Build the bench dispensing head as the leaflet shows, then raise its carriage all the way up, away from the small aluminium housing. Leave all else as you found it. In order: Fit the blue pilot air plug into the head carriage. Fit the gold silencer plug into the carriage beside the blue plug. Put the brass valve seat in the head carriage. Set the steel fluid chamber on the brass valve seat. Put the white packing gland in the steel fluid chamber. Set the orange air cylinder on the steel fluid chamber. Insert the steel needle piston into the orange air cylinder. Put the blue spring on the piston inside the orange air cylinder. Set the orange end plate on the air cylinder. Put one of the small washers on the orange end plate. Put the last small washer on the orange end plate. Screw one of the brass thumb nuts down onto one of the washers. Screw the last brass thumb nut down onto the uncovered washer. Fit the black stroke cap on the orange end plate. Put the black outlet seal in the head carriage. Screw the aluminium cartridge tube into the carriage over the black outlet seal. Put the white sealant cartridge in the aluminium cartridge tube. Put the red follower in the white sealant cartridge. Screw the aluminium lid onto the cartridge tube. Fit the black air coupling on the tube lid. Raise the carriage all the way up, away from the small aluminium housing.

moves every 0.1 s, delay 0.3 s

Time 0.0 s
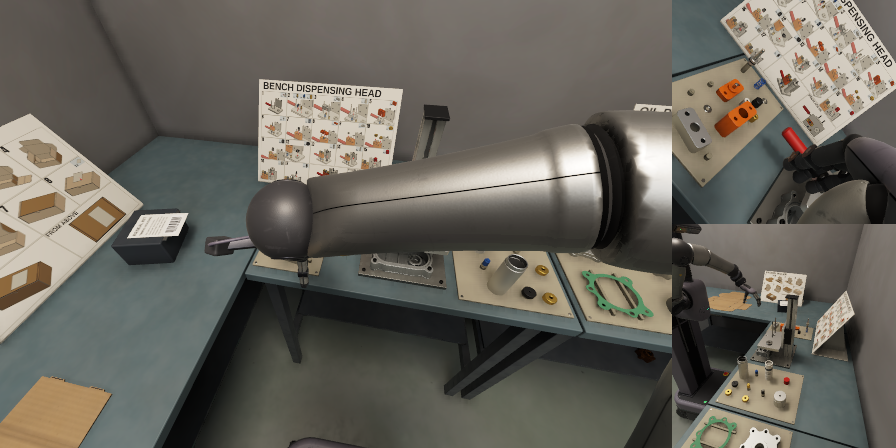C546 R493584314500600500515500599081t513490603i518589604m503590605r489590602e557517266 E509546

hold
R499499500
R498497503502499502500
R496494508504498505500
R494490513508497508500
R492484519511495512500
R490478523514493515500
R488471526517491518500
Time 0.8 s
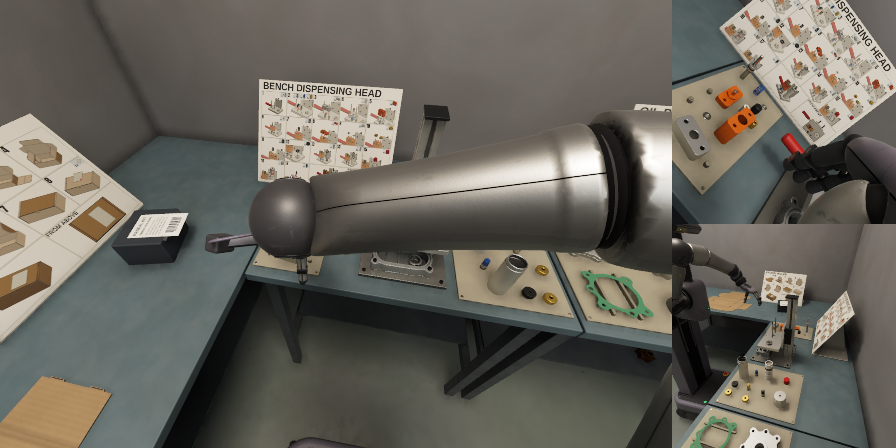C546 R492583316495600504514497599081t513490603i518589604m503590605r489590602e559517266 E509546

R488465527519489520500
R488459525521486522500
R489454521522483523500
R491450514523480523500e534515494
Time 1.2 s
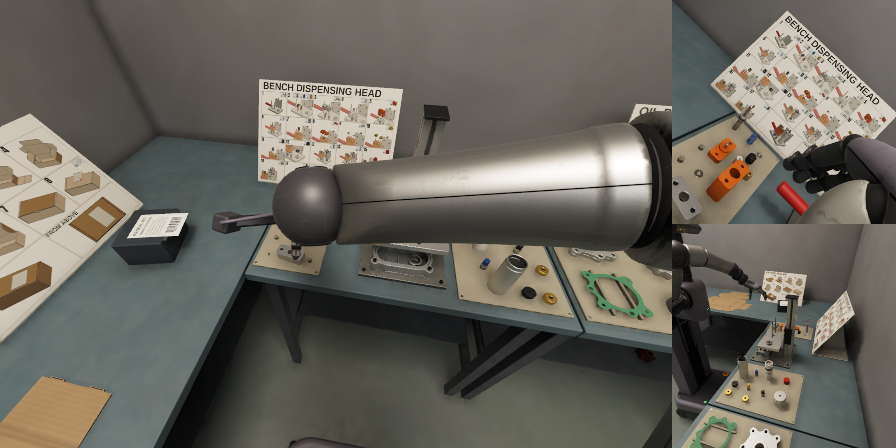C546 R487574325476595520507481598081t513490603i518589604m503590605r489590602e565519265 E509546

R495450506523477522500e535516492
R499453497522474519500e536518490
R504459488521471515500e537520489
R509468480519470510500e537523487
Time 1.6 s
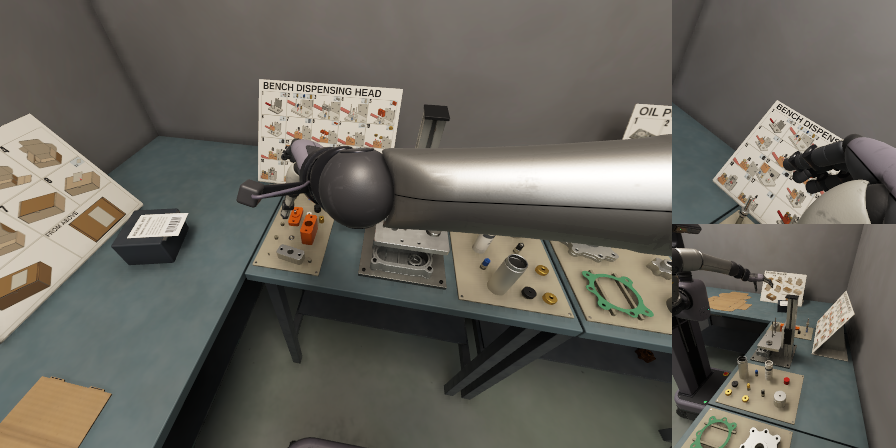C546 R483557332447577534494456590081t513490603i518589604m503590605r489590602e575523263 E509546

R515480473517469504500e536525486
R521495468515470498500
R527509467512472492500e534528483
R533522468510475486500e531528481
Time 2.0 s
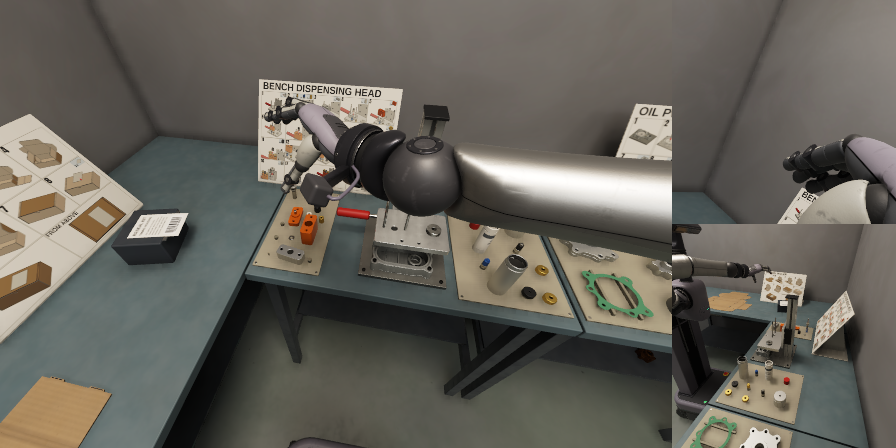C546 R485545326426561528474436572081t513490603i518589604m503590605r489590602e587530259 E509546

R539535471507479480500e528528480
R544545475504483475500e526529479
R549552481501488472500e523528479
R554555486498493470500e520527479
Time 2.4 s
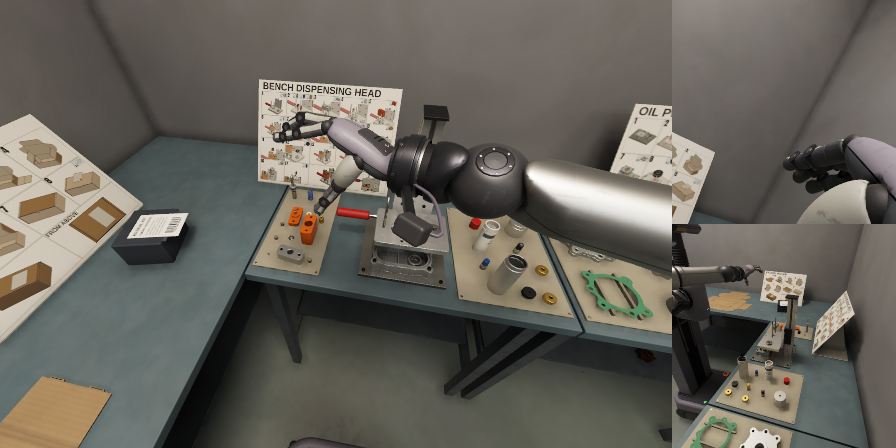C546 R495551315428568514447433551081t513490603i518589604m503590605r489590602e598540252 E509546

R557556490497497470500e517525479
R558553493496501470500e515524479
R558549496495505471500e512522481
R556543497495507473500e510521483
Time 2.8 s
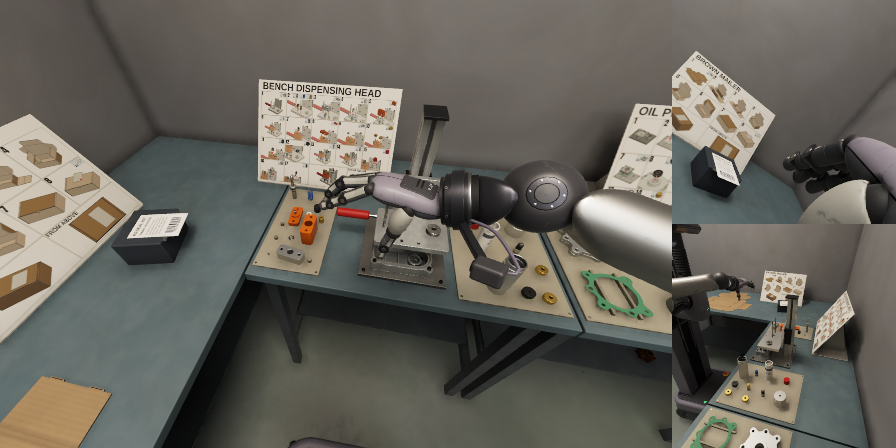C546 R514569309452587507423454544081t513490603i518589604m503590605r489590602e605549245 E509546

R552537498495509476500e508517484
R546530498496509479500e506514486
R538524498496508483500e504511489
R530518499497507487500e503509492
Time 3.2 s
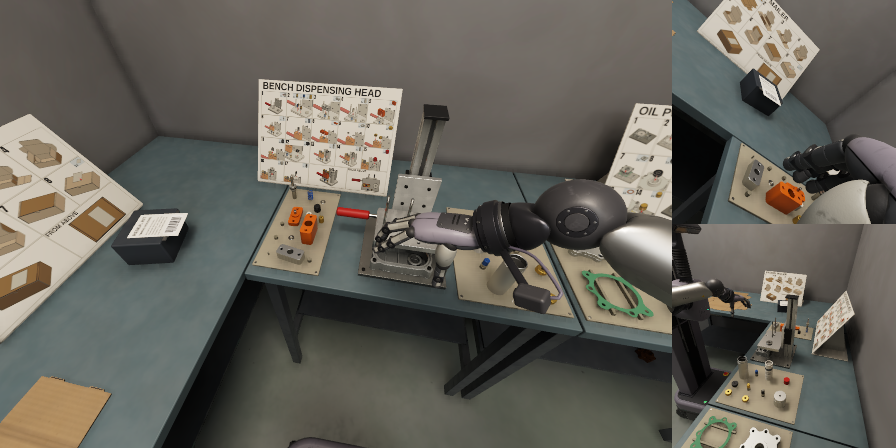C546 R534585307481598503416482551081t513490603i518589604m503590605r489590602e609557239 E509546

R521512499498505491500
R512506499499503494500
hold
R500500500
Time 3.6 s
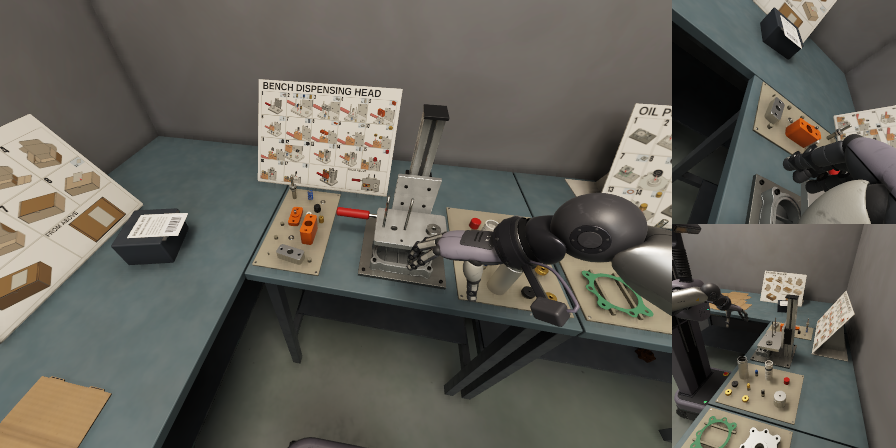C546 R546592307497600500419497559081t513490603i518589604m503590605r489590602e610560236 E509546

hold
hold
hold
hold
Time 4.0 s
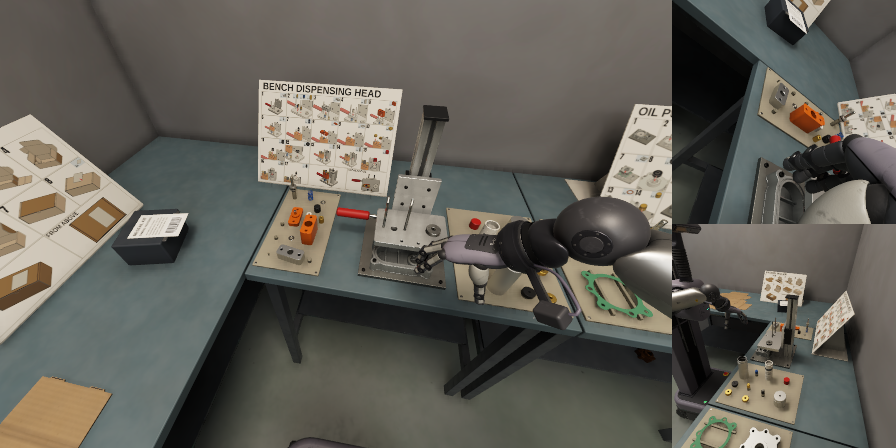C546 R548593307500600500420500560081t513490603i518589604m503590605r489590602e610560235 E509546

R498499500
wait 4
B507504503
B518513509
B532522516
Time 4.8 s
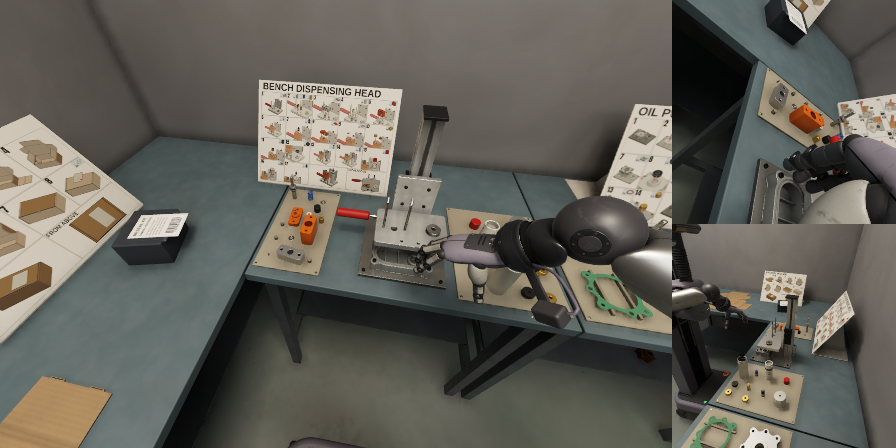C546 R547593307500600500420500560081t513490603i518589604m503590605r489590602e610560235 E509546

B541529521
B546532523
B544530522
B536525518
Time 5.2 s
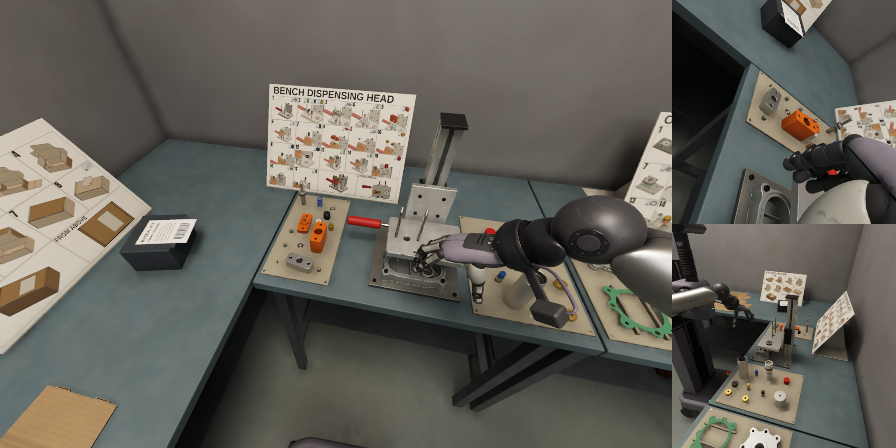C546 R547593307500600500420500560081t513490603i518589604m503590605r489590602e610560236 E509546

B524517512
B511508506
hold
hold
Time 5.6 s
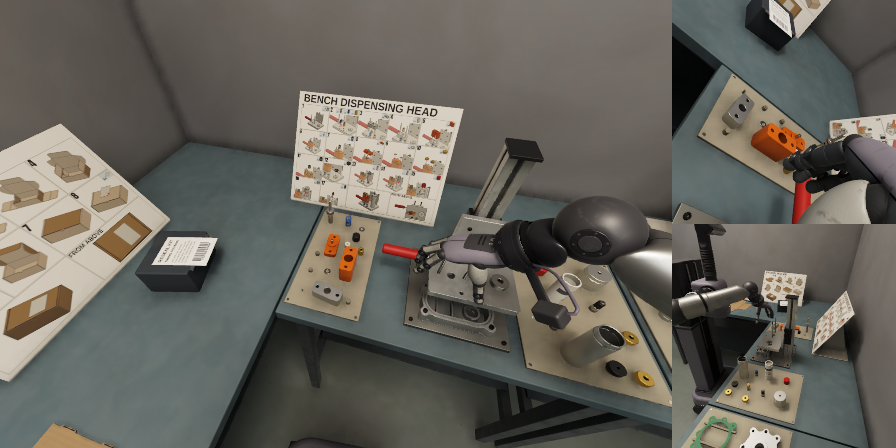C546 R548593306500600500420500560081t513490603i518589604m503590605r489590602e611560233 E509546

hold
hold
hold
hold
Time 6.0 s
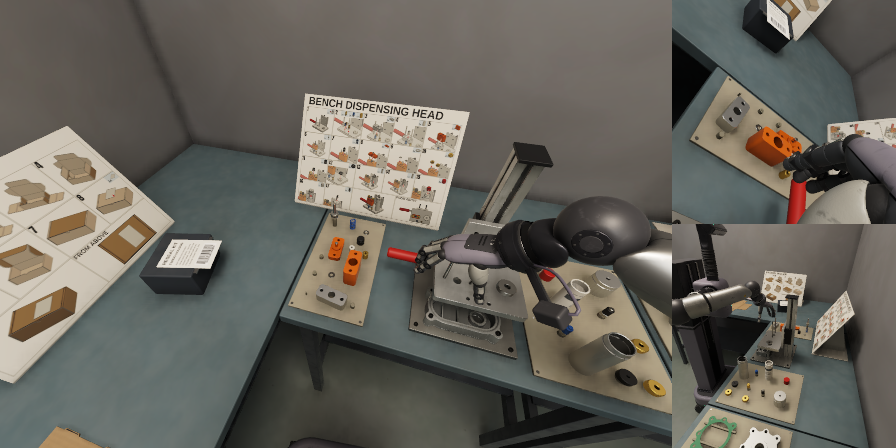C546 R547593307500600500420500560081t513490603i518589604m503590605r489590602e610560236 E509546

hold
E491501
E467504
E434508
E406512
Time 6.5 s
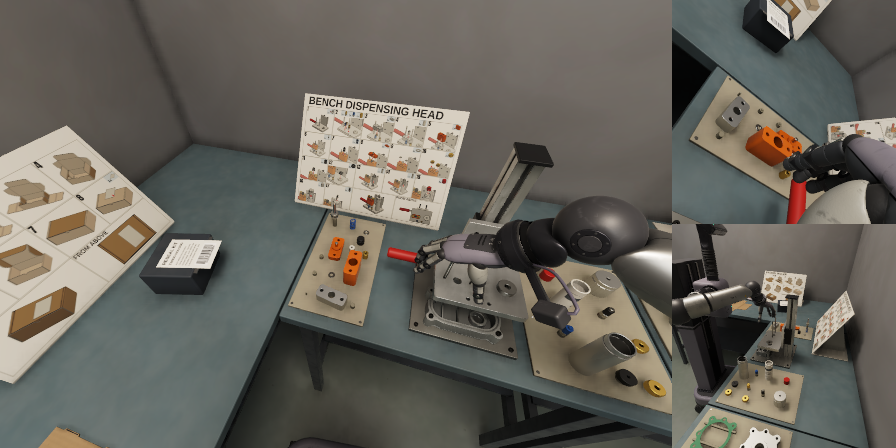C546 R547593307500600500420500559081t513490603i518589604m503590605r489590602e610560236 E508546

E394514
E403512
E433509
hold
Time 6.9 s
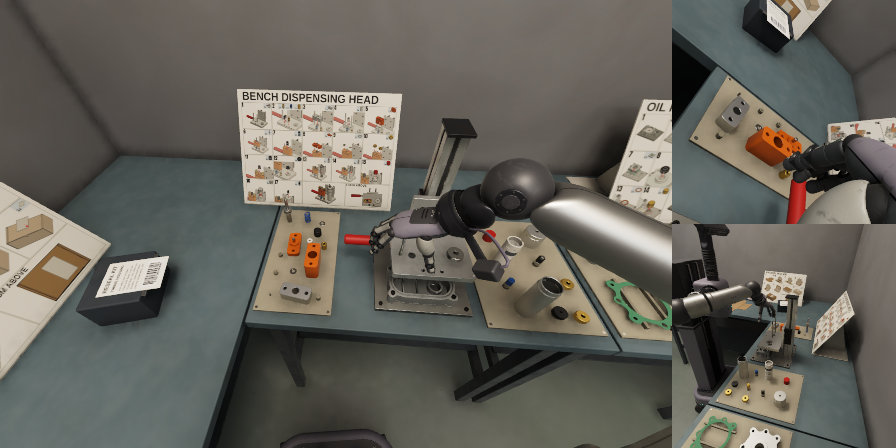C548 R520592317500600500405500531081t513490603i518589604m503590605r489590602e602559270 E490548

hold
hold
hold
hold
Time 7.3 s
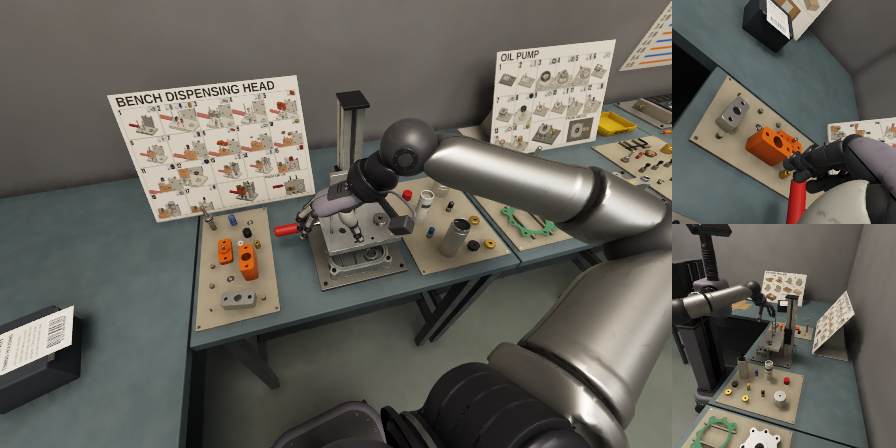C550 R499592319500600500400500509081t513490603i518589604m503590605r489590602e590559292 E477550

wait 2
Rm500497500
Ri498500500m500480498r500487501
Ri496500500m501457483r500463494
Ri495500500m502452463r502447471
Rm501469463r502458455
Rm501488476r502480460
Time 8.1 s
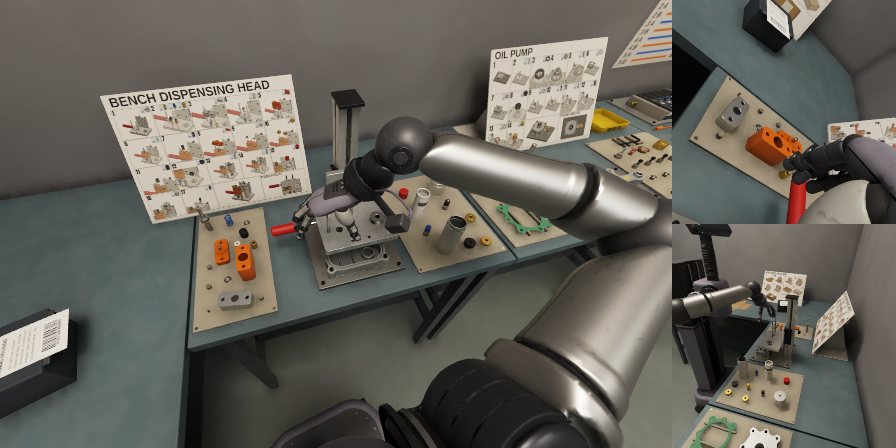C550 R499591319500600500400500508081t513490603i517589604m503578605r489583603e590559293 E477550

hold
Rm500499495
Rt500502501i500497501
R507501503500498500500t500510501i500489501
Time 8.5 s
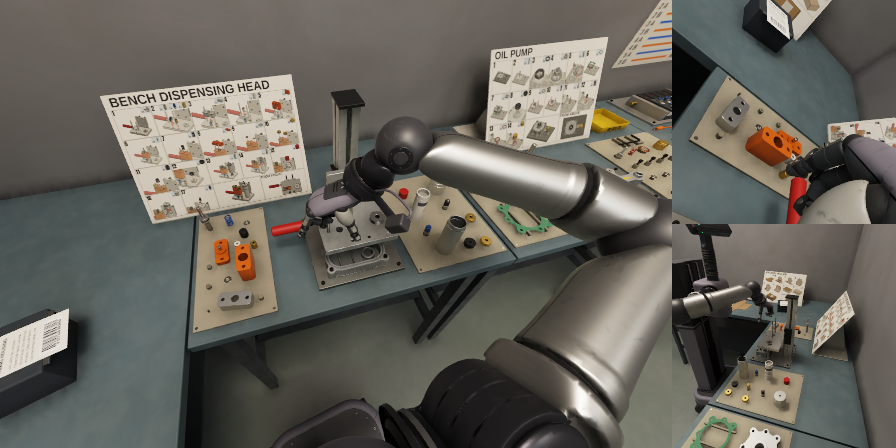C550 R499591319500600500400500508061t513489603i513587604m505537567r491534559e590559293 E477550

R517503507500495500500t500511501i500488501
R533506513500493500500t500512501i500489500
R545509518500491500500i500491499
R555511522500491500500i500490500
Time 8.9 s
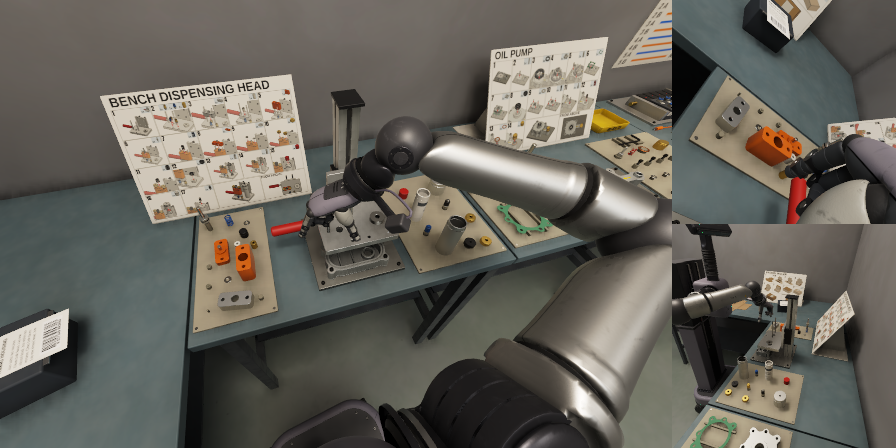C550 R500592320500600500400500507053t513493604i513580606m505537563r491534556e591560292 E477550

R559512524500491499500t500503498i500489500
R560512525500491499500t500507499i500488500
R560512527500491499500t500509500i500495500
R559512528500491499500t500510500i500494500
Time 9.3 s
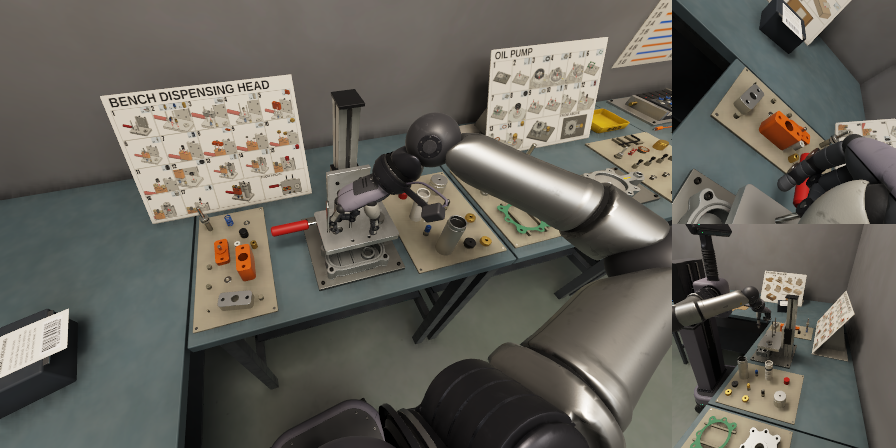C550 R515595326499600500400499497036t513504605i513568605m505537563r491534556e597568285 E477550

R559512531500491499500t500511500
R557512533500491499500t500505500i500497500
R555514535500491499500t501512497i502485496m500500499r500500498
R548522532500492499500t500504500i500499500m501500500r500500499
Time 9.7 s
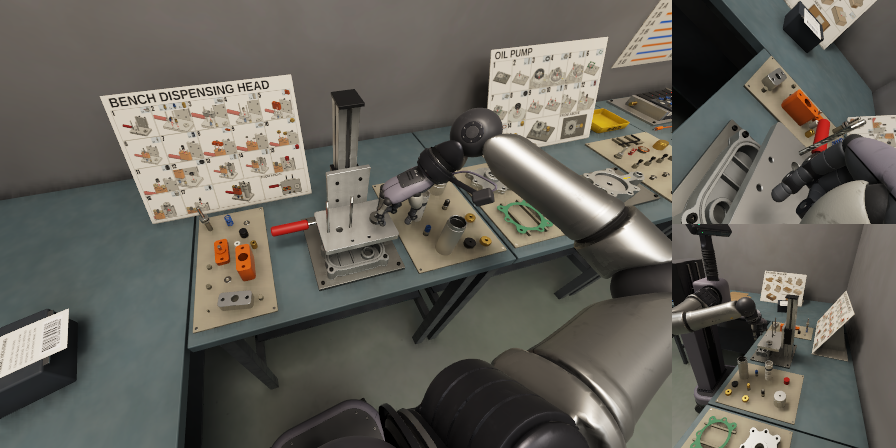C550 R535599335499600500401499487022t513514605i513559606m505537563r491534556e599572282 E477550

R539532528501492499500t500512497i501489497m500500499r500500499
R526538519501494499500t499499501i499507501m500500501r500500501
R513538510i499505501
R504527503
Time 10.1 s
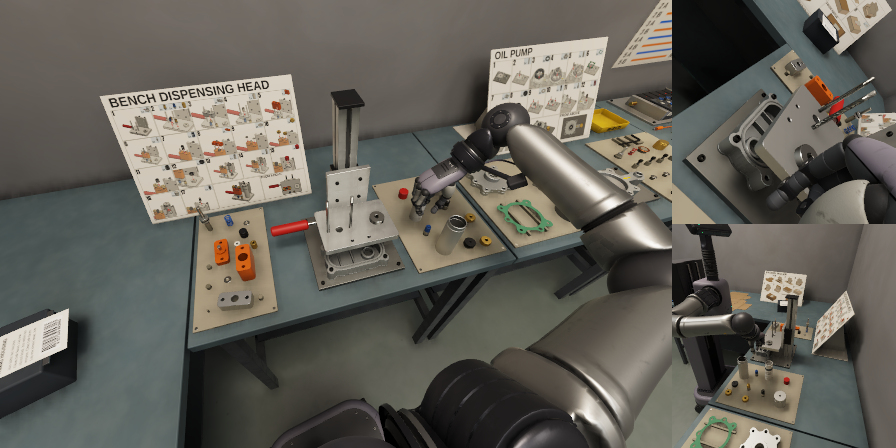C550 R553605346499600499403499477009t513523604i514551604m505537562r491534555e596570286 E477550

R500515500
hold
hold
hold
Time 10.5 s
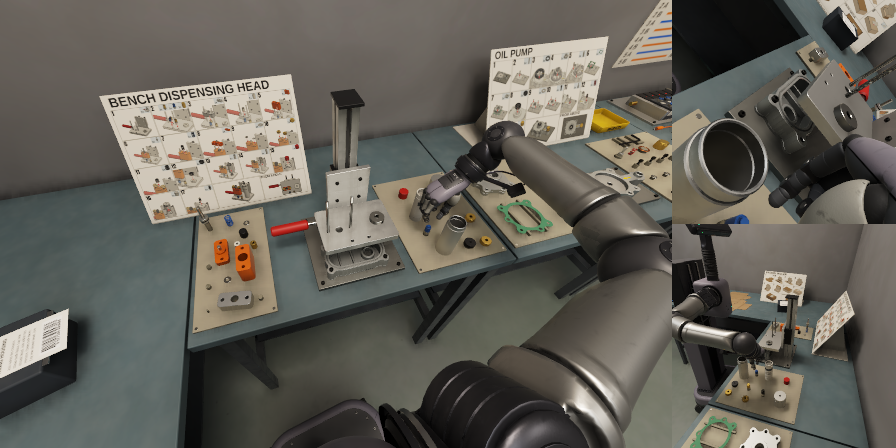C550 R558617350500600500404500473011t513523604i513556605m505537563r491534556e595570288 E477550

R499503500
R498508500
R498512500
R498513500
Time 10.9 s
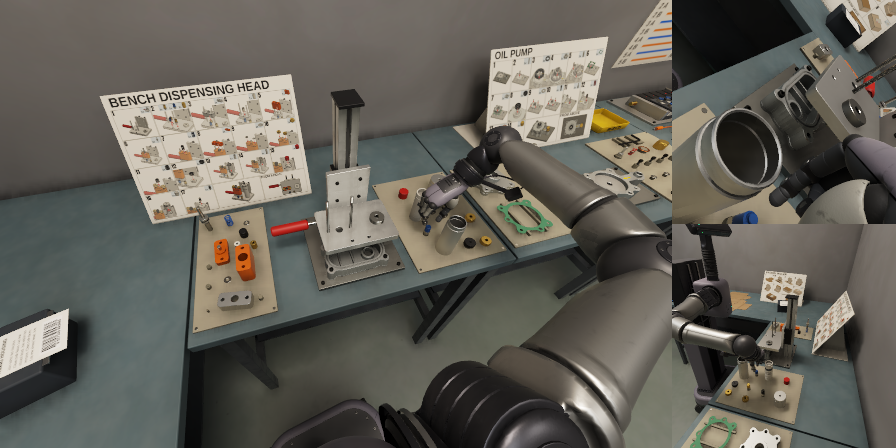C550 R558618350500600500404500473012t512522604i513556605m505537563r491534556e595570288 E477550

R499511499
R499509499t500505500i500496500
R499505499t500506500i500495500
R499503500i500494500
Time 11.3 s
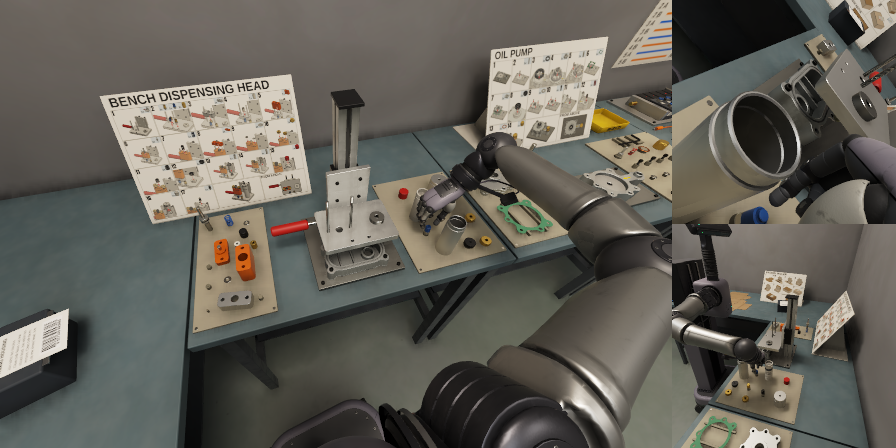C550 R558622350500600500404500473012t512522604i513556605m505537563r491534556e595570288 E477550

Rt500505500i501494500
Rt500504500i501494500
Rt500502499i500497499m500500499
Rt501506498i501493497m500500498r500500499
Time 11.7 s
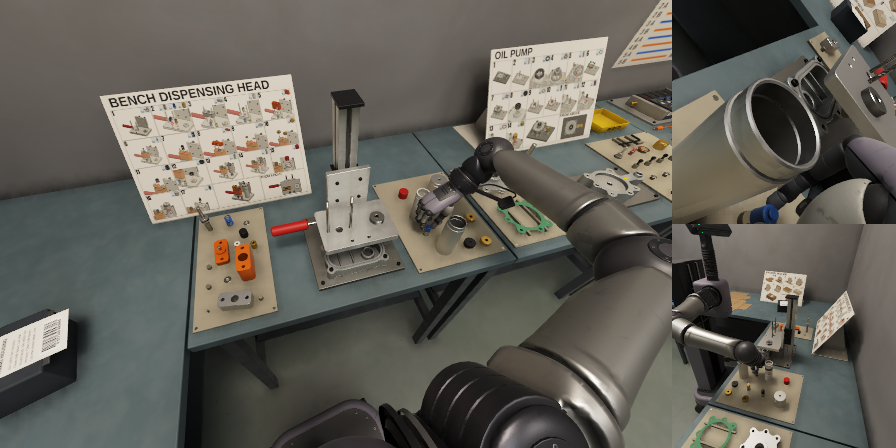C550 R558624350500600500404500473004t513527605i513551606m505537563r491534556e595570288 E477550

Rt501510496i502489495m500500497r500500497
Rt501511496i502489496
Rt501511496m500500497
Rr500500498
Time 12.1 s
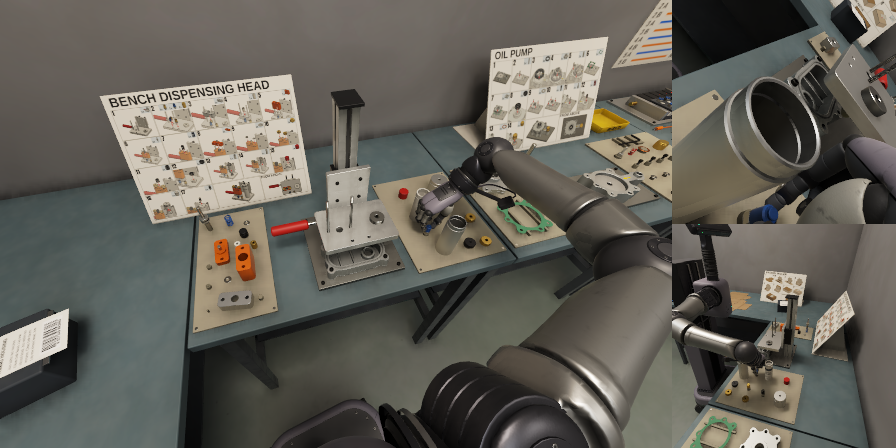C550 R558624350500600500404500473003t513528604i513549605m505537561r491534555e595570288 E477550

R499494499i502489496m500500497r500500498
R499486499t501510497r500500498
R496473495500498500500
R492461489500497500500m500500497r500500498
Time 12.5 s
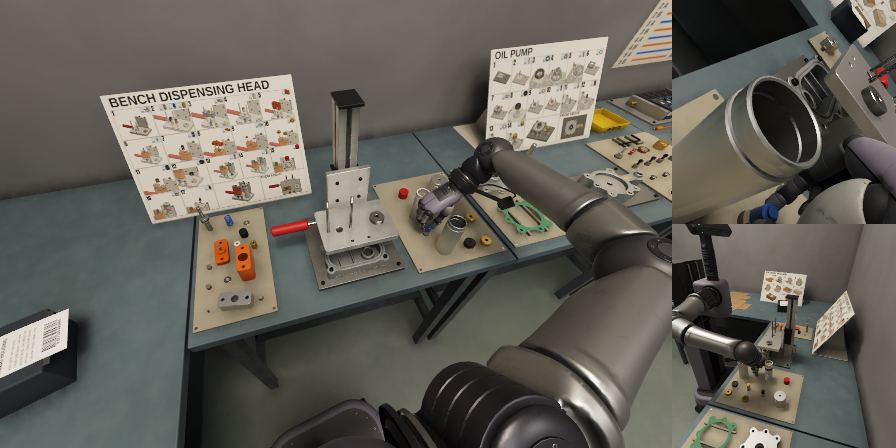C550 R558623350500600500404500473002t513529604i514549605m505537558r491534551e595570288 E477550

R484457478500495500500
R476461466500495500500
R468469458500495500500m500500498r500501498
R462476455500495500500
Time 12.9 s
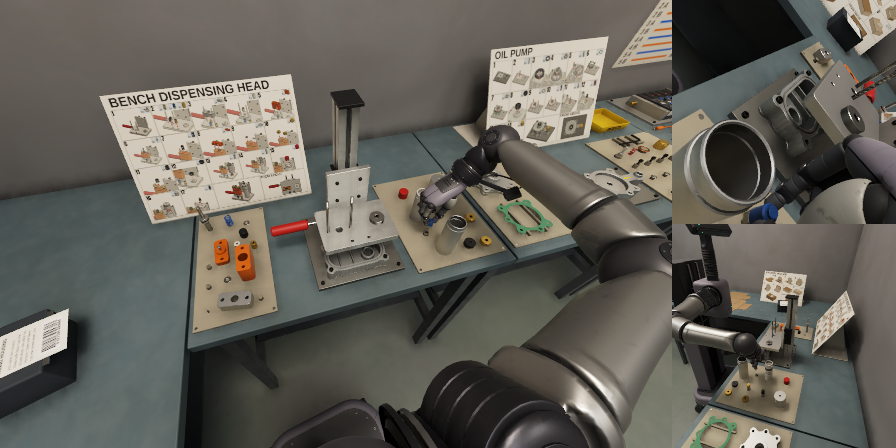C550 R556613347500600500405500470002t513529604i514549605m505537555r491534550e596570286 E477550

R455480459499494500500
R448482467499494500500
R442483478499494500500m500501499r500501499
R438484489500495500500
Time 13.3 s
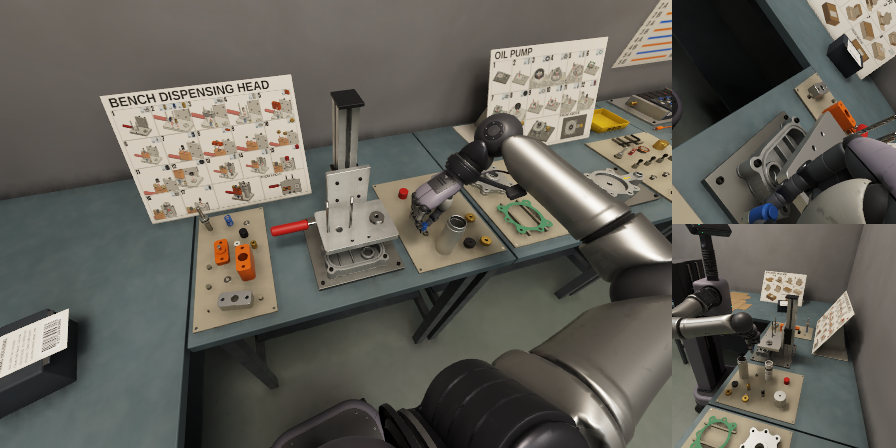C550 R544604334500600501406500465002t513529604i514549605m505537553r491535548e599574281 E477550

R437486498500495500500
R439489503500495501500e471467534
R448497505499495501500e472475530
R464507504500496501500
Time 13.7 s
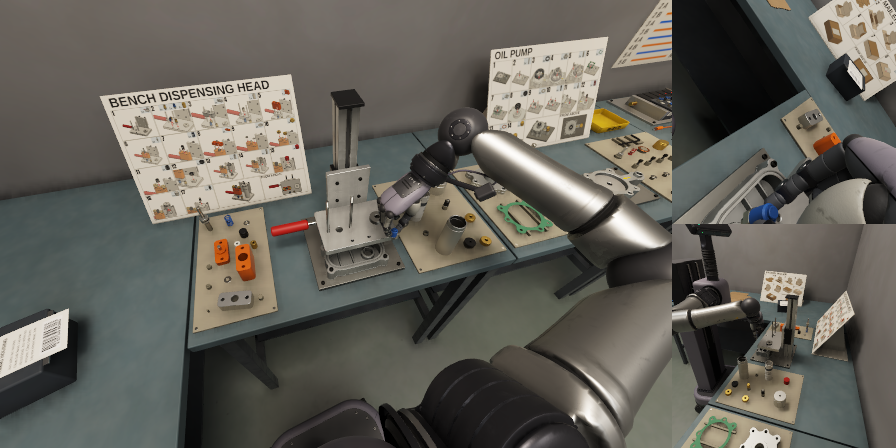C550 R525598328501600501409501458003t513529604i514549605m505538553r491536547e595566288 E477550

R480511502500497501500
R491509500
hold
hold
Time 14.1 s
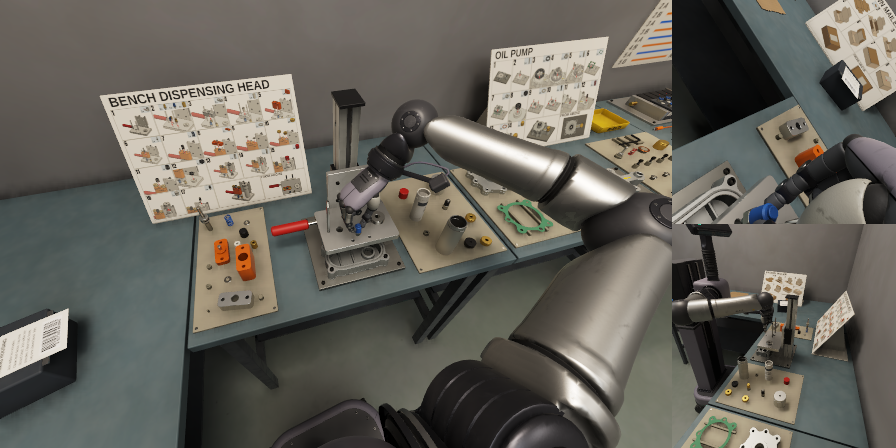C550 R511599330501600500411501454003t513529604i514549605m505538553r491536547e587559296 E477550

hold
Rt502511497
hold
R500501500499500500500
R500503500
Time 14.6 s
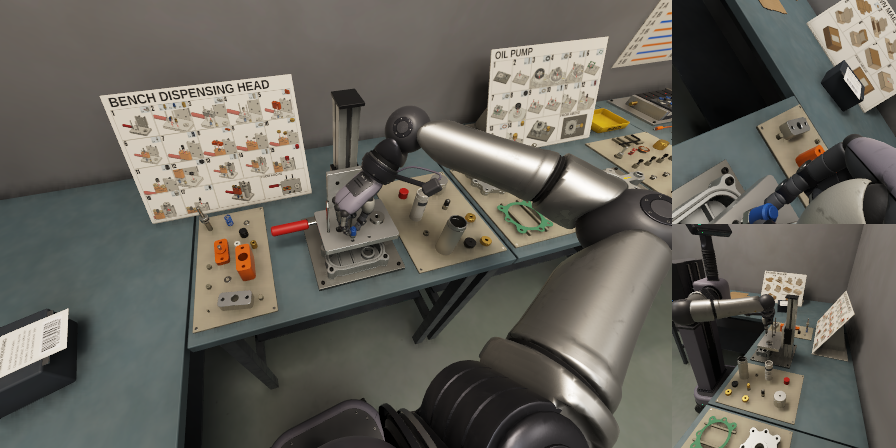C550 R510600330500600500412500453003t513529604i514549605m505538553r491536547e587559297 E477550

R500504500
R499505500
R499505500
R499505500
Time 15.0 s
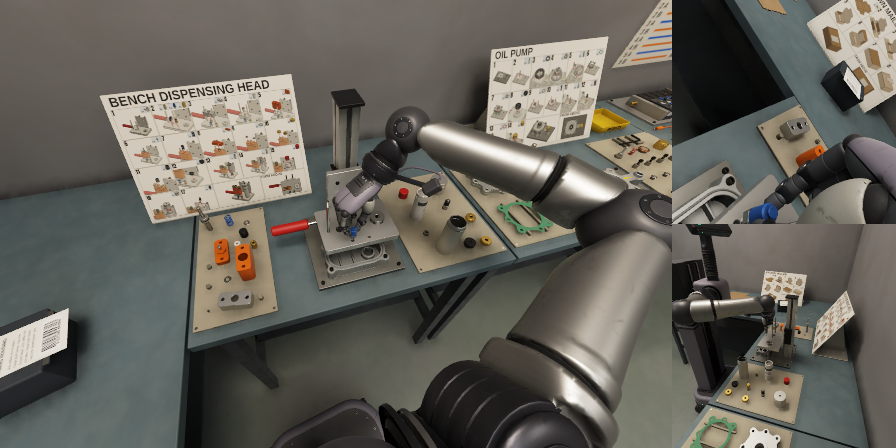C550 R511601330500600499412499453003t513529604i514549605m505538553r491536547e587559297 E477550

R499505500
R500505499
hold
hold
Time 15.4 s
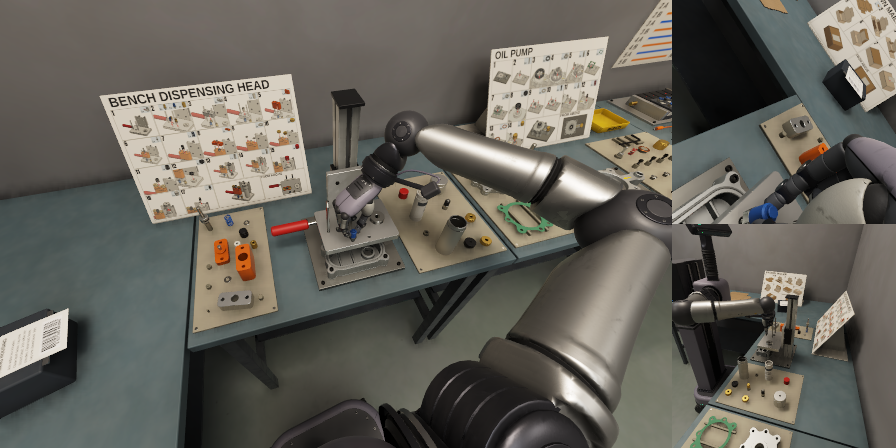C550 R510602330500600499412499453003t513529604i514549605m505538553r491536547e586560297 E477550

hold
hold
R500503500t503518493i503483493m500500501
R500504501t504527487i504474487r500500501
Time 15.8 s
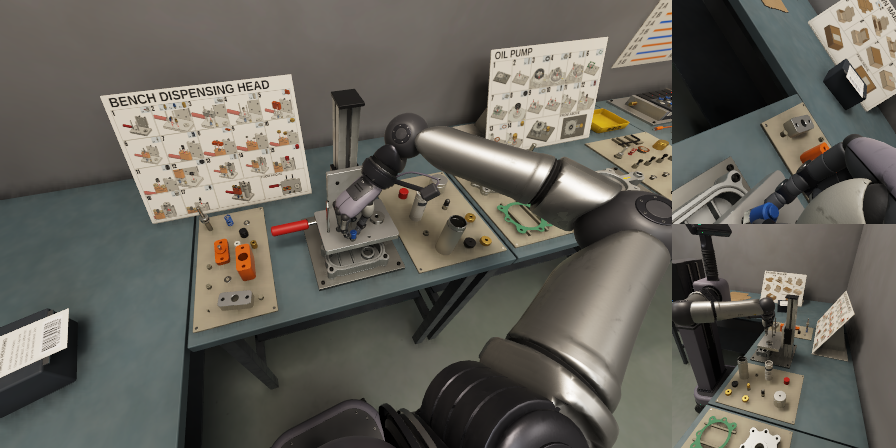C550 R511603330500600499411499453002t513529604i514549605m505538553r491536547e587560297 E477550

R500506501t504527487i503473486
R501508500i499472484
R501509501t509525488i503472484m500500499r500501499
R501511501i505473486
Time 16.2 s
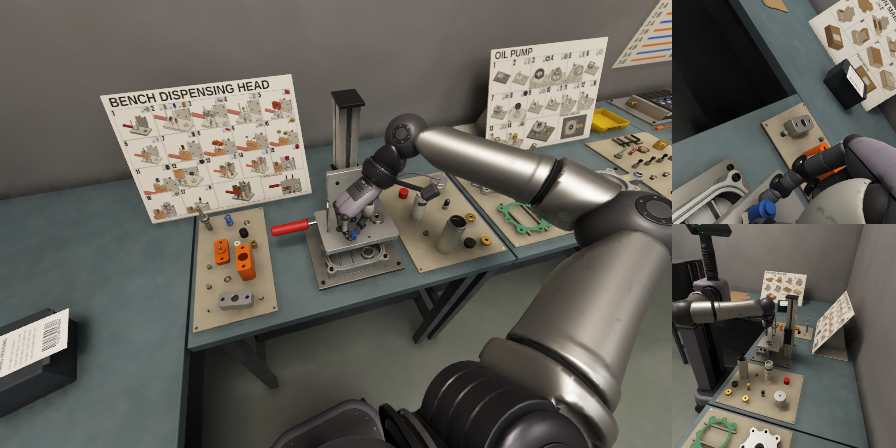C550 R511603330500600499411499453000t511531603i519549605m505538553r491536547e587560297 E477550

R501512501
R501512501
R501510501
R501511500
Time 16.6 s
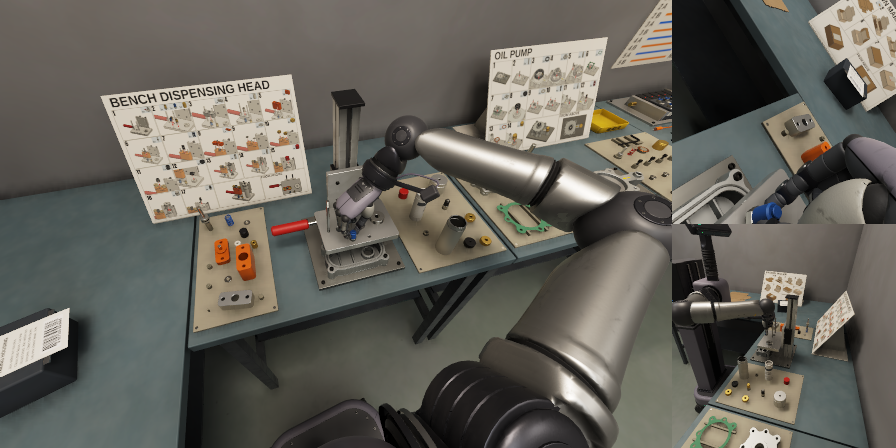C550 R511604331499600500411499453000t513530604i513549605m505538553r491537547e587560298 E477550

Rt502526487
hold
hold
R500505500
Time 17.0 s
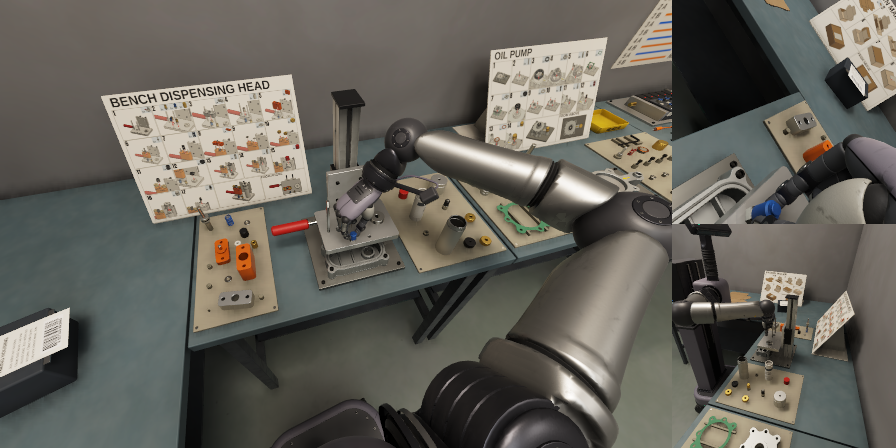C550 R511605331499600500412499453000t513531604i513549605m505538553r491537547e587560298 E477550

R500500500
R499497500
R499496500
hold
hold
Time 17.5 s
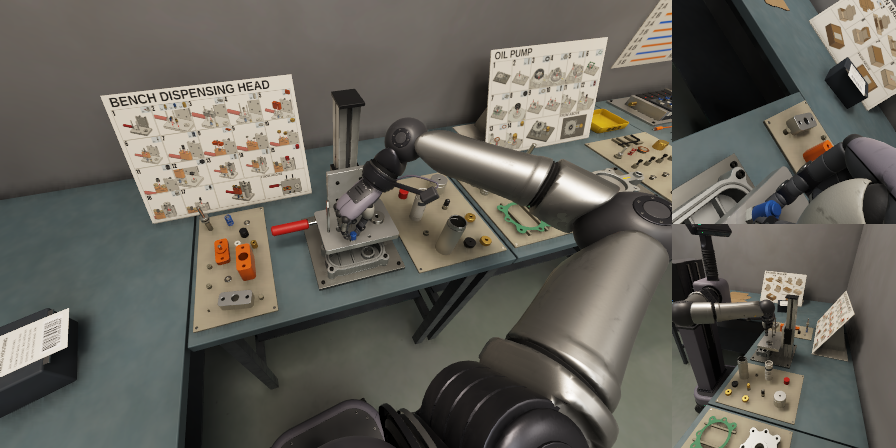C550 R511604330500600499411499454000t513531603i513549605m505538553r491537547e587560297 E477550

hold
Rt501514495i503485494
R500499499t500501500i500499500
Rt500499500i500501500
Rt500498500i499503500
Rt500497499i499503499
hold
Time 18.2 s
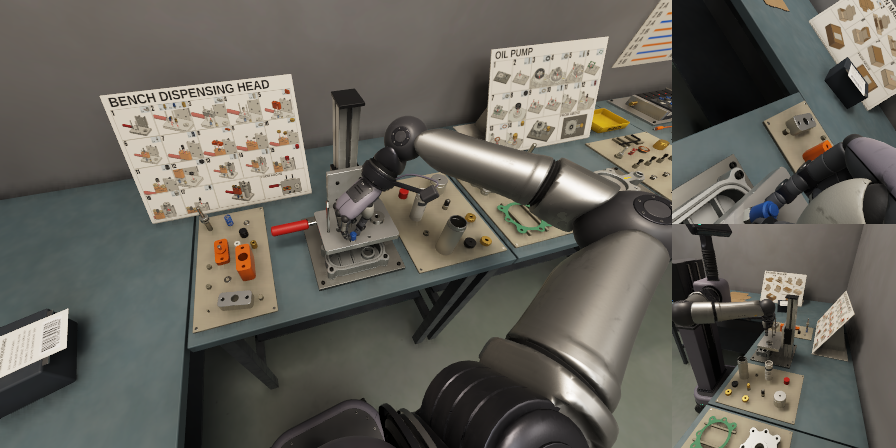C550 R511604330500600499411499454003t513529604i513551606m505538553r491537547e587560297 E477550

hold
Rt500498500i500501500m500500502r500498503
R499494500t500498501m500499506r500497505
R499483500m500499504r500498506
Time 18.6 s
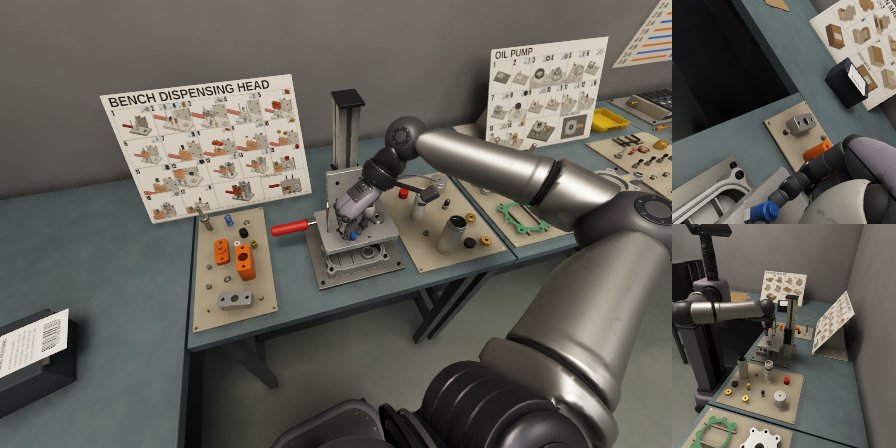C550 R511604330500600499411499453007t513526603i513554605m505538552r491537547e587560297 E477550

R499467500m500499506r500499505
R499452499m500501503r500500504
R506448501500502500500t500498500i500502500m500501503
R518453506500506500500m500500502
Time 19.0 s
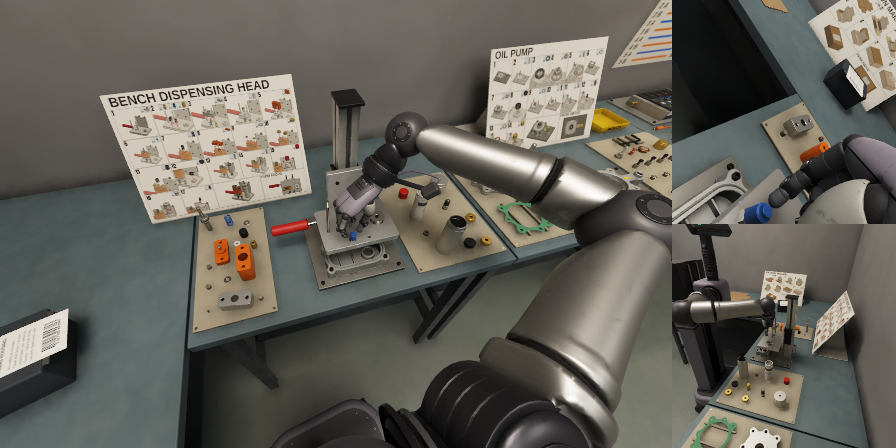C550 R511600330500600499411499453009t513524604i513554605m505537557r491534553e586559297 E477550

R533472512500511500500t500498500m500500502r500500501
R546495517500514500500
R553515519500515499500m500500501
R556525521500516499500
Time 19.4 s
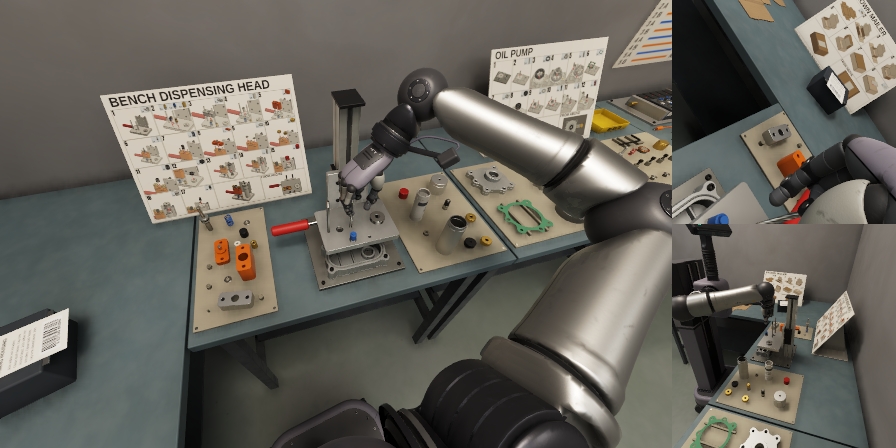C550 R516584332500600499409499459012t513523604i513556605m505537561r491534555e588556295 E477550

R557529521500516499500m500499501
R557529521500516499500
R557530521500516499500
R556529521500516499500
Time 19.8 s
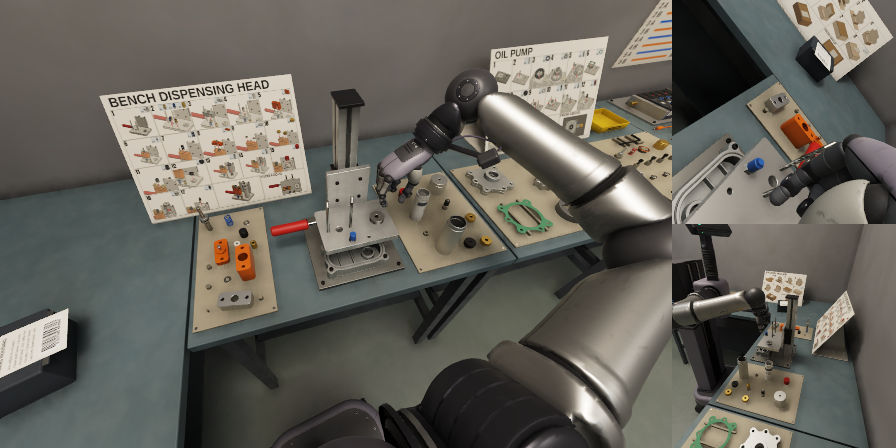C550 R537592340499600499402499478012t513522604i513557605m506537562r491534555e595565288 E477550

R556529521500516499500
R556529521501516499500
R556530520501516499500
R555530520501516499500
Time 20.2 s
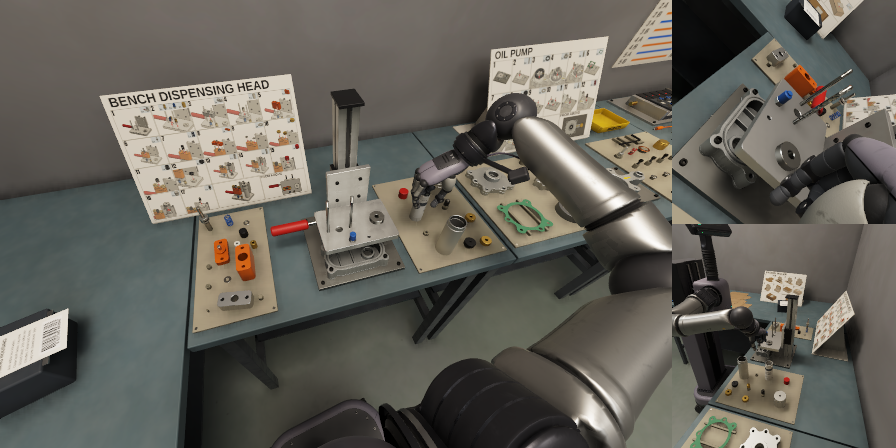C550 R553601347500600499400500494012t513522604i513557605m506536562r491534555e598572283 E477550

R548529518500516499500
R536529513500516499500
R522523508501513500500
R511514503501508500500
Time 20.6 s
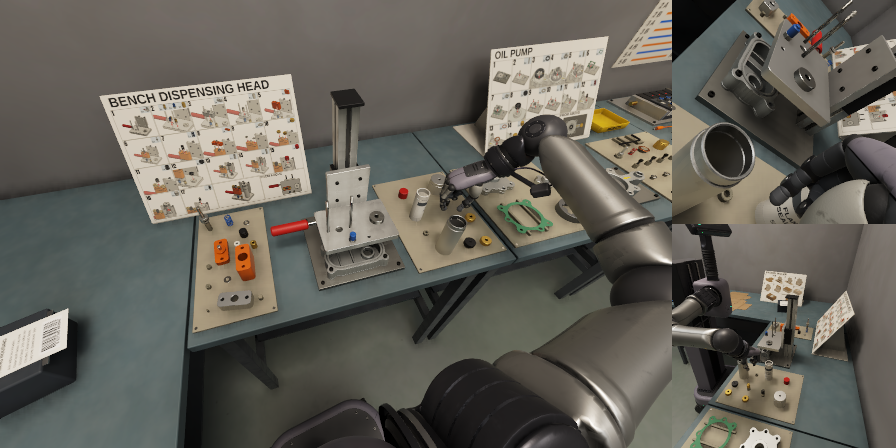C550 R572611353500600499401500513012t513522604i513557605m506536562r491534555e599575281 E477550

hold
hold
hold
R499499500
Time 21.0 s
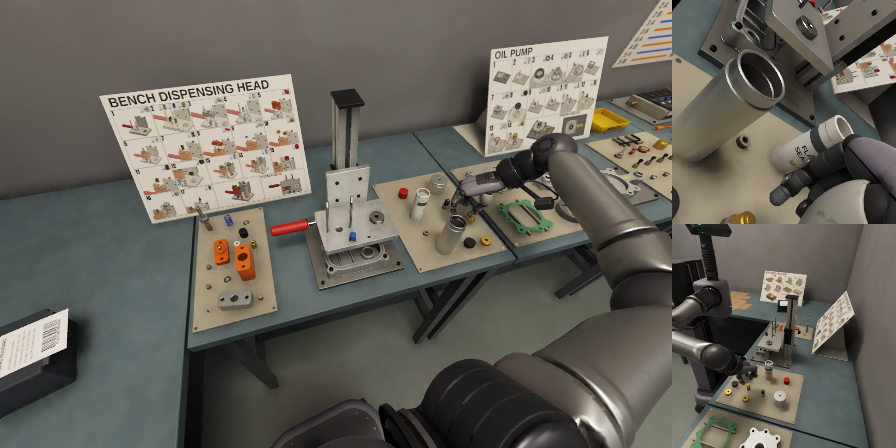C550 R578617356500600500403500524012t513522604i513557605m506536562r491534555e600577279 E477550

hold
R498501500
R496505500
R496510500
R497513499
R499514499
R500512499t500503500i500497500
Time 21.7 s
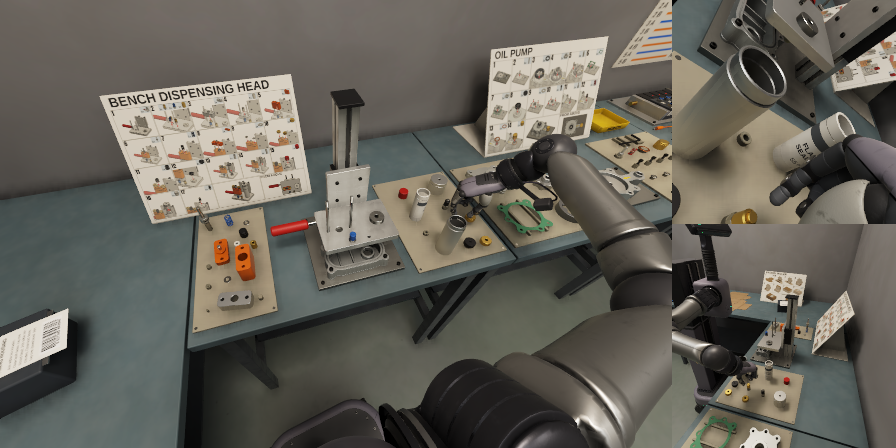C550 R577618356500600500403500524012t513522604i513557605m506536562r491534555e600577279 E477550

R500508500t500504500i500496500
R499504500i500496500
Rt500504500i500496500
Rt500503500i501496500
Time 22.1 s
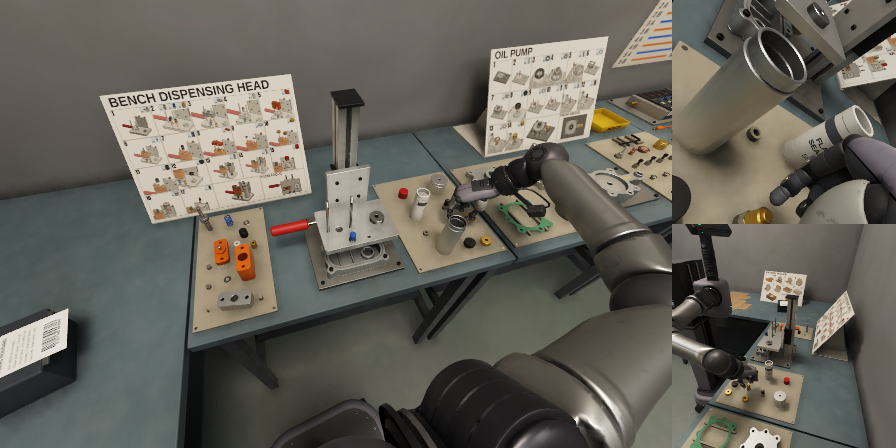C550 R577623356500600500403500524010t513523604i513555605m506536562r491534555e600577279 E477550

Rt500503500i501495500
Rt500504500i501495500
Rt500503499i500497499
Rt501507498i501493497m500500498r500500498
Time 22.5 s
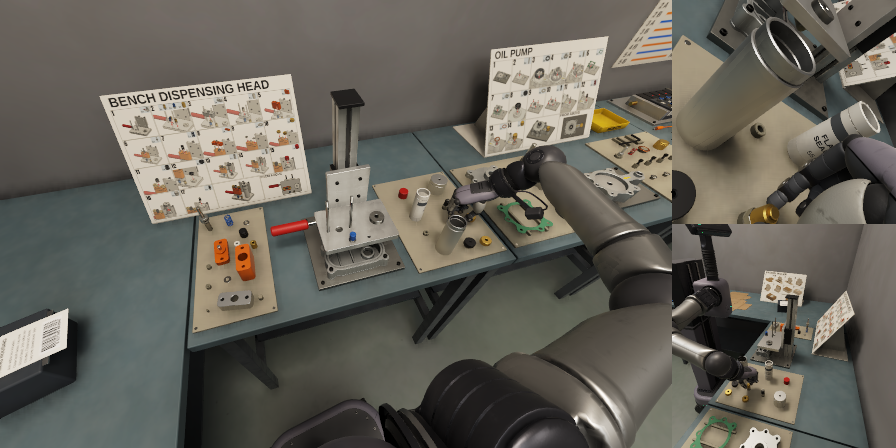C550 R577624356500600500403500524004t513527604i513551606m506536562r491534555e600577279 E477550

Rt501511496i501490495m500500497
Ri501490496r500500497
R499494499t501511497i502490497m500500497
R499484499m500500497r500500498
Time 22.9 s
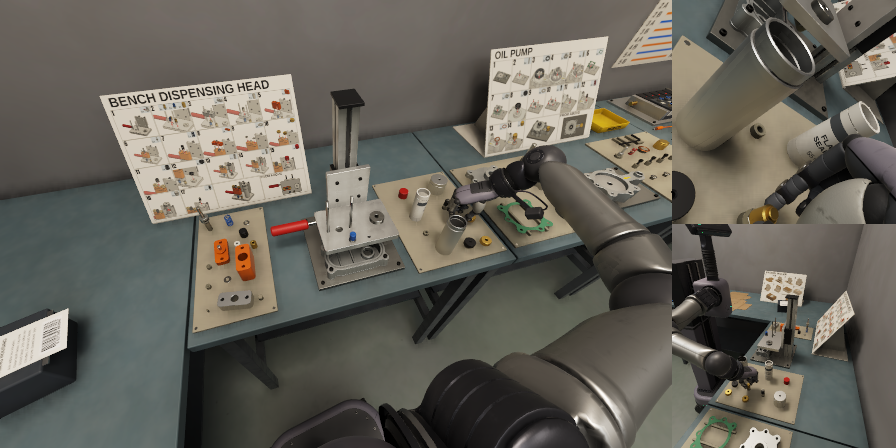C550 R577624356500600500403500524002t513528604i513549605m506536561r491534554e600577279 E477550

R494470497r500500498
R485457494i501489496m500500497r500500498
R472452489
R459455483m500500497r500500498
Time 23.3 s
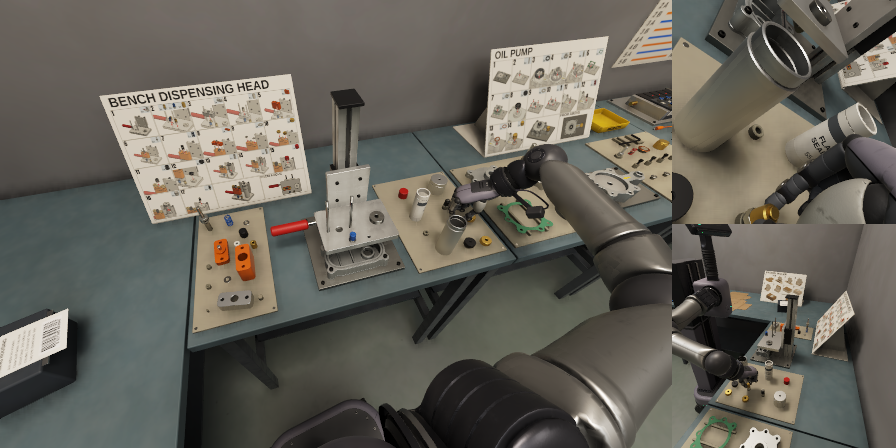C550 R577621356500600500403500524002t513529604i514549605m506536558r491534552e600577279 E477550

R449463479
R442472476
R439479475m500501498r500501498
R436485474
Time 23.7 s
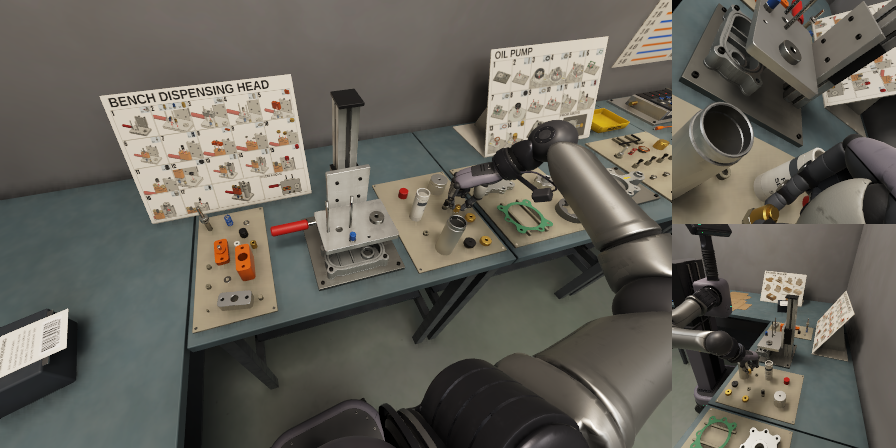C550 R568606352500600500403500524002t513529604i513549605m506537555r491534550e600578277 E477550

R435487473
R435489473
R436491474r500501499
R438493475
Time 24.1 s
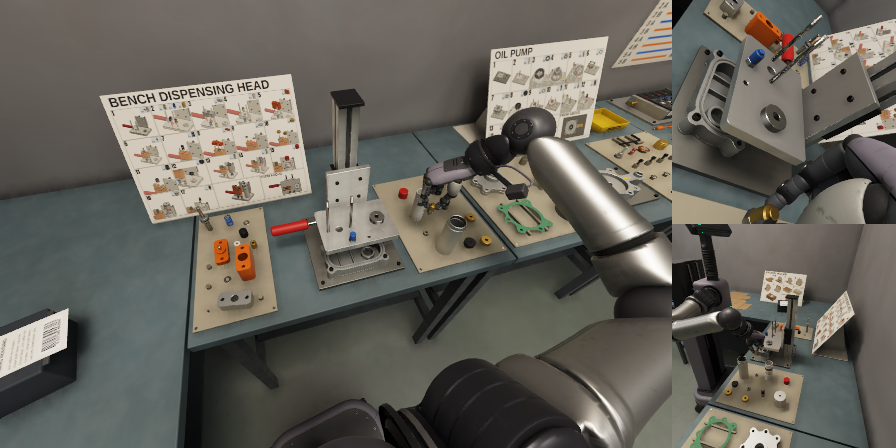C550 R545599343500600500403500525002t513529604i513549605m506537553r491535548e600577278 E477550

R448500479
R463508485
R479512491
R491510496
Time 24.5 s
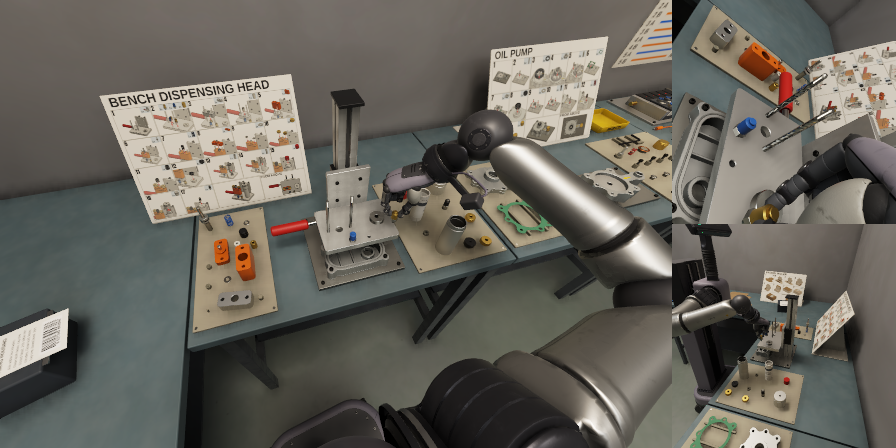C550 R527596335500600500403500525002t513529604i513549605m506538553r491536547e599572282 E477550

hold
hold
hold
R499501500499500500500
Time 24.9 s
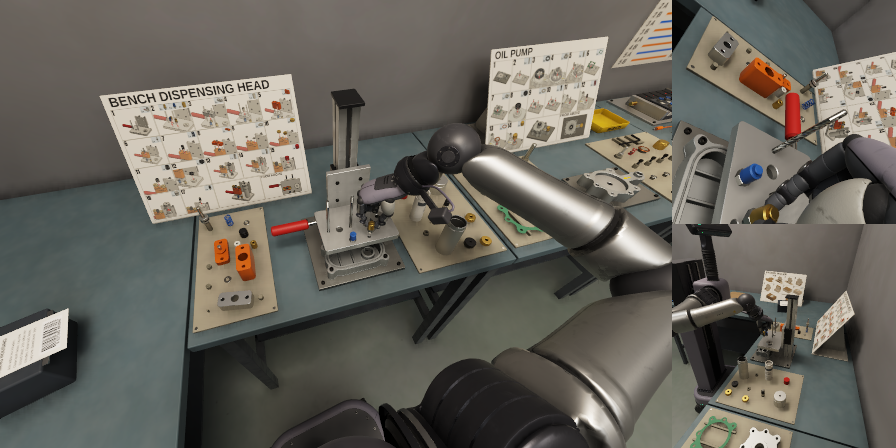C550 R519599332500600500403500524002t513529604i513549605m506538553r491536547e598571283 E477550

R499503500
R499505500
R499505500499500499500
R500506500
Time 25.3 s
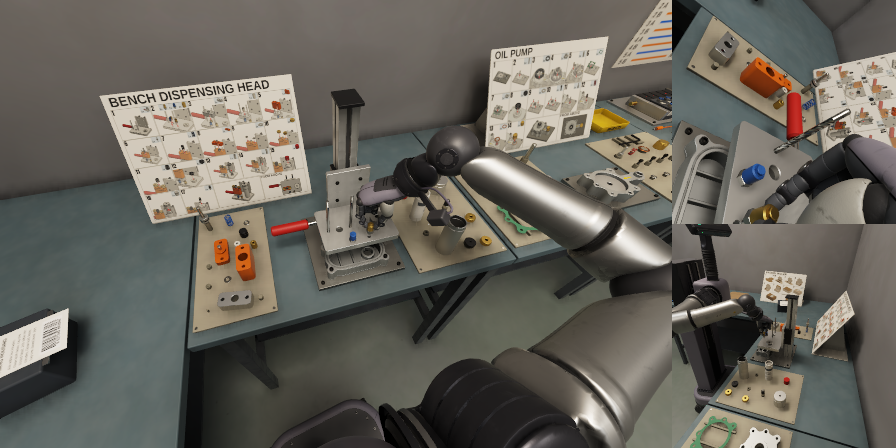C550 R519600332500600499403500524002t513529604i513549605m506538553r491536547e598571283 E477550

R499505499
R499506499
R499505499
hold
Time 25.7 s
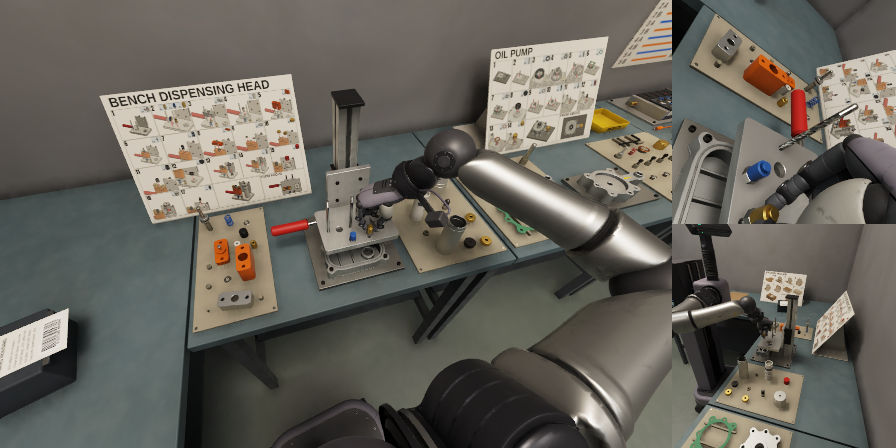C550 R519602332500600498403501524002t513529604i513549605m506538553r491536547e598571283 E477550

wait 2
R500503500t503518492i503483493m500500501r500500501
R501504500t504527487i505475487
R501506500i505474487
R501508500t504527487i505474486
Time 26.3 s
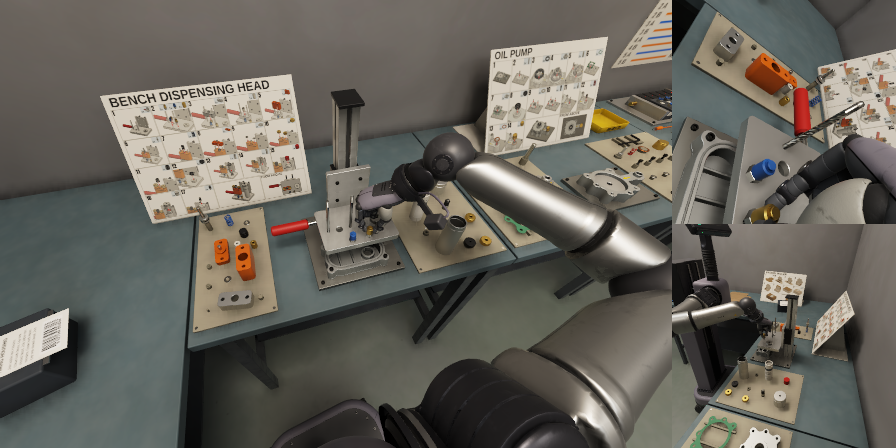C550 R519603332500600499403501524002t513529604i513549605m506538553r491536547e598572283 E477550

R501510500t504526487i505473486m500500499r500500499
R501511500
R501512500
R501513500
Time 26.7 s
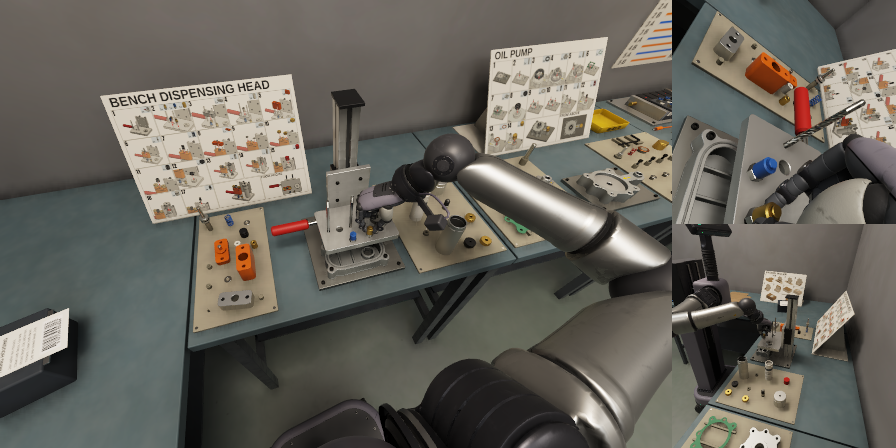C550 R520604333500600499403500524000t513530604i514549605m506537553r491536548e598572283 E477550

R501511500
R501511500
R501511500499500499500
hold
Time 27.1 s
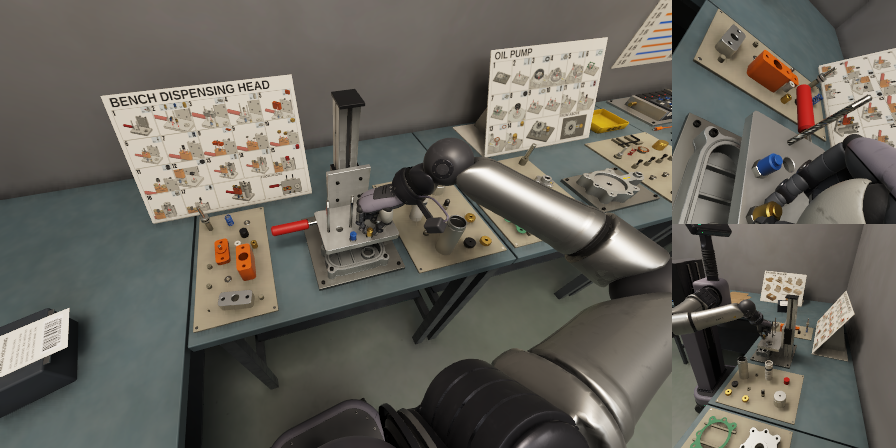C550 R520605333500600499403500525000t513531603i514549605m506537552r491536547e599573283 E477550

hold
R500505500
R500500500
R499498500
R499496500
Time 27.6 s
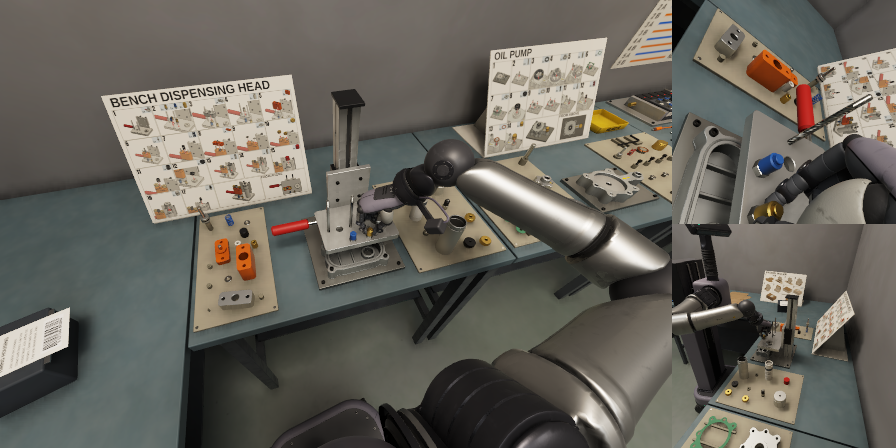C550 R520605333499600499403500525000t513531603i514550605m506537552r491536547e599573283 E477550

hold
hold
hold
Rt501514495i502485494
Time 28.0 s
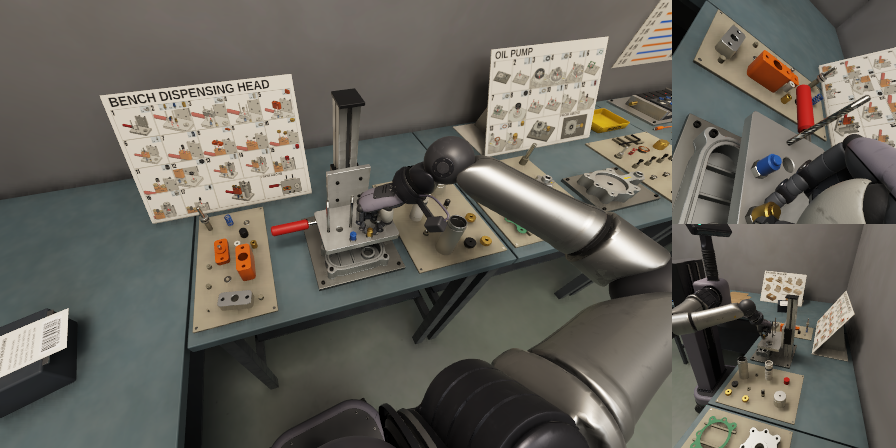C550 R520604332500600498403501525000t513531603i514550605m506537552r491536547e598572283 E477550

R500499499t500501500i500499500
Rt500499500i500501500
Rt500498500i500503500
Rt500497499i500503499
hold
Rt500498500i500501500
Rm500499502r500499502
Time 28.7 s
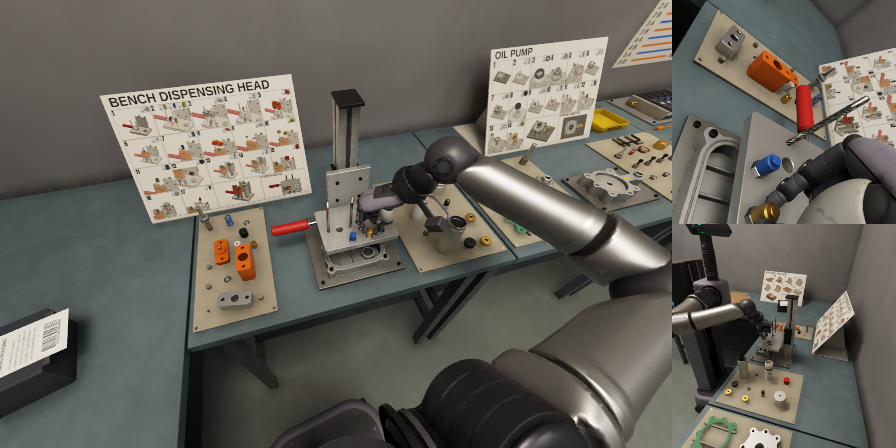C550 R520604332500600499403501525005t513528604i514553606m506537552r491536547e598572283 E477550

R499495500t500498501i499500500m500500505r500499504
R499486500m500500506r500500505
R497474499m499500506r500499505
R494462497m500498504r500499504
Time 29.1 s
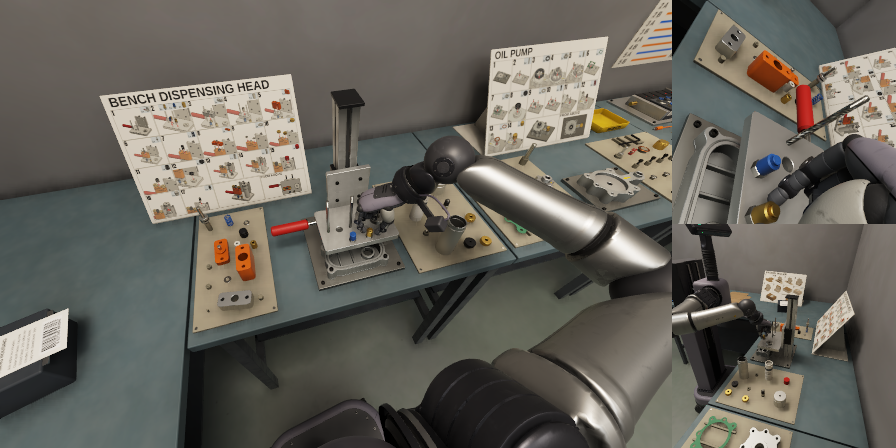C550 R520604332500600498403501525008t513526604i513554605m506537554r491535548e598572283 E477550

R484461492m500499503r500499504
R469468486m500500502
R457484480
R451498477m500501501
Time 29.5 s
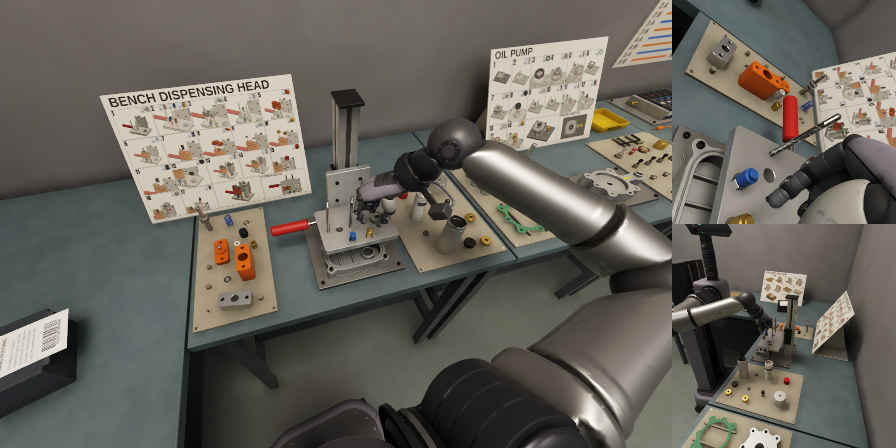C550 R518593332500600499403501525008t513524604i513554605m506536560r491534554e597569285 E477550

R456511479e485484517
R468521484m500500501
R481522490
R491515495
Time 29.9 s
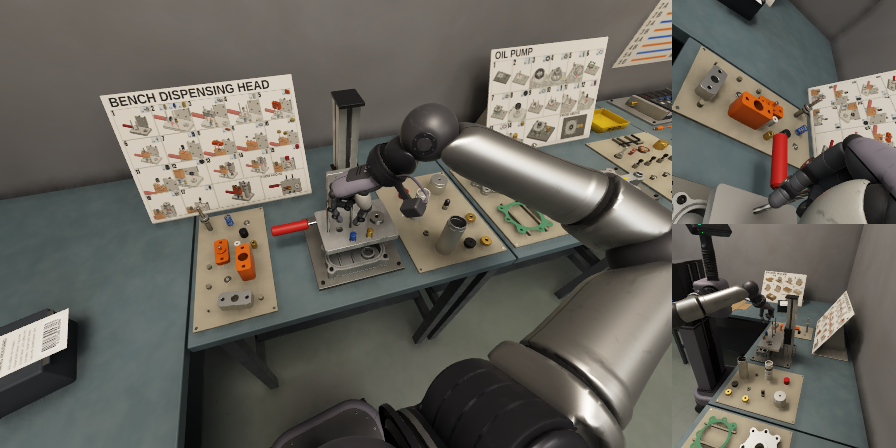C550 R504591325501600499403501525009t513524604i513554605m506536562r491534555e592560291 E477550

R497507498
R499502499
hold
hold
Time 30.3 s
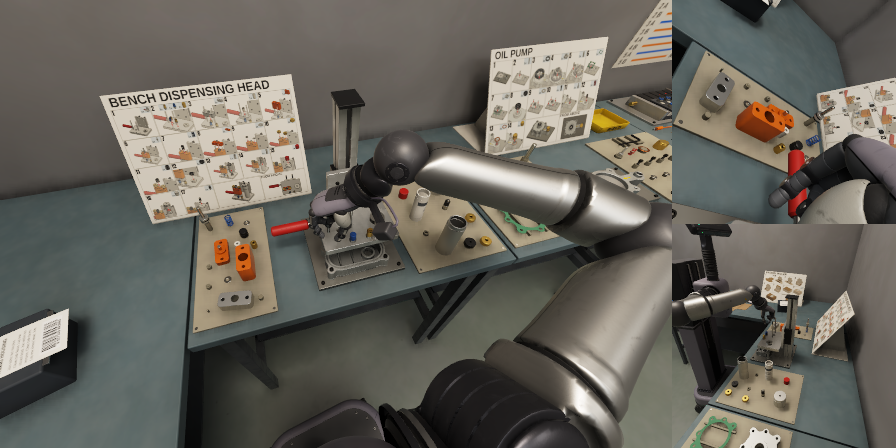C550 R499597323500600498403501525009t513524604i513554605m506536562r491534555e590560293 E477550

hold
Rt500496501i500505501m499500503
Rt500486502i501516502m499504518
Rt500474501i503525501m498523536
Rt500470498i506528498m499544538
Rt500477497m500545525
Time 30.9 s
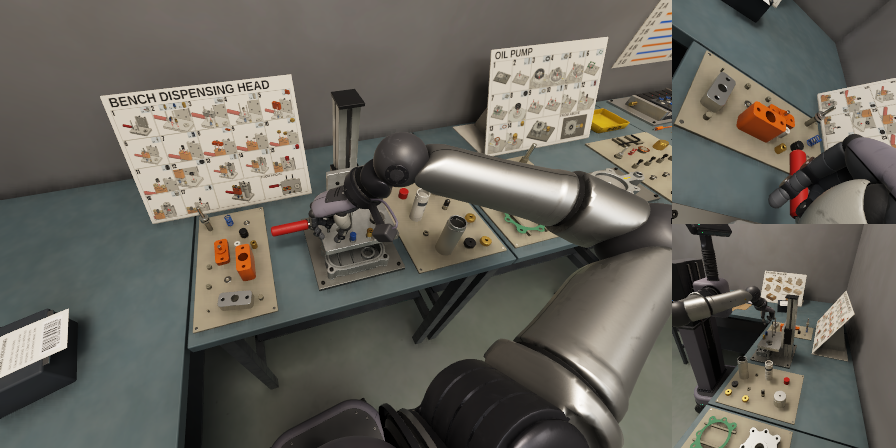C550 R499597323500600498403501525011t512523605i513557606m505536564r491534555e591560293 E477550

Ri505511497m502535508
Ri502505499
hold
Rm500503500
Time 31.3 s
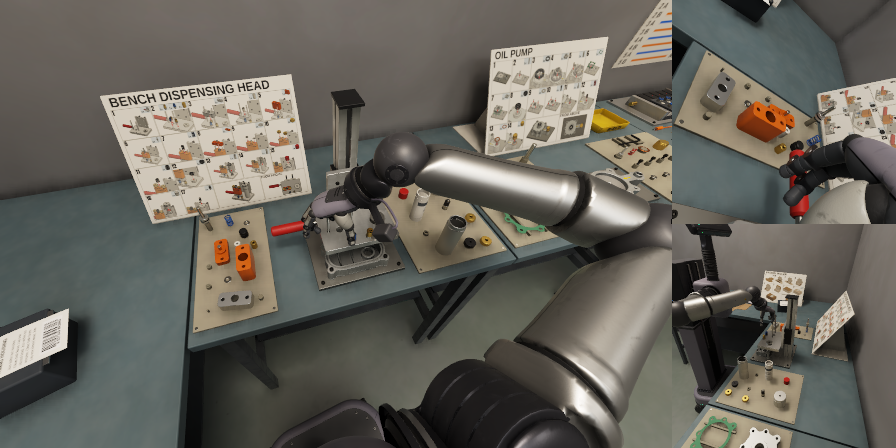C550 R499597323500600498403501525081t512491604i519587605m504582606r491534555e591560293 E477550

hold
R498500500500501500500t500509501i500496501m500495500
R490501503500506499500t500516501i500488501m500488500
R480503507499512498500t500515501i500487501m500488500
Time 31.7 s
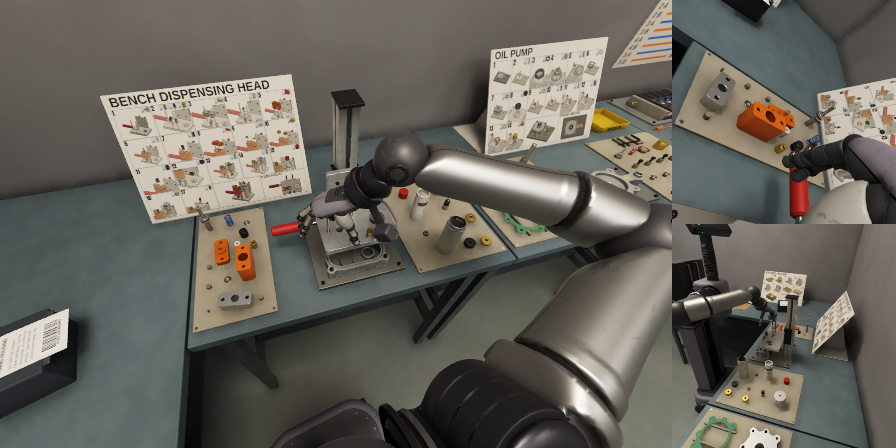C550 R499597323500600498403501525081t512490603i520590604m505590605r491534555e591560293 E477550

R465505513498517496500t500512500i500488500m500488500
R454506518498518496500t500513500i500489500m500488500
R446507521499519496500t500514500i500488500m500488500
R442508522499519497500t500514500i500488500m500488500e438471531
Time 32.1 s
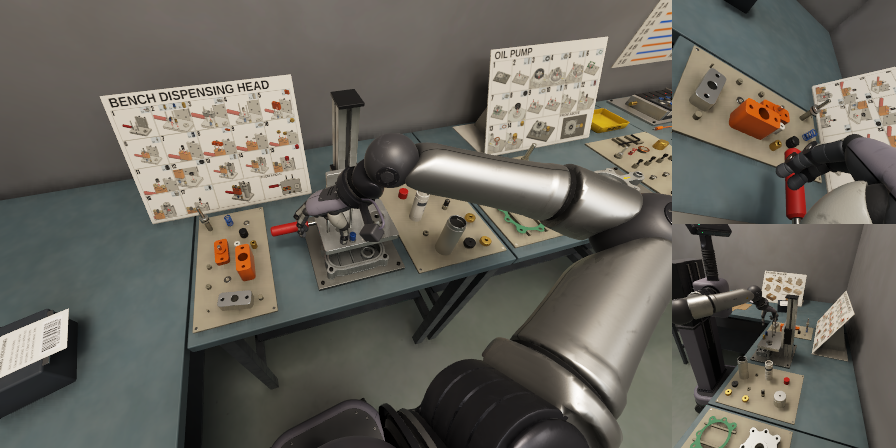C550 R494598325502600497406503535059t512505604i520576605m505577605r491534555e586556297 E477550

R441509522499519497500i500488500m500488500
R440510522498519497500t500503500i500495500m500492500
R441513522499519497500t500502500i500494500m500495500
R444518521499518497500t500502499i500498499m500498499
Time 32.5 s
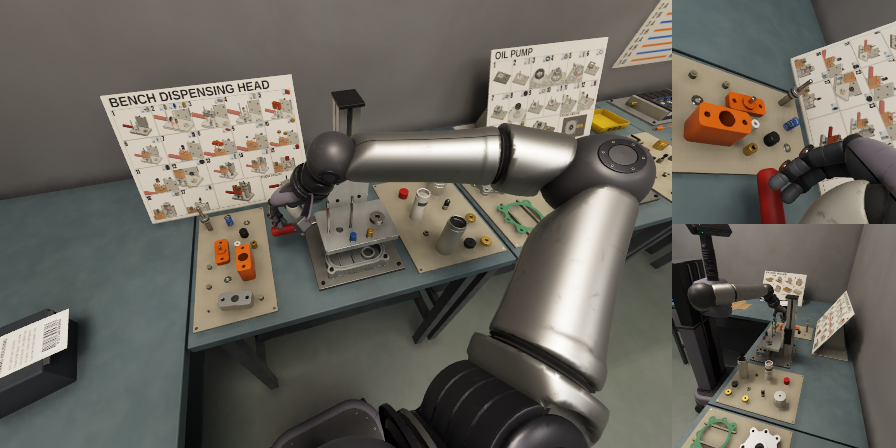C550 R476600332506600494416509554029t512521605i520562605m505562605r491534555e566545307 E477550

R455529516499516497500t501512497i500493498m500495498r500500498
R469540511499513498500t501504499i500497499m500497499r501500500e455513510
R484542505500508499500t501512497i499494499m500493498r500500498e472516508
R494537502t500494501i500502501m500501501r500500501e485516507
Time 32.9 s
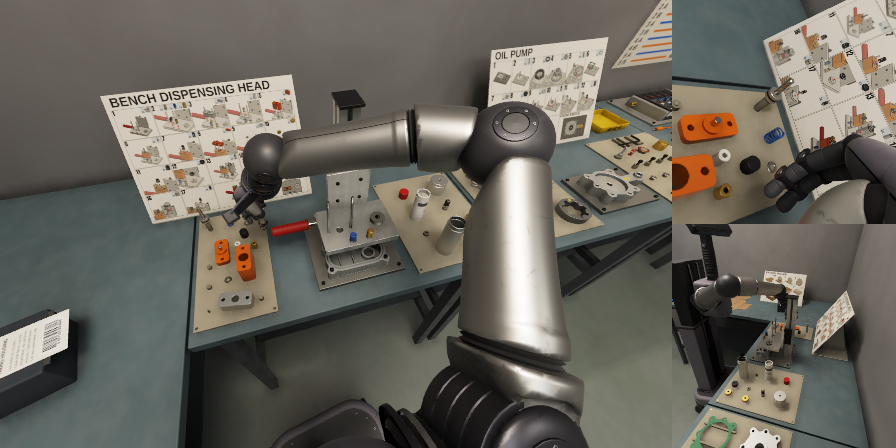C550 R458606339509599490430513570020t513524604i520556605m505557605r491534555e543542312 E477550

R499524500
Rt499492502
hold
hold
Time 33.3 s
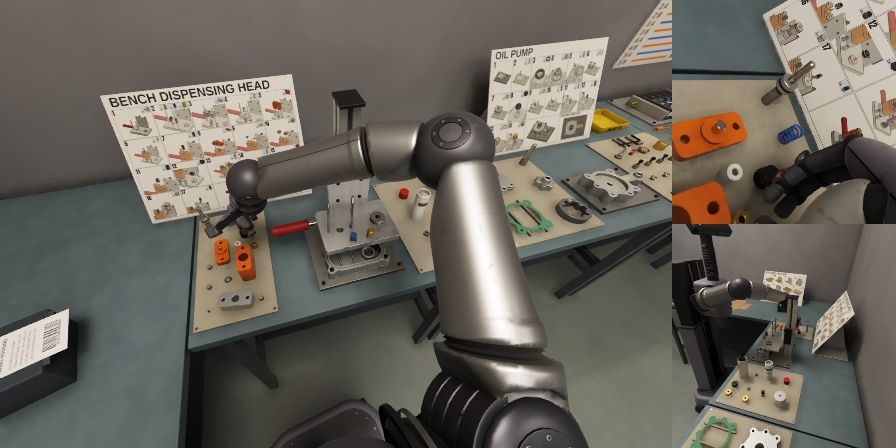C550 R454619341509599489435514575015t513527603i519554605m505554604r492534555e535547315 E477550

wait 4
R500499499
hold
hold
R500504498
R500508498
R500513498
R500513499
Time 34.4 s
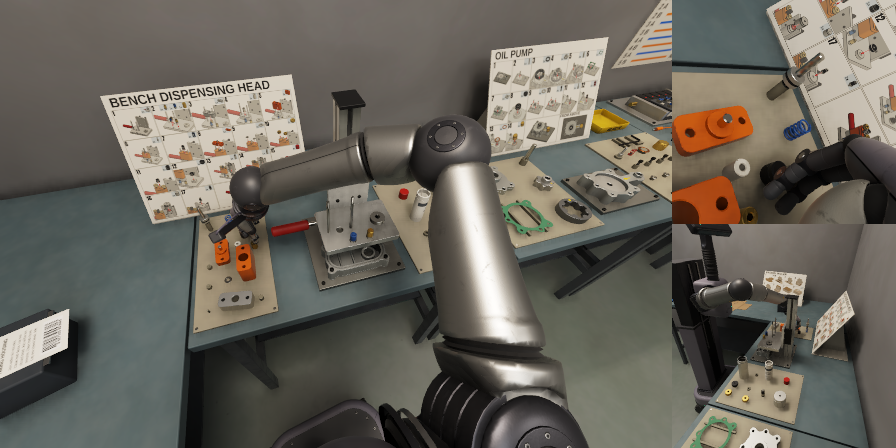C550 R454620341509599489435514575020t513523604i520556605m505556605r492534555e536547315 E477550

R500512499
R500509499t500504500i500497500m500497500
R500506499t500505500i500496500m500496500
Rm500496500
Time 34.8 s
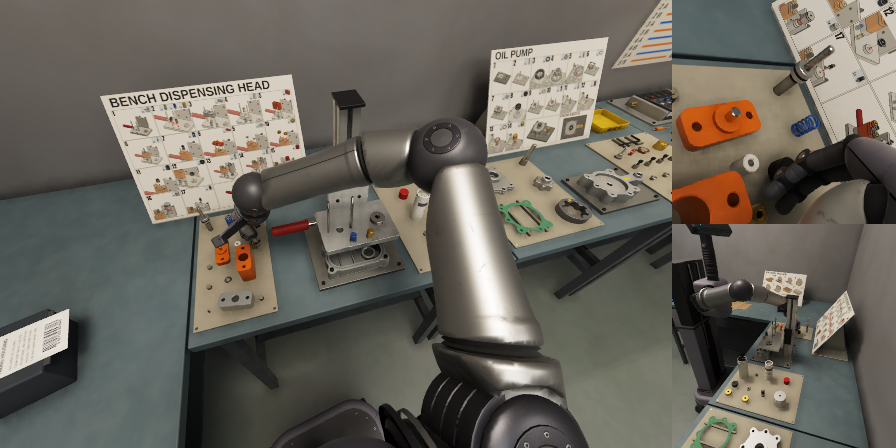C550 R455624340509599489435514575020t513523604i520556605m505556605r492534555e535548315 E477550

Rt500504500i500496500m500496500
R499500499t500504500i500496500m500496500
Rt500504500i500496500m500496500
Rt500499500i500501500m500495500
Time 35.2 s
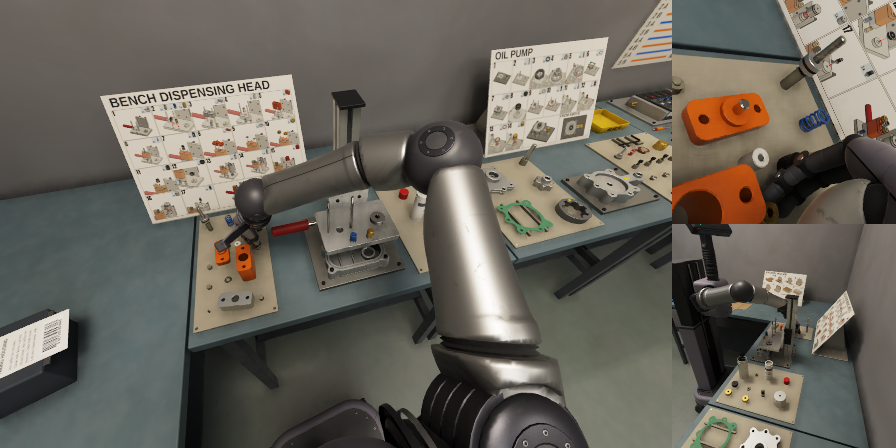C550 R455626340509599490435514575012t513527604i520552605m505552605r492534555e534549316 E477550

Rt500503499i500499500m500499500
Rt501508498i500497499m500499499r500500499
Rt501510497i499496499r500500497
Rt501507498m500499499
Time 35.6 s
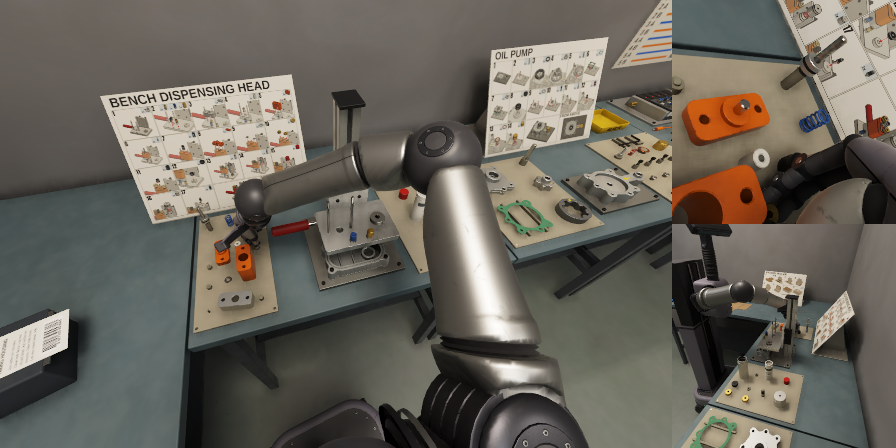C550 R454626340509599490435514575010t512528605i520551605m505548606r492534555e534549316 E477550

R500493499t501507498m500497499
R500481499i499495498m500497498r500500498
R503464499500499500500r500500498e512487495
R509448498500497500500r500500498e521482492
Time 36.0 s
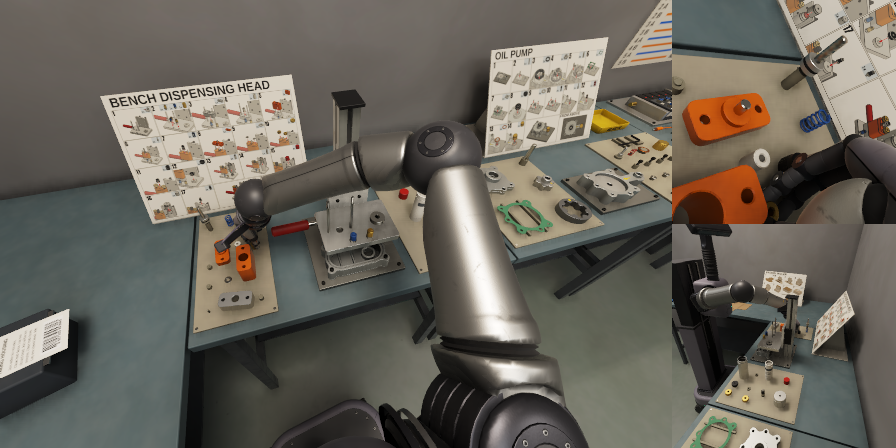C550 R454626340509599489435514575007t513530604i520551606m505549605r492534553e534549316 E477550

R519439498500495500500e532481490
R530437497500494499500r500500498e541482488
R540441496500494499500t501509497
R547445495500494499500i500494498m500497499r500501498
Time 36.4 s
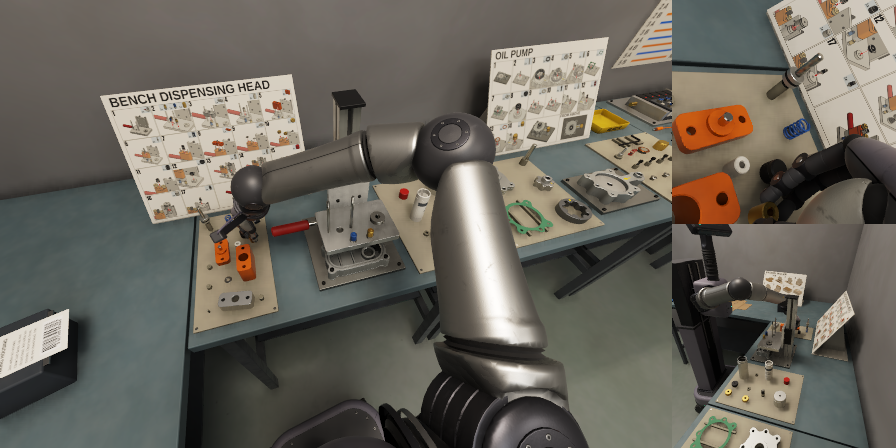C550 R456614340509599490434514574007t513530604i519551605m505548604r492534551e540543313 E477550

R552449495500493500500t501510496r500501498
R555453494500493500500m500496499
R558455494500493500500t501509497r500501499
R559457494499494499500e549511478
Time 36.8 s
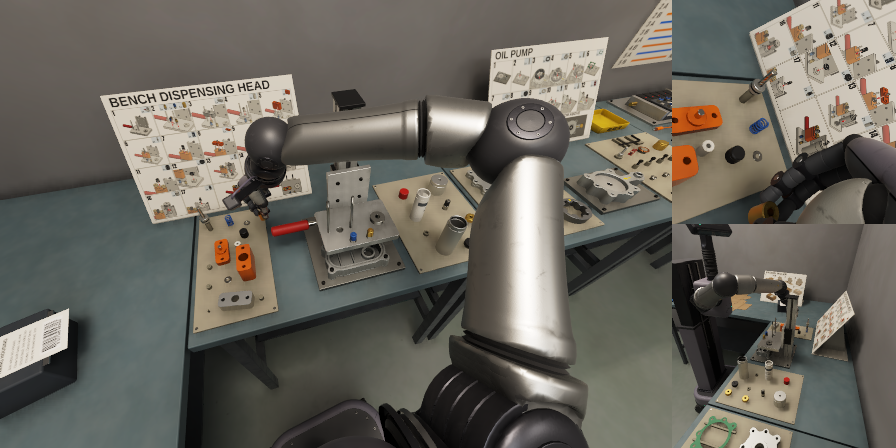C550 R469595339510599491429514569007t513530604i520550605m505548604r492535549e557539308 E477550

R560462495499494499500e546517479
R561472495499494499500
R551495496500495499500i498493498
R532527497500496499500
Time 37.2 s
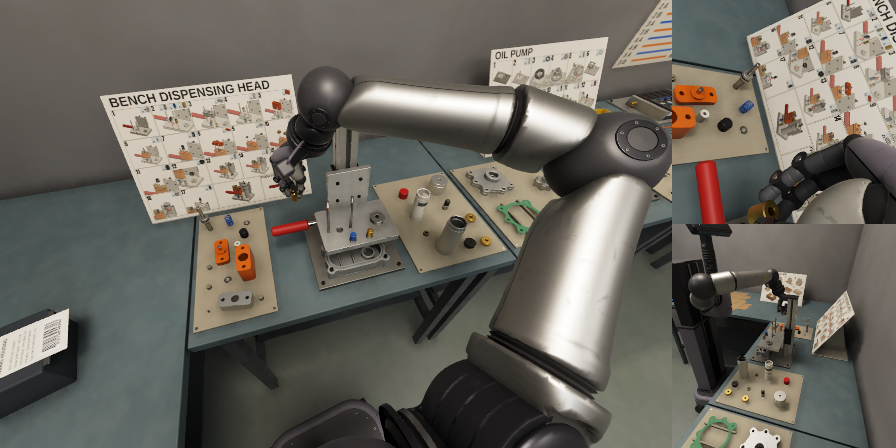C550 R489580338510599491424513563006t512531604i521550605m505547605r492536547e574542301 E477550

R514552499
R502565499
R499561499
R499549499
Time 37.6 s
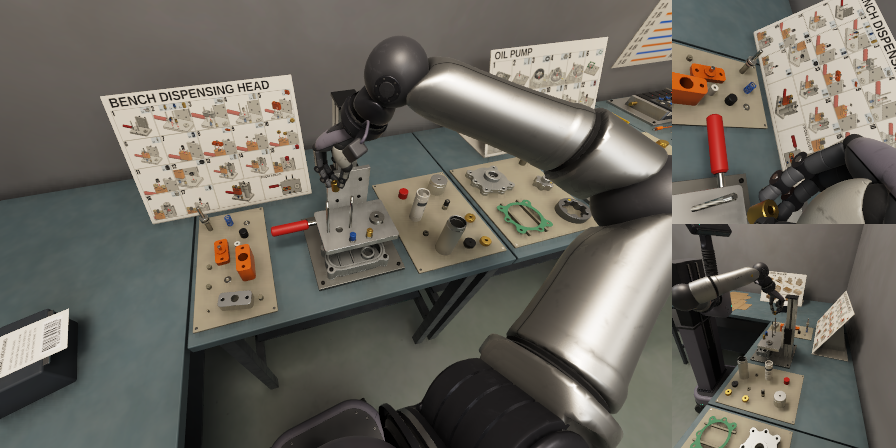C550 R504580337511599492420513559005t512531604i521551605m505547604r492536547e584551296 E477550

R500533499
R500517499t503509497i498492497
hold
hold
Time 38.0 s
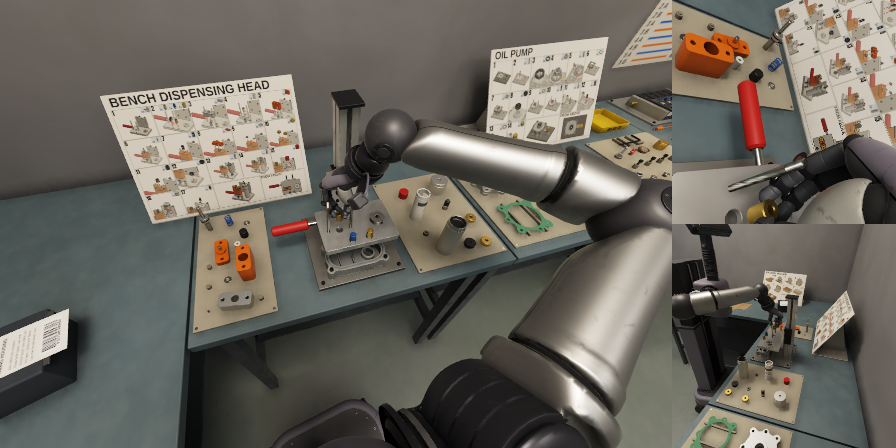C550 R505600337512599492420514558005t512531604i520551605m505547604r492536547e586556296 E477550

hold
R499500500501499503500
R500501500502498505500
R500502500502496507500
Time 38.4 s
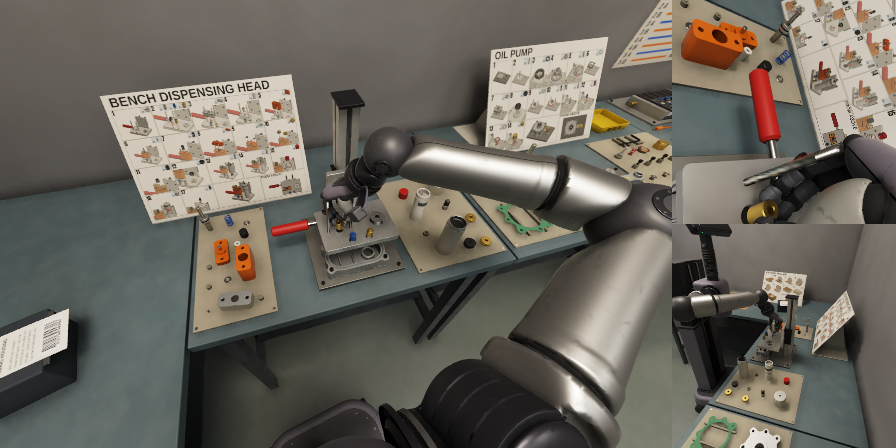C550 R505603337511599492420514558005t513531604i520551605m505546604r492536547e586556296 E477550

R501502500502496507500
R500503500502497505500
R499504500
R499505500
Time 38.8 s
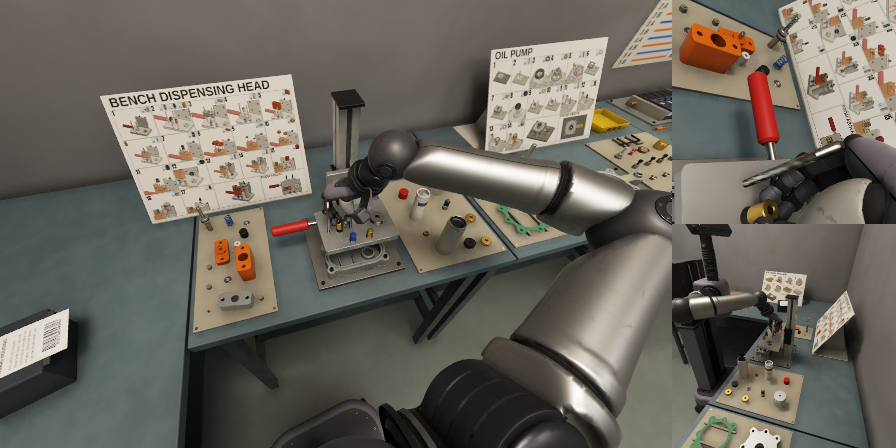C550 R505603337506600494418508556005t513531604i520551605m505546604r492536547e589559294 E477550

R499505500
R499505500
R499505499
hold
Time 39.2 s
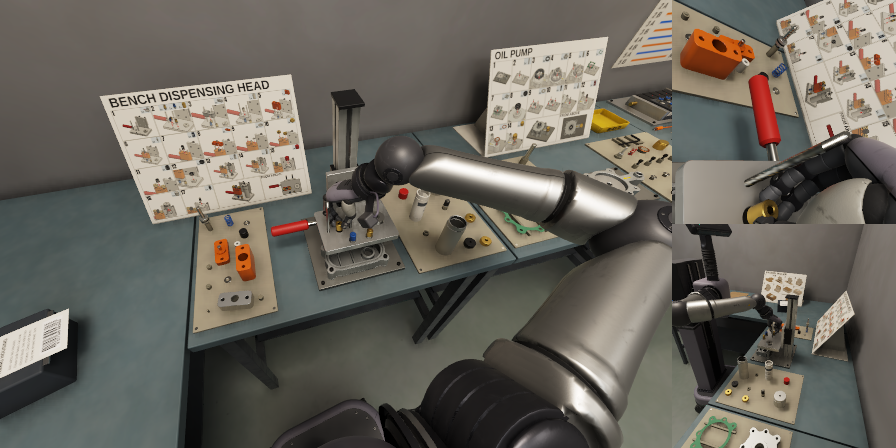C550 R505605337503600495417505555005t513531604i520551605m505546604r492536547e590560294 E477550

hold
hold
hold
hold
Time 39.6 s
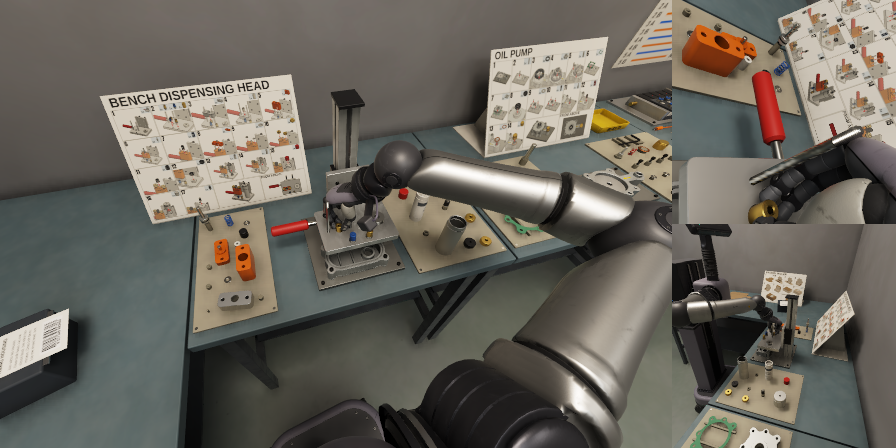C550 R504606337503600495417505555005t513531604i520551605m505546604r492536547e590561294 E477550

hold
R499500500
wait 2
Rt501505499i499496499m500499500
R499499499t500501500i500500501m500499500
Rt500499500i500502500m500502500
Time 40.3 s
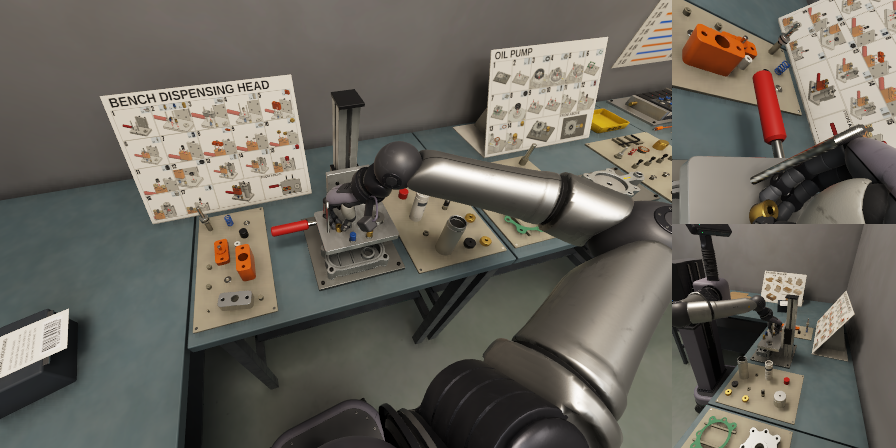C550 R504606337503600495417505555005t513531604i520551605m505546604r492536547e590561294 E477550

Rt500497500i500503500m500503500
Rt500496500i500504499m500505500
hold
Ri500501500m500504500r500499501
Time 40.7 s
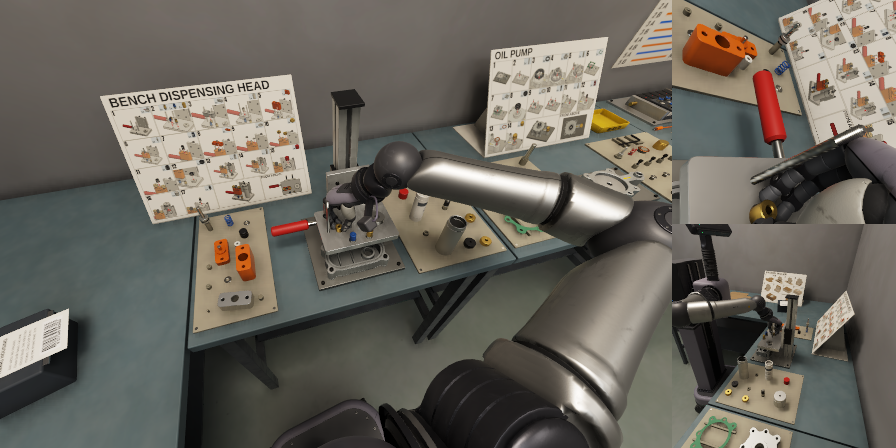C550 R504606337503600495417505555008t513529604i520552606m505547604r492536547e590561294 E477550

Rt500498500m500503500r500499504
R499493500t500498500m500503500r500498505
R499482500m500502501r500499505
R499466500t500491501i500507500m500509501r500499504
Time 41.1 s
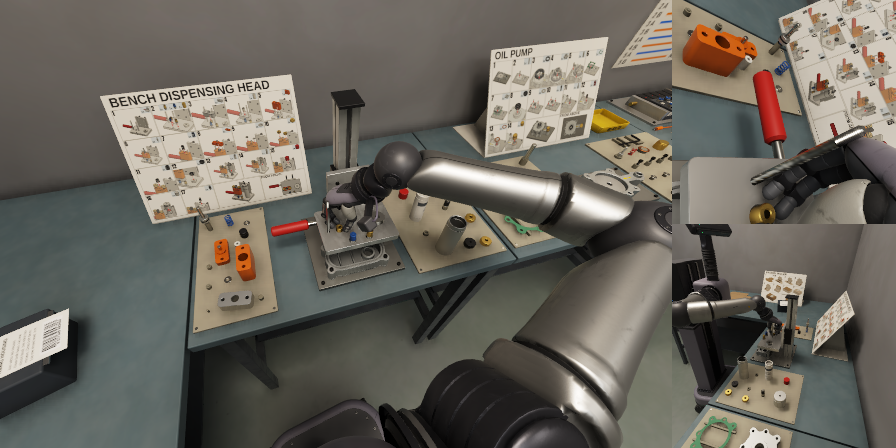C550 R504606337503600495417505555015t513526604i520555605m505552605r492535548e590561294 E477550

R499451499t500490501i500509500m500510501r500500503
R498440498500501500500t500491500m500508500e495485501
R496434497500502500500
R486448491500506500500r500500501
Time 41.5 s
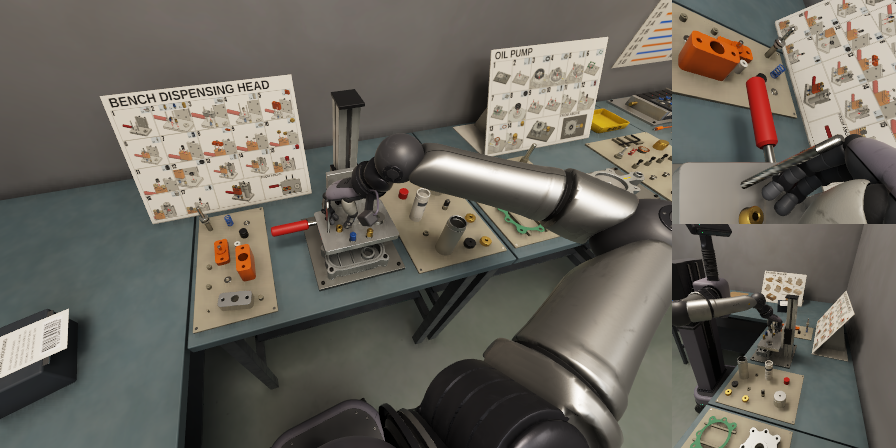C550 R504600337503600495417505555024t512521605i520558606m505558605r492534554e589558294 E477550

R470476482501512500500
R456505474501518500500
R449525470501520500500
R448534469501521500500e460471518
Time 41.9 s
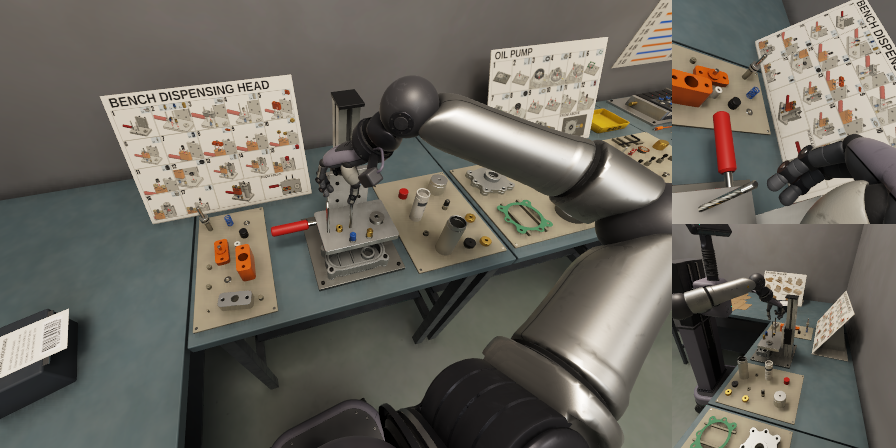C550 R501580335502600495420505560037t512515604i520564606m505564605r492534555e585551295 E477550

R448538469501521501500e450471520
R448538470501521501500e440472521
R448538470501521501500e429474520
R449537469502521501500e420479517
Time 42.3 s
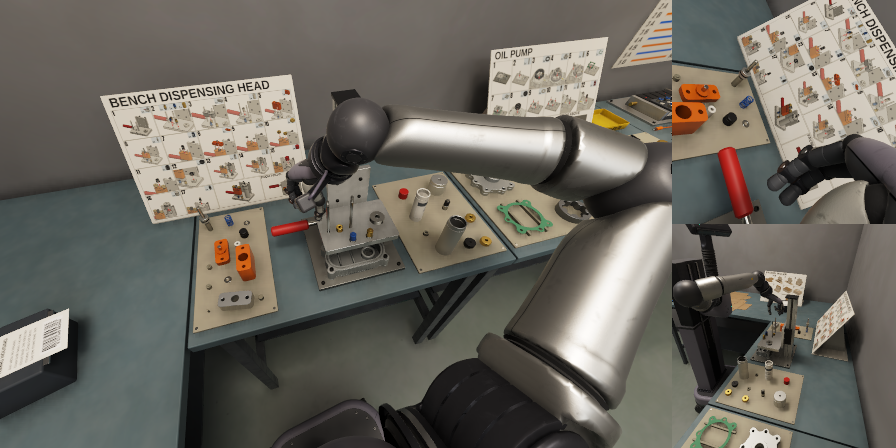C550 R486588326502600496434504575037t512515604i520564606m505564605r492534555e573541301 E477550

R449537469502521501500
R450538469502522501500
R450538470501522501500
R456537473501521501500e418511497
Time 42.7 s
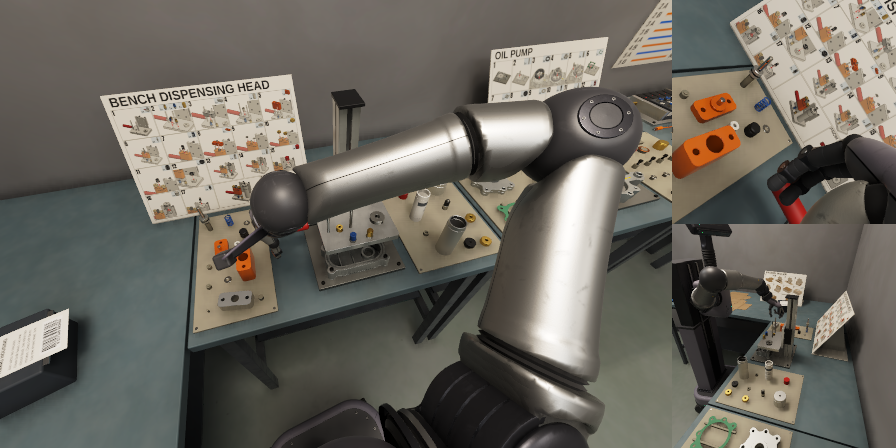C550 R469601317502600498455503589037t512515604i520564606m505564605r492534555e548533307 E477550

R467534479501521501500e433516495
R480527487502517501500e454516496
R491516494501511501500
hold
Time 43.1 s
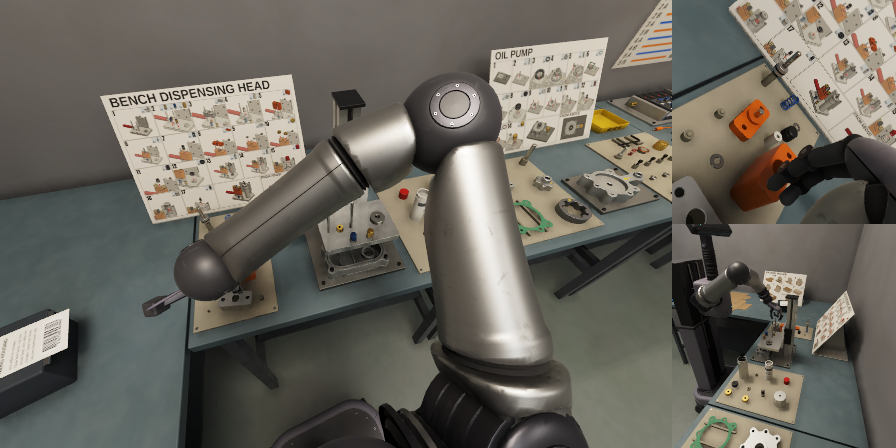C550 R454613307501600499478501598037t512515604i520564606m505564605r492534555e520535306 E477550

R499501499500501500500
hold
hold
R500504499
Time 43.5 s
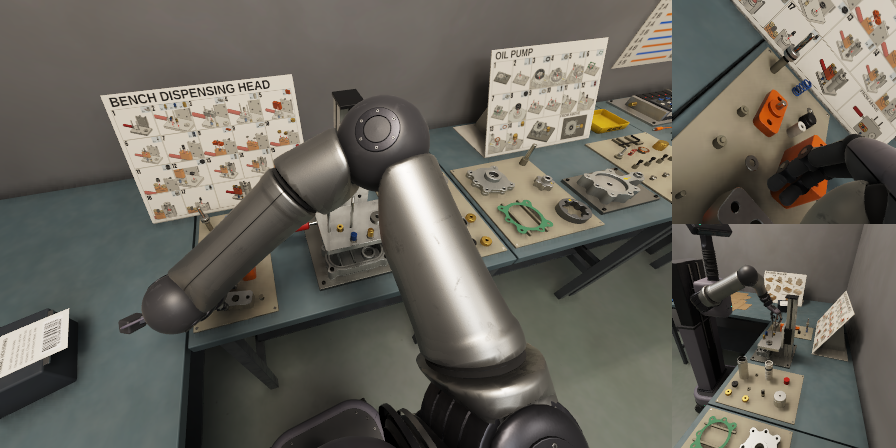C550 R450619305500600500491500600037t512515604i520564606m505564605r492534555e514537306 E477550

R501509500
R501513500
R501513499
R500512499
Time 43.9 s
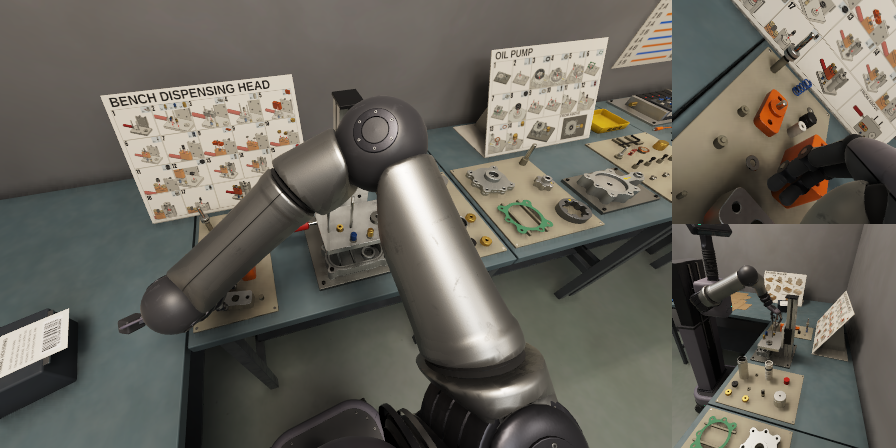C550 R450620305500600500490500600037t512515604i520564606m505564605r492534555e513538306 E477550

R500509499501500499500t500505500i500495500m500496500
R500506500i500494500m500495500
R500503500t500505500i500494500m500495500
R500501499500500500500t500504500i500499500m500495500
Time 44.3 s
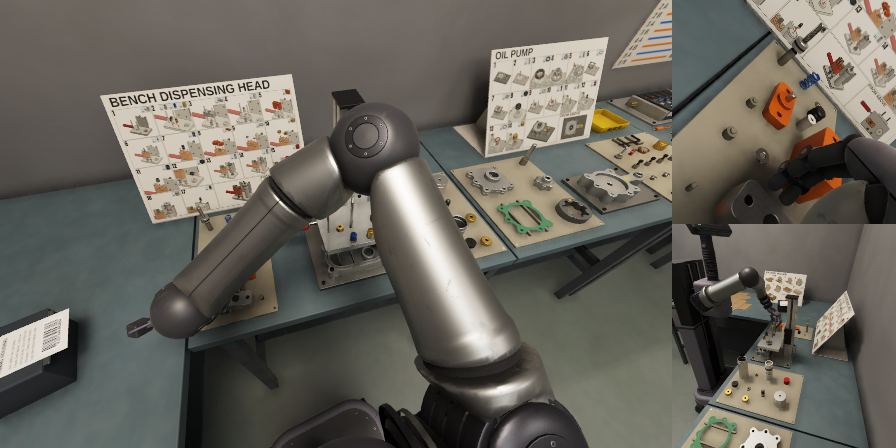C550 R450624305500600500490500600037t512515604i520564606m505564605r492534555e511540306 E477550

Rt501500500i500498500m500499500
Rt501510498i499493498m500495498r500500499
R500500499t502520494i498487497m500490496r500500497
Rt503527490i498485495m499487494
hold
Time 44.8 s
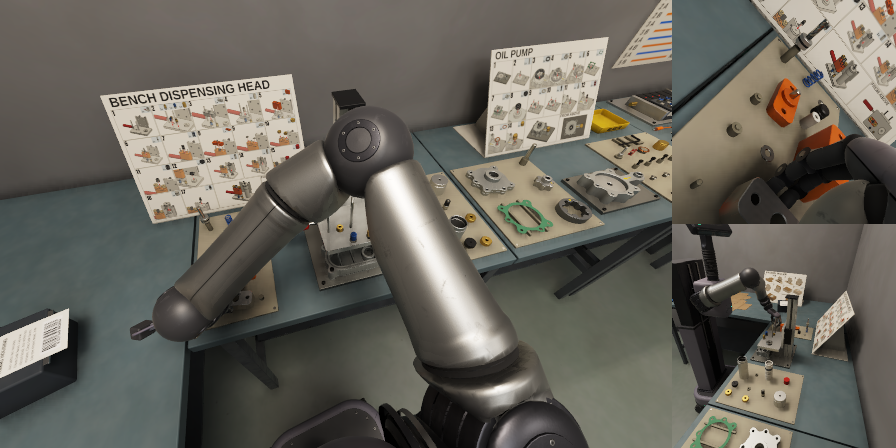C550 R450625305501600500490500600027t513519604i520559606m505559605r492534555e511540306 E477550

Rt503527490i498485495m499487495r500500498
Rr500500498
Rr500500498
Rr500500498
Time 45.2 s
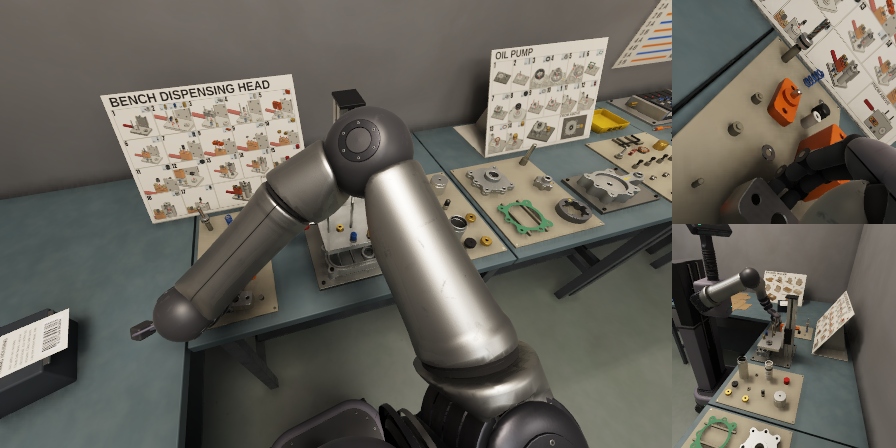C550 R450625305501600500490500600025t513521604i519558605m505558605r492534551e511540306 E477550

hold
Rt502527490r500501498
hold
hold
R501500500r500501498
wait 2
R502490500
R504480500500499500500
R516467502500498500500e529482500
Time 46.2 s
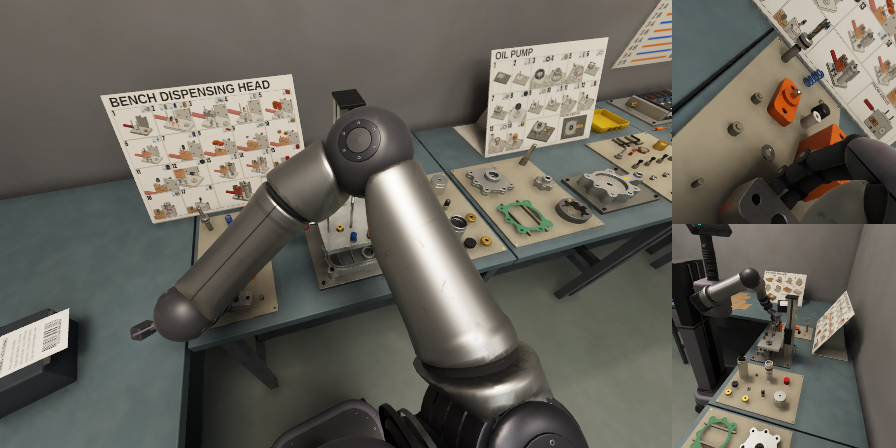C550 R450625305501600500490500600025t512521604i519558605m505558605r492536547e511540306 E477550

R530460505500497500500e545478501
R544459507500496500500e561477501
R552459509500496500500e570480498
R556460509500496500500e576485493
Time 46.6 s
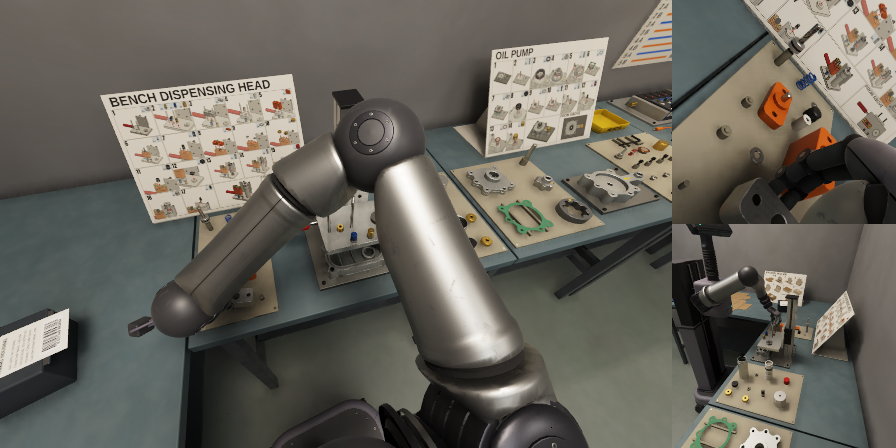C550 R453619306501600500489500599025t512521604i519558605m505558605r492536547e519535306 E477550

R557461509500496500500e580491488
R556461510500496500500e582500484
R555461513500496499500e581509481
R552460518500497499500e578518479
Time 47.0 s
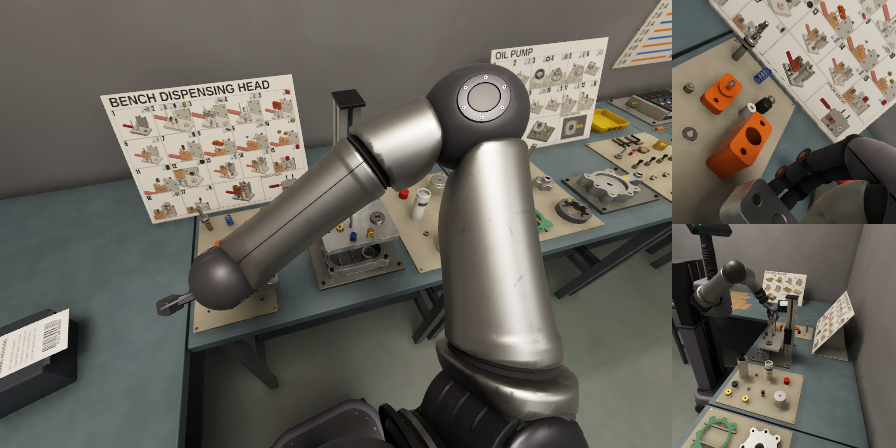C550 R470606309500600500485500599025t512521604i519558605m505558605r492536547e543529305 E477550

R548459524500497499500
R541459532500496499500
R534459540500496499500
R526463546500496499500
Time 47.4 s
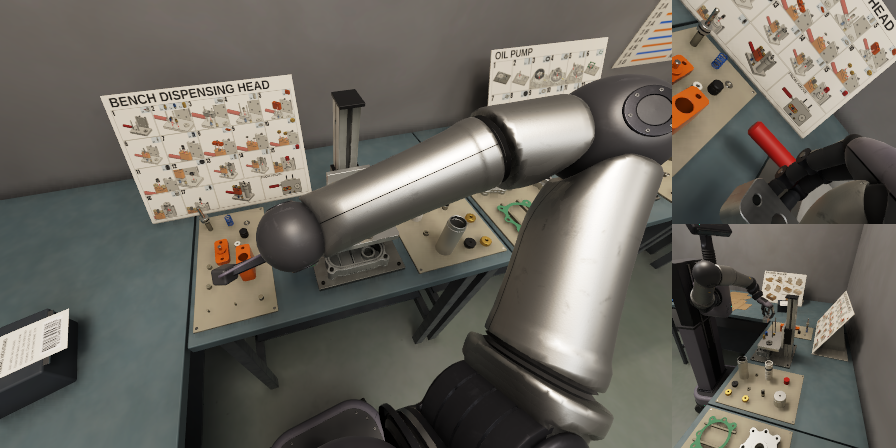C550 R488593314500600500480500598025t512521604i519558605m505558605r492536547e570534298 E477550

R519468547501497500500
R513483538501497500500
R508497526
R503504513
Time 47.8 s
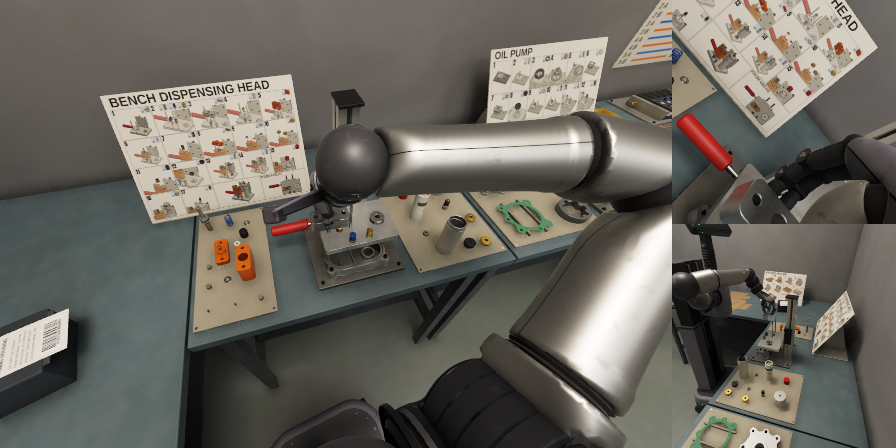C550 R499580327500600500476500597025t512521604i519558605m505558605r492536547e581540294 E477550

R501503505500499499500
R499500500
hold
hold
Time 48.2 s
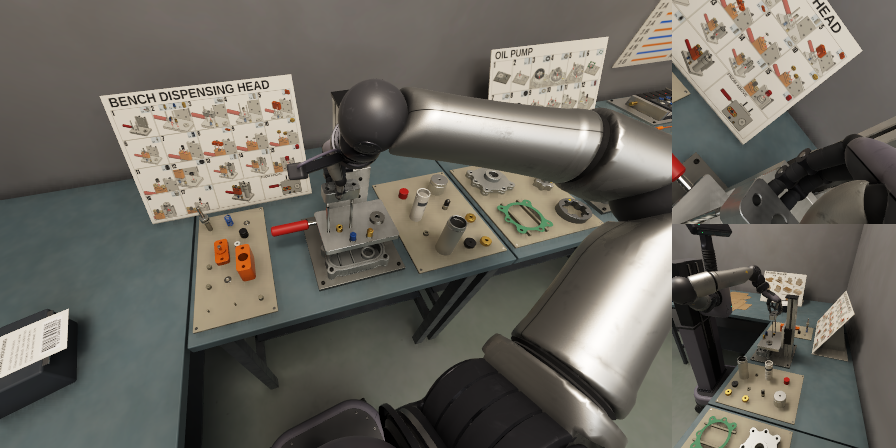C550 R502578336500600500473500596025t512521604i519558605m505558605r492536547e582542294 E477550

hold
hold
R498498499
hold
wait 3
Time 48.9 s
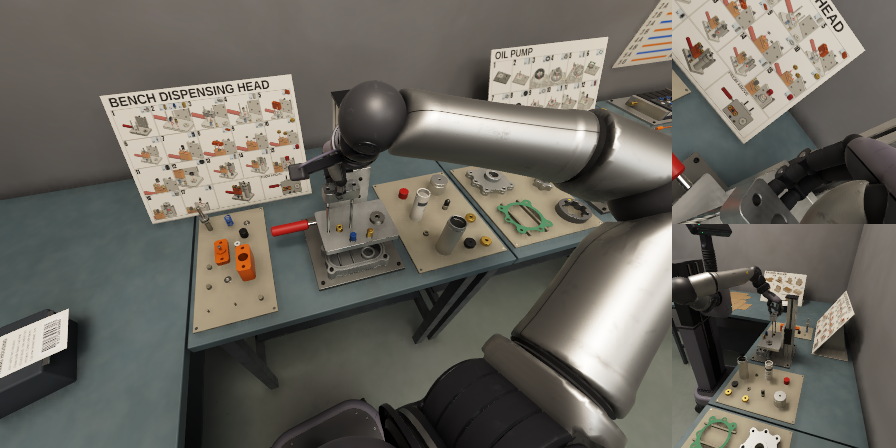C550 R502578336501600500473500596025t512521604i519558605m505558605r492536547e582542294 E477550

R499501499501501499500
R499503499502502497500
R499505499
R499506499
R499506499
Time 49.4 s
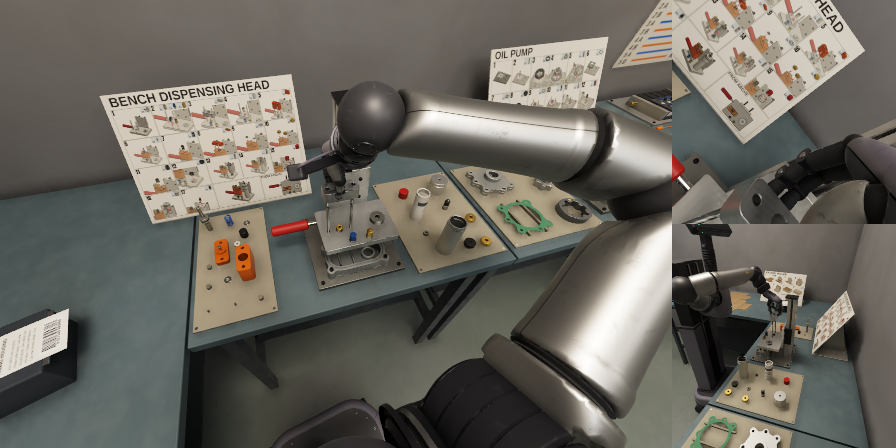C550 R502579336502600501474500596025t512521604i519558605m505558605r492536547e581542294 E477550

R499507499
R499509499
R499512499
R499517499
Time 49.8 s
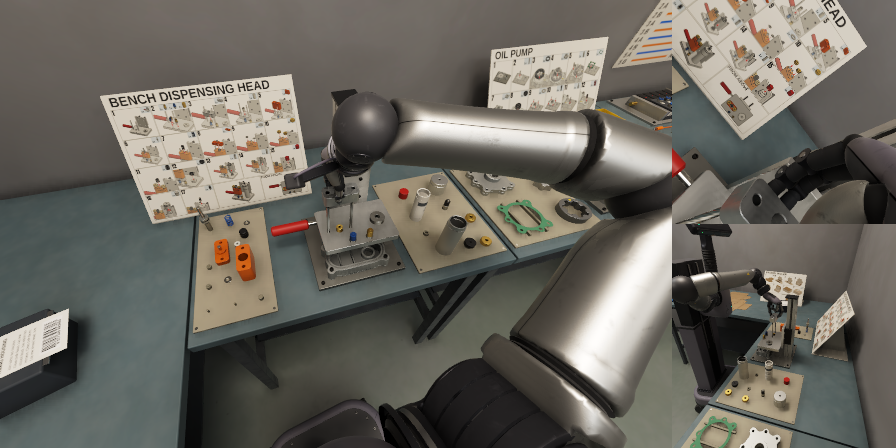C550 R502582336503600502474499597025t512521604i519558605m505558605r492536547e581542295 E477550

R499520499e502510505
R499524499
R499527499
R500528499
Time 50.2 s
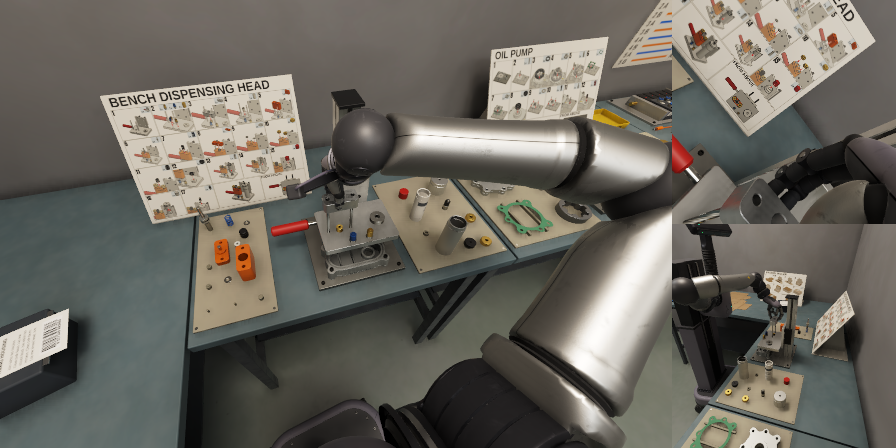C550 R502587336503600502474499597025t512521604i519558605m505558605r492536547e581543296 E477550

R500527499
R499523499
R499519499
R499515499
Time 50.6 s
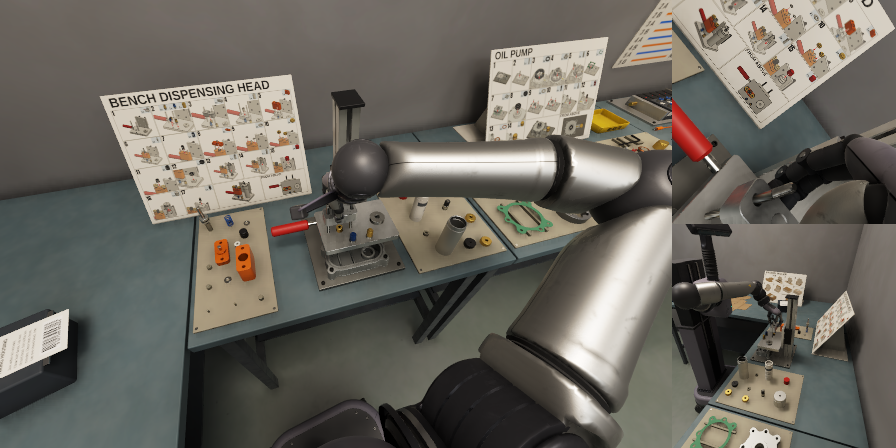C550 R502597336503600502474499597025t512521604i519558605m505558605r492536547e581547297 E477550

R499510499
R500506499
hold
hold
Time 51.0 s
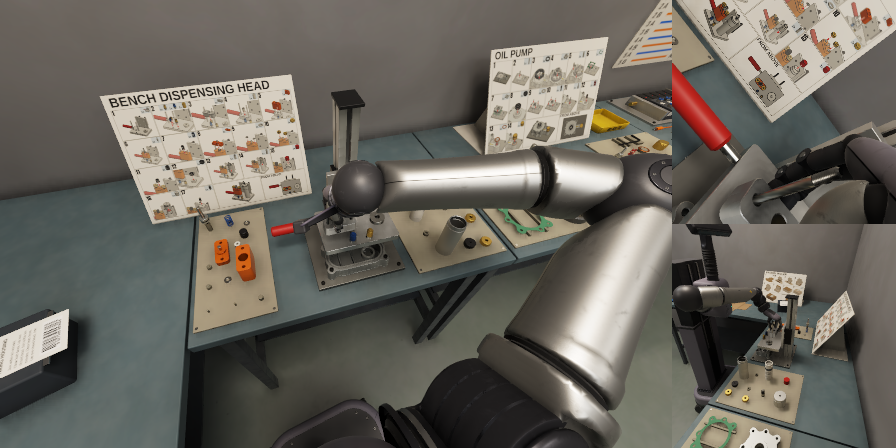C550 R502603336503600502474499597025t512521604i519558605m505558605r492536547e581548298 E477550

hold
Rt501521493i500489497m500490497r500501500
R499498499t500507498i500496499m500497499r500501500
Rt500499500i500501500m500501500r500499500
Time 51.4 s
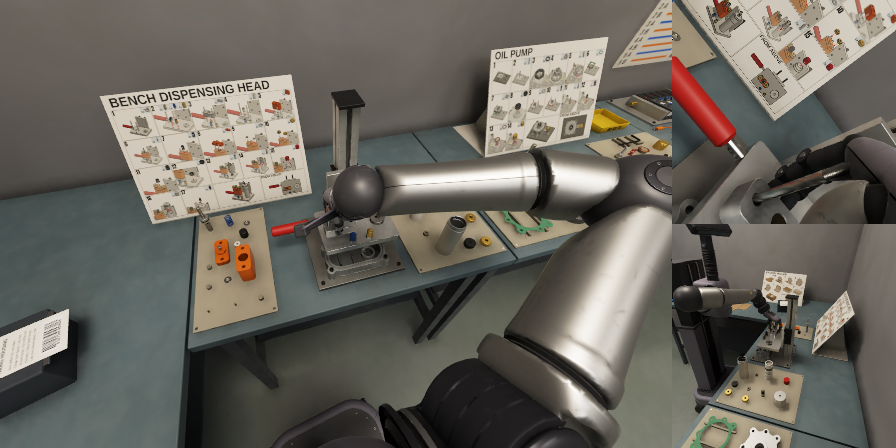C550 R502604336503600502474499597025t512521604i519558605m505558605r492536547e581549298 E477550

Rt500498500i499502500m500502500r500499500
Rt500497500i499503500m500503500
Rt500496500i499504500m500504500
Rt501496500i500504500r500499504
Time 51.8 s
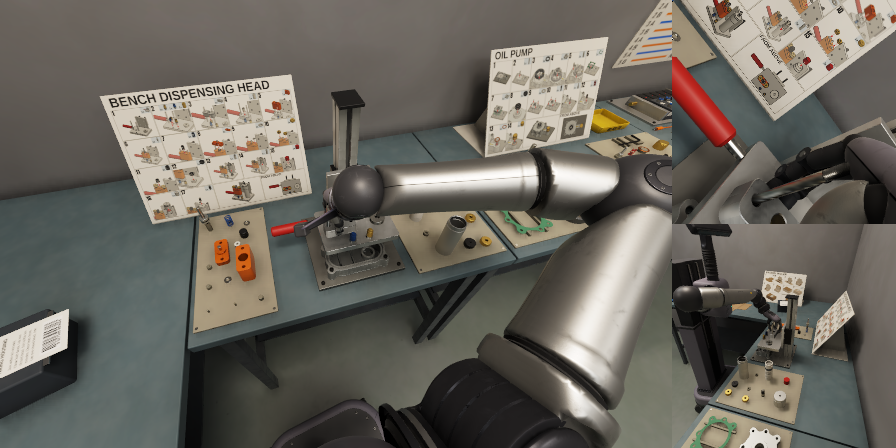C550 R502604336503600502474499597029t512519604i520559605m505560605r492535547e581549298 E477550

Rt501498500i501502500m500501500r500499506
R499493500r500499506
R499482500r500500505
R499465500t500505500i500495500m500495500
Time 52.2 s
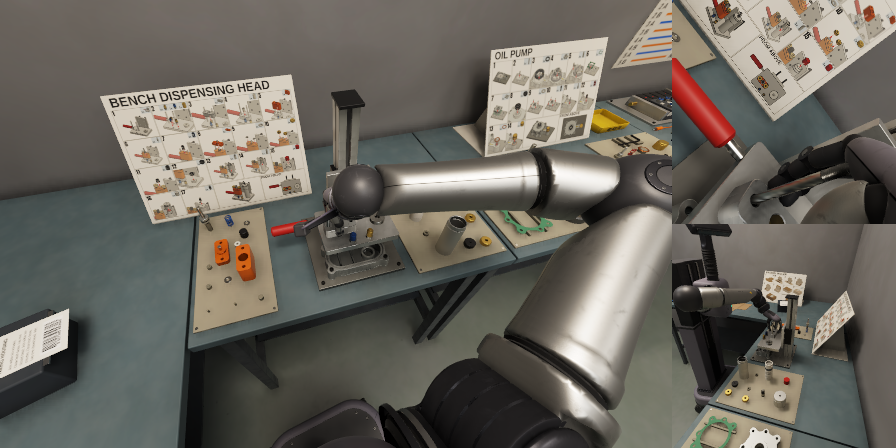C550 R502603336503600502474499597036t512515604i519563605m505563605r492534550e581548299 E477550

R500449499r500500502
R494442499500498500500i500495500m500495500
R485444499499494499500t500504500i500496500m500496500e489480497
R471465500498489499500
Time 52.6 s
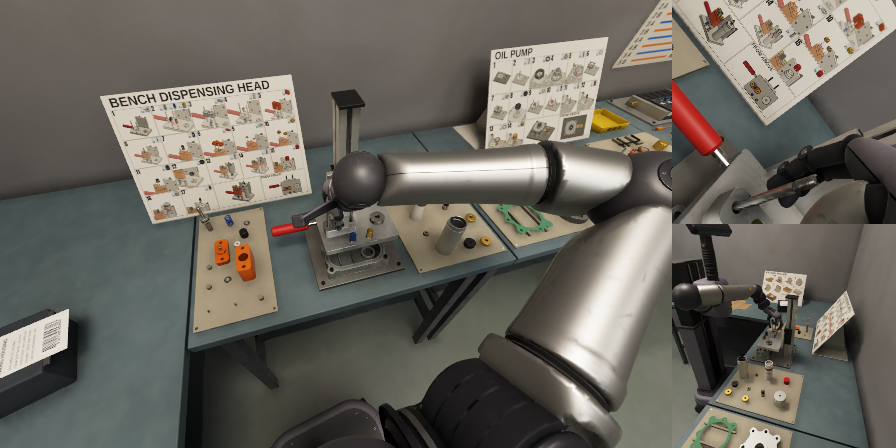C550 R502594336503600502475499597029t512518604i520560605m505560605r492534555e581546297 E477550

R456495502497484499500
R446521503496481499500t501511498i499494499m500494498r500500499
R441536503496480498500t500502499i500498499m500498499r500500501
R440541503496480498500t501510497i499494498m500495498r500500499e452500527
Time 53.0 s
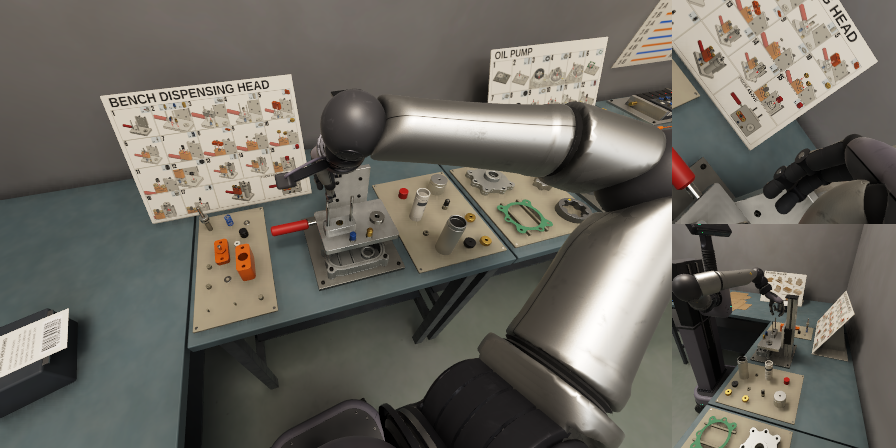C550 R494581337504600500465501594022t513522604i520556605m505556605r492534555e575539298 E477550

R440543502497479499500t499496501i501503500m500503501r500500501e451507527
R441543502497479499500e450513526
R441543502497479499500i501504501e449518524
R441543502496479499500t500497501
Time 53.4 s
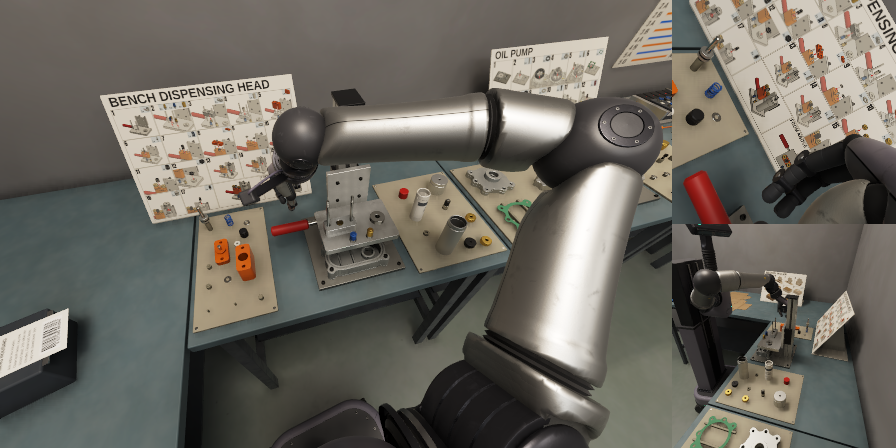C550 R475593338507600497444507583011t513529602i519552604m505552604r492534555e559538306 E477550

R442543502496479499500
R450542502497479499500
R461539501497479500500
R476530500498483500500
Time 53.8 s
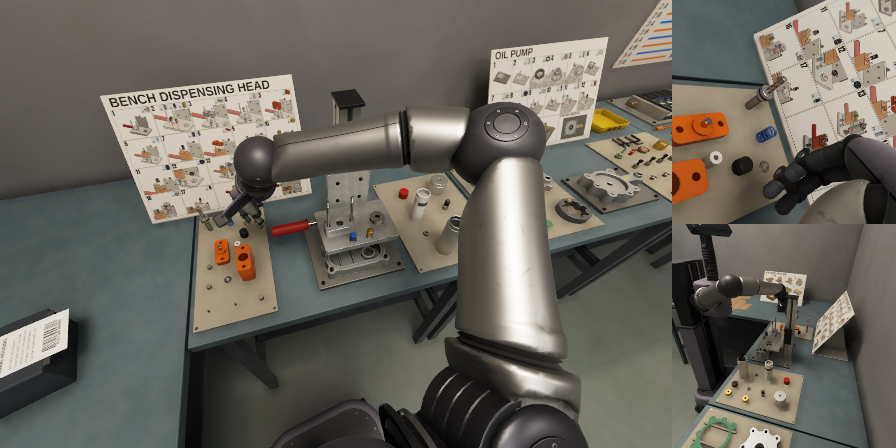C550 R456607339510599494426512566020t512523604i520556605m505555605r492534556e541544313 E477550

R488518500
R496507500500495500500
hold
hold
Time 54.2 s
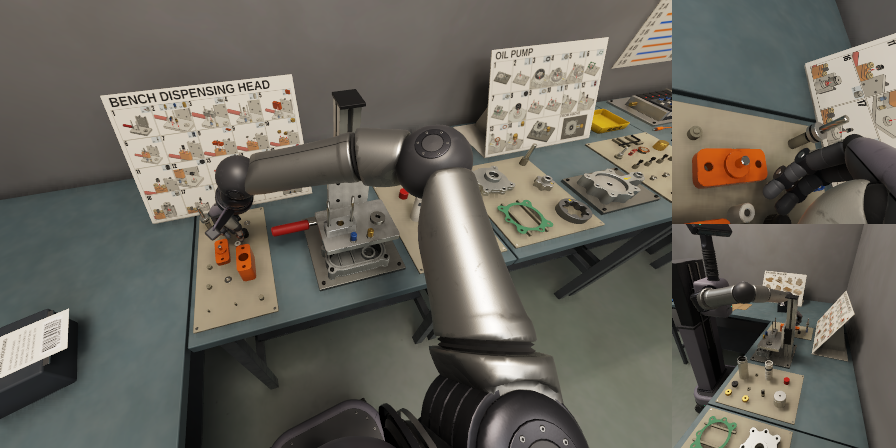C550 R446618339512599493414514550020t512523604i520556605m505555605r492534556e532552316 E477550

hold
R500504499
R500509499
R500513499
R500514500e499511503
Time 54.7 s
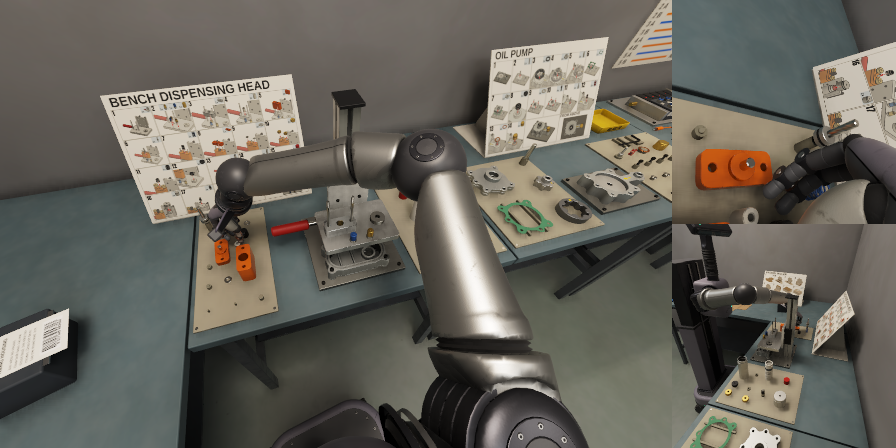C550 R445619339512599493414514548020t512523604i520556605m505555605r492534556e531552317 E477550

R500512500e500508502
R500510500t500505500i500497500m500496500e500508502
R500506499i500496500m500495500e499504501
R500504499t500505500e500501500
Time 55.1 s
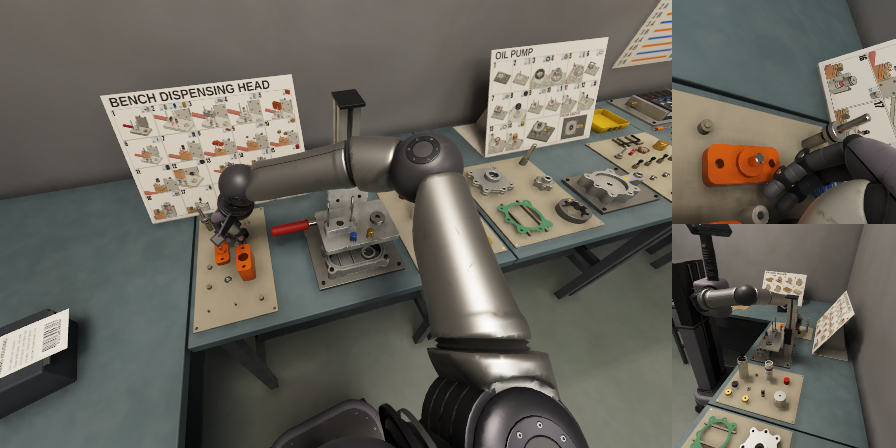C550 R446623339513599493414514548020t512523604i520556605m505555605r492534556e531555317 E477550

Rt500505500i500496500m500495500
Rt500504500i500496500m500495500
Ri500496500m500495500
R499499499t500503499i499500500m500499499
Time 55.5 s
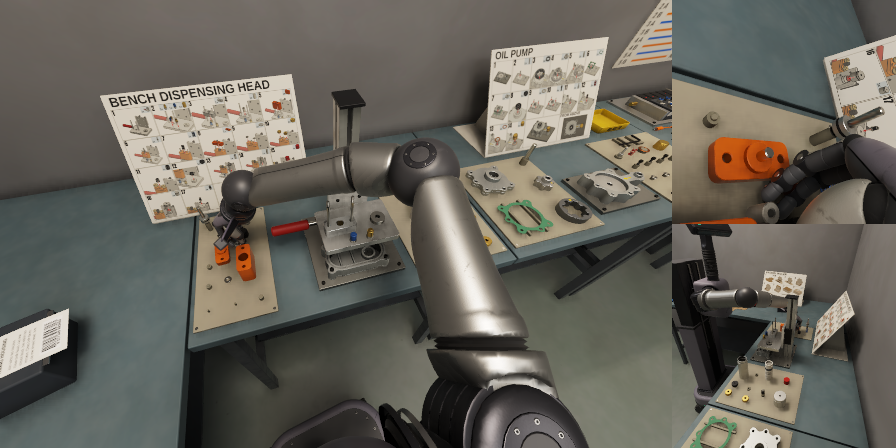C550 R446625339512599493414514548012t513528605i520552605m505551605r492534556e531556317 E477550

Rt501508497i499499499m500499498r500500498
Rt501513495i499497498m500497497
Rt501511496i499495498r500500497
Ri499493498m500495498
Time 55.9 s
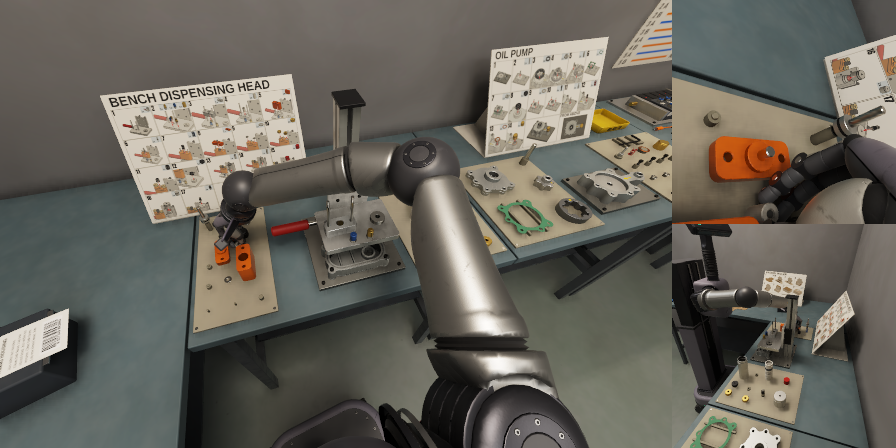C550 R446625339512599493414514548009t513529605i520550605m505548605r492534556e530556317 E477550

R501493499m500496499r500500498
R502481499500501500500t501508498r500500498
R509467499r500500498
R520455498500501500500e526480495
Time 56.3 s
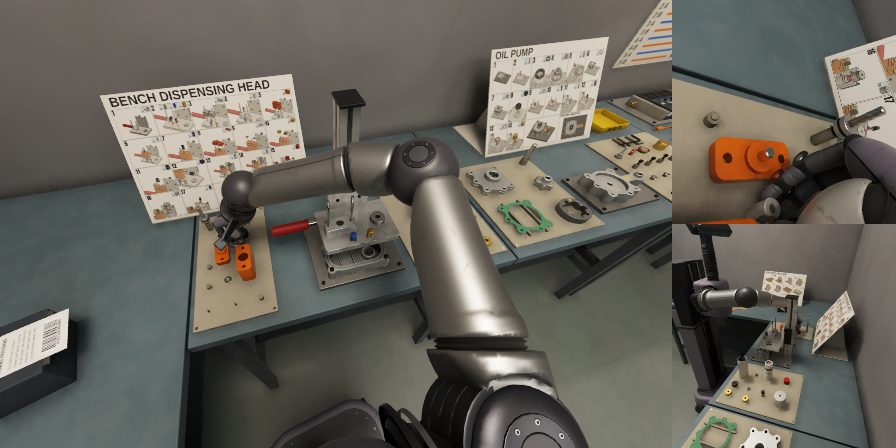C550 R446625339512599493414514548005t513532603i520552605m505548604r492534553e531555317 E477550

R533449497500501500500t501509497i498493498r500500498e539479493
R544448497500502500500e548481491
R550450496
R554453496499502500500i499492498r500501498
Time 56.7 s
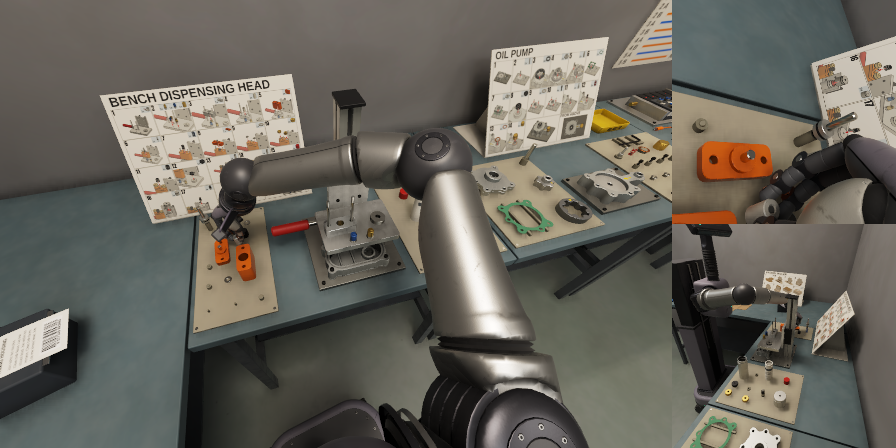C550 R450615339512599493414514549005t512531604i520551605m505547604r492534551e538549316 E477550

R555455496
R556456496500502499500
R556457496e550501479
R557457496500502499500i498492497r500501499
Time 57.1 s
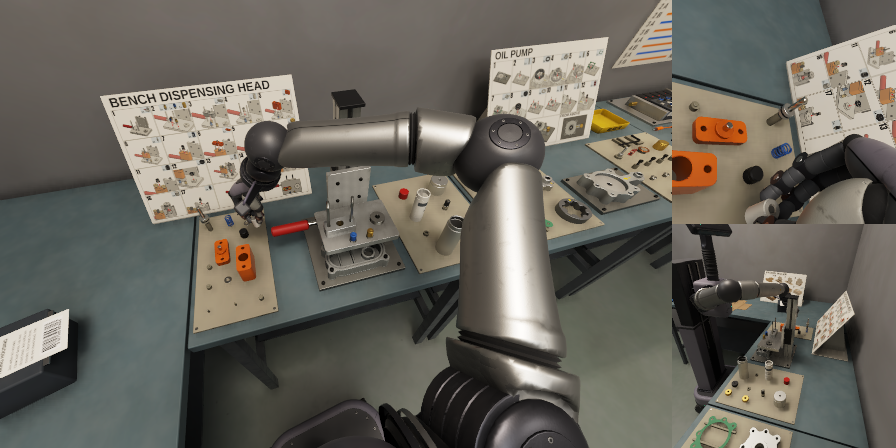C550 R466598338511599493415513551005t512532604i520551606m505547605r492535549e556545311 E477550

R557457496
R558458496
R553472496499501499500
R544498497
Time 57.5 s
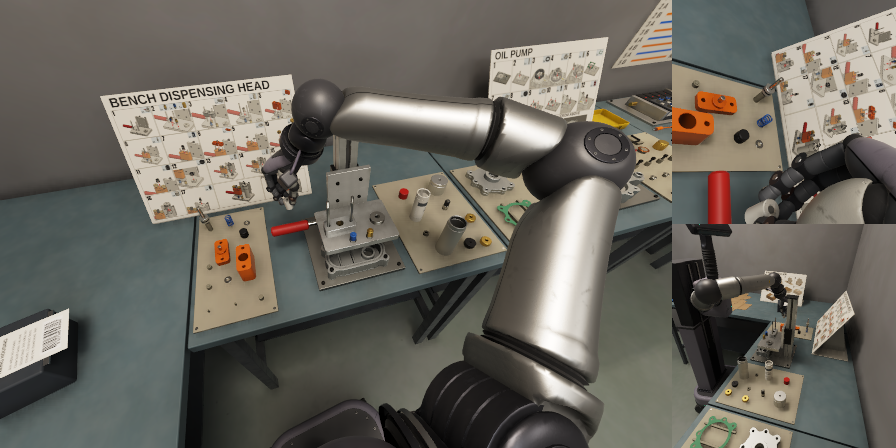C550 R485584337511599493416513553005t512531604i520551606m505547605r492536547e572545304 E477550

R530526498499501499500
R516547499
R506552499500501500500
R501546499
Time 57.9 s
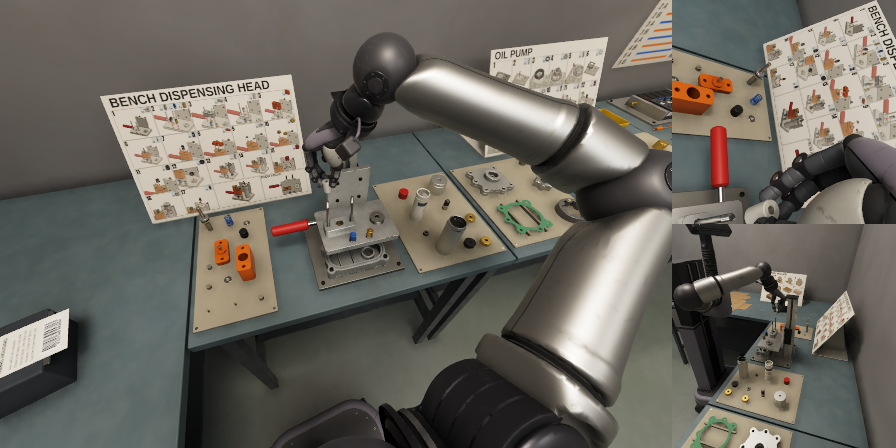C550 R502577336512599492417514554005t512531604i520551605m505547604r492536547e583550297 E477550

R499531499
R499516499t503510497
hold
hold
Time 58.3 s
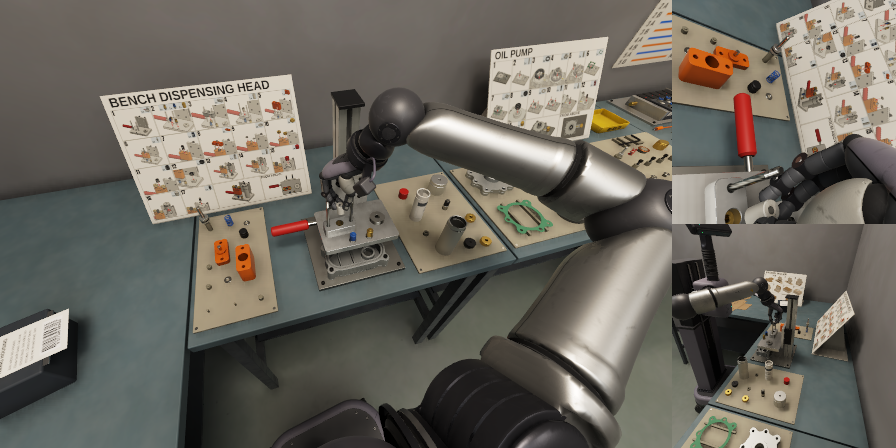C550 R505593336511599492417514555005t512531604i520551605m505547604r492536547e586556296 E477550

hold
R500501500501500502500
R500501501501500504500
R500502502502500506500
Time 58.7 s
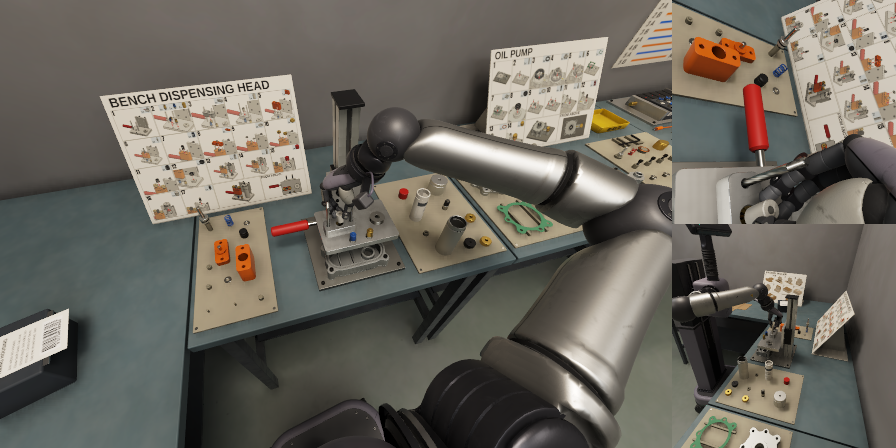C550 R505596336511599492417514555005t513531604i520551605m505547604r492536547e587556296 E477550

R500502502502500506500
R499504501501500505500
R499505500
R499505499
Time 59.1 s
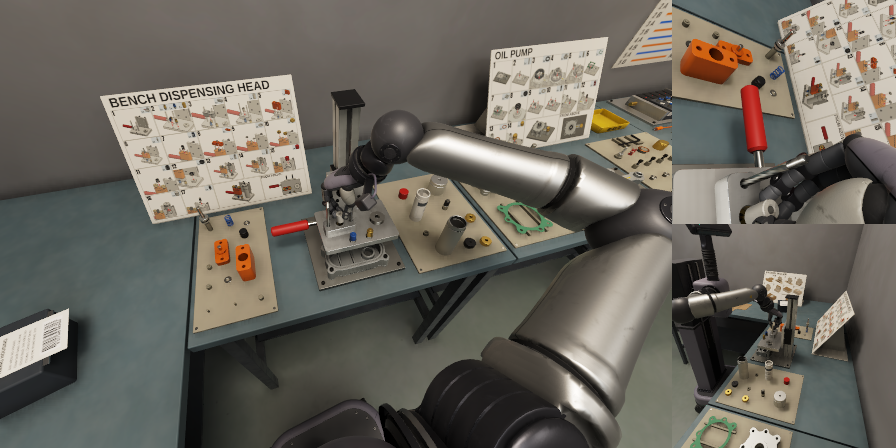C550 R505596337507600494417509555005t513531604i520551605m505547604r492536547e588559295 E477550

R499505499t501510497m500498500
R499505499
R499506499
R499506500
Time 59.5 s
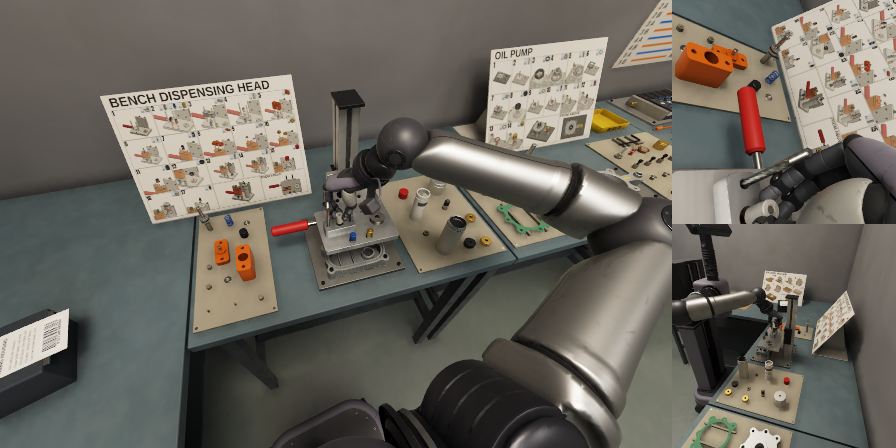C550 R505598337503600494417506555005t513531604i520551605m505547604r492536547e589560294 E477550

R499505500
R499503500
hold
hold
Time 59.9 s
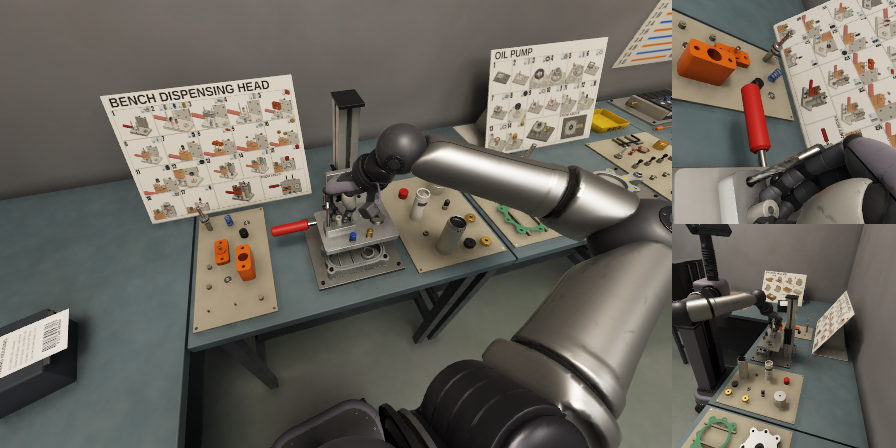C550 R505601337503600494417506555005t512531604i520551605m505547605r492536547e589560294 E477550

R499500499
hold
hold
Rt501505498i499496498m500499499
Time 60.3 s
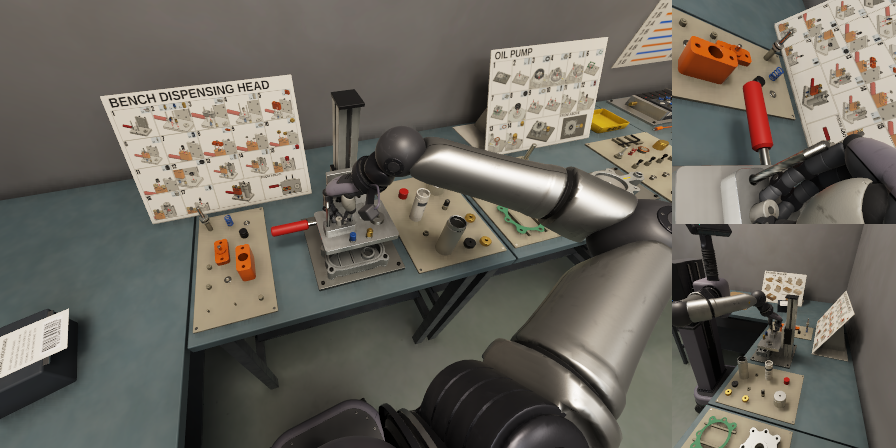C550 R505601337503600494417506555005t512531604i520551605m505547605r492536547e589560294 E477550

R499499499t501500500i500500501m500499500
Rt500498500i500502500m500502500
Rt500498500i500503500m500503500
R500499500t500497500i500504499m500505500
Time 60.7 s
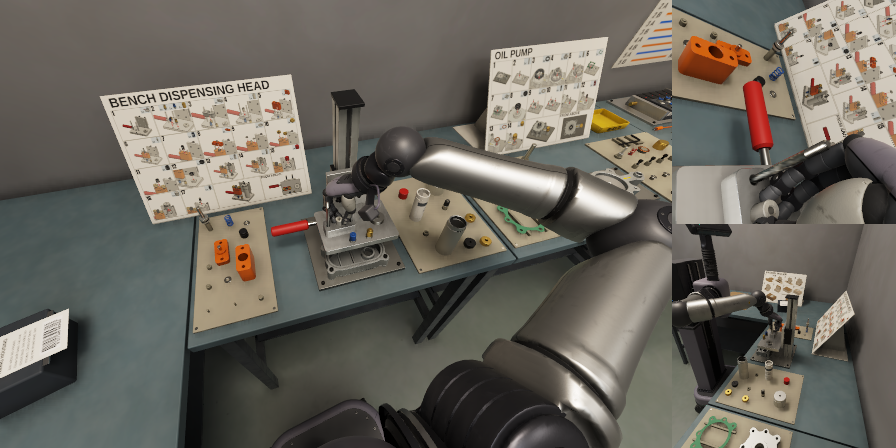C550 R505601337503600494417506555006t512530604i520551605m505547605r492536547e589560294 E477550

Rt500495500i500505500m500507500r500499502
Ri500502500r500499504
Rr500499504
Ri500499500r500499505
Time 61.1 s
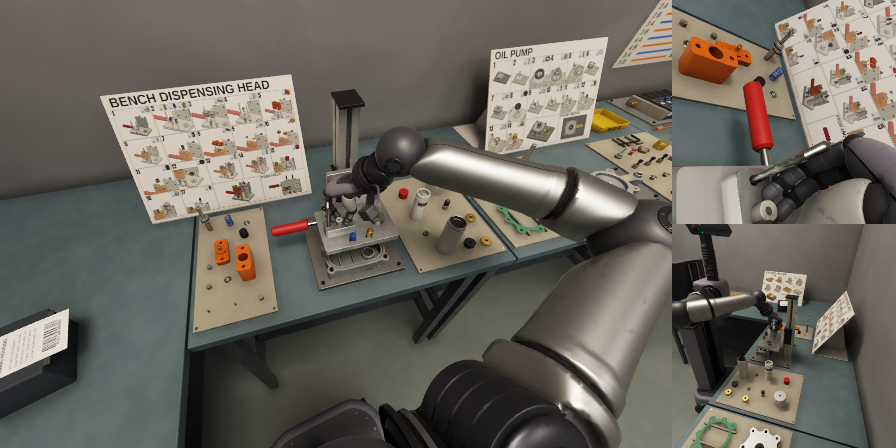C550 R505601337503600494417506555014t512527605i520555605m505552605r492536547e589560294 E477550

R499498499r500499504
R499489499r500499504
R499476499t500496500i500503500m500504500
R499460500t500489500i500510500m500510500e496491502
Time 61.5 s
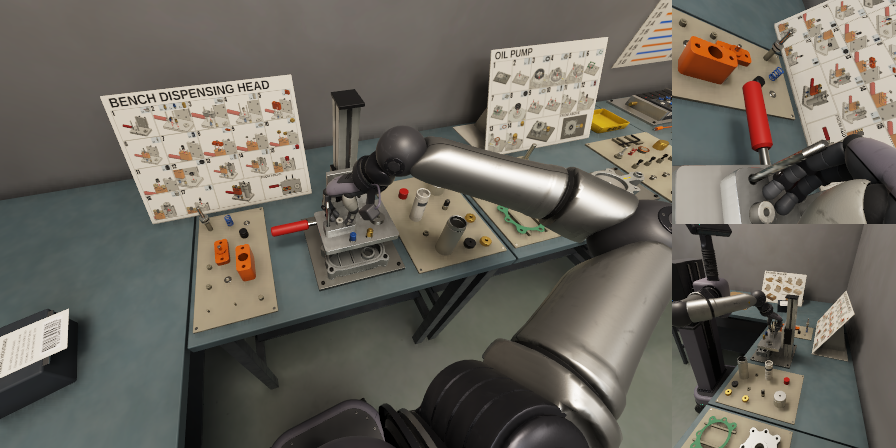C550 R505601337503600494417506555019t512524604i520555605m505555605r492534553e589560294 E477550

R497448499500499499500e493486504
R489447497500495500500
R478456493501490500500
R463480490501485501500
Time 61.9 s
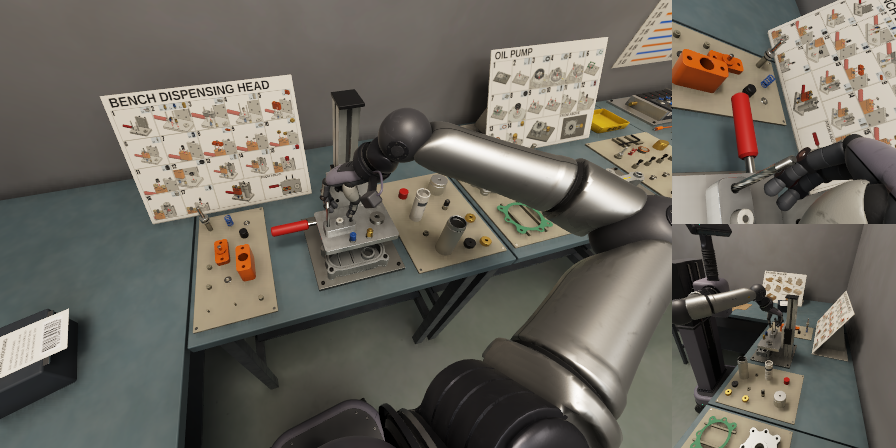C550 R505590337503600494417506555034t512516605i520563606m505563605r492534555e588558295 E477550

R451504487501481501500
R444523486501479501500
R442530485501479502500
R443533484501479502500
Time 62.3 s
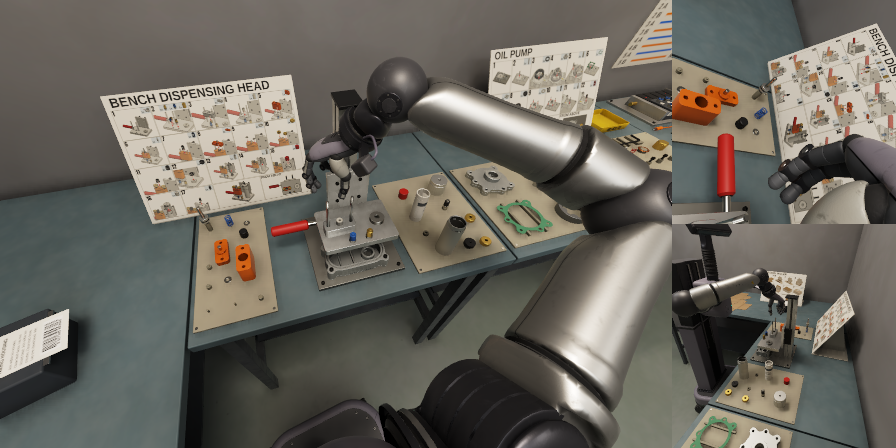C550 R495581335504600496409505542040t512513604i520565605m505565605r492534555e581551299 E477550

R443533484501478502500e459502525
R444535485501478502500e455508526
R445537485501478502500
R449541486501478502500
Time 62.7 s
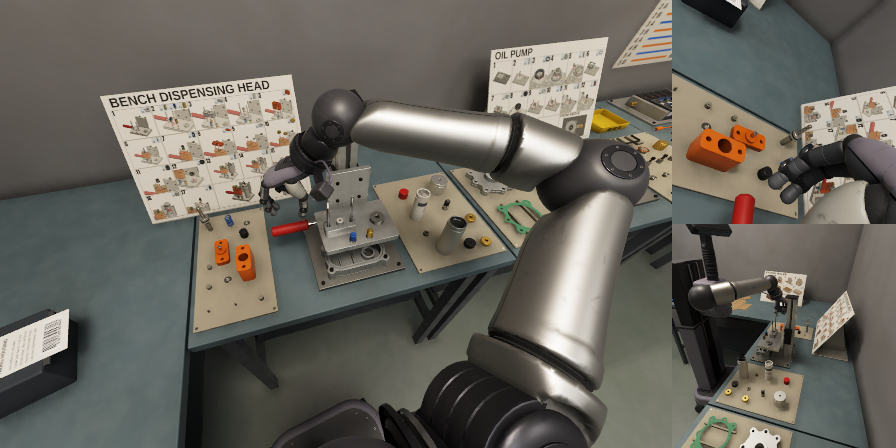C550 R476591330503600497402504518040t512513604i520565605m505565605r492534555e568548307 E477550

R456543487501478502500
R469542491501478503500
R481536494501480503500
R491523497501486502500
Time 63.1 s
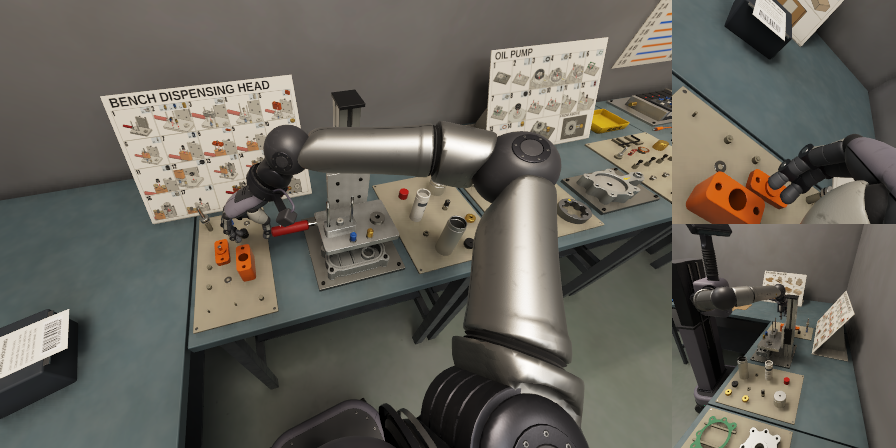C550 R459604325502600499400502492040t512513604i520565605m505565605r492534555e553553315 E477550

R496511498
hold
hold
hold
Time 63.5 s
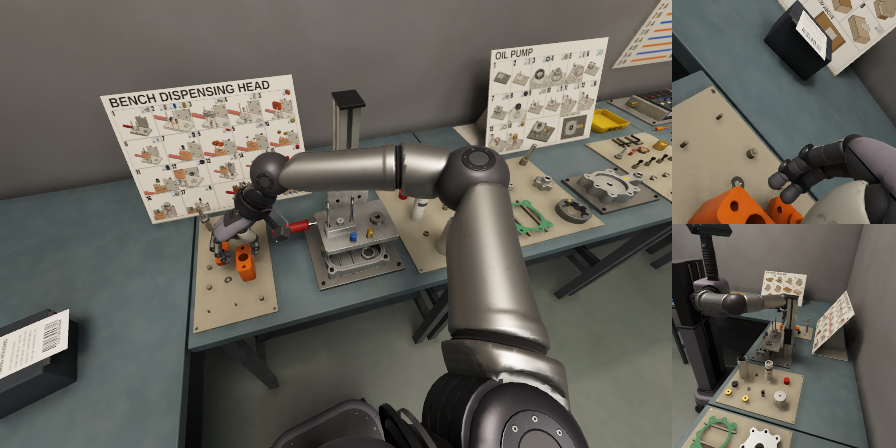C550 R454614324500600500403500474040t512513604i520565605m505565605r492534555e547559318 E477550

hold
hold
R501499499
hold
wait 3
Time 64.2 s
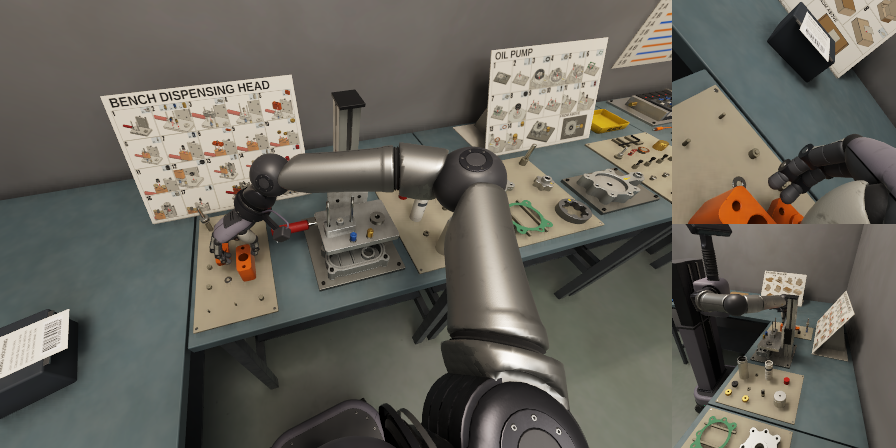C550 R454614324500600500403500474040t512513604i520565605m505565605r492534555e547559318 E477550

R499504499
R498509499500499500500
R498514499e497509502
R498514499e497510502
R499512499
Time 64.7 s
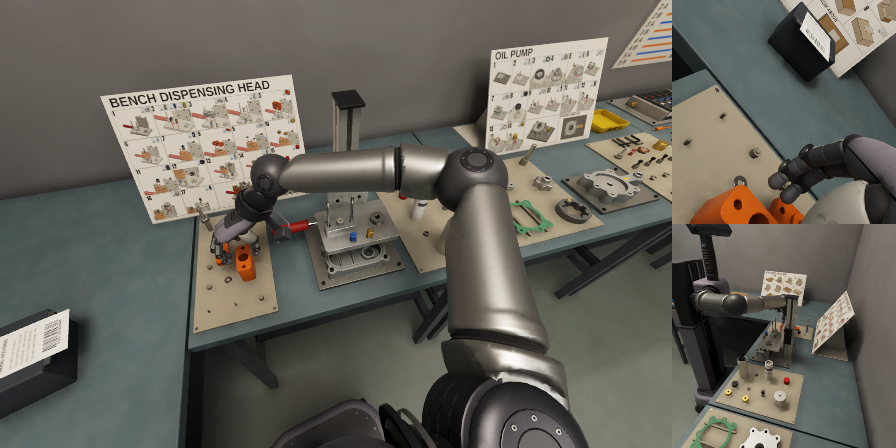C550 R454615324500600500403500474040t512513604i520565605m505565605r492534555e547560318 E477550

R500509499501500499500t500505500i500495500m500496500
R500506499t500506500m500495500
Ri500495500m500495500
R499501499t500505500i500494500m500495500
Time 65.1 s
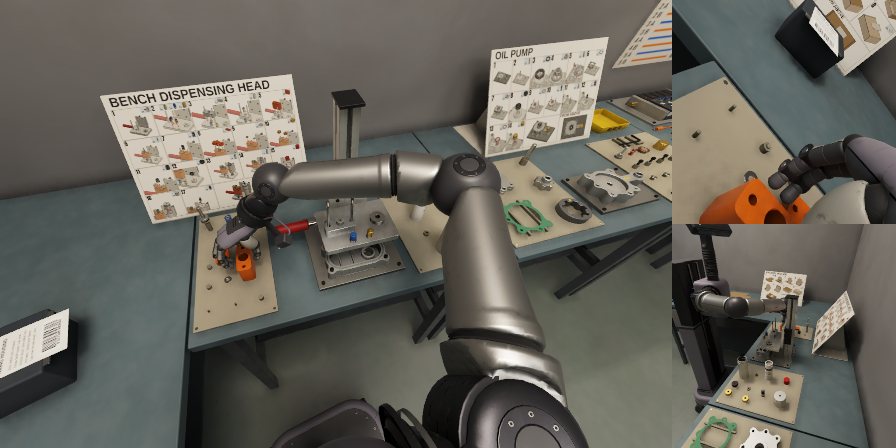C550 R454619324500600500404500473038t512514604i520565605m505565605r492534555e547562318 E477550

Rt500504500i500494500m500495500
Rt501500500i500499500m500499500
Rt501510498i499496499m500496499r500500499
Rt502520494i498492497m500492497r500500498
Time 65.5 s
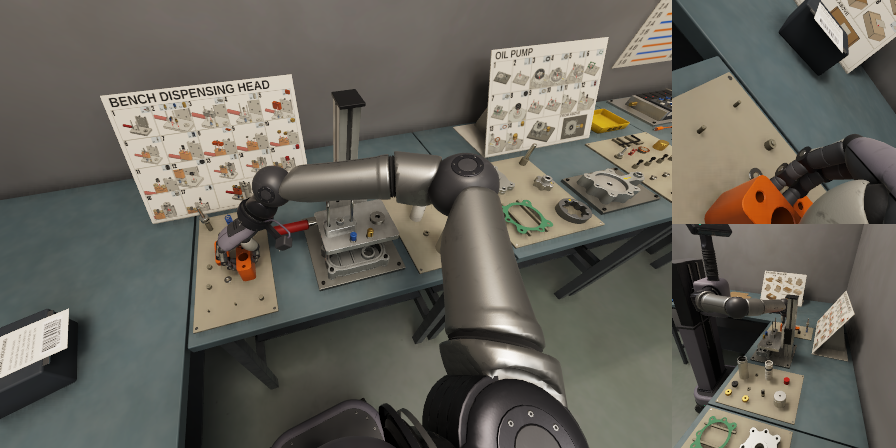C550 R454620324501600501404501473028t512519605i520559606m505559606r492534555e546562318 E477550

Rt503526491i498488496m500489495
Rr500500497
Rt502525491i499486496m499488495
Rr500500498
Rr500500498
Rr500500498
hold
R500493499500502500500r500500498
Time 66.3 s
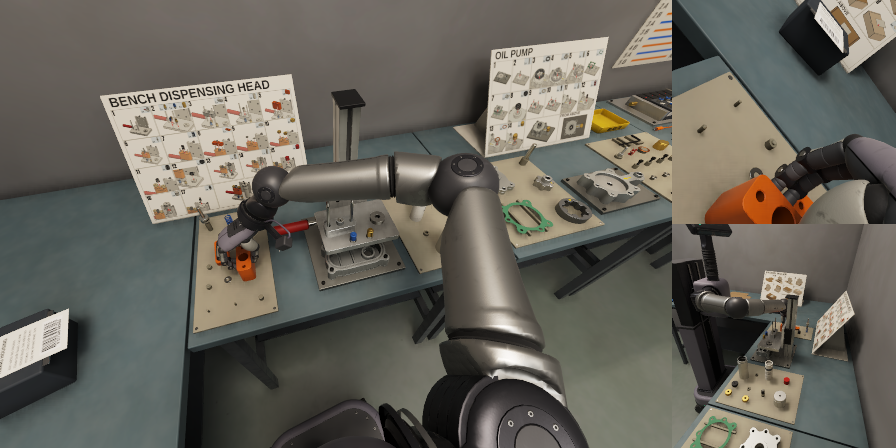C550 R454620324501600501404501473025t513521604i520558605m505558605r492534551e546562318 E477550

R502482498500507500500
R507470496500513501500
R515463492500518500500r500501499
R524462488500521500500e532471485
R530464485500523500500e537474482
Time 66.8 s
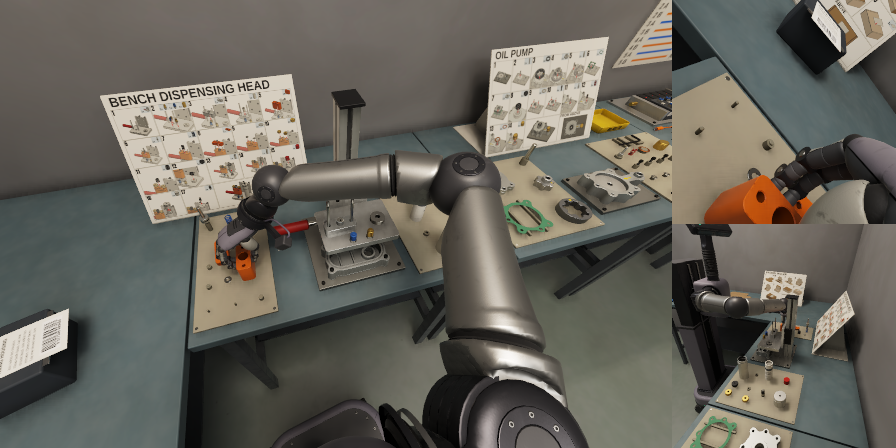C550 R454618324501600500403501477025t512521604i520558605m505558605r492534549e548559317 E477550

R534468483500524500500
R536472481500524500500r500501499
R538475481500524500500
R539477480500524500500
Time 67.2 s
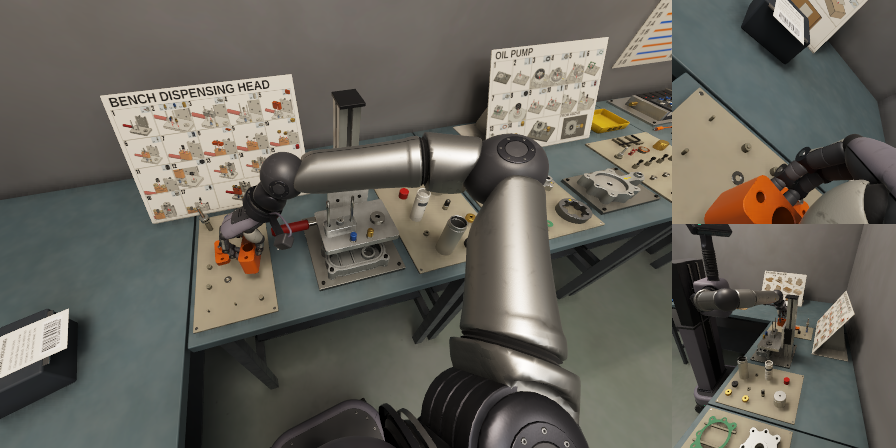C550 R462606321500600500400500501025t512521604i520558605m505558605r492535548e560550312 E477550

R539477481500524499500
R539477482500524499500
R539476485499524499500
R539475489499524500500
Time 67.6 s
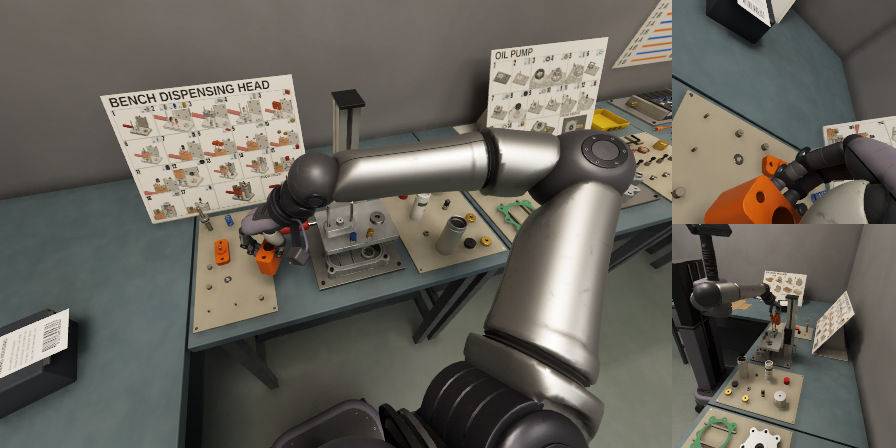C550 R475597315500600501404500529025t512521604i520558605m505558605r492536547e573546303 E477550

R538472496500524500500
R536470504500524499500
R531470515500524499500
R525471525499524499500e506503494
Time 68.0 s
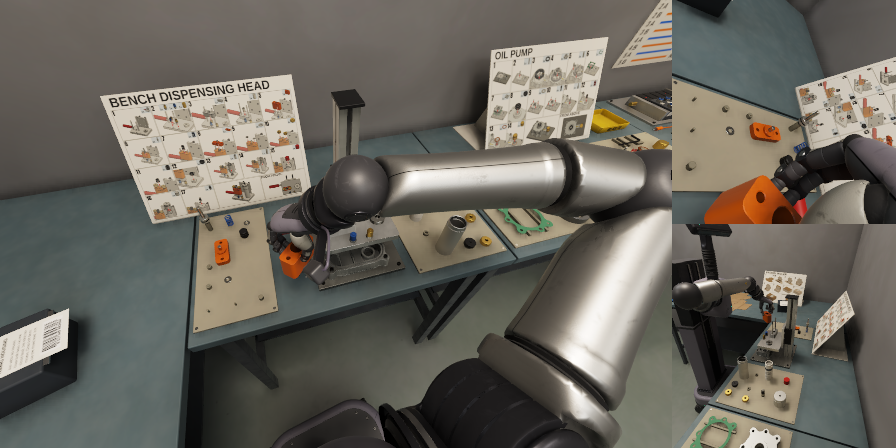C550 R488590310500600500416500554025t512521604i520558605m505558605r492536547e585548294 E477550

R518472534499524499500
R512474539499525499500
R508476542500525499500
R505479543501524499500
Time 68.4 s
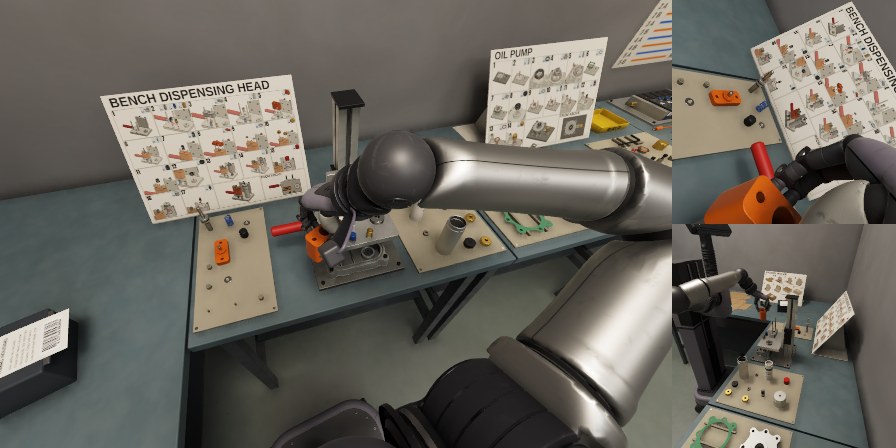C550 R499580315500600500434500575025t512521604i520558605m505558605r492536547e588549291 E477550

R504486539501522499500
R503498531501519499500
R502505519501514500500
R501506509
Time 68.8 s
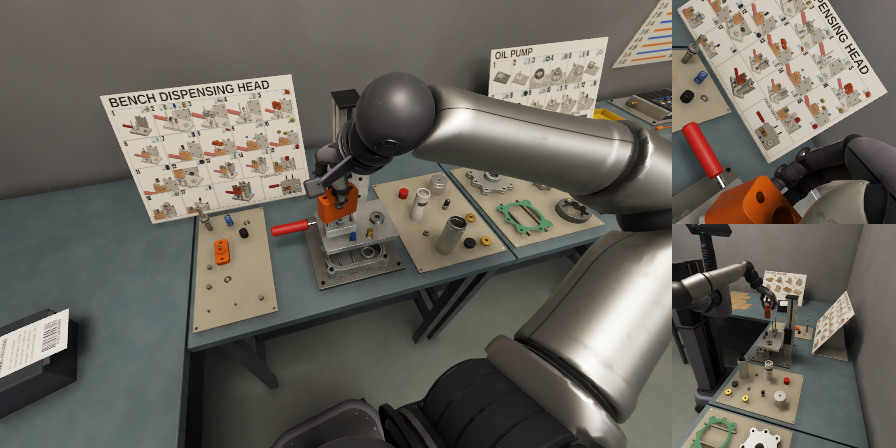C550 R502572329500600499458501591025t512521604i520558605m505558605r492536547e583543293 E477550

hold
hold
hold
hold
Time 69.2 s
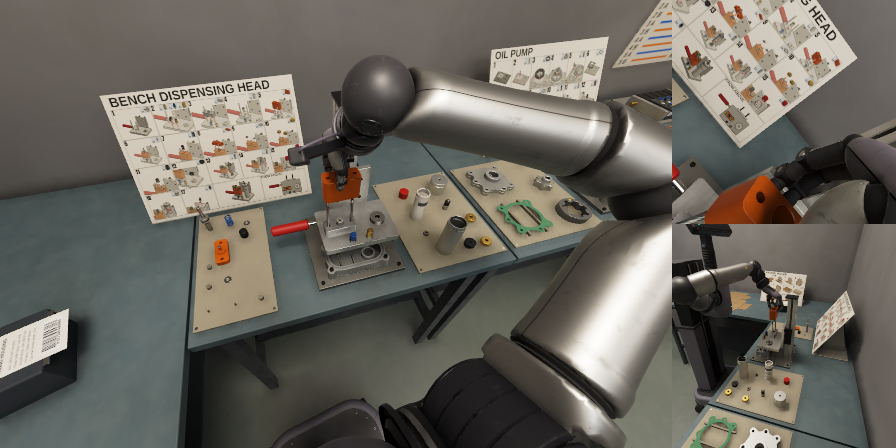C550 R503573336500600500473500596025t512521604i520558605m505558605r492536547e582542294 E477550

hold
R499500499500501499500
R498501500
R497502500499501498500
R497502500
R498503499499501499500
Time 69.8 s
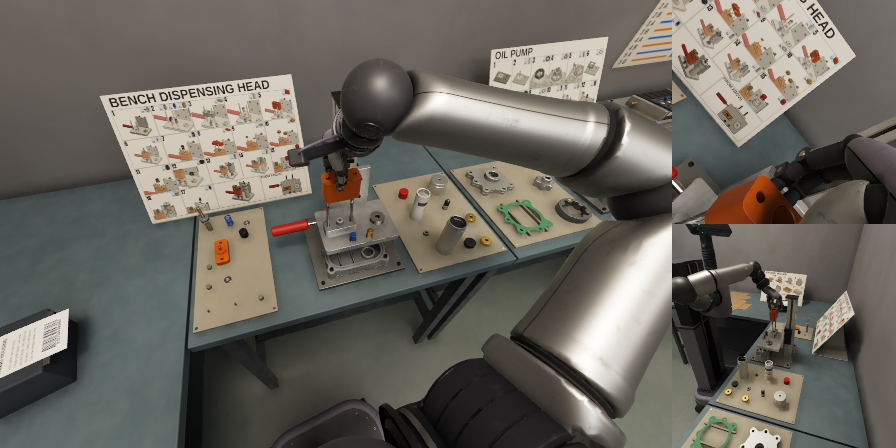C550 R503574336501600500473500596025t512521604i520558605m505558605r492536547e581542294 E477550

R499505499
R499506499
R499507499
R499509499
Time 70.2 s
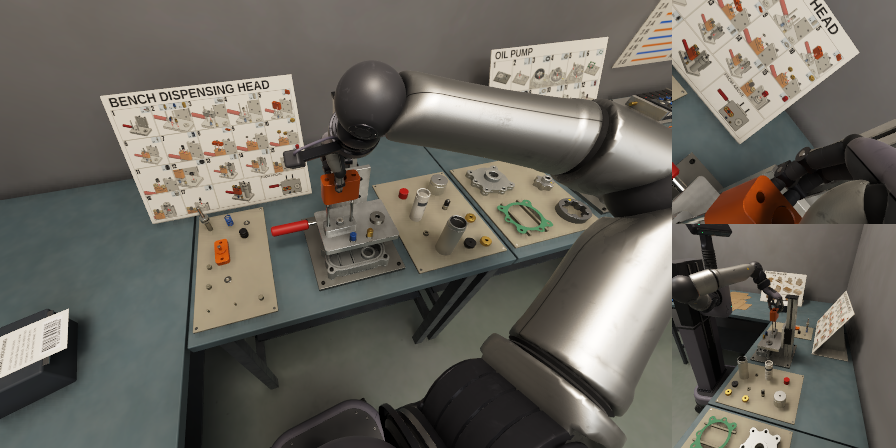C550 R502575336502600499474502597025t512521604i520558605m505558605r492536547e580541295 E477550

R499512499
R499516499
R499520499
R500523499
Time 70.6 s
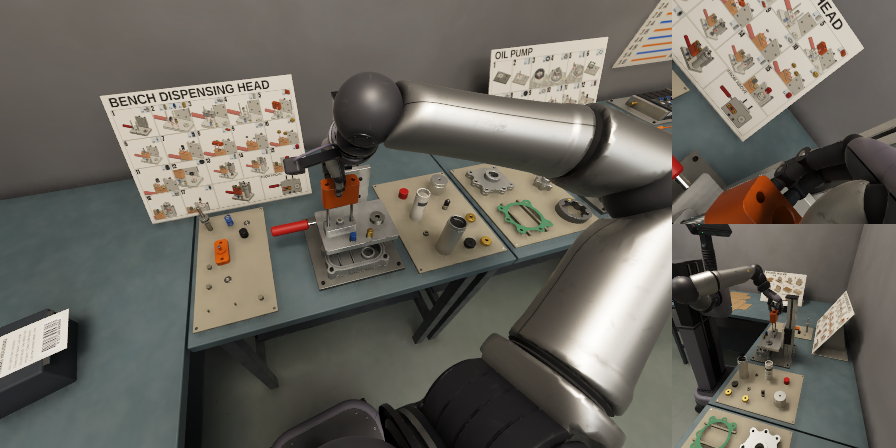C550 R502578336502600499475502597025t512521604i520558605m505558605r492536547e581542295 E477550

R500525499
R499523499
R499520499
R499515499
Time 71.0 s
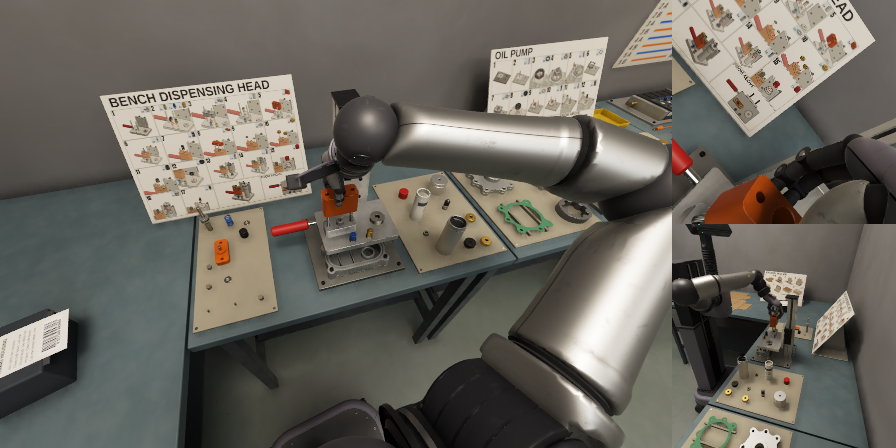C550 R502586336502600499474502597025t512521604i520558605m505558605r492536547e581545296 E477550

R499511499e501507503
hold
hold
hold
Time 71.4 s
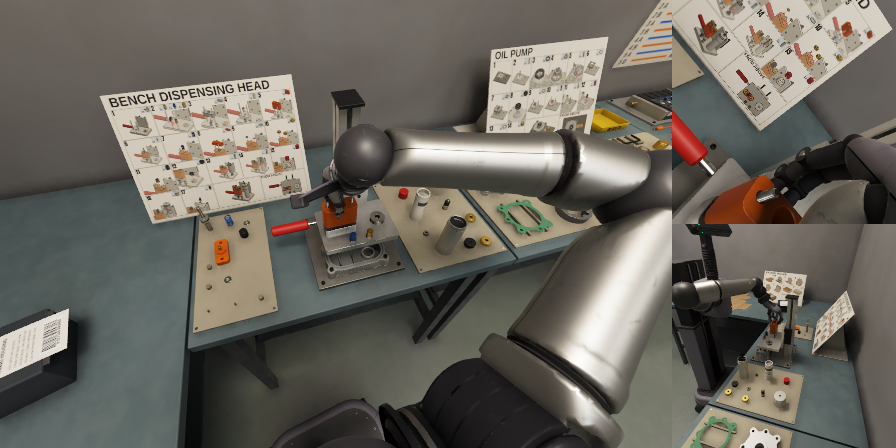C550 R502592336502600499475502597025t512521604i520558605m505558605r492536547e582546297 E477550

hold
Rt502513497i499493499m500494499
Rt501500500i500499500m500499500
Rt500498500i500501500m500501500
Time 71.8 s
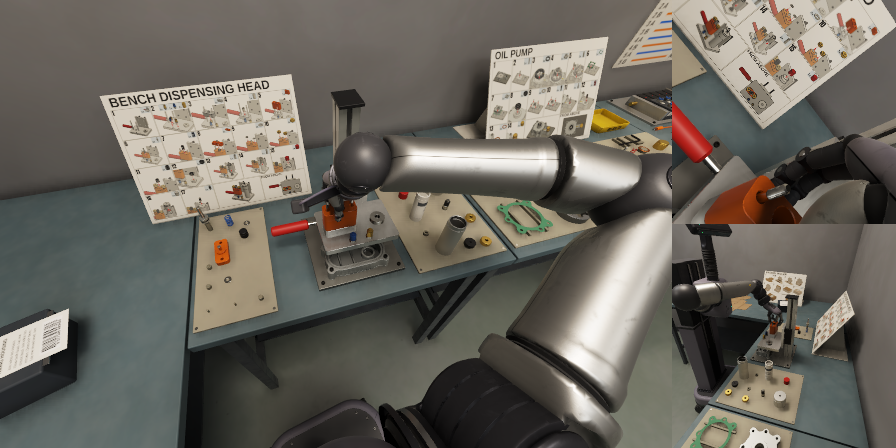C550 R502593336502600499474502597025t512521604i520558605m505558605r492536547e582547297 E477550

Rt500498500i500503500m500503500
Rt500497500i500504500m500504500
Rt500497500i500504500
R500499500t500496500i500501500m500501500r500500501
Rt500498500r500499504
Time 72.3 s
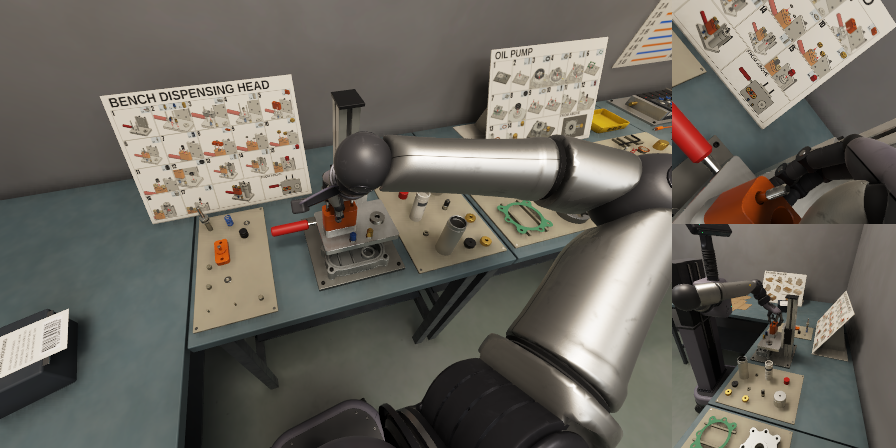C550 R502593336502600499474502597030t512518604i520560605m505561605r492536547e582547297 E477550

Rr500498505
R499495499i499500500r500498505
R498486499r500499505
R489480497i500501500
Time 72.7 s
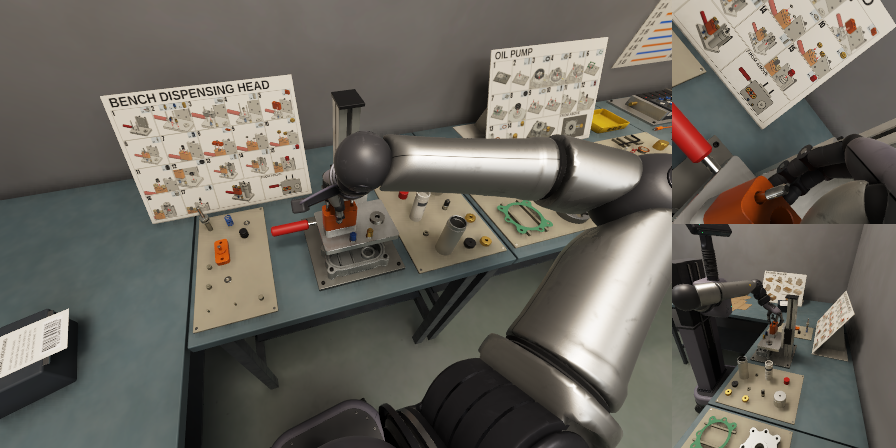C550 R502593336502600499474502597035t512515604i520562605m505563605r492535549e582547297 E477550

R475479493
R463483489
R459490488
R466495490
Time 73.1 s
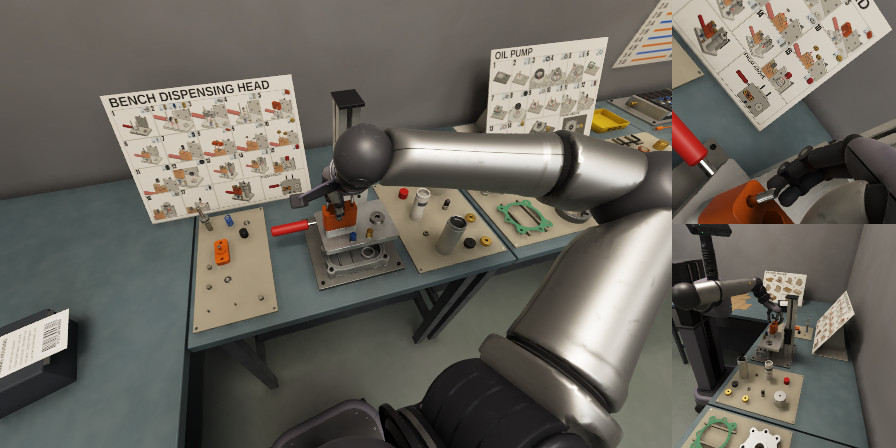C550 R501589336502600499475502597035t512515604i520563605m505563605r492533555e579544297 E477550

hold
R492499497
hold
hold
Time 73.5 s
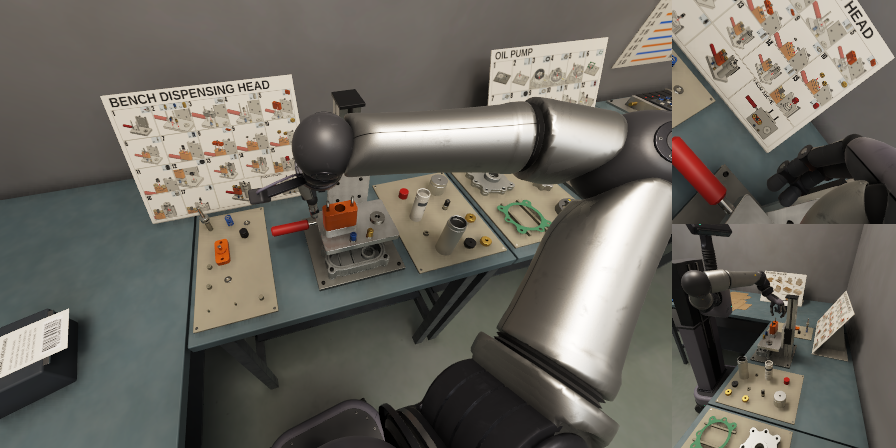C550 R489586333502600499475502597036t512515604i520563605m505563605r492533555e569536300 E477550

hold
Rt500498501i499504501m500497498
R499500499t500490501i497512501m499485489
Rt501481500i496520500m499475473
Rt501478498i495521498m500479465
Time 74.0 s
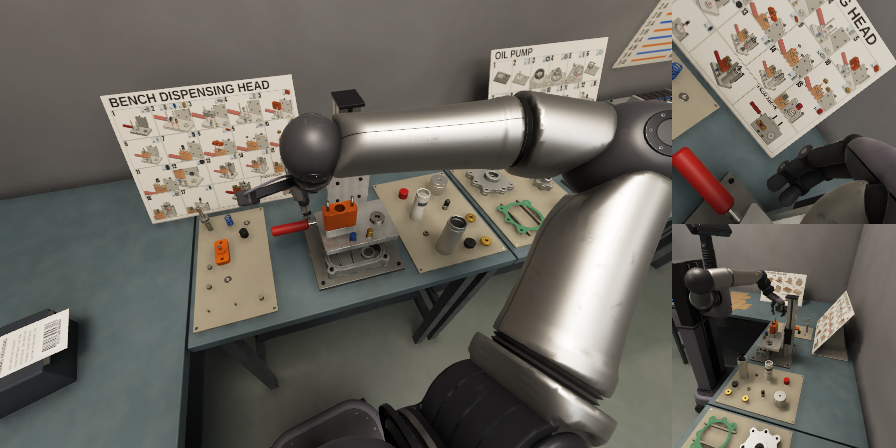C550 R488586332502600499475502597036t512515605i520564606m505562605r492533555e568536300 E477550

Rt501483498i495514497m501489469
Rm501498486
Rm500498494
Rm500500497
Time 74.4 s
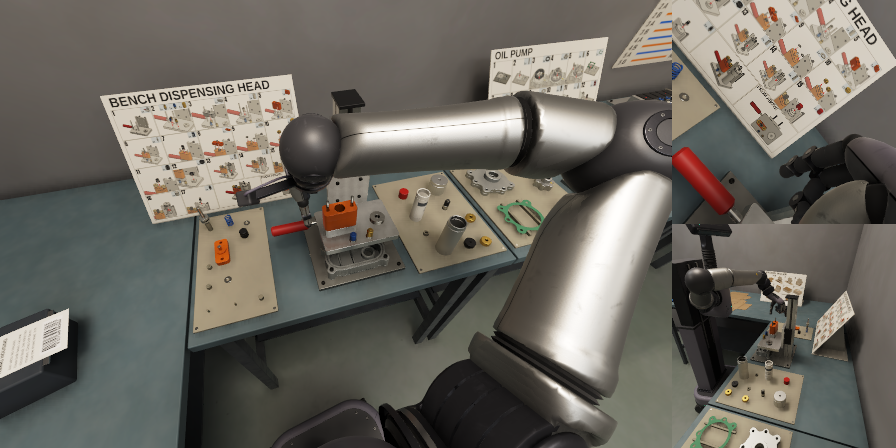C550 R488586332502600499475502597056t513493604i515587605m505537570r492533555e568536300 E477550

R497500500t500503501i500492501
R488502503500497500500t500512501i500483501
R476505507500494500500t500515501i500484501e482500510
R460508513501492500500t500513500i500487500e468499516
R448512517501491501500t500510499i500487500
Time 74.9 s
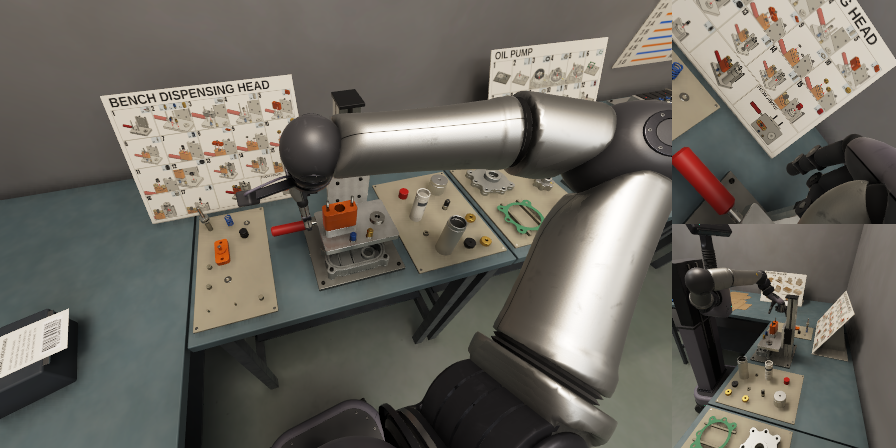C550 R487586332502600499474502597057t513491604i513584605m505537563r492533555e567536301 E477550

R439514520501491501500t500512500i500487500
R435515520500491501500t500513500i500488500
R433515521500491501500t500511500i500496500
R433515521500491501500t500509500i500496500e439514513
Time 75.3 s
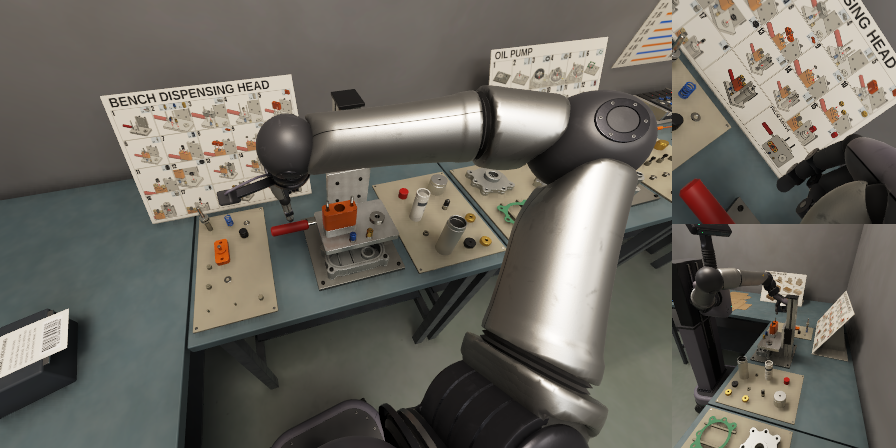C550 R474589337502600499466501594032t513507604i513565605m505537563r492533555e554535306 E477550

R433516521501491501500t500499500e439520511
R433516521501491502500t500507498i501489497m500500498r500500499
R434516521501491502500t500504500i500497500m500499500r500500501
R437517520501491502500
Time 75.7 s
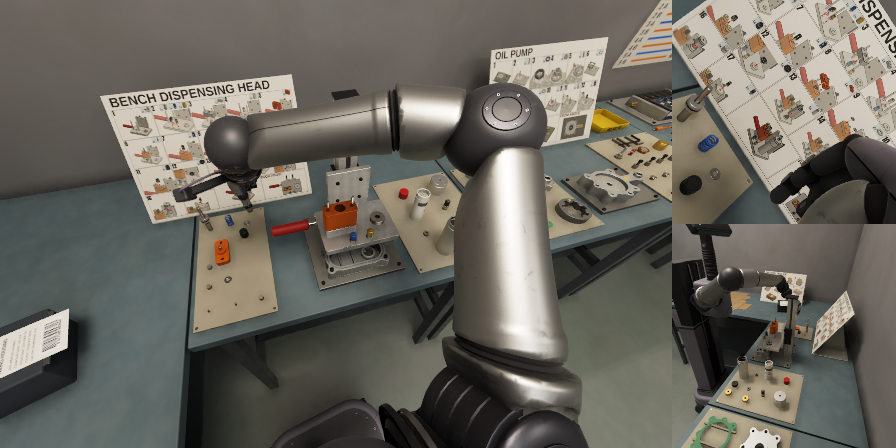C550 R453594344502600499456502590015t513520605i513557605m505537563r492533555e534539311 E477550

R448519516501491501500m500500501r500500501
R462521511501492501500t500507498i501492498m500500499r500500499
R479516506501494501500t499500500i499500500m500501500r500500499
R491508503t499500500i499502500
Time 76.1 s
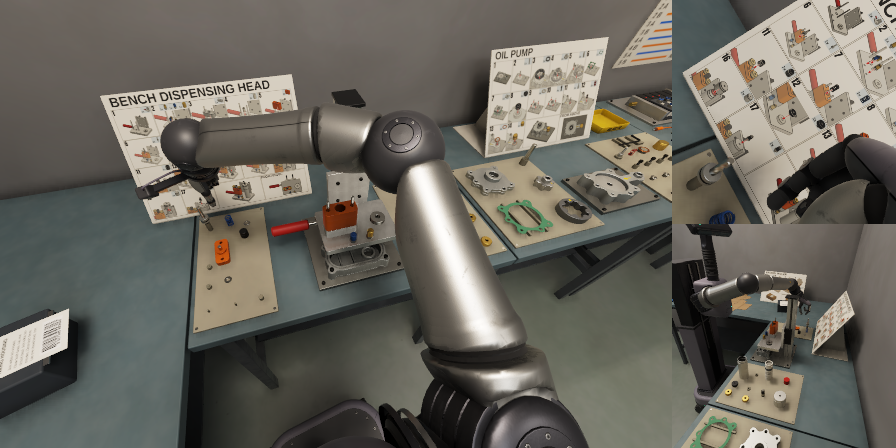C550 R429601352501600499446501584009t513524604i513554605m505536562r492533556e514548311 E477550

Ri499505501
Rr500500501
hold
hold
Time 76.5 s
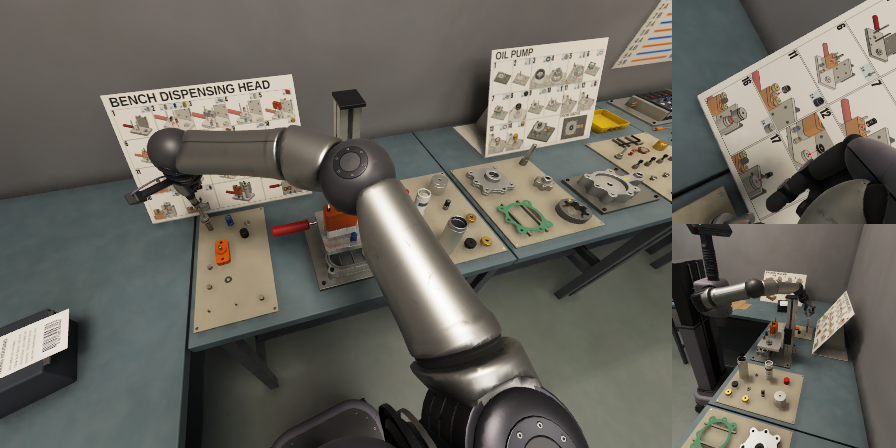C550 R424605354500600499442501581007t513525604i513553605m505537562r492533555e509552310 E477550

R500504499
R500509499
R500514499
R500514499e500509503
R500512499
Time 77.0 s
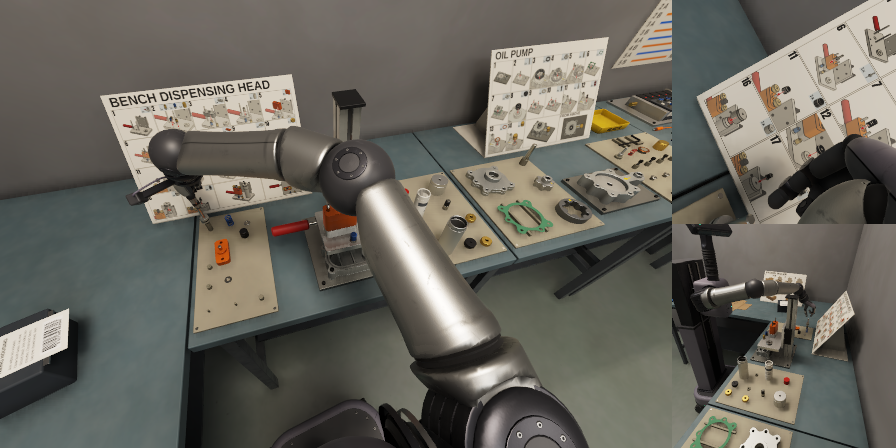C550 R424606354500600500442500581008t512525604i513554605m505537563r492533556e509552311 E477550

R500509499
R500505499
hold
hold
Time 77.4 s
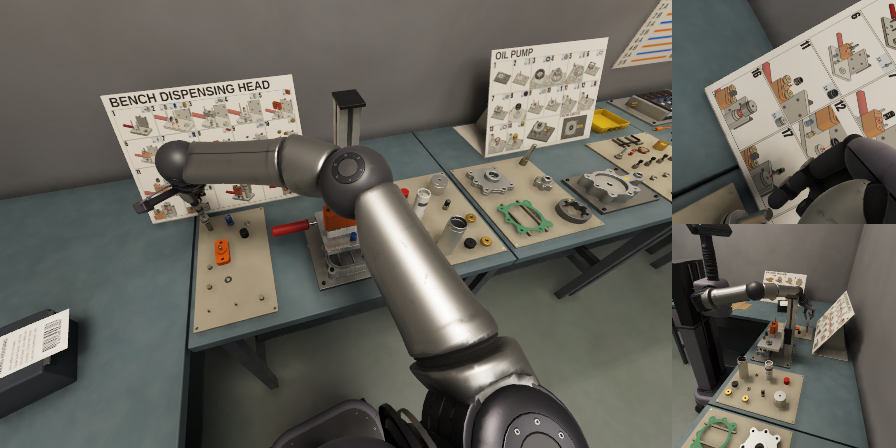C550 R424611354500600500442500581008t512525604i513554605m505537563r492533556e509555311 E477550

Rt500504500i500497500
Rt500505500i500496500
hold
Rt500504500i500496500
Rt500504500i500496500
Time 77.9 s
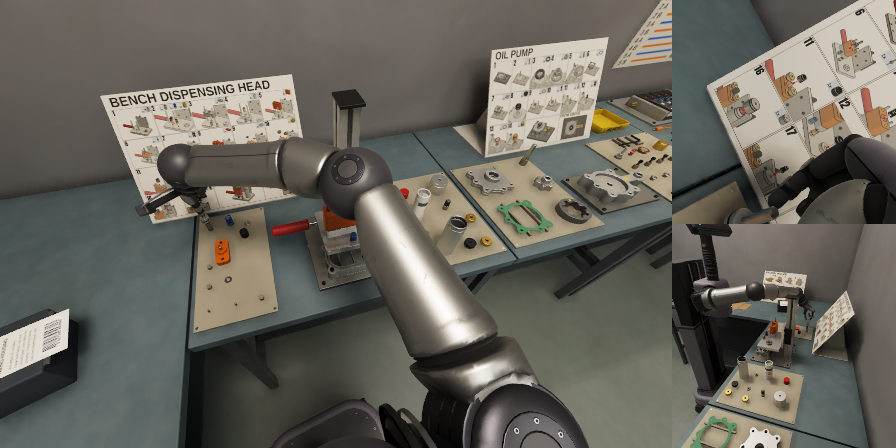C550 R424611354500600500442500581006t512526604i513552605m505537563r492533556e509555311 E477550

Rt500504500i500496500
Rt500501500i500498500
Rt501505498i501494498m500500499r500500499
Rt501509496i502490496m500500497r500500497
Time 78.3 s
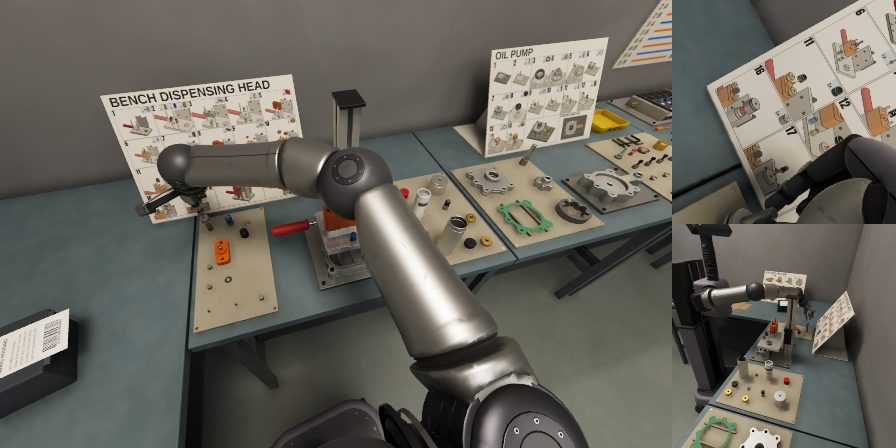C550 R424611354500600500442500581000t512530605i513549606m505537562r492533556e509555311 E477550

hold
Rt501511497i502490497m500500497
R500499499i501491497m500500497r500500498
Rt501510497r500500498
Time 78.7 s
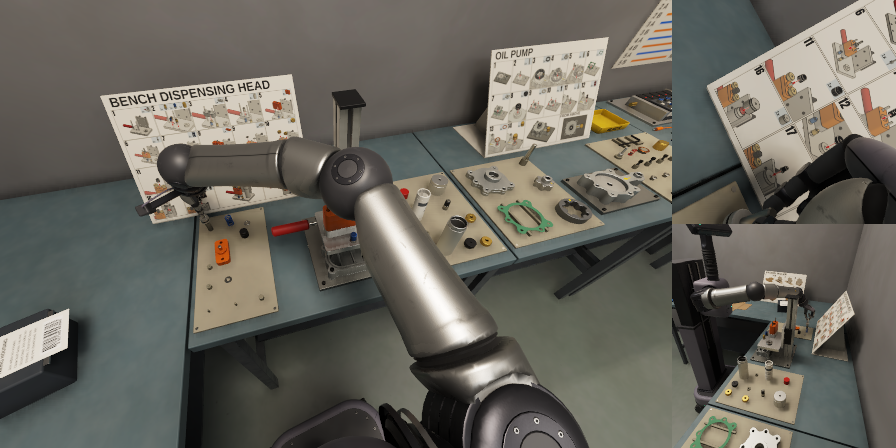C550 R424611354500600500442500581000t513531604i514547605m505537560r492533553e509555311 E477550

Ri501490496m500500497r500500498
hold
Rm500500498r500500498
Rm500500498r500500498
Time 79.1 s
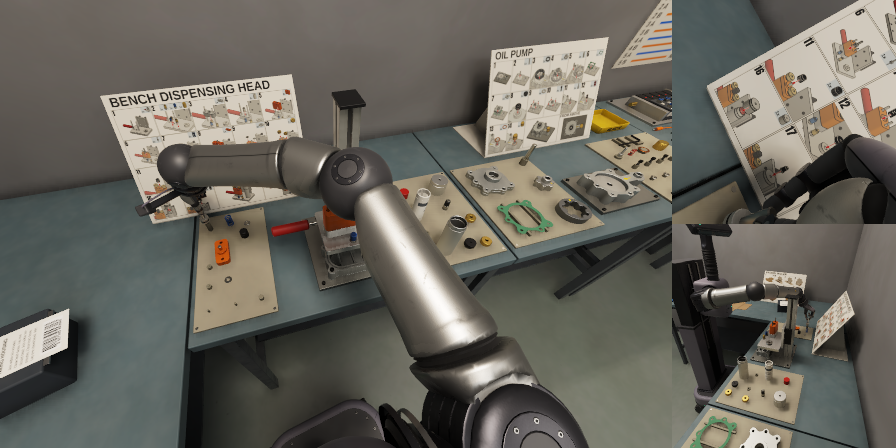C550 R424611354500600500442500581000t513531604i513547605m505537556r492534551e509555311 E477550

R500494499
R500485499m500500498r500501498
R501471499
R503456499
R510447497
R522444494m500501499r500501499e525473499
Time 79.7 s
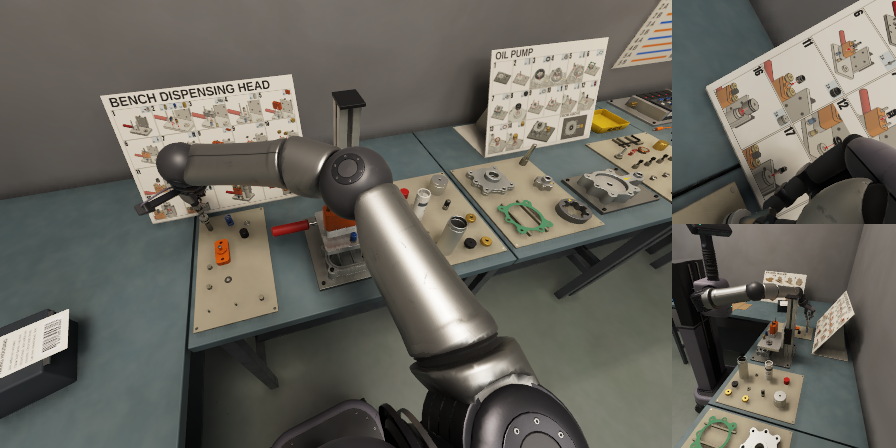C550 R424609354500600500442500581000t513531604i513547605m505537554r492534548e509554311 E477550

R535448491e539472502
R547454489e550474503
R554461488
R557467486
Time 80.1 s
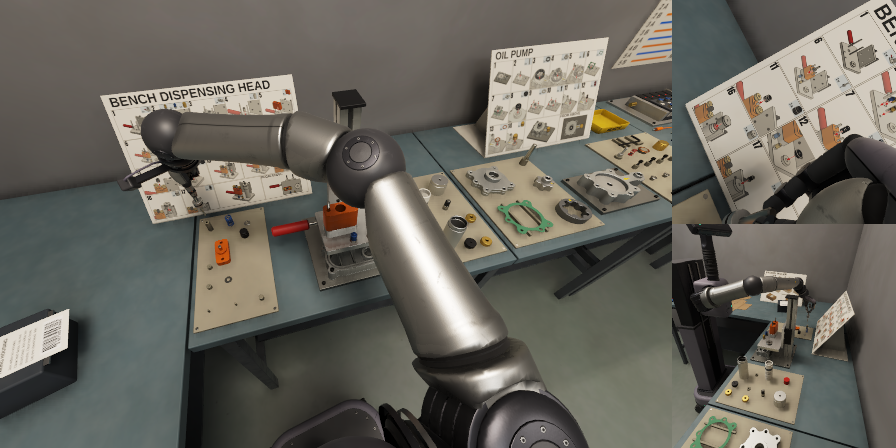C550 R428592353500600500442500581000t513531604i513547605m505538553r492535547e516545310 E477550

R559470485
R560472485e561489493
R561473486e560495491
R561474486
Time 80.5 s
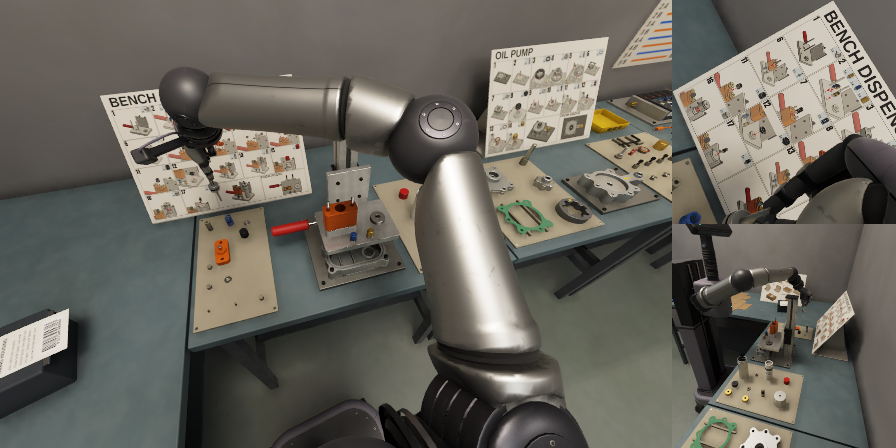C550 R445580349500600500442500581000t513531604i513547605m505538553r492535547e535537310 E477550

R560474486
R560473486
R560473486
R560473486e549512481
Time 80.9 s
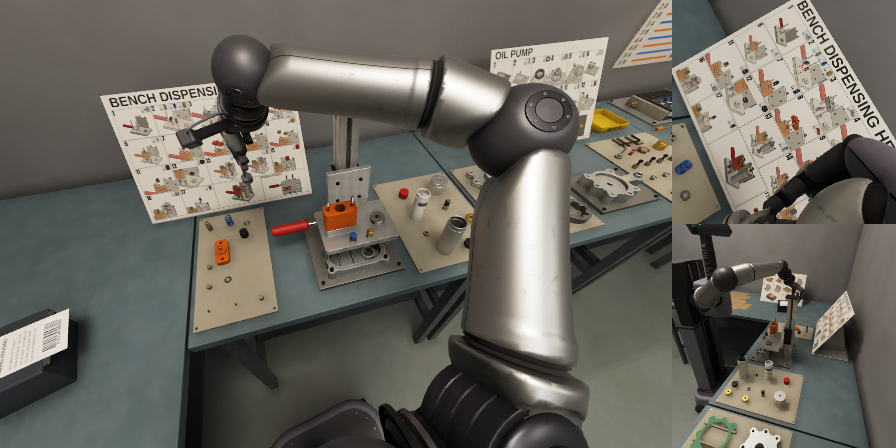C550 R466571345499600500442499581000t513531604i513547605m505538553r492535547e555536306 E477550

R560476486
R561479486
R554493487
R540516490
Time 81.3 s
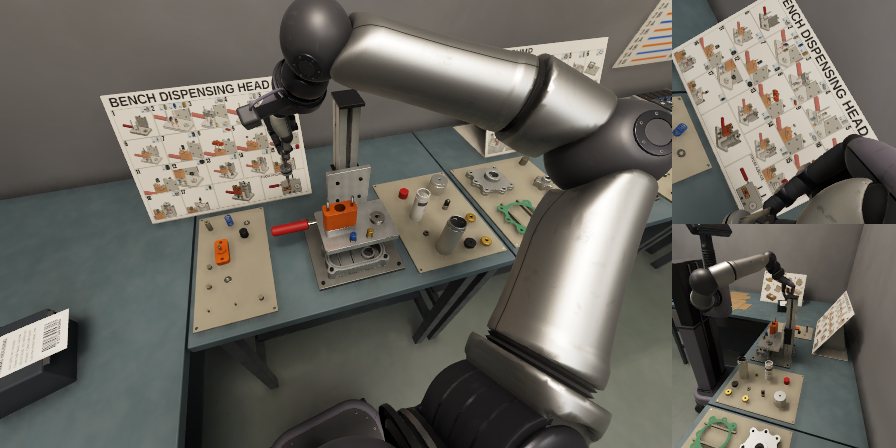C550 R486562341499600500442499581000t513531604i513547605m505538553r492535547e572539300 E477550

R523532494
R509535498
R502526499
hold
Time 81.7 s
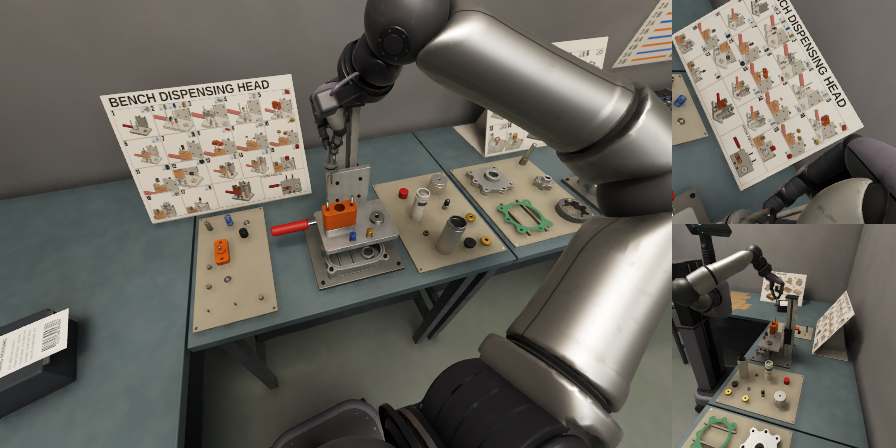C550 R503561337500600500442500581000t513531604i513547605m505538553r492535547e584546295 E477550

R499505499
hold
hold
hold
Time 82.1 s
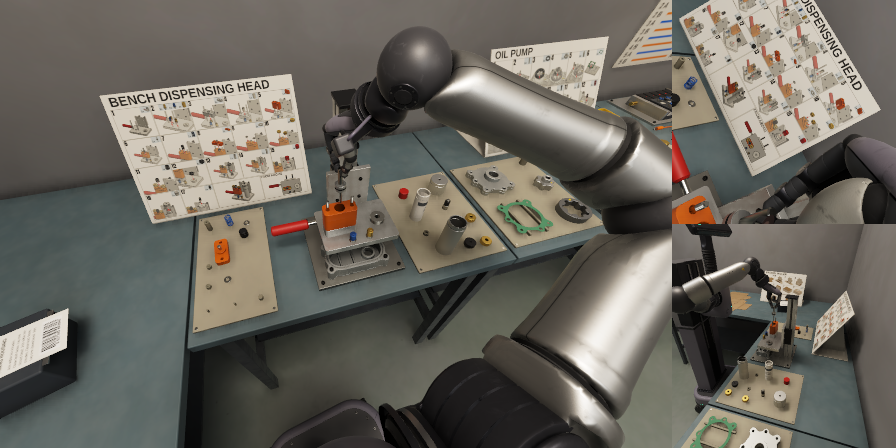C550 R504569336500600500442500581000t513531604i513547605m505538553r492535547e586549294 E477550

R499503500
R500506500500500501500
R500509501500500502500
R500510501500500503500
R499511501
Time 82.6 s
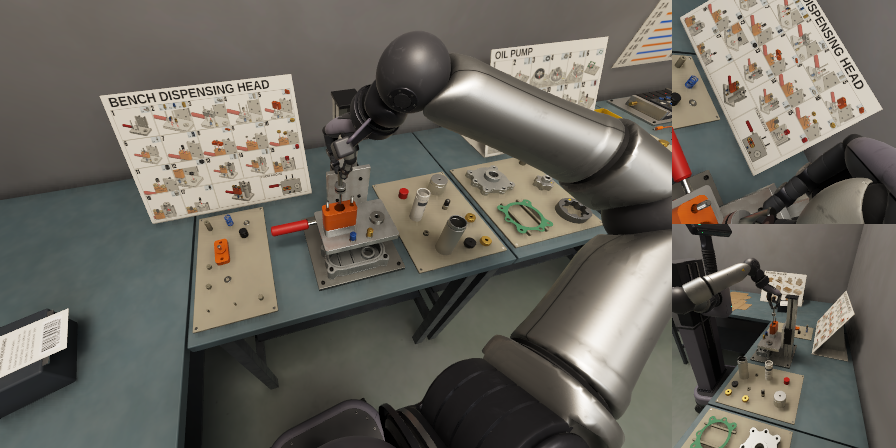C550 R504571337500600500442500581000t513531604i513547605m505538553r492535547e586550294 E477550

R499512500
R499513499
R499513499
R499513499
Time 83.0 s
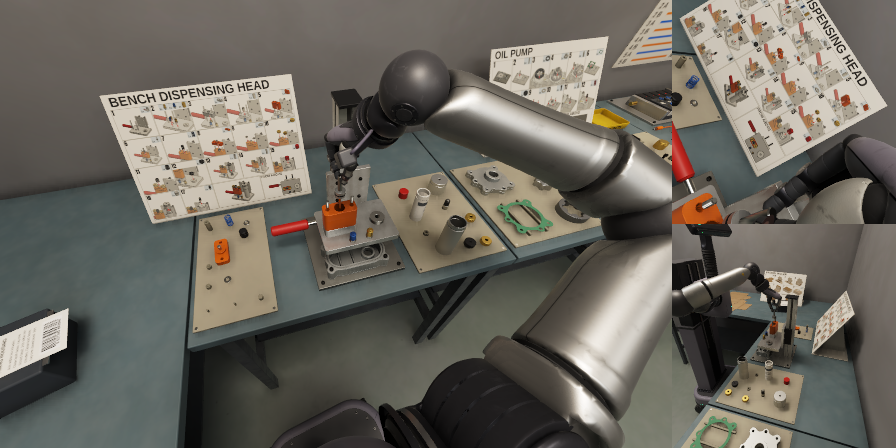C550 R504574337497600500442499581000t513531604i513547605m505538553r492535547e587552293 E477550

R499513499
R499511499t502510497i501491497r499501500
R500509500
R500508500
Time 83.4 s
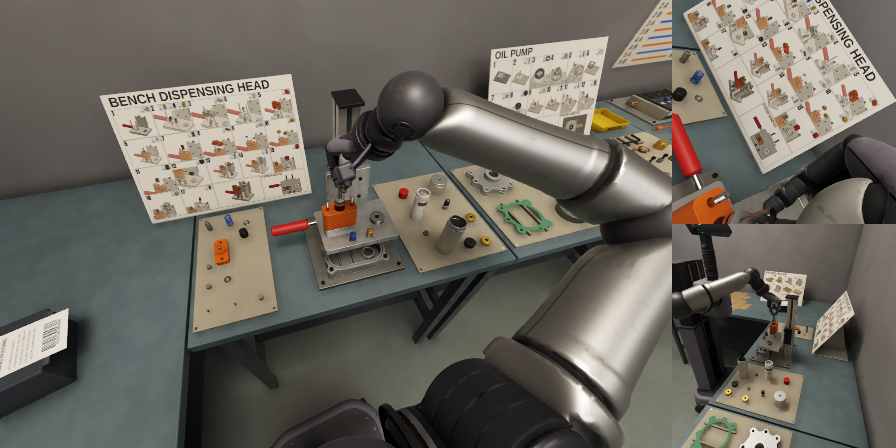C550 R504579337497600500442499581000t513531604i513547605m505538553r492535547e588554293 E477550

R499508500
R499509499
R499511499
R499512499
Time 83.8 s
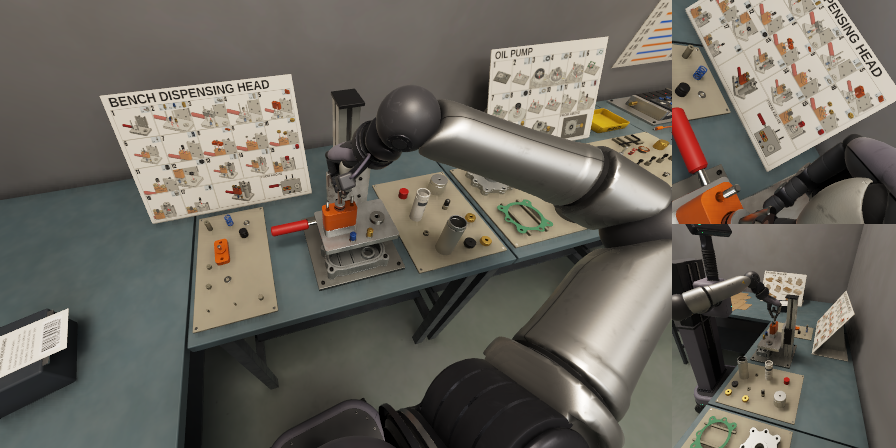C550 R505582337497600500442499581000t513532604i513547606m505538553r491536547e589555293 E477550

R499514499
R499512499
R499510499
hold
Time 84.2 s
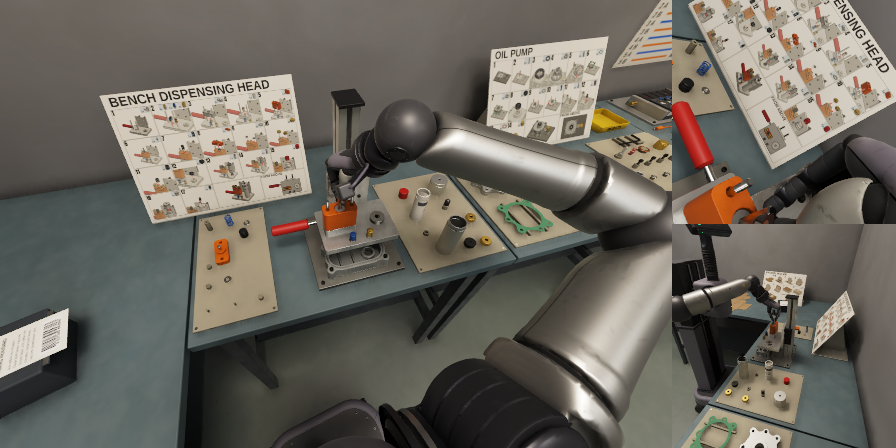C550 R504586337497600500442499581000t513532604i513548606m505538553r491536547e589557293 E477550

hold
hold
hold
Rt501505498i501495498
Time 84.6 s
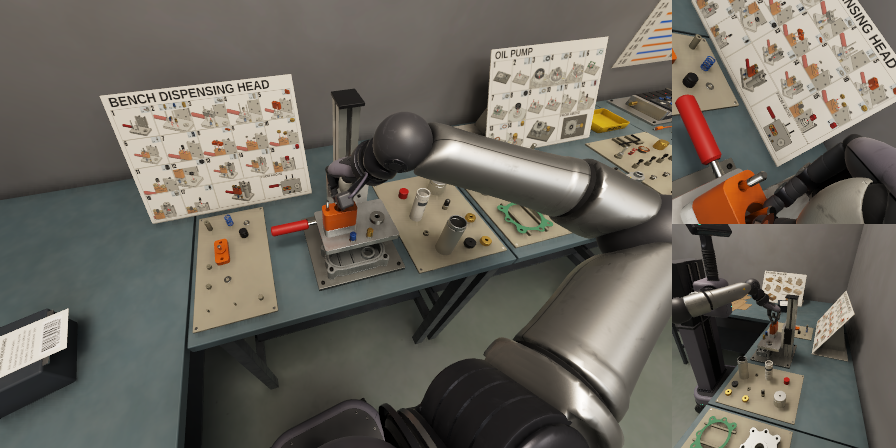C550 R504589337497600500442499581000t513532604i513548606m505538553r491536547e590558293 E477550

Rt499500500i500499500
Rt500498500i500502500
Rt500497500i500503500
Rt500497500i499504500
hold
Rt500498500m500498503r500499503
Rm500499503r500499504
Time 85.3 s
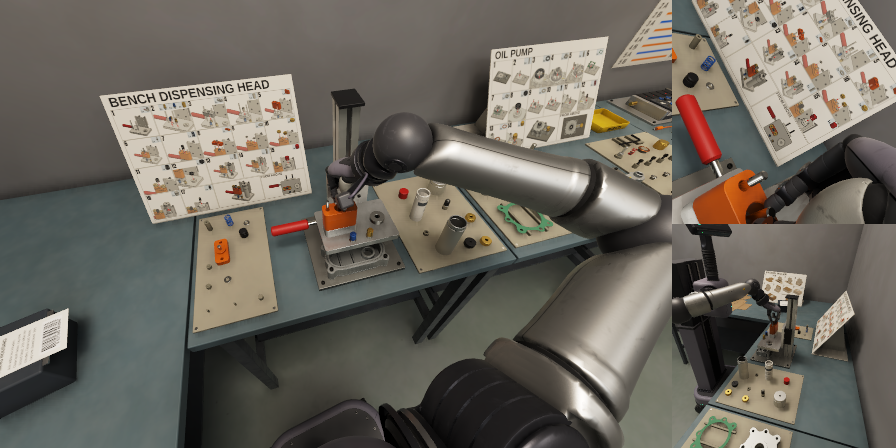C550 R504589337497600500442499581003t513529604i513550606m505538553r491536547e590558293 E477550

R499493500m500500505r500499504
R499482500i500499499m500500503r501499504
R493472502t500493500i500506499m500498504r501499504
R481468505m500499504r501499504e482480512
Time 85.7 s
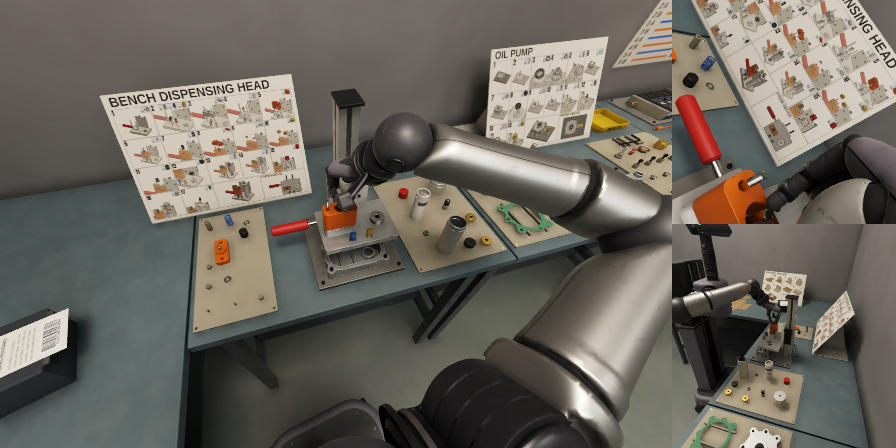C550 R504589337497600500442499581006t513527605i513553606m505537555r491535550e590557293 E477550

R466479509m500500504e471475520
R452499513500500499500i500502500m500500502e461476526
R443518516m500500502
R440530517
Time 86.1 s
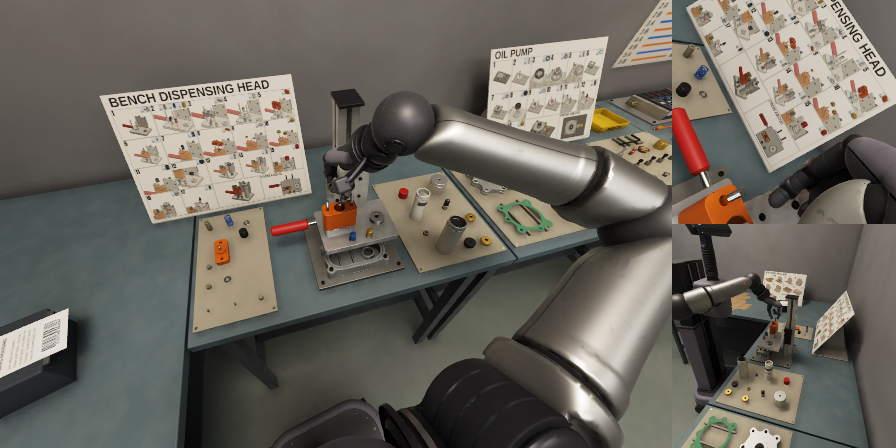C550 R500580339497600500442499581014t513521605i513558605m506536561r492534555e584552296 E477550

R439534517
R440534517501500500500
R440534517e441500525
R440534517e439506522
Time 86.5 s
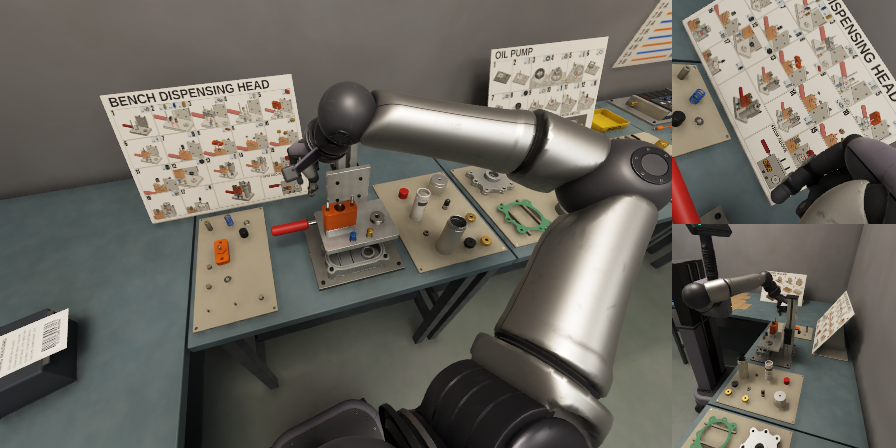C550 R483586343498600499442500581015t513520604i513558605m506536562r492534555e568545306 E477550

R439534517500500500500e438511519
R439535517e436515515
R440534517501500500500e436519511
R442535517
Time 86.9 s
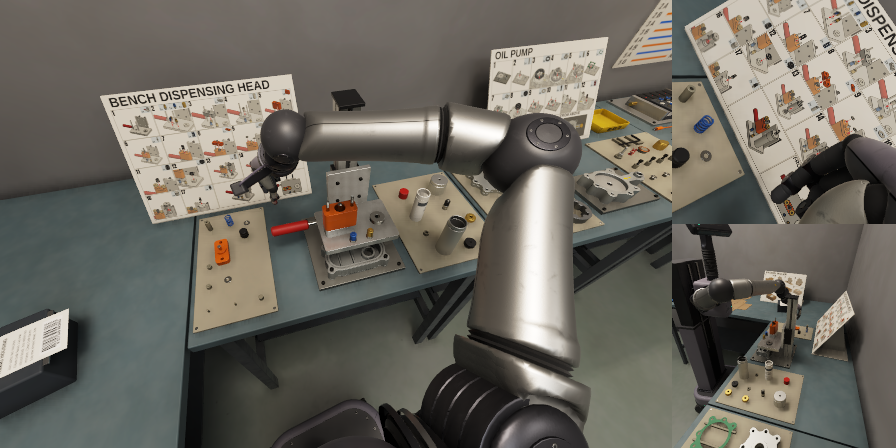C550 R463597349499600499442500581015t513520604i513558605m506536563r492534555e548546313 E477550

R449534515501500500500
R461533511
R475526506501500500500
R488515503
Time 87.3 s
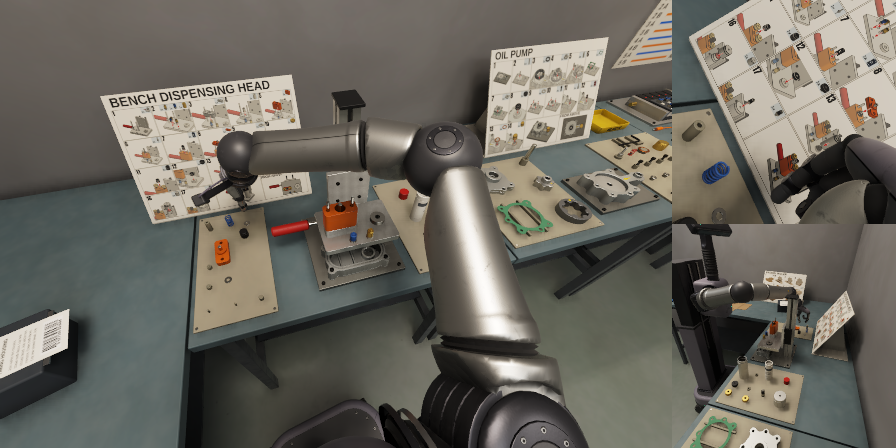C550 R444609355500600499442501581015t513520604i513558605m506536563r492534555e527553316 E477550

R496506501
hold
hold
hold
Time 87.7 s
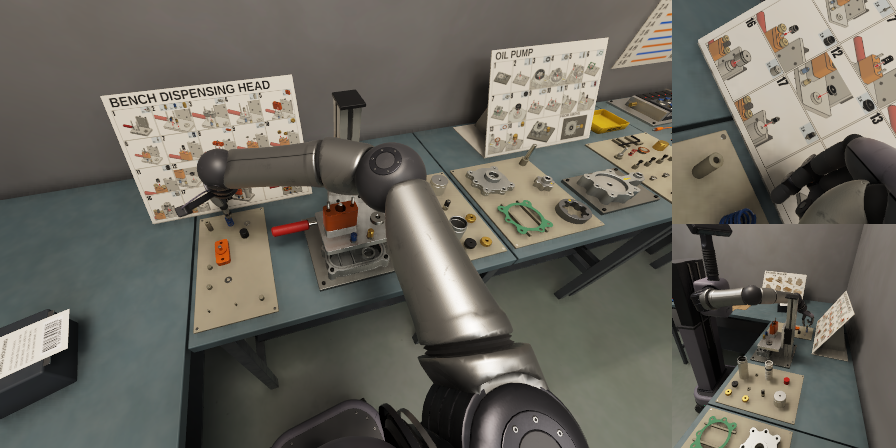C550 R435617358500600500442500581015t513520604i513558605m506536563r492534555e519557316 E477550

R501504499
R501509500
R501513500
R500514500
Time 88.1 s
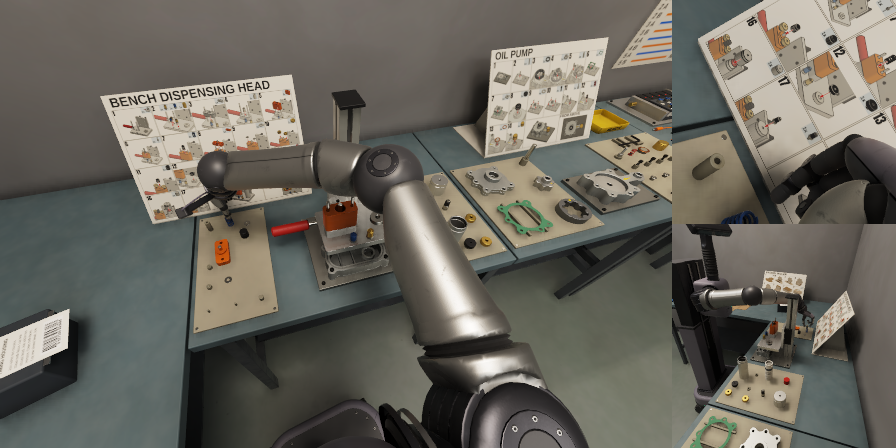C550 R436618358500600500442500581015t513520604i513558605m506536563r492534555e519557316 E477550

R500512499
R500509499
hold
R500502499
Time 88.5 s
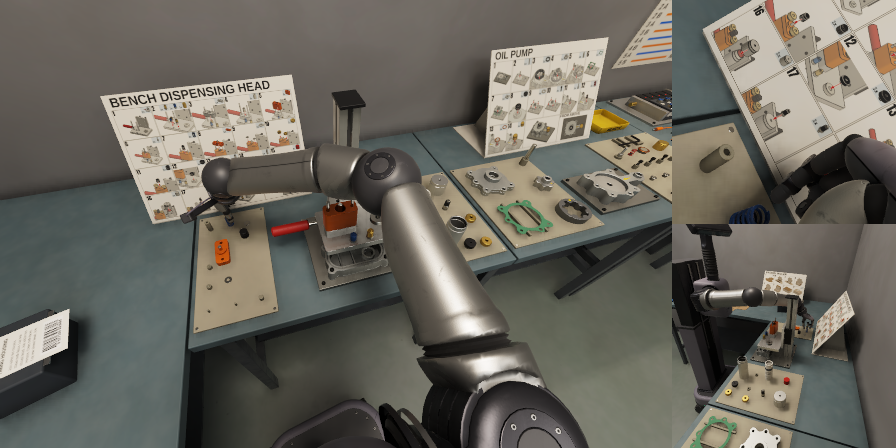C550 R436622358500600500442500581015t513520604i513558605m506536563r492534555e519559316 E477550

hold
Rt500504500i500497500
Rt500505500i500496500
Rt500505500
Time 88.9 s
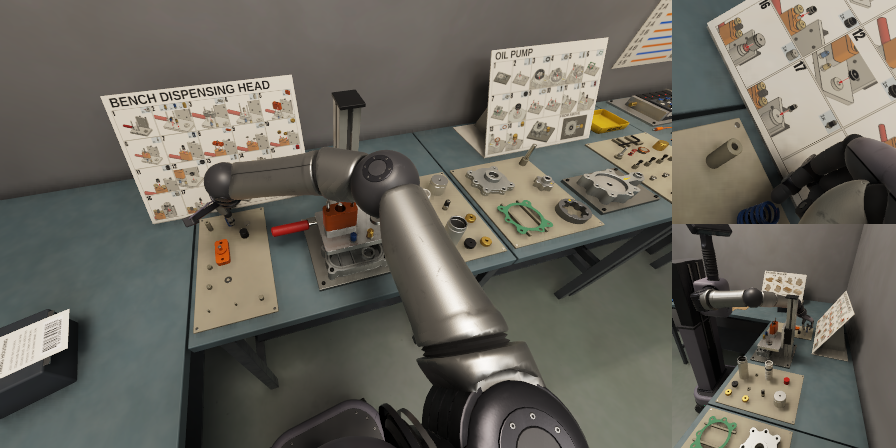C550 R436624358500600500442500581015t513520604i513558605m506536563r492534555e519560316 E477550

Rt500504500i500496500
Rt500504500i500496500
Rt500504500i500496500
Rt500505500
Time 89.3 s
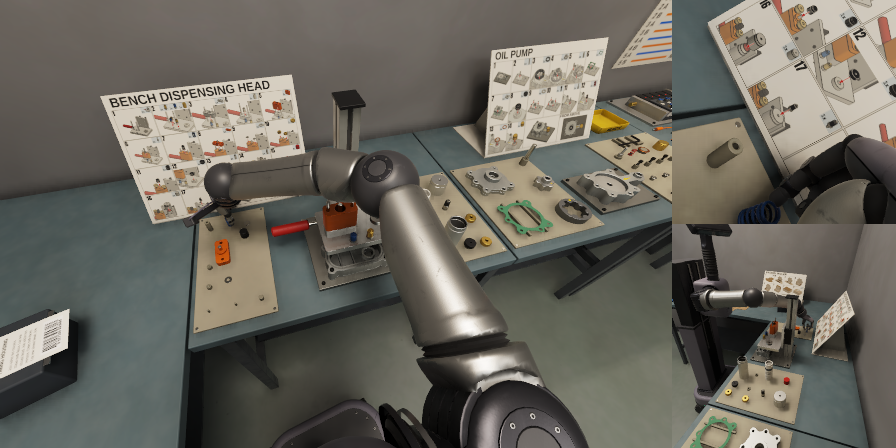C550 R436624358500600500442500581008t513525604i513554605m506536563r492534555e519560316 E477550

Rt500503499i500497499m500500499
Rt500507497i501493497m500500498r500500498
Rt501508497i502492497m500500497
Rt501509498i502491498r500500497
Rt501509498i501492498m500500497
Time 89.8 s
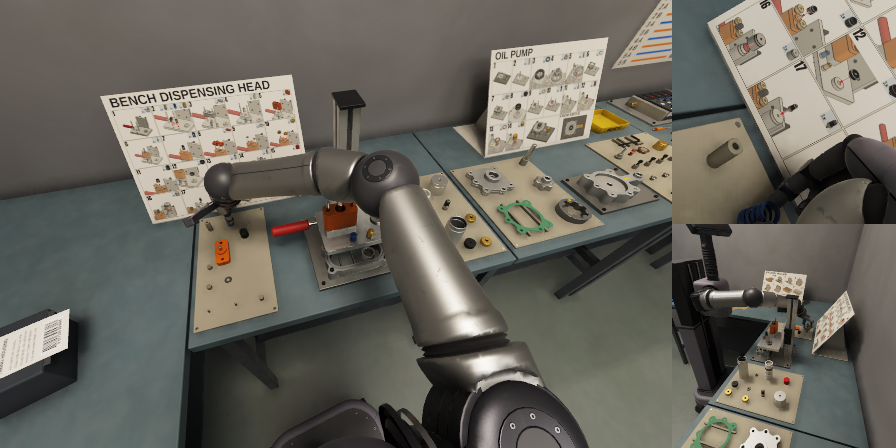C550 R436624358500600500442500581005t513527605i513553605m506536562r492534555e519560316 E477550

Rm500500497r500500498
Rr500500498
Rm500500497r500500498
hold
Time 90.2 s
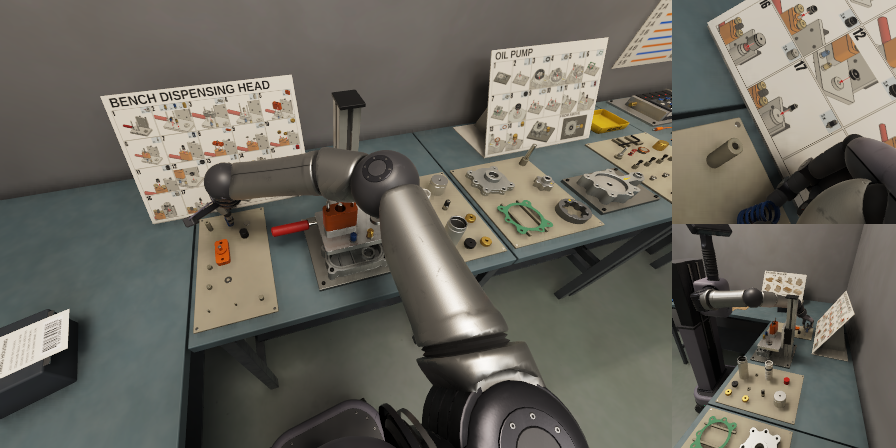C550 R436624358500600500442500581004t513528605i513552605m506536559r492534552e519560316 E477550

Rm500500497r500500498
R502493498e504500501
R505482497
R515470494m500501498r499501498
R530461490
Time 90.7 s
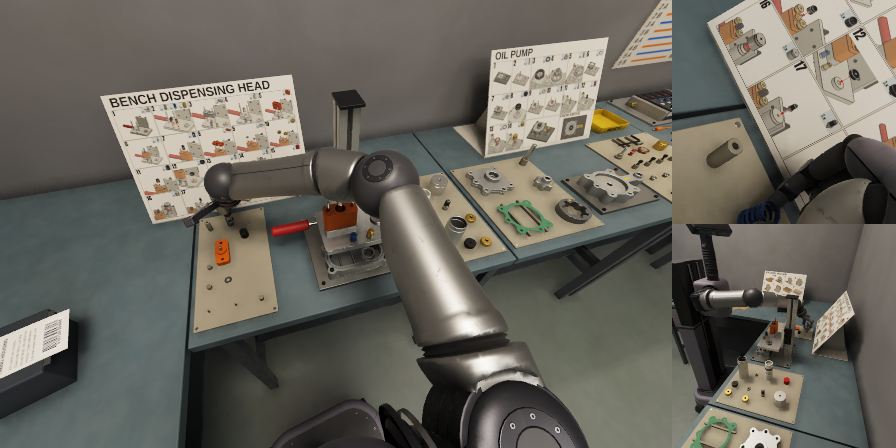C550 R436624358500600500442500581004t513528605i513552605m506536555r492534550e519560316 E477550

R544458485
R553458482e559473496
R556458481r500501499e562479493
R557459481
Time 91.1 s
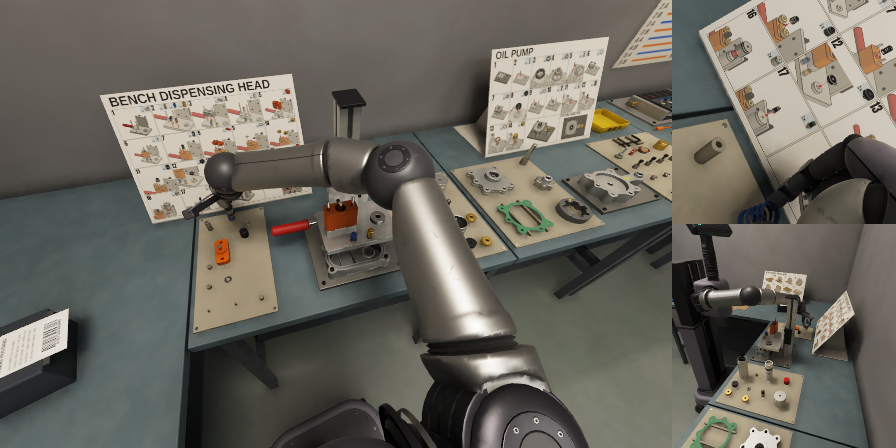C550 R442614356500600500442500581004t513528605i513552605m506537553r491535548e529552316 E477550

R557458481
R557458481
R557458480
R557459481
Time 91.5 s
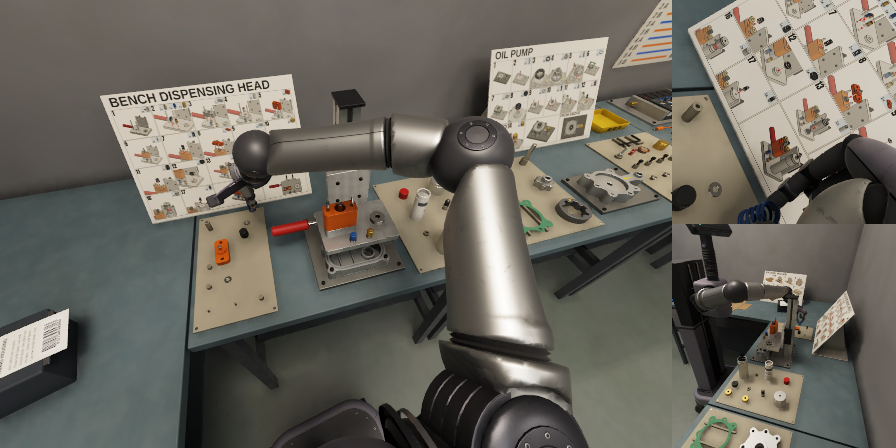C550 R460601351499600500442499581004t513528605i513552605m506537553r491536547e550545313 E477550

R557459481e553505474
R558460481e551510473
R558465481e548516473
R558475481
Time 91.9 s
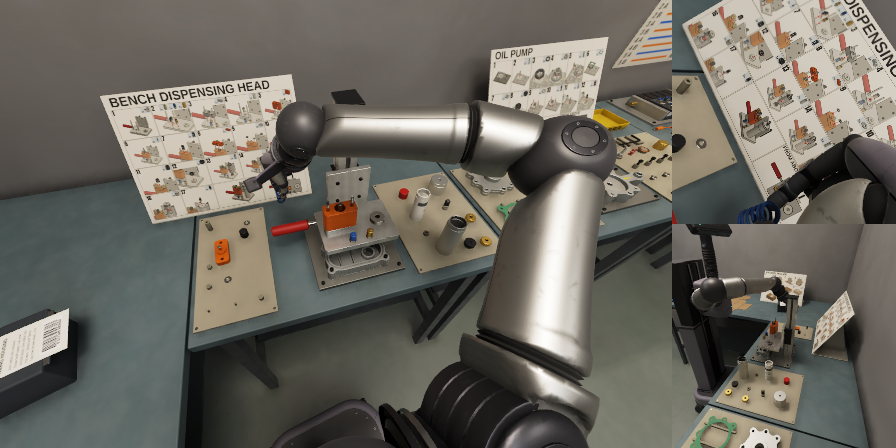C550 R480587345499600501442499581004t513528605i513552605m506537553r491536547e569544305 E477550

R548491484
R531508489
R515515494
R504512498
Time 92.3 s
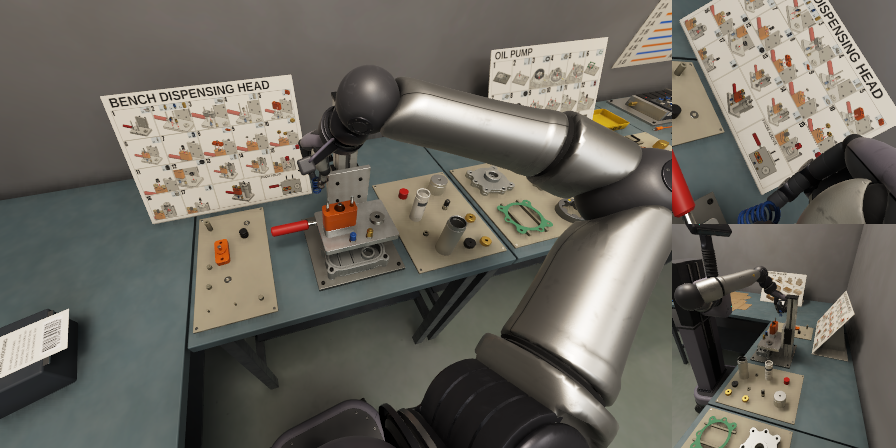C550 R499576339499600500442499581004t513528605i513552605m506537553r491536547e585550296 E477550

hold
hold
hold
R499502500
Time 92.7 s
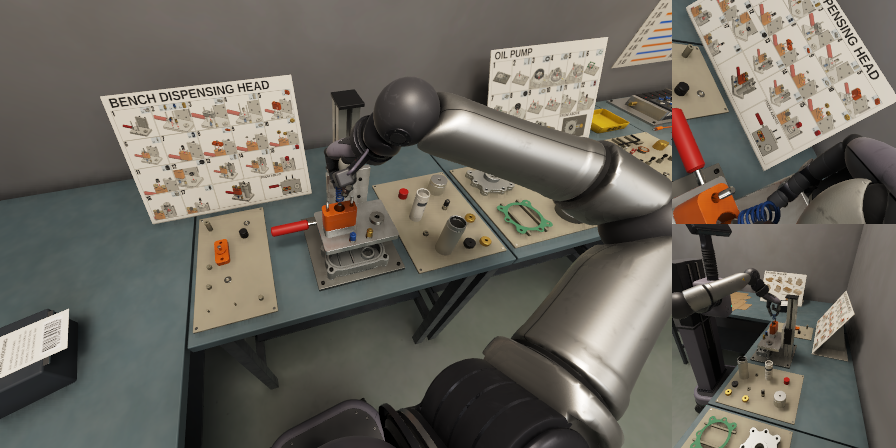C550 R505580336500600500442500581004t513528605i513552605m506537553r491536547e588554294 E477550

R499504501
R499506500
R499506500
R499506499
R499506500
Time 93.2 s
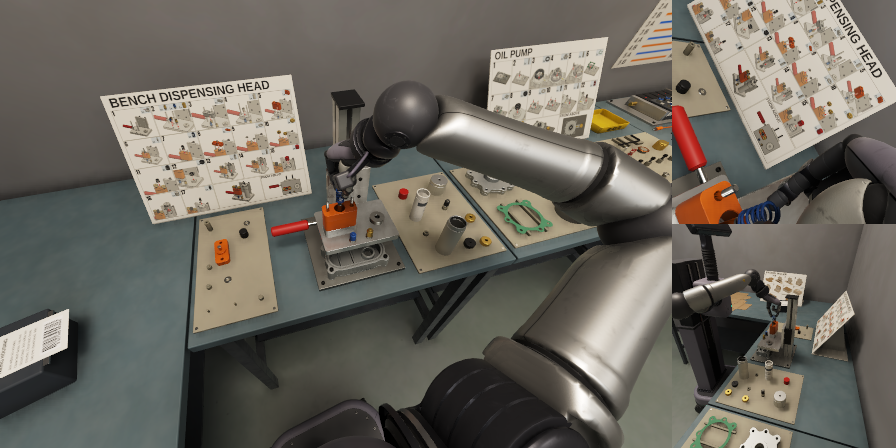C550 R505581337500600500442500581004t513528605i513552605m506537553r491536547e588554294 E477550

R499507500
R499507500
R499507499
R499506499
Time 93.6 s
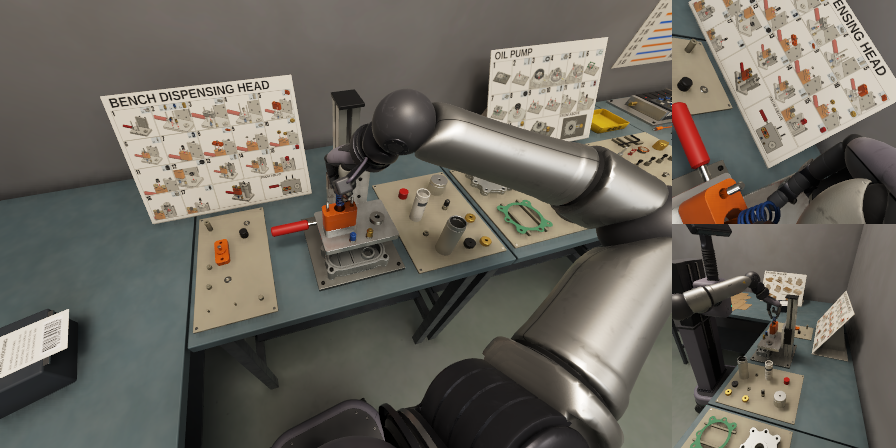C550 R505583337500600500442500581004t513528605i513552605m506537553r491536547e588555294 E477550

R499506499
R499507499
R499507499
R500507500
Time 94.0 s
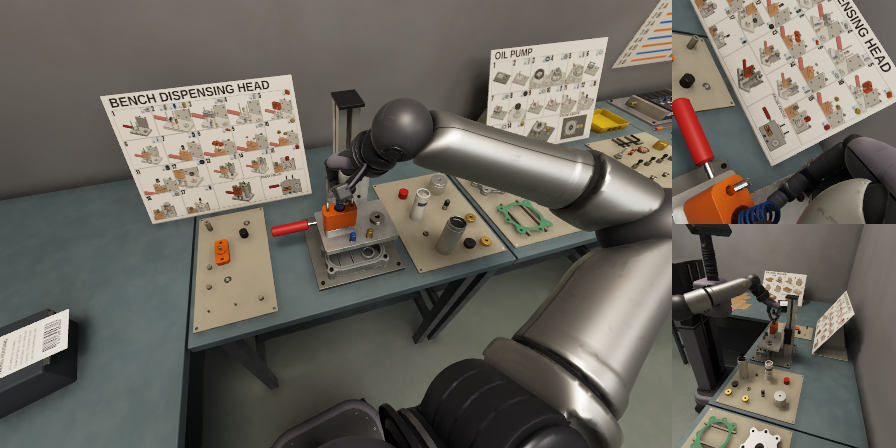C550 R505586337500600500442500581004t513528605i513552605m506537553r491536547e589556294 E477550

R500506500
R500506500
R499504499
hold
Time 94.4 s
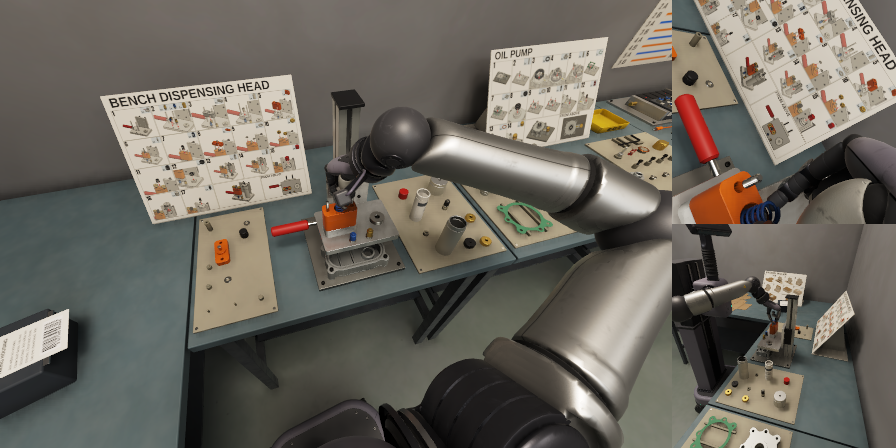C550 R505588337500600500442500581004t513528605i513552605m506537553r491536547e589557294 E477550

hold
hold
Rt501504499i501496499
R499499500t501500500i500499500
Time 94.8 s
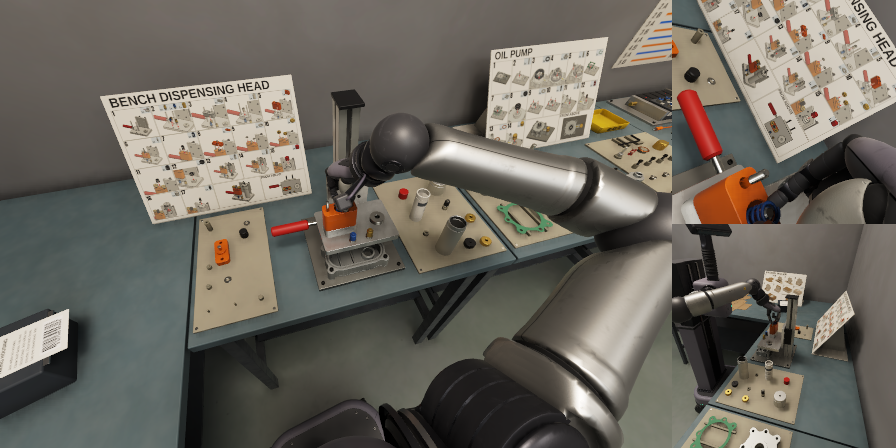C550 R505590337500600500442500581004t512528605i513552605m506537553r491536547e589557294 E477550

Rt500498500i500502500
Rt500497500i500503500
Rt500497500i500503500
hold
Rt500498500m500499504r500499504
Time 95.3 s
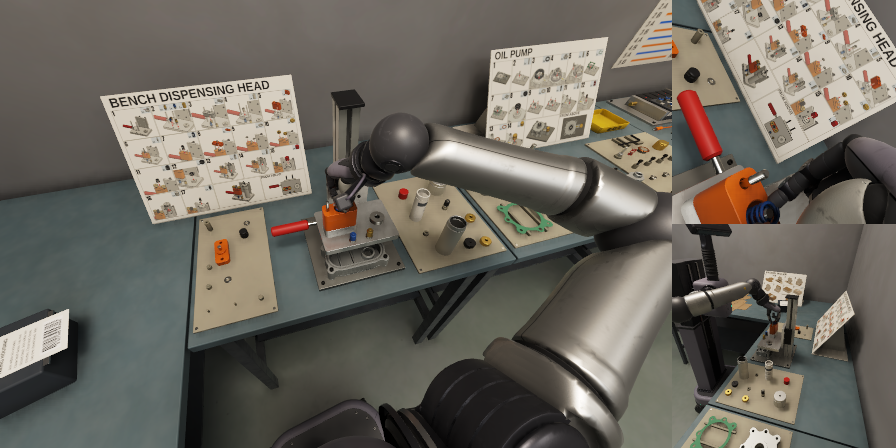C550 R505590337500600500442500581008t513526605i513554605m506537553r491536547e589557294 E477550

Rm500499506
R499493499m500499508r500500505
R499482499m500500504r500499505
R493472499500498500500t500501500i500498500m499501504r500499505
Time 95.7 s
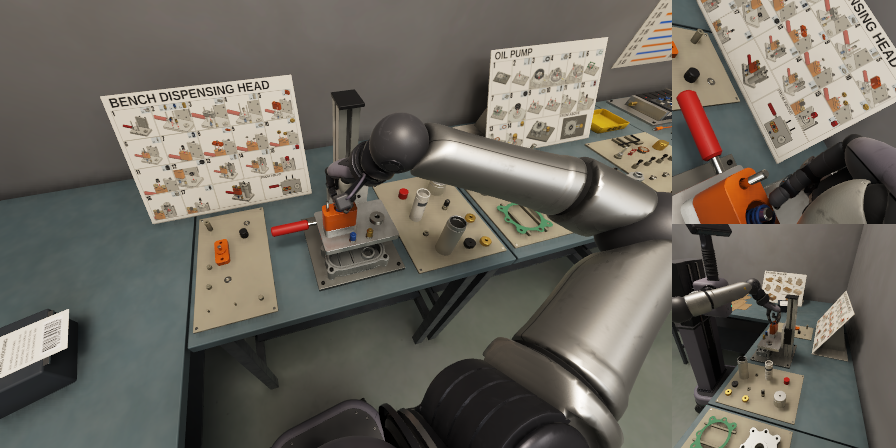C550 R505590337500600500442500581010t513523605i513556605m506536556r491535549e589557294 E477550

R483467499500495500500m499500502
R468478498500490500500
R454498499500487500500m500500501e470481520
R444518499500484500500e464486525
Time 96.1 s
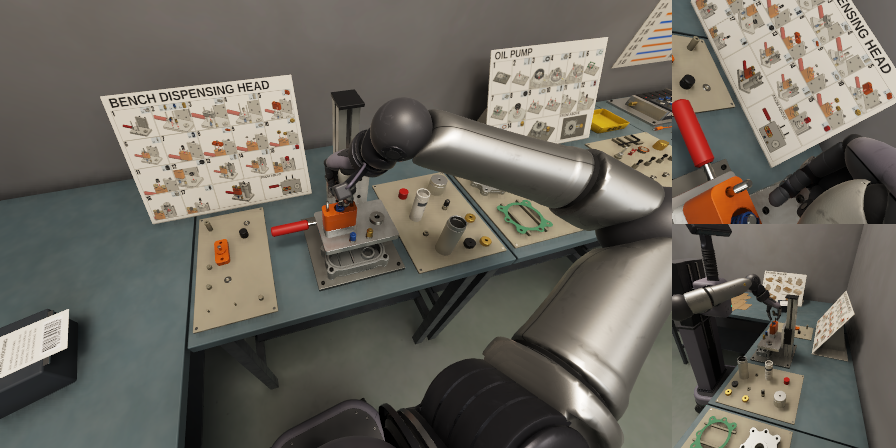C550 R503582337500600500440500580010t513524605i513555605m505536561r491534555e587554295 E477550

R440529499500483500500e460490527
R439533498500483500500e457493527
R440534498500483500500e454496526
R440535498501483501500e452501525
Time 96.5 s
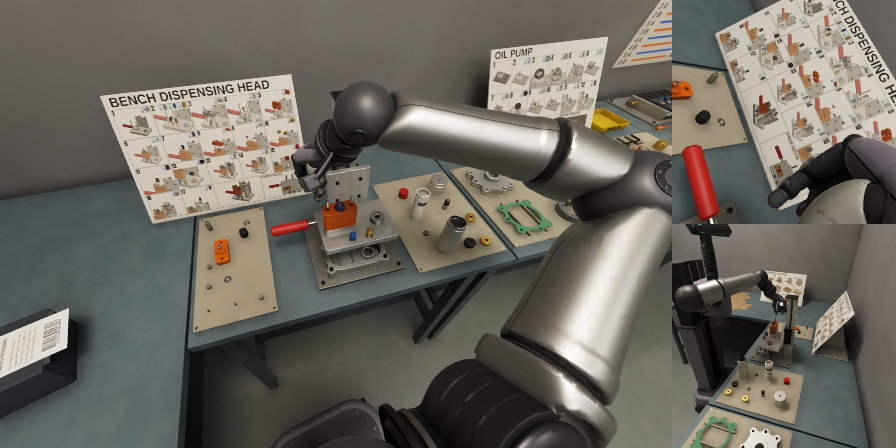C550 R486584337500600500428501569009t513524605i513554605m505536562r491534555e576547302 E477550

R440535498501483501500e450504523
R439535498501483501500e447510522
R439535498500483501500e445515520
R440535498500483501500e445519517
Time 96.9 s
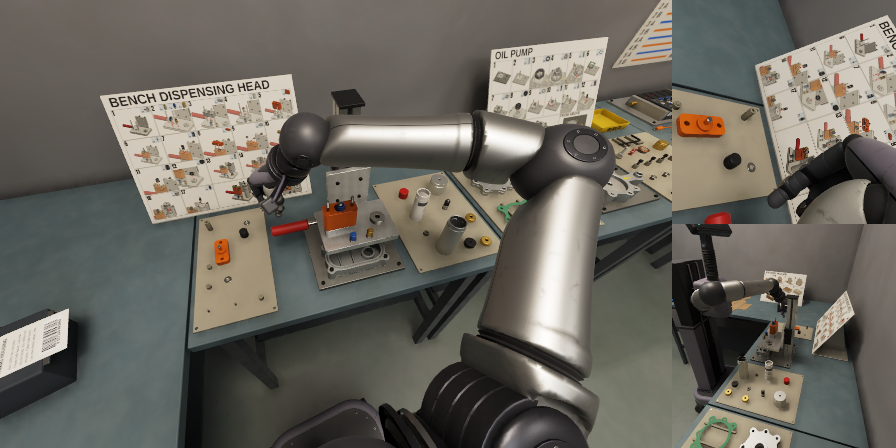C550 R467596336501600500416501554009t513524605i513554605m505536562r491534555e560546310 E477550

R442536498500483501500e445522513
R450534498501483501500e452526510
R462533498501483500500
R476526499501486501500
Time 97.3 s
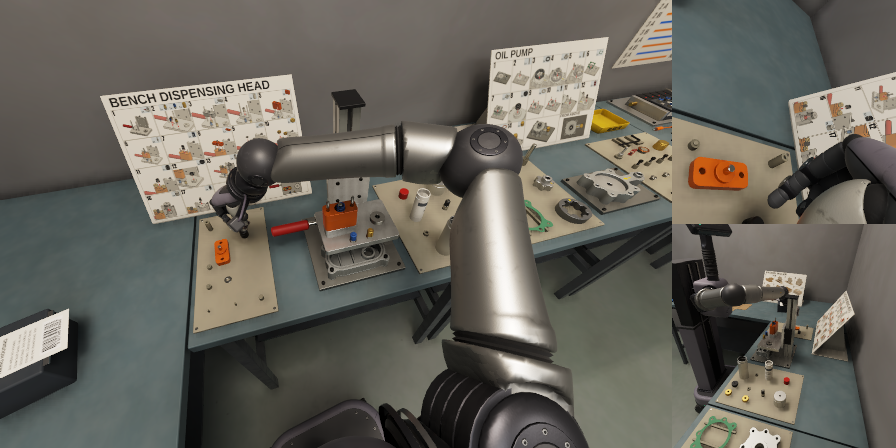C550 R447608336500600499407501536009t513524605i513554605m505536562r491534555e541552316 E477550

hold
R495506499
R499501499500499500500
hold
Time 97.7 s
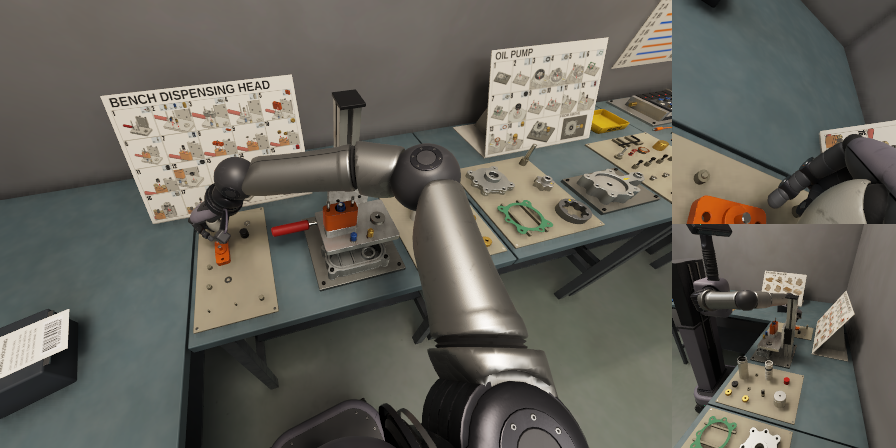C550 R437617336500600500402500520009t513524605i513554605m505536562r491534555e531560318 E477550

hold
hold
R500504500
R499509500
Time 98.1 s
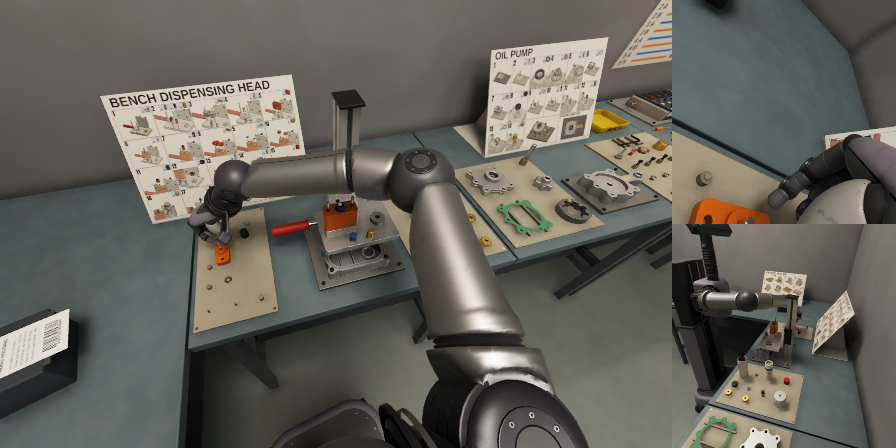C550 R436618336500600500402500519009t513524605i513554605m505536562r491534555e531560318 E477550

R499513500
R499513500501500500500
R500511499
R500509499
hold
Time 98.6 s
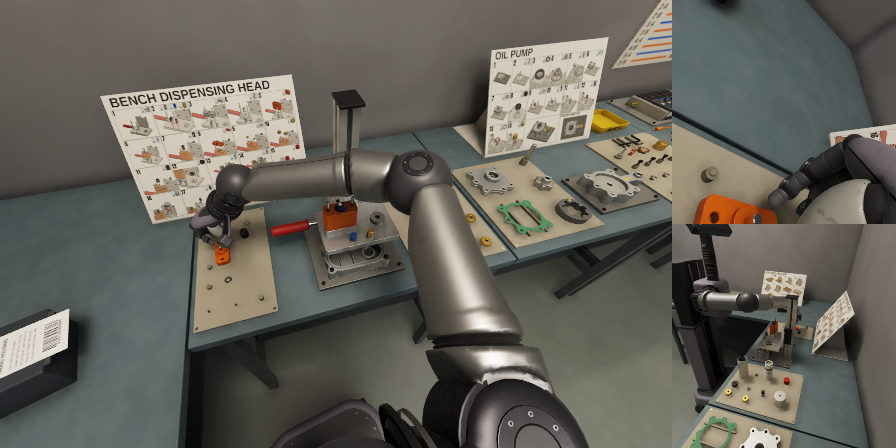C550 R436621336500600500402500519009t513524605i513554605m505536562r491534555e530562318 E477550

hold
hold
Rt500505500i500496500
Ri500495500
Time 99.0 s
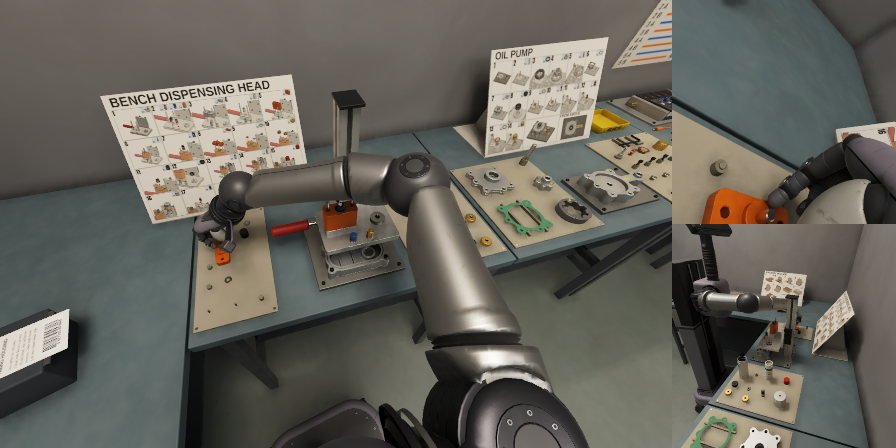C550 R436624336500600501402500519009t513524605i513554605m505536562r491534555e530562319 E477550

Rt500506500i500495500
Rt500505500i501494500
Rt500505500i501494500
Rt500505500i501496500
R500500499t500504498i500495498
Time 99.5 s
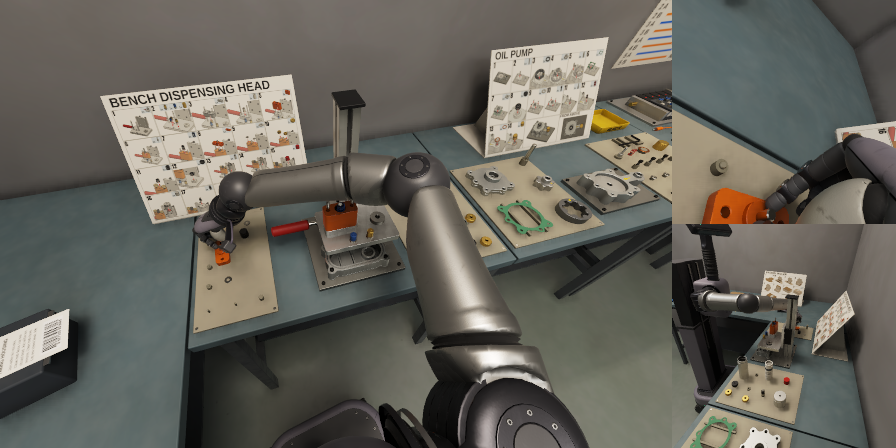C550 R436624336500600501402500519000t513530605i513549606m505536562r491534555e530562319 E477550

Rt500508496i501491496m500500498r500500498
Rt501509496i502490496m500500497
Rt501510497r500500497
Rm500500497
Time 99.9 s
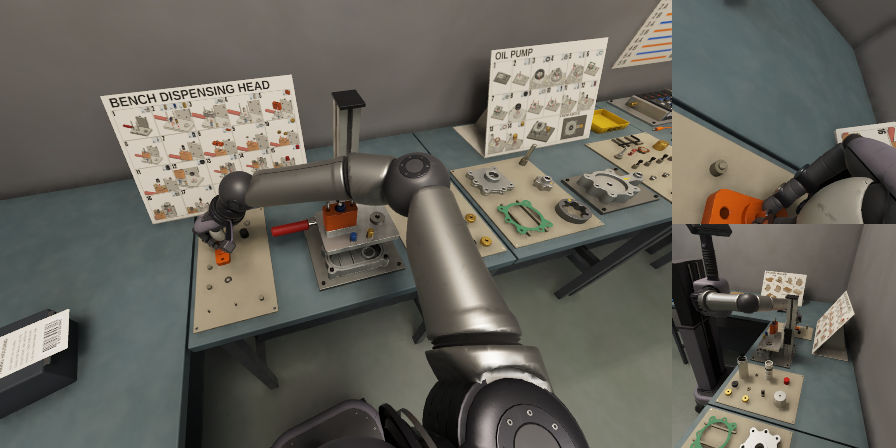C550 R436624336500600501402500519000t513531605i513548606m505536562r491534555e530562319 E477550

Ri501491497m500500497r500500498
Rr500500498
Rt501507498i500493498m500500497r500500498
Rt501505499i500495499r500500498
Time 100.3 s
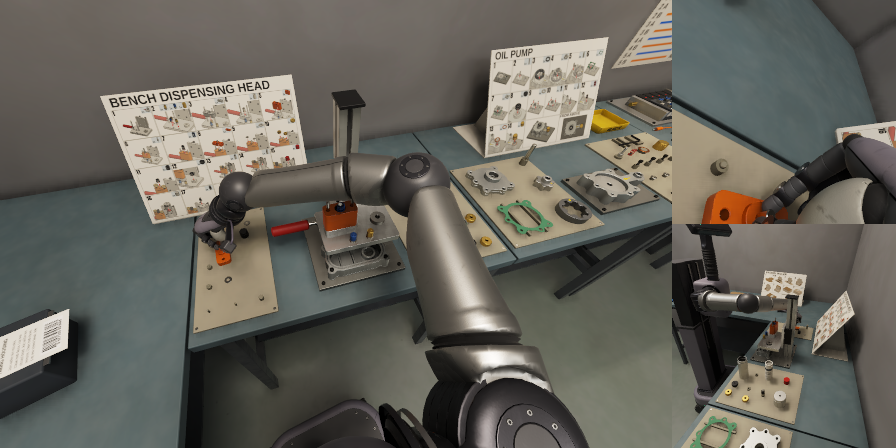C550 R436624336500600501402500519000t513531605i514547606m505537558r491534552e530562319 E477550

R501494499500502499500m500500499r500501499
R504484499500506499500i501495498m500500501
R510474499500512500500t501506498e511480497
R519468499501517500500e520473495
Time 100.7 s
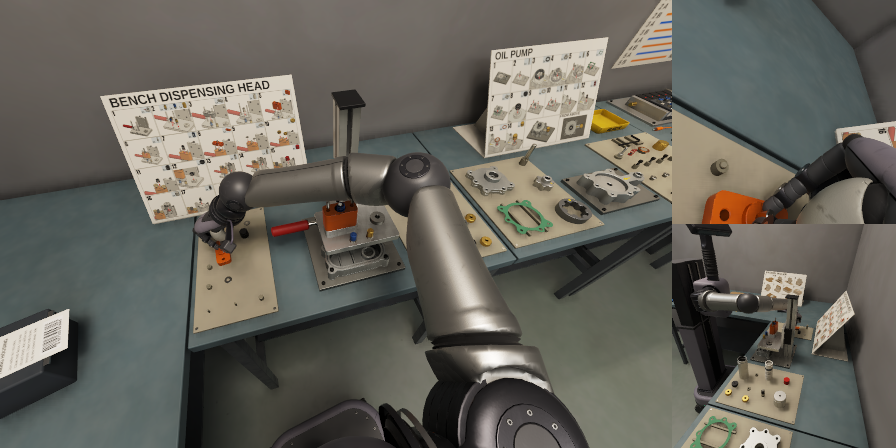C550 R437623336500600500402500520000t513531605i513547606m505537555r491535550e530562319 E477550

R527467499500521500500e525473494
R532468500500523500500
R535469500500523500500t501507498i501493498
R535470500500523500500t501508498i501492498m500500499
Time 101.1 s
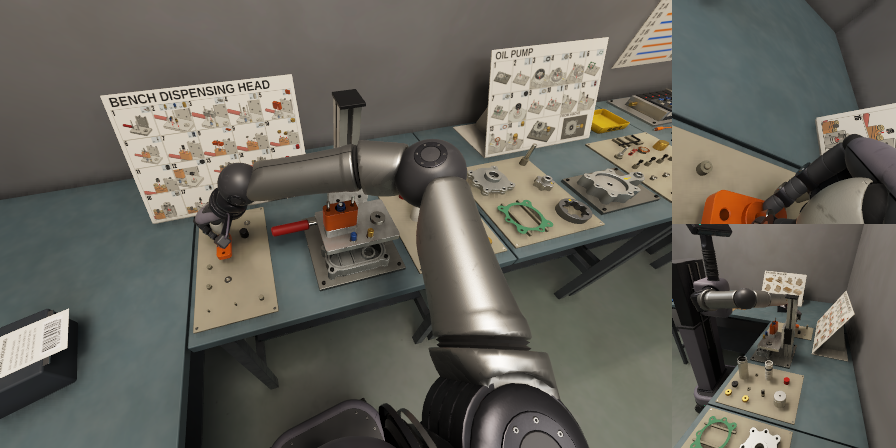C550 R442614336500600501407500535000t513531605i514548606m505537557r491535550e536554317 E477550

R535471499500523500500i501491497r500500499
R535471499500523499500t501509497i501490497m500500498
R535471499500523499500t501510497r500501498e526484488
R535471500500523499500m500500498e525487488
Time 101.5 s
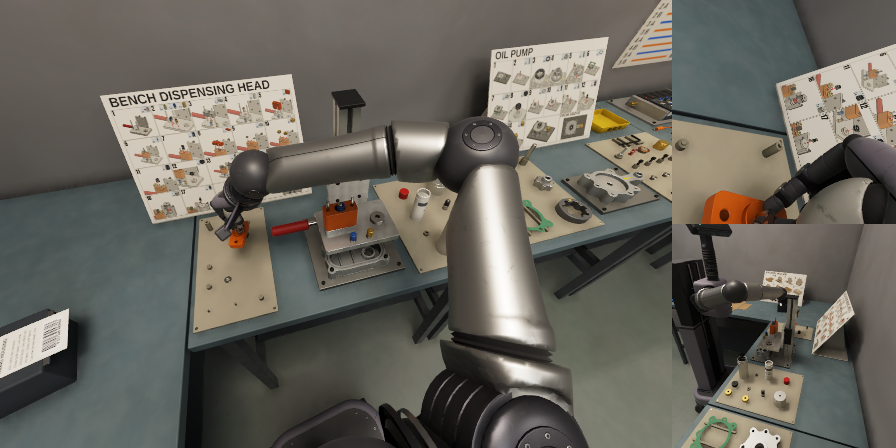C550 R453605336500600500419500559000t513531605i513547606m505537556r491535550e546546314 E477550

R535471500500523500500m500501498r500501498
R535471500500523500500
R535471499500523499500
R535471499500523499500
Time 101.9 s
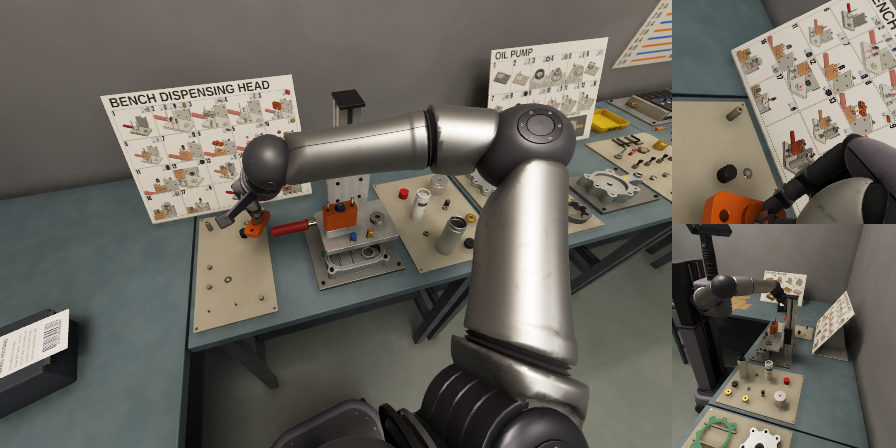C550 R465595337500600500438500578000t513531605i513547606m505537554r491536548e555541309 E477550

R535471499500523499500
R535471499500523500500
R535471499500523499500
R535471500500523499500e516495487
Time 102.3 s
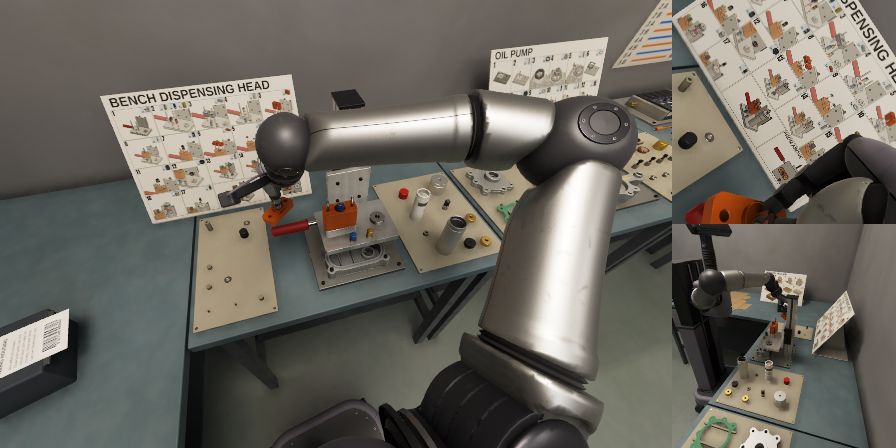C550 R478586337500600500461500592000t513531605i513547606m505538553r491536547e562536304 E477550

R535472500500523499500
R536474500499523500500
R537481500500523500500
R538491499500523499500
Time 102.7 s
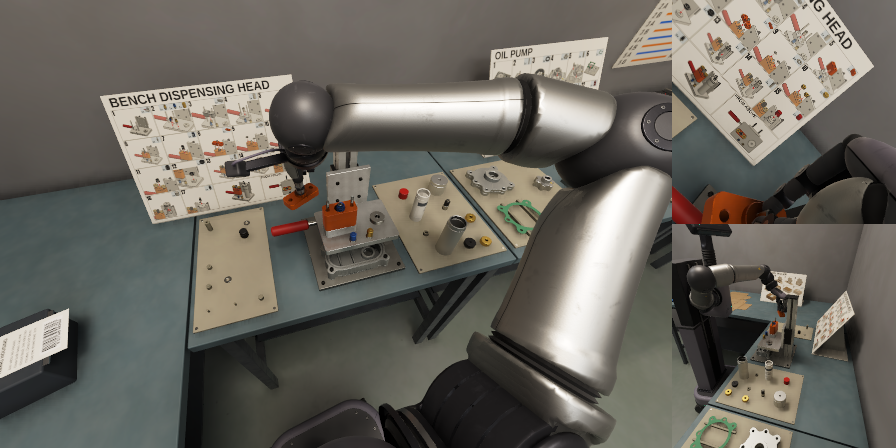C550 R490576337500600500487500599000t513531605i513547606m505538553r491536547e568534300 E477550

R532504499500521499500
R521515499500518499500
R509517500500513499500
R502512500
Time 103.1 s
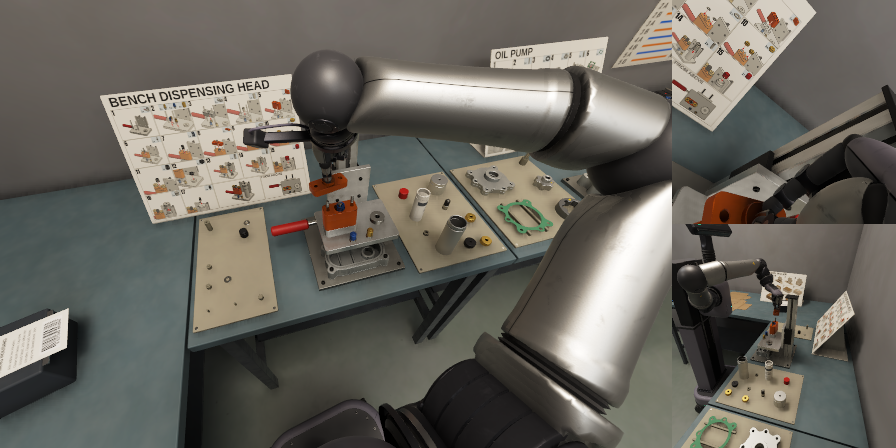C550 R502572337500600500514500599000t513532605i513547606m505538553r491536547e573534296 E477550

hold
hold
hold
R499500498502501500500
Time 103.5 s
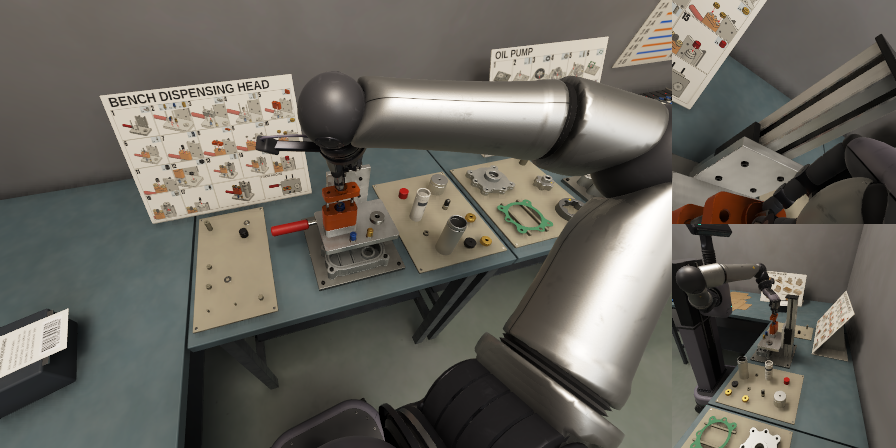C550 R505577337501600500525500597000t513532605i513547606m505538553r491536547e573534296 E477550

R498501498503503500500
R498502498505504500500e498501503
R498502498505504500500
R498504498
R499505498
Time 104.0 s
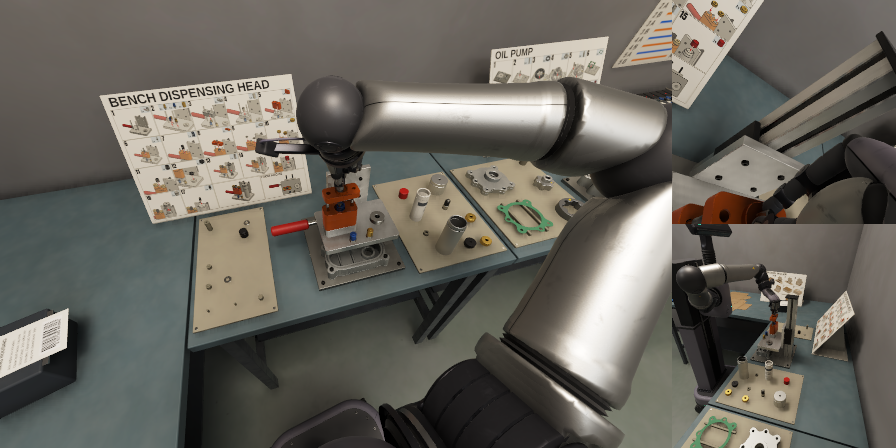C550 R505577337501600502527497596000t513532605i513547606m505538553r491536547e572534296 E477550

R499506499
R499506499
R499506500
R499507499
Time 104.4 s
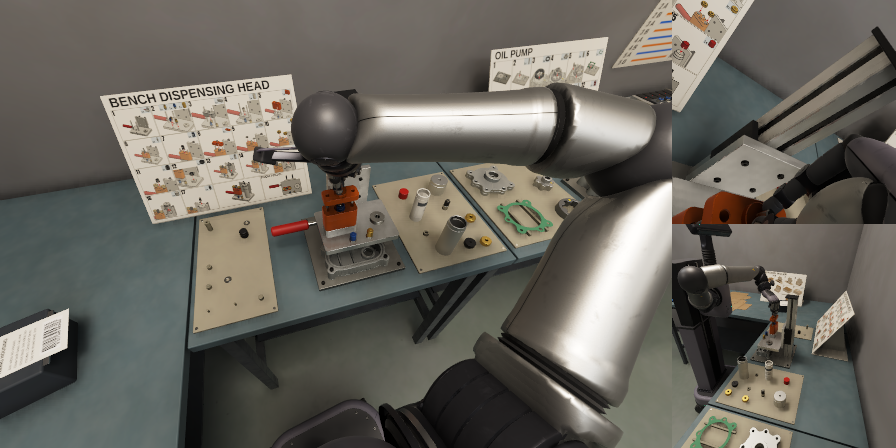C550 R504579337501600505529495595000t513532605i513547606m505538553r491536547e572535297 E477550

R499507499
R499507499
R499506499
R499506500
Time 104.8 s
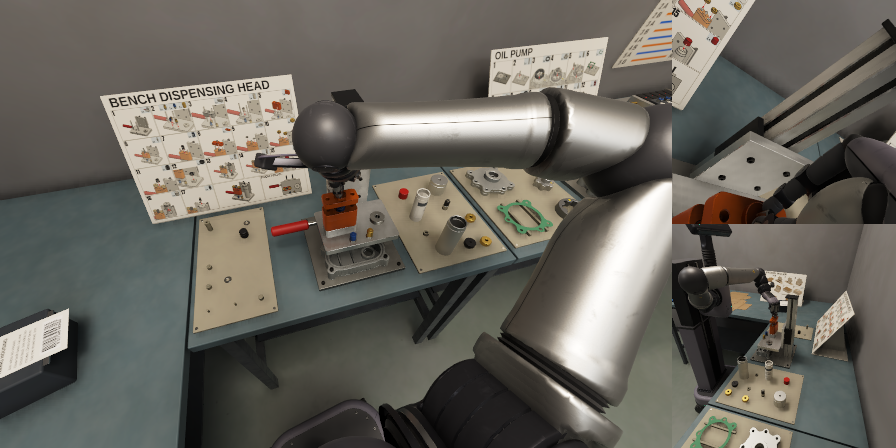C550 R504581337501600505529495595000t513532605i513547606m505538553r491536547e572535298 E477550

R500506499
R500506499
hold
hold
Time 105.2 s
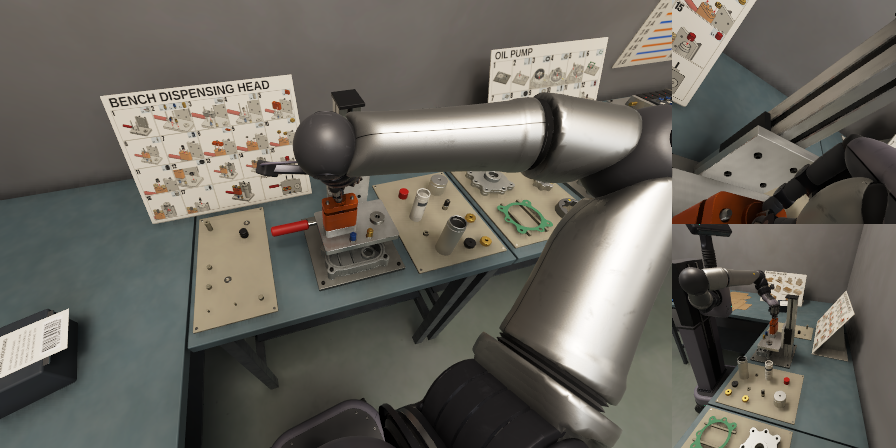C550 R504584337501600505529495595000t513532605i513547606m505538553r491536547e572536298 E477550

hold
hold
Rt501505498i501495498
R499499500t500499500i500499500
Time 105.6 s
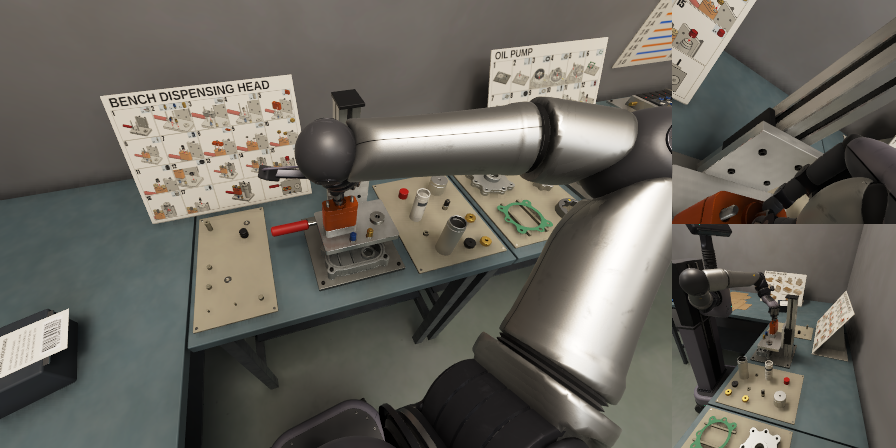C550 R504585337501600505529495595000t513532605i513547606m505538553r491536547e572536298 E477550

Rt500498500i500502500
Rt500497500i500503500
R499499499t500497500i499504500
Rt500496500i499505500m500500502r500499502
Rt500498500i500503500m500501503r500498505
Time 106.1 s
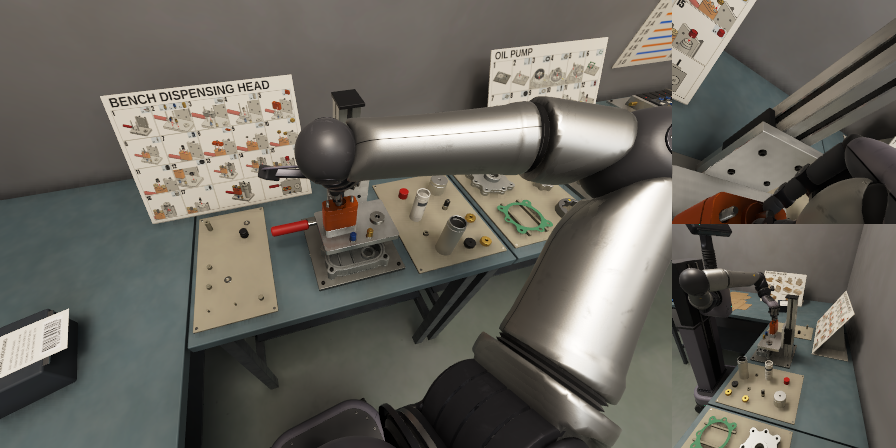C550 R504585337501600505529495595002t513529605i513549606m505538553r491536547e572536298 E477550

Ri500501499m500500504r500498506
R499494499m500497505r500499505
R497486499m500498504r500500504
R489480496m500499504
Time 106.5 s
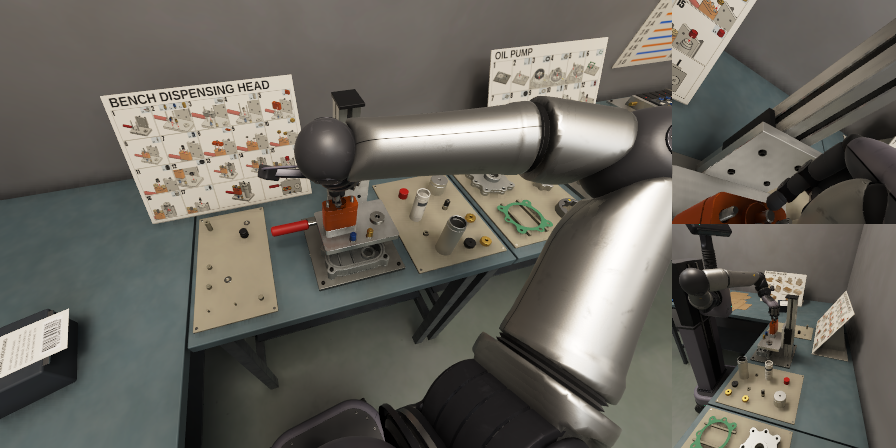C550 R504585337501600505529495595007t513526605i513553606m505538556r491534551e572536298 E477550

R474480492m500501503
R464484489m500500502e466481505
R460490488i500499500e462483506
R467495490m500500501e469488505
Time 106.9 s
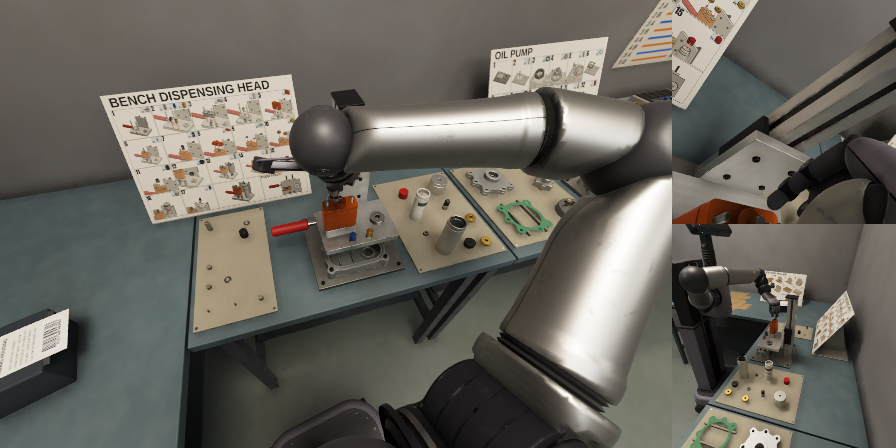C550 R500579335501600505529495595006t513526605i513553605m505536561r491534555e569533298 E477550

R480498494500500500500e481493503
hold
R498499499
hold
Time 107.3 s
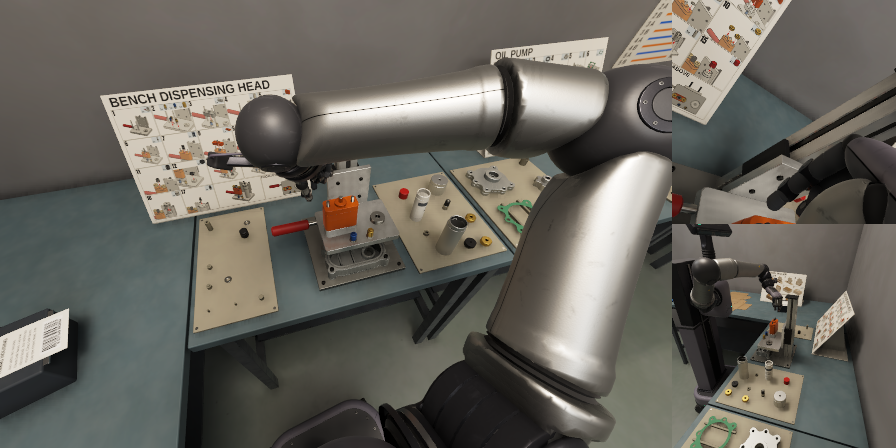C550 R491577333501600505530495595006t513526605i513552605m505536562r491534555e559528299 E477550

hold
Rt500499500i500502501
Rt500492501i499511502
Rt500479501i499524501
Rt500469499i500532498
Rt500470498i500527497
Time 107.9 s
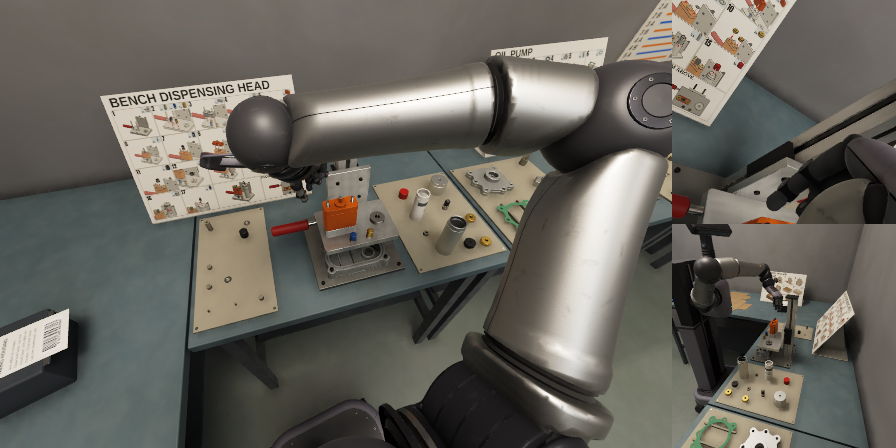C550 R490577333501600505529495595007t513526605i513553606m505536562r491534555e558528299 E477550

Ri501516497
hold
hold
hold
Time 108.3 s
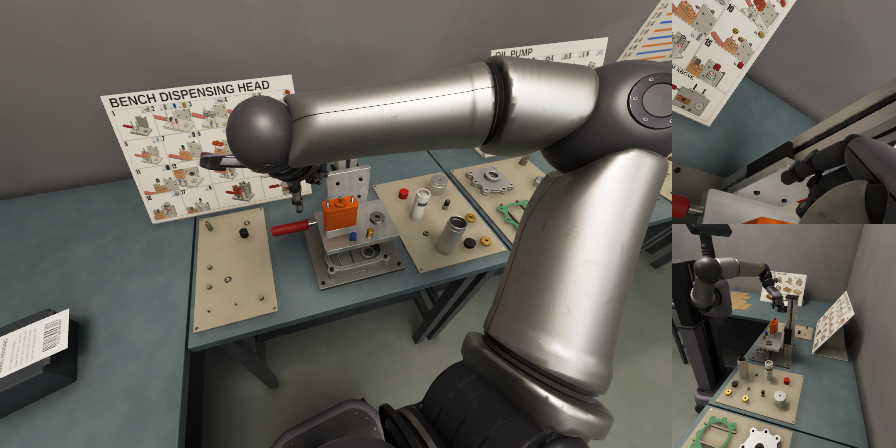C550 R490577333501600505529495595054t513495605i512586605m505536562r491534555e558528300 E477550

R492507504500504501500t500509500i499492501
R483515509500508502500t500514496i499488497
R471528516500511502500t500515490i500488494
R462536521500511502500t500513487i500488487
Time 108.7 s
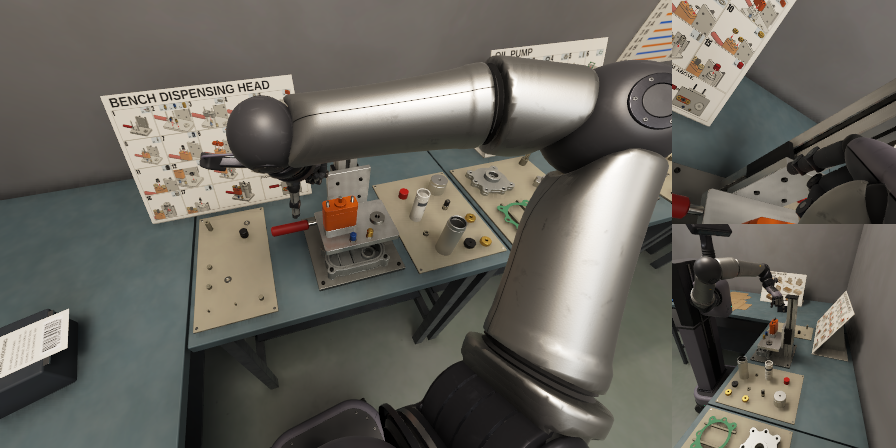C550 R490578333501600505530495595059t513491604i513587604m505536562r491534555e557528300 E477550

R457543525500511503500t501510490i501490489e446516520
R455545526501511503500t501511495i501490493e444522520
R454546527501511503500t501510498i501490498e443528518
R454546527501511503500t500502499i500498499
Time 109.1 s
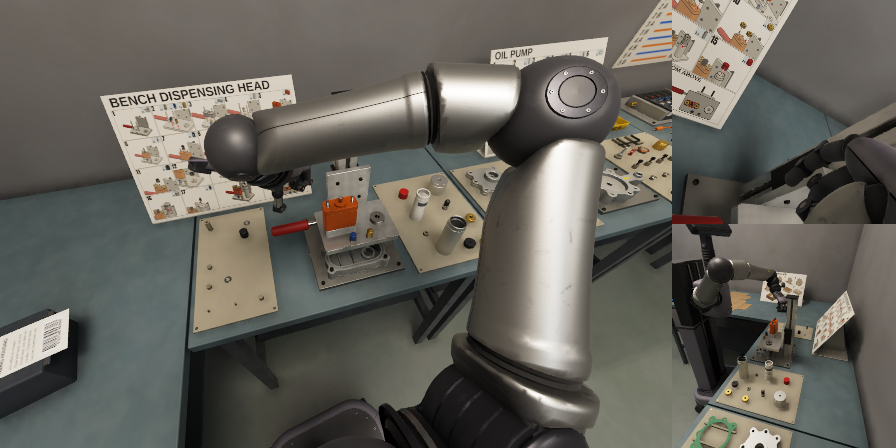C550 R479588339499600505542496591031t513510592i513569594m505536562r491534555e543530305 E477550

R454546526501511504500t500503499i501497499m500500498r500500499
R454546526501512504500t499500500i500497500m499500500r500499501
R455546526501512503500t500501500
R457545525501511503500t500502501m500500501
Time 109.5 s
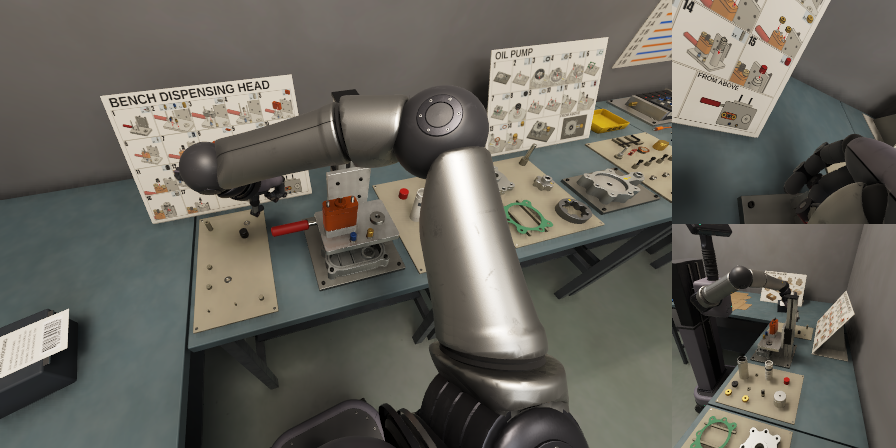C550 R464604349497600505554497584021t514517590i514563591m505536562r491534555e523539310 E477550

R466542519501511503500t500501500e454549494
R476536513501510504500t501504499i501496499m501500498r500500498
R487523506501508503500t500500499i500499500m500501500r500501500
R495511503t501502499i501497499m500500499r500501499
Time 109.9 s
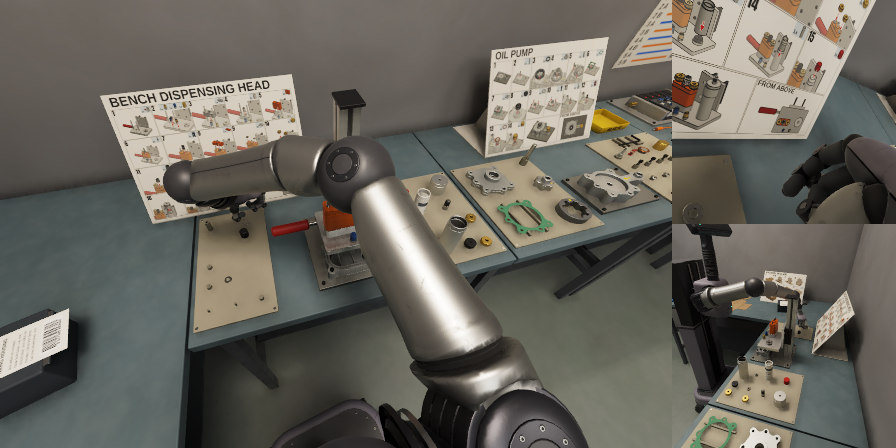C550 R450619357495600506565499576017t513519591i514559591m505536562r491533556e505555309 E477550

Rt500500501i499502501m500500501r500500501
Rt500500501
hold
Ri500501500
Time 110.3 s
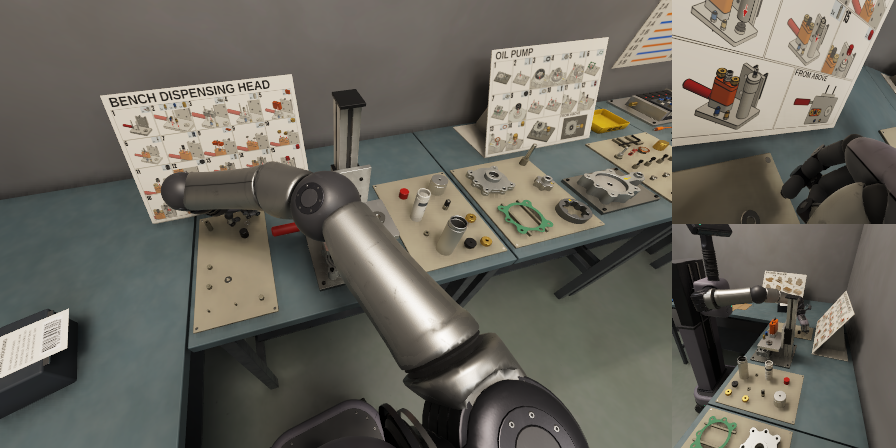C550 R446625359493599507570500571014t514521590i514557591m505537562r491534555e499562308 E477550

R500501499
R500506499
R500511499
R500514499
R500513499
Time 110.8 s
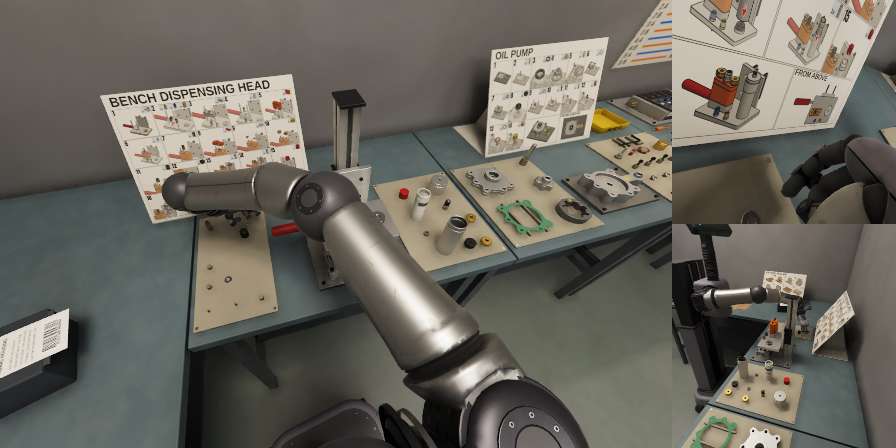C550 R446626359492599508570500571015t514520591i514559592m505537562r491534556e499562308 E477550

R500511499
R500507499
R500504499
hold
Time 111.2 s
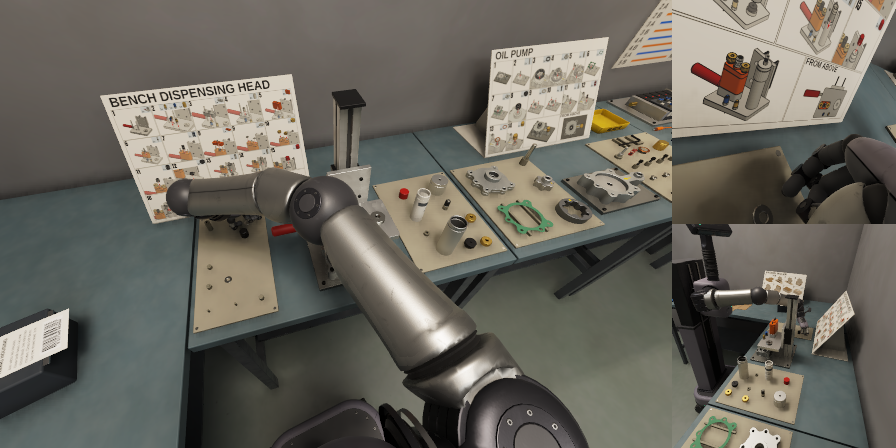C550 R446630359492599507570500571015t514520591i514559592m505537562r491534556e499564308 E477550

hold
Rt501505500i501495500
R500500499
hold
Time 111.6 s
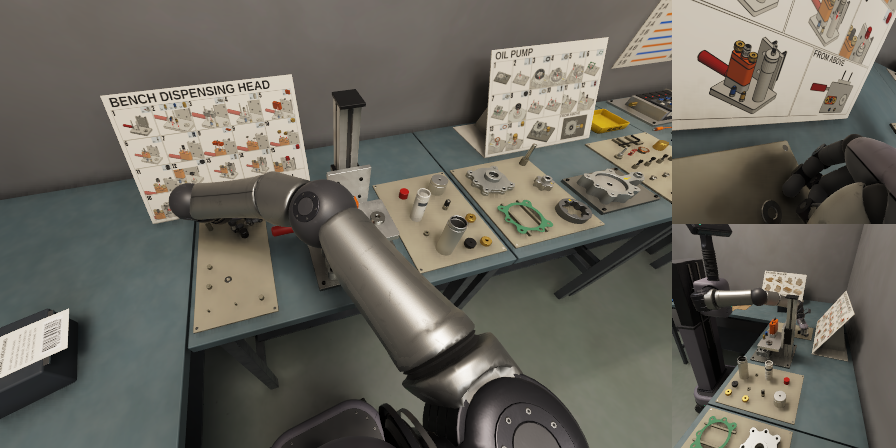C550 R446632359492599508570500571015t514520591i514559591m505537562r491534556e498565308 E477550

Ri500495500
Ri500495500
Rt500501500
Rt500502500i501495500
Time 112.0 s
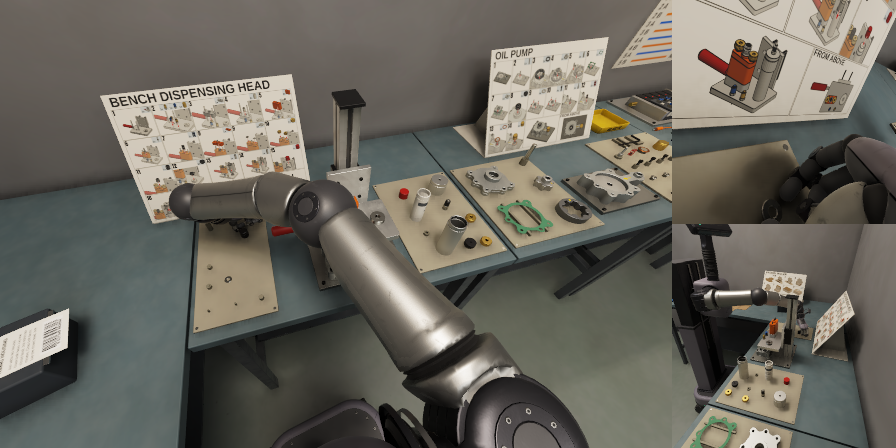C550 R446632359492599508570500571008t515525590i515554591m505537562r491534556e498565308 E477550

Rt500503500i501495500
Rt500503500
Rt500500499i500499499
Rt500503498i500497498m500500498r500501498
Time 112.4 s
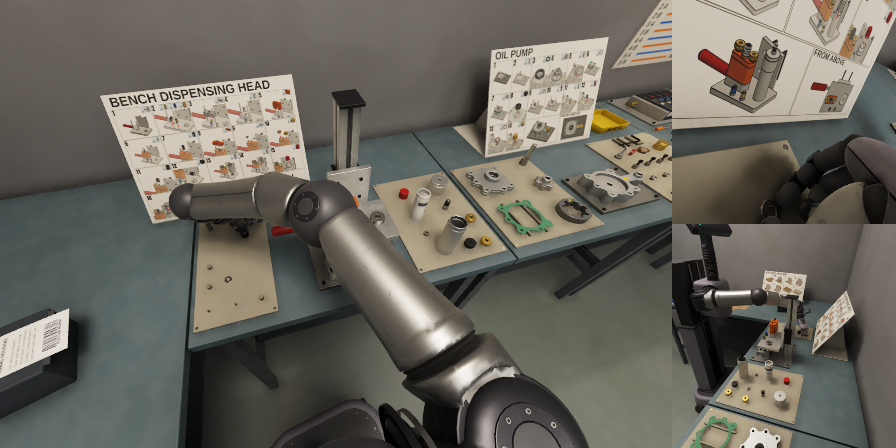C550 R446632359492599508570500571004t515526591i516549592m505537562r491534556e498565308 E477550

Ri500496497m500500497r500500497
Rt500505498
Rm500500497r500500498
Rm500500497r500500498
hold
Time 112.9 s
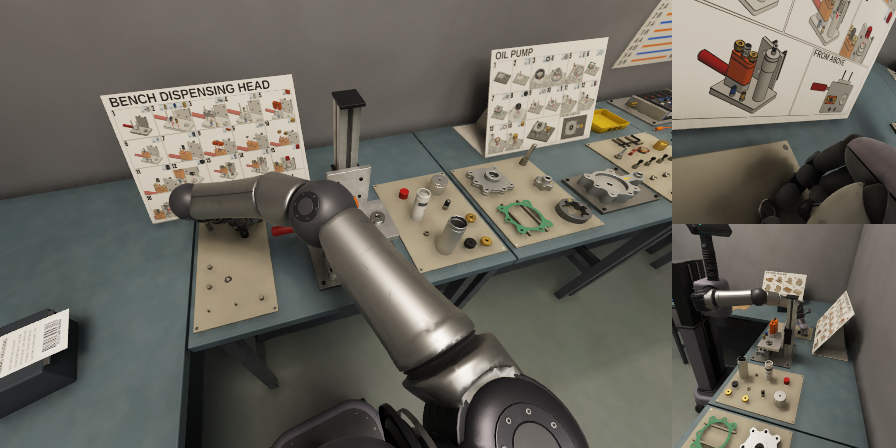C550 R446632359492599508570500571004t515526590i515548592m506537559r491534553e498565308 E477550

Rm500500497r500500498
hold
Ri501495498r500501498
hold
R500499499
R500498499m500501499r500501499
hold
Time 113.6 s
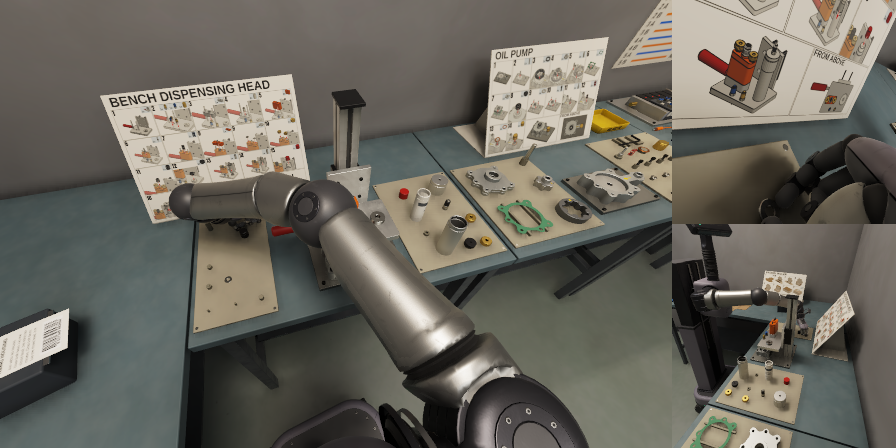C550 R446632359492599508570500571004t515526590i515548592m506537555r491535550e498565308 E477550

hold
R500497499t500504499i500496498
Rt500503499i500497498m500500501
R500496499m500499502r500499501
R500494500
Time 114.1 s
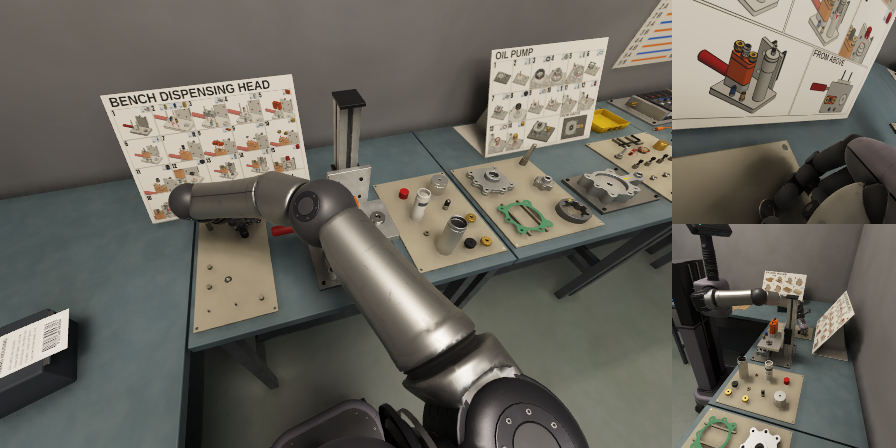C550 R446631359492599507570500571005t515526590i515548592m506538554r491536549e498565308 E477550

R500491500r500499502
hold
hold
hold
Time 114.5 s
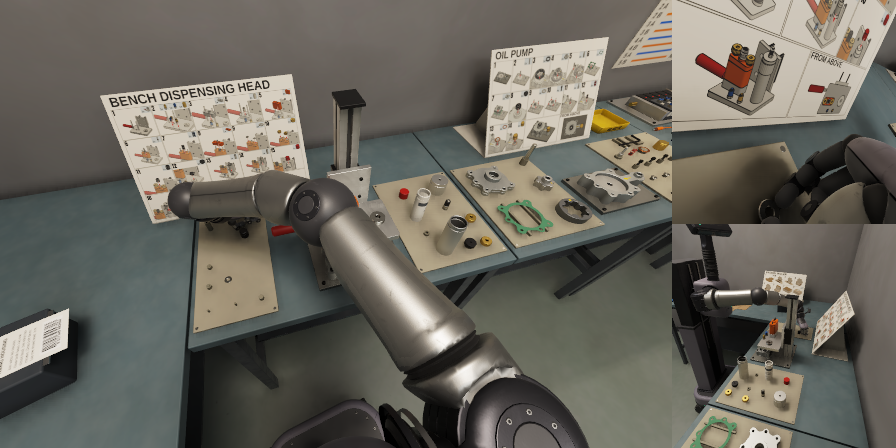C550 R446630359492599508570500571004t515526591i515548592m506537556r491535549e499564308 E477550

hold
R501488498500496500500
R503476498500492500500
R512460496500486500500e531464509
R523450493500482500500e547456511
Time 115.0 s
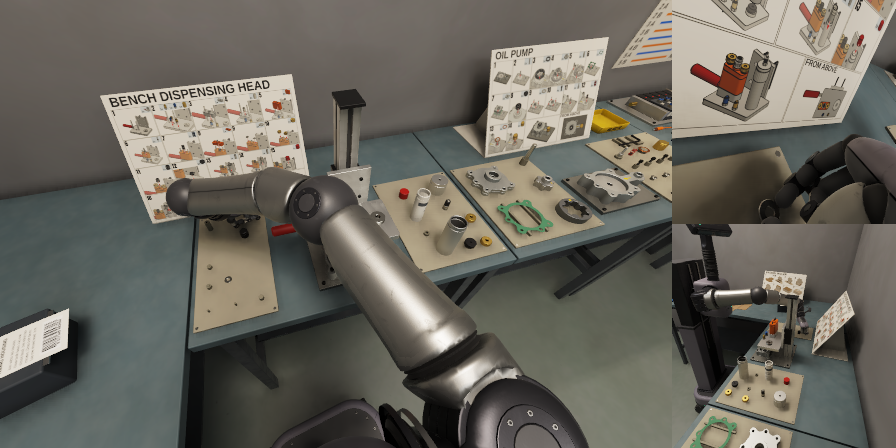C550 R446629359492599507570500572004t514526591i515548592m506537556r491534551e499563308 E477550

R535446489500479500500e562451510
R545448485500478500500e571453505
R551453482499478500500m500500501e577459500
R556457480499478500500e581468495
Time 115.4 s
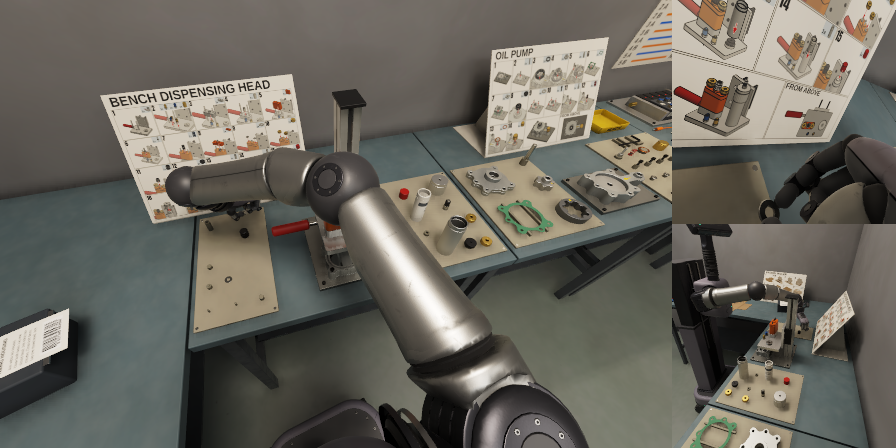C550 R451616358491599506557500582004t514526591i515548592m506537556r491534551e512549311 E477550

R558460480499478500500t501505498i501496498m500501500r500501499e583477490
R559462480500478500500i501495498m500501499e584486484
R559463481500478499500m500501498r500501498e584496479
R559463481500478499500
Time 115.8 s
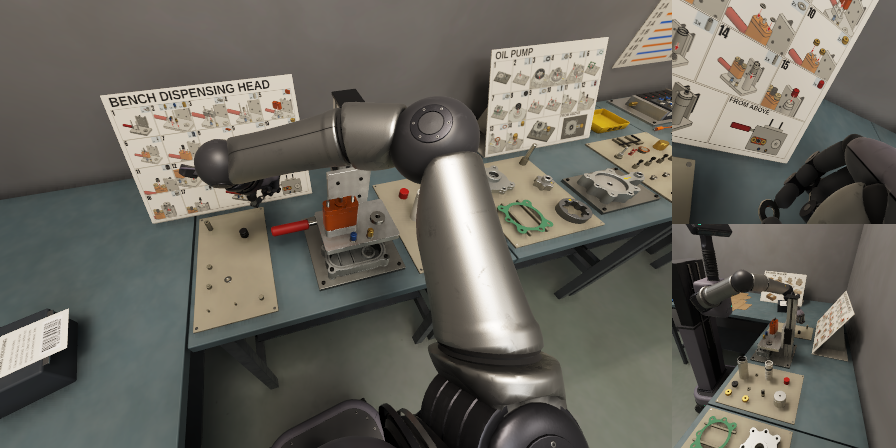C550 R470599352490599503532500595004t515526591i515548592m506537557r491535550e539537310 E477550

R559464481499478499500
R559466480499478499500
R559474481499478499500
R555485482500478500500
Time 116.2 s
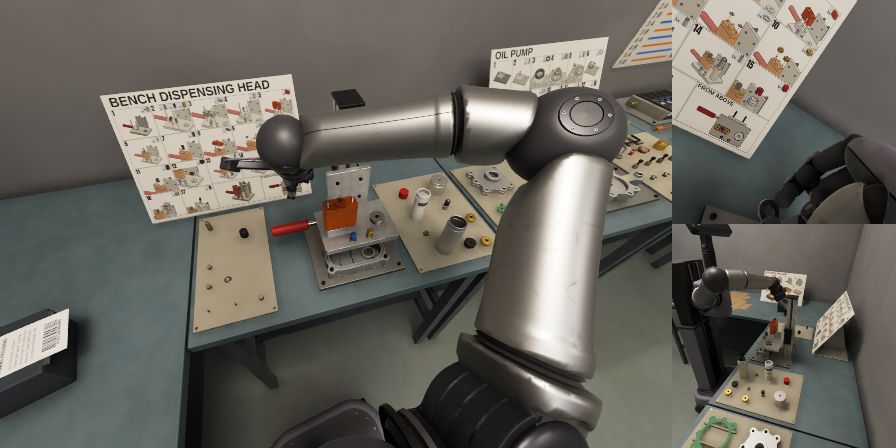C550 R487588346489599502510499600005t515526591i515548592m506538555r491536549e567537302 E477550

R540502487500480500500
R523514492499484499500
R509515497499490499500
hold
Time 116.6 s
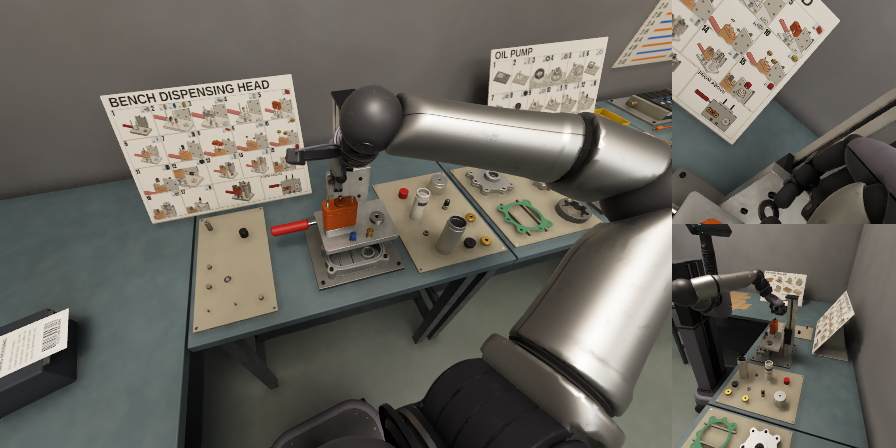C550 R506580340489599499484499599005t515526591i515548592m506538555r491536549e588550292 E477550

Rt500504498i500497498
Rt500503499i500497499m500499501r500500501
hold
Rm500499502r500499502
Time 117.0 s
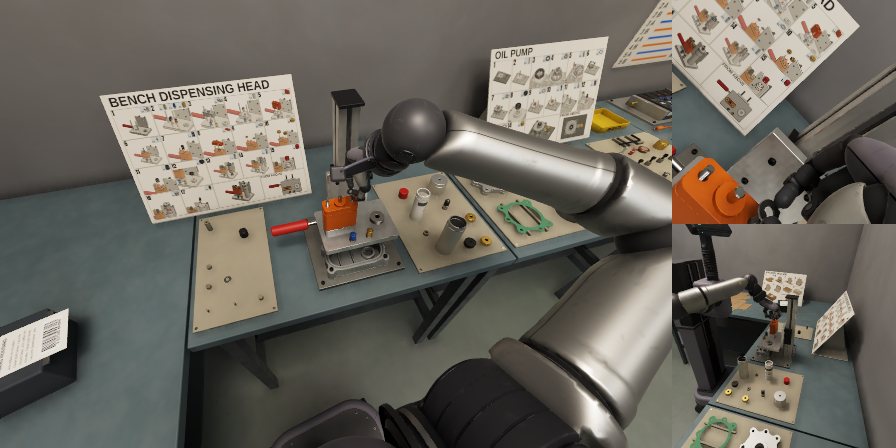C550 R510584339490599497473500596005t515526591i515548592m506538555r491536549e591555290 E477550

hold
hold
R499500500
R500501501
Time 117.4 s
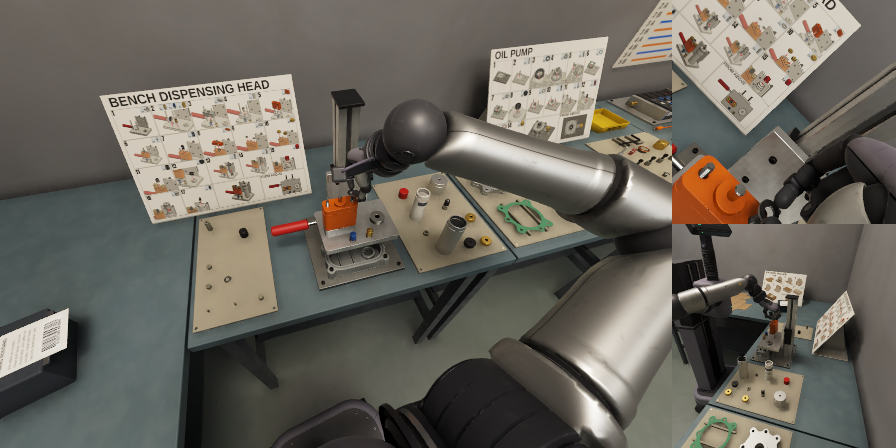C550 R511584339490599497473500596004t515526591i515548592m506536557r491535551e591555290 E477550

R500502501
R501503502
R500504501
R500505500
R499506499
R499506499
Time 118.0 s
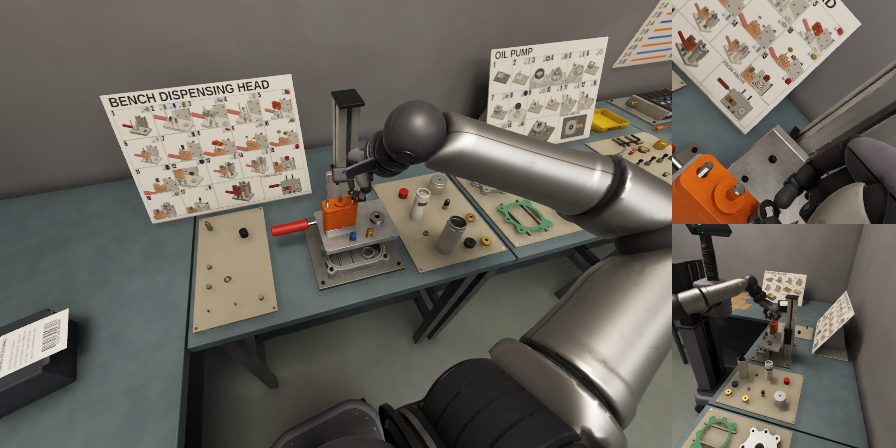C550 R511585339490599497473500596004t515526591i515548592m506536557r491535551e591555290 E477550

R499506500
R499506500
R499506500
R499506499
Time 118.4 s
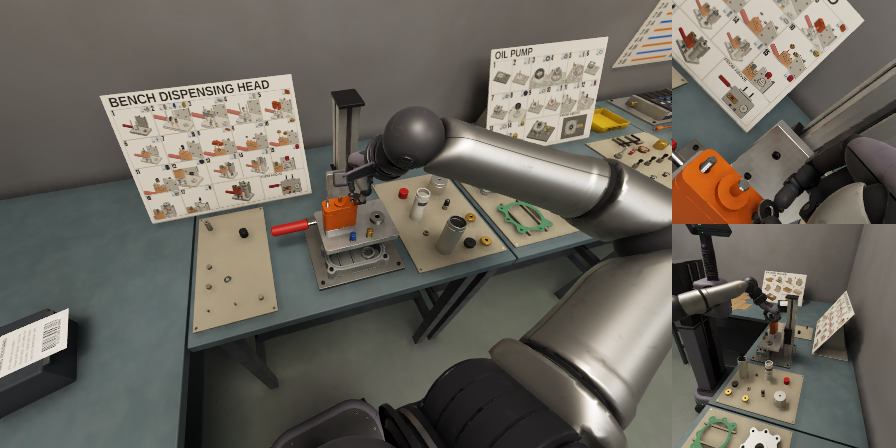C550 R511587339490599497473500596004t515526591i515548592m506536557r491535551e591556290 E477550

hold
hold
hold
hold
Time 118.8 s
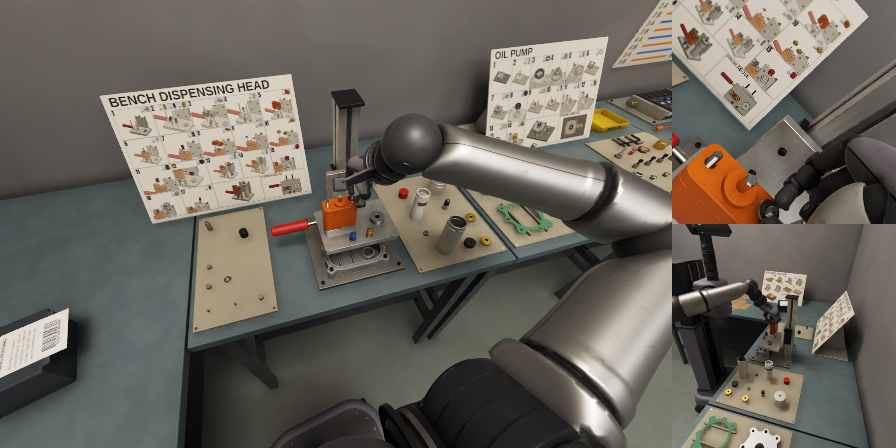C550 R511589339490599497473500596004t515526591i515548592m506536557r491535551e592557290 E477550

Rt500502499i500498499
R500499500t499500500i500499500
Rt500498500i500502500
Rt500497500i500503500
R499499499t500495500i499507500
Rt500497500i499507499m500500503r500499503
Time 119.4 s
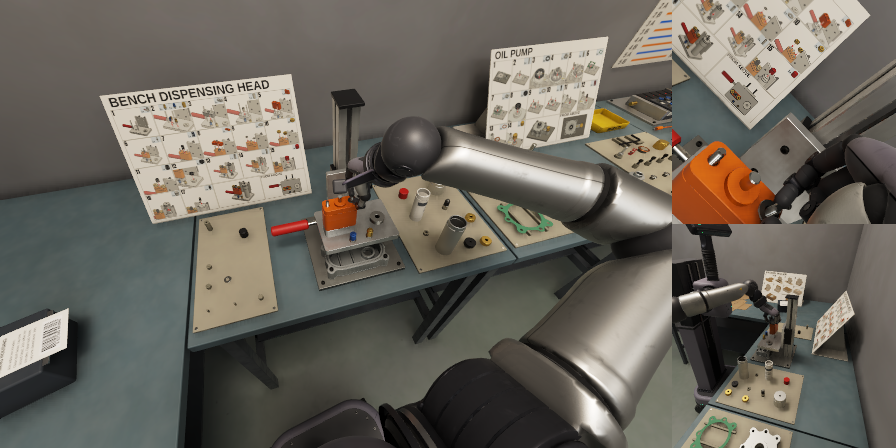C550 R511590339490599497473500596004t514526591i515548593m506536557r491535551e592557290 E477550

Rt500499500m500500504r500499504
Rm500500504
R498493500m500500503r500500502
R497482499
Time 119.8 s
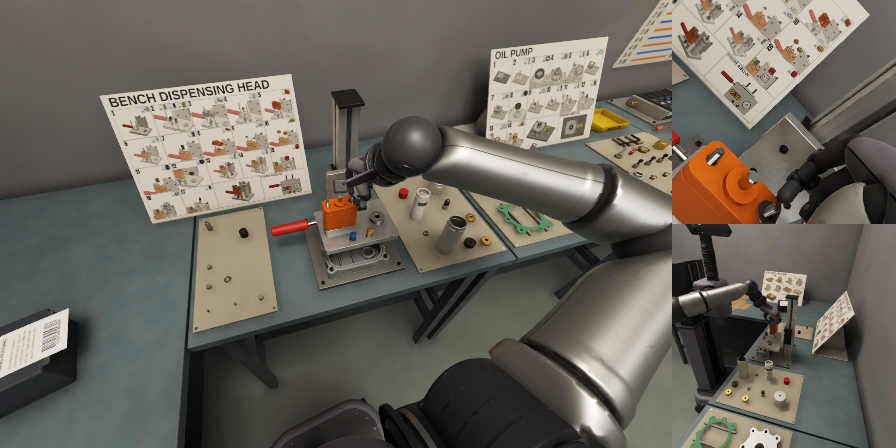C550 R511590339490599497473500596012t514522591i514555592m506536558r491534552e592557290 E477550

R487476496t500497500i500503500r500500501
R471479491
R455492486e471467518
R446509484
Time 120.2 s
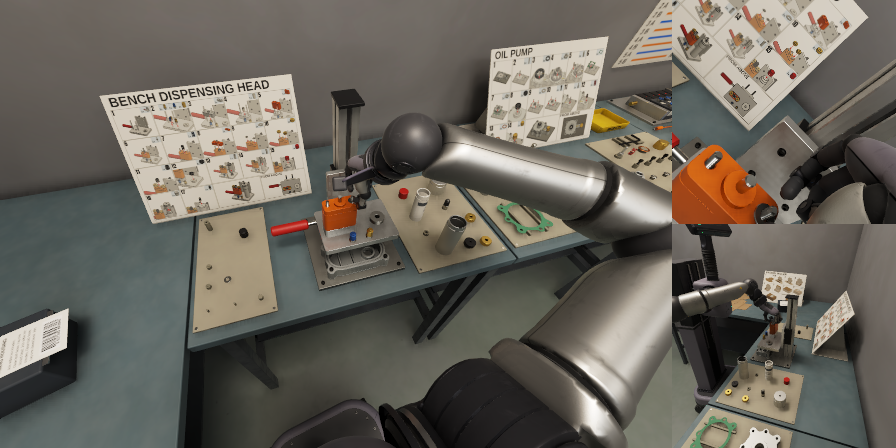C550 R510585339490599497473500596012t514522591i514557591m506536562r491534555e590554290 E477550

R443525482
R443533482
R444537482
R444538482e443486525
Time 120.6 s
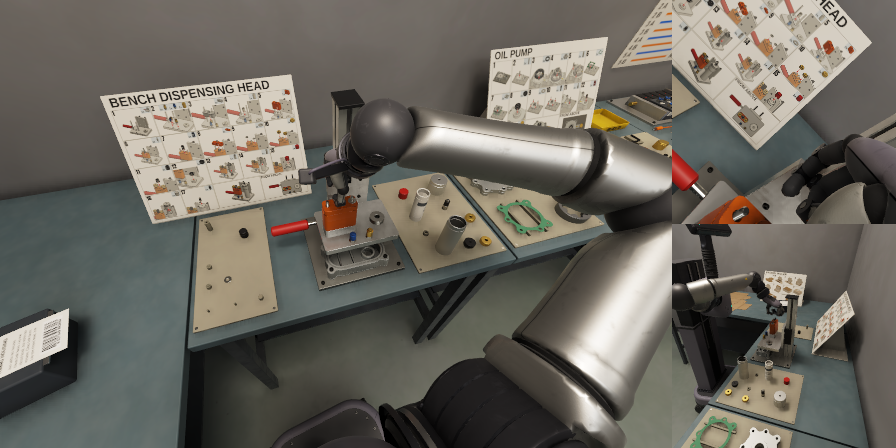C550 R497585335490599497473500596016t514520591i514559591m506536562r491534555e579543297 E477550

R445539483e439493524
R445538483e436499522
R445538483e434503519
R445538482e433507515
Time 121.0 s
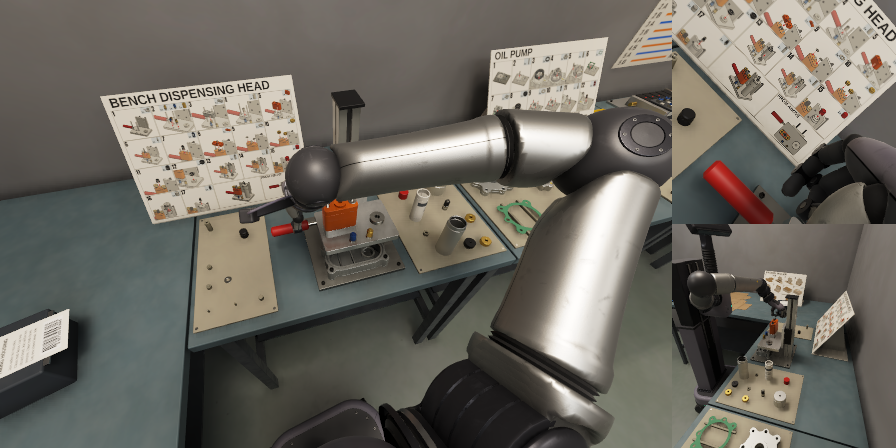C550 R478597330491599497473501596016t514520591i514559591m506536562r491534555e560537306 E477550

R446538482e433511511
R447539483e435517508
R455537485e444520505
R466535488e456521503
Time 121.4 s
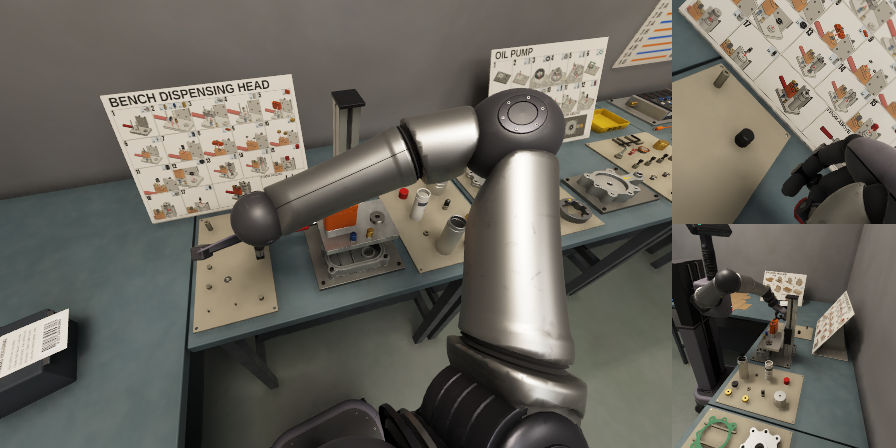C550 R460610324490599497473501596016t514520591i514559591m506536562r491534555e538539311 E477550

R479526492e472517502
R490515496
hold
hold
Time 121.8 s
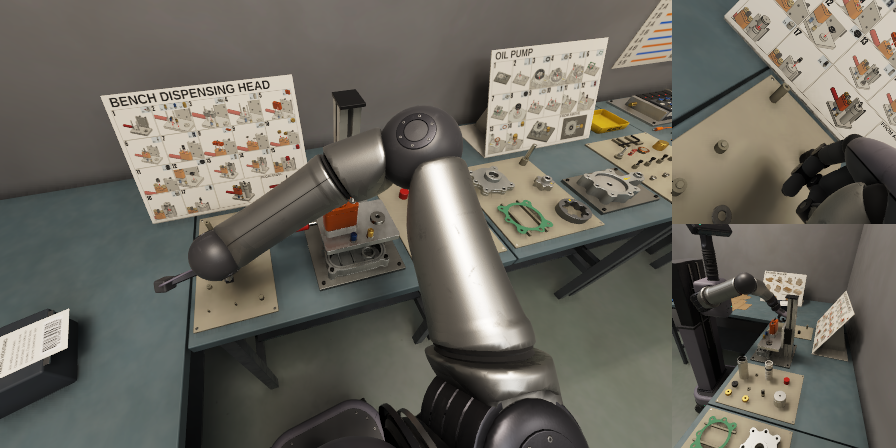C550 R446623320490599497473501596016t514520591i514559591m506536562r491534555e522545312 E477550

hold
R500505500
R500510500
R500514500
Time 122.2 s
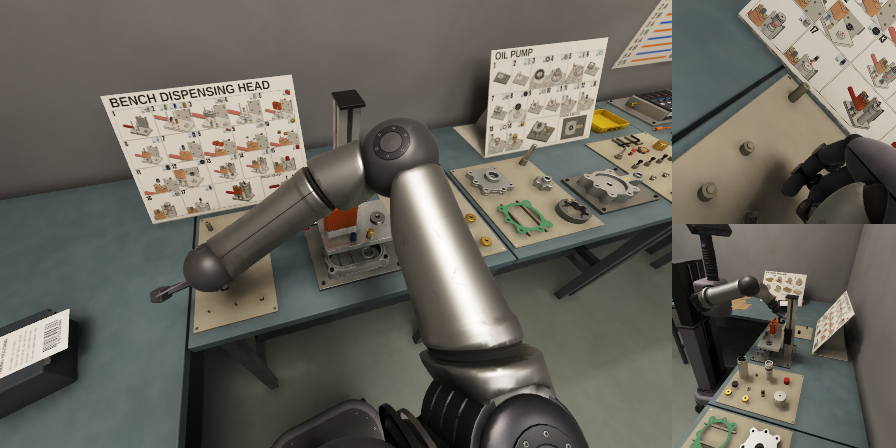C550 R444626319490599497473500596016t514520591i514559591m506536562r491534555e520547313 E477550

R500515500
R500513500
R500510500
R500506499
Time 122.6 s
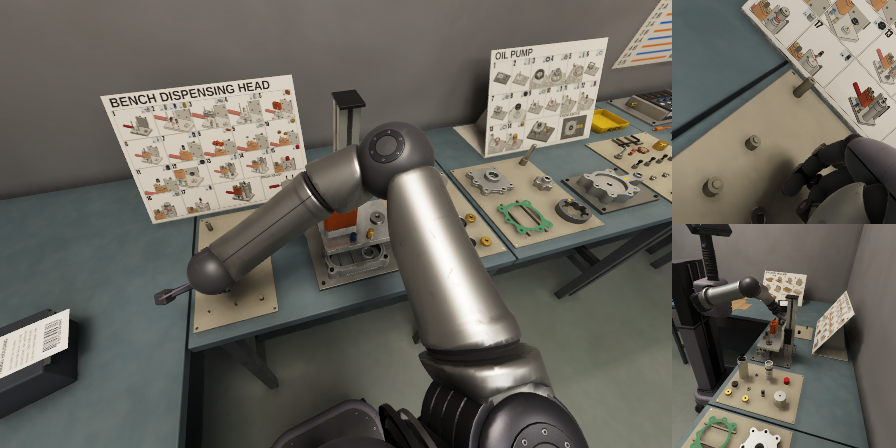C550 R444630319490599497473500596016t514520591i514559591m506536562r491534555e519548313 E477550

hold
hold
R500501499t500504500i500496500
Rt500505500
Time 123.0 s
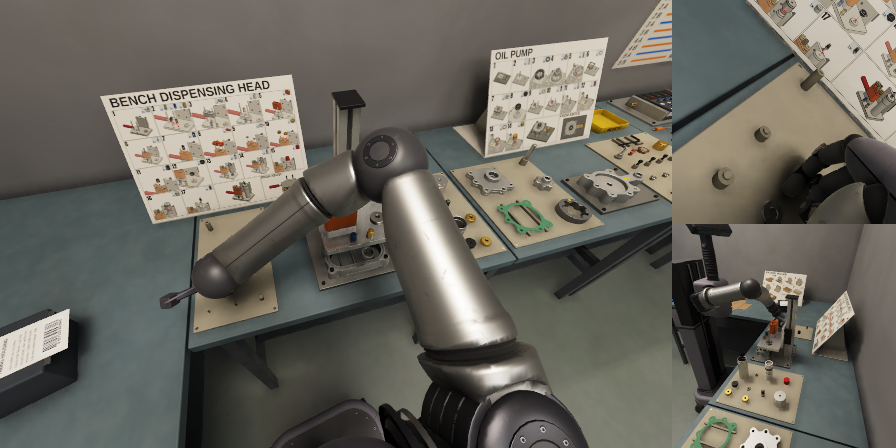C550 R444632320490599497473500596016t514520590i514559591m506536562r491534555e518550314 E477550

Ri500496500
Ri500496501
Ri500496501
Rt500501501i500496501
Rt500502500i500495500
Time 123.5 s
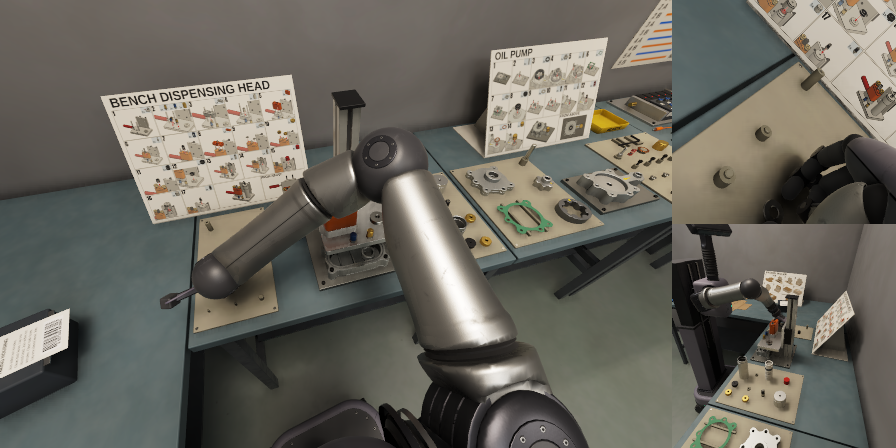C550 R444632319490599497473500596009t515524590i515555591m506536562r491534555e518550314 E477550

Rt500503500i500495500
Rt500503500i501495500
Rt500501500i500498500
Rt500501499i500498499
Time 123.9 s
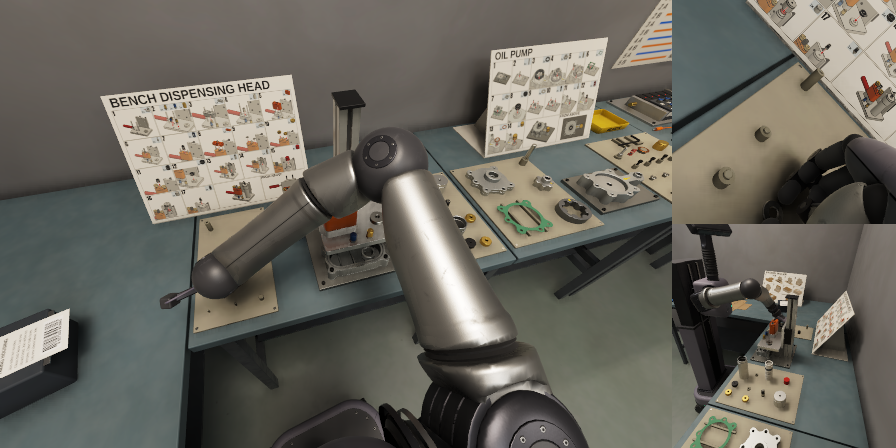C550 R444632319490599497473500596005t515526590i515550591m506536562r491534555e518550314 E477550

Rt500503498i500497498m500500498r500500498
Ri501497498m500500497
Rt501504499i501495499r500500497
Rm500500497
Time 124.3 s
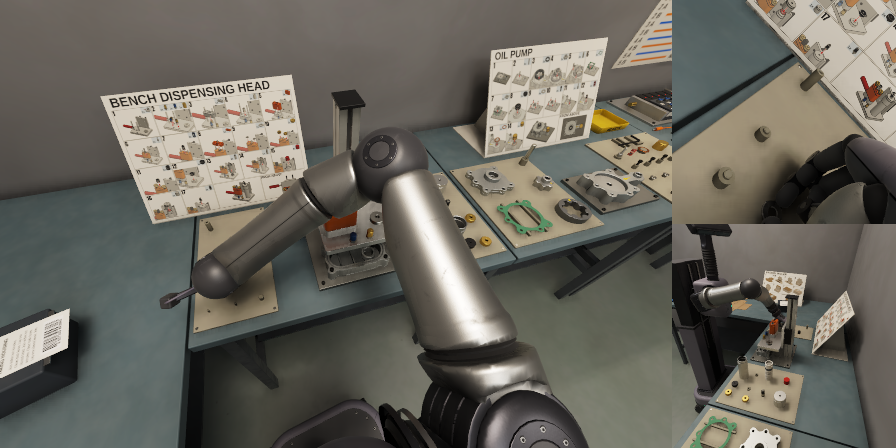C550 R444632320490599497473500596004t514526590i515549591m506536562r491534555e518550313 E477550

hold
Ri500496498m500500497r500500498
hold
hold
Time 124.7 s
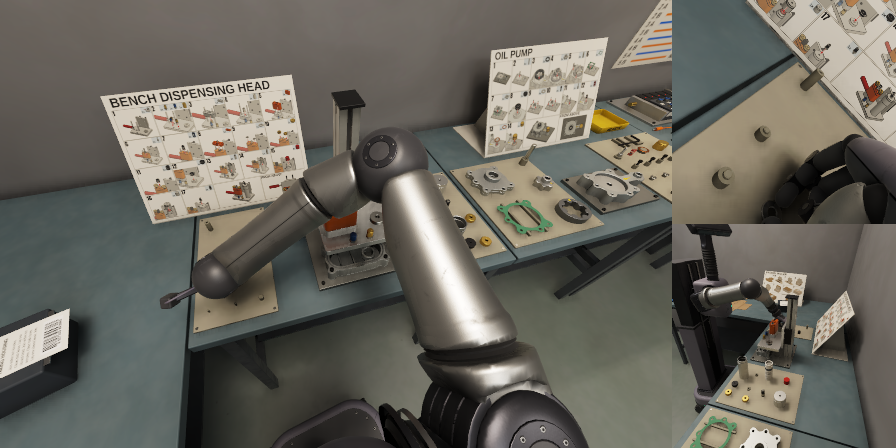C550 R444632320490599497473500596004t515526590i516548592m506536558r491534552e518550313 E477550

Ri501496498m500501498r500501498
R500500499
hold
R500499499
Rr500501499
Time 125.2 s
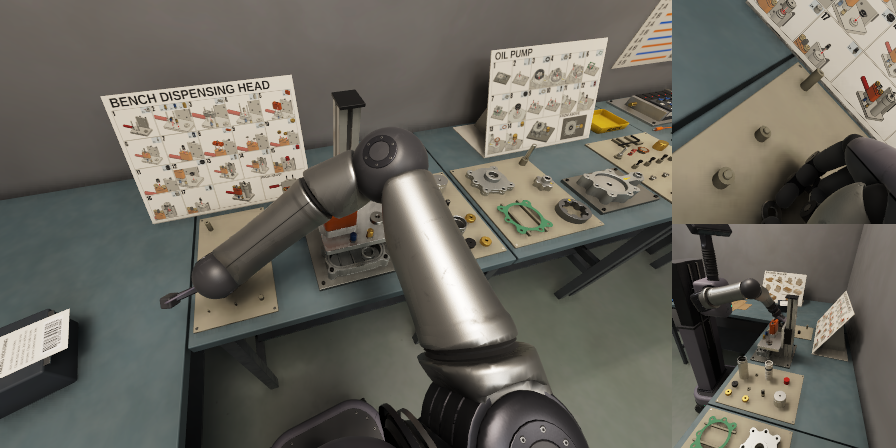C550 R444632320490599497473500596005t515526590i515549592m506537555r491534550e518550313 E477550

R500498499
hold
R500496500
R500494500
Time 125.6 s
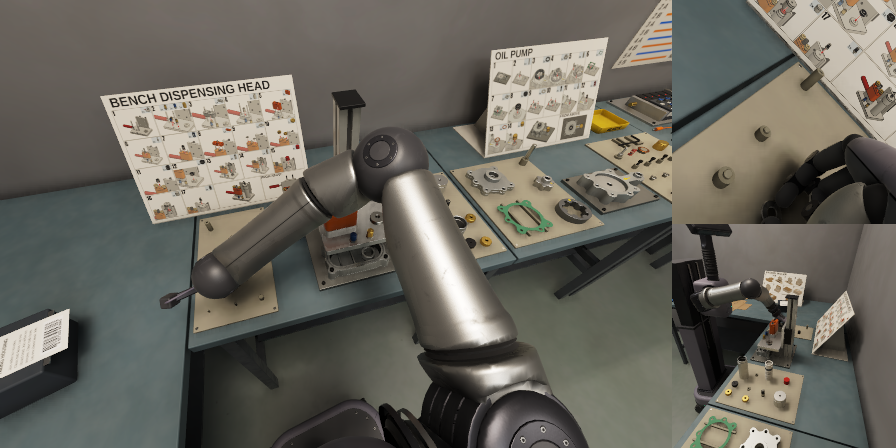C550 R444632319490599497473500596005t515526590i516549592m506537554r491535549e518550313 E477550

R500492499t500503499i500497499
R500493499i500498499m500500501r500500501
Rm500500502r500499502
hold
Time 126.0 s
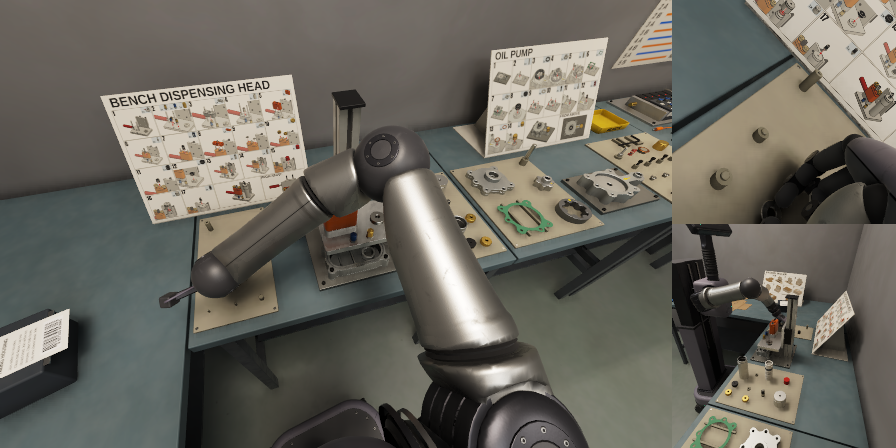C550 R444631320490599497473500596005t515526591i516548592m506537554r491536548e519549313 E477550

hold
R501490500
R506480501
R518468505
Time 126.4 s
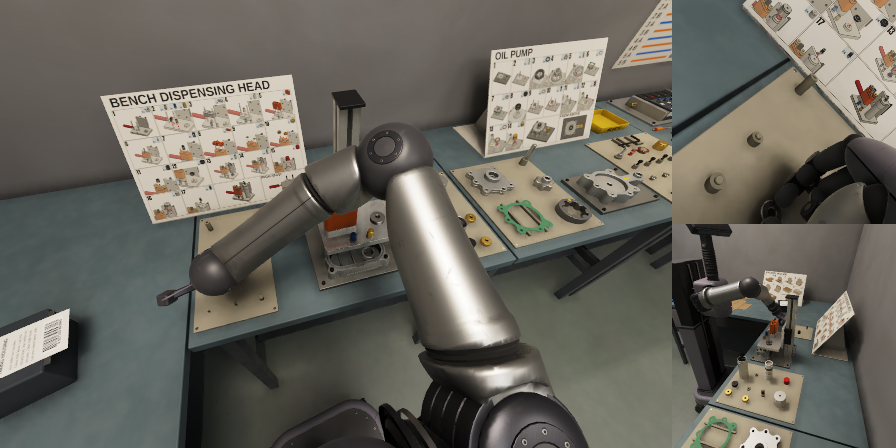C550 R444629319490599497473500596005t515526591i515549592m506537556r491535550e519548313 E477550

R532461509e543478497
R543457512e557479496
R549456513e564482493
R552457514e567486489
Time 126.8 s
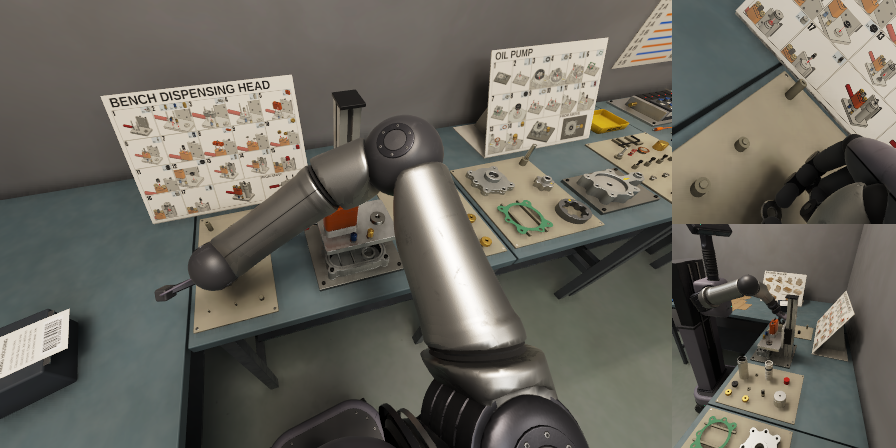C550 R449621321490599497473500596005t515526591i515549592m506537556r491535550e527543312 E477550

R552457514t501504498i501496498e567490484
R553457515e567495480
R552457515t500505498i501495498e565501478
R553458515m500500499r500501499e562507476
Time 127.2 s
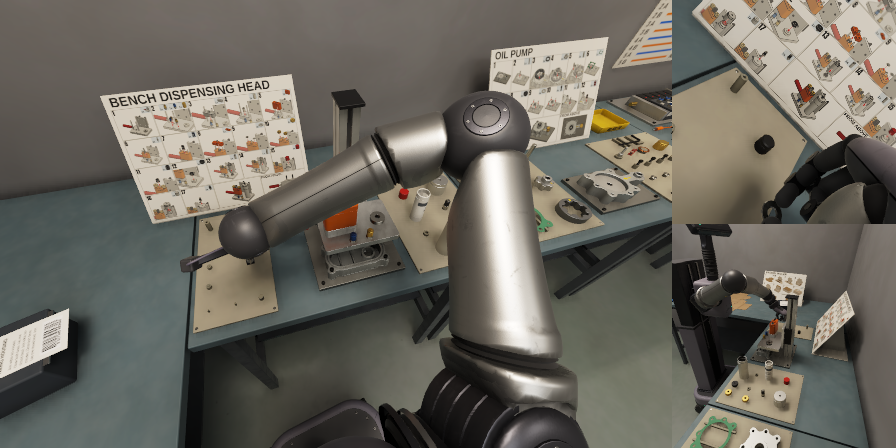C550 R464608325489599497473500596005t515526591i515549592m506537556r491535550e549537309 E477550

R552458514e557512475
R551460514m500500498r500501498e551516475
R548465513e544520478
R538480510
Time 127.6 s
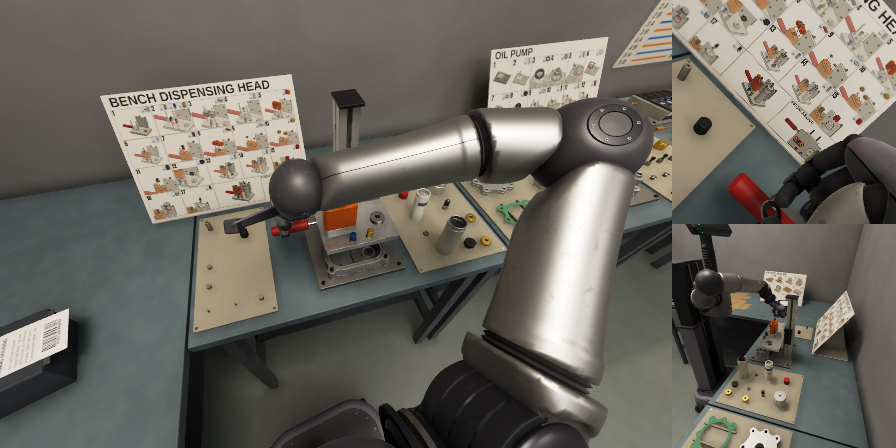C550 R482594331489599497473500596005t514526591i515549592m506537556r491535550e570539301 E477550

R525495507
R513503504
Rt501504499i501496498
Rt501503499m500500501r500499501
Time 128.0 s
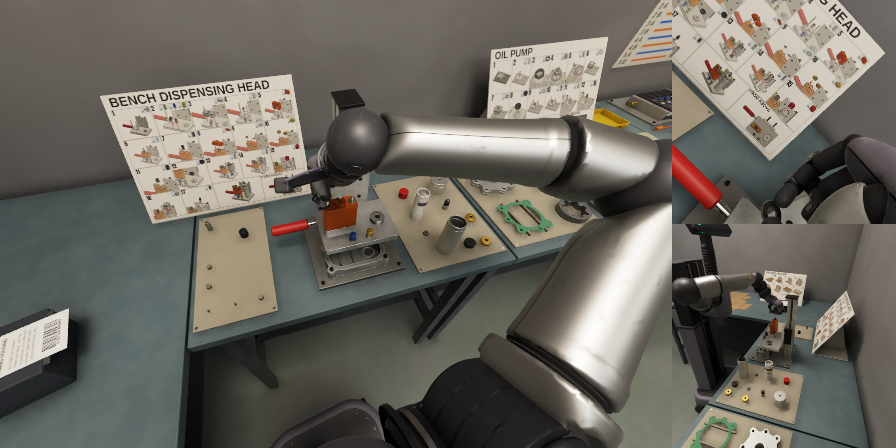C550 R497584335489599497473500596005t514526591i515549592m506537554r491536548e582545295 E477550

Rm500500502r500499502
hold
Ri500497498
R499501500
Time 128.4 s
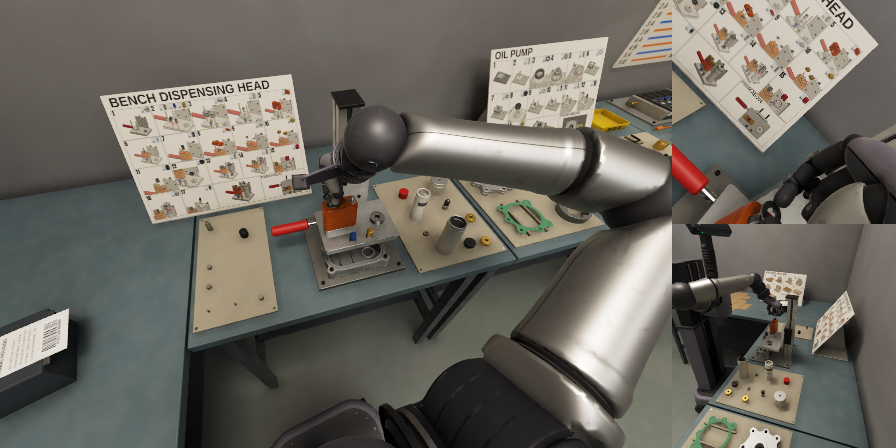C550 R499585336490599497473500596005t515526591i516548592m506537555r491535549e583546295 E477550

R499503500
R499505500
R499505500
R499505500
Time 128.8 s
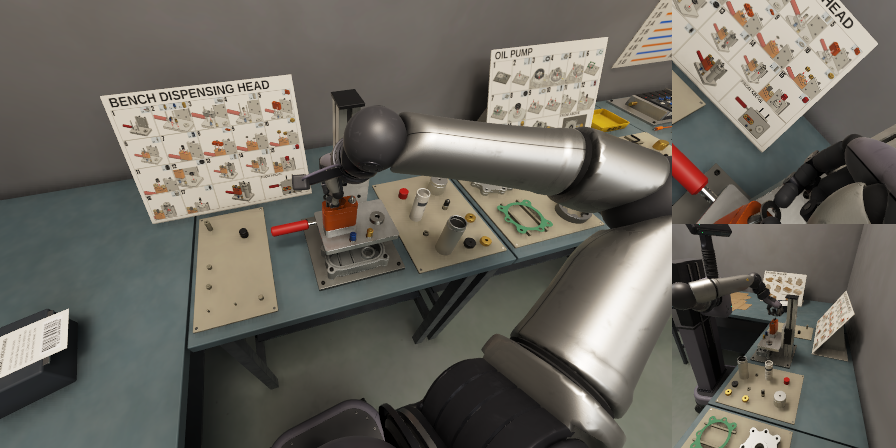C550 R499585336490599497473500596005t515526591i515548592m506537556r491535550e583546295 E477550

R499505500
R499506499
R499506499
R499506499
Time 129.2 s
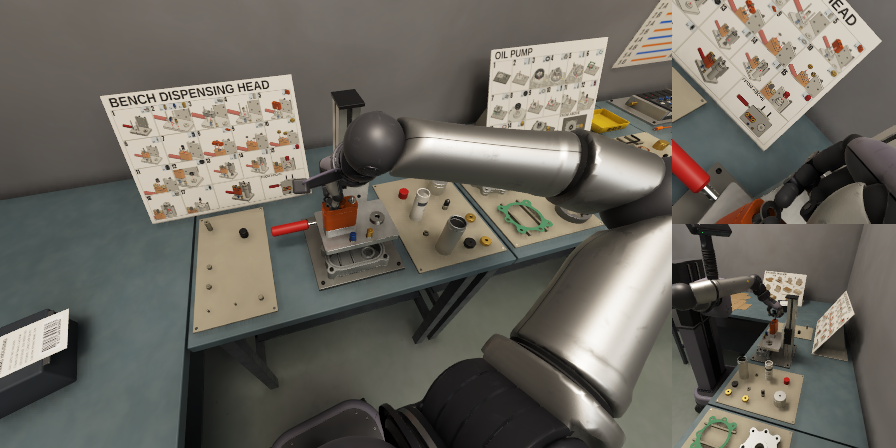C550 R499587336490599497473500596005t515526591i515548592m506537556r491535550e583547295 E477550

R499506500
R499505500
hold
hold
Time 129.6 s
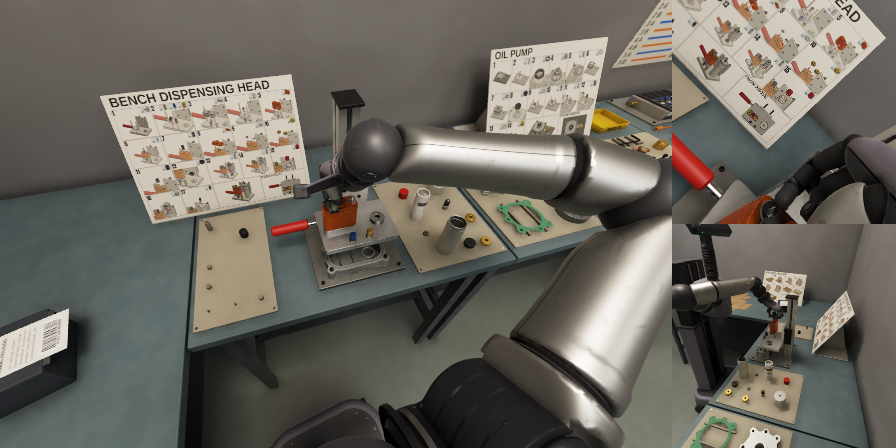C550 R499589336490599497473500596005t515526591i515548592m506537556r491535550e584547295 E477550

hold
R500499499t500503499m500500501
R500498499t500501500i500499500m500500501
Rt500499500i500501500m500500499
Rt500498500i500503500m500500499
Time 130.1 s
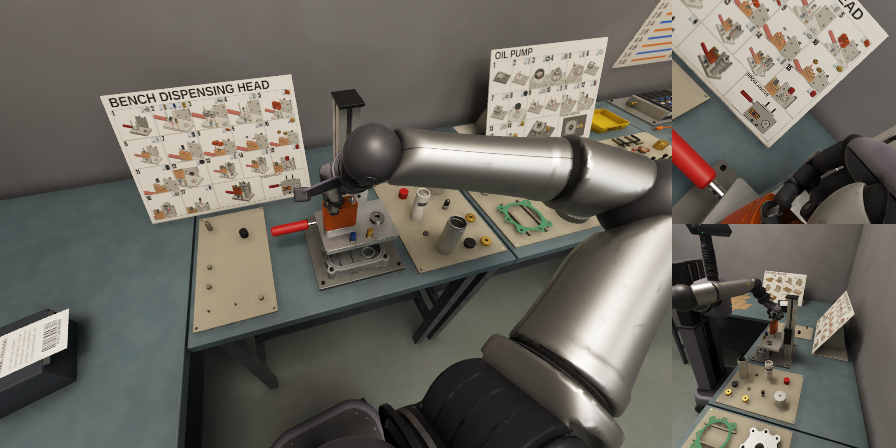C550 R499590336490599497473500596005t515526591i515548592m506537556r491535550e584548295 E477550

Rt500496500i500504500
Rt500496500i499507500m500500503r500499502
Rt500498500m500499504r500499504
Rm500500505
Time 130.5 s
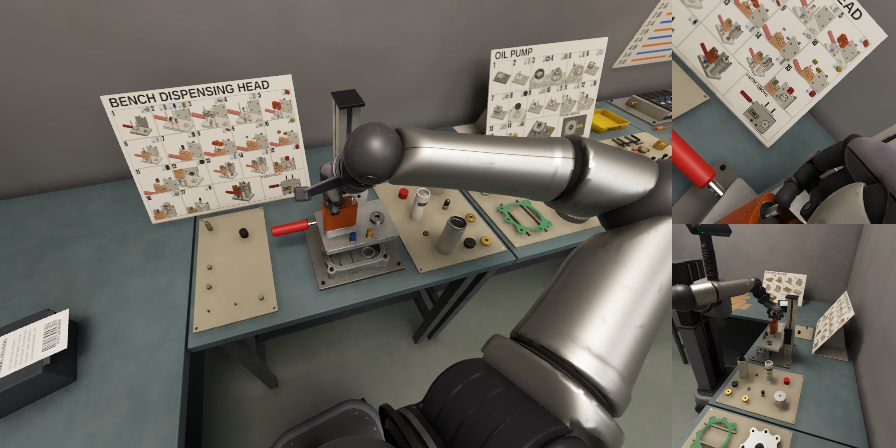C550 R499590336490599497473500596008t515524591i515551592m506537556r491535550e584548295 E477550

R499495499m500500504r500500503
R499487499
R499478499
R499471499r500500501
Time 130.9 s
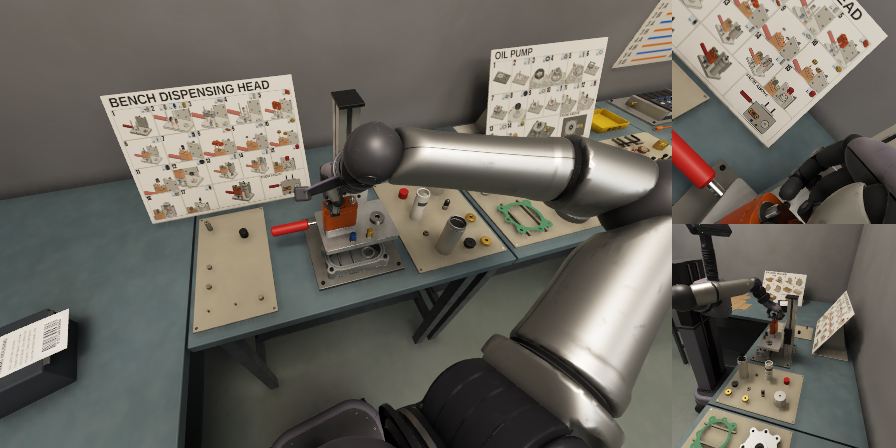C550 R499589336490599497473500596012t515522591i514556592m506537561r491534554e584548295 E477550

R499473499
R499482499
hold
R499498500
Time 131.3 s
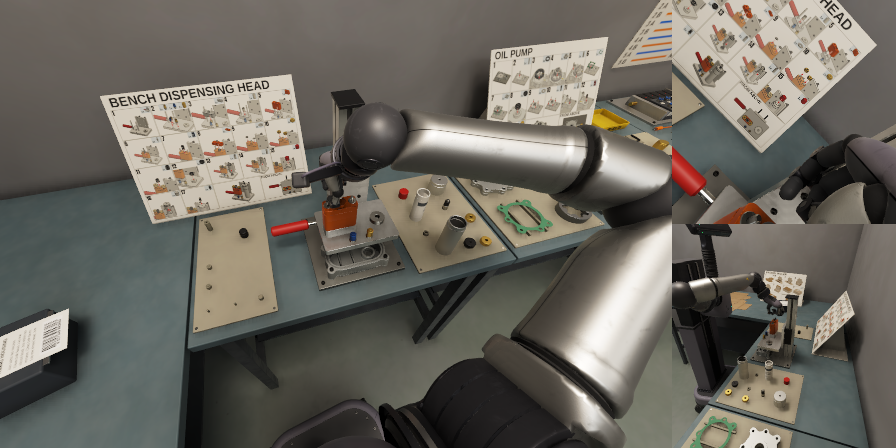C550 R499582336490599497473500596012t515522591i514556592m506537562r491534555e583545294 E477550

hold
hold
hold
hold
hold
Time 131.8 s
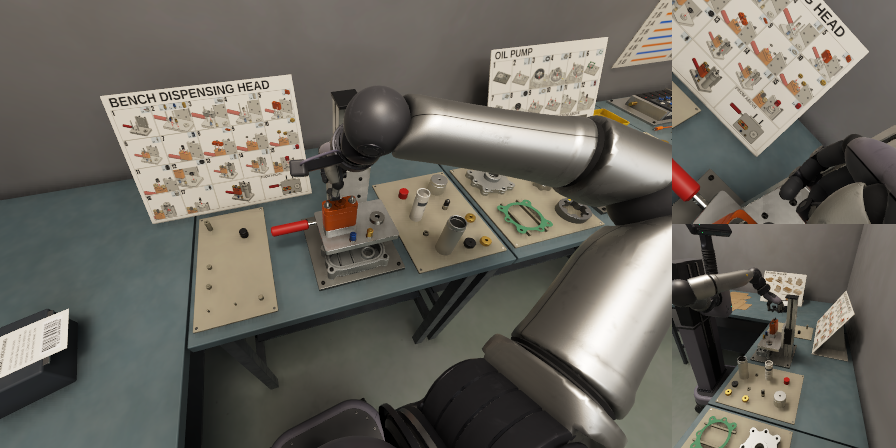C550 R499580336490599497473500596012t515522591i514556592m506537562r491534555e583544294 E477550

R499500500
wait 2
Ri500501502m499500501
Rt500495506i500508508m499500510
Rt500483513i501520513m498511529
Rt500475513i503528510m499537540
Rt500472506i505524504m500549532
Rt498482500i505513499m501537516
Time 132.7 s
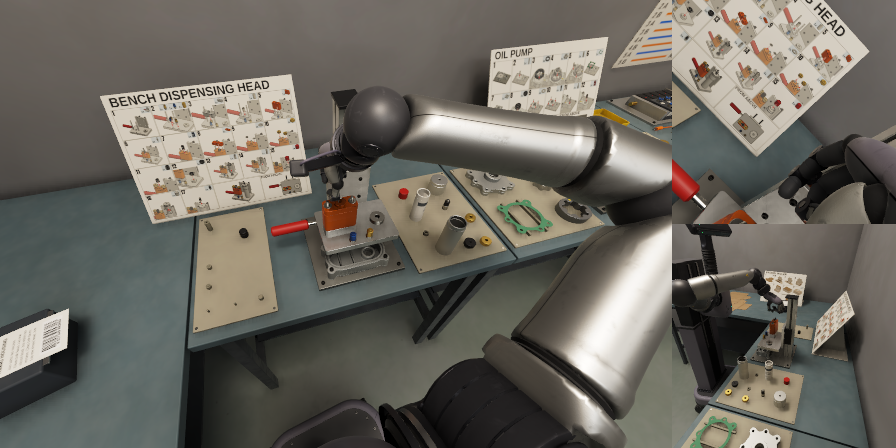C550 R499580336490599497473500596022t515517597i514565601m505537574r491534555e583544294 E477550

Rm502523502
Rm501510499
hold
hold
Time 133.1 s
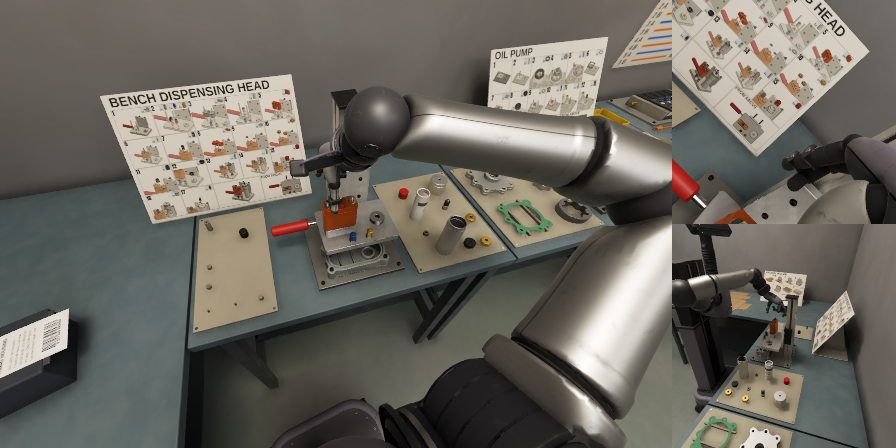C550 R499580336490599497473500596081t513490603i519586605m505585606r491534555e583544294 E477550

Rm500501500
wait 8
R500499499t500501501i500501500m500499500
R507495499501498499500t500514501i500493500m500490500
R517493499501496499500t500517501i500490500m500488500
R533497499501495499500i500491499m500488500
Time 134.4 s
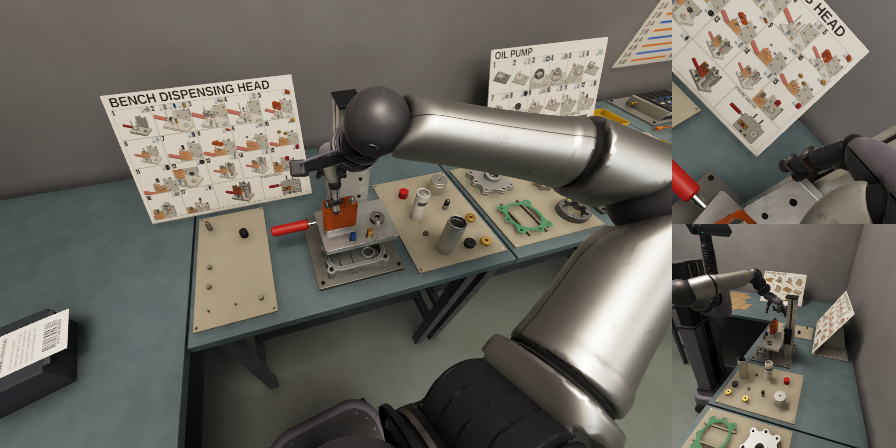C550 R499580336490599497473500596081t513490603i520585606m505590605r491534555e583544294 E477550

R548505500501495499500t500512500i500491499m500488500
R557513500500495498500i500489500m500488500
R561517500500495498500t500508500i500488500m500488500
R562519500500495498500t500506500i500495500m500495500
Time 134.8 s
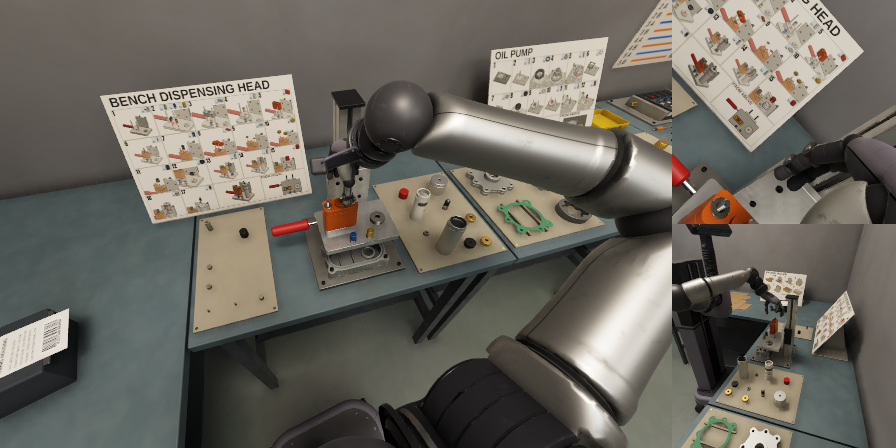C550 R508579336491600498468499595056t513507604i519574605m505576605r491534555e590552290 E477550

R562519501501495498500i500496500m500495500e519567468
R563519502501494497500t500501500m500499500e513559466
R564519503501495497500t500505499i500496499m500496499r500500498
R564519504500495497500t500501500i500499500m500499500r501500500
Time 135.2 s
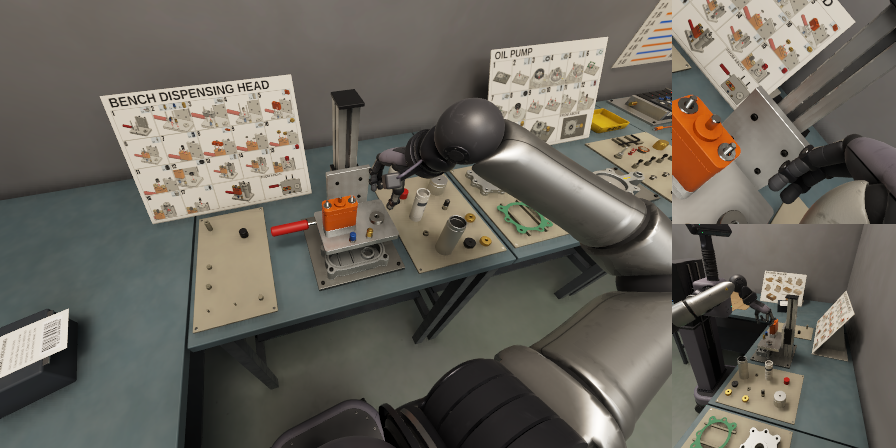C550 R529585336492600498463499593038t513515604i519564605m505565605r491534555e599574281 E477550

R563519505500495498500t500506499i500497499m500497499r500500499
R562519506500494498500t500498501i500501501m500500501r500500501
R562519506501494498500t500498500
R562520507501495497500
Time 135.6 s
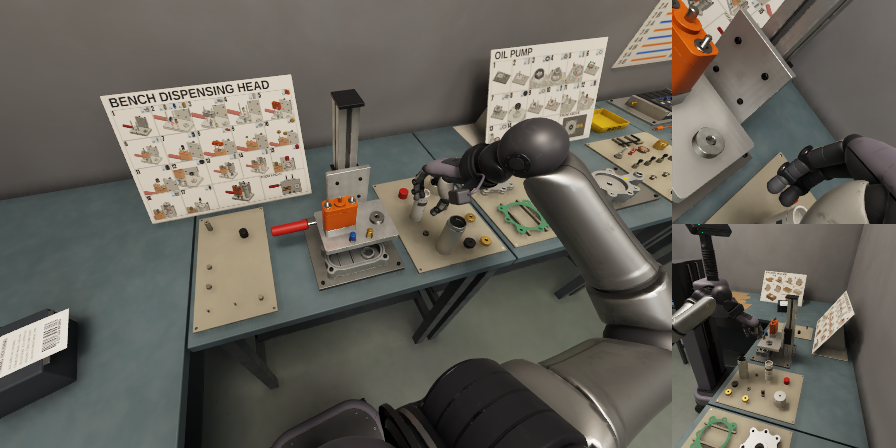C550 R553592338495600498456499590030t513519604i519561605m505562605r492534555e601590270 E477550

R561523507501495497500
R558527507501495498500e497514488
R555533506501495498500e496513490
R547540505501495498500e496513490
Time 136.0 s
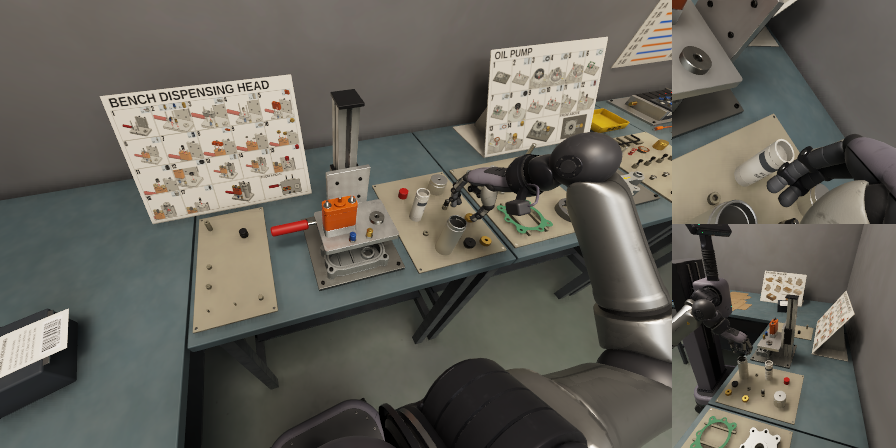C550 R572598340496600499451499587034t513516604i519562606m505563606r491534555e601597263 E477550

R538545504501495498500e496512490
R524544503501494498500e496511491
R513537501501495498500e497509493
R504523500500496498500e498506496
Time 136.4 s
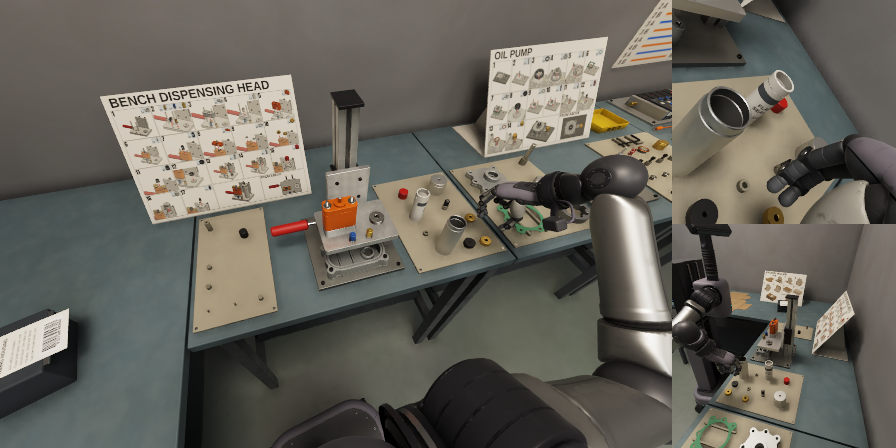C550 R589611342498600499446499584034t513516604i519562606m505563606r491534555e599602259 E477550

R500511500
R499503500
hold
hold
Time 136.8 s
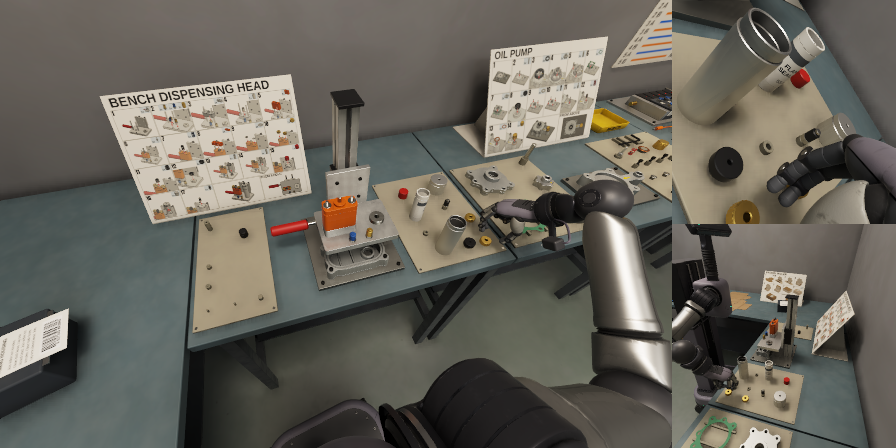C550 R592621342500600500442500581034t513516604i519562606m505563606r491534555e598604257 E477550

hold
hold
hold
R499498501
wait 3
R498504500
R497509500
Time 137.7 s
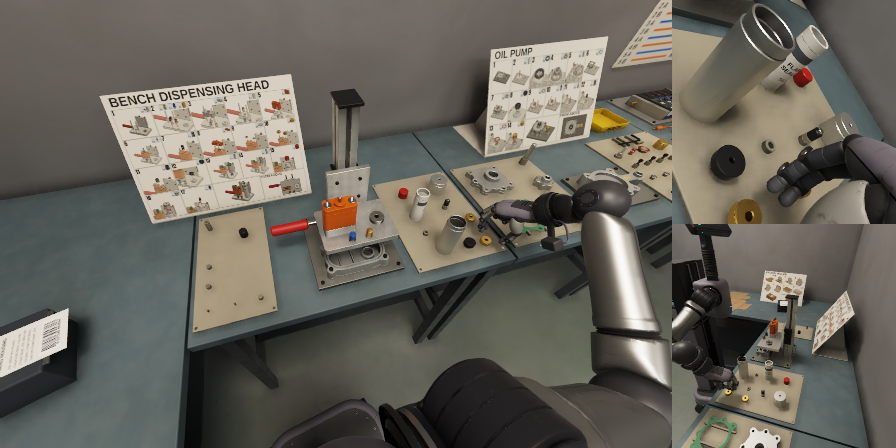C550 R592621343500600500442500581034t513516604i519562606m505563606r491534555e598604258 E477550

R497513500
R498514500
R499512499
R499509499t500504500i500494499m500495499
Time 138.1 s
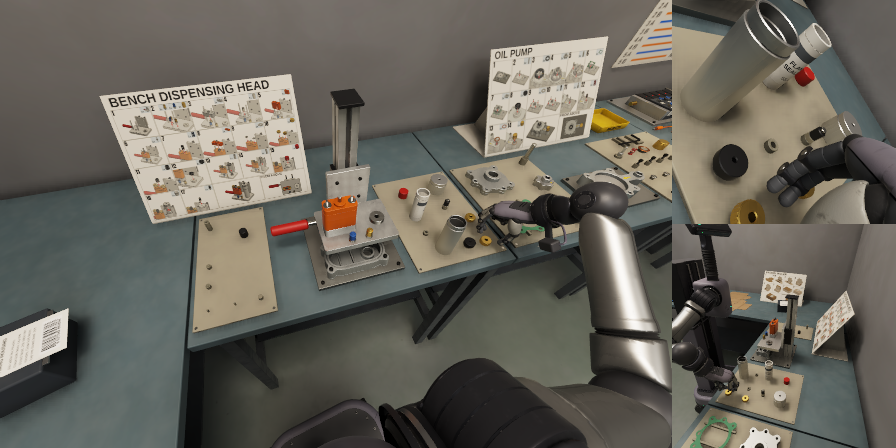C550 R592623343500600500442500581034t513516604i519562606m505563606r491534555e598605257 E477550

R499506500m500494499
Rt500504501i500494500m500494500
Rt500504500i500496500m500495500
R499500500t500504500i500496500m500496500
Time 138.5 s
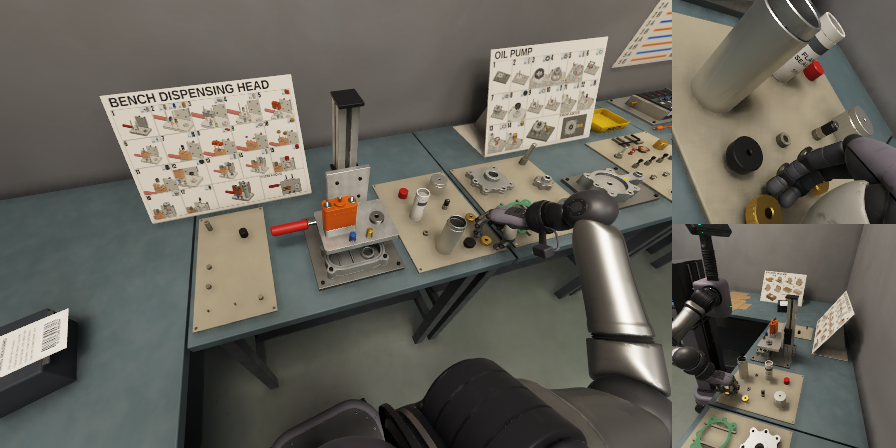C550 R592627343500600500442500581028t513518604i519558605m505559605r491534555e598606256 E477550

Rt500505500i500495500m500495500
Rt500504500i500495500m500495500
Rt500501500i500499500m500499500
Rt500506498i500498499m500498498r500500499
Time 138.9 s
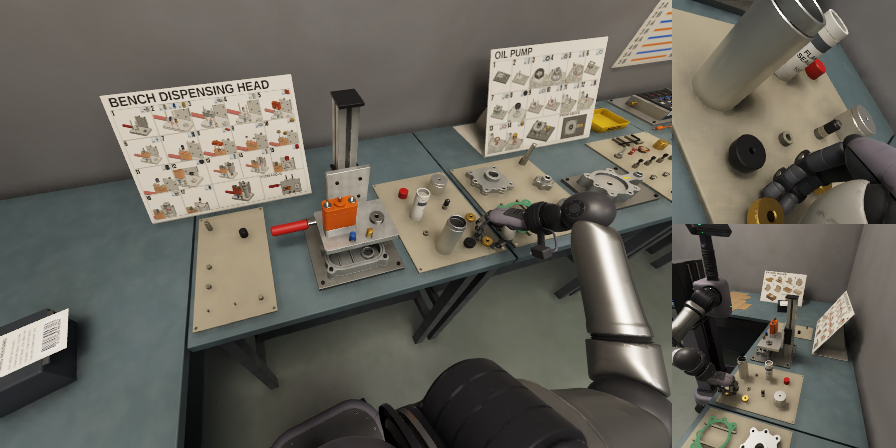C550 R592627343500600500442500581020t513522605i520554605m505554605r491534555e598606256 E477550

Rt501512496i499496498m500496497r500500497
Rt501515496i499494498m500494497
Rt501513496
Rt501513497i499493498m500493498r500500498
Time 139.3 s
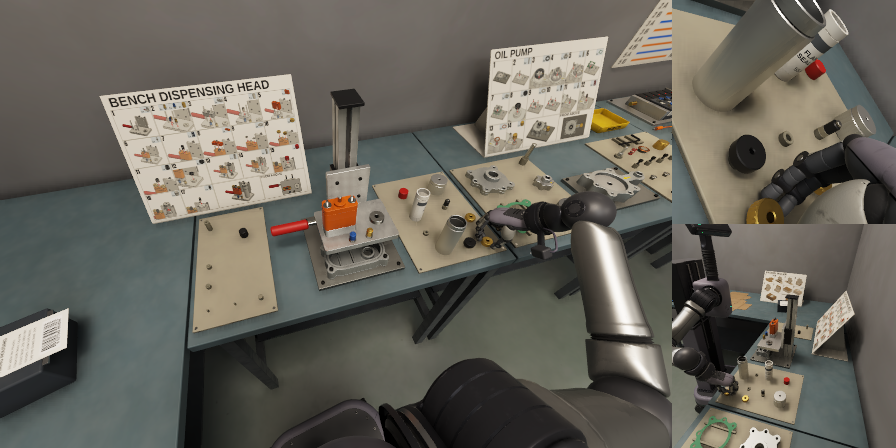C550 R592627343500600500442500581018t513523604i520553605m505553605r491534554e598606256 E477550

R499493500r500500498
R499481500r500500498
R495465500500499500500e503491509
R488450499500497500500t501513496r500501498e504487515
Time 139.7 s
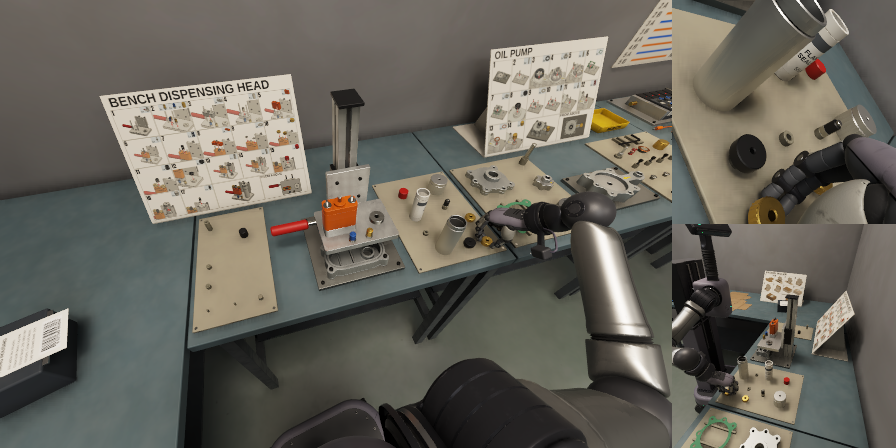C550 R592627343500600500442500581017t513524604i520553605m506553605r491534551e598606256 E477550

R477443499500495500500
R464443498500493499500
R452449497500493499500m499493497r500501498
R443457496500493500500
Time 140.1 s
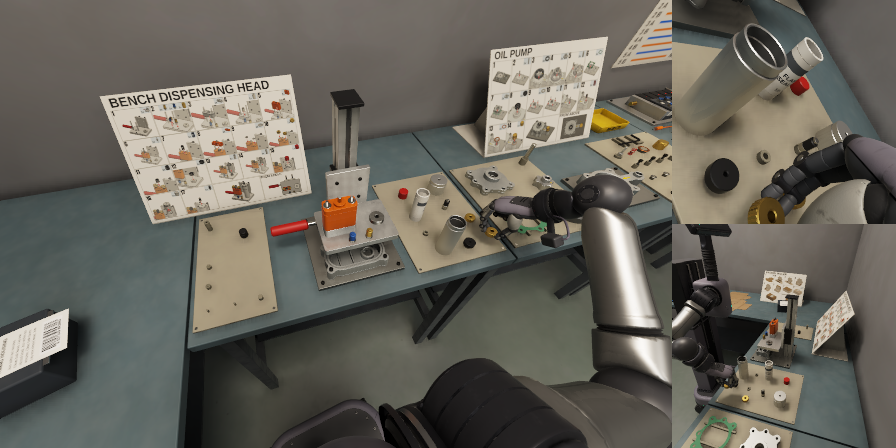C550 R589613343500600500439500580017t513524604i520553605m506553605r491535549e599602260 E477550

R437464496500493501500
R434470496500493501500
R432474496500493500500e500476523
R432476496500493500500
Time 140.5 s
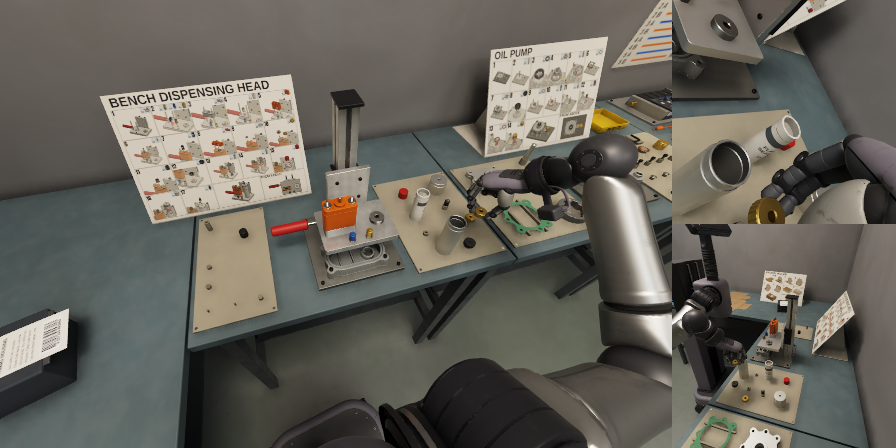C550 R572598342500600500433500574017t513524604i520553605m505553605r491536547e601595266 E477550

R432476496500493500500
R431476496500493501500
R431476496500493501500
R431476496500493501500
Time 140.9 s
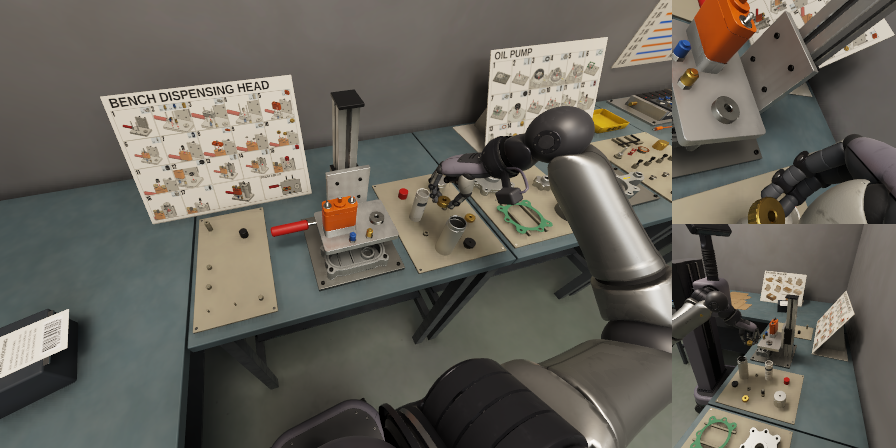C550 R549589340501600500427501569017t513524604i520553605m505553605r491536547e601585274 E477550

R432477496500493501500
R433480496500493501500
R443488497500493501500
R459500498500494501500
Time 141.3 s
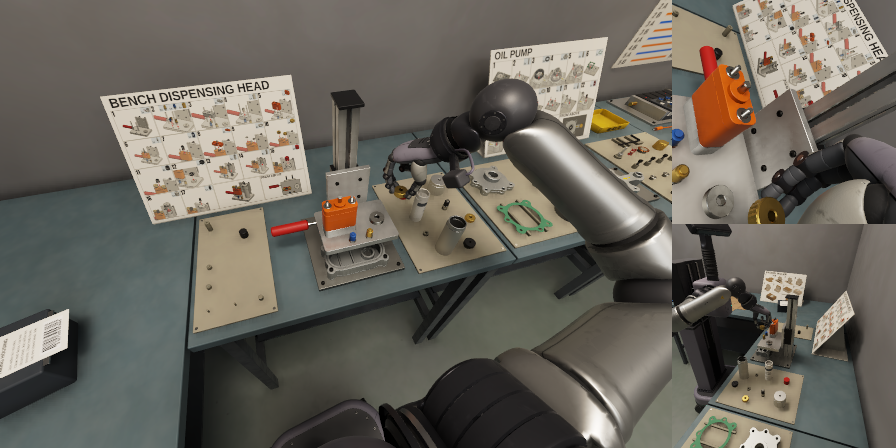C550 R527582339501600500422501563017t513524604i520553605m505553605r491536547e598568284 E477550

R476507499501496501500
R489507499
hold
hold
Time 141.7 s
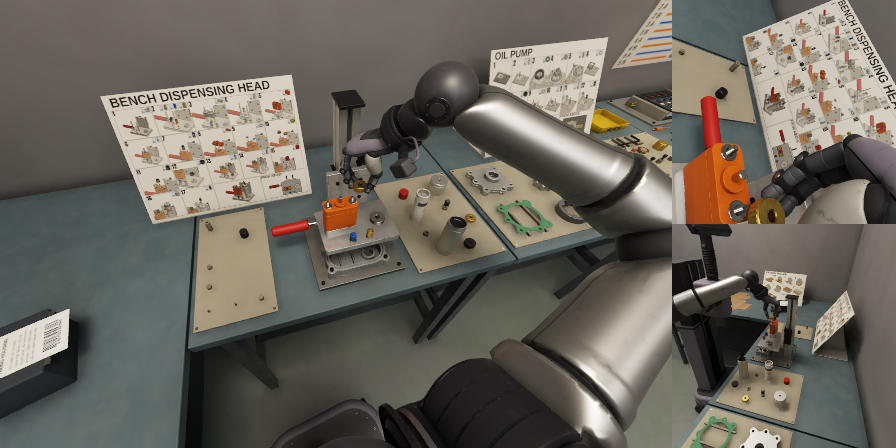C550 R511580338500600500418500557017t513524604i520553605m505553605r491536547e592557289 E477550

hold
R499501501
R498503501
R498505501
R498505500
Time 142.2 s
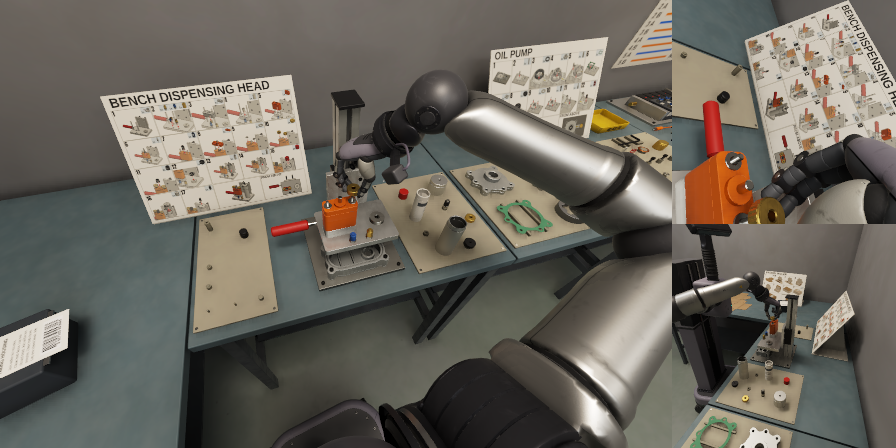C550 R510581338500600500418500557017t513524604i520553605m505553605r491536547e592557290 E477550

R499506500
R499506499t500513496r500501499
R499506499
R499505499
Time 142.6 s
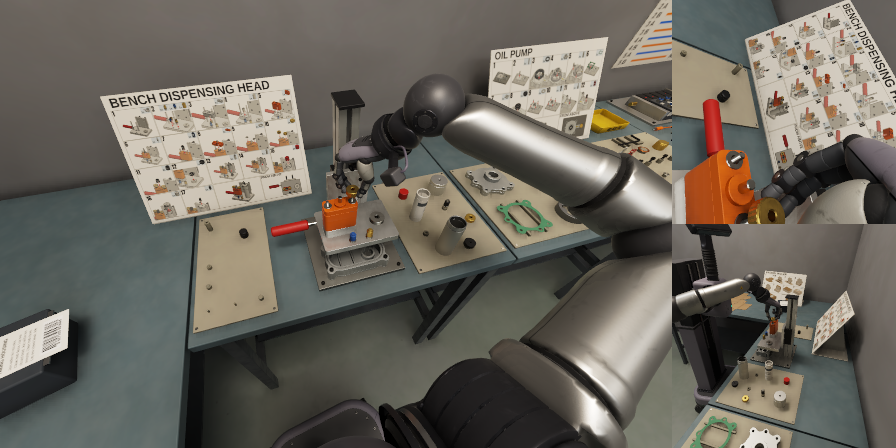C550 R510583339500600500418500557017t513524604i520553605m505553605r491536547e592557290 E477550

R499504500
hold
hold
R500501500500514500500
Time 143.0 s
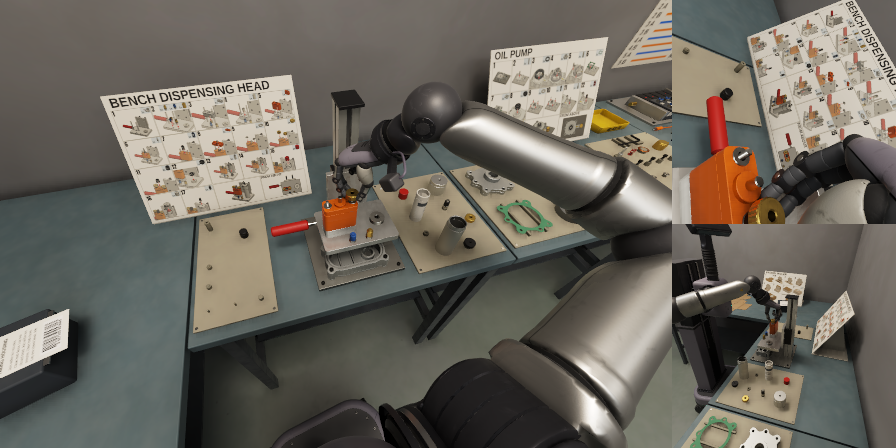C550 R510585338500600500418500557017t513524604i520552605m505553605r491537546e592558290 E477550

R501501499499529500500
R501501499499541500500
R501501499500542500500
R501500499500531500500
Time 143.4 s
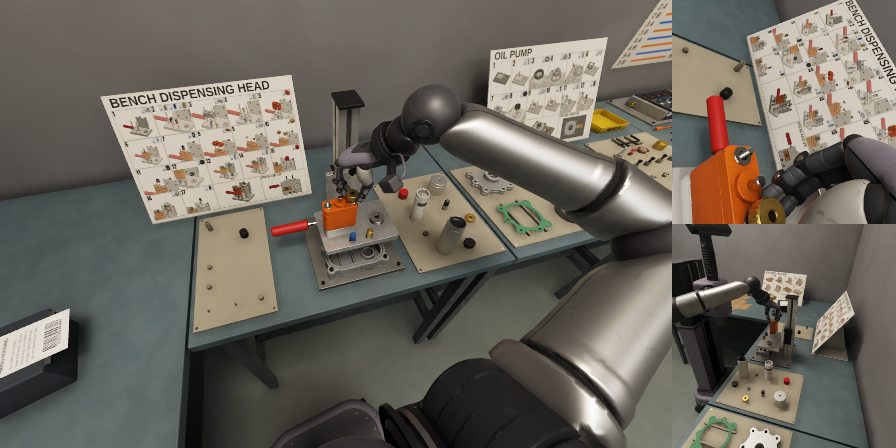C550 R510585339500600500422500562016t513524604i520552605m505553605r491537546e592558290 E477550

hold
hold
R500501499500502499500
hold
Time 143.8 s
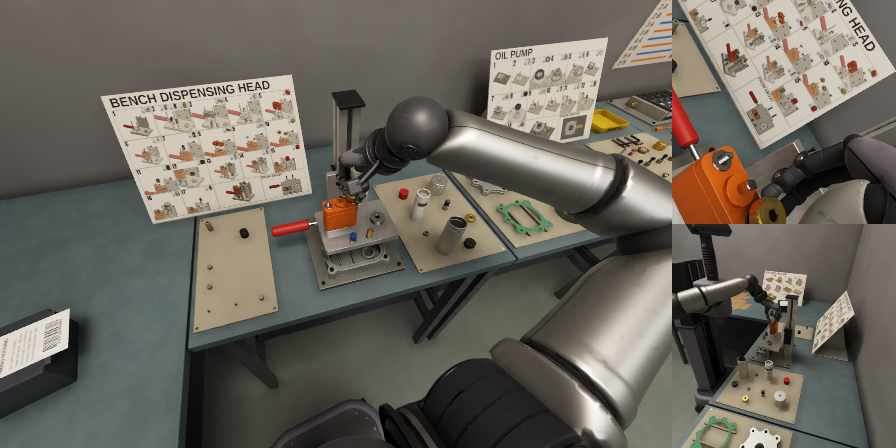C550 R510585338499600500454500589016t512525604i520553605m505553605r491537546e591554290 E477550

hold
hold
R500500499t501506499i499496499m500496499
R500499499500499500500t500499500i500499500m500499500
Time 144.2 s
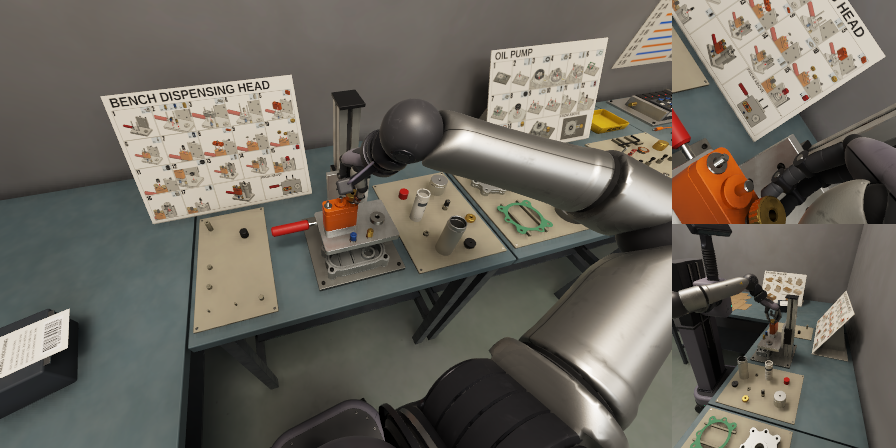C550 R510585338500600500457500590016t512525604i520553605m505553605r491537546e590553290 E477550

R501498499t500498500i500502500m500501500
R499499498500498500500t500497500i500503500m500503500
R492499492500500500500t500497500i500503500m500503500
R486500486500501500500t500498500
R494500486
R509500491m500499499
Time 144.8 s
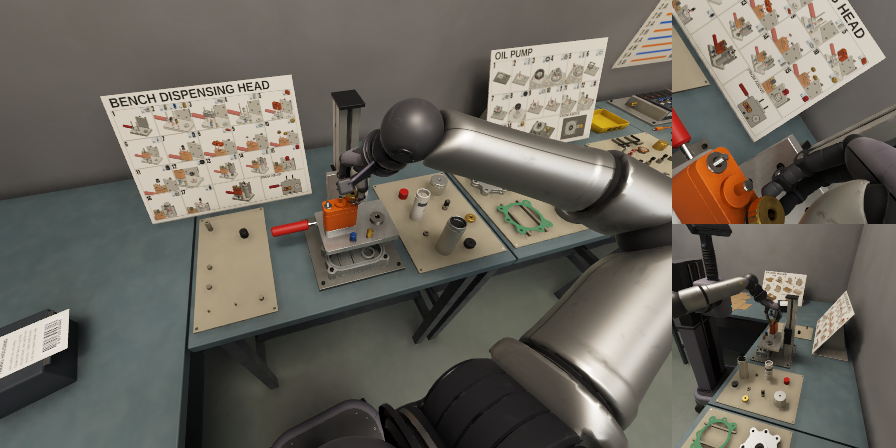C550 R510585338500600500455500589022t512522604i520556605m505556605r491537546e590553290 E477550

R524499500
R529500508m500494498
R519500517i499498499m499490497
R506500522i497491498m499491497
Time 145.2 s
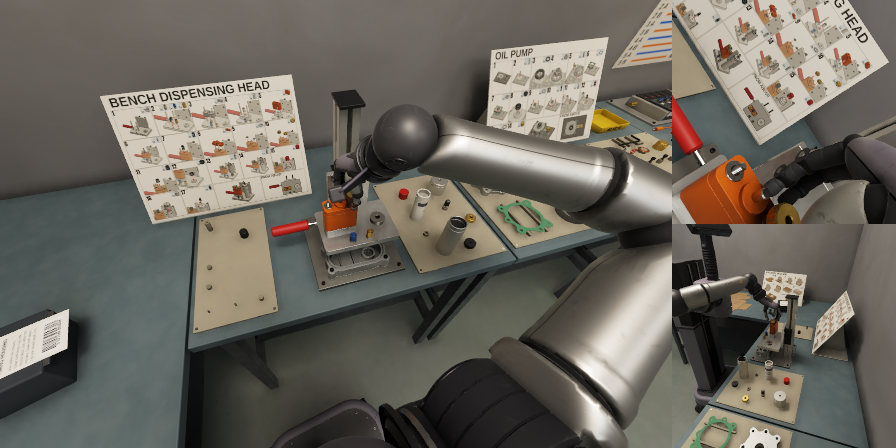C550 R510585335500600501456499590029t512521604i520558606m505564607r491537546e592554289 E477550

R489499518i497490498m500498500
R476499509i499498499m500502501r500499502e483480513
R472500498i500502500m501503501r500498505e483482512
R474500489i501503501r500498506
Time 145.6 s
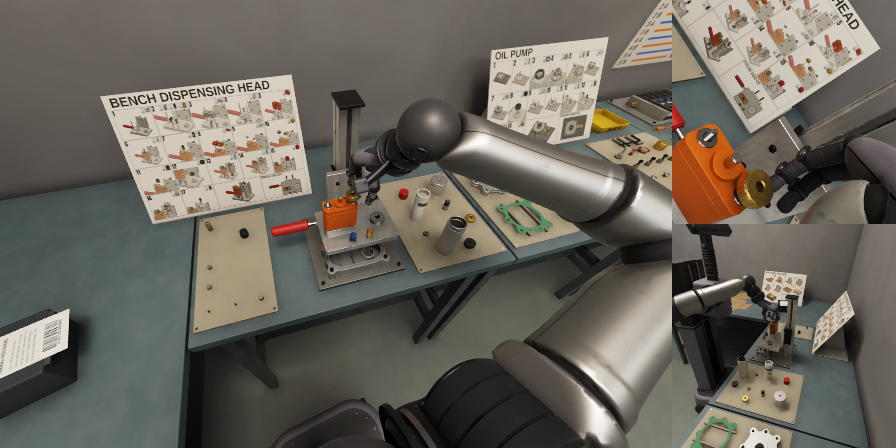C550 R514585341499600500456500590024t512520604i520558605m504555604r491537546e591555289 E477550

R482500481t507504501
R491499476t510507500
R507499481t508508500r500500501
R522499489t502502500r500500502
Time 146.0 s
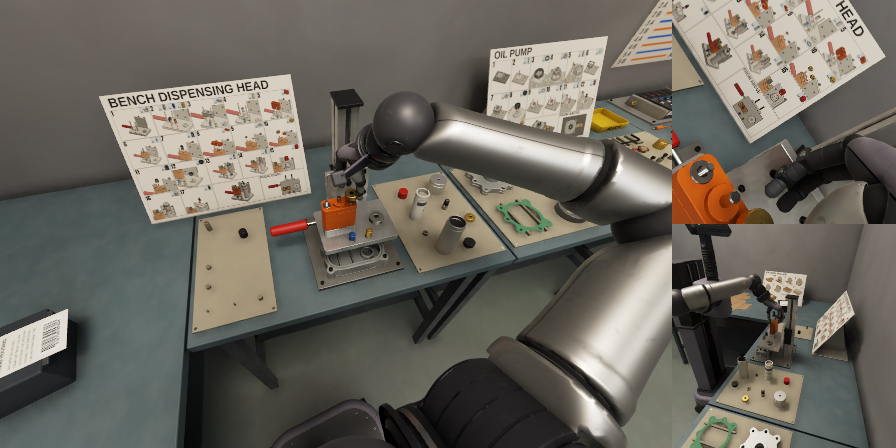C550 R507584340500600500456500590033t505513604i520558605m505558605r491534551e586549293 E477550

R529500500t499500500
R529501510m499497500
R519501518t498499500m499491499
R505500522i498493499m499493499
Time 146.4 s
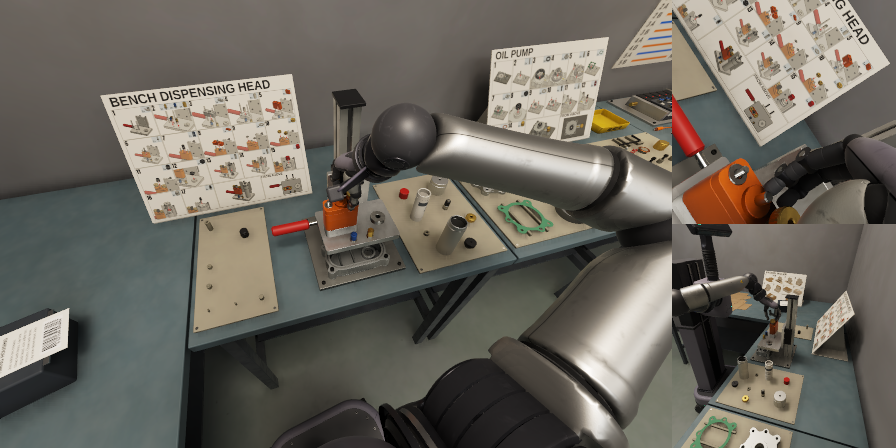C550 R510584335499600501456499590029t515521605i520560606m506565606r491534554e592555289 E477550

R488500518i498492499m500498500
R476500509i499498500m500501500r500499501
R472500497
R475499488i500501500
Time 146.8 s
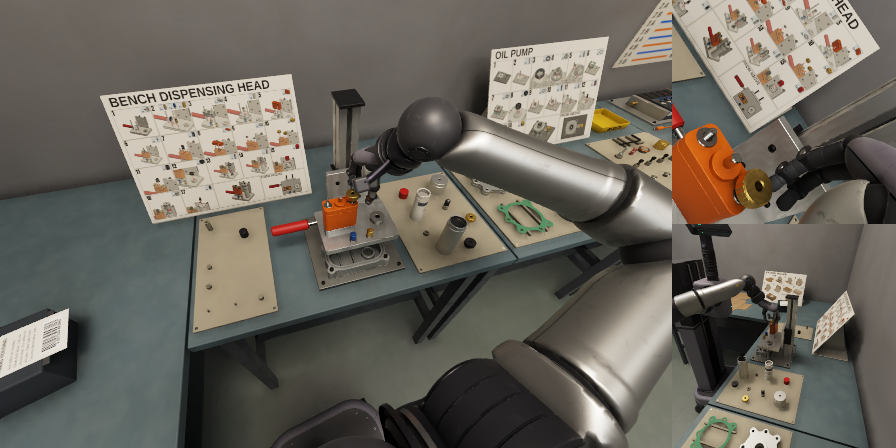C550 R514584341499600500456500590026t512520605i520559605m505557605r491534554e591555290 E477550

R482499480t506503500
R491499476t510507500
R507499481t507507499
R521500489t502502500
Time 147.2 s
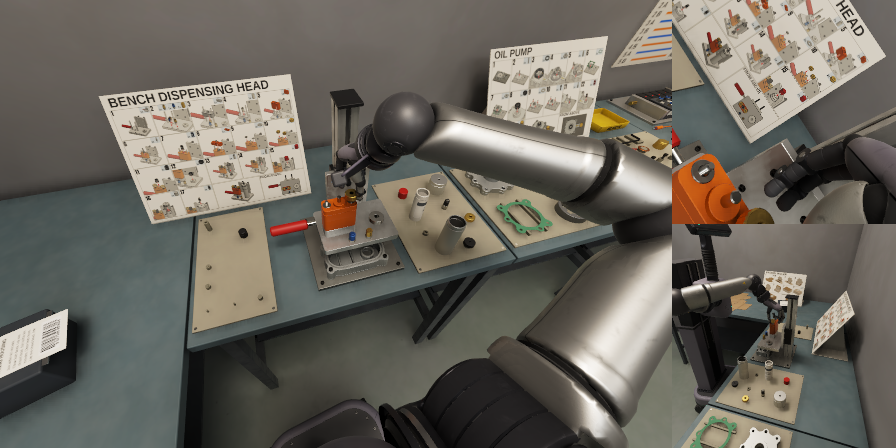C550 R507585340500600500456500590033t505514605i520558606m505559605r491533555e586549292 E477550

R529500501t499500500
R529501510
R519501518499501499500m499491498
R505500522i498492499m499493498
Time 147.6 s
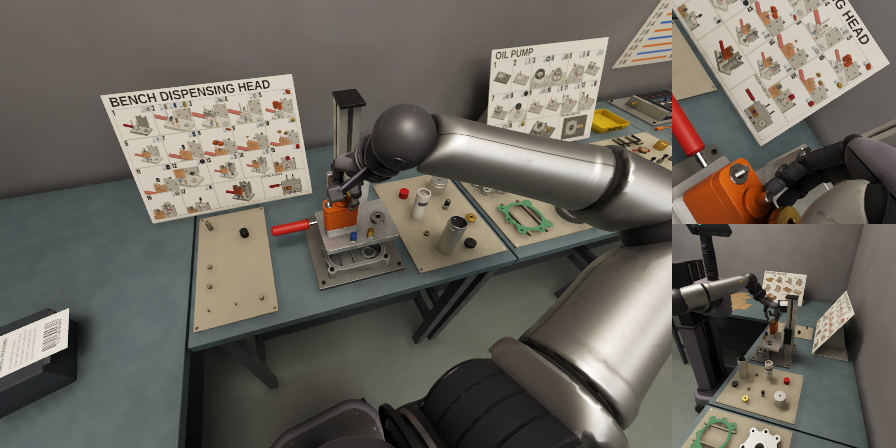C550 R509584335499600501456499590030t514521604i520560606m506565607r491533555e592554289 E477550

R488500518i498492499m500498500
R476499509i500498500m500501500
R472499497e484482512
R474499488
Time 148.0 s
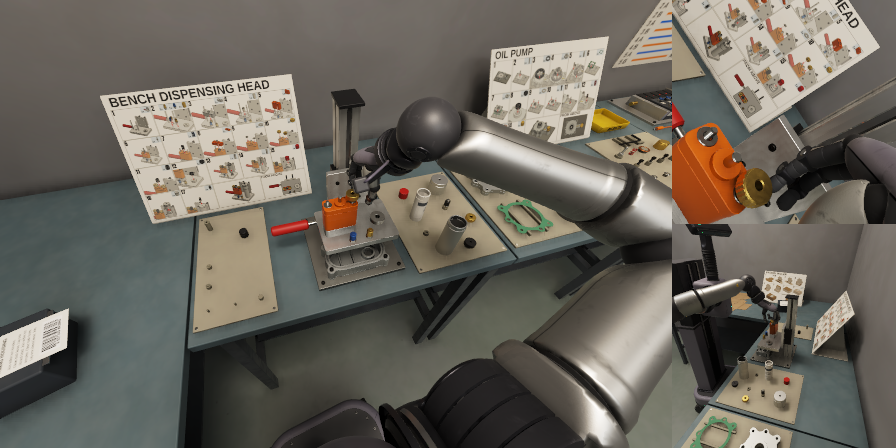C550 R514585341500600500457500590026t513520604i520559605m505557605r491533555e591554289 E477550

R482499480t506503500i500501500
R491499477t509507500
R507500481t506507500
R521500489t501502500
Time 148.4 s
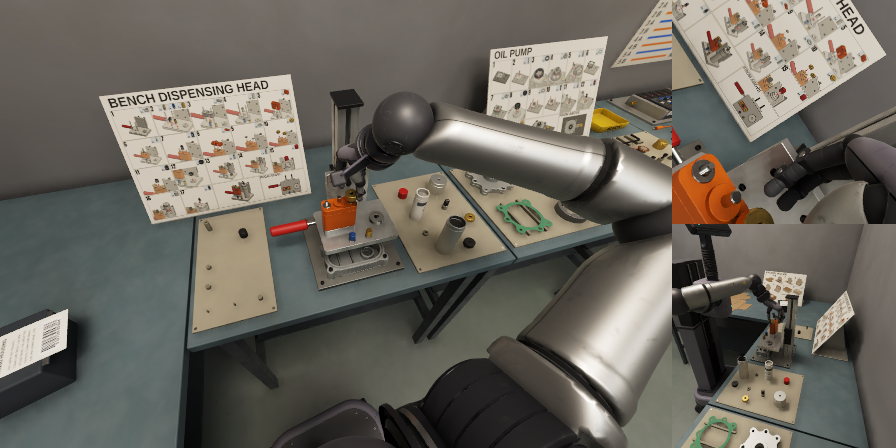C550 R507585340500600500457501590032t506514605i520558606m505559605r491533555e586549293 E477550

R529500500t499500500
R529500510
R519501518t499499500m499491499
R505501522i498492499m499492499
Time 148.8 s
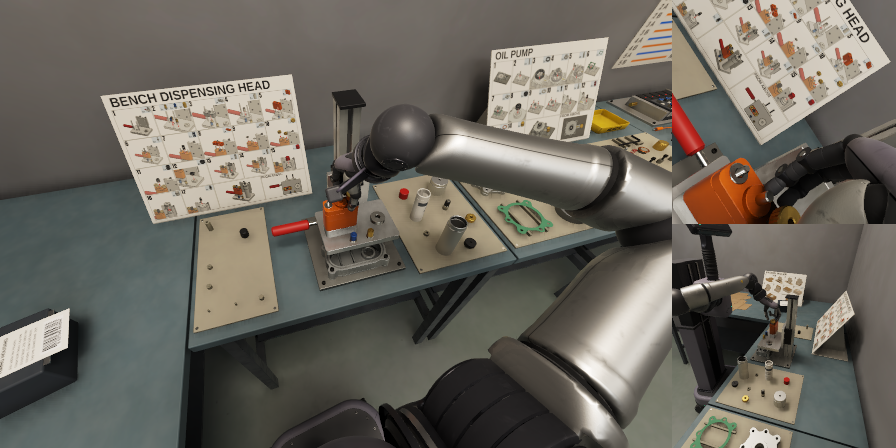C550 R509585335500600500457500590029t514521605i520560606m506565606r491533555e592554289 E477550

R488500518i498491499m500498500
R476499509i500498500
R472499498m500502500
R475499488
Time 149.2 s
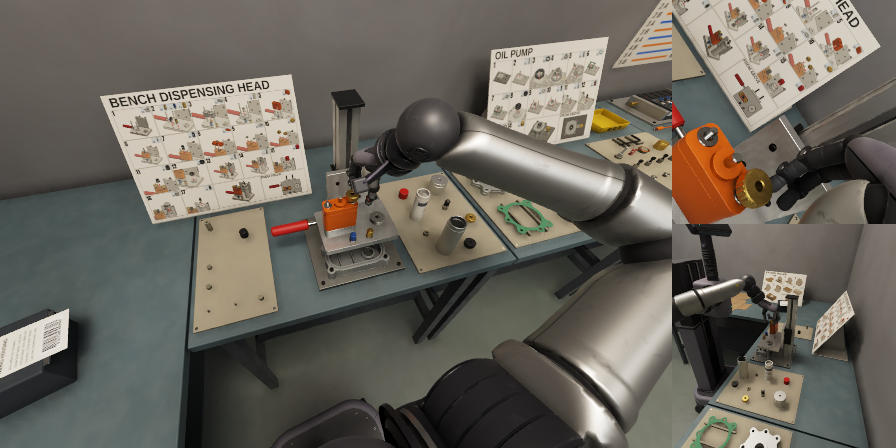C550 R514585341500600500457500590026t513520605i520559605m505557605r491533555e591555290 E477550

R482499480t506504500i500501500m500501500
R491499476t510507500
R507500481t507507499
R521500489t501502500
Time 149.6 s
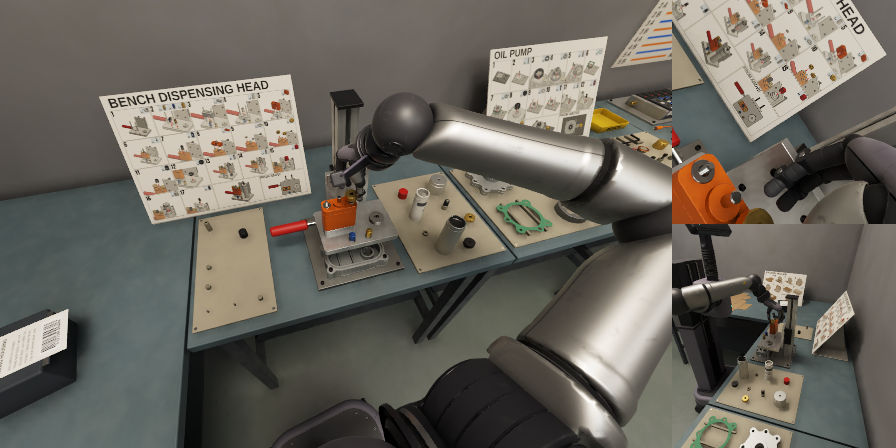C550 R507585340500600499457501590033t506514605i520558606m505559605r491533555e586549292 E477550

R529500501t499500500
R529500510t498499500
R519501518m499491498
R505500522i498492499m499493499
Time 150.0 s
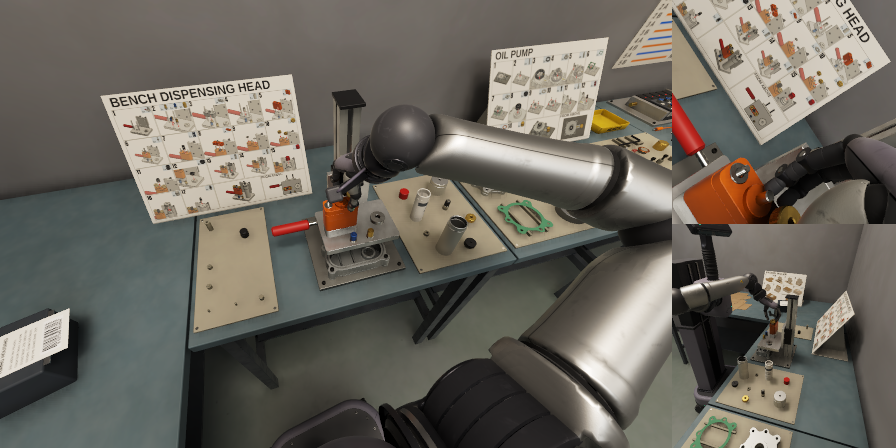C550 R509585335500600500457500590029t514521604i520560606m506565606r491533555e592554289 E477550

R488500518i498492499m500498500
R476499509i500498499m500501500
R472500497
R474500488i501501500
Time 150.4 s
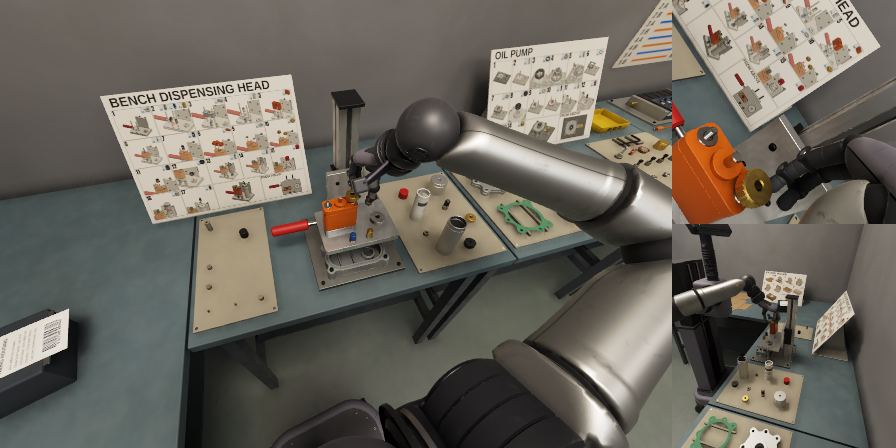C550 R514585342500600500457500590025t513520604i520558605m505557605r491533555e591555289 E477550

R482499480
R491499477t509507500
R508499481t506507500
R521500489t501502500
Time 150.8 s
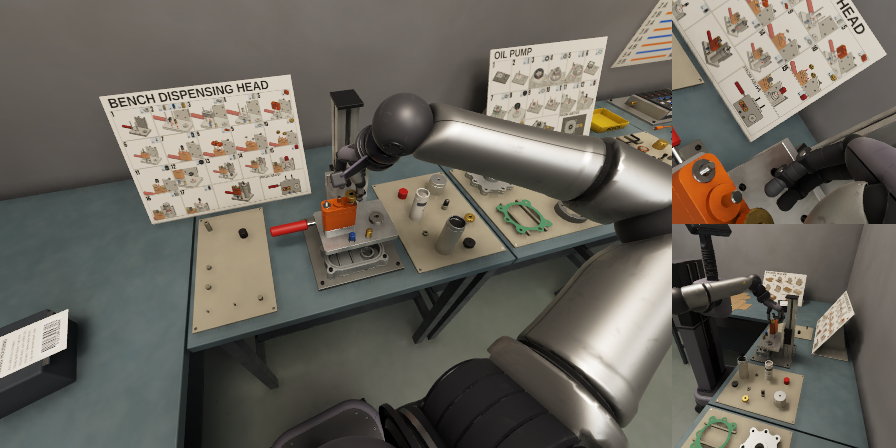C550 R506585340500600499457501590033t506514604i520558605m505559605r491533555e586548292 E477550

R529500500
R529501510t499499500i499499500
R519500518t499499500m499491499
R505500522i497492499m500493499
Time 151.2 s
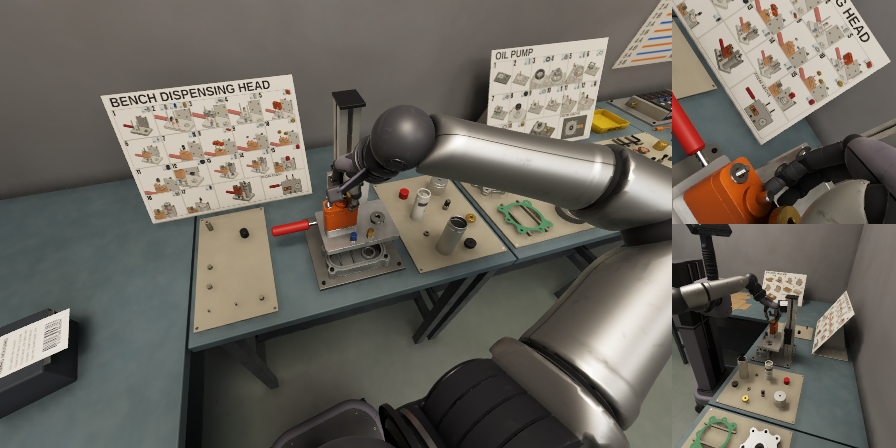C550 R511585335500600500457500590030t513521604i521560605m506566606r491533555e592554289 E477550

R488500518i498492499m500498500e487485511
R475500509i500498500
R472500497m500501500
R475499489m500501500
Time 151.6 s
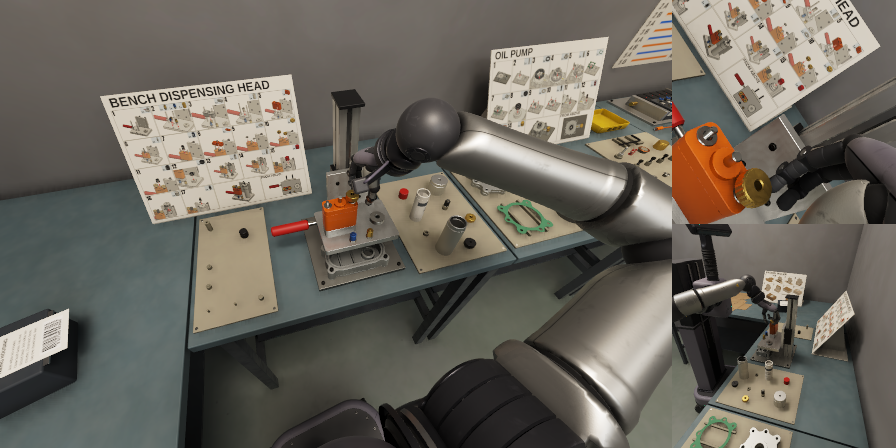C550 R514585341500600500457500590026t513520604i520559605m505558605r491533555e591554289 E477550

R484499486t506504500i500501500
R495499488t510507500
R507499494t508508500
R515499498t502503500
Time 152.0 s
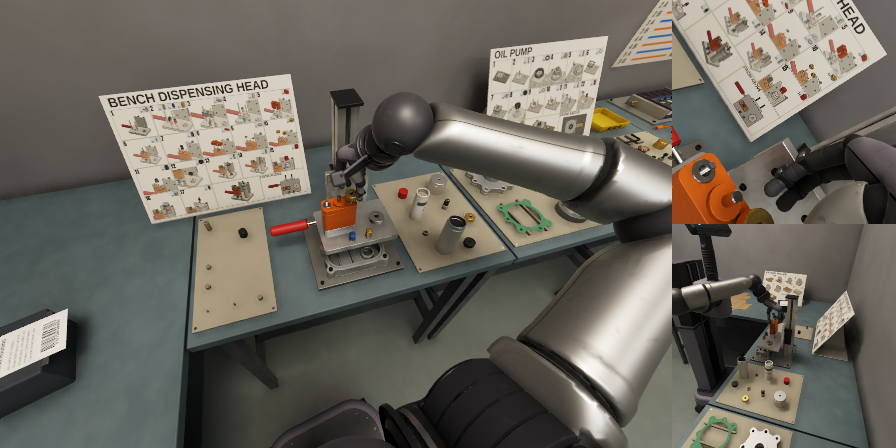C550 R507585340500600500457501590032t506514604i520558605m505558605r491533555e586548292 E477550

R512498499t499500500
hold
R501499500
Rt499499500
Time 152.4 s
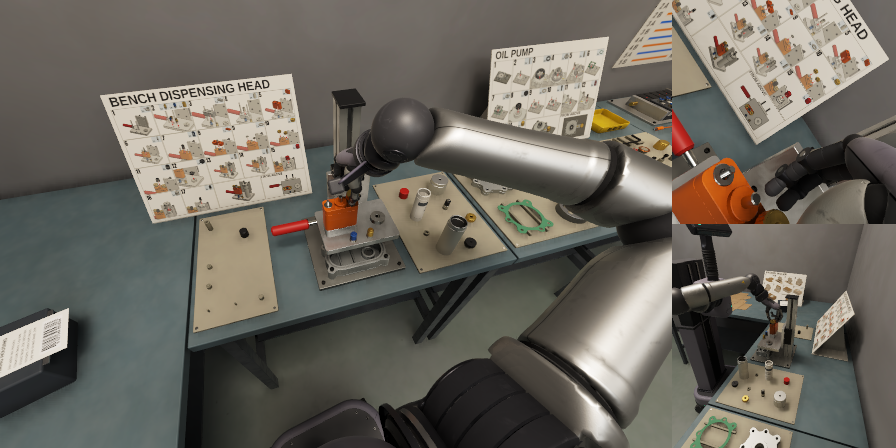C550 R509585338500600500457500590025t515521605i520559605m505559605r491533555e590552290 E477550

hold
hold
R491500492
R485500486
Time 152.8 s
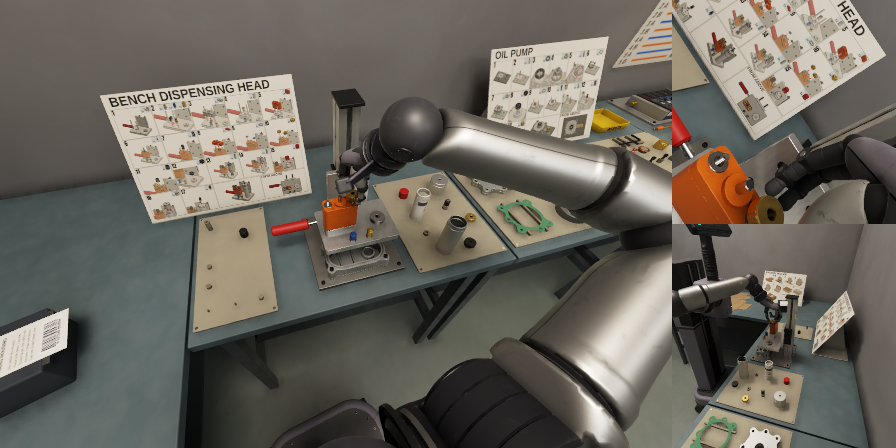C550 R510584338500600500457500590026t513520604i520559605m505559605r491533555e590552290 E477550

R493500486
R509500491
R524500501
R529500509m499495499
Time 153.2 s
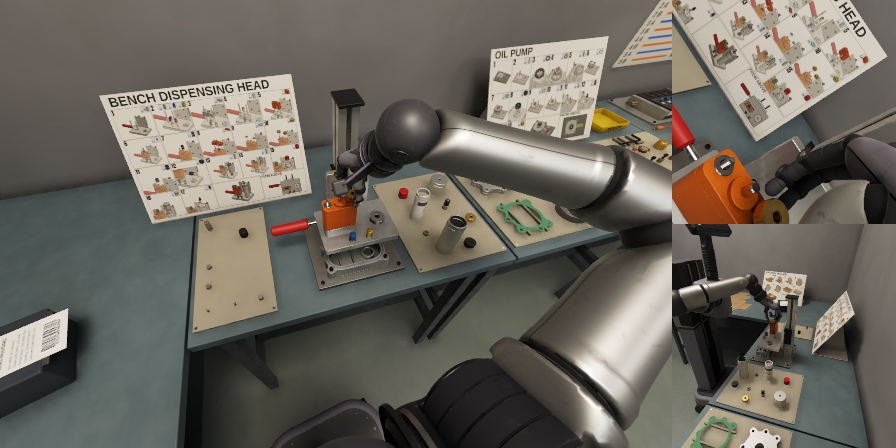C550 R508585336500600500457500590027t513520605i520559605m505560606r491533555e589550290 E477550

R519500518i500498500m499491498e506516499
R505500522i498492499m499492498
R488500518i499492499m500499500
R476500509i500498499
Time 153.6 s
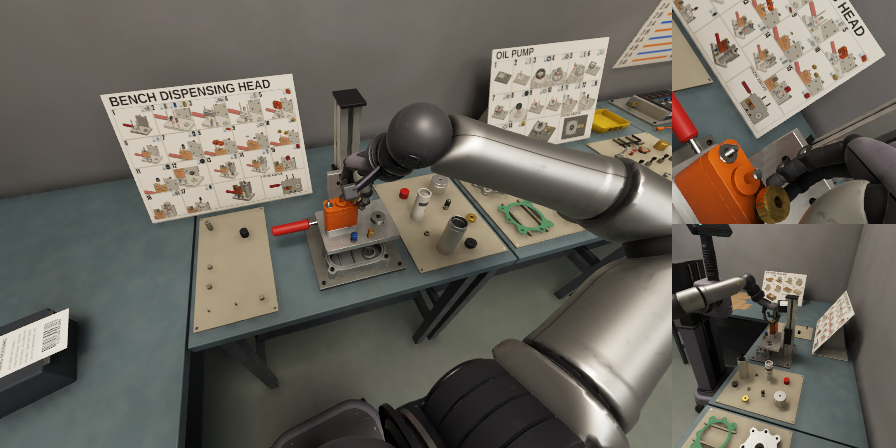C550 R514585337500600500457500590031t513520605i521566606m505561606r491533555e594557288 E477550

R472500497
R474499488i500501500
R482499480t506504500m500501500
R491499476t509508500
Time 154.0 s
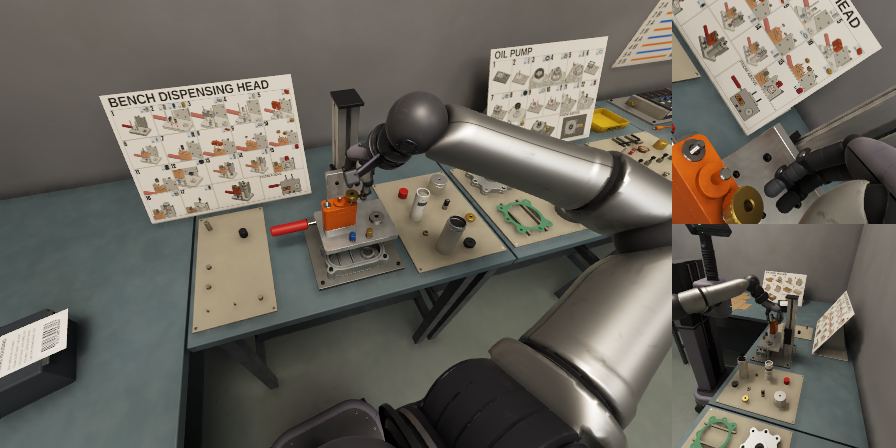C550 R511585342501600500457501590028t510518605i520557605m505558605r491533555e589552292 E477550

R508500481t506507499
R522500489t501502500
R529500501
R529501510t499499500
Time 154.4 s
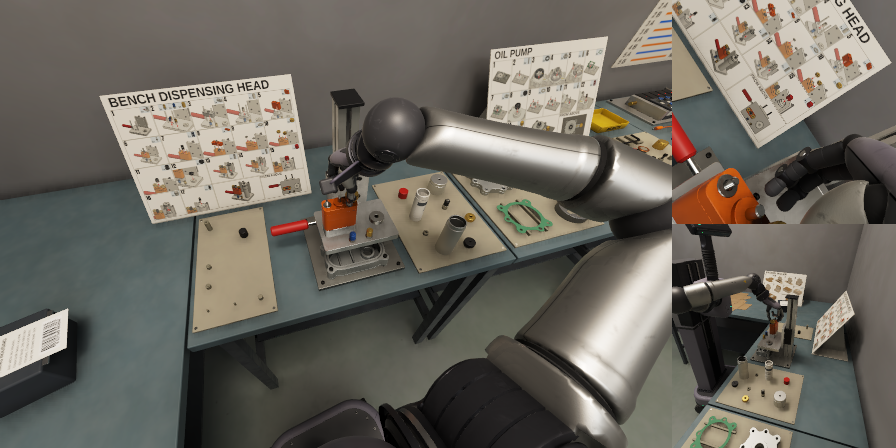C550 R506585336500600500457500590027t513520605i520558605m505559605r491533555e589550292 E477550

R519501518t499499500m499491498
R505500522i498492499m500493498
R488500518i498492499m500498500
R476499509i500498500m500501500
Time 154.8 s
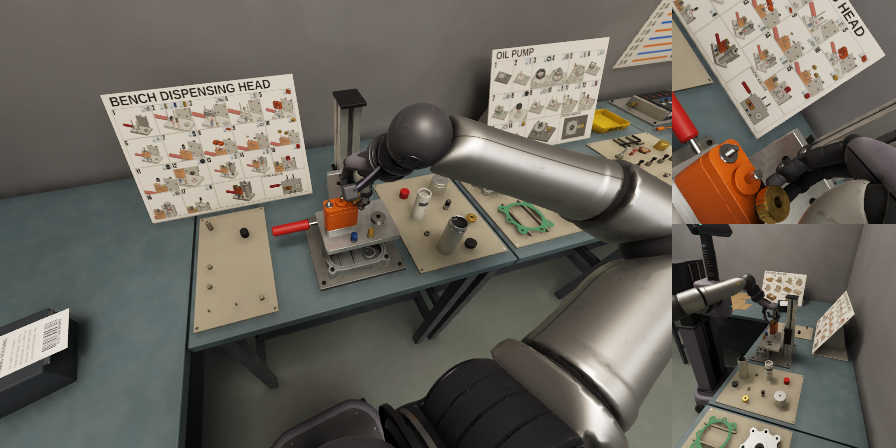C550 R514585337500600500457500590031t513520604i522566606m505561606r491533555e594558288 E477550

R472500497
R474499488i500501500m500501500
R482499480t506504500i500501500
R491499476t509507500
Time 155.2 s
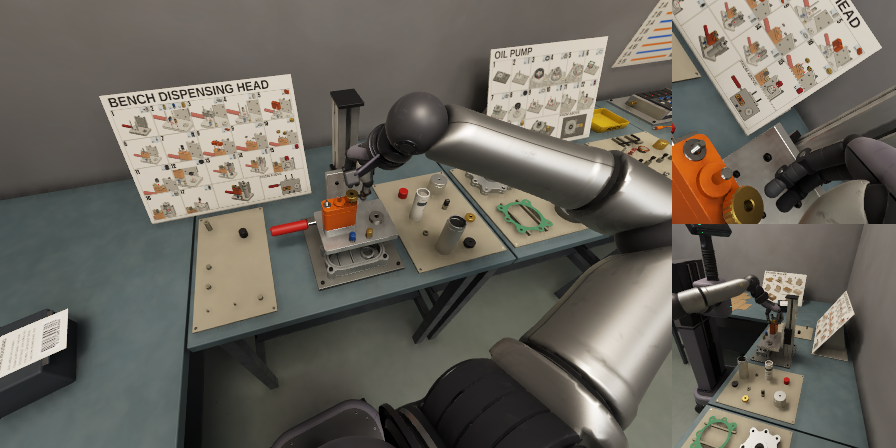C550 R511585342501600500457501590028t510518604i520557605m505558605r491533555e589551292 E477550

R508499481t506507499
R521500489t501502500
R529500501t499500500
R529501510
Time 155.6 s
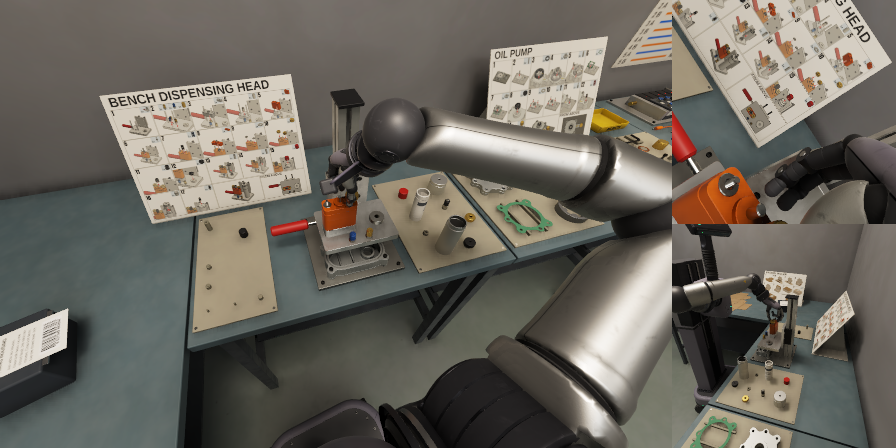C550 R506585336500600500457500590027t513520604i520558605m505559605r491533555e589550291 E477550

R519500518t499499500m499491499
R505500522i498492499m499493499
R488500518i498492499m500498500e488487512
R476500509i500498500m500501500e484482514
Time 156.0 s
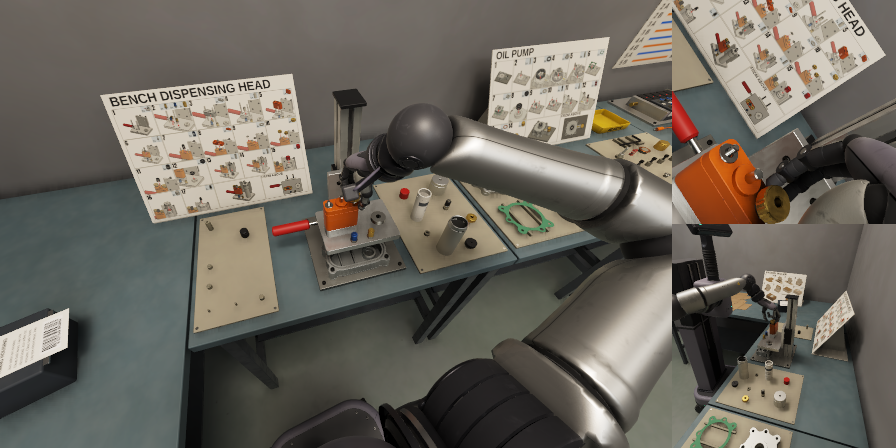C550 R514585337500600500457500590031t513520604i522566606m505561605r491533555e594557288 E477550

R472500497
R474499488i500501500
R482499480t506504500i500501500
R491499477t509507500
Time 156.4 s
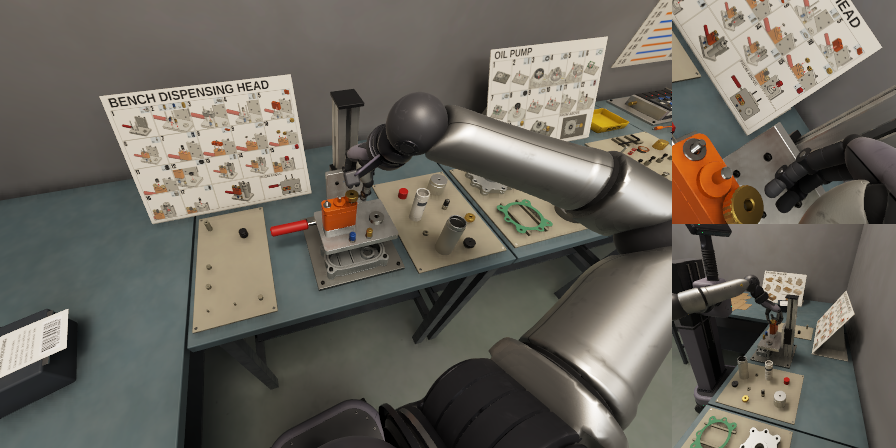C550 R511585342501600499457501590028t510518604i520558605m505558605r491533555e589552292 E477550

R507499481t506507500
R521500489t501502500
R529500500t499500500
R530501510
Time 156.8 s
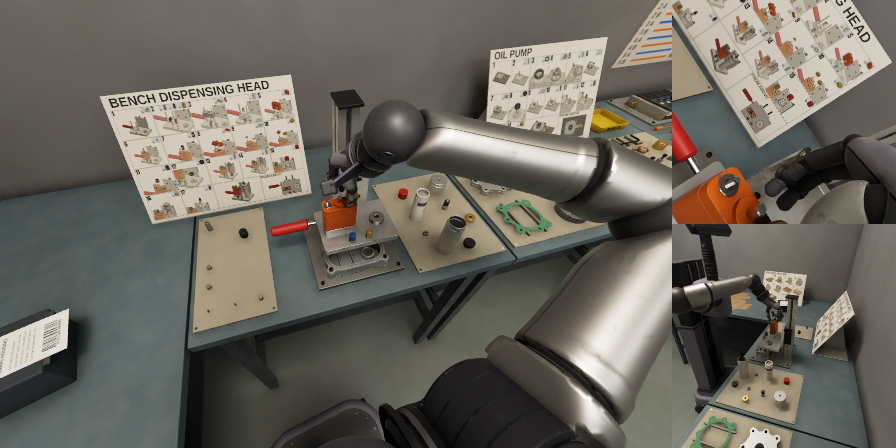C550 R506585336500600500457500590027t513519604i520559605m505559605r491533555e589551292 E477550

R519501518m499491498
R505500522i498492499m499492498
R488499518i498491499m500498500
R476499509i500498500m500501500
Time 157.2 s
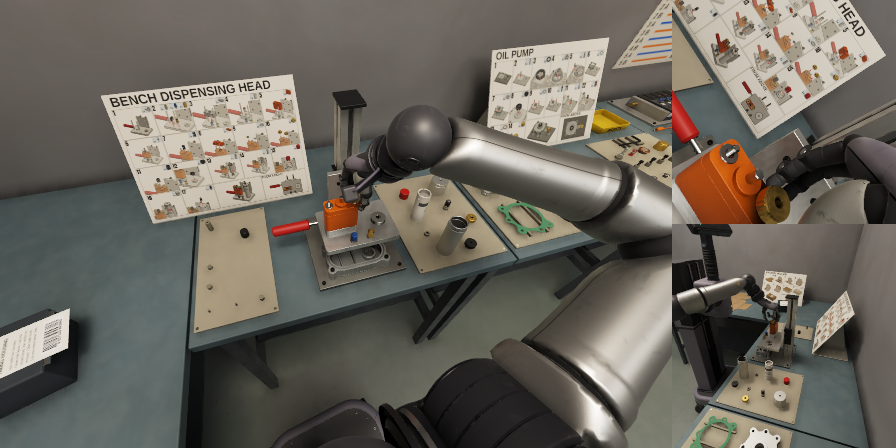C550 R514585337500600500457500590031t513520604i522566606m505561606r491533555e594558288 E477550

R472500498
R474500488m500501500
R482500480i500501500
R491499476t510507500
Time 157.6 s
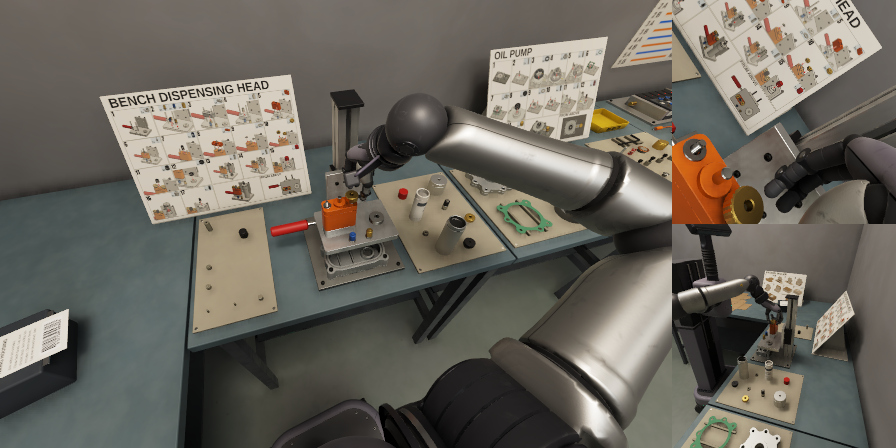C550 R511585342501600500457501590028t510518604i520557605m505558605r491533555e589552292 E477550

R507499481t507507500
R521499489t501502500
R529500501t499500500
R530501510
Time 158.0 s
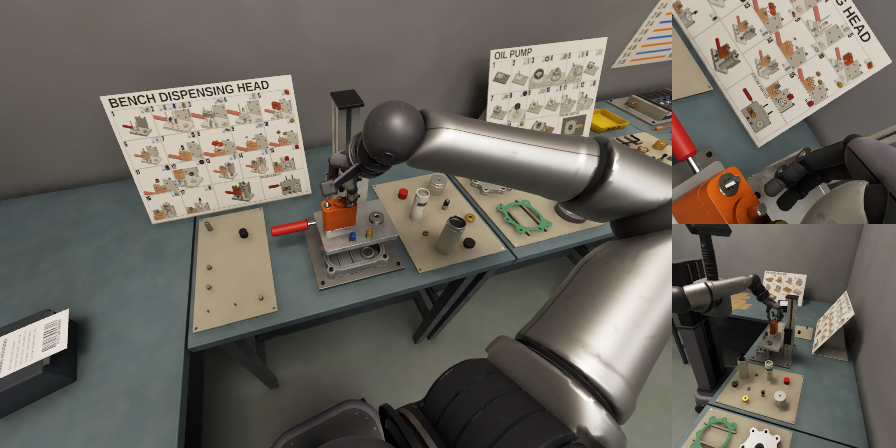C550 R506585336500600500457500590027t513519604i520558605m505559605r491533555e589550291 E477550

R519501518m499491499
R505500522i498492499m499493499
R488499518i498492499m500499500
R476499509i500498500
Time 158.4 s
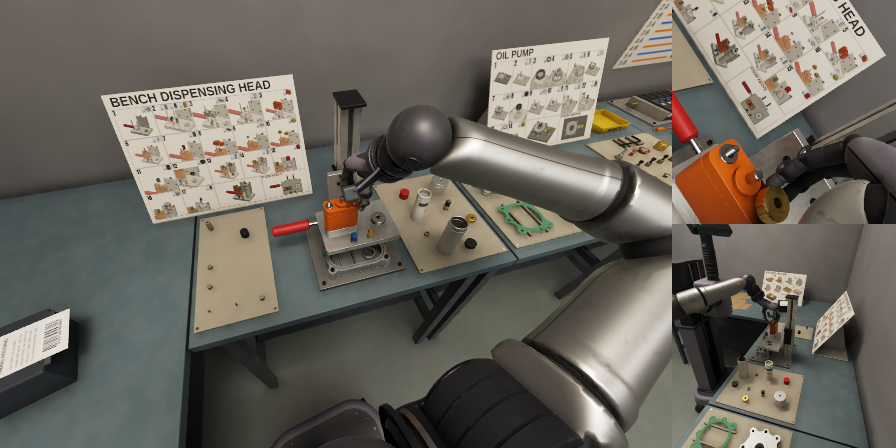C550 R514585337500600500457500590031t513520604i522566606m505561606r491533555e594558288 E477550

R472500497
R474500488i500501500
R481500480i500501500
R491499476t509507500
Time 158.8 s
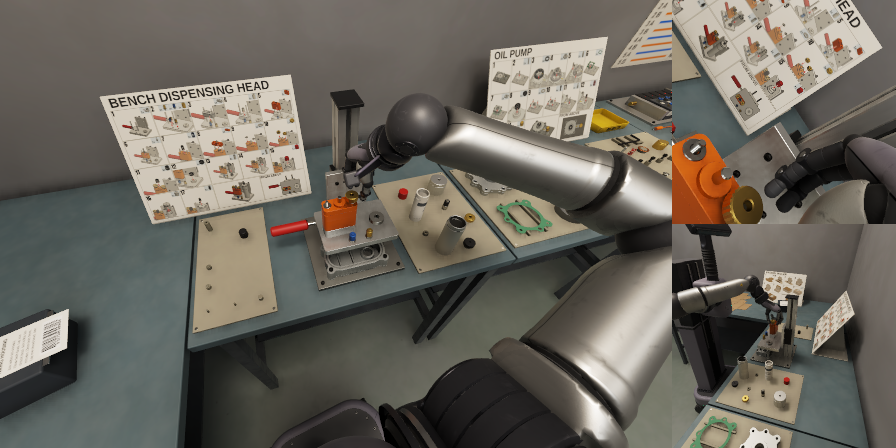C550 R511585342501600500457501590028t510518605i520558605m505558605r491533555e589551291 E477550

R507499481t506507500
R522500489t501502500
R529500501t499500500
R529501510
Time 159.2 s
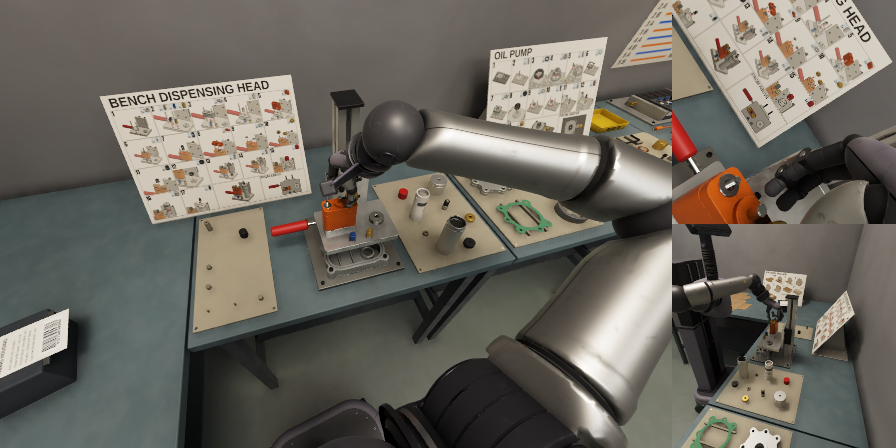C550 R506585336501600500457500590027t513519605i520559605m505559605r491533555e589550291 E477550

R519501518i500498500m498491498
R505500522i498492499m499492498
R489500518i498491499m500498500e488486511
R476499509i499498499m500501500
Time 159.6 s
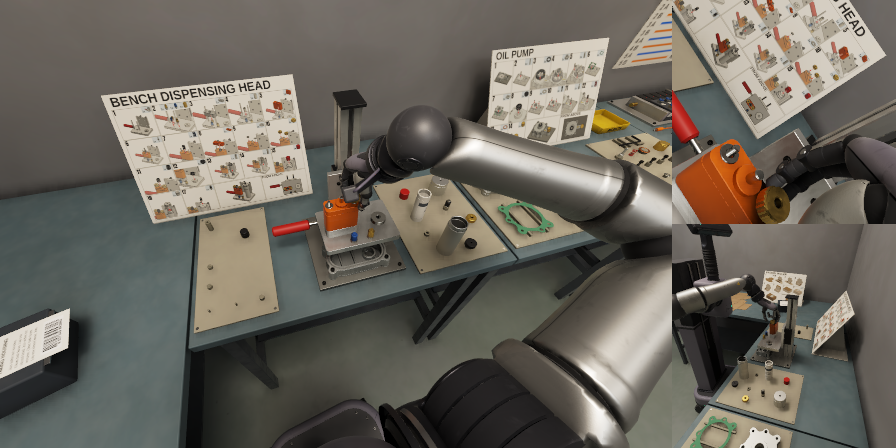C550 R514585337500600500456500590031t513520605i522566606m506561606r491533555e594557288 E477550

R472500498i500501500
R475499489m500501500
R484499486t506503500
R494499486t512505500
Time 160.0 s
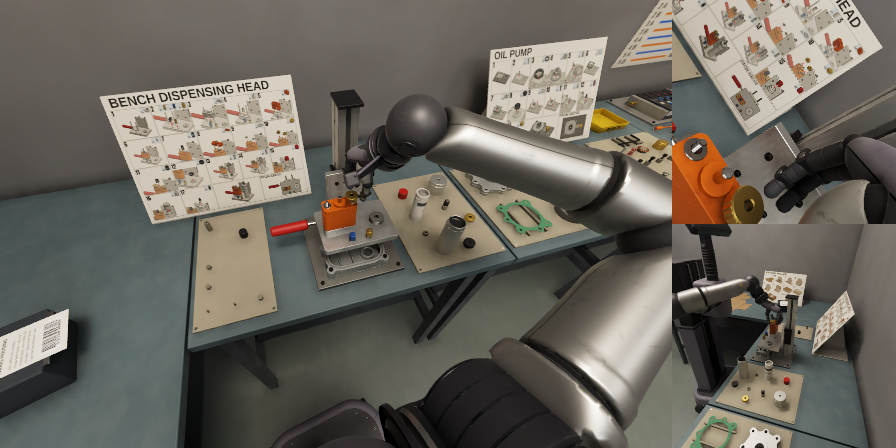C550 R511586342501600500457501590027t510518605i519557605m505558605r491533555e589552292 E477550

R505498492t514508500
R514497498
R513497500t500501500
Rt497499500
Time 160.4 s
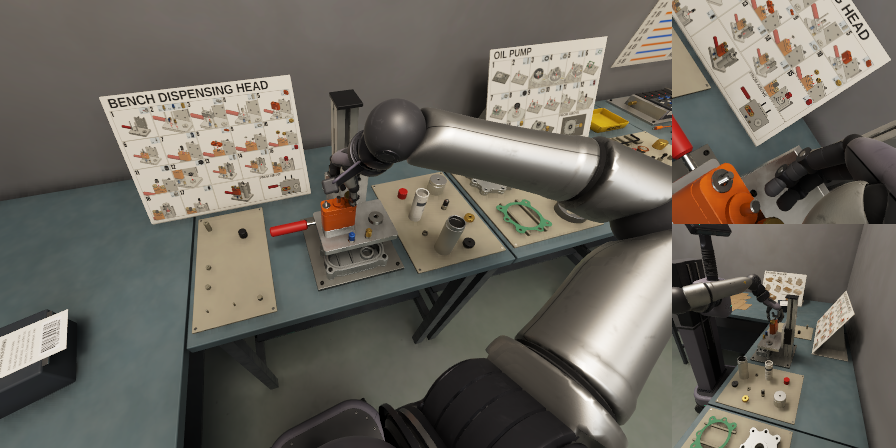C550 R507585338500600500457500590027t514520604i520559605m505559605r491533555e589550292 E477550

hold
hold
hold
hold
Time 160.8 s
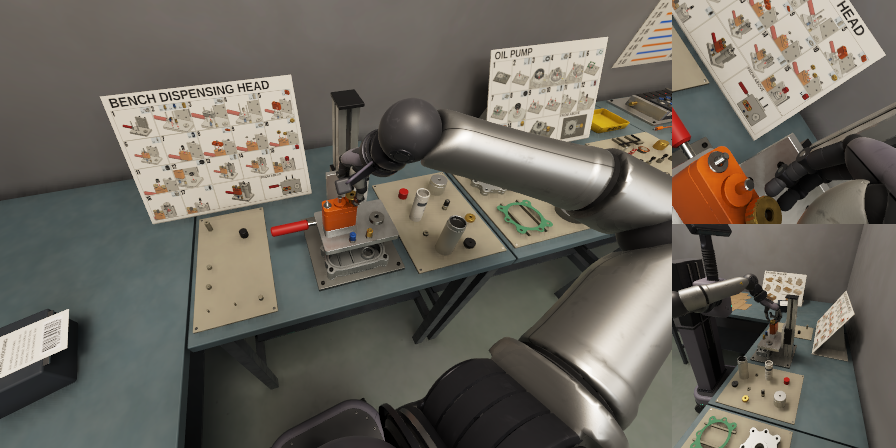C550 R510585338500600500457500590026t514521604i520559605m505559605r491533555e590553290 E477550

R500500500500485500500
R500501500500473500500t500503500i500496500m500496500
R500502500500474500500t500504500i500495500m500495500
R499501499i500495500m500495500
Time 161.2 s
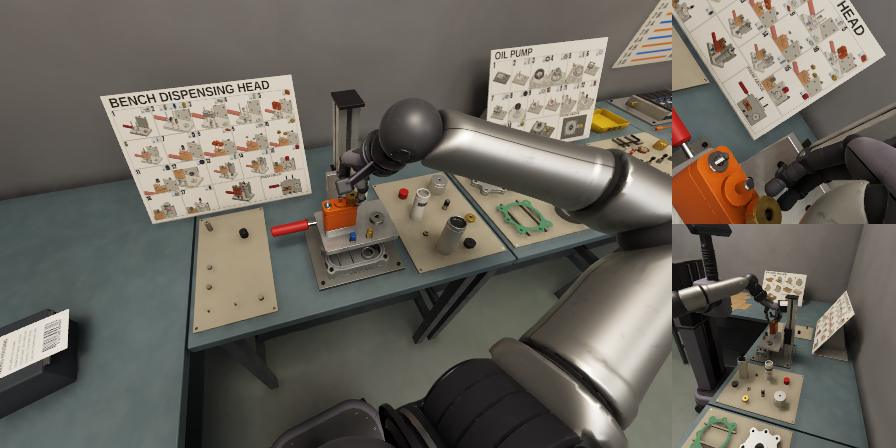C550 R510585338500600500454500589026t513520604i520559605m505559605r491533555e590553290 E477550

R498501499t500504500i500499500m500495500
Rt500501501i500501500m500501500
Rt501511497i499493498m500495498r500500499
R499500499500503500500t503523491i498487496m500489495r500500498
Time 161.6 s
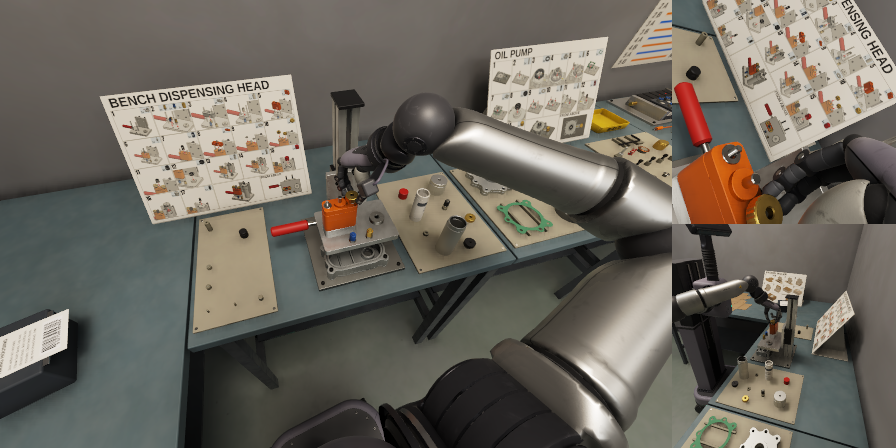C550 R510585338500600500435500576020t513523604i520555606m505554606r491533555e592556289 E477550

R499500499500517500500t503525490i498486495m499487494r500500497
R498500499500533500500t503521492i498488496m499488495
R498500499500545500500t503522491i498487496m499487495r500500498
R499500500501551500500t504523491r500500498e478469511
R500500500501552500500t505526488i498486495m500485493r500500498
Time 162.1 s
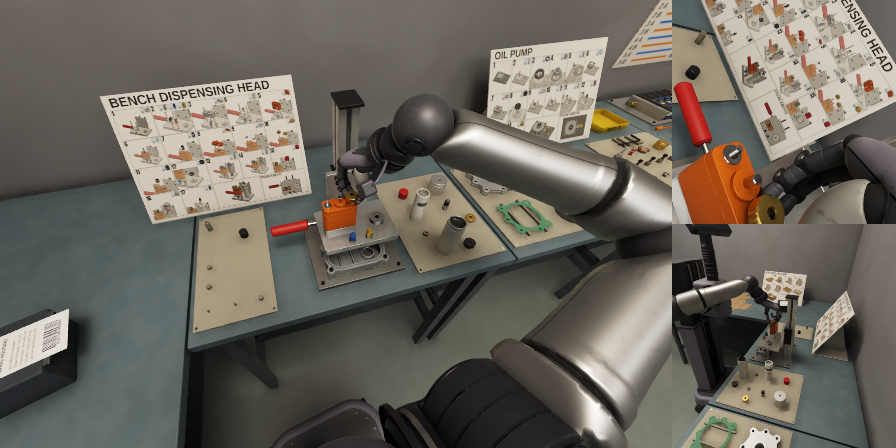C550 R510585338500600499443501582016t512526604i520554605m505554605r491533553e591554290 E477550

R500500500501553500500t506525490i498487496r500500498
R500500500500553500500t507526489m500484493r500501498
R500500500500551500500t508529487i498486495m500483492r500501498e459468513
R500500500500536500500t509532484i498485494m499482491r500501498
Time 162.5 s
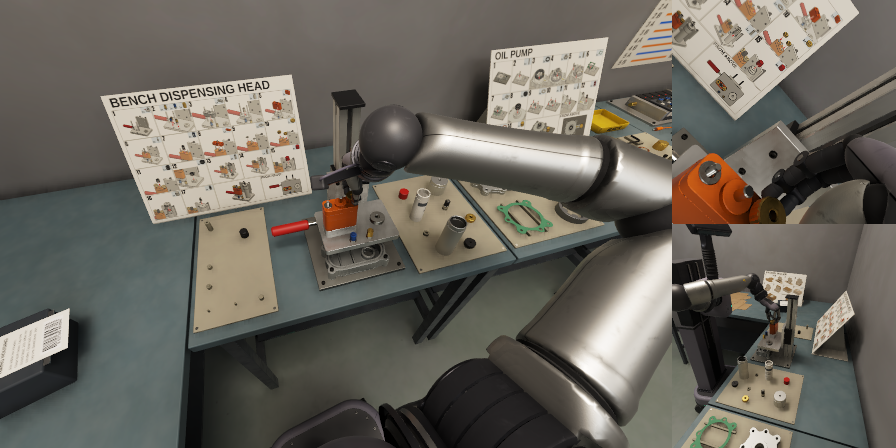C550 R510586338500600500504500600015t510526604i520552605m505554605r491533550e583543294 E477550

R500500499500520500500
Rt511532484r500501499
hold
R500499500i496485494m503486493r500501499
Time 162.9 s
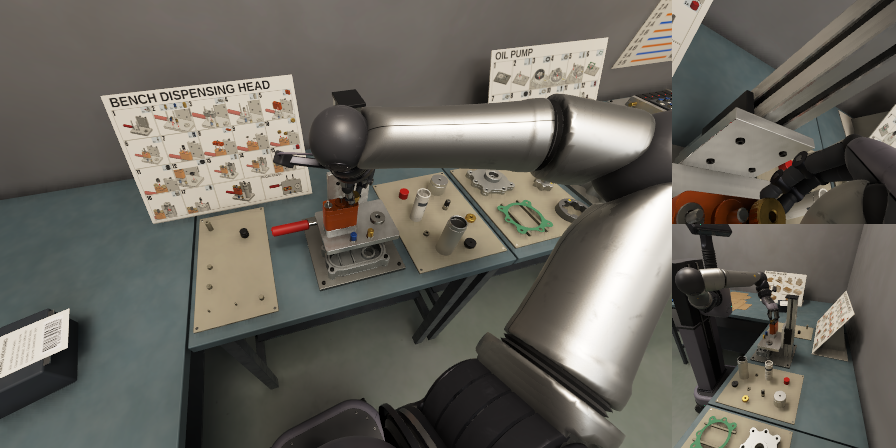C550 R510585338500600500546500589013t508526603i521551605m504553605r491535548e572535297 E477550

hold
Rt507516494i497492497m502493497
Rt499500500i499500500m499499500r500500501
R499498500t499499500i499501500m499501500
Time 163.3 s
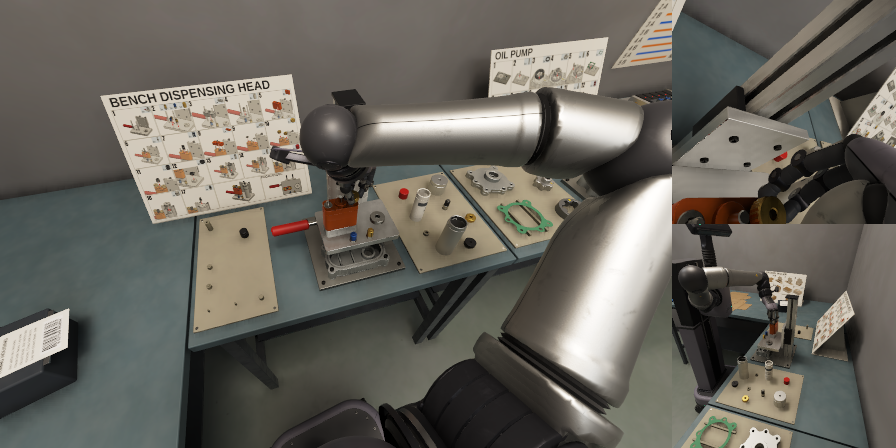C550 R510585338500600500549500587012t509527603i523551605m503552605r491536547e571534297 E477550

Rt500498500i500503500m499502500
Rt501497500i500504500m499503500
Rt502494500i500507500m499507500r500499502
Rt504494500i499508500m501506500r500499504
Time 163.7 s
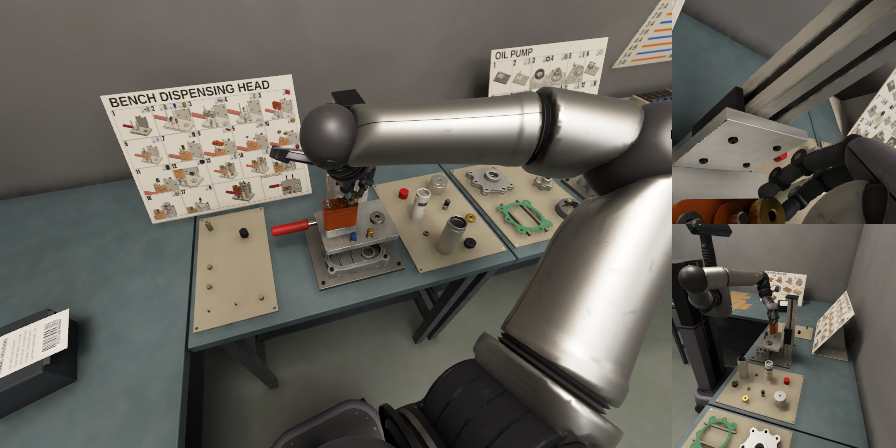C550 R510585338500600500549500587017t507524604i522553605m502553605r491536548e571534297 E477550

Rt504496501i498505500m502504500r500498505
Rm503502500r500499504
Rm503501500r500499503
Rt501500500i499499500r500500502
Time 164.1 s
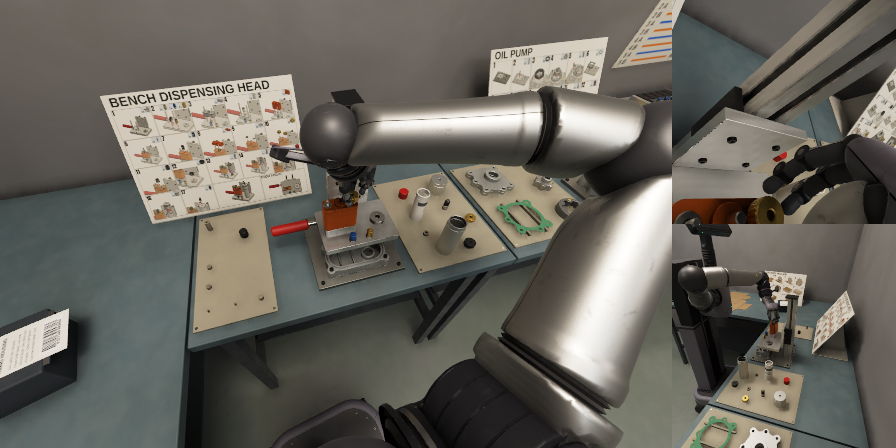C550 R510585338500600500549500587030t510518604i522561605m502559605r491534551e571534297 E477550

R499500499r500500502
hold
hold
R501489499500498500500
R505480501500495500500t501498500i500503500m500502500
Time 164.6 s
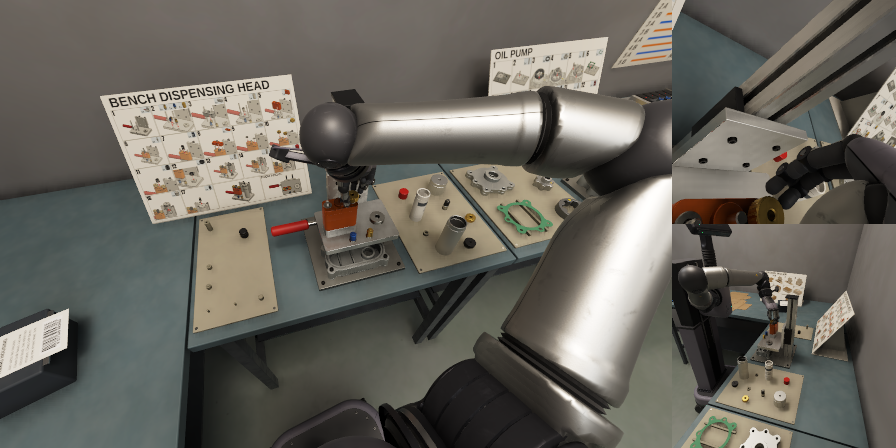C550 R510585338500600500549500587030t512518604i520560605m505560605r491534555e571534297 E477550

R521479505500490500500
R538489511500486500500i500502500
R552505514500484500500
R557517516500483500500e553567482
R557525516501482499500e547578480
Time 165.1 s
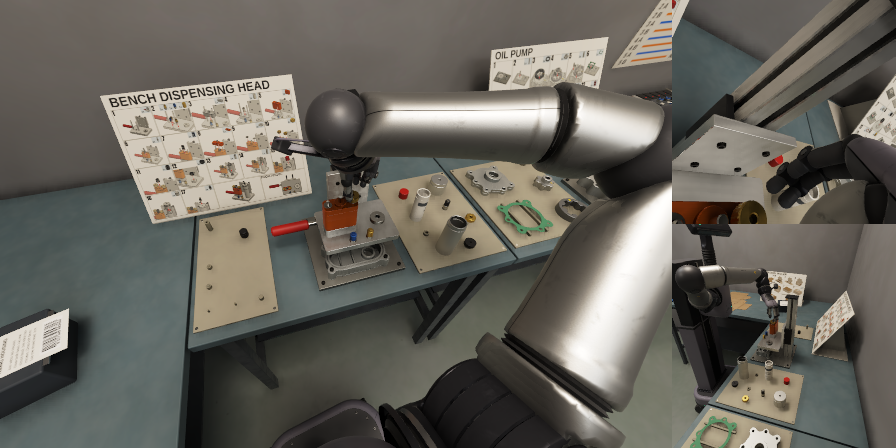C550 R514580339500600500543500590034t513516604i520562605m505562605r491534555e579537294 E477550

R557528516501482499500e539582476
R558529516501483499500e530579471
R558530516500483499500e521570468
R558530516500483499500
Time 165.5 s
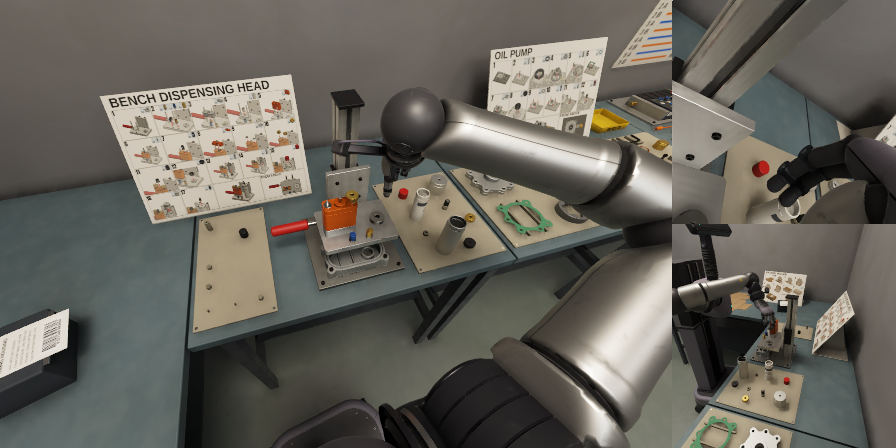C550 R532585345499600500524501597034t513516604i520563605m505562605r491534555e595561287 E477550

R558529516500483499500
R558529516500483499500
R558529516500483499500
R558529516501483499500
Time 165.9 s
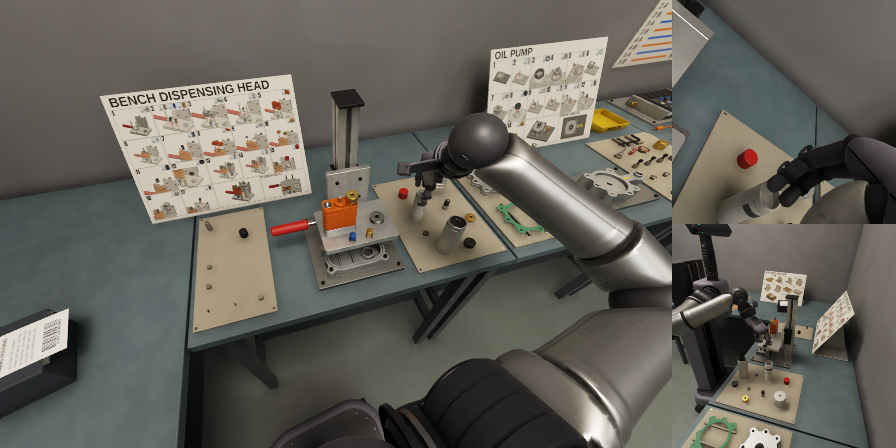C550 R552595350499600500504500600034t513516604i520563605m505562605r491534555e601582276 E477550

R557530516501482500500
R554533515501482500500
R549535514500482500500e498508498
R537535510500483499500
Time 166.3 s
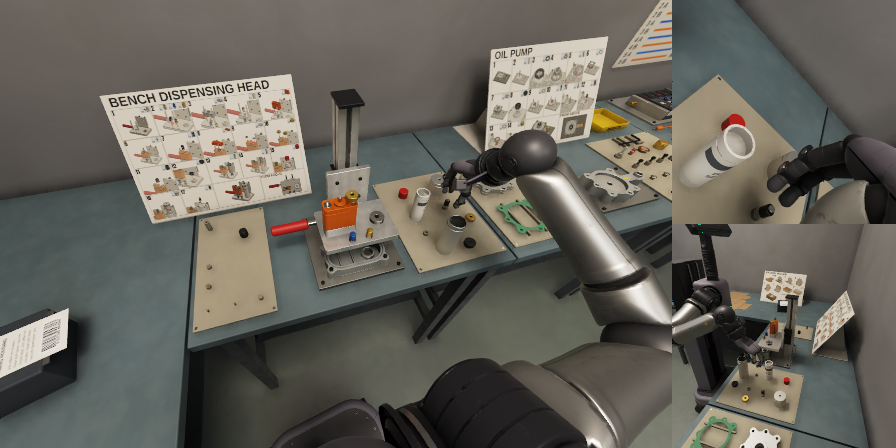C550 R571605356500600500484500599034t513516604i520563605m505562605r491534555e601592269 E477550

R523531507501484499500
R511521503501489499500
R504510501501494499500
hold
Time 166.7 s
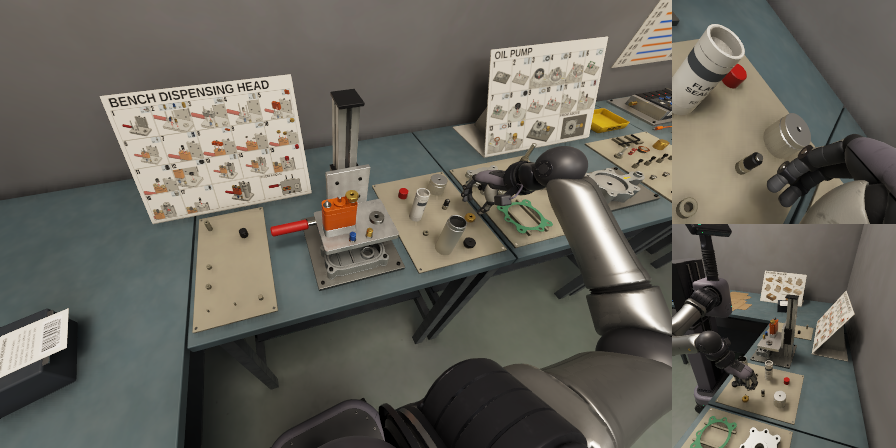C550 R587617360499600499464500593034t513516604i520563605m505562605r491534555e600594269 E477550

hold
hold
R498504500
R497509500
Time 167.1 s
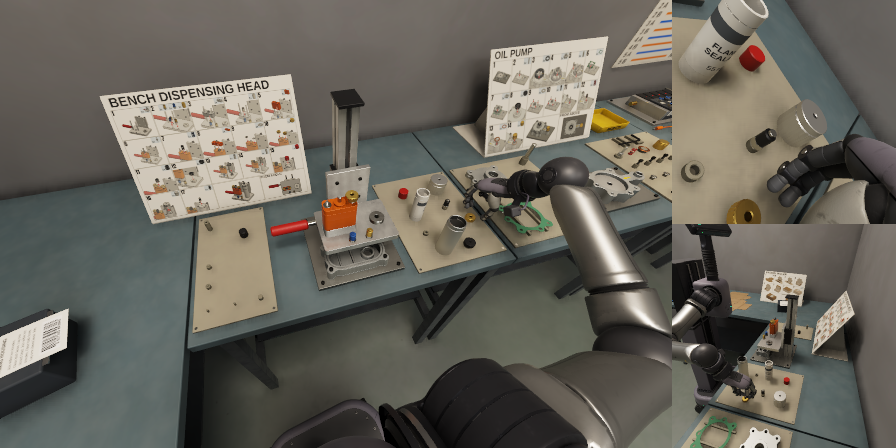C550 R589621361500600500457500590034t513516604i520563605m505562605r491534555e600594269 E477550

R497513500
R498513500
R499511500
R499509500t500504500i500496500m500496500
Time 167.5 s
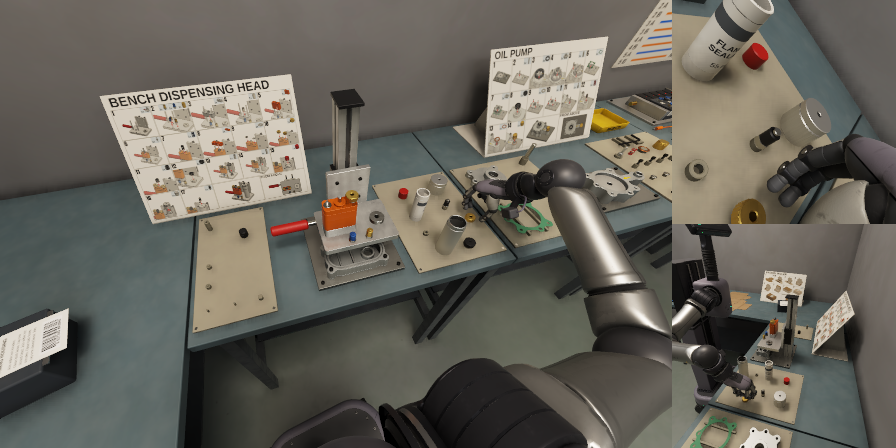C550 R589623361500600500457500590034t513516604i520563605m505562605r491534555e600594268 E477550

R499506500t500505500i500495500
R499503500m500496500
R499501500t500504500i500495500m500495500
Rt500504500i500495500
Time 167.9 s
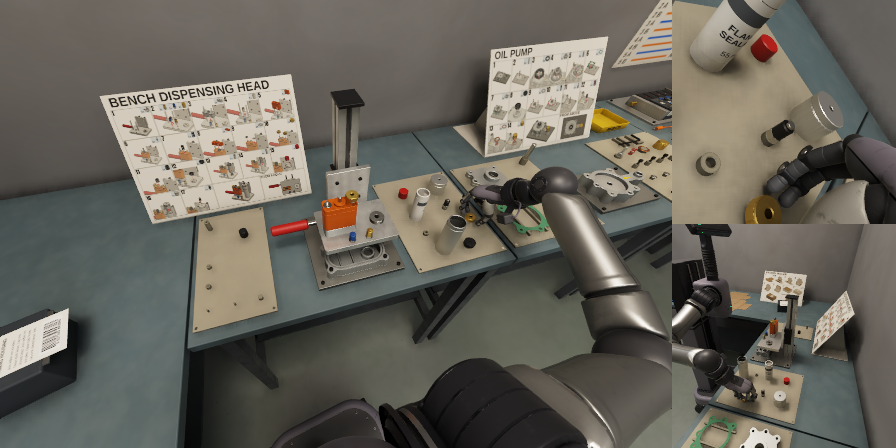C550 R589627361500600500457500590029t513519604i520560605m505560605r491534555e600595268 E477550

Ri500495500m500495500
Rt499504500i500495500m500495500
Rt500499500i500501500m500495500
Rt500501500i500499500m500500499
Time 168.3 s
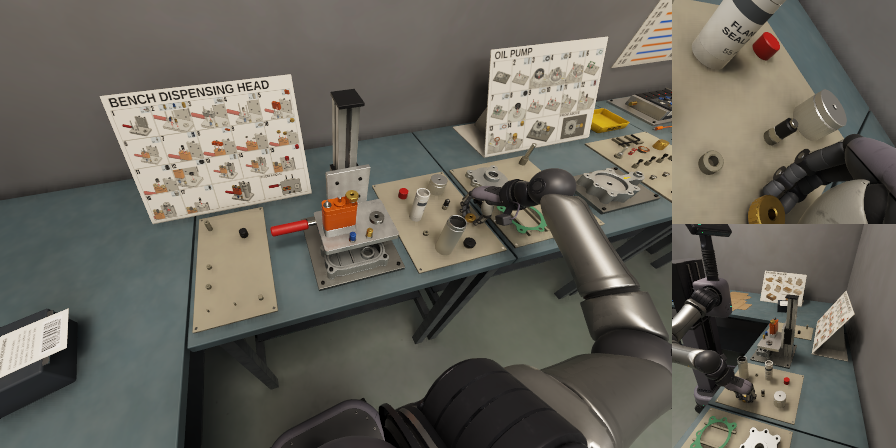C550 R589627361500600500457500590020t513523604i520555605m505555605r491534555e600595268 E477550

Rt501507498i499496499m500498499r500500499
Rt501513497i499493498m500497498r500500497
Rt501511497i499495498
Ri499494498m500496498
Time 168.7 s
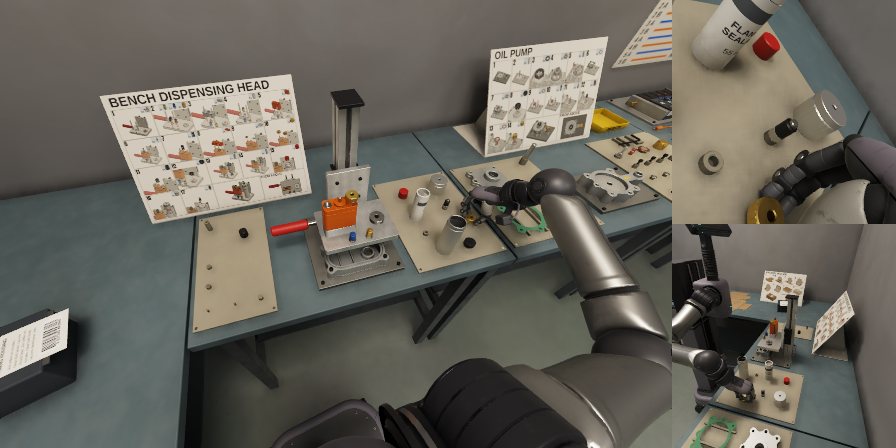C550 R589627361500600500457500590019t513522605i520554606m505553605r491534555e600595268 E477550

R498493499500499500500t501510497r500500498
R497481499i499493498r500500498
R489467497500497500500m500496499r500500498e500495505
R478455494500497500500t501511497r500500498
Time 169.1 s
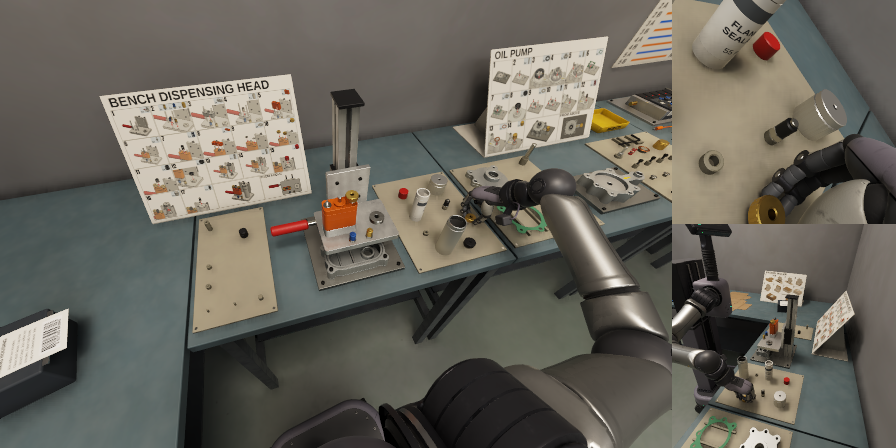C550 R588627361500600500457500590017t513524604i520554605m505552605r491534552e600595268 E477550

R464451490500496500500r500500498
R452453486500496500500m499495498r500501498
R444458483499495500500t502513497i499492498m499494498r500501498
R440463482500495500500
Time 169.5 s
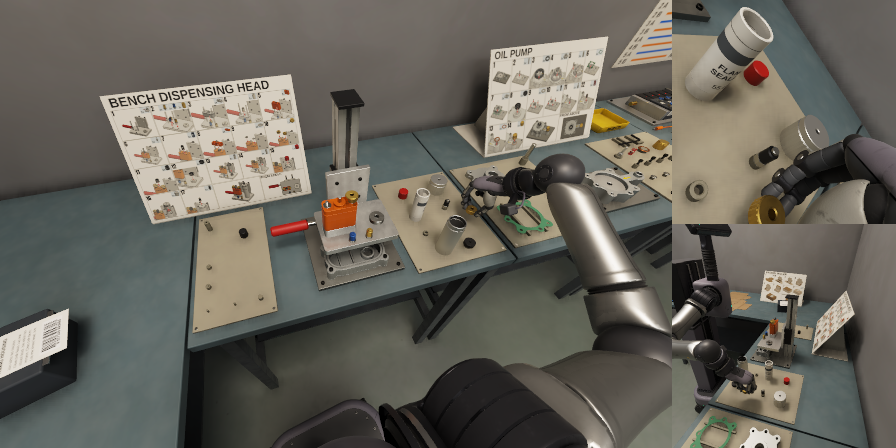C550 R583615360500600500454500589017t513524604i520553605m506553605r491534550e600593269 E477550

R439466482500495500500t502514496r500501499
R438468482500496500500r500501499
R437469481499496500500
R437469481500496500500
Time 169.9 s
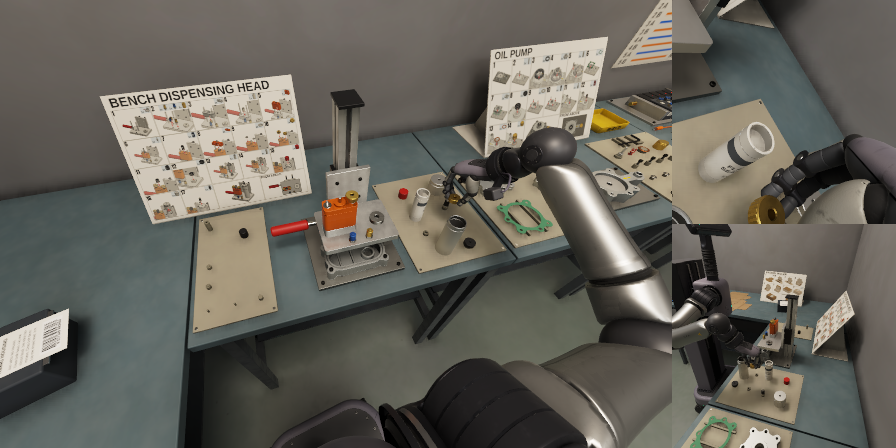C550 R564602354500600500449500586016t513524604i520553605m505552605r491535548e601588272 E477550

R437469481500495501500
R437468482500495501500
R437468482500495501500
R437469481499495500500
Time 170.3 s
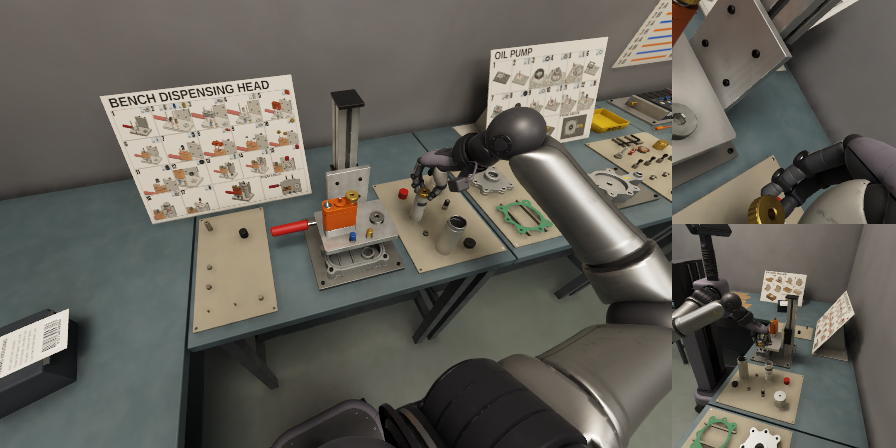C550 R543591348501600500445500584016t513524604i520553606m505552605r491536547e600579278 E477550

R437470481500495500500
R437471481500496500500
R437477481500496501500
R439489482500496501500e470459519
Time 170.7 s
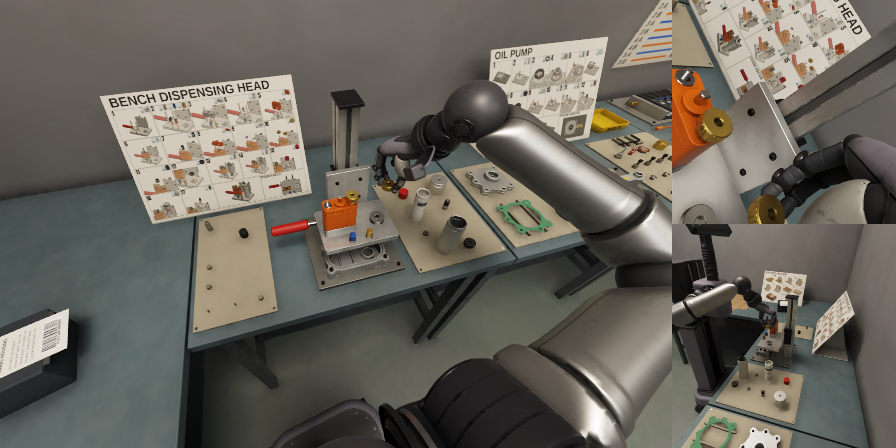C550 R519580341501600500440501580016t513524604i520553606m505552605r491536547e595563286 E477550

R450503485500496501500e476474516
R468516490500496501500
R485518495500497501500
R495513498
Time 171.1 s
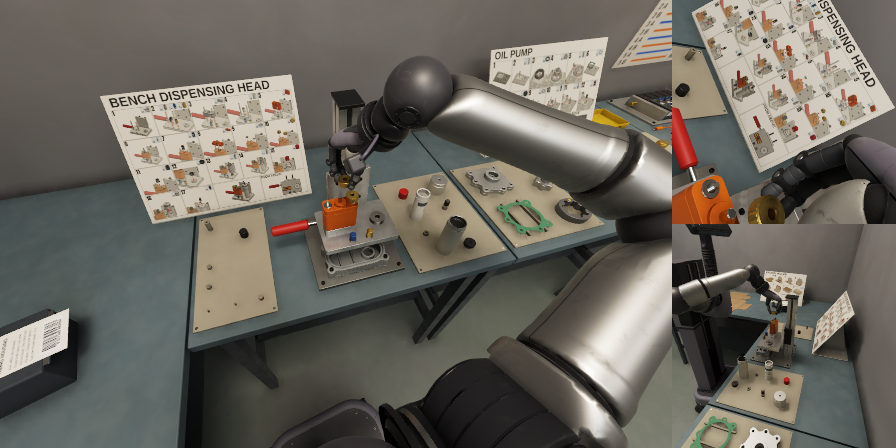C550 R501577336501600500437500577016t513524604i520553606m505552605r491536547e586548293 E477550

hold
hold
hold
hold
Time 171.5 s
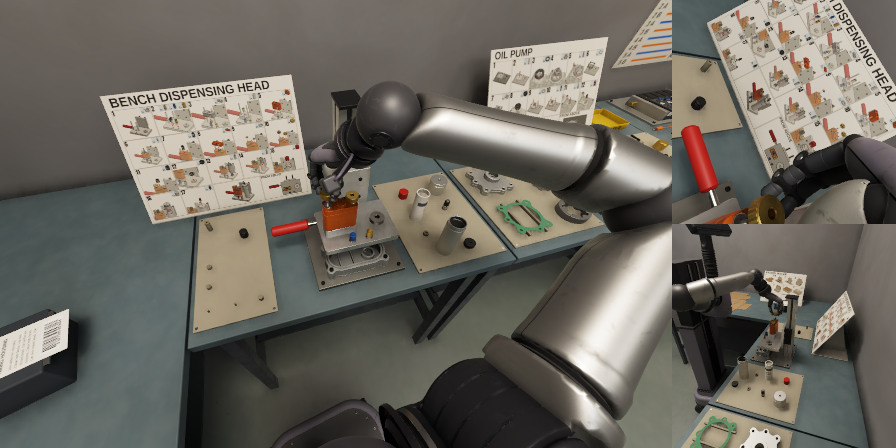C550 R498581335500600500435500576016t513524604i520553606m505552605r491536547e585548294 E477550

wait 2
R500500500
R500501501
R501502501
R501503501500500501500
R500504500
R500505500
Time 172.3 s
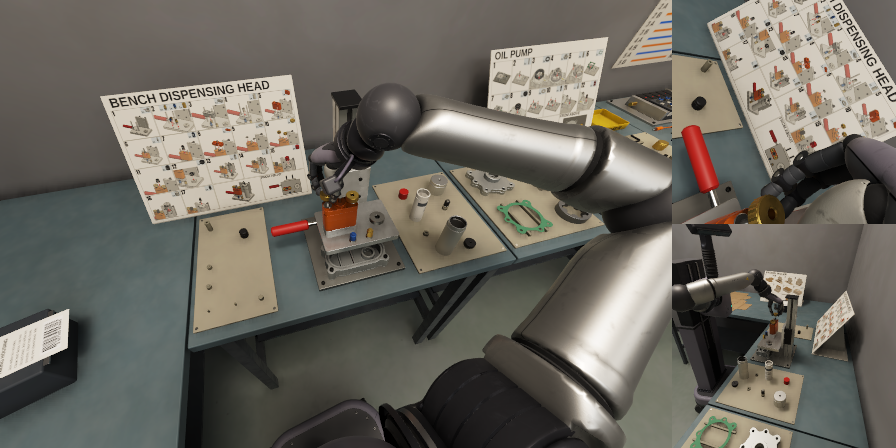C550 R499581335500600500435500576016t513524604i520553606m505552605r491536547e585548294 E477550

R499506499
R499506499
R499506499
R499506499t500513496i498491497
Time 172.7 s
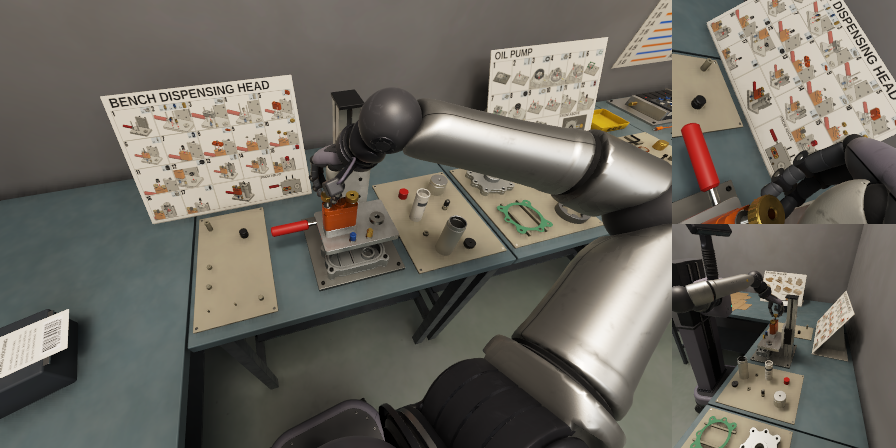C550 R499583336499600500435499576016t513524604i520553606m505552605r491536547e586549294 E477550

R499505500
hold
hold
R500501500
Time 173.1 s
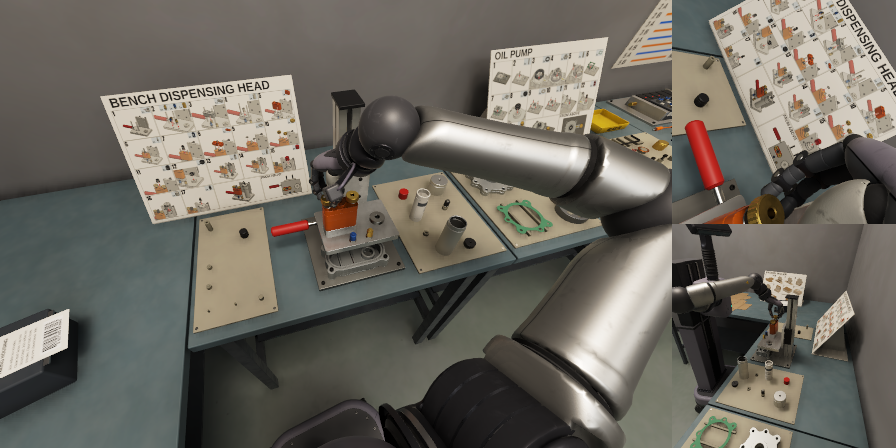C550 R499585336499600500435499576016t513524604i520553605m505551605r491536547e586550294 E477550

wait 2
R500501499500517499500
R500501498500534498500
R500501498499547498500
R500501498500549499500e472470508
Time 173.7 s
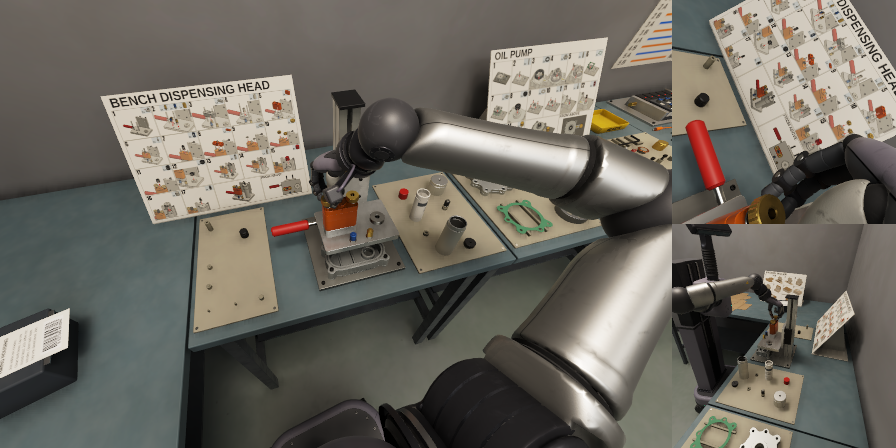C550 R499585336499600500437499578016t513524604i520553605m505551605r491536547e586549294 E477550

R500501498500536500500
R500501498501520500500
hold
hold
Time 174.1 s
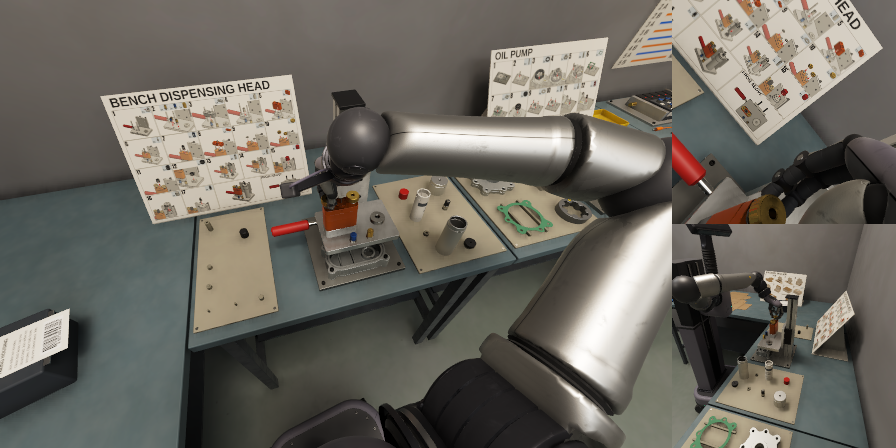C550 R499585335500600500483500599016t512525604i520553605m505552605r491536547e578540296 E477550

hold
hold
R500500499t501506499i499495499m500497499
R500498499t500499500i500499500m500499500
R500498499499499499500t500498500i500502500m500501500
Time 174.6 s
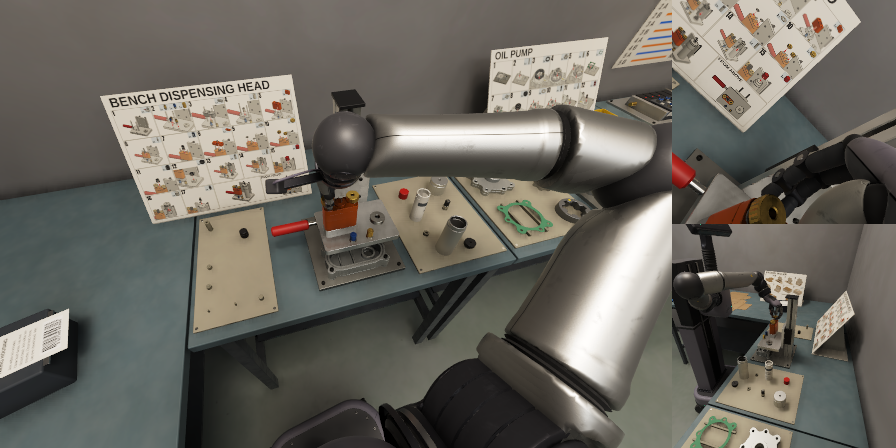C550 R499585335500600501490499599016t512525604i520553605m505552605r491536547e577539297 E477550

R498498498t500498500i500503500m500503500
R489498495t500497500i500504500m500504500
R482499491500501500500
R490500488t500499500
R506500487m500499499
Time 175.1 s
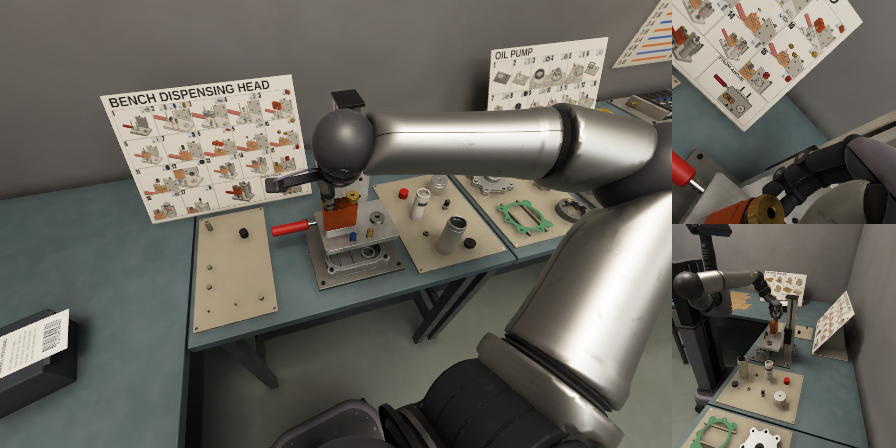C550 R498584335500600500489500599022t512522604i520557606m505555605r491536547e575538297 E477550

R523499492
R531500499m499493498
R525500510i499498499m499489497
R512500518i497492499m500493498
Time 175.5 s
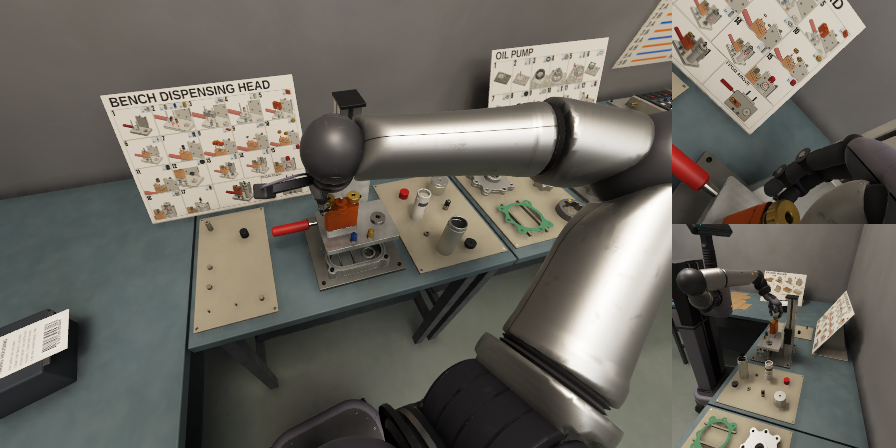C550 R498584332500600500490500599030t512521604i521560606m505566607r491536547e577538296 E477550

R496500519i498492498
R482499515i500498500m500499500r500499502e481492511
R473500506t501499500i500501500m501503501r500499504
R472500498m501504501r500498505
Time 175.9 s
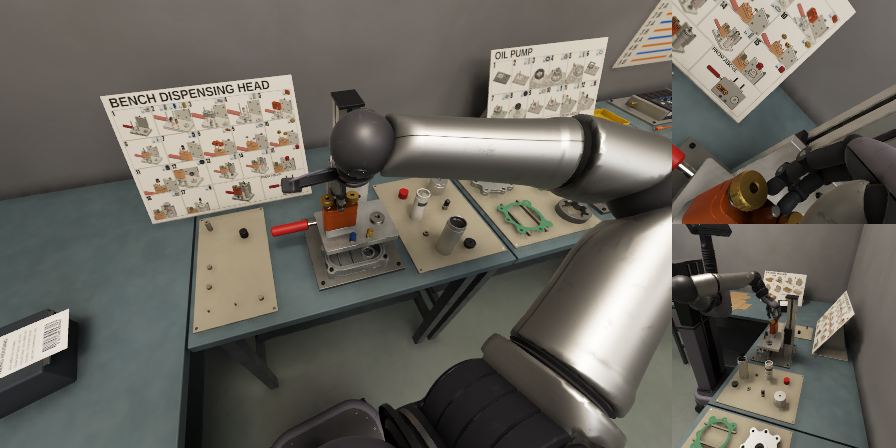C550 R503585337500600500490500599023t512521604i519558605m504555604r491536547e579541295 E477550

R477500488i500501500r500499504
R484499481t510506500
R500500479t508508500
R516499482t502503500r500500502
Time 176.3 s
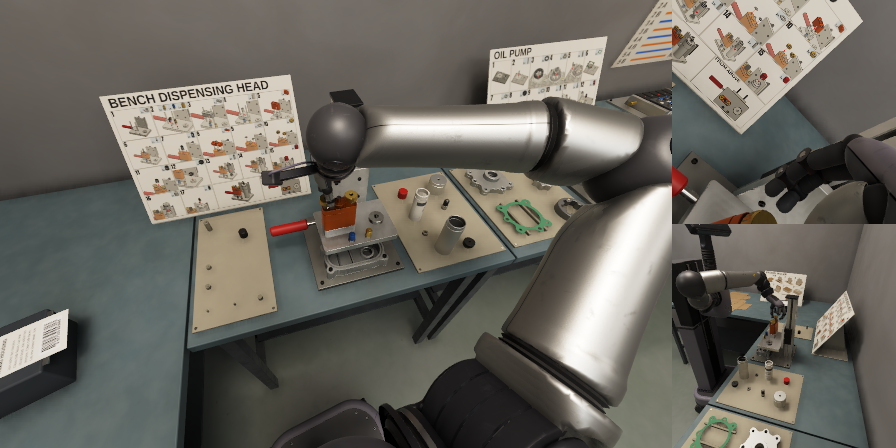C550 R495585337500600500490500599032t508514604i519559605m505558605r491534552e572537299 E477550

R527499490t499500500
R531500499
R525500510m499491498
R513500518i498492499m499493499
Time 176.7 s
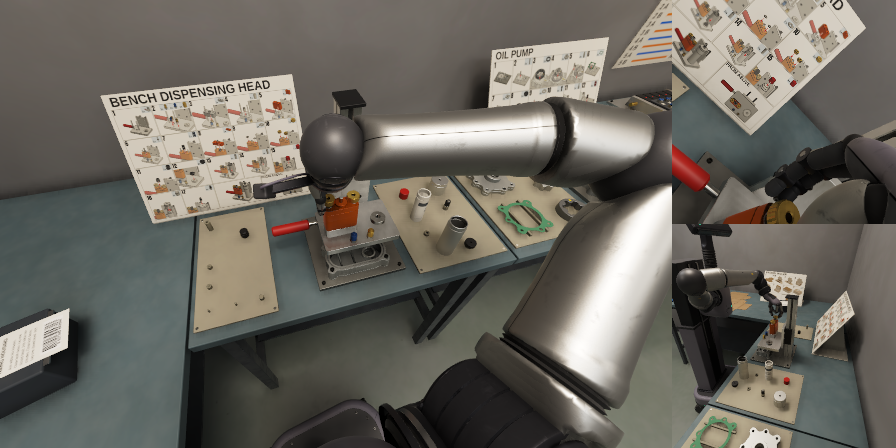C550 R498584332500600500490500599030t514521604i520560605m506566606r491534554e577537296 E477550

R496500520i499492499m499496499
R481500516i500498500m500499500e481492511
R473500507i500501500m500502500r500500501
R472500497
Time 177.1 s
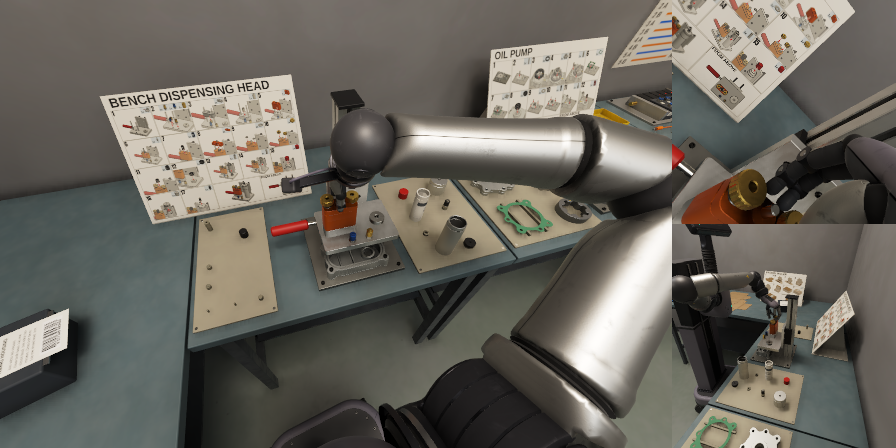C550 R503585337500600500490500599025t513520604i520558605m505557605r491534554e579541295 E477550

R476499487i500501500
R484499480t509507500
R500500480t507508500
R516500483t502502500
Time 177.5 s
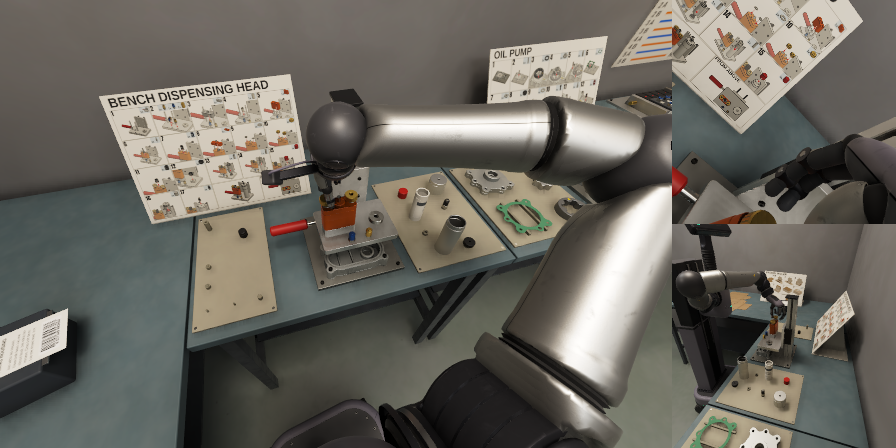C550 R495584337500600500490500599032t508515605i520559605m505559605r491534555e572536298 E477550

R528499491t499500500
R532500499
R524500510t499499500m499491499
R512500518i498492499
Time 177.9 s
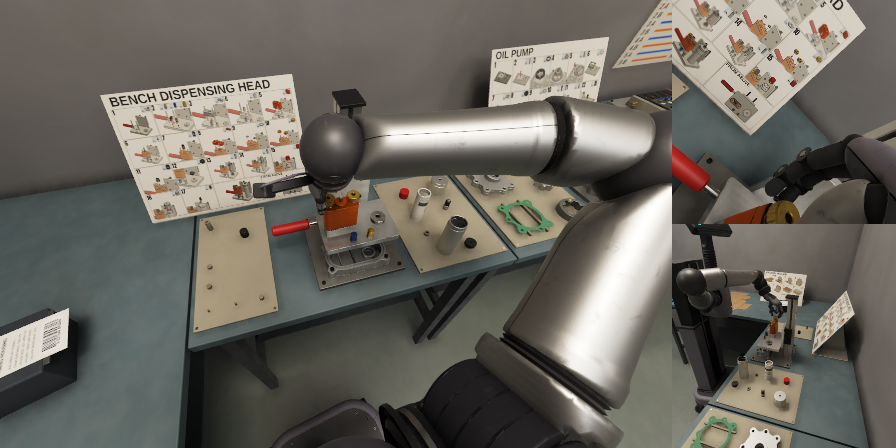C550 R498584332500600500490500599030t514521604i520560605m506566606r491534555e576537296 E477550

R495500519i499493499
R481500516i500498500m500499500e481492512
R473500507i500501500m500501500
R472500498i500501500
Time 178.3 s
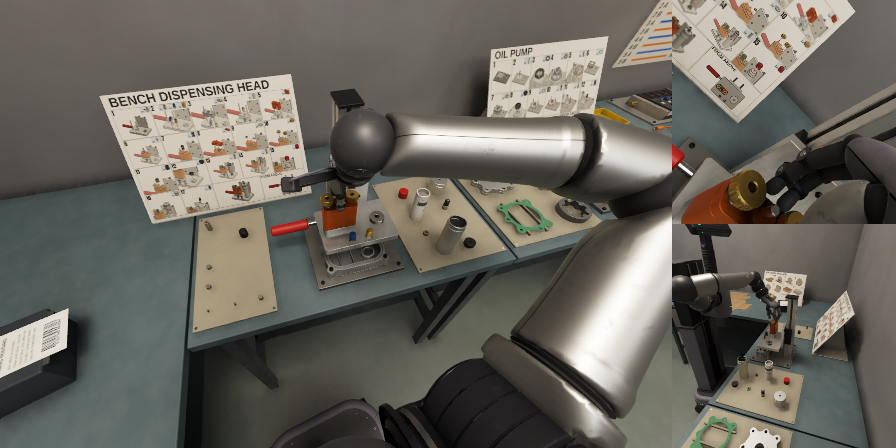C550 R502584338500600500490500599025t513520604i520558605m505557605r491534555e579541295 E477550

R477500487
R484499480t509507500
R500500479t507508499
R516499482t502502500
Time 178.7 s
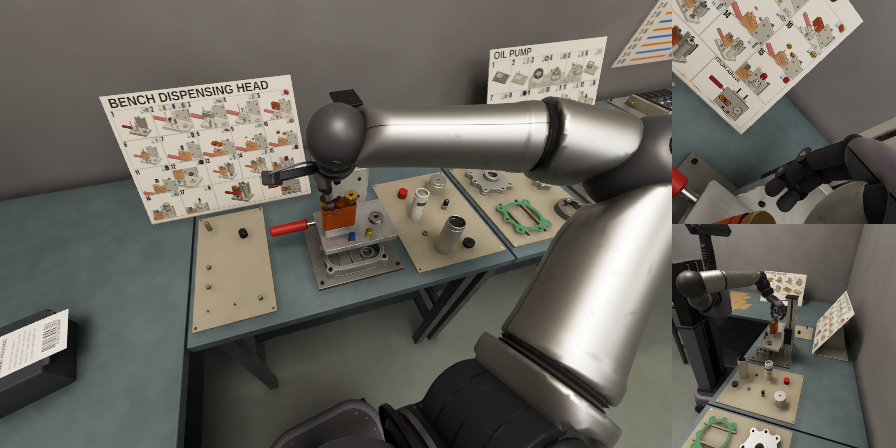C550 R495585337500600500490500599032t508514605i520558605m505558605r491534555e572537299 E477550

R527499491t499500500
R532500499
R525501510m499491498
R513500518i498493499m500494498
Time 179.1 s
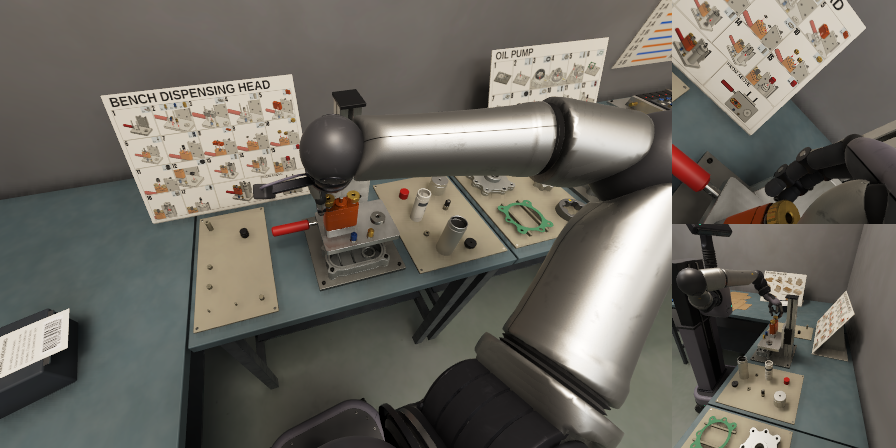C550 R498584332500600500490500599030t514521604i520560605m506566607r491534555e576537296 E477550

R495500520i499492499m500496499
R481499516i500498500m500499500
R473500507m500501501e476488512
R472500497i500501500
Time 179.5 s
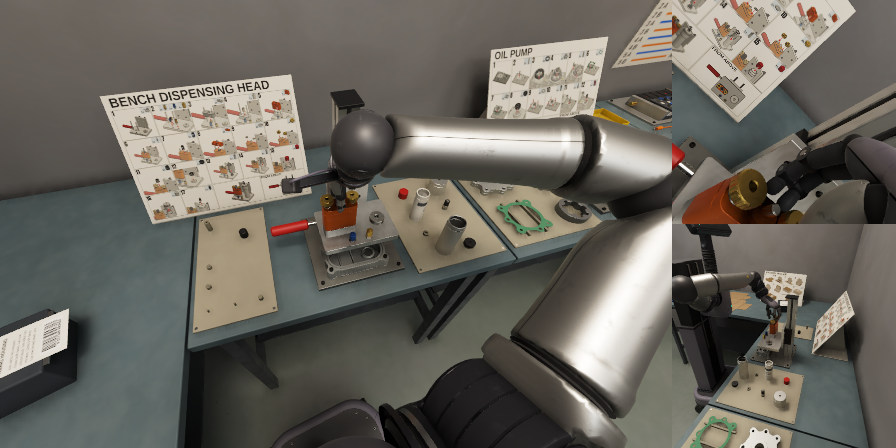C550 R503585337500600500490500599025t513520604i520558605m505557604r491534555e579541295 E477550

R476500487t506503500i500501500
R484499480t510507500m500501500
R500500479t508508500
R516499482t501502500
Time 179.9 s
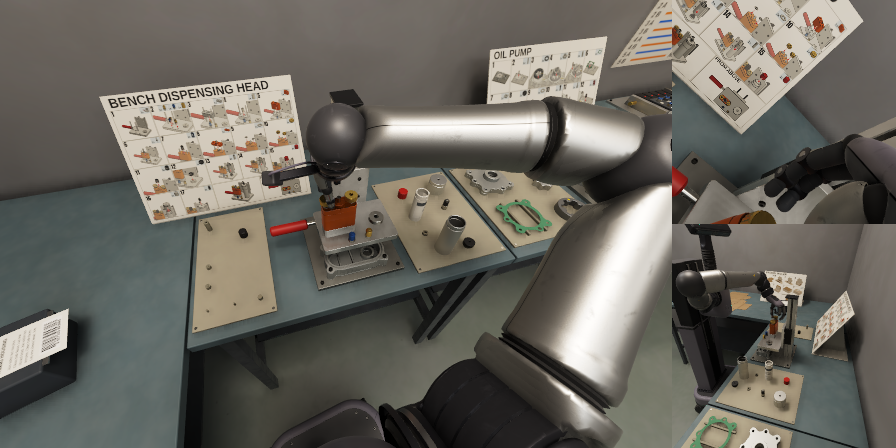C550 R495585337500600500490500599031t508514605i520558605m505558605r491534555e572536298 E477550

R528499491
R532500499
R525500510t499499500m499490498
R513500518i498492499
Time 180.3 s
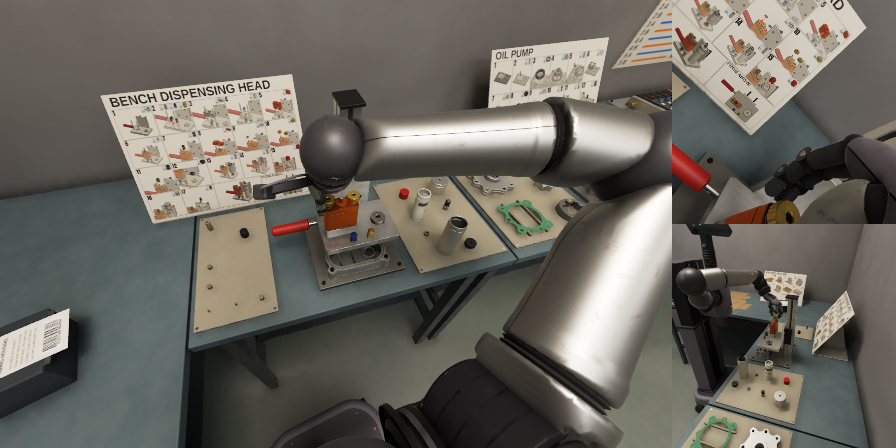C550 R498585332500600500490500599030t514521604i520560605m506567607r491534555e576537296 E477550

R495500520i498492499m500496499
R481500516i500498500m500499500
R473500507m500501500e476488512
R472500498i500501500
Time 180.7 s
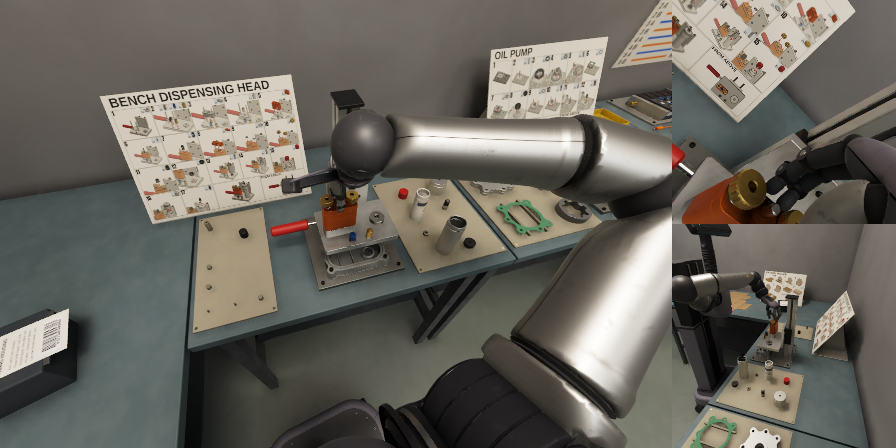C550 R503585337500600500490500599025t513520604i520558605m505557605r491534555e579541295 E477550

R476499487i500501500
R484499481t509507500
R500500479t507508499
R516500482t502502500
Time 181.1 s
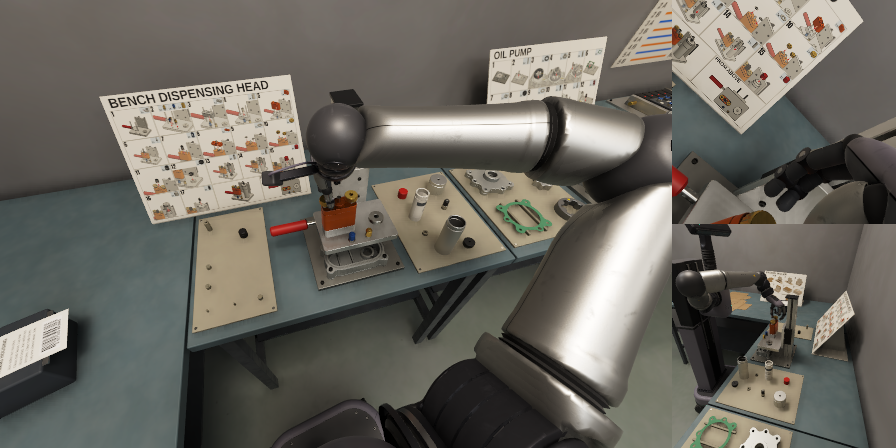C550 R495585337500600500490500599032t508514605i520558605m505558605r491534555e572536298 E477550

R528499490t499500500
R532500499
R525500510m499491499
R513500518i498492499m499494499
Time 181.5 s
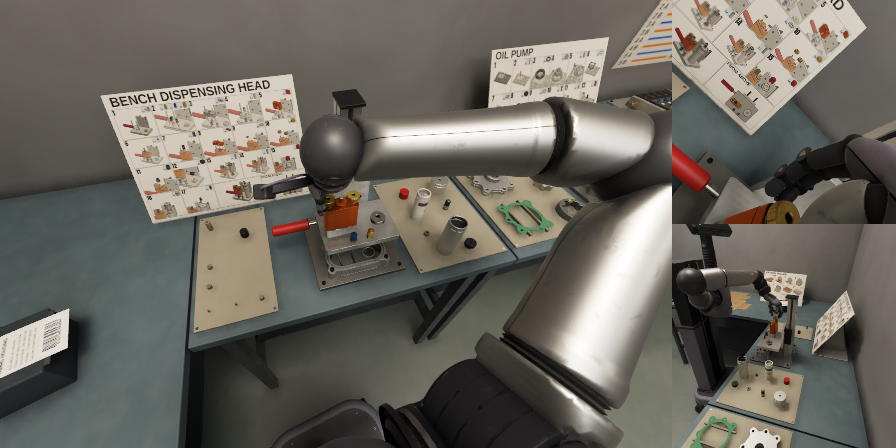C550 R498585332500600500490500599030t514521604i520560605m506566606r491534555e576537296 E477550

R495500520i498492499
R480500516i500498500m500499500
R473500507m500501500e476488512
R473500498i500502500
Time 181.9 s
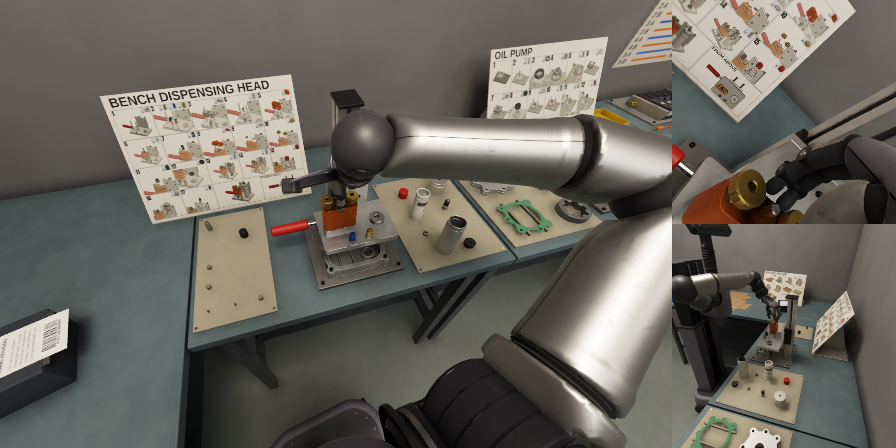C550 R503585337500600500490500599025t513520604i520558605m505557605r491534555e579541295 E477550

R481500492t506503500i500501500
R491499490t510507500m500501500
R504499491t508508500
R513498493t503504500
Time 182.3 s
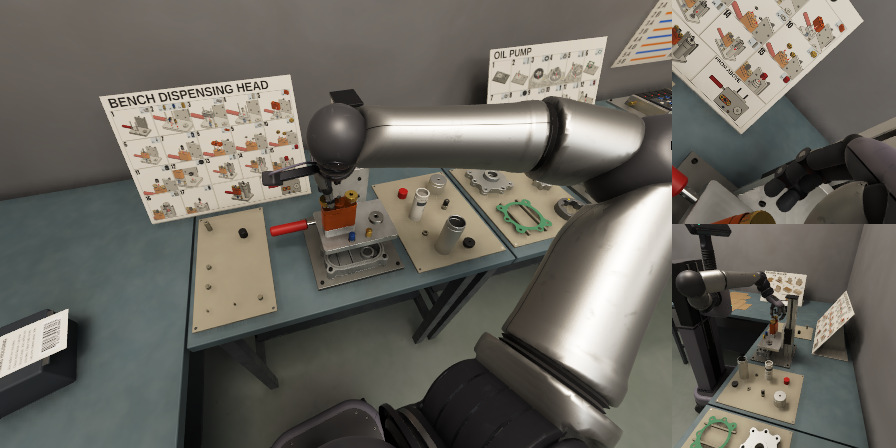C550 R496585338501600500490500599032t507514605i520559605m505558605r491534555e572537298 E477550

R512498495t499500500
hold
hold
hold
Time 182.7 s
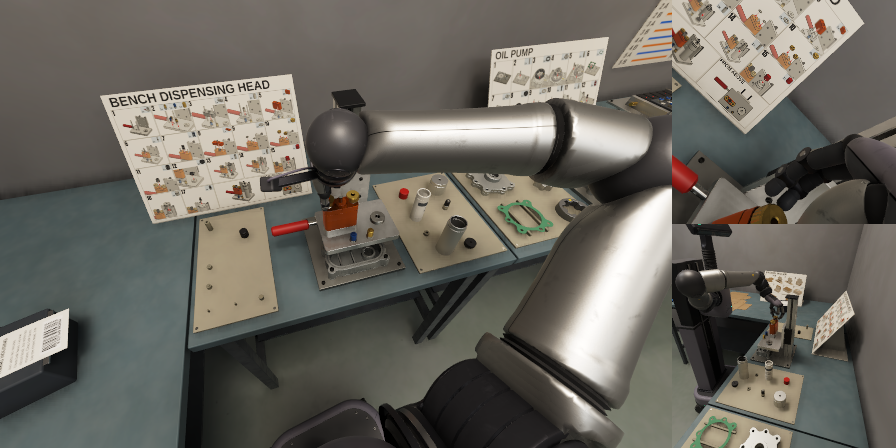C550 R498585335500600500490500599026t515521605i520559605m505559605r491534555e575538297 E477550

hold
R489500496
R482500492
R489500488
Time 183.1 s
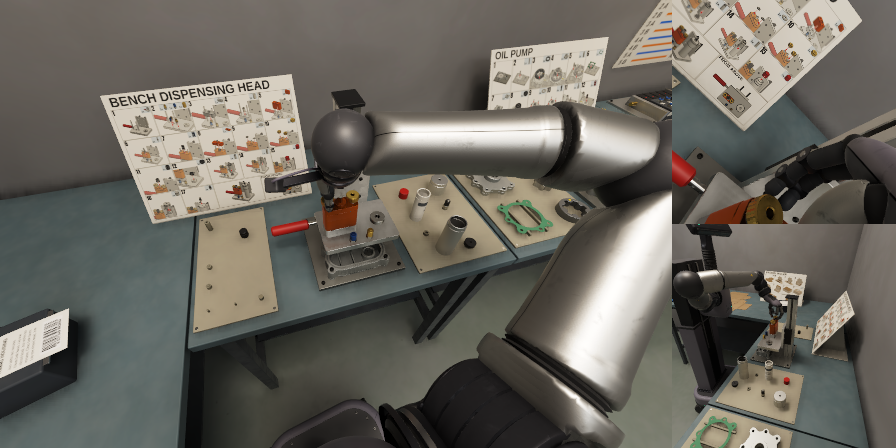C550 R499585335500600500490500599027t513520604i520559605m505559605r491534555e576538296 E477550

R506500488
R523500492
R531500499m500494499
R525500510m500490498
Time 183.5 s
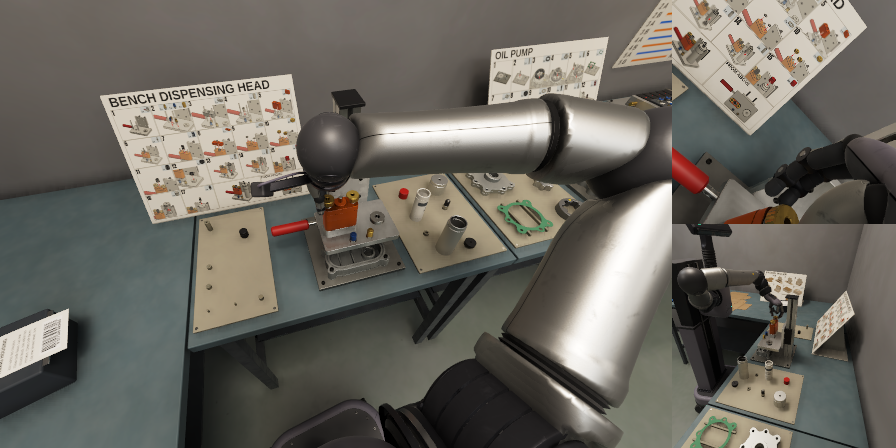C550 R496585332500600500490500599029t513520604i520559605m505564606r491534555e574536296 E477550

R513500518i498492499
R495500520i498492499e492500508
R481500516i500498500m499500500
R473500507
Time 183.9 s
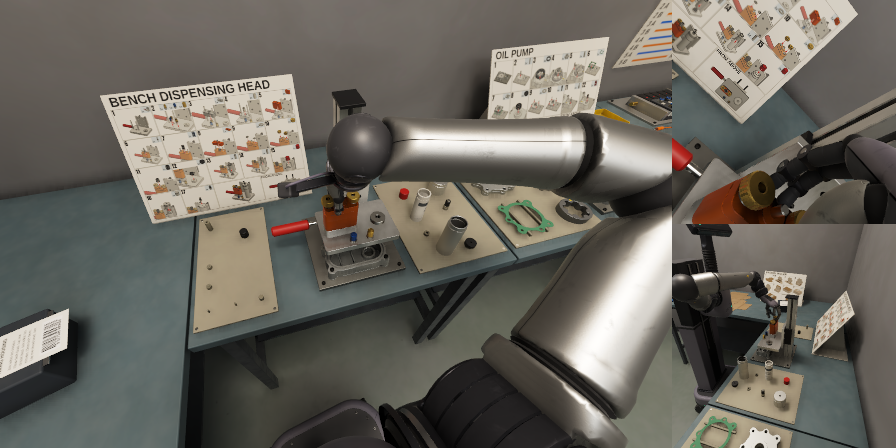C550 R504585335500600500490500599027t513520604i520560605m506558605r491534555e580541294 E477550

R472499497i500501500m500502500
R477499487i500501500m500501500
R484499481t509507500
R500500480t507508499
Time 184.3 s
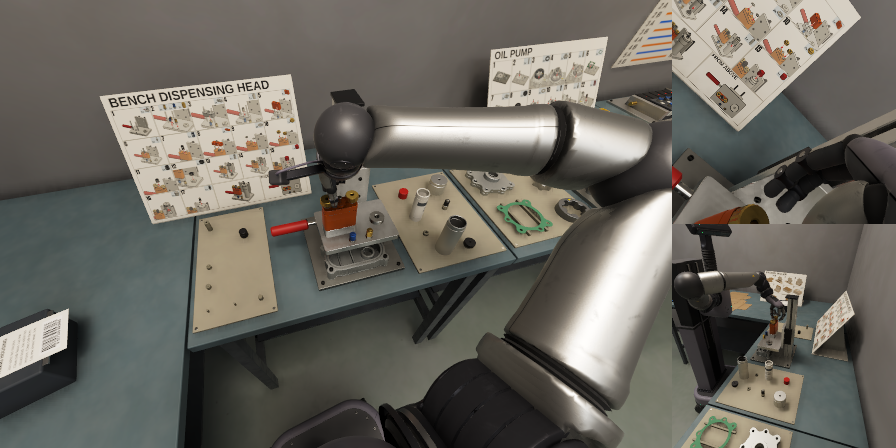C550 R497585338501600499490501599031t505514604i520558605m505558605r491534555e573537298 E477550

R516500482t502502500
R528499490t499500500
R532500499
R525501510m499491499
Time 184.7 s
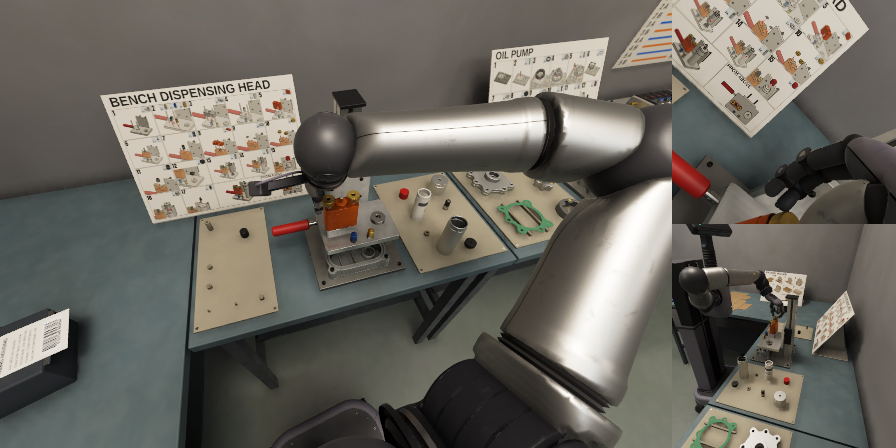C550 R496585332500600500490500599027t514521604i520558605m506562606r491534555e574536297 E477550

R513501518i498493499
R495500520i499493499e491499508
R481500516i500498500m500499500e481492511
R473500507m500501500e476487512
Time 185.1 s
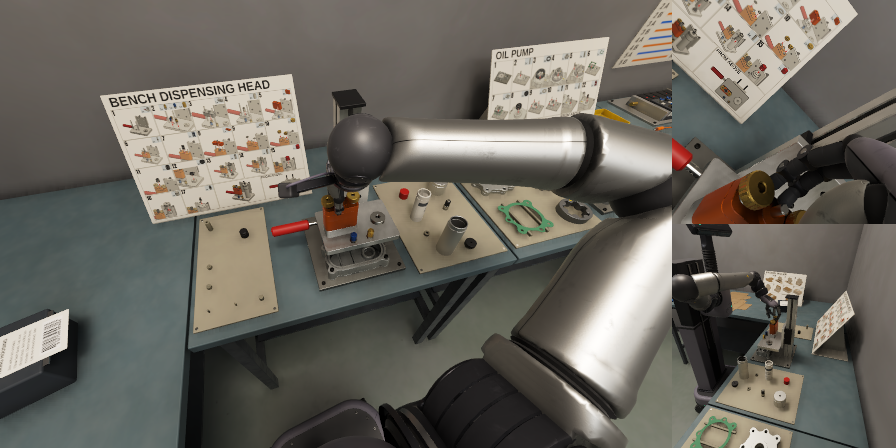C550 R504585335500600500490500599027t513520604i520560605m505559605r491534555e580541294 E477550

R472499497i500501500e476486509
R476499487t506503500
R483499480t510506500
R500500479t508508500
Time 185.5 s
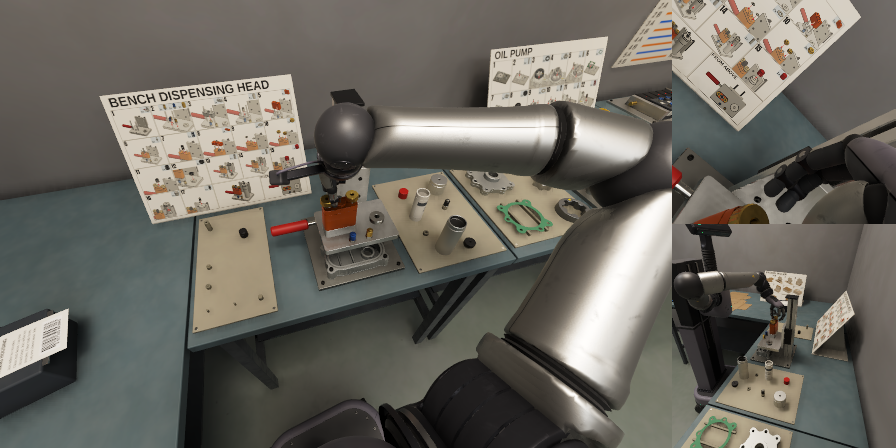C550 R496585338501600499490501599032t505514604i520558605m505558605r491534555e573538298 E477550

R516500482t501502500
R528499491
R532500499t498499500
R525500510m499491498
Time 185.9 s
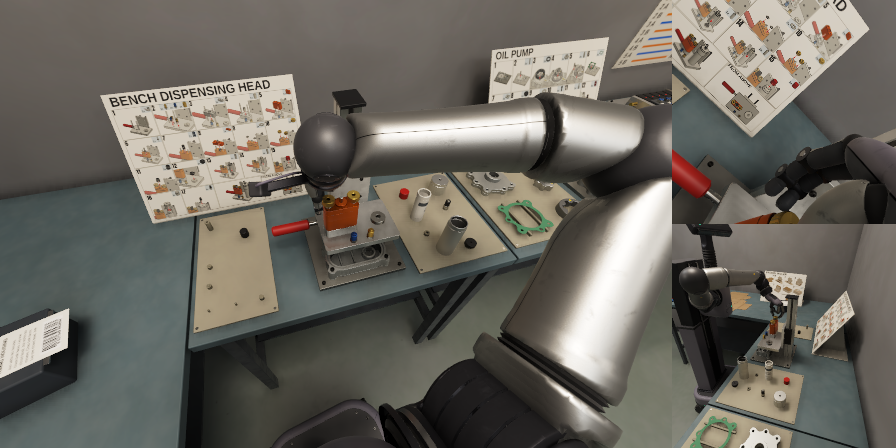C550 R496585332500600500490500599028t515521604i520559605m506563606r491534555e574536297 E477550

R513500518i498492499m499494498
R495500520i498492499
R480500516i500498500m500499500
R473500507m500501501
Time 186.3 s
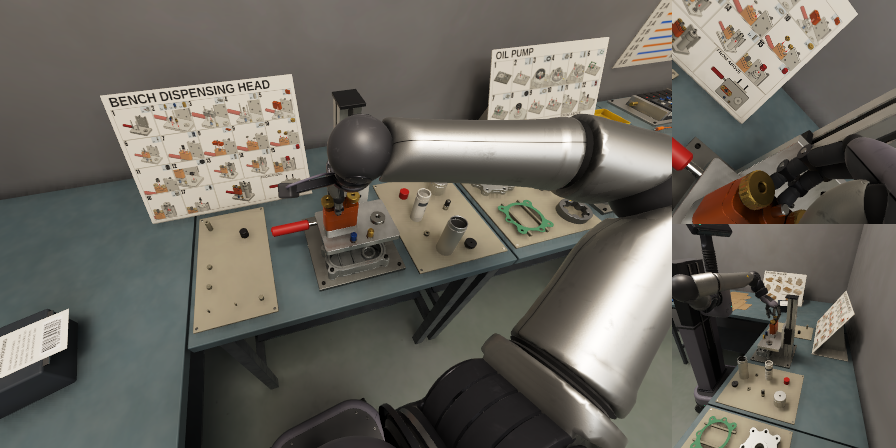C550 R504585335500600500490500599027t513520604i520560605m505559605r491534555e580541294 E477550

R472500497i500501500e476488510
R477499487i500501500
R484500480t510507500
R500500480t508508499
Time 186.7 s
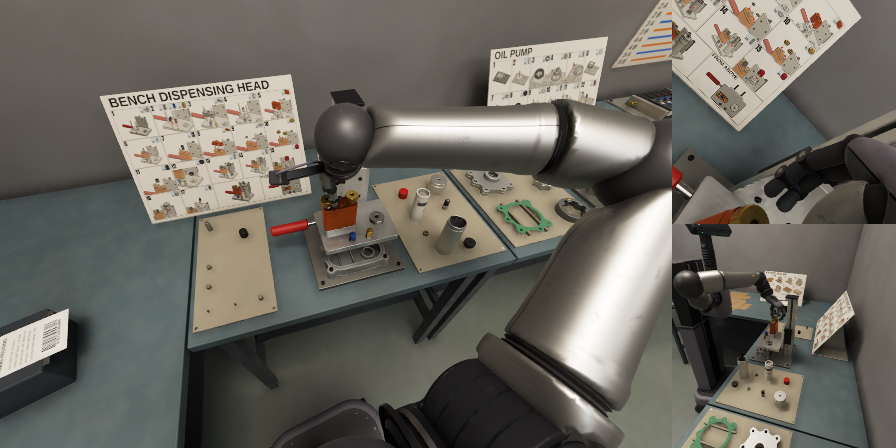C550 R497585338501600499490501599031t505514604i520558605m505558605r491534555e573537297 E477550

R516499482t502502500
R527499491t499500500
R532500499
R525501510m499491498
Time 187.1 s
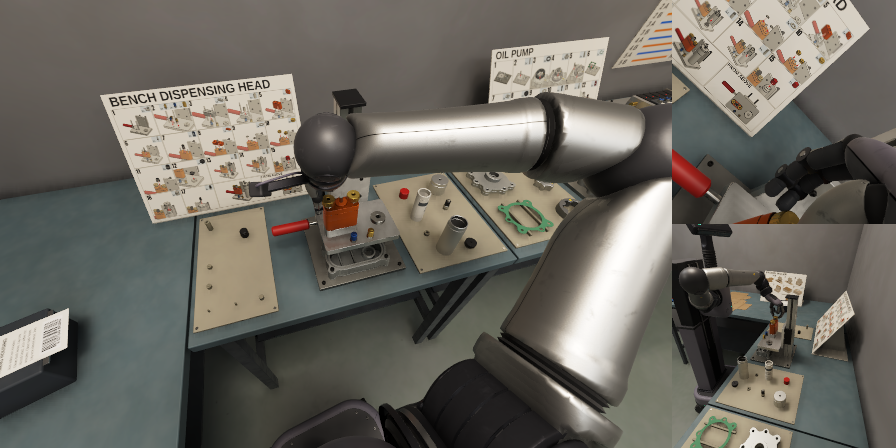C550 R496585332500600500490500599027t515521604i520558605m506563606r491534555e574536297 E477550

R513500518t499499500i498493499
R495500519i499493499
R481500516i500498500m500499500
R473500507m500501500e476487512
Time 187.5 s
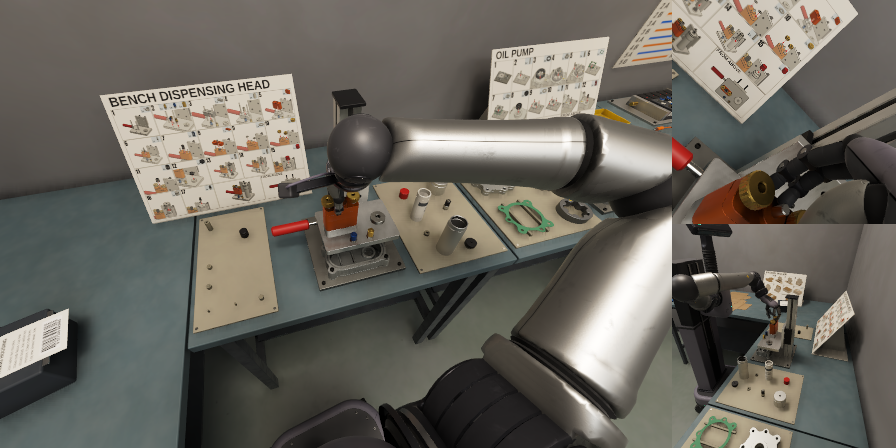C550 R504585335500600500490500599027t513520604i520560605m505559605r491534555e580541294 E477550

R472499498i500501500
R477499487t506504500i500501500
R484500480t509507500
R500500479t507508500
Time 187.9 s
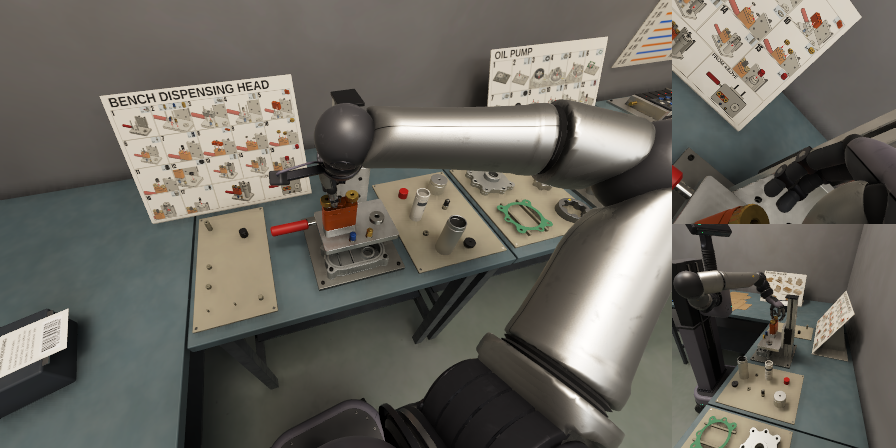C550 R497585338501600499490501599032t505514604i520558605m505558605r491534555e573537298 E477550

R516499482t501502500
R527499491
R531500499
R525500510t499499500m499491498
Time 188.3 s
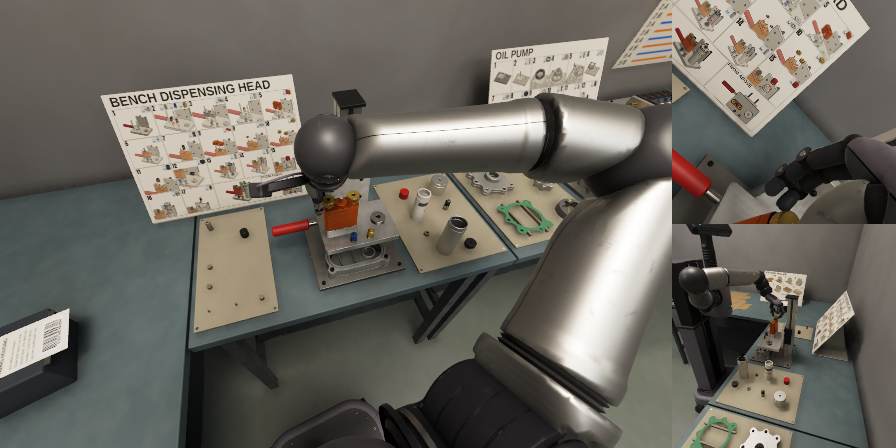C550 R496585332500600500490500599028t514521604i520559605m506563606r491534555e574536297 E477550

R513500518i498493499m500494499
R495500520i498492499m500496499
R481500516i500498500m500499500e481492511
R473500506m500501500
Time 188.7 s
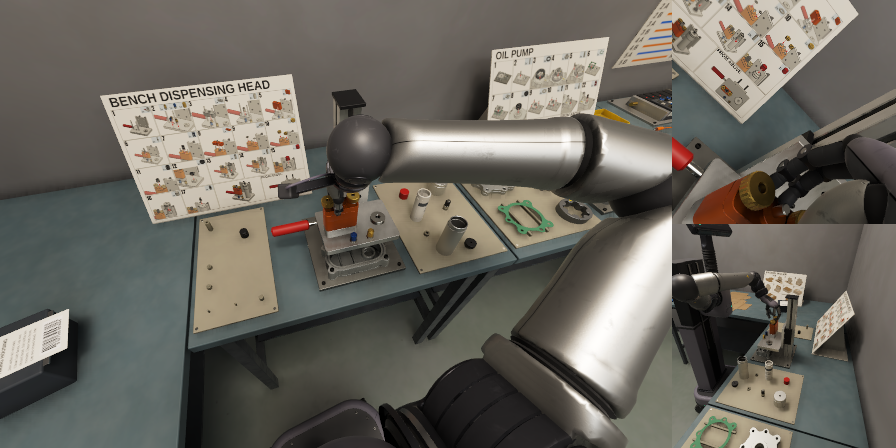C550 R504585335500600500490500599027t513520604i520560605m505559605r491534555e580541294 E477550

R472500497
R477499487i500501500
R484500481t509507500
R500500480t507508499
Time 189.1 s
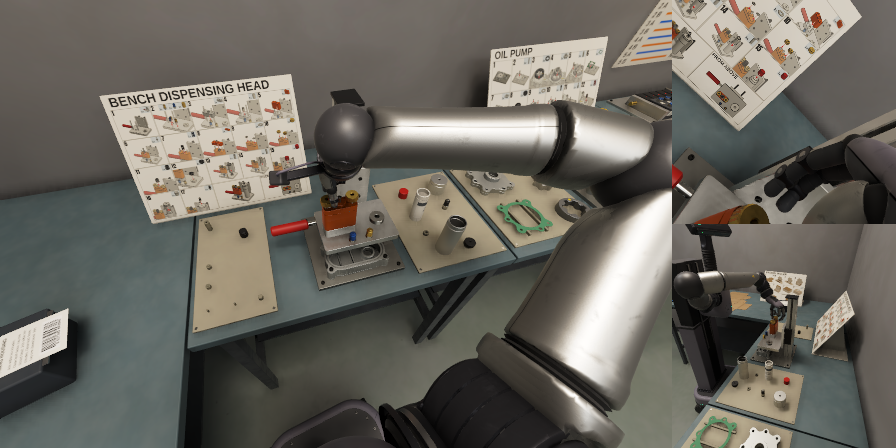C550 R497585338501600499490501599031t505514604i520558605m505558605r491534555e573537298 E477550

R516499482t502502500
R527499490t499500500
R531500499
R525501510t499499500m499491498
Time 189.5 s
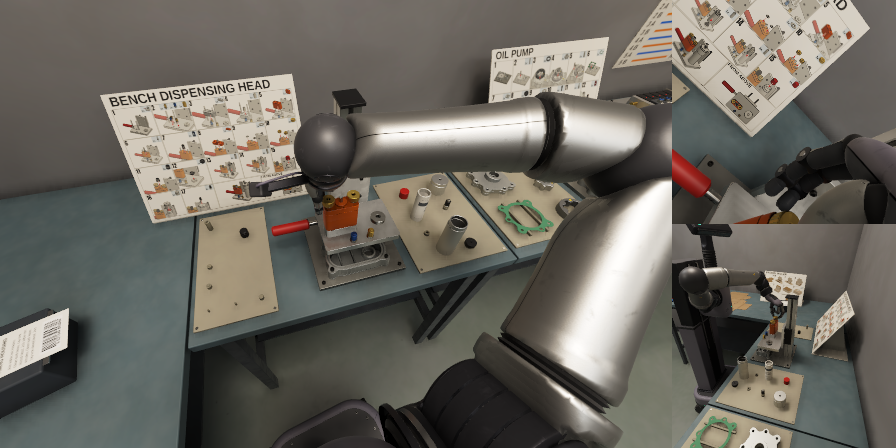C550 R496585332500600500490500599027t514521604i520559605m506563606r491534555e574536296 E477550

R514500518i498493499m499492498
R496500520i498493499m500496499
R481500516i500498500m500499500e481491512
R472500507m500502501e476488513
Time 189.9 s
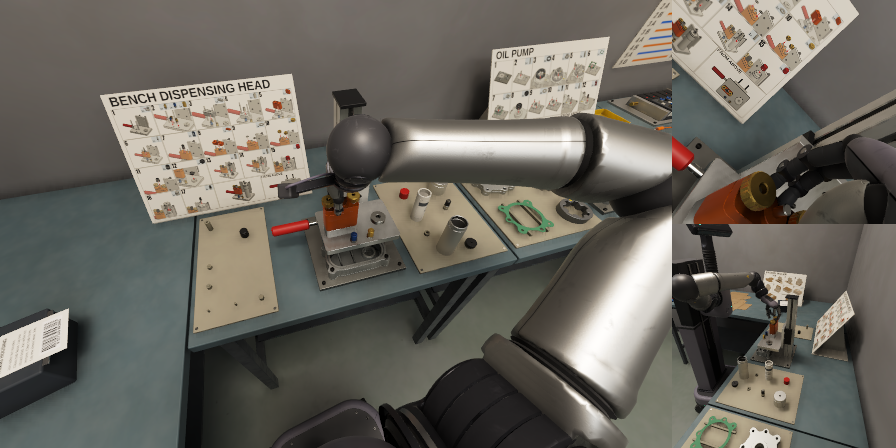C550 R504585335500600500490500599027t513520604i520560605m505558605r491534555e580541294 E477550

R472499498i500501500
R481499492i500501500
R490499488t513504501
R502498490t514508500
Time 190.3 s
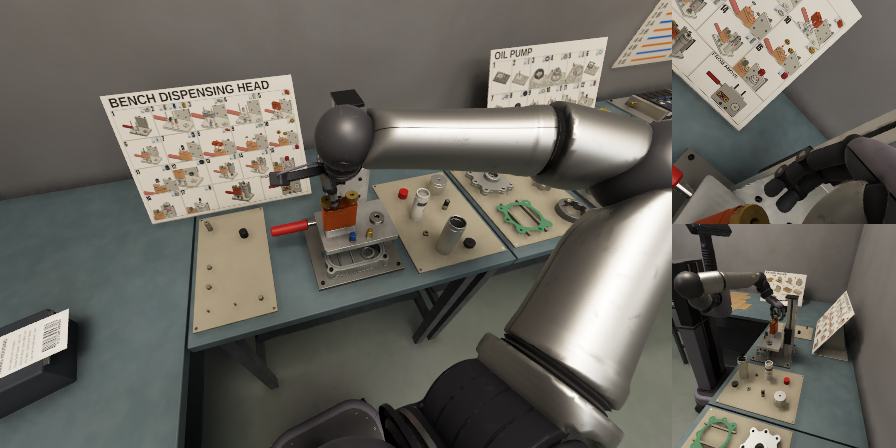C550 R498586339501600499490501599030t502516604i520558605m505558605r491534555e573538298 E477550

R512497493t506505500
R513497496t500501500
Rt497499500
hold
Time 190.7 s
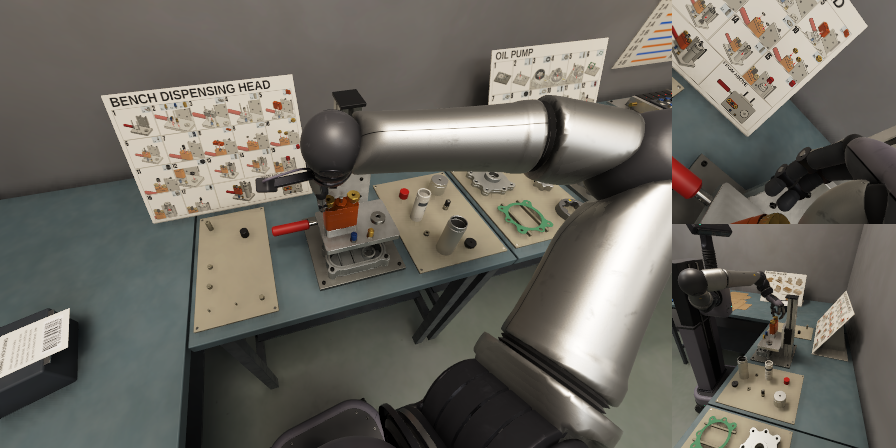C550 R497585335500600500490500599026t516521604i520559605m505559605r491534555e575537297 E477550

hold
hold
hold
hold
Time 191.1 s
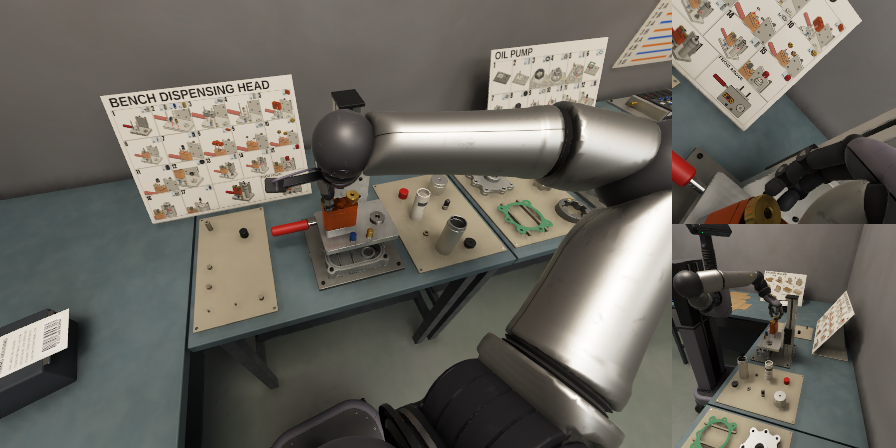C550 R499585335500600500490500599027t513520604i520559605m505559605r491534555e576538296 E477550

R489500496
R482501492
R489501488
R505501488
R523500492
R531500499m500494498
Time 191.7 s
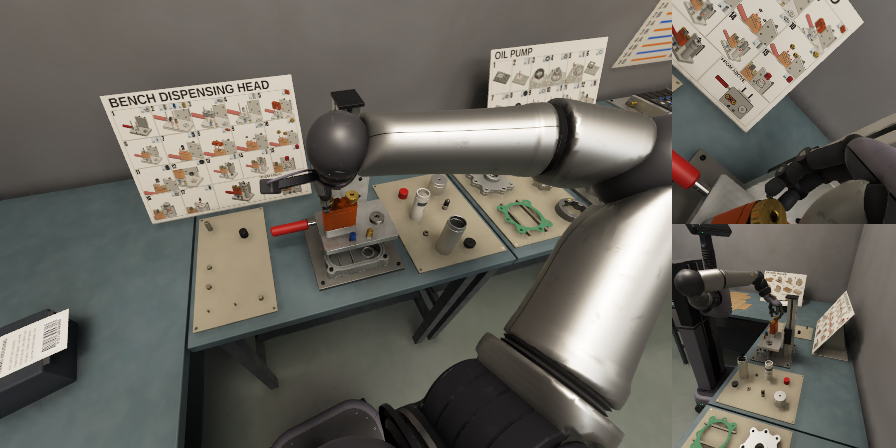C550 R496585334500600500490500599027t513520604i520559605m505560606r491534555e573535297 E477550

R526500510m499489497
R516501520i497494499m500490497
R498500521500501500500i497491499m500496499
R482500516i499497500m500499500e481492511
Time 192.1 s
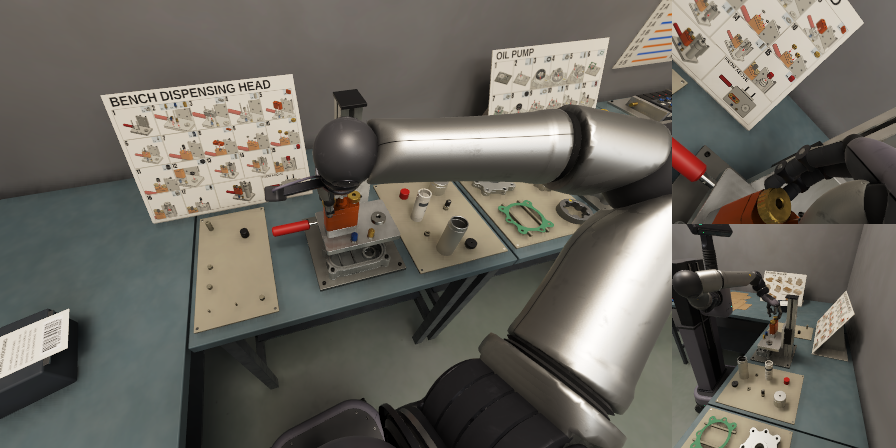C550 R502585332500600500489500599032t513520604i524566606m505562606r491534555e581540294 E477550

R472500506i499500500m500502501
R472500497i500501500
R477499487m500502501
R483499480t512505501
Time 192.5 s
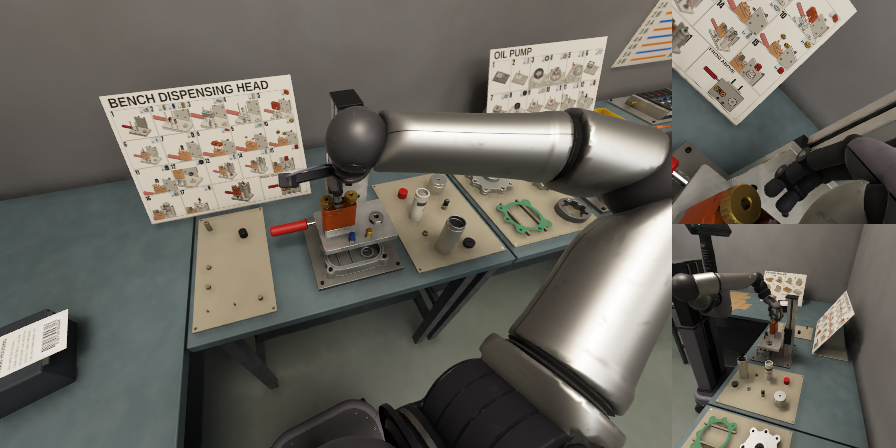C550 R501585339500600500490500599026t510518604i520557605m505556604r491534555e576538297 E477550

R497499479t513507500
R515500482t504503500
R529499491t500501500
R533500499t498499500
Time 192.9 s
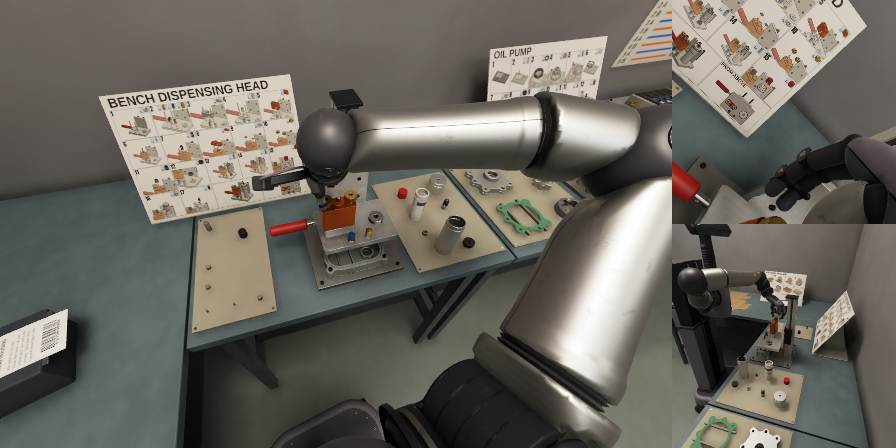C550 R494585335500600500490500599027t512519605i520558605m505559605r491534555e572535297 E477550

R526500510m498491498
R515501519m499491498
R496500520i498492499m499496499e491499508
R481500516i500498500m500499500
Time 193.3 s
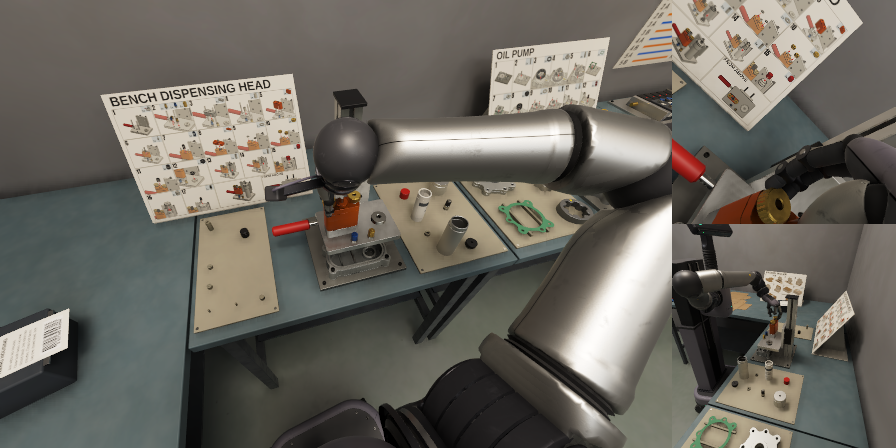C550 R502585332500600500490500599031t514520604i522565606m506562606r491534555e581540293 E477550

R472500506m500502500
R473500498i500501500
R481499492
R490499489t512505501
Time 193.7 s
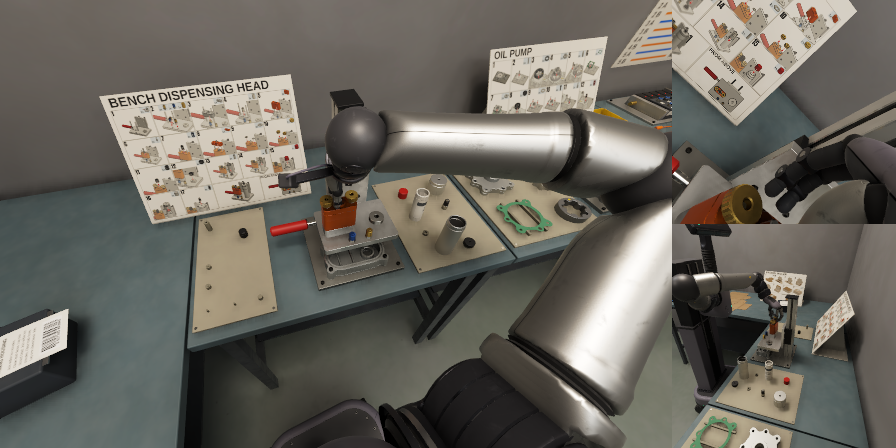C550 R501585338500600500490500600027t511518604i520558605m505557605r491534555e576538297 E477550

R501497490t516507501
R512497493t508506500
R513497496t500501500
Rt497499500
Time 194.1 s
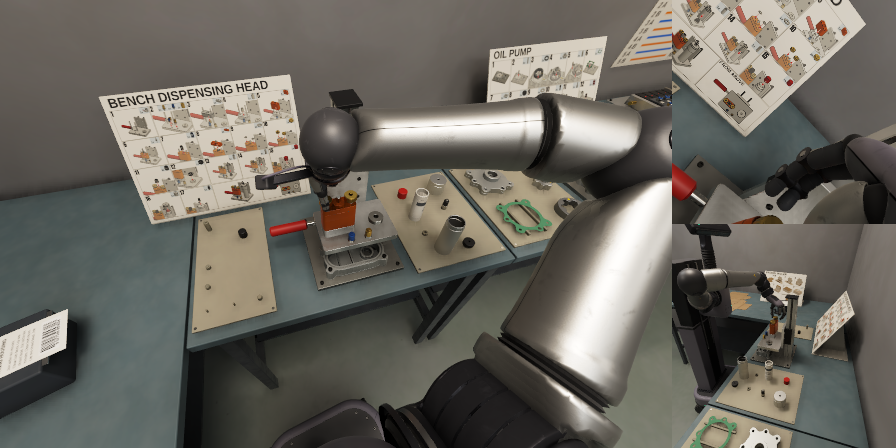C550 R495585336500600500490500599029t512518605i520559605m505559605r491534555e573536297 E477550

hold
hold
hold
hold
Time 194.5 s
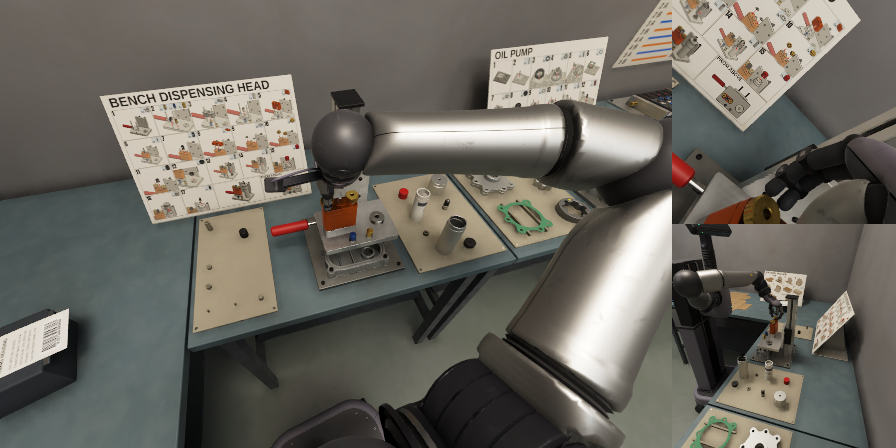C550 R499585335500600500490500600026t514521605i520559605m505559605r491534555e576537296 E477550

hold
R500500499500477500500
R500501499500454500500
R501501500500437500500e535543493
R501501500501435501500t499504500i500497500m500496500
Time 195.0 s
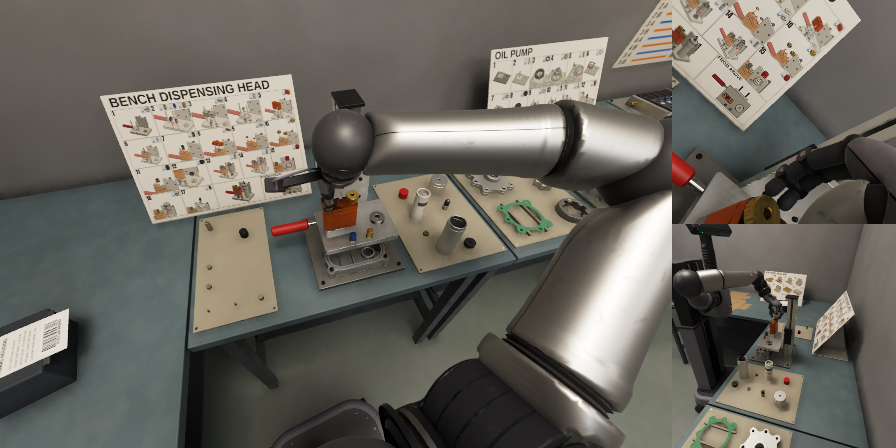C550 R499585335500600500485500599027t513520605i520559605m505559605r491534555e577538296 E477550

R499500500501453501500t499505500i500496500
R498500500501474501500t500505500i500501500m500496500
Rt500505500i500501500m500495500
R499500498t500505500m500501500
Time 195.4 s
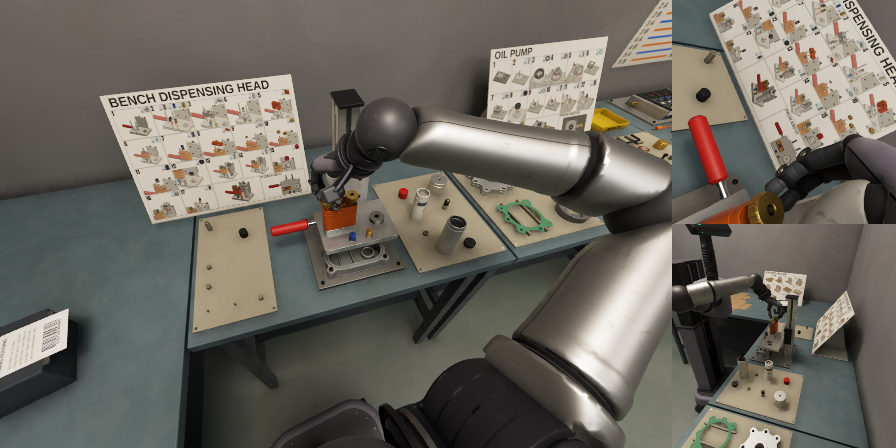C550 R499585335500600500426500567022t512522605i520558605m505556605r491534555e586550294 E477550

Rt500505498i500497499m500498499
R499500498500503499500t502514495i499492498m500493497r500500498
R498500499500516499500t502518493i499489498m500490496
R498500499500531499500t503520492i499489497m500489495r500500497
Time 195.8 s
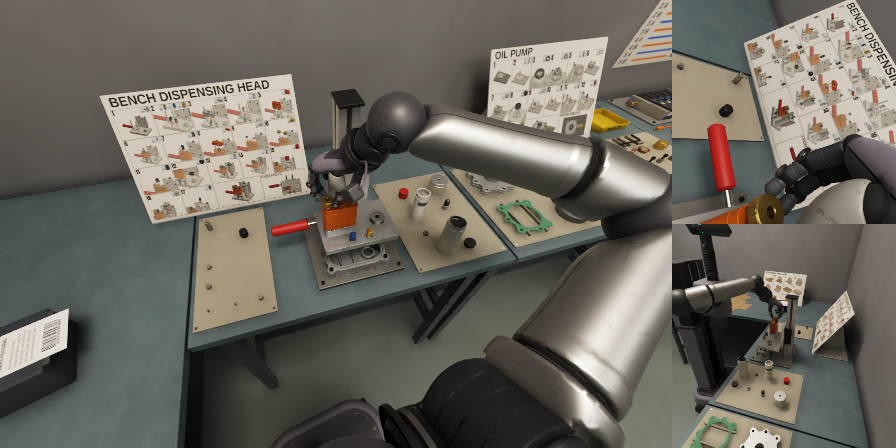C550 R499585335499600500421500561019t512526605i520558605m505556605r491534555e587551294 E477550

R498500499500542500500t503523491i499488497m499488495
R498499499500547500500t505526488i498488496m499486494r500500498e482476505
R499499500501549500500t508529486i498487496m499484493r500500498
R499499500501549500500t511530485i497487495m500483492r500500498
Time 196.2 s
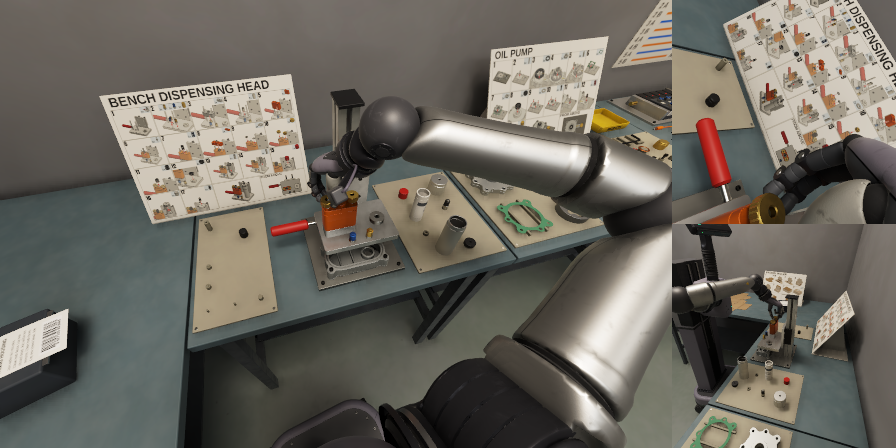C550 R499585335500600499440501580015t509528604i520555605m505555605r491534553e585547294 E477550

R500499500501550500500t514529485r500500498
R500499500500547500500t516529485r500501498
R500499499500534500500t518529485m497482491r500501498
hold
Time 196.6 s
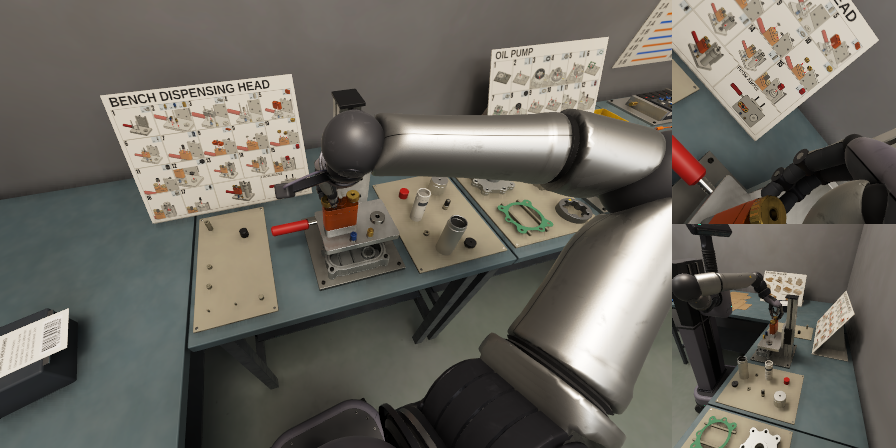C550 R499585335500600500491500600012t503530602i520553604m507555605r491534550e576537296 E477550

R496498499t512525487i498487495m497488494r500501498
R496498499500502500500
hold
hold
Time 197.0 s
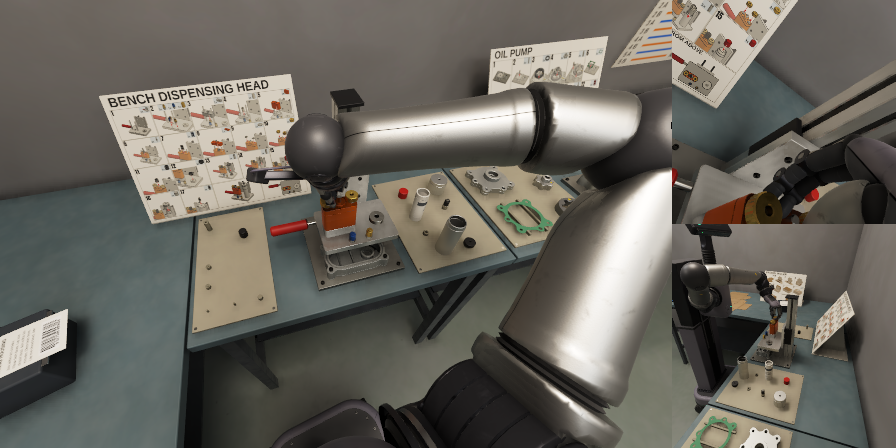C550 R499586335500600500521500598008t504532602i519554604m506551604r491535548e568532297 E477550

hold
Rt507513496i499493498m500495498
R497497500t500499500i500499500m501500500e501503502
Rt500498500i500502500m500502500
R497497499t501498500i500503500m500503500
Rt501497500i500504500m499503500
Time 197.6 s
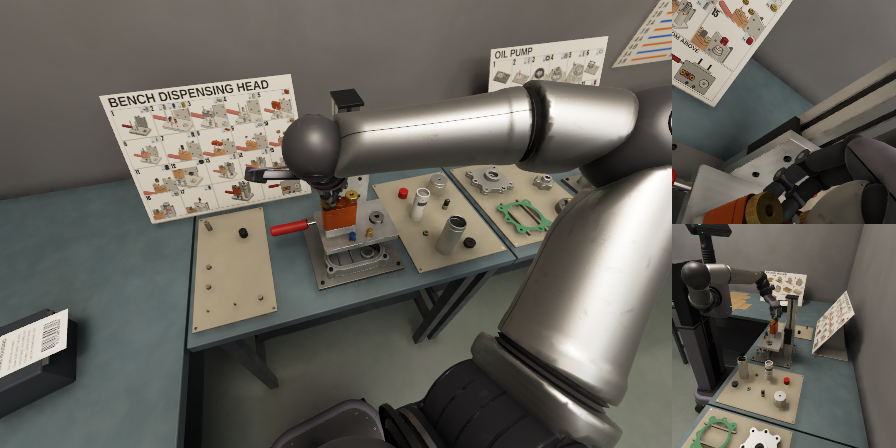C550 R499586335500600500522500597007t503532601i519554604m504550604r491536547e567531297 E477550

Rt504491501i500506500m500506500r500499502
Rt509489503m501507501r500499504
R499500500t512488503i500501501m501505501r500499504
Rt507494502m501503501r500499505
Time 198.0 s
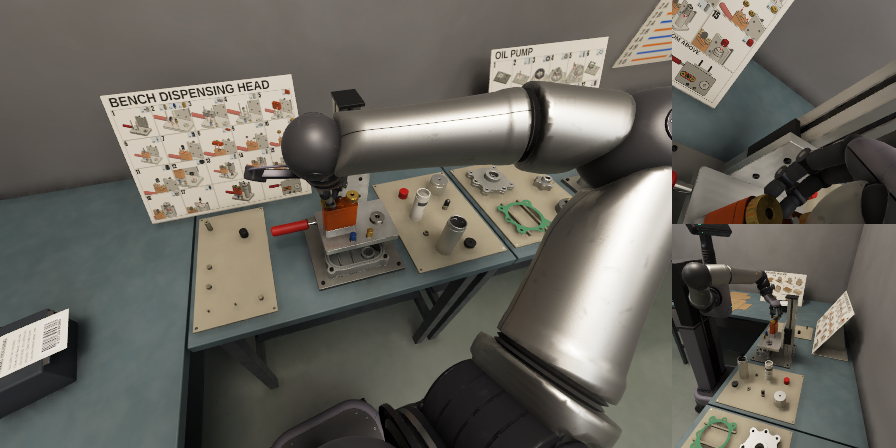C550 R499585335500600500522500598015t502529601i520558605m504554604r491536547e568532298 E477550

Rt503499501r500499505
R500500500
hold
Ri500501500
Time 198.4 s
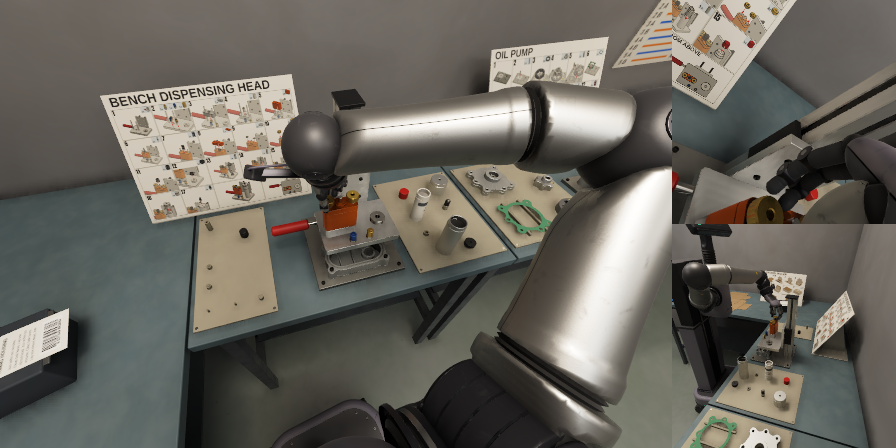C550 R499585335500600500522500598031t512517604i520560605m505560605r491534552e568532298 E477550

hold
hold
R494492500500498500500
R487488502500495500500
R472498506500492500500i500499500
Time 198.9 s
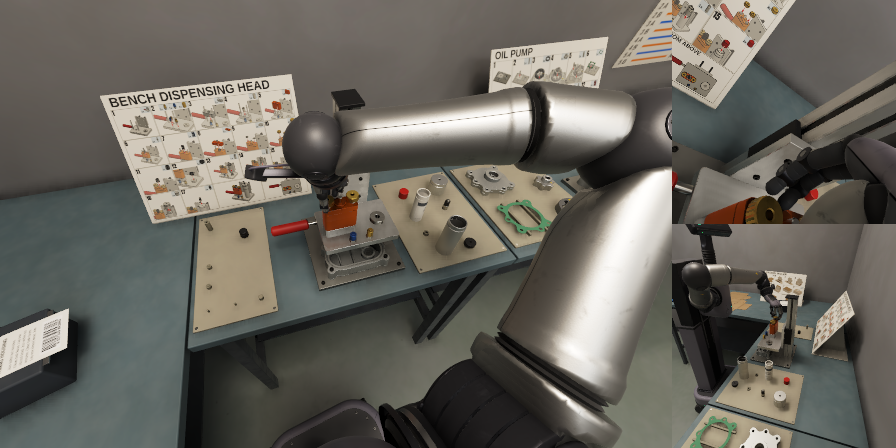C550 R499585335500600500522500598030t512518605i520560606m505560605r491533555e568532298 E477550

R458515510500490500500
R447530514500488500500e456502522
R443537515500487500500e452507524
R443539514501487500500e450512523
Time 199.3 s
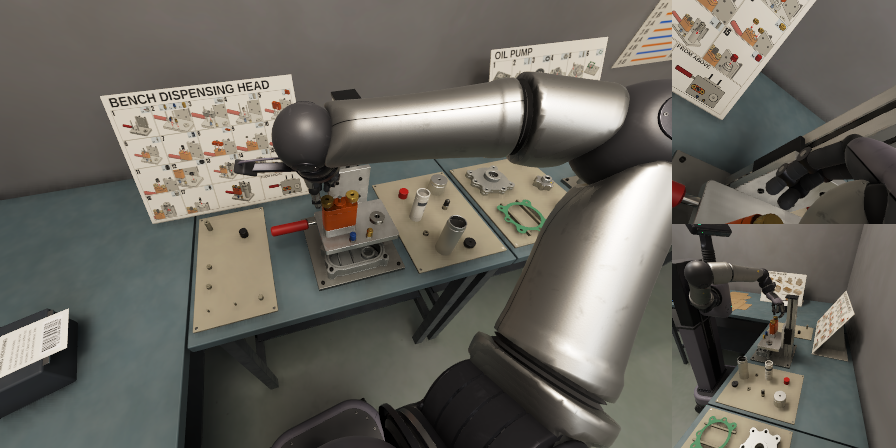C550 R492585337500600500514500599029t512518605i520560606m505560605r491533555e562530299 E477550

R443540514501487501500e449515521
R442540514501487501500e449519519
R442540514500487501500e449523516
R443540514500486501500e450527514
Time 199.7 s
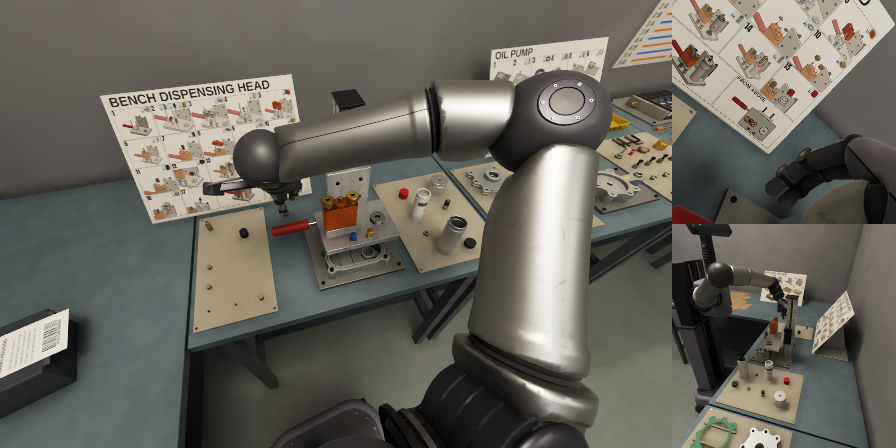C550 R473597342501600500500500600029t512518605i520560606m505560605r491533555e546533307 E477550

R447540513500486501500e454529511
R457538510501487501500e464527508
R470534506501488501500e475523506
R483522503501491501500e487516504
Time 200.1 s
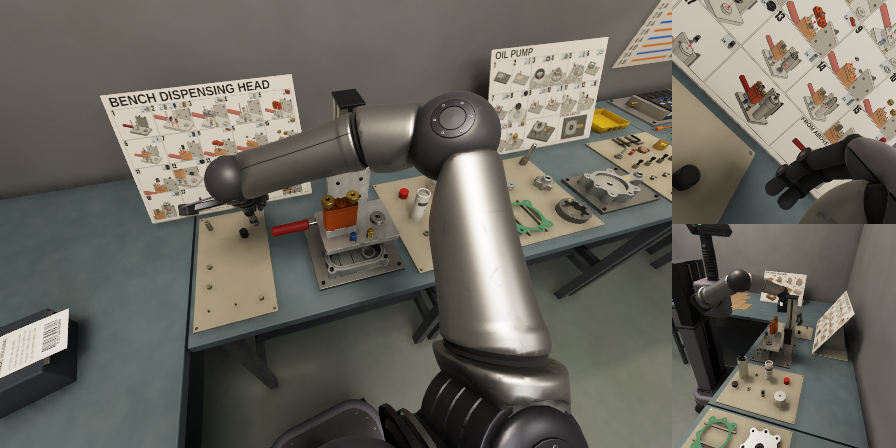C550 R452612348501600499482501598029t512518605i520560606m505560605r491533555e529541312 E477550

R493511501
hold
hold
hold
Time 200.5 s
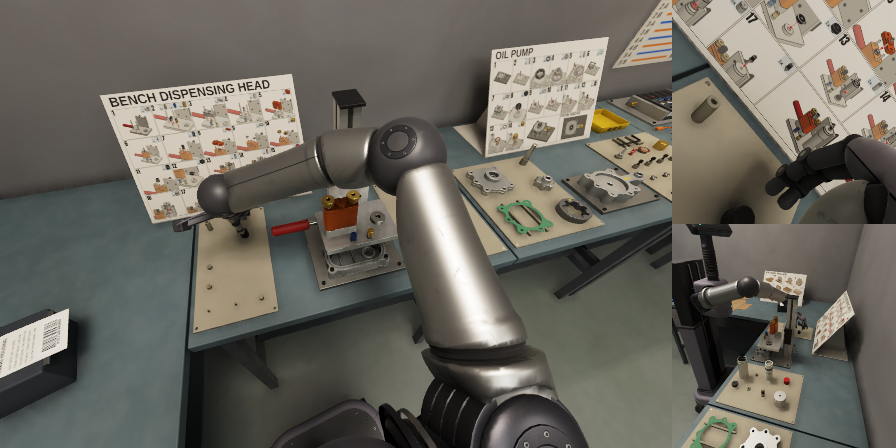C550 R447620349500600500473500596029t512518605i520560606m505560605r491533555e523547313 E477550

hold
hold
R500498499
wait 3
R500504499
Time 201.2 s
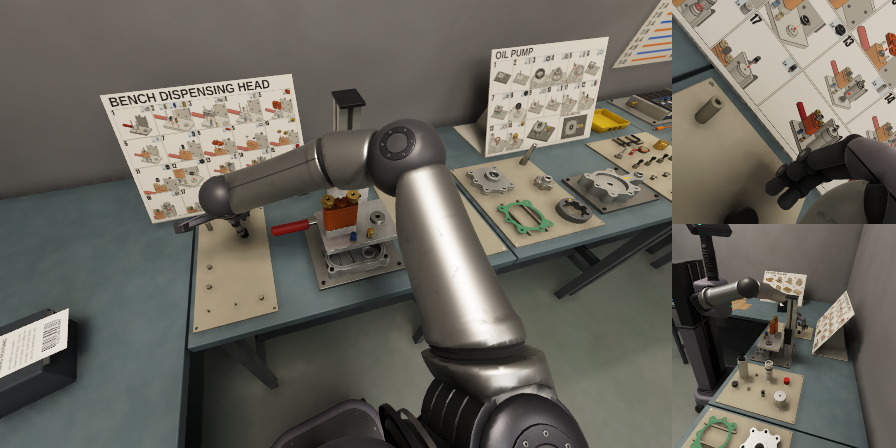C550 R447620349500600500473500596029t512518605i520560606m505560605r491533555e523547313 E477550

R500508499
R500512498
R500513499
R500511498
R500509499t500505500i500495500m500496500
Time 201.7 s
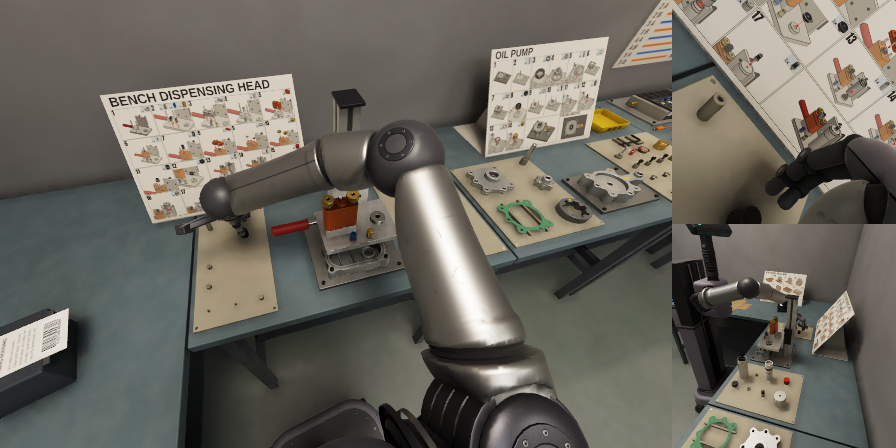C550 R447622349500600500473500596029t512518605i520560606m505560605r491533555e522548314 E477550

R499506499t500506500i500494500m500495500
Ri500494500
Rt500505500i500494500m500495500
R500500499t500505500i500494500m500495500
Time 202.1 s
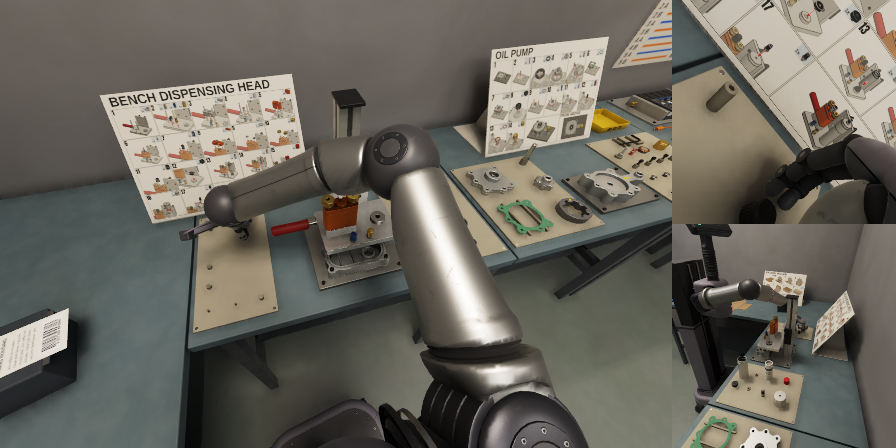C550 R447625349500600500473500596023t512522605i520556606m505557605r491533555e521550314 E477550

Rt500505500i500494500m500495500
Rt500500499i500499499m500495500
Rt501504499i500496499m500499500
Rt501513496i499493497m500497498r500500499
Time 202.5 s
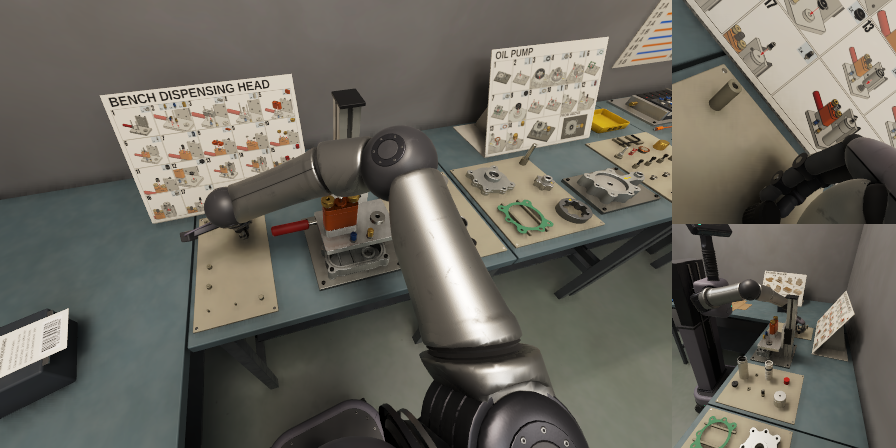C550 R447626349500600500473500596014t512525605i520551606m505552605r491533555e521550314 E477550

Rt502521493i498489496m500494496r500500497
Rt502519494i498490497
R500493499t503518494i498490497m500493497
R501482499r500500498
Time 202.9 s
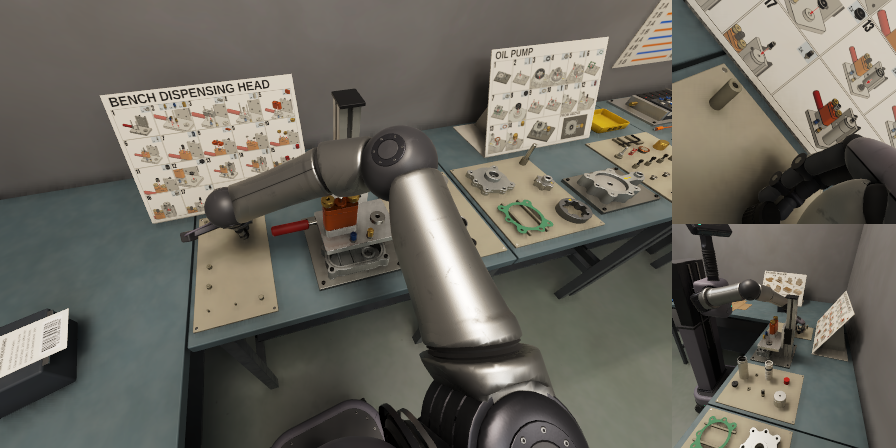C550 R447626349500600500473500596012t512526604i520550606m505551605r491534554e521550314 E477550

R506467498r500500498e512484497
R513454496r500500498e522478496
R523447494e533474494
R533446492t504517494r500501498e541473491
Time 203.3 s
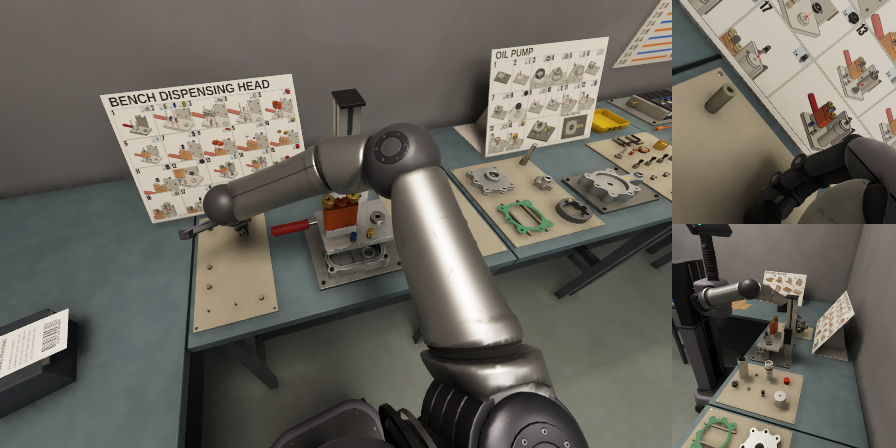C550 R448620349500600500473500596011t511527604i521550606m505551605r491534551e523547313 E477550

R541449491500500499500t504518494i498489496e548475489
R547453489t504520493i497488496m499492497r500501498
R550456489t504522492i497487495m499491496r500501498
R552459488t504523491i497486495m499490496
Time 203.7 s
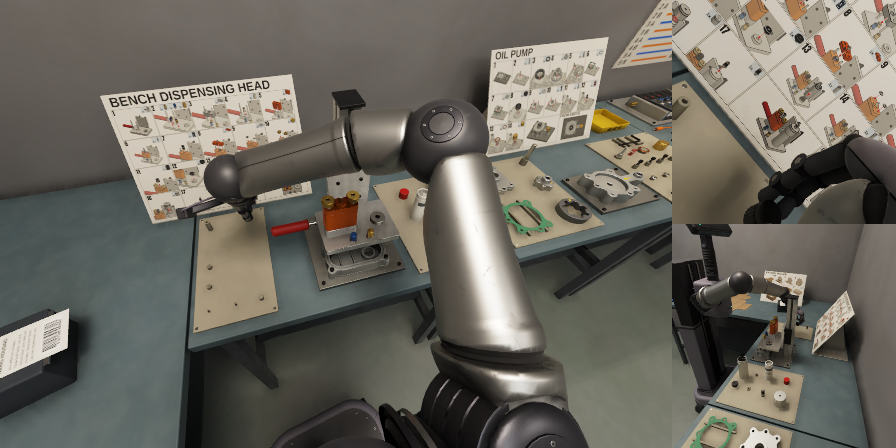C550 R457604347499600500473500596011t512527604i521550606m505551605r491534549e535539311 E477550

R554461488i497486494r500501499
R554462487r500501499e558500479
R555462488e557506478
R554462488
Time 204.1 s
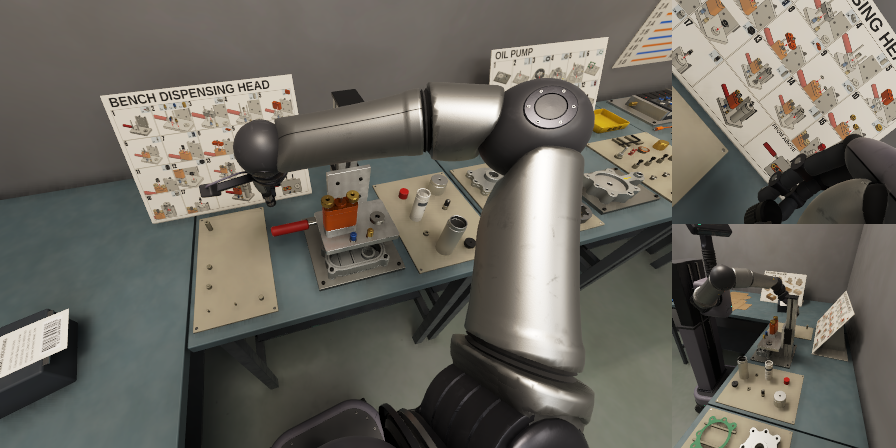C550 R474590343500600500473500596010t512528604i521550606m504550605r491535547e554533305 E477550

R554467488
R554475488
R545489490
R530504493
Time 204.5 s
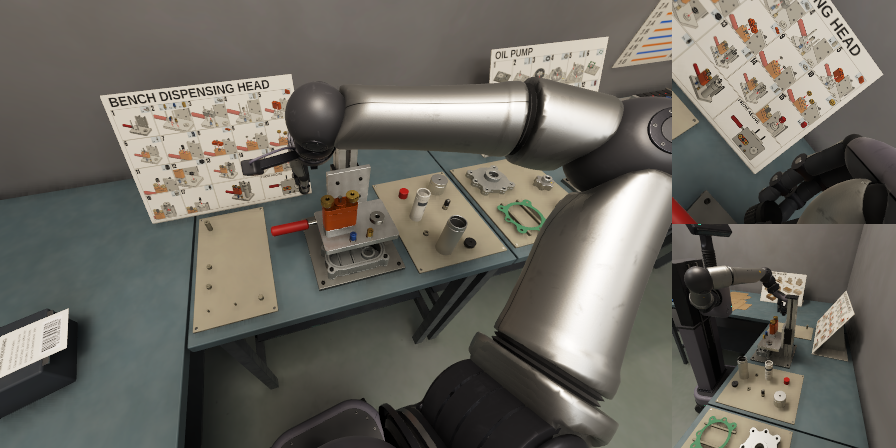C550 R492577340499600500473500596011t512527604i520550606m504550605r491536547e572536298 E477550

R514512496
R504510498
hold
hold
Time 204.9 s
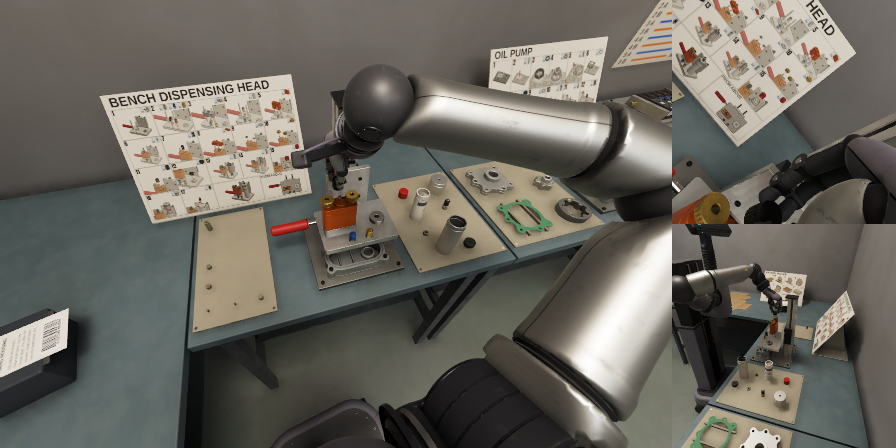C550 R504576337500600500473500596011t512527604i520550606m504550605r491536547e583542293 E477550

hold
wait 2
R498500500
hold
hold
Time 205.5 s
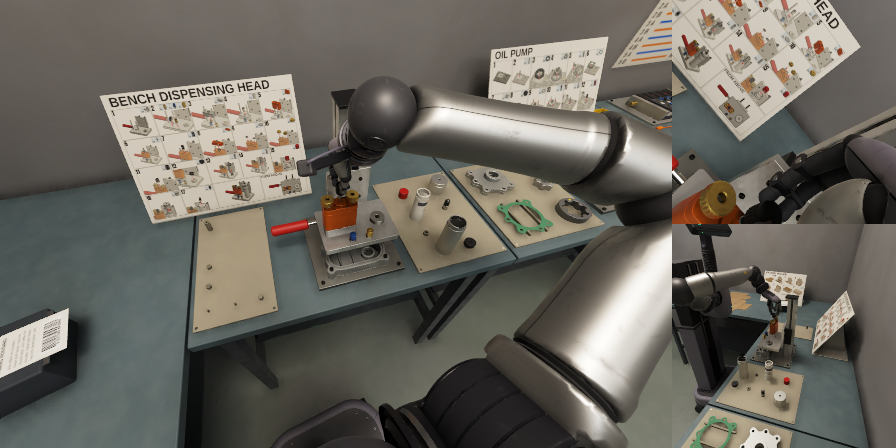C550 R504578337500600500473500596011t512527604i520550606m504550605r491536547e583543293 E477550

hold
R499501499501500503500
R499503498502500505500
R500505498502500505500
R500506498
R499506499
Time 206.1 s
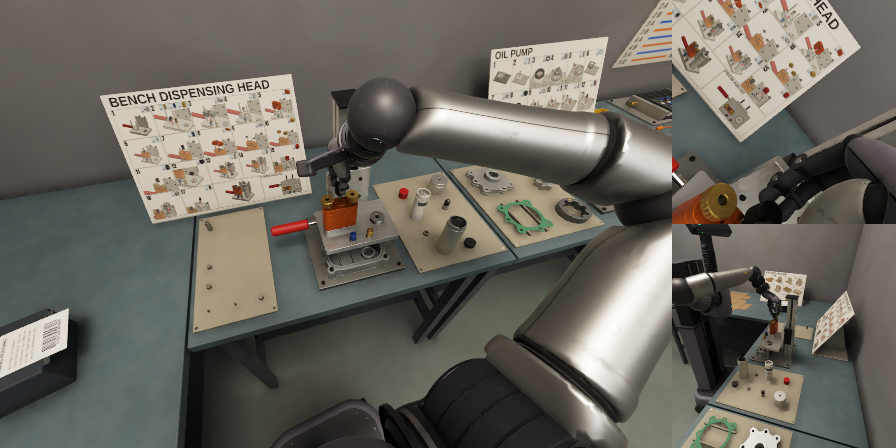C550 R504578337498600501473499596011t512527604i520550606m504550605r491536547e584544293 E477550

R499506499
R499506500
R499506499
R499506499
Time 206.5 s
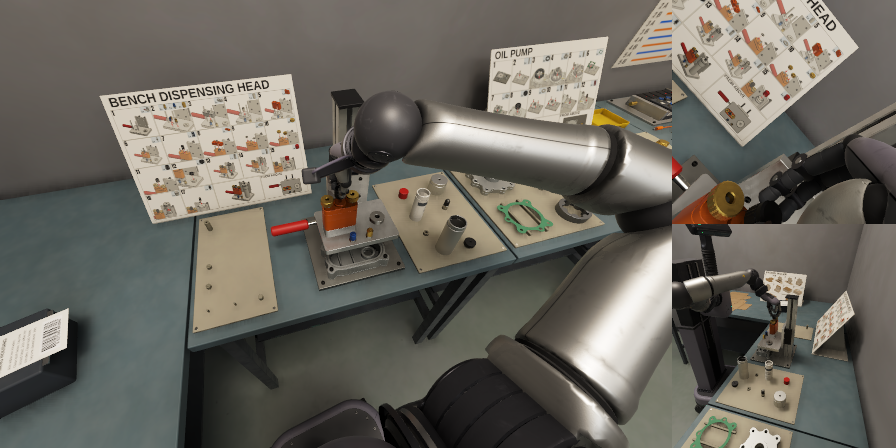C550 R504580337495600502473497596011t512527604i520550606m504550605r491536547e585546292 E477550

R499506499
R499506500
R499506500
R499507500
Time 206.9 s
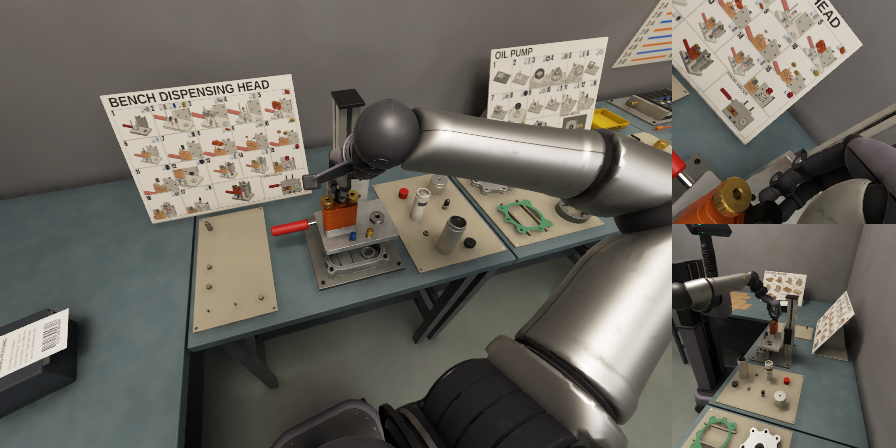C550 R504583336495600502473497596011t512527604i520550606m504550605r491536547e586546292 E477550

R499508500
R499508500
hold
hold
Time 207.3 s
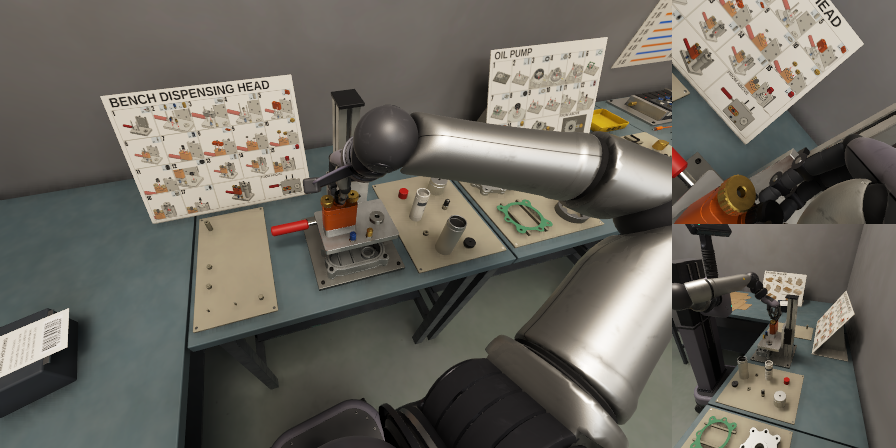C550 R504584337495600502473496596010t512528604i520550606m504550605r491536547e586547293 E477550

R499503500
R499500500
R499498500
R499497500
hold
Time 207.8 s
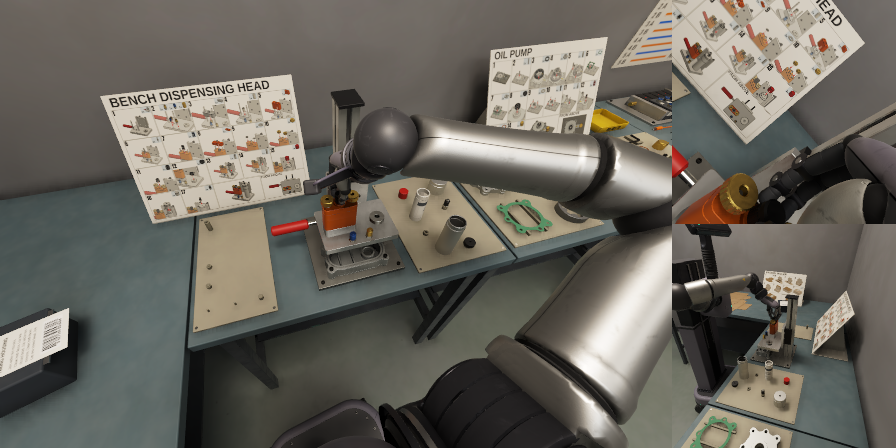C550 R504584337495600502473496596010t512528604i520550605m504550605r491536547e586547293 E477550

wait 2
Rt501512497i499493498m501495498
Rt500501500i500499500m500499500
Rt500499500i500501500m500501500
Rt500498500i499503500m499503500
R499500499t500497499i499504499m500504499
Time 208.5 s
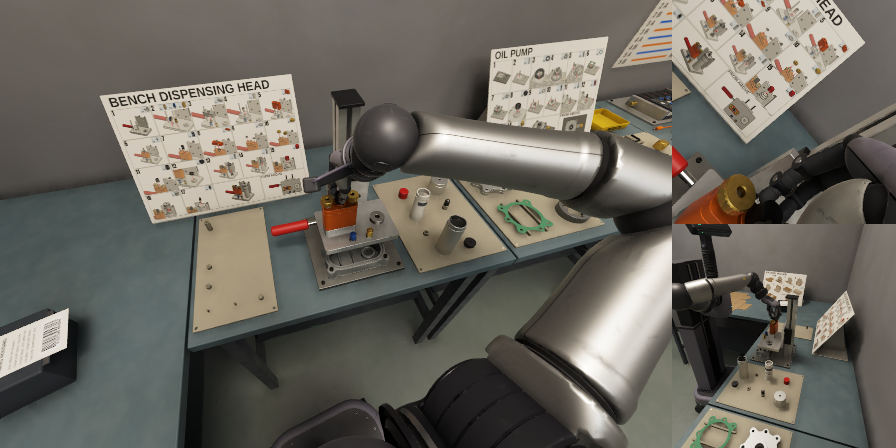C550 R504583337495600502473497596013t512526605i521551606m504551605r491536547e586547292 E477550

Rt500495500i500507500m500507500r500499502
Rm501505500r500498505
Rt501497500i500503500r500498506
R500494499t501499500r500499505
R501483499500499500500m501500500r500500504
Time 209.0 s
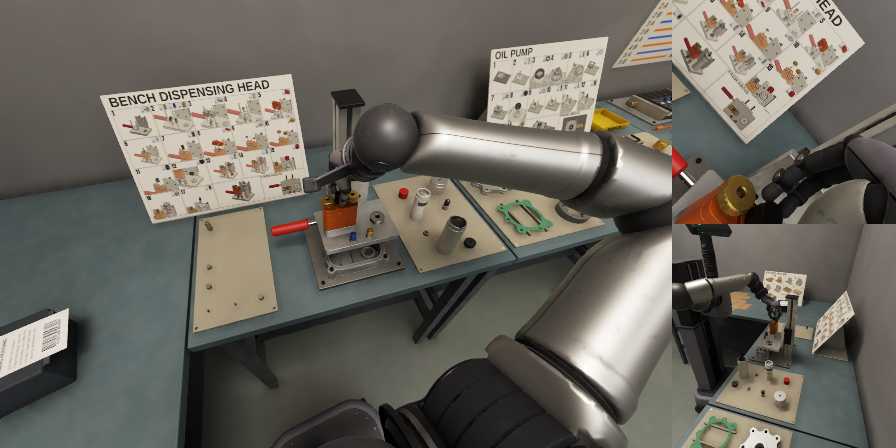C550 R504583337495600502473497596022t512522605i520556606m504556605r491536548e586547293 E477550

R513479500500497500500t500495500i500505500m501505500r500500503
R533483502500495499500
R551496503500493499500e533553482
R562508503500492499500m500502500
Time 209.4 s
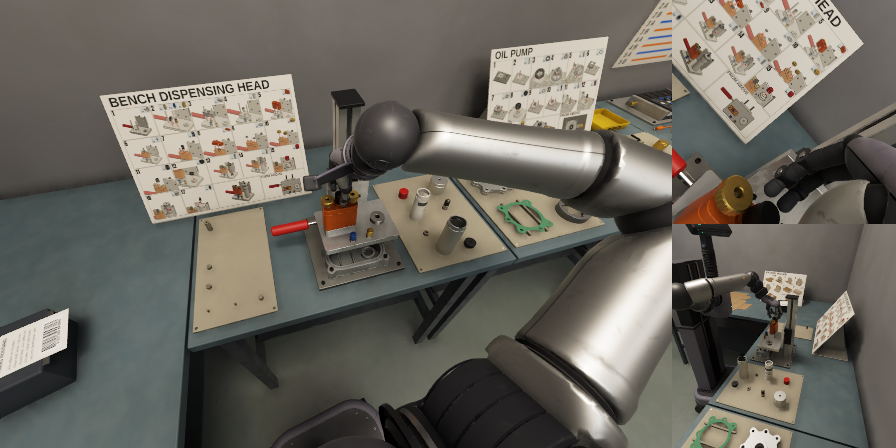C550 R505579337495600502472497596027t513520605i520559605m505559605r491534554e586546292 E477550

R566517503500492498500
R566520502500492498500
R565521503500492498500
R565521503499492498500
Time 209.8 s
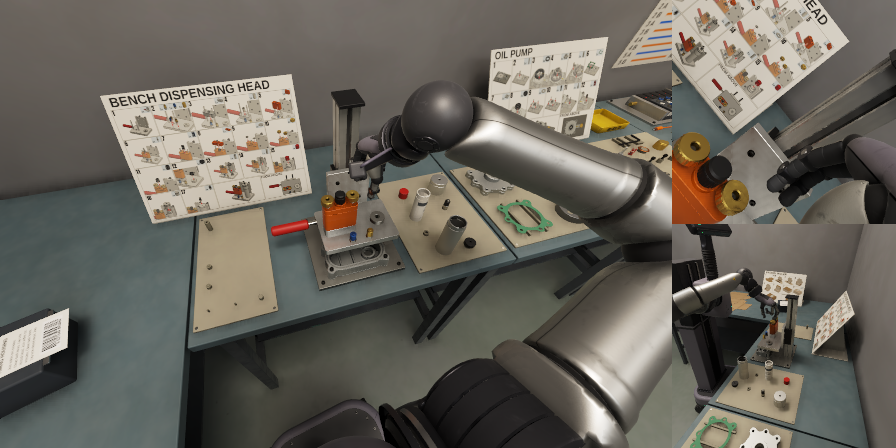C550 R521579338495600501465497594035t513516605i520563606m505563605r491534555e597566284 E477550

R565522503499493498500
R565521503499493498500
R565521503500492498500
R565521503500492498500e500523475
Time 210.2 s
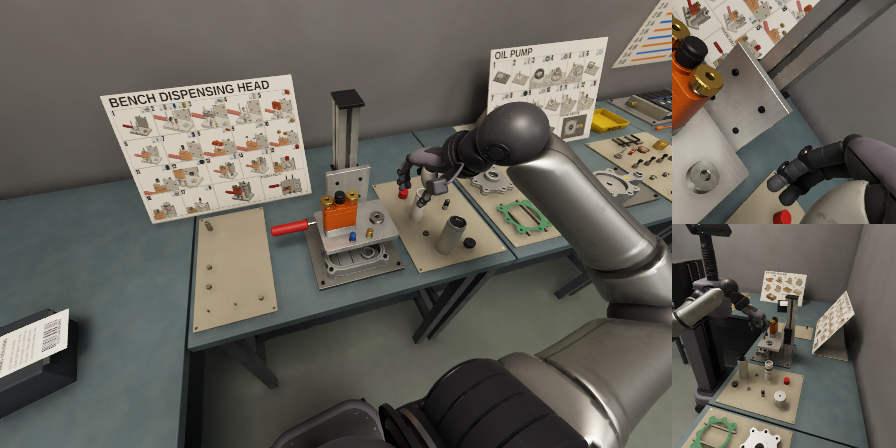C550 R543586339497600501456498590035t513516605i520563606m505563605r491534555e601586274 E477550

R564525503500492498500e501514476
R561530503500492497500
R549539502500493498500
R531550501500495498500
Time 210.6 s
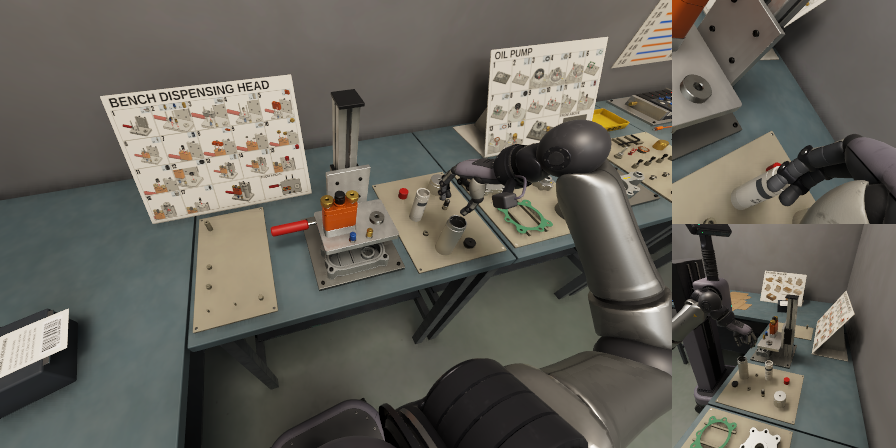C550 R565594340498600500448499586035t513516605i520563606m505563605r491534555e601596265 E477550

R514555501e495519480
R504550500e494518484
R500536500
R499520500
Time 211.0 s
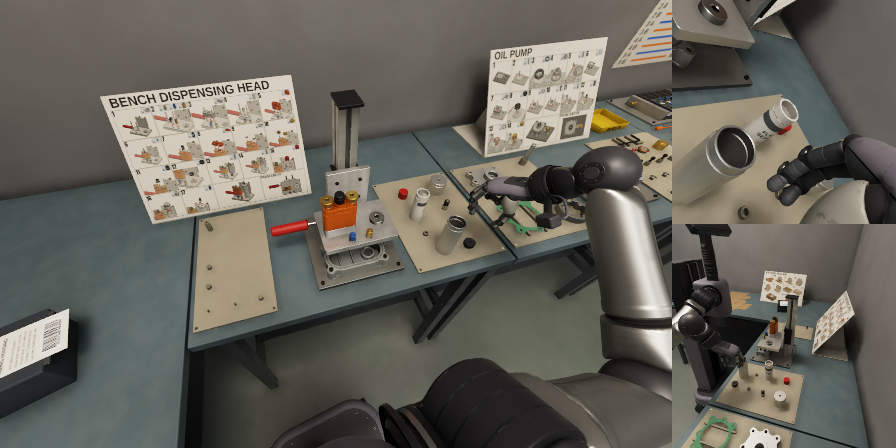C550 R581608341499600500442500582035t513516605i520563606m505563605r491534555e600601258 E477550

hold
hold
hold
hold
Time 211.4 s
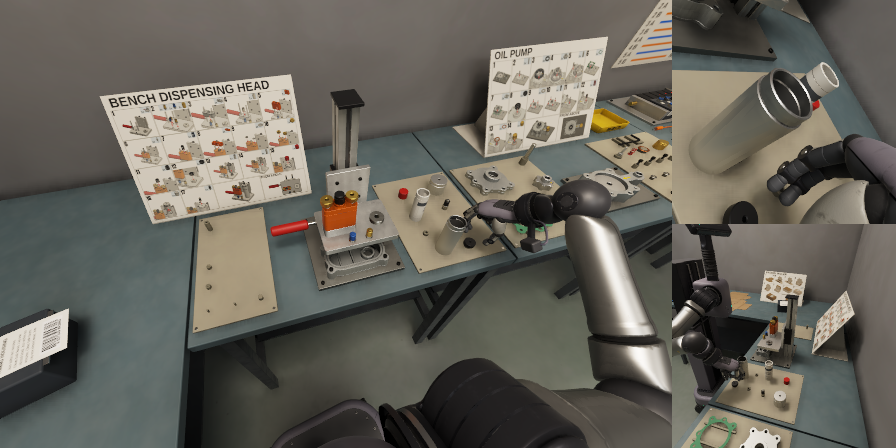C550 R582620341500600500442500581035t513516605i520563606m505563605r491534555e599604255 E477550

R498504500
R498509500
R498513500
R499513500
R499511500
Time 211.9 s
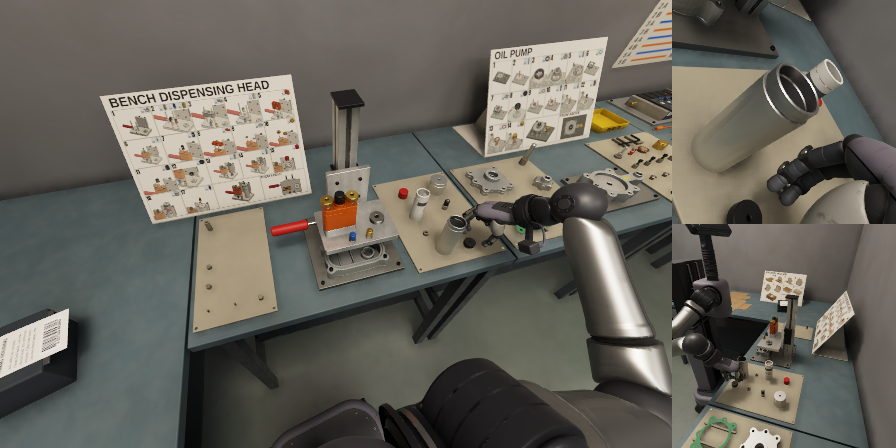C550 R582621341500600500442500581035t513516605i520563606m505563605r491534555e599605255 E477550

R499509500t500505500i500495500m500496500
R499506500t500506500i500494500m500495500
Rt500506500i500494500
R499501500t500506500i500494500m500495500
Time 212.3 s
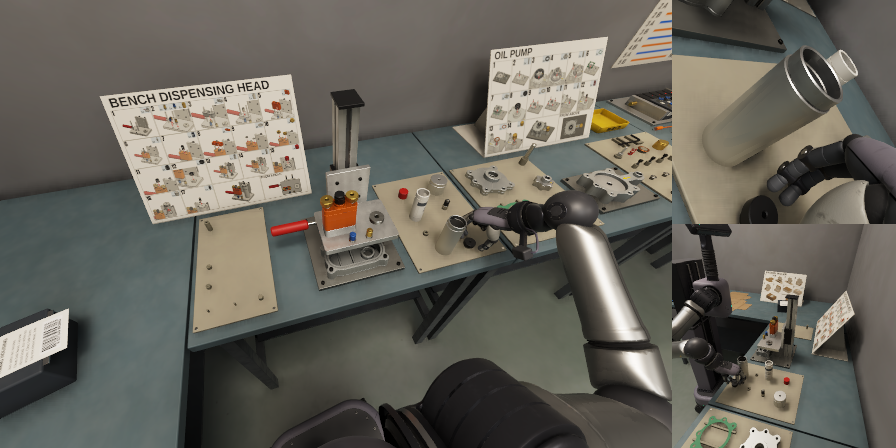C550 R581625341500600500442500581034t513516605i520562606m505563605r491534555e598605254 E477550

Rt500505500i500494500m500495500
Rt500505500i500499500
Rt500501499i500497499m500499500
Rt501507498i499494498m500498499
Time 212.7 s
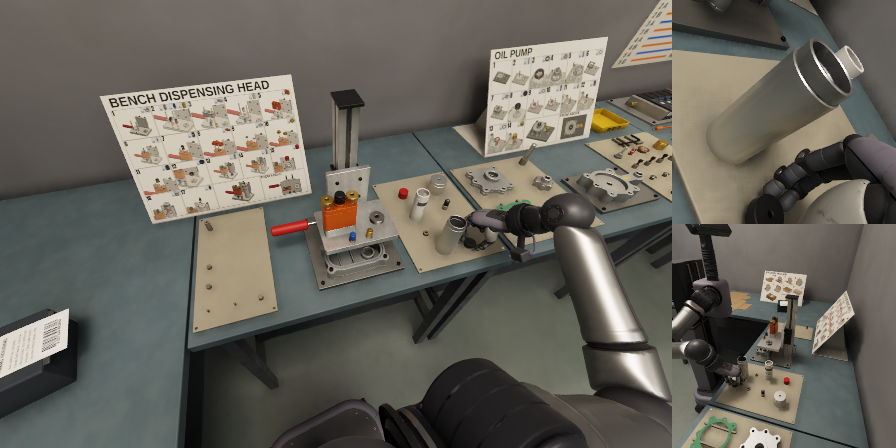C550 R581626341500600500442500581021t513523605i520556606m505557605r491534555e598606253 E477550

Rt501512497i499491498m500495498r500500497
Rt501515495i498490497m500493497
Rt501514496
Rt502514496r500500498
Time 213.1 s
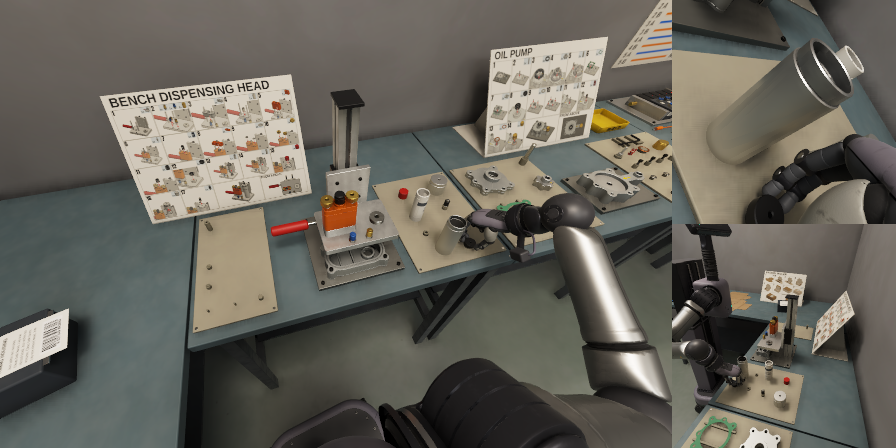C550 R581626341500600500442500581019t513524605i521555606m505555605r491534554e598606253 E477550

Rr500500498
R500494500r500500498
R500485500e501498505
R500470500r500500498e503493509
R499455499e505487514
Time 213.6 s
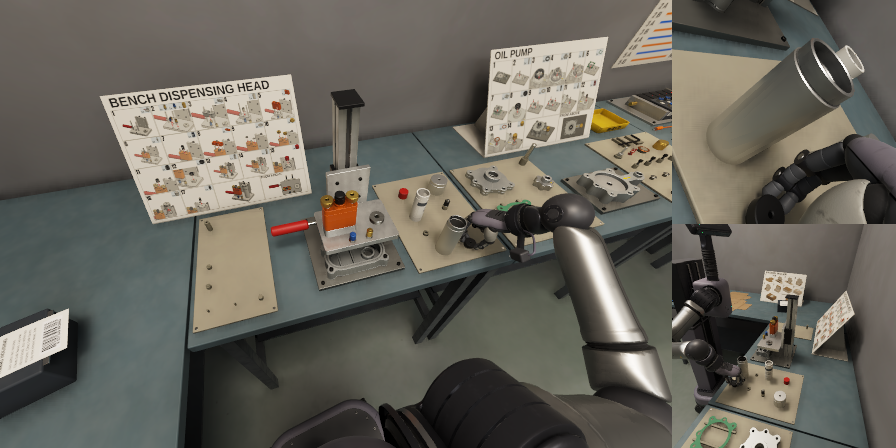C550 R581626341500600500442500581019t512524604i520555606m506555605r491534551e598606253 E477550

R498442500e506482519
R498435500r500501498e507477523
R488439500e506476524
R470451501e505477522
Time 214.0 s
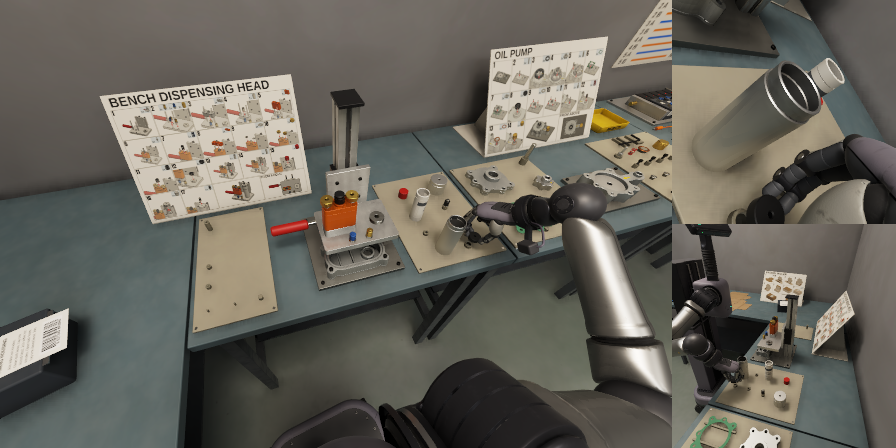C550 R582616341500600500442500581019t512524604i520555605m506555605r492534549e599602257 E477550

R451468502e503480519
R438483502r500501499e502482517
R432494502e501483516
R430499502
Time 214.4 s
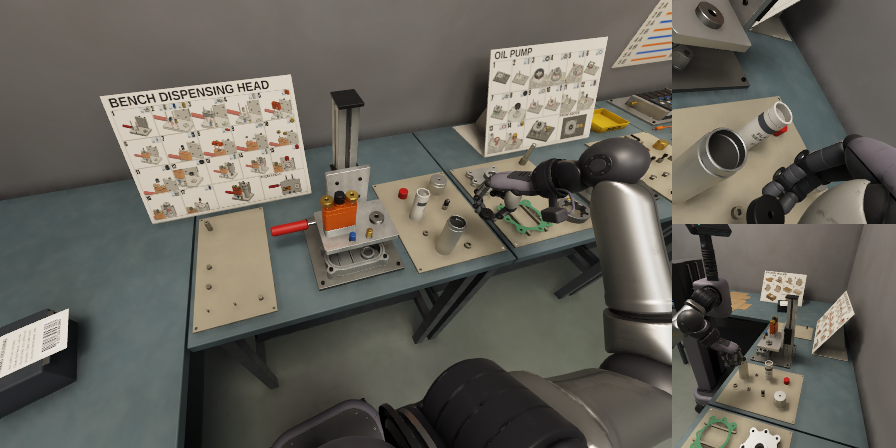C550 R576597341500600500442500581019t512524604i520555605m506555605r491535547e601595265 E477550

R430501503
R430501503
R432502502
R434504502
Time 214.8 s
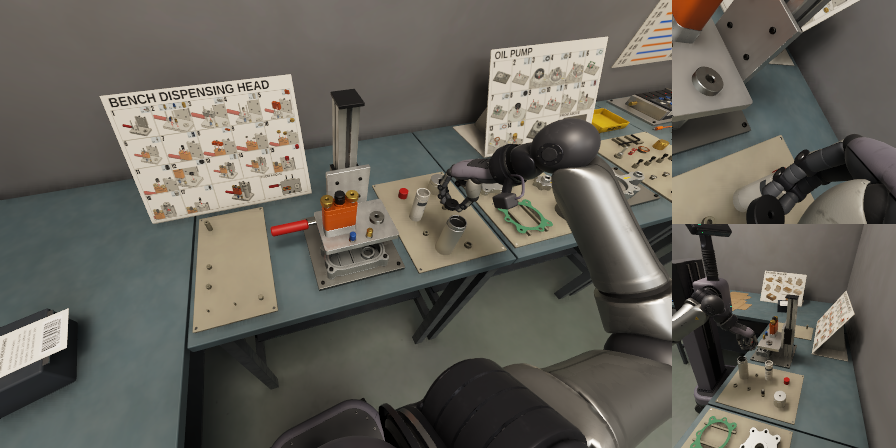C550 R554594342501600500442500581019t512524604i520555605m506555605r491536547e602587271 E477550

R445509501
R462515501
R479516501
R491511500
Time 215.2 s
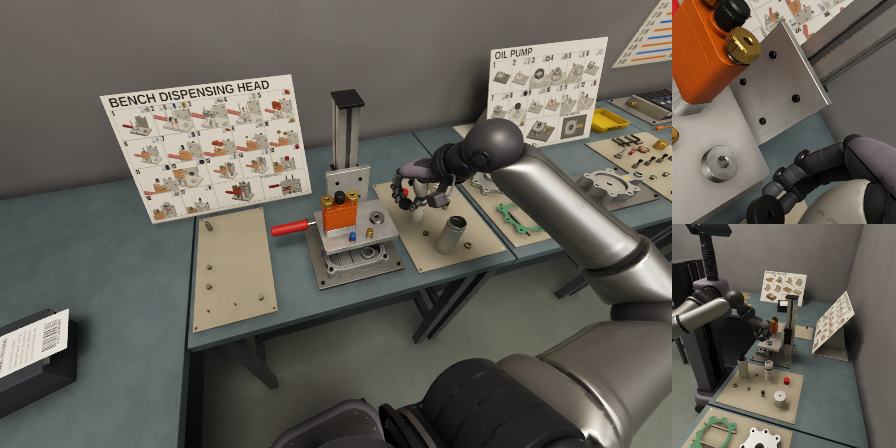C550 R532595343501600500442501581019t512524604i520555605m506555605r491536547e599575280 E477550

hold
hold
hold
hold
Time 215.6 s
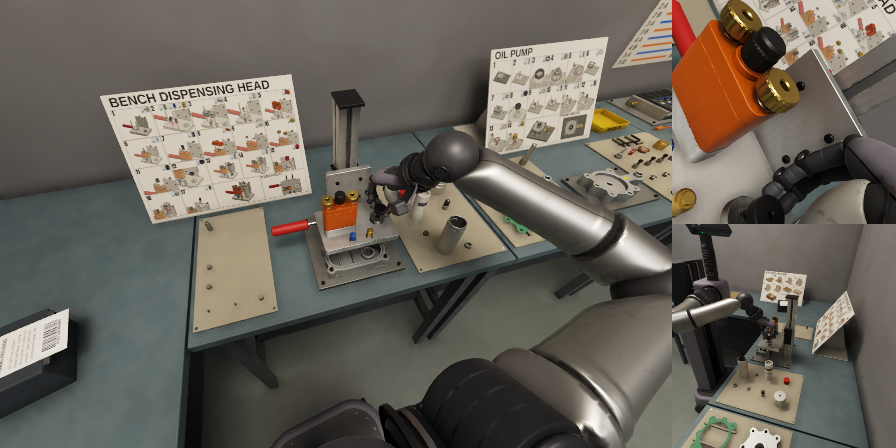C550 R525600343500600500442500581019t512524604i520555605m506555605r491536547e598572282 E477550

R499500501500500501500
R499501501499500502500
R499502502
R499503501499500502500
R499504501
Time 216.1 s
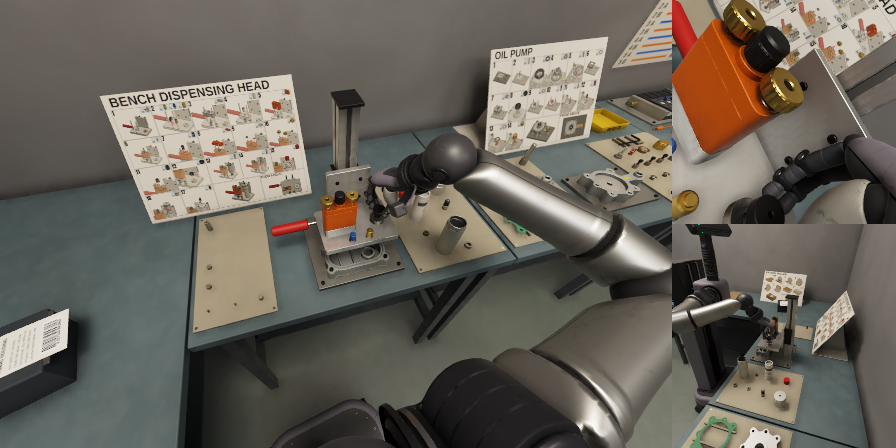C550 R525600343499600500442500581019t512524604i520555605m506555605r491536547e599573282 E477550

R499504500
R499504500
R499505500
R499505500
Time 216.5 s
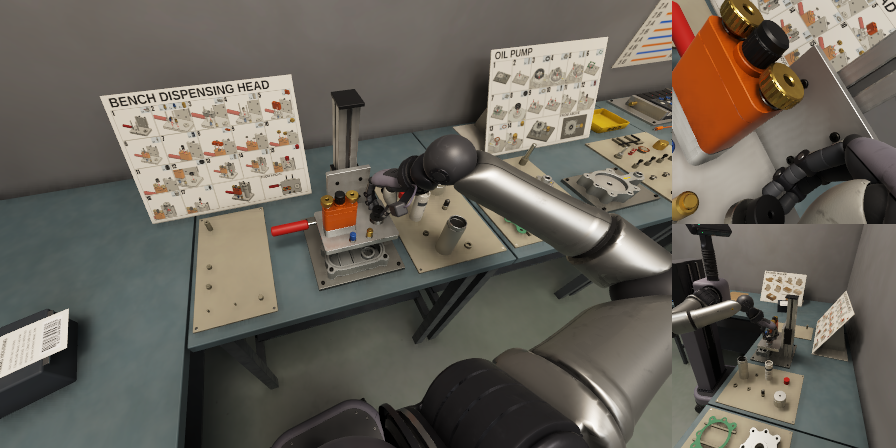C550 R525602344497600499442499581019t512524604i520555605m506555605r491536547e599573282 E477550

R499505499
R499503499
hold
R499500500
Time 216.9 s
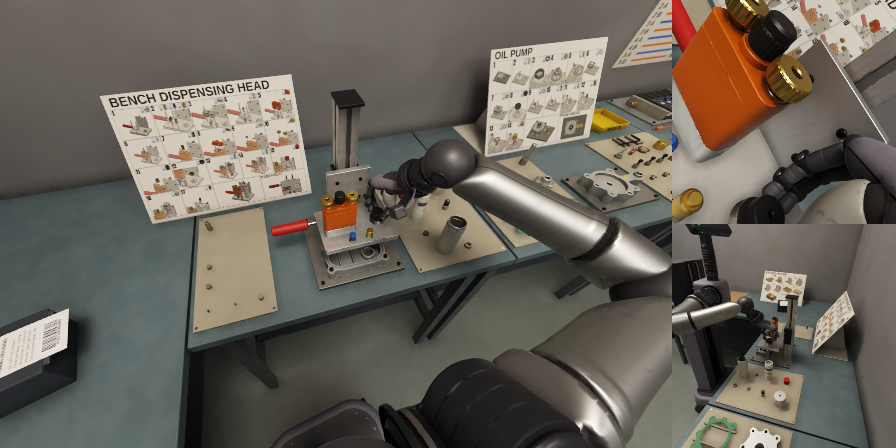C550 R525603344497600499442499581019t512524604i520555605m506555605r491536547e599573282 E477550

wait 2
Rt501507498i500495499m500497499
R499498500t500501500i500499500m500499500
Rt500499500i500502500m500502500
Rt500498500i499503500m500503500
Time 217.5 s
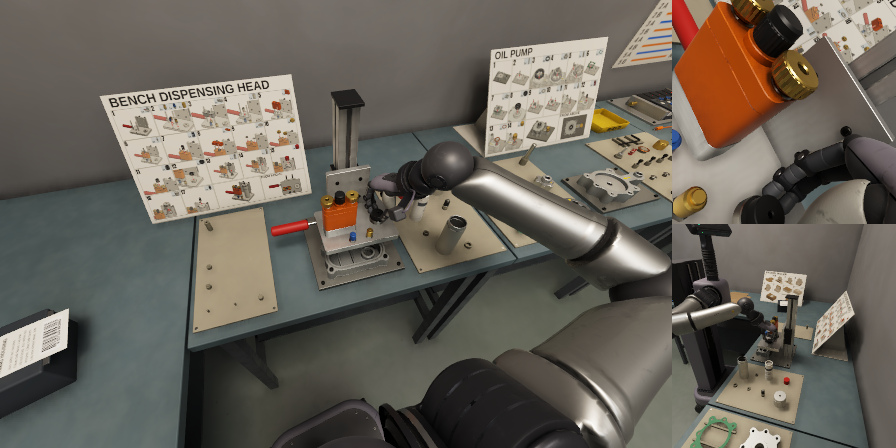C550 R524604344497600499442499581019t512524604i520555605m506555605r491536547e599574282 E477550

Rt500497500i500504500m500504500
Rt500495500i500504500m500505500r500499502
Rm500503500r500499504
Rr500500505
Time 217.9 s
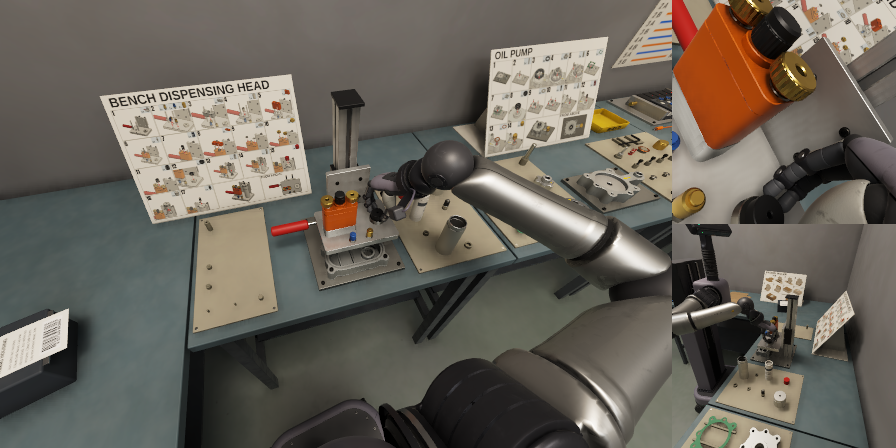C550 R524603344497600499442499581024t512521605i520558606m506558605r491536547e599573282 E477550

R501495499t501499500r500499505
R503487499r500499504
R513481497t501493500i500507500m500507501r500499504
R529481496t500491500i500509500m500510501
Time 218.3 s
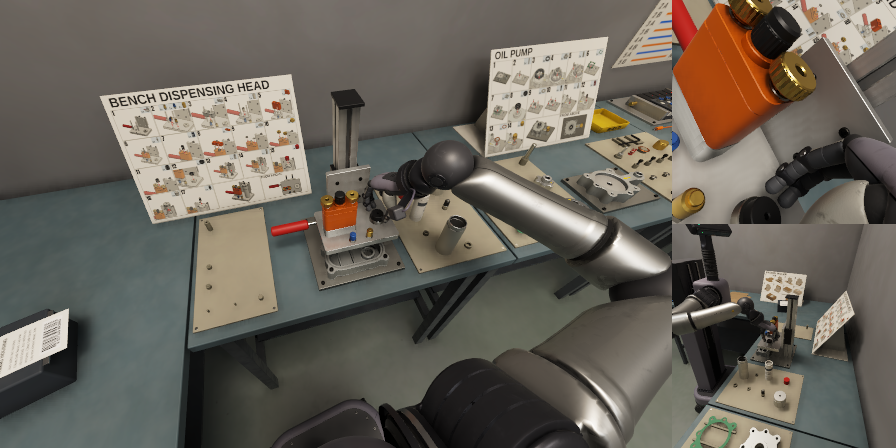C550 R525603344497600499442499581031t512517605i520561606m506561605r491535551e599573282 E477550

R544485494500500499500
R554489493m500504500
R558493492
R559495492500500499500
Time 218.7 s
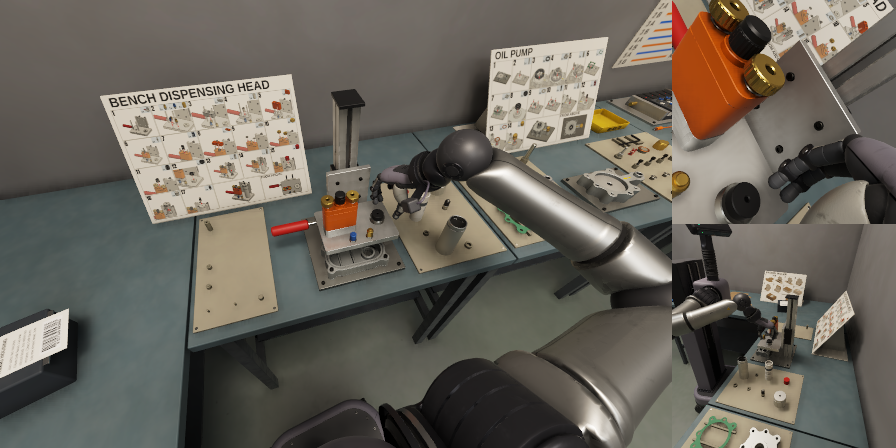C550 R533597343497600499442499581046t513510605i520569606m506569606r492534555e601578278 E477550

R558498492500500498500
R557502492
R548508493
R535516495500500498500
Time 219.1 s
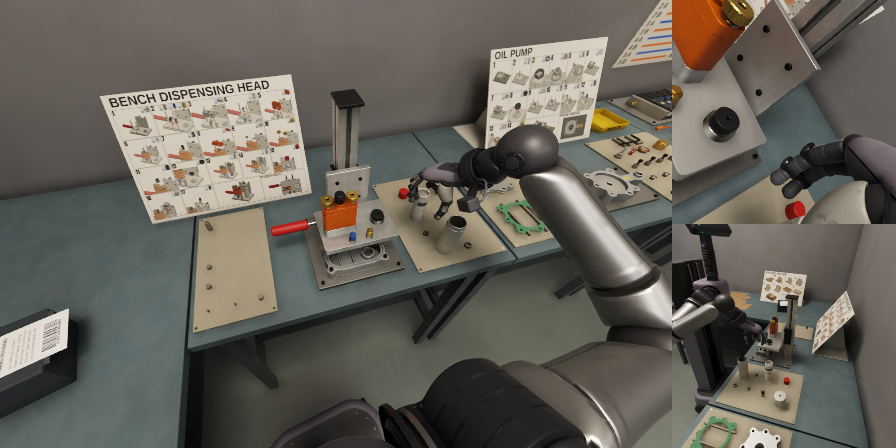C550 R552595341498600500442499581049t512509605i520570606m506570606r492534555e602590269 E477550

R519517497
R508512499
hold
hold
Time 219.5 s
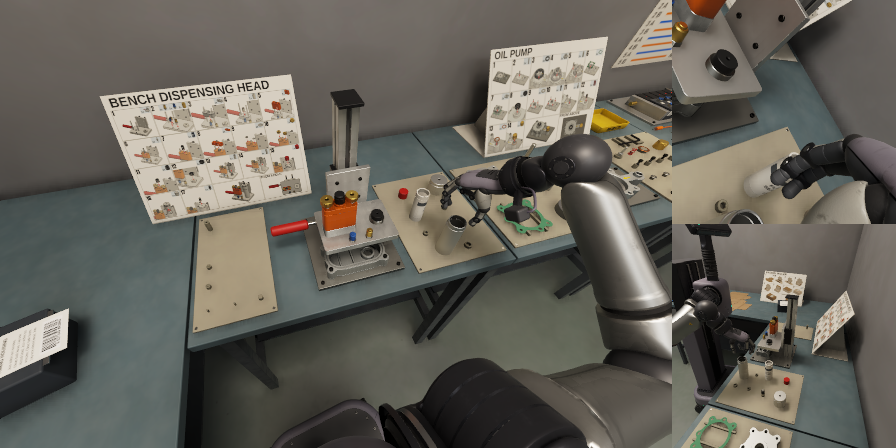C550 R566599339499600500442500581049t512509605i520570606m506570606r492534555e601596263 E477550

hold
R499505501
R499511502e498507497
R499517502
R499518501
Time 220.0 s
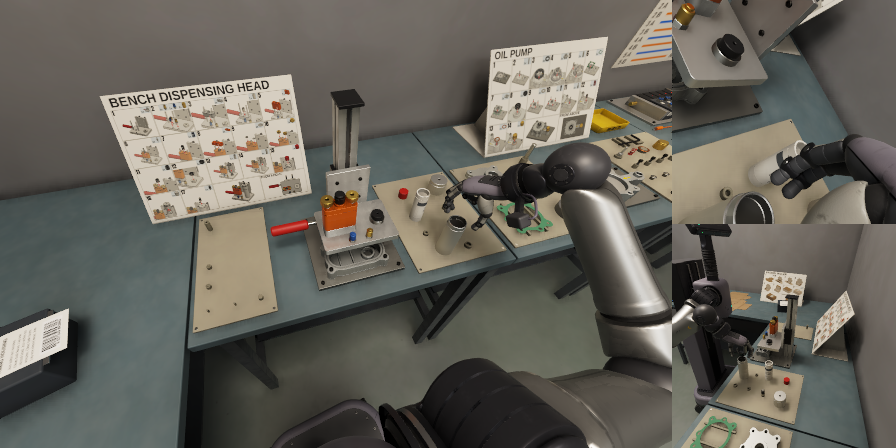C550 R567601339500600500442500581049t512509605i520570606m506570606r492534555e601596262 E477550

R499516500
R499513499t500505500i500496500m500495500
R499508500t500506500
R499505500i500496500m500494500
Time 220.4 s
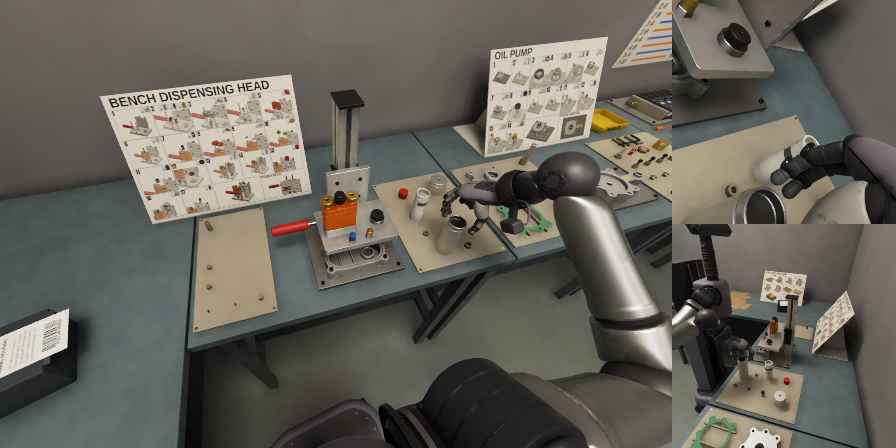C550 R567606339500600500442500581049t512509605i520570606m506570606r492534555e600599260 E477550

Rt500505500i500495500m500494500
Rt500504500i500494500m500494500
Rt500504500i500494500m500499500
Rt500503499i500498499m500498499
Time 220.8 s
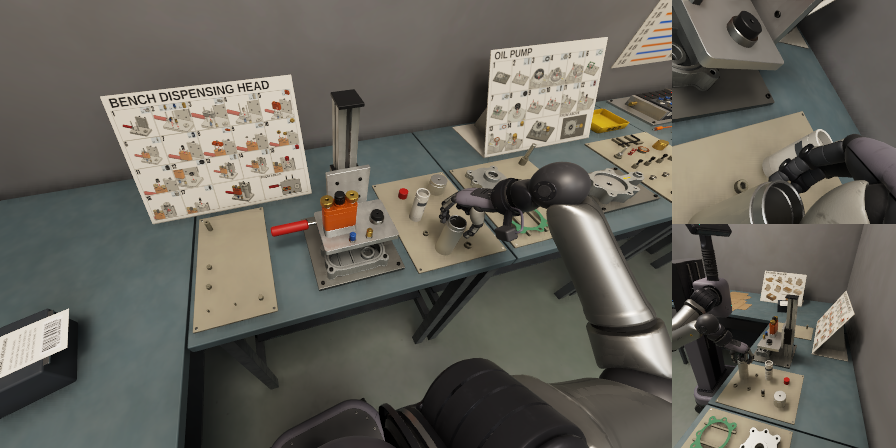C550 R566609339500600500442500581039t513514605i520566606m506565606r492534555e600600259 E477550

Rt501511498i499495499m500495498r500500499
Rt502518496i499492498m499491497r500500497
Rt501515497i499493499m499493498
Ri499492499m500492498
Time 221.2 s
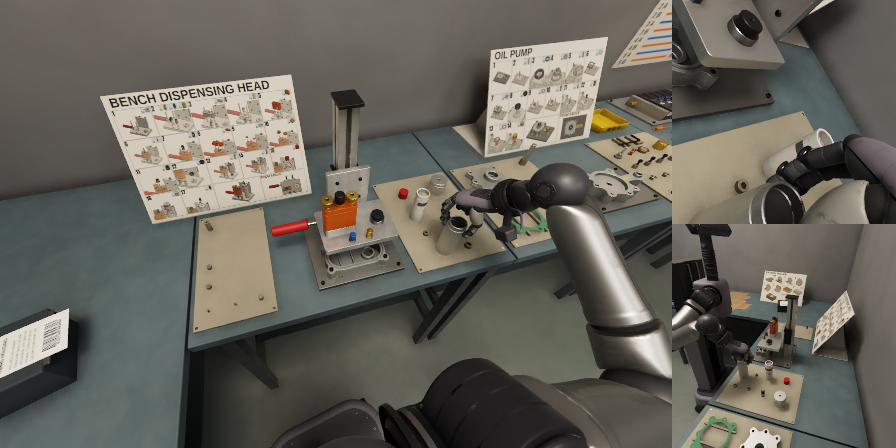C550 R566609339500600500442500581036t512515605i520563606m506563606r492534555e600600259 E477550

Rm500492498r500500498
Rr500500498
Rr500500498
hold
R499493500500498500500r500500498
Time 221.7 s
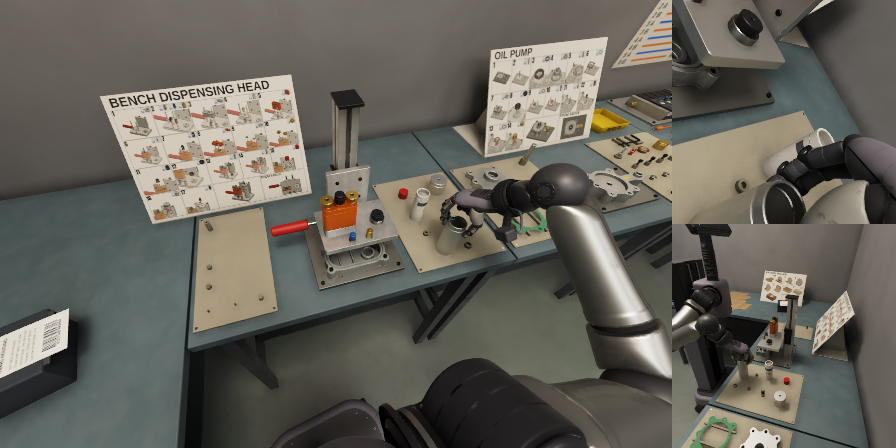C550 R566610339500600500442500581034t513516604i520562606m505562605r492534551e600600259 E477550

R498484500500495500500
R493471500500490500500
R484460501500486500500r500501498
R473453503500482500500t501515497i499492498
R463453504500481500500t501517496i499491498m500491498
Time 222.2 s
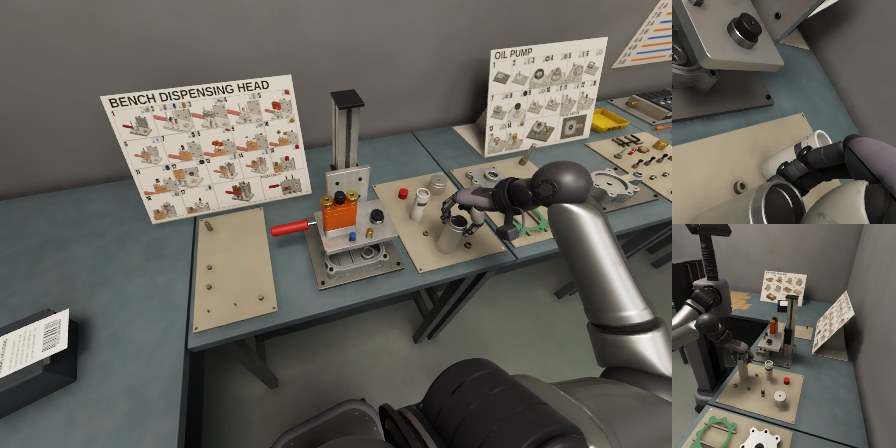C550 R566607339500600500439500579034t513516604i520562606m505562605r492534549e601598261 E477550

R454458504500480500500t501519495i499490497m500490497r500501499
R448464505500480500500t501520495
R445469505500480500500
R443472505500480500500i498490498
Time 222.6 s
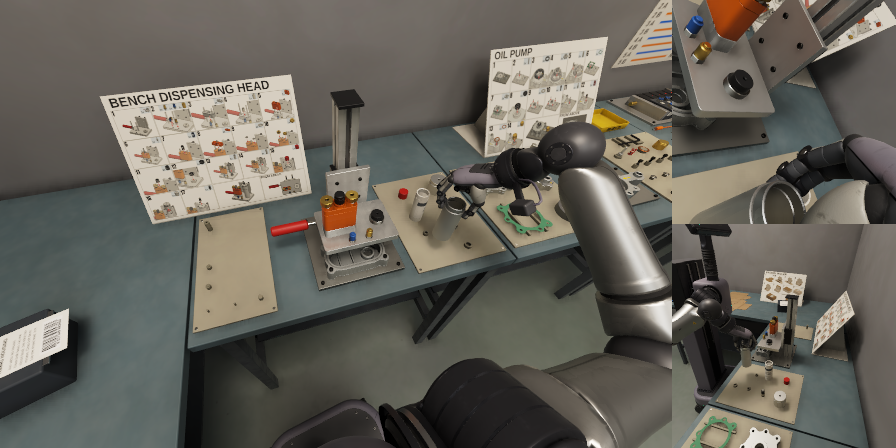C550 R558592340500600500425500566033t513516604i520562605m505561605r492535547e601586272 E477550

R444475505501481501500
R445478505501481501500
R454487504500482501500
R468499503500485500500
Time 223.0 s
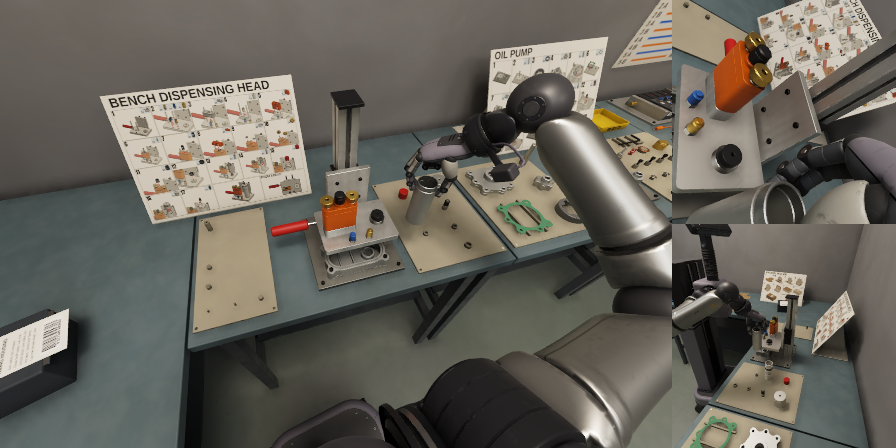C550 R540582342501600500411501546033t512516604i520562605m505561605r491536547e598571282 E477550

R482507501500489500500
hold
hold
R499500499
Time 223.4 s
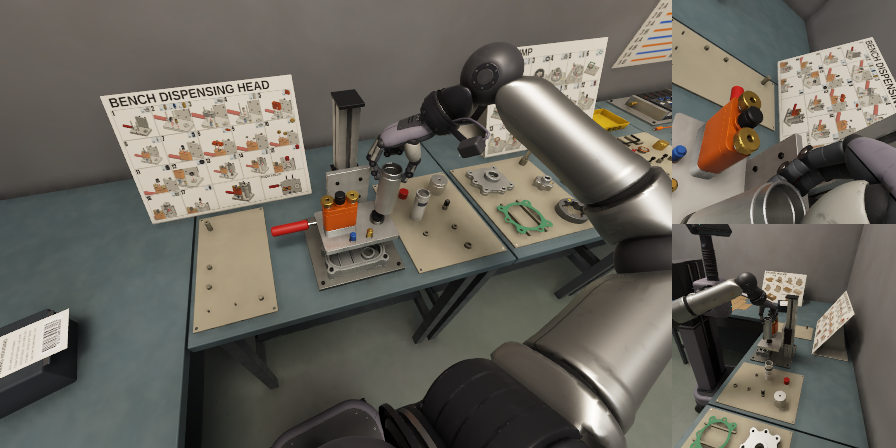C550 R526578343501600500404501528033t512516604i520562605m505561605r491536547e594561288 E477550

hold
hold
R499501500501500499500
R499503500502500499500
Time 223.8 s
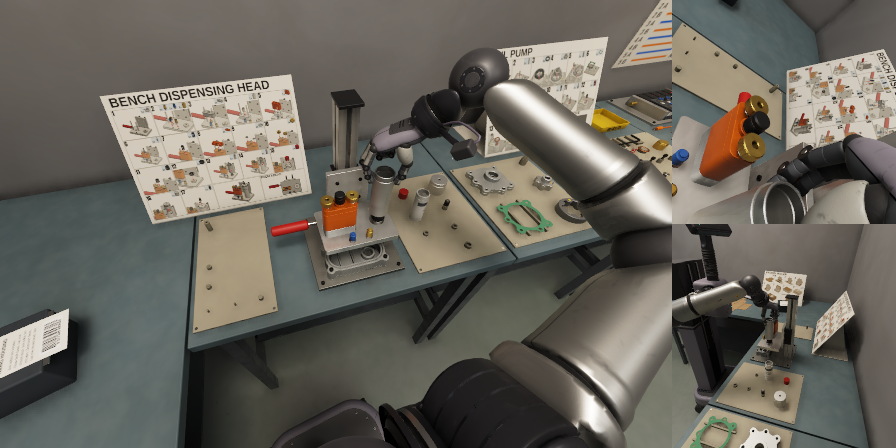C550 R525580343500600500403500525033t512516604i520562605m505561605r491536547e594561289 E477550

R498505500
R499506500
R499506500
R499507500
R499507499
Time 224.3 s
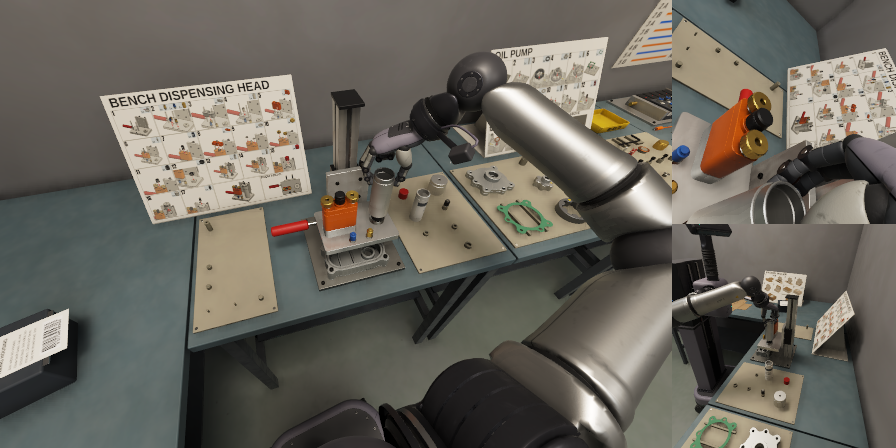C550 R524582344501600502403501525033t512516604i520562605m505561605r491536547e594561288 E477550

R499507499
R500507499
R499507499
R499507499
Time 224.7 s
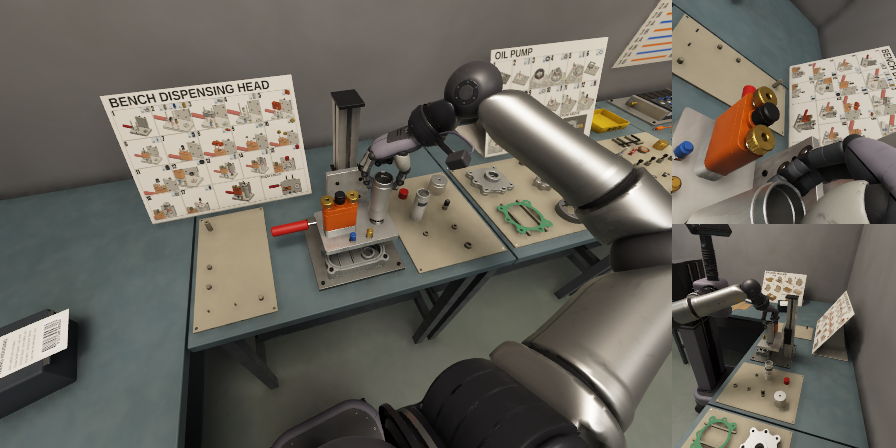C550 R524584344501600502403501525033t512516604i520562605m505561605r491536547e594563288 E477550

R499506499500500499500
hold
hold
hold
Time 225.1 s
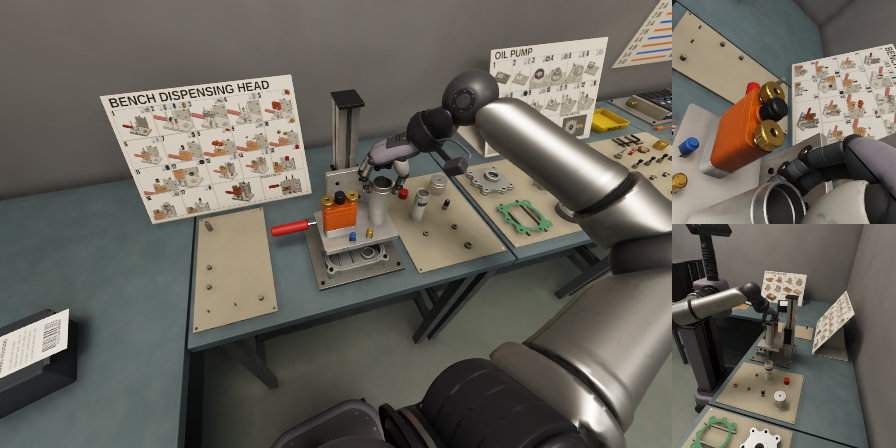C550 R524587344501600502403501525033t512516604i520562605m505561605r491536547e595564288 E477550

R500501500499523501500
R501502500498546502500
R501502499499564502500
R500501499500570501500
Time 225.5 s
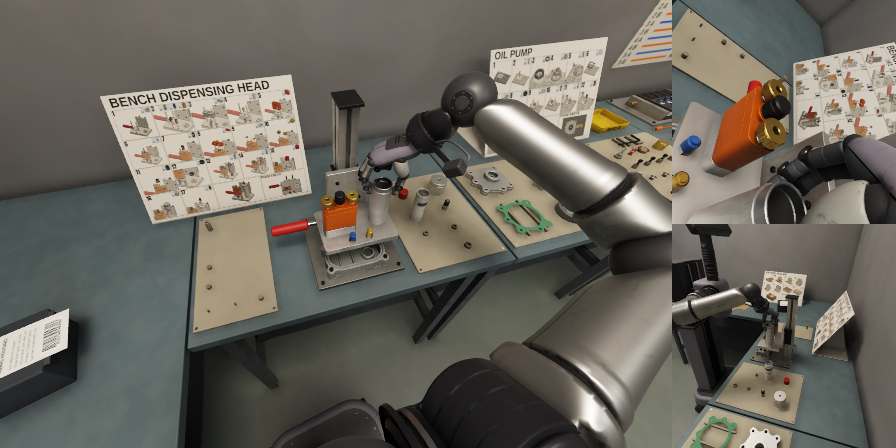C550 R524587344502600501404501529033t512516604i520562605m505561605r491536547e595564287 E477550

R500501499500571501500
R499501500501572501500
R499501500501572500500
R499501500501572500500
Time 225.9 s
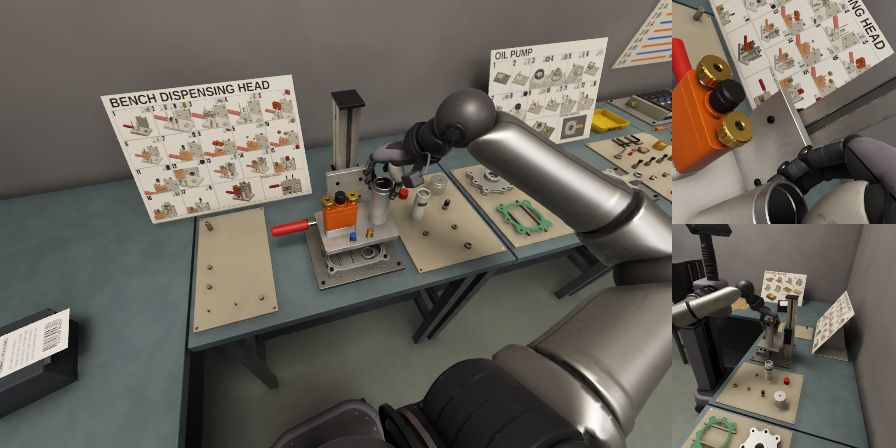C550 R525587344501600499450501587033t511517604i520562605m505562605r491536547e597566286 E477550

R499501500501572499500
R499501500501569499500
R499501500501550499500
hold
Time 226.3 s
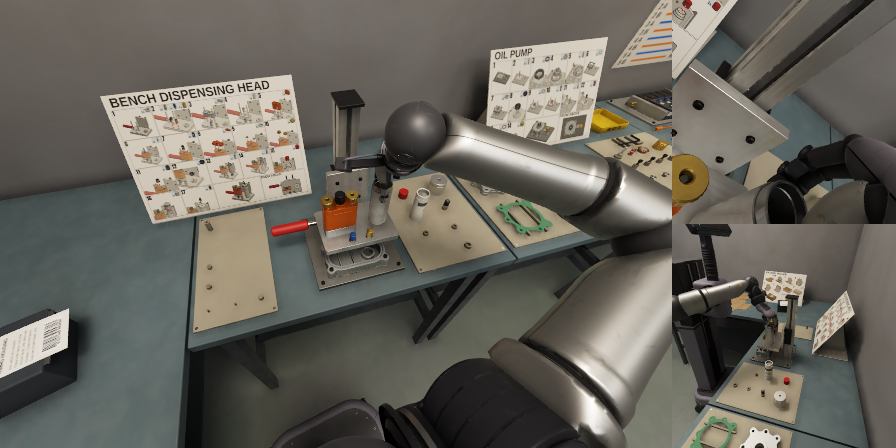C550 R525587344499600499529501596033t511517604i520562605m505562605r491536547e588552293 E477550

hold
Rt504519495m500489497
hold
hold
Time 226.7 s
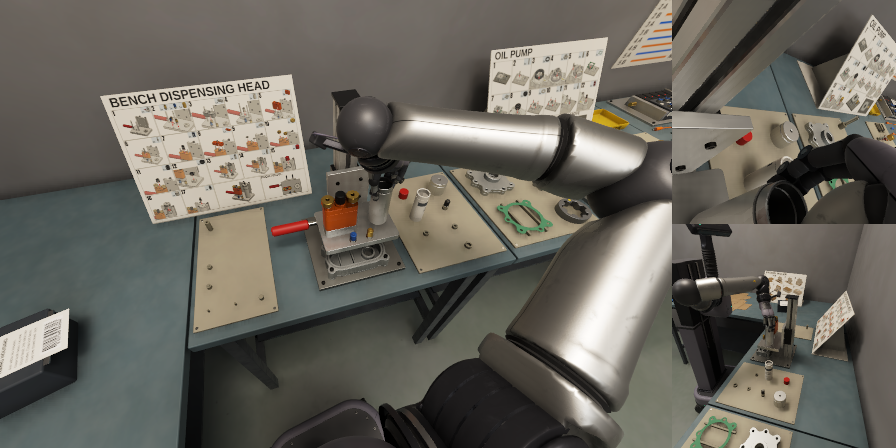C550 R525587344500600500567500575033t511517604i520562605m505562605r491536547e579544297 E477550

R499499499t502510498i499495499m500494498
R499498499t499500500i500500501m499500500
R499498499500499500500t500499500i500502500m500502500
R499498499500495500500t500498500i500503500m500503500
R500499499500476500500t500497500i500504499m500504500
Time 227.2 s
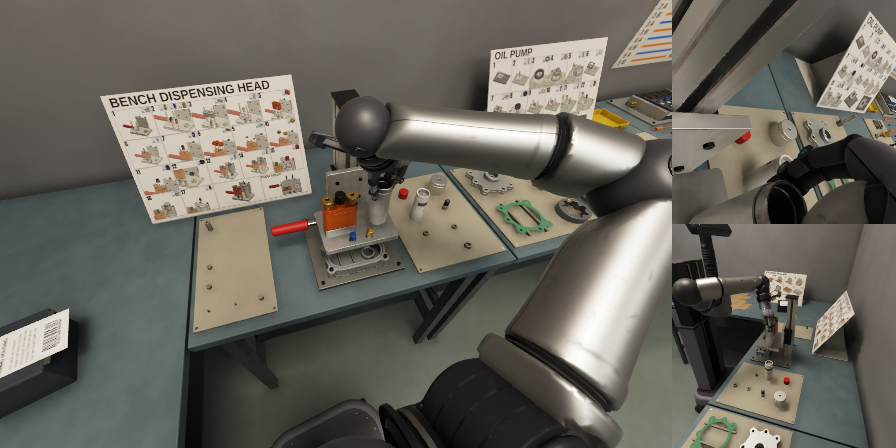C550 R525587344500600500567500574035t511516604i520563605m505562605r491536547e579543297 E477550

R500499500500455500500t500495500i500505500m500505500r500499502
R500500499500439500500t501496500i500503500m500503500r500499504
R500499499500432500500r500499504
R500499499501431500500r500499505
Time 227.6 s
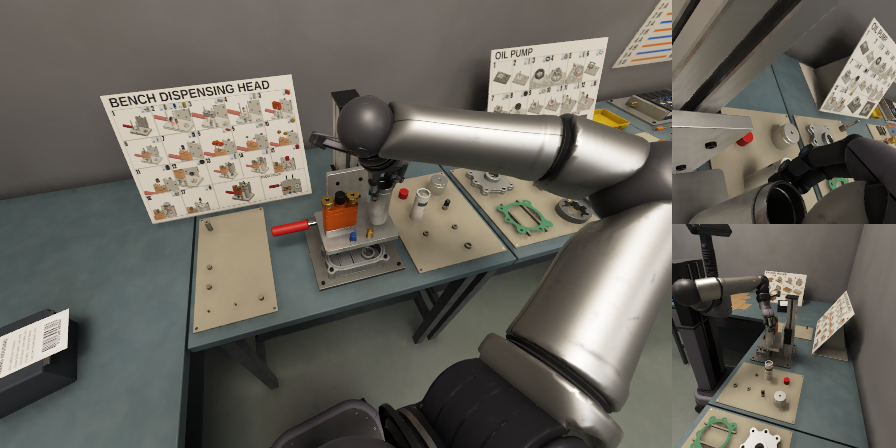C550 R525587344500600500556500583040t511513604i520566605m505566605r491536547e584547295 E477550

R499499500501430500500r500499505
R500500500501430500500
R500499500501430500500
R500499500501430501500r500500501
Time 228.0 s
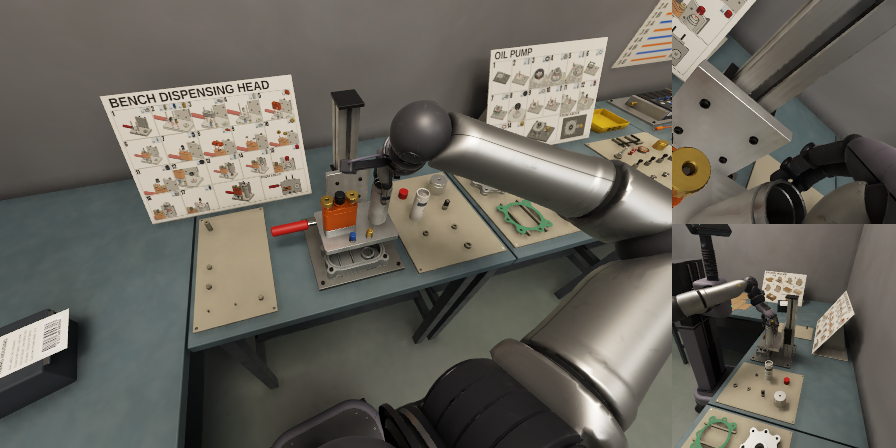C550 R525587344500600499482501598046t512510604i520568605m505568605r492534552e595562287 E477550

R499499500501430501500
R499499501501430501500
R499499501501430501500e477471525
R498499501500430501500
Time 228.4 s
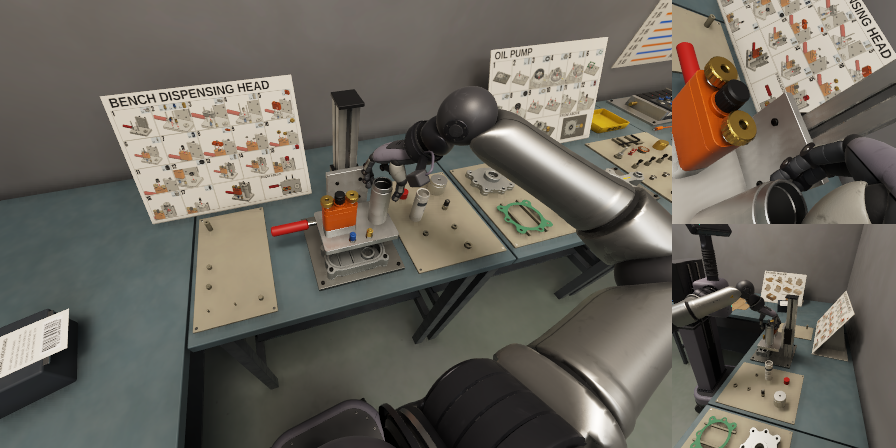C550 R525587344501600499417501555046t512510604i520568605m505568605r492534555e596565286 E477550

R498499500500430501500
R497499499500430501500
R498499499500433501500t501505500i500496500m500496500e456483533
R498499499500452501500t501506500i500495500m500495500
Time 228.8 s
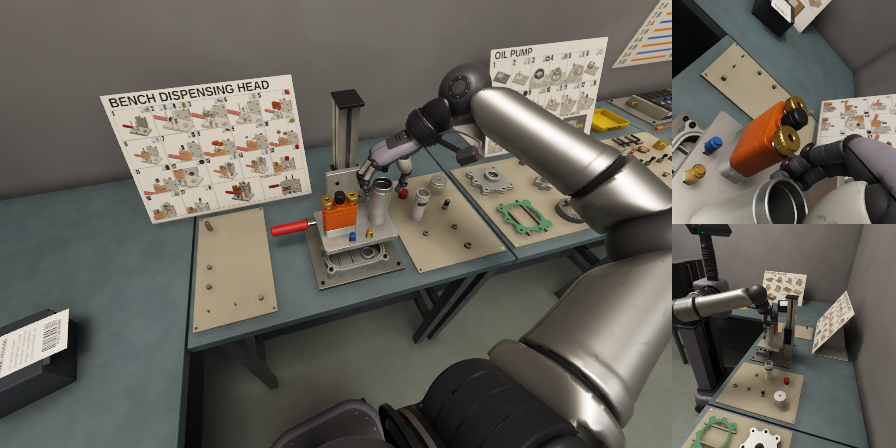C550 R525587344501600500402501478046t512510604i520568605m505568605r492534555e587555295 E477550

R498499499500473500500i500495500m500495500
R499499499500489500500t500504500i500495500m500495500
R500499499501500500500t500499500i499500500m500495500
R500499499500521500500t500503500i500498500m500498499
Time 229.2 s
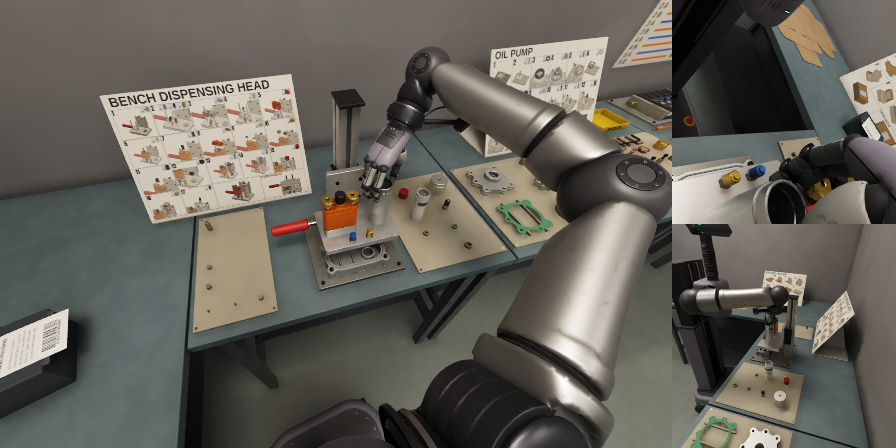C550 R525587344500600500439500421038t513514604i520565605m505565605r492534555e576550303 E477550

R501500499500545499500t500511498i499495499m500495498r500500498
R501499499500562499500t501518496i499491498m500493497
R500499499500569500500t502519496i499490498m500491497r500500497
R500499499500571501500t503517496m500490497
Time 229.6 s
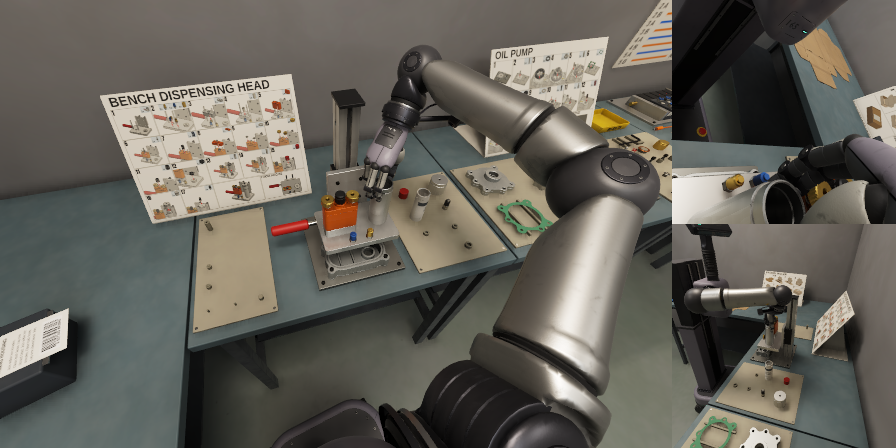C550 R525586344500600500434500425036t513515604i520564605m505563605r492534555e579551301 E477550

R499499499501571501500r500500498
R499499499501571501500r500500498
R499499499501571501500t503516496r500500498
R499499499501571501500
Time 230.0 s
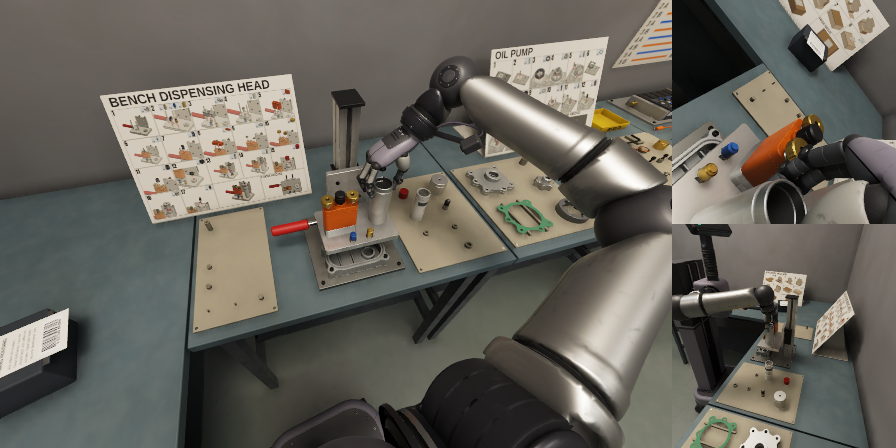C550 R525587344501600500400501493033t512518604i520563605m505563605r492534552e592559290 E477550

R498499499501572501500t503516496i498490498r500500498
R498499499501572501500
R498499500501572500500e488473513
R498499500501571500500t503517496r500501498
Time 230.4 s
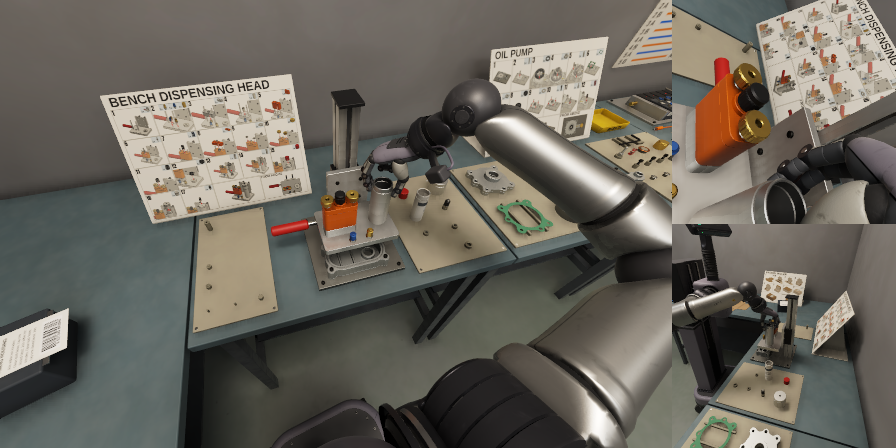C550 R525587344501600499427502568033t512518604i520563605m505563605r492534550e597566285 E477550

R498499500501571500500
R498499500502571500500
R499499500502567499500t502513497i499493499m500494498
R499499500501548499500t501505500i500498500m500498500
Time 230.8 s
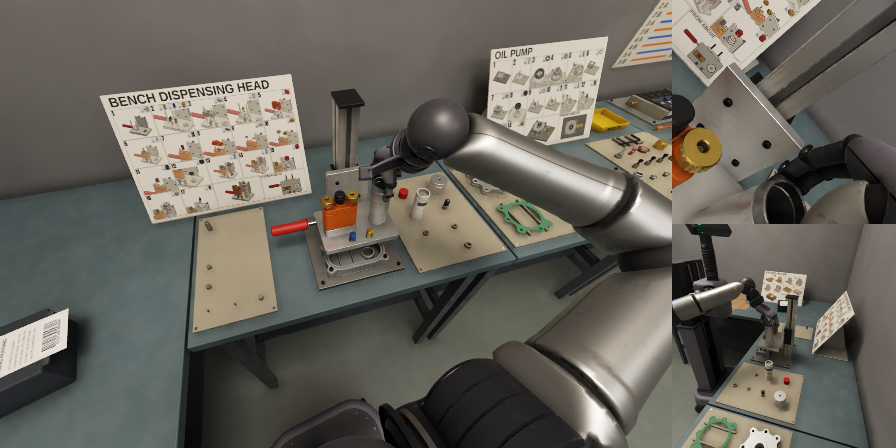C550 R525587344500600498510502599033t513517604i520563605m505562605r492535548e591555290 E477550

Rt500499500i500501500m500501500r500500501
R499499500500508500500t500498500i500502500m500502500
R499499499500497500500t501497500i500504500m500503500
R499499499500477500500t501497500i500505500m500504500e518516493
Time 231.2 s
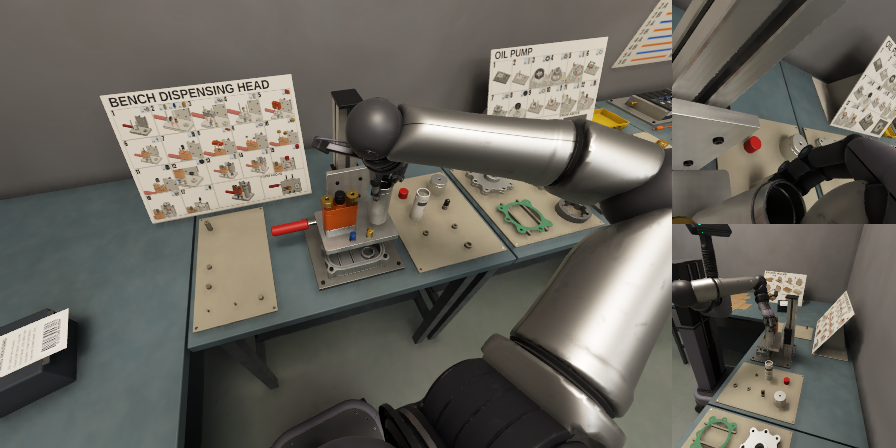C550 R525587344500600500564500577035t512516604i520563605m505563605r492535547e580542296 E477550

R499499499500455500500t501497500i500503500
R500499499500439500500t500497500r500499503
R501499499501432500500m500501500r500499504
R500499499501431500500m500501500r500499505
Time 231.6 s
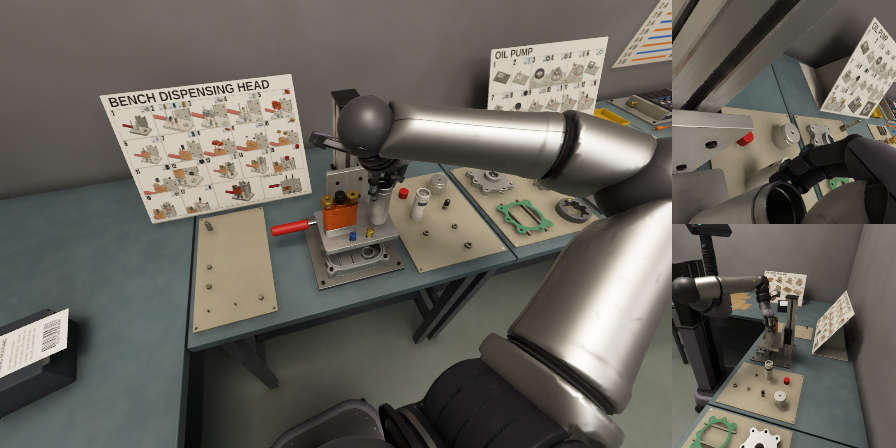C550 R525587344500600499556501583042t512513604i520568605m505566605r492535548e584546294 E477550

R499499500501430500500r500500504
R499499500501430500500r500500503
R500499500501430500500
R500499500501430501500r500500501
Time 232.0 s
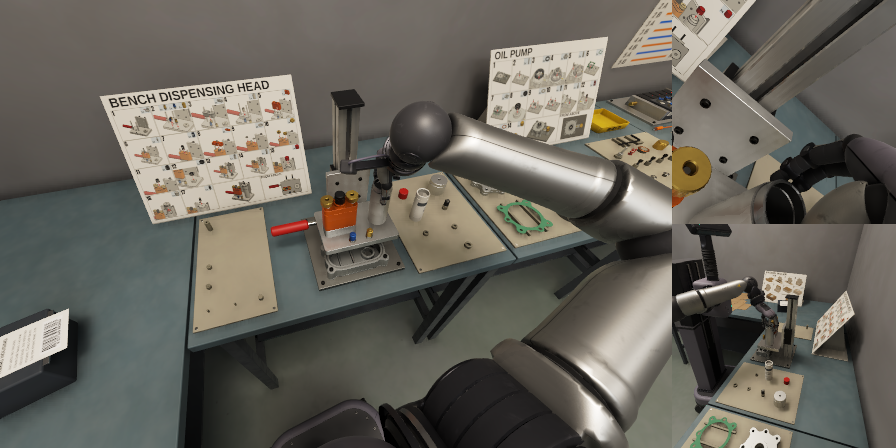C550 R524587344500600499483501598045t512510604i520568605m505568605r492534553e595562287 E477550

R500499501501430501500
R499499501501430501500
R499499501501430501500
R498499500501430501500e469470531
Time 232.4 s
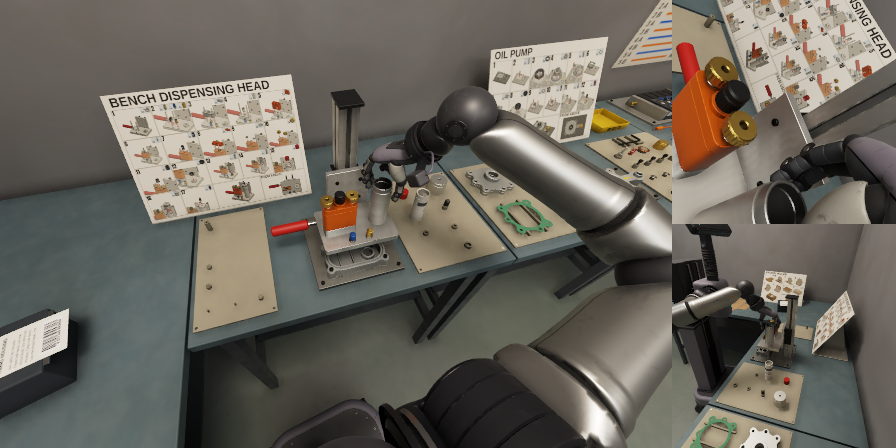C550 R525587344501600499417501555046t512510604i520568605m505568605r492534555e596565286 E477550

R498499500500430501500
R498499500500430501500
R498499500500433501500t500505500i500496500m500496500
R497499499500451501500i500495500m500495500
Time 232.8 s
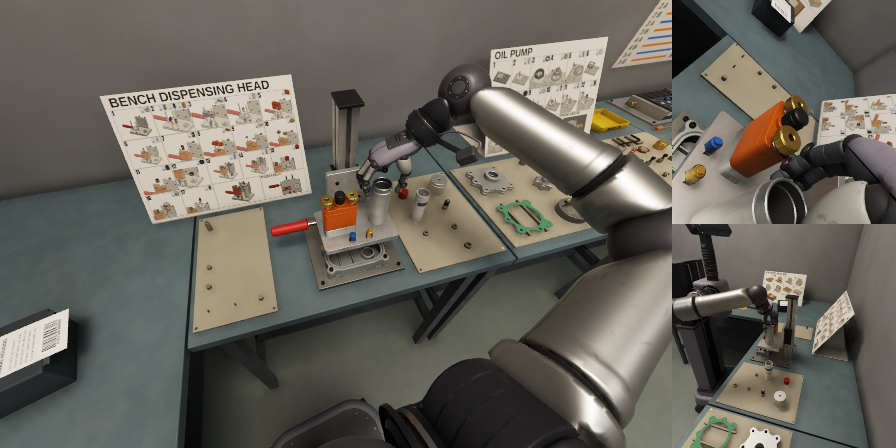C550 R525587344501600500402501478046t512510604i520568605m505568605r492534555e587555295 E477550

R498499499500473500500t500505500i500495500
R499499499500490500500t500504500i500495500m500495500
R500499499500500500500t500504500i500501500m500495500
R500500499500521500500t500502500i500499500m500499500
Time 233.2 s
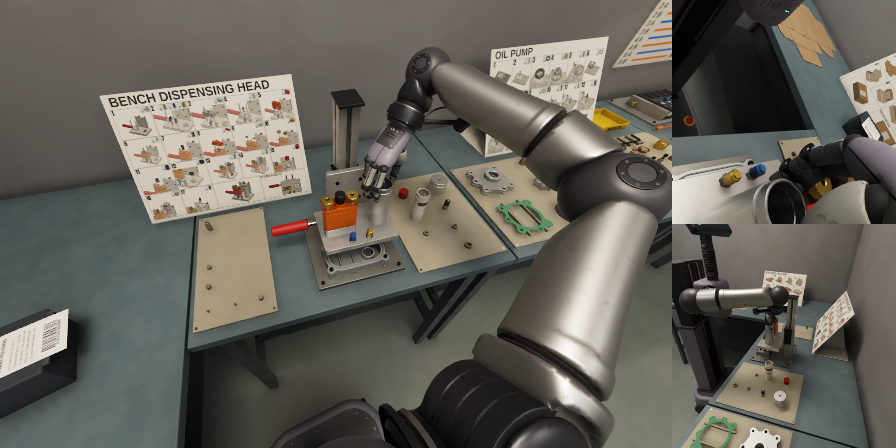C550 R525587344500600500439500421039t512514604i520565605m505564605r492534555e575549303 E477550

R501500499501544499500t501510498i499495499m500496498r500500499
R501500499501562499500t502516496i499490498m500493497r500500497
R501499498500569500500t503518496i499490498m500491497e546527464
R500499498500571501500i499489498m500490497
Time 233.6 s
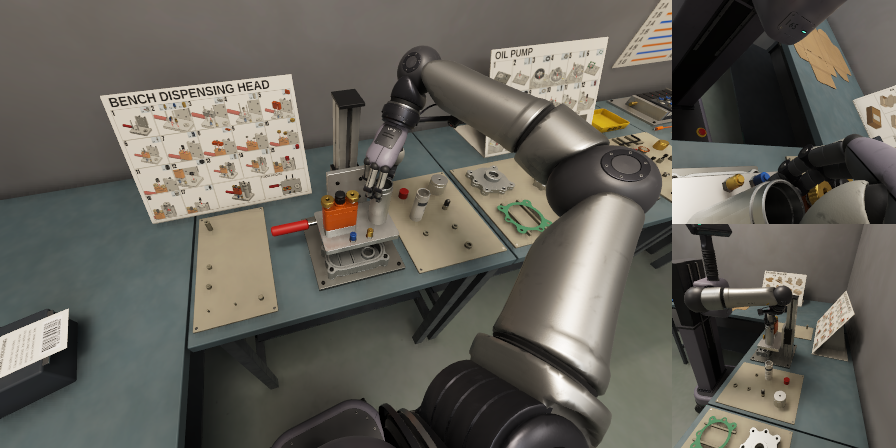C550 R525587344500600500434500425036t512515605i520565605m505563606r492534555e579550301 E477550

R500499498500571501500r500500498
R499499498500571501500r500500498
R499499498501571501500r500500498
R499499499501571501500
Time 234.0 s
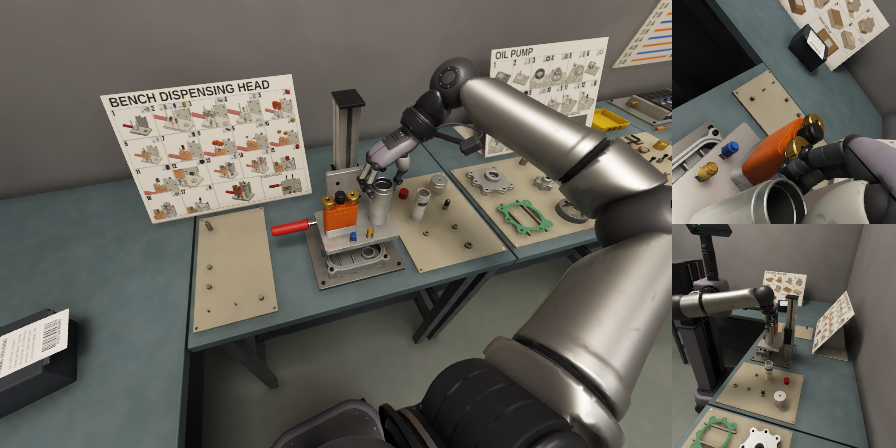C550 R525587344501600500400501493033t511518604i520563605m505563605r492534552e593559290 E477550

R498498499501571501500r500500498
R498498499501572501500
R498499499501572500500
R498499499501572500500t504517496r500501498e478458519
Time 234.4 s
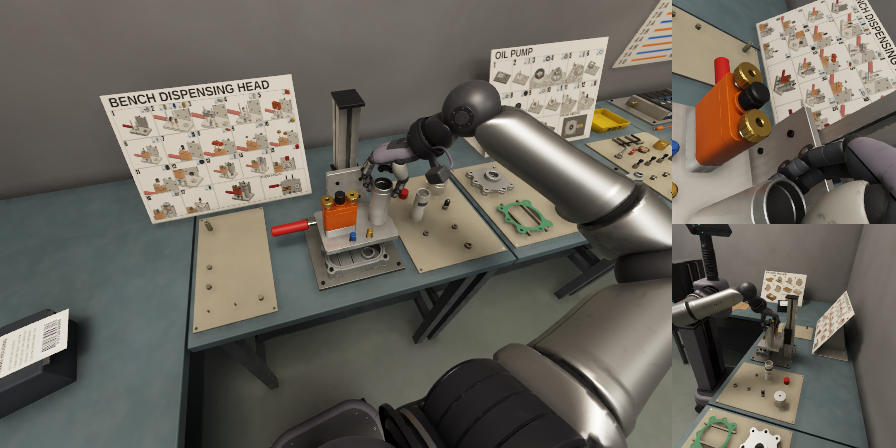C550 R525587344501600499427501568033t512518604i520563605m505563605r492534550e597566285 E477550

R498499499501571499500
R498499500501571499500
R498498500502568499500
R498498500502549499500r500501500
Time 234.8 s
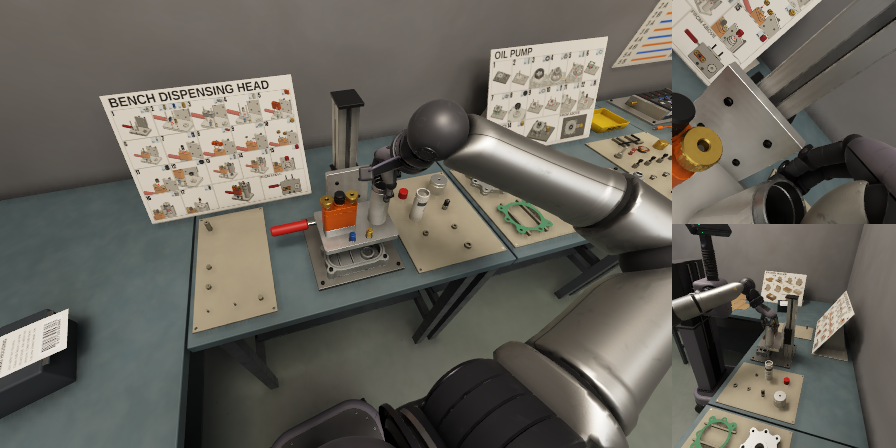C550 R525587344500600498500502600033t512517604i520563605m505562605r492534548e591554290 E477550

hold
hold
hold
hold
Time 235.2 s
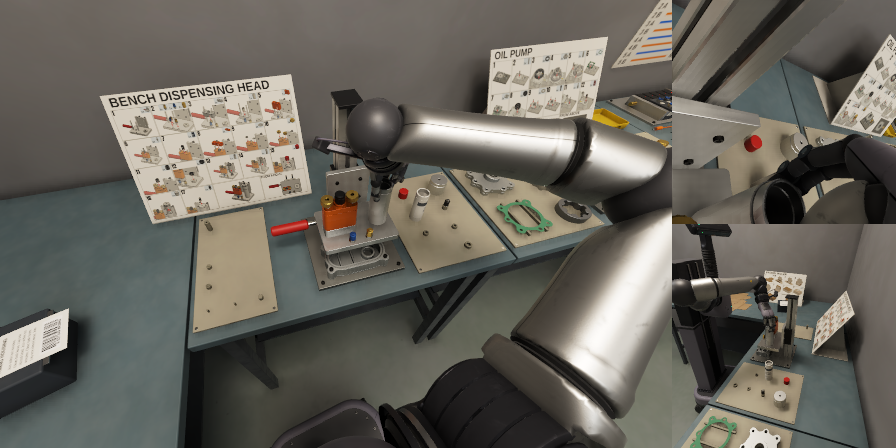C550 R525587344500600500564501577033t512517604i520563605m505562605r492535547e579542296 E477550

Rt503514497i499493499m500494499
Rt501505500i500498500m500498500
R498499500500499500500t500499500i500501500m500501500
R499499500500495500500t500498500i500502500m500502500
R499499500500476500500t500497500i500503500m500503500e519518493
R499499500500455500500t501496500i500504500m500504500
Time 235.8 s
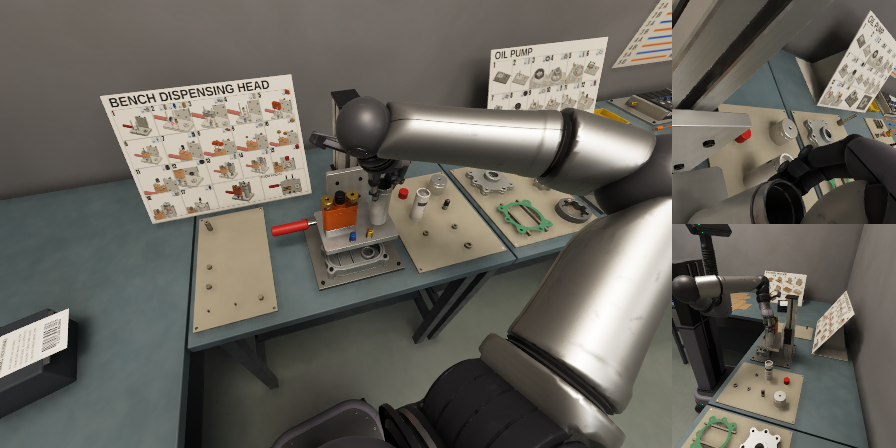C550 R525587344500600500567500574035t512516604i520563605m505563605r492536547e579541296 E477550

R500500499500439500500i500503500
R501499499501432500500t501497500r500499502
R500499499501431500500r500499504
R499499499501430500500r500499504
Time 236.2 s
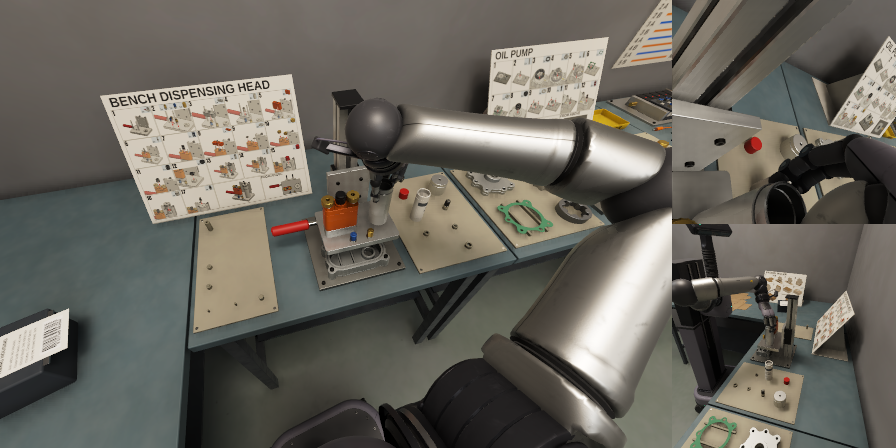C550 R525587344500600499541501591042t512512604i520567605m505566605r492536547e588549292 E477550

R499499500501430500500m500501500r500499505
R500499500501430500500r500499504
R500499501501430500500r500499504
R500500501501430501500r500500502
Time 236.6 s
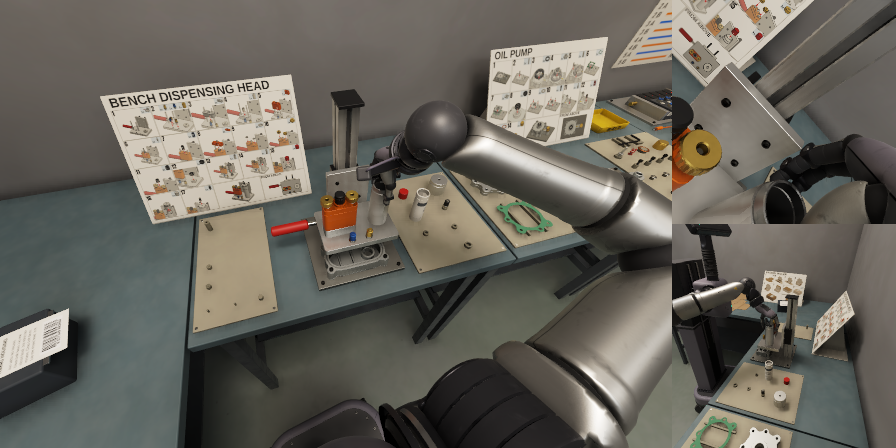C550 R524587344500600499463501593045t512510604i520568605m505568605r492534551e596565285 E477550

R499499501501430501500
R499499500501430501500
R498499500501430501500e469469531
R498499500500430501500
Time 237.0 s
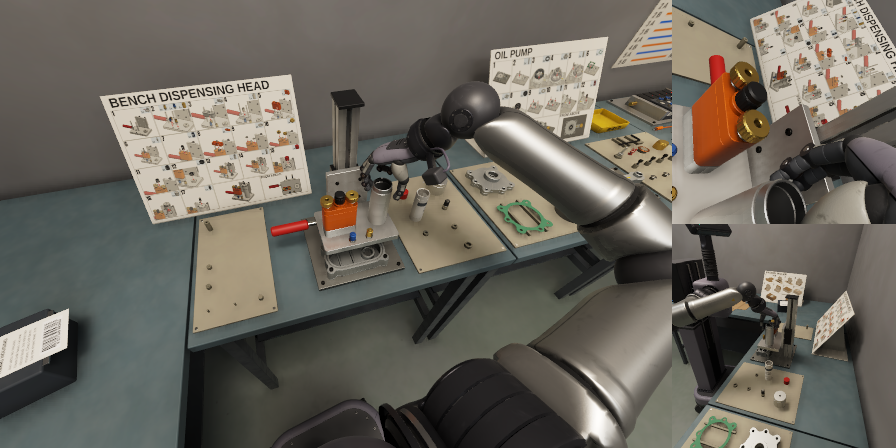C550 R525587344501600499407501537046t512510604i520568605m505568605r492534555e595563287 E477550

R497499500500430501500
R497499499500433501500t500504500i500496500m500496500
R498499499500452501500t500505500i500495500m500495500
R498499499500473500500t500505500i500495500m500495500
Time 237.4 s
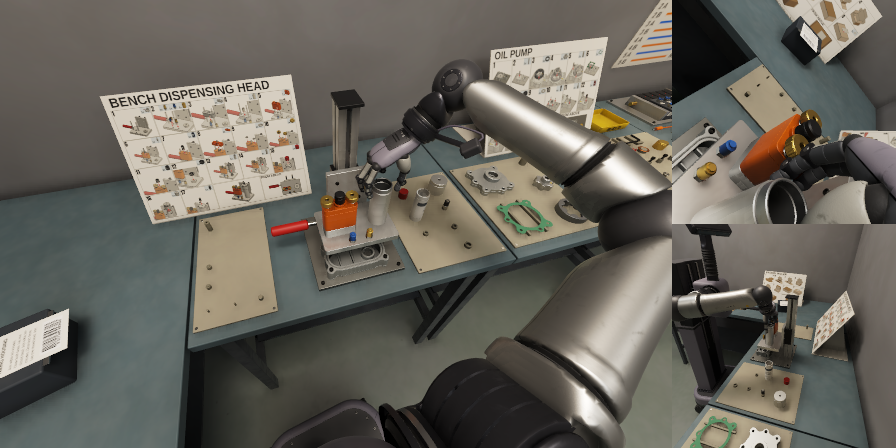C550 R525587344501600500414501450046t512510604i520568605m505568605r492534555e583553298 E477550

R500499499500489500500t500504500i500495500m500495500
R500499499500500500500t500504500i499500500m500495500
R500499499500521500500t500501500i500499500m500499500
R500500499500545499500t501508499i499496499m500497499r500500499
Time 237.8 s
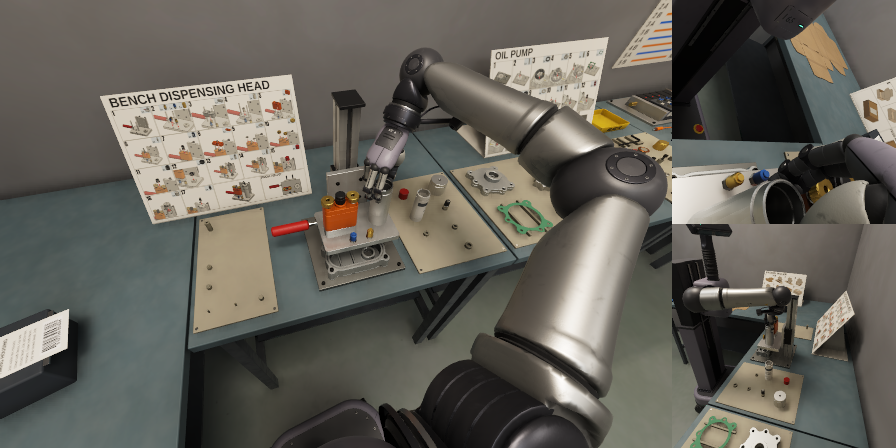C550 R525587344500600500442500419037t513514604i520564605m505564605r492534555e575549303 E477550

R501500499500562499500t501515497i499491499m500493498r500500497
R501499499500569500500t502520495i499489498m500490497e545527465
R500499499500571501500
R500499499501571501500t504519495i499488497m500488496r500500498
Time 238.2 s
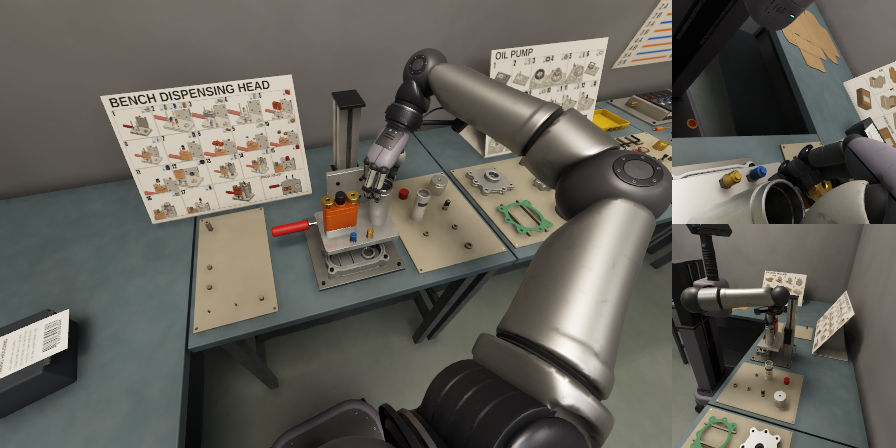C550 R525587344501600500422501438035t512516604i520564605m505563605r492534555e583551298 E477550

R499499499501571501500r500500498
R499499499501571501500r500500498
R499499498501571501500r500500498
R498499499501571501500
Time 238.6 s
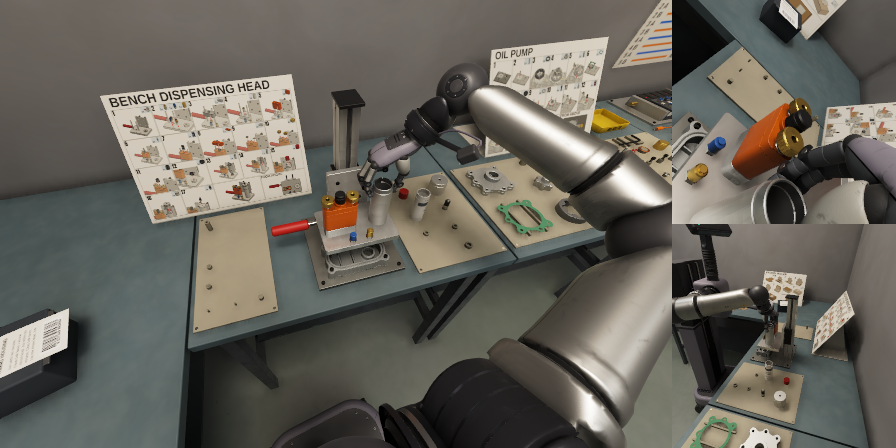C550 R525587344501600500401501514033t511518604i520563605m506563605r492534552e595562287 E477550

R498499499501572500500i498488498m499489497r500501498
R498499499501572500500e487473514
R498499499501572500500
R498499499501571500500t504519495r500501499
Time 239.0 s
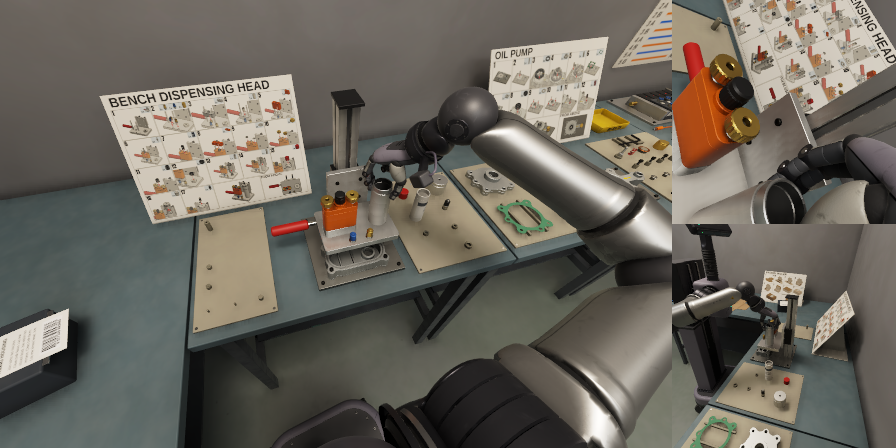C550 R525587344501600499442501581033t512517604i520563605m506562605r492534550e596565285 E477550

R498499500502571500500
R498499500502568499500t503515497i499491499m500492498
R498498500501548499500t500505499i500497499m500498499
R498498500501526499500t499500500i500501500m500501500r500499501
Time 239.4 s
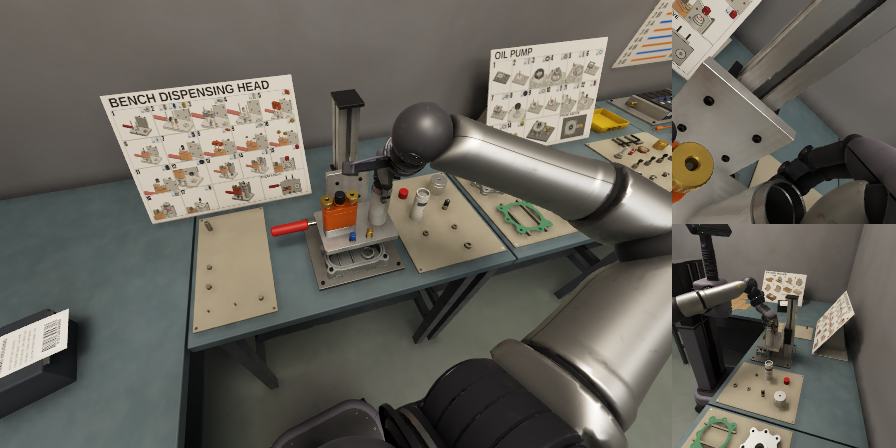C550 R525587344499600498530502595033t513517604i520563605m505562605r492535548e588551292 E477550

Rt500498500i500503500m500502500
R499499499500497500500t501497500i500504500m500503500
R499499499500477500500t502497500i500505500m500504500
R500499499500455500500t502496500i500503500m500504500r500500503
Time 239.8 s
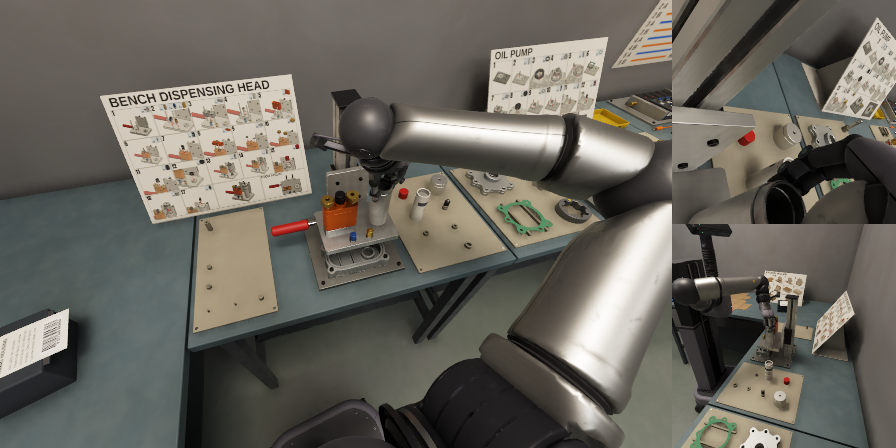C550 R525587344500600500566500575036t510515604i520563605m505563605r492535548e579542297 E477550

R501499499500439500500t501497500r500499505
R501499499501432500500
R499499499501430500500r500500504
R499500500501430500500
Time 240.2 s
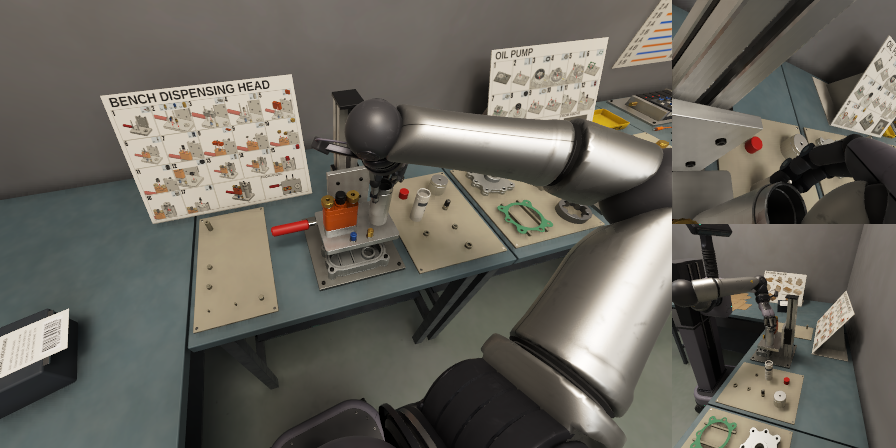C550 R525587344500600499541501591044t512511604i520568605m505568605r492534550e588549292 E477550

R499499500501430500500
R500499500501430500500r500500501
R500499500501430501500
R500499501501430501500
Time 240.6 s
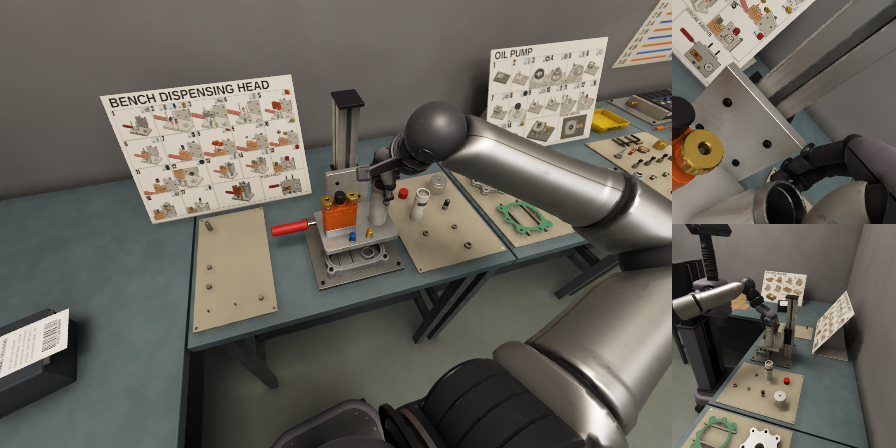C550 R525587344500600498454502589046t512510604i520568605m505568605r492534555e596565285 E477550

R499499501501430501500
R499499501501430501500
R498499500501430501500e469469531
R498499500500430501500
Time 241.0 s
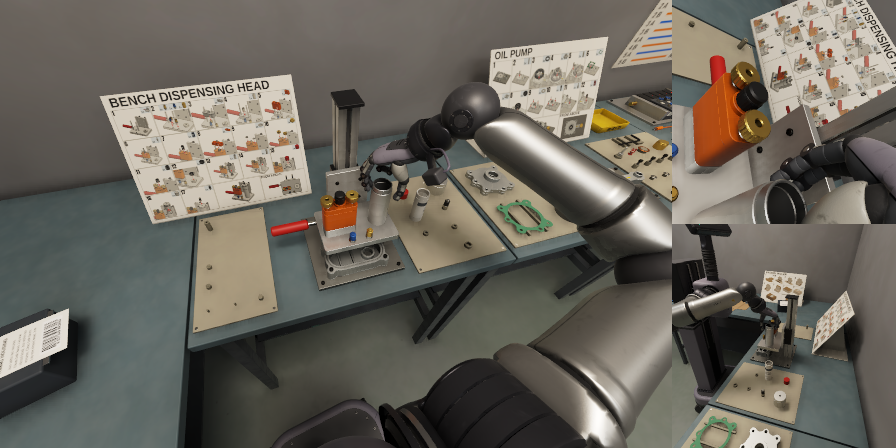C550 R525587344501600499407501537046t512510604i520568605m505568605r492534555e595563287 E477550

R497499499500430501500
R497499500500433501500t500505500i500496500m500496500
R498499499500452501500i500495500m500495500
R498499499500473501500t500505500i500495500
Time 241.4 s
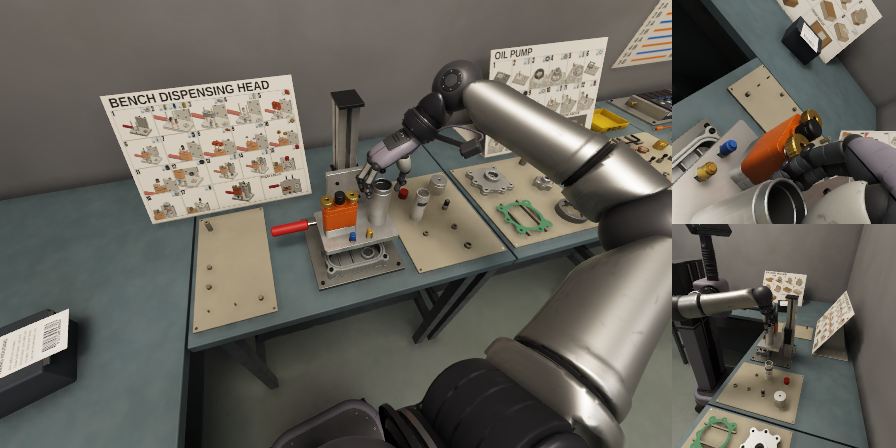C550 R525588344501600500409501459046t512510604i520568605m505568605r492534555e583553298 E477550

R500499499500490500500t500504500i500495500m500495500
R500499499500500500500t500504500i501500500m500495500
R500500499500521499500t501500500i500499500m501500500
R500500499500544499500t501507499i500496499m500497499r500500499
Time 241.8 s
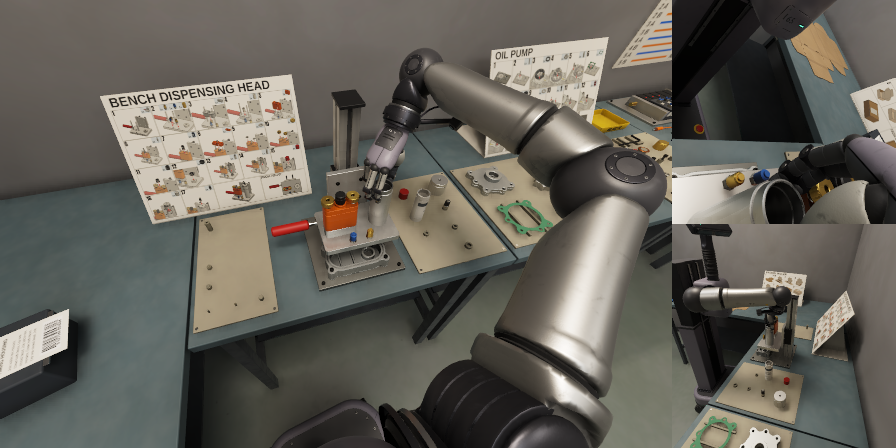C550 R525587344499600500442500419037t512515604i520564605m505564605r492534555e575549303 E477550

R501500499500562499500t501515497i499491499m500493498r500500497e543520469
R501499499501569500500t502520495i499489498m499490497
R500499499501571501500t502518496m500490497
R499499499501571501500t503518496i498488498m500488497r500500498
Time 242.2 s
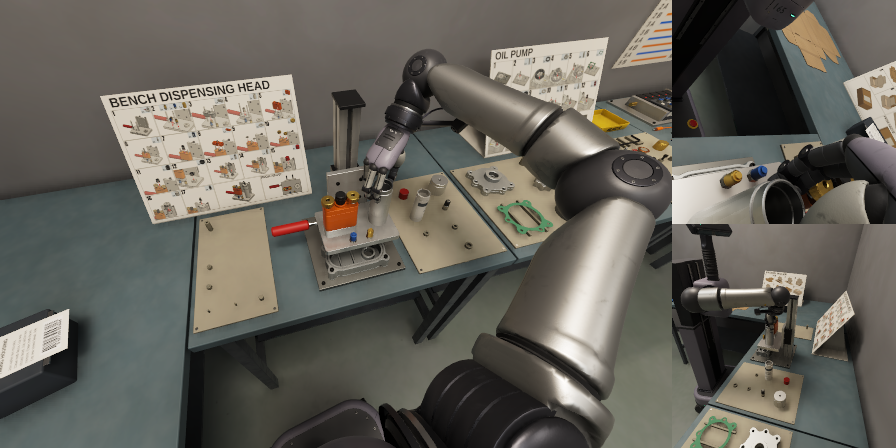C550 R525588344501600500422501438035t512516604i520563605m505563605r492534555e583552298 E477550

R499499499500571501500r500500498
R499499499500571501500r500500498
R499499499501571501500r500500498
R499499499501571501500
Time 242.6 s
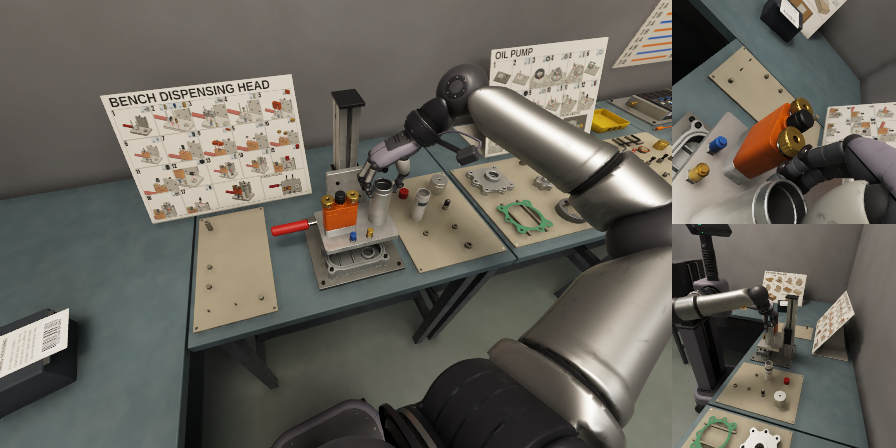C550 R525587344502600500401502514033t512518604i521563605m505563605r492534552e595562288 E477550

R499499500501572500500t504519495r500500498e495489506
R499499500501572500500
R498499500501572500500
R498499499502571500500r500501499
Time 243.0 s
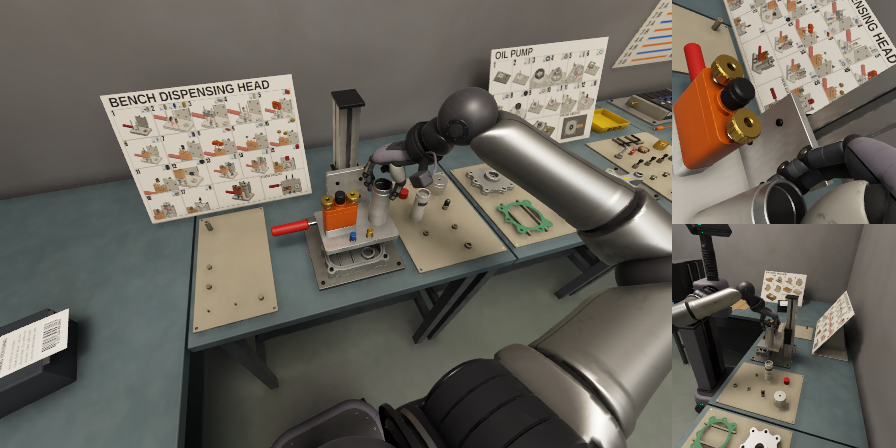C550 R525587344500600499442501581033t512517604i520563606m505563605r492534550e597565285 E477550

R498499500501571499500
R499498500501567499500
R498498500501548499500
R499498500501526499500t502520495r500501499
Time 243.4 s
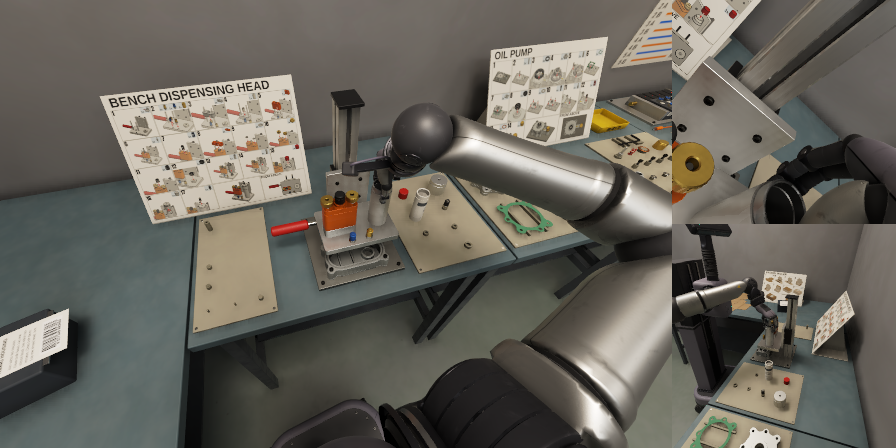C550 R525588344499600499521501598033t513517604i520562606m505562605r492535548e588551292 E477550

hold
hold
hold
Rt502515497i499492499m500492498
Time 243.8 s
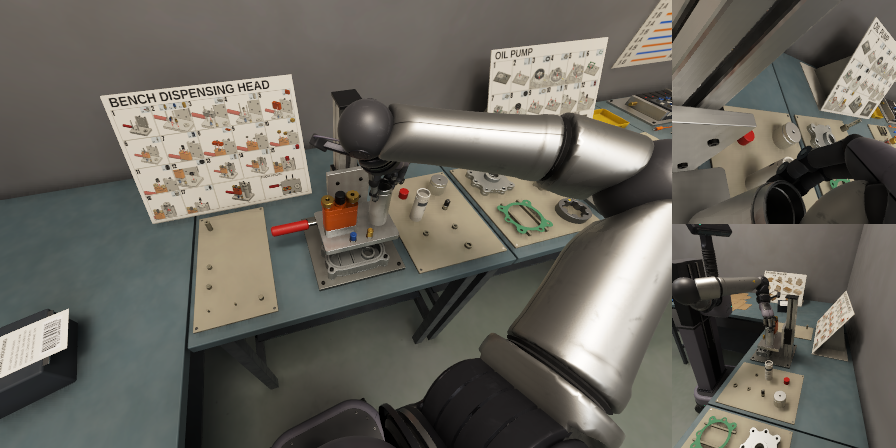C550 R525588344500600500567500575033t512517604i520562606m505562605r492536547e579542297 E477550

R499499499500499500500t501505499i500497499m500497499
Rt500499500i500501500m500501500
R499499499500495500500t500498500i500502500m500502500
R499499499500476500500t500497500i500503500m500503500
R499499499500455500500t500496500i500504500m500504500
R500499499500439501500t500496500i500505500m500506500r500499504
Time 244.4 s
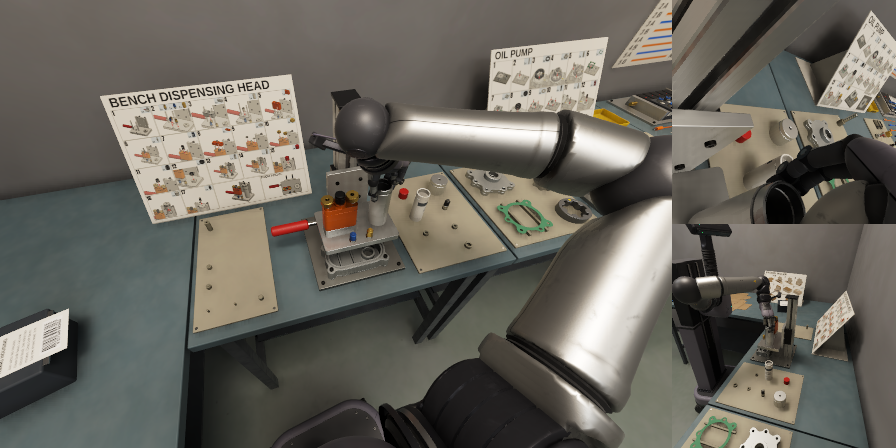C550 R525588344500600500566500575037t512514604i520563606m505563606r492536547e579542297 E477550

R500499499501433501500m500503500r500498505
R500500499501432500500r500498506
R499500500501431500500r500499505
R500499500501431500500
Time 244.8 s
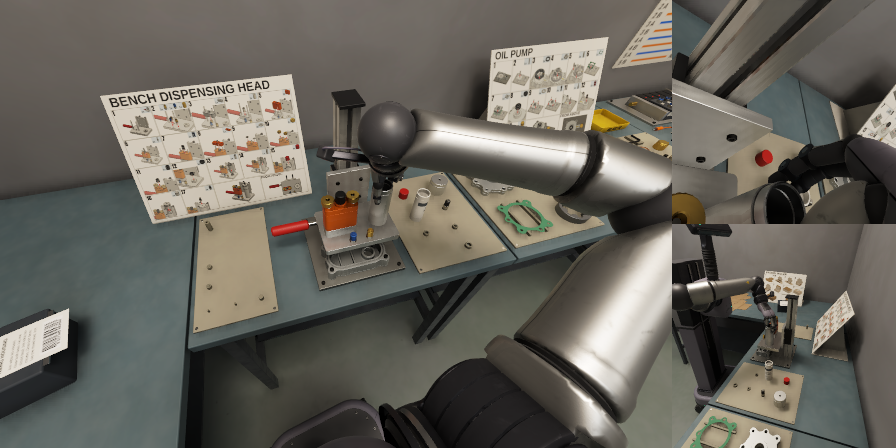C550 R525587344500600499523501597045t512511604i520568606m505568606r492535549e591554290 E477550

R500499500501431500500r500500502
R500499500501431500500i500499500
R499499501501431500500
R499499501501430501500
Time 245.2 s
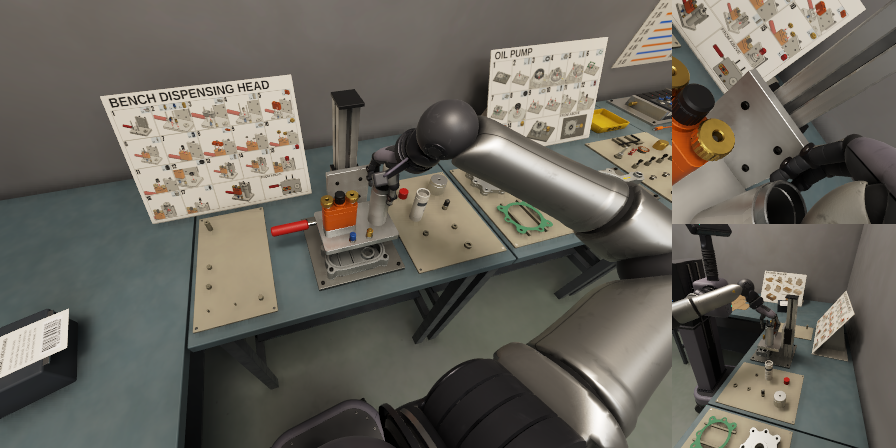C550 R525588344500600499446501584047t512510604i520569606m505569606r492534555e597567285 E477550

R499499501501430501500e478471524
R499499500500430501500
R498499500500434501500t500504500i500496500m500495500
R497498500500452501500t500505500i500495500
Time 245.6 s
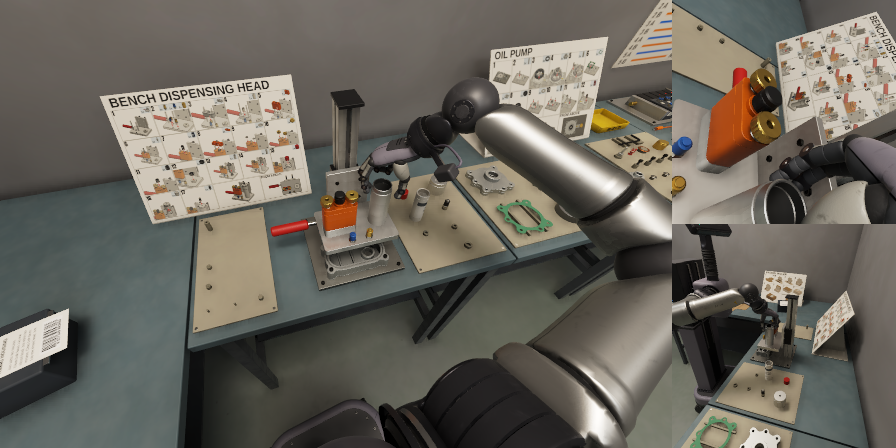C550 R525588344501600499402501520046t512510604i520568606m505569606r492534555e593560289 E477550

R497499499500473501500i500494500m500494500
Rt500505500i500494500m500494500
R500499498500500500500t500504500i500499500m500494500
R501499499500521500500i499497499m500497499
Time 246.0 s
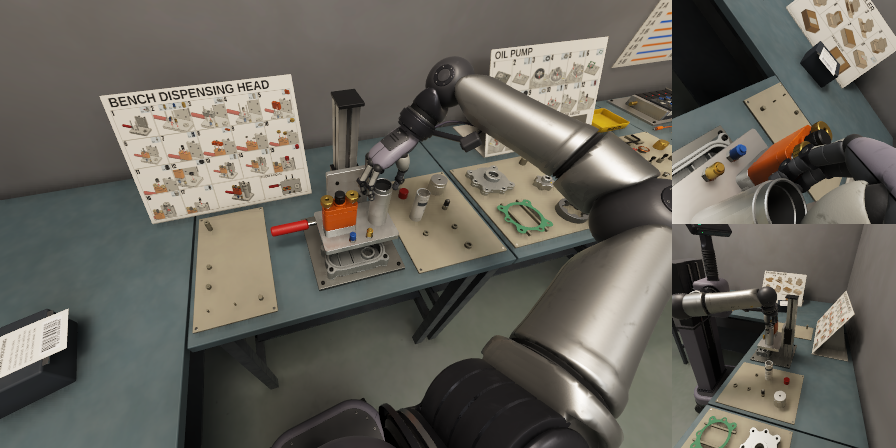C550 R525587344500600500411500454039t512513605i520565606m505565606r492534555e584552297 E477550

R501500499500544499500t501514497i499492498m500493497r500500498
R501500499501561500500t503523494i498487497m500489495
R500499499501568500500t504525493i498486497m500487495r500500497
R499499499501570501500t504523494
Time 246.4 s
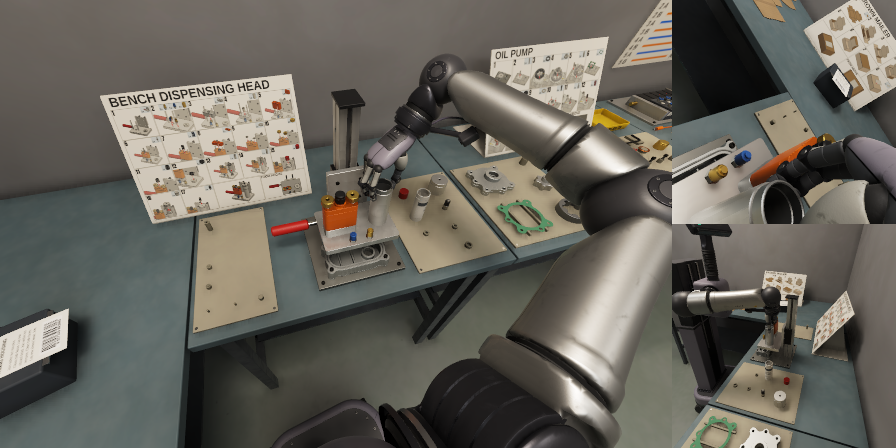C550 R525587344500600500408500460036t512515605i520563606m505562606r492534555e587554295 E477550

R499499499500571501500t504522494i498485497m499486496r500500498
R499499499501571501500r500500498
R499499499501571501500r500500498
R499499499501571501500
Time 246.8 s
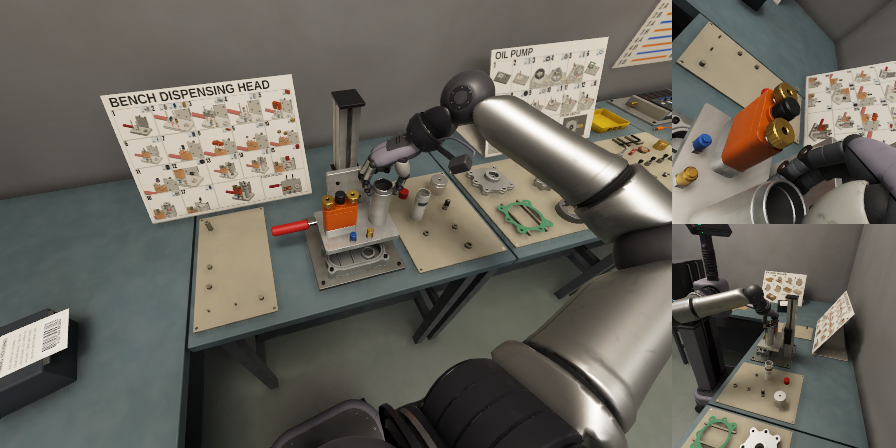C550 R525588344502600500406502534033t511517604i520563605m505562605r492534552e596564286 E477550

R499499499501571501500r500500498e487471512
R498499499501571500500
R498499499502571499500e468449524
R498499499502571499500m501488496r500501499
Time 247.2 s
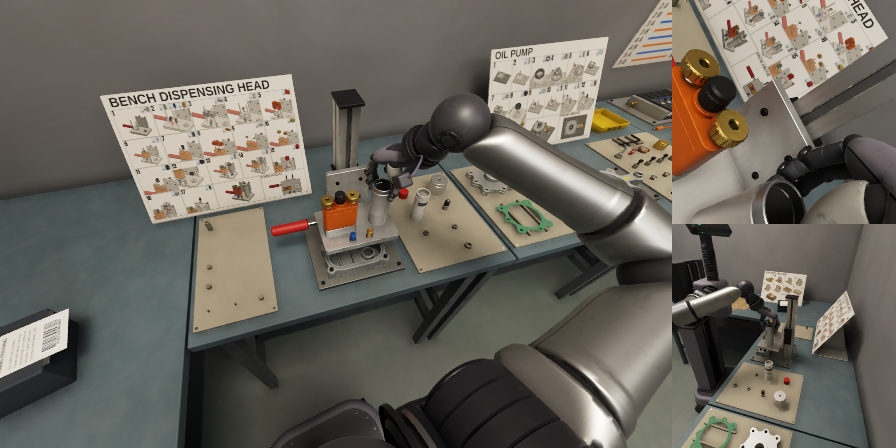C550 R525588344500600498460502592033t512517604i520562606m504562605r492534550e596562286 E477550

R498499500501567499500t502518496i499490498m501491497
R498499500501547500500t501506499i500497499m500497499r500500499
R499499500501525500500t500499500i500501500m499501500r500499501
R499499500501508500500t501498500i500503500m499502500r500499501
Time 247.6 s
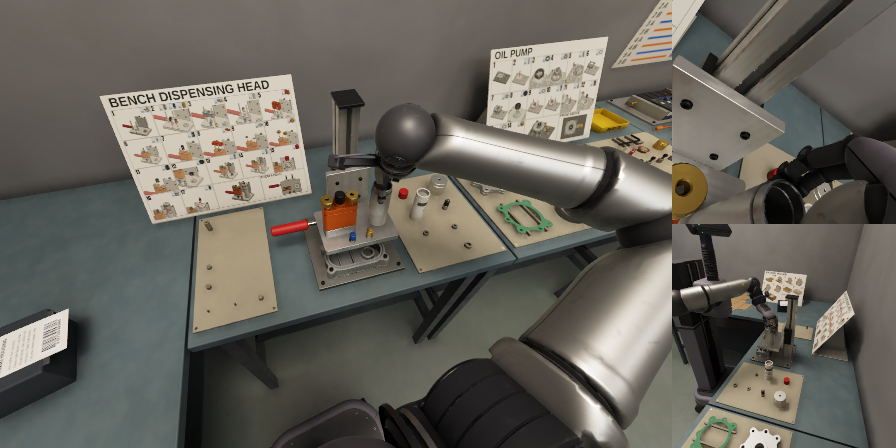C550 R525588344500600499540501592033t512517604i520562606m505561605r492534548e584545294 E477550

R499499499500497500500t502497500i500504500m499503500
R499499499500477500500t501497500i500505500m500504500
R499499499500455500500t501495500m500505500r500500503e534532484
R500499499500439500500t500497500i499503500m501503500r500500504
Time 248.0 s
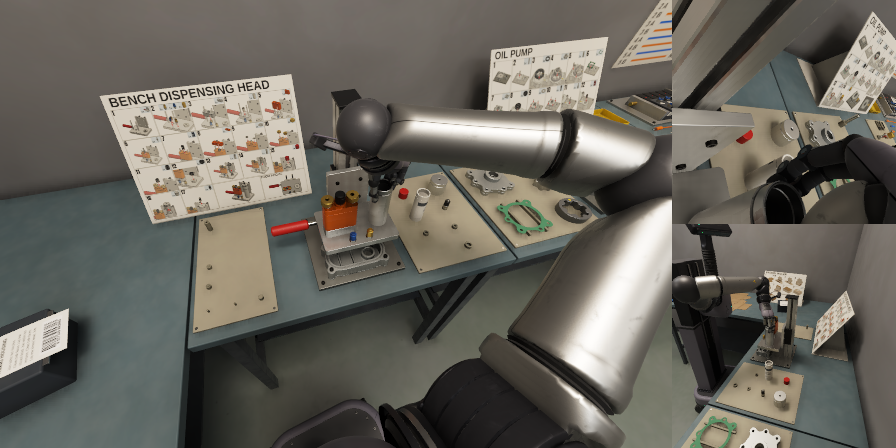C550 R525588344500600500566500575037t511514604i521564605m504563605r492534549e579541296 E477550

R501499499501433500500i499501500r500500505
R500499499501431500500r500500504
R499499500501431500500
R499499500501431500500
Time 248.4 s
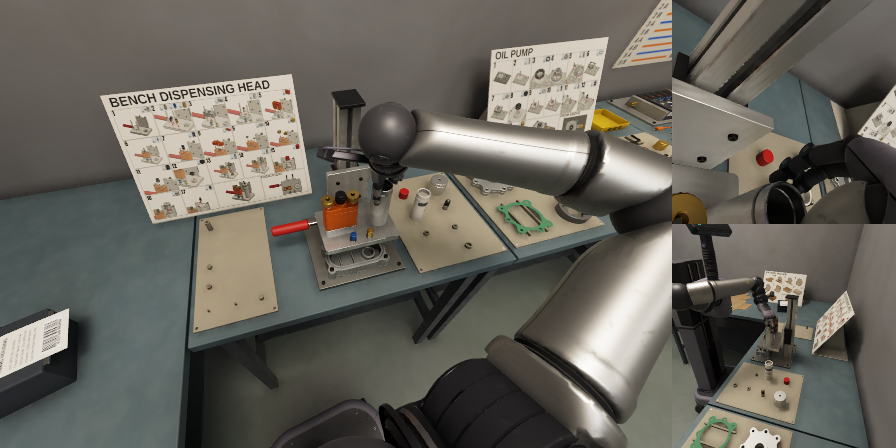C550 R525588344500600499523501597046t512510605i520568605m505568605r492533552e591554290 E477550

R500499500501431500500
R500499500501431501500
R500499501501431501500
R499499501501431501500
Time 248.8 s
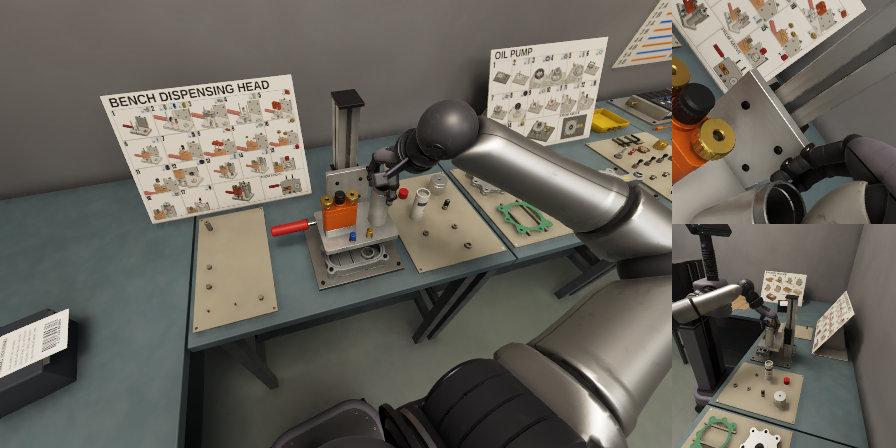C550 R524588344501600499446501584046t512510604i520568605m505568605r492533555e597566285 E477550

R499499501501430501500
R498499500500430501500e470468530
R498499500500434501500t500505500i500496500m500496500
R497499499500452501500i500495500m500495500
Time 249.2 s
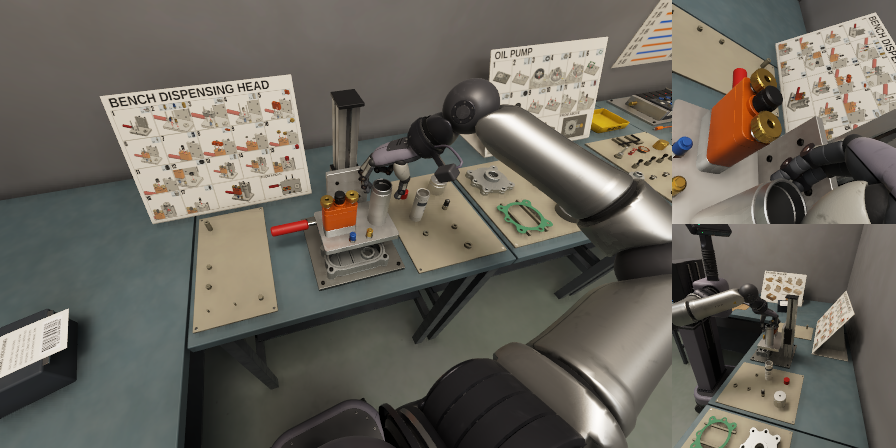C550 R525588344501600499402501520046t512510604i520568605m505568605r492533555e593560289 E477550

R498499499500473501500t500505500i500495500m500495500
R499499499501489500500t500504500i500495500m500495500
R500499499501499500500t500504500i500495500m500495500
R500499499500518500500i500498499m500498499
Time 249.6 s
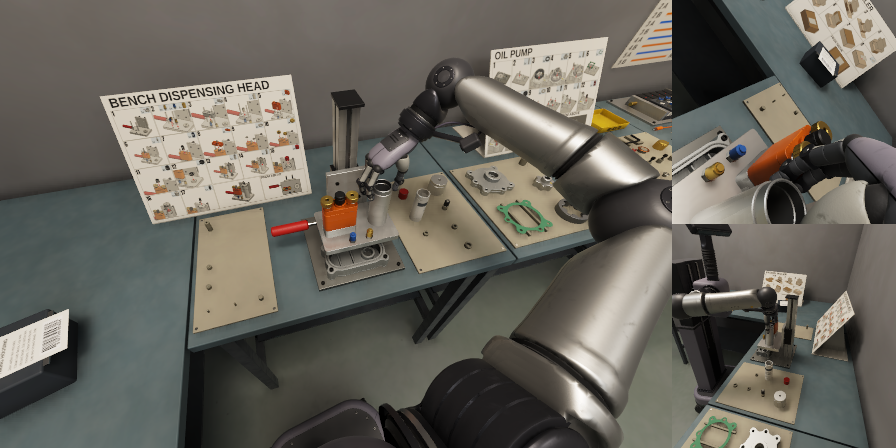C550 R525588344500600500411500454039t512514605i520565605m505564605r492533555e584553297 E477550

R500499499500538500500t501513498i499493499m500494498r500501498
R501499499500553500500t502523494i499489498m500489496r500500497
R500499499500559500500t503525493i499487498m500487496
R499499499500561500500t504525492i498485496m500485495r500500498
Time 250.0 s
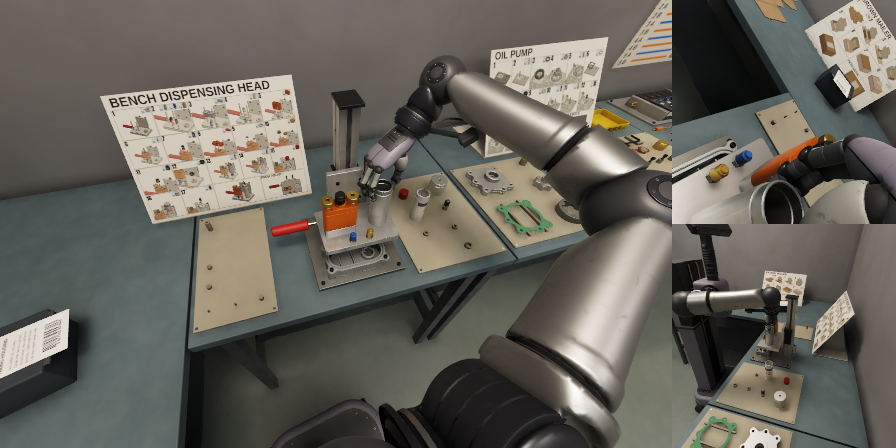C550 R525588344500600500409500458036t512515605i520563605m505563606r492533555e587554295 E477550

R499499499500561500500t504524493i498484496r500500498
R499499499501561500500r500500498
R499499499501561501500i498485497r500500498
R499499499501562501500
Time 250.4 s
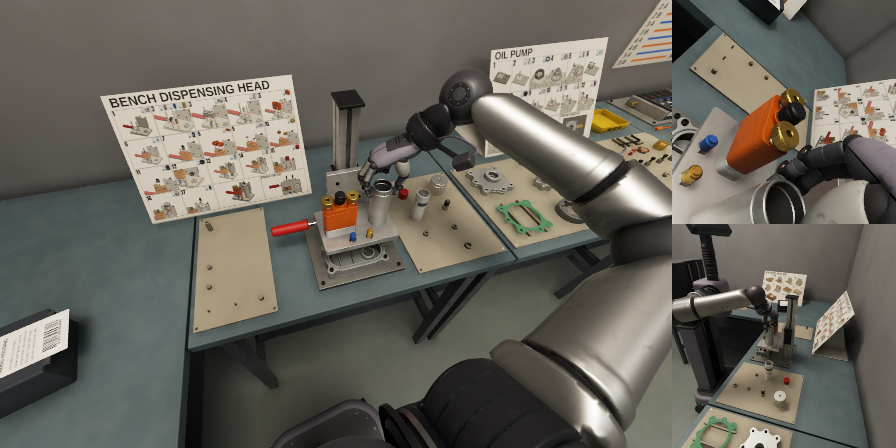C550 R525588344501600499403501523033t512518604i520563605m505562605r492534552e595563287 E477550

R499499499501562501500t504525492r500500498e497494504
R498499499501562500500
R498499499501561500500
R499499500501560500500t506525492r500501499
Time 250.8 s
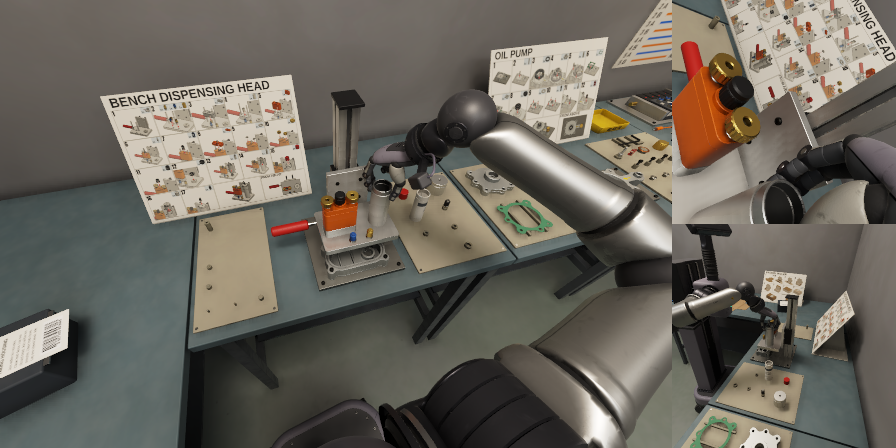C550 R525588344500600499441501581033t512517605i521562606m505562605r492534550e597566285 E477550

R500499500501558500500t510525492
R500499499501553500500
R498498499500548500500t515525493r500501499
R497498499500540500500t517525493
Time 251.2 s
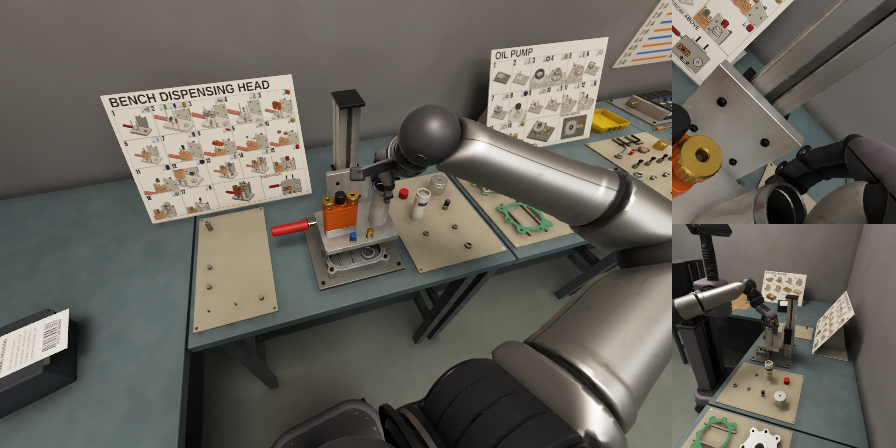C550 R525588344500600500515501599031t505518604i521561605m506561605r492534548e591554290 E477550

R496498500500533500500
R495498500500522500500t520524493i497486496m499490497r500501499
Rt521523493i497485496
hold
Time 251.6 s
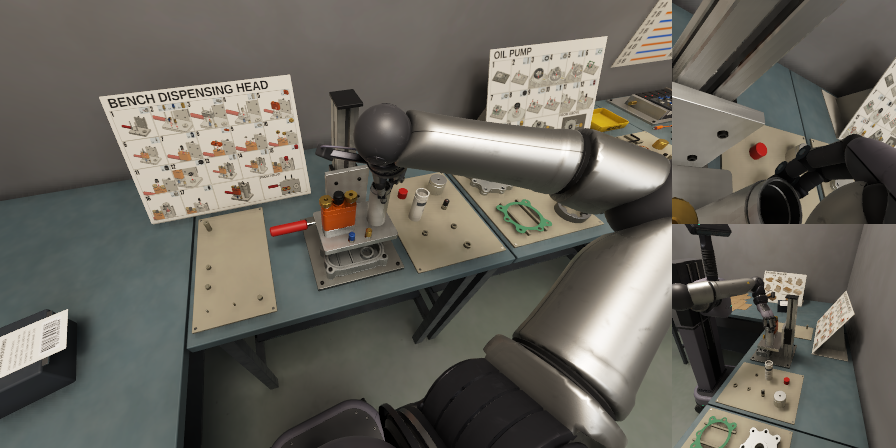C550 R525588344500600500556500583026t503521603i521561606m505558604r492535547e581544295 E477550

hold
hold
Rt512511498i498492498m500497499
R493497503t500499500i500499500m500499500
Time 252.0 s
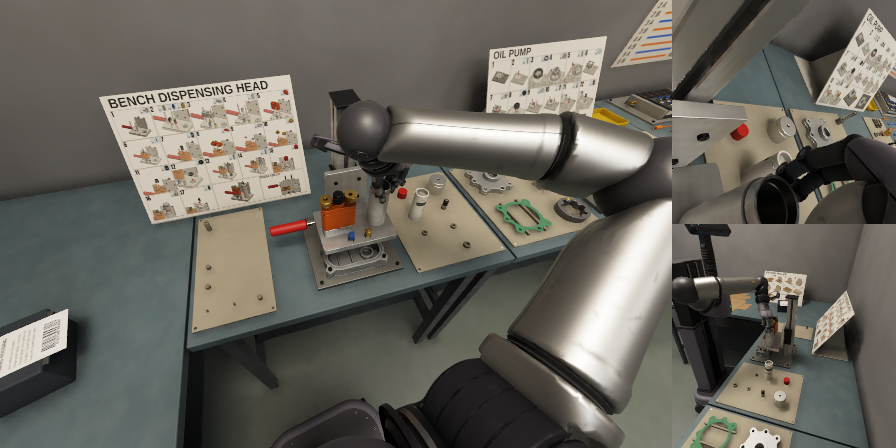C550 R525588343500600500567500574024t503523603i520561605m505556604r492536546e578542297 E477550

Rt500498500i500501500m500501500
Rt502497500i500503500m500502500
R495498501t503497501i500504500m500503500
Rt506492501i500507500m501506500r500499502
Rt510490502i500507500m501508500r500499504
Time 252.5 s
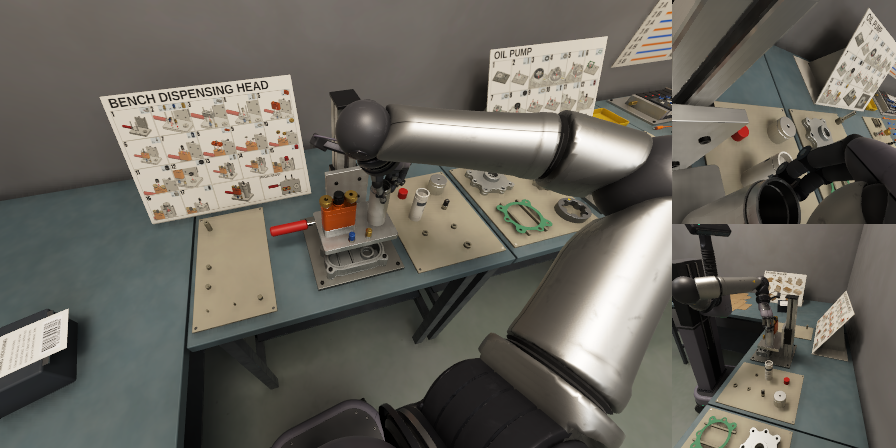C550 R525588344500600500568500574029t499520603i520563606m504559605r492536546e578542297 E477550

Rt513490501i500502500m502509500r500499505
Rt508496501m501504500r500499505
R500497499t503500500m501500500r500499504
R499487499t500502500m500498500r500499504
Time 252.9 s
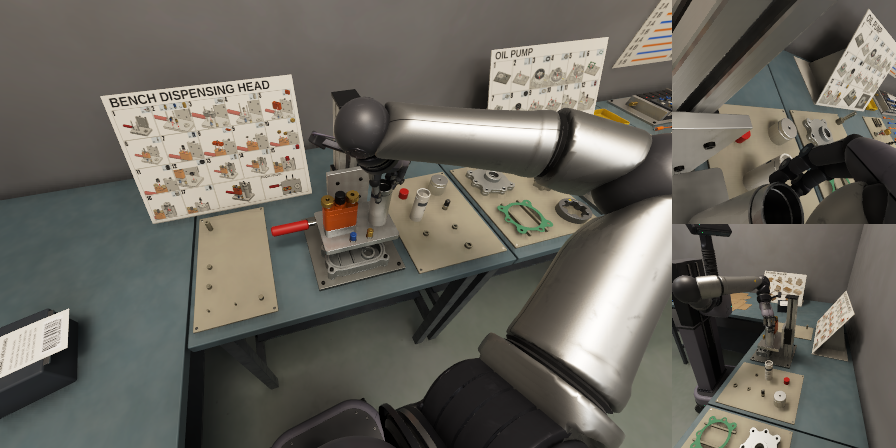C550 R525587344500600500568500574045t507511604i520570606m505567605r492535549e578541296 E477550

R500476500500498500500
R505467503500492500500
R512468507500485500500t500501500
R522480514500480500500t500508499i499496499m500496499
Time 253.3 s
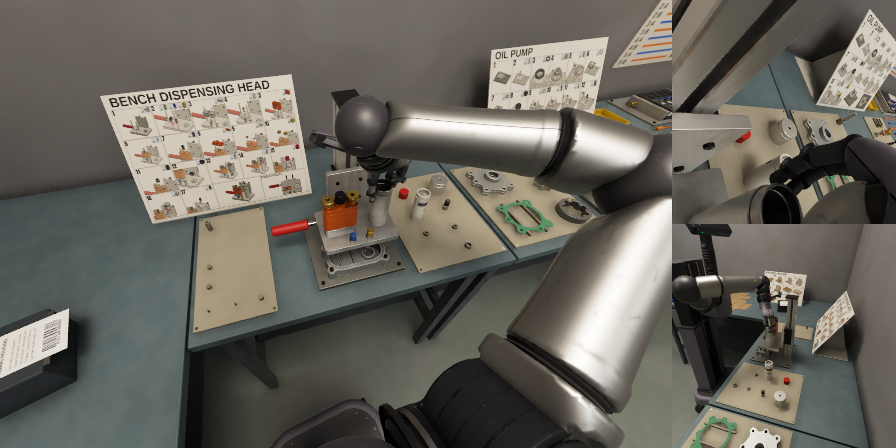C550 R525585344500600500568500574047t513510604i520568606m506569605r492534554e578540296 E477550

R530496519500478500500t500501500i499500500m500499500
R533510522501477499500t501510499i499495499m500495499r500500499
R533518522501477500500t500498500i501500500m500500501r500500501
R532523521501477499500i501500500
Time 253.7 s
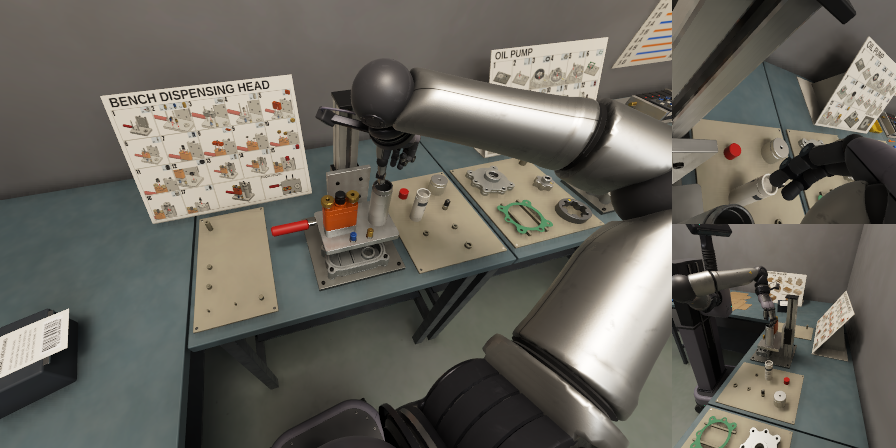C550 R529576347500600499554501584041t513513604i520566605m506567605r492534555e585544292 E477550

R531525520500478500500r500500501
R530527520500478499500i500501500
R529528519500478500500
R527531517501477500500
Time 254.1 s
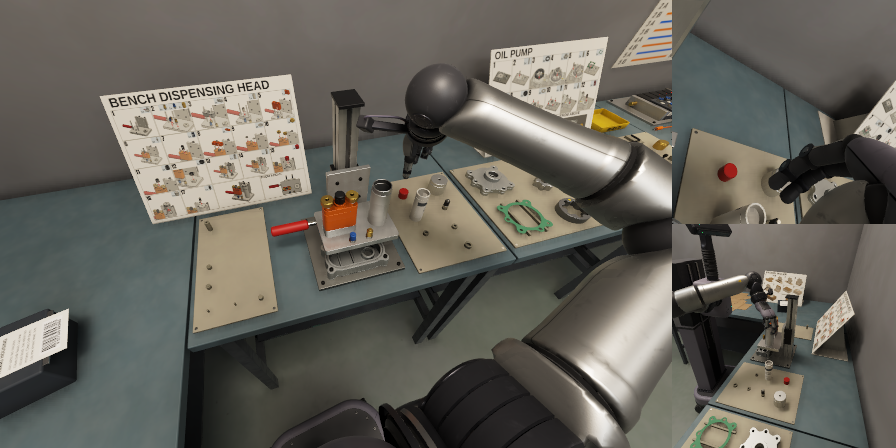C550 R541582354500600500530500595040t513514604i520566605m506566605r492534556e594558287 E477550

R524533515501477500500
R518534511501477500500
R511531508501479499500
R505521504501486500500
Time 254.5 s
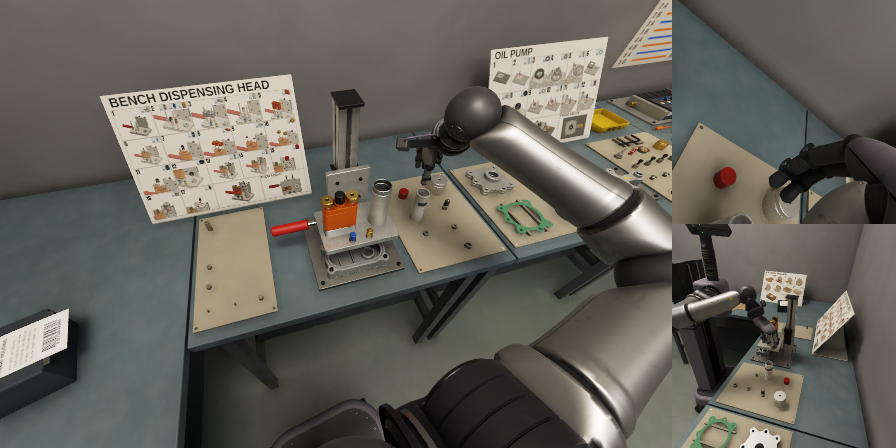C550 R550592361500600500504500600042t513512604i520566605m506566606r492534556e598572283 E477550

hold
R500502500500498500500
hold
hold
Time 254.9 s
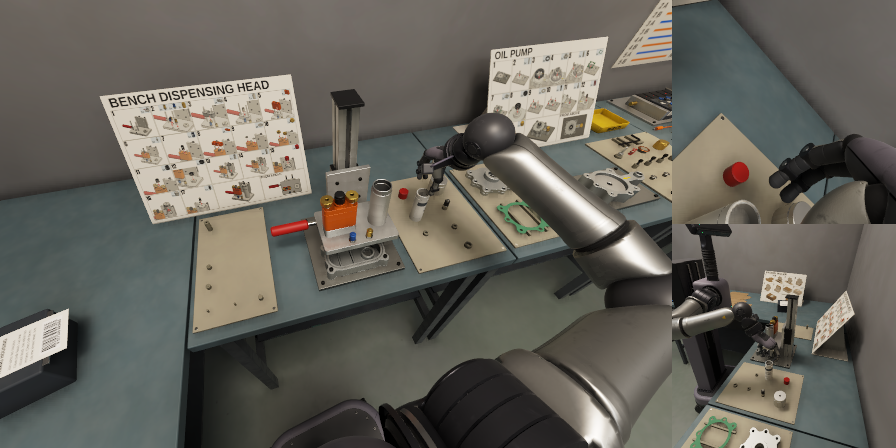C550 R554602364500600500483500598042t513512604i520566605m506566606r492534556e599578280 E477550

R499500499
R499504498
R498509498
R498512498
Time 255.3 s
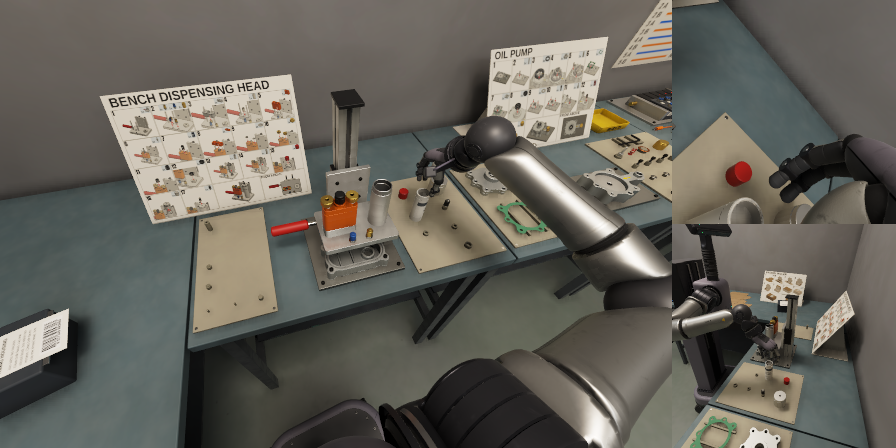C550 R554602364500600500482500598042t513512604i520566605m506566606r492534556e599578280 E477550

R499513499
R499511499
R500509500t500504500i500496500m500495499
R499506500t500505500i500495500
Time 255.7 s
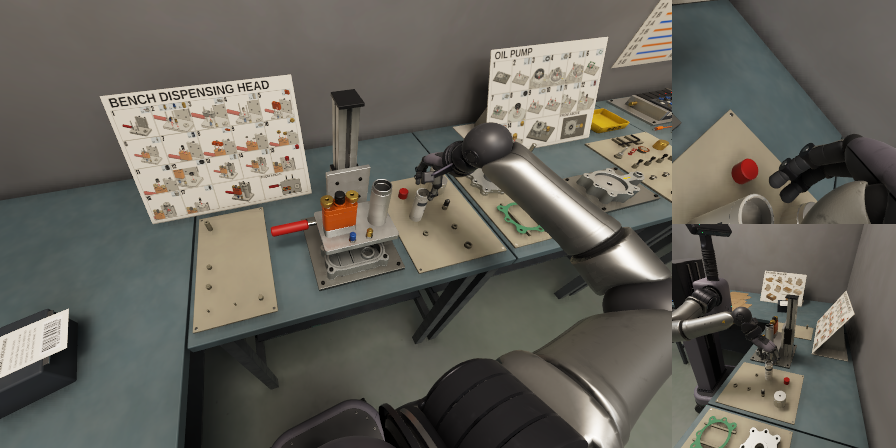C550 R554606363500600500482500598042t513512604i520566605m506566606r492534556e599579280 E477550

Ri500495500m500495500
Rt500504500i500495500m500496500
Rt500504500i500495500m500496500
Ri500495500m500495500
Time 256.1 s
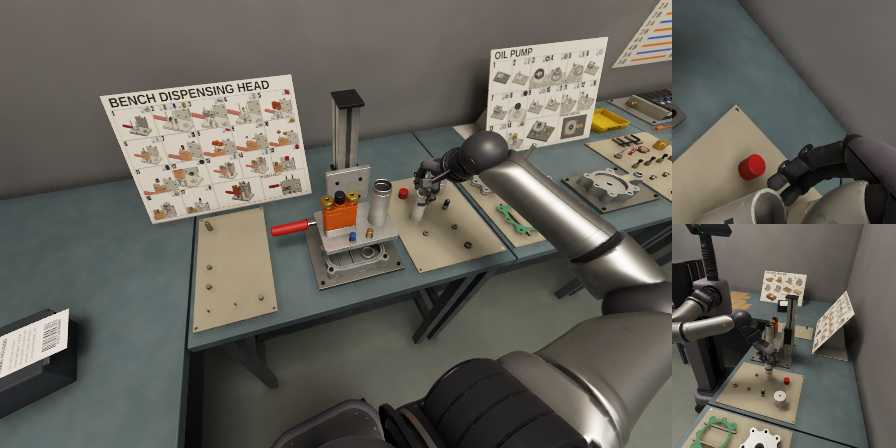C550 R554608363500600500482500598033t513516604i520562605m506562605r492534556e600580279 E477550

Rt500503500i500495500m500495500
Rt500501500i499499500m499500500
Rt500506499i499498499m500499499r500500498
Rt501511498i499497499m500497499
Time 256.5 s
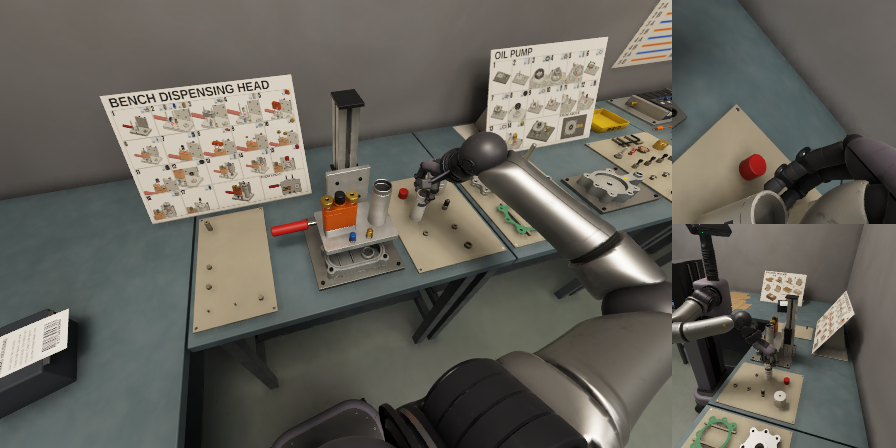C550 R554608363500600500482500598028t513518604i520558605m506558605r492534556e600580279 E477550

Rt501512498i499495499m500496499r500500497
Ri499494499m500494499
Rt501509498m500495498r500500498
Rt500507499i500494499r500500498
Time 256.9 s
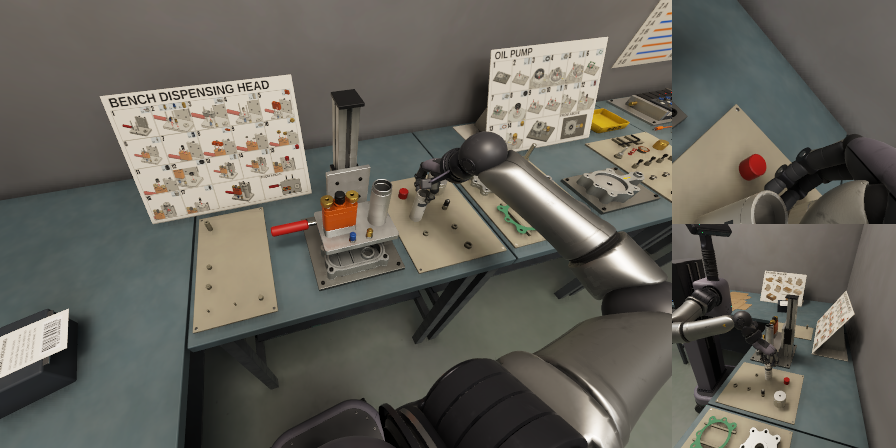C550 R554608363500600500482500598026t513520604i520558605m505558605r492534554e600580279 E477550

Ri500495499r500500498
R499494499m500497499r500500498
R499483499r500500498
R499466500
R499450500r500501498
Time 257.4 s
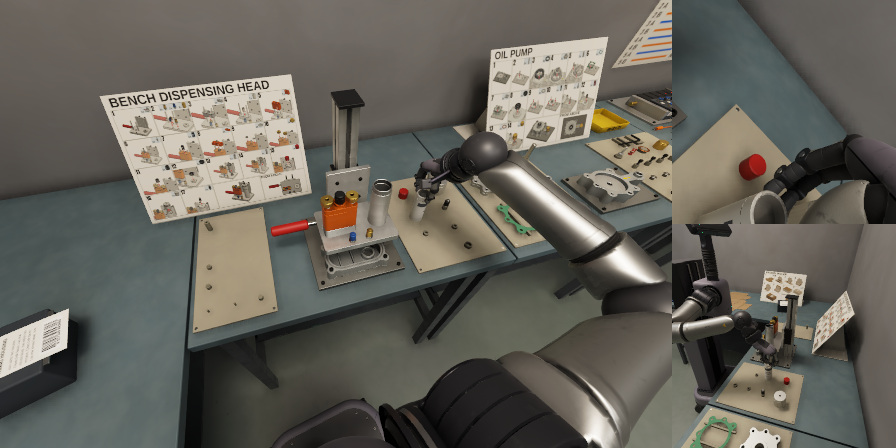C550 R554608363500600500482500598026t512519605i520557605m506557605r492534551e600580279 E477550

R499438500
R499433499500499500500t501510498m499496499
R496430497500497500500t501511498i499495499r500501499
R491431494500494500500t501512497m500495498e491467512
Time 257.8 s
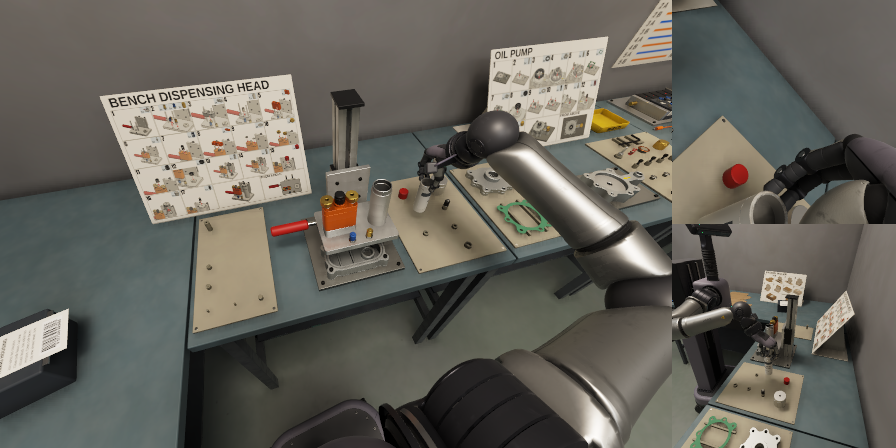C550 R554595363500600500482500598026t512519605i520557605m506557605r492535549e599575281 E477550

R481436487500492500500i499494498
R469445480500491500500r499501499
R458455473500490500500
R451465468500490499500
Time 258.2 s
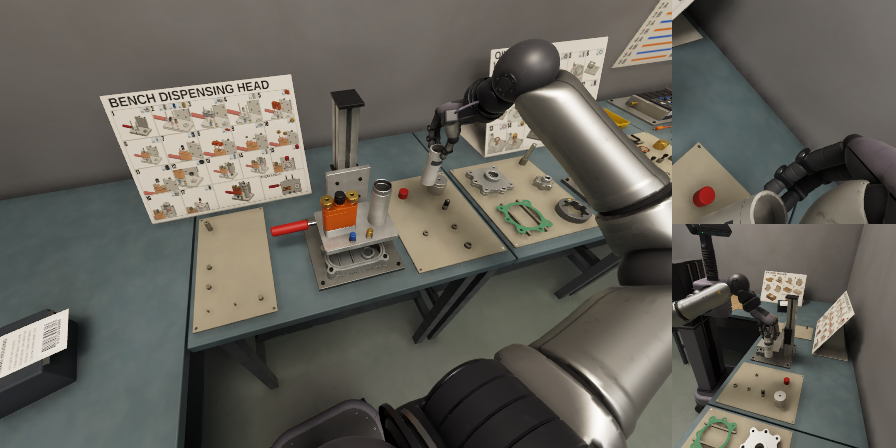C550 R552572362500600500477500597025t512520604i520558605m505557605r492536548e596563285 E477550

R447475465500490499500
R447483465500491500500
R455492470500492500500
R468504478499493500500
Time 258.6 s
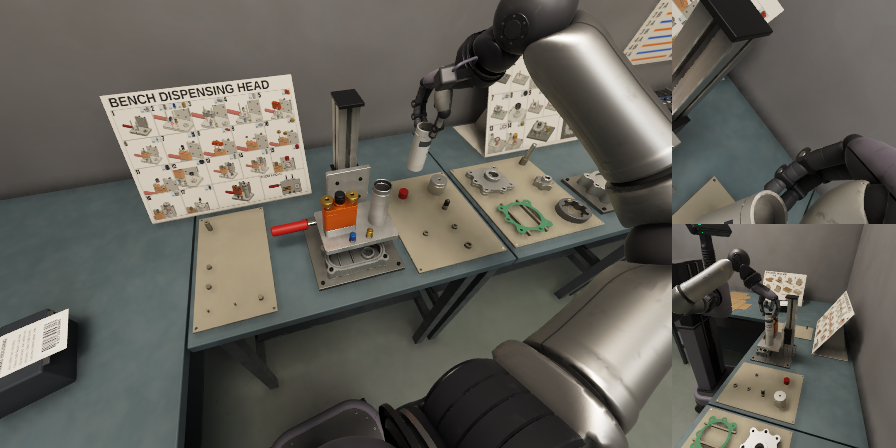C550 R537559352500600500466500594025t512520604i520558605m506557605r491536547e593555288 E477550

R482510487499494500500
hold
R497504498
R498500499
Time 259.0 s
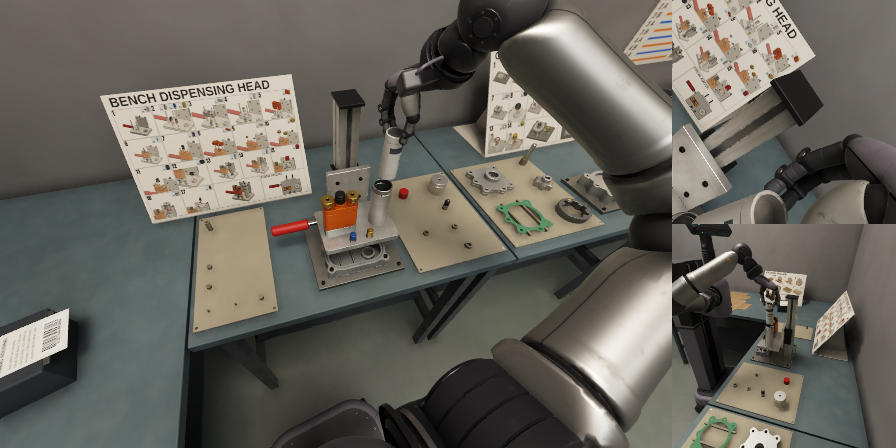C550 R525559344501600500457500590025t512520604i520558605m506557605r491536547e591551288 E477550

hold
hold
R499500500
R500501501499500500500
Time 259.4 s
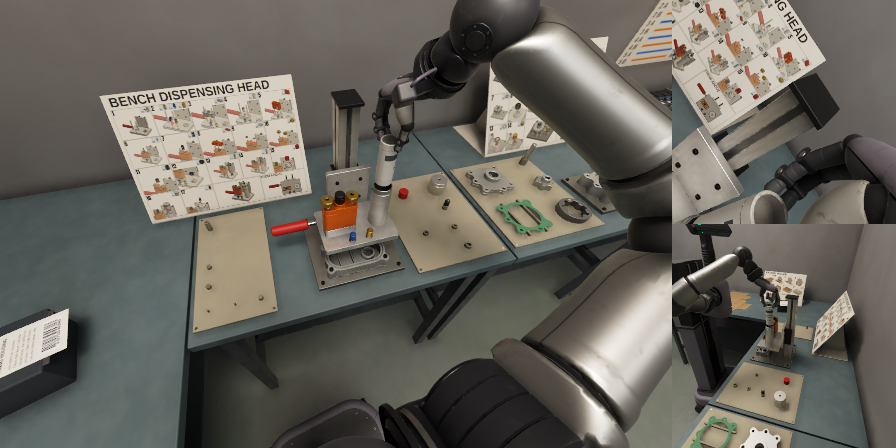C550 R524560343500600500456500590025t512520604i520558605m506557605r491536547e591551288 E477550

R500502502498500500500
R500502502497500500500
R499504501
R499505500
R499507499
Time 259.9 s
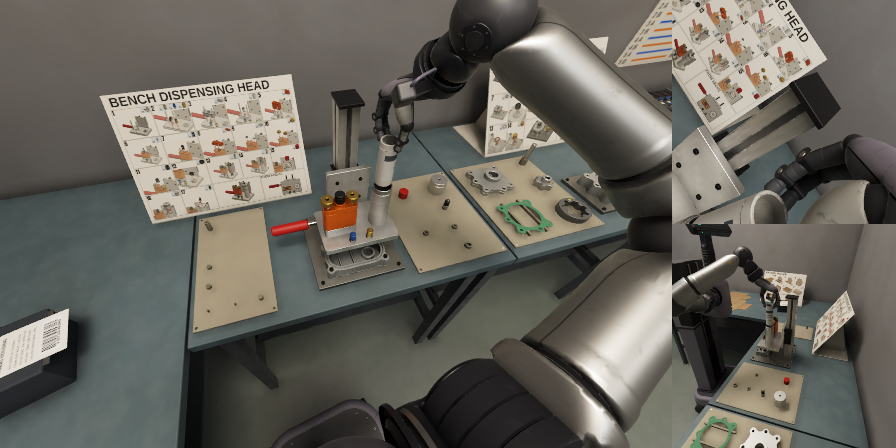C550 R525560344500600498456502590025t512520604i520558605m506557605r491536547e591551289 E477550

R500508499
R499511499
R499514499
R499518499
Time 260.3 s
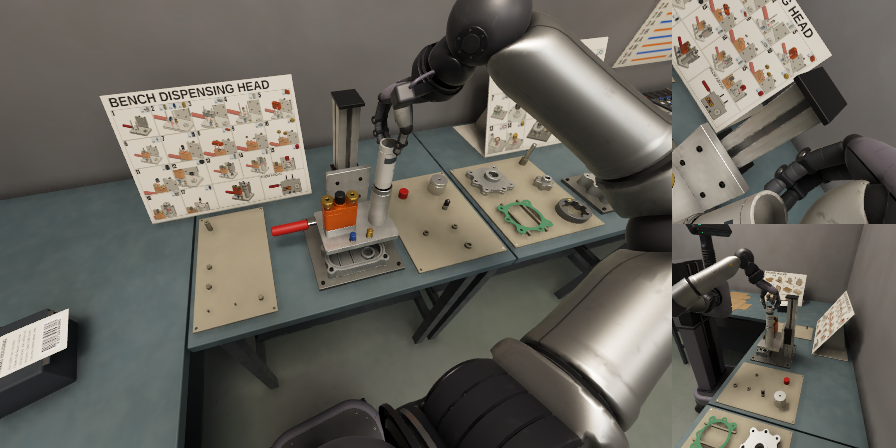C550 R525562344500600497456503590025t512520604i520558605m506557605r491536547e591552289 E477550

R499523500
R499526500
R499528499
R499526499
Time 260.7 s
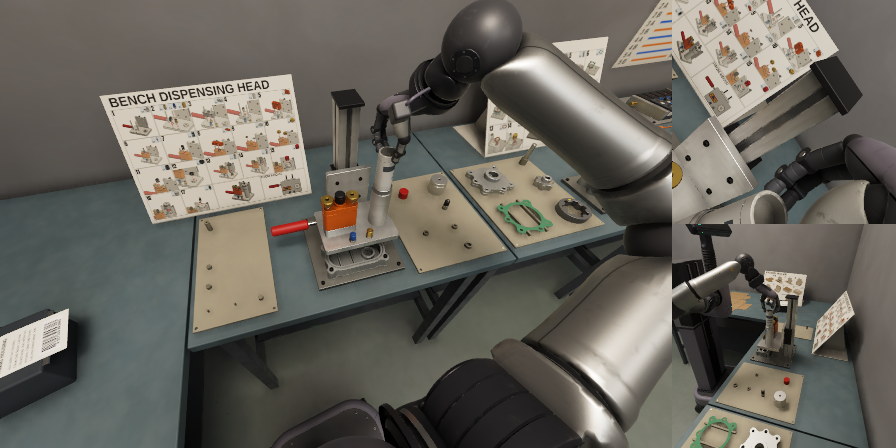C550 R525569344500600497456503590025t512520604i520558605m506557605r491536547e593555288 E477550

R499523499
R499518499
R499513500
hold
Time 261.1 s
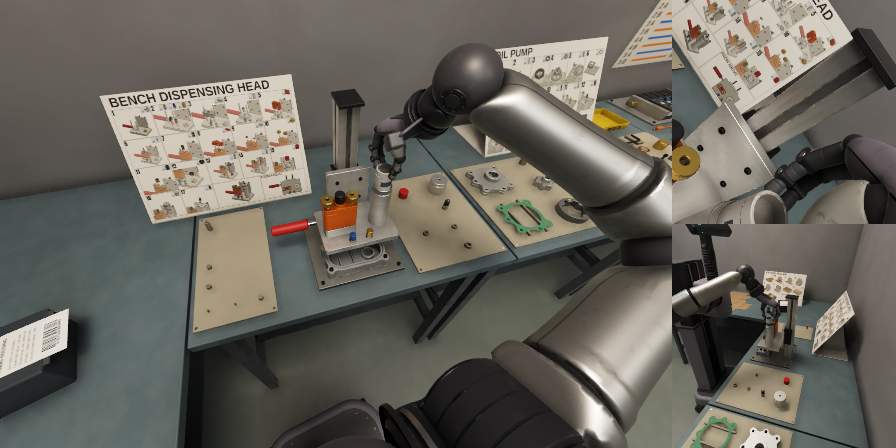C550 R525577344500600497456503590025t512520604i520558605m506557605r491536547e594560287 E477550

hold
hold
hold
Rt501506499i500497500m500498500
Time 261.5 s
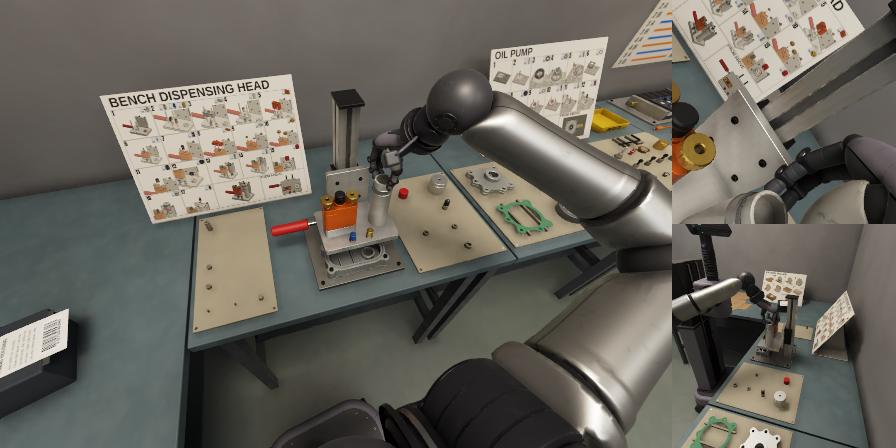C550 R524581344500600497456503590026t512519604i520557605m506557605r491536547e595562287 E477550

Rt500501500i500500501m500499500
Rt500498500i500502500m500502500
Rt500497500i500503500m500503500
Rt500496500i500504500m500504500
Ri500503500m500504500
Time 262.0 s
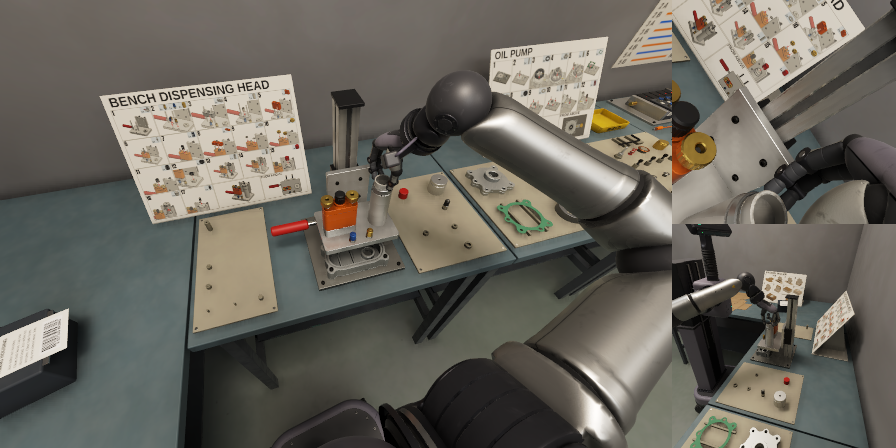C550 R525581344500600497456503590027t512519605i520558606m506558605r491536547e595562287 E477550

R500499499
Ri500501500m500502500r500499503
R500493500i500502500r500499504
R500481501r500499504
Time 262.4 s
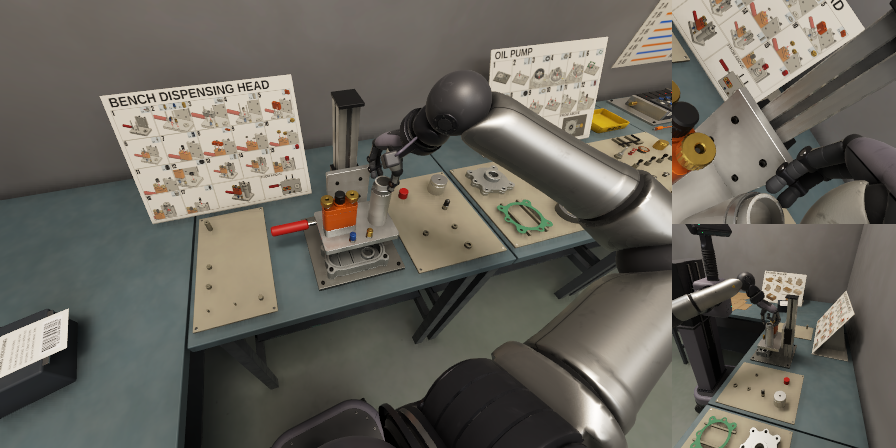C550 R525581344500600497456503590035t512515605i520562606m506562605r491536547e595562287 E477550

R505480510t500501500i500500499r501499504
R515492525i500499500r501499504
R524513538501500500500
R529531545t500501500r500499503
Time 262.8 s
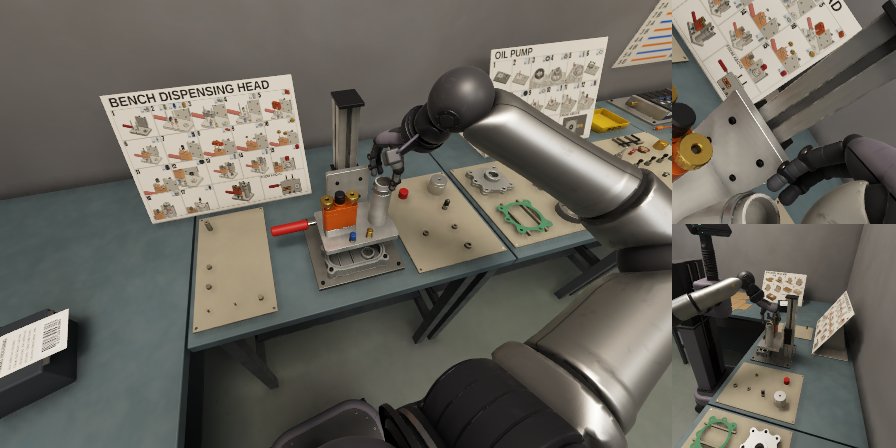C550 R525578345500600497456503590037t512514605i520564605m506563605r491535551e594560287 E477550

R530541546
R530546546
R529548545502501500500
R529549544
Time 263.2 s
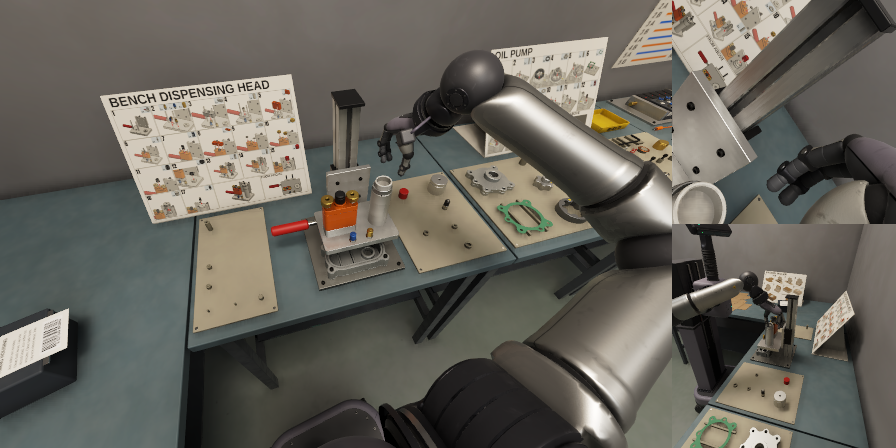C550 R534584359500600497456503590035t512515605i520563605m506563605r492534555e594562288 E477550

R527550542
R525552538
R519551531502500500500
R513547520
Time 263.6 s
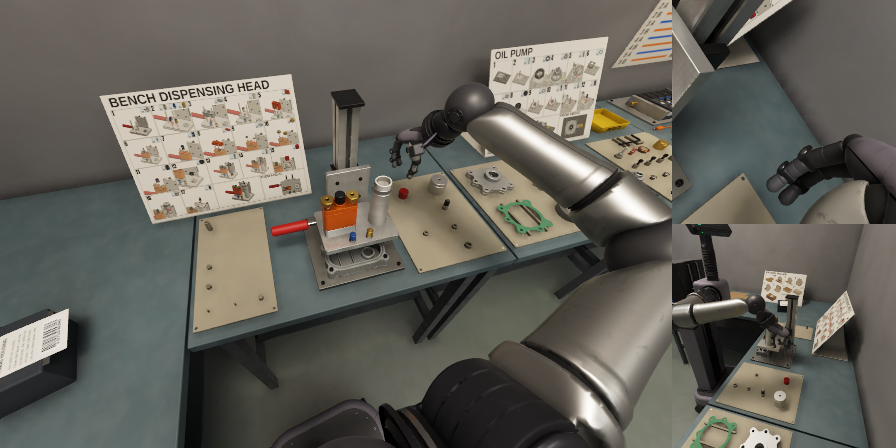C550 R543598372500600498457502590035t512516605i520563606m506563605r492534556e593563290 E477550

R506535511
R502519504
hold
hold
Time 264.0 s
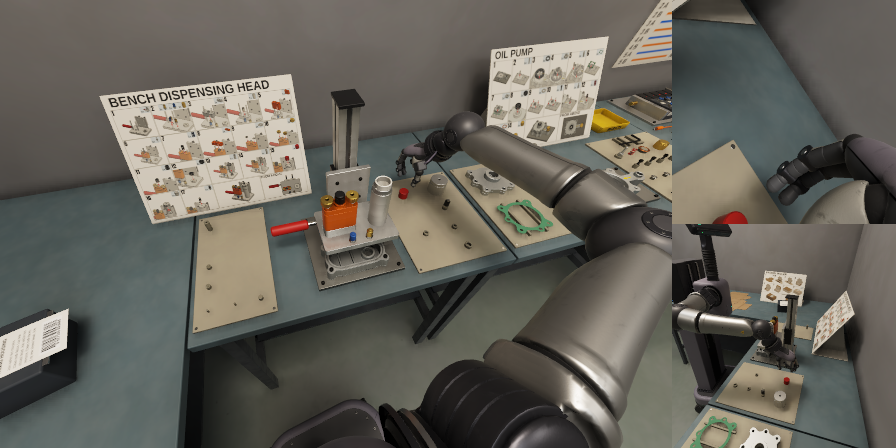C550 R549615382500600499457501590035t512516605i520563606m506563605r492534556e590563294 E477550

hold
R499504499
R499509499e501507500
R499514499e500506501
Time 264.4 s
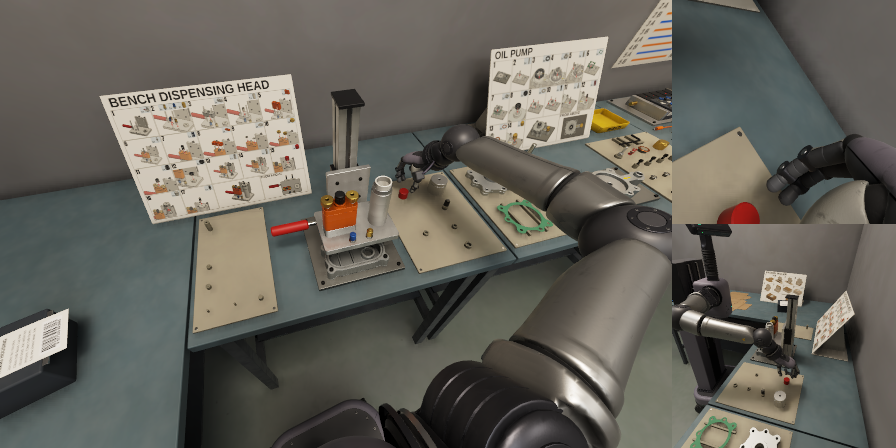C550 R549618383500600500457500590035t512516605i520563606m506563605r492534556e589564295 E477550

R500515499
R500512499
R499509499t500504500i500495500m500496500
R499506499t500505500i500494500m500495500
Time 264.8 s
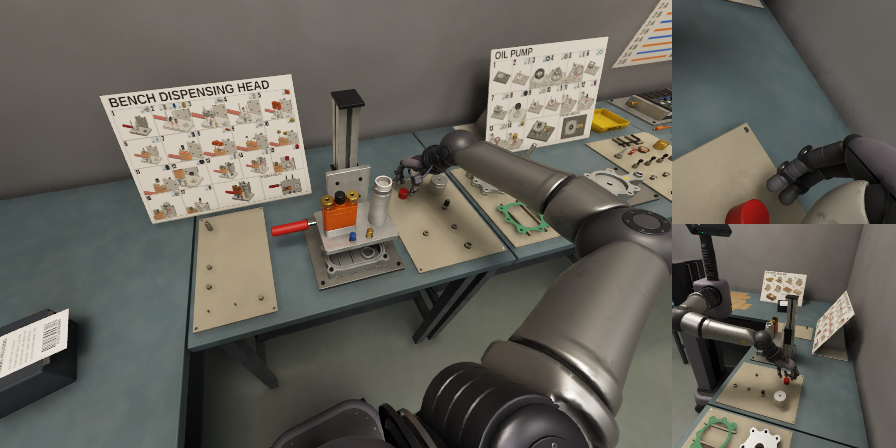C550 R549623383500600500457500590035t512516605i520563606m506563605r492534556e589565295 E477550

Rt500505500i500494500
Rt500505500i500494500m500495500
Rt500505500i500494500m500495500
Rt500505500i500494500m500495500
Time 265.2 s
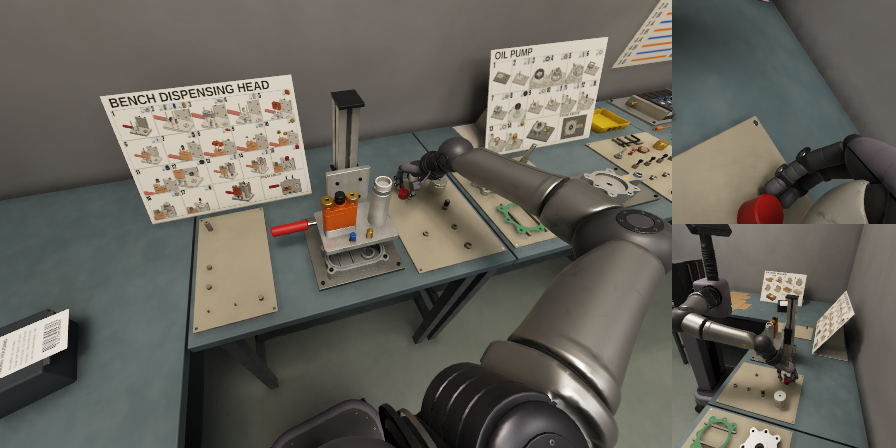C550 R549625383500600500457500590026t513520605i520557606m506559605r492534556e589566295 E477550

Rt500500499i500499500m500495500
Rt501503499i499497499m499499499
Rt501508498i499495498m499498499r500500499
Rt501513497i499494498m499497498r500500497
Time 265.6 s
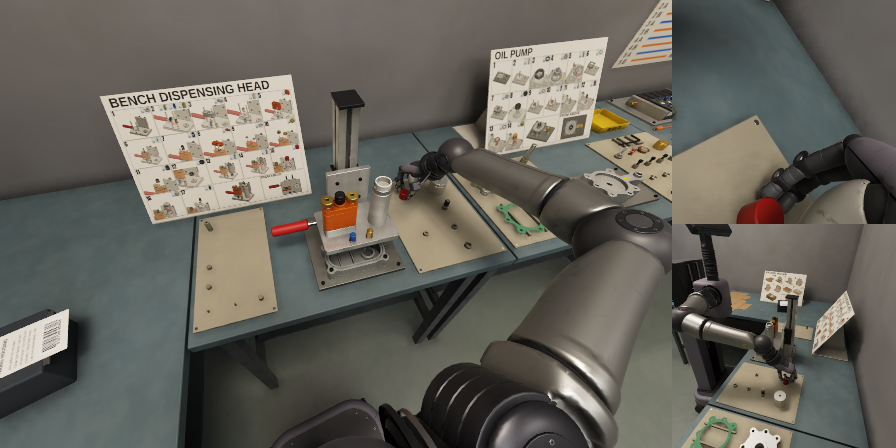C550 R549625383500600500457500590021t512521605i521554606m506555606r492534556e589566295 E477550

hold
Ri499494498
Ri499493498r500500498
R499493500m500496498r500500498
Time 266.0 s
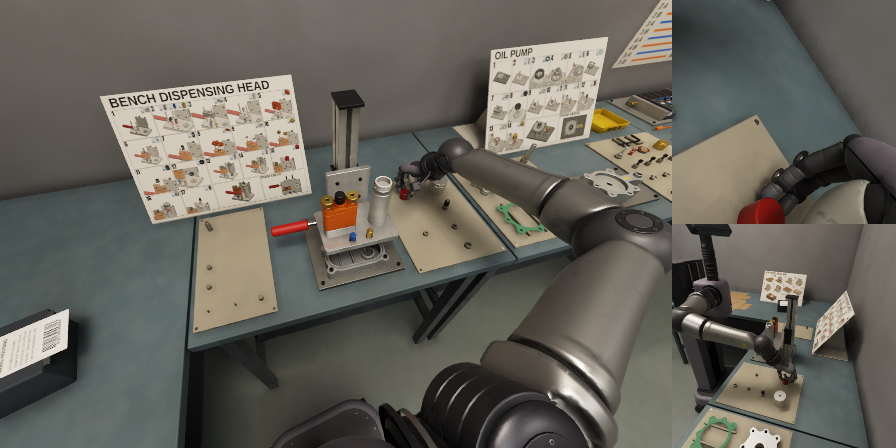C550 R549625383500600500457500590019t512522604i520553606m505554605r492534553e589566295 E477550

R499482500t502512497r500500498
R499465499r500500498
R499449498r500500498
R496437494r500500498
R492433487
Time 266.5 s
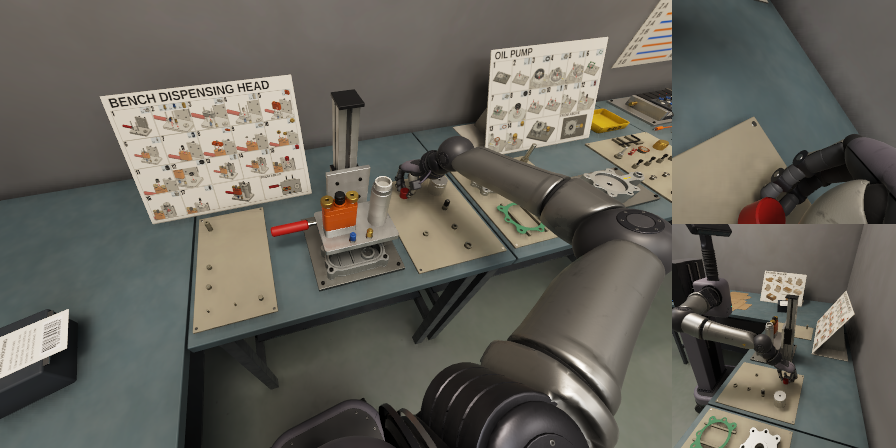C550 R549622383500600500457500590019t512522604i521553605m505554605r492534551e589565295 E477550

R486435477
R480440468r500501499
R475447460
R471453454
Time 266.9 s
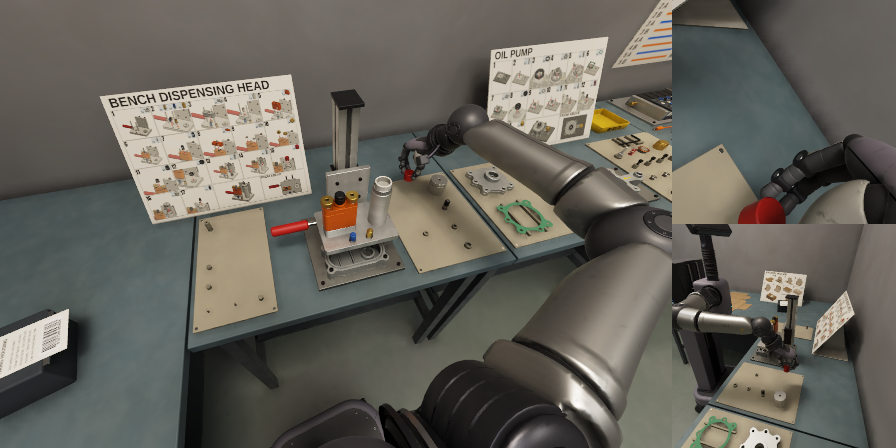C550 R548603380500600500457500590019t512523604i521553606m505554604r492534549e591562292 E477550

R468458450
R466462448r500501499
R466466447
R466469448
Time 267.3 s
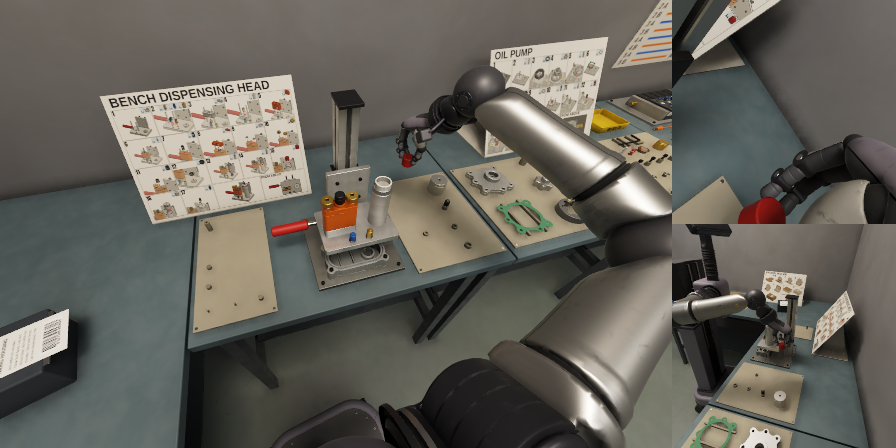C550 R540585367500600500457500590019t512523604i521553606m505554604r492535548e594561288 E477550

R471479455
R478493467
R487504480
R493506490
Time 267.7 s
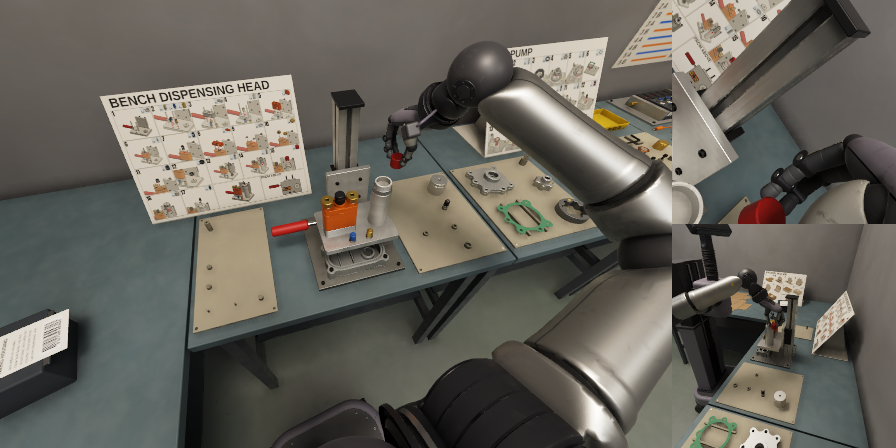C550 R529574350500600500457500590019t512523604i521553606m505554604r492536547e594559287 E477550

hold
hold
hold
hold
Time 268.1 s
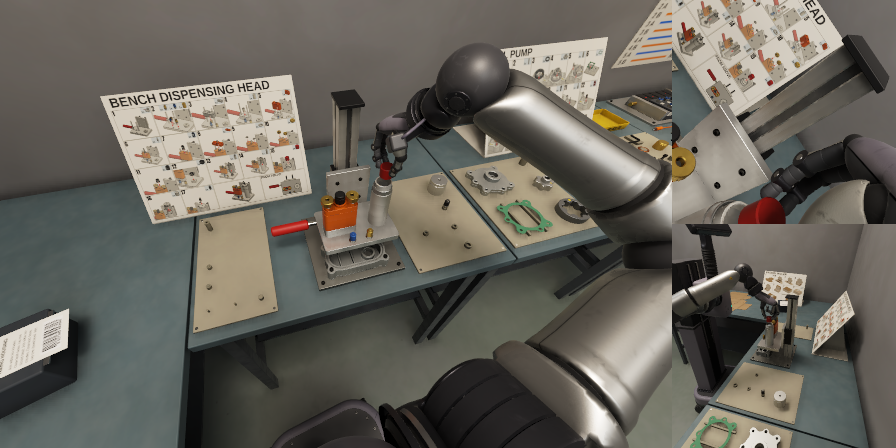C550 R525574343500600500457500590019t512523604i521553606m505554604r492536547e594559287 E477550

R499500501500500501500
R499501501499500502500
R499502501499500503500t501512497i498492498m501496499r500501500
R499503501499500503500
R499504501
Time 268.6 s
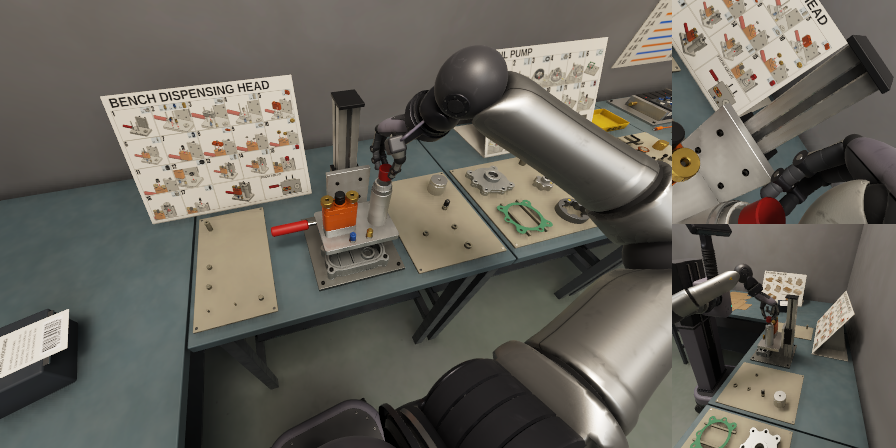C550 R524574344499600500457500590019t512523604i521553606m505554604r492536547e595559287 E477550

R499505500
R499505500
R499505499
R499505499
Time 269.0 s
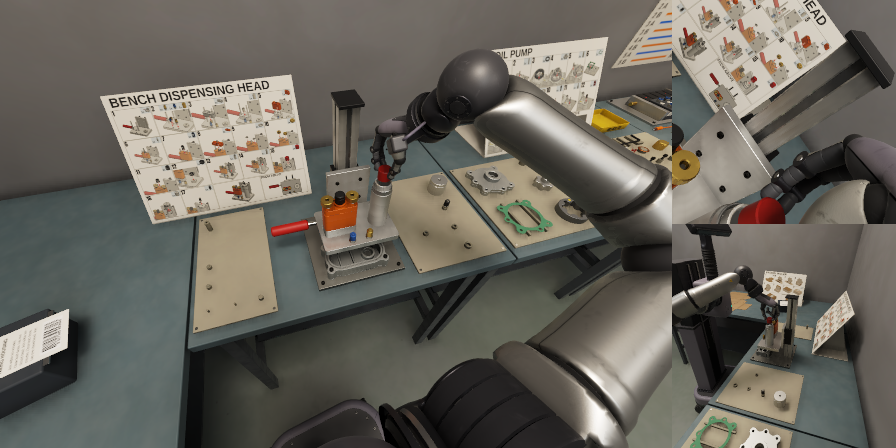C550 R524575344496600499457500590019t511523604i520553606m506555605r492536547e595561286 E477550

R499506499
R499506500
R499506500
hold
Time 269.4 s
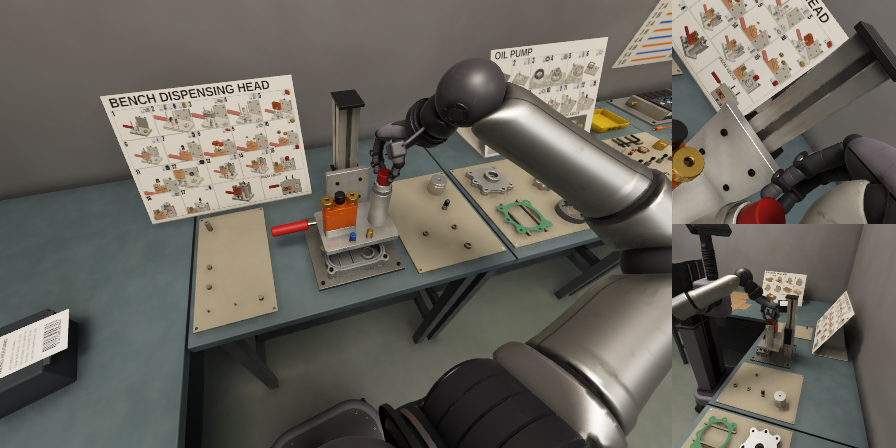C550 R524577344496600499457500590019t511523604i520553606m506555605r492536547e595562286 E477550

hold
hold
Rt503512497
hold
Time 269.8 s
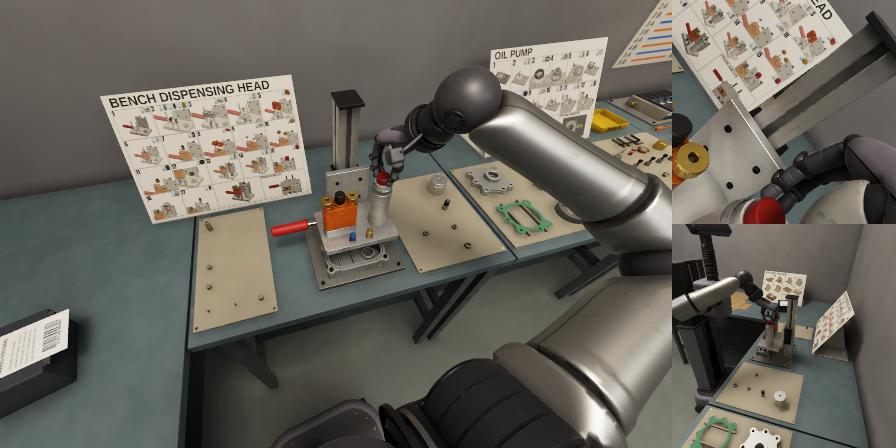C550 R524579344496600499457499590019t511523604i520553606m506555605r492536547e596562286 E477550

hold
Rt501506499i499496499m500498500
Rt499500500i500499500m500501500
R499498499t499499500i500501500m500502500
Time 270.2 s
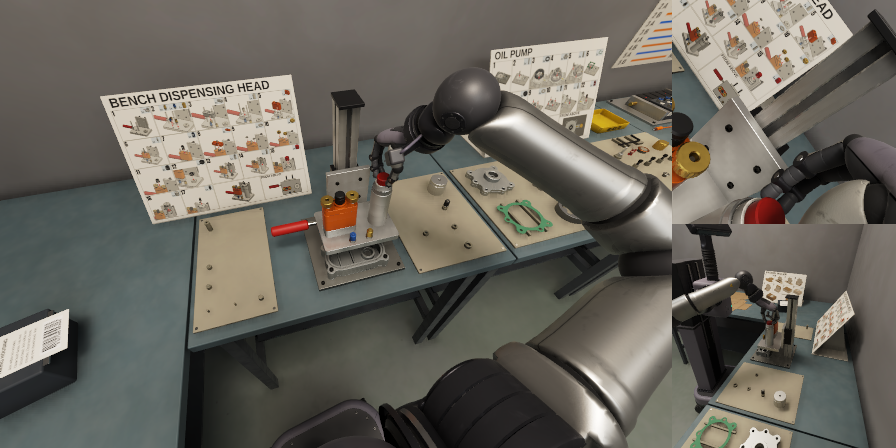C550 R524579344496600499457500590019t512522604i520553606m506554605r492536547e596562286 E477550

Rt500497500i500503500m500503500
Rt500497500i500504500m500504500
Rt501496500i500507500m500504500r500499502
Rt501498500r500498505
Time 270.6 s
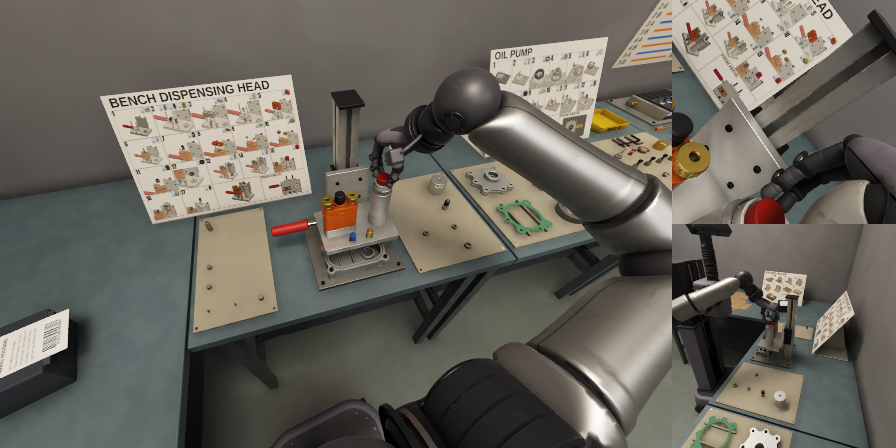C550 R524579344496600499457499590023t511520605i520555606m506557605r492536547e596562286 E477550

R500500500i500503499r500498506
R502496502r500499505
R505489505500499500500t500501500m499500500r500499504
R514492513500498499500t500493500i500507500m499508500
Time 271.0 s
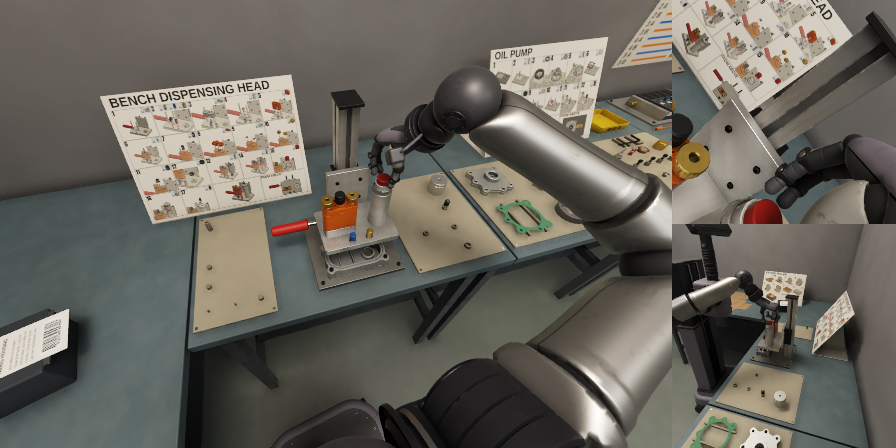C550 R524579344496600499457499590031t512517605i520561606m506560605r492535551e596562286 E477550

R526504524500497499500t500488500i500513500m500513500
R537520534501496499500i500511500
R543530540501496499500
R545534541501496499500m500502500
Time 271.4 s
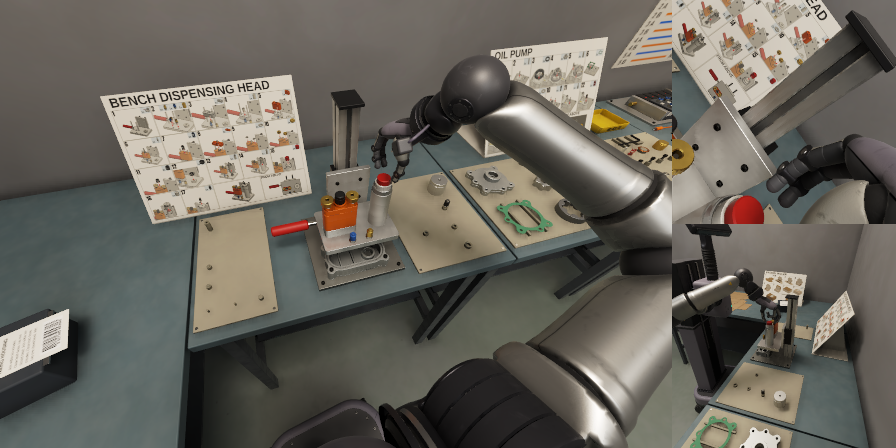C550 R529577348497600499455500589042t512513605i520567605m505567605r492534555e596563286 E477550

R545535541501496499500
R544535540501496499500
R544535540501496499500
R544535540501497498500
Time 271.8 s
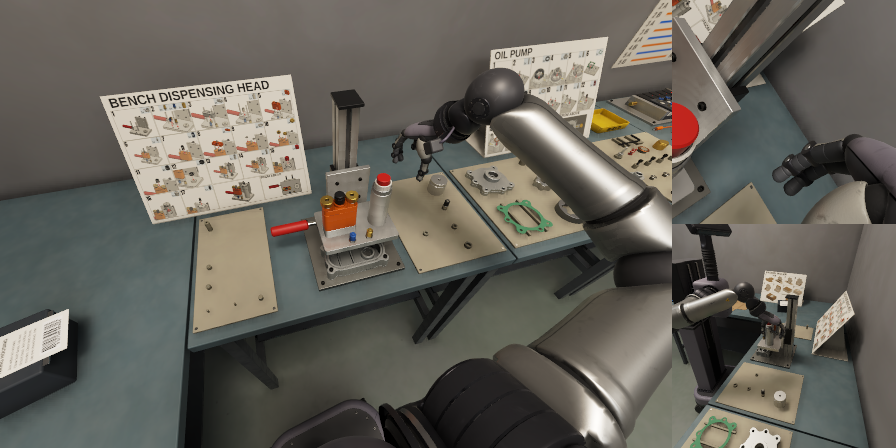C550 R543588361497600499451500587055t512506605i520573605m506573605r492534555e597568284 E477550

R545535540501497498500
R544535540501497499500e486490520
R544535540501496499500
R537534535501496499500
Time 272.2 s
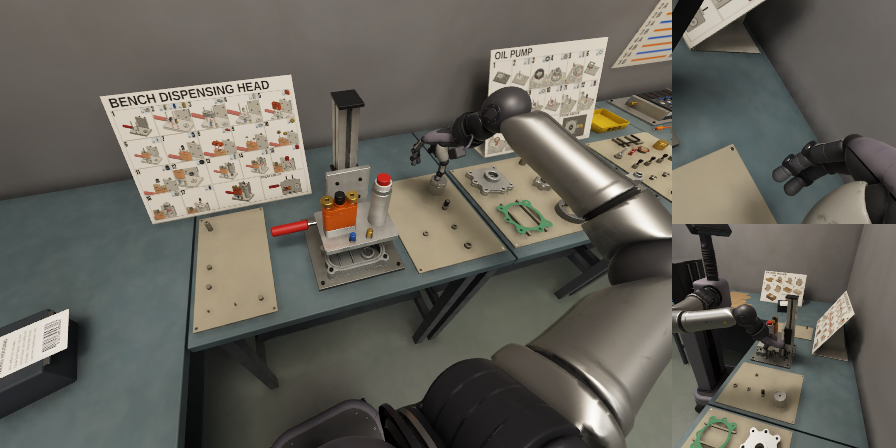C550 R558600375498600499447500585055t512506605i520573605m506573605r492534555e595566287 E477550

R528532527502496498500
R517525516
R508515507
hold
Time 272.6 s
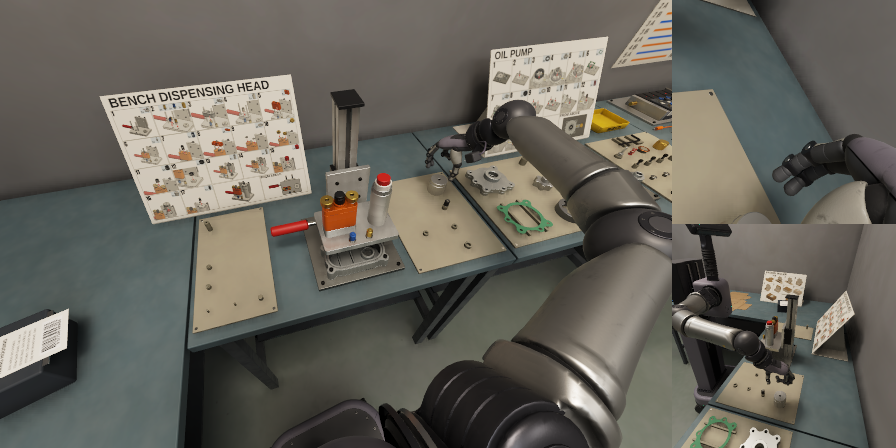C550 R572612387499600499443500582055t512506605i520573605m506573605r492534555e588564296 E477550

hold
hold
hold
hold
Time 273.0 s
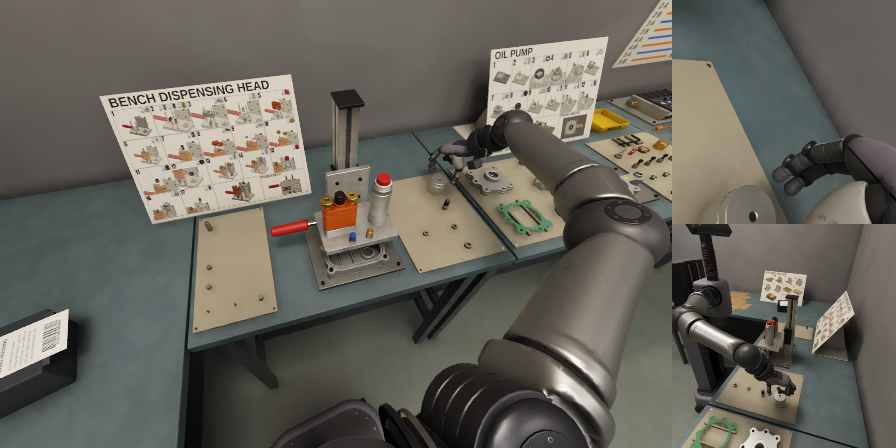C550 R574616389500600500442500582055t512506605i520573605m506573605r492534555e587564298 E477550

hold
hold
R500498499500499500500
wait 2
R499499499500500500500
hold
R499500499
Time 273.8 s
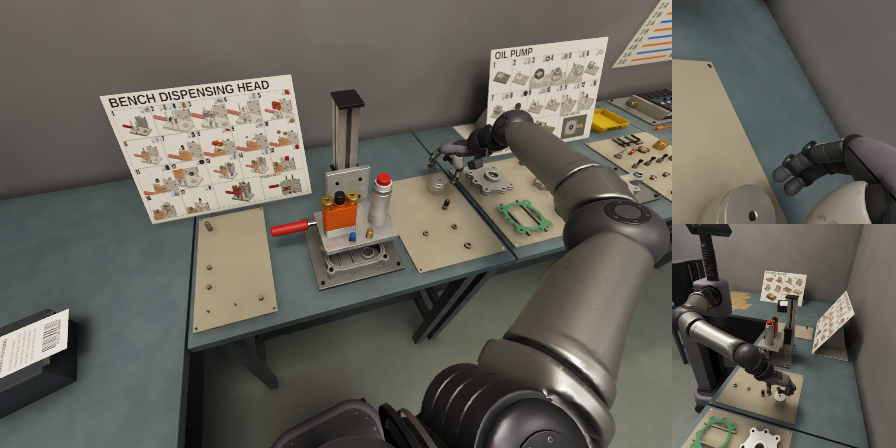C550 R574616389500600500442500581055t512506605i520573605m506573605r492534555e586564298 E477550

R498505499
R498511499
R498516499
R498517500
R499516499
R499512499t500504500i500495500m500496500
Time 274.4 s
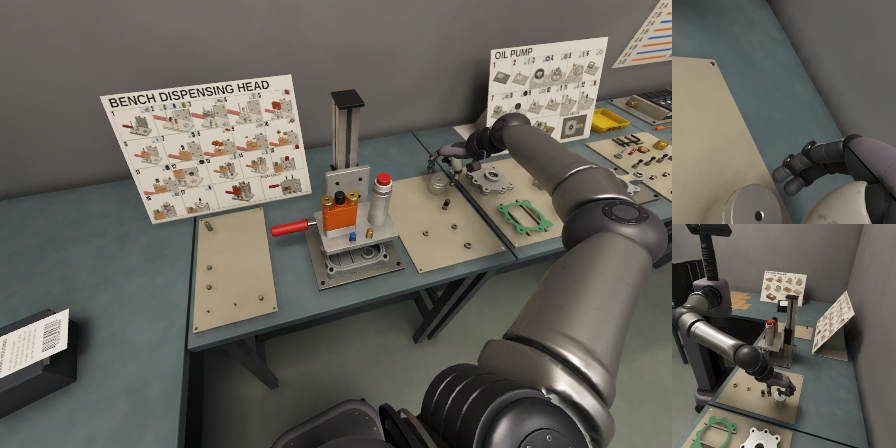C550 R574619389500600500442500581055t512506605i520573605m506573605r492534555e586565298 E477550

R499507499t500505500i500494500m500495500
R499503499m500495500
Rt500505500i500495500m500495500
R500500499t500504500i500495500m500495500
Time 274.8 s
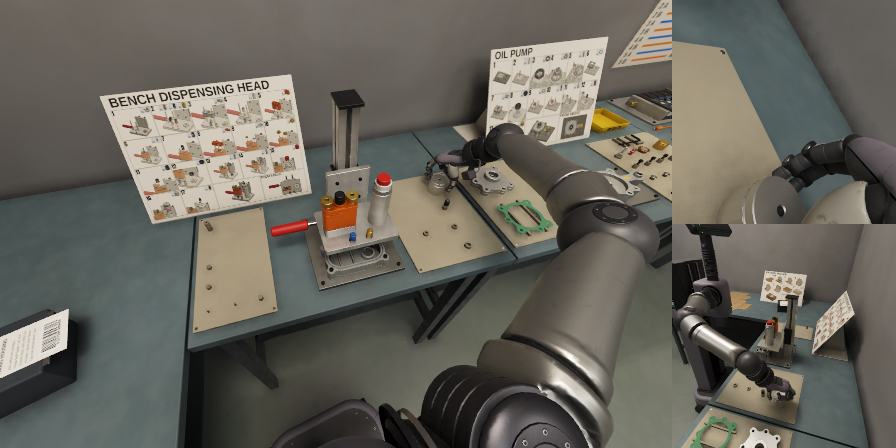C550 R573623389500600500442500581050t512508605i520569605m506570605r492534555e586566299 E477550

Rt500504500i499500500m500495500
Rt500499500m500495500
Rt501503500i499498500m500499500
Rt501509499i500494500m500496499r500500498
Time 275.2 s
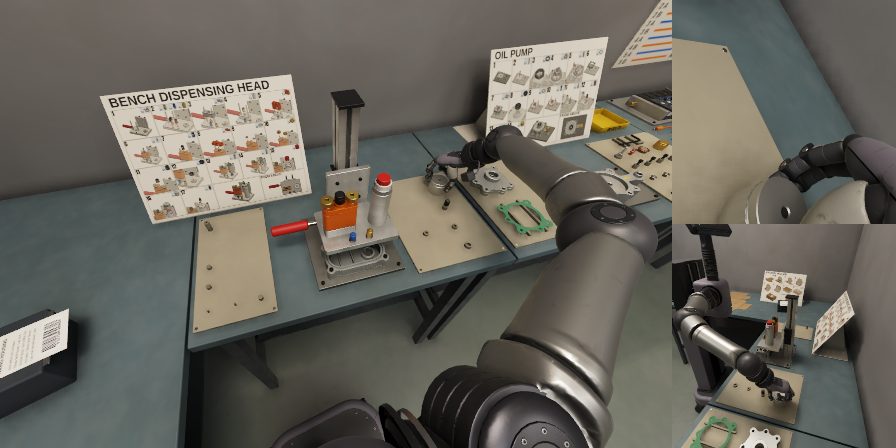C550 R574624389500600500442500581042t512512605i520566605m506565606r492534555e586567299 E477550

Rt501516498i500492499m500495498
Rm500494498r500500497
Rt501513498i499493499m500494498
Rr500500498
Rt501513498r500500498
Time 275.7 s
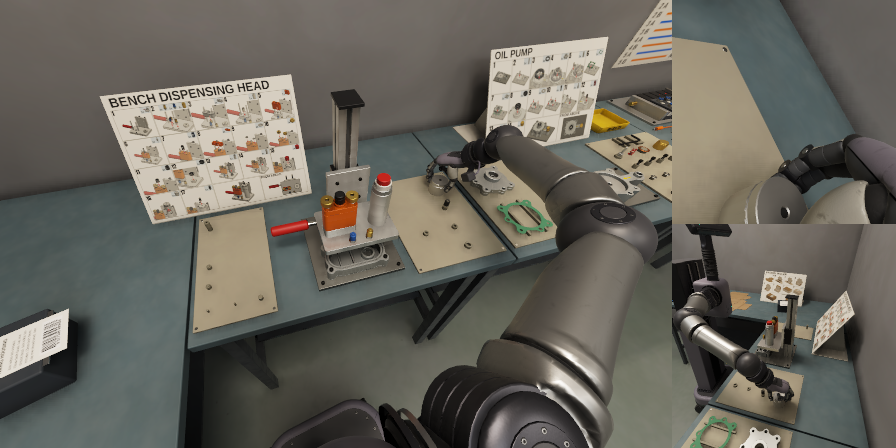C550 R574624389500600500442500581039t513513605i520564605m506564605r492534553e586567299 E477550

Rr500500498
R499493499
R499482499r500500498
R499466499
R499450499
R496438497500497500500t500514498i500492499m499493499r500501498
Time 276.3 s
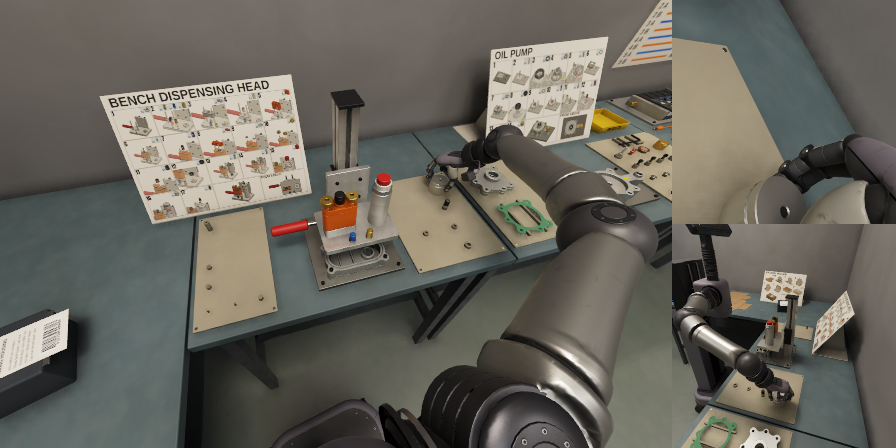C550 R574622389500600500442500581039t513513605i520564605m506564605r492534550e586566298 E477550

R492433493500492500500t501515498
R484435485500488500500
R475441476500485500500r500501499
R467449468500485500500t501515497i499492499
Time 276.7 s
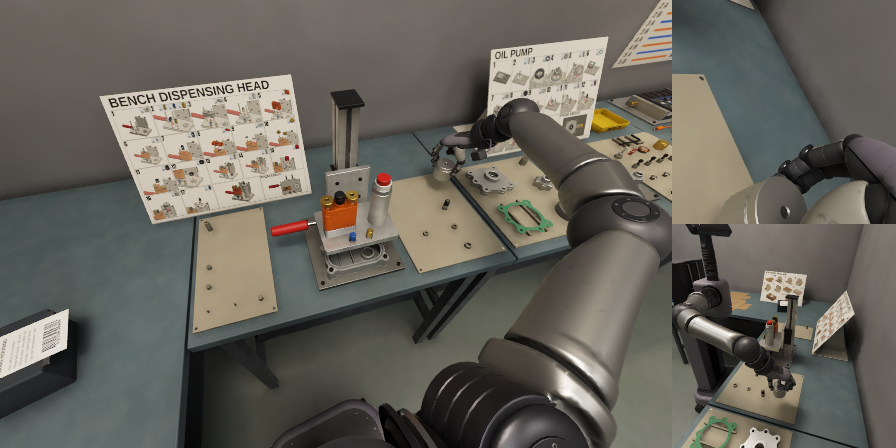C550 R572602388500600500438500578039t512513605i520564605m505564605r492535547e586561297 E477550

R461456462500484500500e512498487
R457463459500484500500e512503487
R454468456499484500500
R452472455499484500500
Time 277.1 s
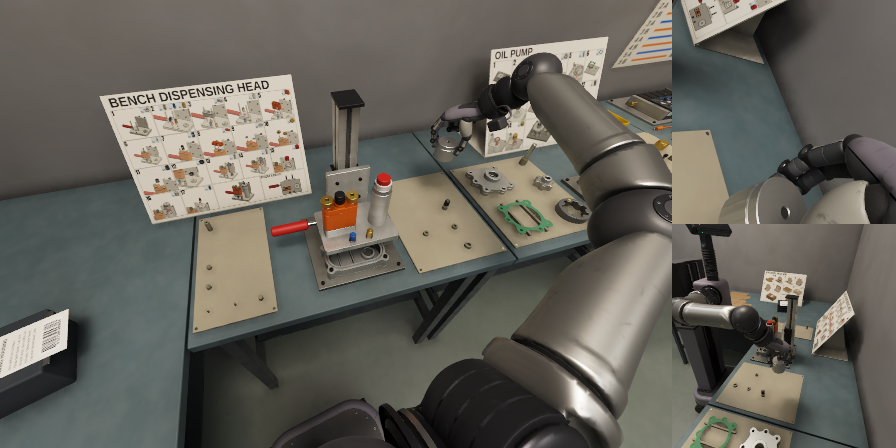C550 R563586380500600500427500568039t512513604i520564605m505564605r492535547e589557293 E477550

R451475454499484500500
R451476454500484500500
R451476454500484500500
R452477454500484500500
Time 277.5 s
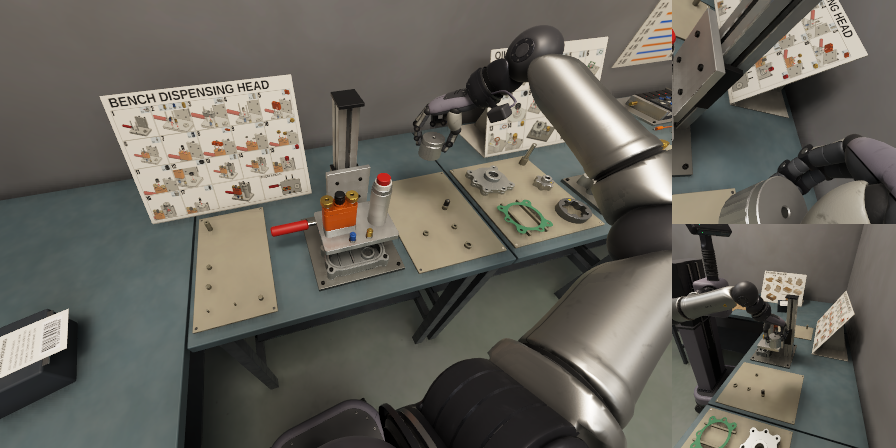C550 R548576365500600500415500553039t512513604i520564605m505564605r492535547e592558290 E477550

R453480455499484500500
R459489462499485501500
R470501473499487501500
R483507484499491501500
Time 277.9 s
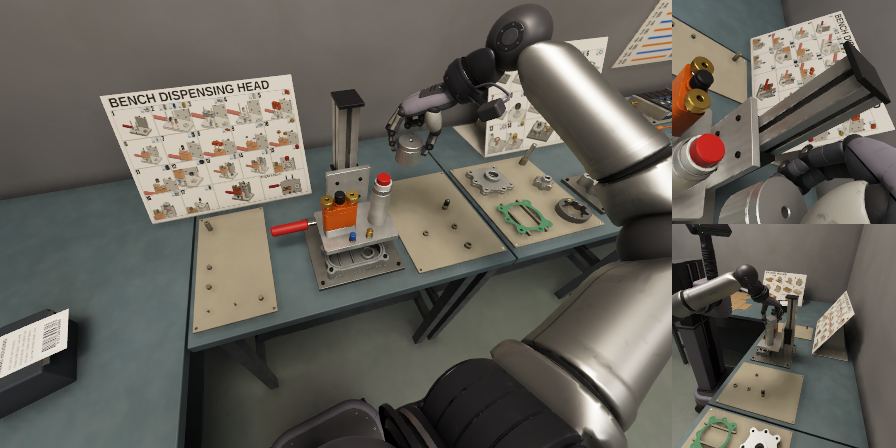C550 R532569350501600501407500537039t512513604i520564605m505564605r492535547e592556289 E477550

R492507493
R497503497
R498501499500499500500
R499500499
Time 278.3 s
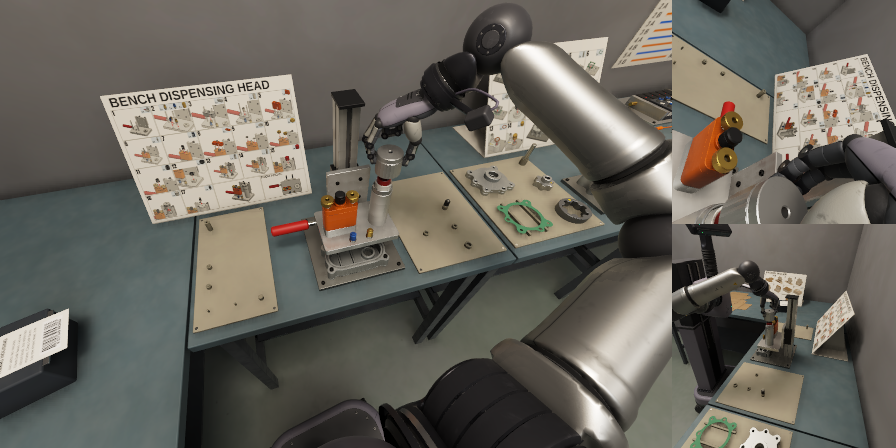C550 R525570343500600500403500525039t512513604i520564605m505564605r492535547e592556289 E477550

hold
hold
R499501500501500501500
R499503501
R499505501
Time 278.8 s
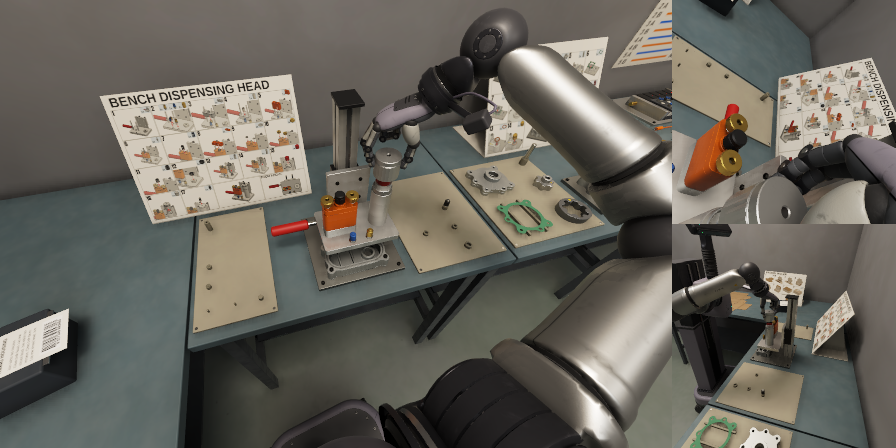C550 R525570343500600500403500525039t512513604i520564605m505564605r492535547e592556289 E477550

R499506500
R499506500
R499507499
R499507499
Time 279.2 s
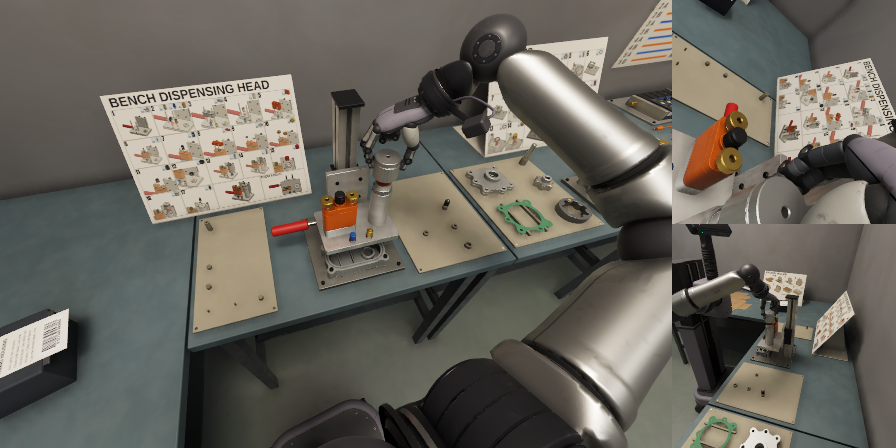C550 R525572344499600501403499525039t512513604i520564605m505564605r492535547e592557289 E477550

R499507499t500515498i498491499m501493498r500501500
R499507500
R499507500
R499507499
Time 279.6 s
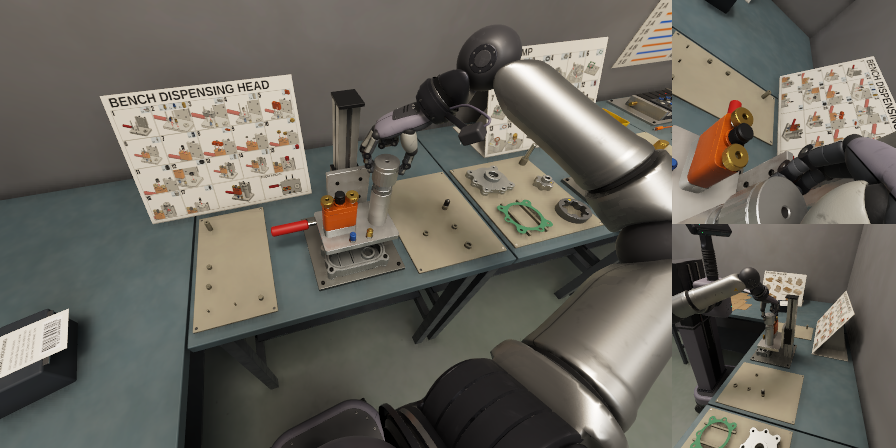C550 R525574343499600501403499525039t512513604i520564606m505564605r492536547e593558288 E477550

R499506499
R499506499
R499506500
hold
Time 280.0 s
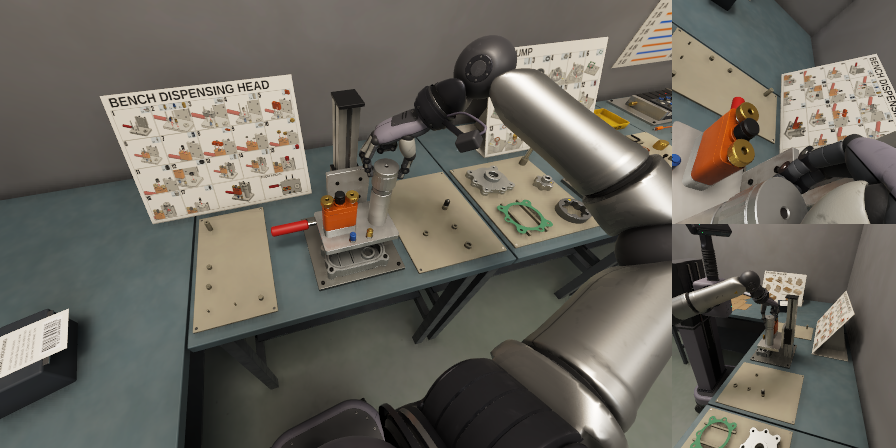C550 R524577343499600501403499525039t511513605i519564606m506564605r492536547e593559288 E477550

R500502499
R500501499
Rt503515497i499492498
hold
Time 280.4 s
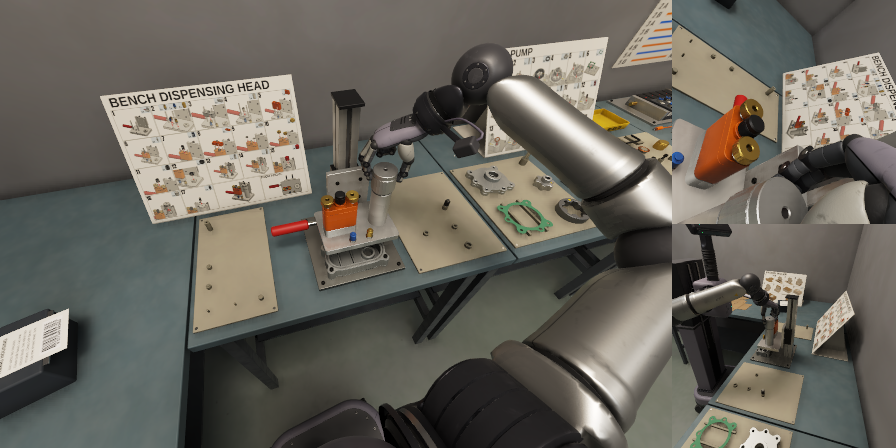C550 R524578344499600501403499525039t511513605i519564606m506564605r492536547e594560288 E477550

hold
R500501499499523499500
R501501499499546499500
R500501499499564499500
R500501499500570500500
R500500499500572500500
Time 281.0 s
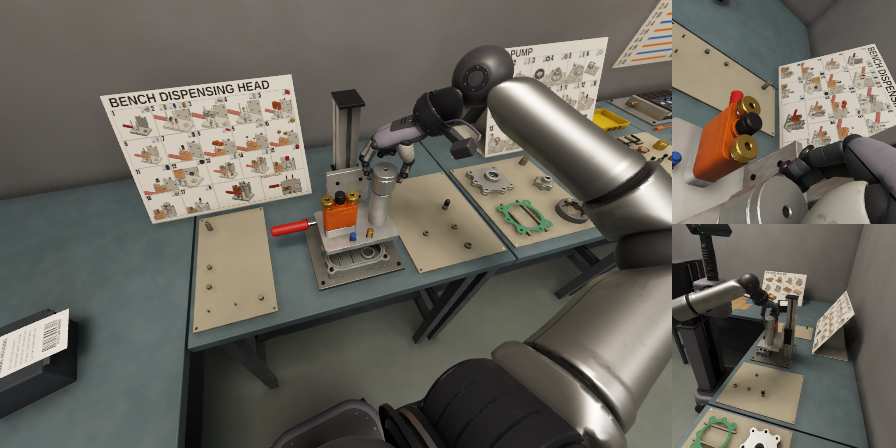C550 R525578344500600500410500543039t512514604i519565605m506565605r492536547e595562287 E477550

R500500499500572500500e488475510
R500500499501572500500
R499500499501572500500
R499500499501572500500
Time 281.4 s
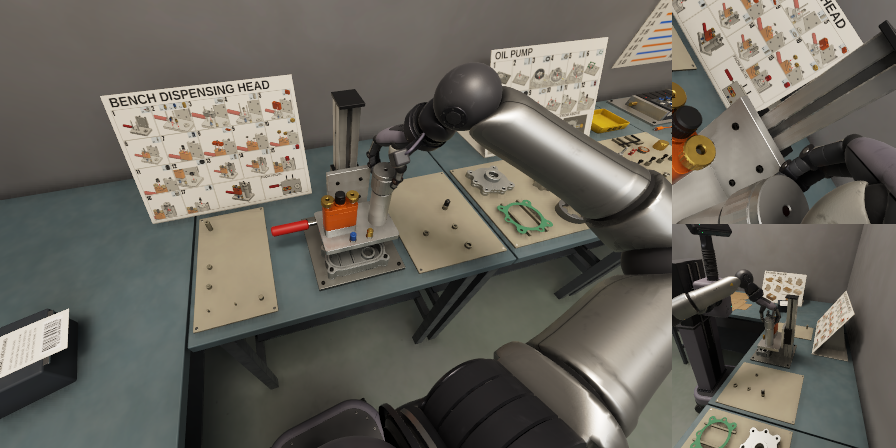C550 R525579344500600499479501598039t513514604i519565605m506565605r492536547e595559287 E477550

R499500499501568499500e456455522
R499500499501549499500
hold
R500500499500509500500
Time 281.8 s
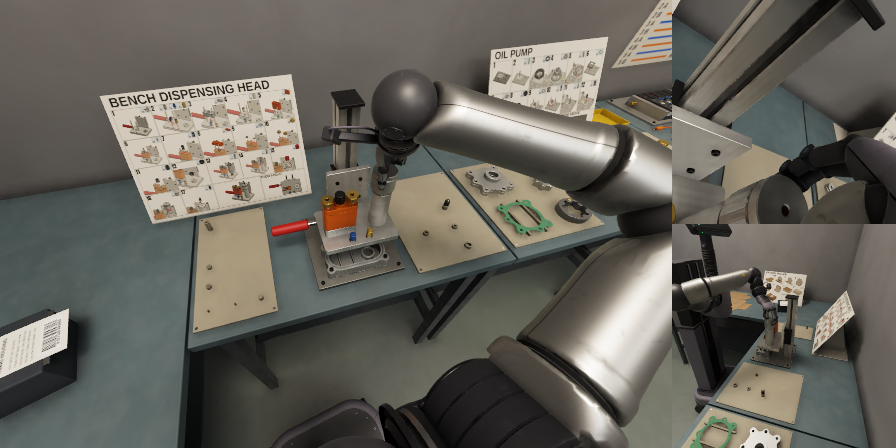C550 R525579344500600500556501583039t513514604i519565605m506565605r492536547e583543293 E477550

hold
hold
Rt500510499i499493499m500494499
R499500499500499500500t500503500i500498500m500498500
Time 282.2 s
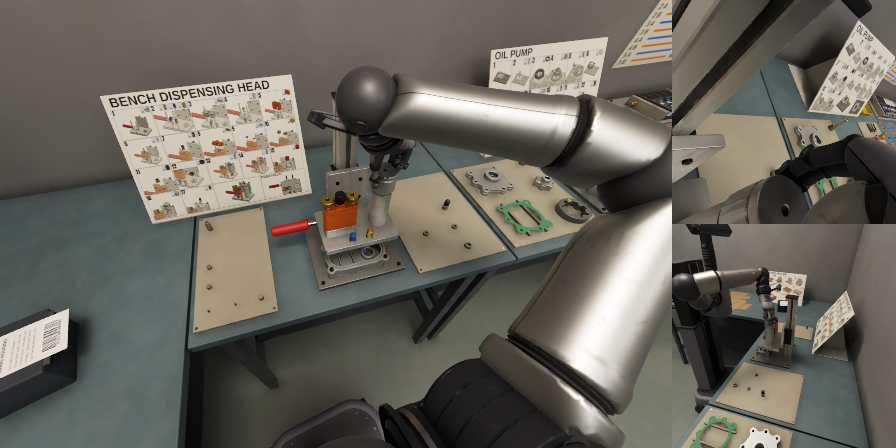C550 R525579344500600500567500574039t513514604i519565605m506565605r492536547e578540296 E477550

Rt500499500i500501500m500501500
R499500499500495500500t500498500i500502500m500502500
R499500499500476500500t500497500i500503500m500503500
R500500499500455500500t500496500i500504500m500504500
R500499499500438500500i500504500m500504500r500499504
R500499499500432500500
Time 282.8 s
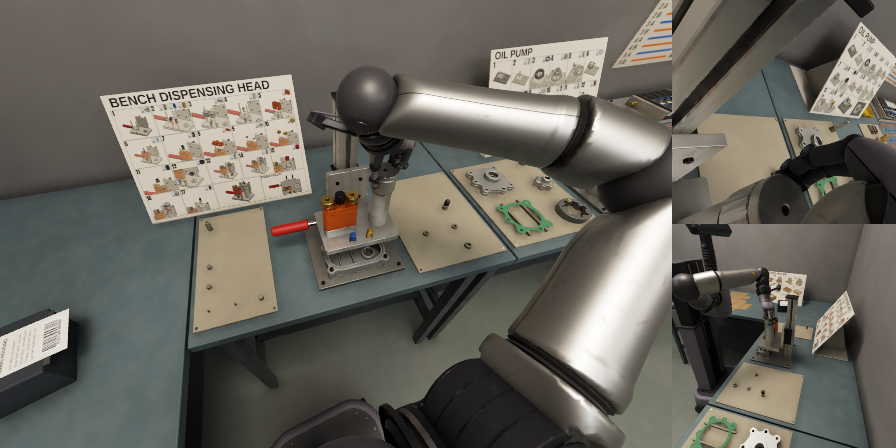C550 R525579344500600500561500579044t513511604i519567605m506567605r492536547e580541295 E477550

R500499499501430500500m499502500r500499504
R499499499501430500500r500499504
R500499500501430501500r500499504
R500499500501430501500r500499504
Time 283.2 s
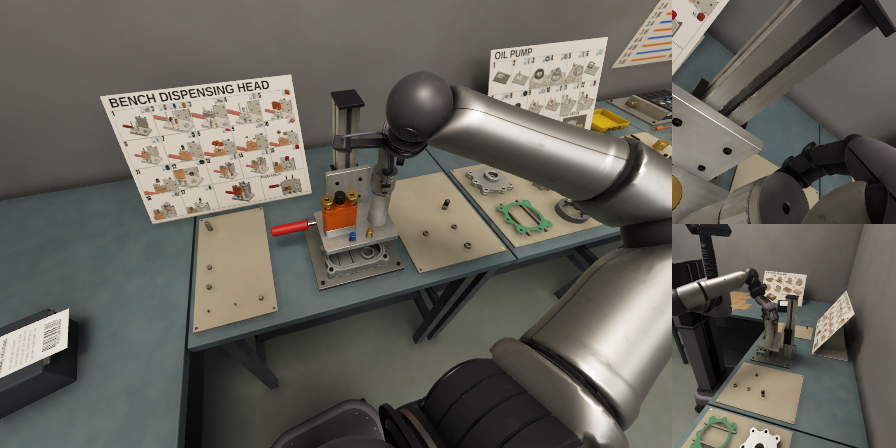C550 R525579343500600499492501600051t513508604i519571605m506571605r492535550e592555288 E477550

R500499501501430501500
R499499501501430500500
R499499501501429500500
R498499500501429501500e476476525
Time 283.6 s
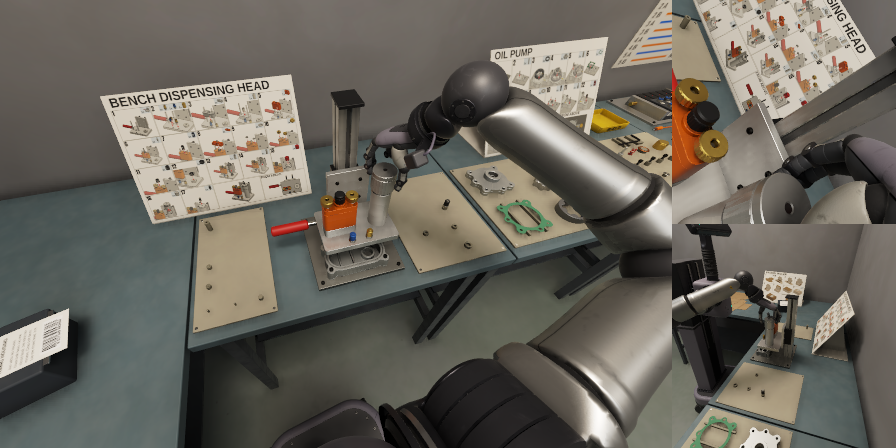C550 R525579343500600499422501563051t513508604i519571605m505571605r492534555e596563286 E477550

R498499500500429501500
R498499500500429501500
R498499500500430501500
R498499499500433501500t500505500i501496500m500496500
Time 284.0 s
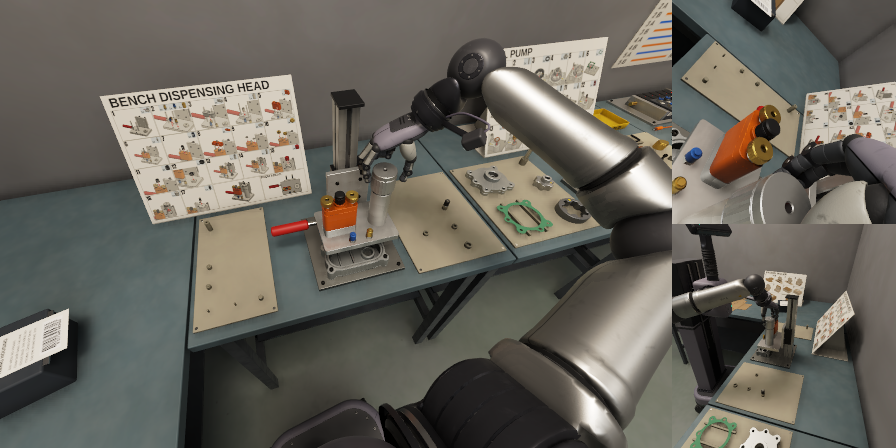C550 R525579344501600500401501486051t513508604i519571605m505571605r492534555e589555293 E477550

R498499499500452501500t500506500i501495500m500495500
R498499499500473500500i500495500m500495500
R499499499500489500500t500505500i500495500m500495500
R500499499500500500500t499499500i500495500m500495500
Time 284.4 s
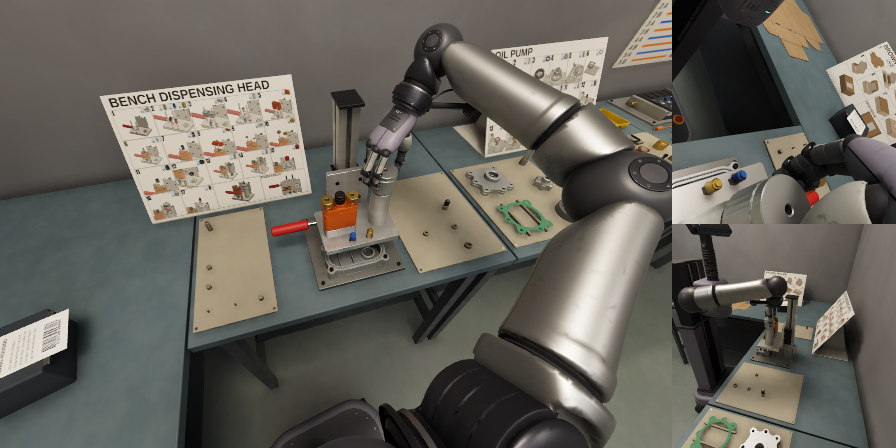C550 R525579344500600500437500422045t513511604i520568605m505569605r492534555e575548303 E477550

R500500499500522500500t500503500i500499500m500498500
R500500499501545499500t500511499i499496500m500496499r500500498e532512480
R501500499500562499500t501520497i499493499m500493498
R501499499500569500500t502520496i499491498m500491497r500500497
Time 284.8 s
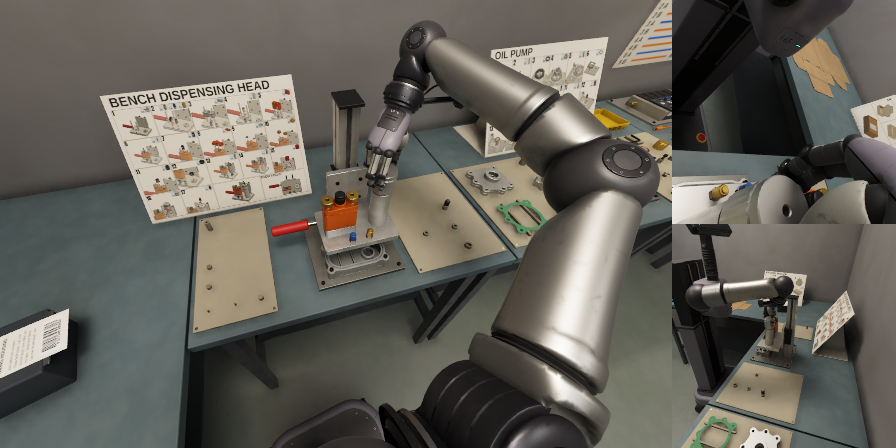C550 R525579344500600500440500420041t513512604i521565605m505565606r492534555e575548303 E477550

R500499499500571501500t503520496i499488498m500488497
R499499499500572501500r500500498
R499499499501572501500t504519496r500500498
R499499499501572501500i498488498r500500498
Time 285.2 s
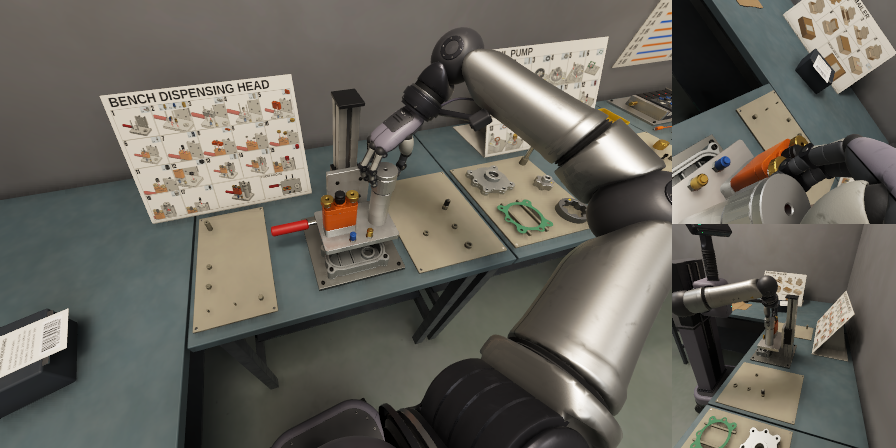C550 R525579344501600500402501482038t512516604i521566605m505566605r492534553e588554293 E477550

R499499499501572501500
R499499499501572501500r500500498
R499499499501572500500e496493505
R499499499501572500500
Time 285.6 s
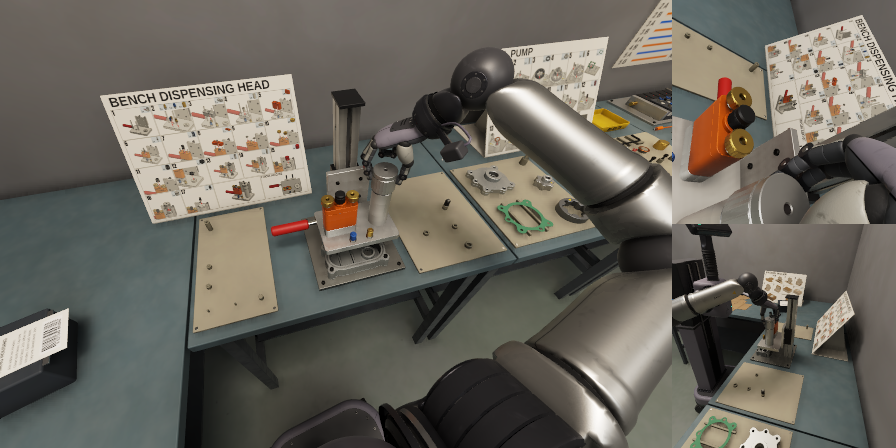C550 R525579344501600499420501560038t513515605i521566605m505566605r492534550e596562286 E477550

R499499499501572500500r500501498
R499499499501571500500
R499499500501571500500
R499499500501568499500t501515497i498491499m500492498
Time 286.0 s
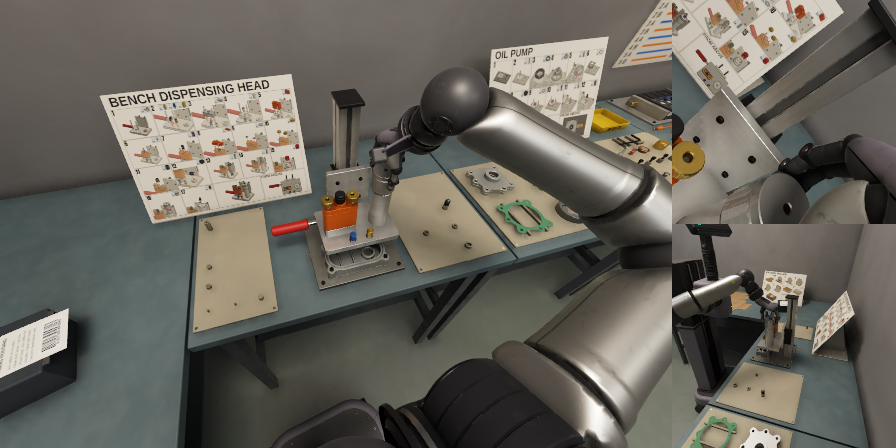C550 R525579343500600498490502599038t514515605i521566605m505565605r492534549e593557289 E477550

R499499500502548499500t500505500i499497500m500497500
Rt500499500i500501500m500501500r500500501
Rt500498500i500503500m500503500
R500499499500497500500t501498500i500504500m500504500
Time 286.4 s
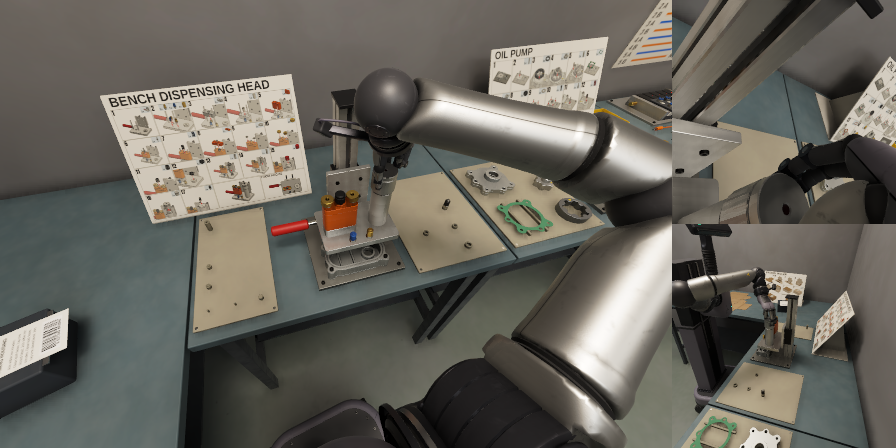C550 R525579344500600499561501579039t513514605i520565605m505565605r492535547e580542295 E477550

R499499499500477500500t501497500i500505500m500505500
R499499499500455500500t500495500i500503500r500499503
R500499499500438500500r500499505
R500499499500432500500t499498500
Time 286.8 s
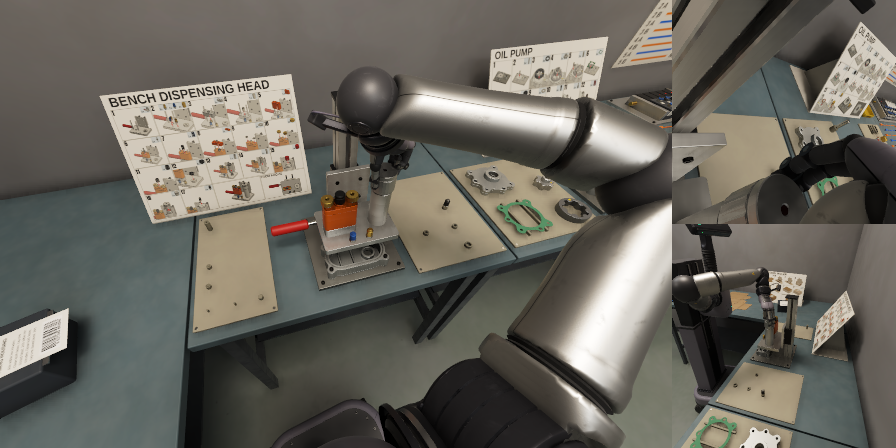C550 R525579344500600500561500579046t514511605i520569605m505569606r492535548e580542295 E477550

R500499499501430500500r500500504
R499499499501430500500r500500503
R500499500501430500500
R500499500501430500500
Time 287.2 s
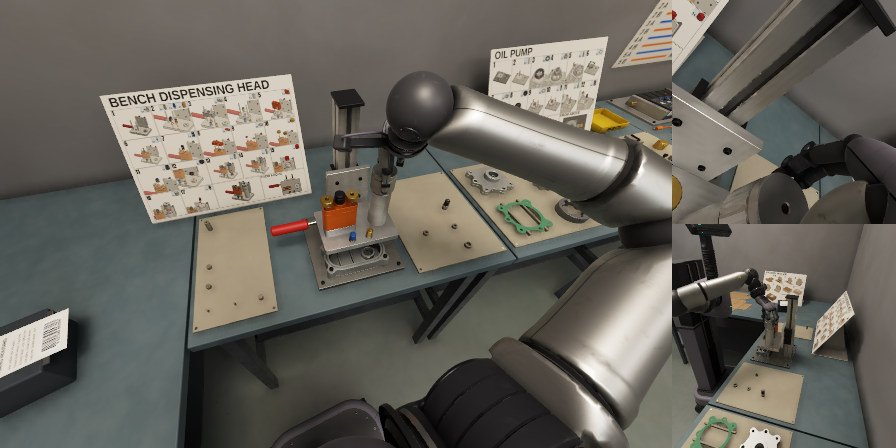C550 R525579344500600499492501600051t513507605i520571605m505571605r492534553e592555289 E477550

R500500501501430501500
R499499501501429501500
R499499501500429501500
R498499500501429501500
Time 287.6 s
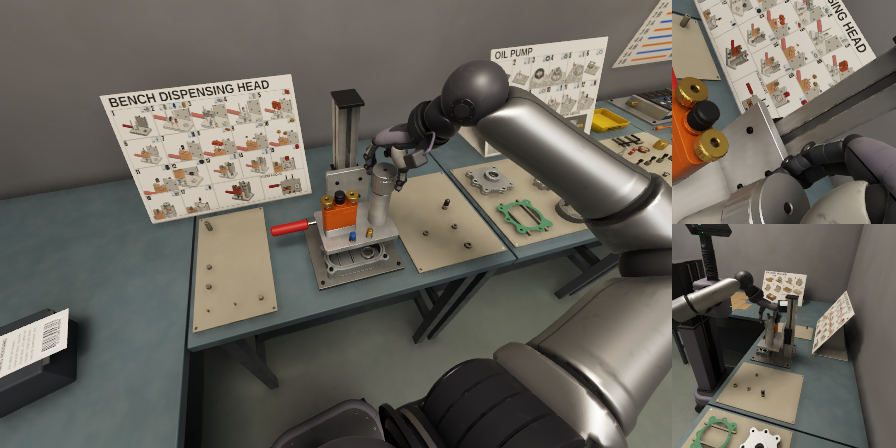C550 R525579343501600499422501563051t513507605i520571605m505571605r492534555e596563286 E477550

R498499500500430501500e469474529
R498499499500430501500
R498499500500429501500
R498499500500433501500t500503500i499496500m500496500
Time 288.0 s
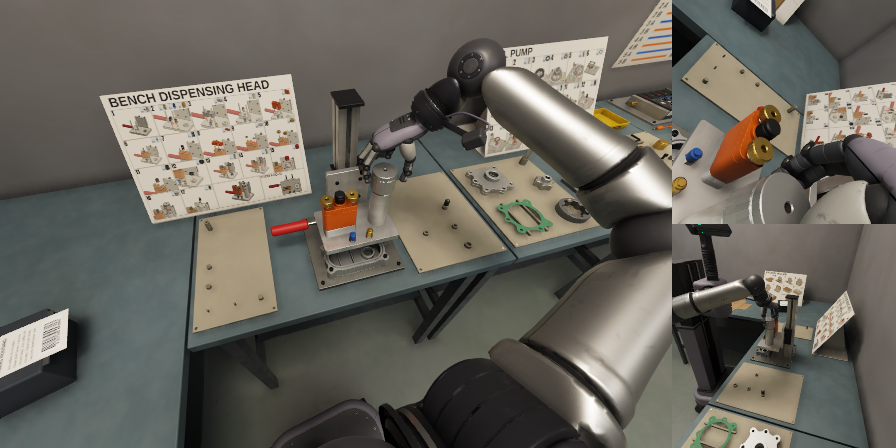C550 R525579344501600500401501487051t513507605i520571605m505571605r492534555e589555293 E477550

R498499499500451501500t500504500i499495500m500495500
R498499499500473500500i500495500m500495500
Rt500504500i500495500m500495500
R500499499501500500500t500504500i500495500m500495500
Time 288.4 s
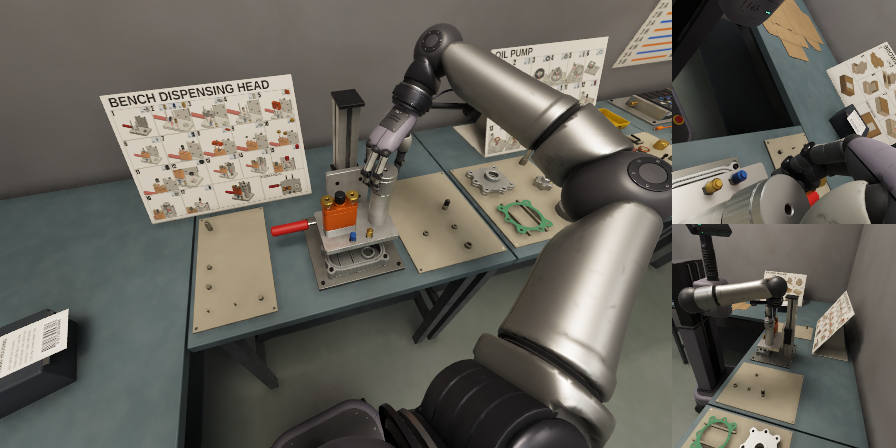C550 R525579344500600500437500422047t513509605i520568605m505568606r492534555e575549303 E477550

R500500499501521500500t500504500i499500500m500500499
R501500499501544500500t500503499i500498500m500498499
R501500499500562500500t501510498i499494499m500494498r500500498e543519471
R500499499500569500500t502517497i499489499m500490498
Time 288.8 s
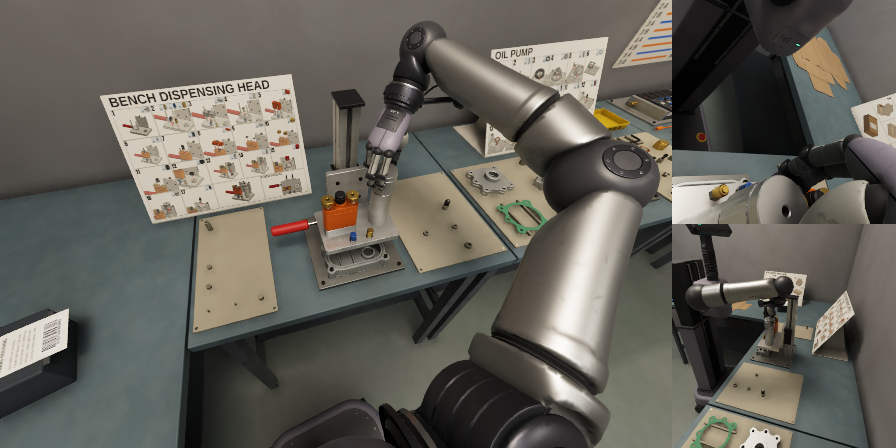C550 R525579344500600500440500420041t513512605i520565606m505565606r492534555e575548303 E477550

R499499499499571500500t502518496i499488498m500488497r500500497
R499499499500572501500t502518496i499487498m500487497
R500499499500572501500r500500498
R500499499501572501500r500500498
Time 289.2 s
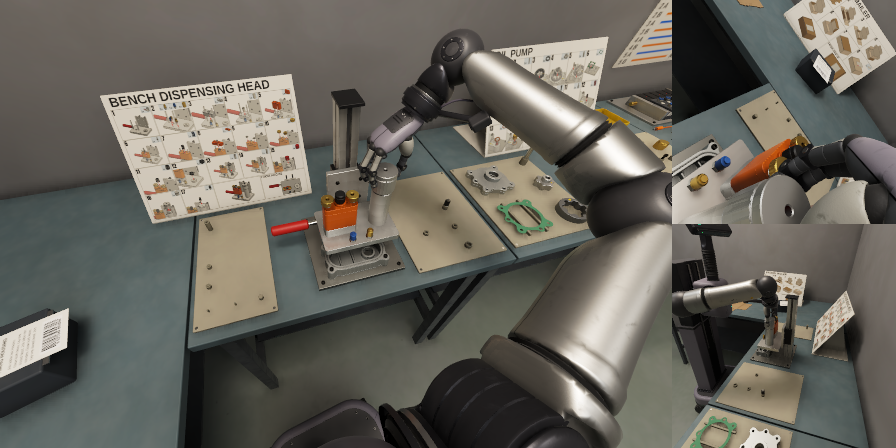C550 R525579344501600500402501481039t512514604i520565606m505565605r492534553e588554293 E477550

R500499499501572501500r500500498
R500499499501572500500
R500499499501572500500t503518497r500500498
R499499499501572500500e487474511
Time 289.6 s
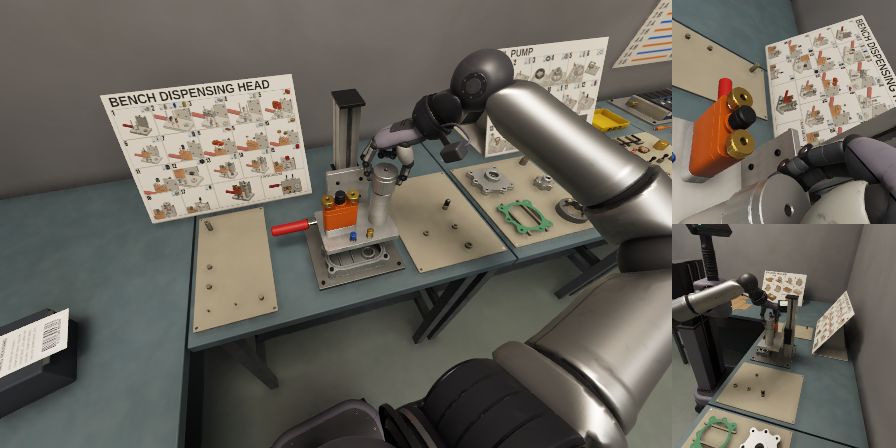C550 R525579343501600499426501568038t512515604i521565605m505565605r492534551e596562286 E477550

R499499499501571500500
R499499499501571500500t502518496r500501498
R500499499501572499500
R500499499501569499500
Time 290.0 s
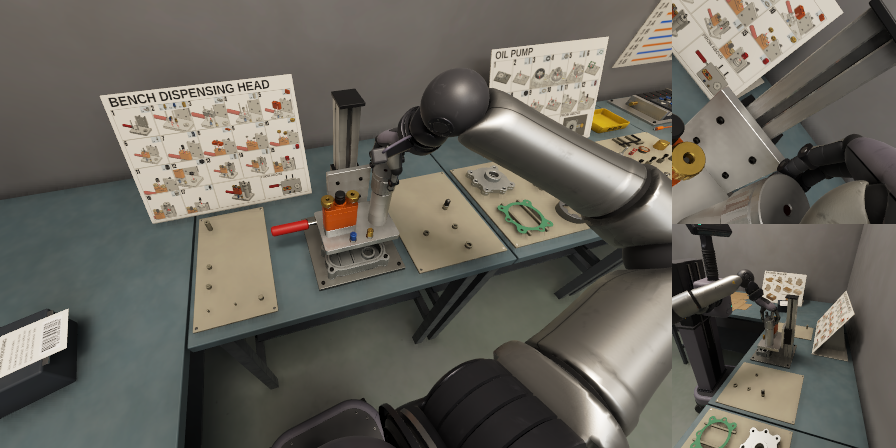C550 R525579343500600499489501599038t513514605i521565606m505565605r492534549e593556288 E477550

R499499499501549498500
R499498499501526499500r499501499
hold
hold
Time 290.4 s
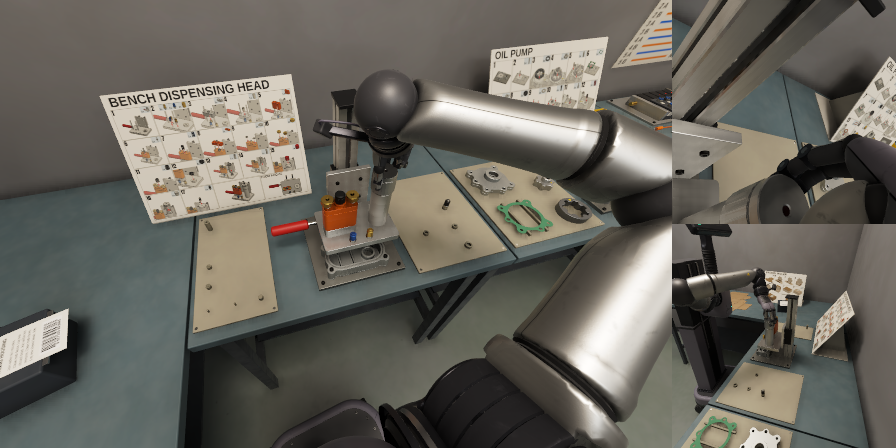C550 R525579344500600500564500577038t513514605i521564606m505564605r492535547e580540294 E477550

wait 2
Rt501510499i499495499m500495499
R499499498500499500500t500499500i500499500m500499500
Rt500498500i500502500m500501500
R499499498500495500500t500497500i500503500m500503500
R499499499500476500500t500497500i500504500m500504500
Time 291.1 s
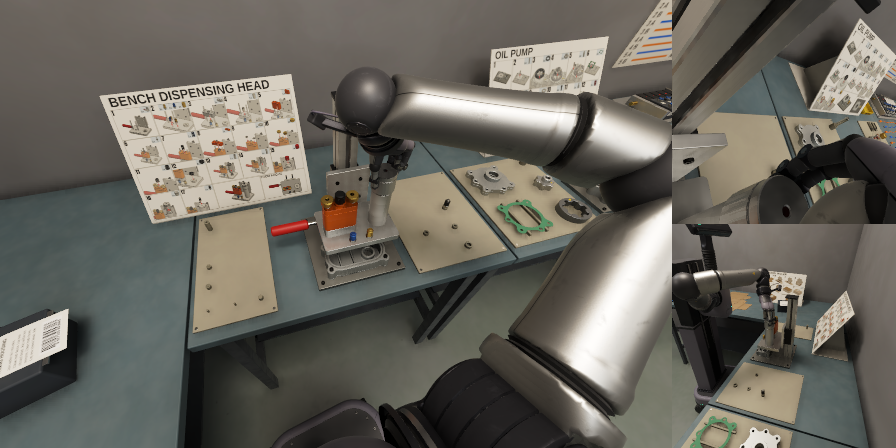C550 R525579344500600500567500574040t514513605i521564606m505565605r491536547e578539295 E477550

R500499499500455500500t500495500i500506500m500506500r500499502e533532487
R501499499500439500500t499497500i499504500r501498505
R501499499501432500500r501498507
R500499500501430500500m500501500
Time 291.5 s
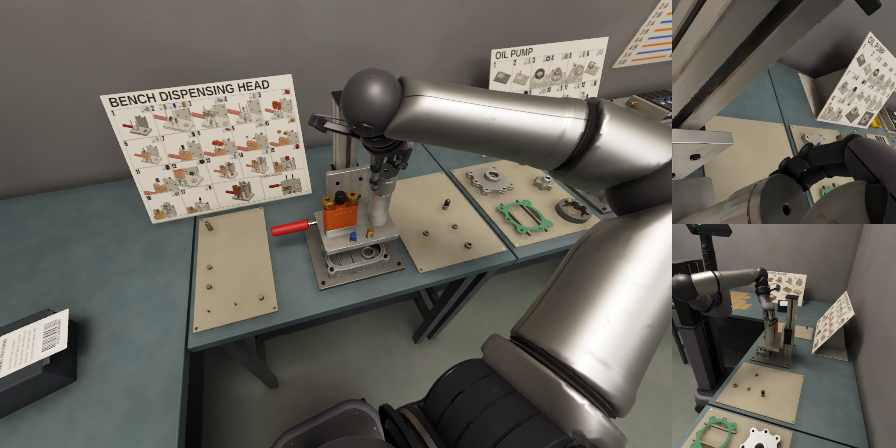C550 R525579344500600499549501587048t514509605i521569606m505569606r491536547e583543293 E477550

R499499500501430500500r500500504
R500499500501430500500m500499500
R500500500501430500500
R500500500501430501500r500500501
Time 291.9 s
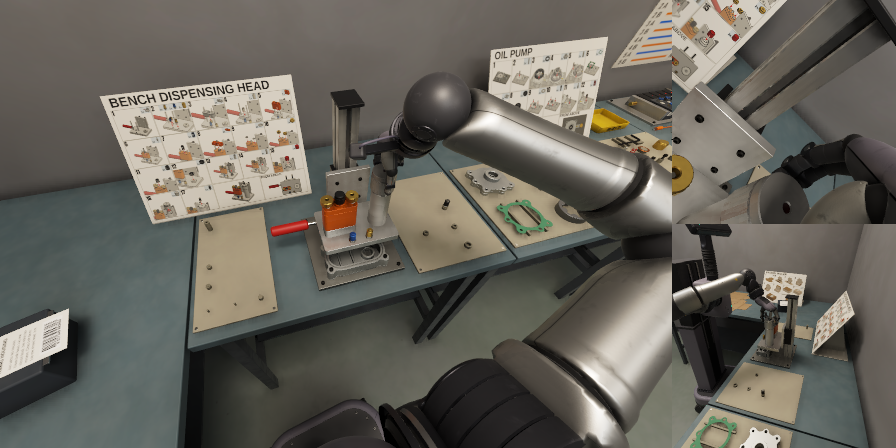C550 R525579344500600499472501596052t513507605i520571606m505572606r492534554e594559287 E477550

R499499501501430501500
R499499501501429501500
R498499500501429501500
R498499500500429501500e468474530
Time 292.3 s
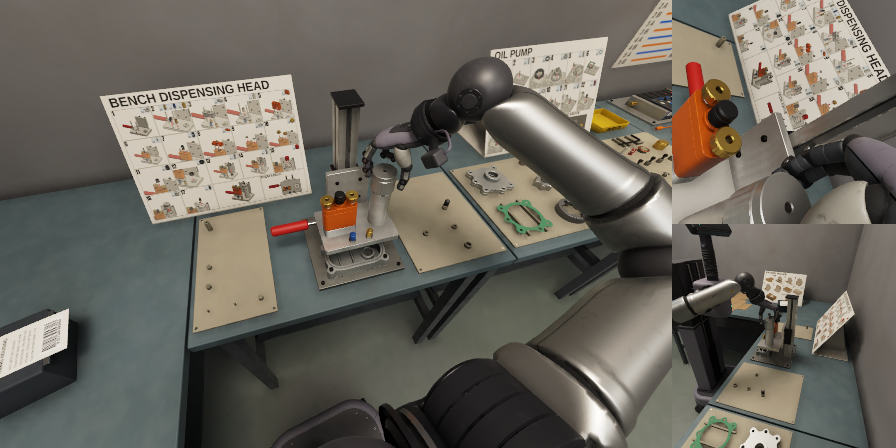C550 R525579343501600499411501546052t513507605i520571606m505571606r492534555e595562287 E477550

R498498500500430501500
R498499500500429501500
R498499499500433501500t500504500i500497500m500496500
R498499499500451501500i500496500m500495500
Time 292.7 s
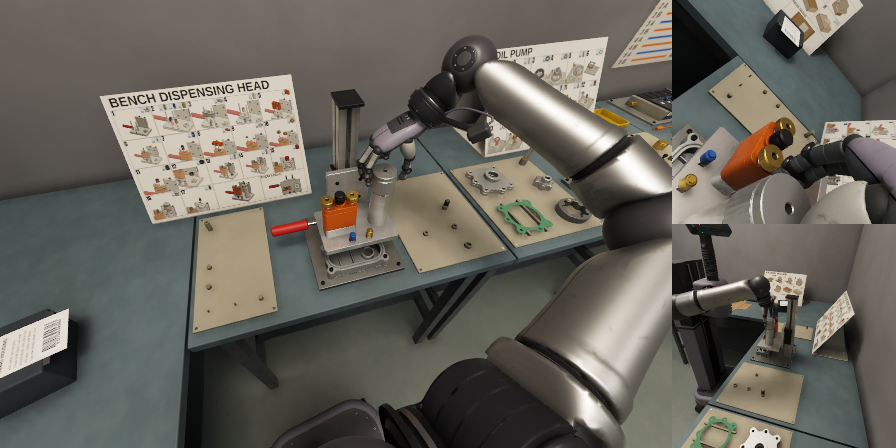C550 R525579344501600500406501467052t513507605i520571606m505571606r492534555e586553296 E477550

R498499499500473500500t500505500i500496500m500495500
Rt500504500i500495500m500494500
R500500499501500499500t500504500i500495500m500497500
R500500499501522500500t500504500i500495500m500500499
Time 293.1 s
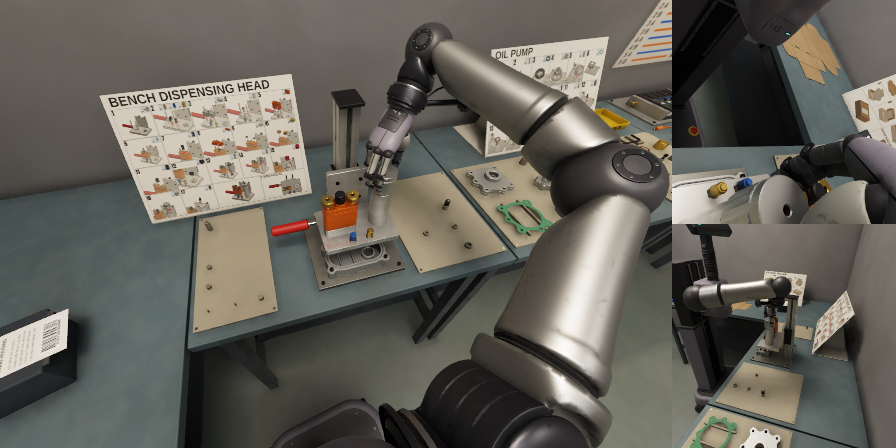C550 R525579344500600500442499418045t513511605i520568606m505567606r492534555e574548304 E477550

R500500499501544500500t500503500i500498500m500497499
R501499499500562500500t501510498i499495499m500493498r500500498
R501499499500569500500t502518496i498491498m500489497
R500499499500571501500t503519496i498489498m500488497r500500497
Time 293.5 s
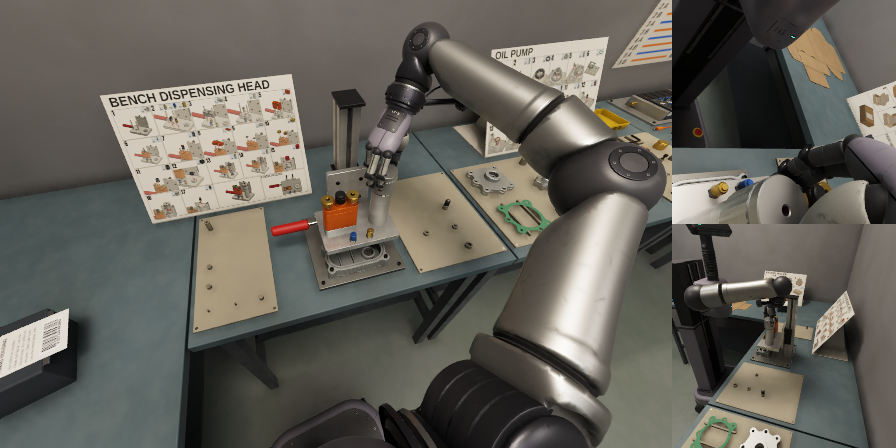C550 R525579344500600501429501430041t512512605i521565606m505566605r492534555e578549301 E477550

R499499499500572501500
R499499499500572501500r500500498
R499499499500572501500r500500498
R499499499501571501500r500500498e510519490
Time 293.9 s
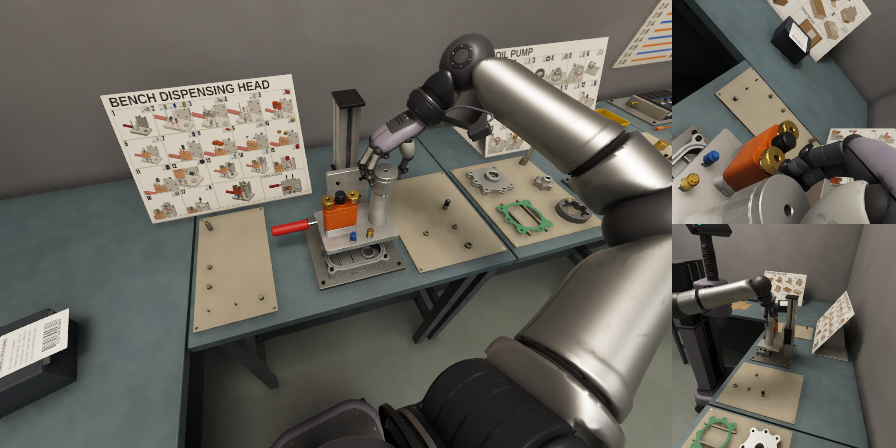C550 R525579344501600500400501502038t512515604i520565605m505566605r492534553e591556290 E477550

R499499499501571501500
R500499500501572500500r500500498
R500499500501572500500e488477511
R499499499501572500500
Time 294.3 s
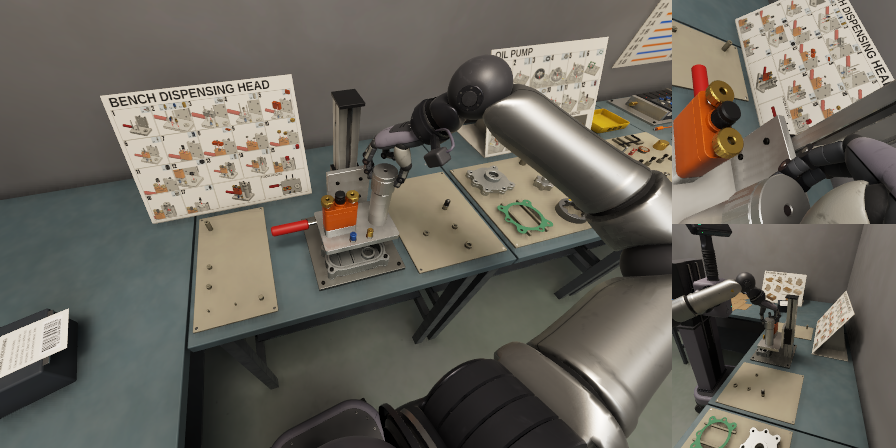C550 R525579343501600499433501575038t513515604i520565605m505566605r492534550e596563286 E477550

R499499499501572499500r500501498
R499499499501572499500
R499499499501568499500t501513498i499492499m500491498
R499499499501548499500t500505500i500497500m500497500r500499501
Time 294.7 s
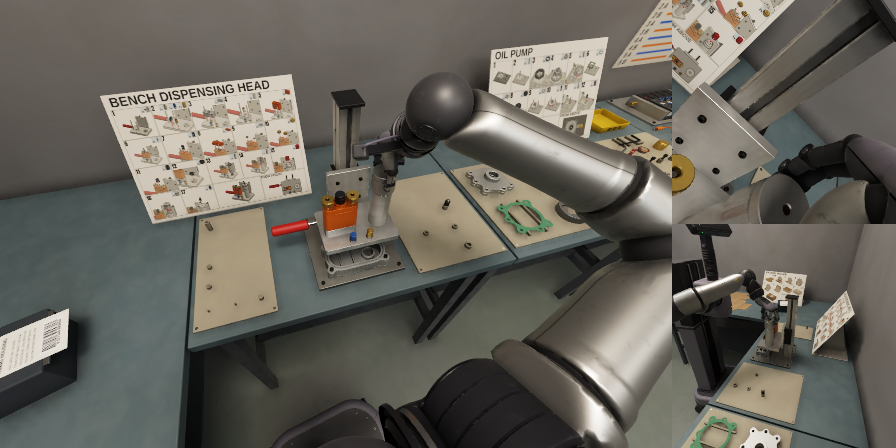C550 R525579343499600499510502599038t514515604i520565605m505565605r492534549e590553290 E477550

Rt500499500i500501500m500501500
R500499499t500498500i500503500m500502500
R500499499501497500500t500497500i500504500m500503500
R500499499500476500500t500496500i500504500m500504500
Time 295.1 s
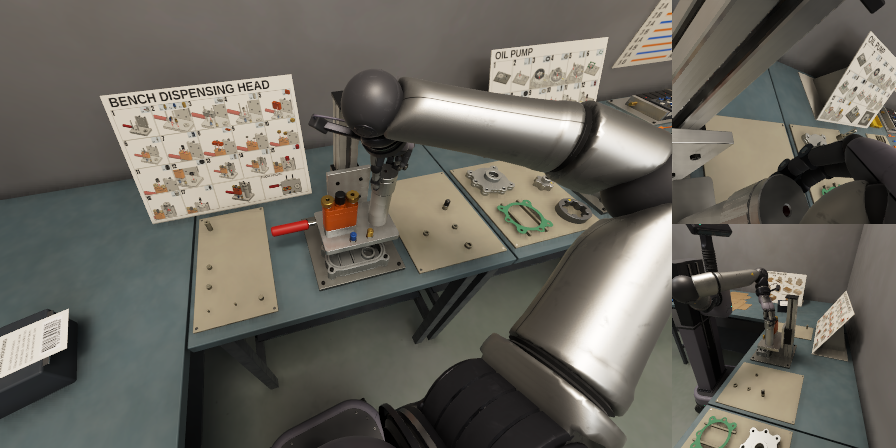C550 R525579344500600499566501575040t513513605i521565606m505566606r492534548e579540295 E477550

R499499499500454500500t500495500i499504500m500504500r500500503
R500499499500438500500t500497500i499502500r500500504
R500499499501432500500r500500505
R500499499501431500500r500500504
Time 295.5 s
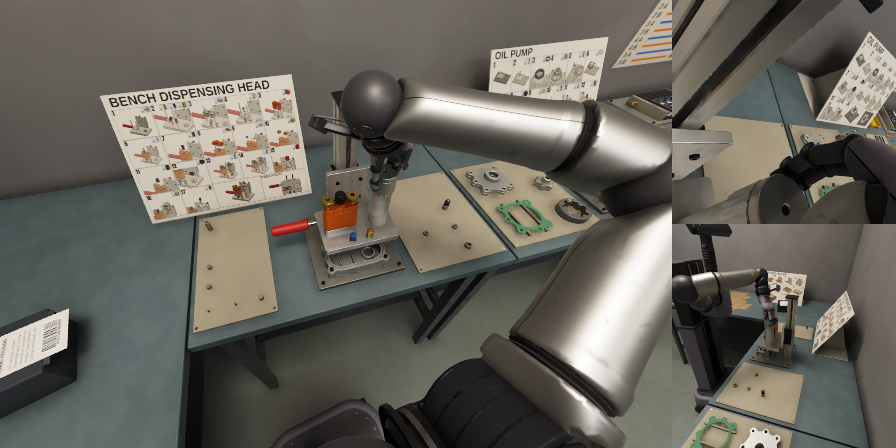C550 R525579344500600499549501587049t513509605i521570606m505570605r492534549e583544293 E477550

R499499500501430500500
R500499500501430500500
R500499500501430501500r500500501
R500499500501430501500
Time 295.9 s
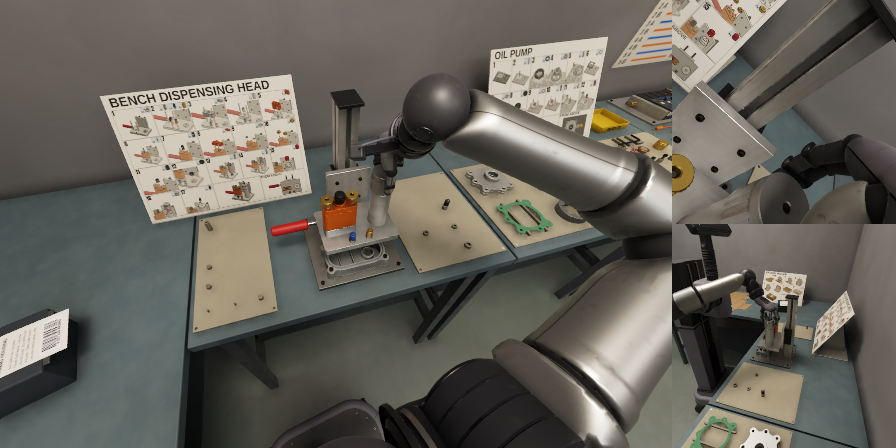C550 R525580343501600499472501596051t513508605i520571606m505571605r492533554e594559287 E477550

R499499501501430501500
R499499501501429500500
R499499501501429501500e476475525
R498499500500429501500
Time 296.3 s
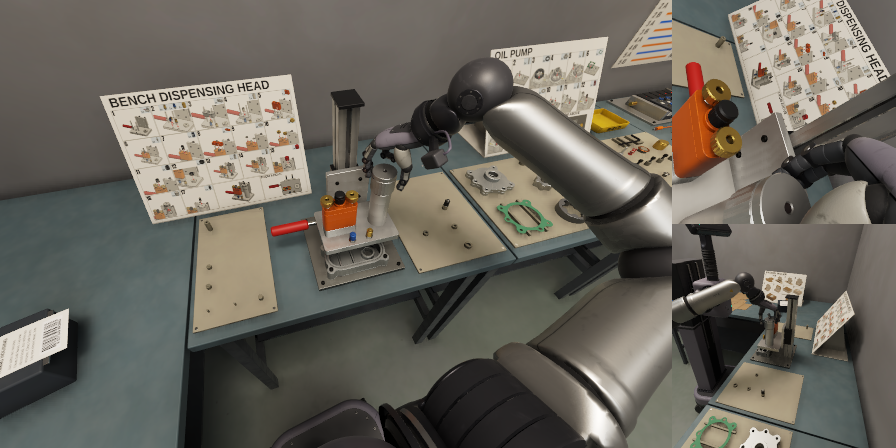C550 R525580343501600499411501546051t513508605i520571606m505571605r492533555e595562287 E477550

R498499500500429501500
R497499499500429501500
R498499499500433501500t499504500i500496500m500496500
R498499499500452501500t499505500i500495500m500495500
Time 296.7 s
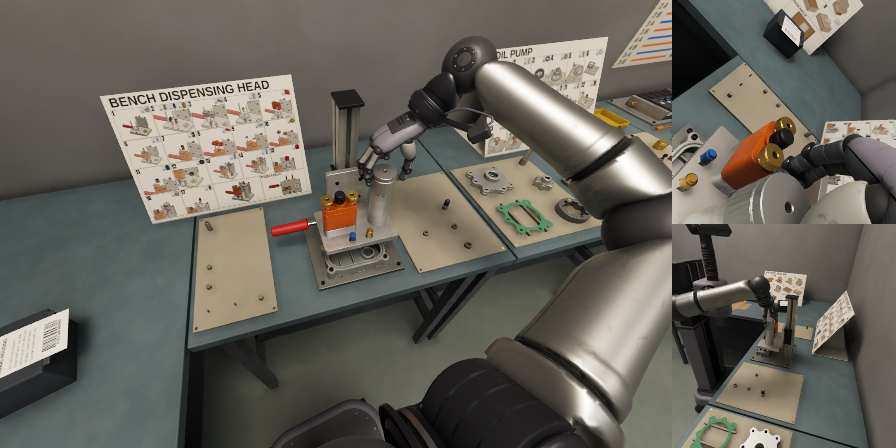C550 R525580344501600500406501467051t513508605i520571606m505571605r492533555e586553295 E477550

R499499499500473500500m500495500
Rt500504500i500495500m500495500
R500499499500500499500t500504500i500495500m500499500
R500500499500522499500t500499500i500498500
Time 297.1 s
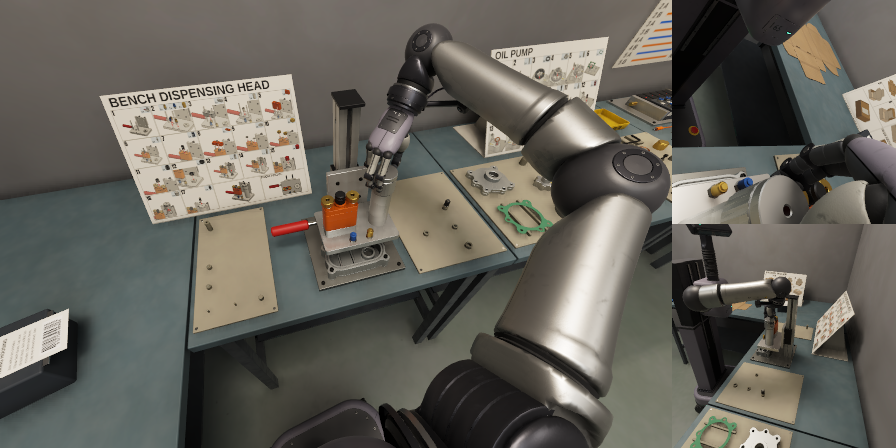C550 R525579344500600500442500418043t512511605i520567606m505567605r492533555e574548303 E477550

R500500499500544500500t501507499i500497499m500496499r500500499e532514481
R500500499501562500500t501514498i499494499m500492498r500500498
R500499499501569500500t502520496i499490498m500489497r500500497
R499499500500571500500
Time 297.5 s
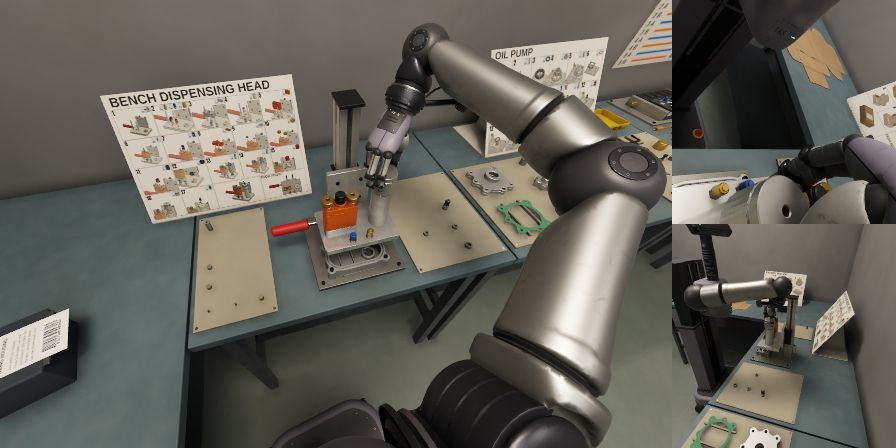C550 R525580344501600500429500430041t512512605i520565606m505566606r492533555e578549301 E477550

R499499499500572501500t503519496i498488498m500487497r500500498
R500499499501572501500r500500498
R500499499501572501500r500500498
R500499500501571501500r500500498
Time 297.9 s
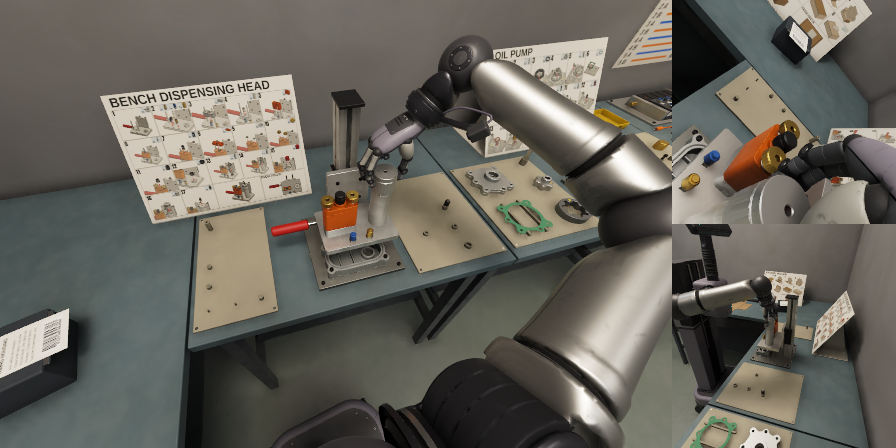C550 R525580344502600499400502502038t512515604i521565605m506566605r492534552e591557291 E477550

R500499500501571501500
R500499500501571500500r500500498
R499499499501572500500
R499499499501572500500e478461516
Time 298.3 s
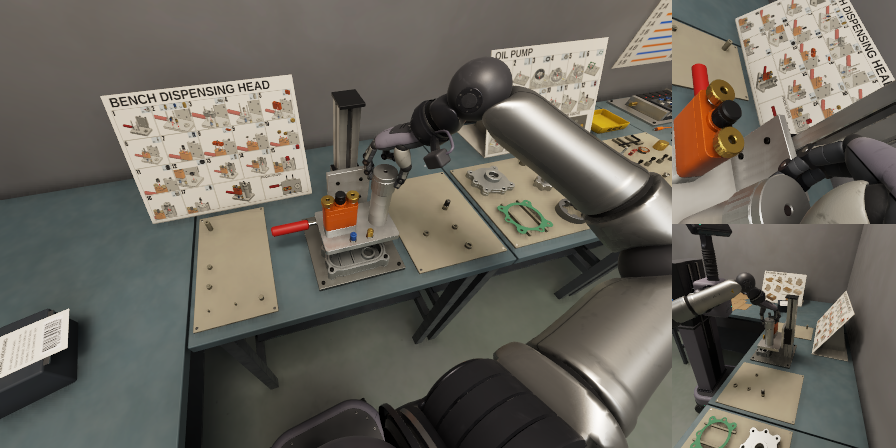C550 R525580344501600499433501575038t513515604i520565605m506565605r492534550e596563286 E477550

R500498499501572500500m499488497r500501499
R500499499501572499500
R500499499501568499500
R499498499501549498500
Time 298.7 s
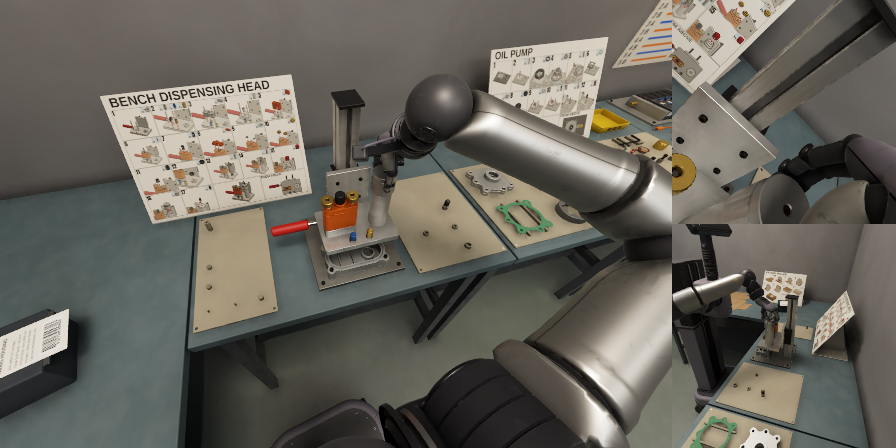C550 R525580343499600499510501600038t513515604i520565605m505565605r492534549e590552289 E477550

R500498499501527499500m500489497r500501499
hold
hold
Rt500520495r500501499
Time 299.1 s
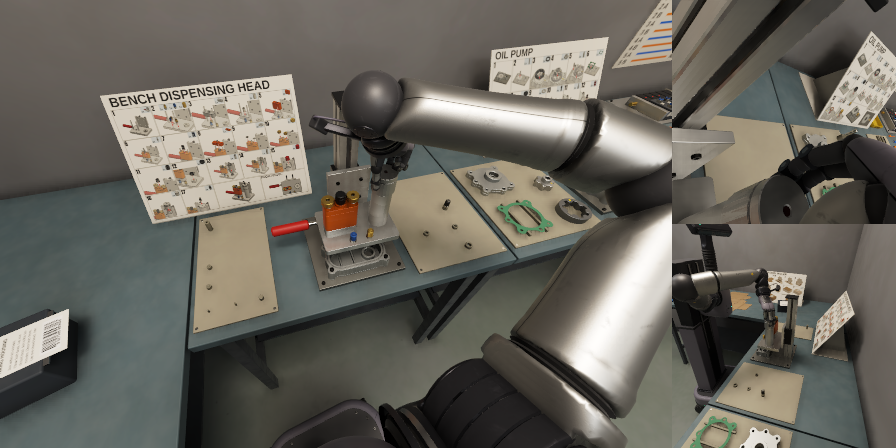C550 R525580344500600499566500575038t514514605i520564605m505564605r492535548e579539295 E477550

hold
Rt500510499i499495500m500495499
R499499498500498500500t501500500i500501500m500500501r500499501
Rt500499500i500502500m500502500
R499499498500498500500t500498500i500503500m500503500
R500499499500487500500t500497500i500503500m500503499
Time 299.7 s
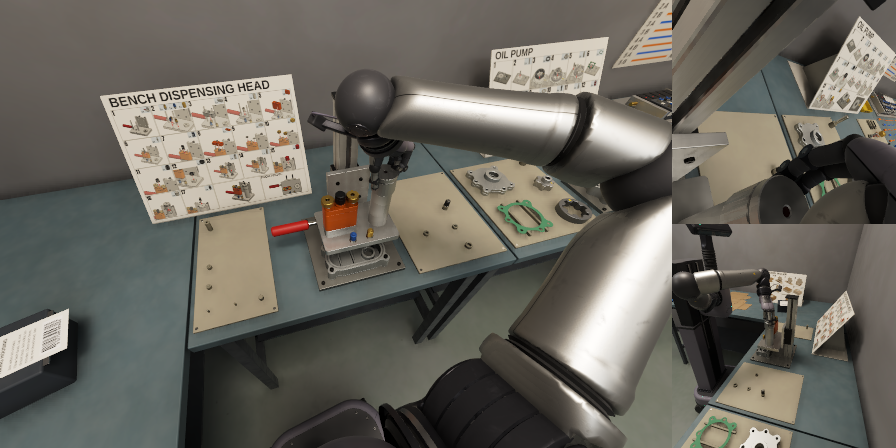C550 R525580344500600500568500574039t514513605i520565606m505564605r492536547e578539295 E477550

R500499499500468500500t499494500i500505500m500505500r500500502e524523491
R500499499500450500500t499496500r500499504
R500499499501441500500i500502500r500499505
R500499499501437500500r500499505
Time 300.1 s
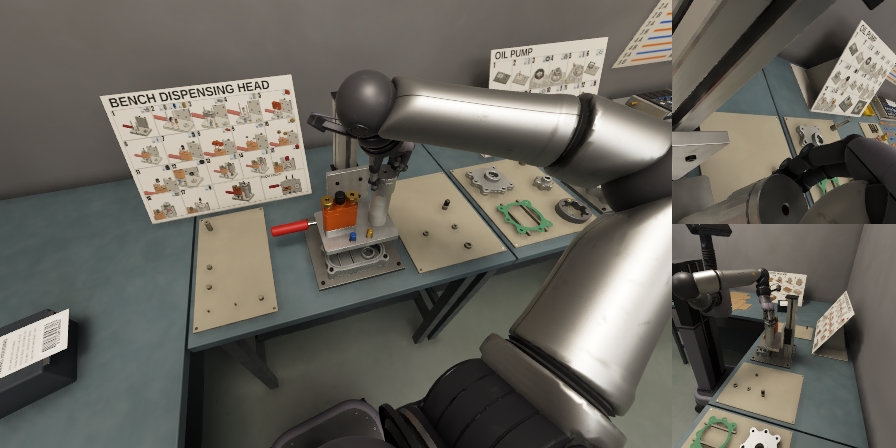C550 R525580344500600499557501582047t514510605i520569605m505569605r492535548e581541294 E477550

R499499499501437500500t499500500r500500504
R499499500500436500500
R500499500501436500500
R500499500501436500500r500500501
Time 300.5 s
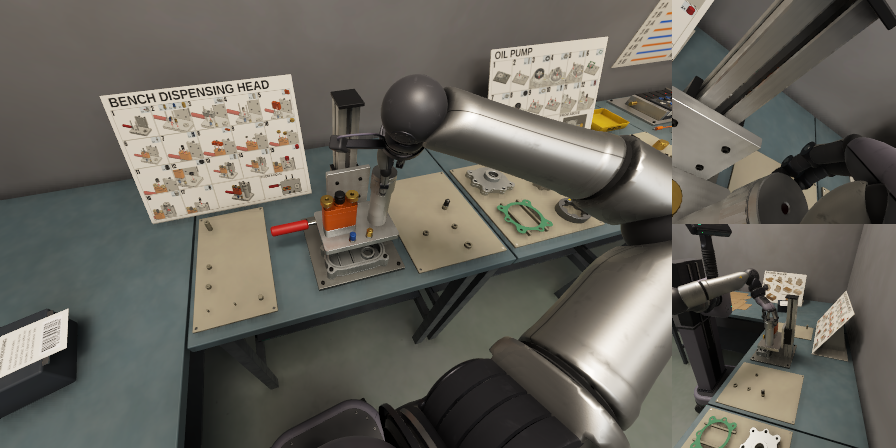C550 R525580343500600499499501600052t513507605i520571605m505571606r492534553e593556288 E477550

R500500500501436501500m501500500
R499499501500437501500
R499499501500437500500
R499499501501436500500
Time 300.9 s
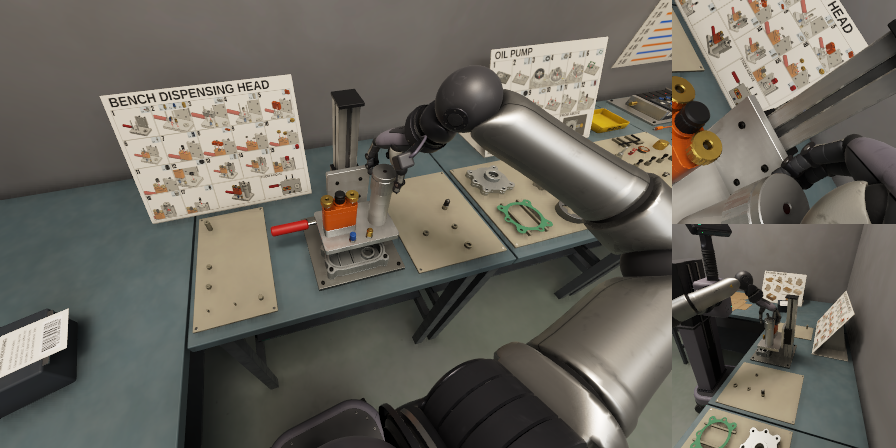C550 R525580343501600499432501573052t513507605i520571605m505571606r492534555e596563286 E477550

R499499500501436501500e476476524
R498499500501446501500t500505500i500495500m500495500
R498499499500466501500
R498499499500484501500i500495500m500495500
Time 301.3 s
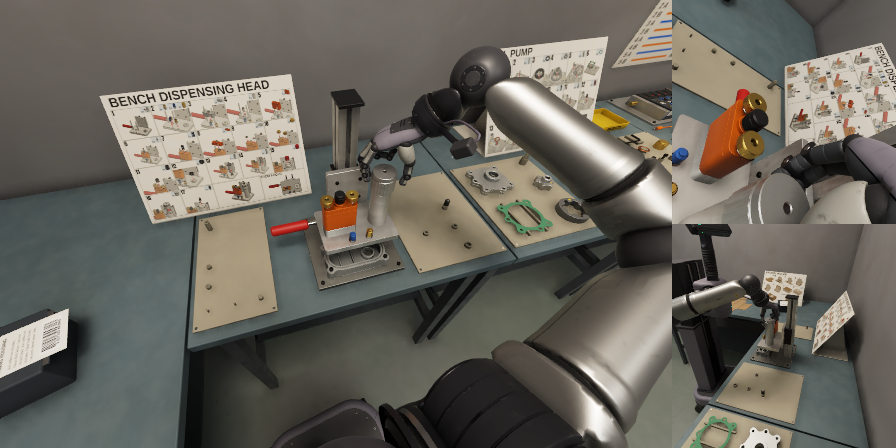C550 R525580344501600500400501509052t513507605i520571605m506571606r492534555e591556291 E477550

R499499499500494500500t500504500i500495500m500494500
R500499499500509500500t500504500i500495500m500494500
R500500499500530499500t500499500i500499500m500499499
R501500499500550499500t501509499i499496499m500495498r500500499
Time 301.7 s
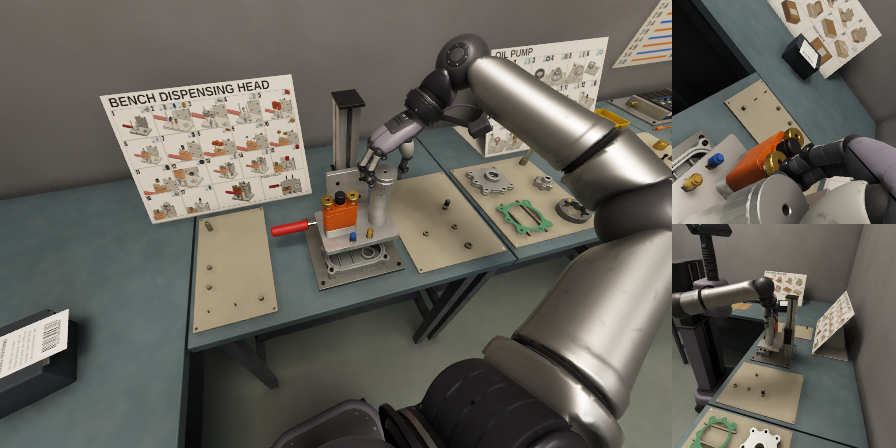C550 R525580344500600500405500470043t513511605i520567606m506567606r492534555e587553295 E477550

R501500499500560500500t502519496i498491498m499490496r500500497
R500499499501564500500t502526494i498487498m499485496
R499499500501565501500t502523494i499486497
R499499500501566501500t501523494i499485497m500483495r500500498
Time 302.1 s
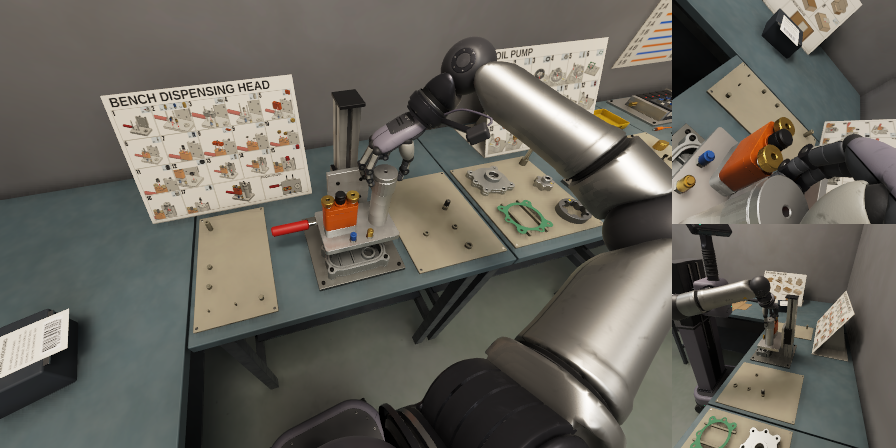C550 R525580344501600499400501504040t513514605i520566605m506566606r492534555e593558289 E477550

R499499500501566501500r500500498e501503499
R500499500501566500500r500500498
R500499500501566500500r500500498
R500499500501566500500
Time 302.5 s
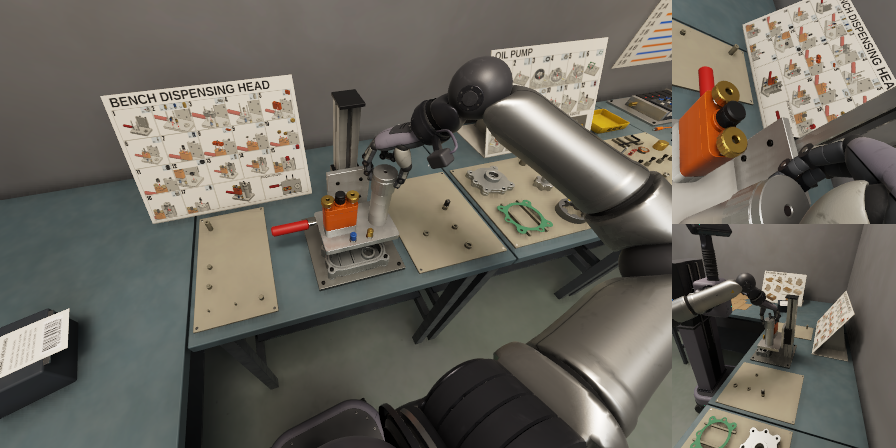C550 R525580343501600499429501571038t513515604i521565605m506566605r492534552e596563286 E477550

R500499499501566500500m498484496r500500498
R500499499501565500500
R500499499501565499500
R500499499501554499500t501513498i499493499m500492498
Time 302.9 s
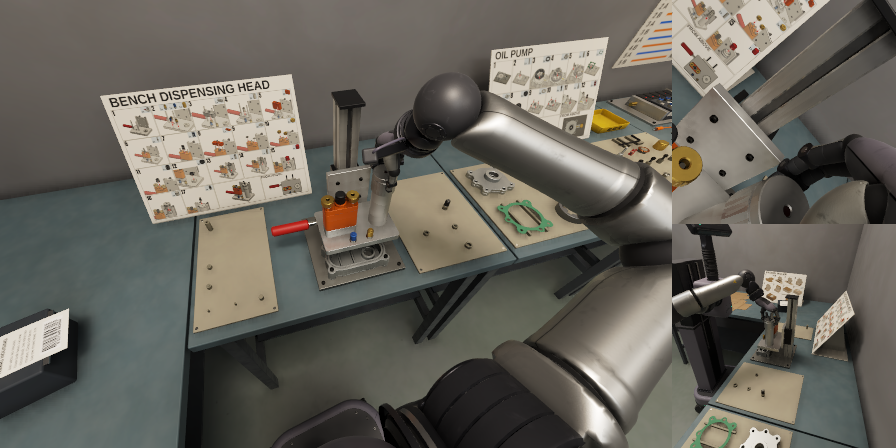C550 R525580344500600498497501600038t513515604i521564605m506565605r492534550e591553290 E477550

R500499499501534499500t500501500i501500500m501500500r500500501
Rt500499500i500502500m501502500
R501499498500503499500t500498500i500503500m500503500
R500499498500488499500t500497500i500504500m500504500
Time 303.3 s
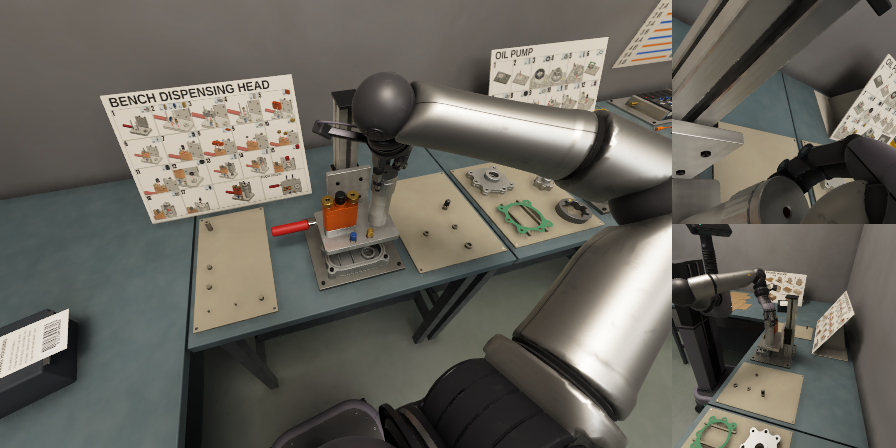C550 R525580344499600499561501579038t513514605i521564605m505565605r492534549e580540295 E477550

R499499499500468500500t500494500i500506500m500506500r500500502e523522491
R499499499500450500500i499504500m500503500r500500504
R500499499500441500500t500497500r500500504
R500499499501437500500m499500500r500500504
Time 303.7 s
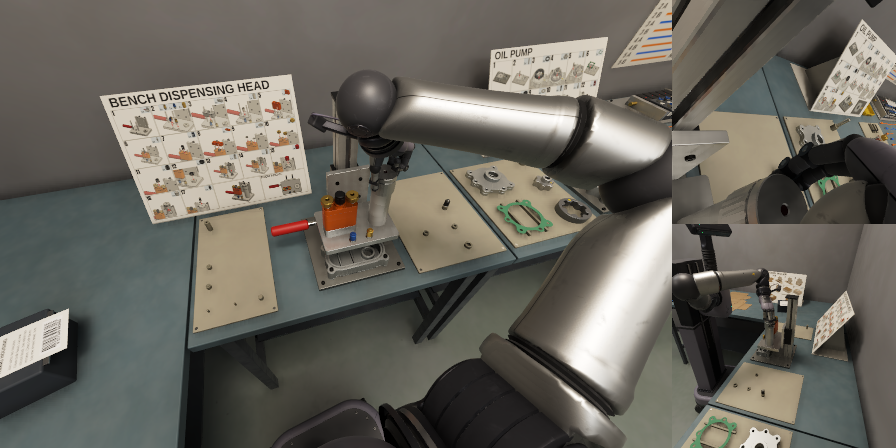C550 R525580344500600499561500579045t513511605i521568605m506569606r492534550e581542294 E477550

R499499499501436500500
R500499500501436501500t500501500
R500499500501437500500
R500499500501437501500
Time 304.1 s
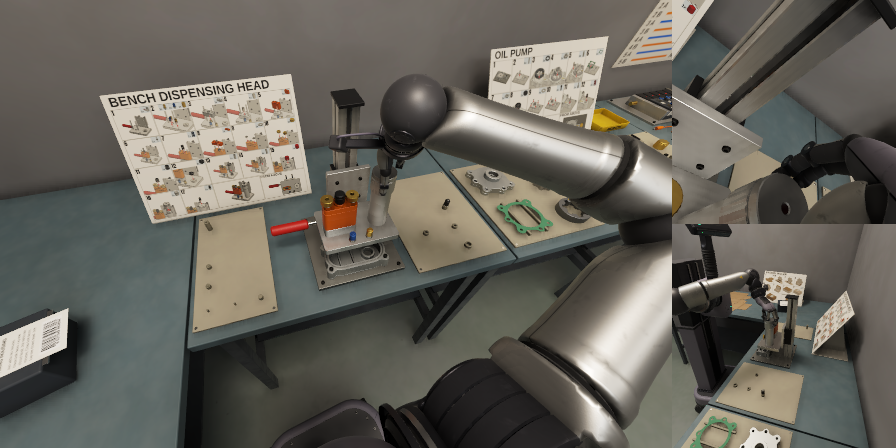C550 R525580343500600499499501600052t513507605i520571605m506572606r492534554e593556288 E477550

R499499500501436500500
R499500500500436500500
R499500501500436500500
R499499501500436501500
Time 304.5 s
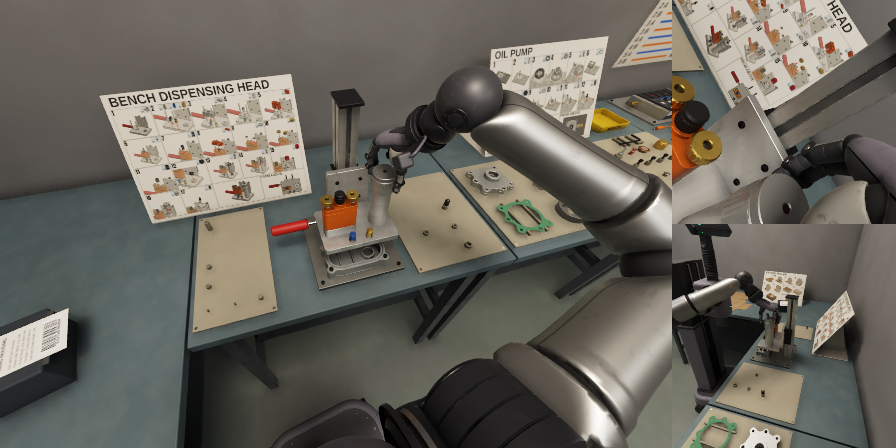C550 R525580343500600499426501567052t513507605i520571605m505572606r492534555e596563286 E477550

R499499500501436501500
R499498500501447501500t500504500i500495500m500495500
R498499500501466501500
R498499499500484501500t500504500i500495500m500495500
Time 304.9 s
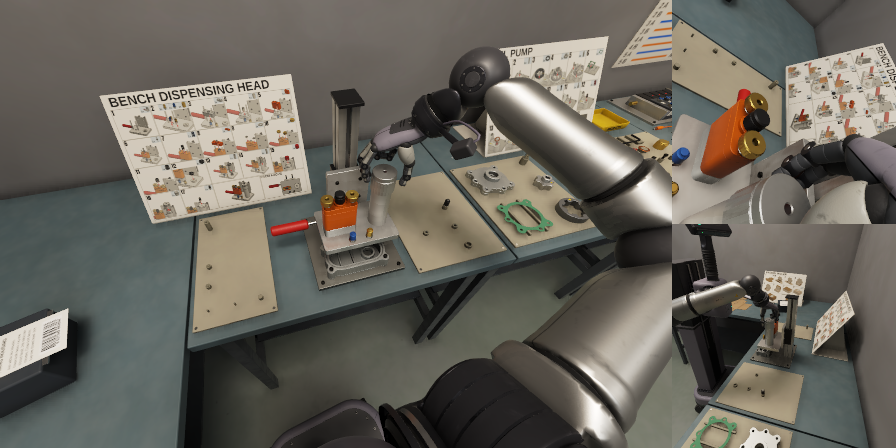C550 R525580344501600499400501509052t513507605i520571605m505572606r492534555e591556291 E477550

R499499499500494500500t500504500i500495500m500495500
R500499499500509500500t500504500i499500500m500494500e506506496
R500500499500530499500t500504500i500501500m500499500
R501500499500550499500i499497500m500497499
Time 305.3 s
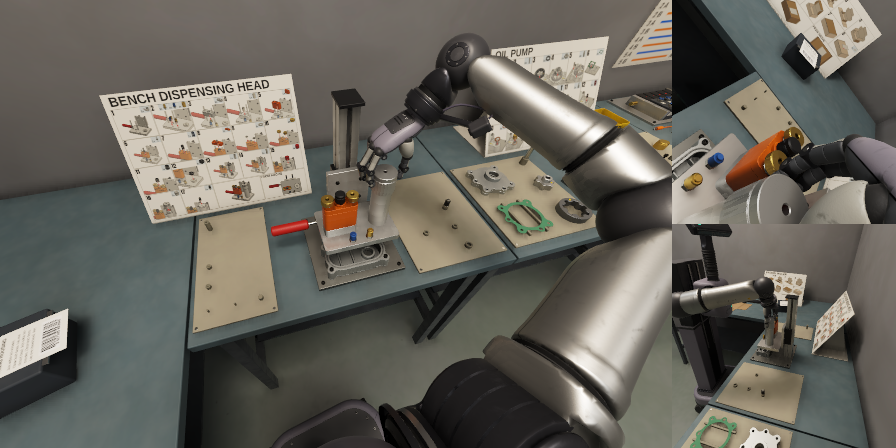C550 R525579344500600500405500470043t513512605i520566605m505566606r492534555e586553295 E477550

R500499498500561500500t502514497i499492499m500492497r500500498
R499499499501565501500t503523495i499487498m500486496
R499499499501565501500t503523494i499486497m499484495r500500497
R499499499501566501500t502524493i499485497m499483495
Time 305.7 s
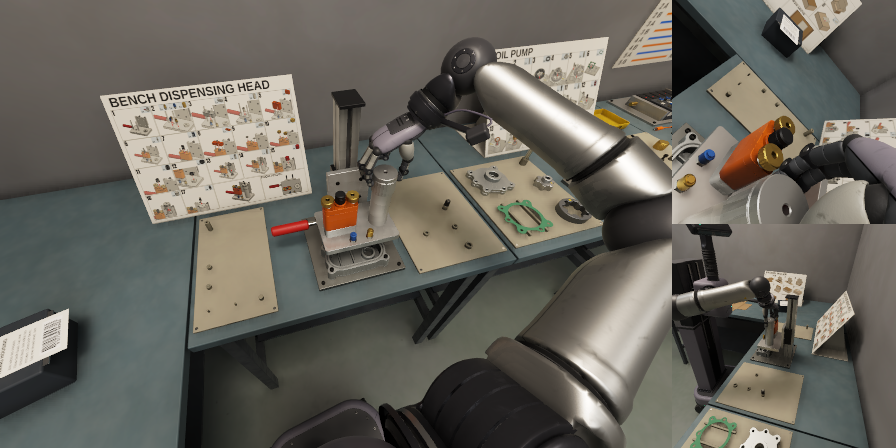C550 R525580344501600499400501505041t512513605i520567605m505567606r492534555e593558289 E477550

R499499499501566500500r500500498
R499499500501566500500t502524494r500500498
R500498500501566500500r500500498e487474511
R500498500501564500500
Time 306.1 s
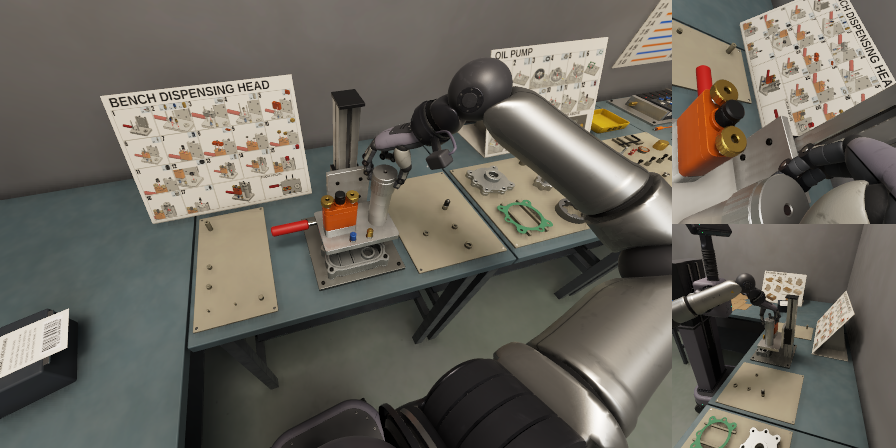C550 R525580343500600499430501572038t513515604i520565605m505565605r492534552e596563285 E477550

R500499499501562500500r500500498
R500499499501557500500t507525494i497487498r500500498
R501498499501551500500
R501498499500544499500t513525494r500501498
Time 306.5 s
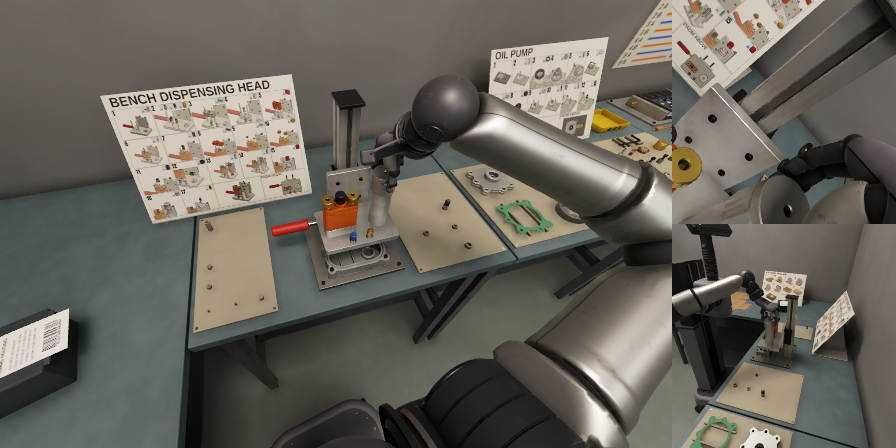C550 R525580344500600499498501600037t509515604i522564605m505565605r492534550e591553289 E477550

R501498498500538499500
R499499498500528499500t515526493
R497499499500517500500t516526493i496487497m500489497r499501499
Re494498504
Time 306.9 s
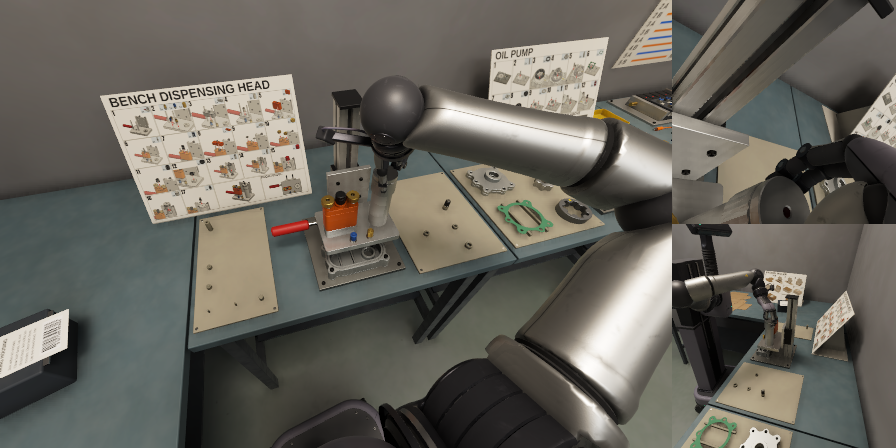C550 R525580344500600500552500586036t505515604i522563605m505563605r492535548e581542294 E477550

Rt518525493i497486497
hold
hold
R496498502t513519496i498489498m500492498
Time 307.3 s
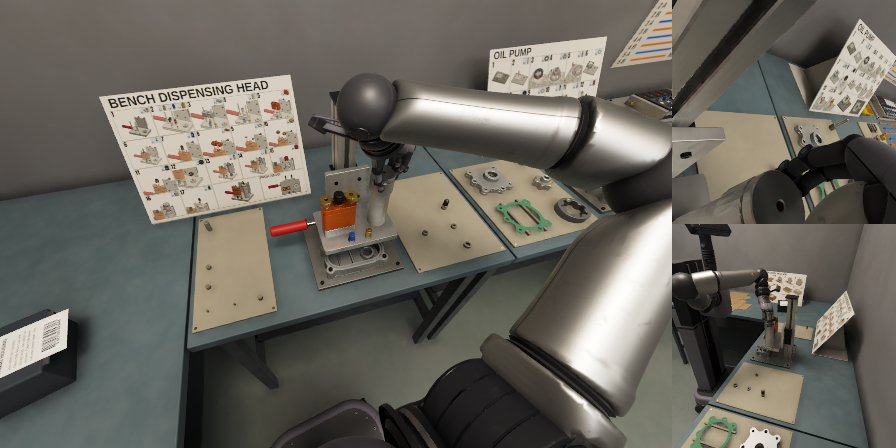C550 R525580343500600500567500574034t505517604i520564605m505561605r491536547e578540295 E477550

Rt505506499i499496499m500497499
Rt500499500i500501500m500501500
R496498501t501498500i500502500m500502500
Rt502497500i500503500m500503500
R497498500t502497500i500504500m500503500
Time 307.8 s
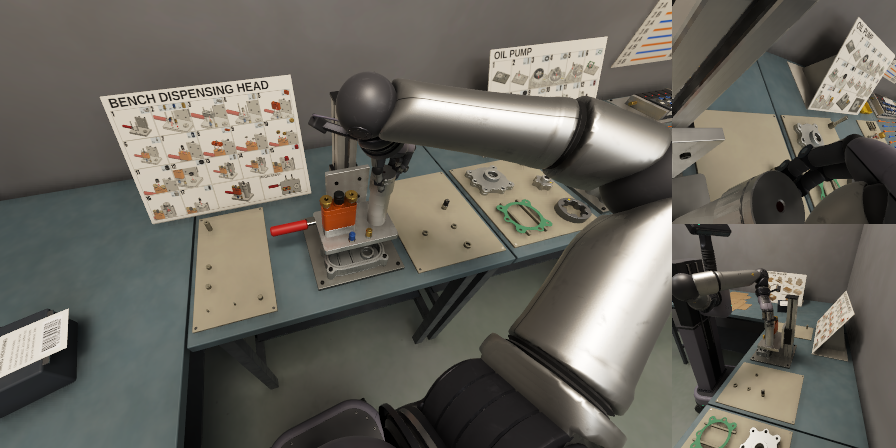C550 R525580344500600500567500574036t504515603i520565605m505563605r491536546e578540295 E477550

Rt505492501i500507500m500507500r500499504
Rt507493501i500504500m501508500r501498506
Rt506496501m501504500r501498507
R499497499i500499500
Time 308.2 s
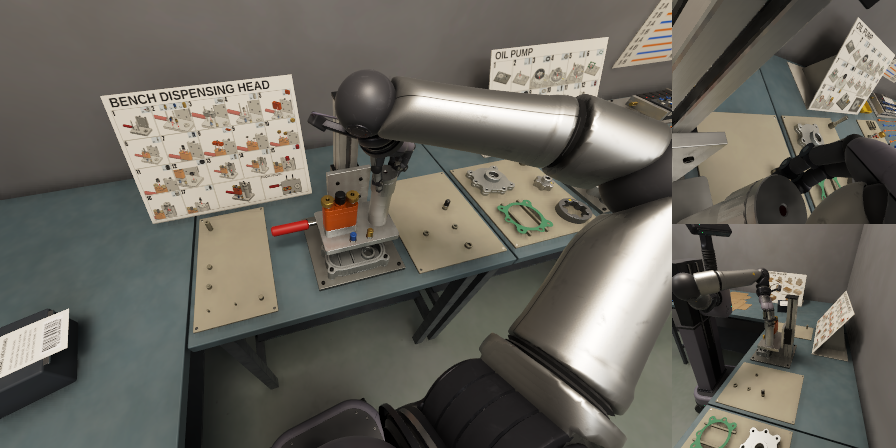C550 R525579344500600500568500574045t506511604i520570606m505567605r491536547e578539295 E477550

R499488499r500500503
R503479500t501501500r500500502
R515473504
R530473508
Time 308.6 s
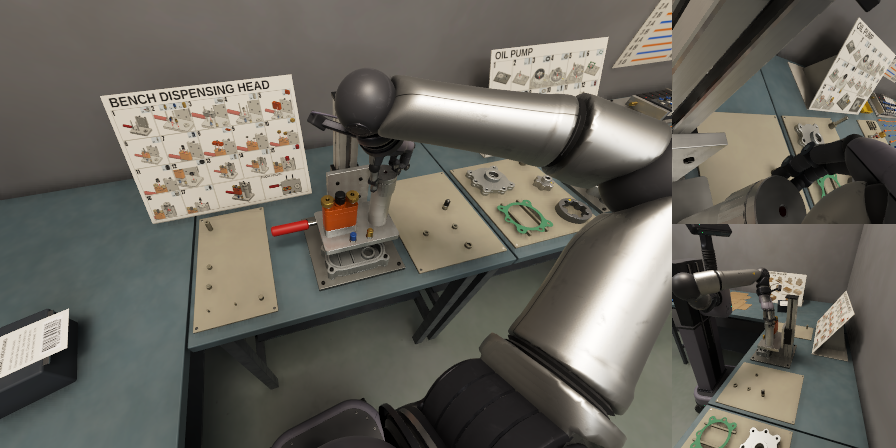C550 R525579344500600500568500574052t512507605i520571606m506572605r492534554e578539295 E477550

R544480512
R550490513
R545502512e525529491
R534509509
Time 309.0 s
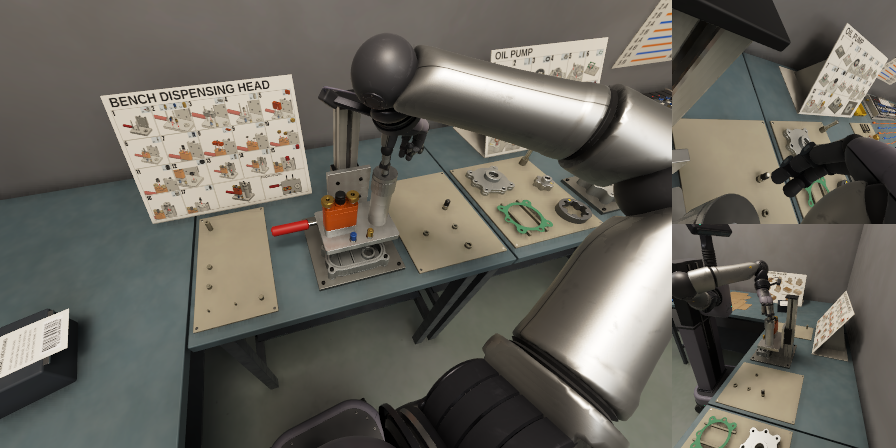C550 R533570346499600500567500574052t512507604i520571606m506572605r492534555e582540292 E477550

R519509505500500499500
hold
hold
hold
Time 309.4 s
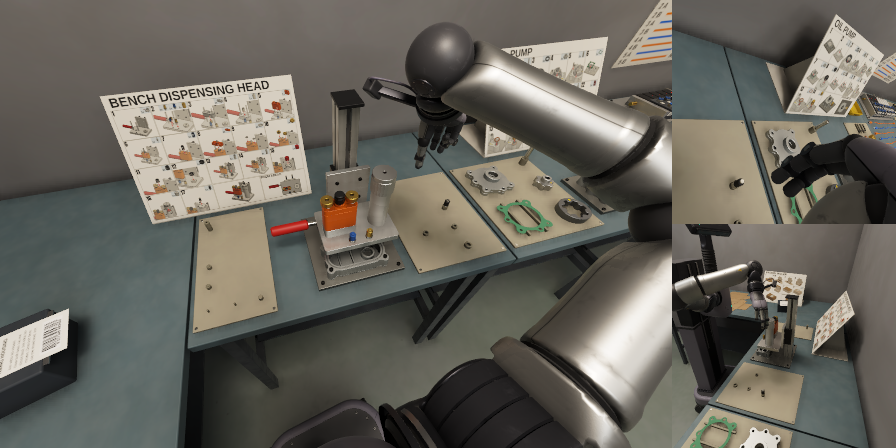C550 R546572349499600500567501574052t512507604i520571606m506572605r492534555e589549289 E477550

hold
Rt500497500i498504500m499493498
Rt500491500i496510500m498481489
Rt501486500i495515499m499468471
Rt501485499i495514498m500472465
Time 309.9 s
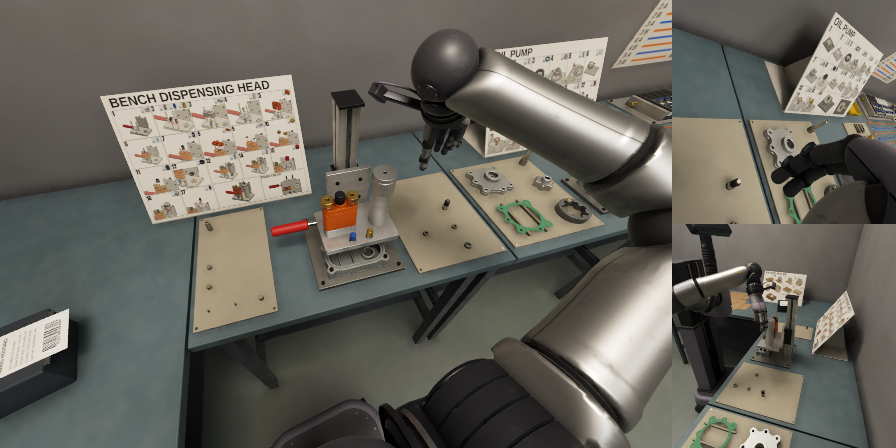C550 R546572350500600500567500574052t512507604i520571606m506571605r492534555e589549289 E477550

Ri496509498m501485472
hold
Rm501498494
Rm500500496
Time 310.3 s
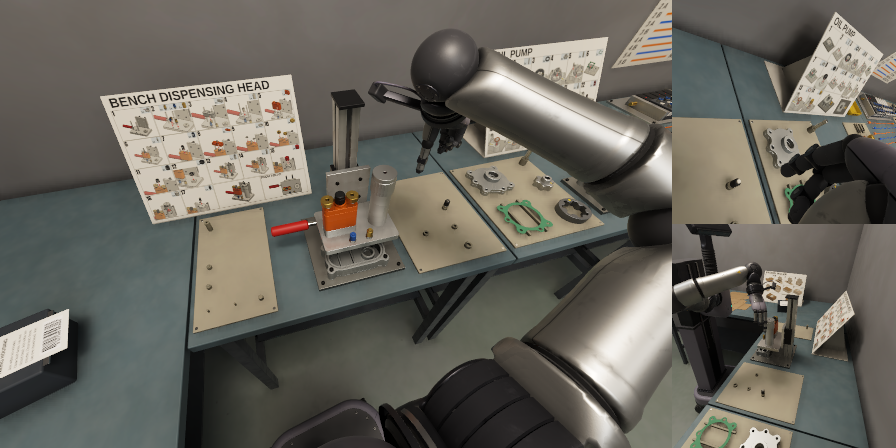C550 R546572350500600500567500574058t513493604i515587604m504538574r492534555e589549289 E477550

R501502501500498500500t500505501i500494502
R507508505500491500500t500511501i500488502
R514517510500484500500t500513501m500500499
R522527516500479500500t500512500i500488500
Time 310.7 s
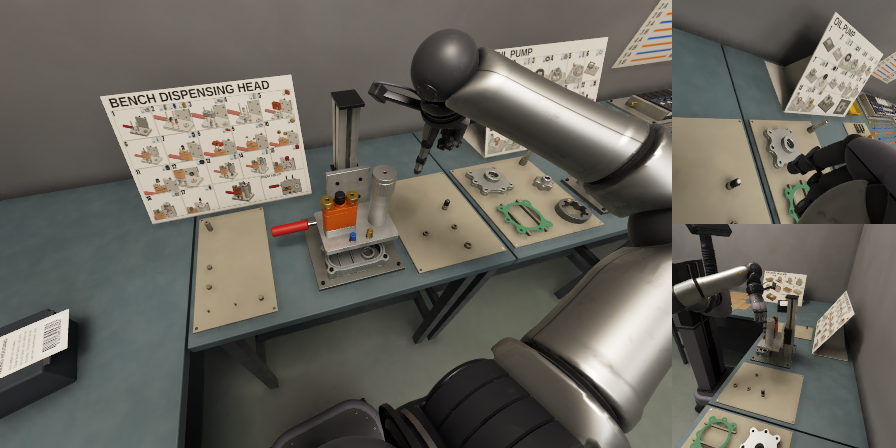C550 R546572350500600500567500574061t513490603i513589604m505536564r492534555e590549289 E477550

R528535520500478500500t499511500i499490500
R531538523501478500500t499511500i499490500
R531540523501478500500t500512500i500489500
R531540523501477500500t500510500i500490500
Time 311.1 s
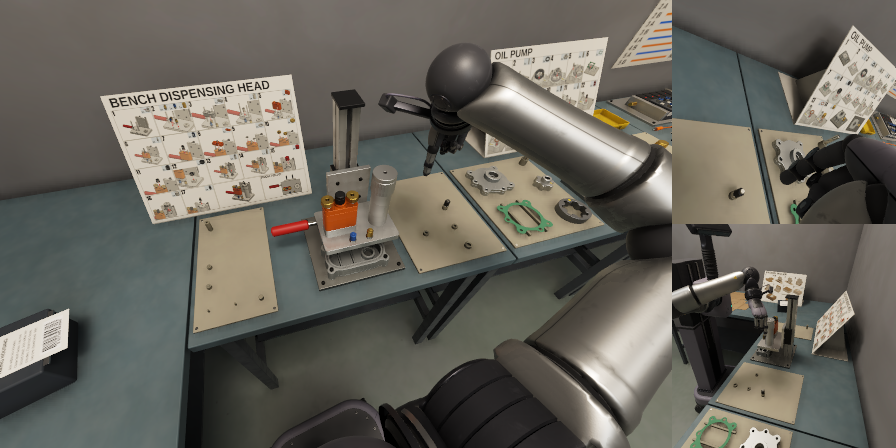C550 R551578353500600499553501585039t513504605i513575606m505537563r492534555e595560286 E477550

R531540523500477499500t500509500i500492500
R531541523500477499500t500502500i500493500e506528486
R530542522501478500500t500503500e504520489
R528544520501478500500t500503499i500494499e503517490
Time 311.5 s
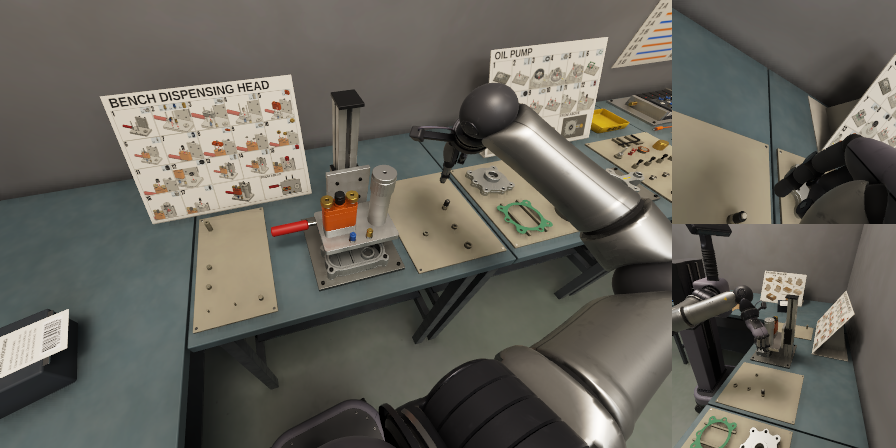C550 R562592361499600500529501596020t512517605i513562606m505537562r492534555e599575282 E477550

R524544517501478500500t500503500i500499500
R517541512501478500500
R510534507501479500500i500501500
R505521503
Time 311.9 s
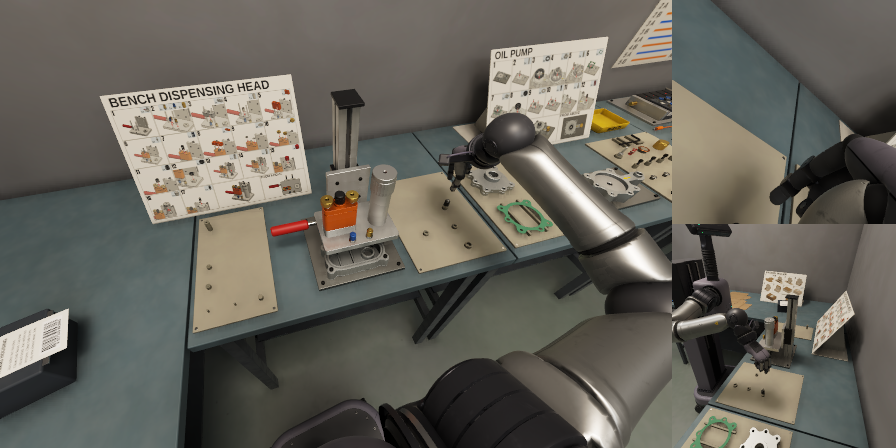C550 R572606369500600499504501600013t513521604i513556605m505537562r492534555e600581278 E477550

hold
R500502500500498499500
hold
hold
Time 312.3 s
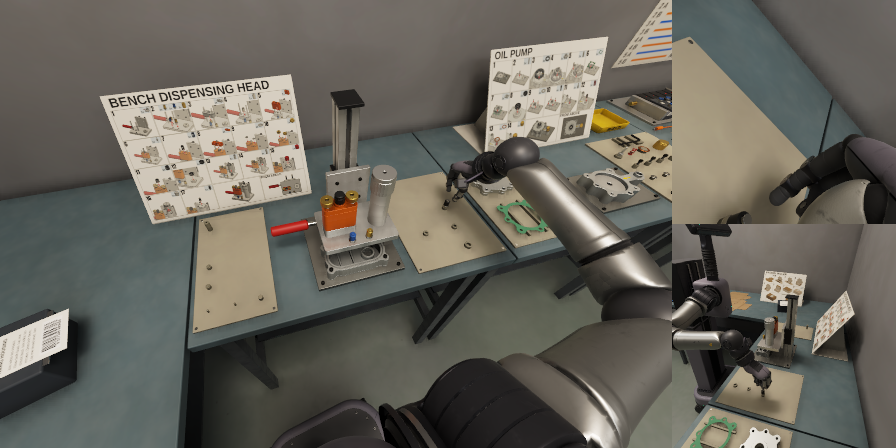C550 R576617371500600500482500598012t513522605i513557605m505537562r492534555e600583277 E477550

R498504500
R498508500
R498512500
R499513500
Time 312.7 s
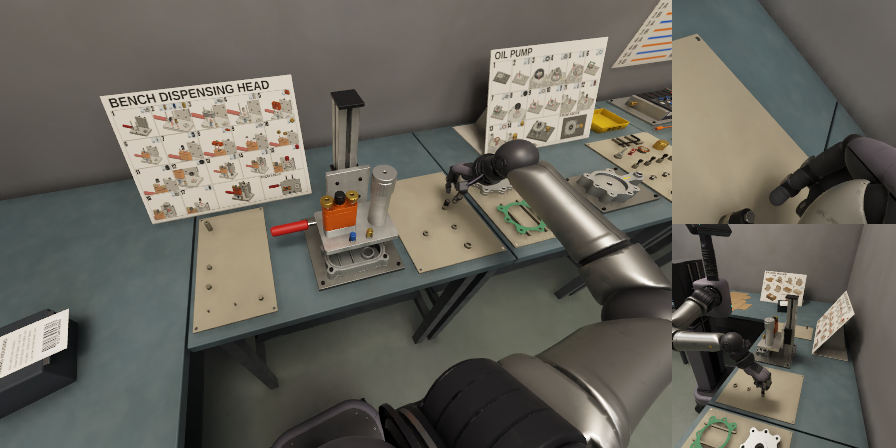C550 R576618372500600500481500598012t513522605i513557605m505537562r492534555e600582277 E477550

R499512500
R499509500t500505500i500496500
R499505500t500506500i500495500
R499503499t500506500i500495500
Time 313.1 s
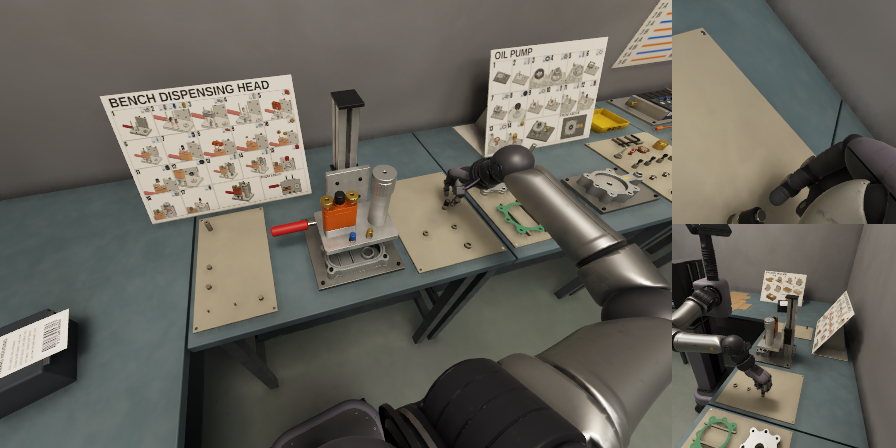C550 R576622372500600500481500598012t513522605i513557605m505537562r492534555e600582277 E477550

Rt500506500i500494500
Rt500506500i501494500
Rt500503500i500498500
Rt501505498i501494498m500500499
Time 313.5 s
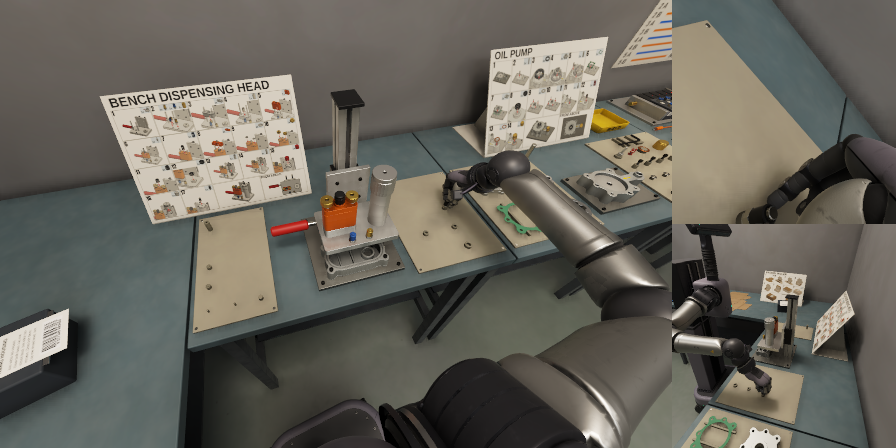C550 R576624372500600500481500598005t513528605i513552606m505537562r492534555e600583277 E477550

Rt501509496i502490496m500500497r500500498
Rt501512495i502487495
Ri502489496m500500497r500500497
R499499500t501513496i502488496m500500497
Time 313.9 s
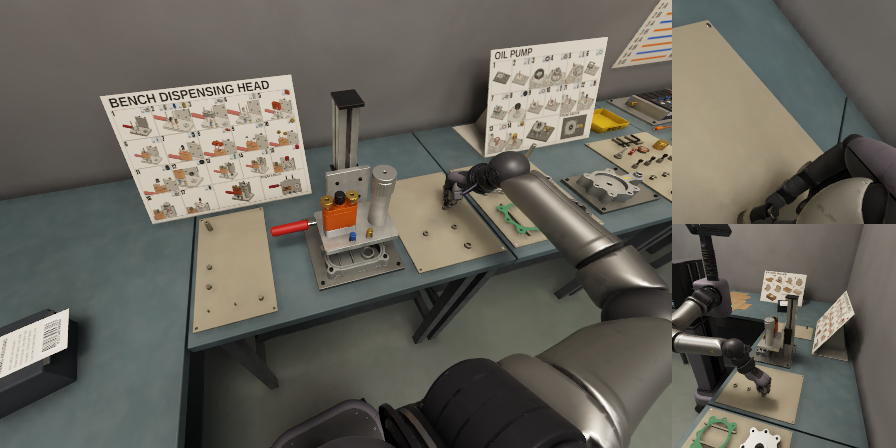C550 R576624372500600500482500598002t513529605i513550606m505537562r492534555e600583277 E477550

R499493500r500500498
R499483500m500500497r500500498
R499467499
R498451499500499500500t501512496m500500497r500500498
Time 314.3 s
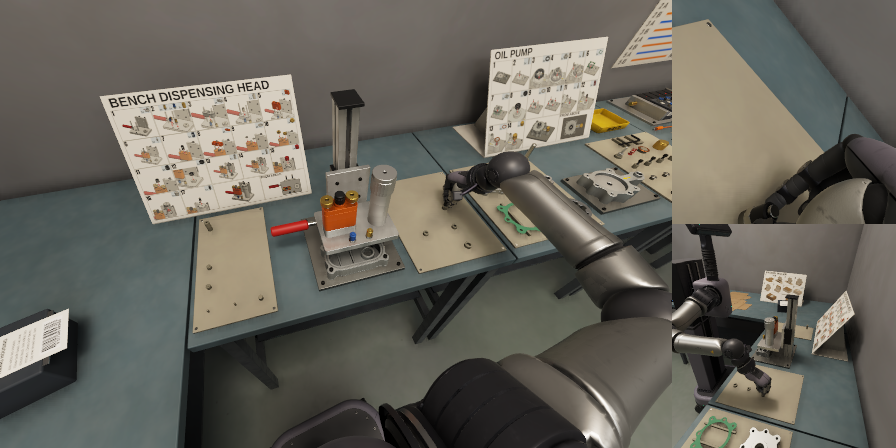C550 R575624372500600500482500598001t513530604i514550605m505537558r492534552e600583277 E477550

R493440496500497500500
R485435492500495500500m500500498r500500498
R474437486500494500500
R465441480500494500500m500501498r500501498
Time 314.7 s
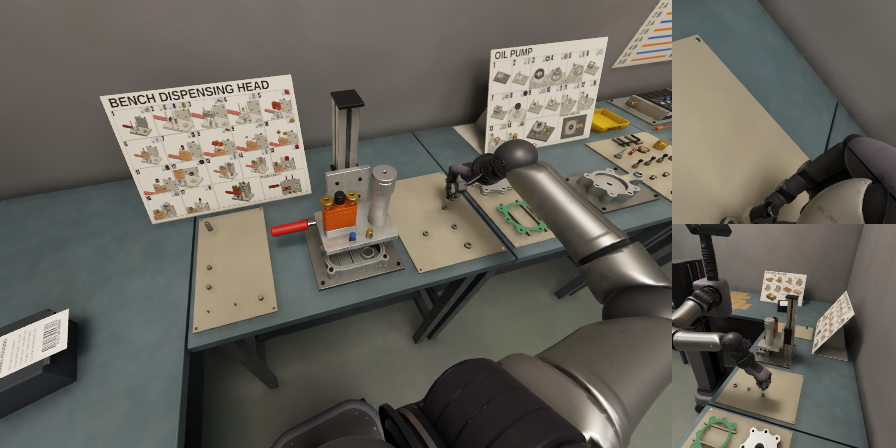C550 R575610372500600500481500598001t513530604i514550606m505537555r492534550e600580278 E477550

R457447476500494500500
R452453473500494500500
R448457471500493500500
R446462470499493500500t502512496r500501499
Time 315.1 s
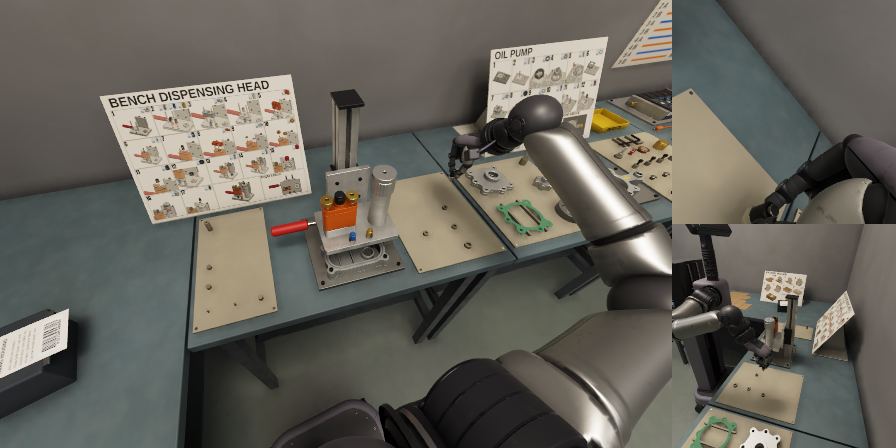C550 R567592367500600500475500597002t513530604i514550606m505538553r492534548e599575281 E477550

R444463469500493500500
R444465469499494500500
R444466469500494500500e489471512
R446468470500494500500
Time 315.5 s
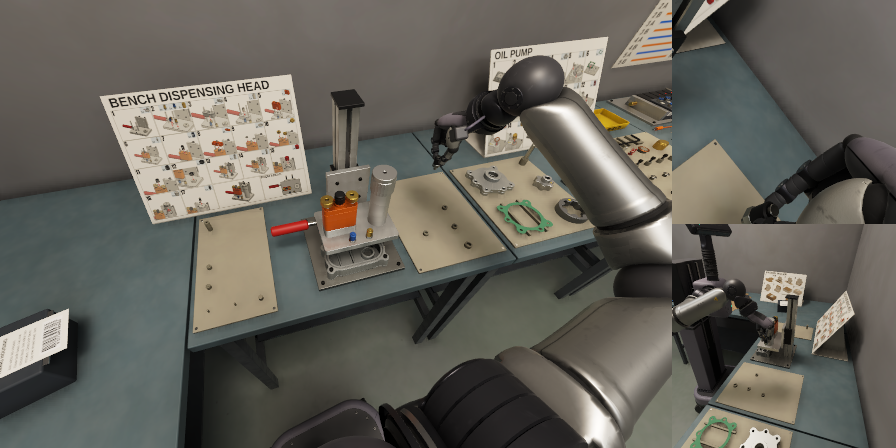C550 R550578358500600500467500595002t513530604i514550606m505538553r492535547e598568283 E477550

R453479474500494501500
R465493480499494501500
R479504488
hold
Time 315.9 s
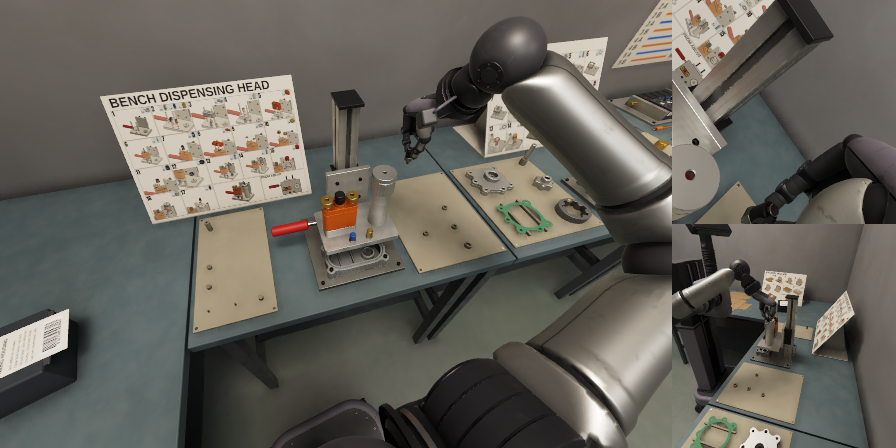C550 R532567348501600500461500592002t513530604i514550606m505538553r492536547e594558287 E477550

R496503498500499500500
hold
hold
hold
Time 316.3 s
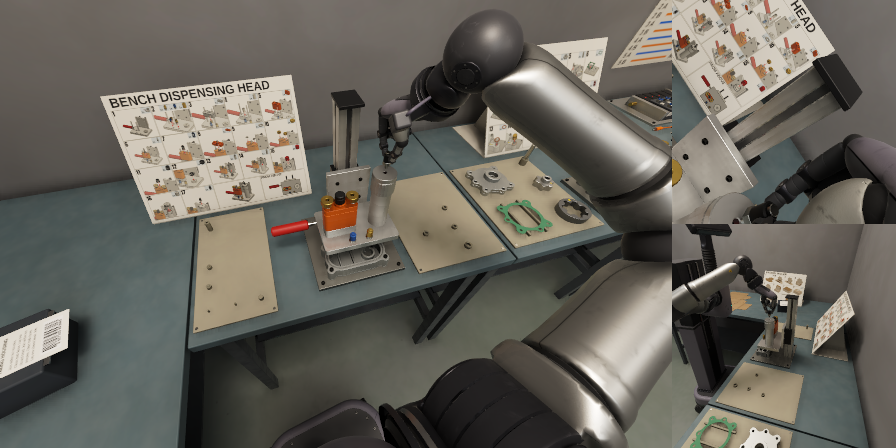C550 R525567344500600500457500590002t513530604i514550606m505538553r492536547e593556288 E477550

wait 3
R499500500
hold
hold
R500500500501500501500
R501501500
R501502500502500501500
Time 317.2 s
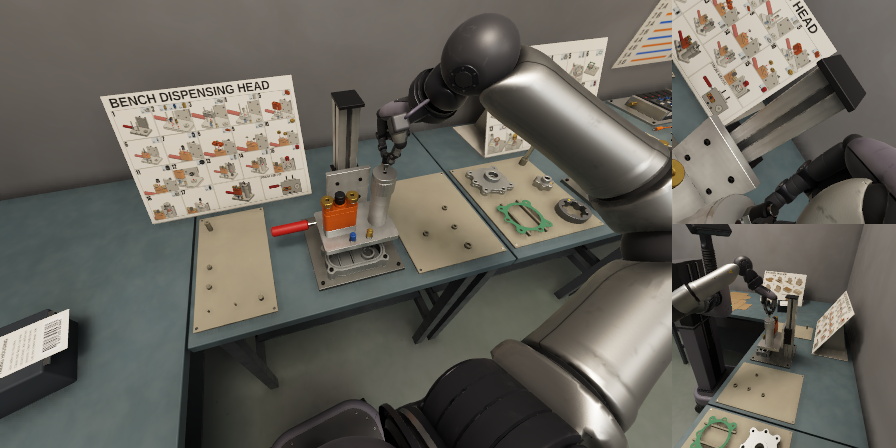C550 R525568344500600500457500590002t513530604i514550606m505538553r492536547e593556288 E477550

R501502500502500501500
R500503500502500501500
R500504500
R499505500
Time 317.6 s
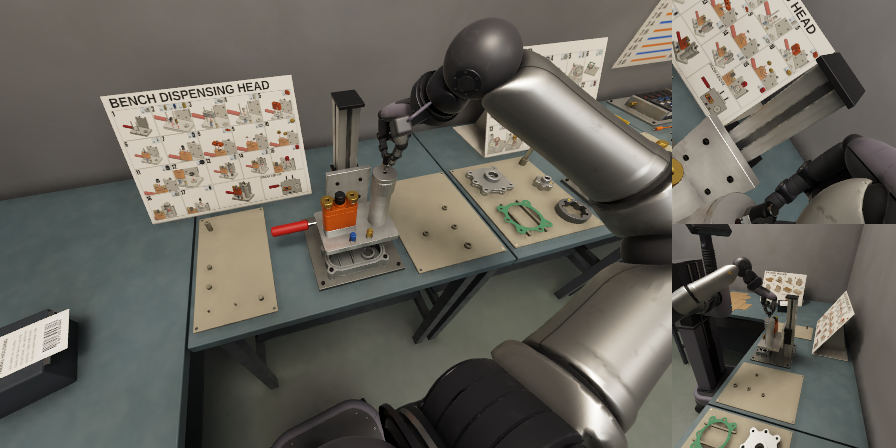C550 R525568344499600502457498590002t513530604i514550606m505538553r492536547e594558287 E477550

R499505500
R499505500
R499505500
R499505500
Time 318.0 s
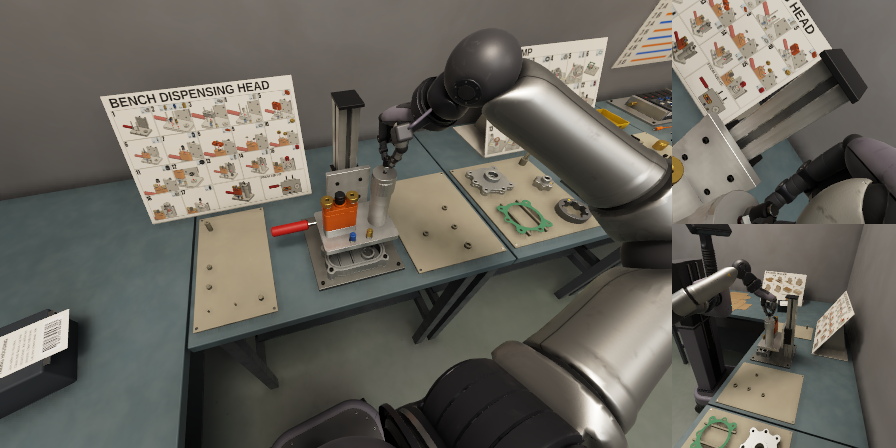C550 R525570344498600503457497590002t513530604i514550606m505538553r492536547e594559287 E477550

hold
hold
hold
R500503500t503518493i503481492m500500501r500500501
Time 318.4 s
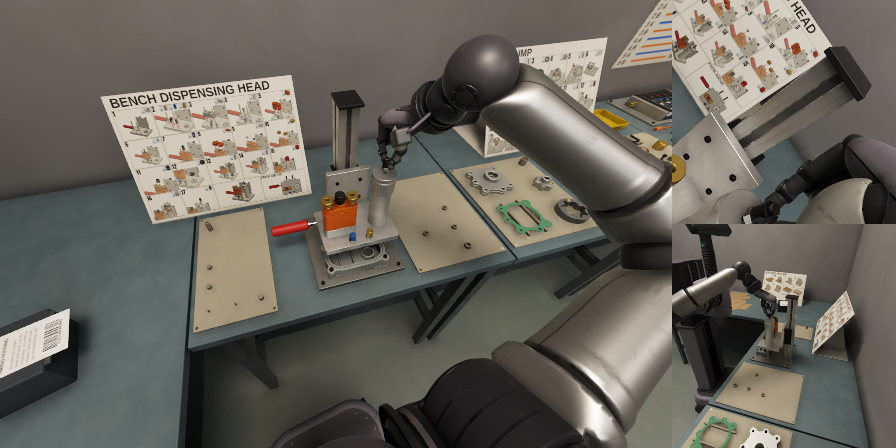C550 R525571344498600503457496590002t513530604i514550606m505538553r492536547e595560287 E477550

R500504499t504527487i505472485
R500506500t505528486
R500509500r500501500
R500510501t504527487i506472485
R499512501m500500499
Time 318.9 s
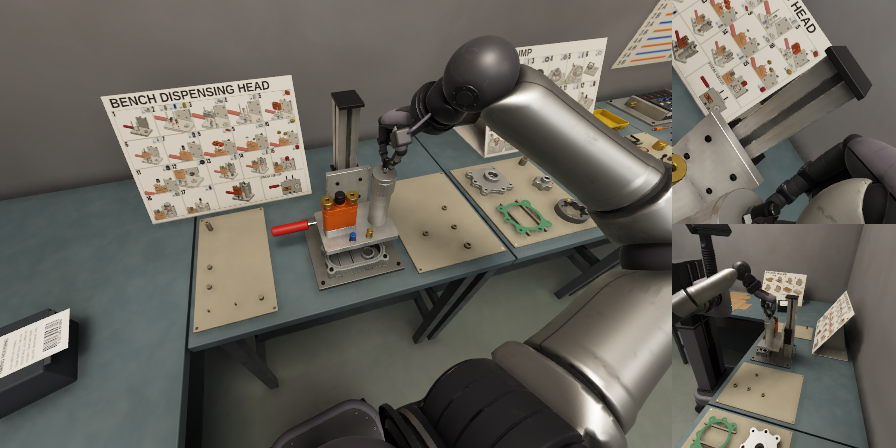C550 R525571344498600503457496590000t513531604i513549605m505538553r492536547e595560287 E477550

R499513501
R499513501
R499514501t503527486
hold
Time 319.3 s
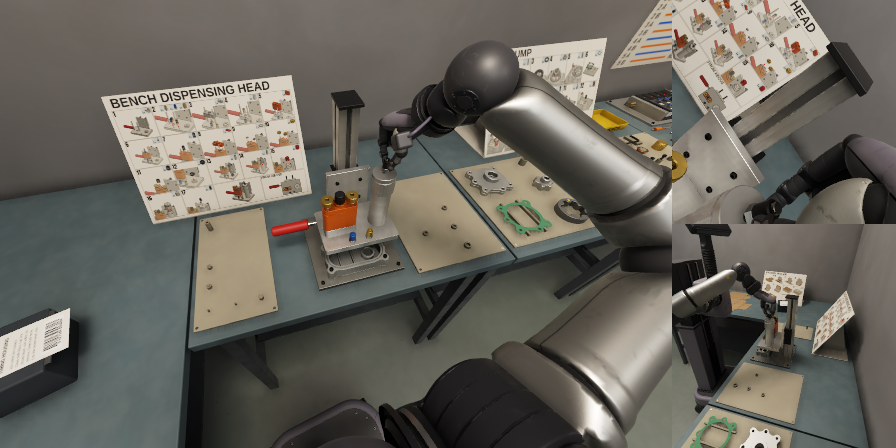C550 R526572345497600504457496590000t514531604i513550605m505538553r492536547e595561287 E477550

R499511502
R499511502
hold
hold
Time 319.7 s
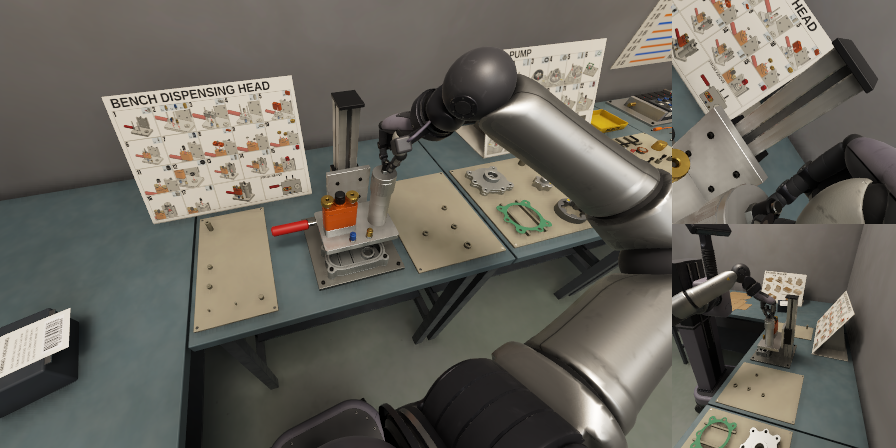C550 R526573345497600504457495590000t514532604i513550605m505538552r492536547e595562287 E477550

R499505501
R499500500
R499498500
R499497500
R499497500
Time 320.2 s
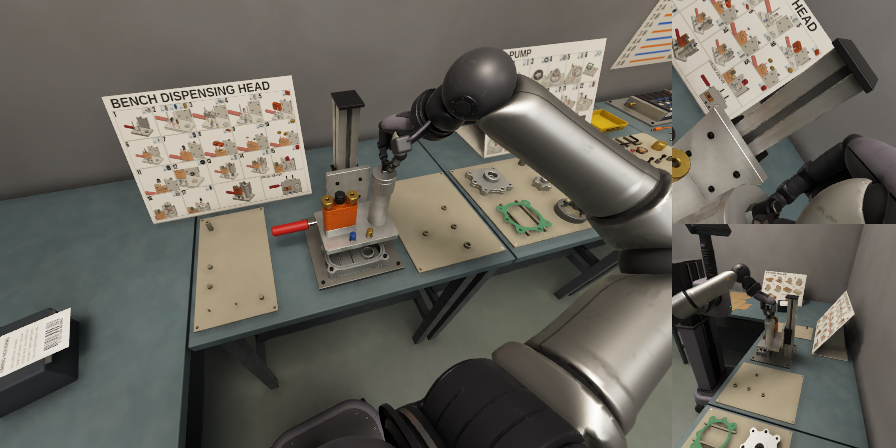C550 R526572345498600503457496590000t514532604i513550605m505538552r492536547e595561287 E477550

hold
hold
Rt502526487i505474486
Rt501513495i503486495
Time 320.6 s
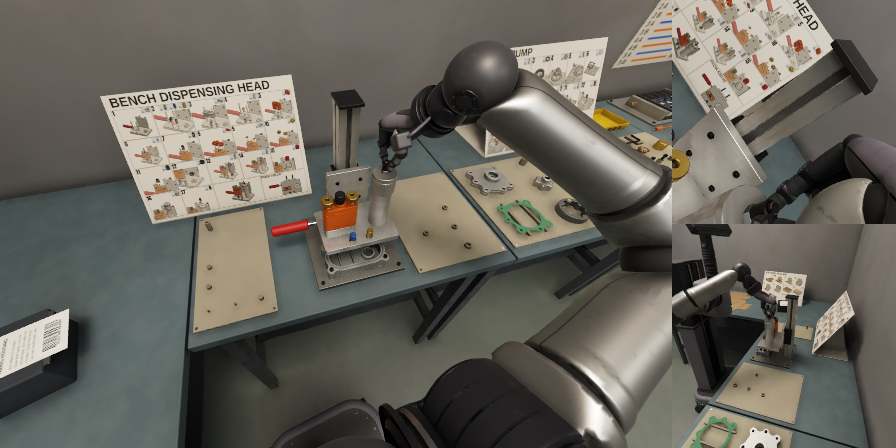C550 R526572344498600502457497590000t514531604i513549605m505538552r492536547e595561287 E477550

R499499499t500499500i500501500
Rt500498500i499502500
Rt500498500i499503500
Rt500497500i499503500
R499500500
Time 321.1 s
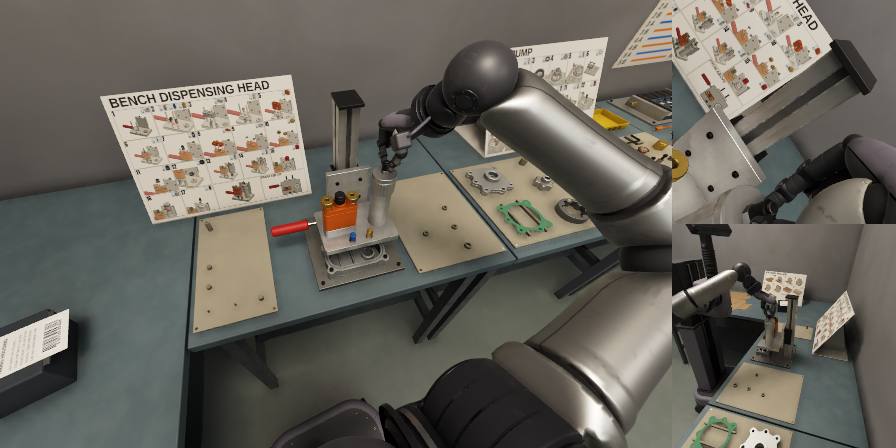C550 R525572344498600503457497590003t514529604i514552606m505538552r492536547e595561287 E477550

Rt499497500m500500501r500499501
Rm500500502r500499504
Rt499498500m500499506r500498505
R499499499t499499500m500499504r500498506
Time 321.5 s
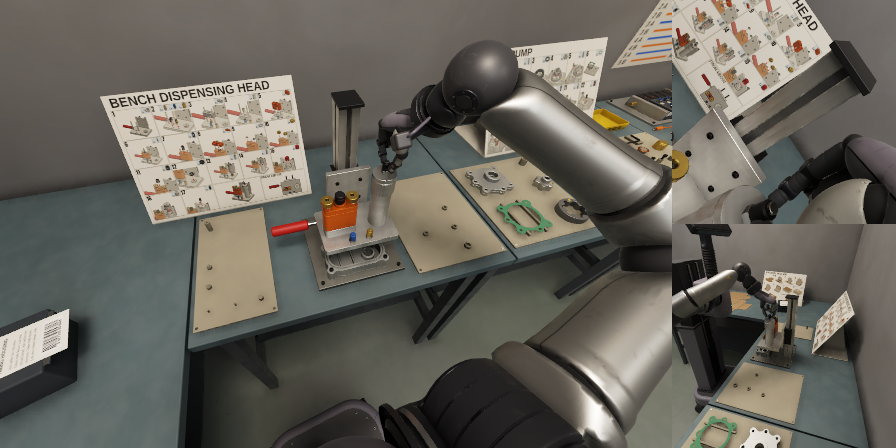C550 R525572344498600503457497590008t514526604i513554606m505538552r492536547e595561287 E477550

R499493499m500499506r500499504
R499487499m500500504r500500503
R499480500m500500504
R499478500r500500501
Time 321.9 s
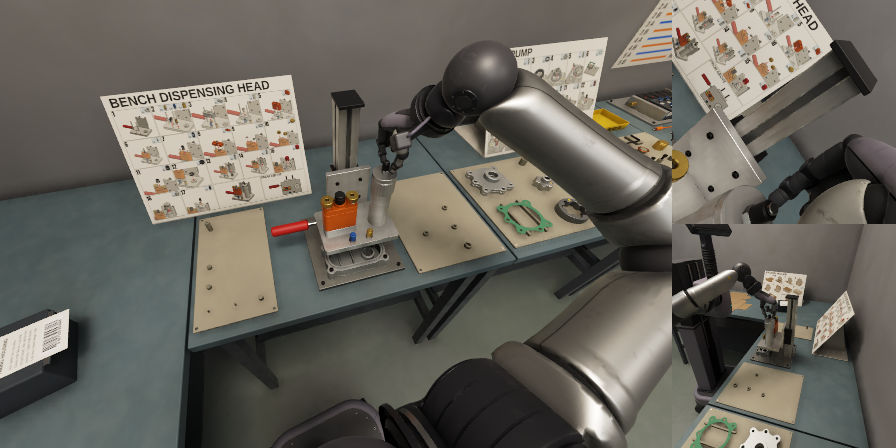C550 R525571344498600503457497590009t513525604i513555606m505537558r492534554e595560287 E477550

R499483499m500500502
hold
hold
hold
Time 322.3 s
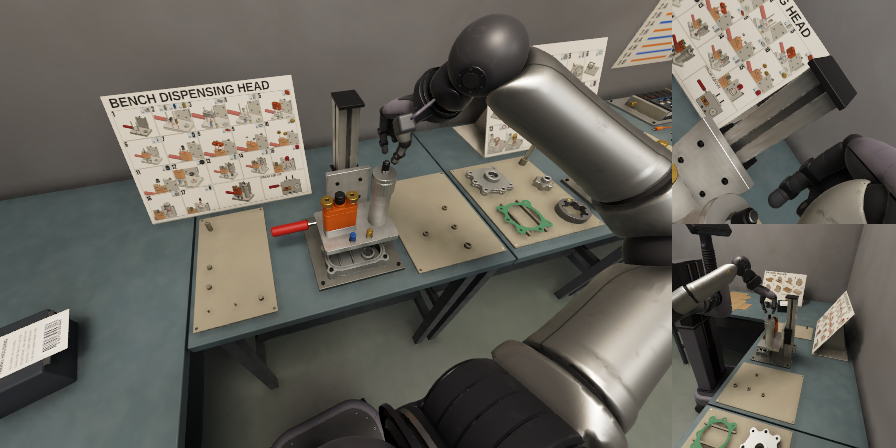C550 R525565344498600503457497590009t513525604i513555606m505536561r492534555e593557287 E477550

R499499500
hold
Rt500499501i500501500m500500501
Rt499491502i500510502m499501510
Rt499479502i502521501m499508527
Rt500471499i505529499m498531539
Rt500473497i504524497m500549533
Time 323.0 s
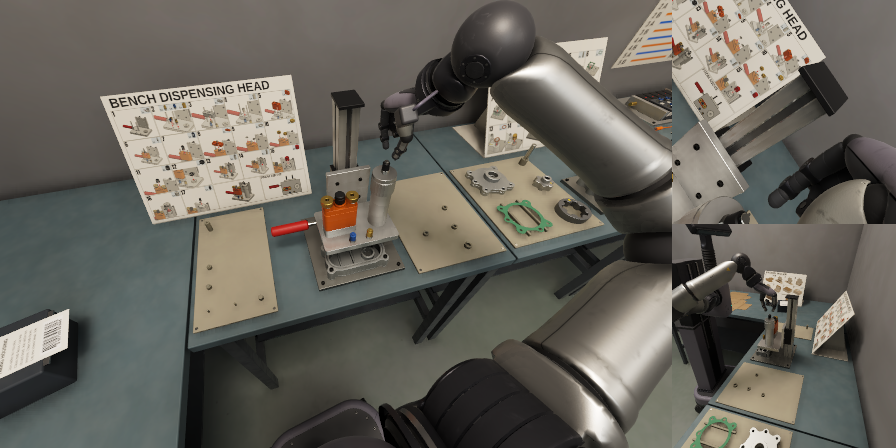C550 R525564344498600503457497590012t513523605i513557606m505536565r492534555e593556288 E477550

Ri503515497m501540517
Ri504506498m501525502
Rm501512499
hold
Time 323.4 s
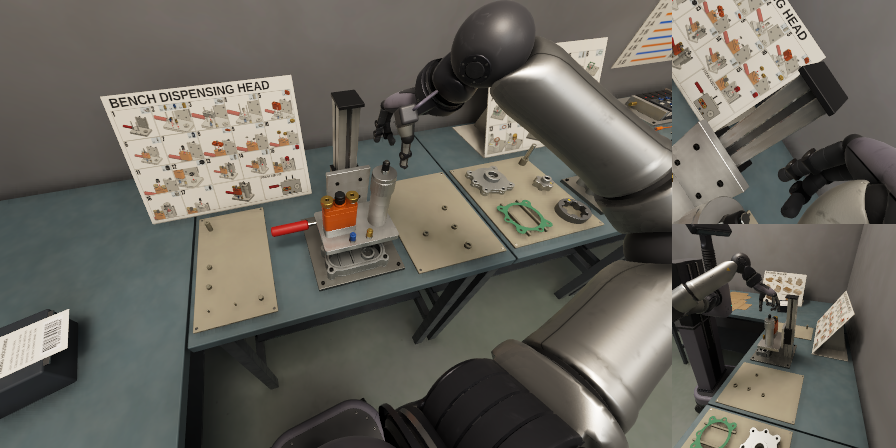C550 R525564344498600503457497590071t512495605i517585605m504571605r492534555e593556288 E477550

hold
hold
hold
R491504494500501500500t500512501i500494500m500491500
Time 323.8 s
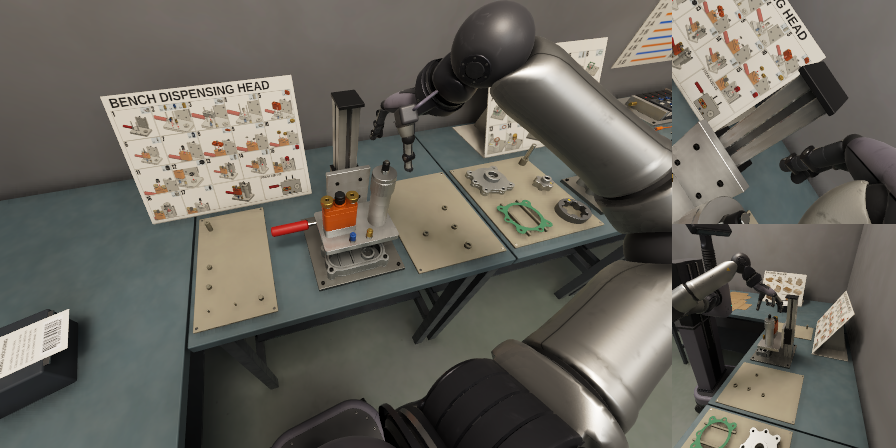C550 R525564344498600503457497590081t512490603i520586605m505589605r492534555e593556288 E477550

R482508488500503500500t500516501i500490500m500488500
R468514480499504500500m500488500
R459519474499504499500t500511500i500491499m500488500
R452522470499504499500t500511500i500490500m500488500
R448524469500504500500t500507500i500489500m500488500
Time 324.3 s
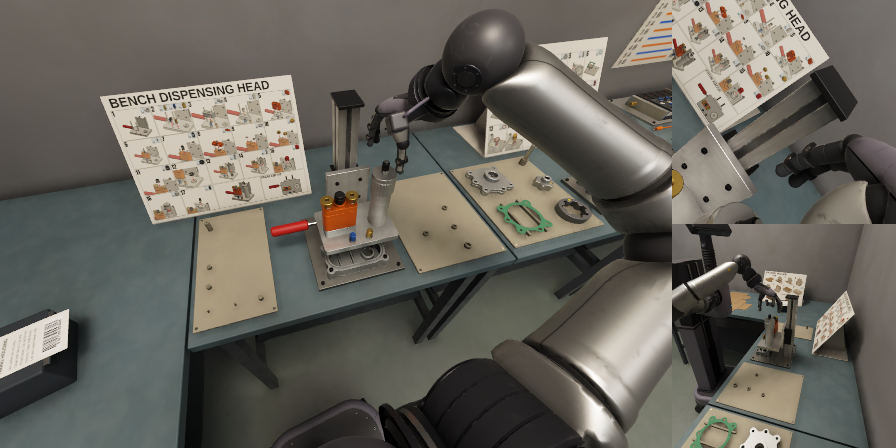C550 R521567341498600502459497591062t512504605i520576606m505579605r492534555e592555288 E477550

R446526472499504500500t500506500i500495500m500495500
R444527477499504500500t501500500i500500499m500499500
R443528489499504500500t501511499i500496500m500496499r500500499e454470523
R443529501499504500500t500501500i500498500m500498500r500500501e448476526
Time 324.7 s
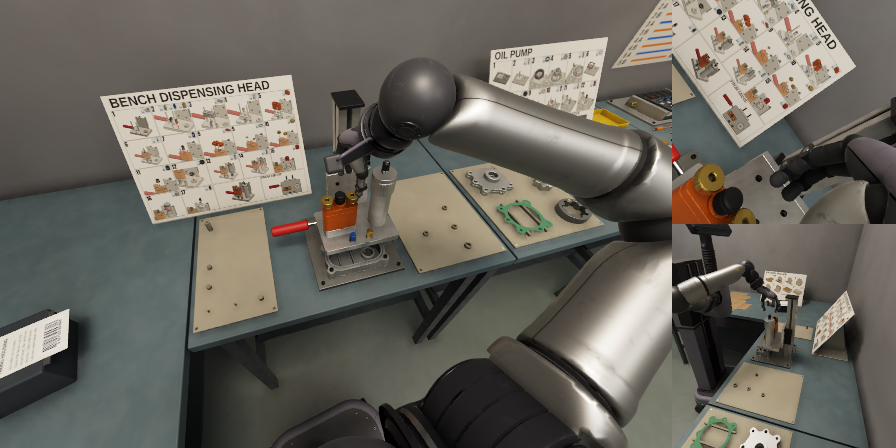C550 R504575331499600502463498593041t512513605i520566606m505566605r492534555e586547292 E477550

R448533515499504500500t501511498i500493500m500494499r500500499
R455537524t500497500i501500500m500500501r500500501
R467546524500503500500i500501500m500501500
R477554519500504500500t499494501
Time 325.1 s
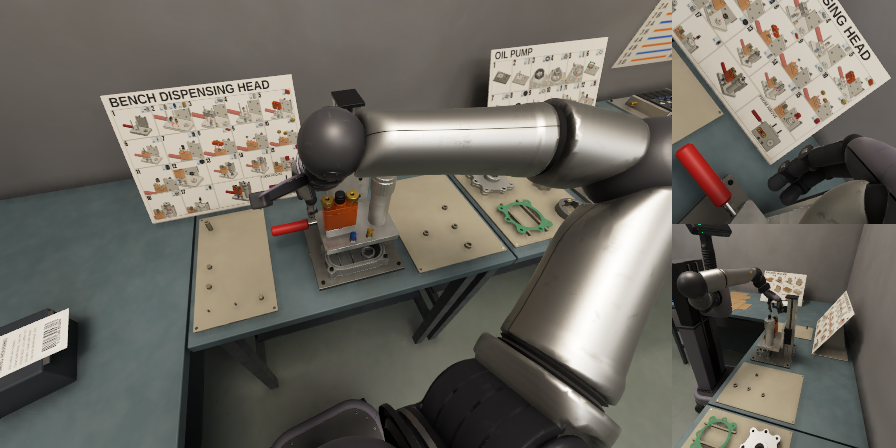C550 R486584330500600500468500595033t513518604i520563605m505563605r492534555e569537300 E477550

R487557511m500501500e477517519
R494555505
R498545502500501501500
R499532500
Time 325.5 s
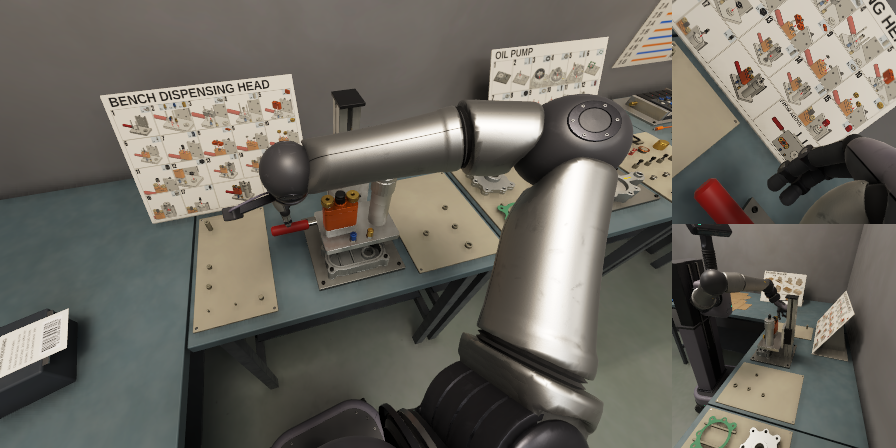C550 R477601337501600500472501596036t513515604i520564605m505564605r492534556e557538307 E477550

R500518499
hold
R500502499
Rt500505500i500496500m500496500
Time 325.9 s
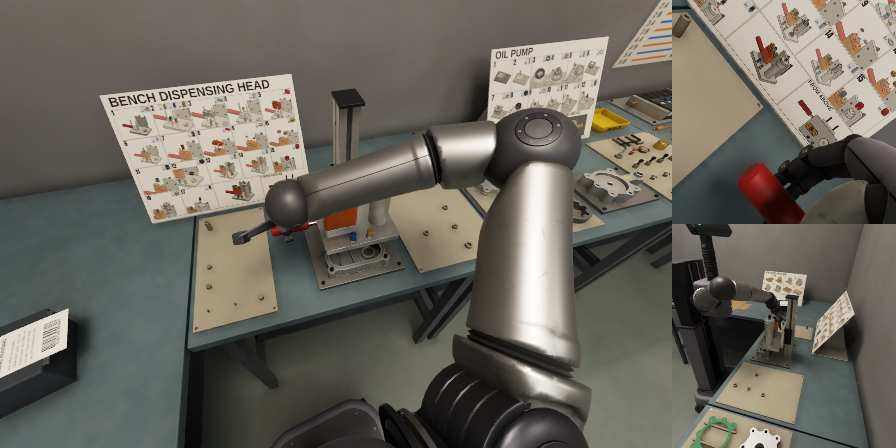C550 R476614338500600499473501596037t513515605i520564605m505564605r492534556e554543311 E477550

Rt500506500i500495500m500495500
Ri500495500m500495500
Rt500505500i500495500m500495500
Rt500505500i500495500m500495500
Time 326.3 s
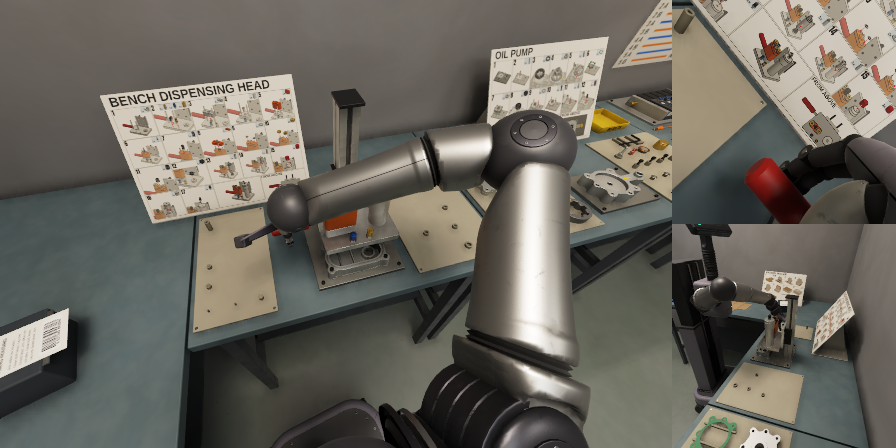C550 R476614338500600500473500596031t513518605i520561605m505561605r492534556e554543311 E477550

Ri500495500m500495500
Rt500504500i500495500m500495500
Rt500505500i500495500m500495500
Rt500505500i500495500m500495500
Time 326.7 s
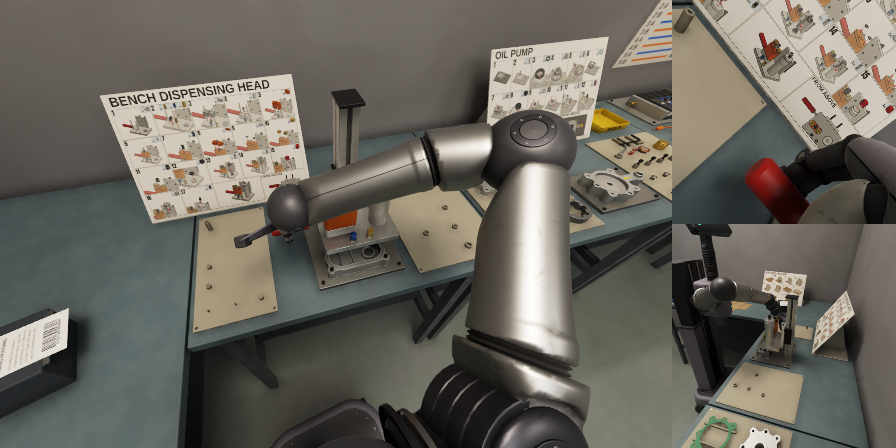C550 R476614338500600500473500596019t513524605i520555605m505555605r492534556e554543311 E477550

Rt500505500i500498500m500495500
Rt500505500i500500499m500495500
Rt500505500m500495500
Rt500505500m500495500
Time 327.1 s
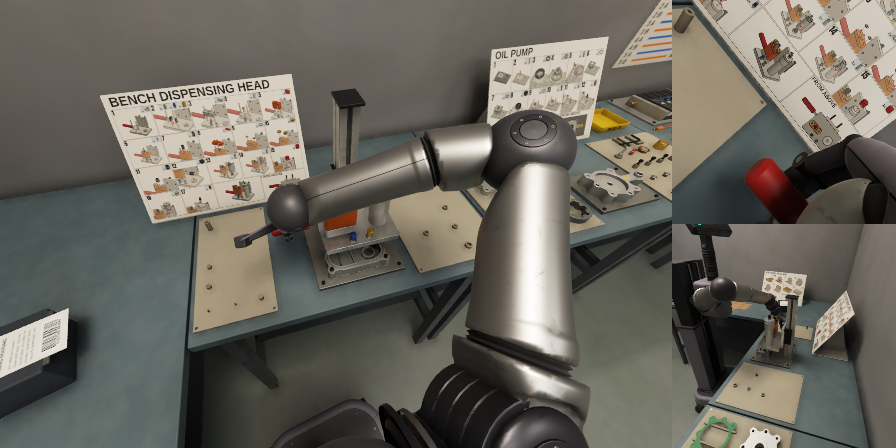C550 R476614338500600500473500596010t513529605i520552606m505549605r492534556e554543311 E477550

Rt500505500m500495500
Rt501510496i499496499m500495497r500500499
Rt503525487i498488496m499488492r500500498
Rt505535476i497482492m498482487
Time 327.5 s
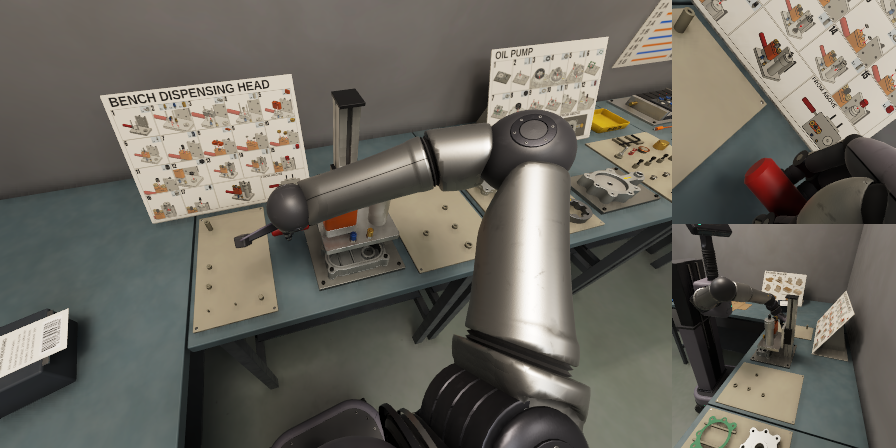C550 R476614338500600500473500596003t513533605i520552605m505545606r492534556e554543311 E477550

Ri497483492r500500498
Rt505532478i497485493r500500498
Ri498486494m498486491r500500498
Rr500500498
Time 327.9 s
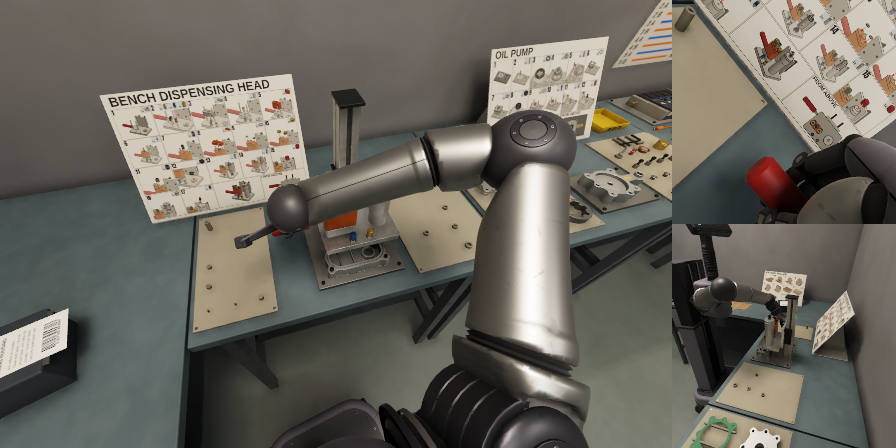C550 R477615338500600500472500596000t514537603i519547603m505542603r492535553e554544311 E477550

Rr500500498
hold
Rt504532479r500501498
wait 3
R499495499
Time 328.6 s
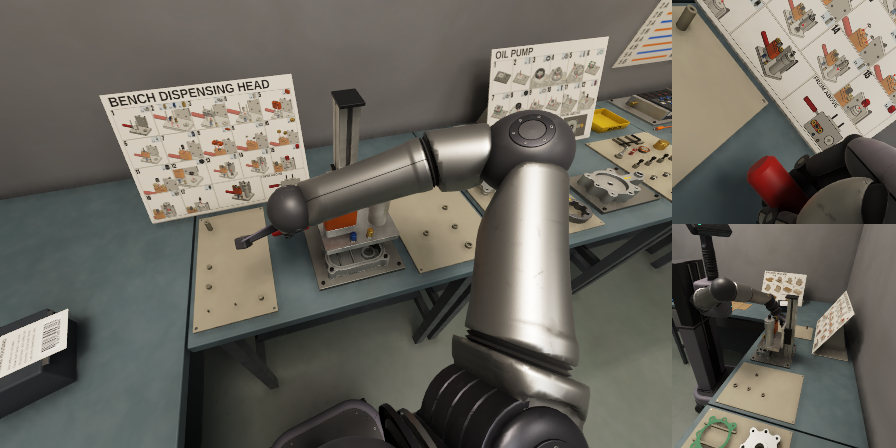C550 R477615337500600499472501596000t514538602i517547603m505542603r491538549e554544311 E477550

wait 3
R498492499
R498488499t503531479m498486492r500499499
R498485499
R499483499t505532479m498486491
R499480499
R499478499t505532478m498485490r500499499
R498476499
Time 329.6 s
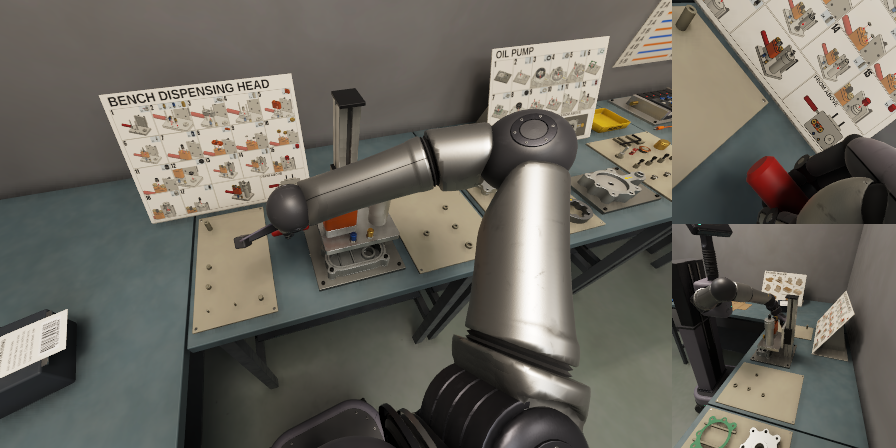C550 R477614337501600498473502596000t513537603i517548603m505542604r491537548e554543310 E477550

R498475499
R498475499
R498464499
R498461499
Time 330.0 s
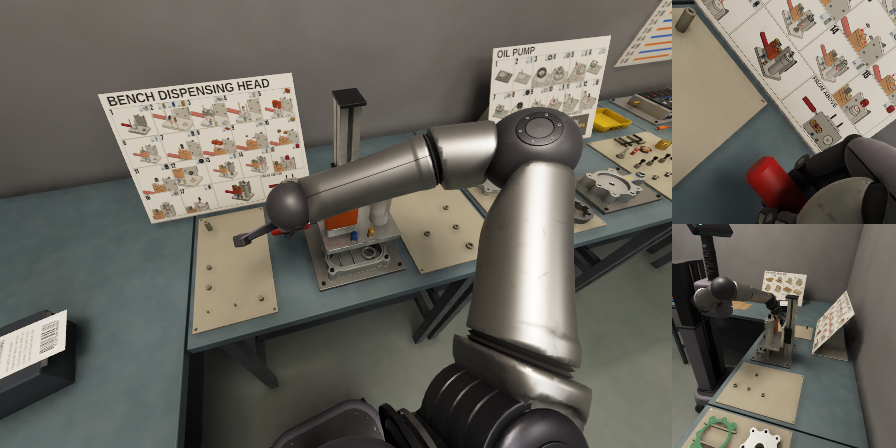C550 R477612336501600498473502596000t514537603i517548603m505542604r491536547e555542309 E477550

R498458499e505494495
R499462499e504496496
R499464499e503494495
R499463499e502491494
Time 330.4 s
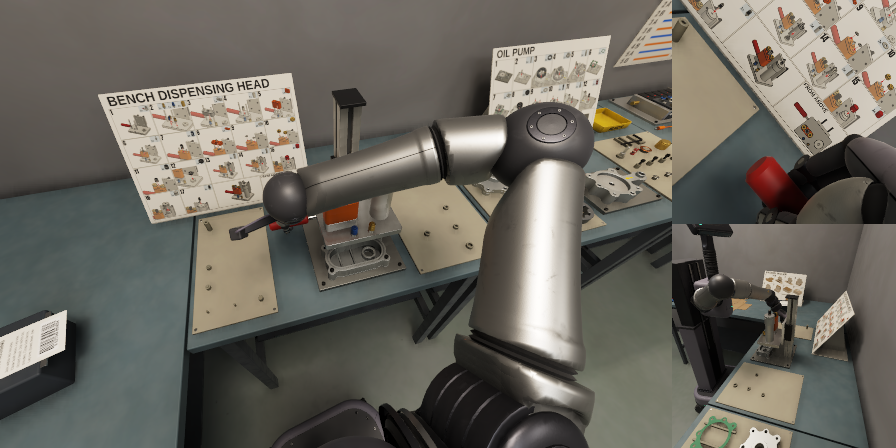C550 R477606336501600498473502596000t514537603i517548603m505542604r491536547e556540307 E477550

R498462499e501491494
R498462499e501491494
R498463499e501490493
R499463499e501490493
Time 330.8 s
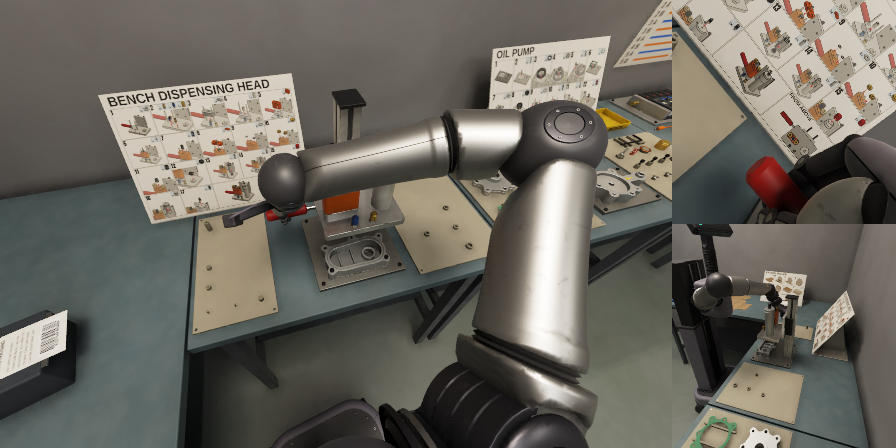C550 R477600336501600498473502596000t514537603i517548603m505542604r491536547e558539306 E477550

R499464499e500490493
R499464499e500491494
R498464499e500491494
R498466499e499492495
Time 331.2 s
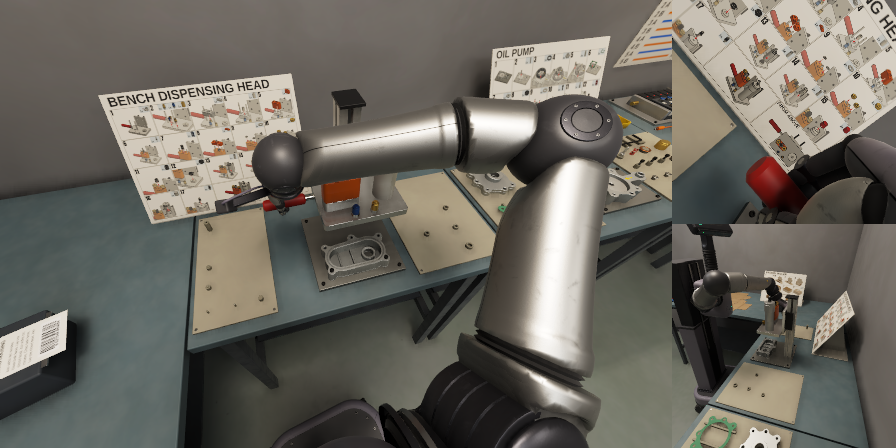C550 R477593336501600498473502596000t514537603i517548603m505542604r491536547e558537305 E477550

R498470499e499493495
R499473499e499494496
R499476499e499494496
Re499495497
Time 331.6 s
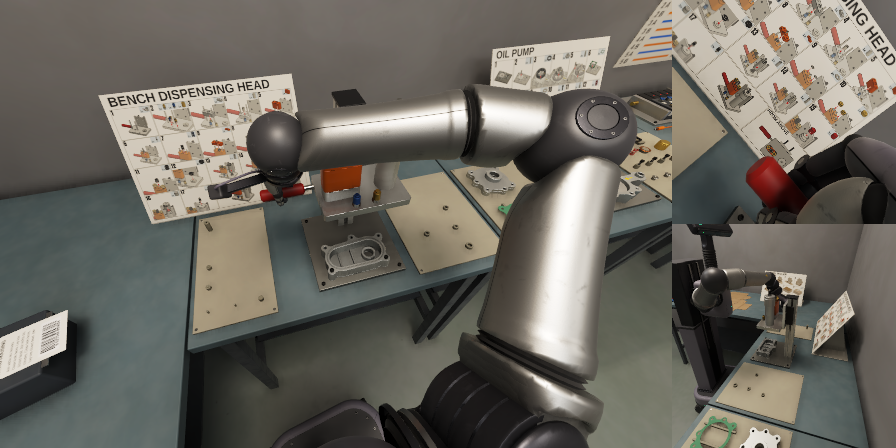C550 R477586337501600498473502596000t514537603i517548603m505542604r491536547e558535304 E477550

hold
hold
R499493499t502518491i500492497m499492495
Rt500499500i500499500m500499500
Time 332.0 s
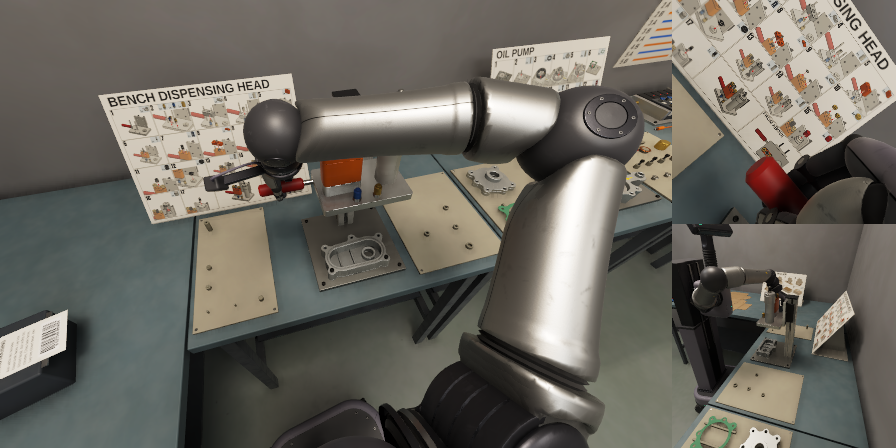C550 R477584336501600498473502596000t514537603i517548603m505542604r491536547e559534303 E477550

Rt500499500i500501500m500501500
Rt500498500i499502500m500502500
Rt500499499i499503499m500502498
Rt500493499i500508500m500509498r500499502
Rt500483500i501517501m500518498r500499504
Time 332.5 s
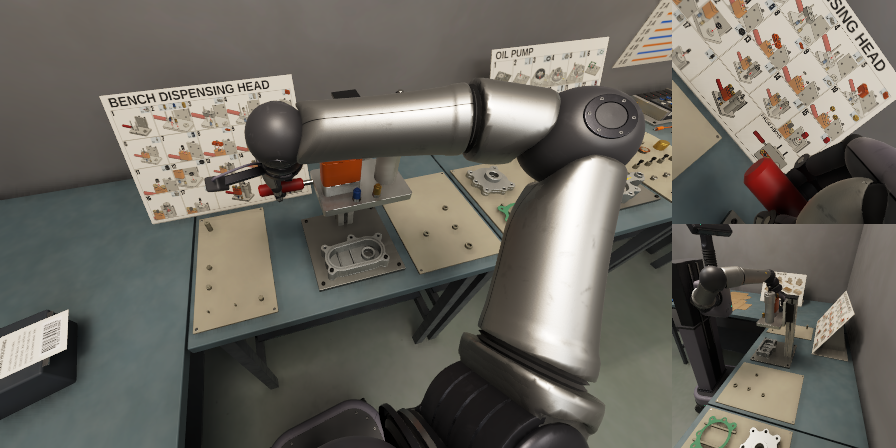C550 R476584337500600500473500596005t513532604i518552604m506547606r491536547e559535304 E477550

Rt499480500i502520501m499518498r500499504
Rt499487501i502510501m499514499r500499505
Rt499496501i502499500m500503501r500499504
R499495499i501492500m500497502r500499504
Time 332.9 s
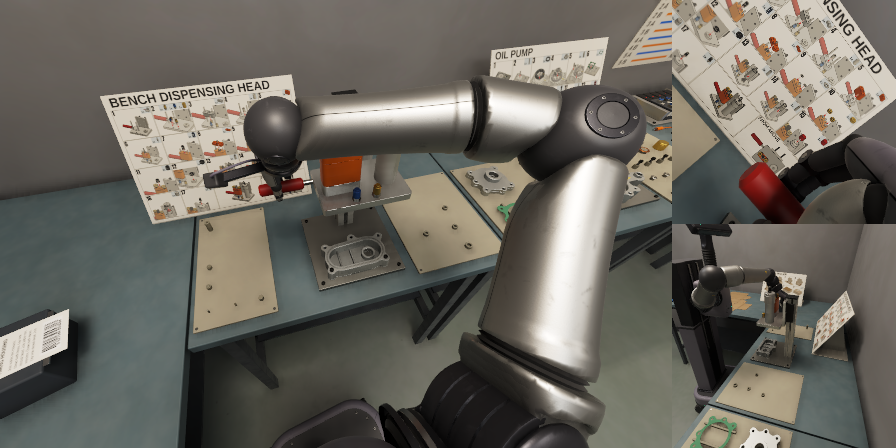C550 R476583338499600500473500596027t513522604i518563605m506559604r491535550e558534304 E477550

R499485499t500502500
R499470498i500497500
R499456497
R498453487
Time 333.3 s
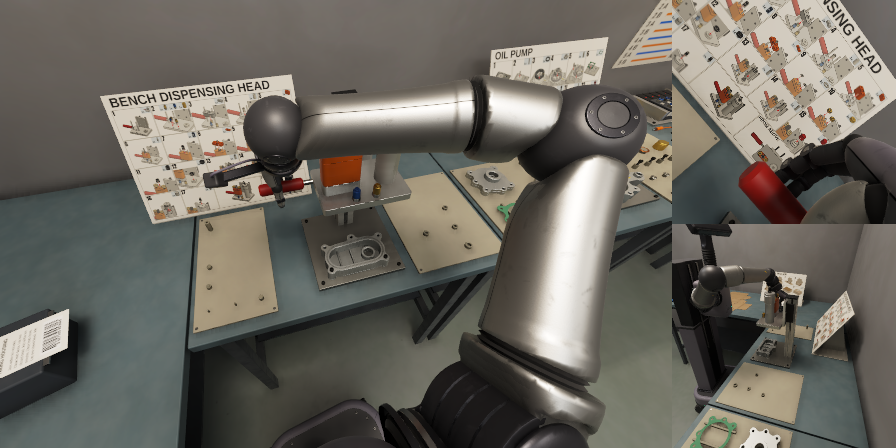C550 R476582338500600500473500596040t512514605i520566605m505566605r492534555e558534304 E477550

R495458471
R493471455
R491482446e495484486
R492492447e494486488
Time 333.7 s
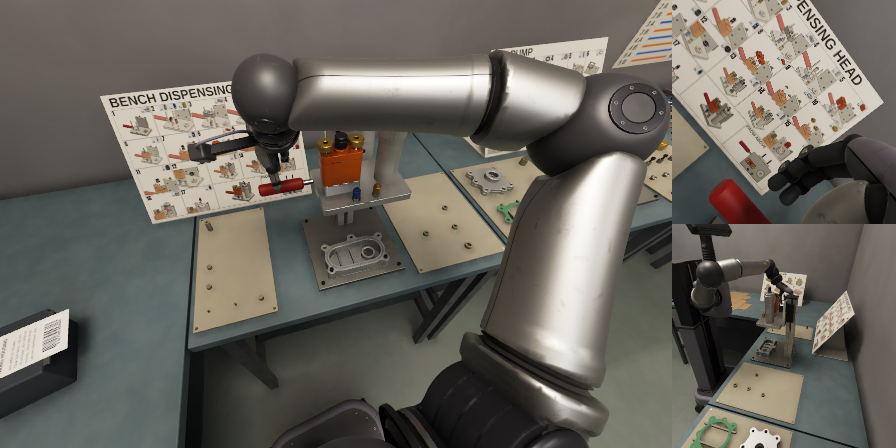C550 R476568334500600500473500596037t513515604i520564605m505564605r492534555e558529300 E477550

R493496455e494489491
R495498469
R497499483
hold
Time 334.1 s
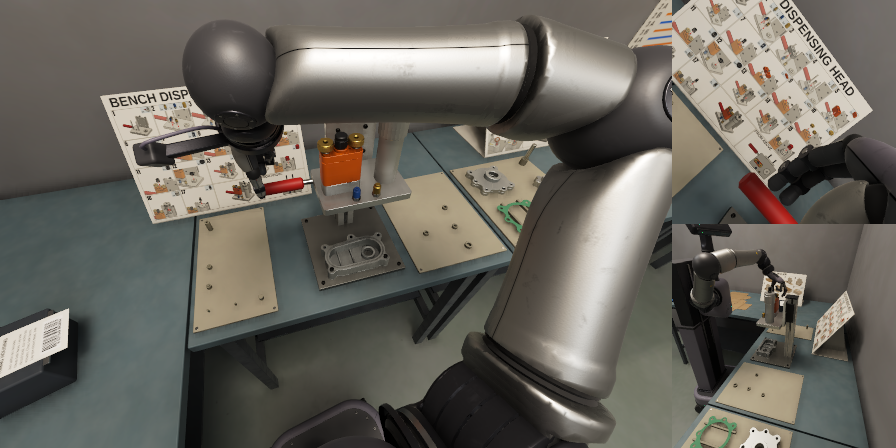C550 R474563319500600500473500596037t513515604i520564605m505564605r492534555e556523296 E477550

hold
hold
hold
hold
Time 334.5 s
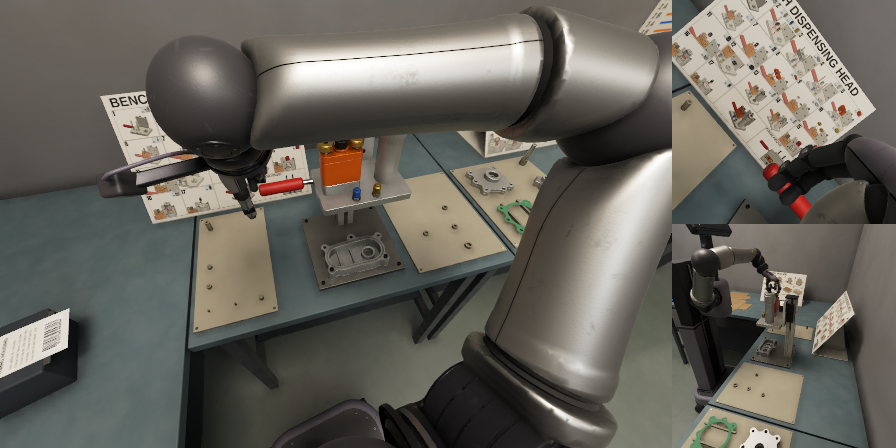C550 R473563313500600500473500596037t513515604i520564605m505564605r492534555e556522295 E477550

R499500499
R499501499
hold
hold
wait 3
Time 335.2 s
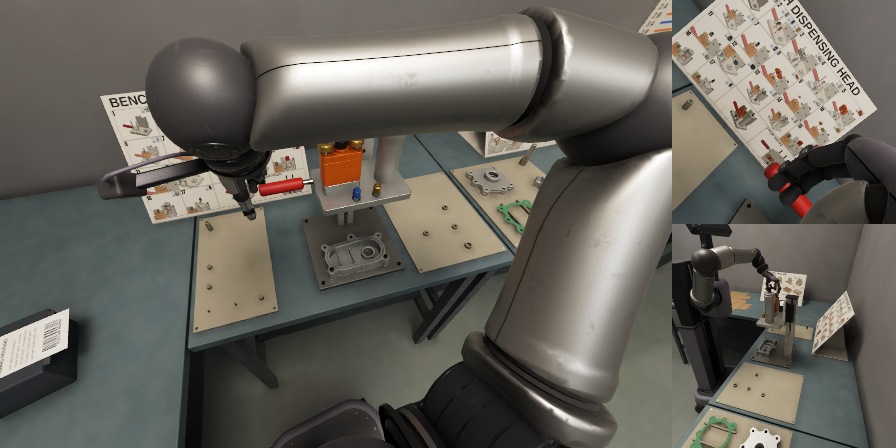C550 R473563313500600500473500596037t513515604i520564605m505564605r492534555e556522295 E477550

hold
hold
hold
hold
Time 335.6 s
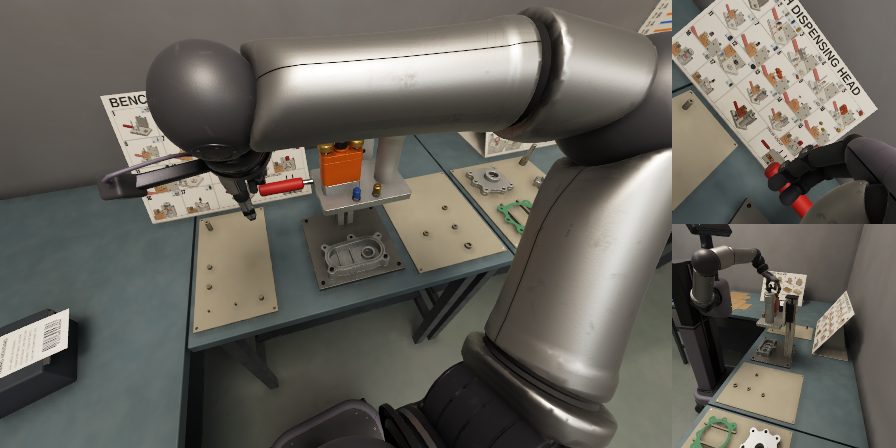C550 R473563313500600500473500596037t513515604i520564605m505564605r492534555e556522295 E477550

hold
hold
hold
hold
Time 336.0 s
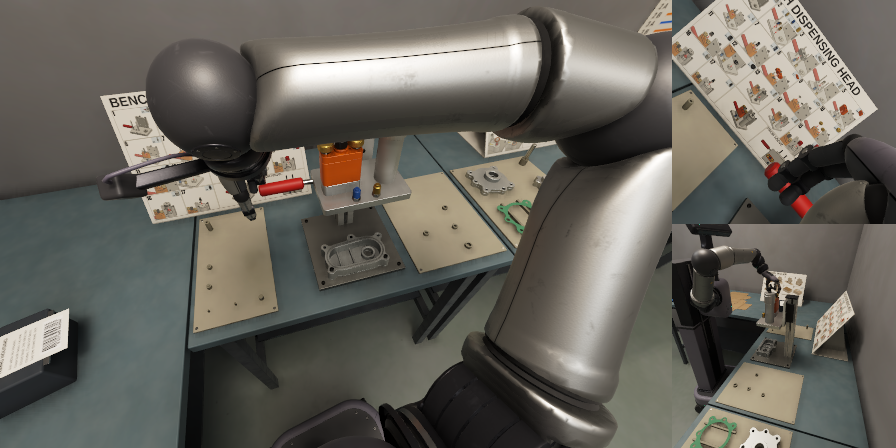C550 R473563313500600500473500596037t513515604i520564605m505564605r492534555e556522295 E477550

done
